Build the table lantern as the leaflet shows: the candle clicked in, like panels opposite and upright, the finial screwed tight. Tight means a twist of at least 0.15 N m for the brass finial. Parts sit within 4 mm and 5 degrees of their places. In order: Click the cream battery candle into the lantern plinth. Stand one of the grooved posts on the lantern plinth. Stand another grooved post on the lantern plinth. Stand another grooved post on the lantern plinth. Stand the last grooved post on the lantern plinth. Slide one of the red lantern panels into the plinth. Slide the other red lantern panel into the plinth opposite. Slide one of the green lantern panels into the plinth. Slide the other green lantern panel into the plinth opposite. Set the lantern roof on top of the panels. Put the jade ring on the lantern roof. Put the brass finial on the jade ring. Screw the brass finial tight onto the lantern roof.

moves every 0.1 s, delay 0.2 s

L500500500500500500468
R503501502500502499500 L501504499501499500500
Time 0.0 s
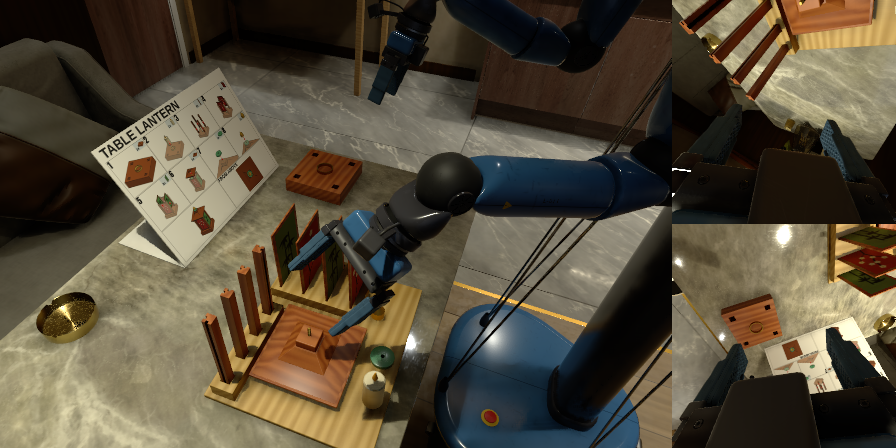C540 R529603477466593488461475411094e624577479 L498614352432571484555534424094e616580381

R508504504500505499500 L503510497504497499500
R511506505499510497500 L505515496508493498500
R511506505498515495500 L505516496513489497500
R511505506498520494500 L507516496517486496500
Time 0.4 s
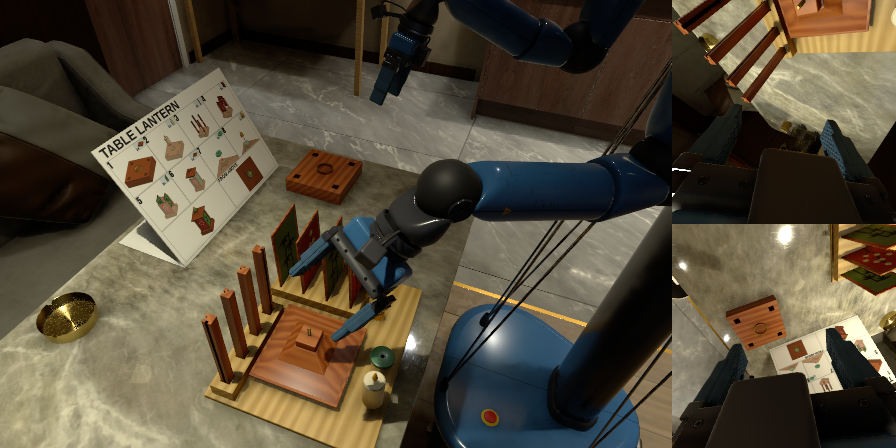C540 R532605479467594490454475415094e626578479 L500618351434573485559538429083e616580381

R511506506497524493500 L510517496520483495500
R511506505496526493500 L513516496521481494500
R512506505495526493500 L514516497522480494500
R512505504495526493500 L514515497522480495500
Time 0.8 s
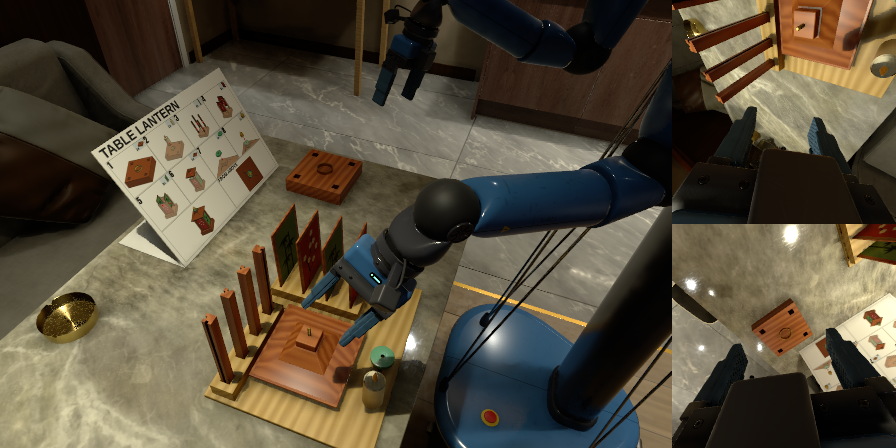C540 R537608481475597496422478442094e627578479 L505627349443582493578551465062e613580381

R512505504494527493500 L515514497521480495500
R512504504493527495500 L515514497521480494500
R512503505493526496500 L514514497521480494500
R512502504492526496500 L513514497520480494500
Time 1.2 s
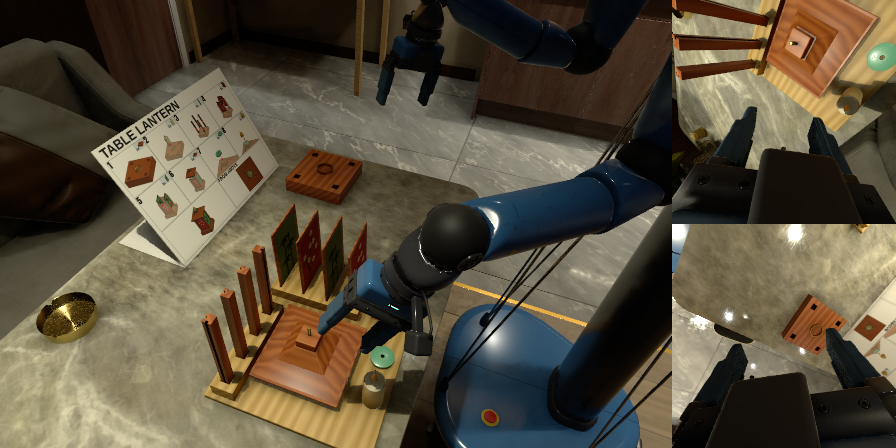C540 R542610483483598495404482480094e628578480 L511633348450587505587549508062e612580381

R511502503492527497500 L513514498520480494500
R511501504492527498500 L513514498520480494500
R511500504491526499500 L513514497520480494500
R510500504491526500500 L513514497520479494500
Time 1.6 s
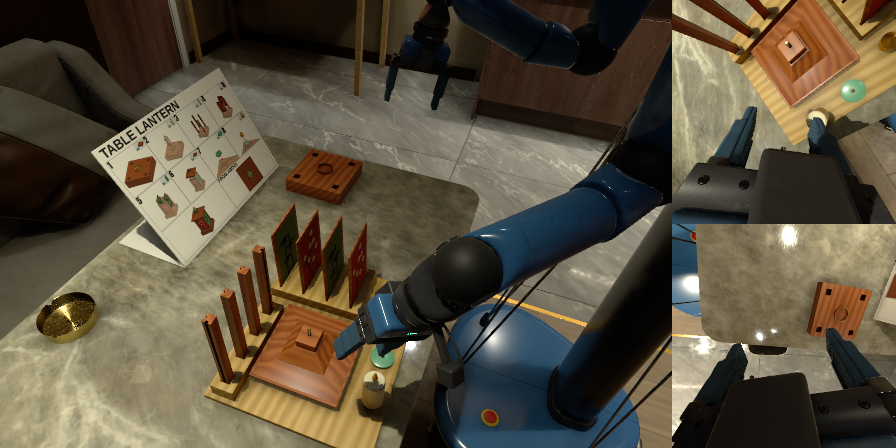C540 R547611485484598490404486522094e631579480 L517640347455587517582533548062e610580381

R510500504492526501500 L512514498520480494500
R510499504492527502500 L511513498518482495500
R510499504492527503500 L510512498515485496500
R510498504492526504500 L509513498511489497500
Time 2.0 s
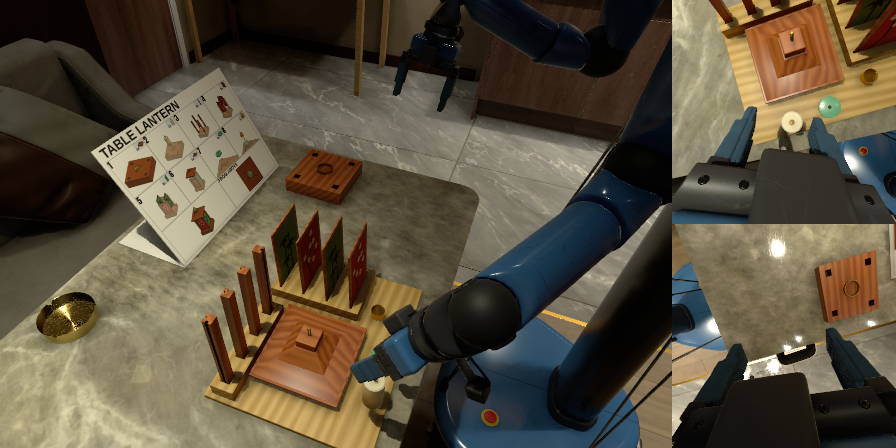C540 R551611487477596485418489556094e639580480 L521645346455585528567511574062e608580380

R509498505493526504500 L507513498507494498500
R509498505493527505500 L505510499503497499500
R509498505494527506500
R509498506494526506500
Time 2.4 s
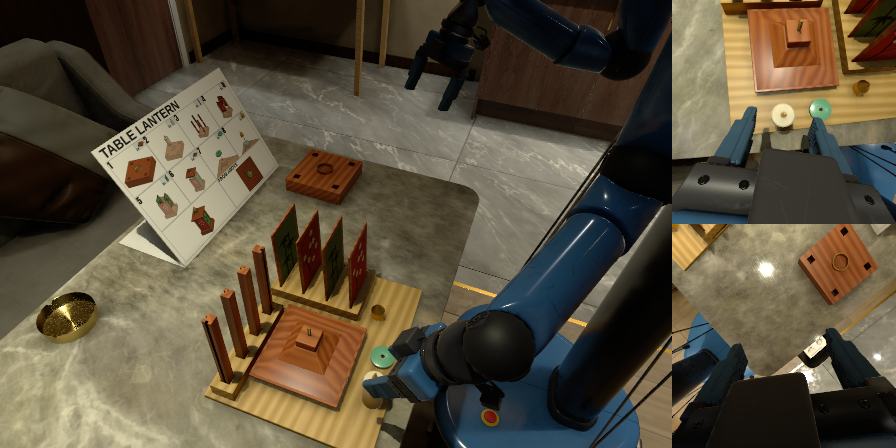C540 R556610489463592487453494588094e649580477 L524650346454582533558500582062e607580379

R509497506495526507500
R509497507496526508500
R509498507497526508500
R510498507498524507500
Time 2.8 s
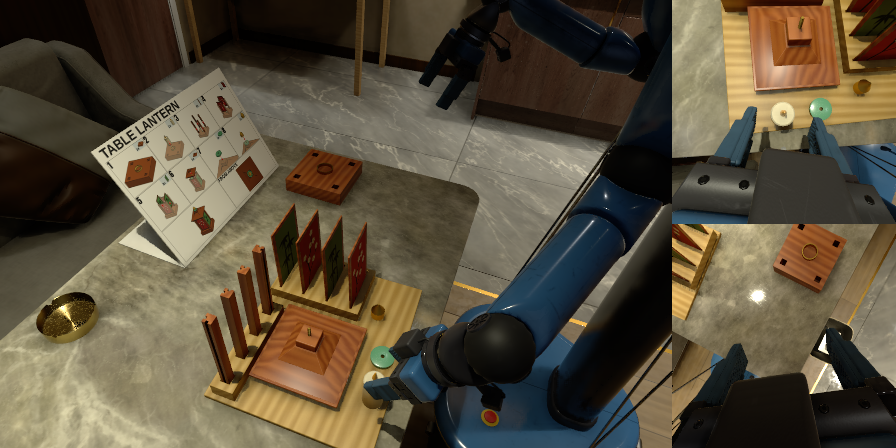C540 R560609492450587498492498600094e662579474 L524650346454583533558500582062e607580379

R510497507499520506500
R510497506499515505500
R511498506500509503500
R508499504500504502500
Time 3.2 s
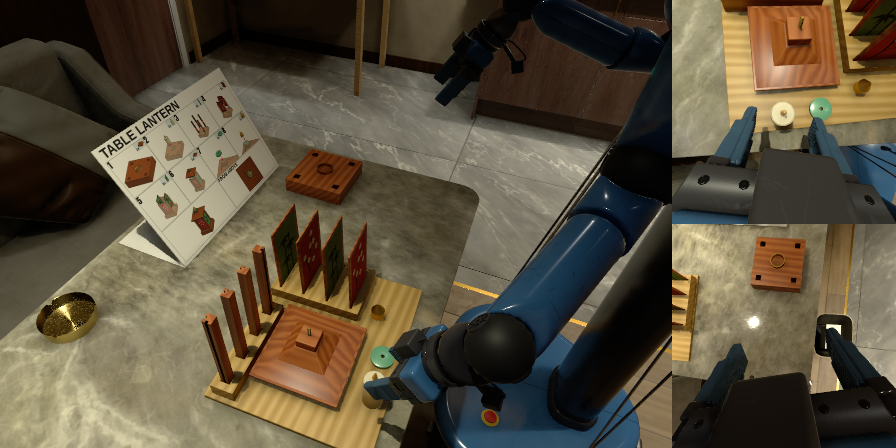C540 R564608495445583510518500598094e672577473 L524650346454583533558500582062e607580379

R503499502500502501500
hold
hold
L496505503
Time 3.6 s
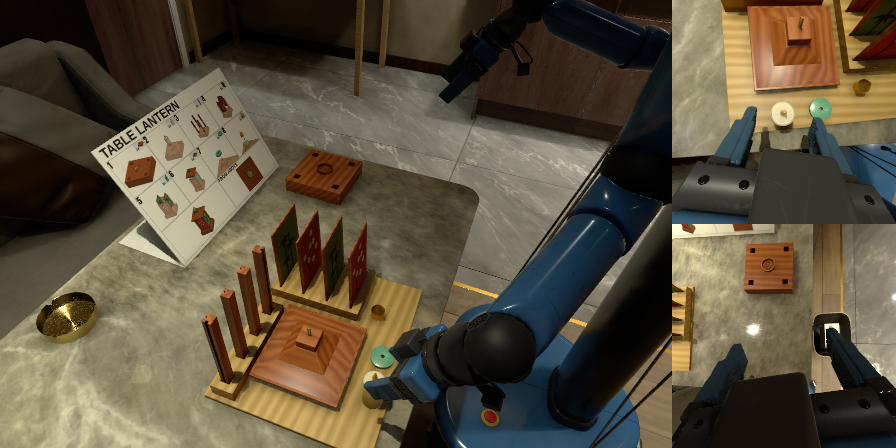C540 R566607496444582512522500598094e675576472 L524650346454583533558500582062e607580379

L492510506
L488515508
L487520509
L490524508
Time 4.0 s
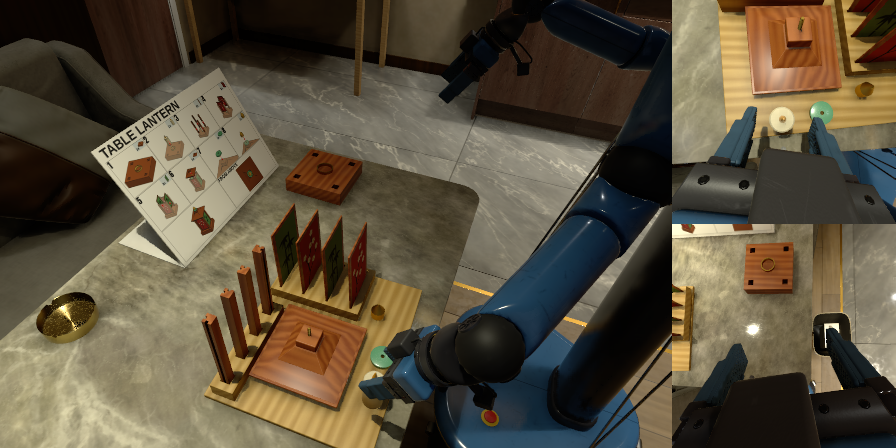C540 R566607496444582512522500598094e675576472 L521655348454583533558500581062e606580378

L492525506
L495522503
L498518501
L501515500
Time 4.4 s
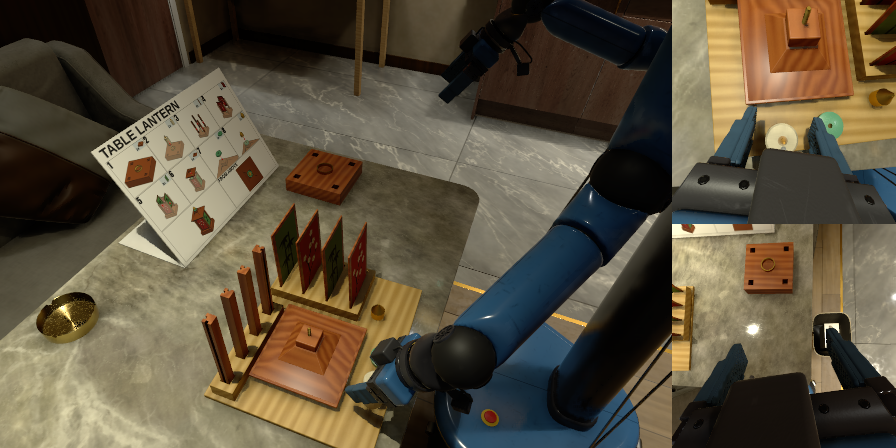C540 R566607496444582512522500598094e675576472 L517665351454582533558500581062e601580374

L501511500
L500506500
hold
hold
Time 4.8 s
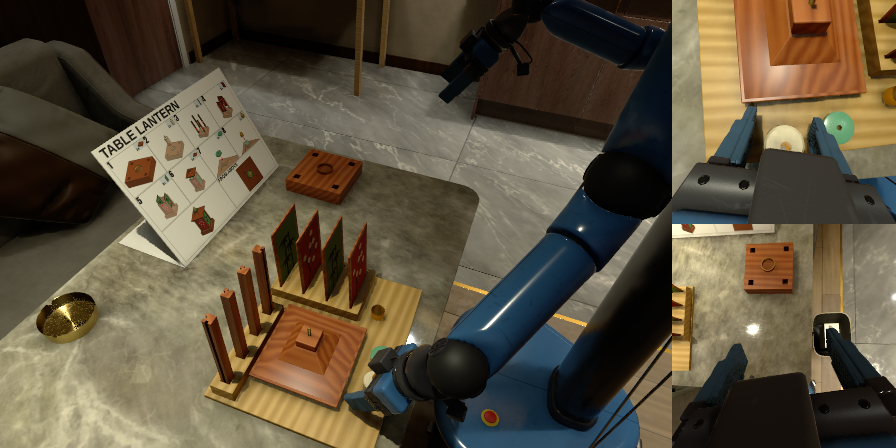C540 R566607496444582512522500598094e675576472 L517670351454582533558500582062e599580372

L501500500500500500460
L501500500500500500460
L500500500500500500460
hold
L500499500500500500460
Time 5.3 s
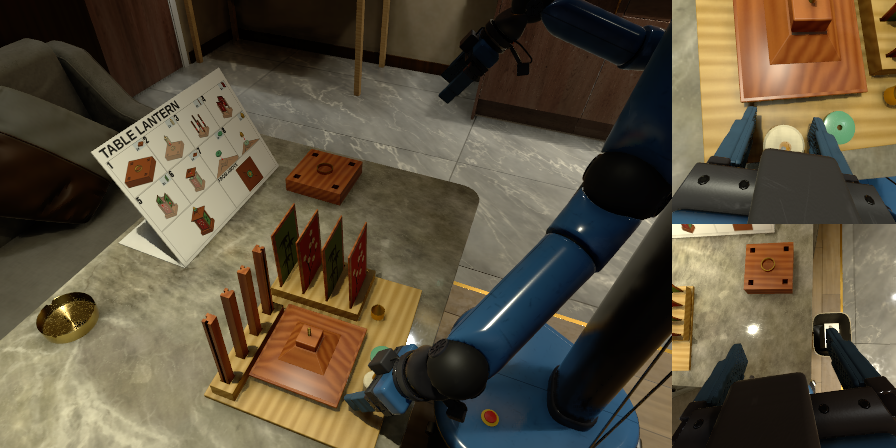C540 R566607496444582512522500598094e675576472 L517670351454582533558500582055e599580372

L500499500500500500460
hold
L500500500
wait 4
L500492500
L500484500
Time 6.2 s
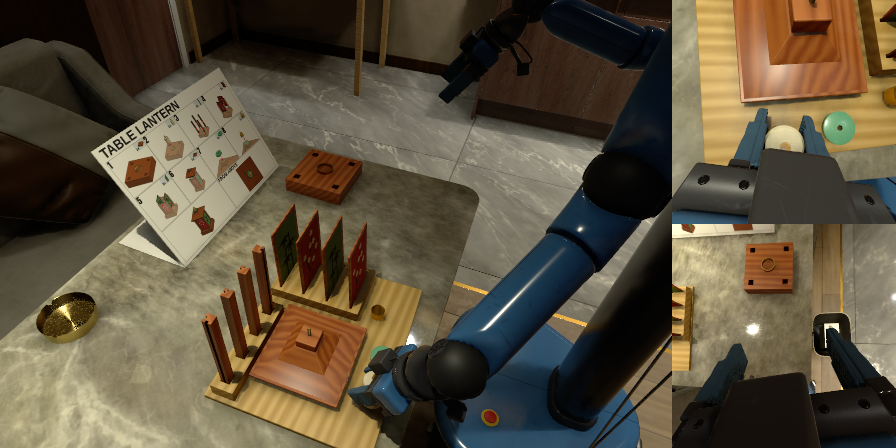C540 R566607496444582512522500598094e675576472 L517670351454582533558500582038e599580372

L500475501
L500467500
L501462500
L500460500
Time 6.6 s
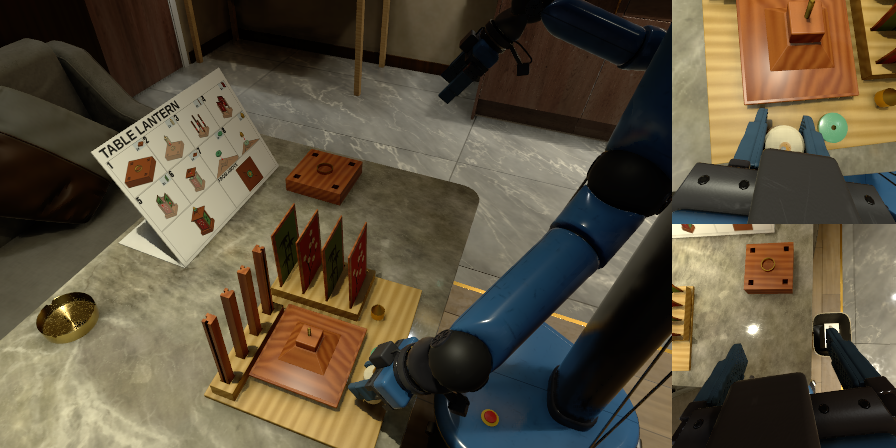C540 R566607496444582512522500598094e675576472 L517662351454583532558500582038e603580376

L499460500
L499460501
L499461500
L500461500
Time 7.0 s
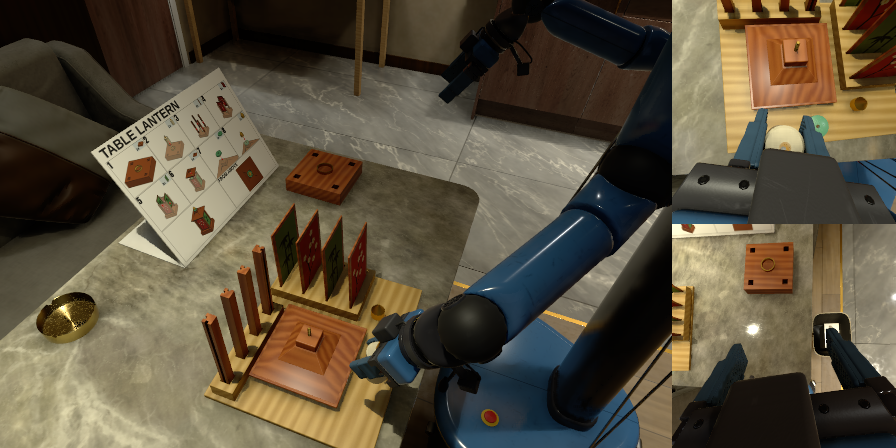C540 R566607496444582512522500598094e675576472 L517642351454583532558500582038e607580379

L500463500
L500466501
L500474500
L500484500
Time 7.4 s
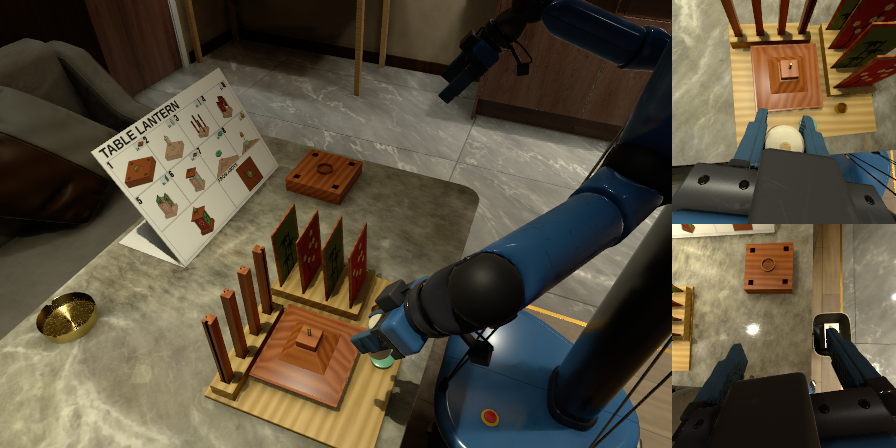C540 R566607496444582512522500598094e675576472 L517628351454583532558500582038e608580380

L499492500
hold
hold
hold
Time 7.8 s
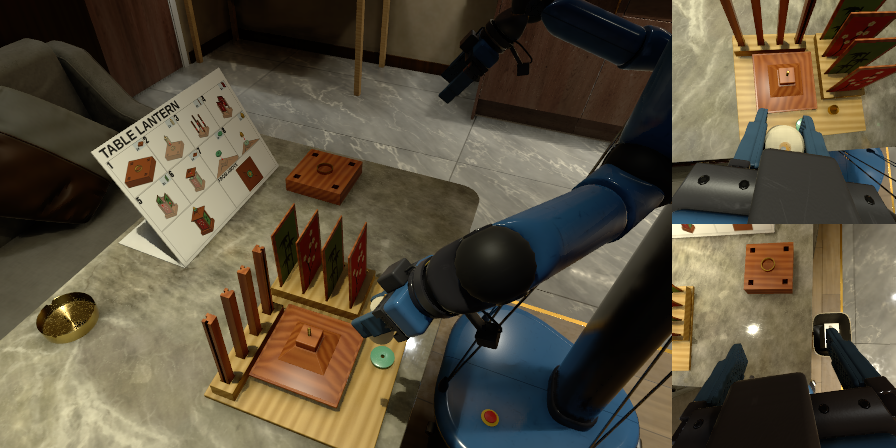C540 R566607496444582512522500598094e675576472 L517622351454583533558500582038e608580379

B500500497
B500499487
B501497472
B501496458
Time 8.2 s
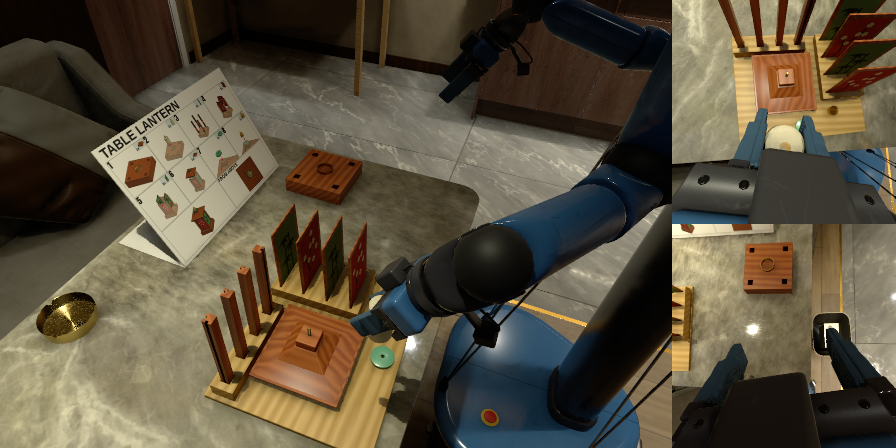C540 R568607498444582514525500597094e676576472 L515622354455582534560500580038e607580380

B501495447
B501494438
B501493432
B501493428
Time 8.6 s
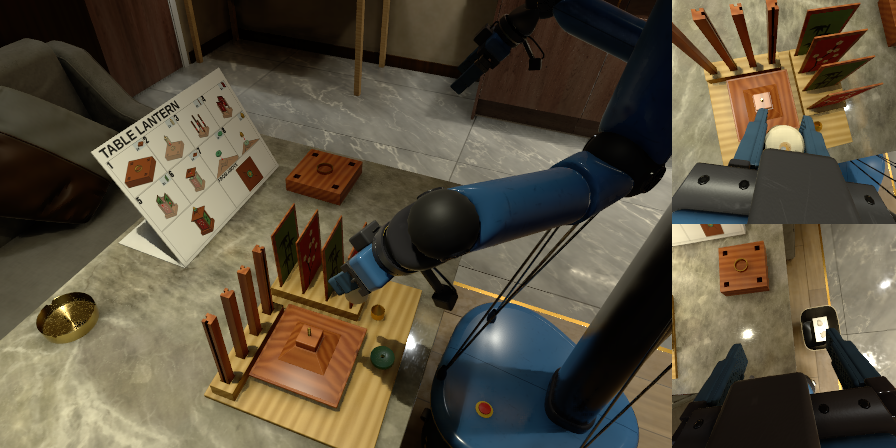C540 R583607513447582523541500591094e684576468 L506622380461582541573500568038e602580389

B501493428
B501493432
B501494438
B501495447
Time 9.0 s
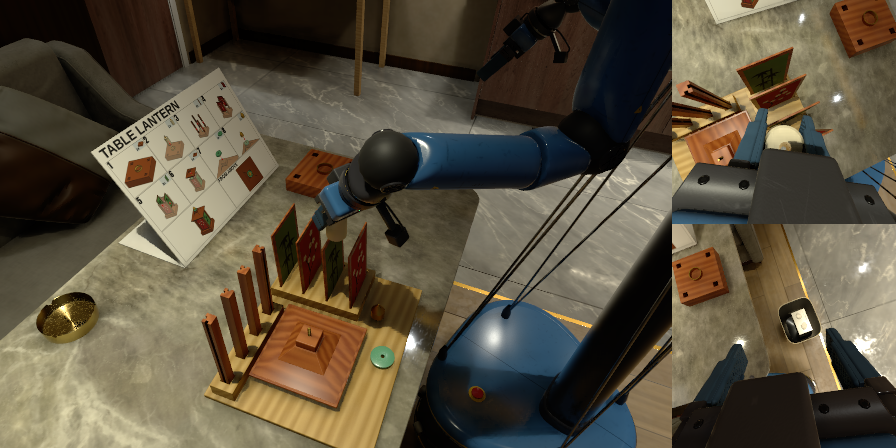C540 R602607526453582533557500582094e694576462 L502622410470583548585500553038e597580402

B501496458
B501497471
B500499486
hold
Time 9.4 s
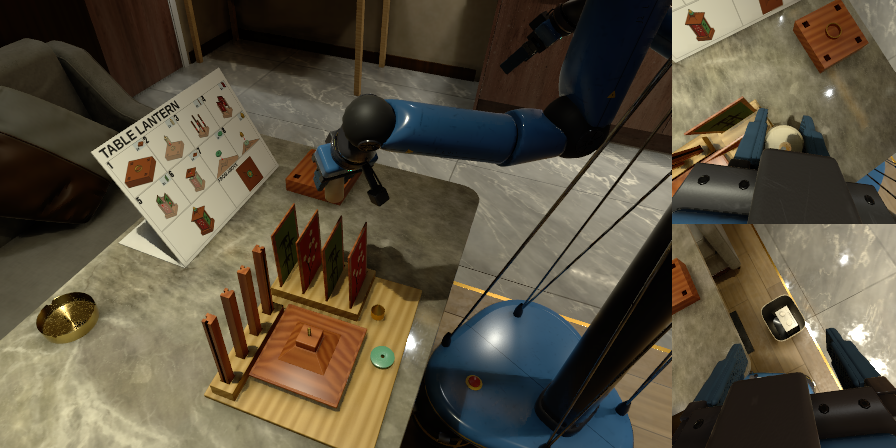C540 R618607533458582539568500573094e700576457 L503622432476583551591500541038e595580410

hold
hold
hold
hold
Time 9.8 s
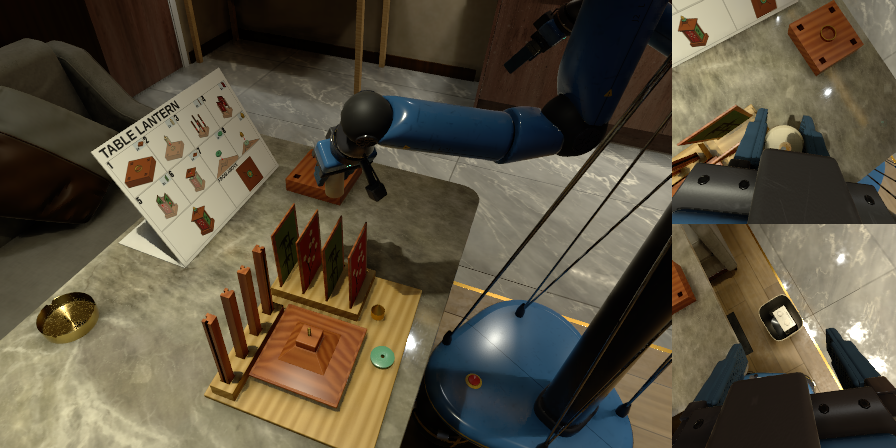C540 R617607532458582539568500573094e700576457 L502622431477582552591500541038e595580411

L500502508
L498506517500498500500
L496511528500495500500
L495515537500491500500
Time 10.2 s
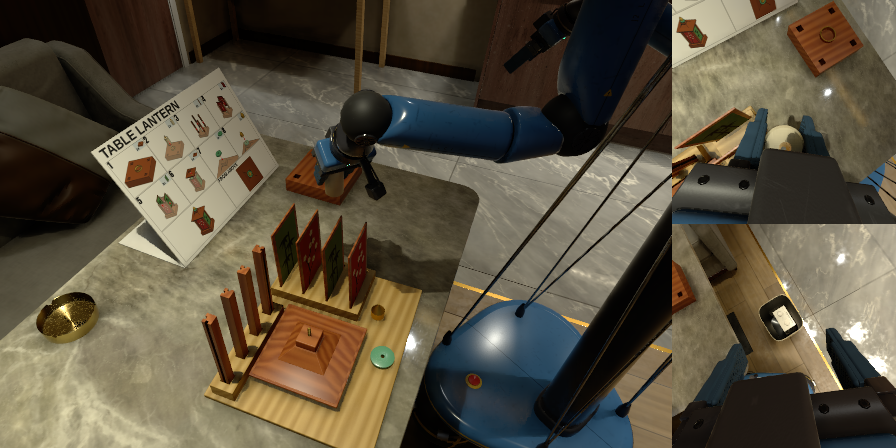C540 R618607532458582539568500573094e700576457 L502623435476583551591500542038e596580410

L494517545500487500500
L493519550500484501500
L493520550501483501500
L494521548501484500500
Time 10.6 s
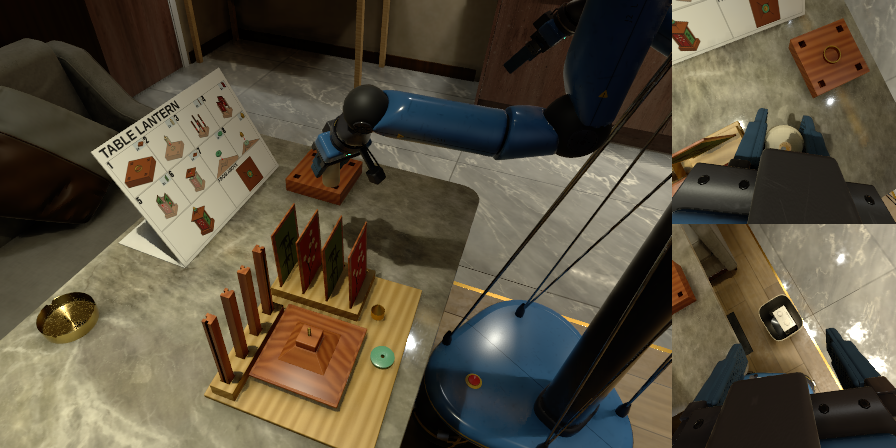C540 R617607532458582539568500573094e700576457 L499631454467583545581500558038e596580410

L494521546500485500500
L494520544500485500500
L495519543501485500500
L495519542501485500500
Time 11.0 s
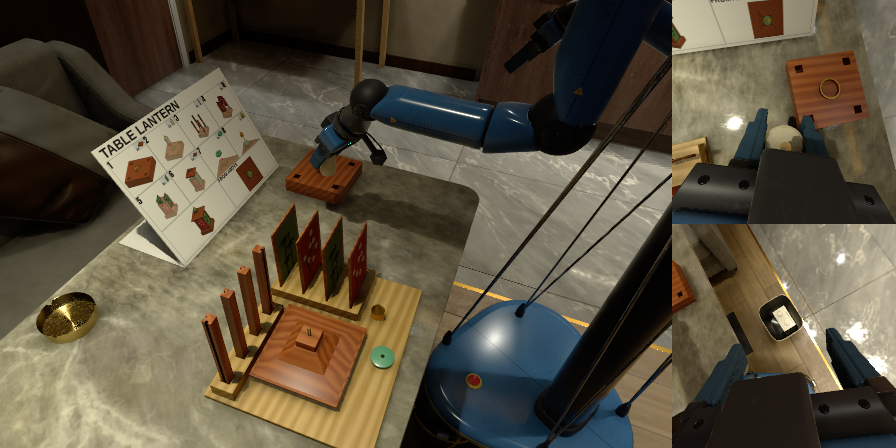C540 R617607532458582539568500573094e700576457 L496640474457583536565500576038e589580413

L495520542500486500500
L496520541500486500500
L496519539500488500500
L496518535500492500500
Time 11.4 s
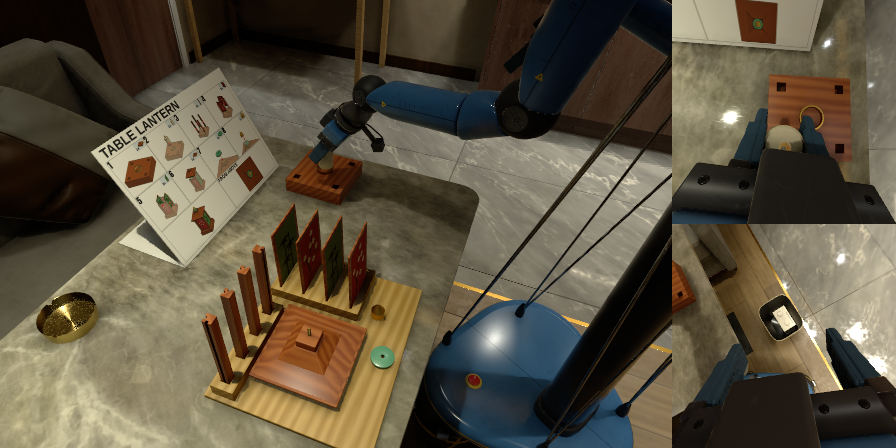C540 R617607532458582539568500573094e700576457 L494650493450583526547500588038e579578424

L498514526500496500500
L500509516
L500504506
hold
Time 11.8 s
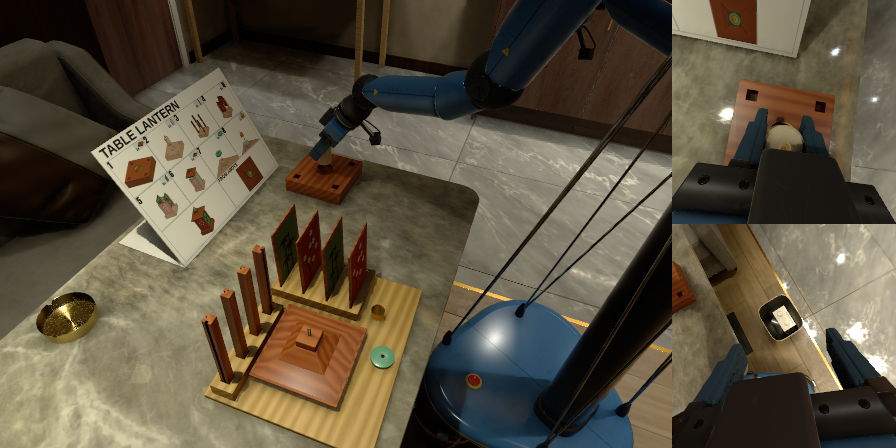C540 R617607532458582539568500573094e700576457 L493656505448583522540501592038e570573437

L500499499
L500499500
L500500500
L500502500
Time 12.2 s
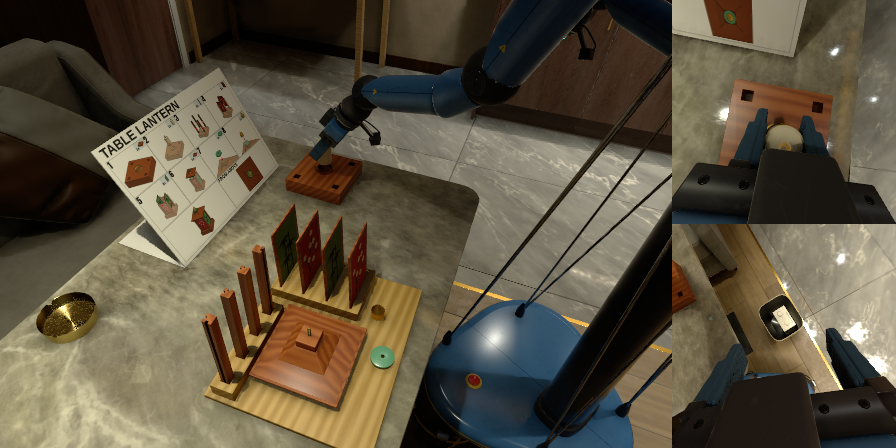C540 R617607532458582539568500573094e700576457 L493656505448583522540500592038e570573437

L500504499
L500505499
L500505499
L500505500
L500505500
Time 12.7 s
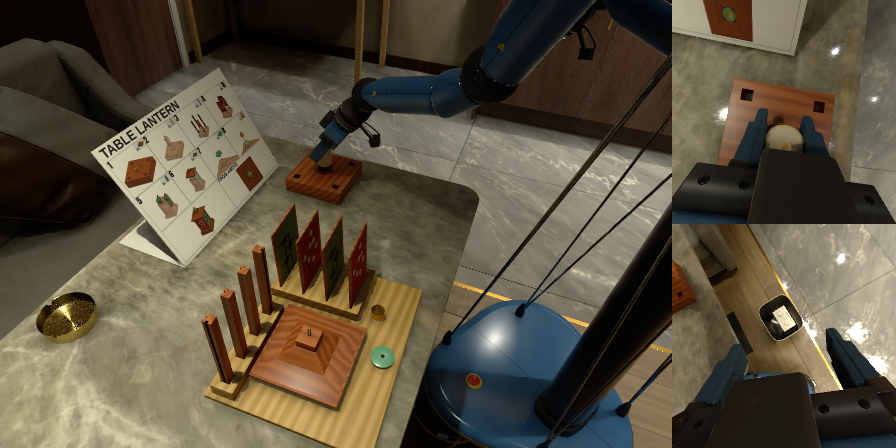C540 R617607532458582539568500573094e700576457 L493659505448583522540500592038e569572438

L500506500
L500505500
L500505500
L501505500
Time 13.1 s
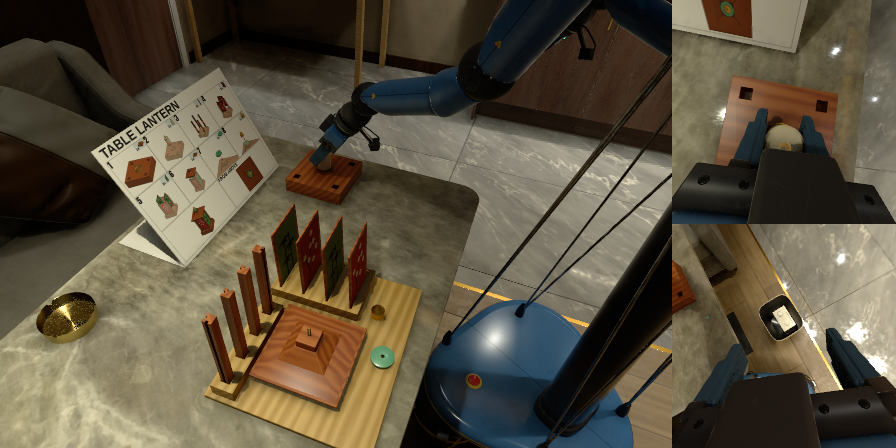C540 R617607532458582539568500573094e700576457 L493661505448583522540500592038e568571440

L500505500
L499506500
L500507500
L500509500
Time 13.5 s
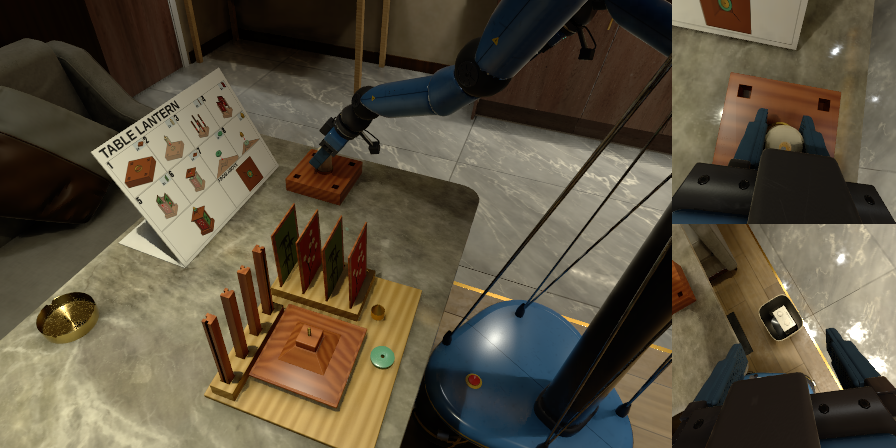C540 R618607532458582539568500573094e700576457 L493663505448583522540500592038e567570441

L500512500
L499514500
L498502501
L499502501
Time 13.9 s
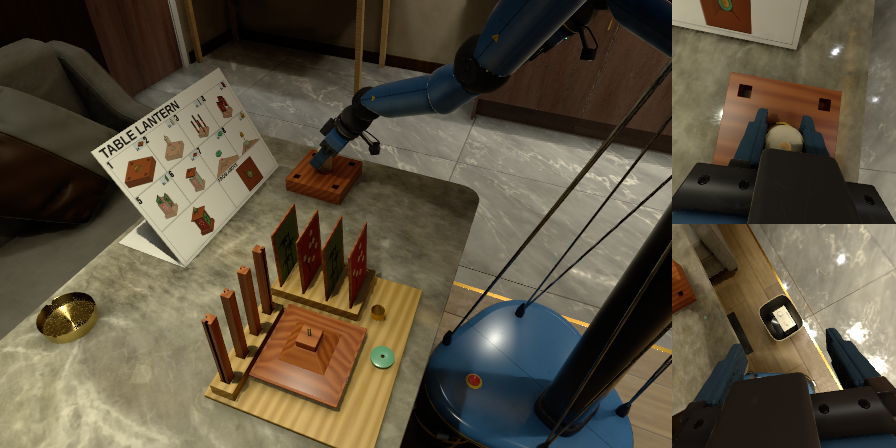C540 R618607531457581539568500573094e700575457 L493663504448582522540501592038e565569443

hold
hold
hold
hold
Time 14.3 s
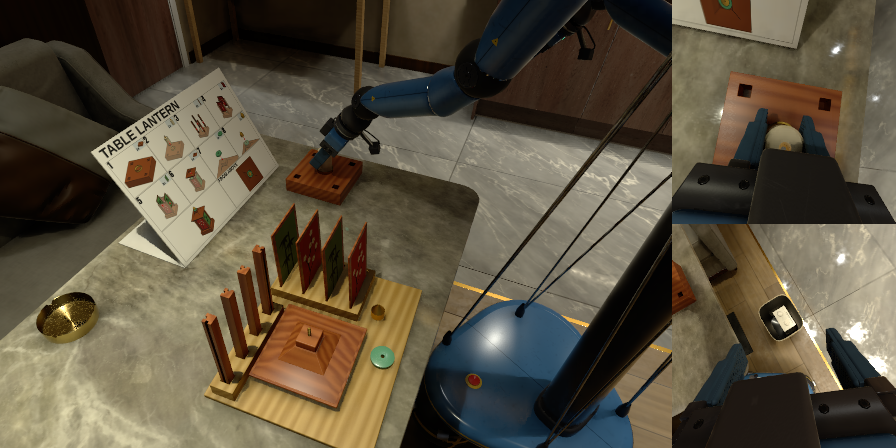C540 R618607532458582539568500573094e700576457 L493663504448583522540501592038e567571441

L499500502
L499499502
L499498502
hold
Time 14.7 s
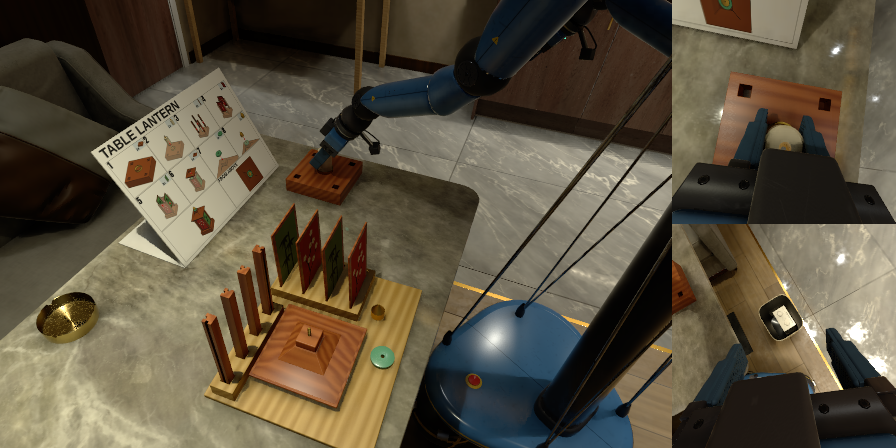C540 R617607532458582539568500573094e700576457 L493663504448583522540501592038e567571441

hold
hold
L499498502500500500518
hold
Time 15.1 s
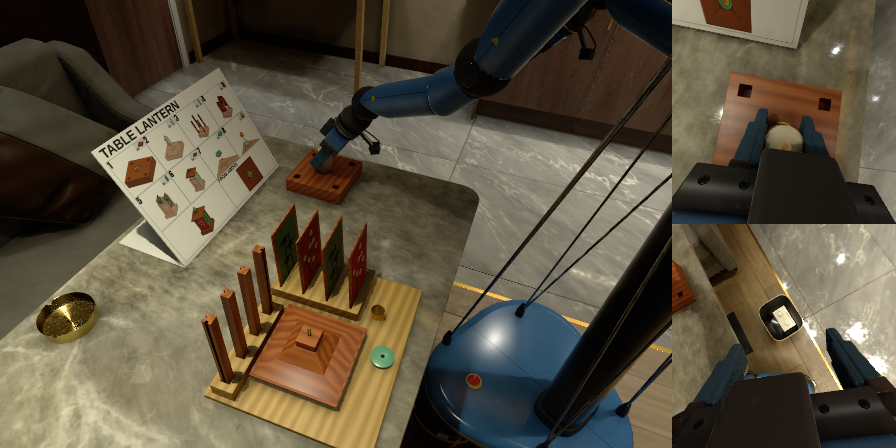C540 R618607532458582539568500573094e700576457 L493663504448583522540501592038e567571441

hold
hold
hold
hold
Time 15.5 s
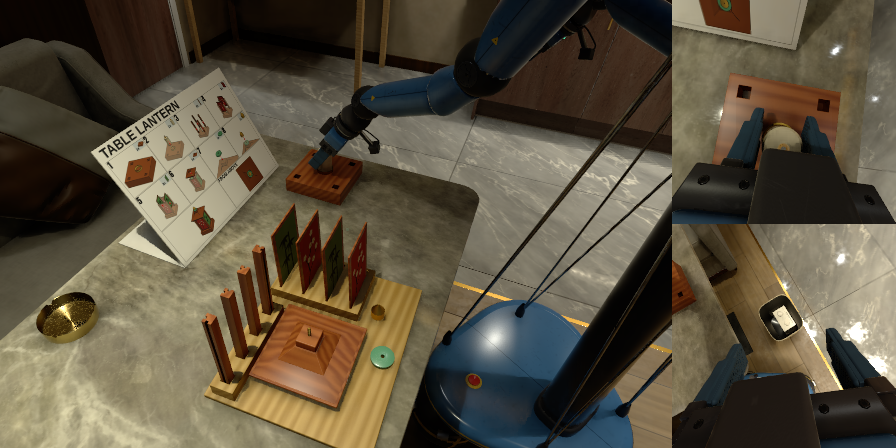C540 R617607532458582539568500573094e700576457 L493663505448583522540500592056e567571441

L500499499
L502493498
L505485497
L509475496
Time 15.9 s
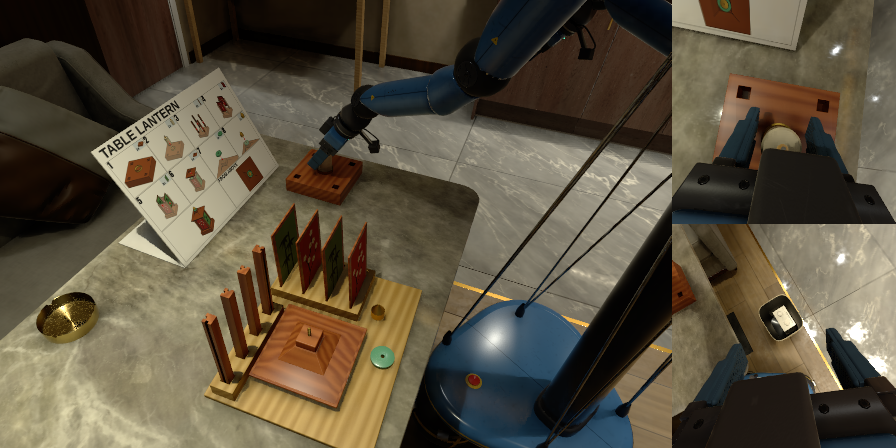C540 R617607532458582539568500573094e700576457 L493661505448583522540500592056e568571440

L512467494
L511465490500499500500
L508465485500497500480
L503464473500491501500
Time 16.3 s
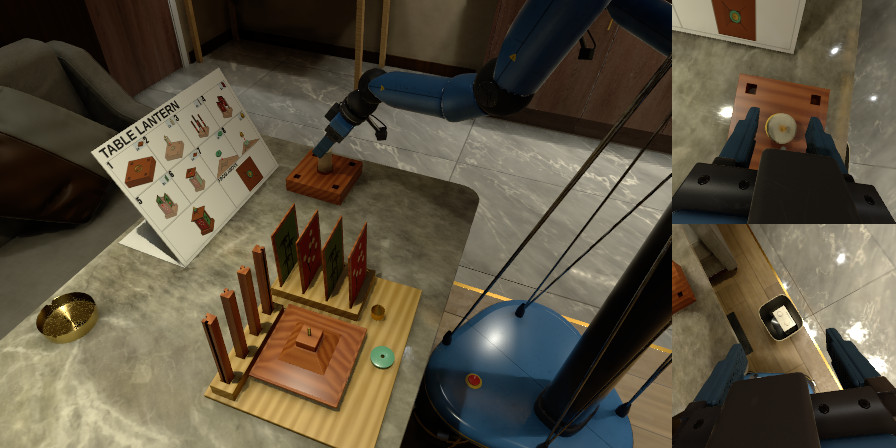C540 R618607532458582539568500573094e700576457 L498646501448583522539500592056e577576430

L499464460500484501500
L494468450500478500500
L490475445500474500500
L486482441500473501500
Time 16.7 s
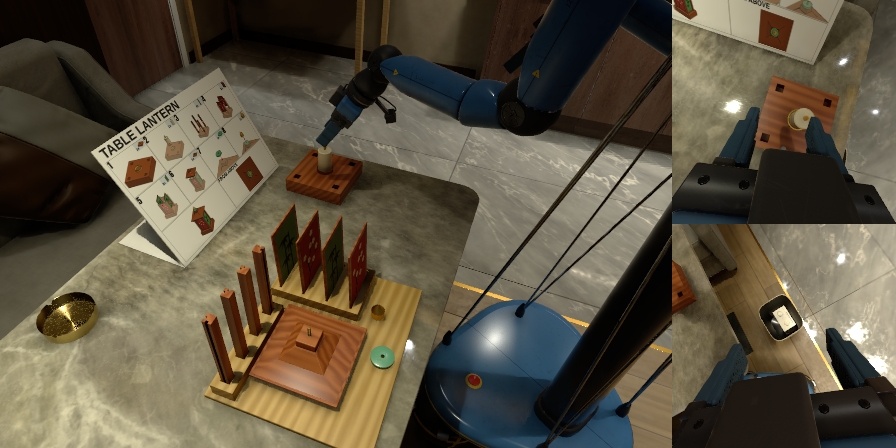C540 R617607532458582539568500573094e700576457 L498633486445583511519500598042e584579421

L484488440499472501500
L483491439499472501500
L483493439499472501500
L484494438500472500500
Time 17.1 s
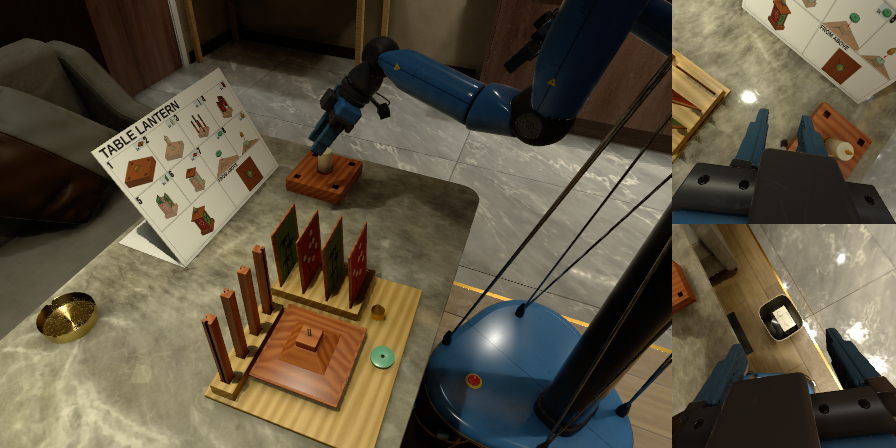C540 R617607532458582539568500573094e700576457 L491626457445582485474500596036e586580416

L484494439500473500500
L484495439499473501500
L484495439499472501500
L484495440499472500500
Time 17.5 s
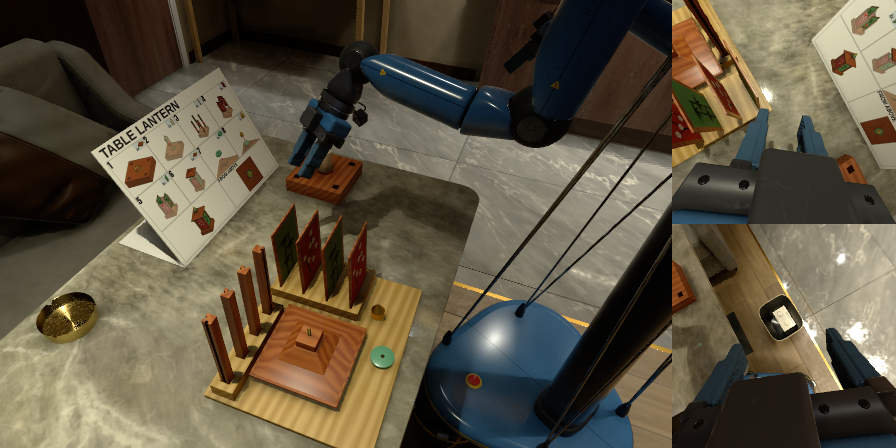C540 R617607532458582539568500573094e700576457 L484624430455582465438499578036e583579416

L485496440499473500500
L485497441499474500500
L485497443499476500500
L486497450499482501500
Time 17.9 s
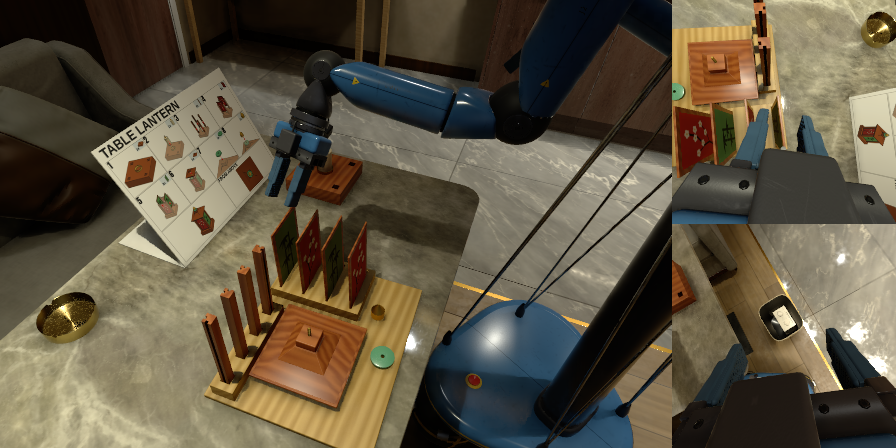C540 R617607532458582539568500573094e700576457 L478622405472582450412500548036e573578416

L489499459499489501500
L492501471499495500500
L495501483
L497500492
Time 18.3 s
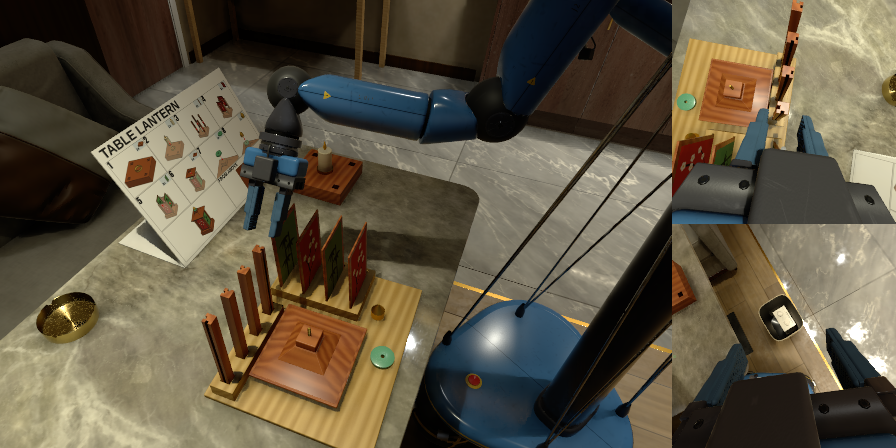C540 R617607532458582539568500573094e700576457 L474622390479582446406500535036e566576413

hold
hold
L499506495
L497514490
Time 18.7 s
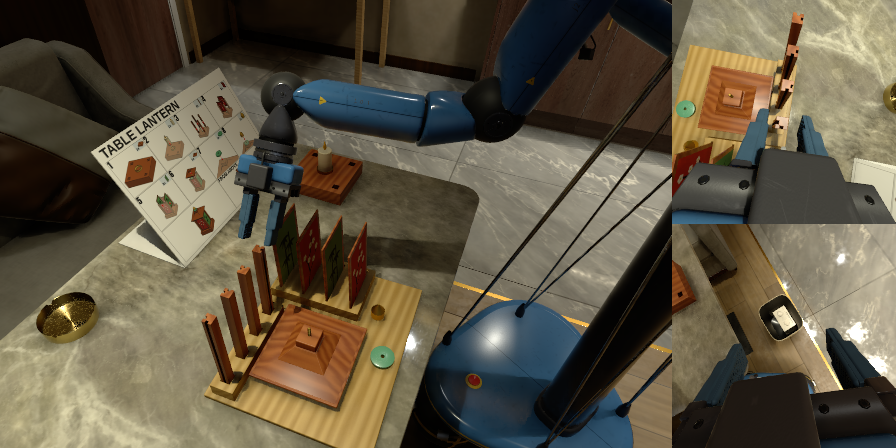C540 R617607532458582539568500573094e700576457 L473623388479581446406500535036e565576413

L495520487
L495524487
L496525492
L498522496
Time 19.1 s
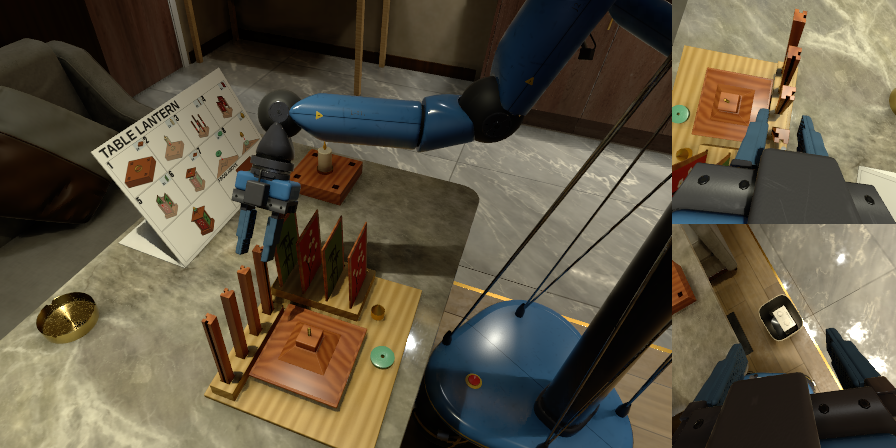C540 R617607532458582539568500573094e700576457 L472631383480581446406500535036e563575412

L500517499
L500513500
L500506501
hold
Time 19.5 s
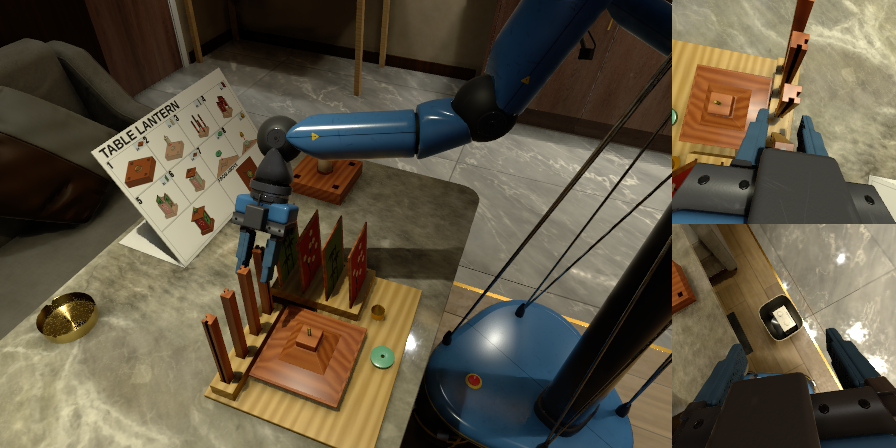C540 R617607532458582539568500573094e700576457 L471640382480581446406500535036e561574411

L500500500
L500500500500500500464
hold
hold
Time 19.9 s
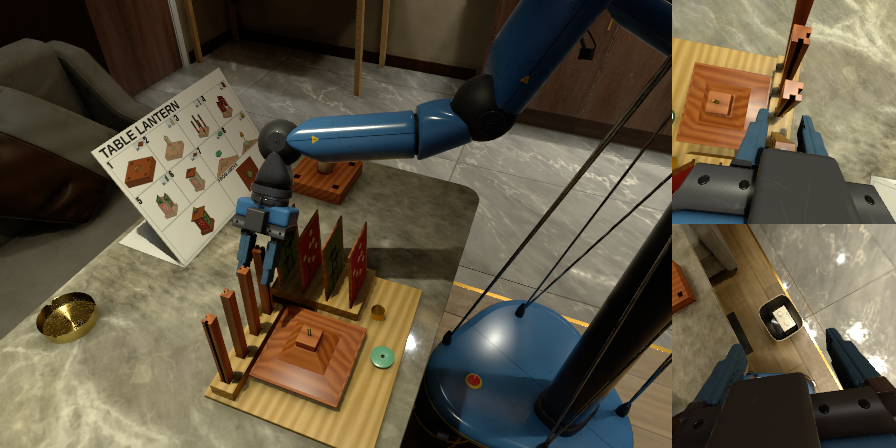C540 R617607532458582539568500573094e700576457 L471640382479581446406500535036e561574411

hold
hold
hold
hold
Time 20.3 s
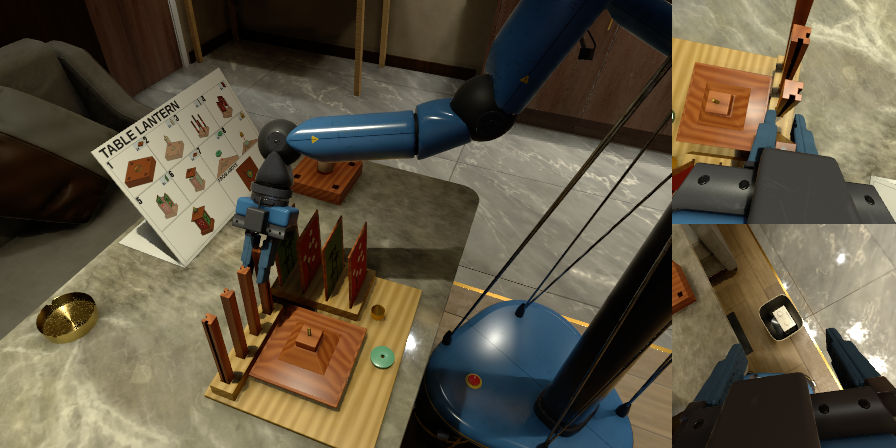C540 R617607532458582539568500573094e700576457 L471640382479581446406500535019e561574411

hold
hold
hold
L500500499
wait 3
L500491500
L500483500
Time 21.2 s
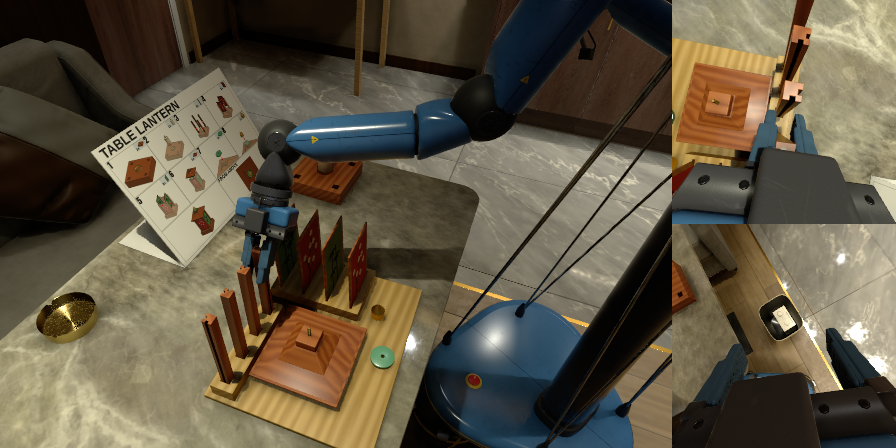C540 R617607532458582539568500573094e700576457 L471640382479581446406500535019e561574411

L499479503
L496479508
L489482520500501500500
L482487532500504501500
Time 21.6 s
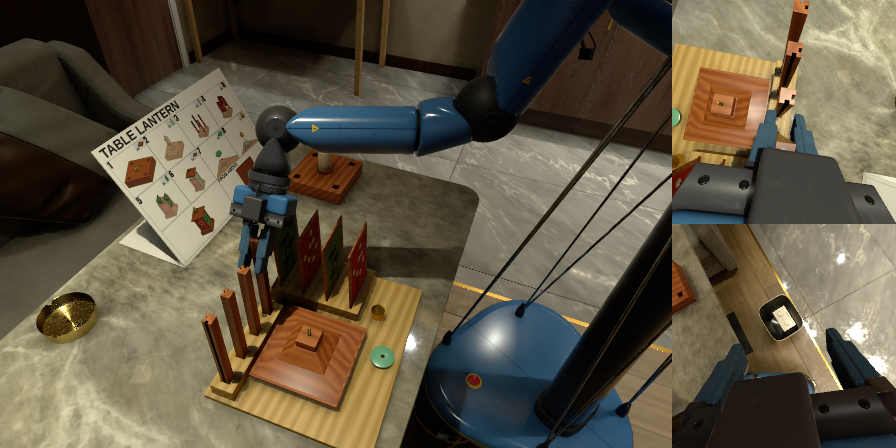C540 R617607532458582539568500573094e700576457 L470631384479581446407500535019e561574412

L474488543500510502500
L470487551499516502500
L470485556499520503500
L472485557500523503500
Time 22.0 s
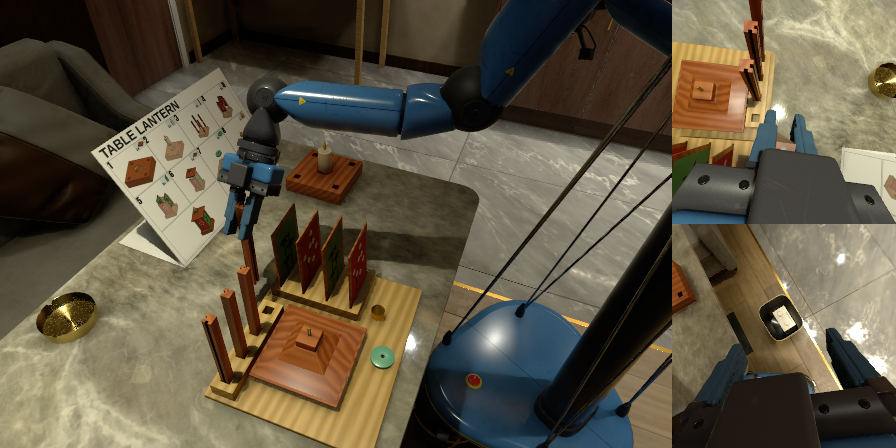C540 R617607532458582539568500573094e700576457 L459625401470580448413498548019e555572417

L476485559500524504500
L480486561501524504500
L486487563501524504500
L493488564501524504500
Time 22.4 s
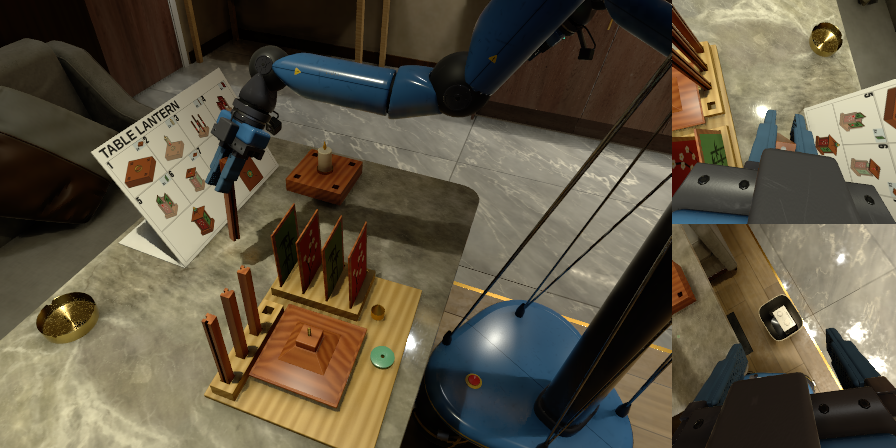C540 R617607532458582539568500573094e700576457 L447618431448578465438494579019e553570424

L502491564501524503500
L510494564501524503500
L518498562502524503500
L524501560503524503500
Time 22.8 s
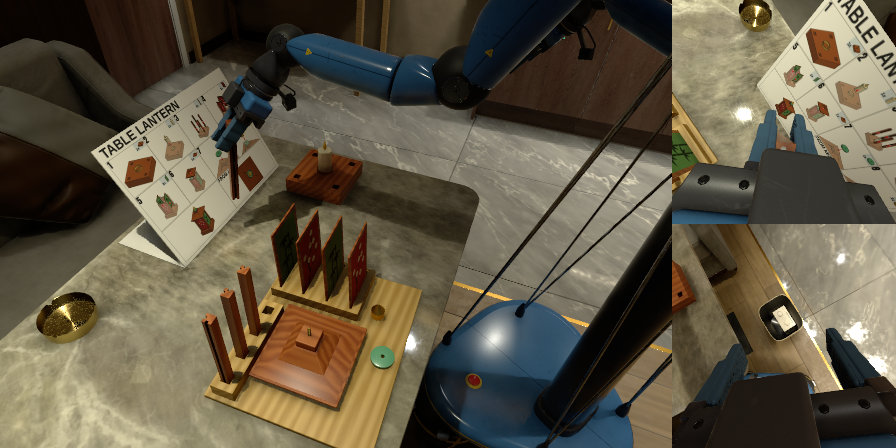C540 R617607532458582539568500573094e700576457 L449615459435575487471491595019e557570429

L530504558503524503500
L534506556503524503500
L536510554503524502500
L538512553503523502500
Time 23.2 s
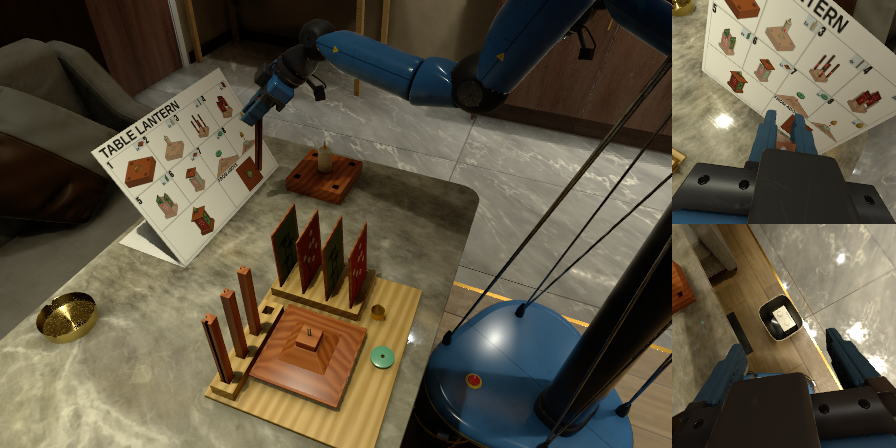C540 R617607532458582539568500573094e700576457 L460617482432572511502487599019e566574430

L539513551503521502500
L539515548503519501500
L535515540502513500500
L529515532501507500500
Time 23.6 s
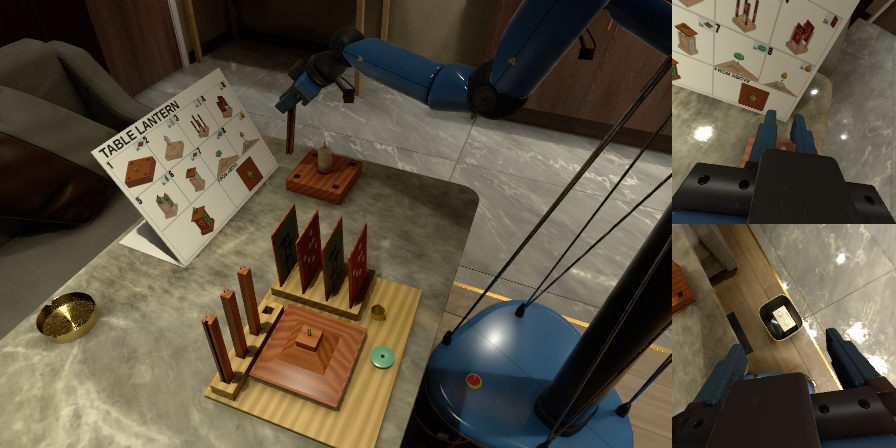C540 R617607532458582539568500573094e700576457 L479623507438569537536484592019e572575430

L520513522
L512509513
L506504505
hold
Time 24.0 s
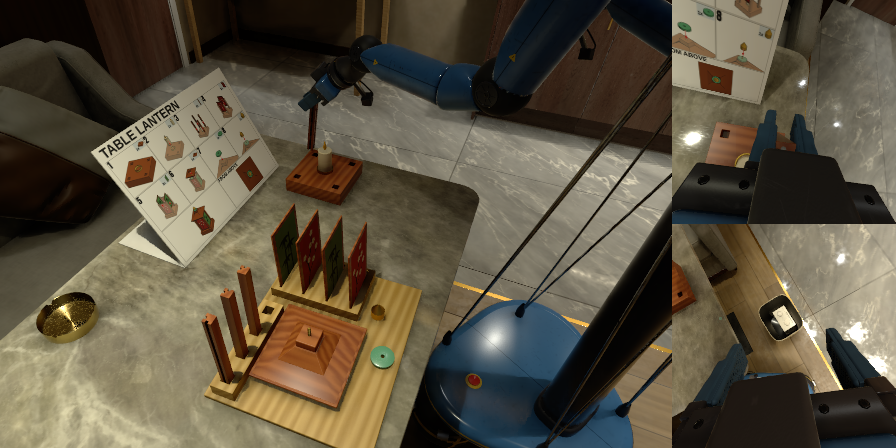C540 R617607532458582539568500573094e700576457 L487628516439569539540483590019e574575433

hold
hold
L501503500
L502506500500501500500
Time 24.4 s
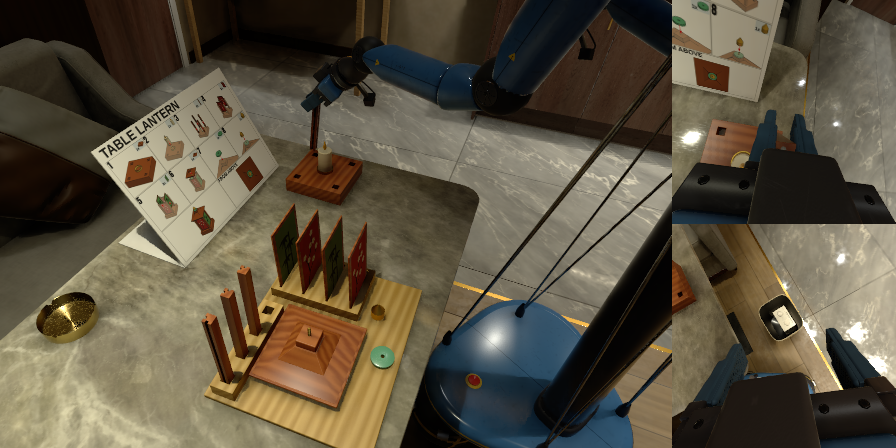C540 R617607532458582539568500573094e700576457 L487628516439569539540483590019e574575433

L502507500501502500500
L501507499
L501507498501500500500
L500506499501500500500
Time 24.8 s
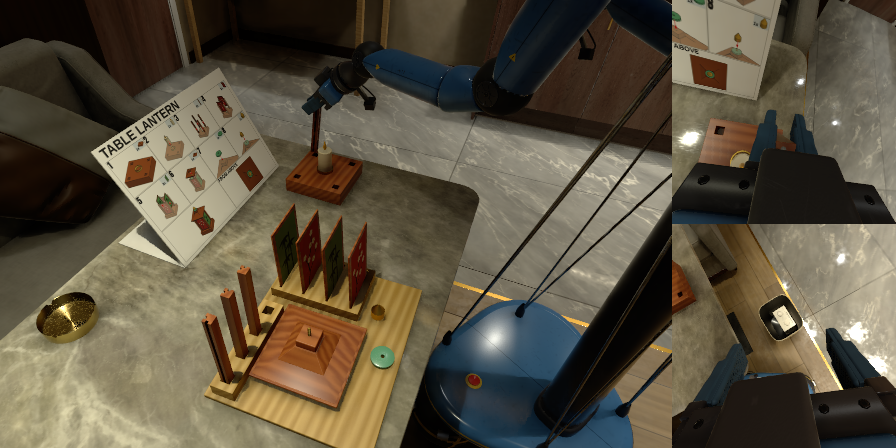C540 R617607532458582539568500573094e700576457 L487631516440569541541482589019e574575433

L501504498
L502502497
L502502495
L502502495
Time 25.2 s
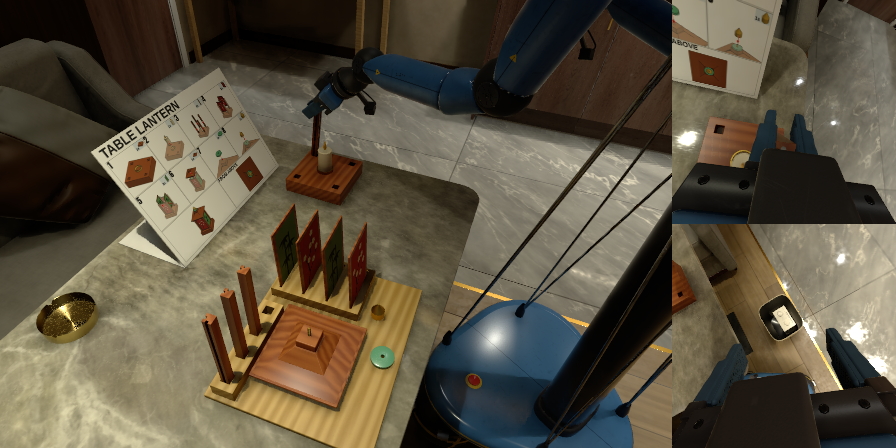C540 R618607532458582539568500573094e700576457 L488633515440568542541481589019e575576432

L501502499496500499500
L499502505493500498500
L497503511490500496500
L495503514488500495500
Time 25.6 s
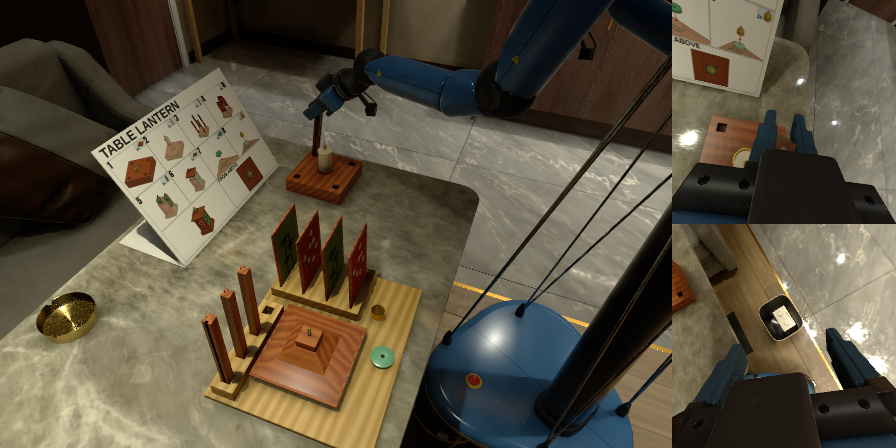C540 R618607532458582539568500573094e700576457 L488633516441571538541486590019e574575433

L493503515489500495500
L494505514490500496500
L495507511493500497500
L497508507497500499500
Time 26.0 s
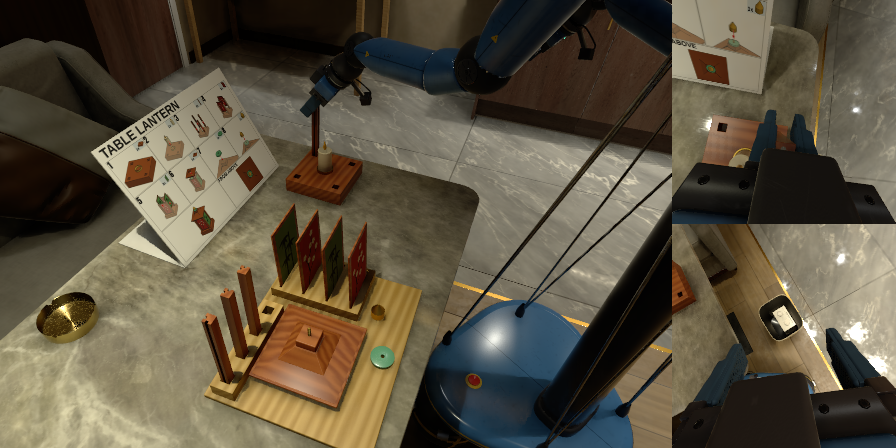C540 R617607532458582539568500573094e700576457 L485636522447581525540498592019e565568445

L499508504499501500500
L499506502
L499504501
hold
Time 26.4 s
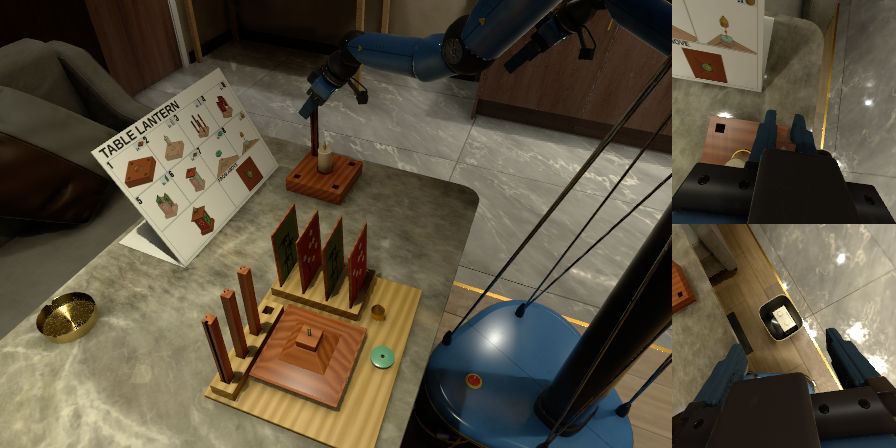C540 R618607532458582539568500573094e700576457 L485639523448582523541500591019e562565450

hold
L500501500501500501517
hold
hold
hold
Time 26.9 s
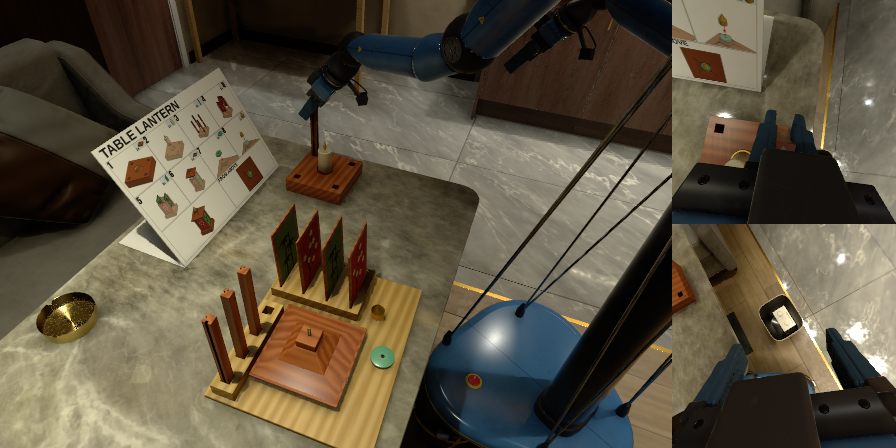C540 R618607532458582539568500573094e700576457 L485639523448582523541500591019e562565450

hold
hold
L500498500
L501491499
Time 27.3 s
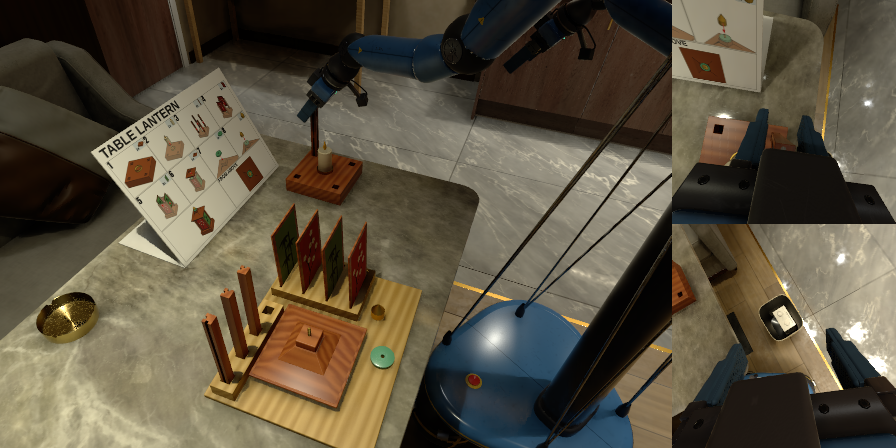C540 R617607532458582539568500573094e700576457 L485640523447582524541500591036e562565450

L503483499
L505474498
L505468497
L504470494
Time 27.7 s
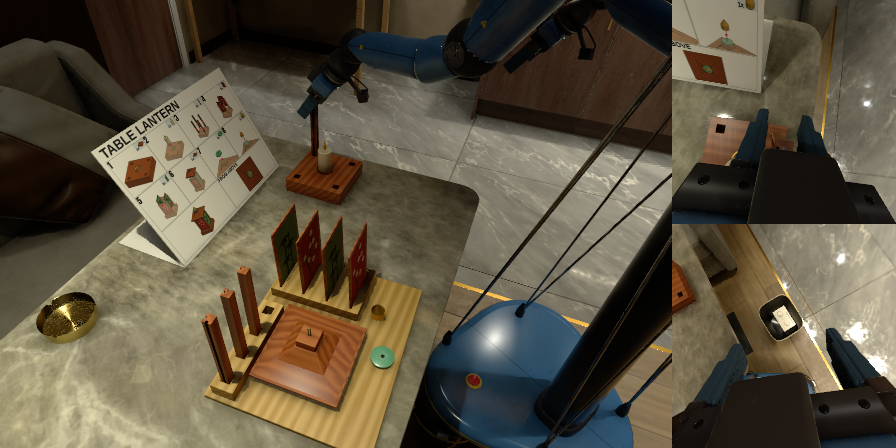C540 R617607532458582539568500573094e700576457 L485634523447581524541500591036e565567447

L502476489500499500500
L498483476500497500500
L495487464500495500500
L492491451500490500500
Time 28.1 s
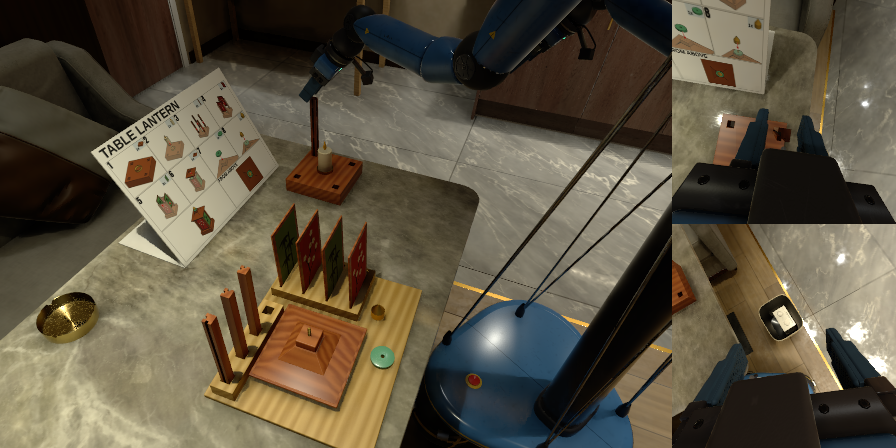C540 R618607532458582539568500573094e700576457 L487621517447581523539499592036e568571441

L489493443500485500500
L488494439500482500500
L489495438500480500500
L489496438500479500500
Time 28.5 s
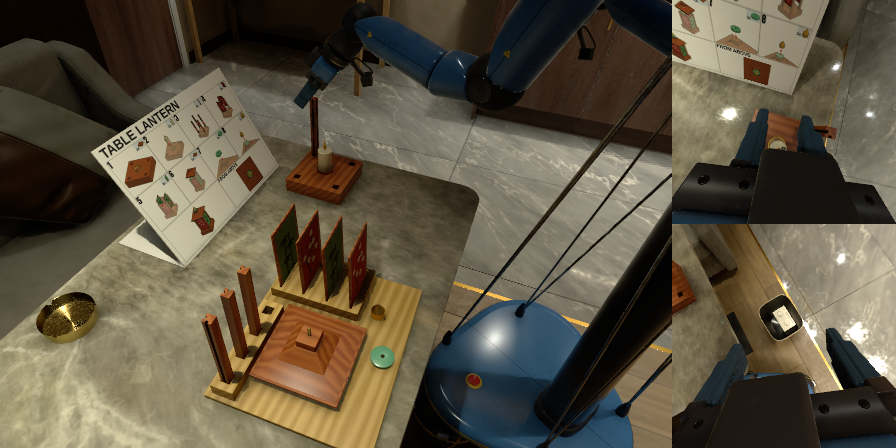C540 R617607532458582539568500573094e700576457 L483618493444582513520499598036e573576430

L488497438500478500500
L488498438499478500500
L489498437499478500500
L489497437500478500500
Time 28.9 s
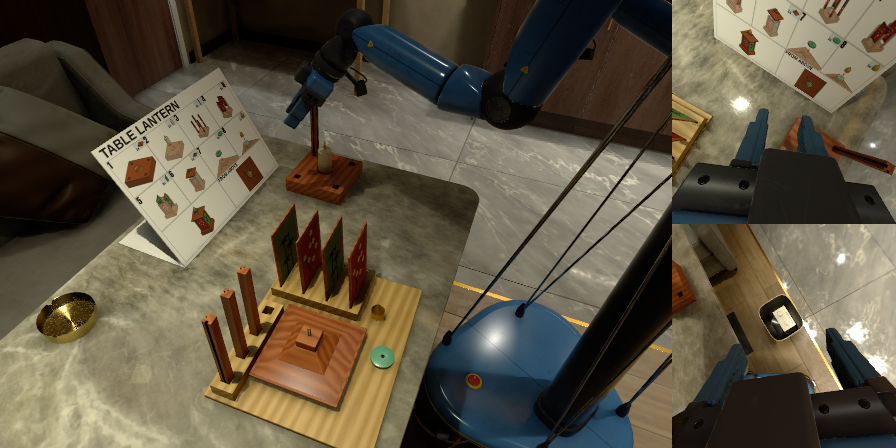C540 R617607532458582539568500573094e700576457 L479616469443582497492498600036e576578423

L489498437500478500500
L490499438499479501500
L491500438499479500500
L491501438499478500500
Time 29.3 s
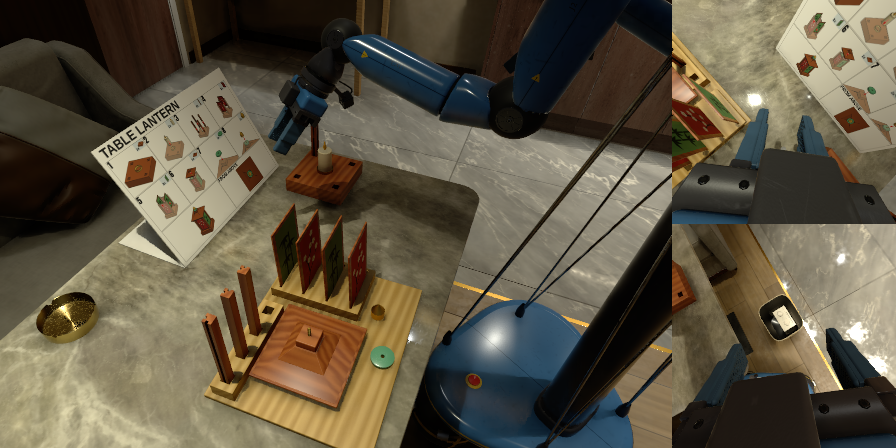C540 R617607532458582539568500573094e700576457 L474615442447582479461498592036e576578418

L491503438499478500500
L492505438499478500500
L493507438500479500500
L493507439500479500500
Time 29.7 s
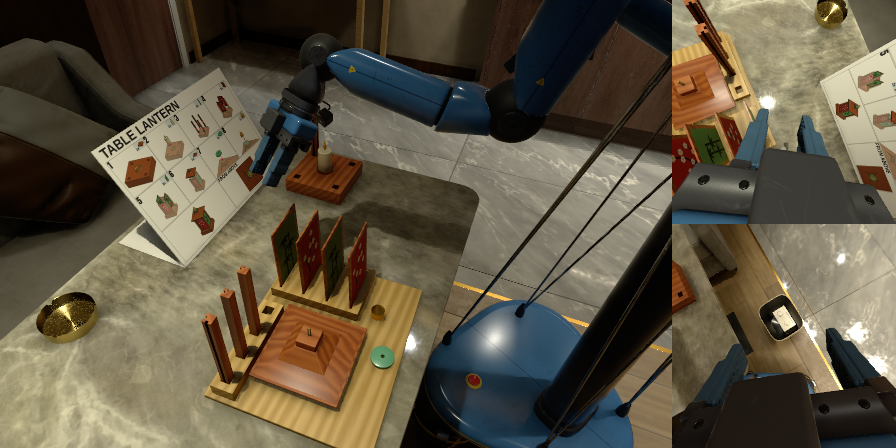C540 R617607532458582539568500573094e700576457 L471617412458582461431499572036e572578416

L492507439499479500500
L492508440499480500500
L492508442500483500500
L493507449500488501500
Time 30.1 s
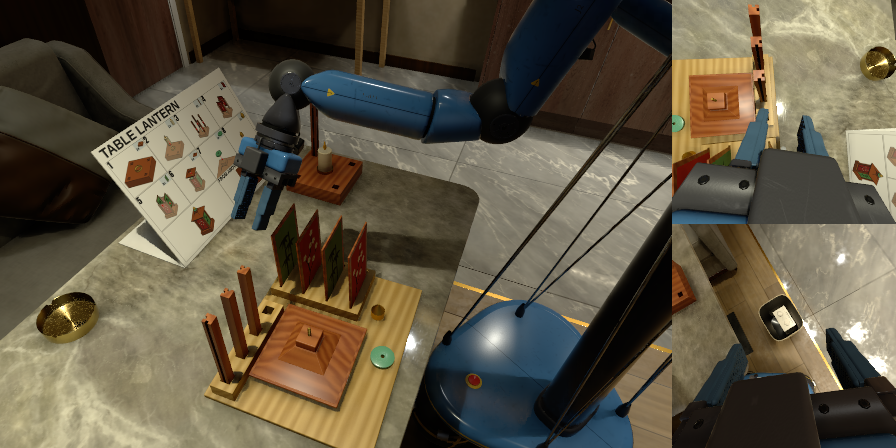C540 R617607532458582539568500573094e700576457 L468620385472582450412499547036e564575411

L494506459499493501500
L495505472499496500500
L497504482
L498502492
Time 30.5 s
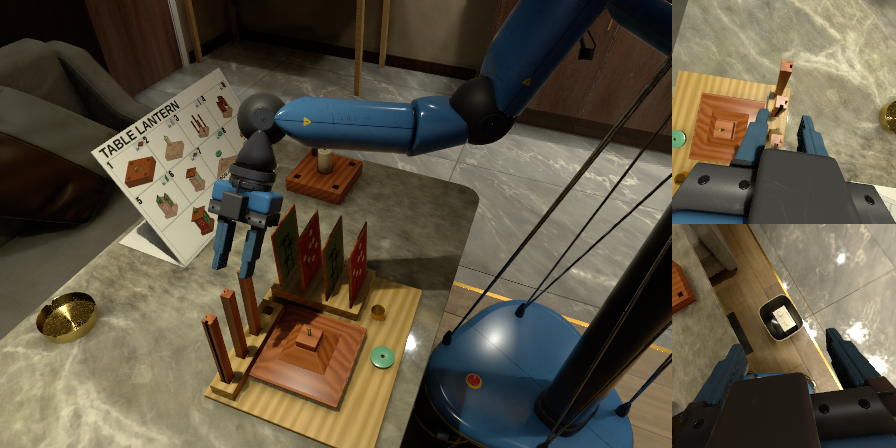C540 R617607532458582539568500573094e700576457 L466623368478582447407499536036e557573407

L500501498
hold
hold
L497505495
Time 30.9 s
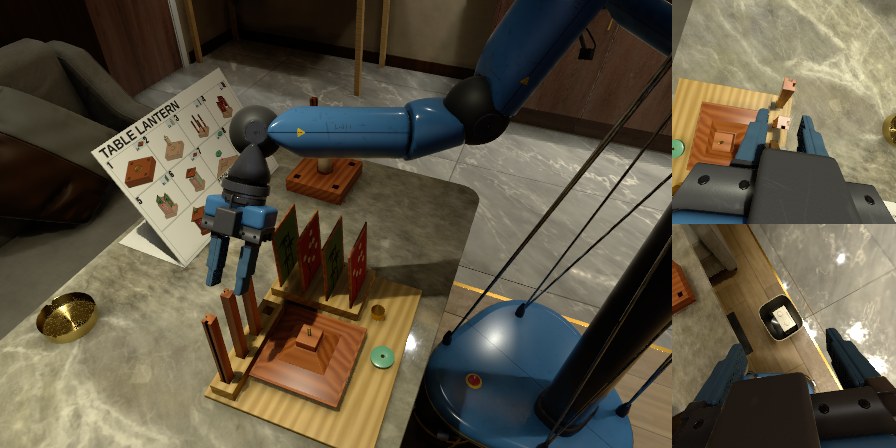C540 R617607532458582539568500573094e700576457 L465624365479582446406499535036e557572406

L495511490
L494517488
L494522488
L497523491
L498520496
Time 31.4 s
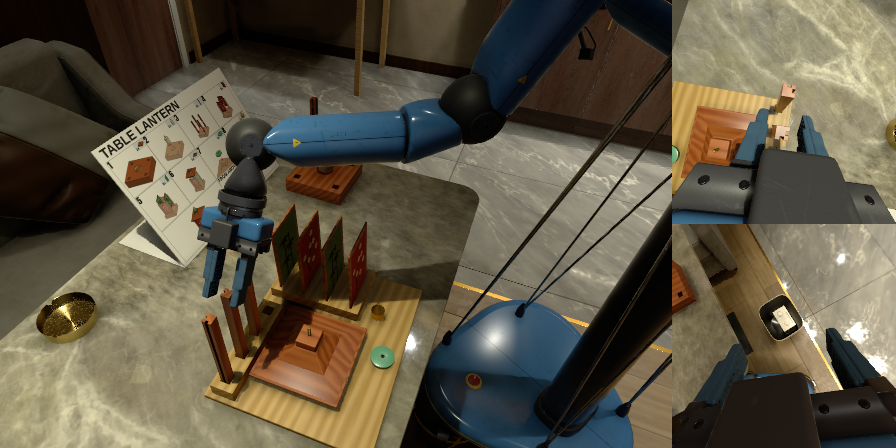C540 R617607532458582539568500573094e700576457 L463632360479582446406499535036e553570404

L500516499
L501512500
hold
L500501500
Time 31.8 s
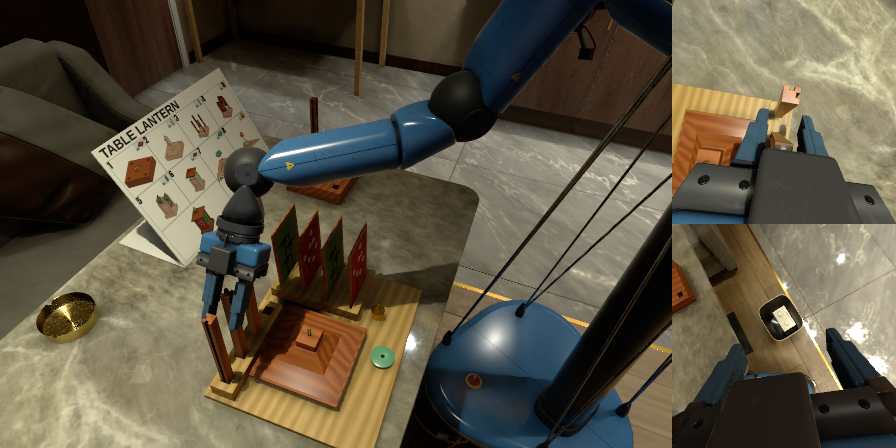C540 R617607532458582539568500573094e700576457 L462639358479582446406499535036e550569403

hold
L500500500500500499464
hold
hold
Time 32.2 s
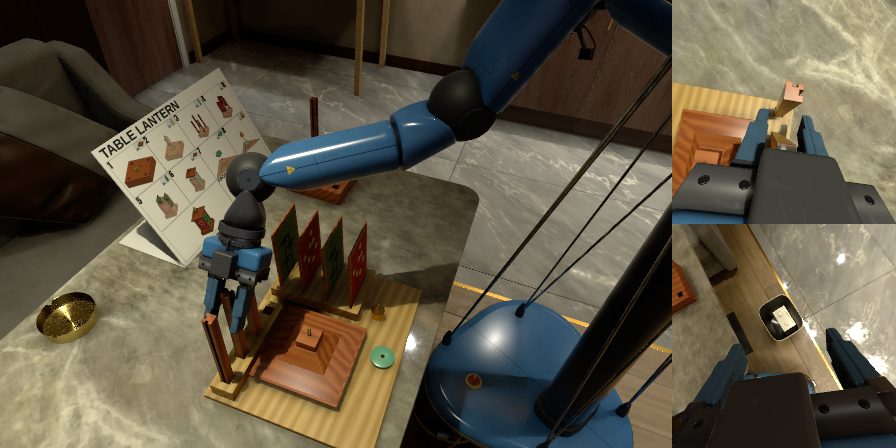C540 R617607532458582539568500573094e700576457 L462640358479582446406500535036e550569403

hold
hold
hold
hold
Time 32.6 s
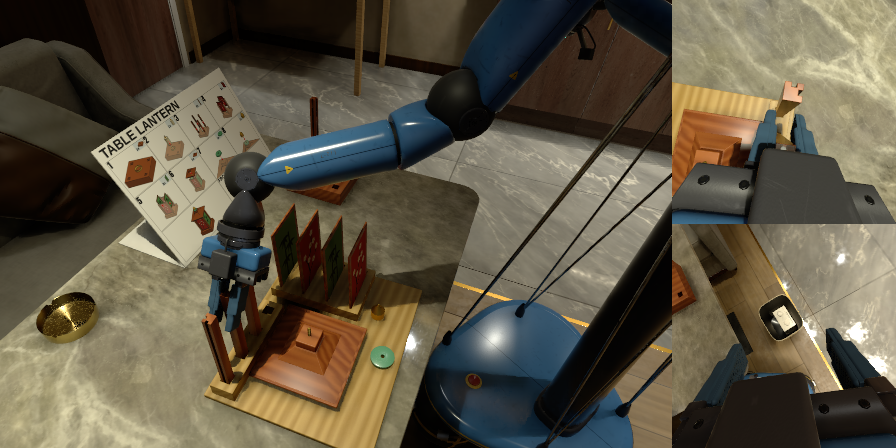C540 R617607532458582539568500573094e700576457 L462640359480582446406500535019e550569403

hold
L500492500
L500483500
L500474500
L500467501499501501500
L497459502499503501500
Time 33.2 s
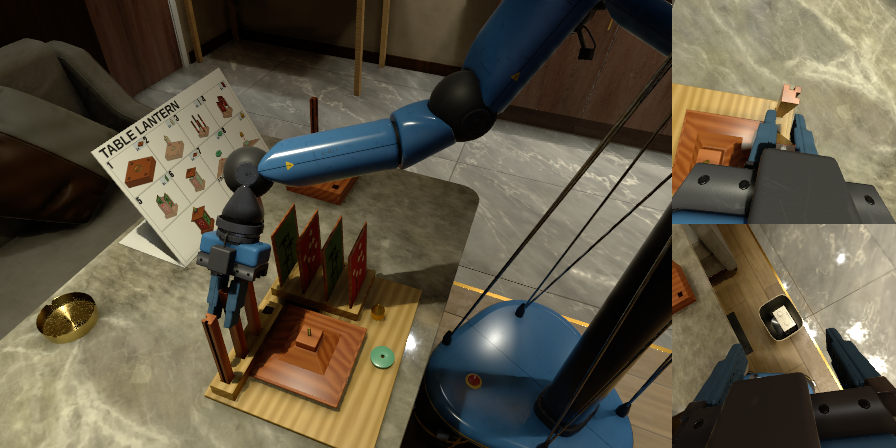C540 R617607532458582539568500573094e700576457 L462633359479582446406500535019e552570403

L493451504499507501500
L486447510499512501500
L482451518499516502500
L481463528499517502500
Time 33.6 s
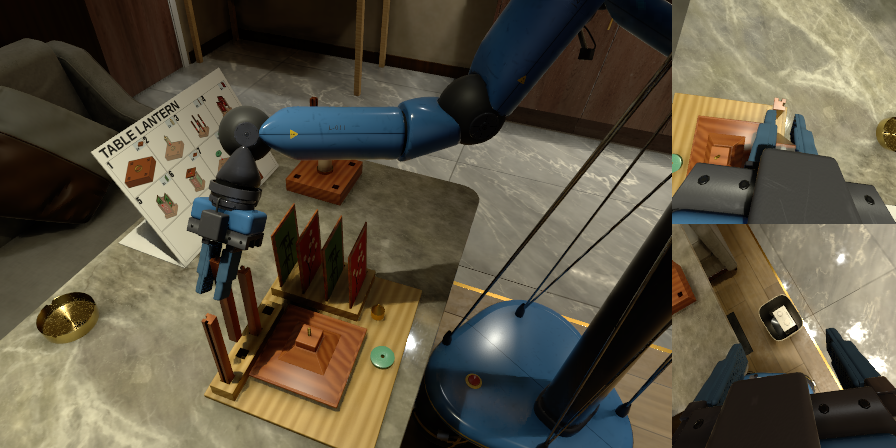C540 R617607532458582539568500573094e700576457 L460615360474581447410498543019e554571404

L485477537499517502500
L493491548500518503500
L502500557500519503500
L510505561500521503500
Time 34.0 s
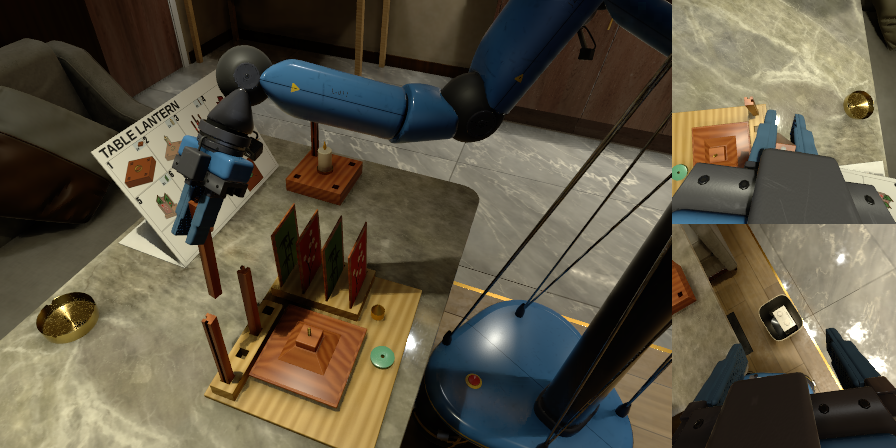C540 R617607532458582539568500573094e700576457 L453601374458579455424497565019e556572408

L515508561501521503500
L518510560501521503500
L518511559501522503500
L518512559502522503500
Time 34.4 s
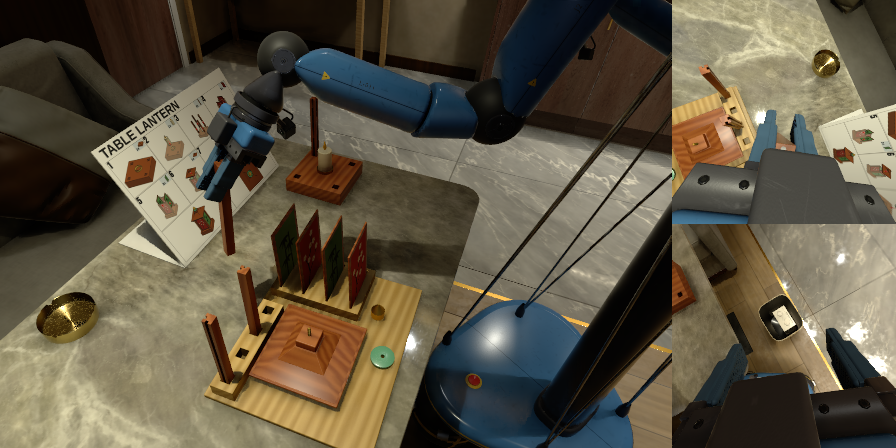C540 R617607532458582539568500573094e700576457 L457604401443577471448494585019e570577413

L518513560502521503500
L518513561502521503500
L517514561502522502500
L516515561503522502500
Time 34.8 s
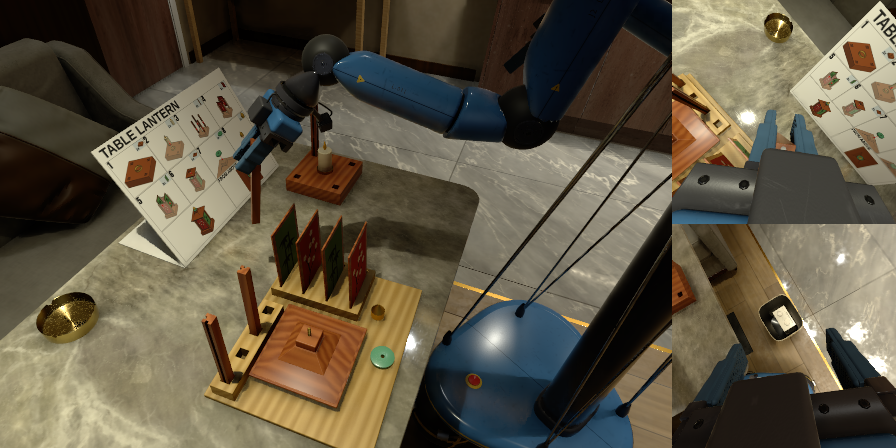C540 R617607532458582539568500573094e700576457 L466610430433574495482490598019e582579413

L515515561503521502500
L514516561503521502500
L513517561503522502500
L511518561503520501500
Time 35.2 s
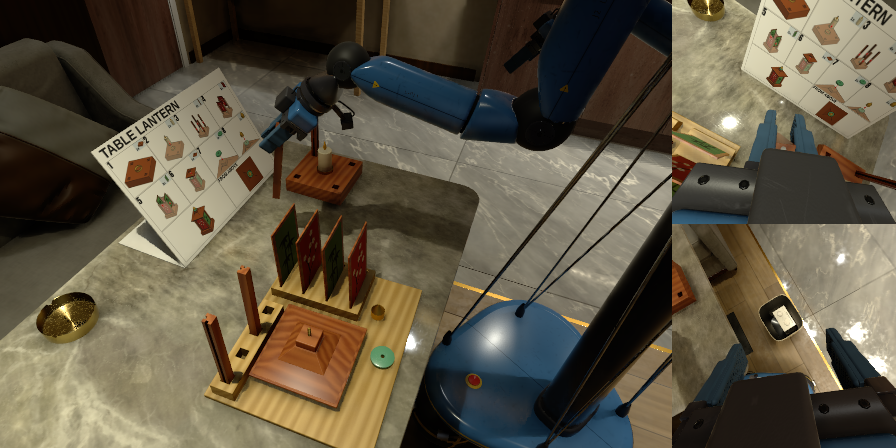C540 R618607532458582539568500573094e700576457 L472615454433572516510487599019e585580414

L509519558503517501500
L506518551502512500500
L504517540501506500500
L502513528501503500500
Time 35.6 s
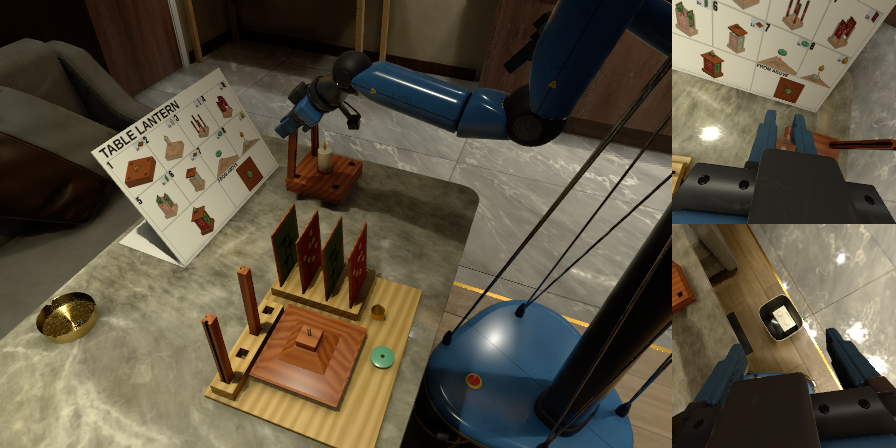C540 R617607532458582539568500573094e700576457 L476623480438570537537485592019e580579418

L500509516
L500505507
hold
hold
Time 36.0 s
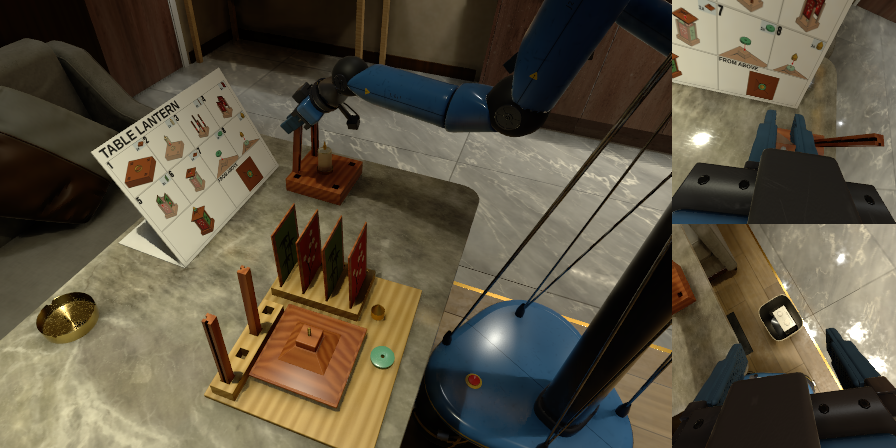C540 R617607532458582539568500573094e700576457 L477629491440569540541484590019e577578422

hold
L500504500
L499509500501500499500
L499509500
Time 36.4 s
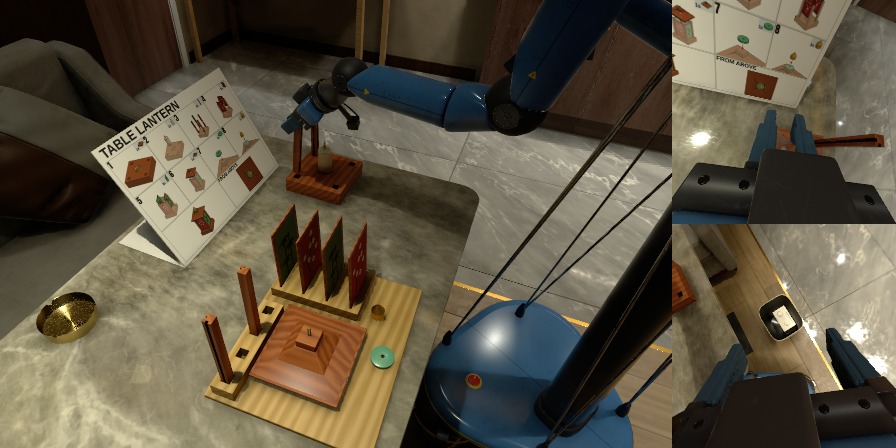C540 R617607532458582539568500573094e700576457 L477630491440569540541483590019e577578422

L500507499
L501504498
L501501496
L502502494
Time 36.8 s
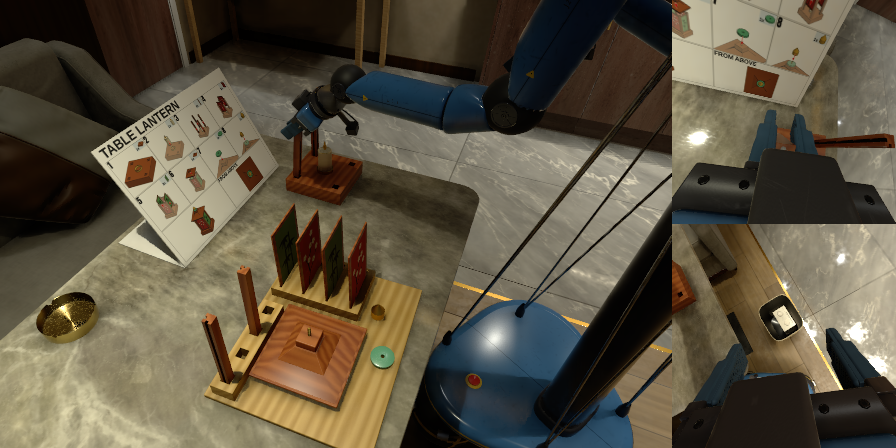C540 R617607532458582539568500573094e700576457 L477632490440569541541482590019e576578422

L502502495
L500501500497500499500
L498501505494500497500
L496502511490500496500
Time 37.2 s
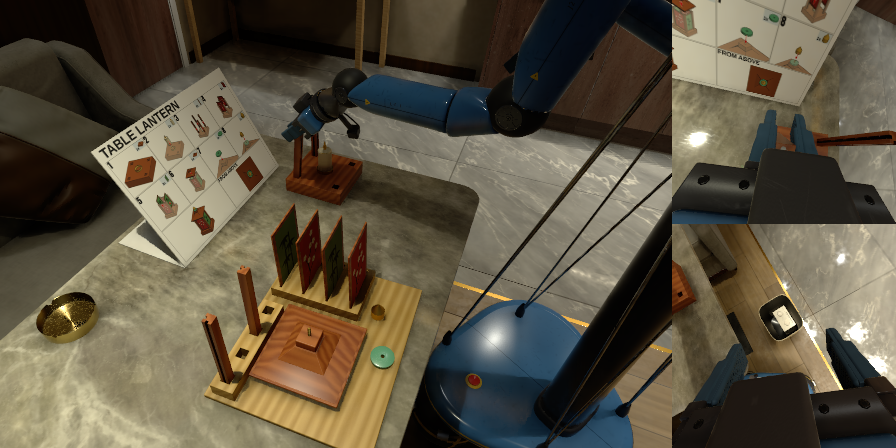C540 R617607532458582539568500573094e700576457 L477633490441570539540484590019e577578421

L496503515488500496500
L495503515489500496500
L495505513491500496500
L496507510494500497500
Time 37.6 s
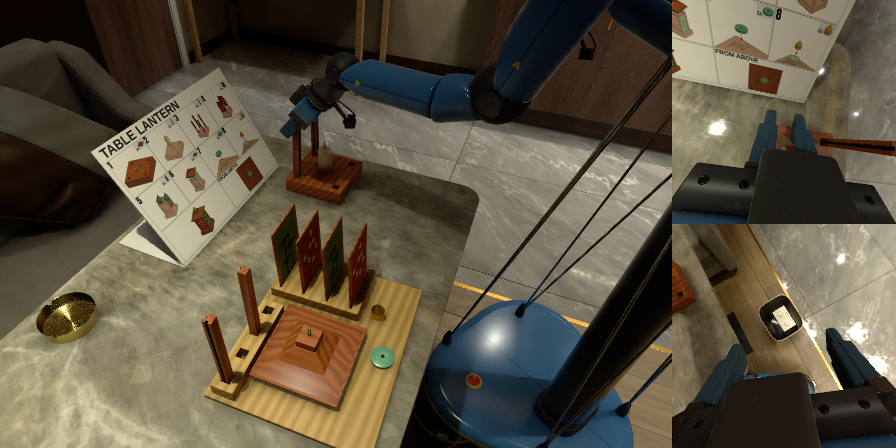C540 R617607532458582539568500573094e700576457 L475635496445579527540496592019e569575429

L497508507497500498500
L499508504499500500500
L500506502
L500504501
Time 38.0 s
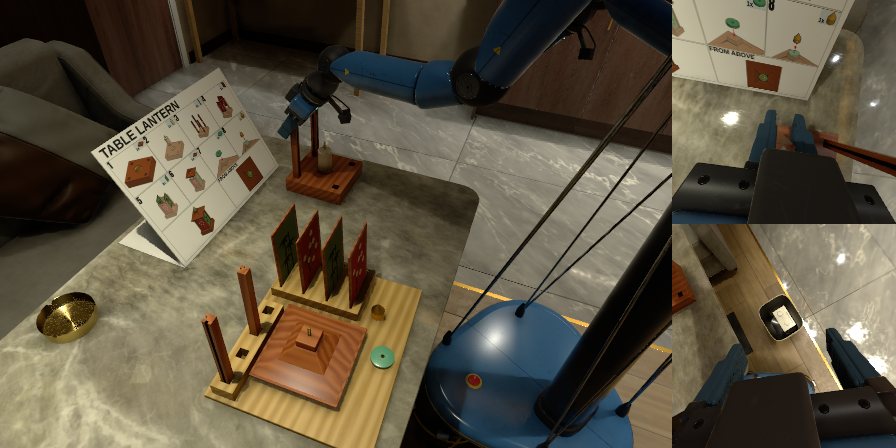C540 R617607532458582539568500573094e700576457 L474638498448582522539501592019e564572435

hold
hold
L499500501501500500517
hold
hold
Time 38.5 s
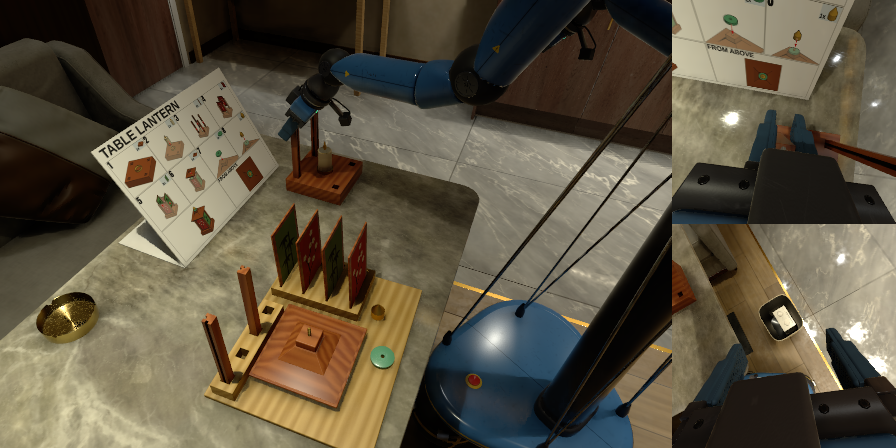C540 R617607532458582539568500573094e700576457 L474639498447582522540501592019e564572435

hold
hold
hold
L501496499
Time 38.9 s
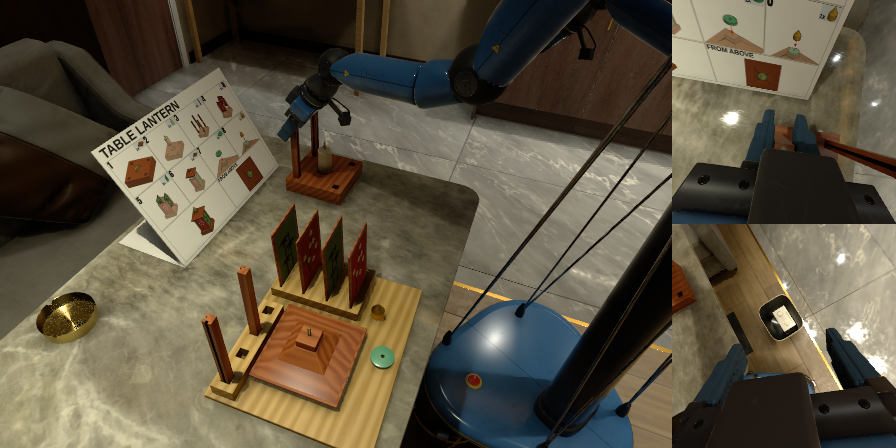C540 R617607532458582539568500573094e700576457 L474639498447582522540500592036e564572435

L502487498
L504477498
L506469497
L505468495
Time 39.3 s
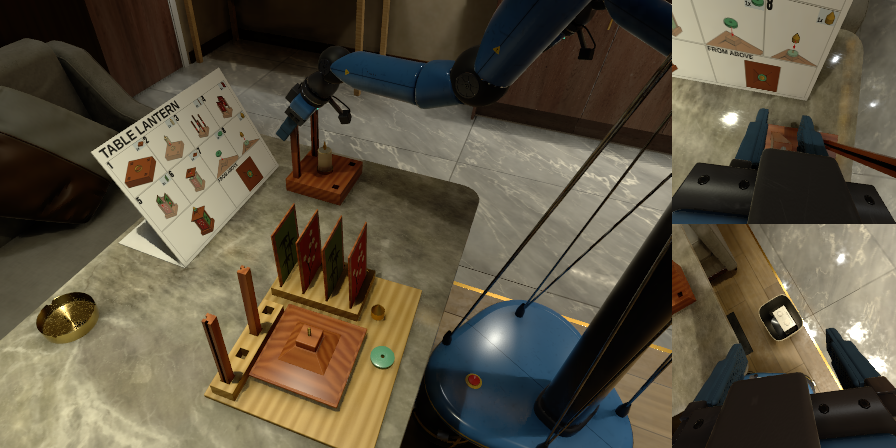C540 R617607532458582539568500573094e700576457 L474634498447582523540500592036e566573434

L502473491
L497478481
L492481469
L488482456
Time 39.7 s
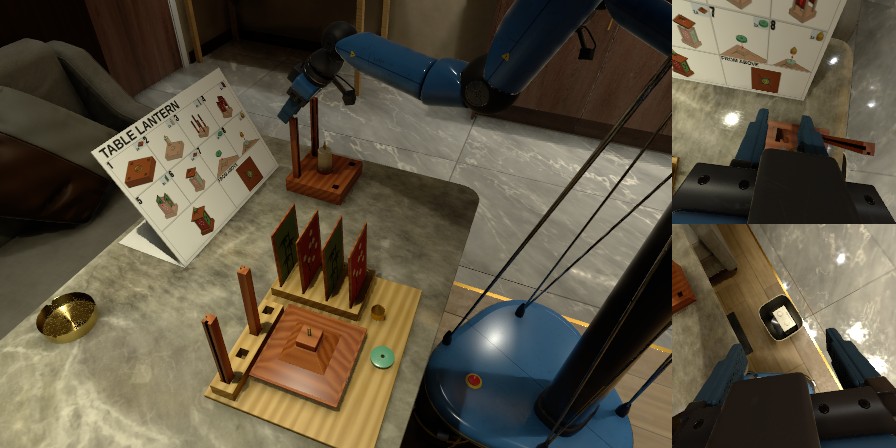C540 R618607532458582539568500573094e700576457 L476622494447582523540500592036e569575430

L486480448
L486481444
L487482442
L488485441
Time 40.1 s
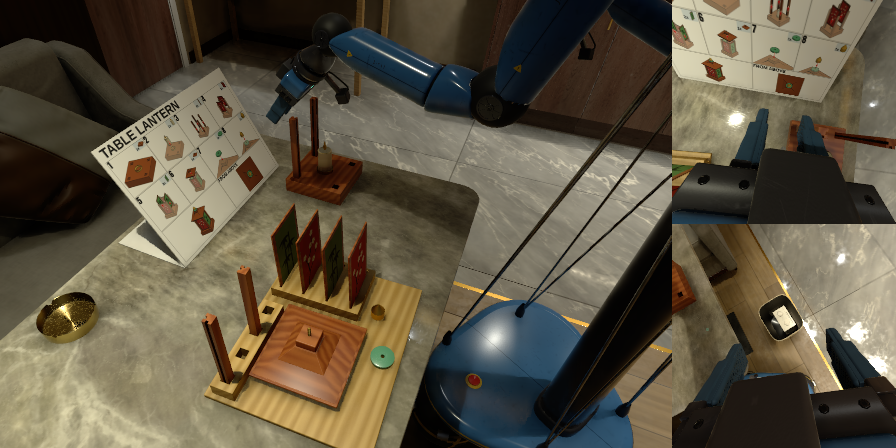C540 R617607532458582539568500573094e700576457 L471614474447582523540500592036e571577422

L490489440
L492494440
L493497439500499500500
L494501438
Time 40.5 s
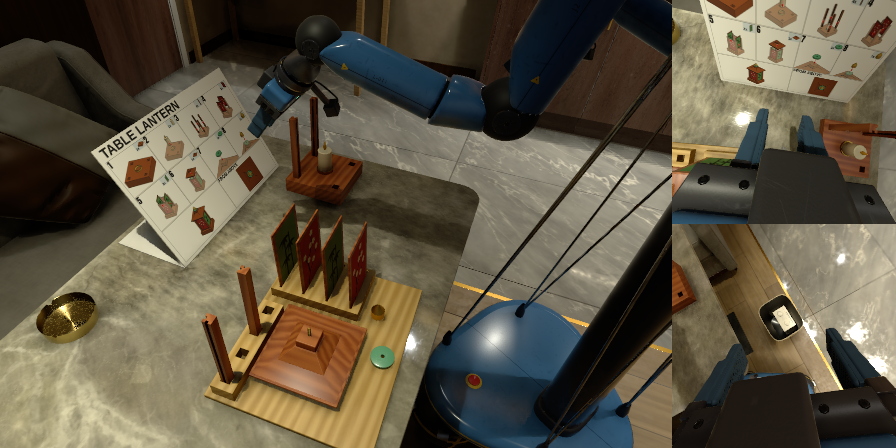C540 R617607532458582539568500573094e700576457 L466608445447582523540500592036e573578415

L495504438500498501500
L497507438
L497509439500498500500
L496510439
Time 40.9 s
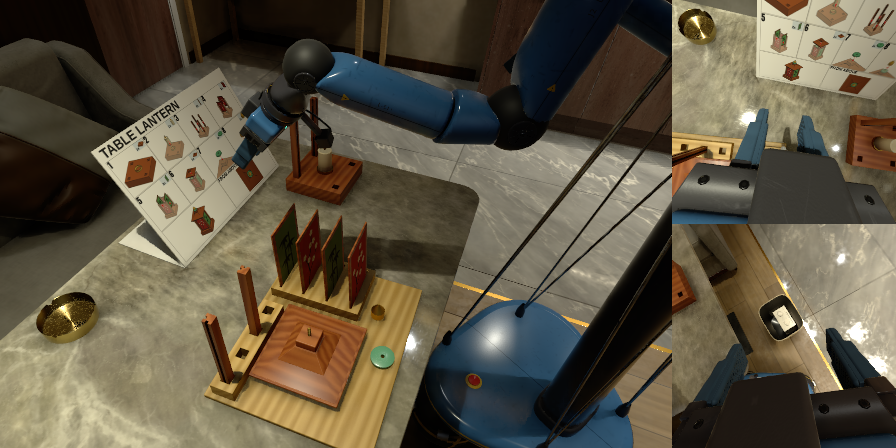C540 R617607532458582539568500573094e700576457 L464609421446581523538499592036e574578409

L496511440500499500500
L496512440
L496512439
L496513439
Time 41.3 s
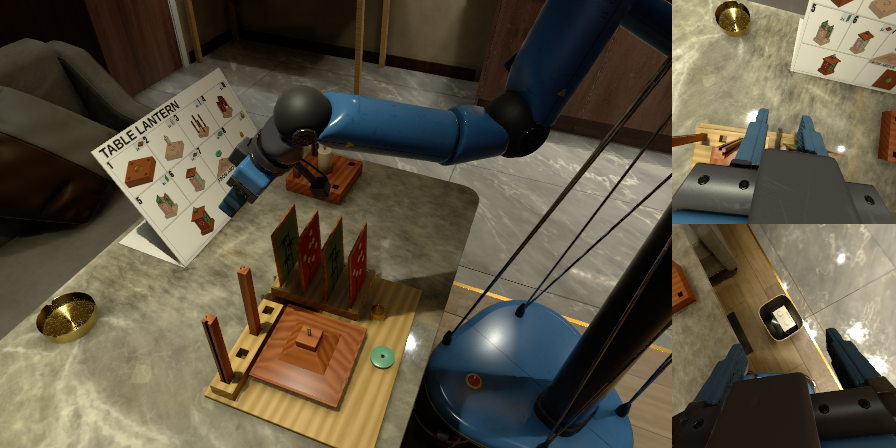C540 R617607532458582539568500573094e700576457 L462614391446581523537499593036e569577402

L496514441
L496513445
L496511452
L496510464
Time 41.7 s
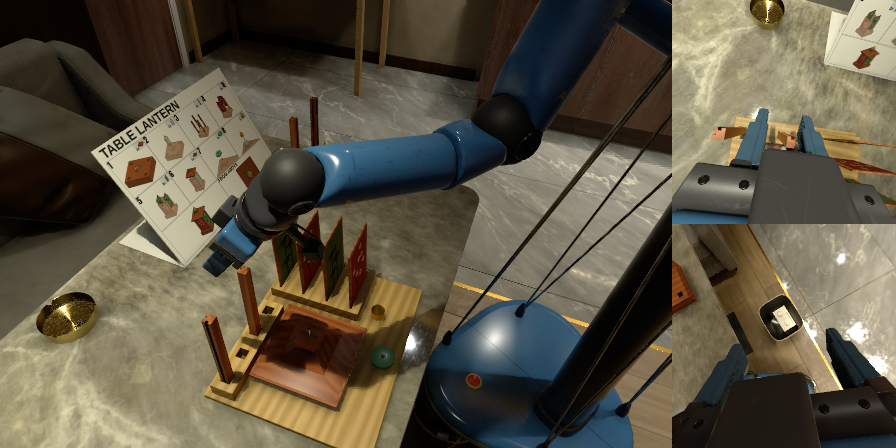C540 R617607532458582539568500573094e700576457 L461620368446581523537499593036e561572392

L497508477
L498505488
hold
hold
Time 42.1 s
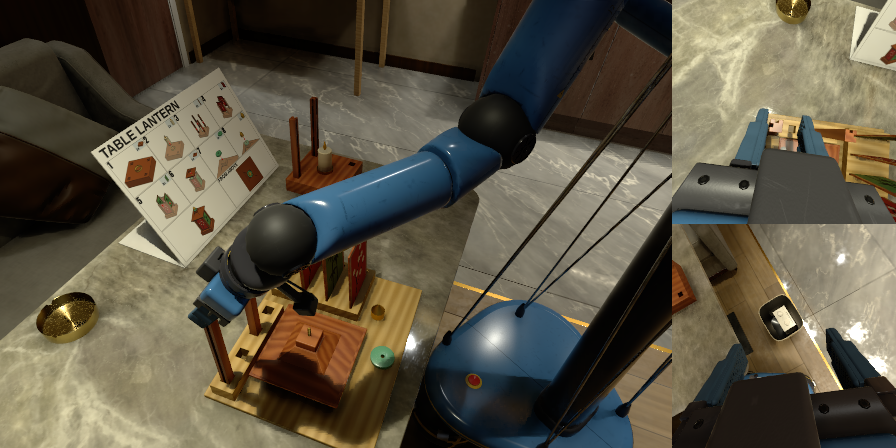C540 R617607532458582539568500573094e700576457 L459624353446581523537499593036e557569385

hold
hold
L496506502
L491512504
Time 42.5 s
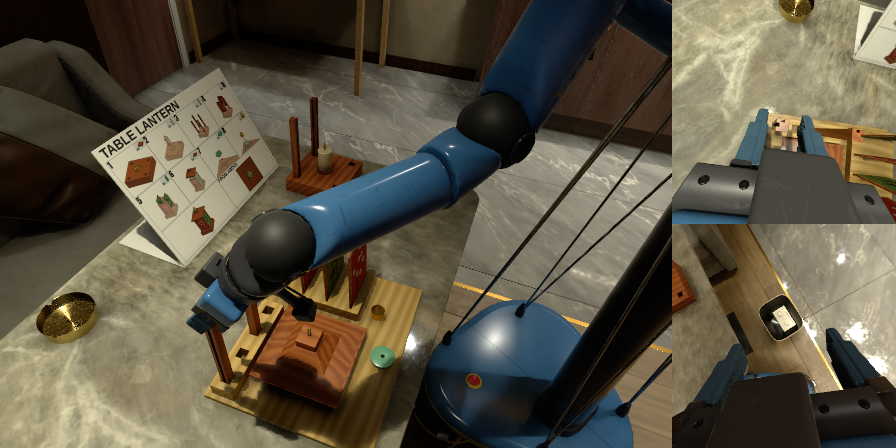C540 R617607532458582539568500573094e700576457 L459624353446581522537499593036e557569385

L489518505
L489522504499500501500
L493522503
L497519501499500500500
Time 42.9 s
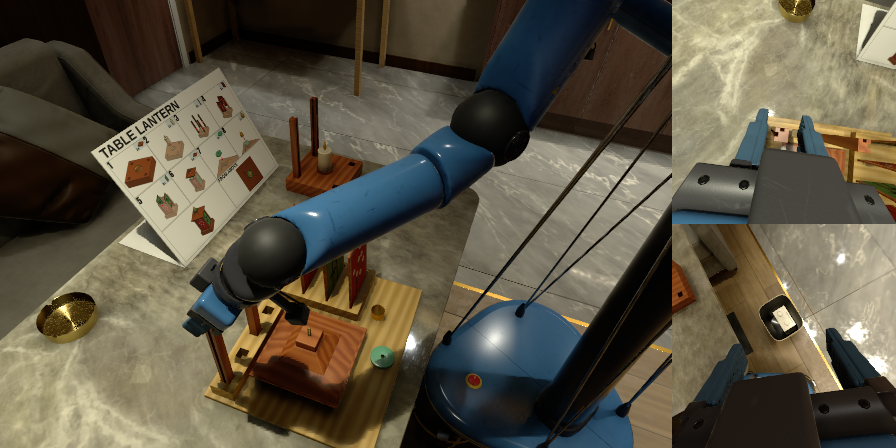C540 R617607532458582539568500573094e700576457 L455632355446581522537499593036e553566384

L499516500
L500511500
L500505500
L501502500
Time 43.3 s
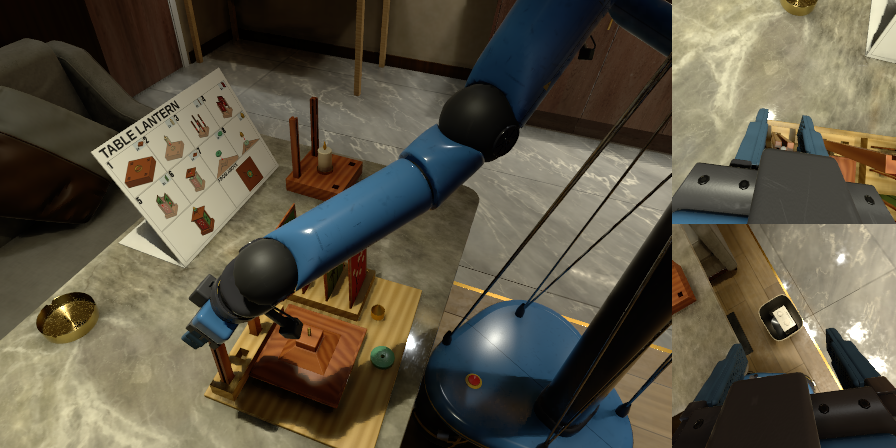C540 R617607532458582539568500573094e700576457 L454639355446581521537500593036e550564383

hold
L501500500500500500464
hold
hold
hold
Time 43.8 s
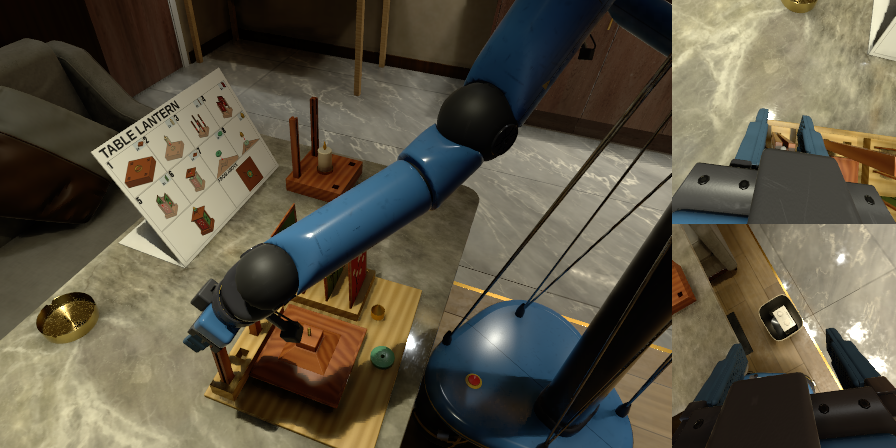C540 R617607532458582539568500573094e700576457 L454640355446581521537500593036e550564383

hold
hold
hold
hold
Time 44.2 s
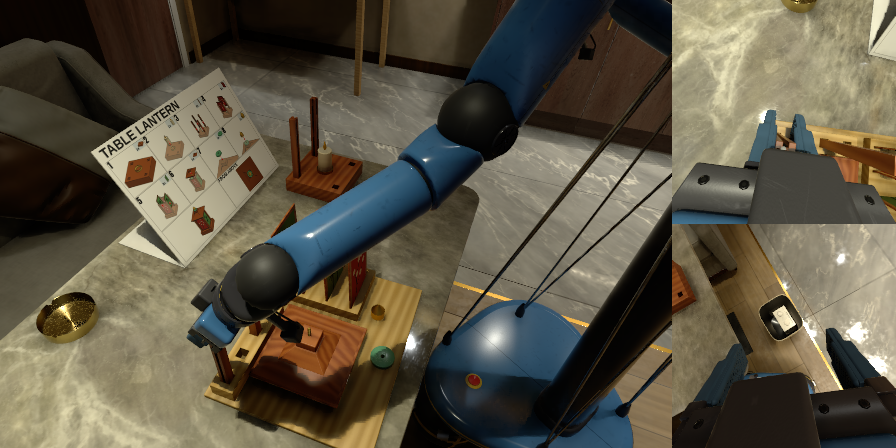C540 R617607532458582539568500573094e700576457 L454640355446581521537500593019e550564383

L500492500
L499483500
L499479503
L498479508
L495483520
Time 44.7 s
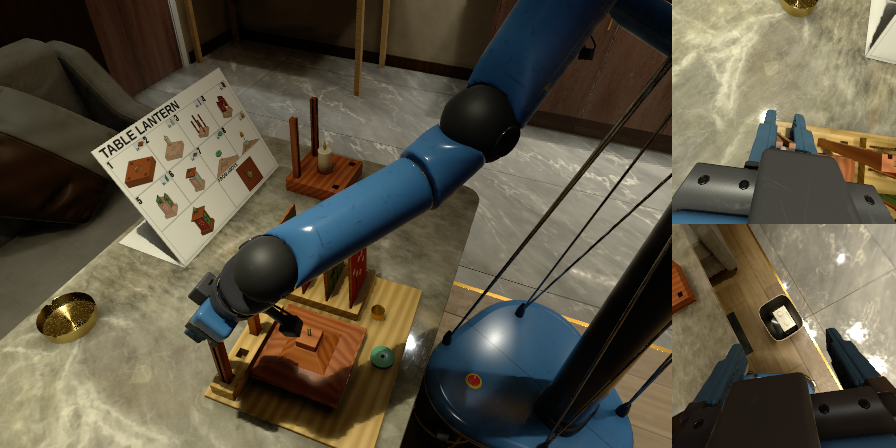C540 R617607532458582539568500573094e700576457 L454634356446581521537500593019e552566384

L492488533
L492490546
L493490555500500499500
L496490559501500497500
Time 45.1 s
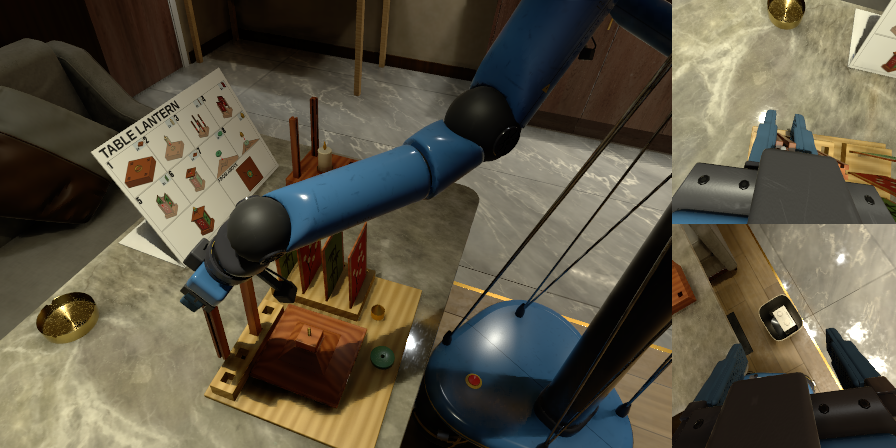C540 R617607532458582539568500573094e700576457 L451628369446581521537500593019e554569391

L499491560502501496500
L503493559503501495500
L507495559503501495500
L511495559503501495500
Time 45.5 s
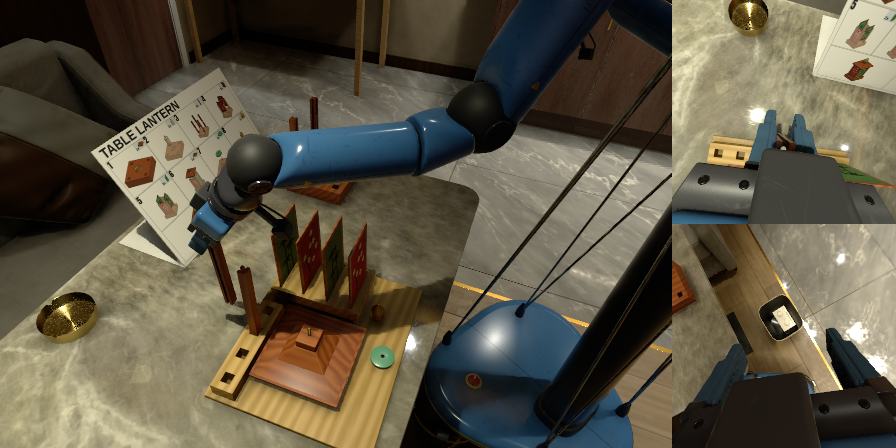C540 R617607532458582539568500573094e700576457 L450624396451584523537496593019e557572401

L516497559503501494500
L520498558503501494500
L524499556503501494500
L527500554502501495500
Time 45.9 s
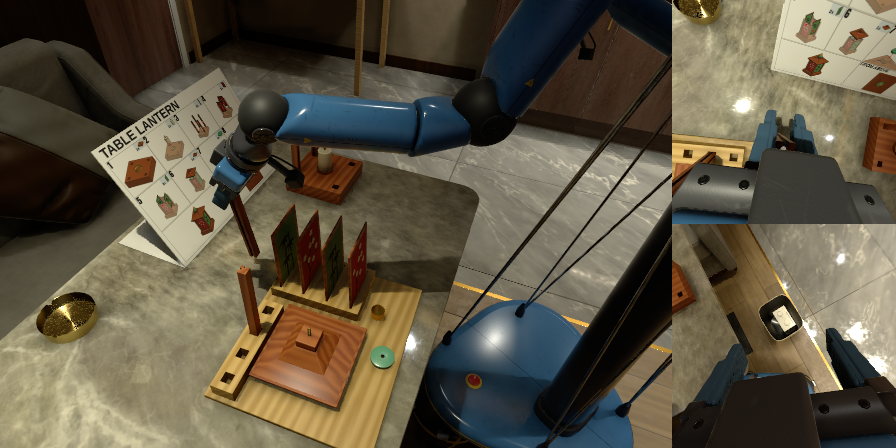C540 R617607532458582539568500573094e700576457 L457623422458587527537489592019e561574409

L530501553502501495500
L533502551502501496500
L534503550502501497500
L534504549
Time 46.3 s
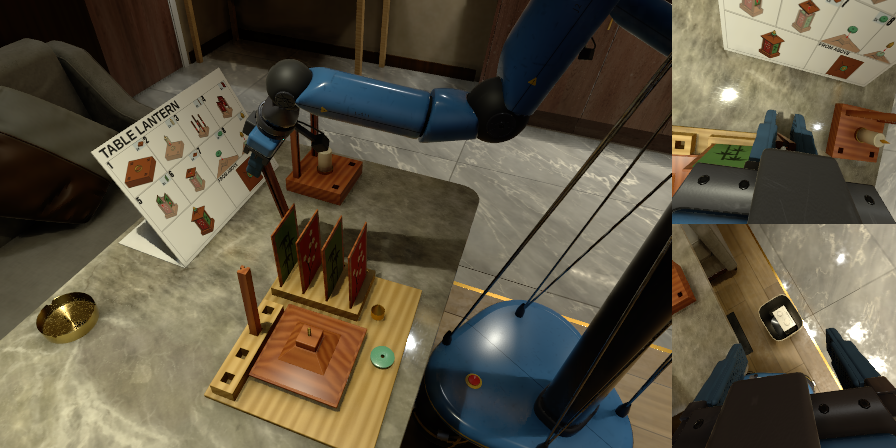C540 R617607532458582539568500573094e700576457 L470623445465589529537484591019e569577415

L534504549
L534505549
L533505550
L532505550
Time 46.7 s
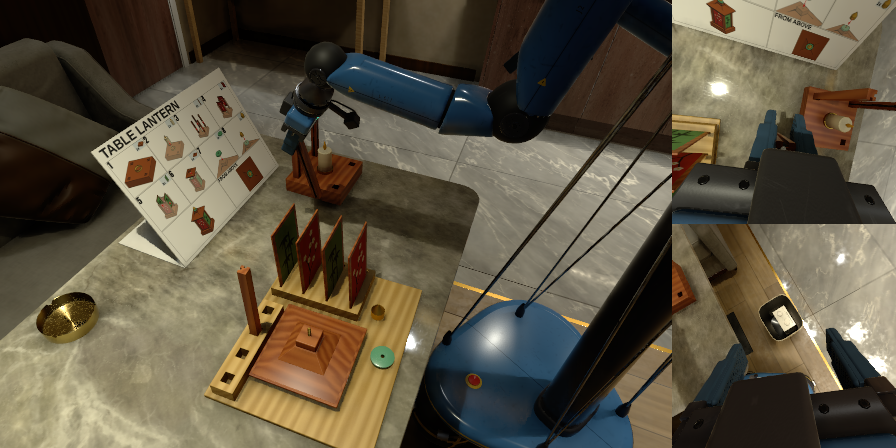C540 R617607532458582539568500573094e700576457 L485625467466589530537483591019e578578417

L529505551
L526505553
L522505553
L516504547
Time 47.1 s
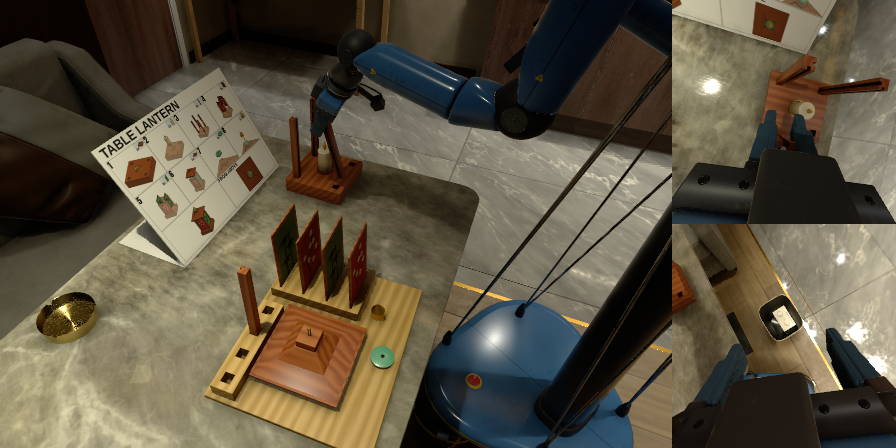C540 R617607532458582539568500573094e700576457 L497628490466589530537483591019e579578422

L510504540
L505504529
L502504517
L501502507
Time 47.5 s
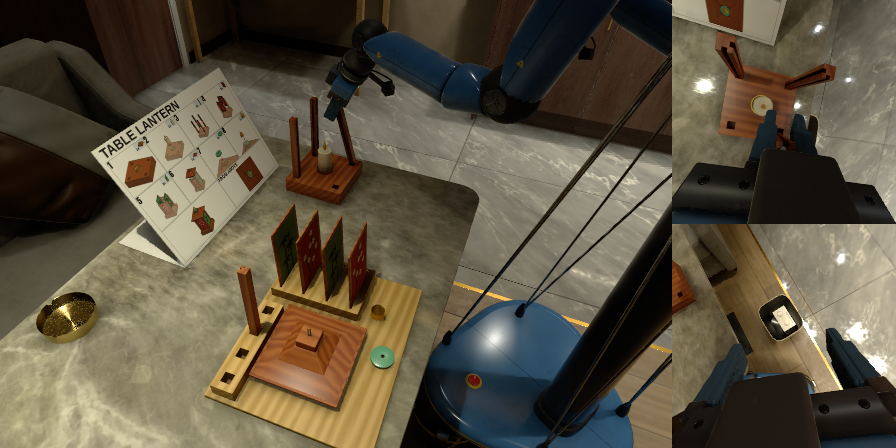C540 R617607532458582539568500573094e700576457 L502630509466589530537483591019e576576430

hold
hold
hold
L501505499500501500500
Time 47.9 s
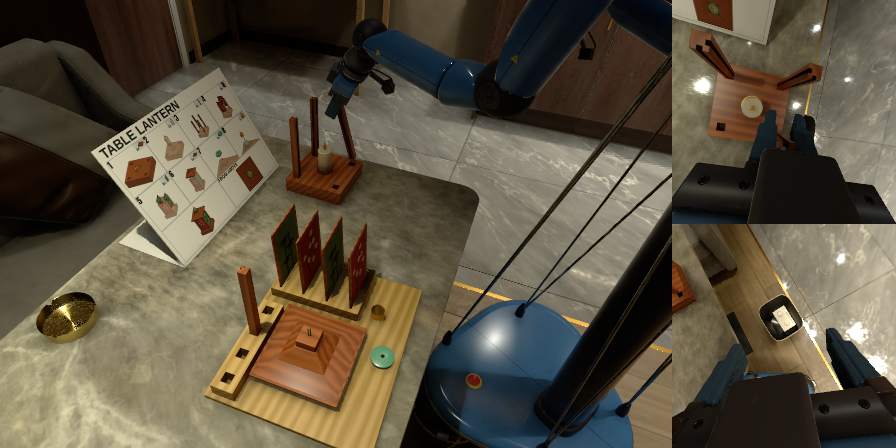C540 R617607532458582539568500573094e700576457 L503630510466589531538483591019e575576432

L502511498
L501511498
L500507499
L498504499
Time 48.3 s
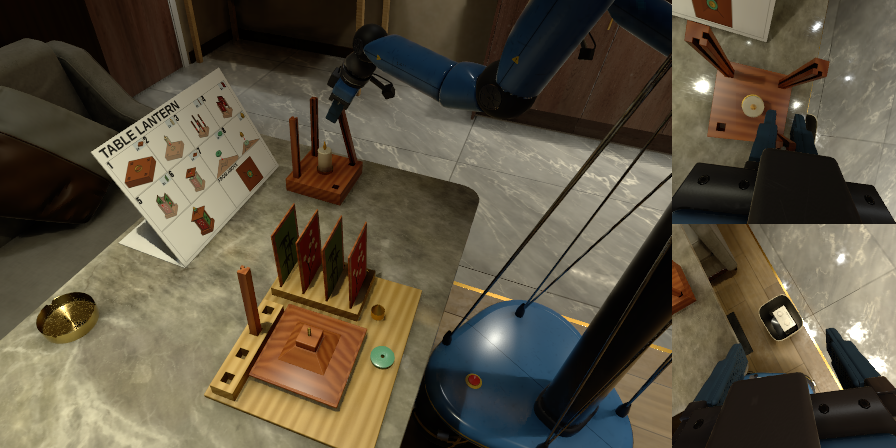C540 R617607532458582539568500573094e700576457 L503634509466589531538483591019e575576431

L496501499
L495501498
L495501498
L499500499499500503500
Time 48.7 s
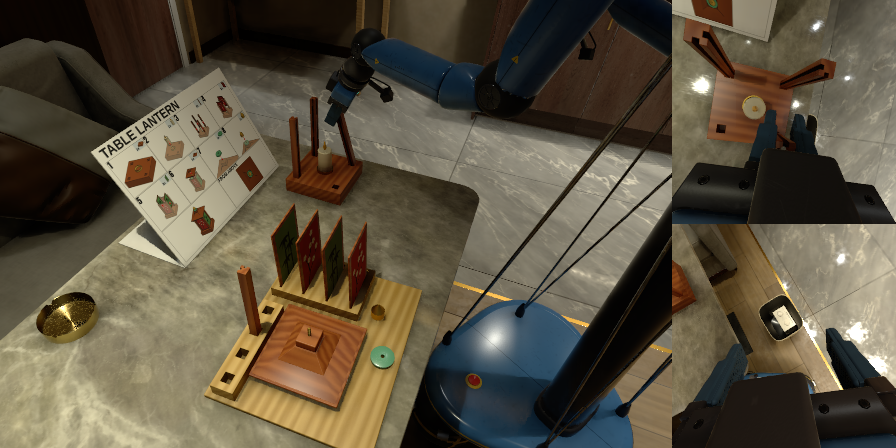C540 R618607532458582539568500573094e700576457 L502635509467589531538483591019e575576431

L504499501498500507500
L510499503497500510500
L514499505495500512500
L514500505495500512500
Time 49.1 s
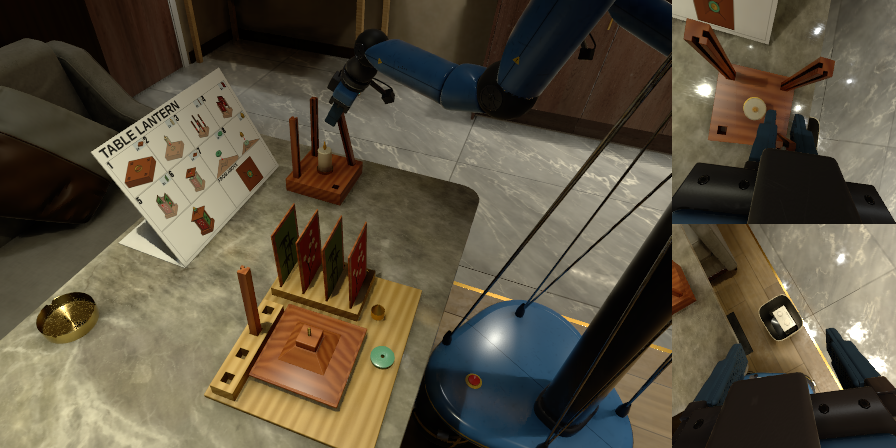C540 R618607532458582539568500573094e700576457 L505635510458586528539489591019e577576431

L512502505496500509500
L509506503497501506500
L507509502499501504500
L504509501
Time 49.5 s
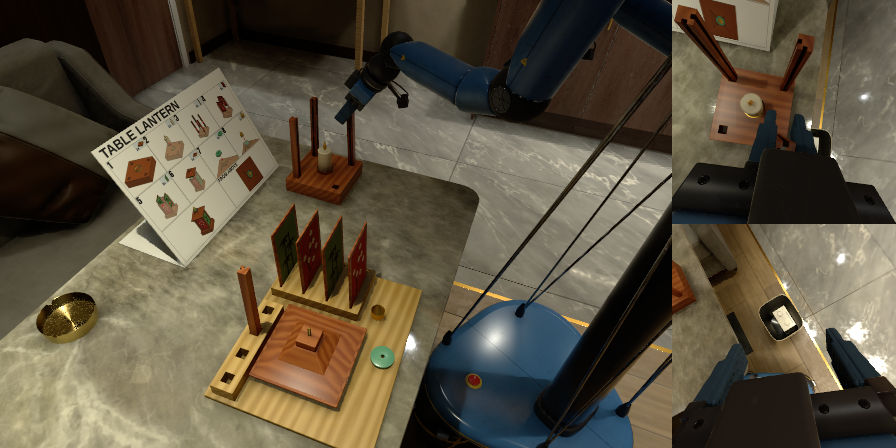C540 R617607532458582539568500573094e700576457 L509636512447582524541499591019e581577430

L502508501
hold
L501501500
hold
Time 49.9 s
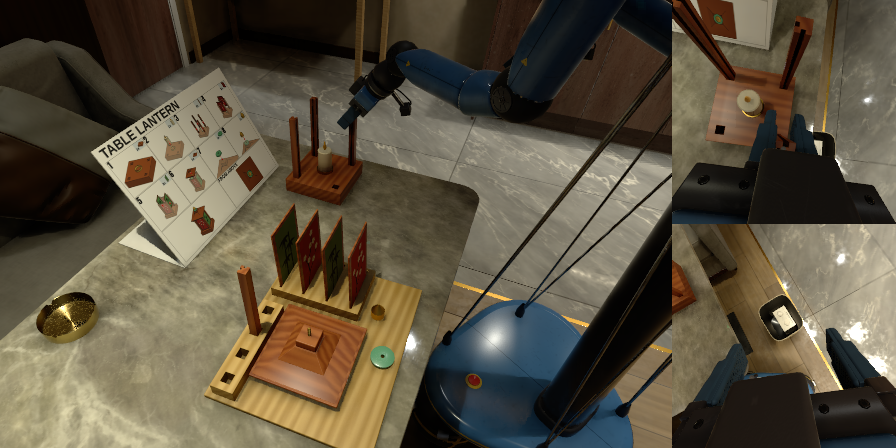C540 R617607532458582539568500573094e700576457 L510639512446581524541500591019e582577430

hold
L501501500500500499517
hold
hold
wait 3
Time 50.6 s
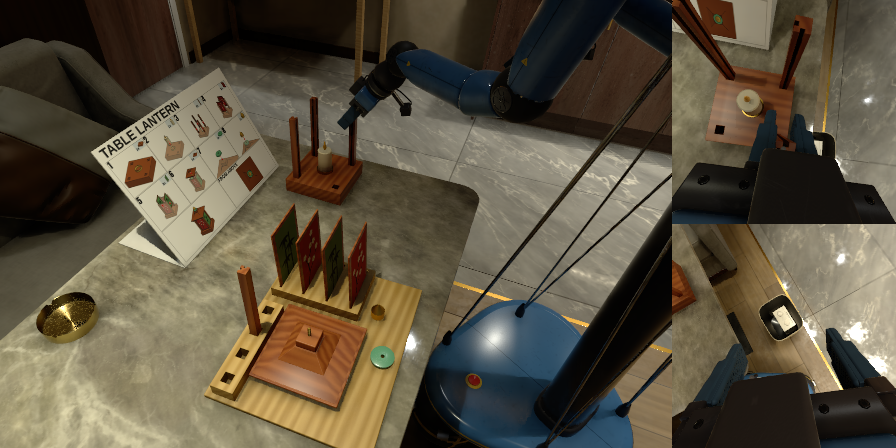C540 R617607532458582539568500573094e700576457 L510639512447581524541500591036e582577430

L500495500
L501487499
L503478498
L505469498
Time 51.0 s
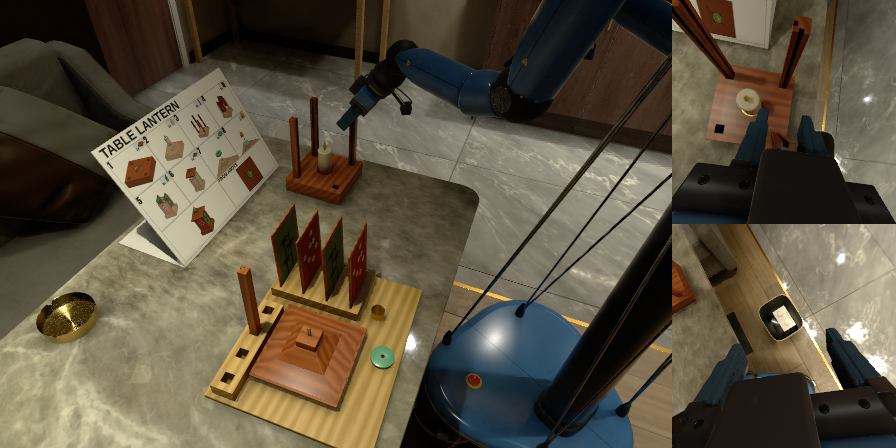C540 R617607532458582539568500573094e700576457 L511636512447581524541499591036e582577430

L504467496
L502473493
L497480484
L492484471
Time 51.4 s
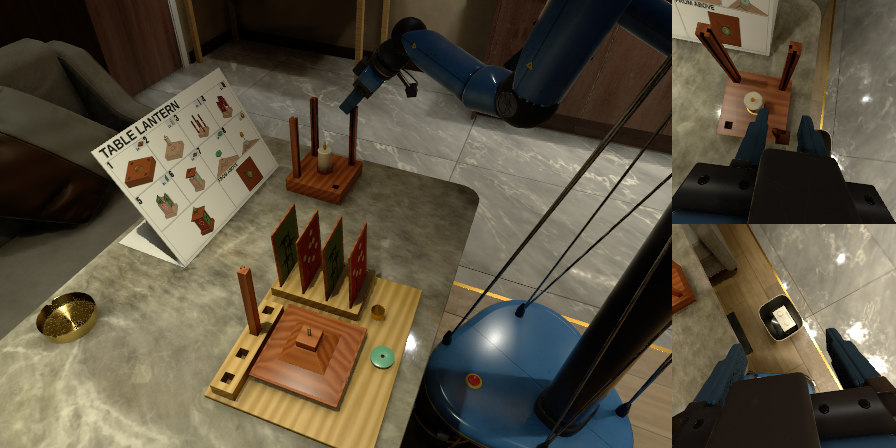C540 R618607532458582539568500573094e700576457 L512623509447581524541499591036e584578427

L487487458
L484487450
L483487445
L483487444
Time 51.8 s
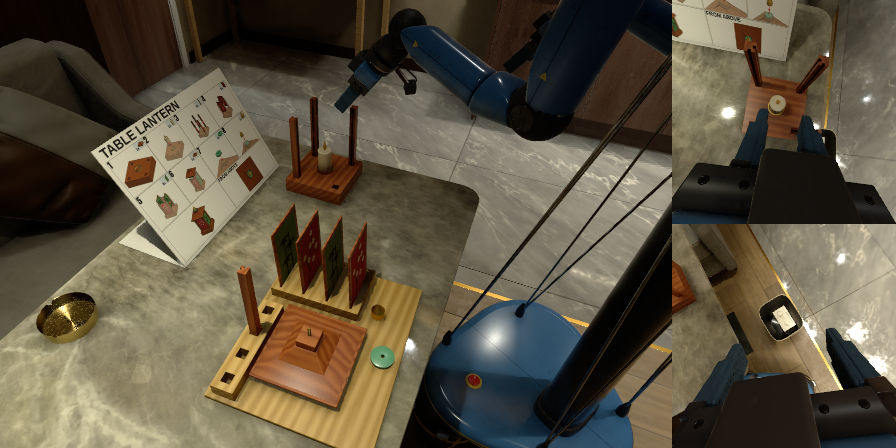C540 R617607532458582539568500573094e700576457 L507618493447581524541499591036e588580417

L482488444
L482488443499499501500
L482490443
L482493443499498500500
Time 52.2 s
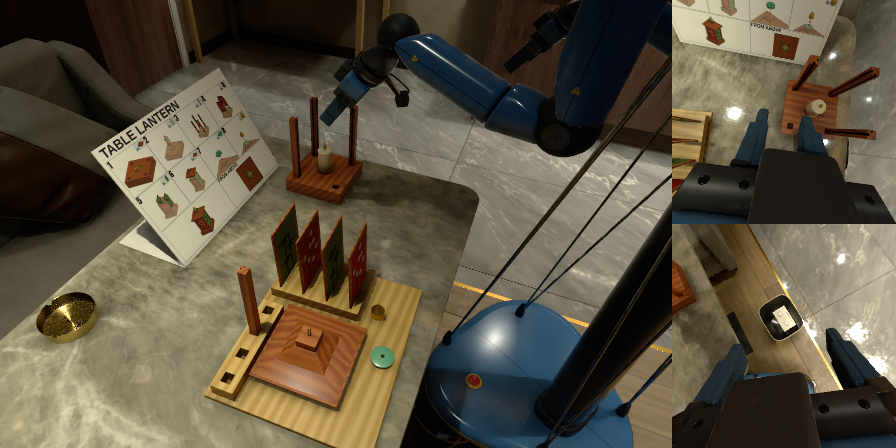C540 R617607532458582539568500573094e700576457 L500612468447581524541499591036e595580409

L481497442
L481500442499498500500
L481504442
L481506443500498500500
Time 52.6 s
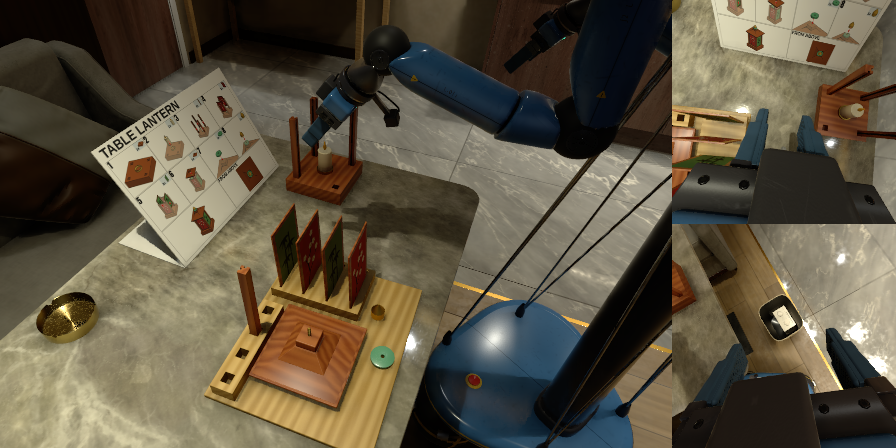C540 R617607532458582539568500573094e700576457 L491610439447581523539500592036e598580409

L481508443500498500500
L480509443499498500500
L480510443499498500500
L480511442499498500500
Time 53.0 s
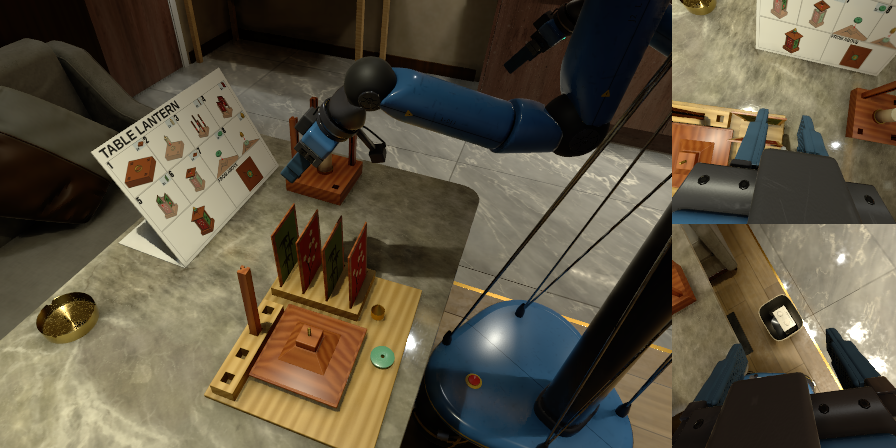C540 R618607532458582539568500573094e700576457 L484613417446581522537499593036e594580410

L480511443499498499500
L480511444
L482511449
L484511457
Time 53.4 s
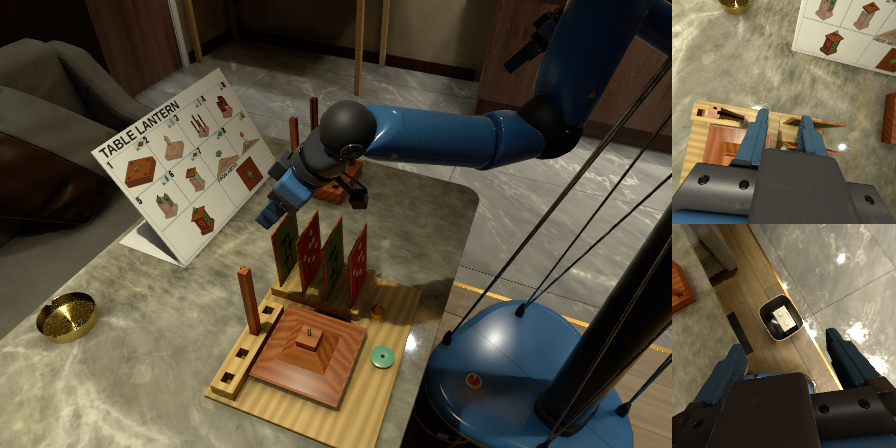C540 R617607532458582539568500573094e700576457 L474619389446582521536500593036e582579406

L488509467
L492507479
L495505489
hold
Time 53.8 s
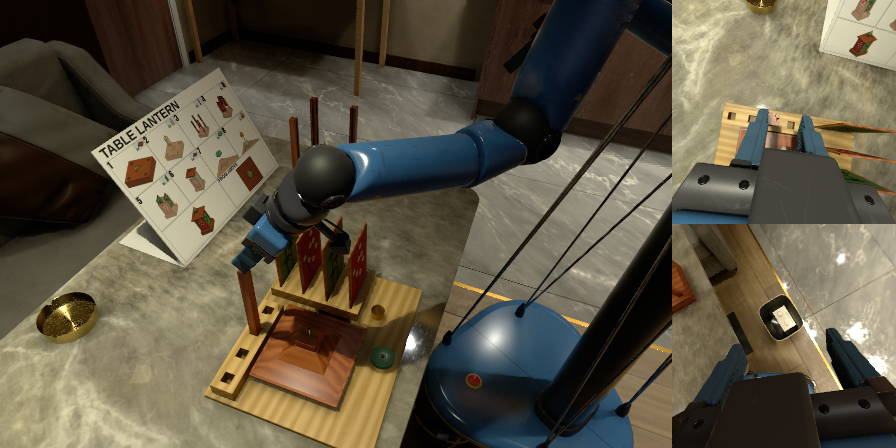C540 R617607532458582539568500573094e700576457 L470622377446582521536500593036e573577400

hold
hold
hold
L495506502
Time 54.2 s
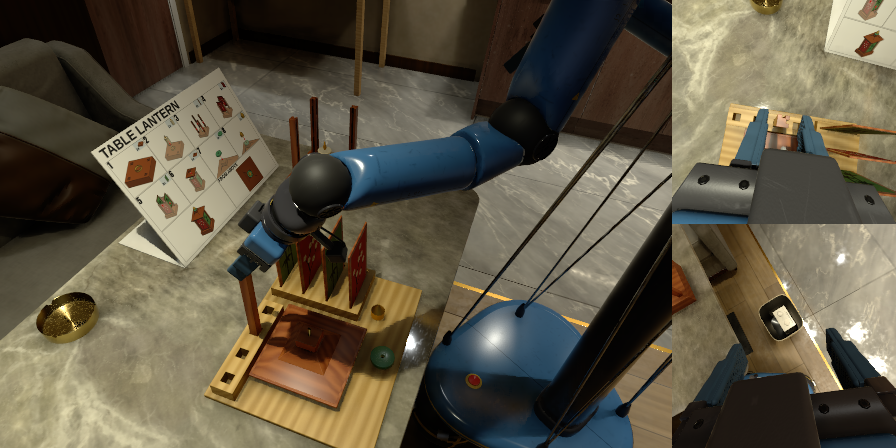C540 R617607532458582539568500573094e700576457 L469623376446582520535500594036e572577400

L489512504
L486519506500500501500
L486523506500500502500
L491524504
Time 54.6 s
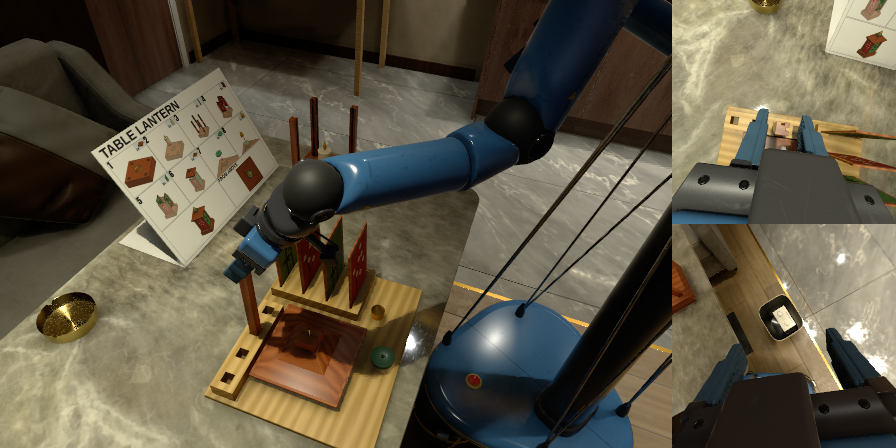C540 R618607532458582539568500573094e700576457 L465628378446582520535500594036e570576399

L496522502
L499517500
L500512500
L501507500
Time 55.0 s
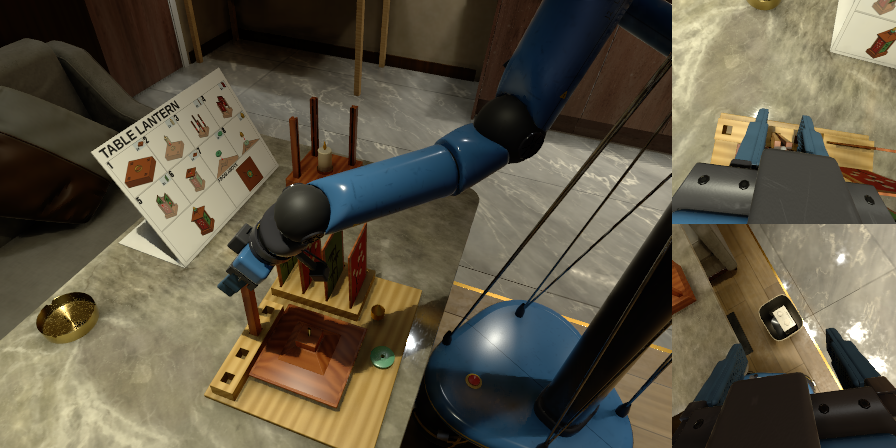C540 R617607532458582539568500573094e700576457 L463638379445581520535500594036e567575399

hold
hold
L500500500500500500464
hold
hold
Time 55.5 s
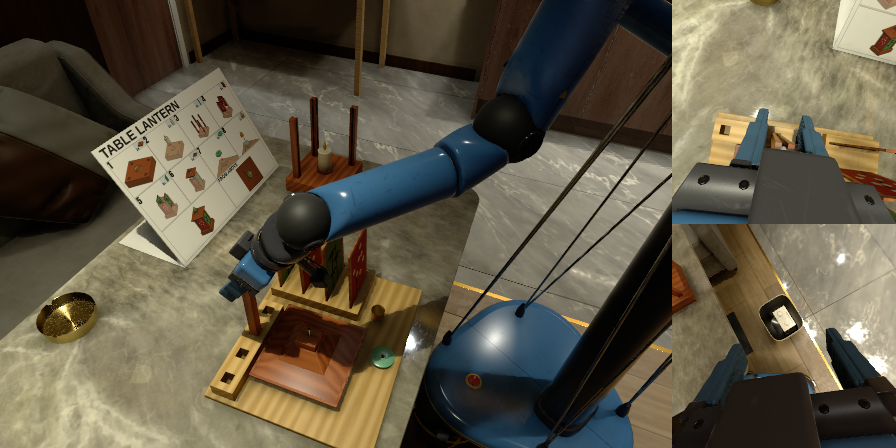C540 R617607532458582539568500573094e700576457 L463640379445581520535500594036e567575398

hold
hold
hold
hold
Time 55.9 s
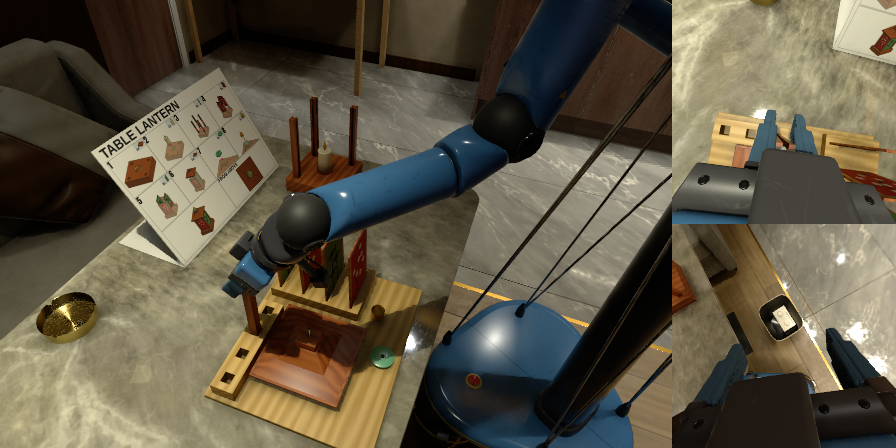C540 R617607532458582539568500573094e700576457 L463640379445581520535500594019e567575398

hold
L500491500
L500483500
L500480503
L499480508
L497484520
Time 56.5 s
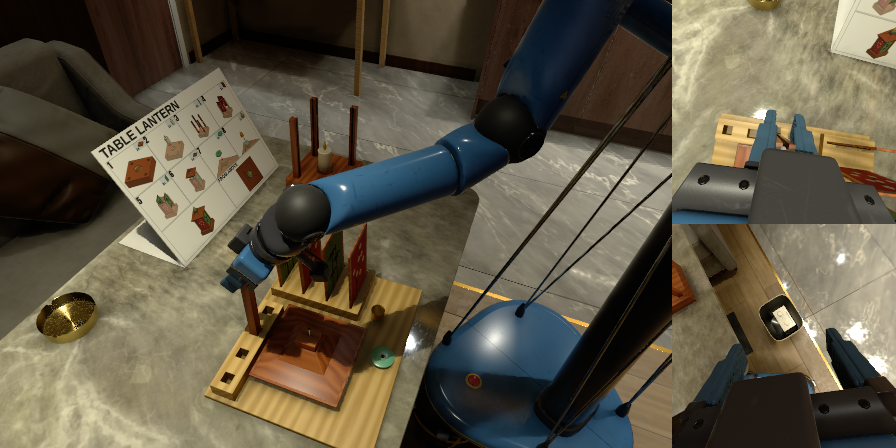C540 R617607532458582539568500573094e700576457 L463633380445581520535501594019e568576399

L496489533
L495492545
L494493553
L494493557
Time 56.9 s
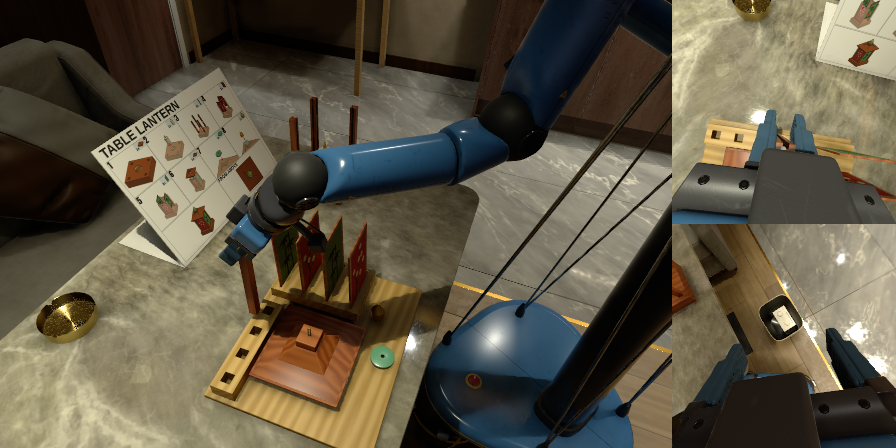C540 R617607532458582539568500573094e700576457 L461628393445581520535501594019e570577403

L497493559
L503494559
L509495558
L517497556502501498500
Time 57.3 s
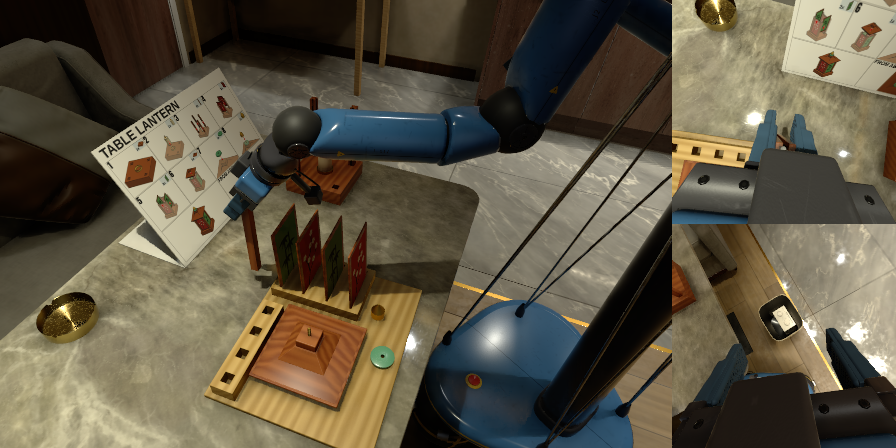C540 R617607532458582539568500573094e700576457 L460626418445581520535501594019e572578410

L524500554503501495500
L528501554503501493500
L530503553503502493500
L530504552504502493500
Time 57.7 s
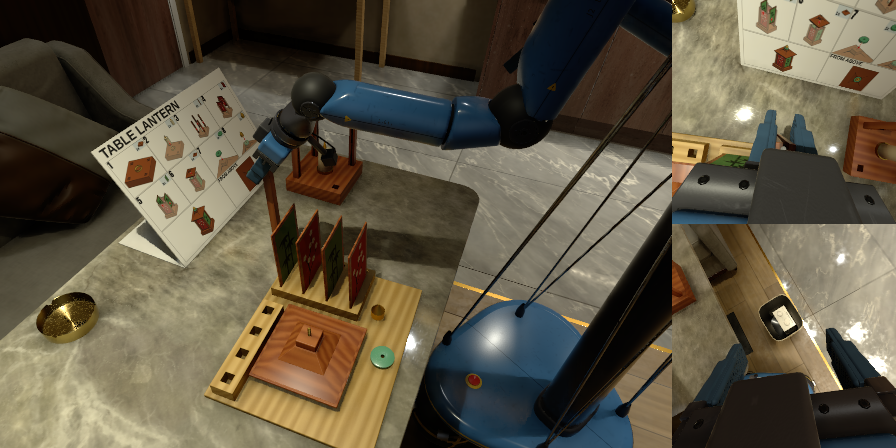C540 R617607532458582539568500573094e700576457 L469625443450584523536496593019e577579414

L530503553504502493500
L530504552503502492500
L529505550503502492500
L524505545503502494500
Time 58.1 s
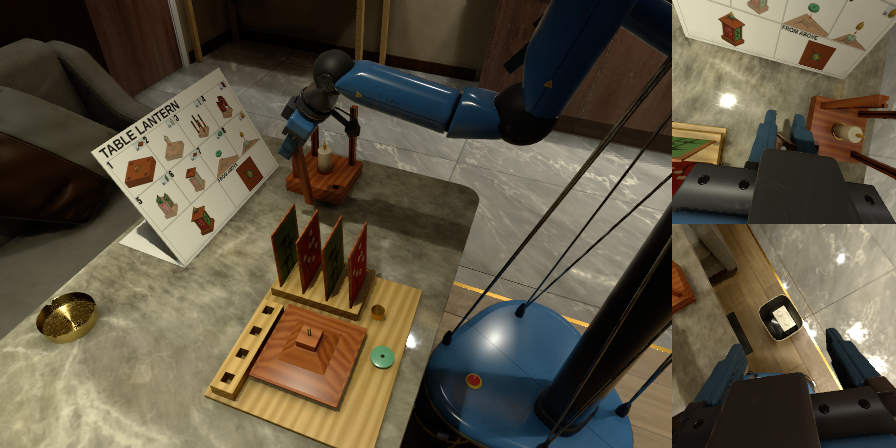C540 R617607532458582539568500573094e700576457 L484627469461588528537487592019e579579417

L519504537502501497500
L513505525
L508504515501500499500
L503502507
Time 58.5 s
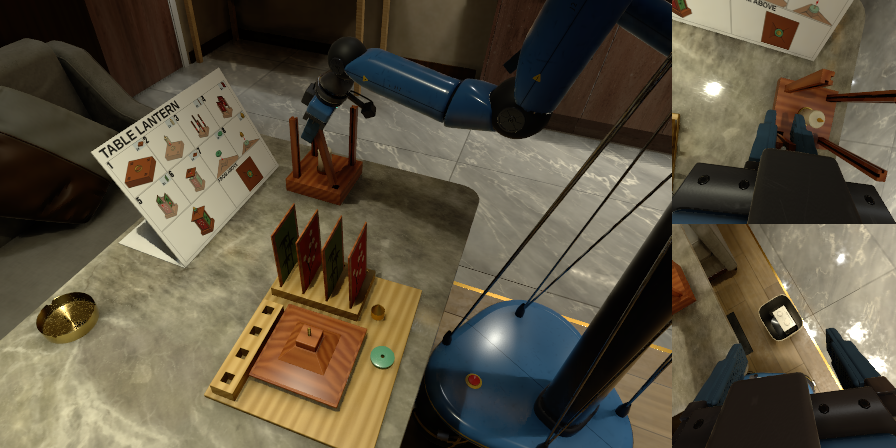C540 R617607532458582539568500573094e700576457 L491630483465589530537483591019e578578421

hold
hold
L500502499500501500500
L500505499
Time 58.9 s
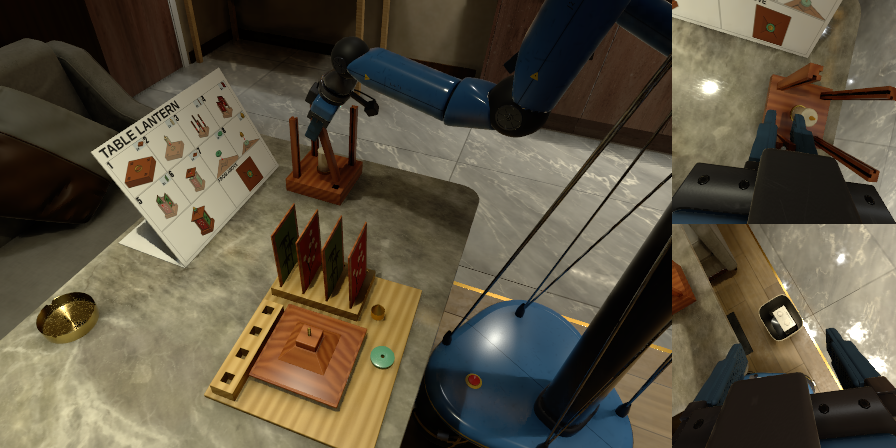C540 R617607532458582539568500573094e700576457 L492630484466589531537483591019e578578421

L500507499
L500508499
L501507500
L500506500
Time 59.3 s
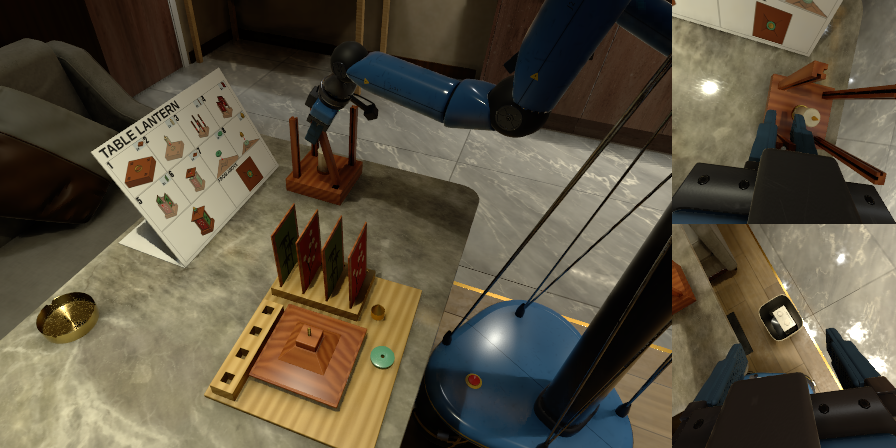C540 R617607532458582539568500573094e700576457 L492633484466589531538483591019e578578421

L498504499
L496502498
L495501498
L496501498
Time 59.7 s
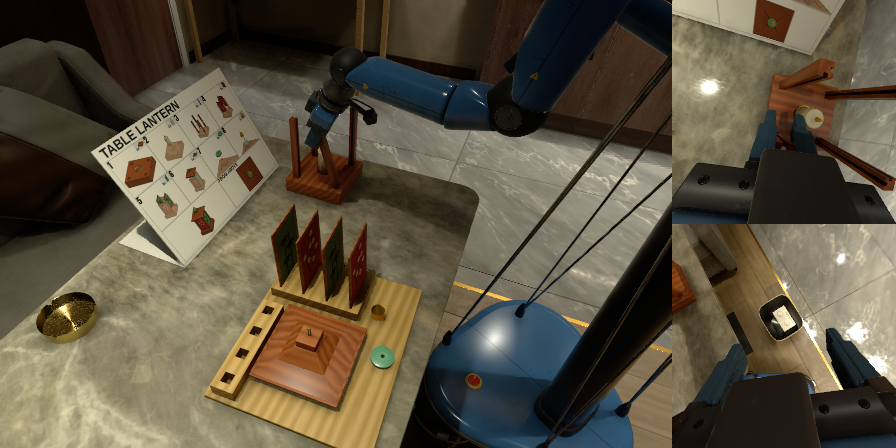C540 R618607532458582539568500573094e700576457 L491635484466589531538482591019e577578421

L499500499499500503500
L504499500498500507500
L509498503496500511500
L513498505495500513500
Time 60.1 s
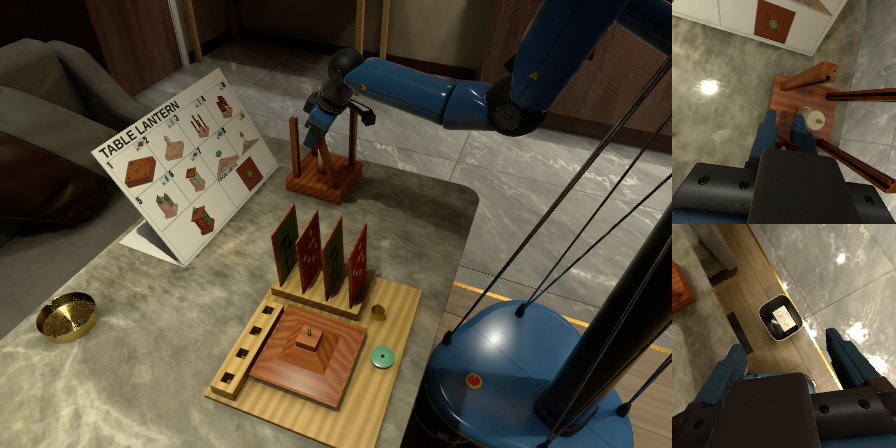C540 R618607532458582539568500573094e700576457 L491635484464588531538484591019e578578421

L514500506495501513500
L514502506496501511500
L510505504497500507500
L506509501499500503500
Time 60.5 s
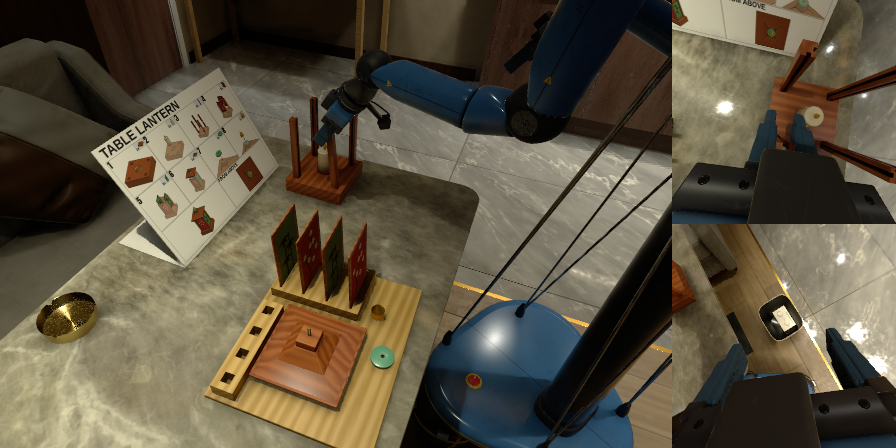C540 R618607532458582539568500573094e700576457 L498635486448582525540498592019e586580418

L503510500
L502508500
L501504500
hold
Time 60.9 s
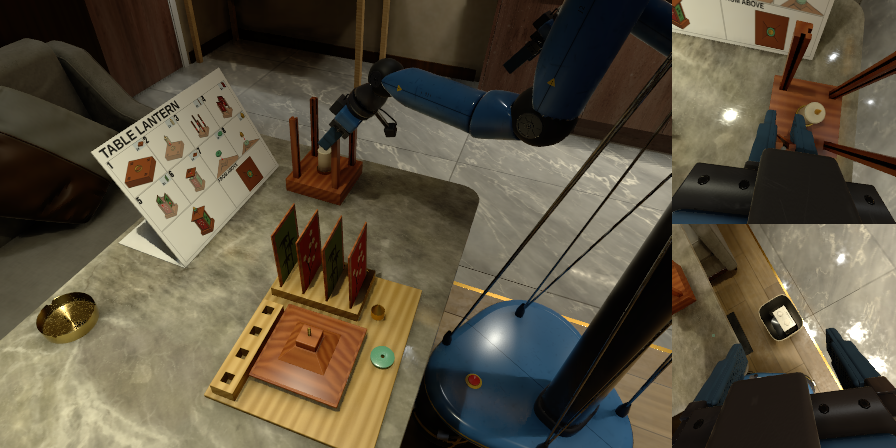C540 R617607532458582539568500573094e700576457 L499639487446581524540499592019e587580417

hold
L501500500499500499517
hold
hold
L501500499500500500500
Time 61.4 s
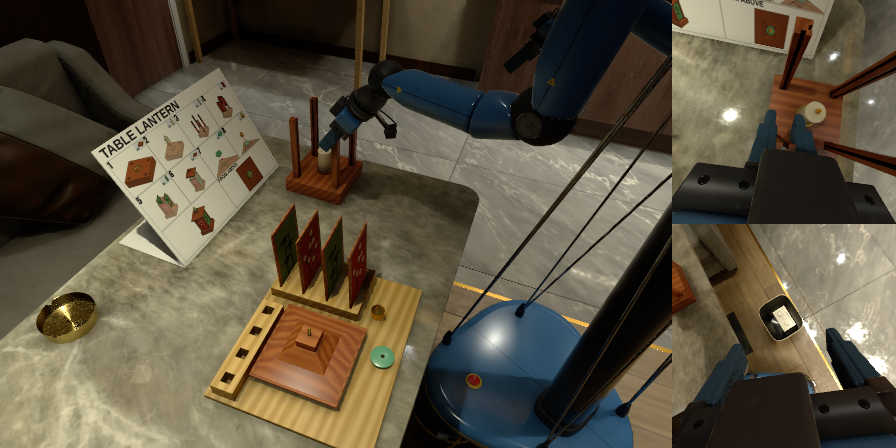C540 R617607532458582539568500573094e700576457 L499639487446581524540500592028e587580417

hold
L500499500
L500495500
L501488500
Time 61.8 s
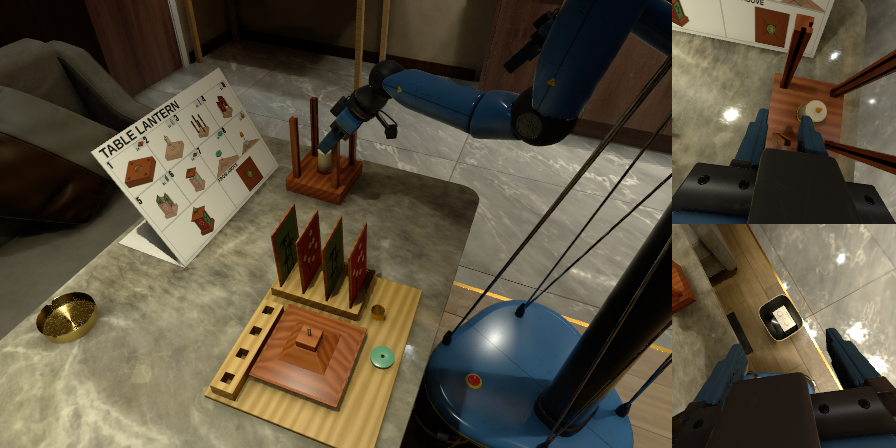C540 R618607532458582539568500573094e700576457 L499639487446581524540500592036e587580417

L503478499
L505468498
L505466495
L503472492500499500500
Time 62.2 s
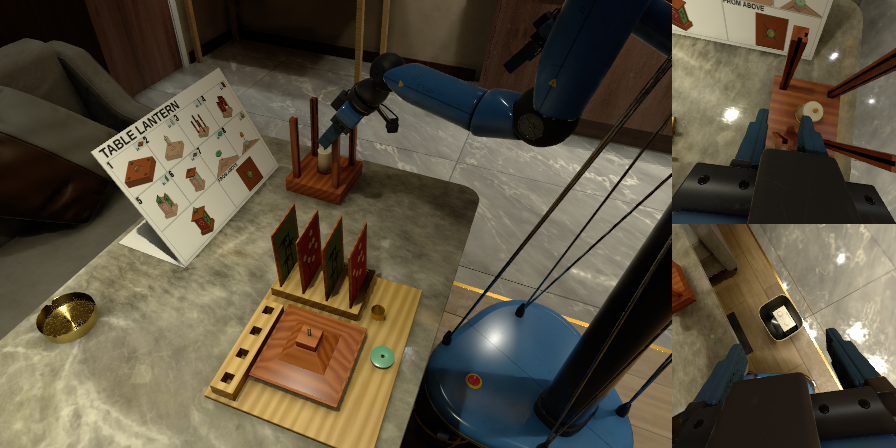C540 R617607532458582539568500573094e700576457 L500632486446581524540500592036e588580416

L499478484500494500490
L496479473499487500500
L494481465499480500500
L493483461499475500500
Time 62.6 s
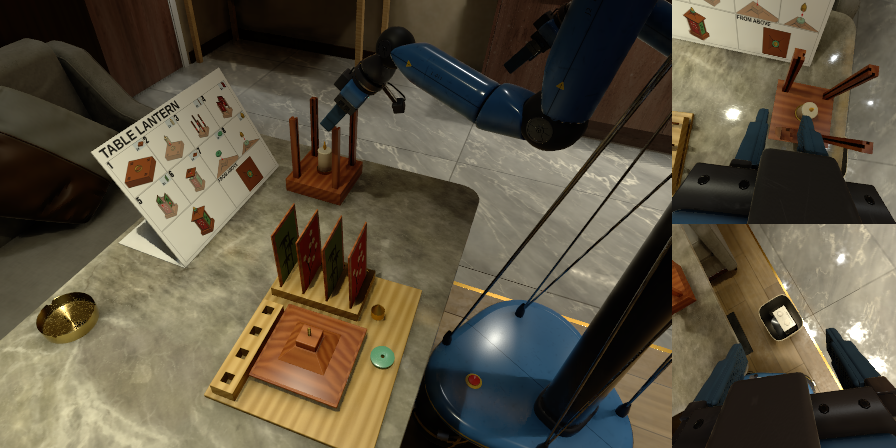C540 R618607532458582539568500573094e700576457 L501620481445581520534500594036e591580413

L493486457498472499500
L492489456498471499500
L492494455499470500500
L492500454499470500500
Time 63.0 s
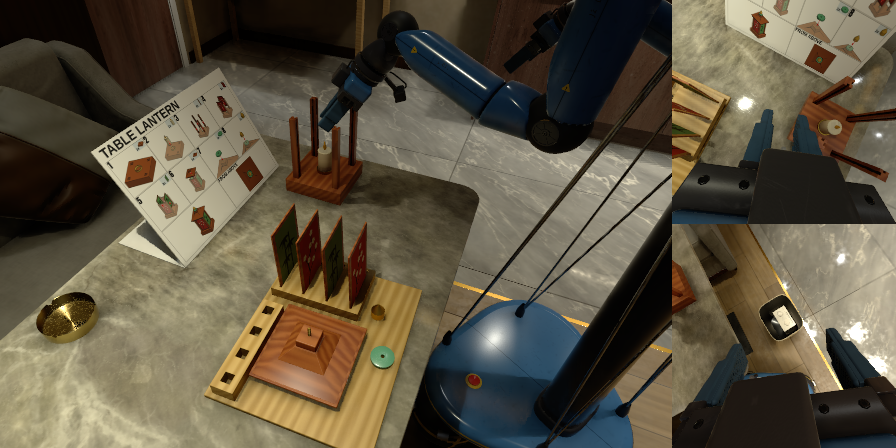C540 R618607532458582539568500573094e700576457 L498612461443582494492502600026e590580413

L492505455498470499500
L493510456498470499500
L495514458499470499500
L496517459499470499500
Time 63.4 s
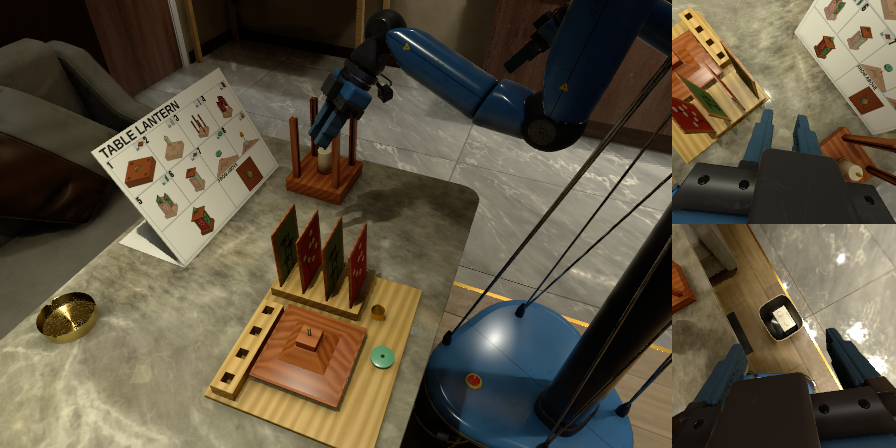C540 R617607532458582539568500573094e700576457 L495613444450582472454503589026e587580415

L496519460499471499500
L498520462499472499500
L498519464500475500500
L498518467500479500500
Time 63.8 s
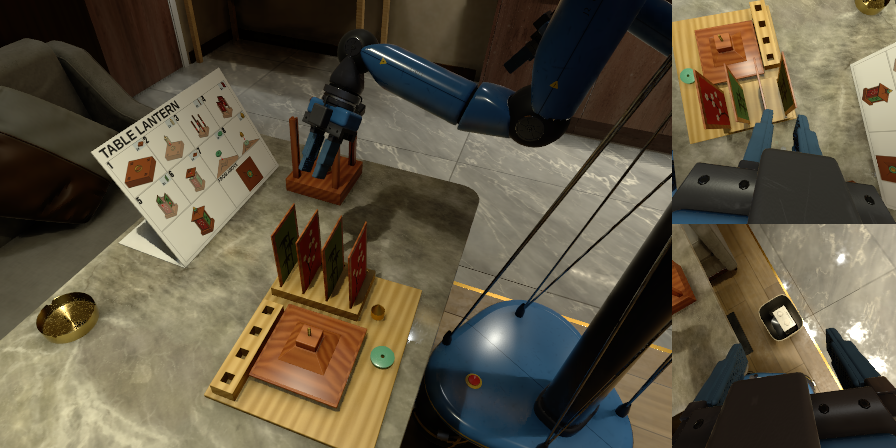C540 R617607532458582539568500573094e700576457 L493621425469582452420505560026e581579417

L498516473500485499500
L499512481500493500500
L499508490500498500500
hold
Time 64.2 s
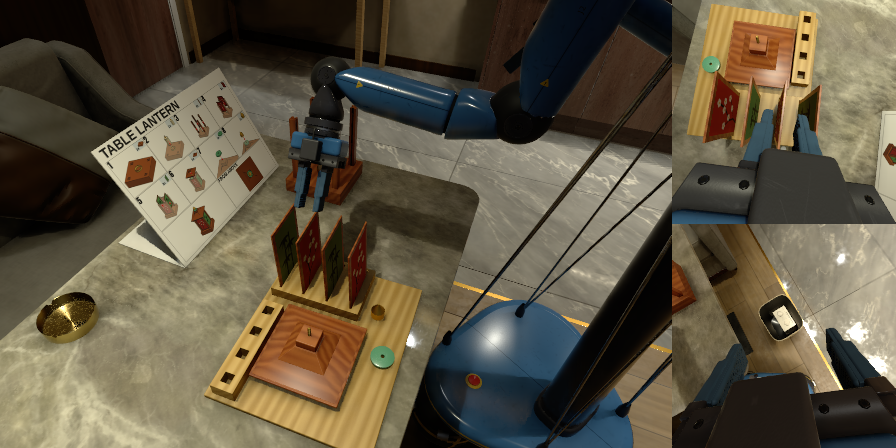C540 R617607532458582539568500573094e700576457 L492629412484582446407505536026e577578416

L500500500
hold
hold
L498505495
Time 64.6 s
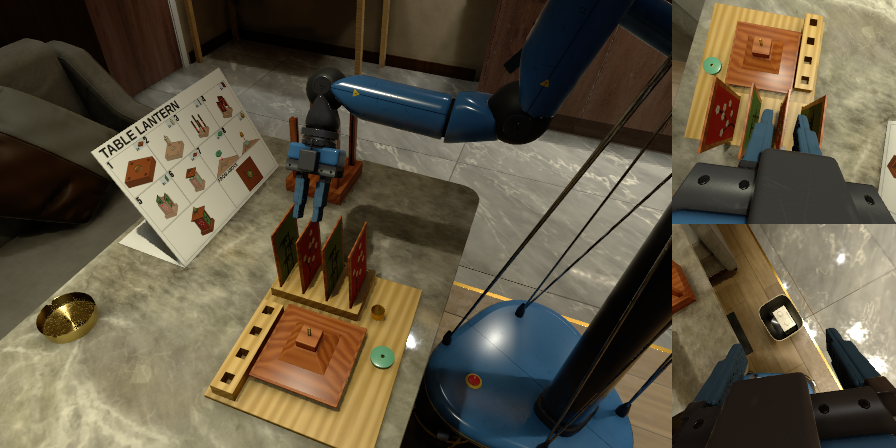C540 R617607532458582539568500573094e700576457 L492631411485582446406506535026e577578416

L496511490
L495518489
L494522490501500501500
L496522493
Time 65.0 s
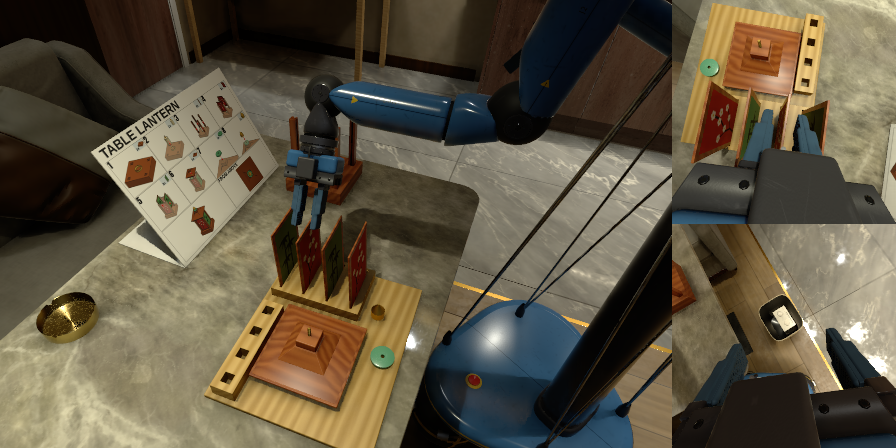C540 R617607532458582539568500573094e700576457 L491635407485582446406506535026e576578416

L499520497
L500515499
L501511499
L501506500
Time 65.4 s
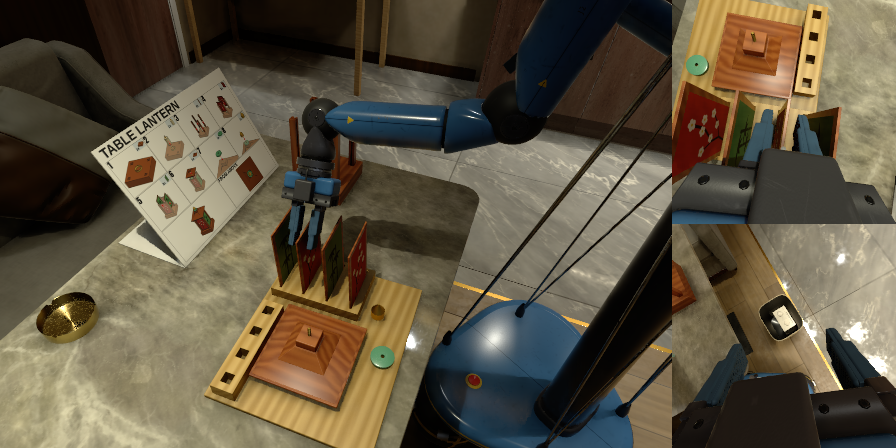C540 R617607532458582539568500573094e700576457 L490644405484583446406505535026e574578416

hold
hold
L500499500500500500474
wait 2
L500500500
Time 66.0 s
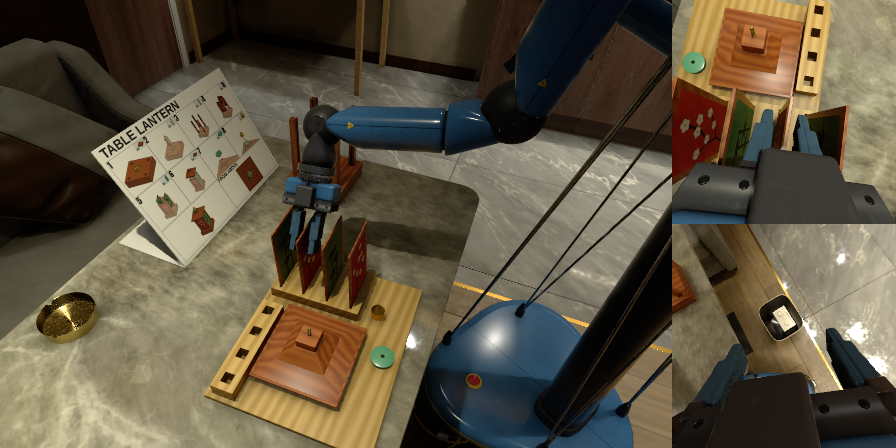C540 R617607532458582539568500573094e700576457 L490646405484583446406505535026e574578416

hold
hold
hold
hold
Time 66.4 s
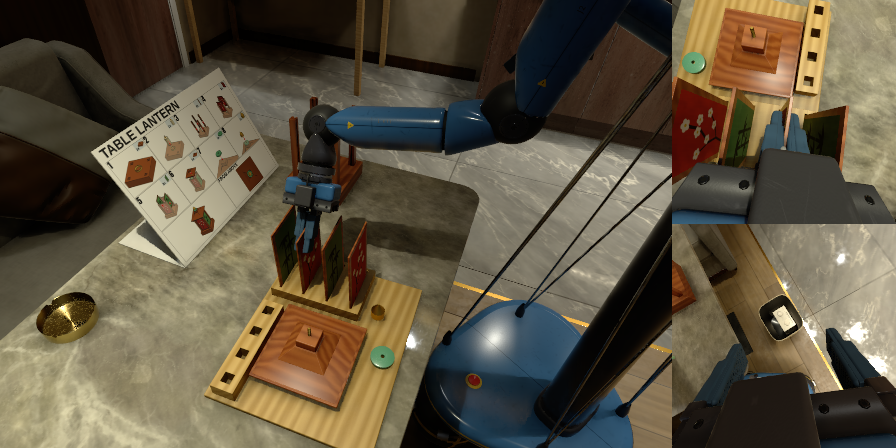C540 R617607532458582539568500573094e700576457 L490646405484583446406505535006e574578416

L500491500
L500481500
L500470500
L500461500
L500458500
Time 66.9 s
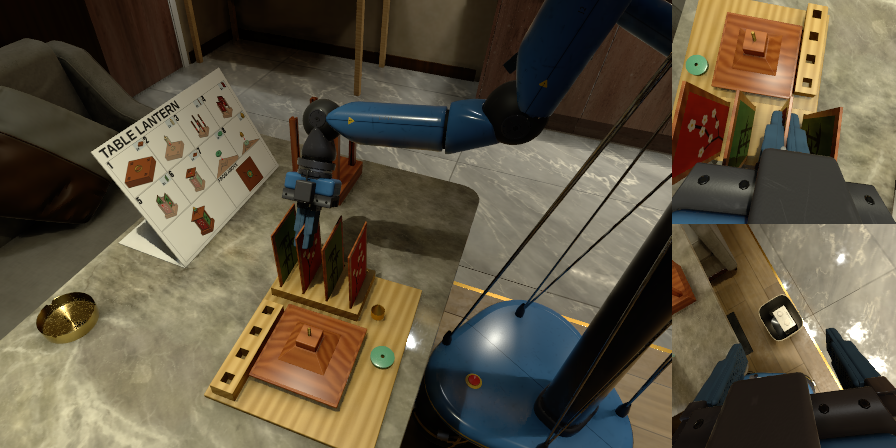C540 R617607532458582539568500573094e700576457 L490638405484583446406504535006e576578415

L501461500
L500470500
L500480499
L500490499
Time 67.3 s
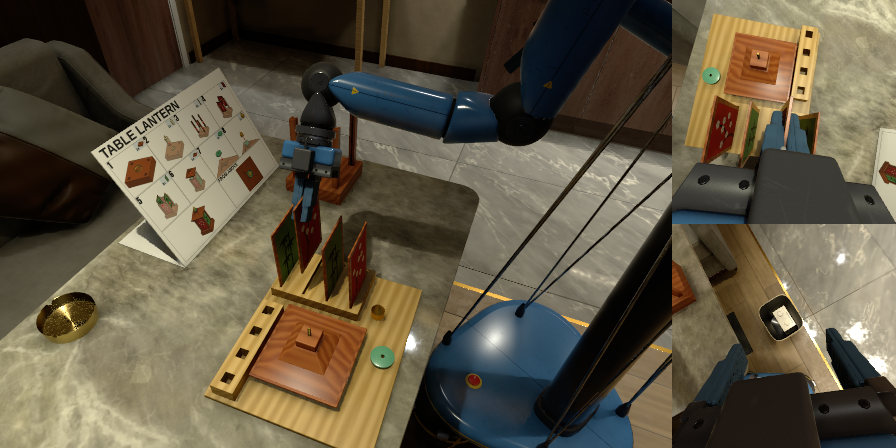C540 R618607532458582539568500573094e700576457 L490623405484583447406504535006e576578415

hold
hold
hold
B503496501
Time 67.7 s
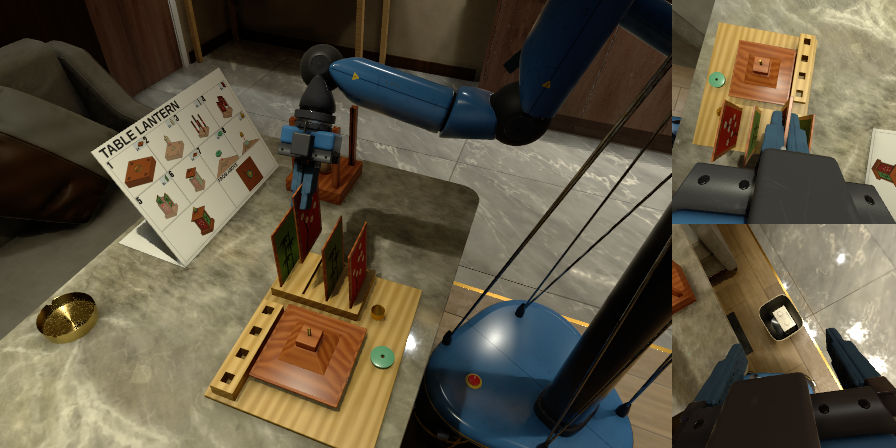C540 R617607532458582539568500573094e700576457 L490619405484583446406505535006e576578415

B508488501
L500499502 B514478500
B520470500
B525463500
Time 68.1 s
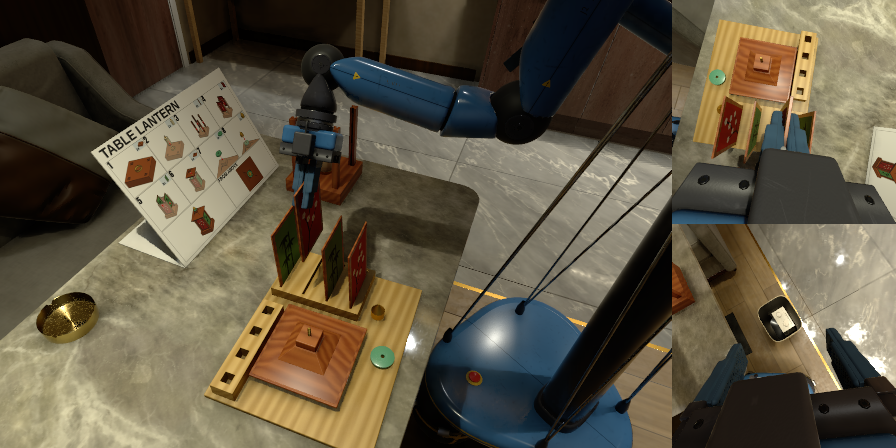C540 R619607536458582539568500573094e702576462 L492620409484583447406505535006e578578421

B529457500
B532452500
B535449500
B537447500
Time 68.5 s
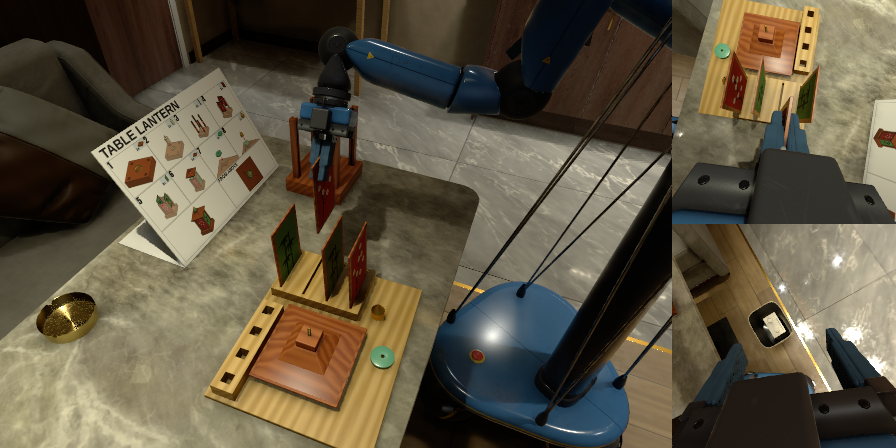C540 R627607562458582539568500573094e709576483 L500619435484583446406505535006e585578442

B537445500
B537445500
B536448501
B533451501
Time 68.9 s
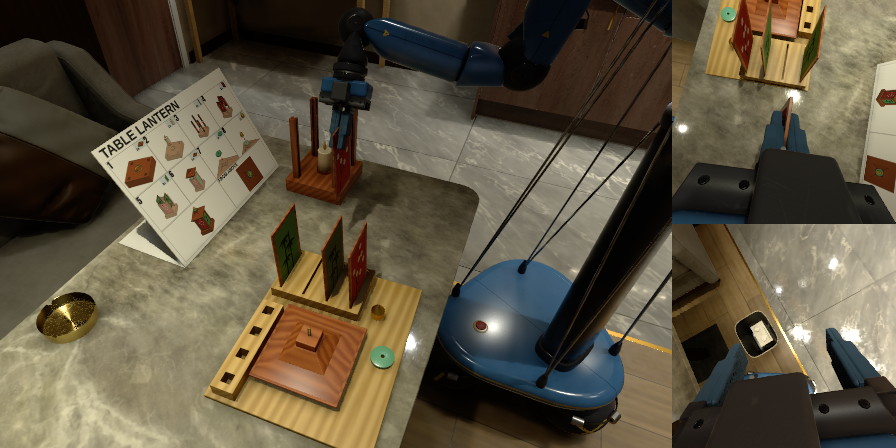C540 R635607587458582539568500574094e718576511 L508619459484583446406505535006e594578469

B530455500
B526461500
B522468500
B516476500
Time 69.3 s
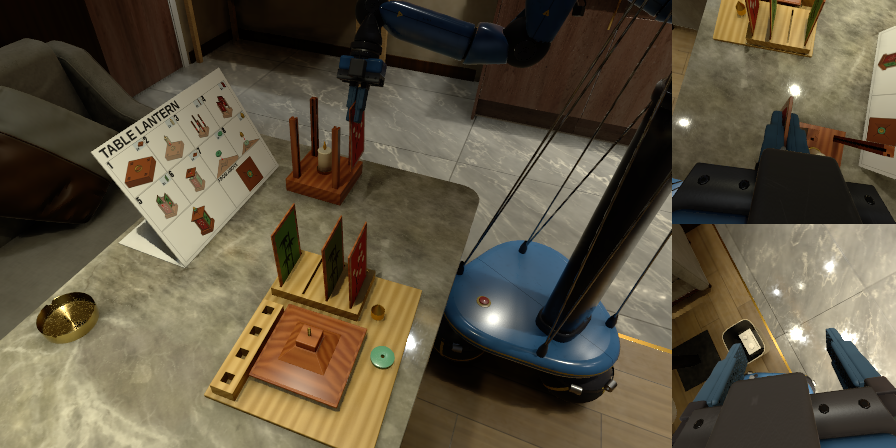C540 R644607612457582538568501574094e726576534 L517619485484582446406505535006e602578492

B511484500
B505493500
hold
hold
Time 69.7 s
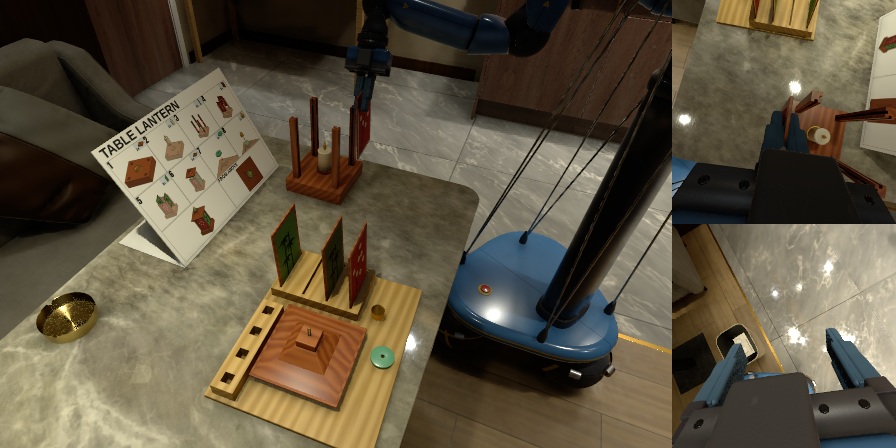C540 R646608619457582538568501574094e729576543 L519619492484582446406505535006e605578501

L500494494
L501485492
L501475488499501501500
L500466484497502502500
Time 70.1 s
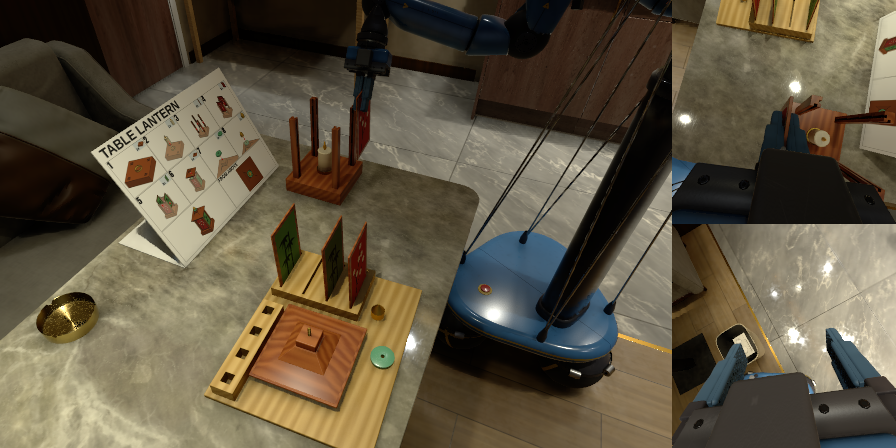C540 R645607617458582539568500574094e729576543 L519616488484583446406504535006e605578500

L495458481497502503500
L488454480497503504500
L480458488497503504500
L472466500
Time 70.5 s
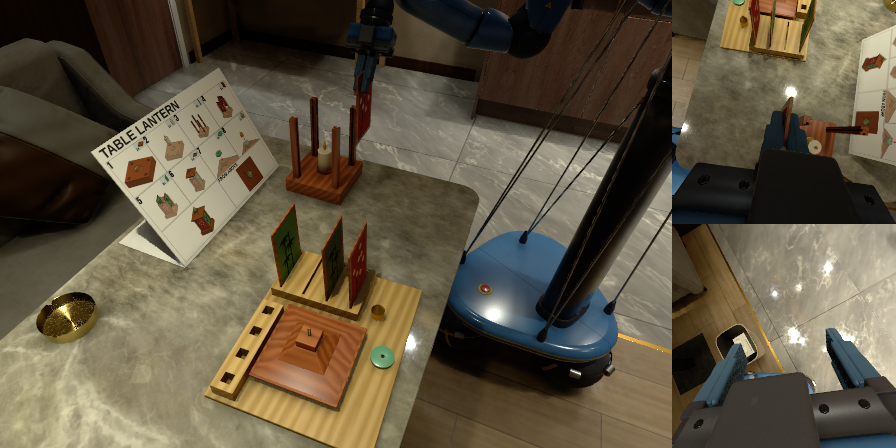C540 R646607618457582539568500574094e729576543 L517599481478580444408502538006e603578500

L464477515499500501500
L458487527
L456496534
L458502535
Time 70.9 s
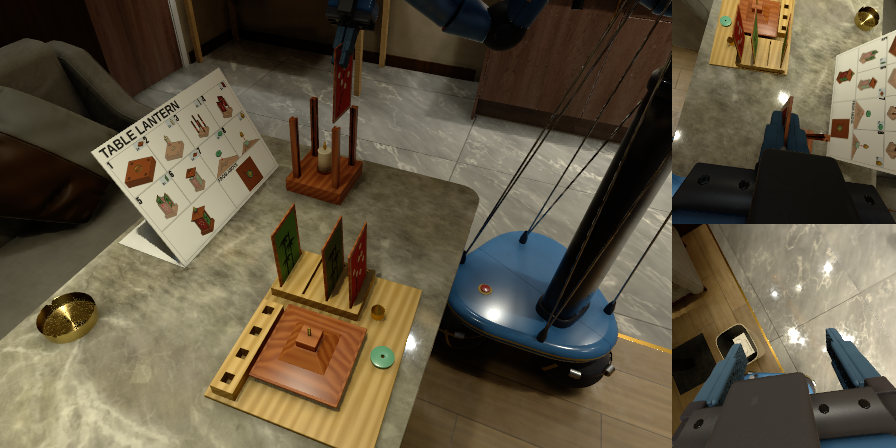C540 R646607618458582539568500574094e729576543 L501588486476578443408501539006e587573504

L465507531500501501500
L474509526
L483509518
L490507511
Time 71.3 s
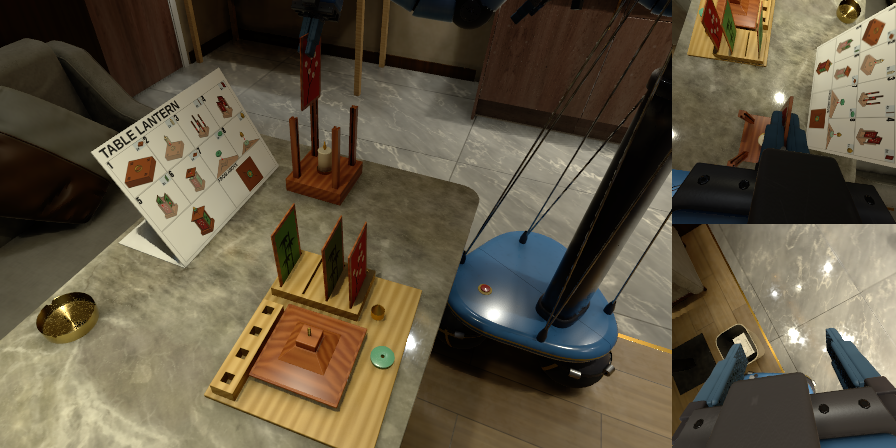C540 R646607618458582539568500574094e729576543 L486590499476578442408501539006e574565511

L496504506
hold
L500500500
hold
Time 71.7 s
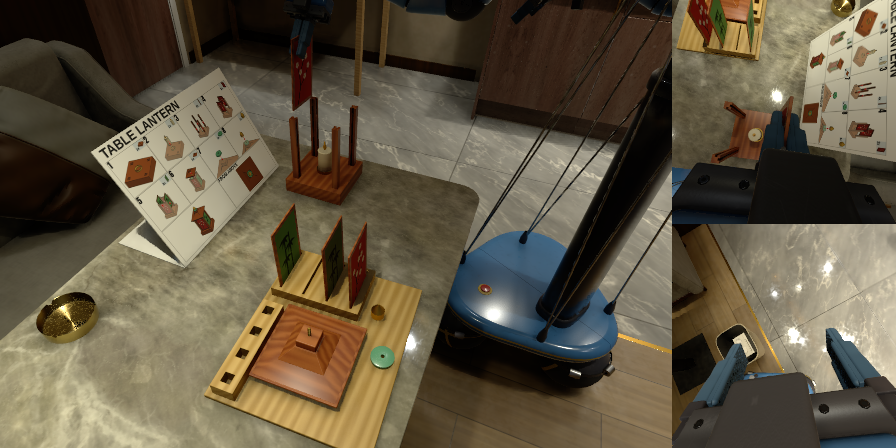C540 R646607618458582539568500574094e729576543 L483592502475578443408500540006e572563512

hold
hold
L500499501
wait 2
L500500500
hold
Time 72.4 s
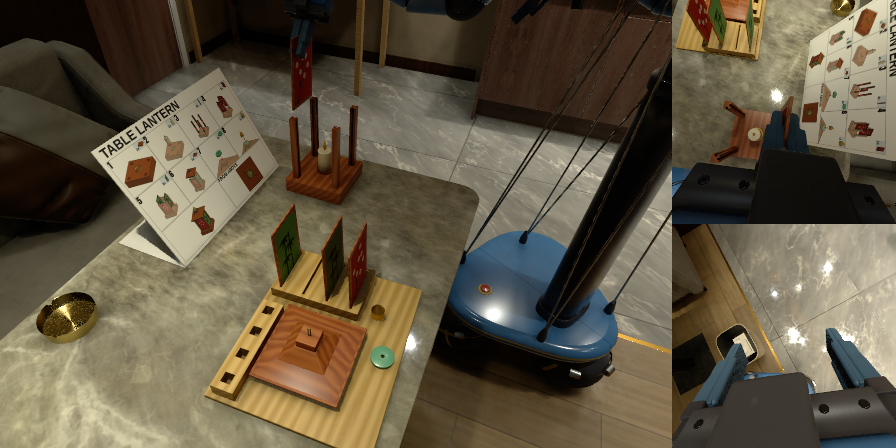C540 R646607618458582539568500574094e729576543 L483592503475578443408500540006e572563512

hold
L501504502
L502509503
L502511503
L501510503
L499511500503500498500
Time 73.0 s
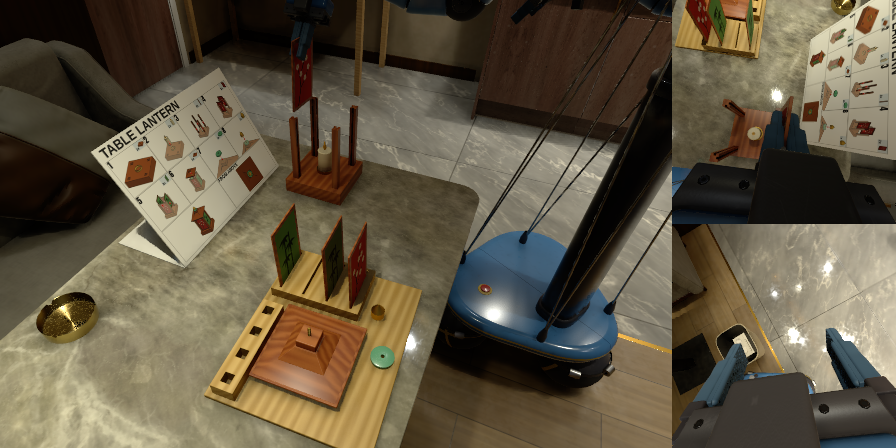C540 R646607618458582539568500574094e729576543 L483596504475578443408500540006e572564512

L496514496505500497500
L496517494505500498500
L498519495504500499500
L501521496
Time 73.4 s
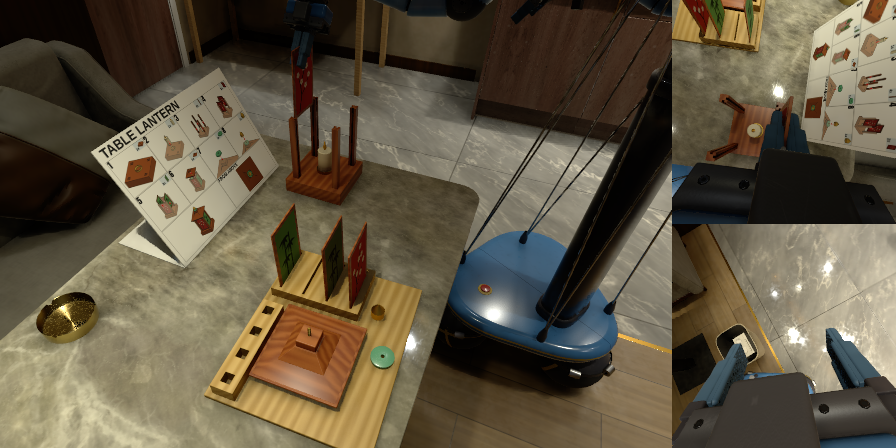C540 R646607618458582539568500574094e729576543 L482601503477581446408501540006e571563511

L504523498
L504527499
L502531500
L500536500
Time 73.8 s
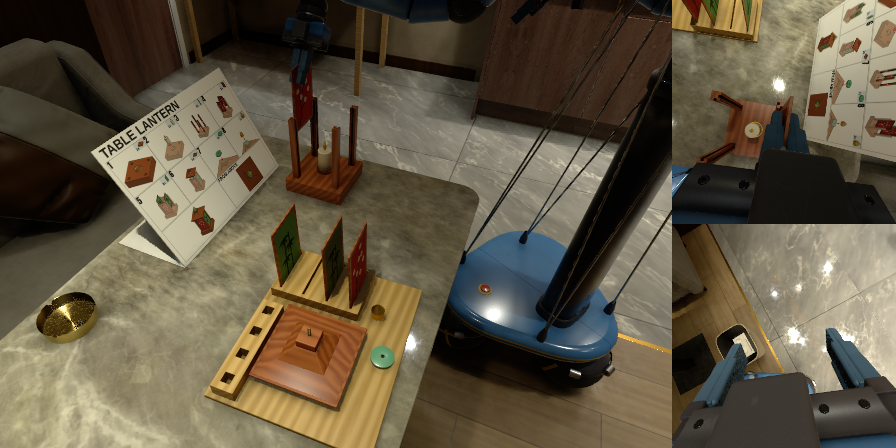C540 R646607618458582539568500574094e729576543 L483611501478583448408500540006e573564510

L498538500
L498536500
L499532500
L500525501
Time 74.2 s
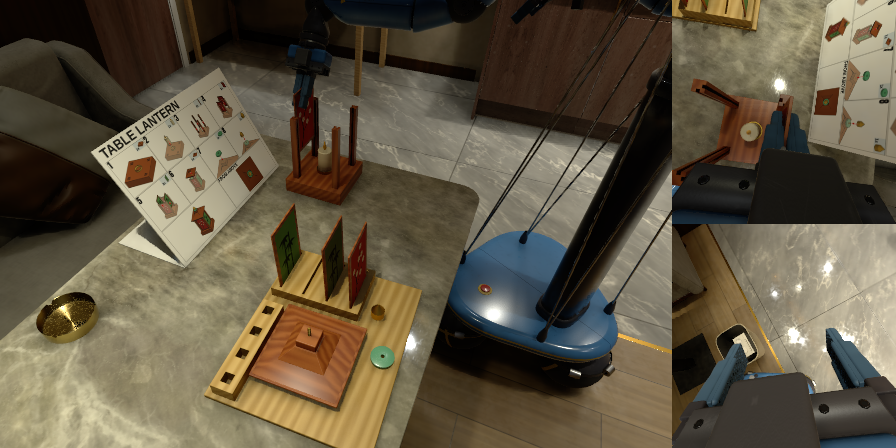C540 R646607618458582539568500574094e729576543 L483627501478583448408500539006e570563511

L501519501
L500512500
L501507500
L500503500
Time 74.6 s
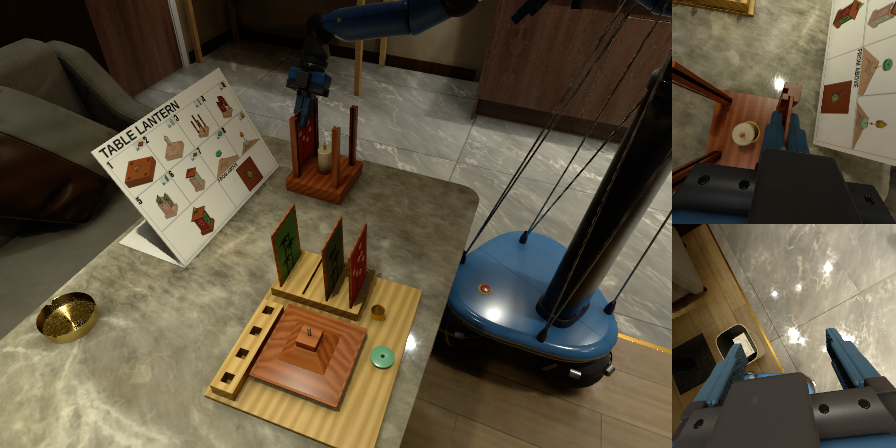C540 R646607618458582539568500574094e729576543 L482638501478583448408500540006e567560512

L500501500
hold
hold
L500500500500500499520
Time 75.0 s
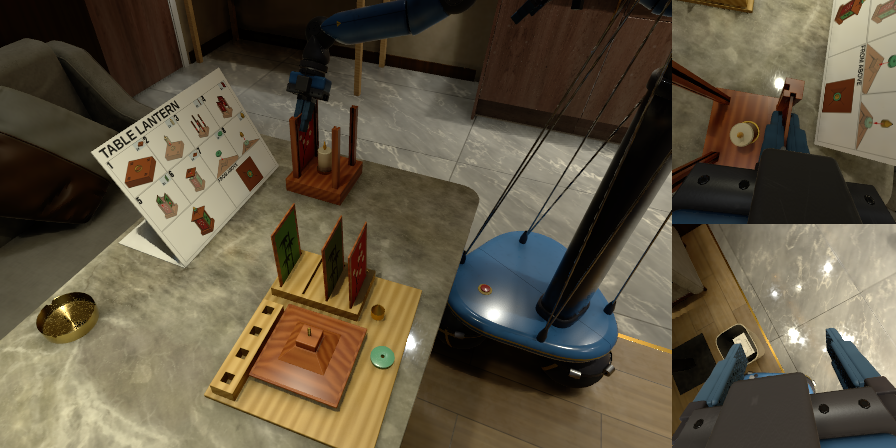C540 R646607618458582539568500574094e729576543 L483639501478583449408500540006e567560512

hold
L500500500500500500500
hold
hold
hold
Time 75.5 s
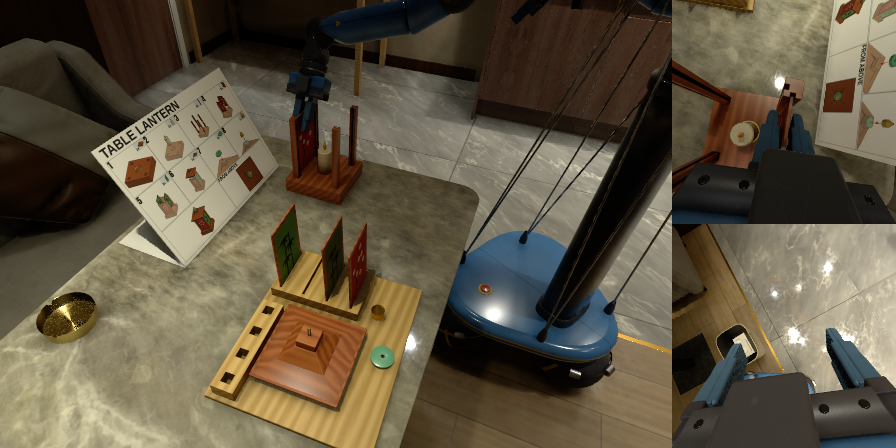C540 R646607618458582539568500574094e729576543 L483639501478583449408501540026e566559512

L500495500
L500487500
L500478500
L501469500
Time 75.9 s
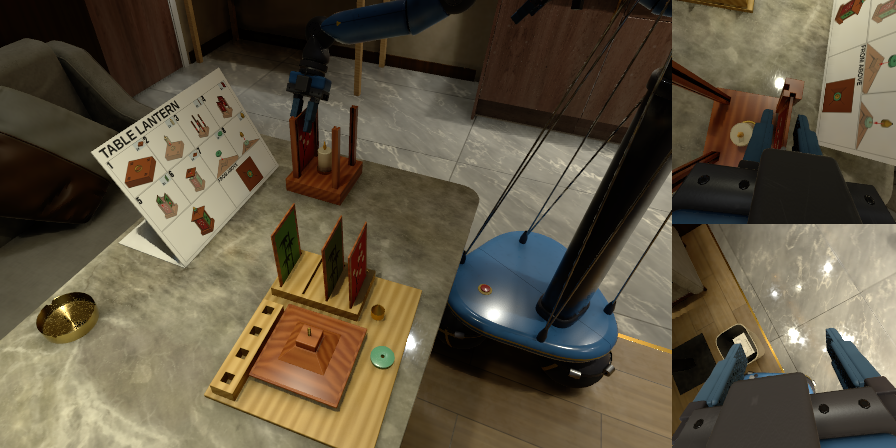C540 R646607618458582539568500574094e729576543 L482637502478583449408501540026e568561511

L502467496
L504473491
L507479480
L512482467
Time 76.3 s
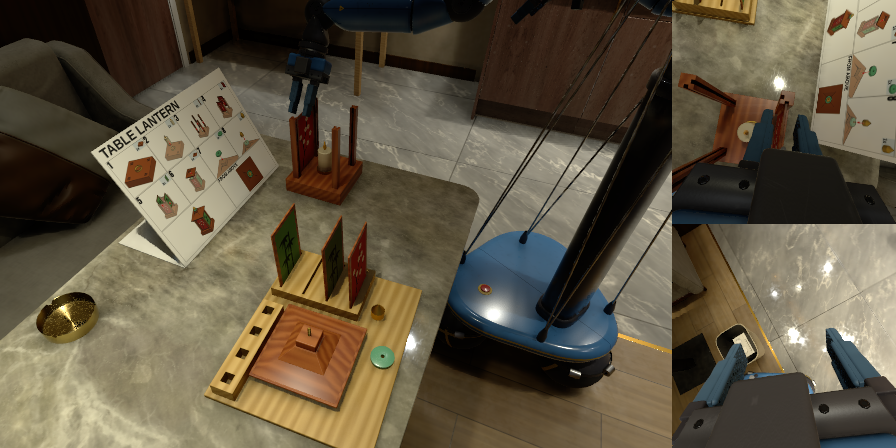C540 R646607618458582539568500574094e729576543 L483623500478583449408500540026e573565509

L517482455
L520481447
L521484444499499499500
L521490442499498499500
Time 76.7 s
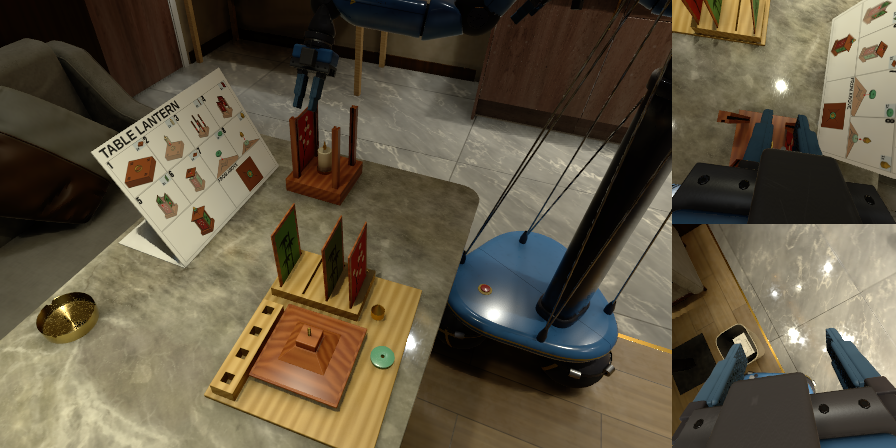C540 R646607618458582539568500574094e729576543 L490615482478583449408500540026e582571501

L520498441499498499500
L519507441498499499500
L517513442498499499500
L516515443499498499500
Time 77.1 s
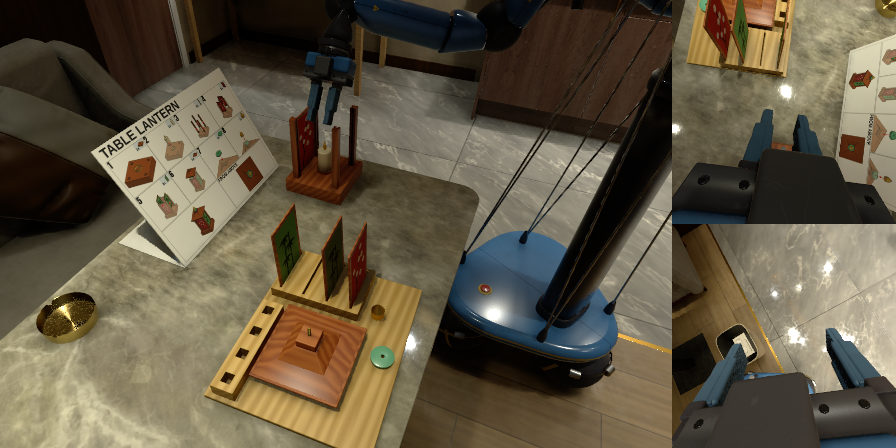C540 R646607618458582539568500574094e729576543 L499614456480583448408502538026e590574493

L517517443499498499500
L517517442499499499500
L517517443499499499500
L517516443
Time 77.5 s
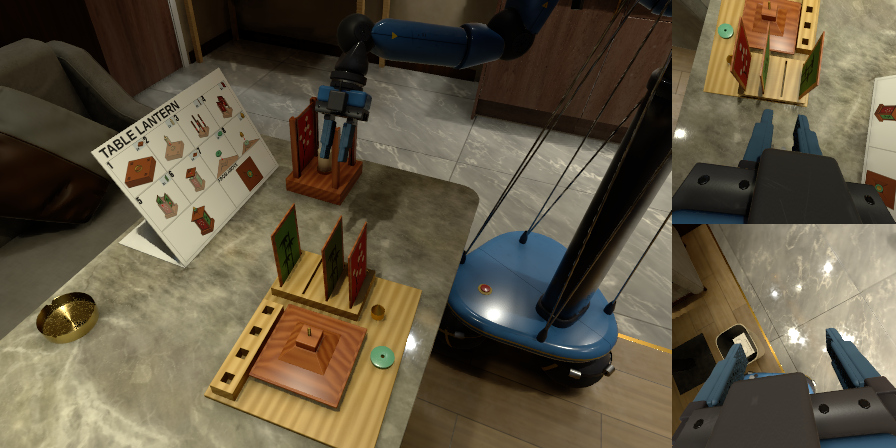C540 R646607618458582539568500574094e729576543 L506620434482583447407504536026e593575487

L515516447499499500500
L512514455
L509511466
L506508477
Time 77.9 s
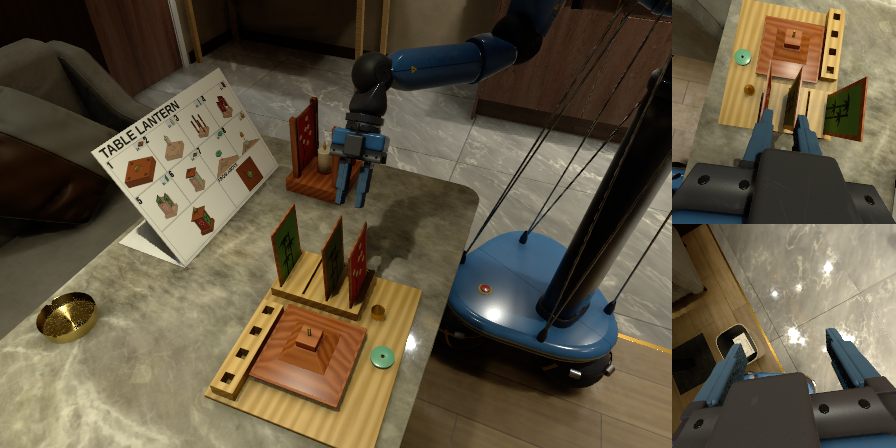C540 R646607618458582539568500574094e729576543 L514628408484582446406505535026e592574479

L503505488
L501501496
hold
L500500500
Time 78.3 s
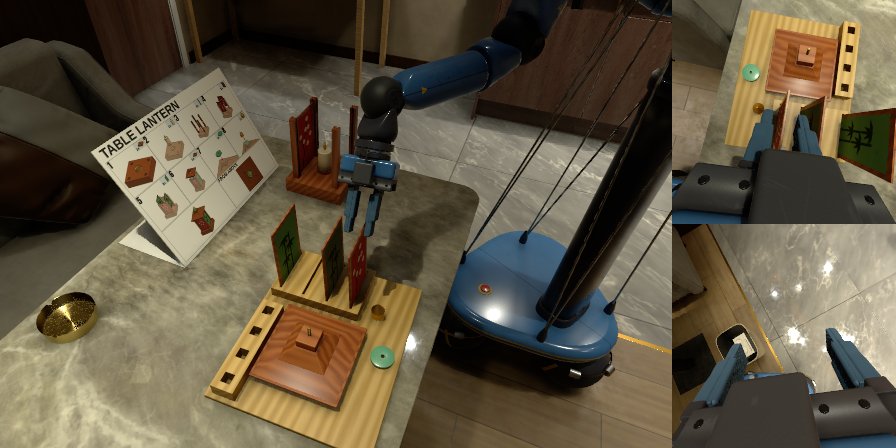C540 R646607618458582539568500574094e729576543 L515631401484582446406505535026e592573476

hold
hold
L498505496
L496511492
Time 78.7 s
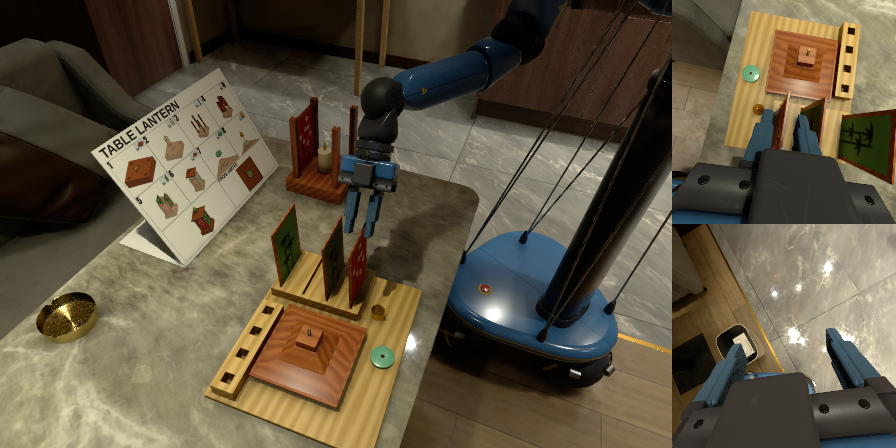C540 R646607618458582539568500574094e729576543 L515631401484582445406505535026e592573476

L495518490
L496522491
L498523494
L499519497
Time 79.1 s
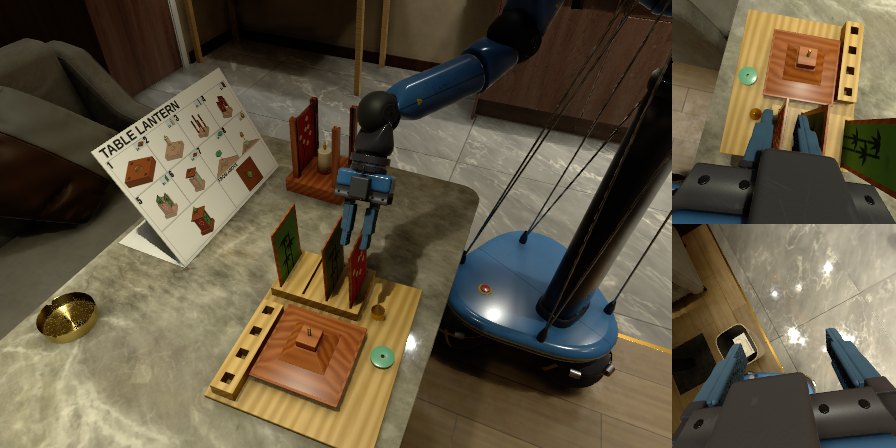C540 R646607618458582539568500574094e729576543 L514638397484582445406505535026e587570473

L500515499
L501511500
L501506500
hold
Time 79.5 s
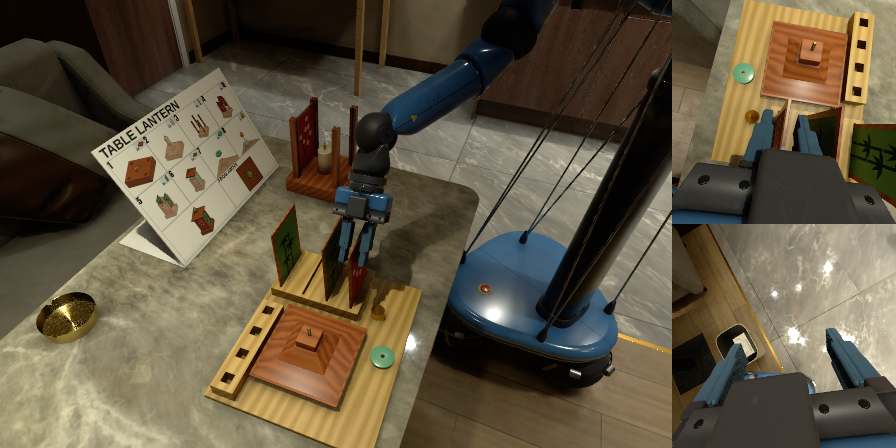C540 R646607618458582539568500574094e729576543 L514646397484582445406505535026e584568470

hold
L500500500500500500473
hold
hold
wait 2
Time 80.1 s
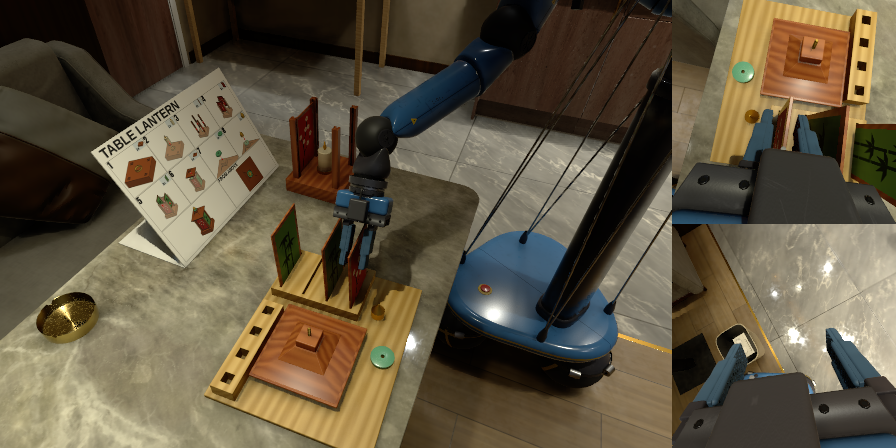C540 R646607618458582539568500574094e729576543 L514646396484582445406505535019e584568470

hold
hold
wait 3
L500491500
L500483501
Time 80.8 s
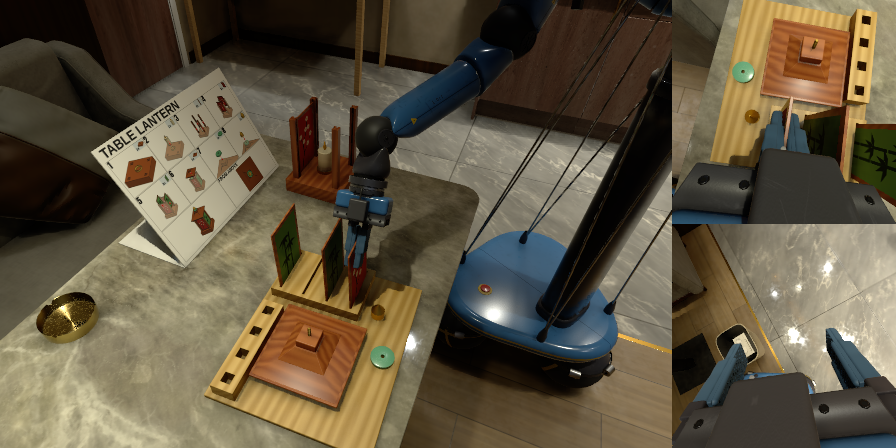C540 R646607618458582539568500574094e729576543 L514646396484582445406505535006e584568470

L500478503
L502477507
L506477517
L509478529
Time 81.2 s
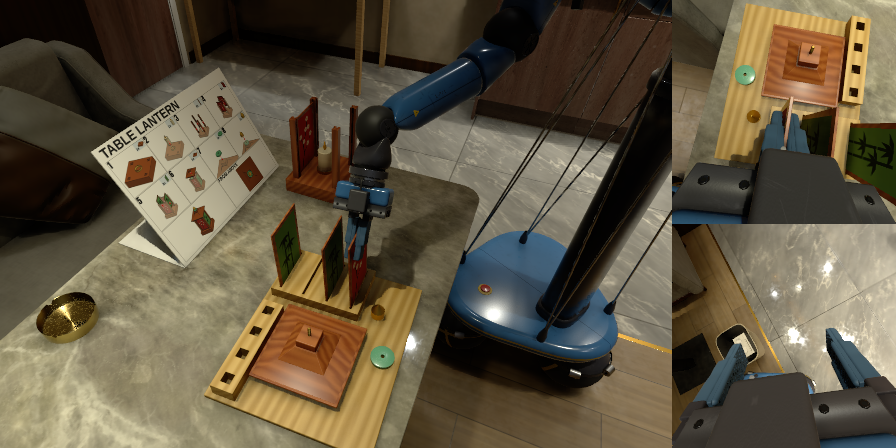C540 R646607618458582539568500574094e729576543 L514637398484582445406505535006e588570473

L510474540
L510469546
L507464548
L502461547
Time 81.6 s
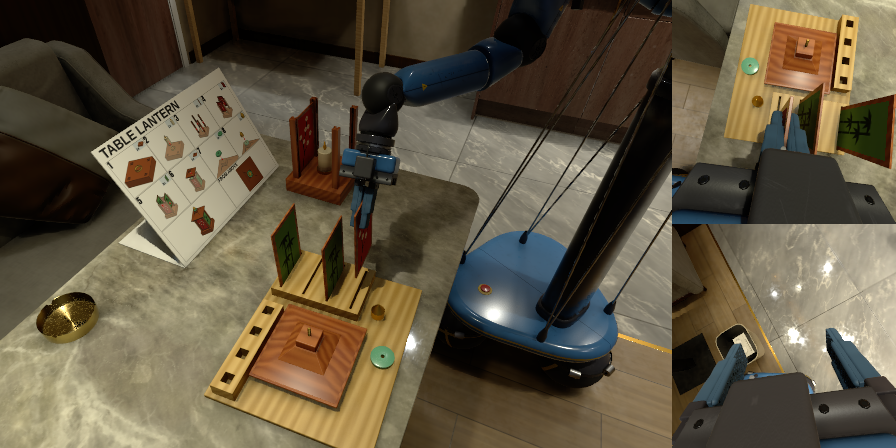C540 R646607618458582539568500574094e729576543 L518625414483582445407505535006e598576483

L495459544500500500500
L489458541499501501500
L484458540499501502500
L481459541499501502500
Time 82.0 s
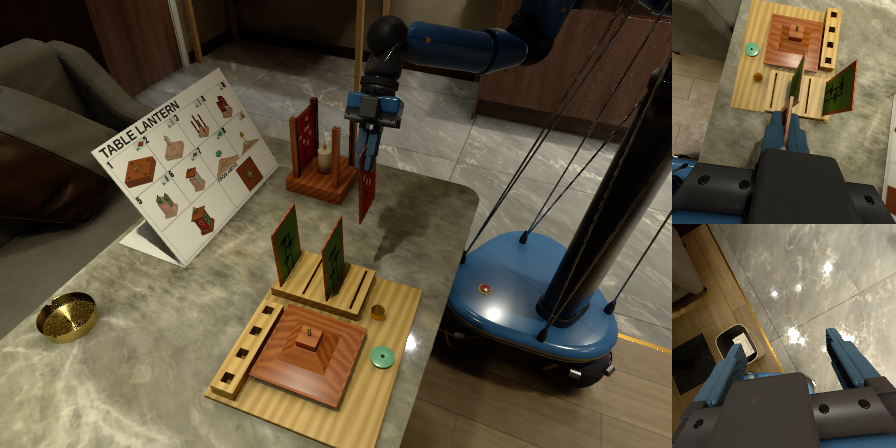C540 R646607618458582539568500574094e729576543 L517610432483582445407504536006e601577489

L480462545498502502500
L481467549
L485476553499501502500
L490485557499501502500
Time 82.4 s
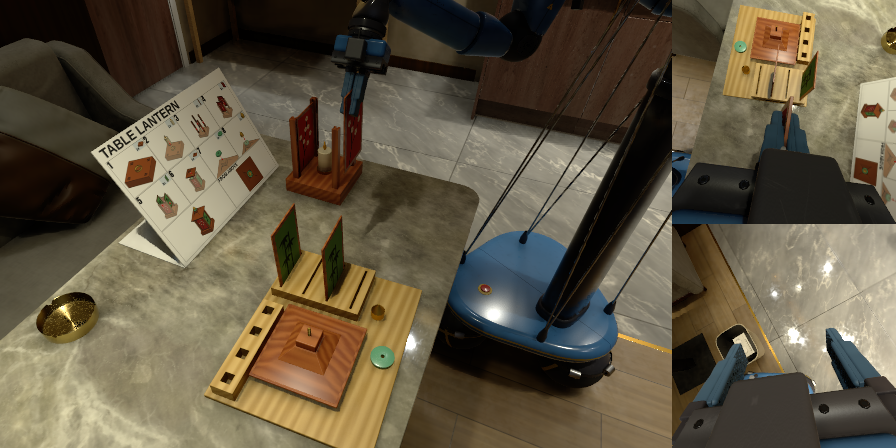C540 R646607618458582539568500574094e729576543 L508591453479580443408502538006e594576493

L497494560499501502500
L502500558499501502500
L506506550499501501500
L507510541
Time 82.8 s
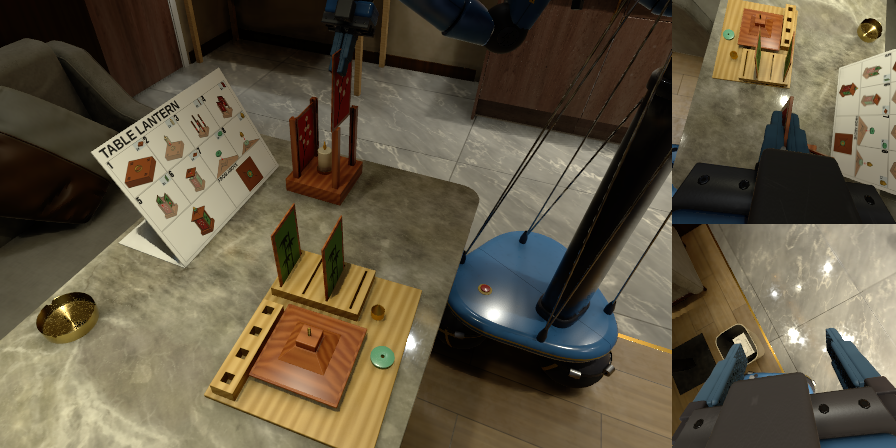C540 R646607618458582539568500574094e729576543 L506587479475578442408500539006e592575501

L506511527
L504509516
L502506507
hold
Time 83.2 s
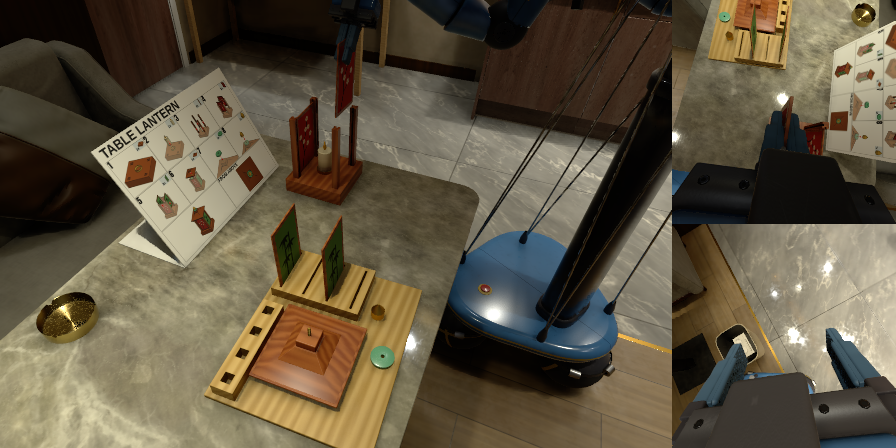C540 R646607618458582539568500574094e729576543 L508591492475577442408500540006e594575505

hold
hold
L500505499
L500511499
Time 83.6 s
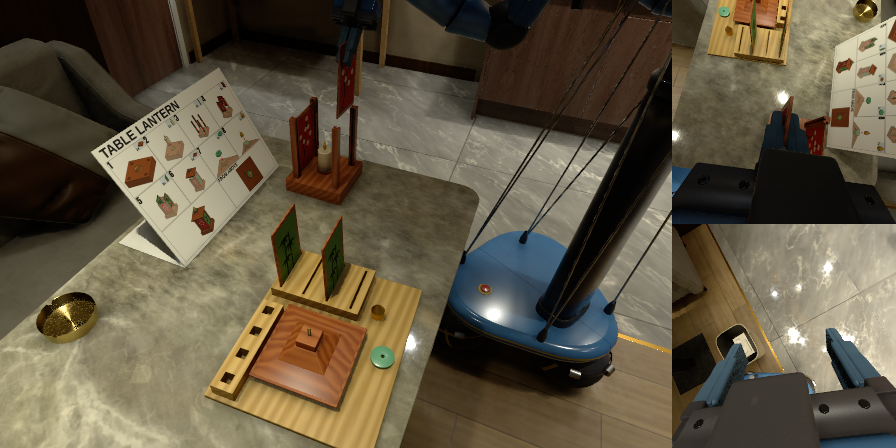C540 R646607618458582539568500574094e729576543 L508592493475578442408500540006e594575505

L501512500
L501510501
L499511499503500499500
L497513496505500499500
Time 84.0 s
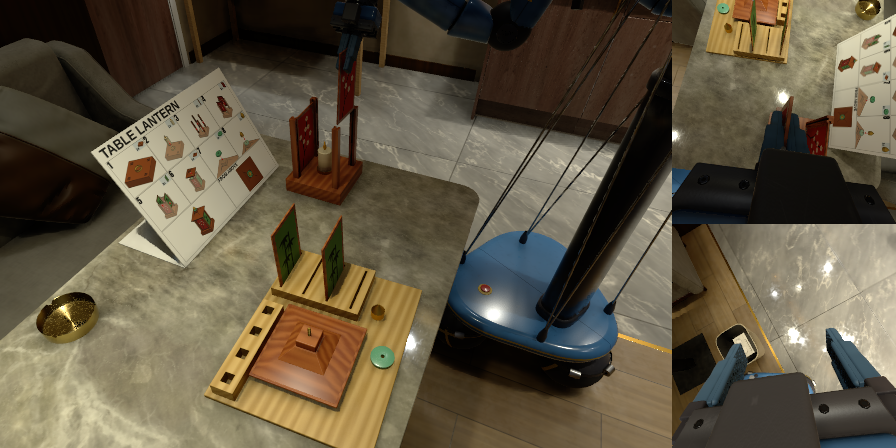C540 R646607618458582539568500574094e729576543 L509597493475578442408500540006e596576504

L496516495505500499500
L497518496504500499500
L501520496
L505523498
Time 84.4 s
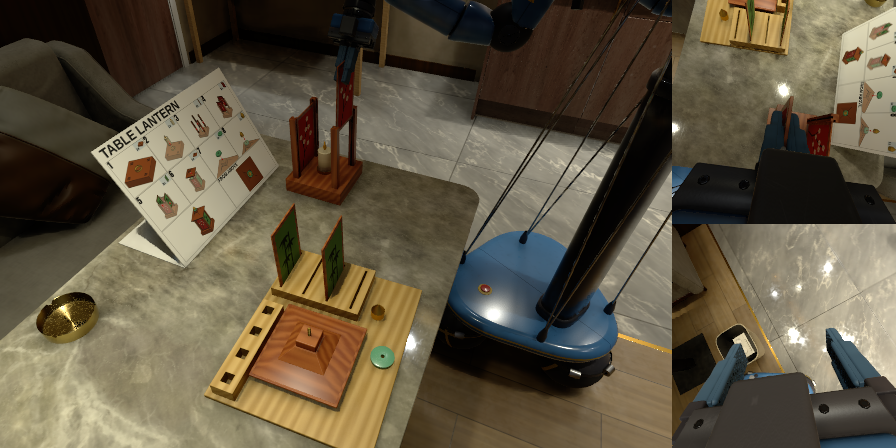C540 R646607618458582539568500574094e729576543 L507605491477582448408499539006e596576503

L504528499500501500500
L501532500
L499535500
L499537501
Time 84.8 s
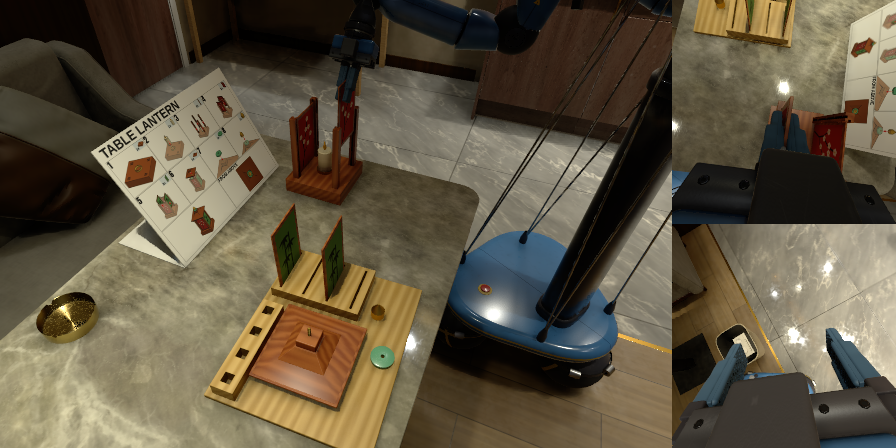C540 R646607618458582539568500574094e729576543 L508618490477582448408499540006e599577502

L499536501
L499533501
L500526501
L500519501
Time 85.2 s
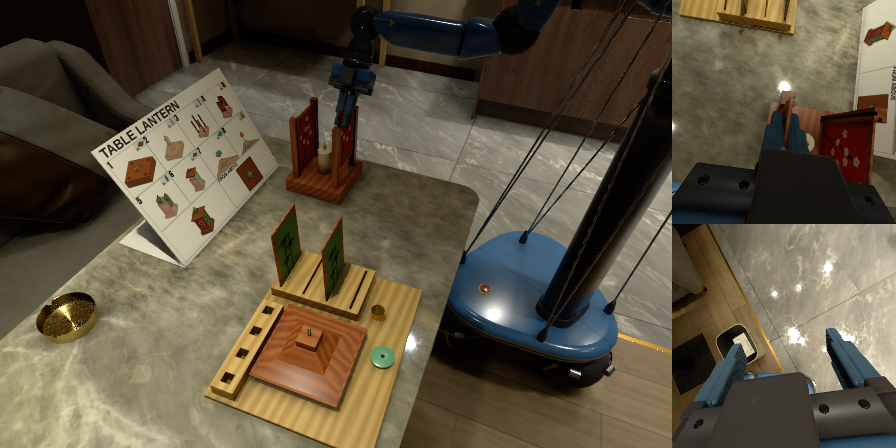C540 R646607618458582539568500574094e729576543 L508632490477582448408499540006e599577502

L500512500
L500507500
L500503500
hold
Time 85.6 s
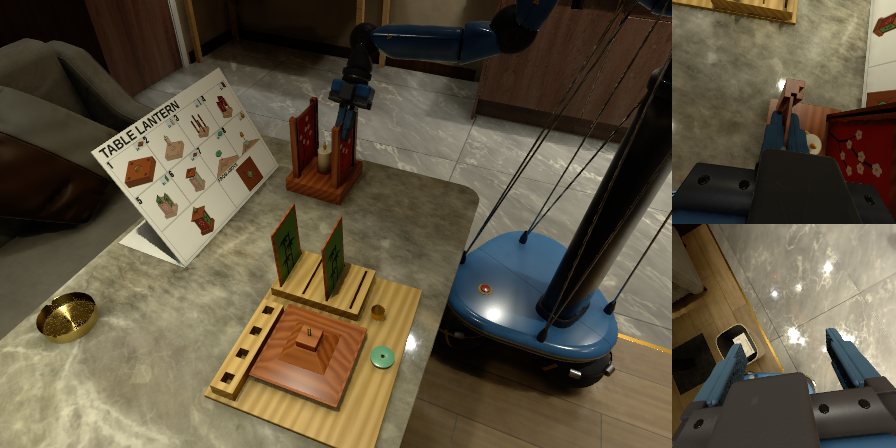C540 R646607618458582539568500574094e729576543 L508639490476582448408499540006e598577502

hold
L500500500500500500520
hold
hold
hold
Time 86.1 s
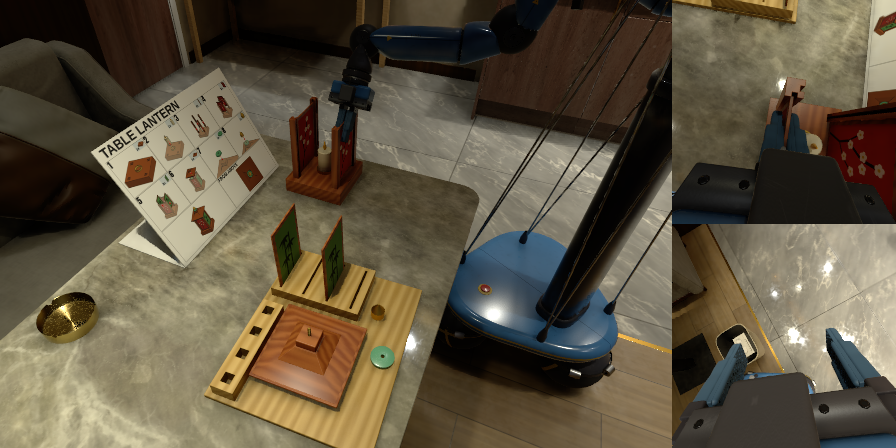C540 R646607618458582539568500574094e729576543 L508639490476582448408499540022e598577502

hold
hold
L500495500
L500489500
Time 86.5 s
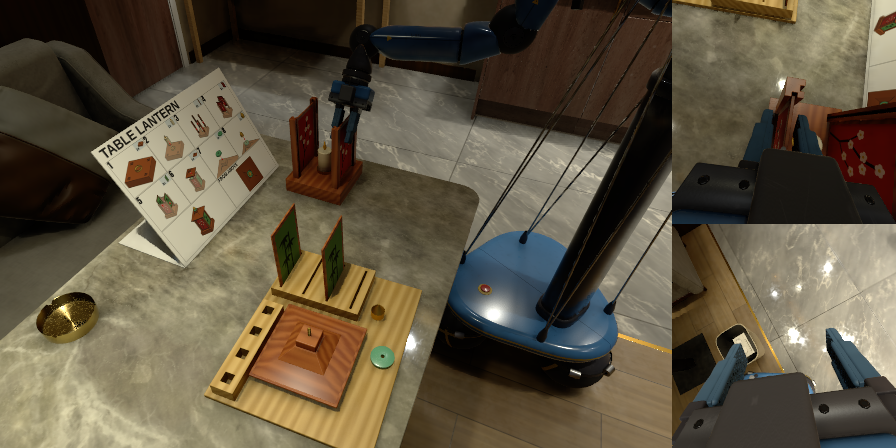C540 R646607618458582539568500574094e729576543 L508639490476582448408499540026e598577502

L501480500
L501470500
L500465500
L500465500
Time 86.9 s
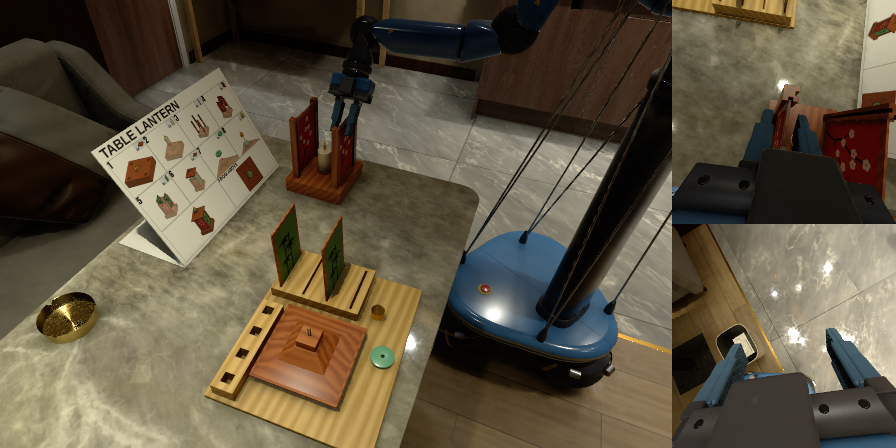C540 R646607618458582539568500574094e729576543 L508630491476582448409499540026e599577502

L500471499
L500479499
L500488500
L500495500
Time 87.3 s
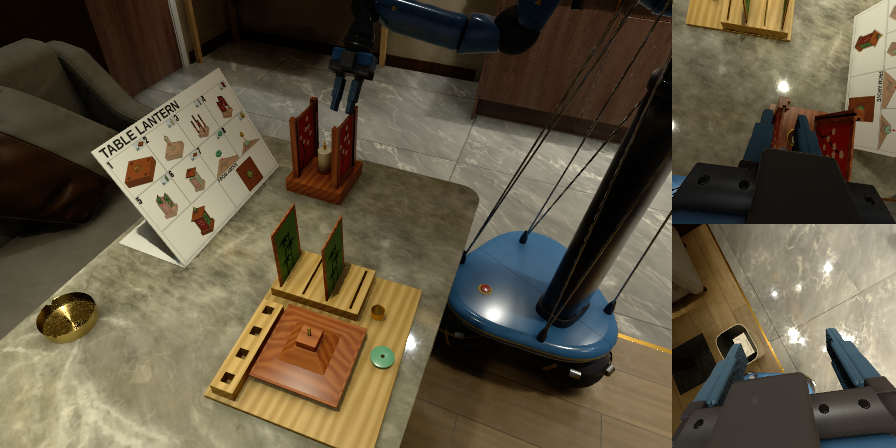C540 R646607618458582539568500574094e729576543 L508617490476582448409499540026e599577502

hold
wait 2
B499502502
B496508505
B492515508
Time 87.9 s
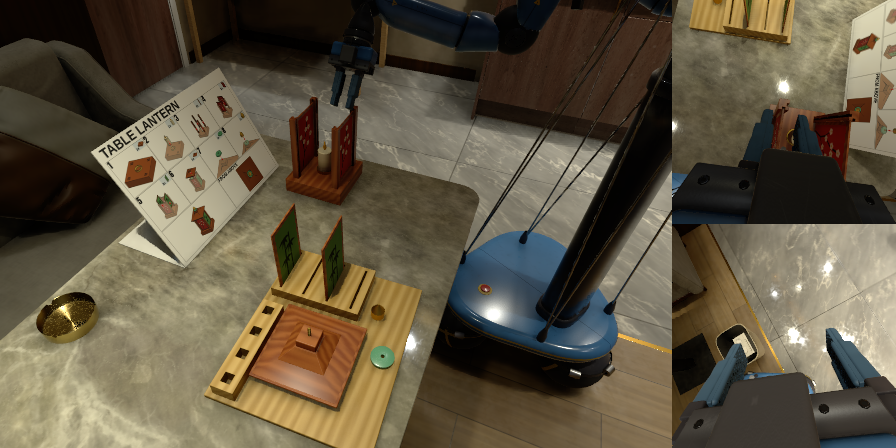C540 R646607618458582539568500574094e728576542 L508617490476582448408499540026e599577501

B489520512
B486525515
B484530518
B482534520
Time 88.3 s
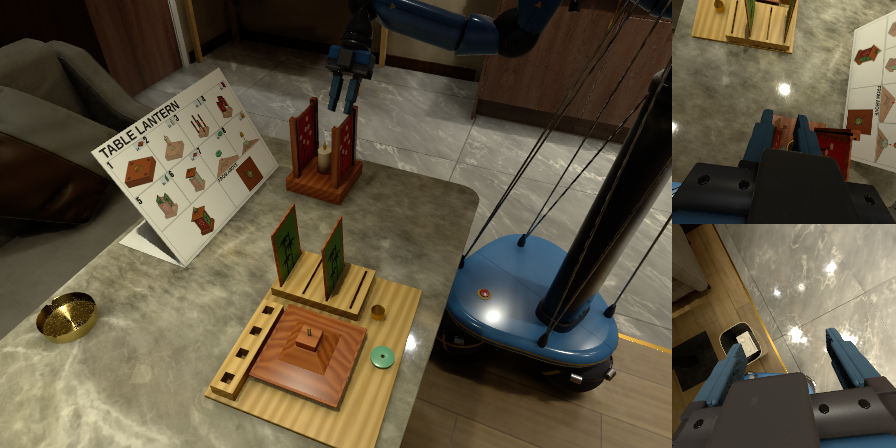C540 R638607608456582537565500576094e724576536 L505616476478582447407499537026e595577490

B480536522
B479538523
B478540524
B478540524
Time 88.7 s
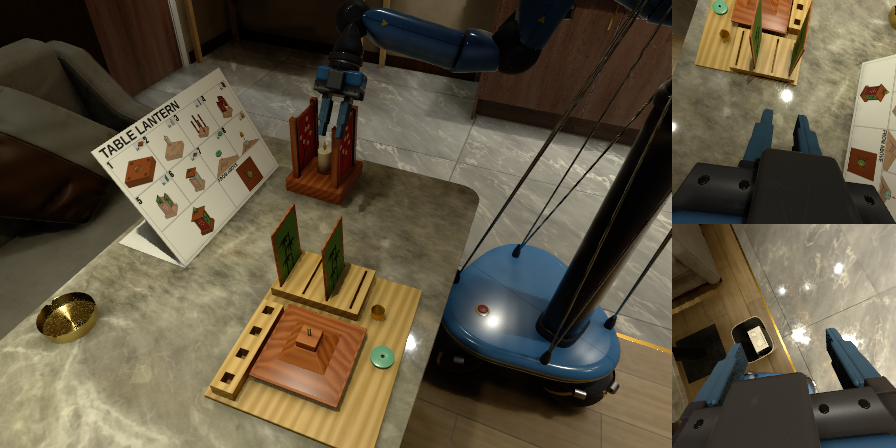C540 R626607591454582535560500580094e715576522 L501617451481582446405499532026e590577468

B478540524
B478539523
B480537522
B482533520
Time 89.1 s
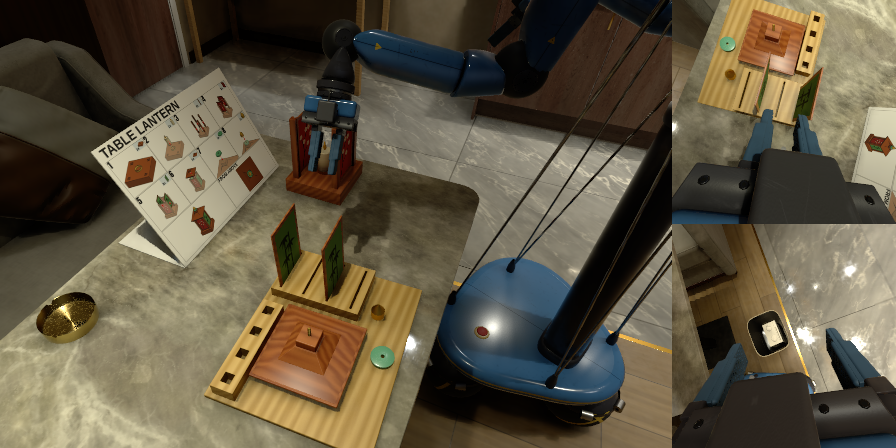C540 R613607568452582531554500584094e706576506 L498617420485582445403499524026e586577443

B484529518
B486525515
B489520513
B492515509
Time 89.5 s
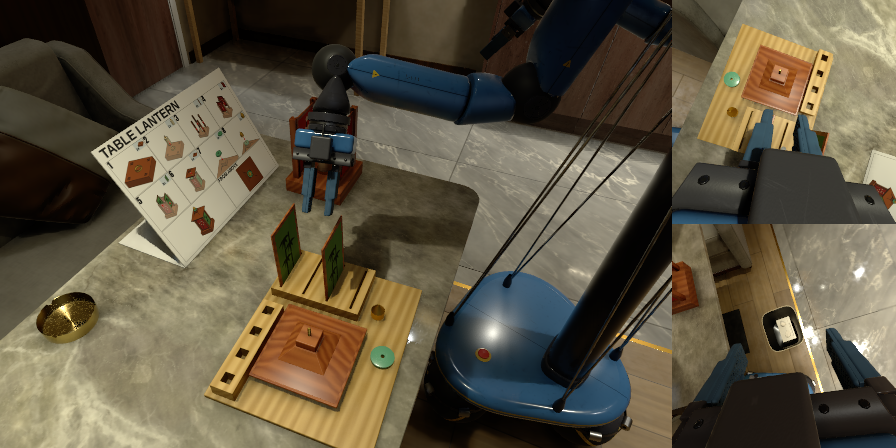C540 R603607549450582528549500587094e701576494 L498617394489582444402499519026e584577424

B495509505
hold
hold
L500499504
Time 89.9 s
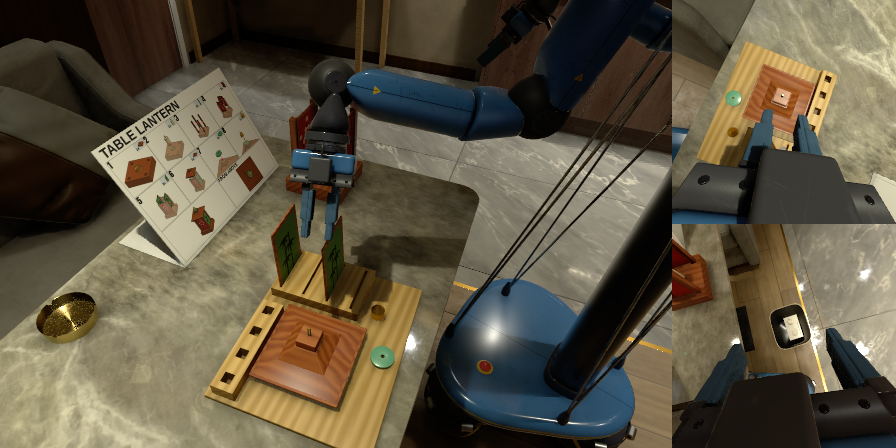C540 R600607541449582527547500588094e699576490 L498617384490582444401499516026e584577418

L497502508
L492505513
L486509522500503499500
L481513531499507498500
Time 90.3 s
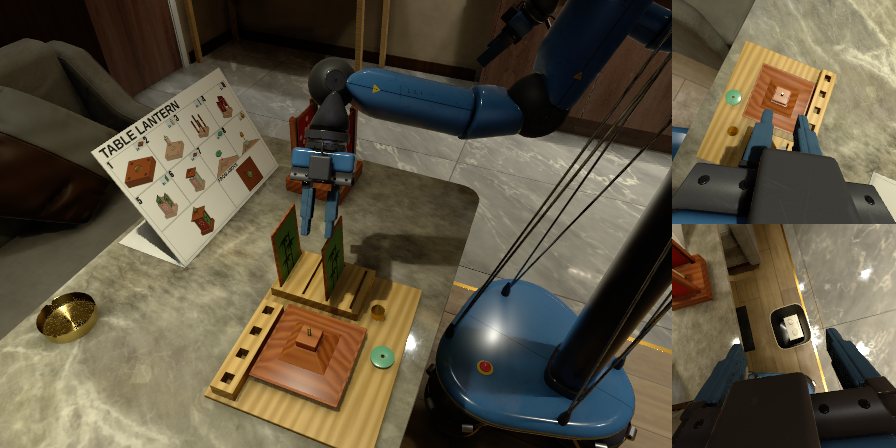C540 R600607543449582527547500588094e699576490 L497618388490582444401499516026e582577419

L478516541498510497500
L475517546498512497500
L477517542499510498500
L482516534500506499500
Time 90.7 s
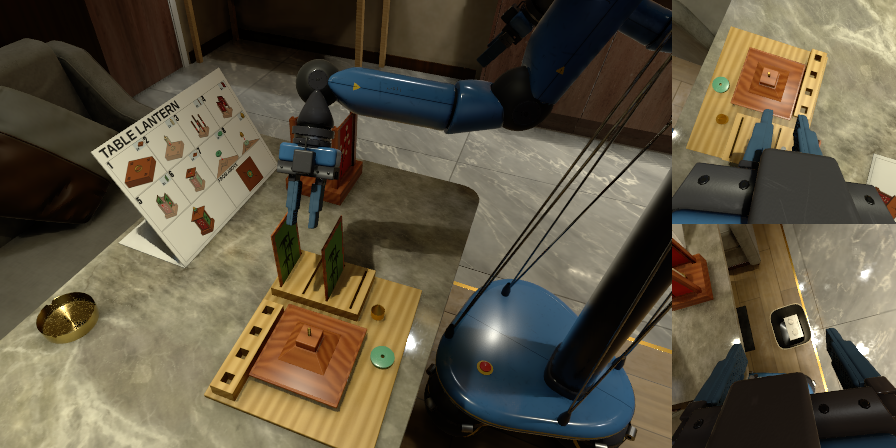C540 R600607542449582527547500588094e699576490 L488624402487581443404503527026e574574424

L488513522
L492509512
L496505504
hold
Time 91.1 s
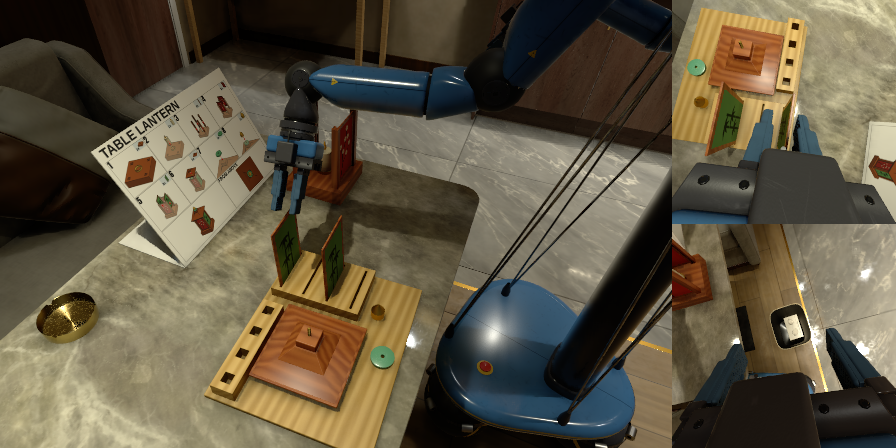C540 R600607542449582527547500588094e699576490 L481630415484581443406505535026e567570429

hold
hold
hold
L500500500
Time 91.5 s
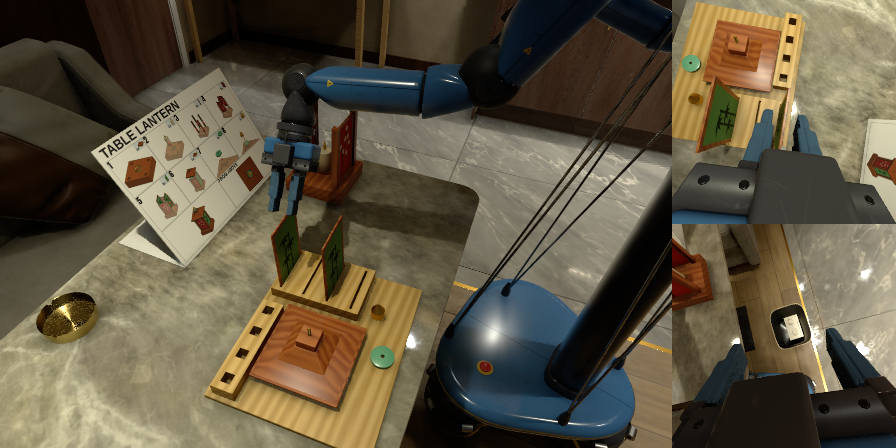C540 R600607542449582527547500588094e699576490 L481631415484581444406505535026e567570429

hold
L500500499
hold
hold
hold
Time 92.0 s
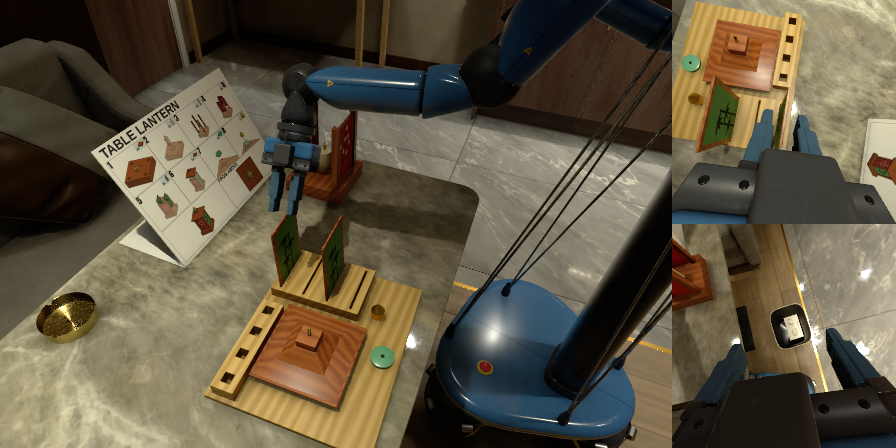C540 R600607542449582527547500588094e699576490 L480631415484581444406505535026e567570429

L499505495
L497512490
L495517488
L494521488
L496522492
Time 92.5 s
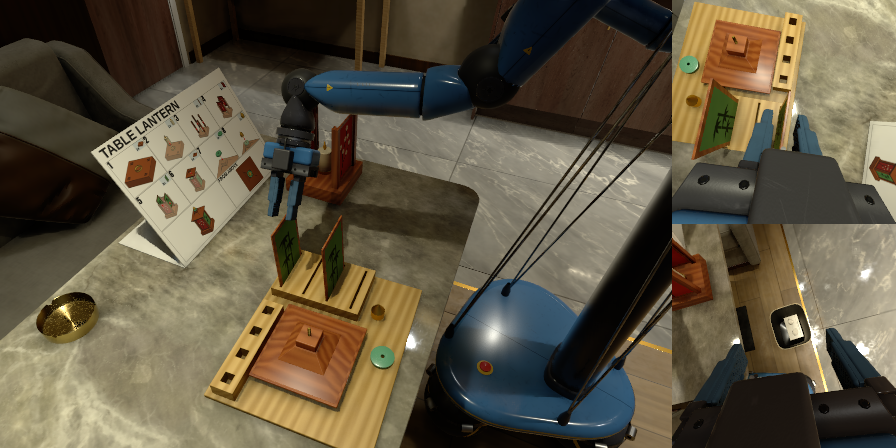C540 R600607542449582527547500588094e699576490 L480635412484581444406505535026e565569428

L500520496
L501515499
L502511500
L501506500
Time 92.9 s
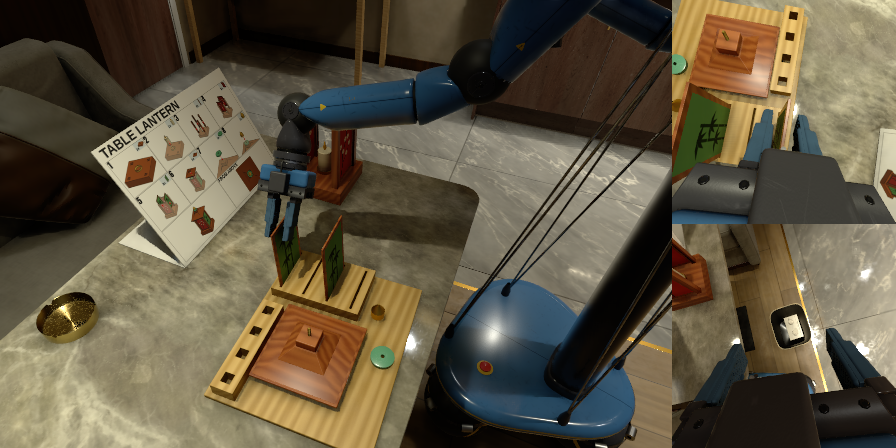C540 R600607542449582527547500588094e699576490 L479644409484581444406505535026e561567428

hold
hold
L500499500500500500473
hold
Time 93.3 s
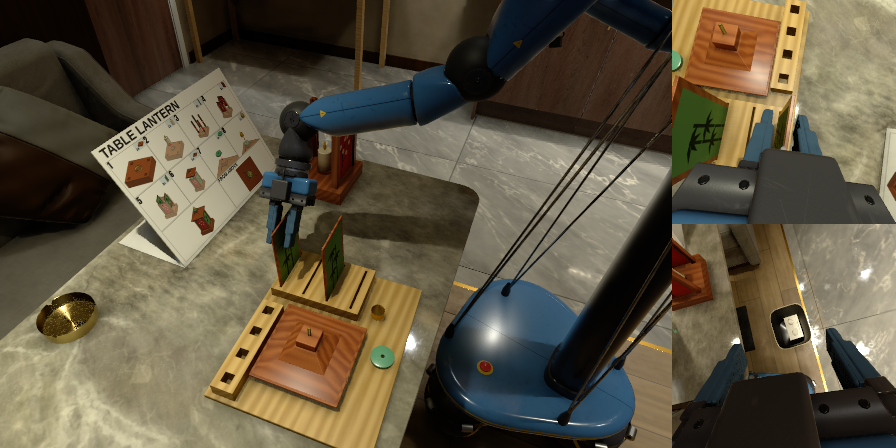C540 R600607542449582527547500588094e699576490 L479646409483581444406505535026e560566428

hold
hold
hold
hold
hold
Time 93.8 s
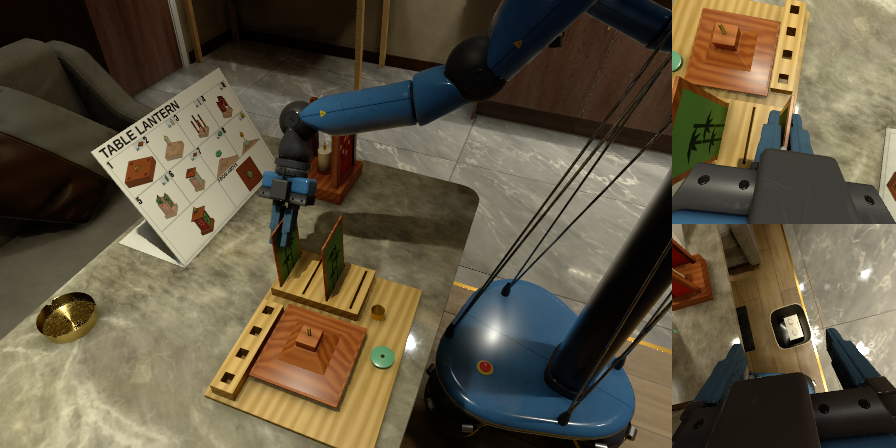C540 R600607542449582527547500588094e699576490 L479646409483581444406505535007e560566428

hold
L500492500
L499483501
L500478503
L501475508500501500500
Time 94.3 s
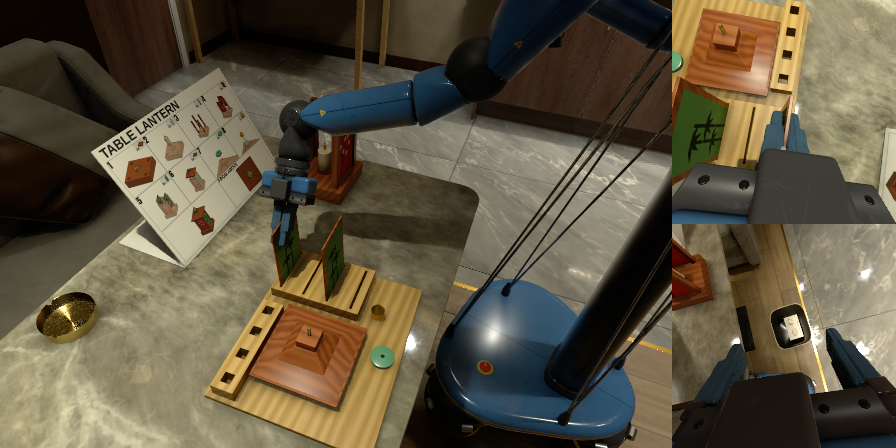C540 R600607542449582527547500588094e699576490 L478642410483581444406505535006e562567428

L501473519500504500500
L502472531499508500500
L502468542499516501500
L501464548499523501500
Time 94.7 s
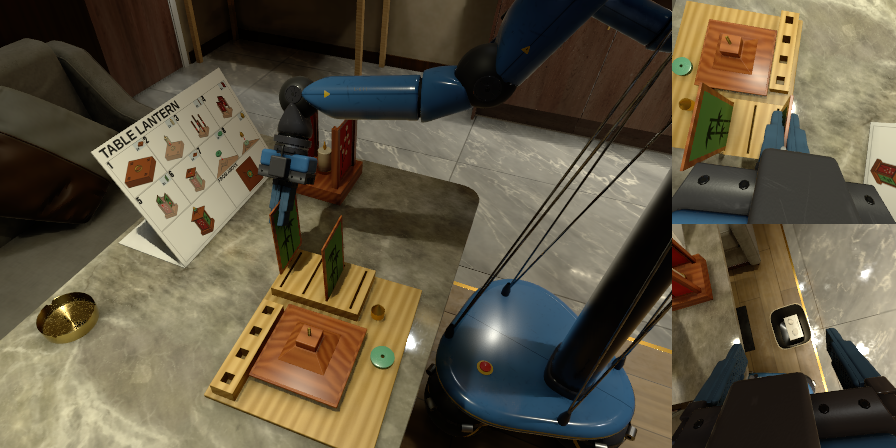C540 R600607542449582527547500588094e699576490 L479632416481581445408505539006e567570429

L501462550499526501500
L501461551499528501500
L502460551500528501500
L502460551500528502500
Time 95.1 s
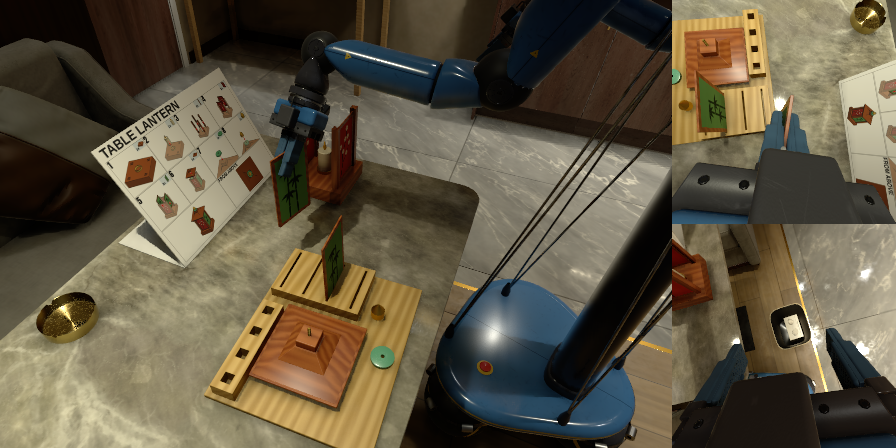C540 R600607542449582527547500588094e699576490 L479616437461580454427504568006e576573433

L502461552500528502500
L504462553500528501500
L508466555501528501500
L512473558501528502500
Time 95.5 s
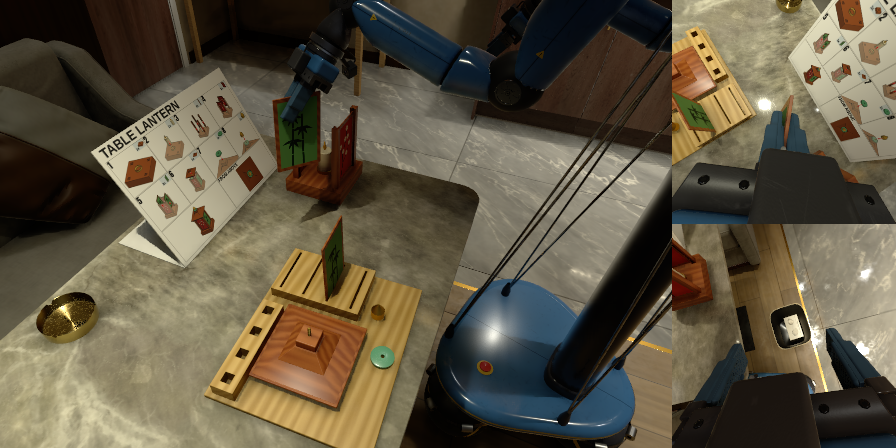C540 R600607542449582527547500588094e699576490 L481597463443579477467503594006e579574436

L518483560501528502500
L522491561501527501500
L524499561501527501500
L524504560502526501500
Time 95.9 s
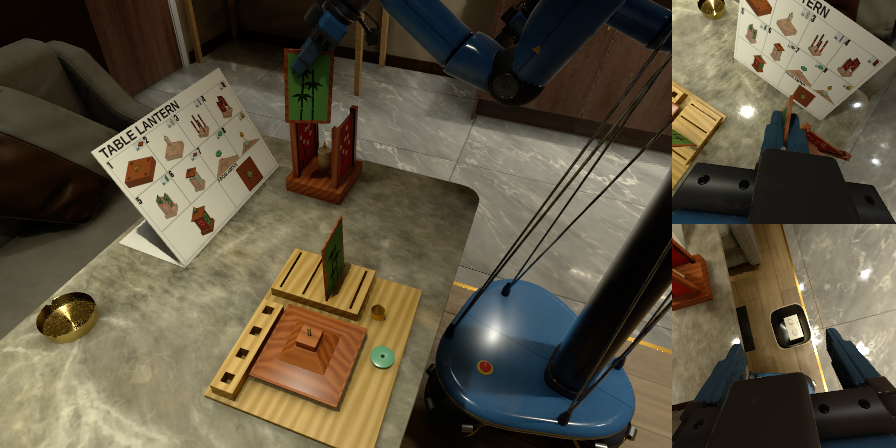C540 R600607542449582527547500588094e699576490 L487589486437578501504502600006e582574440

L521507552501519500500
L517507543501512500500
L512507530501507500500
L508506518
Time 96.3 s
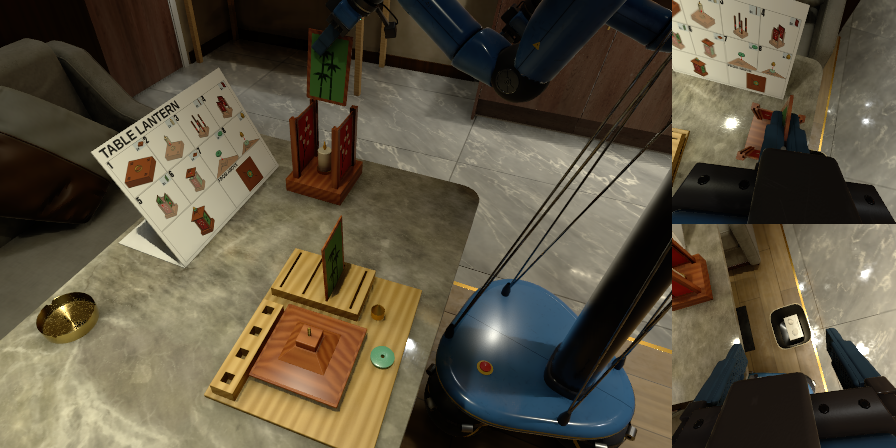C540 R600607542449582527547500588094e699576490 L497591512440577523537501593006e584573444

L504503508
hold
hold
hold
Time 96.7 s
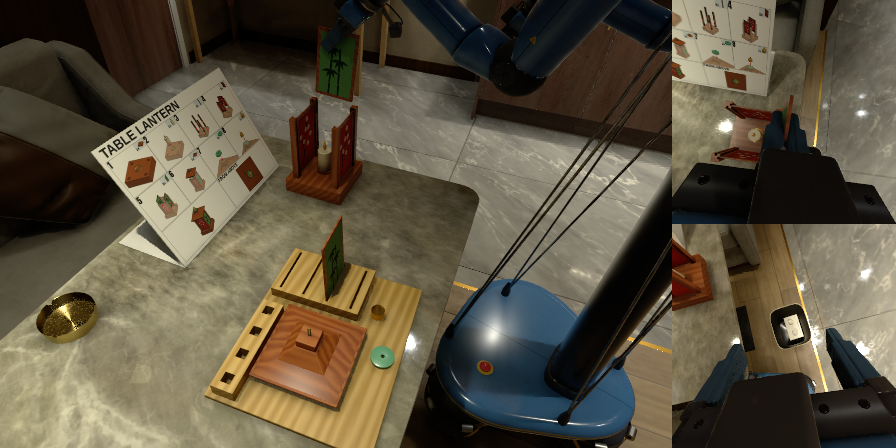C540 R600607542449582527547500588094e699576490 L499592517441577525540500592006e584573445

hold
L499505499
L499509498500500501500
L500510498
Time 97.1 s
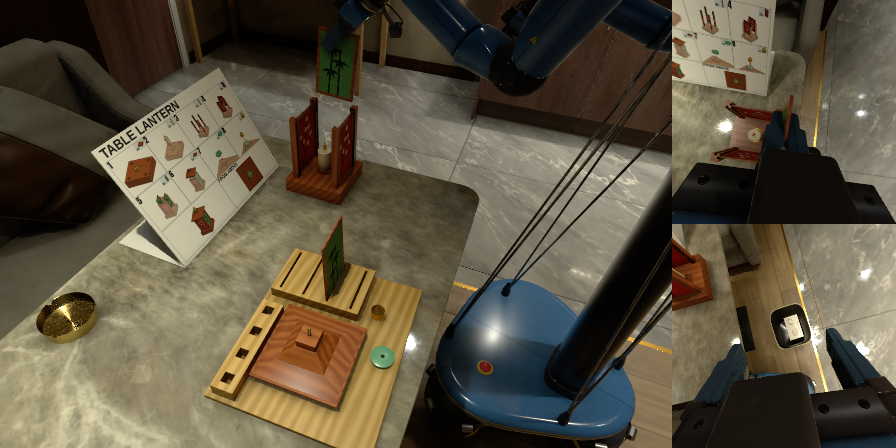C540 R600607542449582527547500588094e699576490 L499593517441577525539500592006e584573445

L501510499500500499500
L500512502499500497500
L497514505498500496500
L495517505498500496500
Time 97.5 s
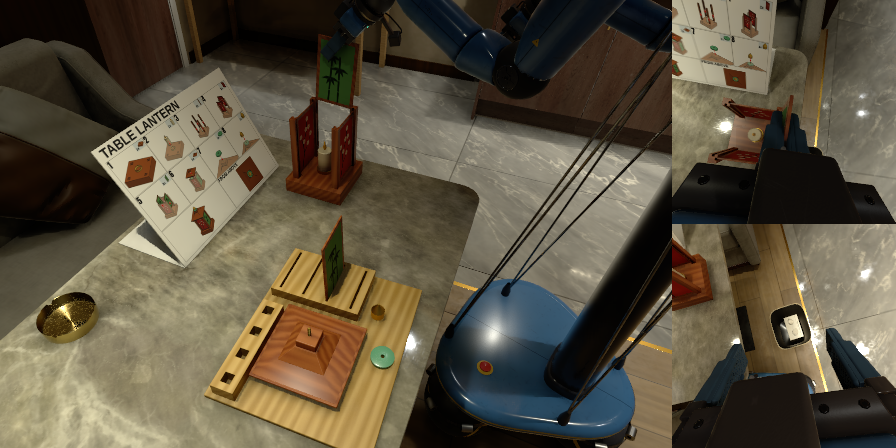C540 R600607542449582527547500588094e699576490 L499598517442577525539500592006e584573445

L495519503498500496500
L497521498
L498522495
L499527495
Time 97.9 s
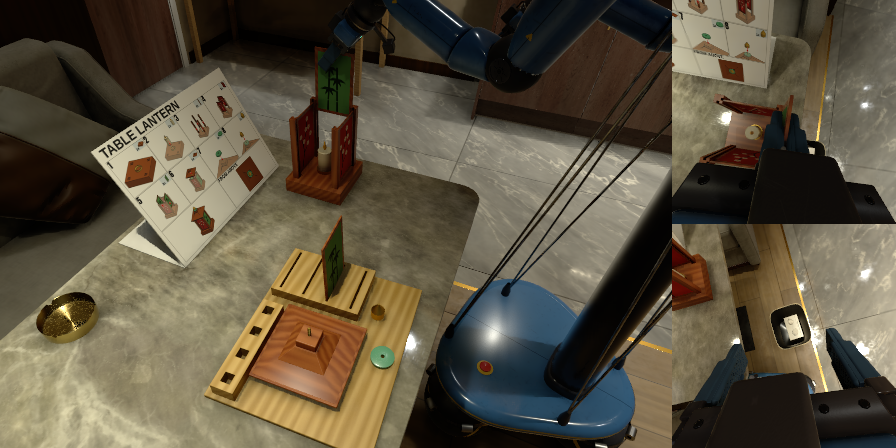C540 R600607542449582527547500588094e699576490 L497607518446581522539501592006e582572446

L500532498
L501536500
L501538502
L501536502
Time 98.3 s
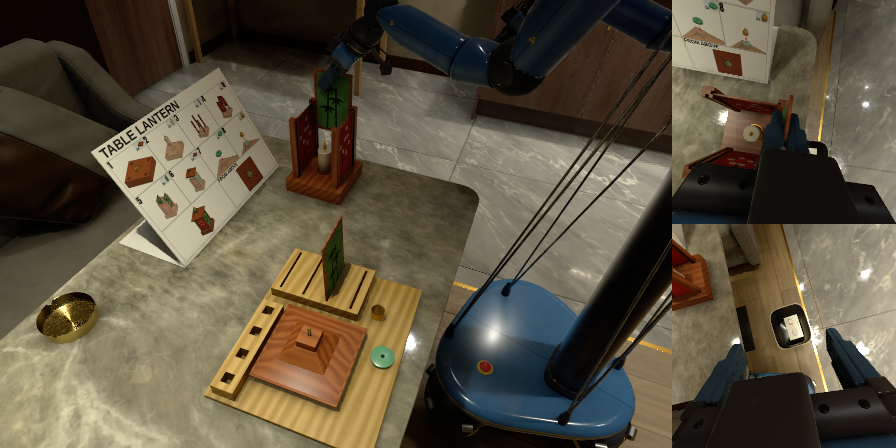C540 R600607542449582527547500588094e699576490 L497623517446581523539500592006e583572445

L500532501
L500526500
L500519499
L501512499
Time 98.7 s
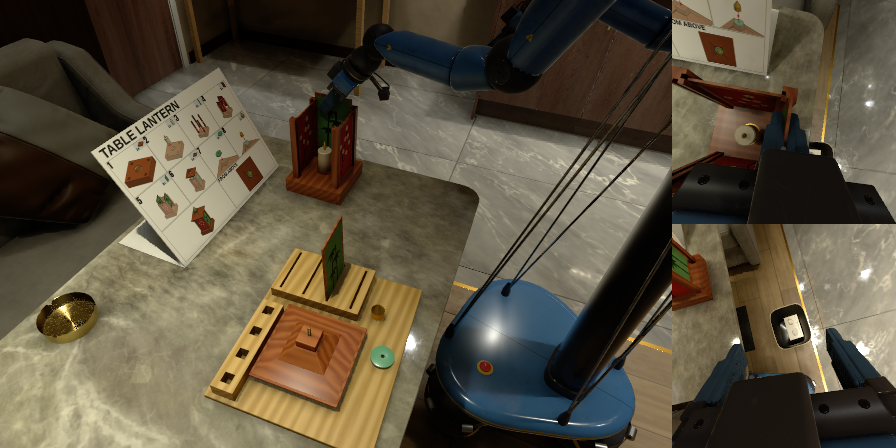C540 R600607542449582527547500588094e699576490 L497635518446581522539501592006e581572447

L501507500
L500503500
hold
hold
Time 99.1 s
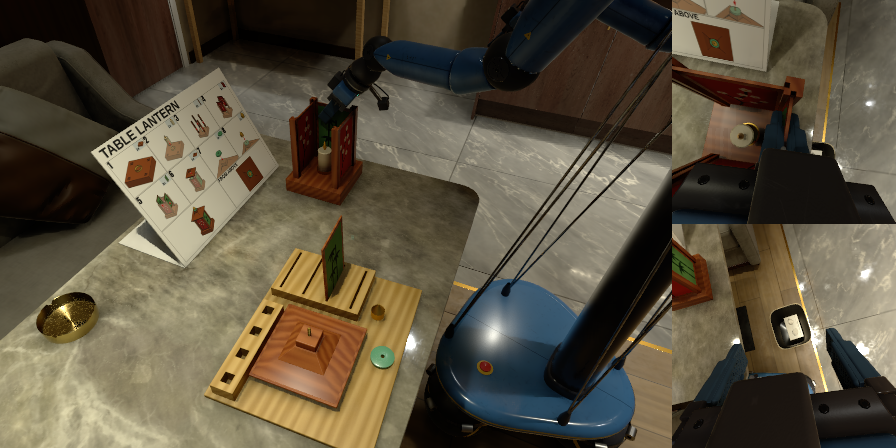C540 R600607542449582527547500588094e699576490 L497639518446581522539501592006e581571447

L500500499500500500520
hold
hold
L500500500
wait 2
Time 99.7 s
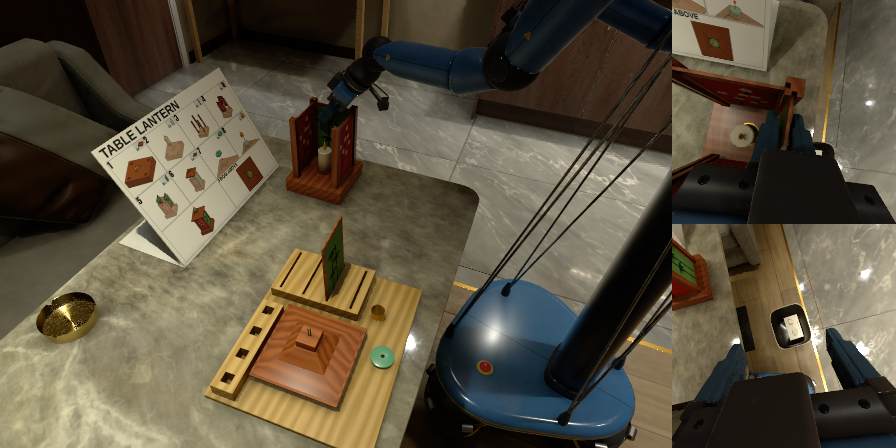C540 R600607542449582527547500588094e699576490 L497639517446581522539501592026e581571447

L500499500
L500492500
L500484500
L501474500
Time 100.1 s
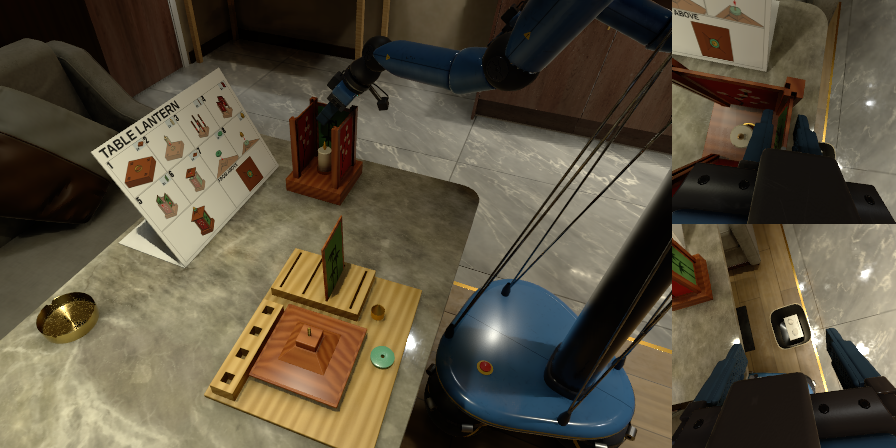C540 R600607542449582527547500588094e699576490 L497637517446581522539501592026e581571447

L501467499
L500470495
L500478489500499500500
L500485477500496500500
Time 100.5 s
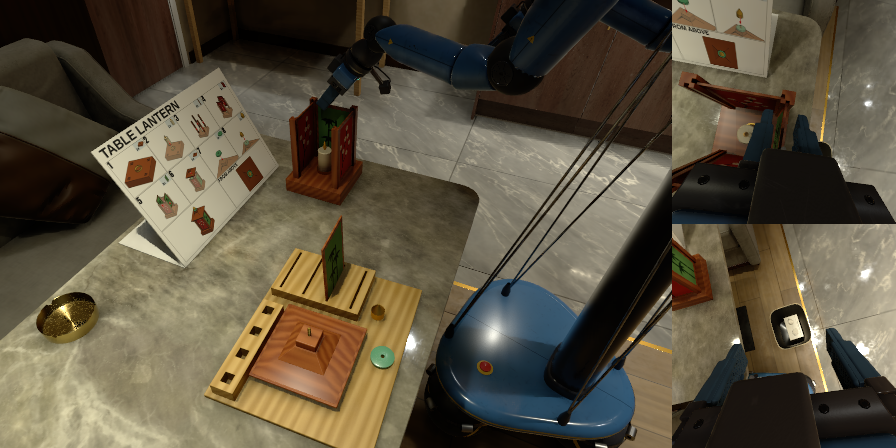C540 R600607542449582527547500588094e699576490 L497624516446581522539501592026e583573445

L500488463500491500500
L501489451500483500500
L501488444499476500500
L501488441499473500500
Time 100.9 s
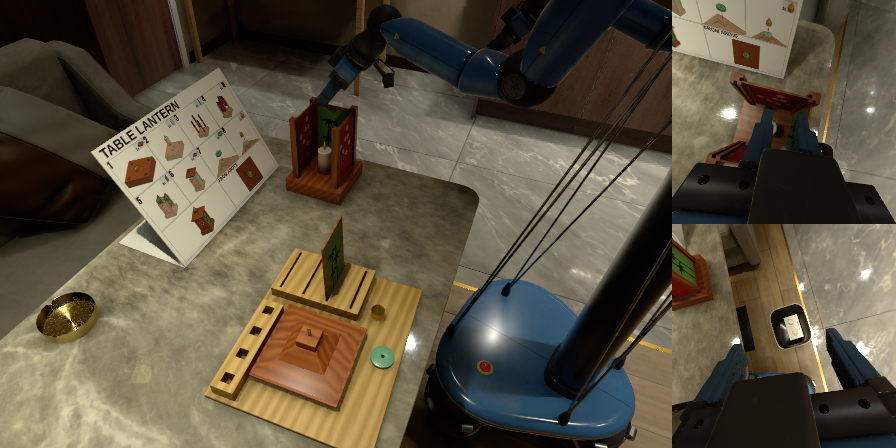C540 R600607542449582527547500588094e699576490 L497619502443581515526500597026e588576437

L501490440499472500500
L501492440499471499500
L501494440499471499500
L502501440498471500500
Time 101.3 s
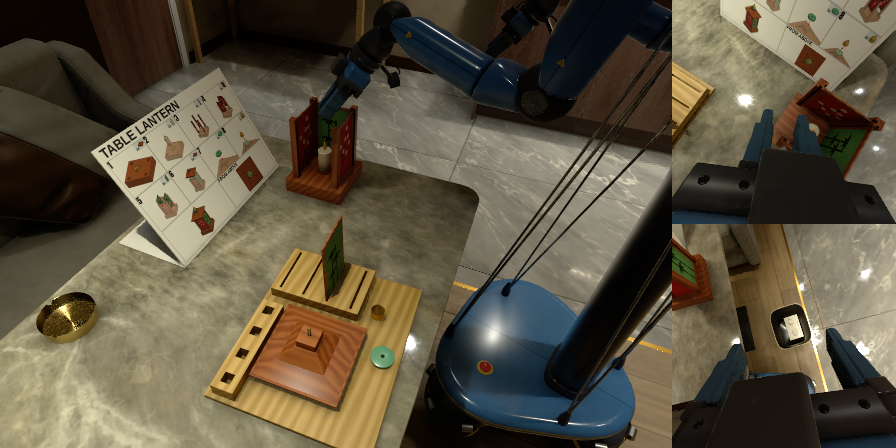C540 R600607542449582527547500588094e699576490 L498614472444582487479501598026e592578431

L503507440498471500500
L504512440499471499500
L504516442499472499500
L505518443499472499500
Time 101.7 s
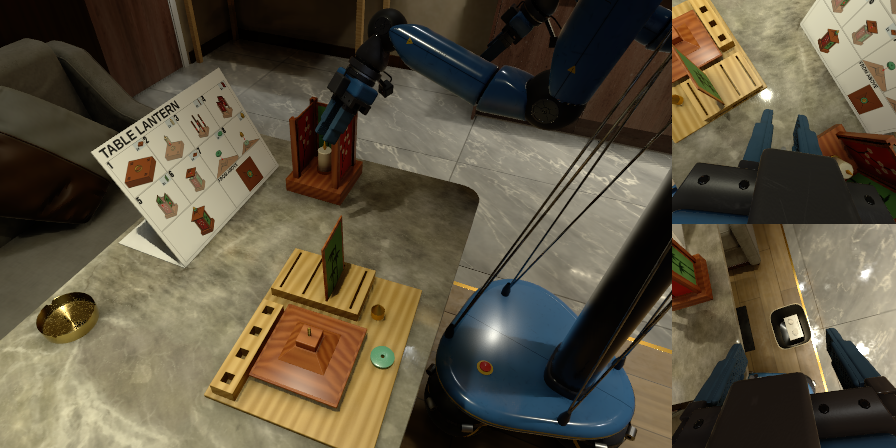C540 R600607542449582527547500588094e699576490 L500617450453582467445502583026e594579427

L505518443499471499500
L505517444499472499500
L505517447500475500500
L504515453500481500500
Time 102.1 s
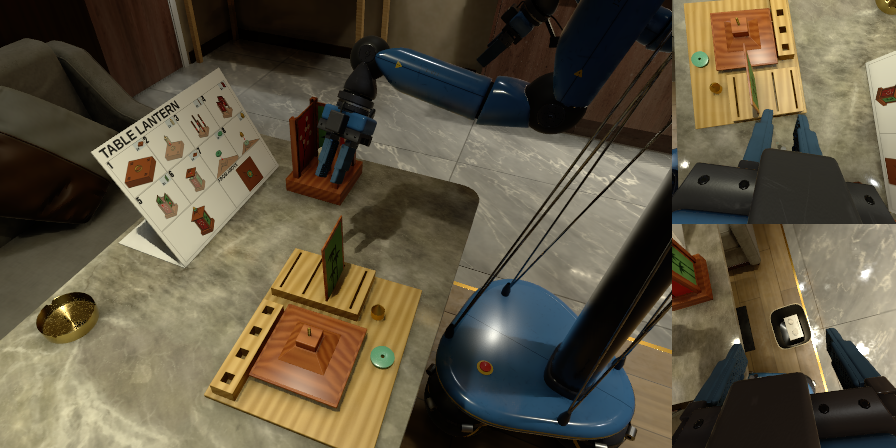C540 R600607542449582527547500588094e699576490 L502625425473582450416504553026e592579424

L503512462500488500500
L501509473499494500500
L500507483
L500504493
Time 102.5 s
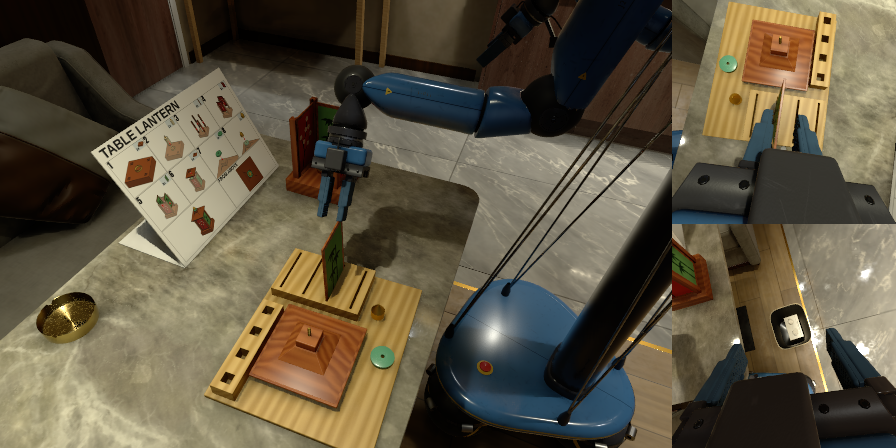C540 R600607542449582527547500588094e699576490 L504631407484582446406504535026e591579422

hold
hold
hold
L498504495
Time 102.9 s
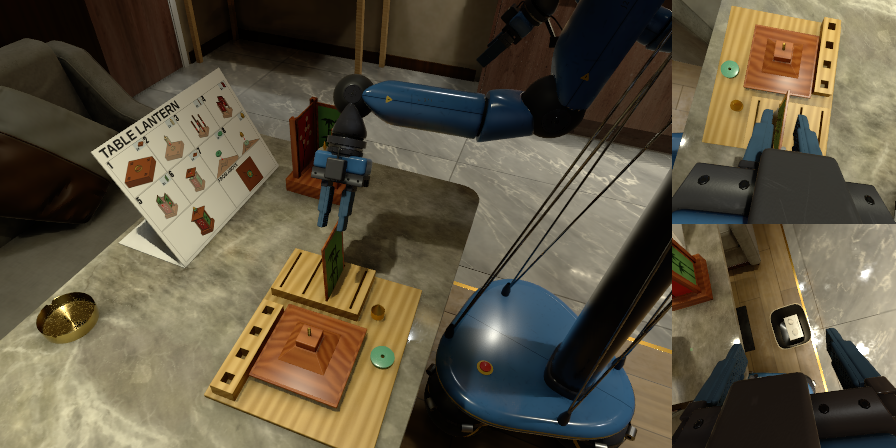C540 R600607542449582527547500588094e699576490 L504632406483582445406504535026e591579422

L496510491
L495517490500500499500
L496522490
L498521493
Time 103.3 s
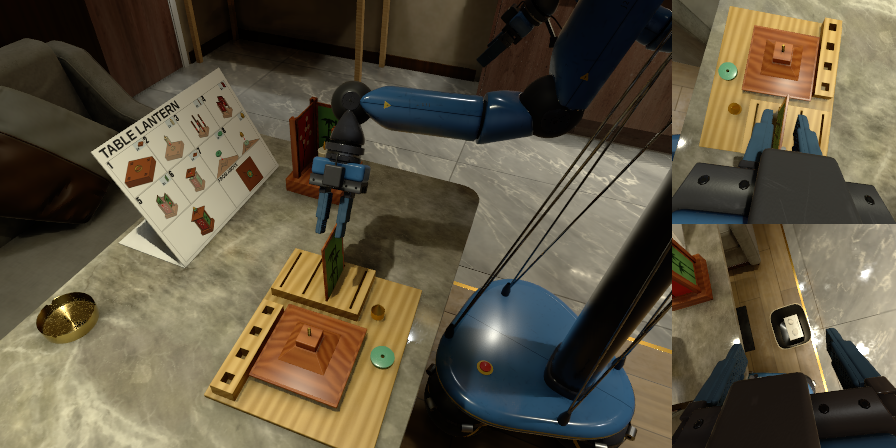C540 R600607542449582527547500588094e699576490 L502636403484582445406505535026e590578421

L500518497
L501514499
L501511500
L500506500
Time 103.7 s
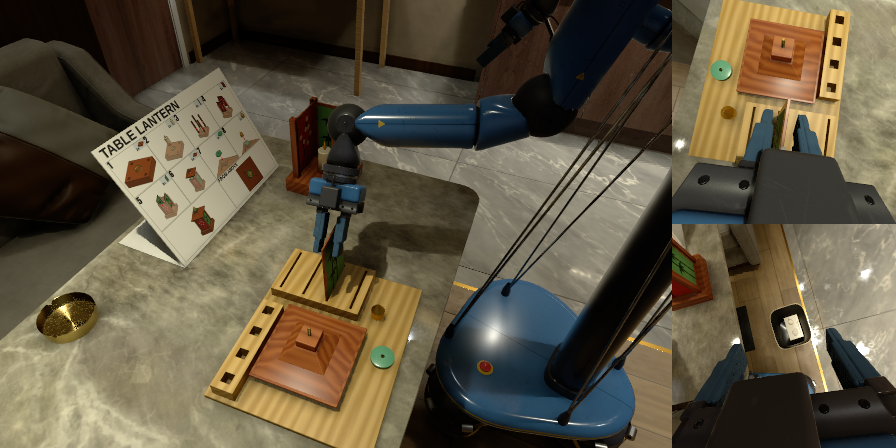C540 R600607542449582527547500588094e699576490 L502644401484582445406505535026e588578421

hold
hold
L501500500500500500473
hold
hold
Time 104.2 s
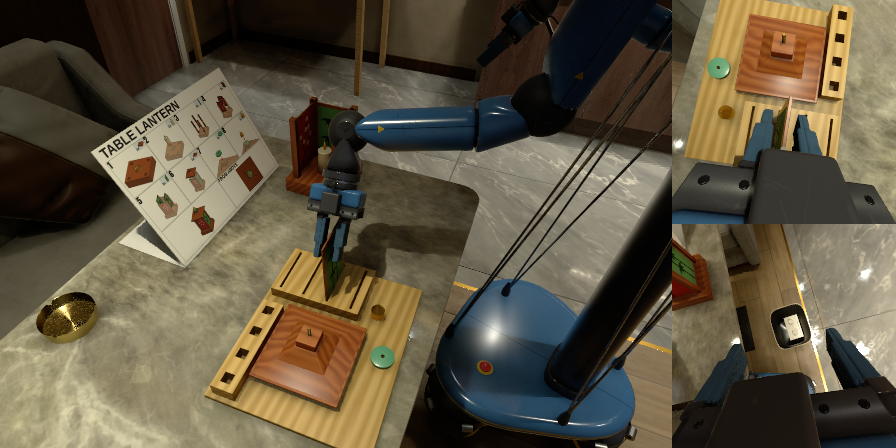C540 R600607542449582527547500588094e699576490 L502646401484582445406505535026e588578421

hold
hold
hold
hold
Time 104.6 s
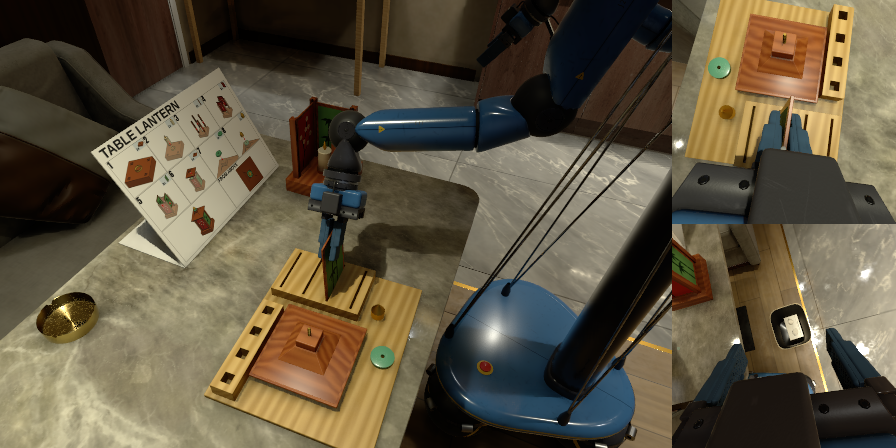C540 R600607542449582527547500588094e699576490 L502646401484582445406505535007e588578421

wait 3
L499492500
L499484501
L499479503
L498477506500501500500
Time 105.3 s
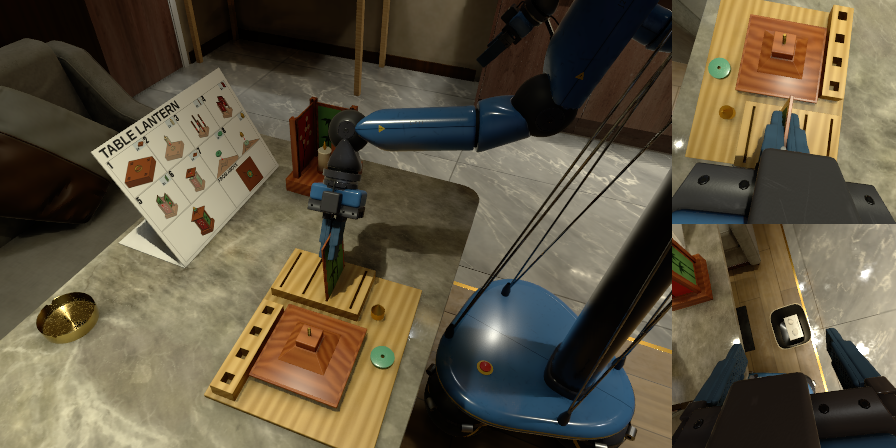C540 R600607542449582527547500588094e699576490 L502643401484582445406505535006e588578421

L497475515500504500500
L495474526499508500500
L493472535499516501500
L491470540499523501500
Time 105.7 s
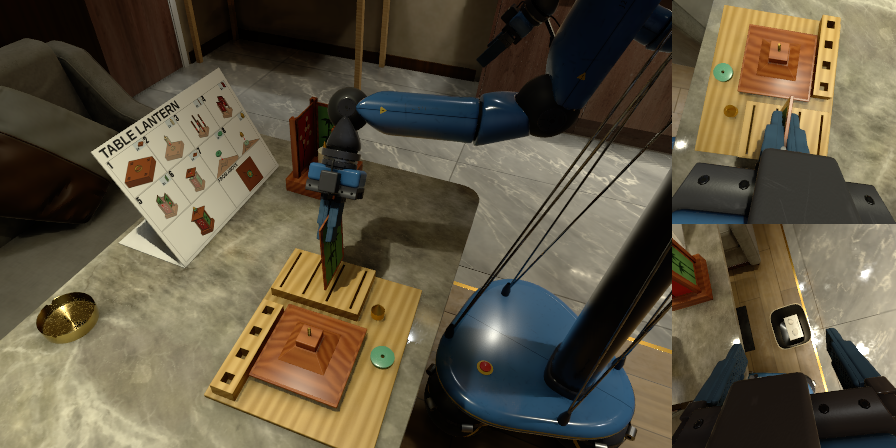C540 R600607542449582527547500588094e699576490 L500632408480582446409505541006e590578422

L491468542500526501500
L490467542500527502500
L490467542500528502500
L490468542500528501500
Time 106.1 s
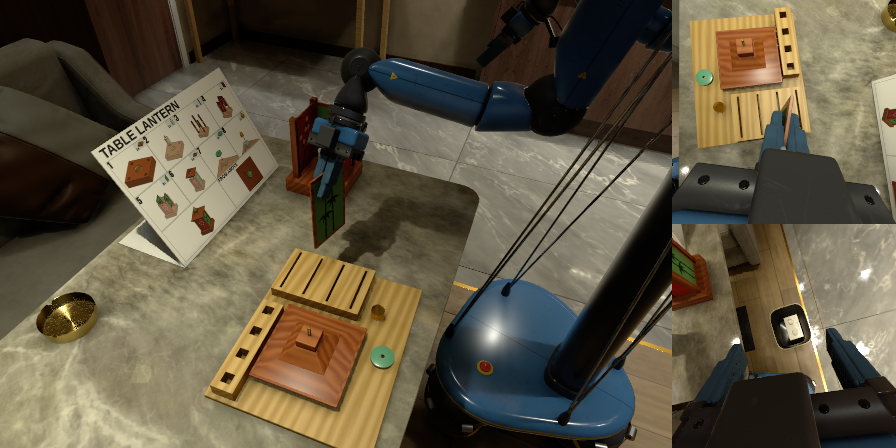C540 R600607542449582527547500588094e699576490 L497620424463581455427504568006e594579423

L489467543500528501500
L489467543500528502500
L490468544501528502500
L491470545501528501500
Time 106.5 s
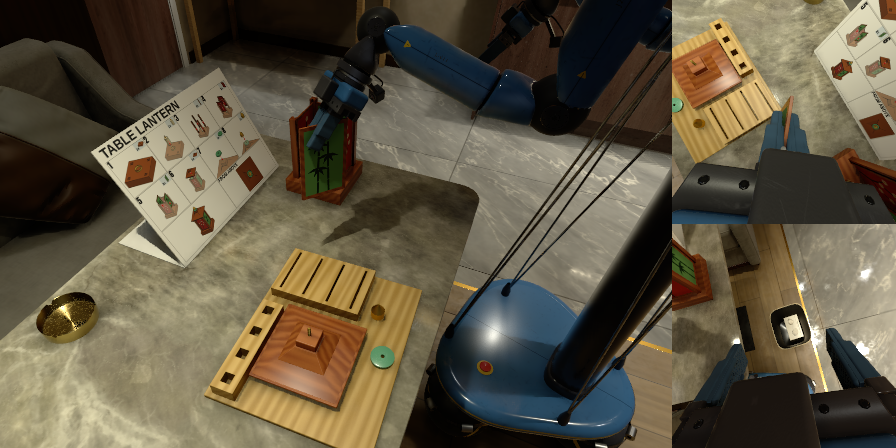C540 R600607542449582527547500588094e699576490 L491603445444580478467503594006e594579425

L492474548501528501500
L494482552501528501500
L496490554501527501500
L499496553502525501500
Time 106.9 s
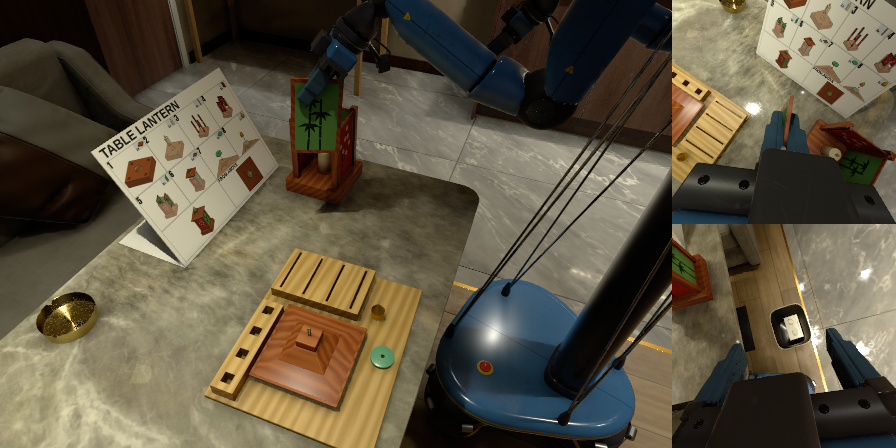C540 R600607542449582527547500588094e699576490 L488593463439579501504502600006e588577429

L501499548502519501500
L502501541501513501500
L502503528501507500500
L501504517
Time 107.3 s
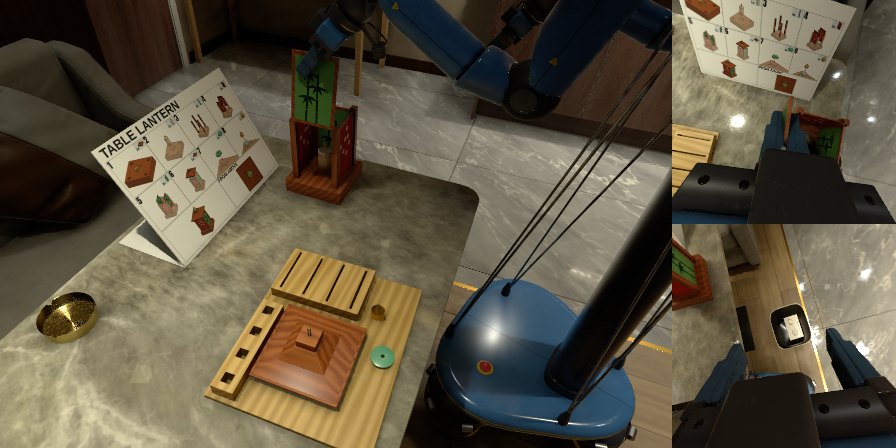C540 R600607542449582527547500588094e699576490 L488591487441578523538501593006e584576433

L501503508
hold
hold
hold
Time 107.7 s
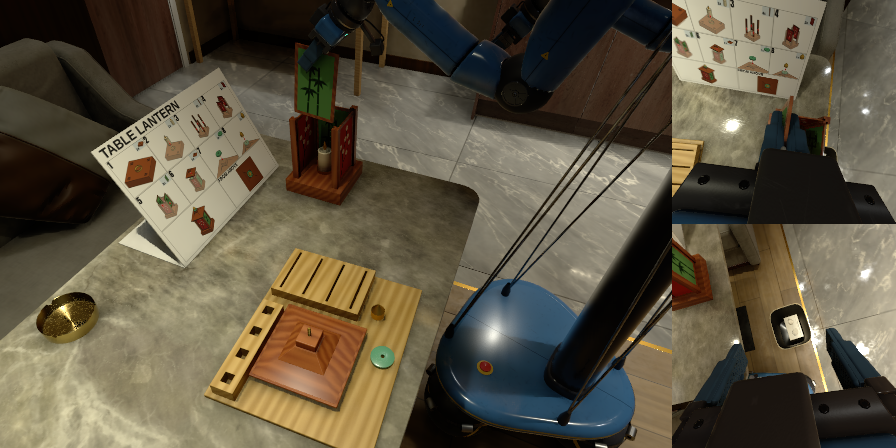C540 R600607542449582527547500588094e699576490 L488593492442578525540500592006e583575435

hold
L500504499
L501509498500500501500
L501510498
L501510499500500499500
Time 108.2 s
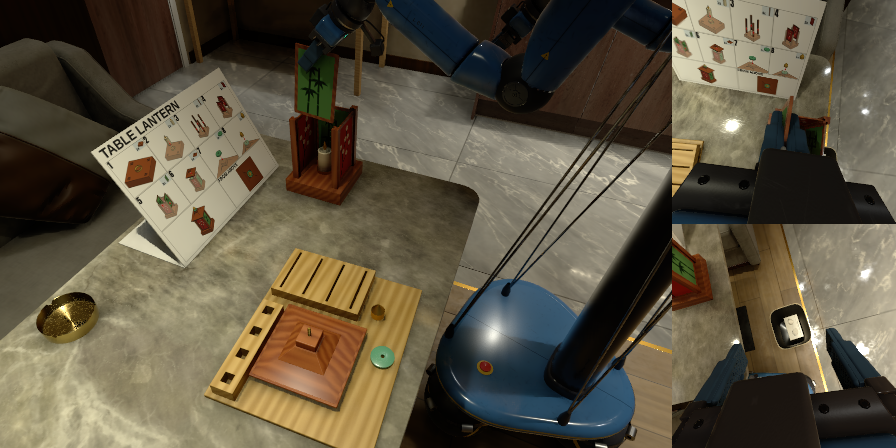C540 R600607542449582527547500588094e699576490 L488595492442577525540500592006e584576434

L499511501498500497500
L496514504498500496500
L495517504498500496500
L496519502498500496500
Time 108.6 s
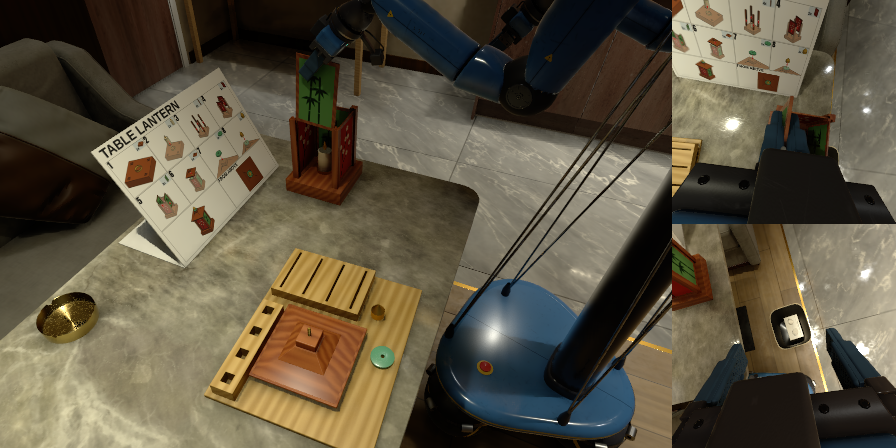C540 R600607542449582527547500588094e699576490 L488599492444579524540501592006e583575435

L497521499
L498523496
L499527496
L500531498
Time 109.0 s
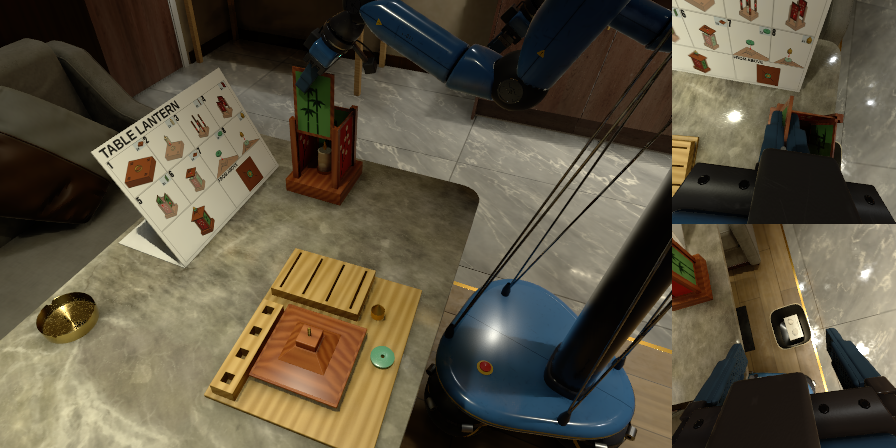C540 R600607542449582527547500588094e699576490 L486610492447582522540501592006e582575435

L501536500
L501538501
L501536501
L501532500
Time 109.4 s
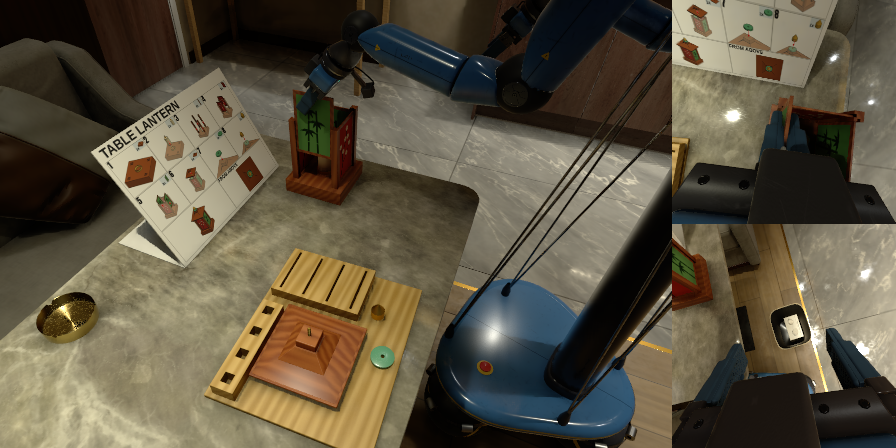C540 R600607542449582527547500588094e699576490 L486625492447582522540500592006e583575435

L501526499
L500519499
L500512500
L500507500
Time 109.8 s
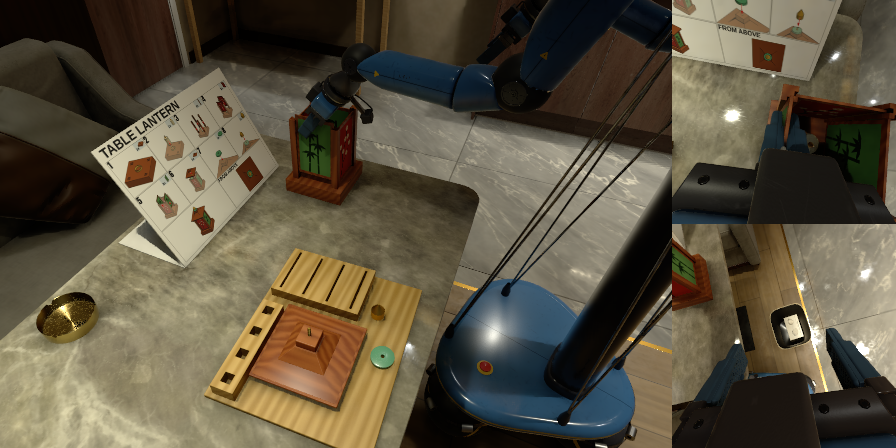C540 R600607542449582527547500588094e699576490 L486636492447582523540500592006e582575435

L500503500
hold
hold
L500500499500500500520
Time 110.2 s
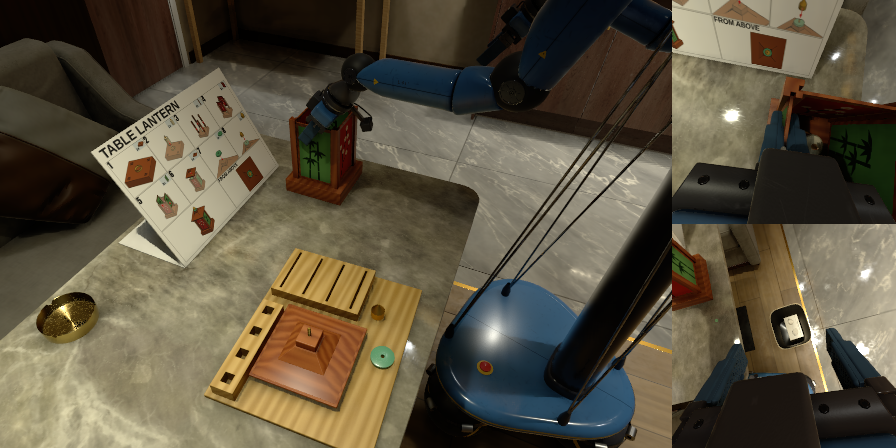C540 R600607542449582527547500588094e699576490 L486639492448582522540500592006e582575435

hold
hold
hold
L500500500
hold
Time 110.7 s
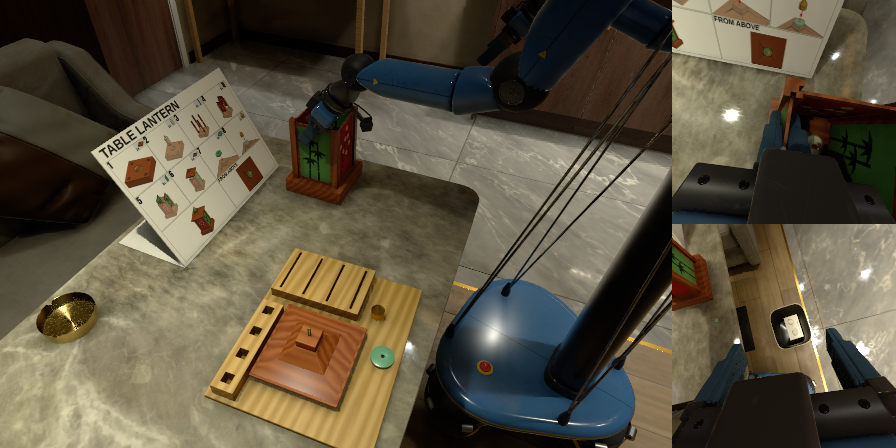C540 R600607542449582527547500588094e699576490 L486639492448582522540500592024e582575435

L500495500
L500487500
L500478500
L500468500
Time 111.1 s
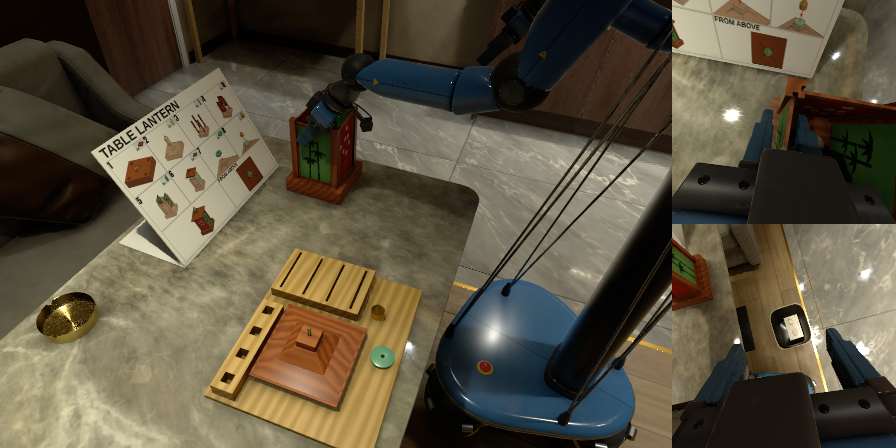C540 R600607542449582527547500588094e699576490 L486638492448582522540501592026e582575435

L501467498
L503473493
L505477482500500500533
L507478469
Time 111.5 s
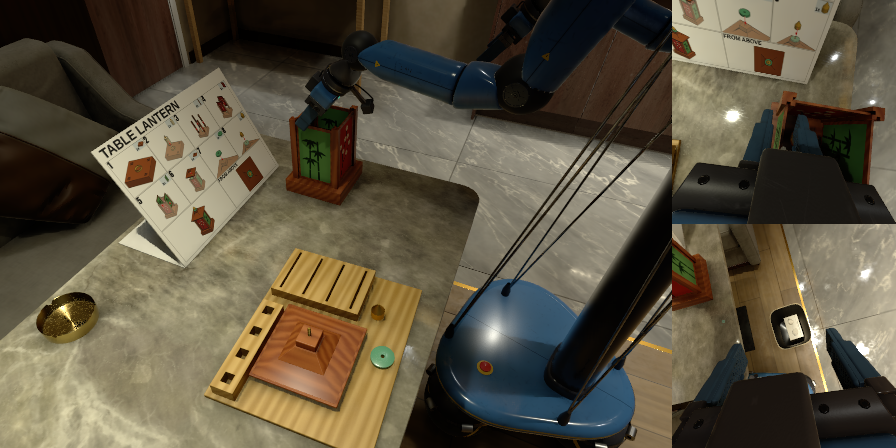C540 R600607542449582527547500588094e699576490 L486625491447582522540500592026e584576434

L510480457
L512483448500499500500
L512490442500498500500
L510500440
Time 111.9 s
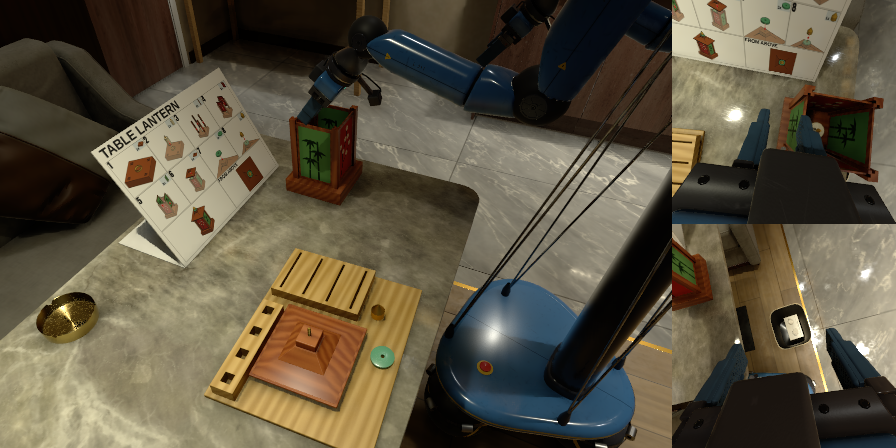C540 R600607542449582527547500588094e699576490 L491615473447582522540500592055e593579425

L507509440500498500500
L505516440
L503520441500498500500
L502522442
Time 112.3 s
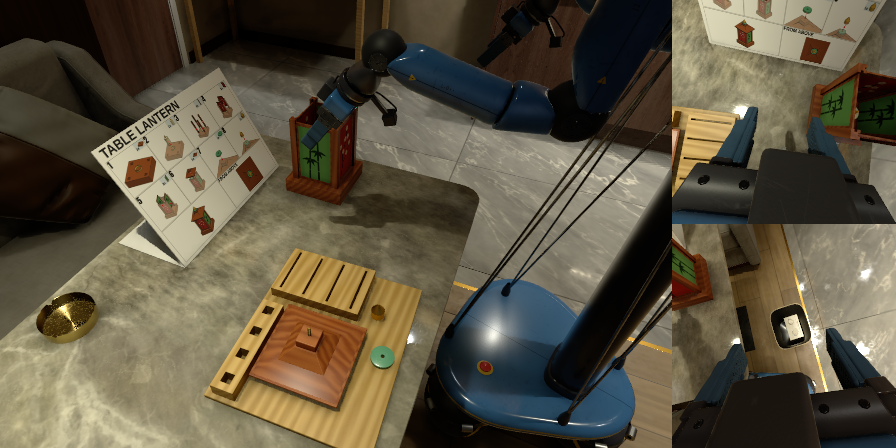C540 R600607542449582527547500588094e699576490 L494616450447582522538500593059e604580419

L503522442499498501500
L502522442
L502523443500499500500
L502523443
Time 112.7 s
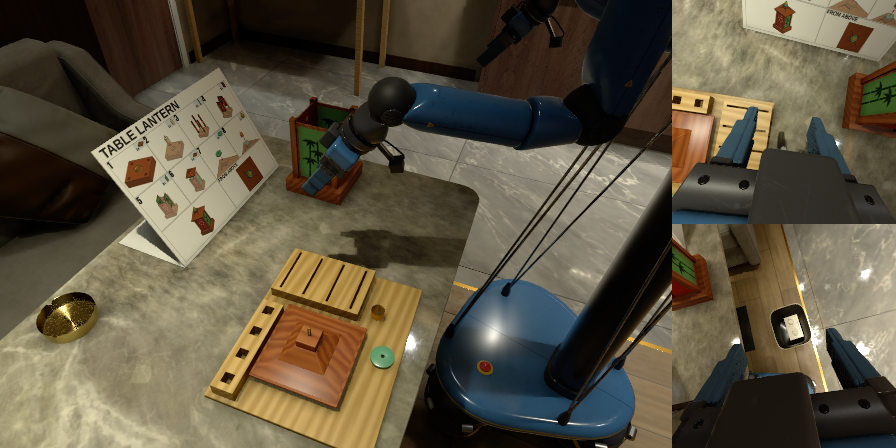C540 R600607542449582527547500588094e699576490 L496626424446582521536500593059e607580418

L502524443
L501523442
L501523442
L501523443
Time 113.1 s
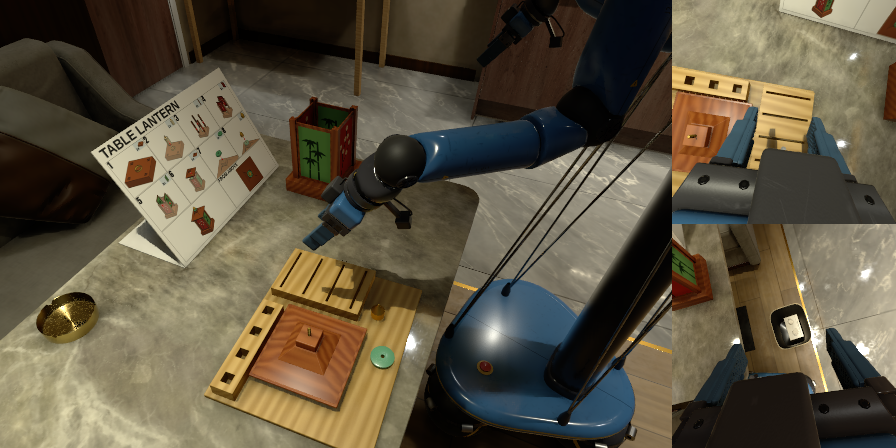C540 R600607542449582527547500588094e699576490 L497637396446581521536499593059e601580416

L501521448
L500518455
L500515466
L499511478
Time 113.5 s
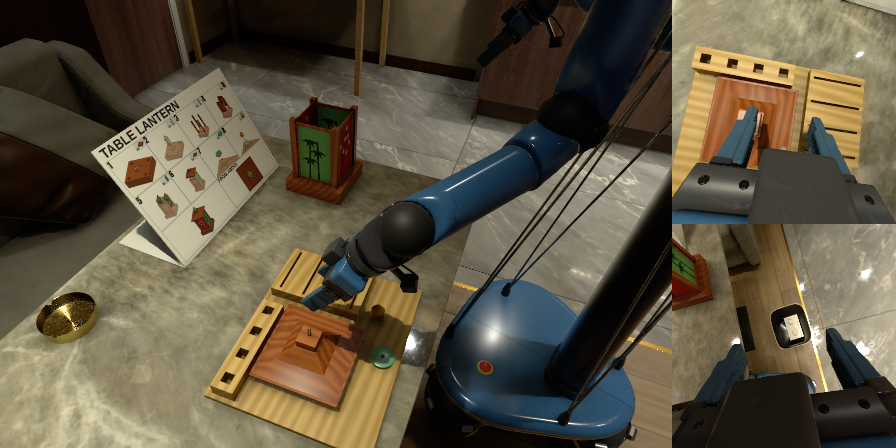C540 R600607542449582527547500588094e699576490 L497647373446581521536499593059e591578406

L500506488
L500502496
hold
hold
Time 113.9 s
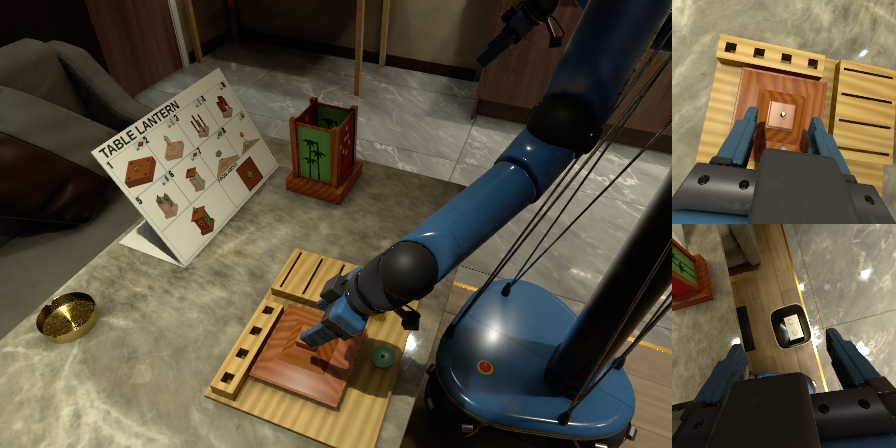C540 R600607542449582527547500588094e699576490 L497650367446581521535499594059e588577402

hold
L496503502
L492508504
L489513505
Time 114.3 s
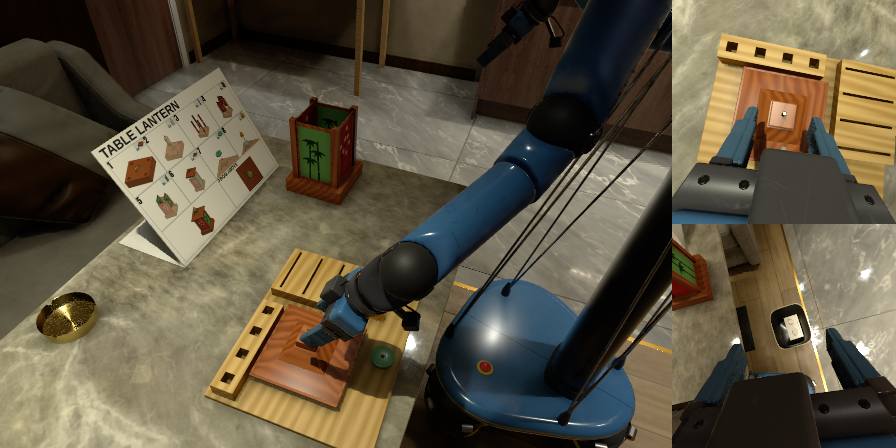C540 R600607542449582527547500588094e699576490 L497650367446582521535500594059e587576402

L489517506
L492517504
L497515501
L500512500
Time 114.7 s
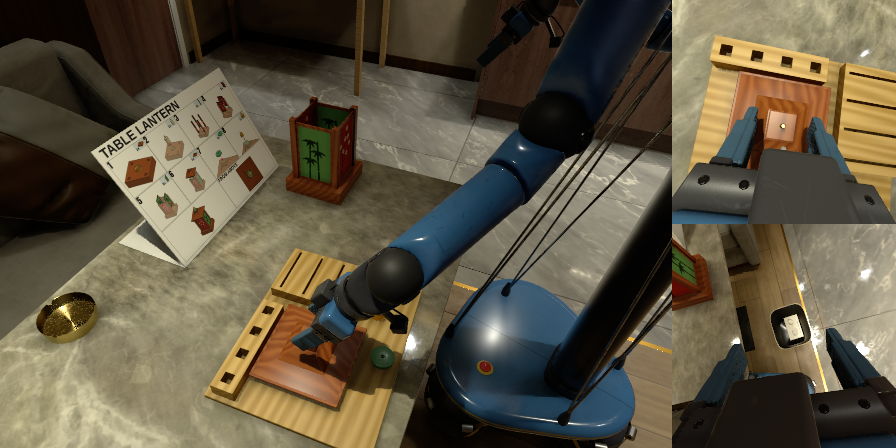C540 R600607542449582527547500588094e699576490 L492658369446582521535500594059e582574399

L501509500
L501505500
hold
L500500500
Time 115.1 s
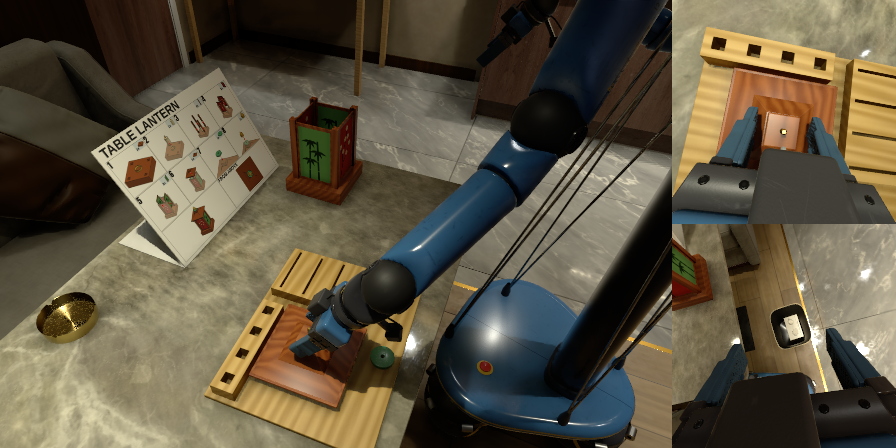C540 R600607542449582527547500588094e699576490 L492662369446581521535500594059e580573398

L500500500500500500460
L500500500500500500460
L500499500500500500460
hold
L500500500500500500460
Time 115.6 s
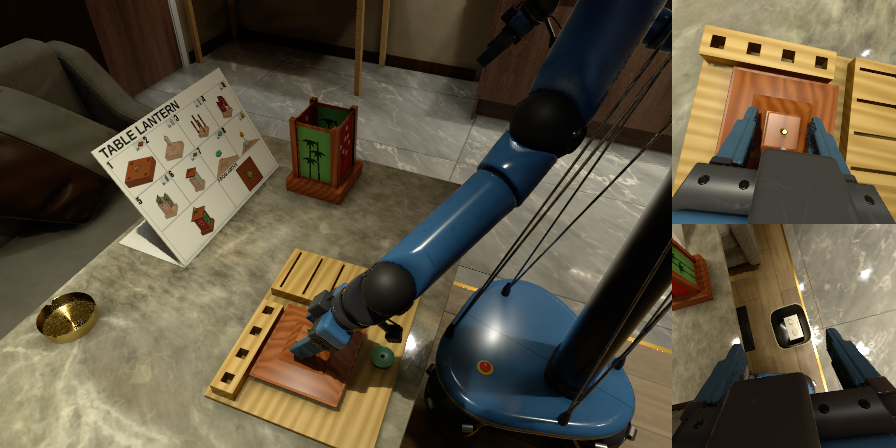C540 R600607542449582527547500588094e699576490 L492662369446582520535500594055e580573398

L500500500500500500460
hold
hold
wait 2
L500492500
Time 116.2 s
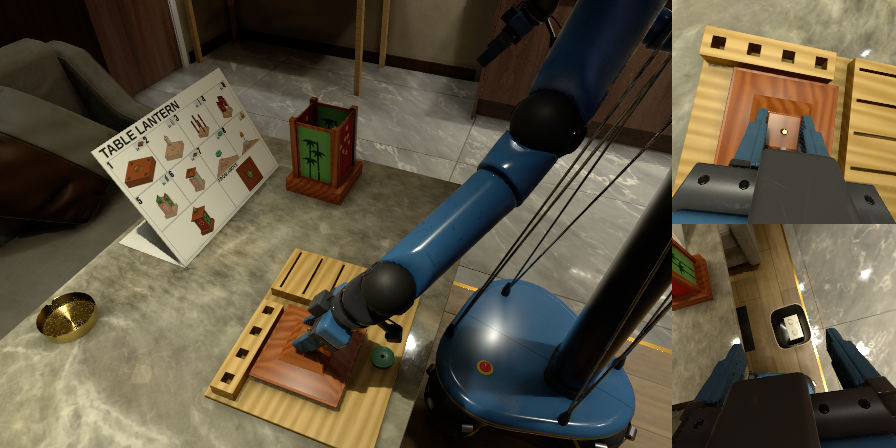C540 R600607542449582527547500588094e699576490 L492662369446582521535500594037e580573398

L500483502
L499472509
L499464518
L498461531
L497462543500501501500
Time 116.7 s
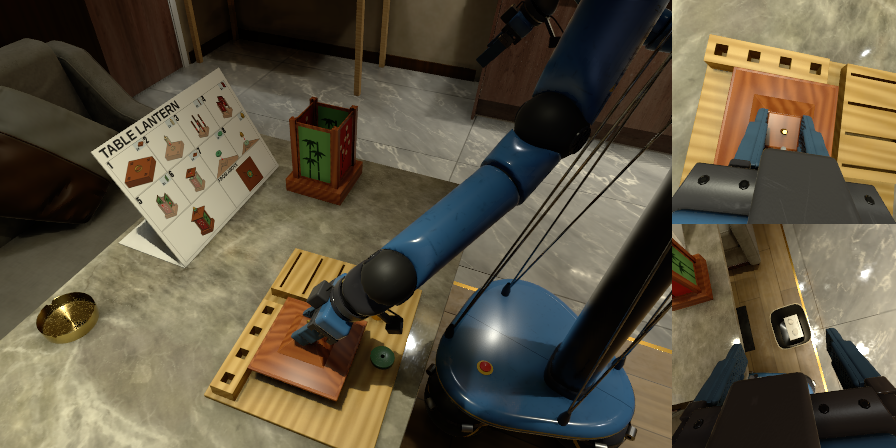C540 R600607542449582527547500588094e699576490 L492653372446582520535500594037e586576404

L496465549
L495467550
L494468551500501500500
L493468551500502500500
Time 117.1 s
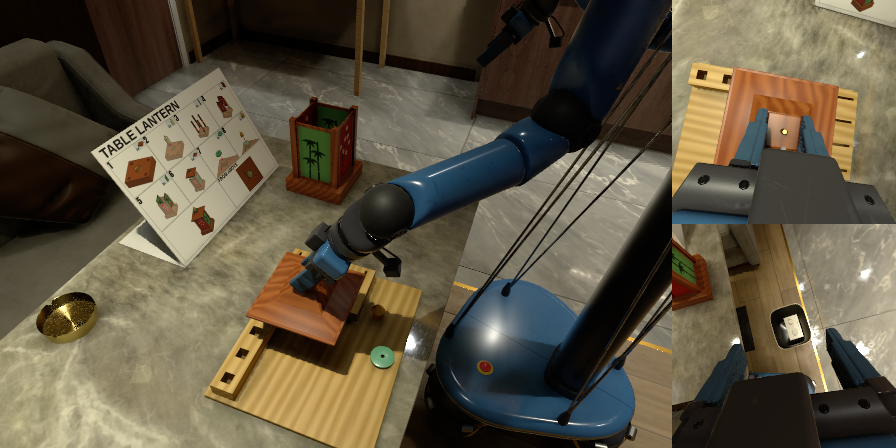C540 R600607542449582527547500588094e699576490 L491637391446582520535500594037e595579413

L493468551
L494468552501501501500
L495468552
L495469552501502500500
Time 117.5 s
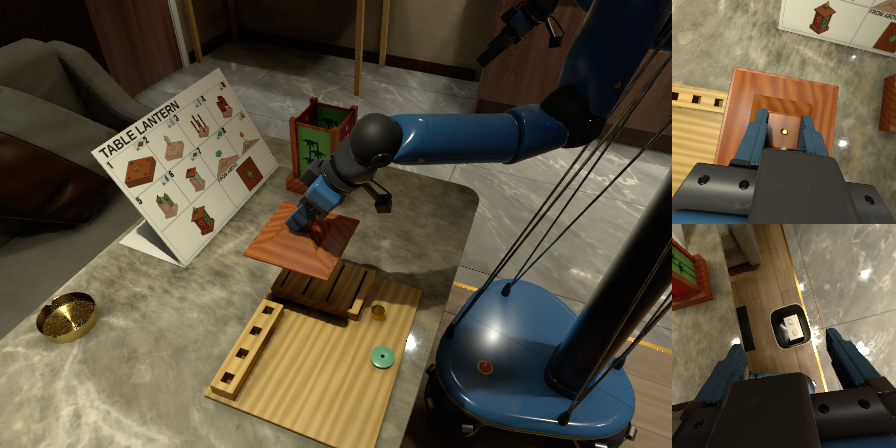C540 R600607542449582527547500588094e699576490 L487622416446582521537501593037e597580417

L496471553
L497473554
L500476555500501501500
L503479557
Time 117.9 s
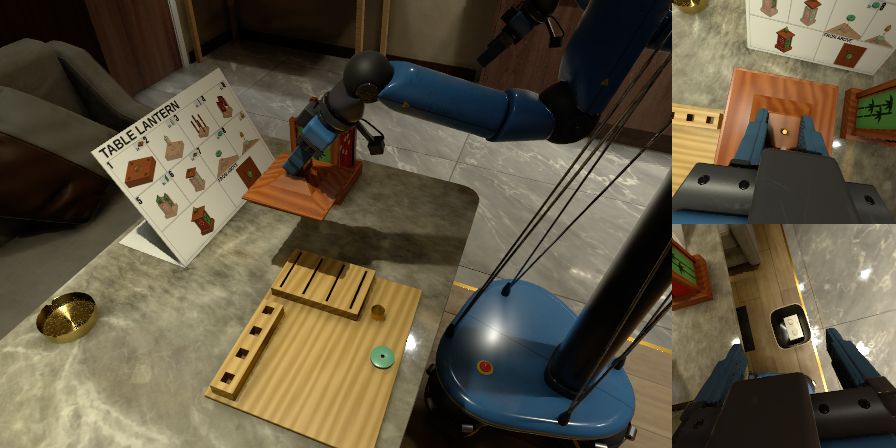C540 R600607542449582527547500588094e699576490 L486611436447582522538500592037e594579420

L506485558
L507489559501501500500
L509494559
L511499558
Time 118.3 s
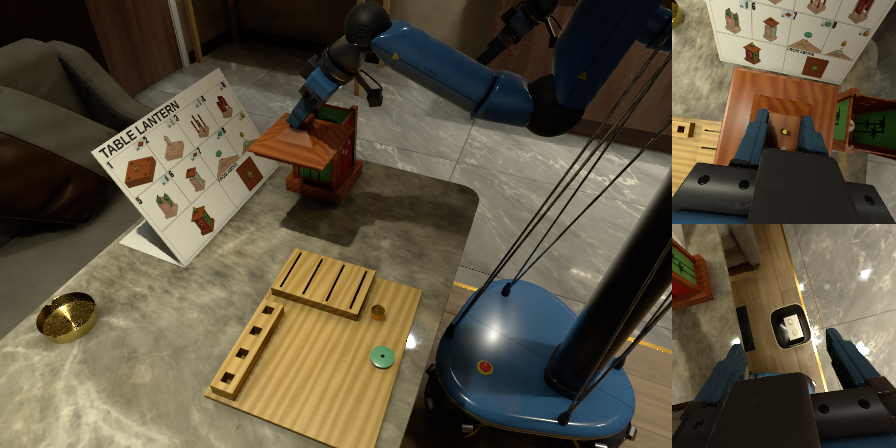C540 R600607542449582527547500588094e699576490 L487603462446582521538501592037e590578425

L513503558
L514506556
L512508548
L510508539
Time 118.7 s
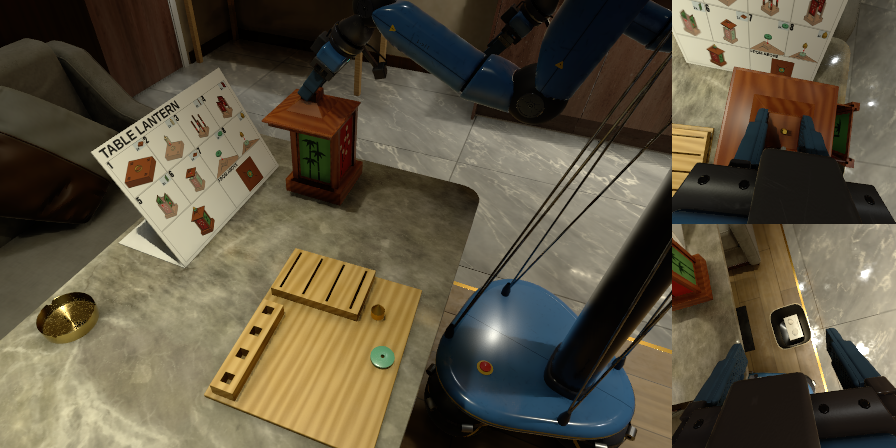C540 R600607542449582527547500588094e699576490 L492604491447582522539501592037e587576433

L508508526
L505506515
L502503506
L501500501
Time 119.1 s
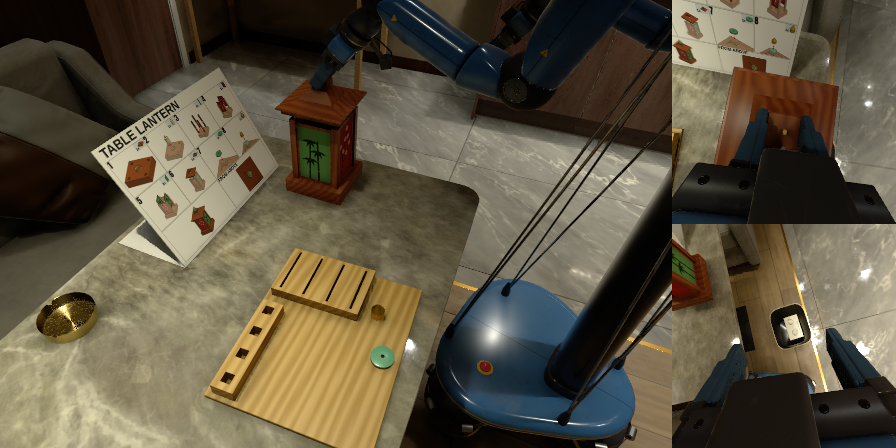C540 R600607542449582527547500588094e699576490 L495608504447582522539500592037e585575438

hold
hold
hold
hold
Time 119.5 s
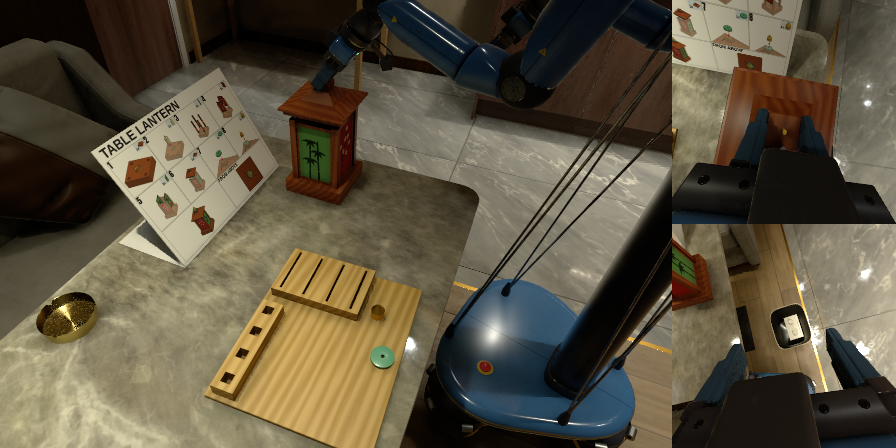C540 R600607542449582527547500588094e699576490 L495608504447582522539500592037e585575438

L500504499
L501508498500501501500
L501509498
L501508499
L501508499
L501508500
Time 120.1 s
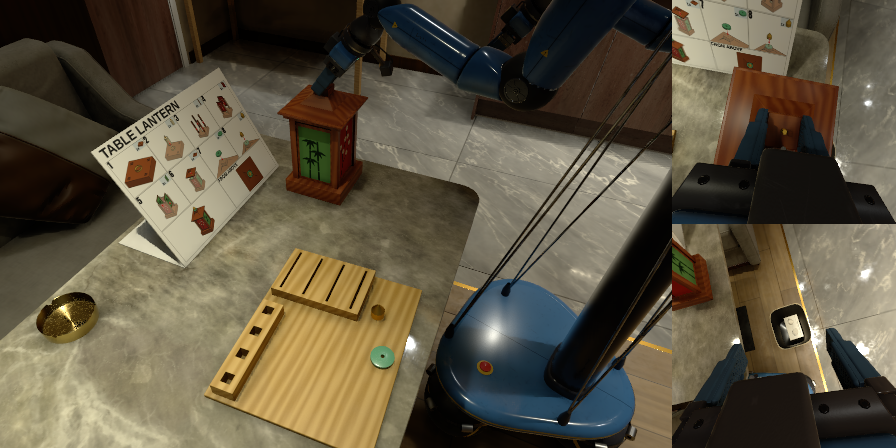C540 R600607542449582527547500588094e699576490 L495612504446581523540501592037e586576437

hold
hold
hold
hold
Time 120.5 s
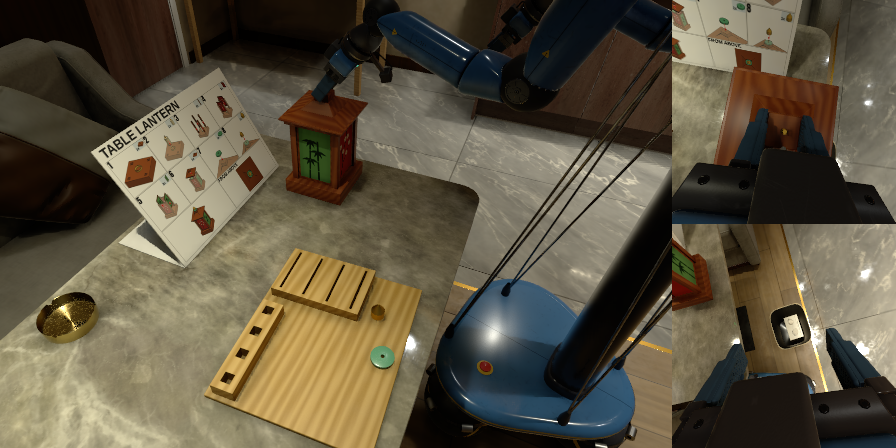C540 R600607542449582527547500588094e699576490 L496615504446581523540500592037e586576437

hold
L500500500500500500519
hold
hold
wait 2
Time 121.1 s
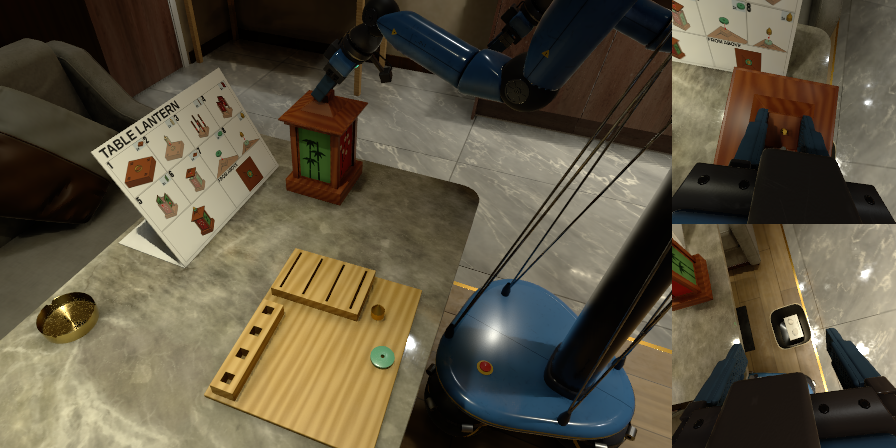C540 R600607542449582527547500588094e699576490 L496615504447581523540500592042e586576437

hold
L501496499
L503489498
L505483497
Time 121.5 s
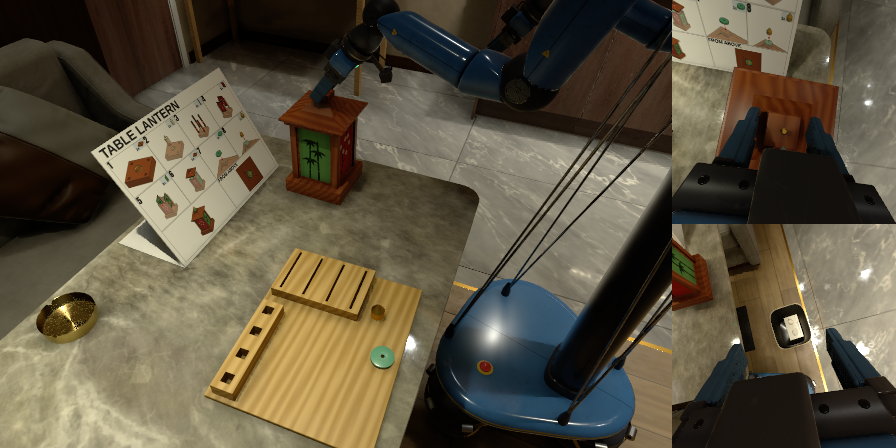C540 R600607542449582527547500588094e699576490 L496615503446581523540500592056e586576437

L507478496
L509478491
L511483480
L513488467500500500508
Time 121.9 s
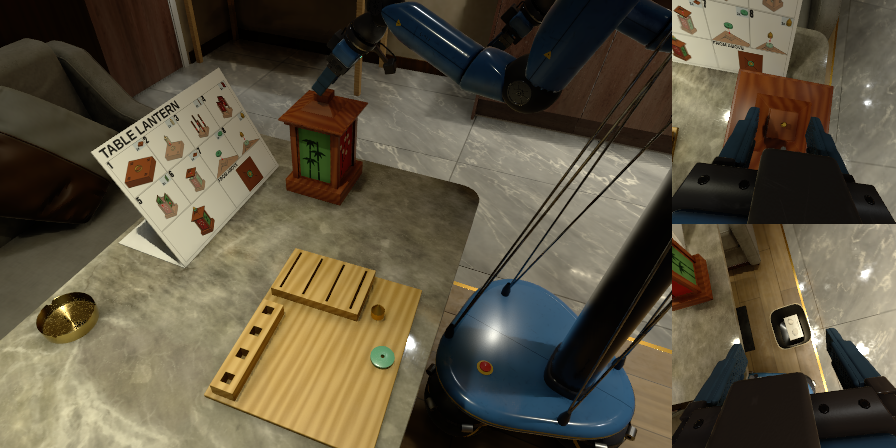C540 R600607542449582527547500588094e699576490 L499605501446581523540500592056e588576436

L514489456
L511491447
L507494442
L502498440
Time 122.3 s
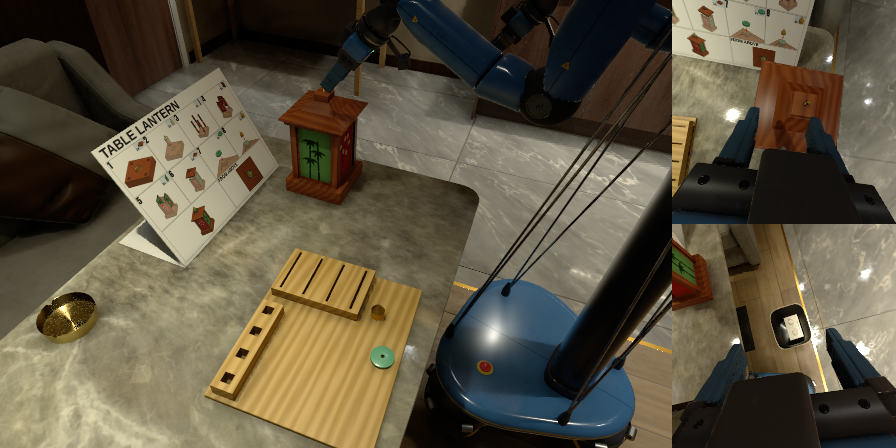C540 R600607542449582527547500588094e699576490 L504600483446581523540500592064e597579425

L496503441
L491509442
L488515444
L488520445
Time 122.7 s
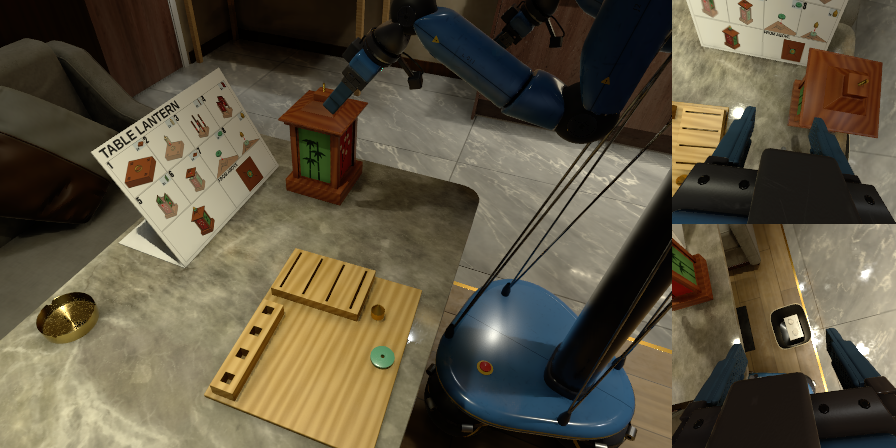C540 R600607542449582527547500588094e699576490 L504601460447581524540500591064e606580419

L490524447
L493528448
L497532449
L501534451
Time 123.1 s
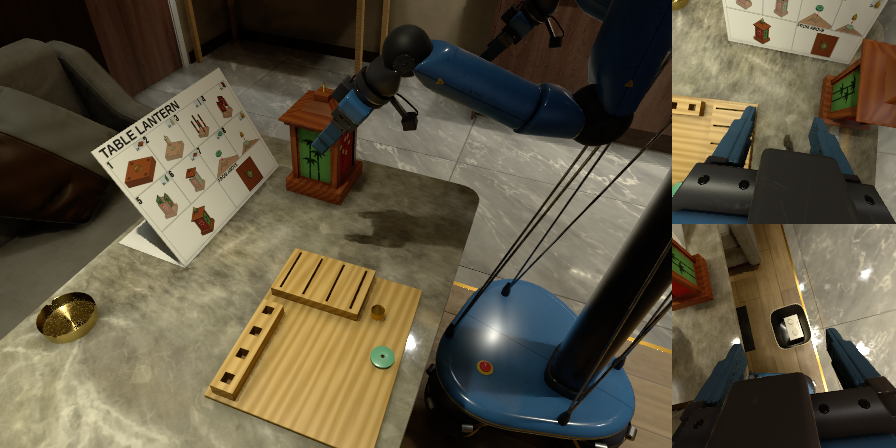C540 R600607542449582527547500588094e699576490 L500610436447581524541500591064e609580418

L505536452499498500500
L510537453499496500500
L514536454499492499500
L517536454499489498500
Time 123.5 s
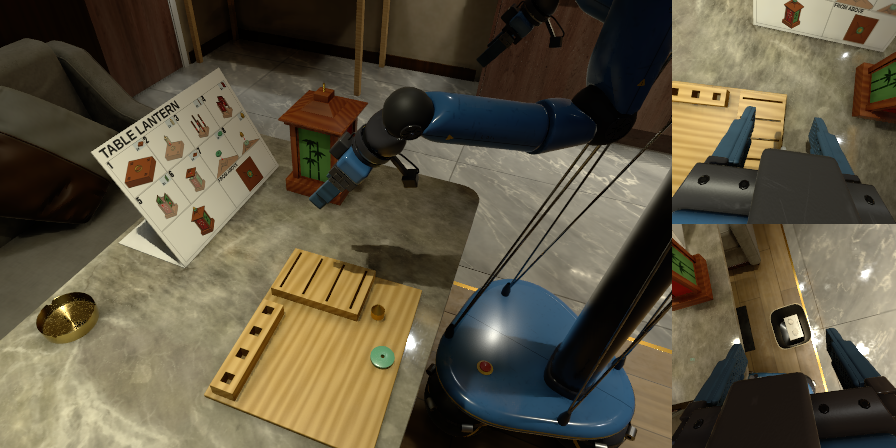C540 R600607542449582527547500588094e699576490 L501625415446581523539500592064e611580419

L520536455499489498500
L523536456500489499500
L525536456500488499500
L527535457499489498500
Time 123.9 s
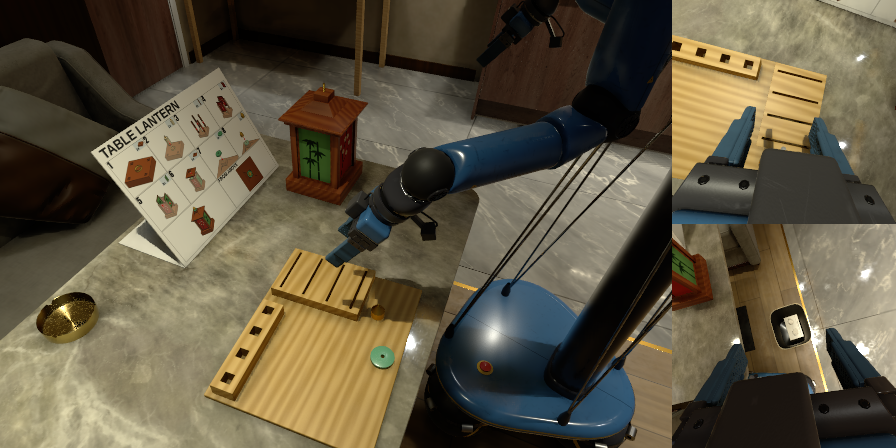C540 R600607542449582527547500588094e699576490 L510643392445582514523499597064e612580421

L528533458499491498500
L527530462499494499500
L525526469
L519521476
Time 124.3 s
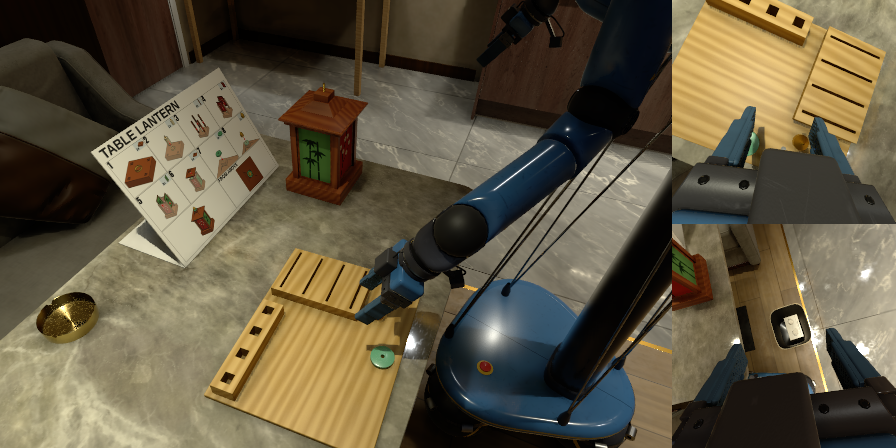C540 R600607542449582527547500588094e699576490 L523657374444583507511499599064e610580421

L512515484
L507509491
hold
hold
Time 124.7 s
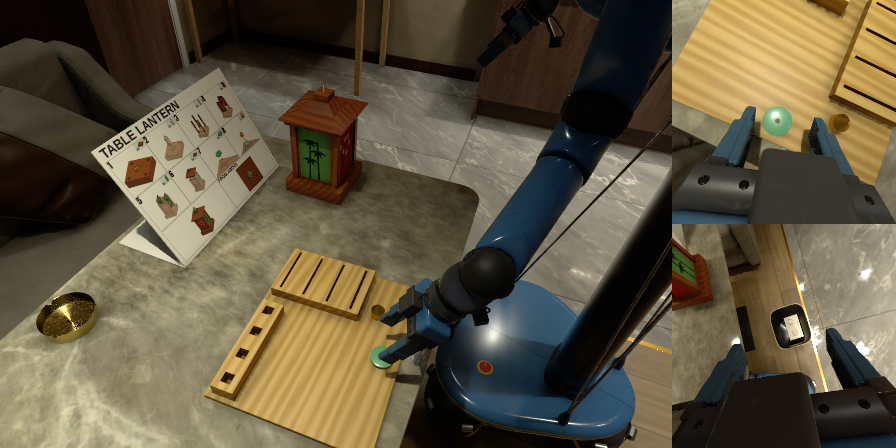C540 R600607542449582527547500588094e699576490 L529664367445583506510500599064e607580418

L500500500
hold
L497502500
L492507501
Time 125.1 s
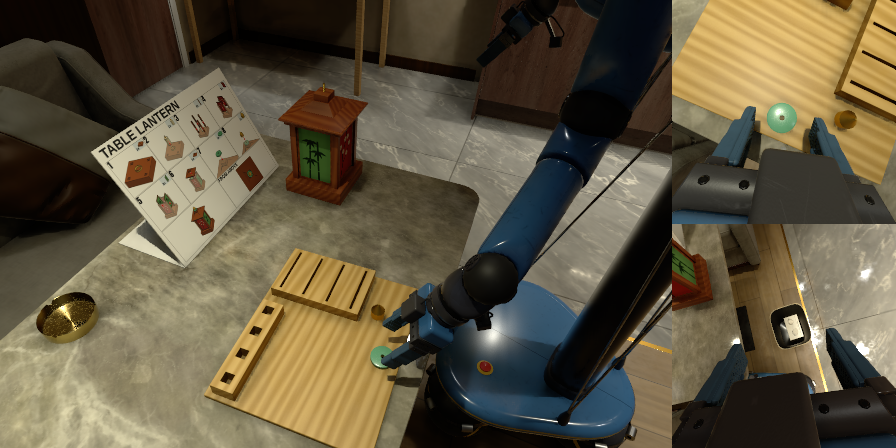C540 R600607542449582527547500588094e699576490 L529665367445583506510500599064e607580418

L490512502
L491515501500499499500
L494516500
L498515500
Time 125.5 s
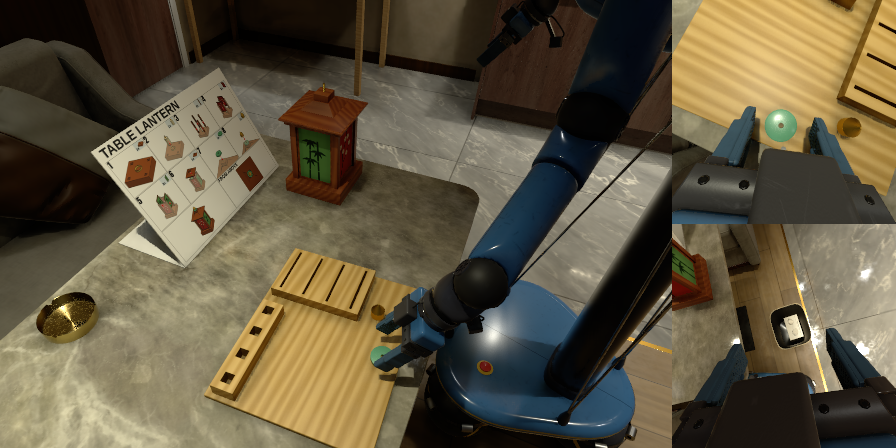C540 R600607542449582527547500588094e699576490 L525670367446584505509500600064e604580415

L500510500
L501504500
hold
hold
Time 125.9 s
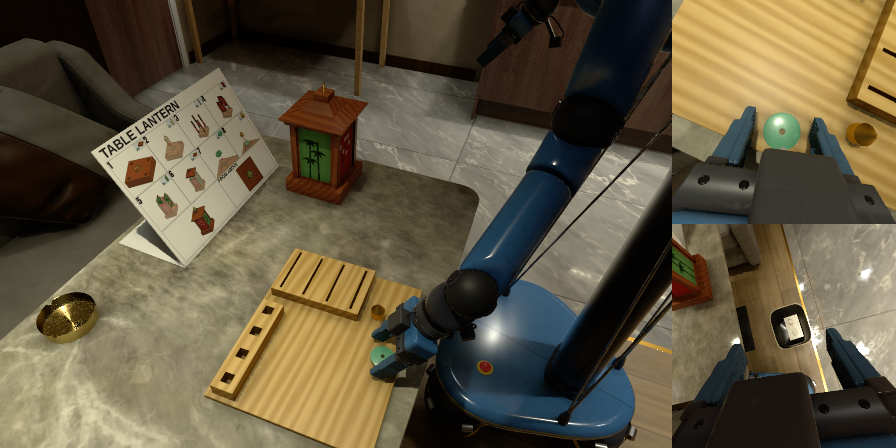C540 R600607542449582527547500588094e699576490 L525674367445584505509500600064e602580412

L500500500499499500460
L500500500499500500460
L500500501500500500460
hold
L500499500500500500460
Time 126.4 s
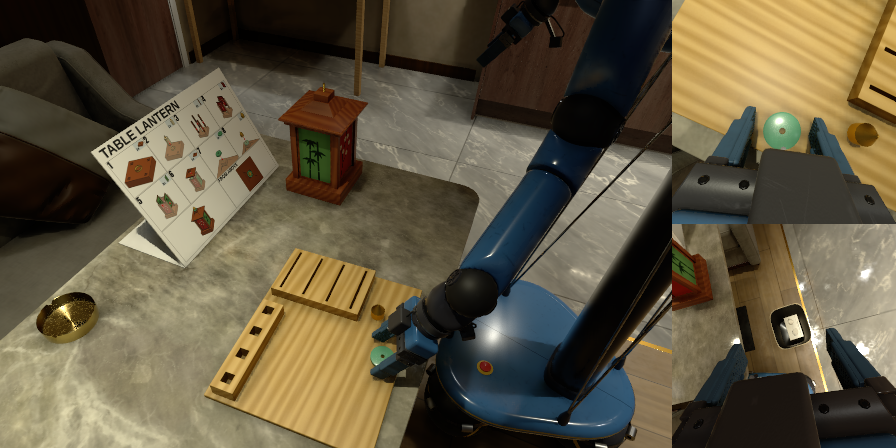C540 R600607542449582527547500588094e699576490 L525674367446584504509501600056e602580412

L500499500500500500490
L500500500500500500490
L500500500500500500490
hold
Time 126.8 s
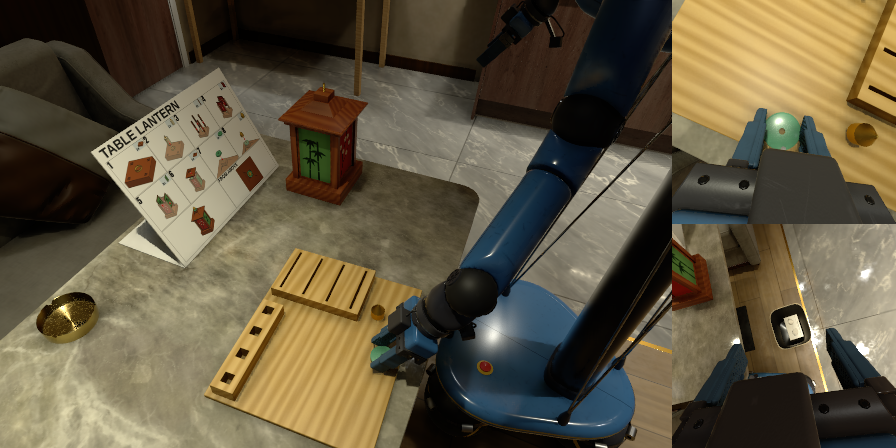C540 R600607542449582527547500588094e699576490 L525674367446584504509500600040e602580413

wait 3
L500492500
L499484501
L494480509
L489478518
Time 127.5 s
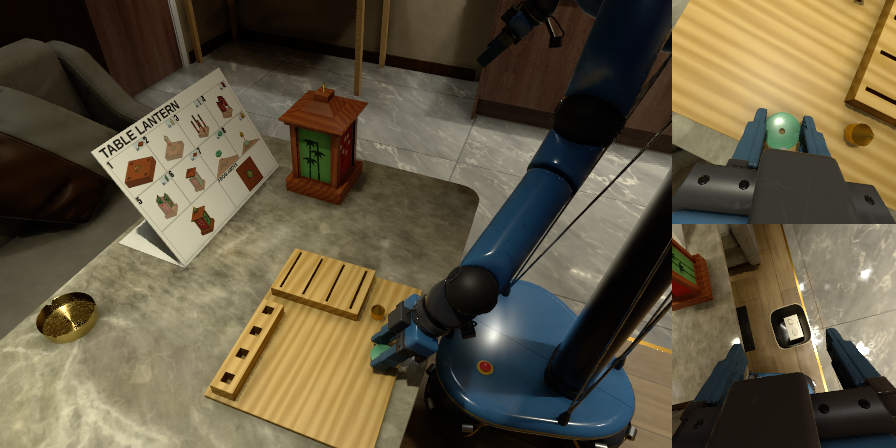C540 R600607542449582527547500588094e699576490 L524670368446584504508500600040e604580414

L483472528500502500500
L480467535500503500500
L479464540501504500500
L479463542501505501500
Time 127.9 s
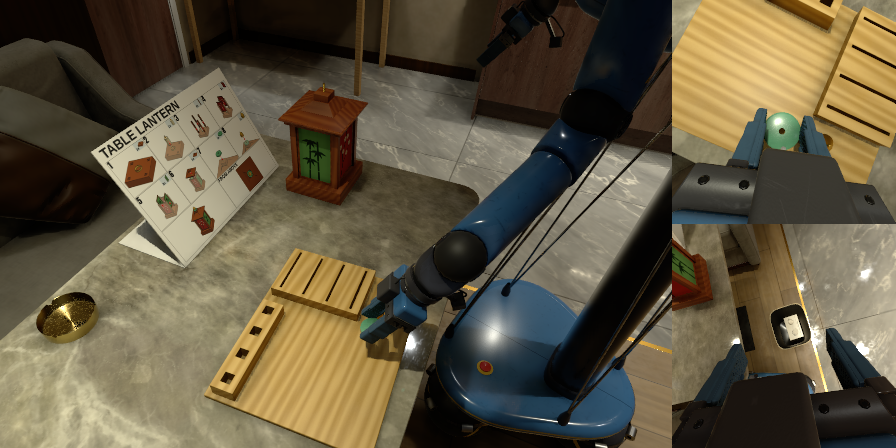C540 R600607542449582527547500588094e699576490 L518659379446584505510501599040e609580420

L480462543501506501500
L482462545501506501500
L483461545501506500500
L485462545501506500500
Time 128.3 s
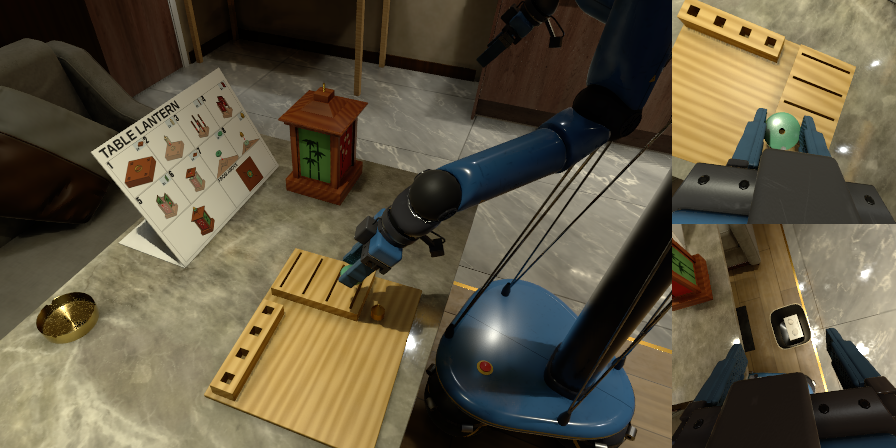C540 R600607542449582527547500588094e699576490 L509642397446584509518501598040e614580421

L487462546500505500500
L490462547500505500500
L492462549501506500500
L494464550501506500500
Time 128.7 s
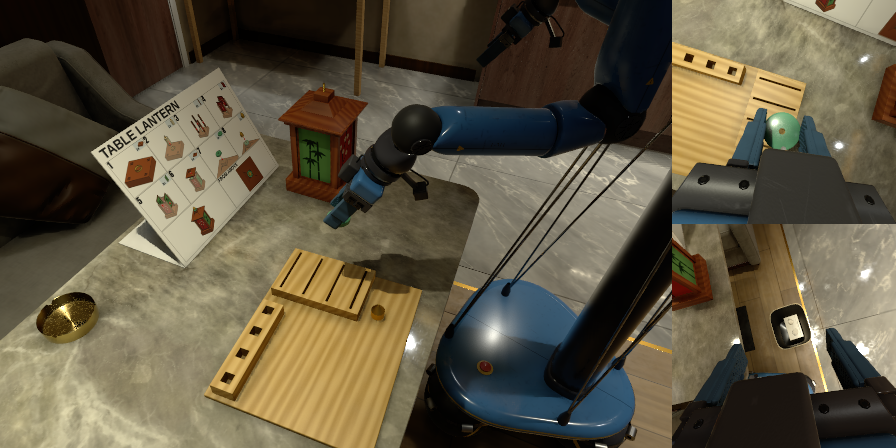C540 R600607542449582527547500588094e699576490 L503625418447584513525501597040e613580419

L498466551501506500500
L501468552501506500500
L502470553500506500500
L504474555500505500500
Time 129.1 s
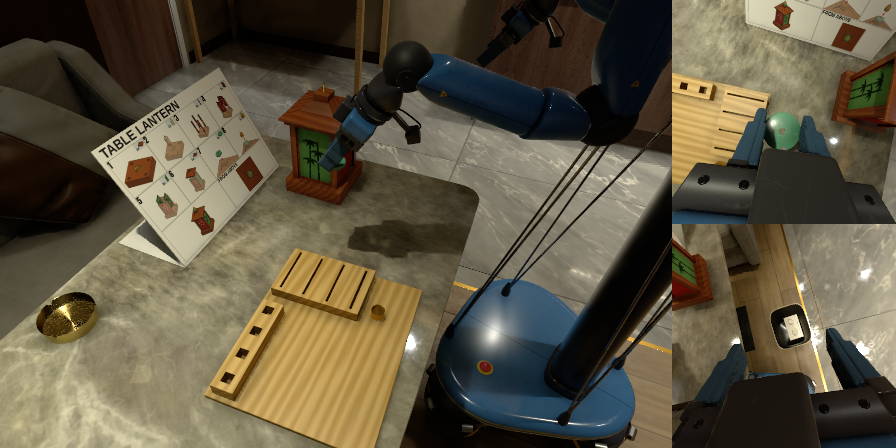C540 R600607542449582527547500588094e699576490 L502610440448584518533500594040e609580418

L505478557501504500500
L504483559501503500500
L501489560
L498494560
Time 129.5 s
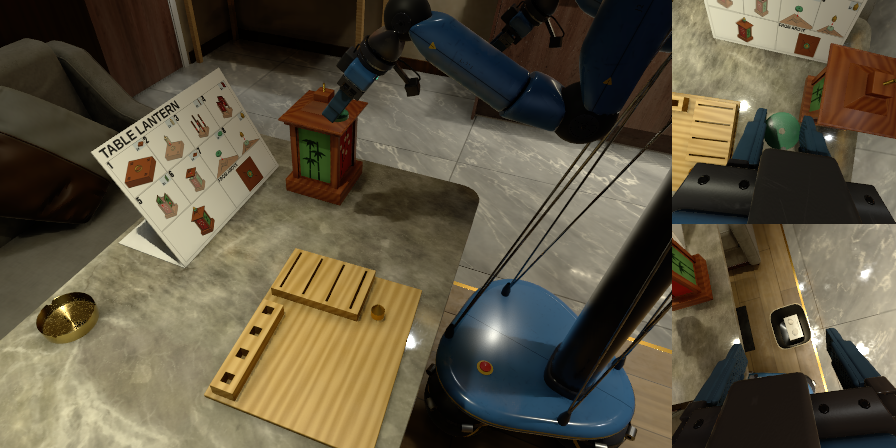C540 R600607542449582527547500588094e699576490 L504600465449584521538500592040e601580421

L493498559
L489501557
L487504549
L486506539
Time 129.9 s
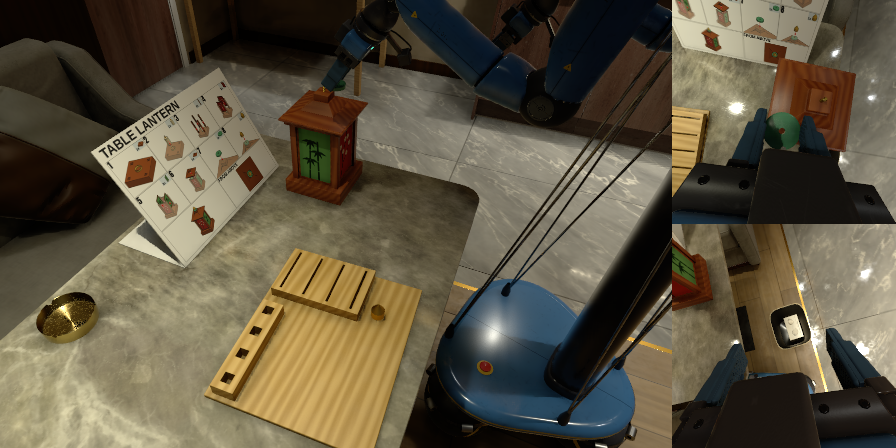C540 R600607542449582527547500588094e699576490 L501599491449584521539500592040e590577432

L489506526
L492505514
L496503506
hold
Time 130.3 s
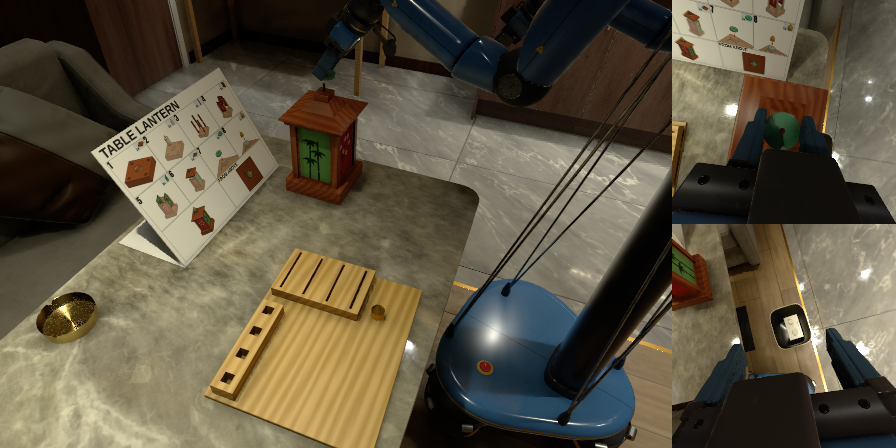C540 R600607542449582527547500588094e699576490 L496602503450584521539500592040e583574440

hold
hold
hold
L500504499500501500500
L499509498
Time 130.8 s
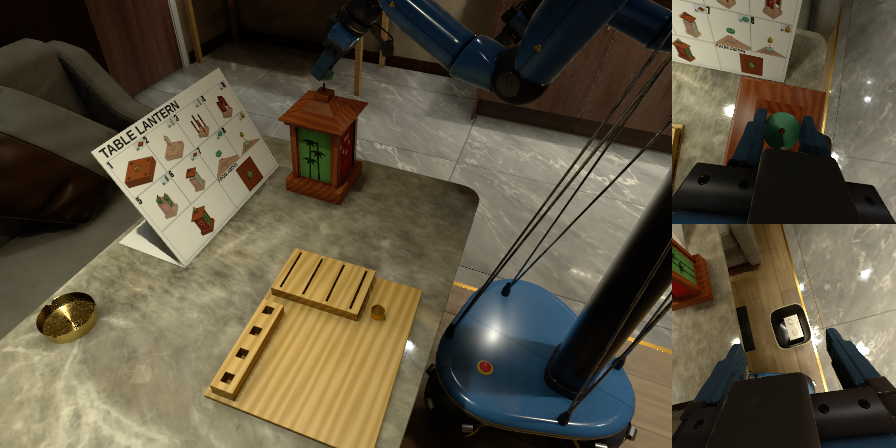C540 R600607542449582527547500588094e699576490 L496602504449584521539500592040e583574440

L499510498
L500509499
L501510500
L501511500
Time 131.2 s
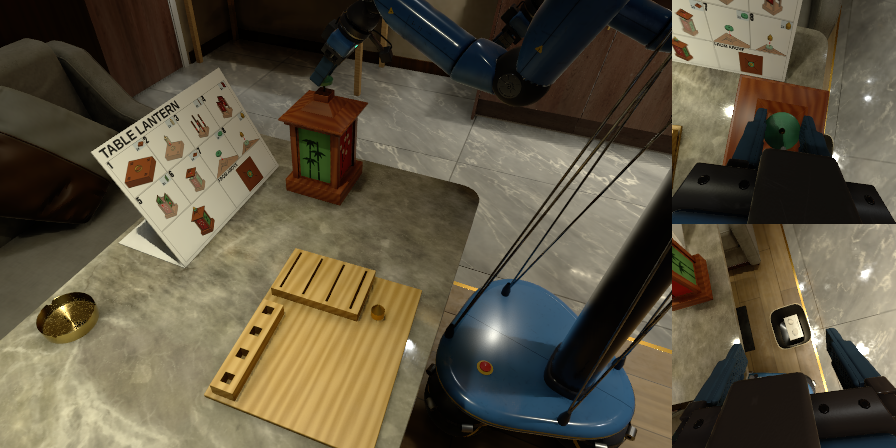C540 R600607542449582527547500588094e699576490 L495607503450584522540500592040e584574439

L500510500
L500509500
hold
hold
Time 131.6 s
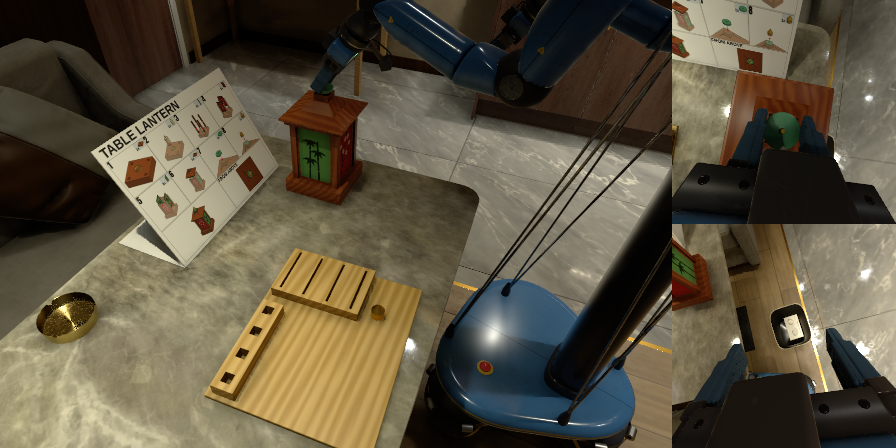C540 R600607542449582527547500588094e699576490 L495611503450584522540500592040e584575439

L500501500
L500501500500500500522
hold
hold
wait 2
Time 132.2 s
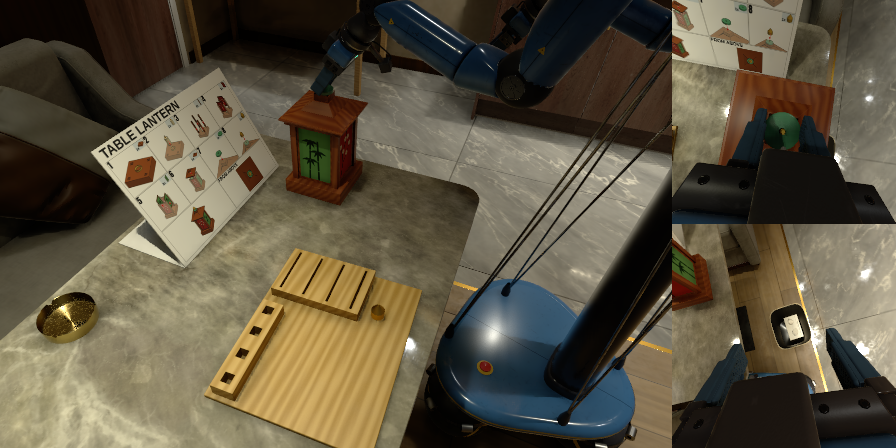C540 R600607542449582527547500588094e699576490 L496611503449583522540500592040e584575439

hold
L500498500
L502491499
L504484498
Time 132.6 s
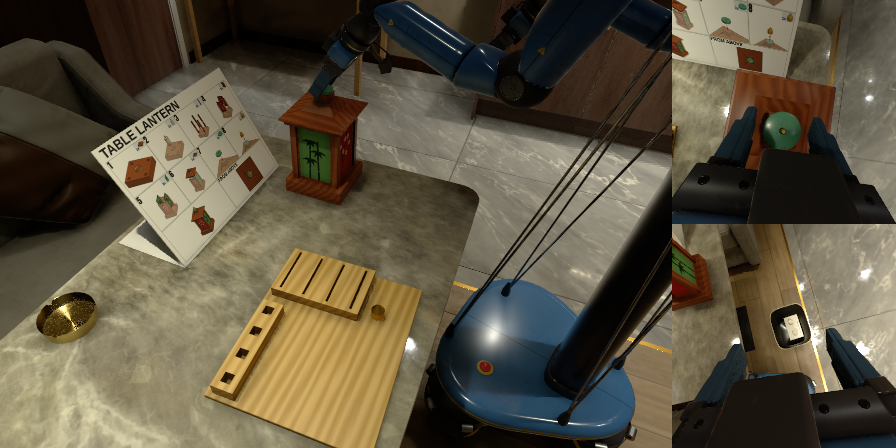C540 R600607542449582527547500588094e699576490 L496611503450584522540500592062e584575439

L506483494
L509485487500500500488
L515490475
L520496464
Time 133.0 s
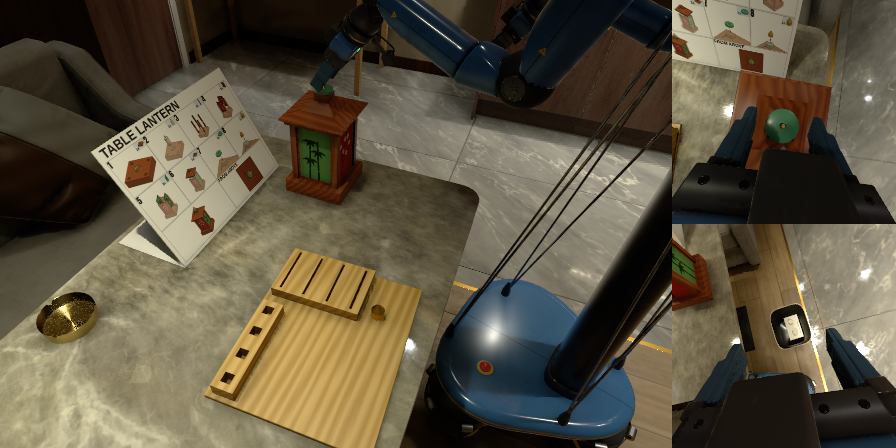C540 R600607542449582527547500588094e699576490 L498605501449583522540500592062e586576437

L523502454500500499500
L524508448499500498500
L521518445497499494500
L516527446495499490500
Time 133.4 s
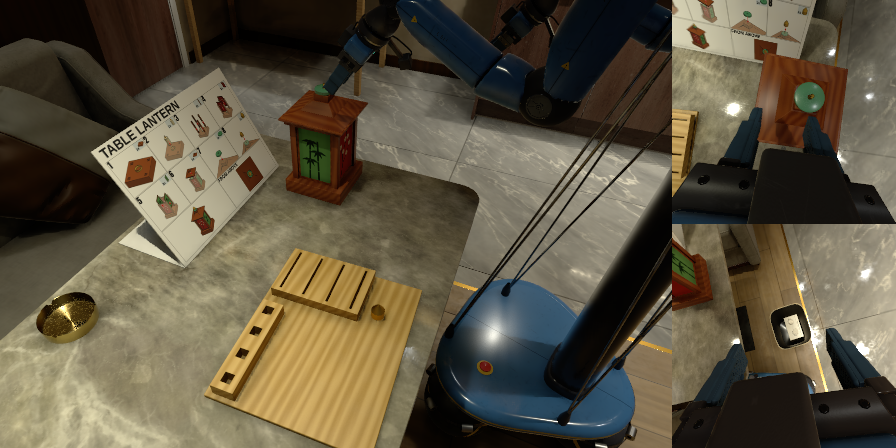C540 R600607542449582527547500588094e699576490 L508604481451584522540500592050e599580424

L511534448495499488500
L508537450494499488500
L508537450494499487500
L508536450494498487500
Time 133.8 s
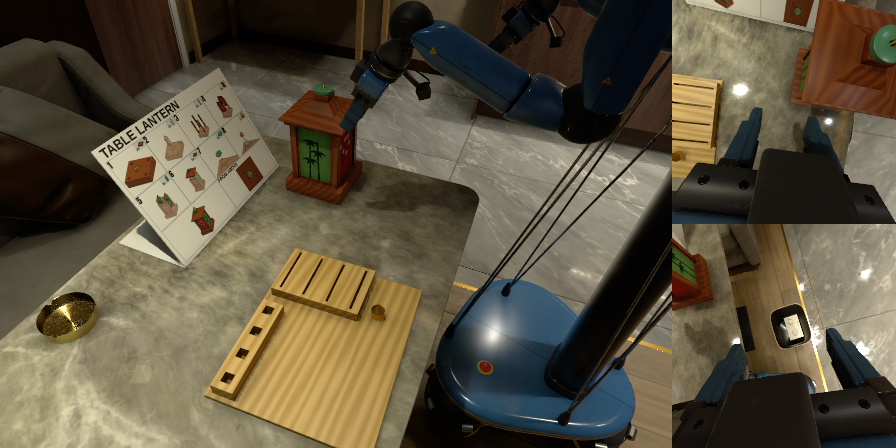C540 R600607542449582527547500588094e699576490 L514616461463592516539499592050e606580419

L508536449494498487500
L509535448494499487500
L509534448494499487500
L509534448494498487500
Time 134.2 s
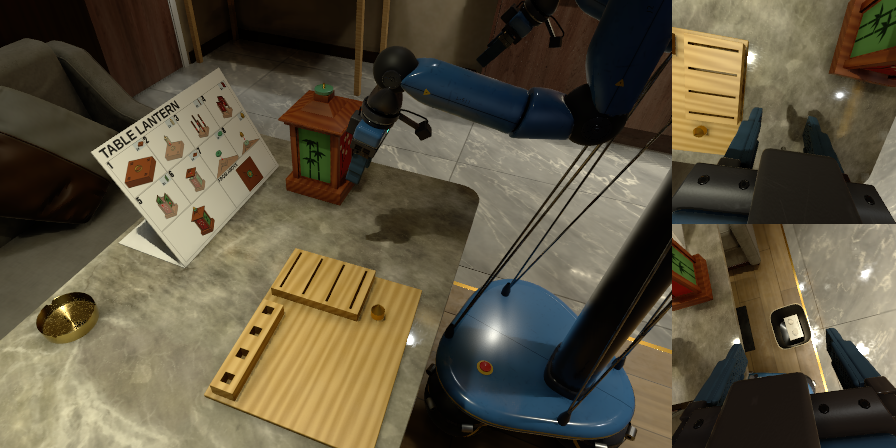C540 R600607542449582527547500588094e699576490 L518634436484599507537499593050e606580419

L508533448495498490500
L508533448496499494500
L508532449498500497500
L508530450
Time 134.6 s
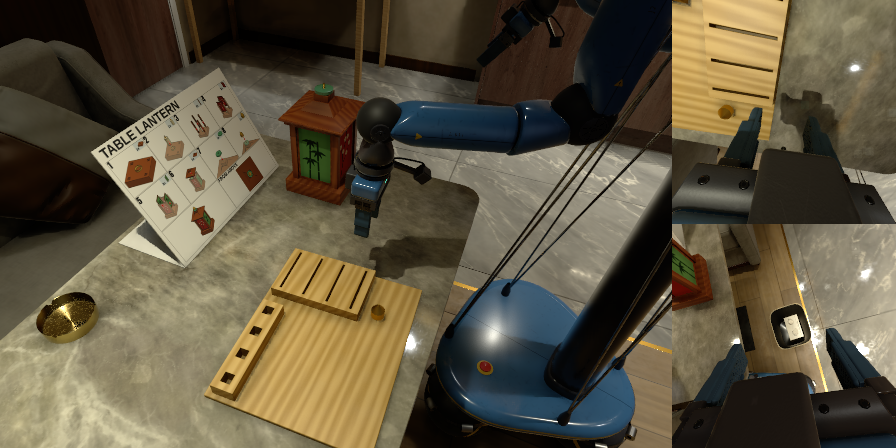C540 R600607542449582527547500588094e699576490 L522647416499600501535499594050e602580418

L507526456
L505522464
L503516475
L502511485
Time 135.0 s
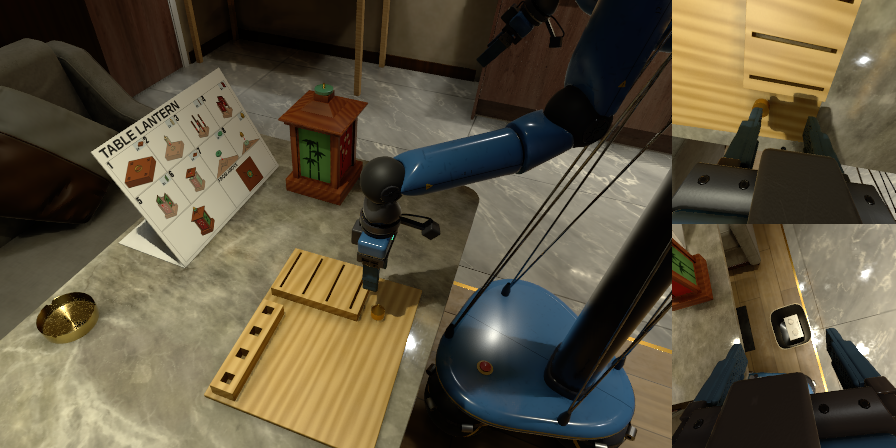C540 R600607542449582527547500588094e699576490 L525660396501600501535499594050e599580416

L500506493
hold
hold
L500499500
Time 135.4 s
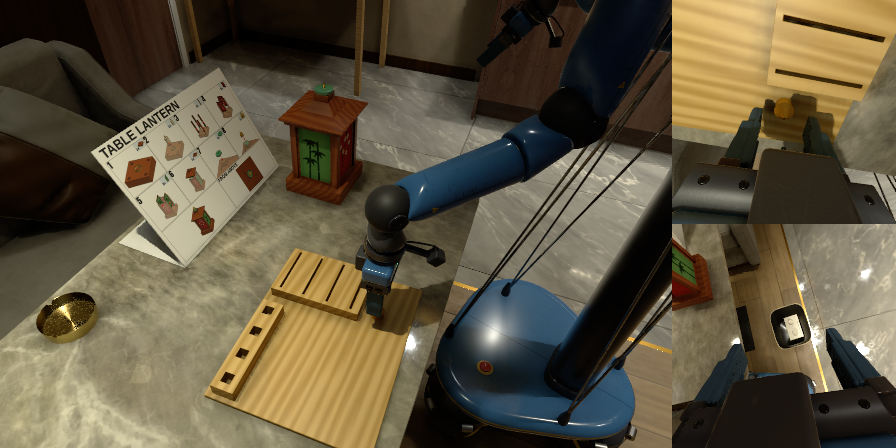C540 R600607542449582527547500588094e699576490 L526665390500600501535499594050e597579415

L500501500
L500507500499500500500
L500513500499500501500
L501518501
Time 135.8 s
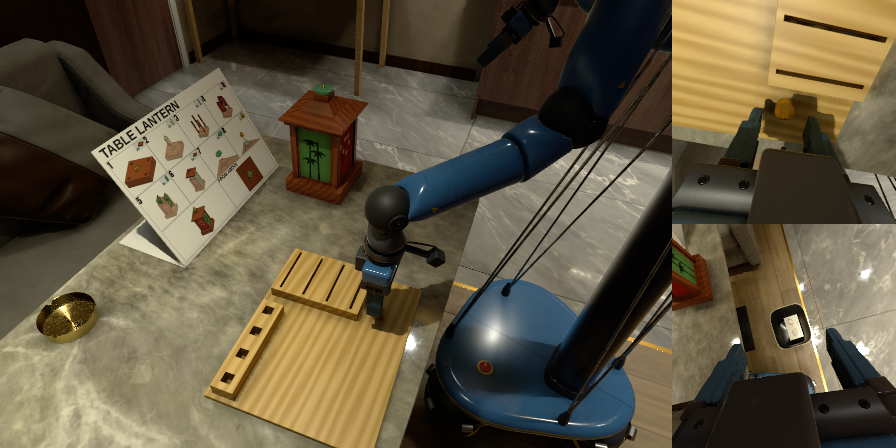C540 R600607542449582527547500588094e699576490 L526667390500600500535500594050e597579415

L501520501
L500517500
L500511500
L500505500
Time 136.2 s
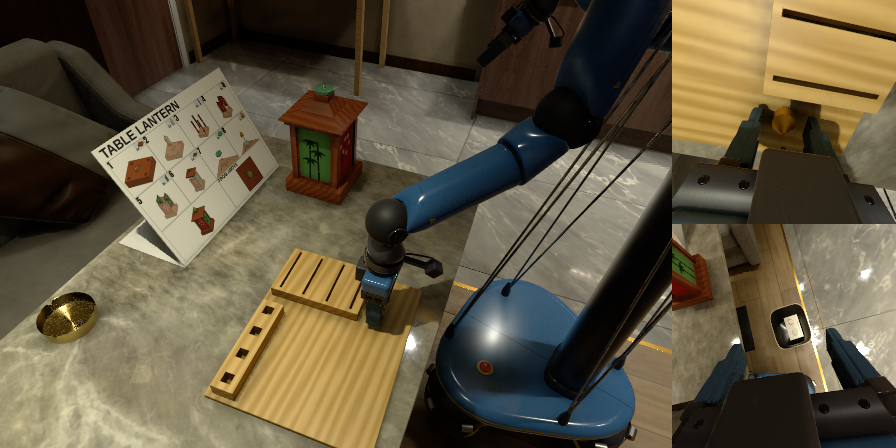C540 R600607542449582527547500588094e699576490 L526675390500600499535501594050e594579414

hold
hold
L501500500500500500460
L501500500500500500460
L500500500500500500460
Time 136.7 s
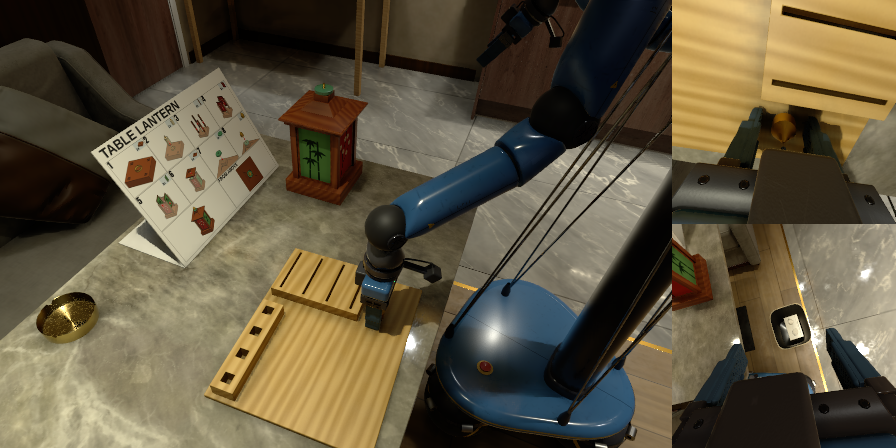C540 R600607542449582527547500588094e699576490 L526675390499600499535501594050e593579413

hold
hold
L500500500500500500463
hold
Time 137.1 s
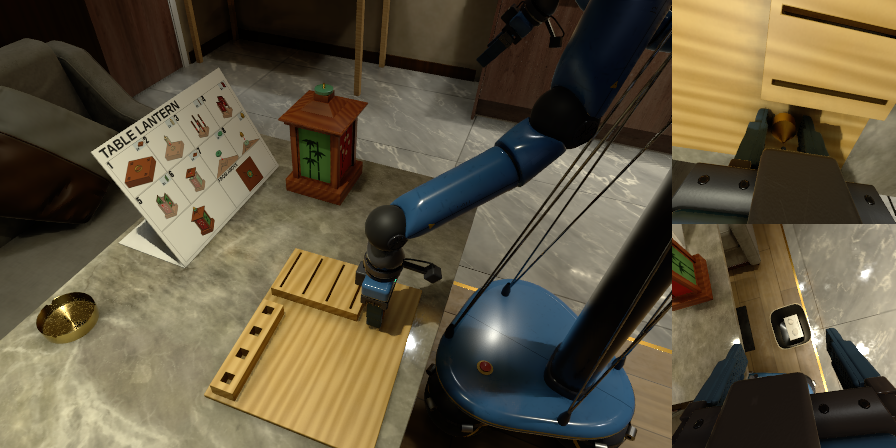C540 R600607542449582527547500588094e699576490 L526675390499600499535501594026e593579413

hold
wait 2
L500492500
L500484501
L498478508
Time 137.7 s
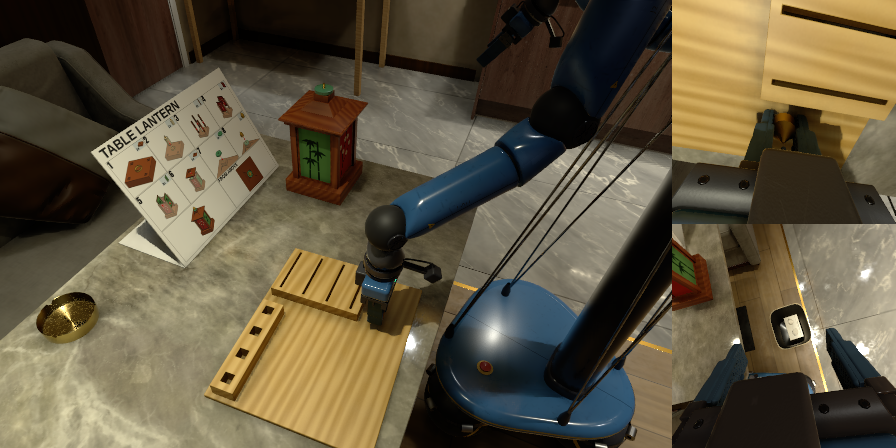C540 R600607542449582527547500588094e699576490 L526675390499600499535501594025e594579414

L496473517
L491468528
L485464535
L481463539
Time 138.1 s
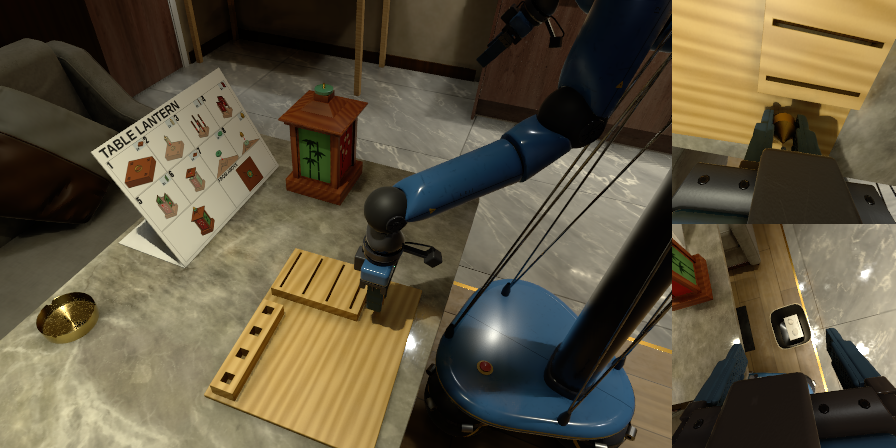C540 R600607542449582527547500588094e699576490 L524662397499600499535501594025e599580416

L477463540
L474463541501499499500
L471463541501498499500
L470464540500497500500
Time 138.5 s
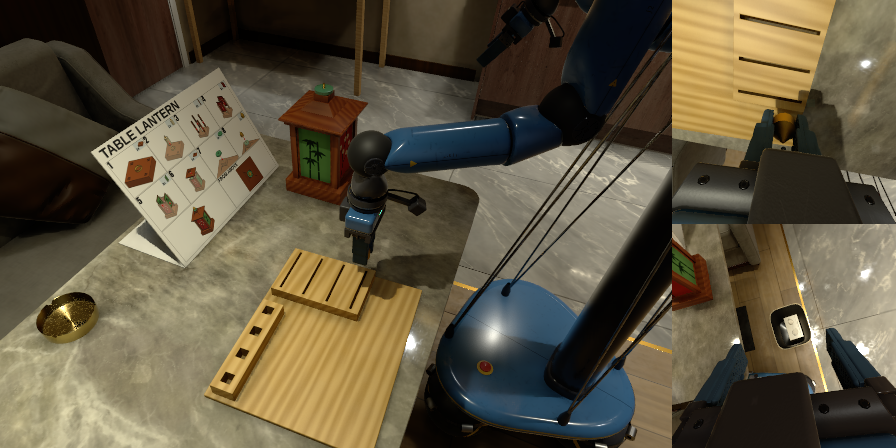C540 R600607542449582527547500588094e699576490 L516648413499600499535501594025e594579418

L469465540500495500500
L469466541501494500500
L469466541501495500500
L470467542501495500500
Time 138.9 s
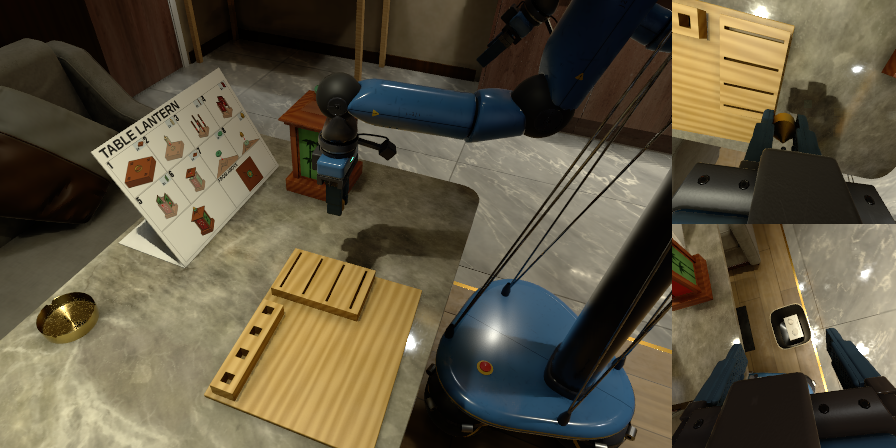C540 R600607542449582527547500588094e699576490 L501631432500600499528501596025e580576422

L471468543500495500500
L474469545500495500500
L476469547501495500500
L481471550501495500500
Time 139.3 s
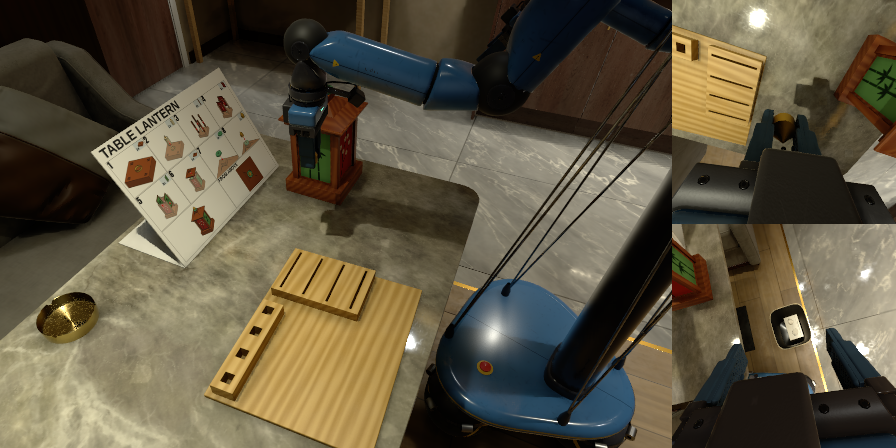C540 R600607542449582527547500588094e699576490 L488617451500600499521501598025e564568431

L487474552500496500500
L496477554500497500500
L505481556
L517487555
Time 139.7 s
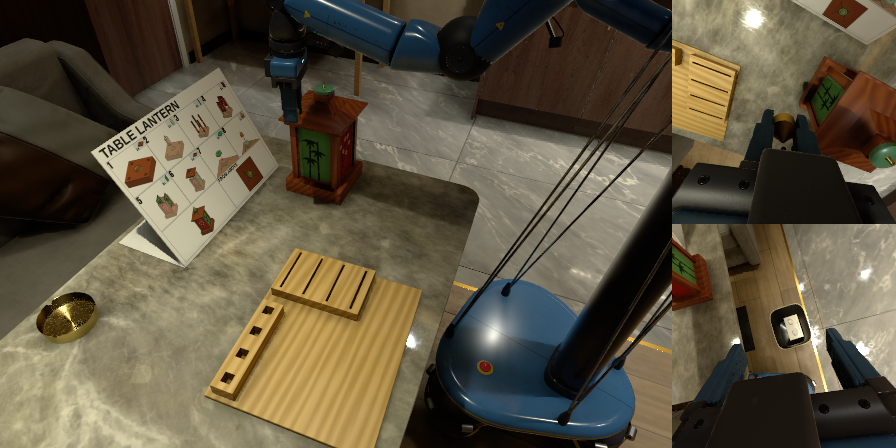C540 R600607542449582527547500588094e699576490 L482606471500600499515501599025e554559442

L525492551
L528498541
L526502532
L520505521
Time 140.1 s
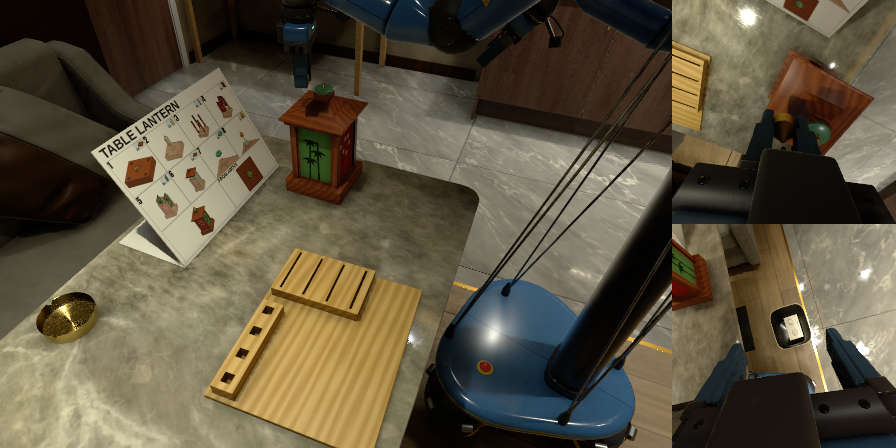C540 R600607542449582527547500588094e699576490 L491602497500600499514501599025e557556453

L513506511
L506504504
hold
L500499500
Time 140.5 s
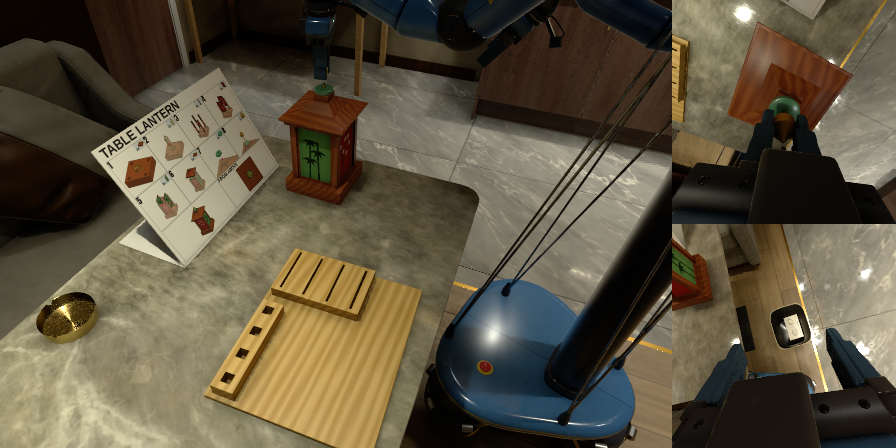C540 R600607542449582527547500588094e699576490 L498604503500600499514501599025e560558455

hold
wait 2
L500502500
L501505499500501500500
L501507499
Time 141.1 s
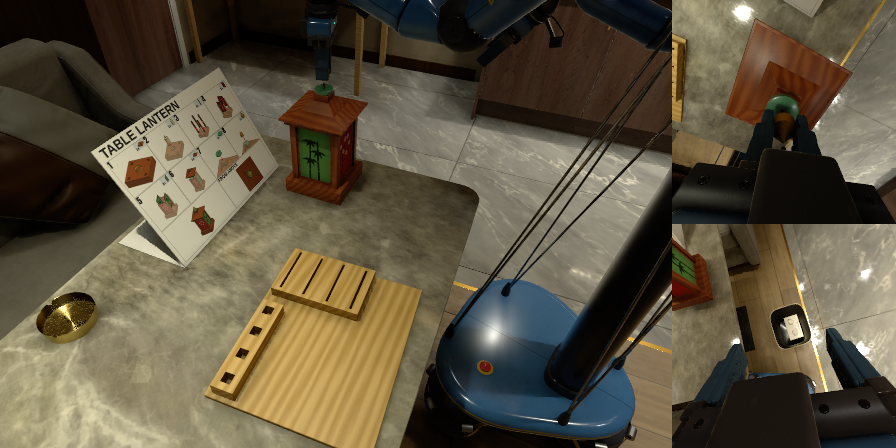C540 R600607542449582527547500588094e699576490 L498604503500600499514501599025e560557455

L500507500
L500505500
L500504500
L501505500
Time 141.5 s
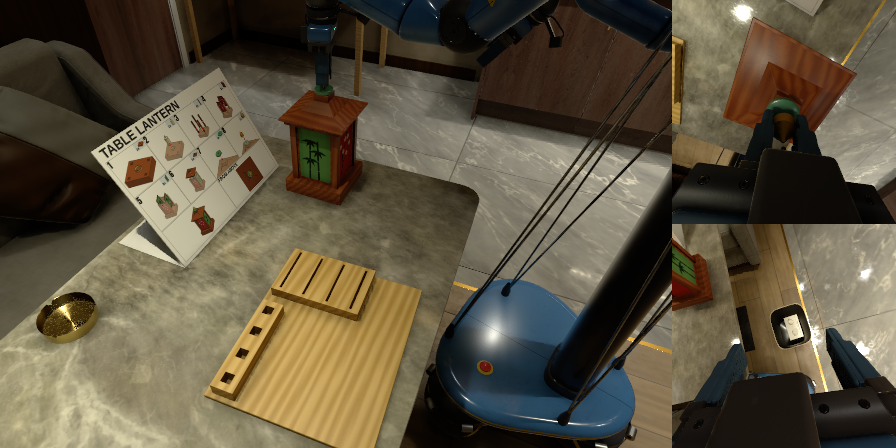C540 R600607542449582527547500588094e699576490 L498608503500600499515501599025e560558455

L501504500
L500502500
hold
hold
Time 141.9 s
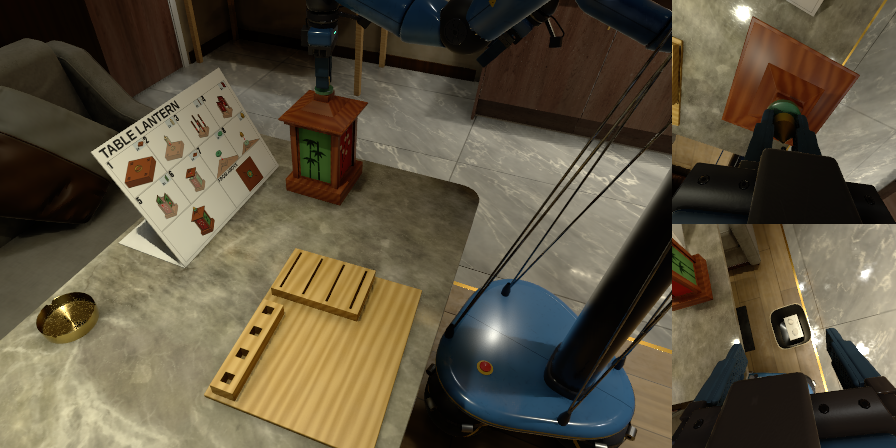C540 R600607542449582527547500588094e699576490 L498609503500600499515501599025e561558455

L500501500500521500500
L500501500500542500500
L500501500500549500500
L500501499500550500500
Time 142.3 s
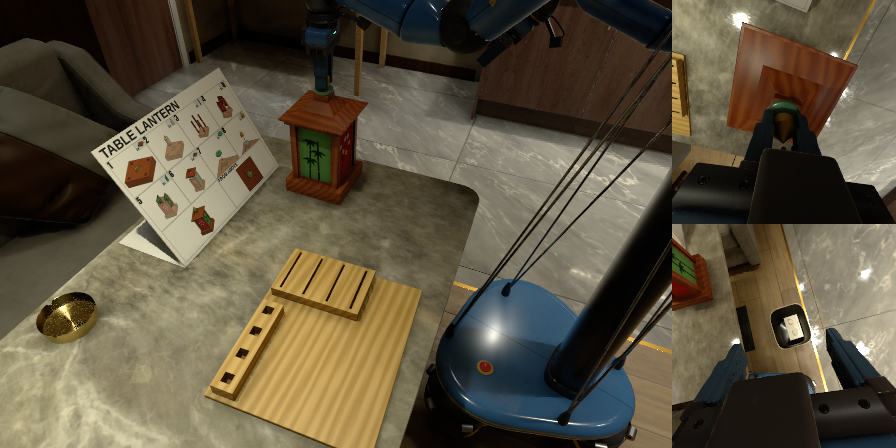C540 R600607542449582527547500588094e699576490 L498609503500600499553501585025e561558455

L500501499500550500500
L500501500500550499500
L500502500500550499500
L500502500500550500500
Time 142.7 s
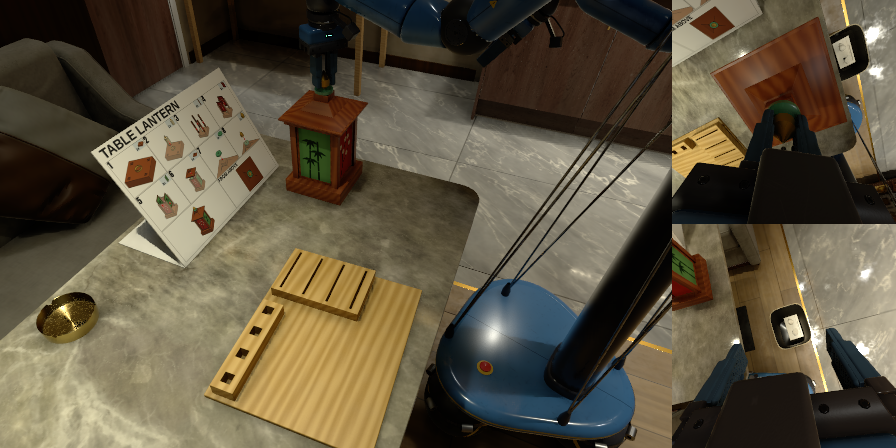C540 R600607542449582527547500588094e699576490 L498609503500600499597500525025e561558454

L500502499500549500500
L500502500500549499500
L500502500500550499500
L500502500500550500500
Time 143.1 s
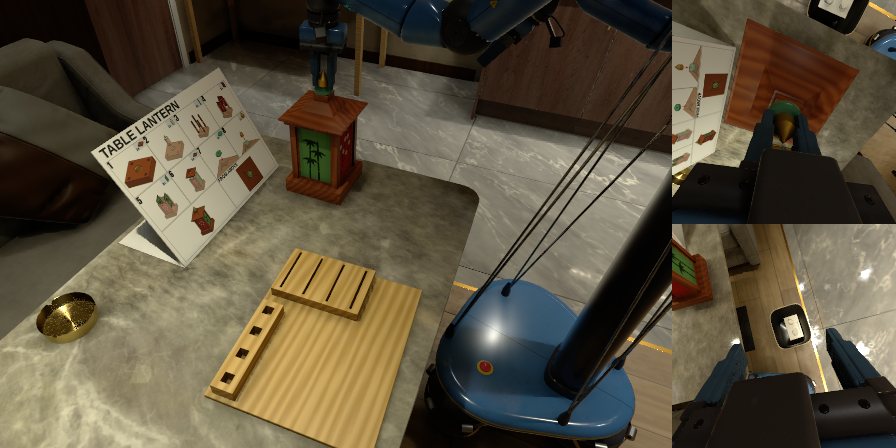C540 R600607542449582527547500588094e699576490 L498609503500600500592500461025e561558454

L500502500499549499500
L500502500499549499500
L500502500500550500500
L500502500500550500500
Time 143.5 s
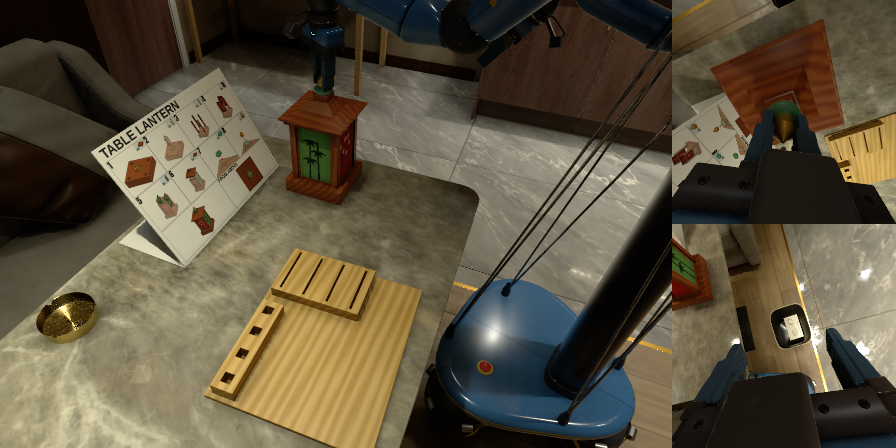C540 R600607542449582527547500588094e699576490 L498609503500600500540500408025e561558454

L499502500499550500500
L500502500499546500500
L500502500499529500500
hold
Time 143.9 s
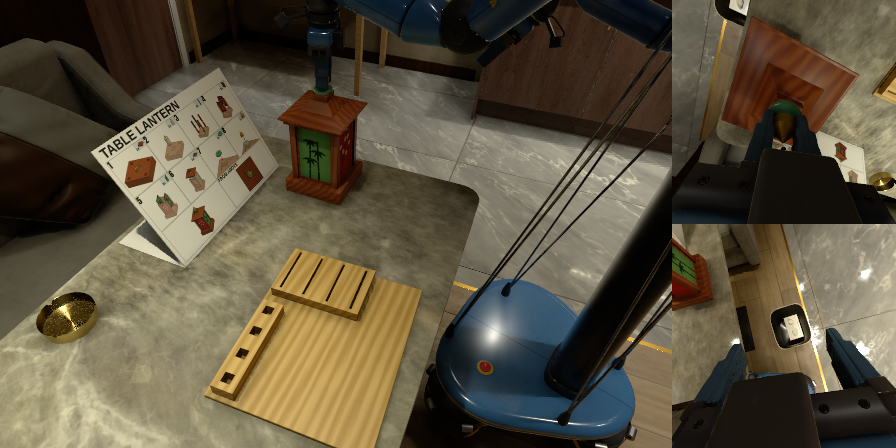C540 R600607542449582527547500588094e699576490 L498609503500600500463500407025e561558454

hold
hold
L500500500500500500500
hold
hold
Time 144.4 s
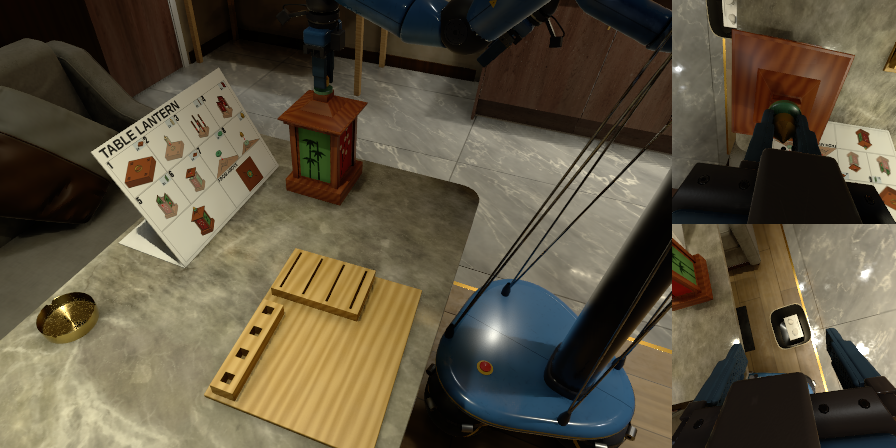C540 R600607542449582527547500588094e699576490 L498609503500600500459500409025e561558454

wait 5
L500500500500500500514
hold
hold
hold
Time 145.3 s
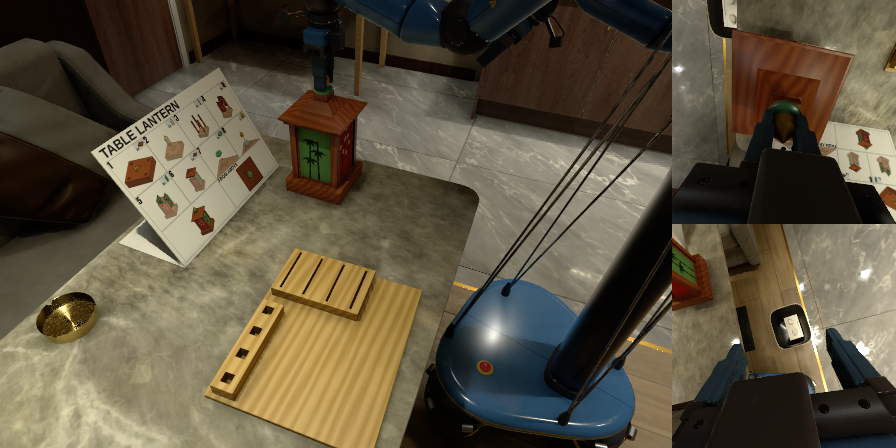C540 R600607542449582527547500588094e699576490 L498609503500600500459500409025e561558454

hold
hold
L500500500500495500500
L500500499499475500500
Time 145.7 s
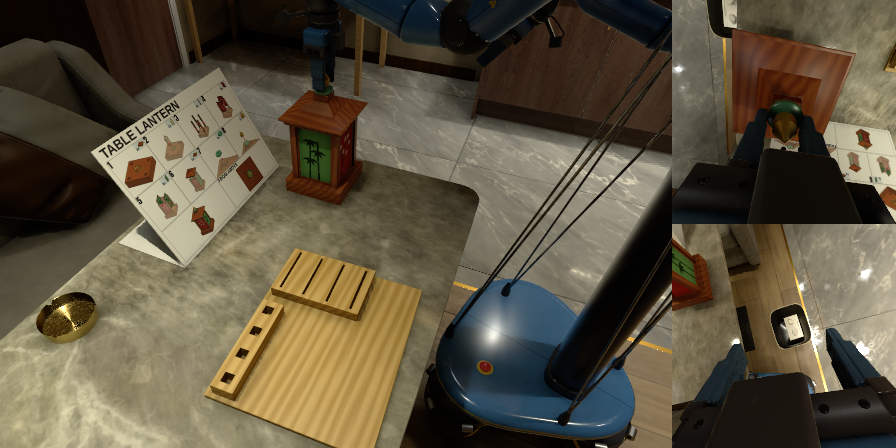C540 R600607542449582527547500588094e699576490 L498609503500600500460500408039e561558454

L500501498499456500500
L500501499500449500500
L500500500500447500500
L500499500500447500500
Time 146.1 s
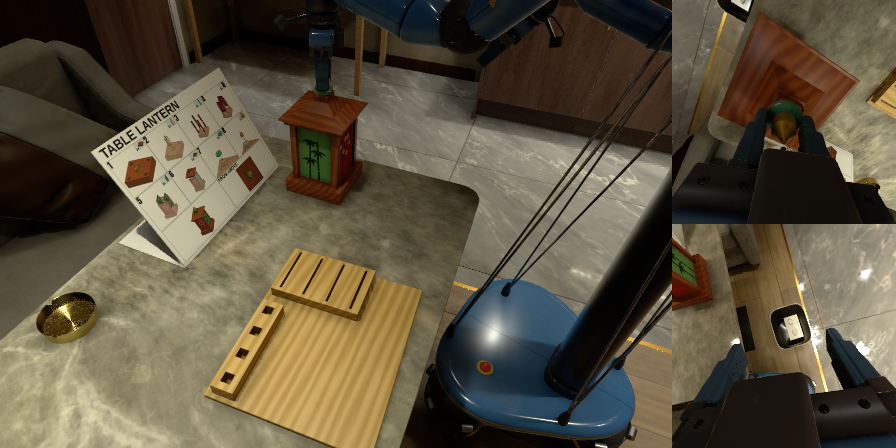C540 R600607542449582527547500588094e699576490 L498609502500600499514499401039e561558454

L500499500500447501500
L500500500500447501500
L500500500500447500500
L500500500500447500500
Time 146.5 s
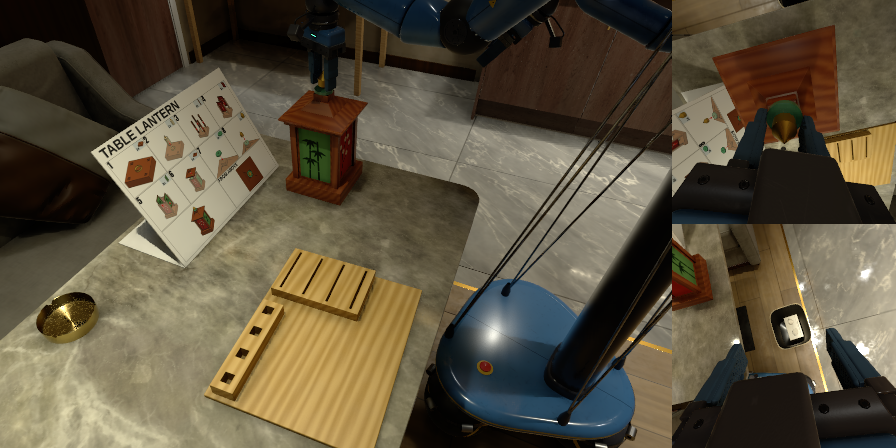C540 R600607542449582527547500588094e699576490 L498609503500600499581500441039e561558454

L500499500500447500500
L500499500500447500500
L500499500500447501500
L500500499500447501500
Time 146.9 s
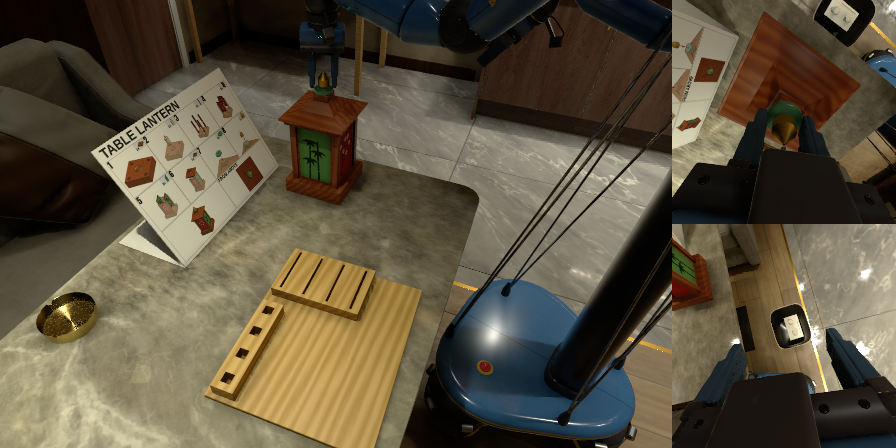C540 R600607542449582527547500588094e699576490 L497609503500600499598500518039e560558455

L501500500500447500500
L500500500500447500500
L500500500500447500500
L500499500501447500500
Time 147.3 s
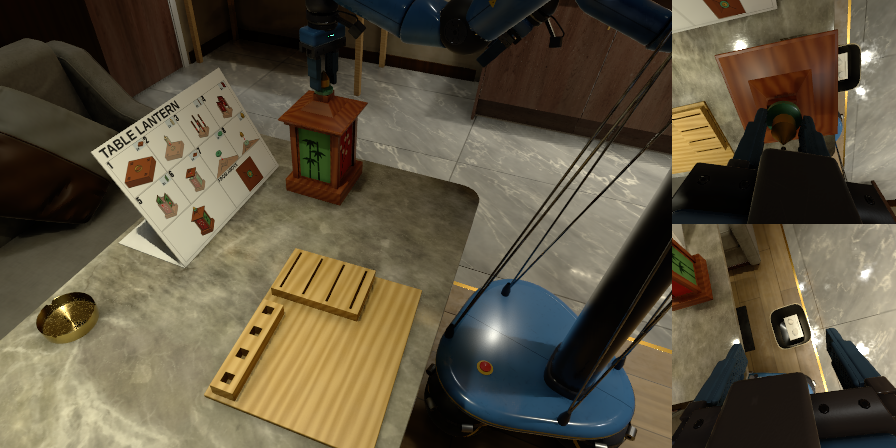C540 R600607542449582527547500588094e699576490 L498609503500600499546501589039e560558455

L500499500500447501500
L500500499500447501500
L501500500500447500500
L500499500500447500500
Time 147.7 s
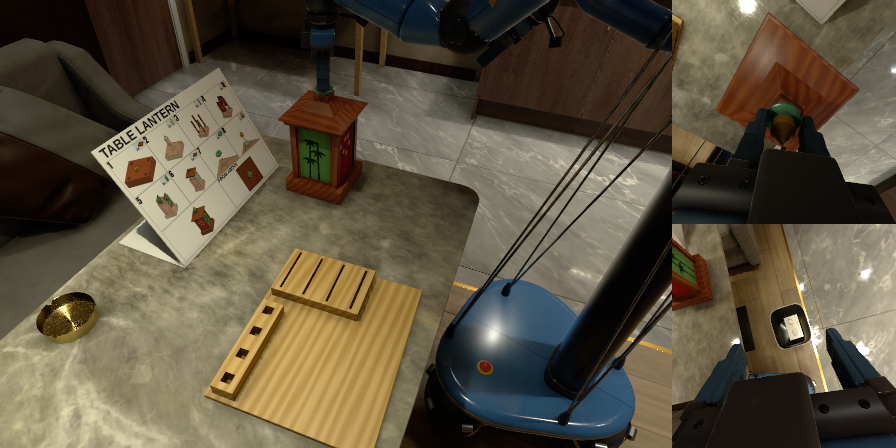C540 R600607542449582527547500588094e699576490 L497609503500600499477501597039e561558454

L500499500500447500500
L500500500500447501500
L500500500500447501500
L500499500501448500500
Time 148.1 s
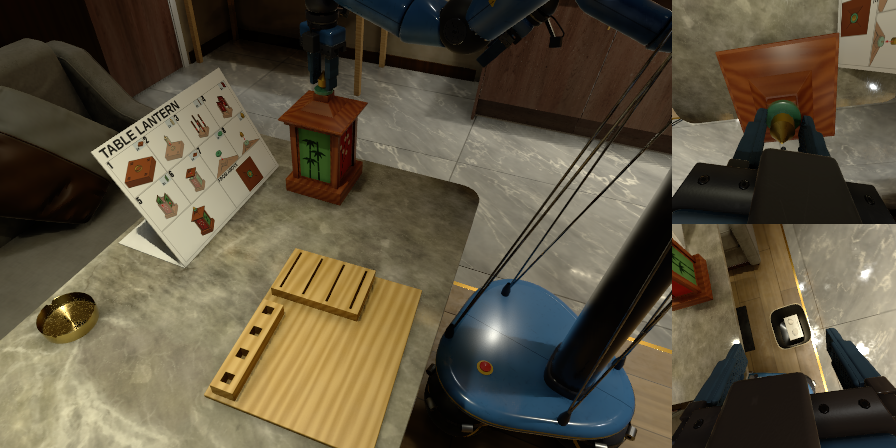C540 R600607542449582527547500588094e699576490 L497609502500600499414501550039e560558455

L500499500501448500500
L500500500500447500500
L501500500500452500500
L500500500500472501500
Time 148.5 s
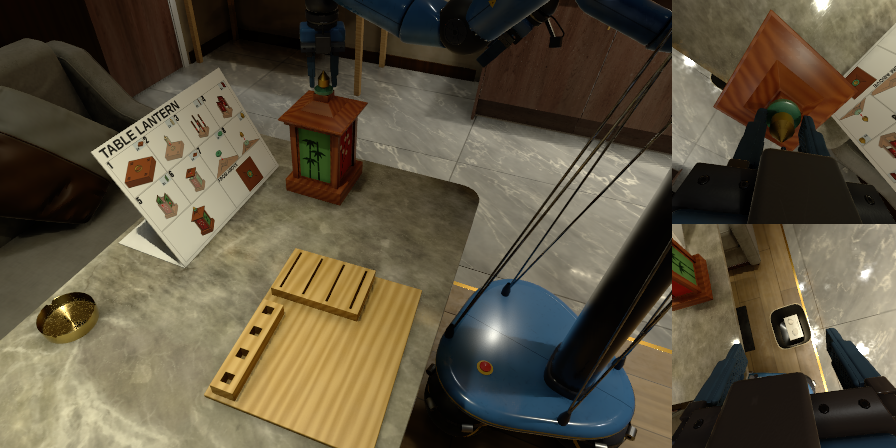C540 R600607542449582527547500588094e699576490 L497609503500600500404500473039e560558454

L500500500500491500500
hold
L500499499500500500461
hold
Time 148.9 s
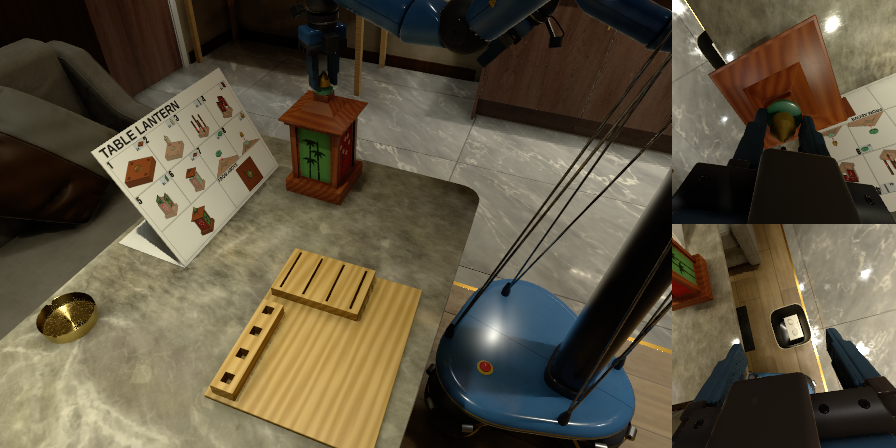C540 R600607542449582527547500588094e699576490 L497609503500600500414500450039e560558454

hold
hold
hold
hold
L500500500500505500500
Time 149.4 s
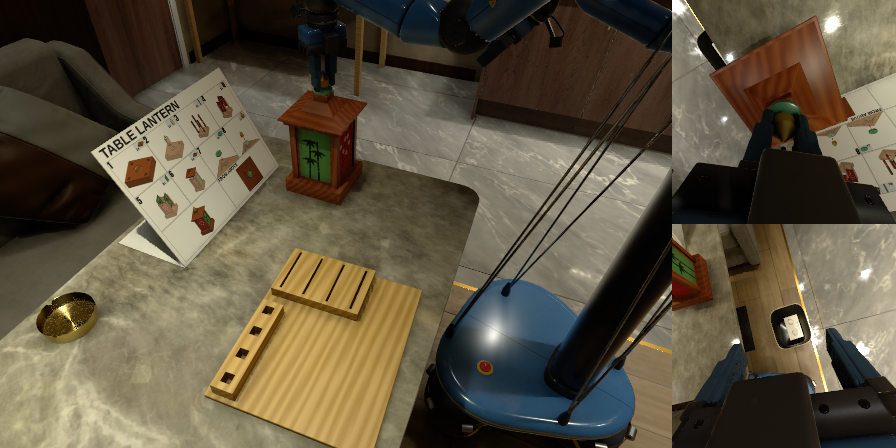C540 R600607542449582527547500588094e699576490 L497609502500600500414500450026e561558454

L500500500500525500500
L500500500500544500500
L500500500500551500500
L500500500500552500500
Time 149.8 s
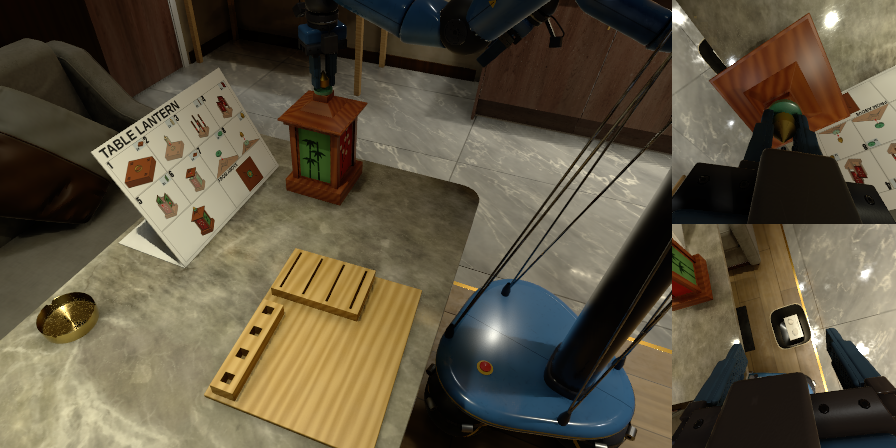C540 R600607542449582527547500588094e699576490 L497609502500600500404500474026e561558454

L500500500500553500500
L500500500500553500500
L500500500500553500500
L500500500500553500500
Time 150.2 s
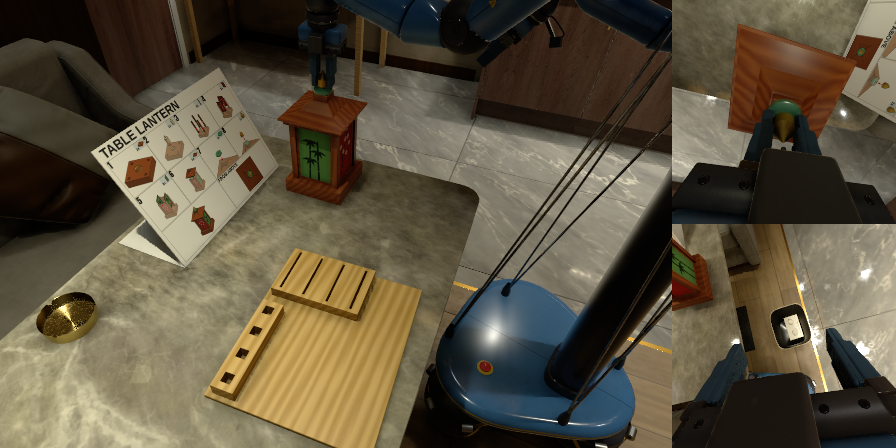C540 R600607542449582527547500588094e699576490 L497609503500600500419500559026e561558454

L500500500500553500500
L500500500499553500500
L500500500499553500500
L500500499500553500500
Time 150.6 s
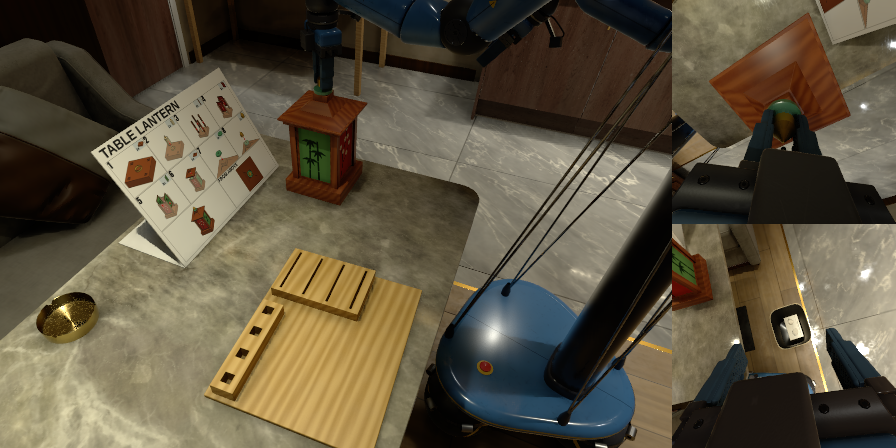C540 R600607542449582527547500588094e699576490 L497609503500600500477500597026e561558454

L500500499500553500500
L500500500499553500500
L500500500499553500500
L500501500500553500500
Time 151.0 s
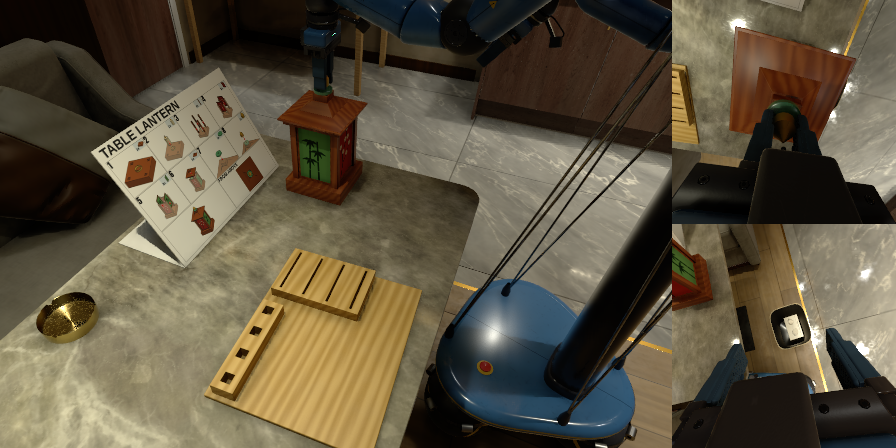C540 R600607542449582527547500588094e699576490 L498609503500600500563500578026e561558454

L500501500499553500500
L500500500499553500500
L500501500500553500500
L500501500500553500500
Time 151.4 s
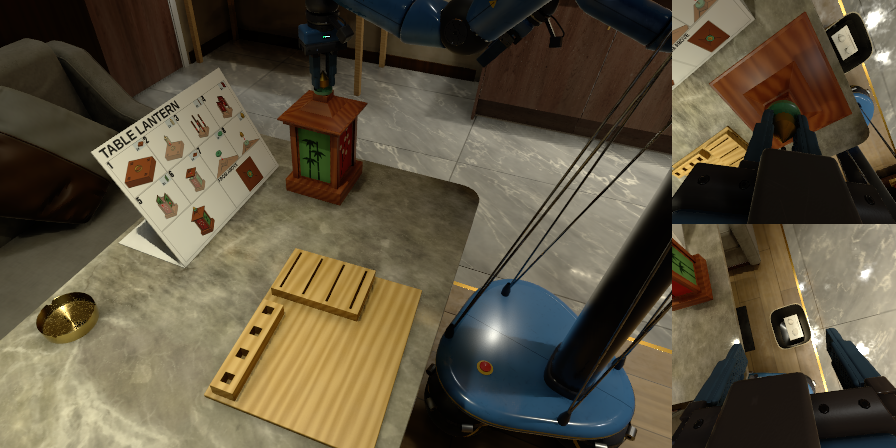C540 R600607542449582527547500588094e699576490 L498609503500600500600500509026e561558454

L500501500499553500500
L500501500499553500500
L500501500500553500500
L500501499500553500500
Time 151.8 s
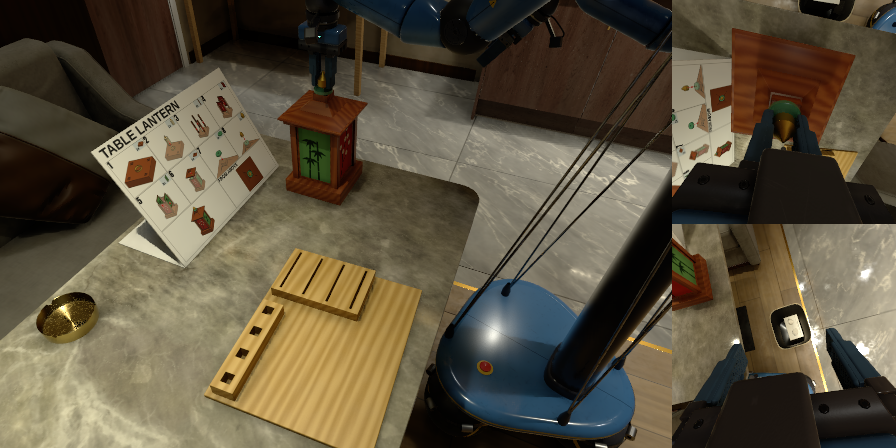C540 R600607542449582527547500588094e699576490 L498609503500600500582500442026e560558454

L500501499500553500500
L500501500500553500500
L500501500500553500500
L500501500500548500500
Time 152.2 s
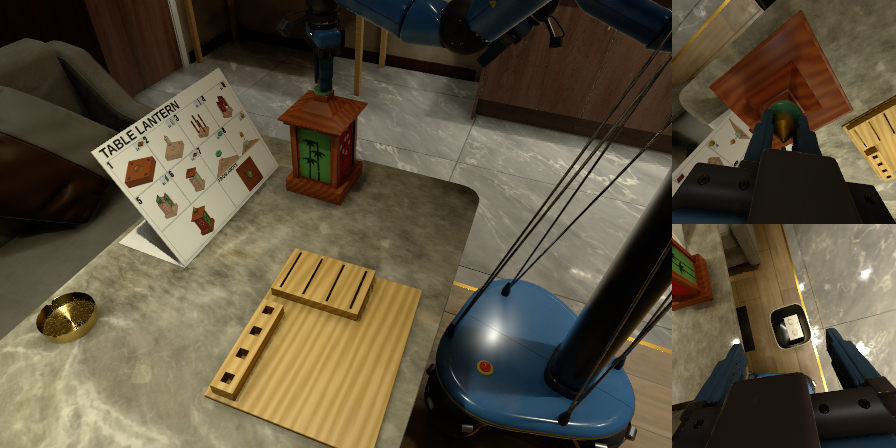C540 R600607542449582527547500588094e699576490 L497609502500600500514500401026e561558454

L500501500500528500500
L500501500499509500500
hold
hold
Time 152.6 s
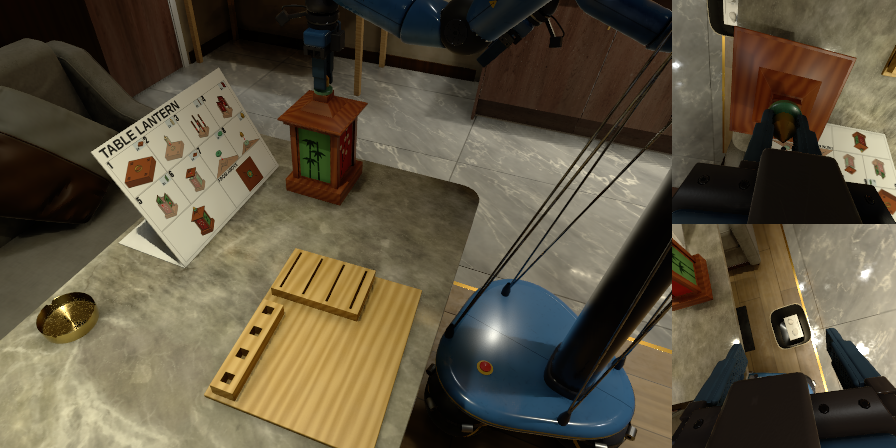C540 R600607542449582527547500588094e699576490 L497609502500600500460500408026e561558454

L500501500500500500513
hold
hold
hold
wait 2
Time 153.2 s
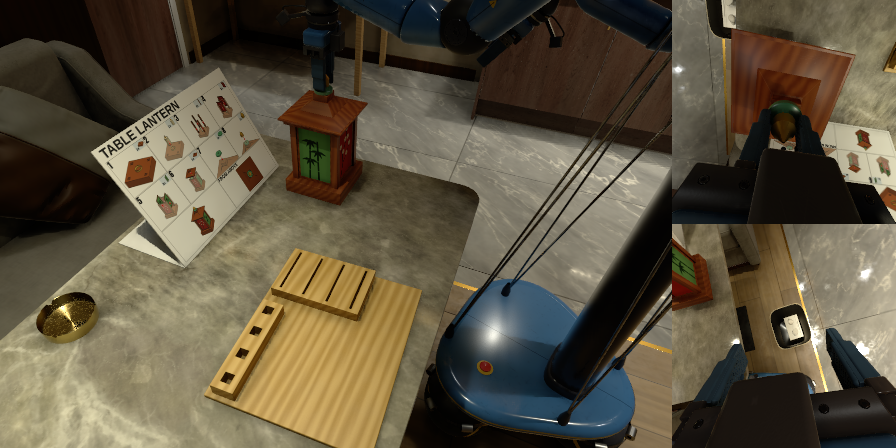C540 R600607542449582527547500588094e699576490 L497610503500600500459500409039e561558454

L501499499500494500500
L501499499500475500500
L500499500500456500500
L500500500500449500500
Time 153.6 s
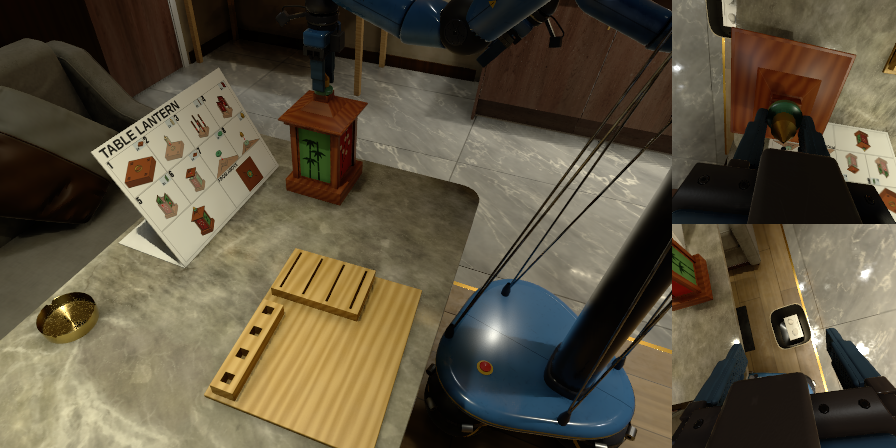C540 R600607542449582527547500588094e699576490 L498609502500600500468500405039e561558454

L500500500500448500500
L500500500500447500500
L500499500500446500500
L500499500500447500500
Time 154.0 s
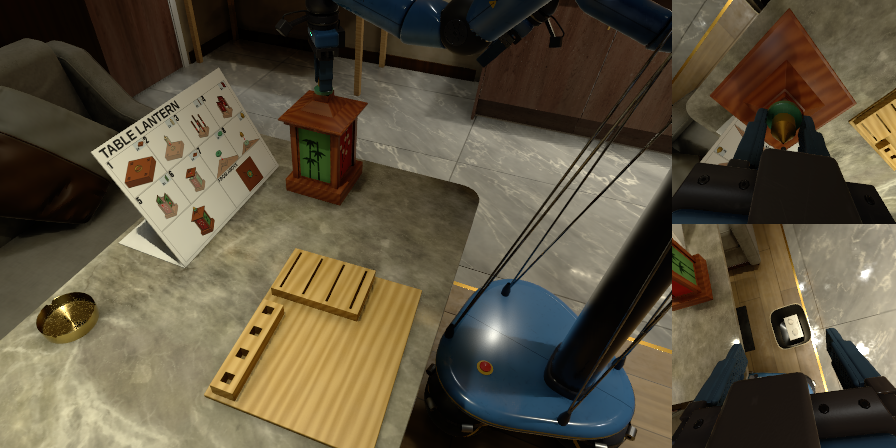C540 R600607542449582527547500588094e699576490 L498610502500600500552500414039e561558454

L500499500500447500500
L500500500500447500500
L500500500500447500500
L500500500500447500500
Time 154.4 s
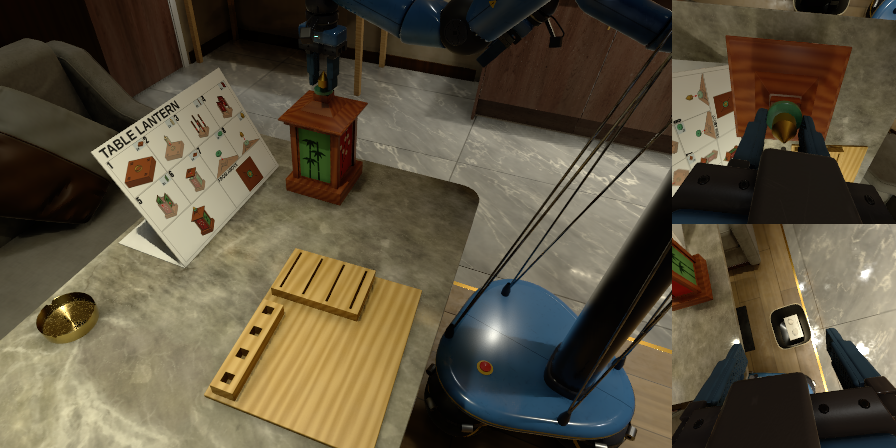C540 R600607542449582527547500588094e699576490 L498609502500600500595500469039e561558454

L500499500500447500500
L500499500500448500500
L500499500500448500500
L500500500500447500500
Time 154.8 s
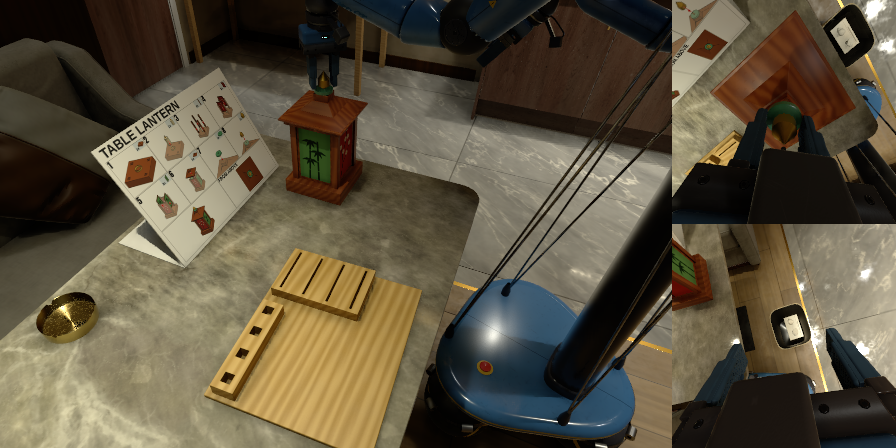C540 R600607542449582527547500588094e699576490 L497609503500600500588500547039e561558454

L501500500500447500500
L501500500500447500500
L500500500500447500500
L500499500500447500500
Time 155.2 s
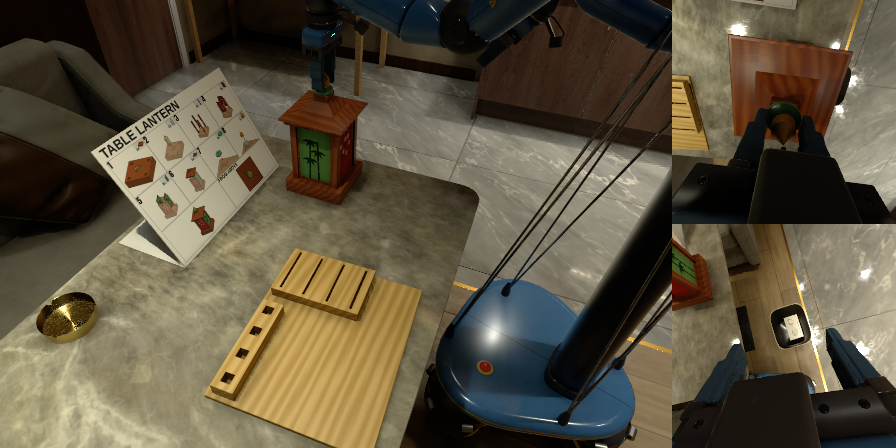C540 R600607542449582527547500588094e699576490 L498609503500600500517500599039e561558454

L500499500500447500500
L500500500500447500500
L500500499500447500500
L500499499500447501500
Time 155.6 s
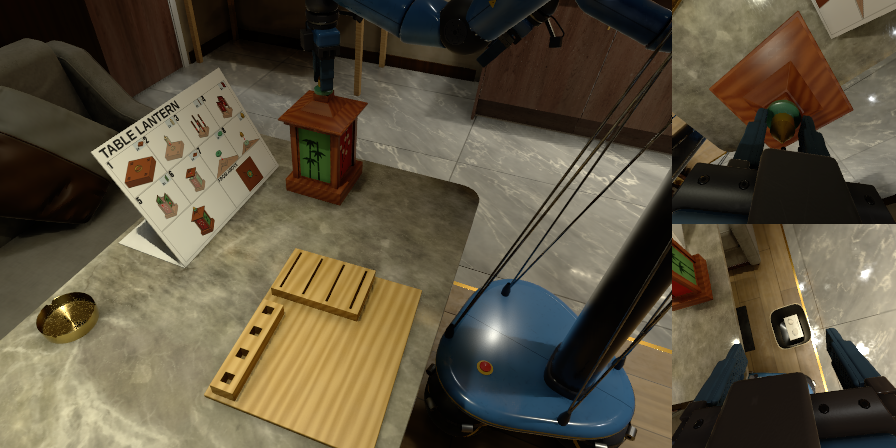C540 R600607542449582527547500588094e699576490 L498609503500600500440501580039e560558454

L500499500500448501500
L500500500500448500500
L500500500500447500500
L500500500500447500500
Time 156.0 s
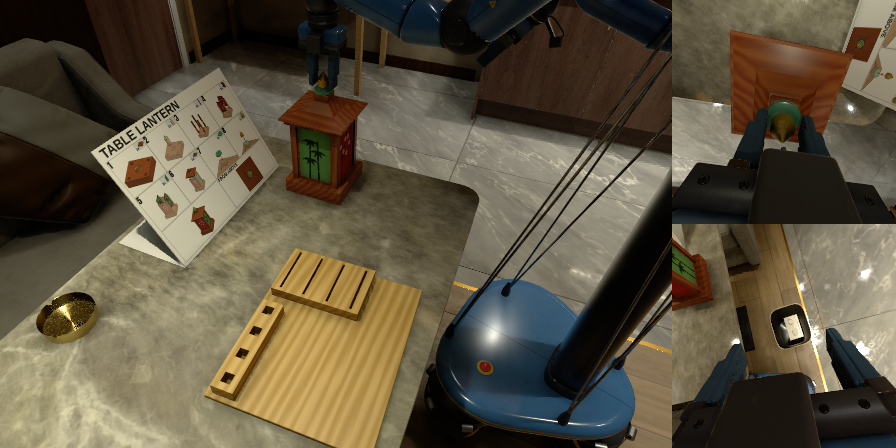C540 R600607542449582527547500588094e699576490 L497609502500600500403500523039e561558454

L500499500500452500500
L500499500500471500500
hold
hold
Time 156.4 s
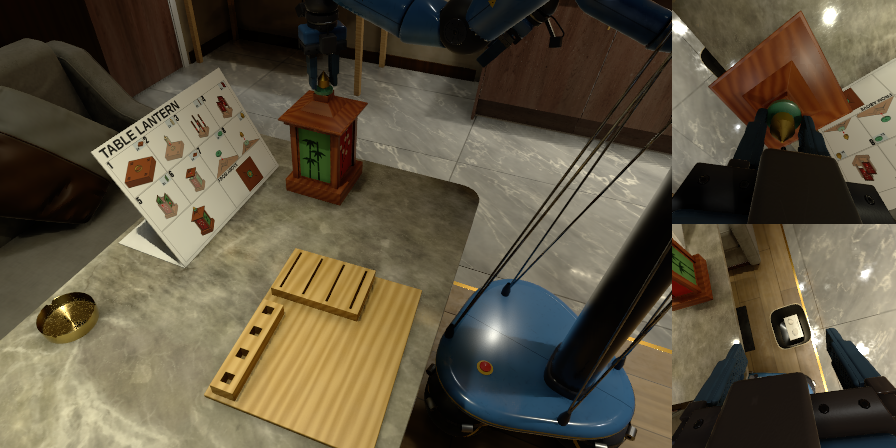C540 R600607542449582527547500588094e699576490 L497609502500600499413500450039e560558454

L501500500500500501461
hold
L500500500
hold
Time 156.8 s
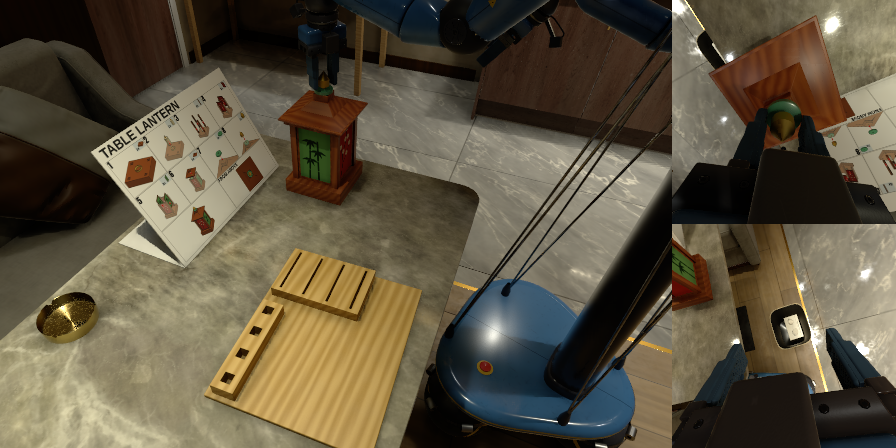C540 R600607542449582527547500588094e699576490 L498609503500600500414499449039e561558454

hold
hold
L500500500500505500500
L500500500500525499500
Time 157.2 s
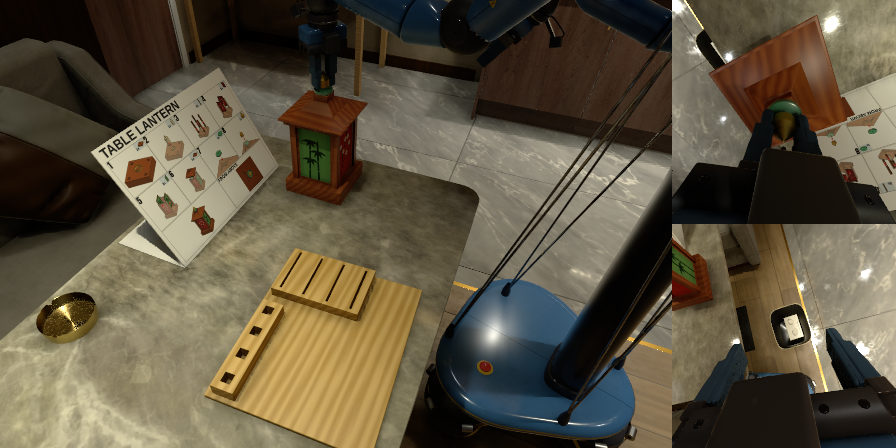C540 R600607542449582527547500588094e699576490 L497609503500600500414499449026e561558454

L500500499500544499500
L501500499500552500500
L501500500500553500500
L500500500499552499500
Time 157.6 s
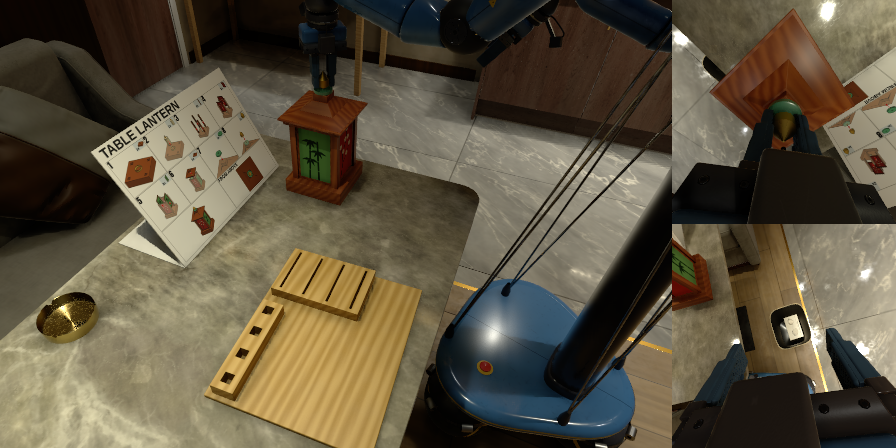C540 R600607542449582527547500588094e699576490 L498609502499600500400499503026e561559454

L500500500499553499500
L500500500500553499500
L500500500500553500500
L500500499499553500500
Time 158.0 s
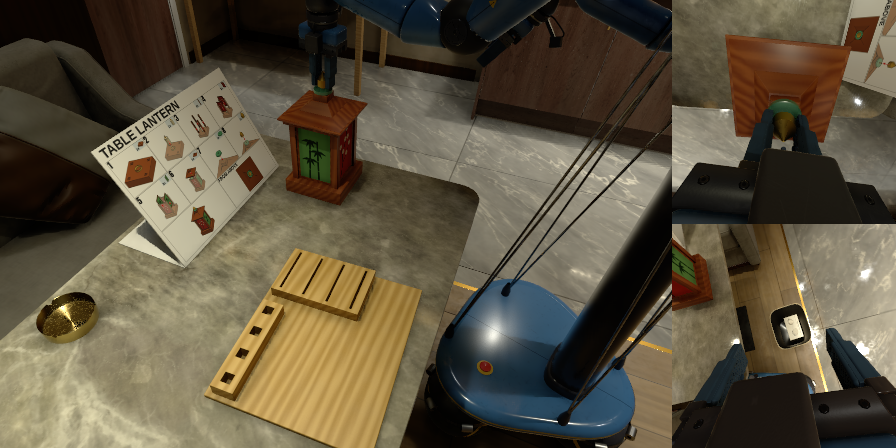C540 R600607542449582527547500588094e699576490 L498609503500600500426500567026e561558454

L500500500499553499500
L500500500499553499500
L500500499499553500500
L500500499499553500500
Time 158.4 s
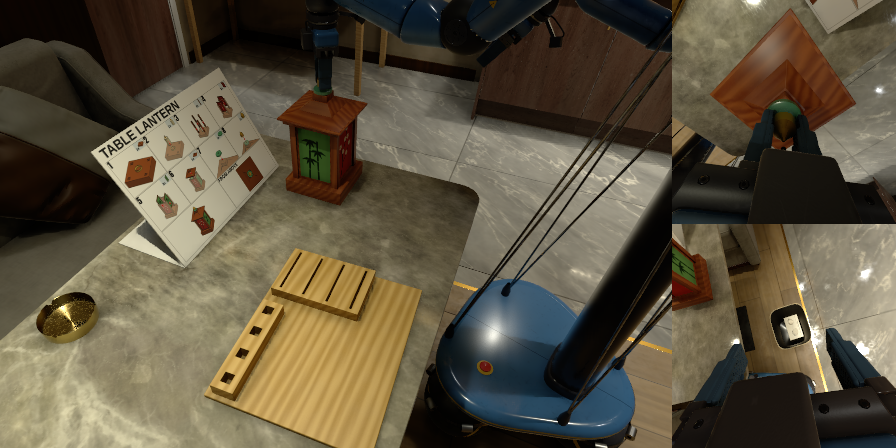C540 R600607542449582527547500588094e699576490 L497609503500600500507500600026e561558454

L500500500499553500500
L500500500499553500500
L500500500499552500500
L500500500499552500500
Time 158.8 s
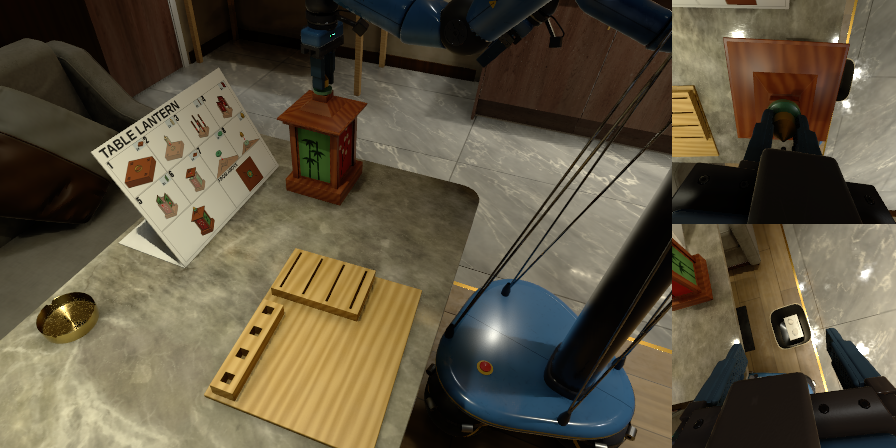C540 R600607542449582527547500588094e699576490 L497609503500600500570500571026e561558454

L500500500499553500500
L500500500499553500500
L500500500500553500500
L500500500500553500500
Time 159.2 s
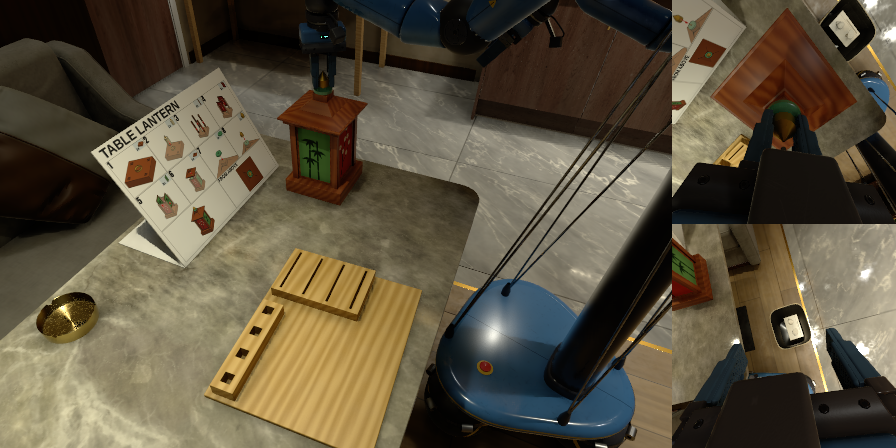C540 R600607542449582527547500588094e699576490 L497609503500600500600500499026e560558454

L500500500500553500500
L501500500500553500500
L501500500500553500500
L500500500500553500500
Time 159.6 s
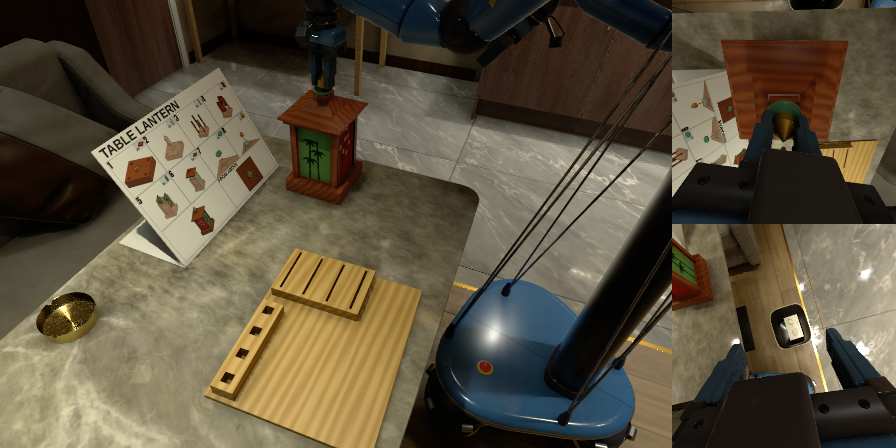C540 R600607542449582527547500588094e699576490 L497609502500600500561500420026e561558454

L500500500500553500500
L500500500500553500500
L500500500500548500500
L500500500500529500500
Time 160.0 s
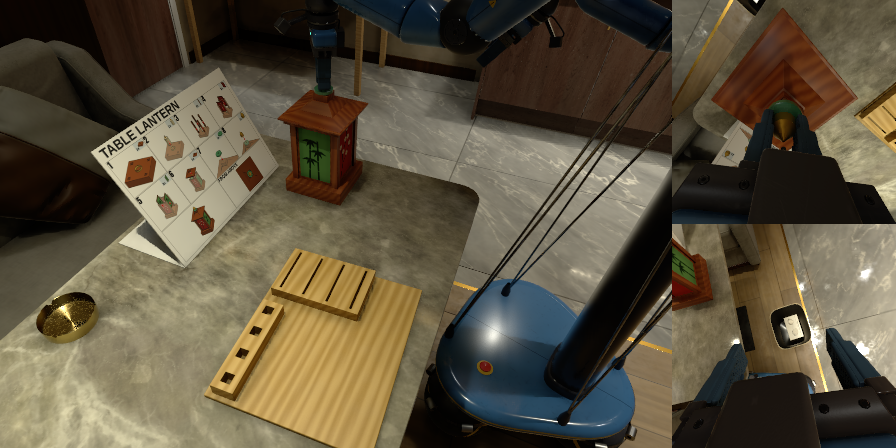C540 R600607542449582527547500588094e699576490 L498609503500600500485500401026e561558454

hold
hold
hold
hold
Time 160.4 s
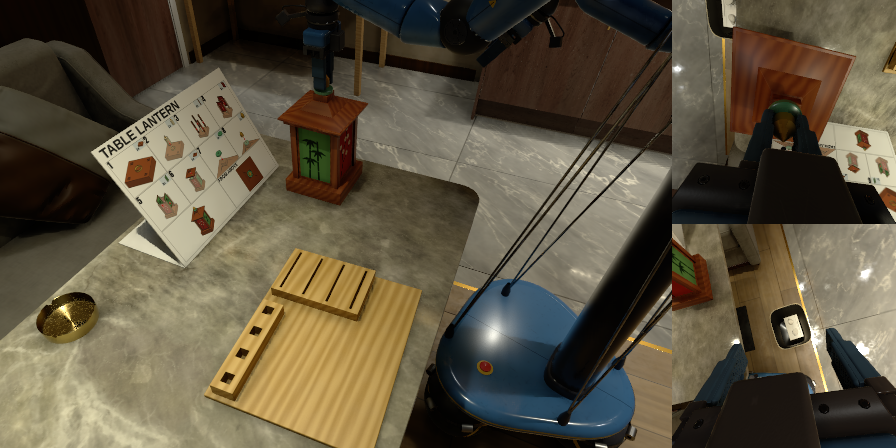C540 R600607542449582527547500588094e699576490 L497609503500600500460500408026e561558454

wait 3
L501500501500500500513
hold
L500500500
hold
L500500500500495500500
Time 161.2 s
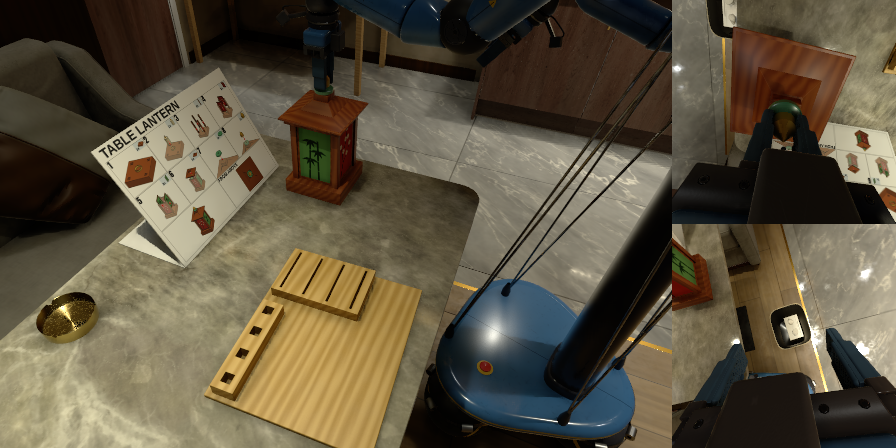C540 R600607542449582527547500588094e699576490 L498609503500600500460500408039e561558454

L500500500500476500500
L500499500500457500500
L500499500500448500500
L500499500500447500500
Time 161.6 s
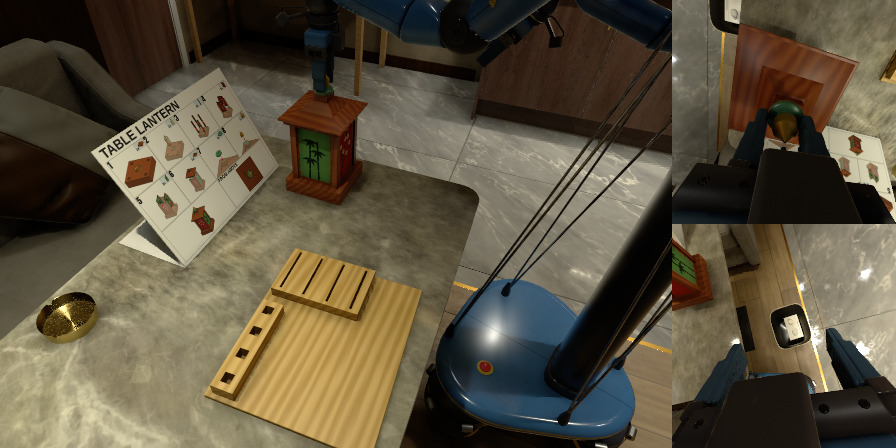C540 R600607542449582527547500588094e699576490 L498610503500600500484500401039e561558454

L500500500500447500500
L500500500500447501500
L500500500500447501500
L501499500500447500500
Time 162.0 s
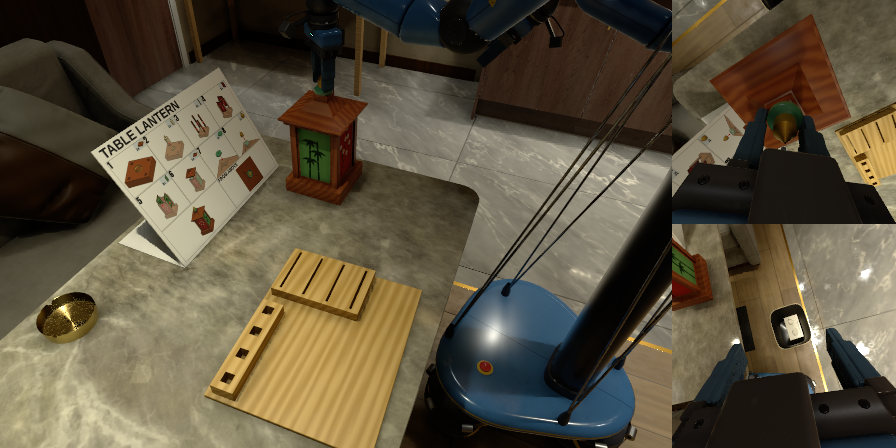C540 R600607542449582527547500588094e699576490 L497609503500600500561500420039e561558454

L501499499500447500500
L500500500500447500500
L500500500500447500500
L500499500500447500500
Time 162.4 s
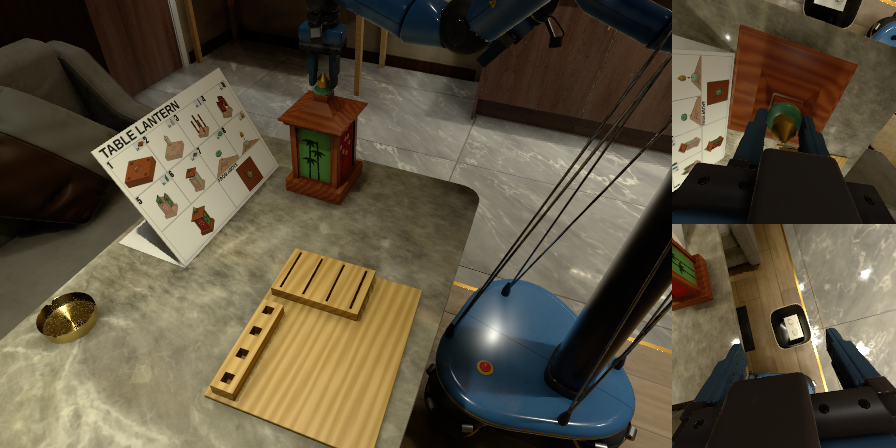C540 R600607542449582527547500588094e699576490 L498609503500600500599500489039e561558454

L500499500500447500500
L500500500500447500500
L500500500500447500500
L500499500500447500500
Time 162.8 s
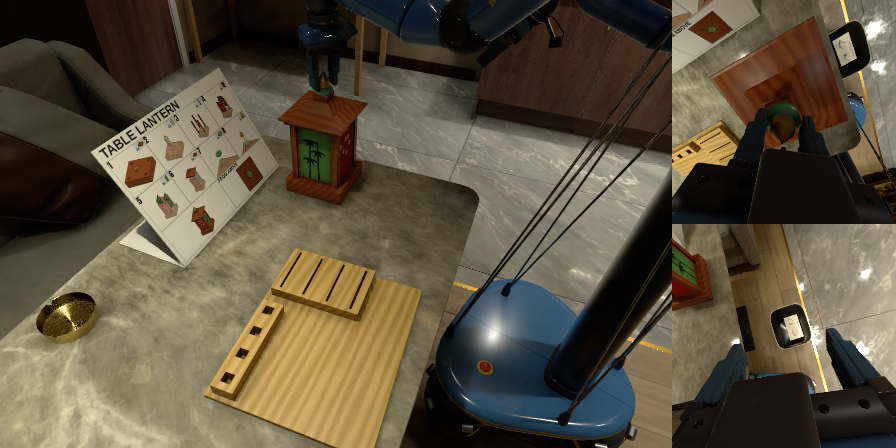C540 R600607542449582527547500588094e699576490 L498609503500600499570501571039e561558455

L500499500500447501500
L500500500500447501500
L500500500501447500500
L500499499501447500500
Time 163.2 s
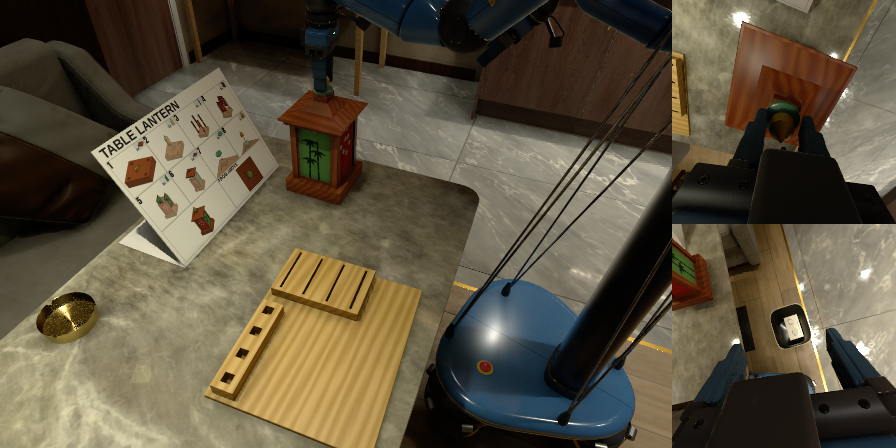C540 R600607542449582527547500588094e699576490 L498609503500600499496501600039e561558455

L500499499500447500500
L501500500500448500500
L500500500500448500500
L500500500500447500500
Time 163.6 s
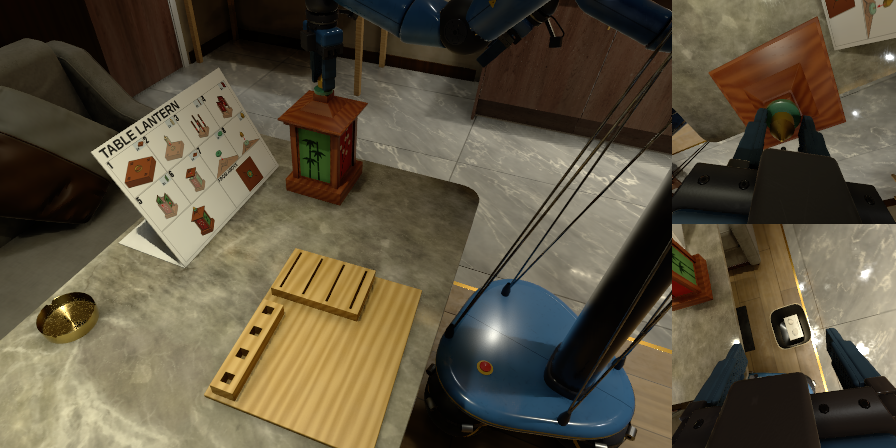C540 R600607542449582527547500588094e699576490 L497609503500600500433501574039e560558454

L500499500500447501500
L500499500500447501500
L501500500500447500500
L500500500500452500500
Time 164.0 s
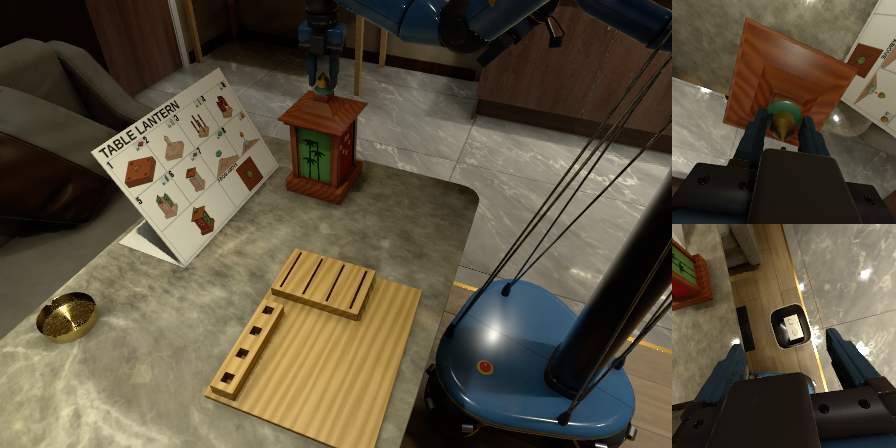C540 R600607542449582527547500588094e699576490 L497609503500600500400500502039e561558454

L500500500500472500500
L500500500500491500500
hold
L500499500500500500461
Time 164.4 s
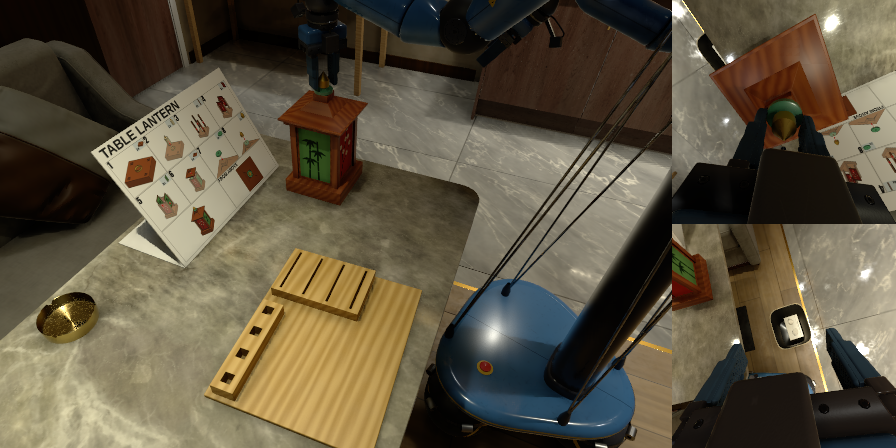C540 R600607542449582527547500588094e699576490 L498609503500600500414500450039e560558455

hold
hold
hold
hold
hold
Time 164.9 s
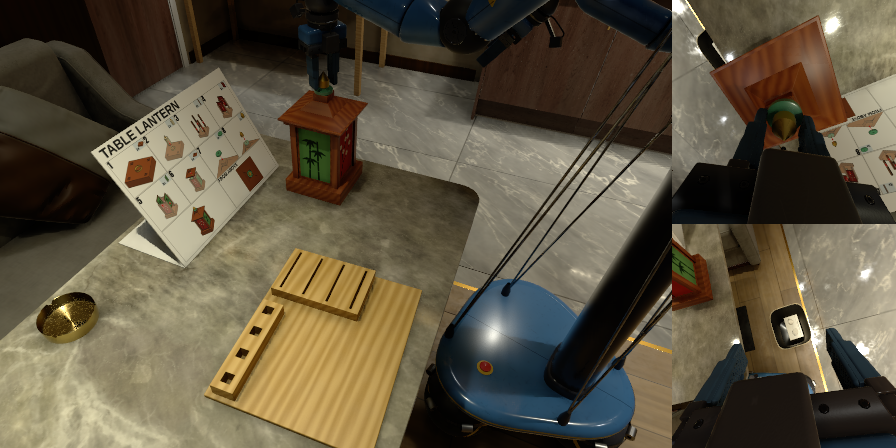C540 R600607542449582527547500588094e699576490 L498609503500600499414500449029e560558455

L500500500500505500500
L500500500500525500500
L501500500500544500500
L501500500500552500500
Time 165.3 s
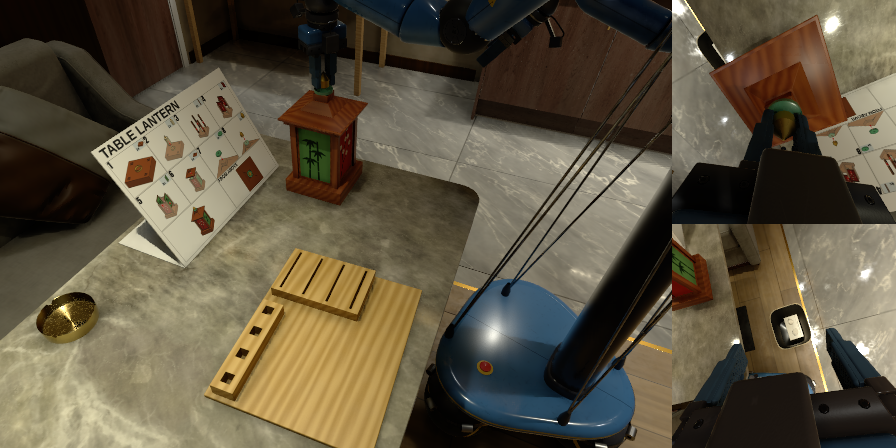C540 R600607542449582527547500588094e699576490 L497609503500600499407500464026e560558455

L500500500500553500500
L500500500500553500500
L500500500500553500500
L500500500500553500500
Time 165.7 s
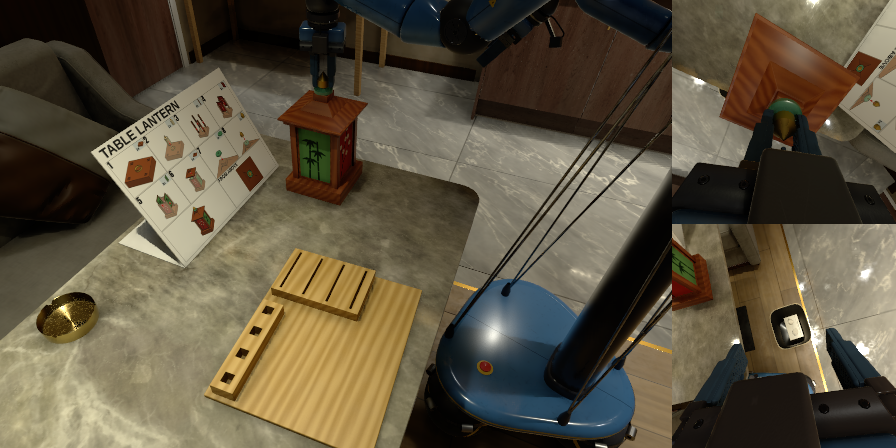C540 R600607542449582527547500588094e699576490 L498609503500600499409500542026e561558455

L500500500500553499500
L500500499500553499500
L500500499500553500500
L500500500500553500500
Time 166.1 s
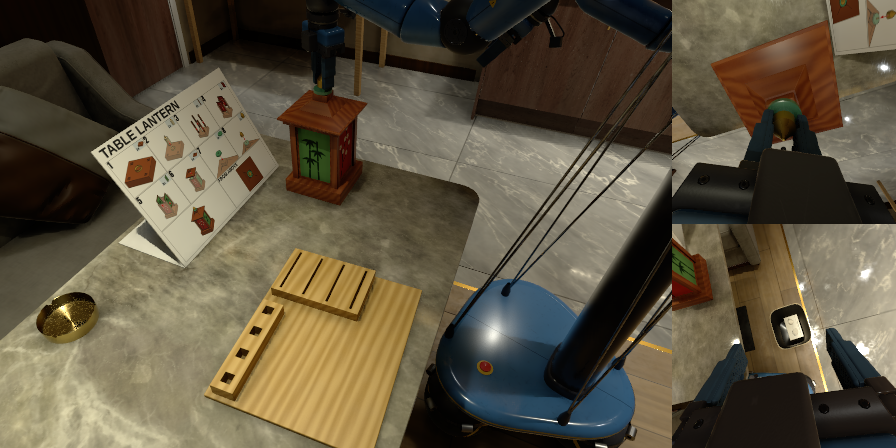C540 R600607542449582527547500588094e699576490 L498609503500600500458500591026e561558454

L500500500499553499500
L500500500499553499500
L500500500500553500500
L500500500500553500500
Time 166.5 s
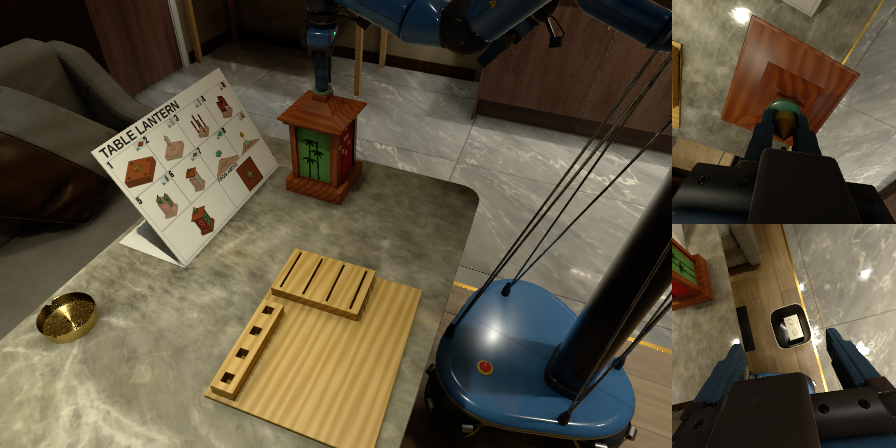C540 R600607542449582527547500588094e699576490 L498609503500600500545500589026e560558454

L500500500500553500500
L500500500500553500500
L500500500500553500500
L500500500500553500500
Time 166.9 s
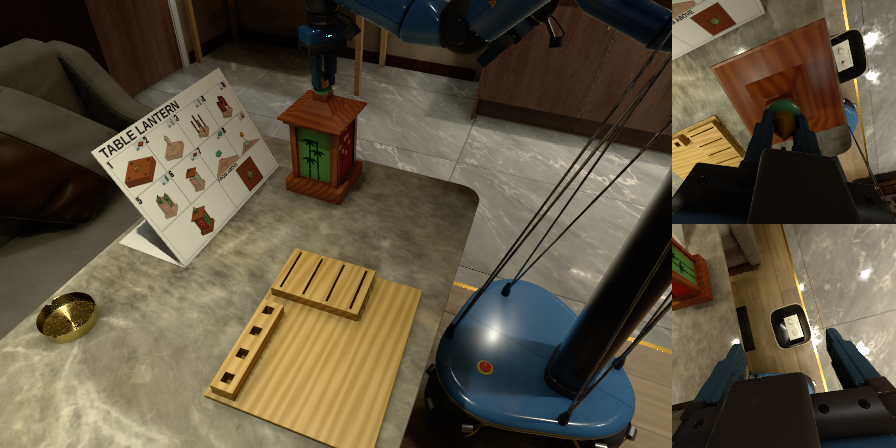C540 R600607542449582527547500588094e699576490 L497609503500600500592500538025e561558454

L501500500499553500500
L501500500499553500500
L500501500500553500500
L500501500500553500500
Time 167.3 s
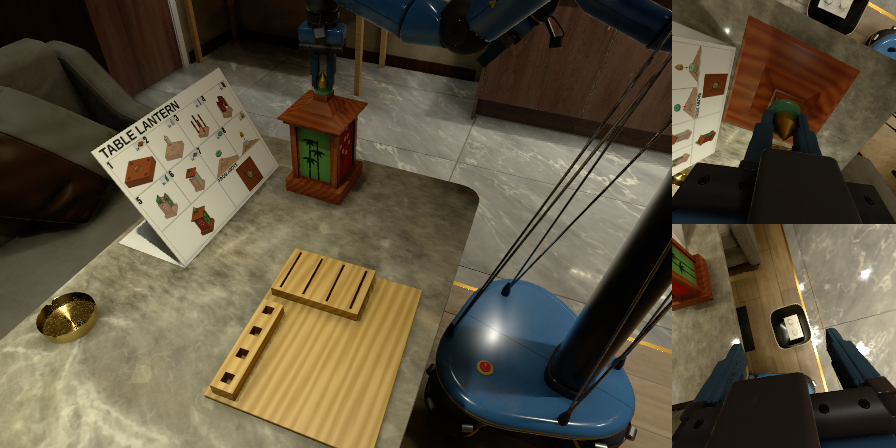C540 R600607542449582527547500588094e699576490 L498609503500600500592500460025e561558454

L500500500499553500500
L500500500499554500500
L500501500500553500500
L500501500500553500500
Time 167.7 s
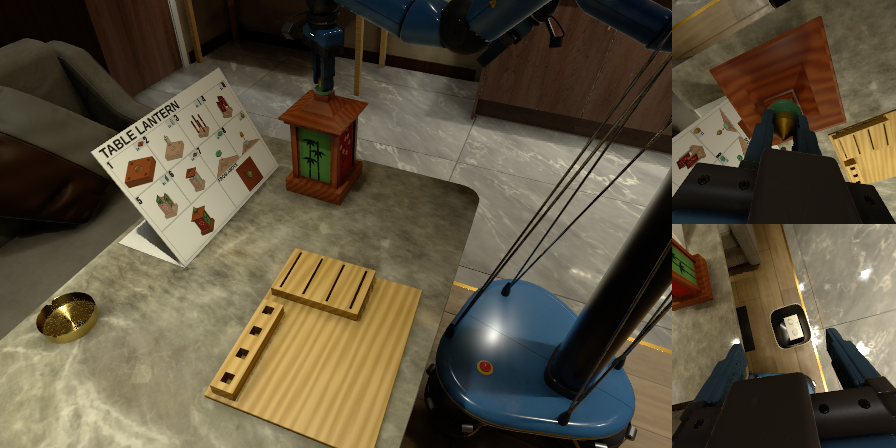C540 R600607542449582527547500588094e699576490 L498609503500600500534500406025e561558454

L501500500499548500500
L501500500499529500500
hold
hold
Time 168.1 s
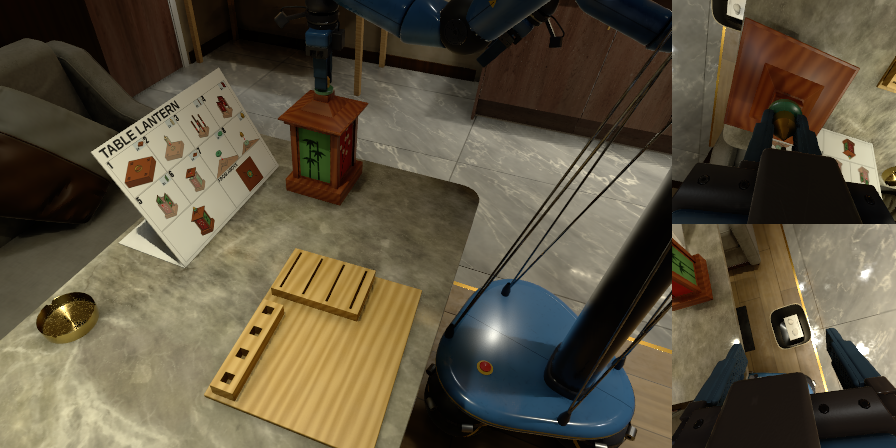C540 R600607542449582527547500588094e699576490 L498609503500600500463500407025e561558454

L500501499500500500513
hold
L500500500499500500500
hold
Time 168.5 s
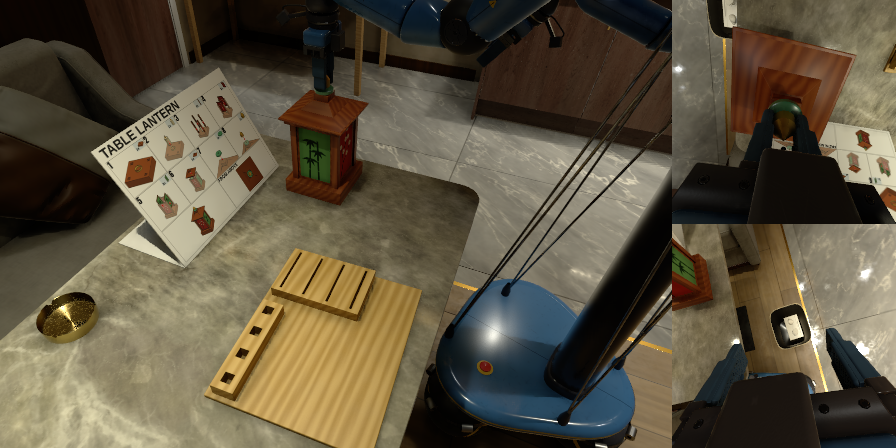C540 R600607542449582527547500588094e699576490 L498609503500600500459500409030e561558454

hold
L500500500500486500500
L500499500500464500500
L500499500500451501500
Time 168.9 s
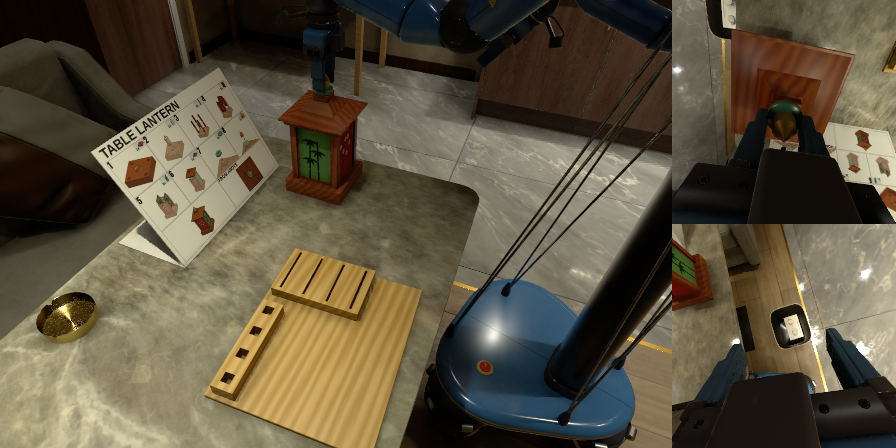C540 R600607542449582527547500588094e699576490 L498609503500600499462499407038e561558455

L500499500500448501500
L500500500500447500500
L500500500500447500500
L500500500500447500500
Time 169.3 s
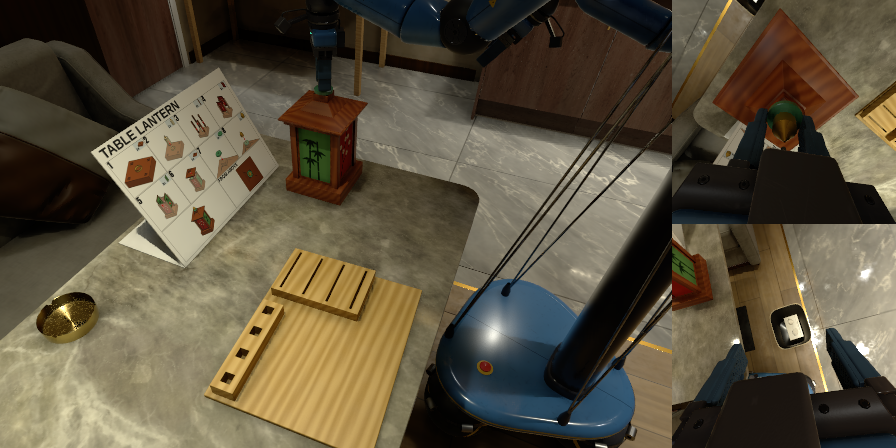C540 R600607542449582527547500588094e699576490 L498609503500600499533499406038e560558455

L500499500500447500500
L500499499500447501500
L500499500500447501500
L501500500500447500500
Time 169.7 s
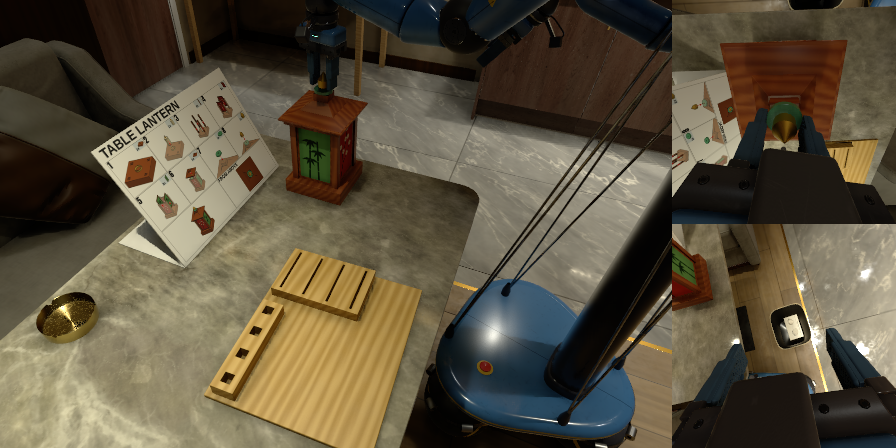C540 R600607542449582527547500588094e699576490 L497609503500600499595500468038e561558454

L501500500500447500500
L500500500500447500500
L500500500500447500500
L500499500500447500500
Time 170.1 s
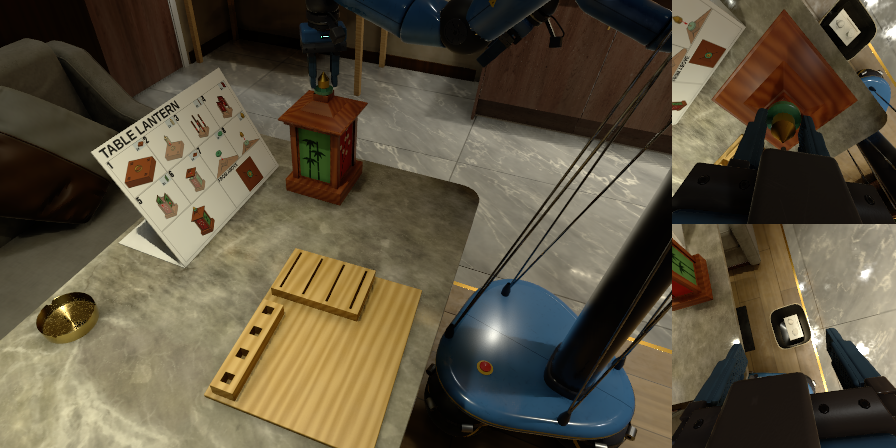C540 R600607542449582527547500588094e699576490 L498609503500600499588500547038e561558455

L500499500500447501500
L500500500500447501500
L500500500501447500500
L500499500501447500500
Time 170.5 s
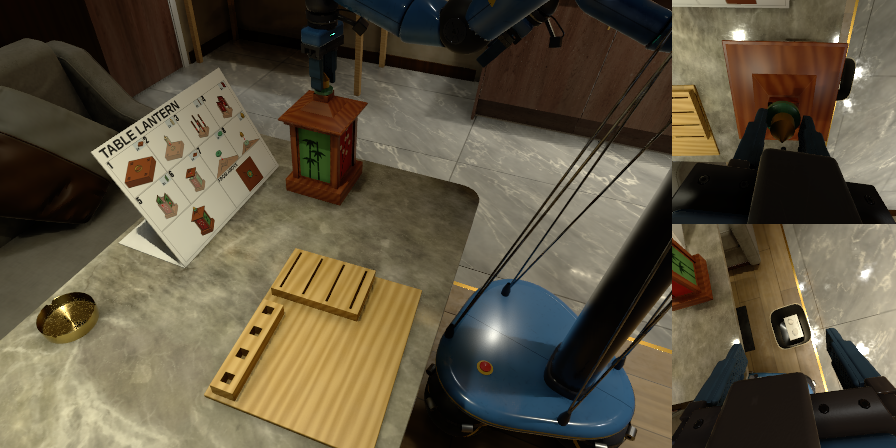C540 R600607542449582527547500588094e699576490 L498609503500600499527501596038e561558455

L500499499500447500500
L500500499500447500500
L500500500500447500500
L501500500500447500500
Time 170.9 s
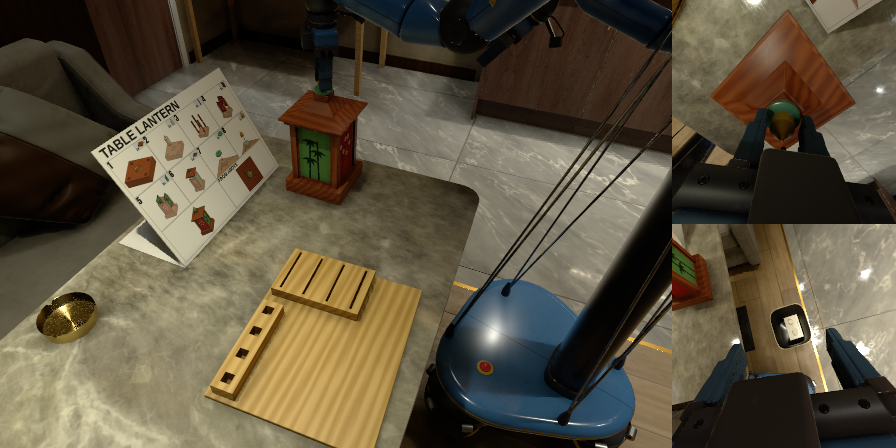C540 R600607542449582527547500588094e699576490 L498609503500600499458501591038e560558454

L500499500500447501500
L500499500500447501500
L500500500500447500500
L501500500500448500500
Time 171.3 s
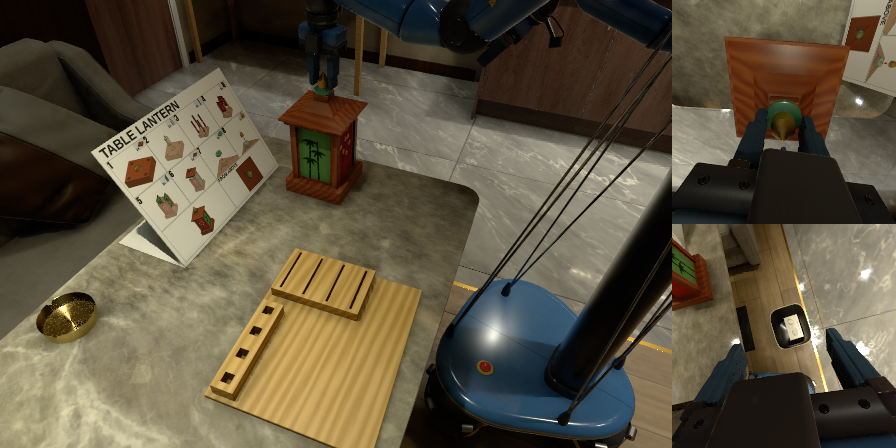C540 R600607542449582527547500588094e699576490 L497609503500600499403500523038e561558454

L500499500500448500500
L500500500500461500500
L500500500500482500500
hold
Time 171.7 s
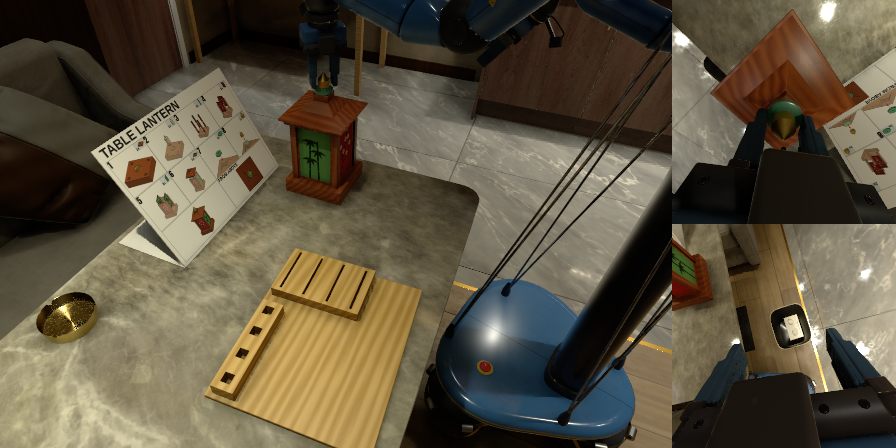C540 R600607542449582527547500588094e699576490 L498609503500600499410500457038e560558455

L500499500500500501461
hold
hold
hold
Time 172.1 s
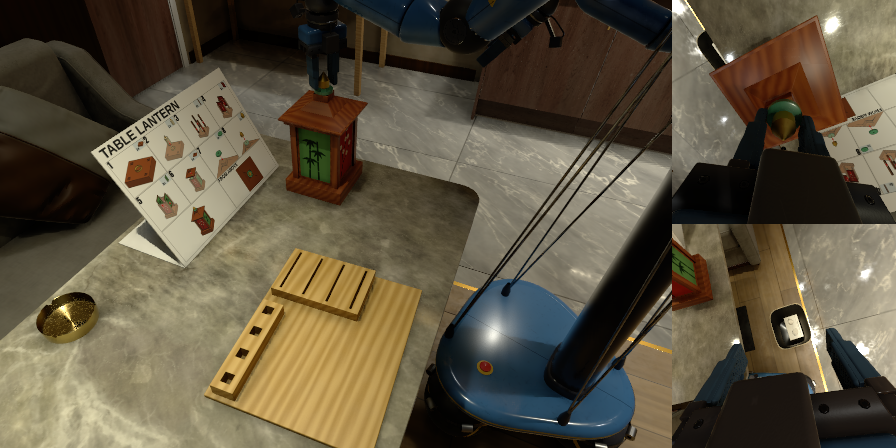C540 R600607542449582527547500588094e699576490 L498609503500600499414499449038e561558454

hold
hold
hold
hold
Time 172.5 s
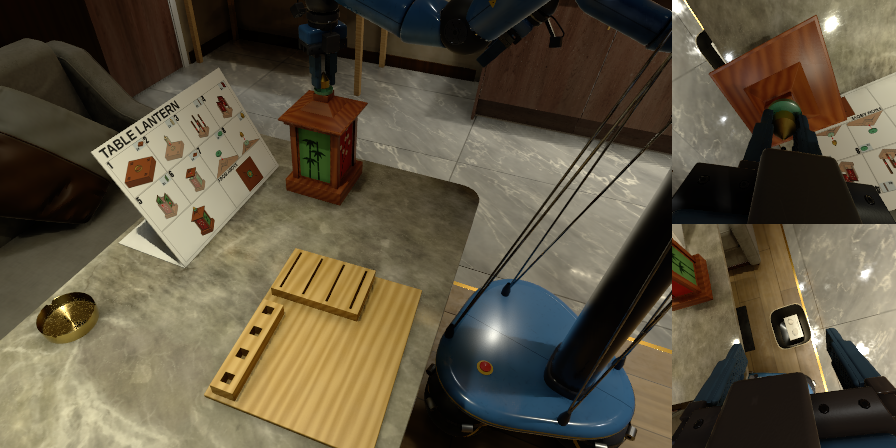C540 R600607542449582527547500588094e699576490 L498609503500600499414499450025e561558454

L500500500500522499500
L500500500500543499500
L501500500500550499500
L501500500500551499500
L500500500500551499500
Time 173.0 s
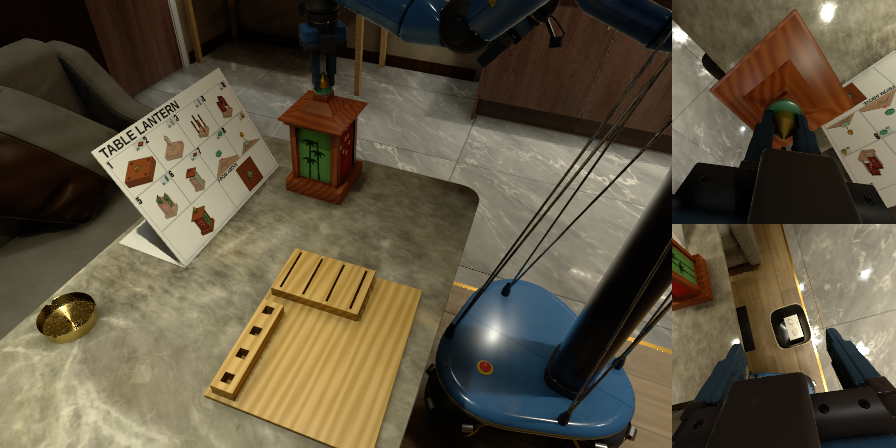C540 R600607542449582527547500588094e699576490 L497609503500600500401500489025e561558454

L500500499500550499500
L500500499499551499500
L500501500499551500500
L500501500499551500500
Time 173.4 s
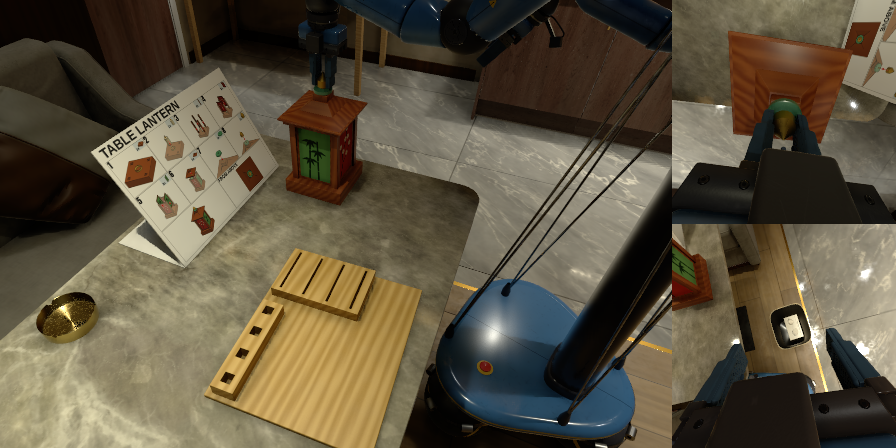C540 R600607542449582527547500588094e699576490 L498609503500600500421500562025e561558454

L501500500499551499500
L500501500499551499500
L500501500499551500500
L500501499499551500500
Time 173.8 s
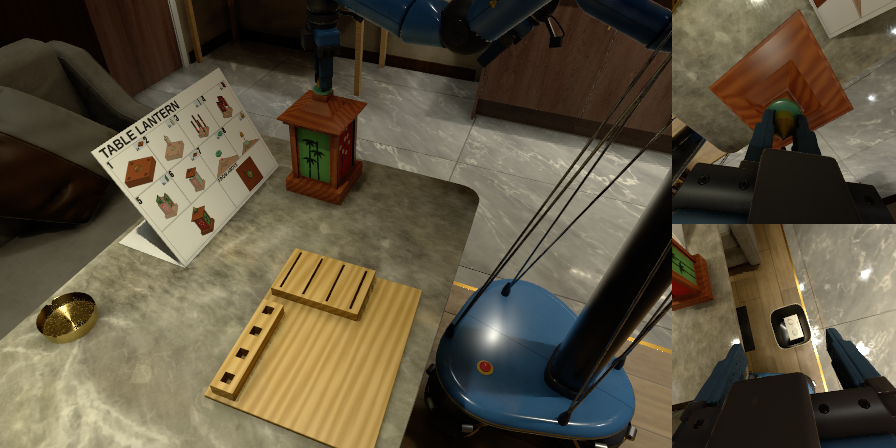C540 R600607542449582527547500588094e699576490 L498609503500600500487500599025e561558454

L500501499499551500500
L500501500499551500500
L500501500499551500500
L500501500499551500500
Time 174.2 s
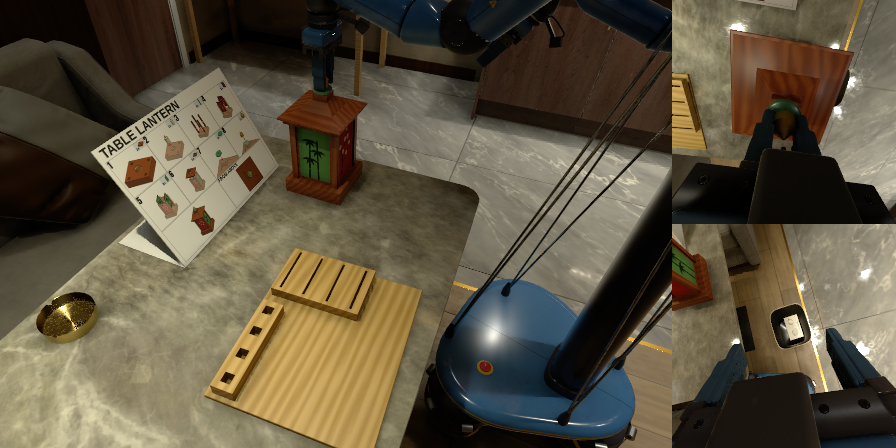C540 R600607542449582527547500588094e699576490 L498609503500600500560500580025e561558454

L500501500499551500500
L500501500499551500500
L500501500499551500500
L500501500500551500500
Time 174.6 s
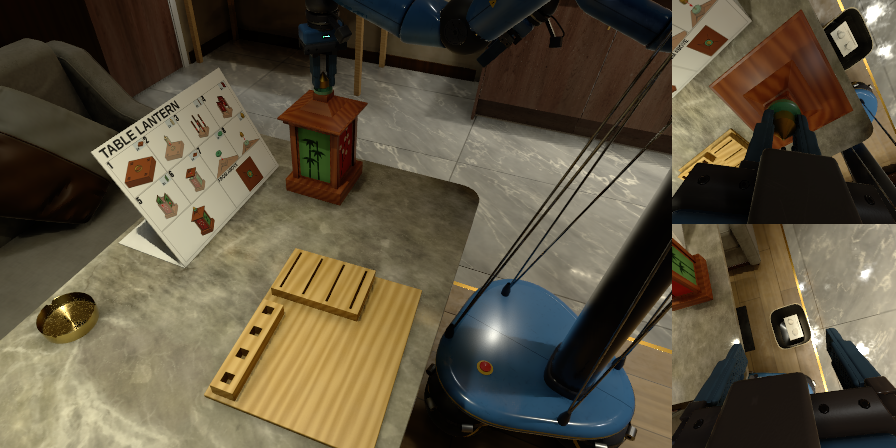C540 R600607542449582527547500588094e699576490 L498609503500600500599500514025e560558454

L500501501500548500500
L500501501500537500500
L500501500500524500500
L500501500500518500500
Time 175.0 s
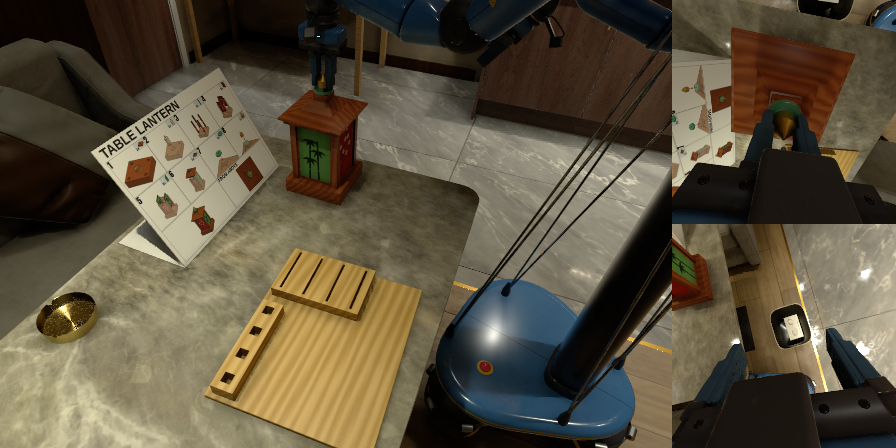C540 R600607542449582527547500588094e699576490 L498609503500600500583500445025e560558455

L500501500500517500500
L500501500500517500500
L500501500500516500500
L500501500500512500500
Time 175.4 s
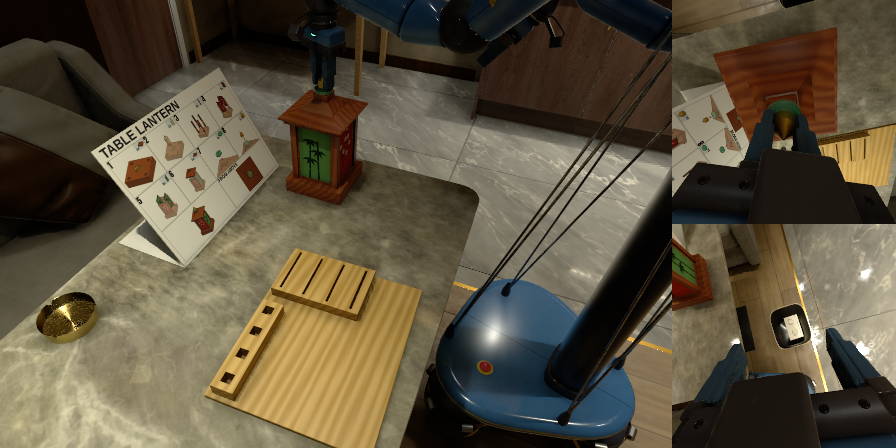C540 R600607542449582527547500588094e699576490 L498609503500600500561500421025e560558454

L500501500500508500500
L500501500500506500500
L500501500500505500500
L500501501500505500500
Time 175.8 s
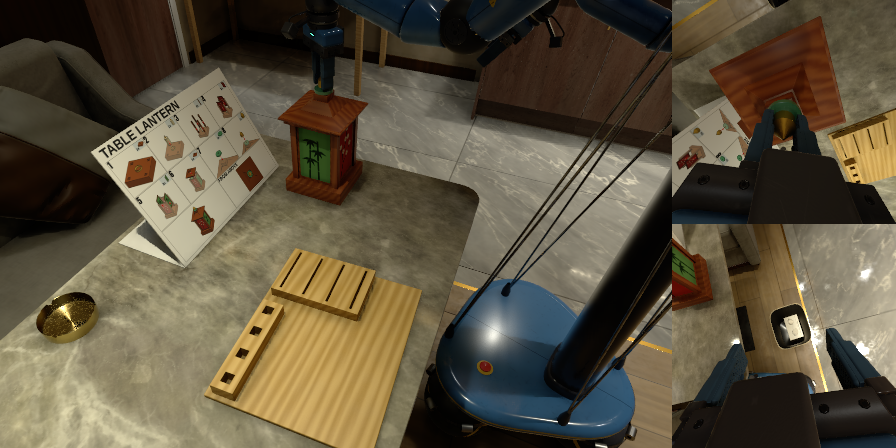C540 R600607542449582527547500588094e699576490 L498609503500600500549500413025e560558454

L500501501500506500500
L500501500500506500500
L500501500500506500500
L500501500500506500500
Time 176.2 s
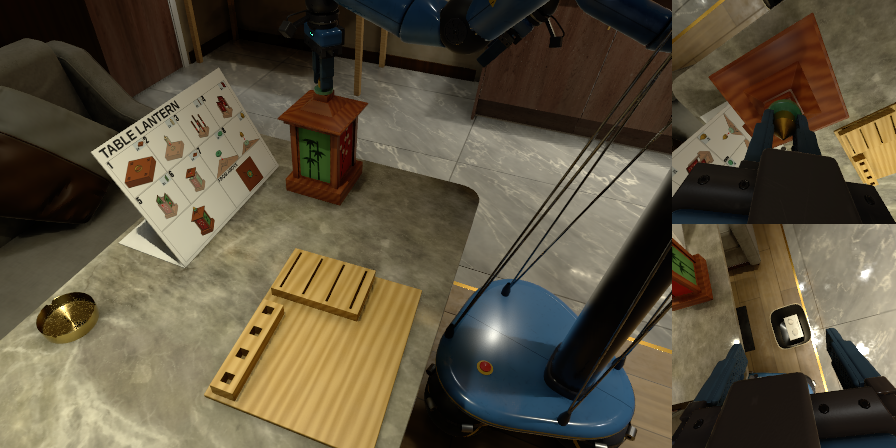C540 R600607542449582527547500588094e699576490 L497609503500600500541500409025e560558454

L500501500500505500500
L500501500500505500500
L500501500500507500500
L500501500500511500500
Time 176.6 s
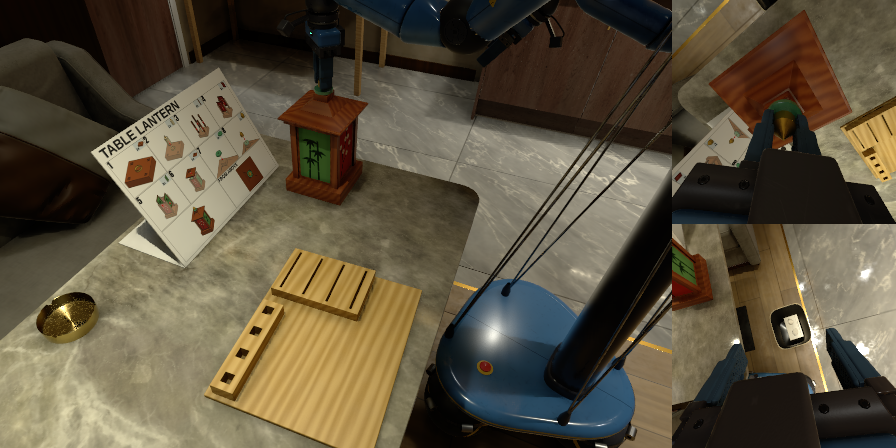C540 R600607542449582527547500588094e699576490 L497609503500600500533500406025e560558454

L500501500500515500500
L500501500500518500500
L500501500500518500500
L500501500500513500500
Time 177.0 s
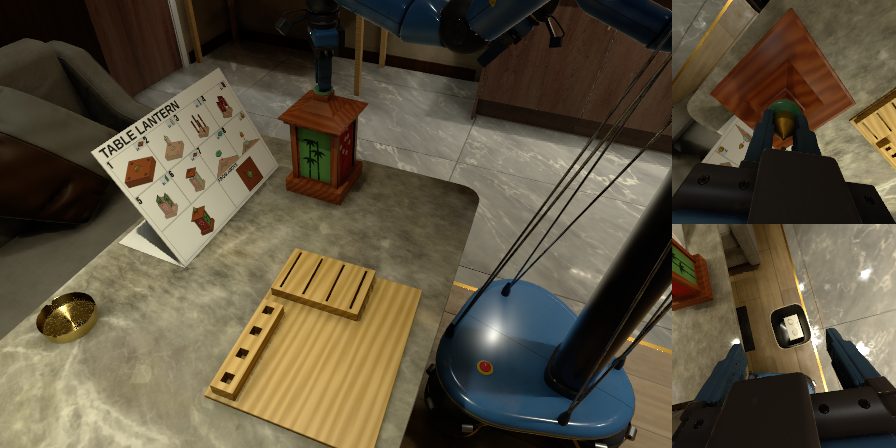C540 R600607542449582527547500588094e699576490 L497609503500600500516500401025e561558454

L500501500500509500500
L500501500500507500500
L500500500500500500500
hold
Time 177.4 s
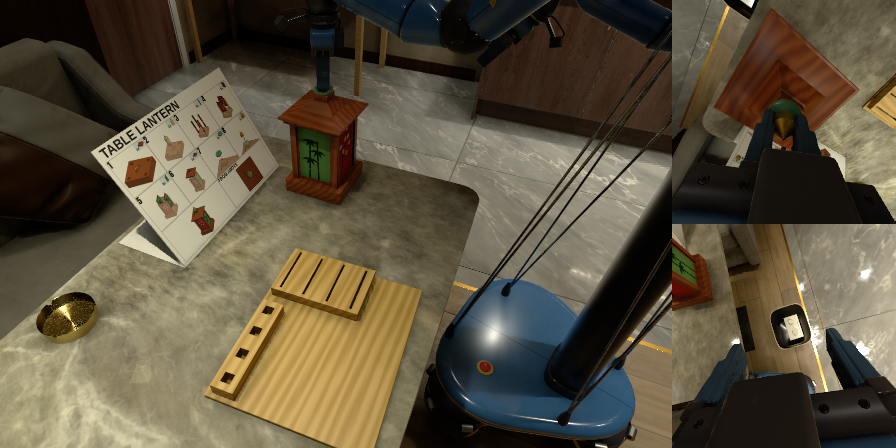C540 R600607542449582527547500588094e699576490 L497609503500600500499500400025e561558454

hold
hold
hold
L500500500500508500500
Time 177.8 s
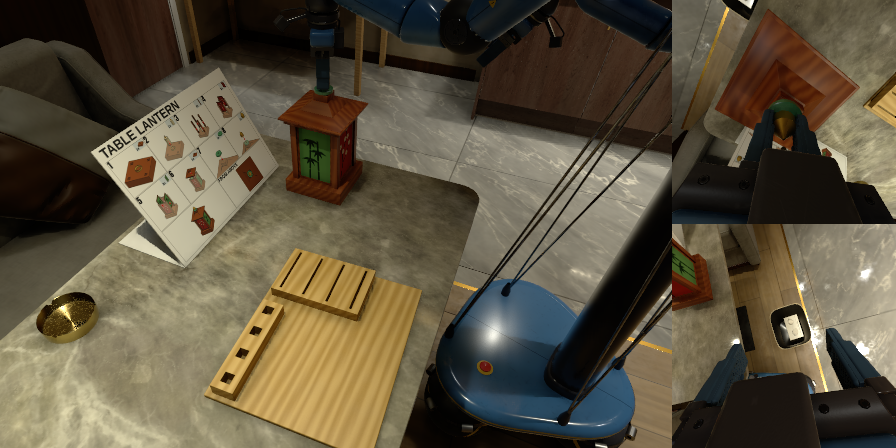C540 R600607542449582527547500588094e699576490 L497609503500600500500500400025e561558454

L500500500500516500500
L500500500500519500500
L500500500500520500500
L500500500500513500500
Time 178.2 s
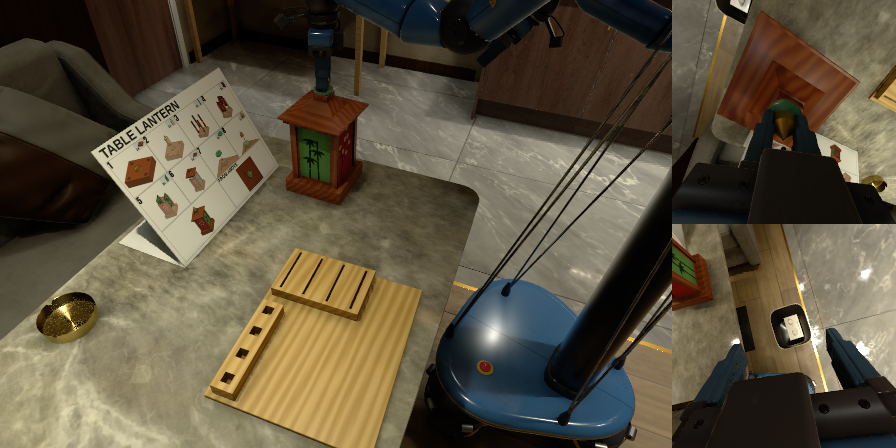C540 R600607542449582527547500588094e699576490 L497609503500600500483500402025e561558454

L500500500500506500500
L500500500500499500500
hold
hold
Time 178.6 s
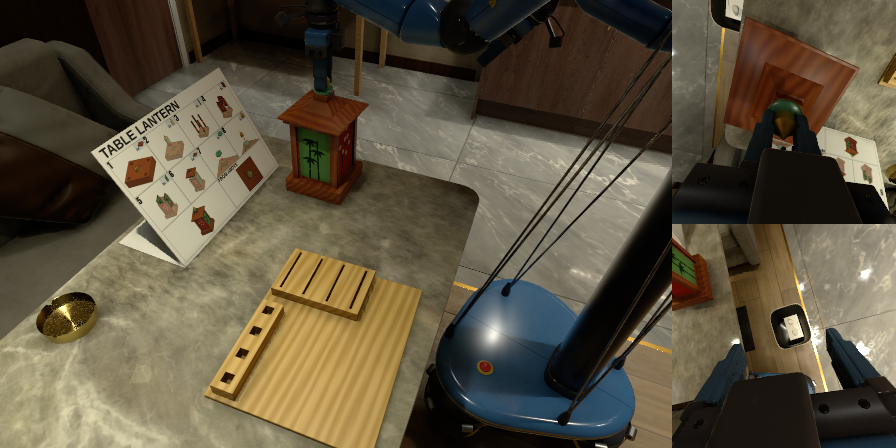C540 R600607542449582527547500588094e699576490 L497609503500600500474500403025e561558454

hold
hold
L500500500500500500514
hold
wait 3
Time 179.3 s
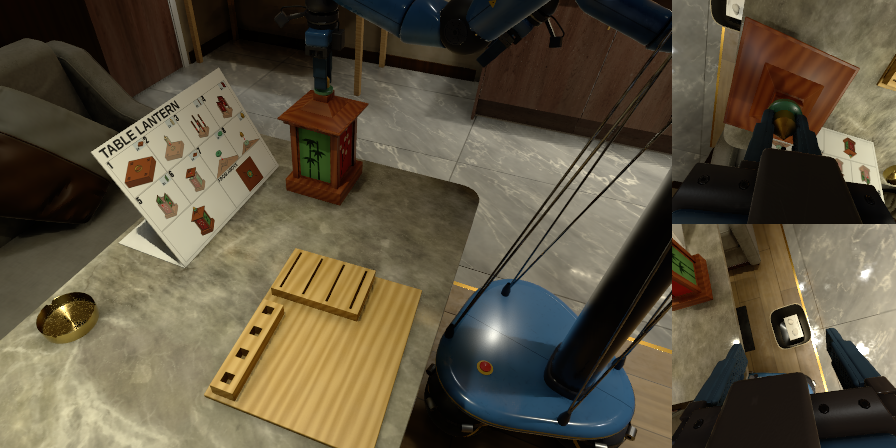C540 R600607542449582527547500588094e699576490 L497609503500600500474500403039e561558454

hold
L500499500500495500500
L500499500500477500500
L501499500500460500500
L501499500500452500500
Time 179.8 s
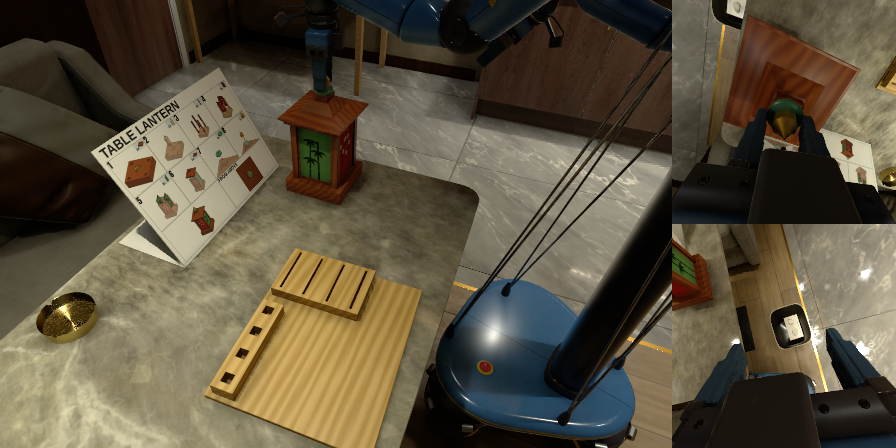C540 R600607542449582527547500588094e699576490 L497609503500600500497500400039e560558454

L500500500500451500500
L500500500500451500500
L500499499500450500500
L500499499500450501500
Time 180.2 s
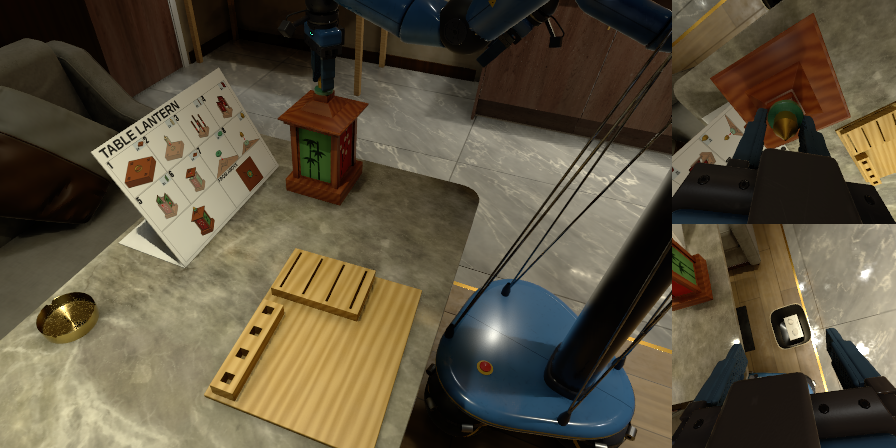C540 R600607542449582527547500588094e699576490 L497609503500600500566500425039e560558454

L500500500500451501500
L500500500500451500500
L500499500500455500500
L500499500500474500500
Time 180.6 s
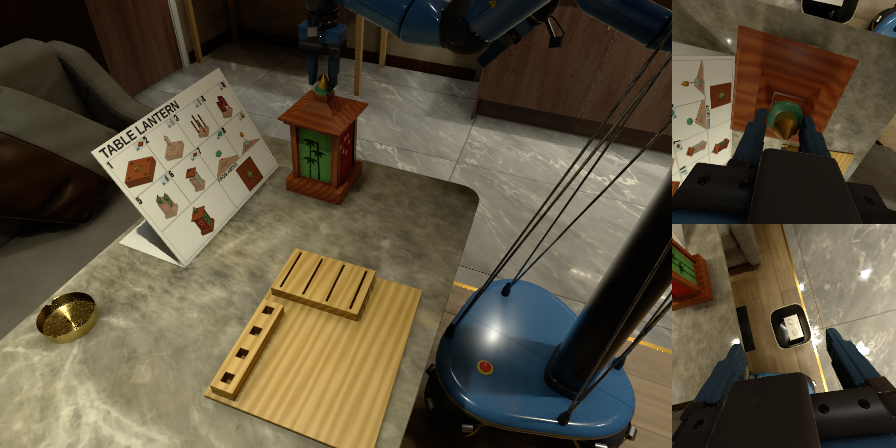C540 R600607542449582527547500588094e699576490 L497609503500600499599500490039e561558454

L500500500501492500500
hold
L501500500500500500461
hold
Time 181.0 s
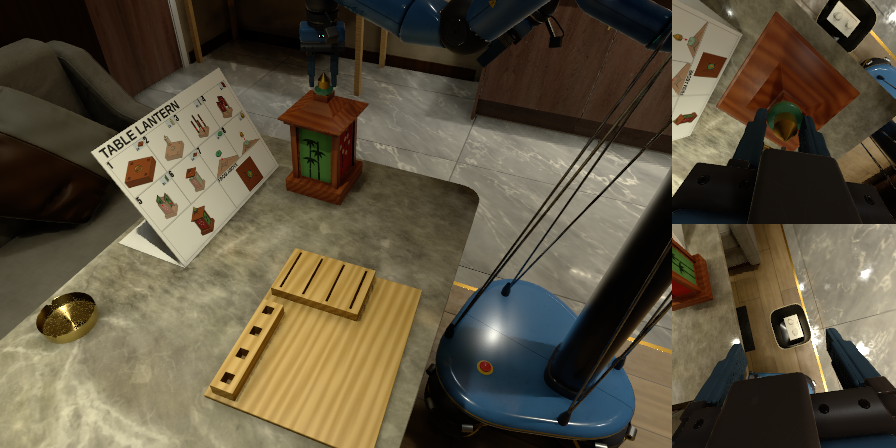C540 R600607542449582527547500588094e699576490 L497609503500600500600500505039e561558454

hold
hold
hold
hold
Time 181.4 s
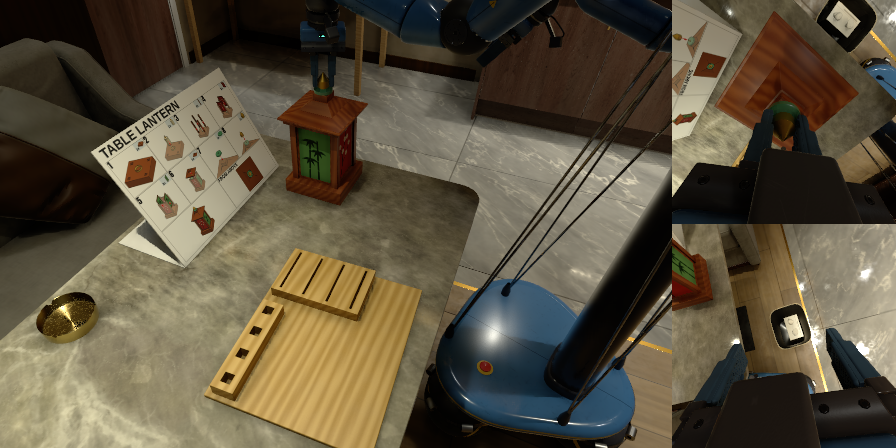C540 R600607542449582527547500588094e699576490 L498609503500600500600500505025e561558454

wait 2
L500500500500508500500
L500500500500517500500
L500500500500520500500
L499500499500519500500
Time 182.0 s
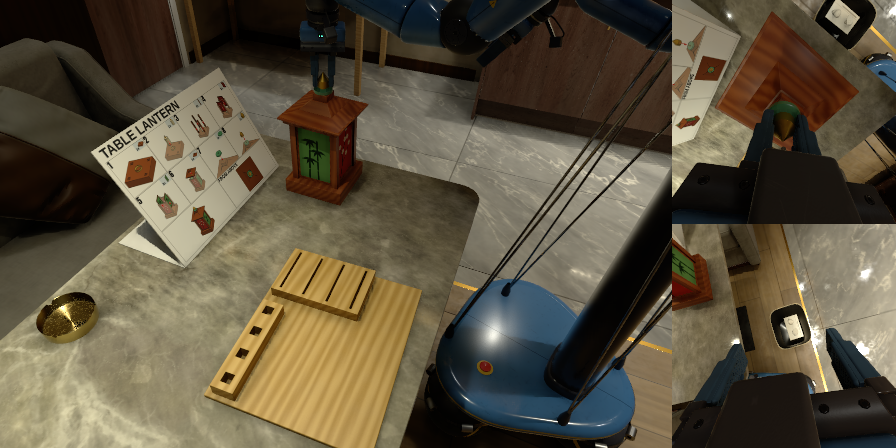C540 R600607542449582527547500588094e699576490 L498609503500600500599500490025e561558454

L499500499500513500500
L500500500500496500500
hold
L500500500500498500500
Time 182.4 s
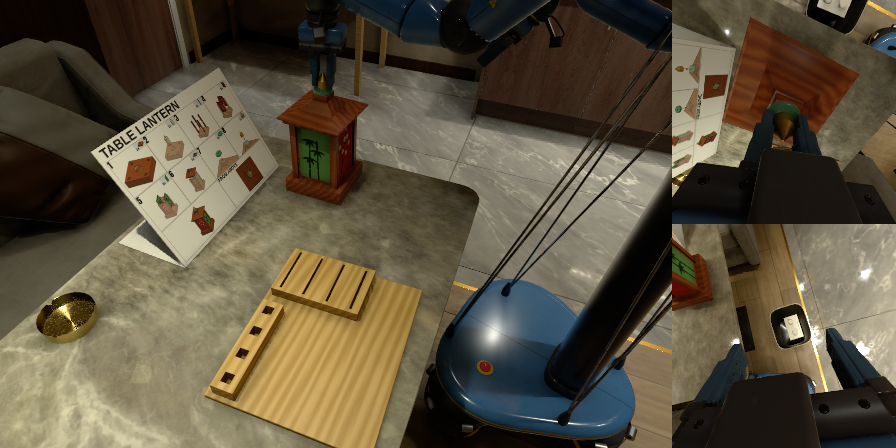C540 R600607542449582527547500588094e699576490 L498609503500600500599500484025e561558454

hold
hold
L500500500500508500500
L500500500500516500500
L500500500500520500500
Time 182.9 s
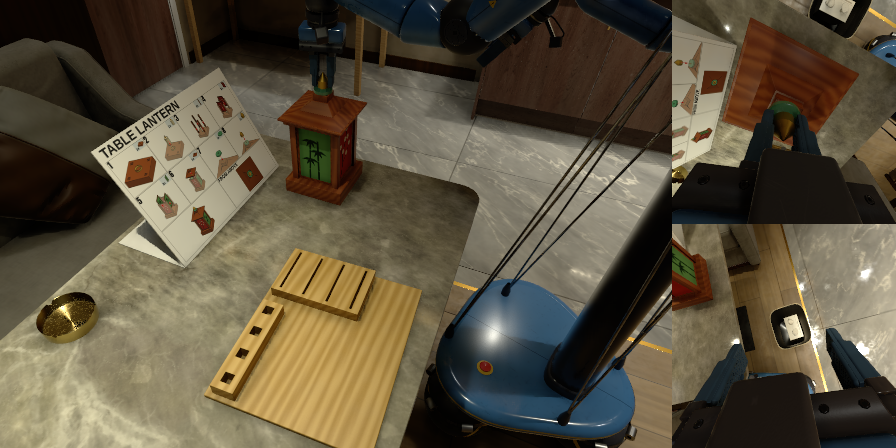C540 R600607542449582527547500588094e699576490 L497609503500600500598500479025e561558454

L500500500500520500500
L500500500500495500500
hold
hold
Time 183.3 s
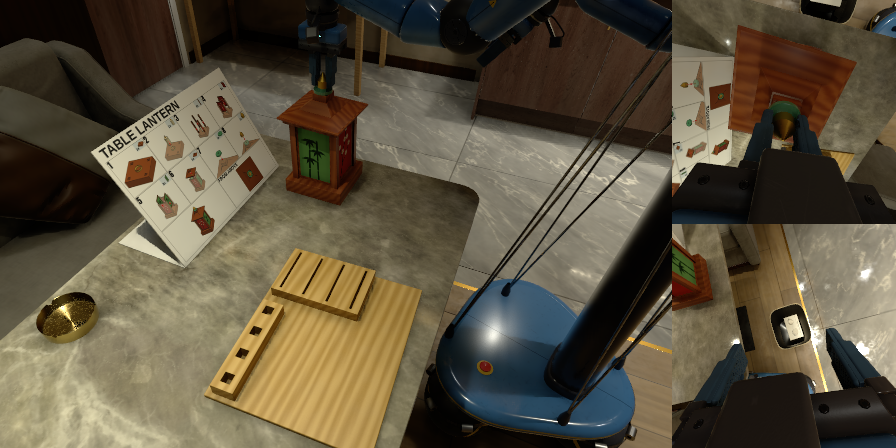C540 R600607542449582527547500588094e699576490 L498609503500600500594500466026e561558454

L500500500500499500500
hold
L500500500500501500500
L500500500500509500500
L500500500500517500500
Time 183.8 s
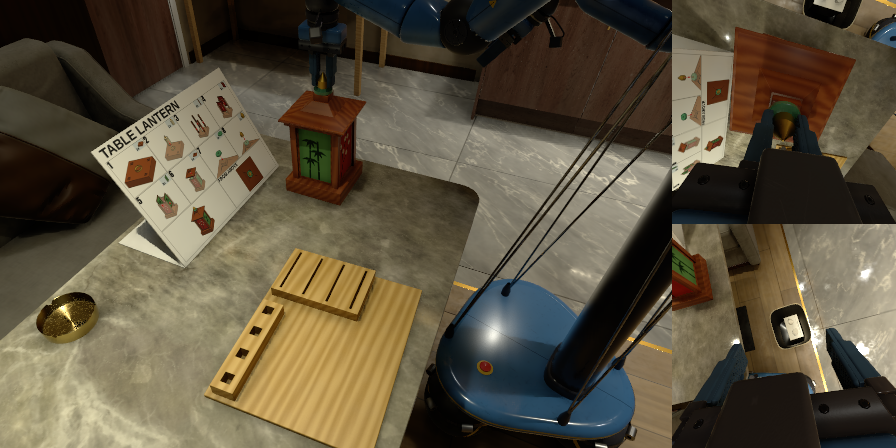C540 R600607542449582527547500588094e699576490 L498609503500600500595500469026e561558454

L500500500500519500500
L500500500500517500500
L500500500500511500500
hold
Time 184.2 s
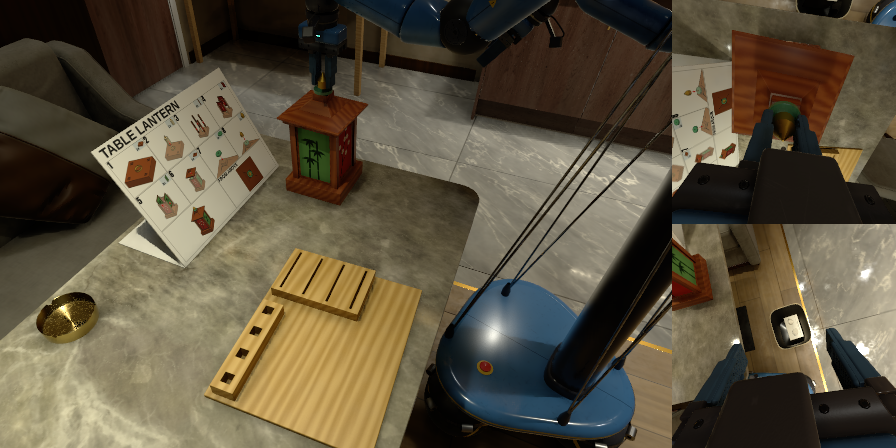C540 R600607542449582527547500588094e699576490 L498609503500600500585500447026e561558454

hold
L500500500500499500500
L500500499500497500500
L500500499500496500500
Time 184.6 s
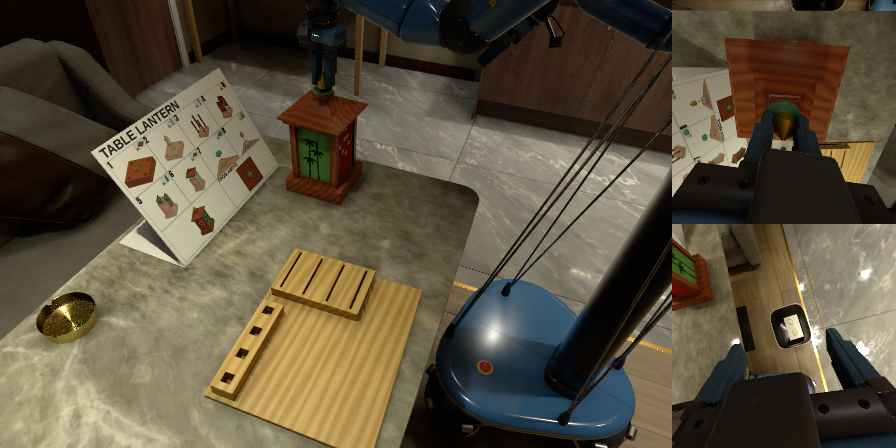C540 R600607542449582527547500588094e699576490 L498609503500600500583500445026e561558454

L501500499500497500500
L501500500500498500500
L500500500
hold
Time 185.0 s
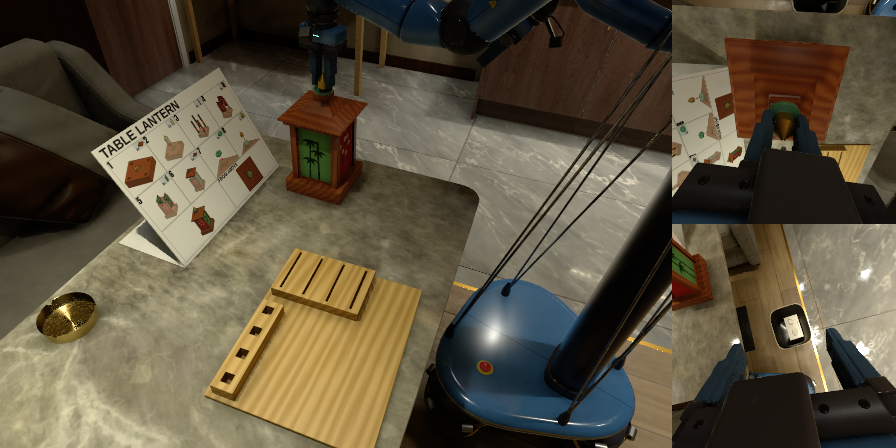C540 R600607542449582527547500588094e699576490 L498609502500600500585500448026e561559454

hold
hold
L500500500500500500520
hold
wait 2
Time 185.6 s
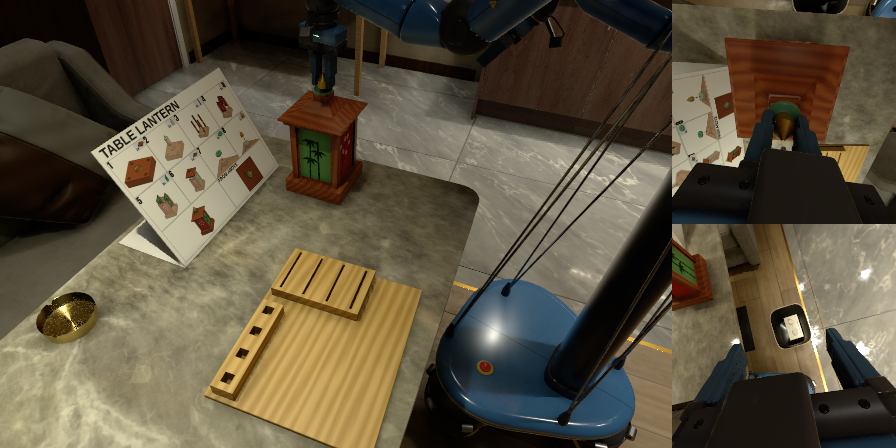C540 R600607542449582527547500588094e699576490 L498609502500600500586500449026e561558454

hold
hold
L500495500
L500487500
L500478500
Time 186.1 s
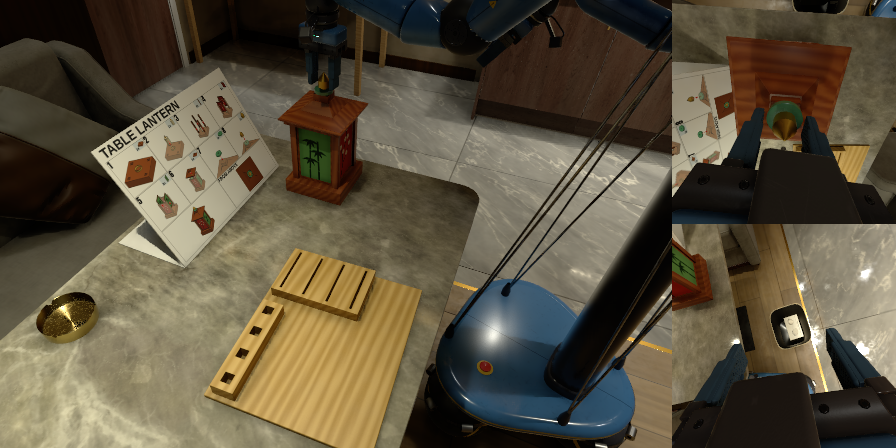C540 R600607542449582527547500588094e699576490 L498609502500600500586500449046e561558454

L501470500
L502472499501497500500
L503483498502493499500
L504492498504487497500
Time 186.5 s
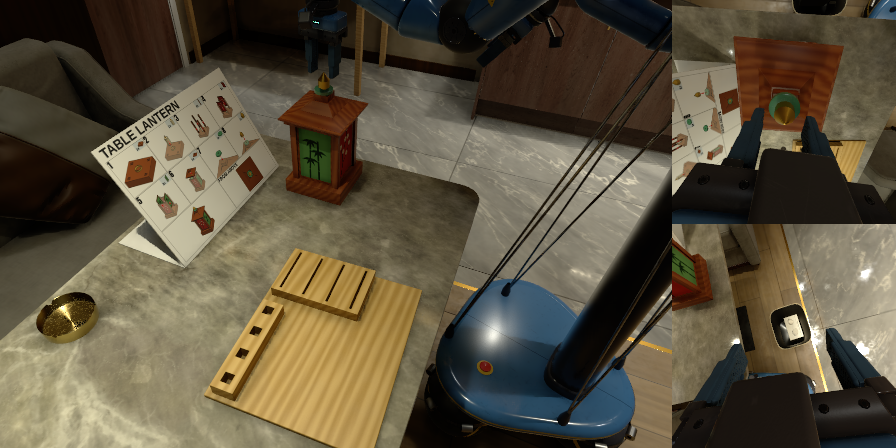C540 R600607542449582527547500588094e699576490 L498597502500600501587501450046e560557455

L504496498507481496500
L505498498509477497500
L505498498510474498500
L505498498511473498500
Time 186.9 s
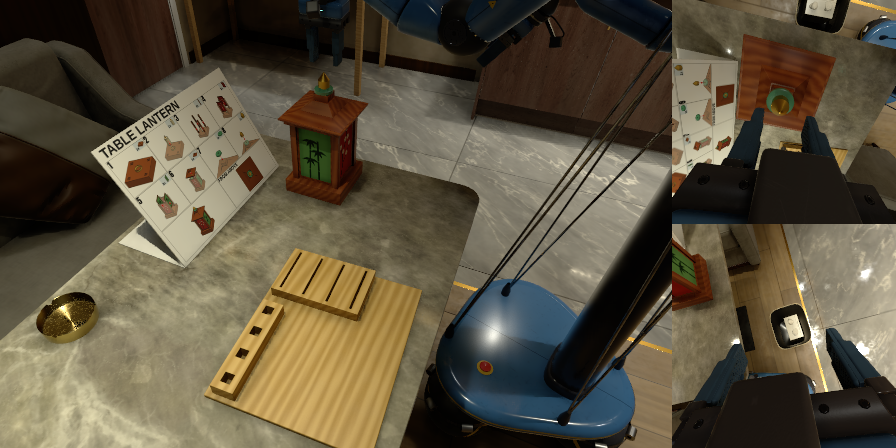C540 R600607542449582527547500588094e699576490 L500595502502599511597500475046e561560451

L505498498511473499500
L504499498511473501500
L503499498511473502500
L503498497510473502500
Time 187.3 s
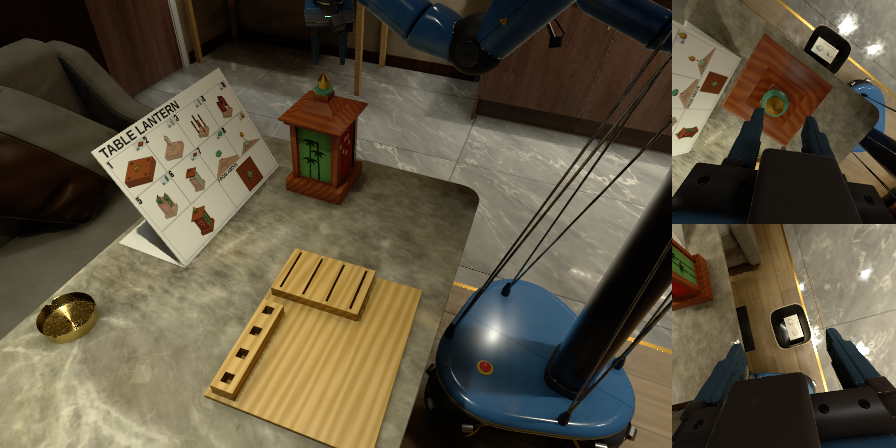C540 R600607542449582527547500588094e699576490 L502594501497597525599500511046e567566444

L503498497510473504500
L502499497510473505500
L502499496509474506500
L502498495507476506500
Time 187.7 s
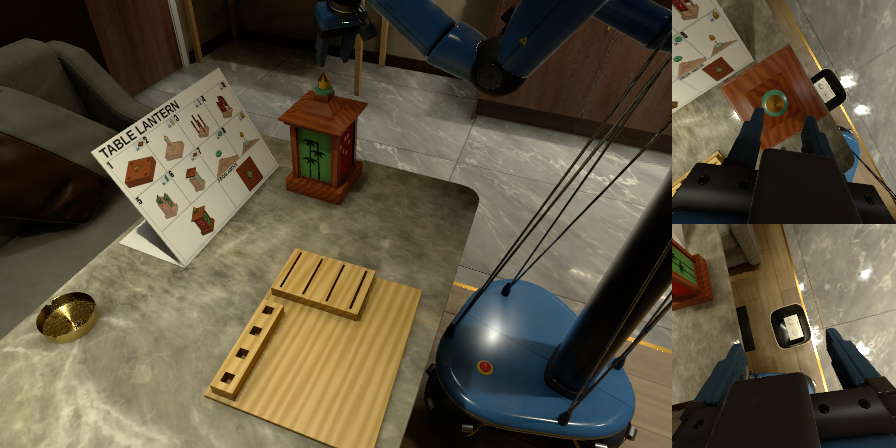C540 R600607542449582527547500588094e699576490 L503593500476590536584500555046e578573438

L502498495506480505500
L506499493504486504500
L515500487502492503500
L525501479
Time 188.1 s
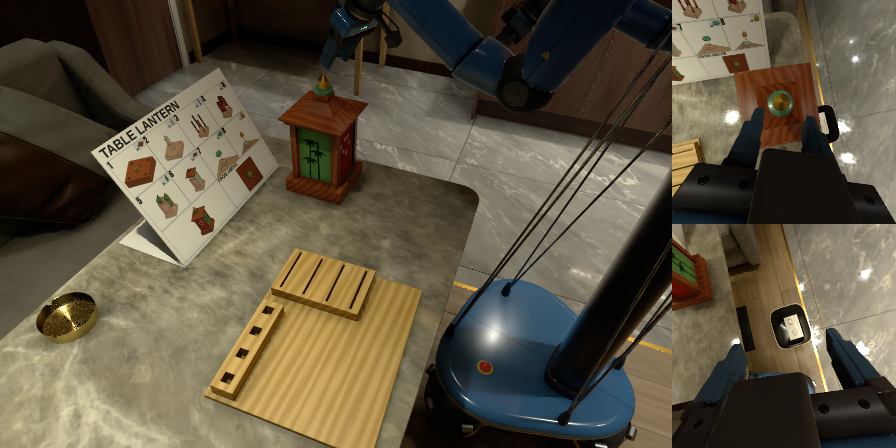C540 R600607542449582527547500588094e699576490 L504593497459585534563500577046e587576434

L535503472
L539504470
L537505472
L530504479
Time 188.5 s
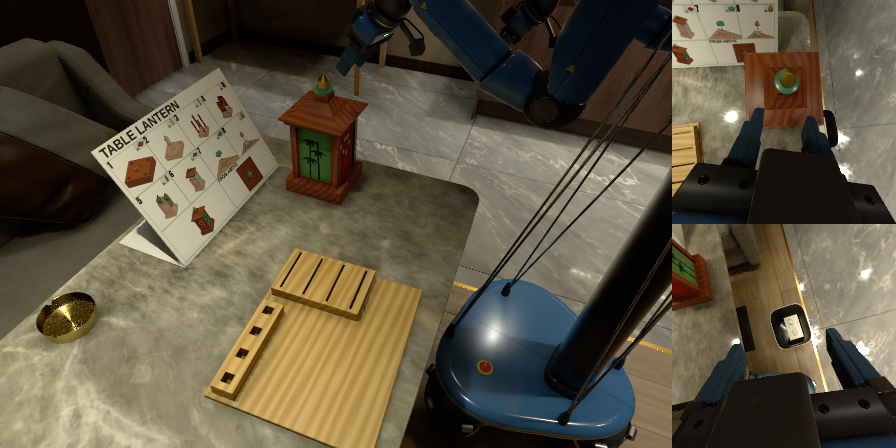C540 R600607542449582527547500588094e699576490 L516594488457584533561500579046e601580423

L520503486
L511502492
hold
hold
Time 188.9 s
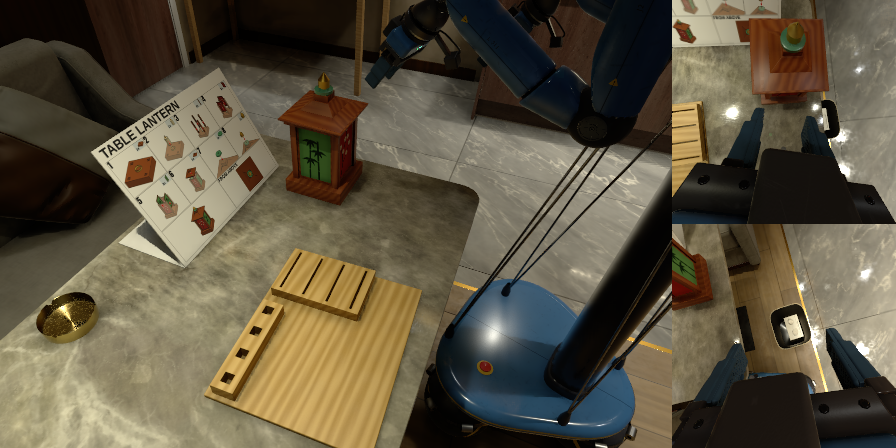C540 R600607542449582527547500588094e699576490 L528595479457584533561500579046e611580416

hold
hold
hold
hold
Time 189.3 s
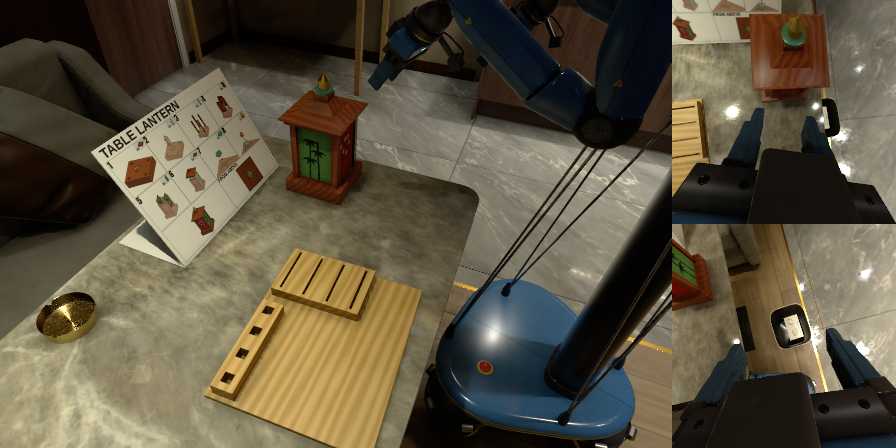C540 R600607542449582527547500588094e699576490 L528595479457584533561500579046e611580416

hold
hold
hold
hold
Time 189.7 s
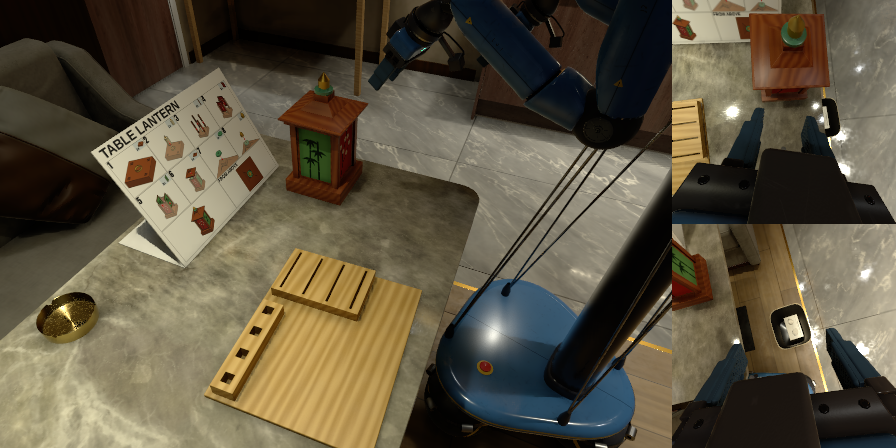C540 R600607542449582527547500588094e699576490 L528595479457584533561500579046e611580416

hold
hold
hold
hold
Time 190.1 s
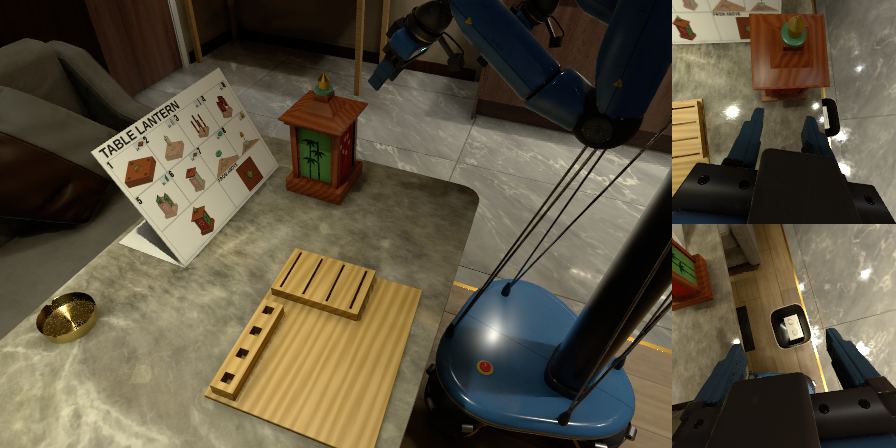C540 R600607542449582527547500588094e699576490 L528595479457584533561500579046e611580416

hold
hold
hold
hold
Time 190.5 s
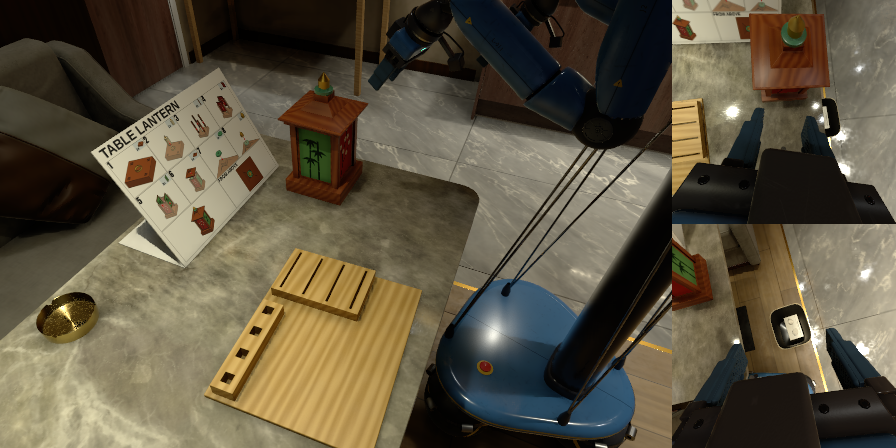C540 R600607542449582527547500588094e699576490 L528595479457584533561500579046e611580416

done
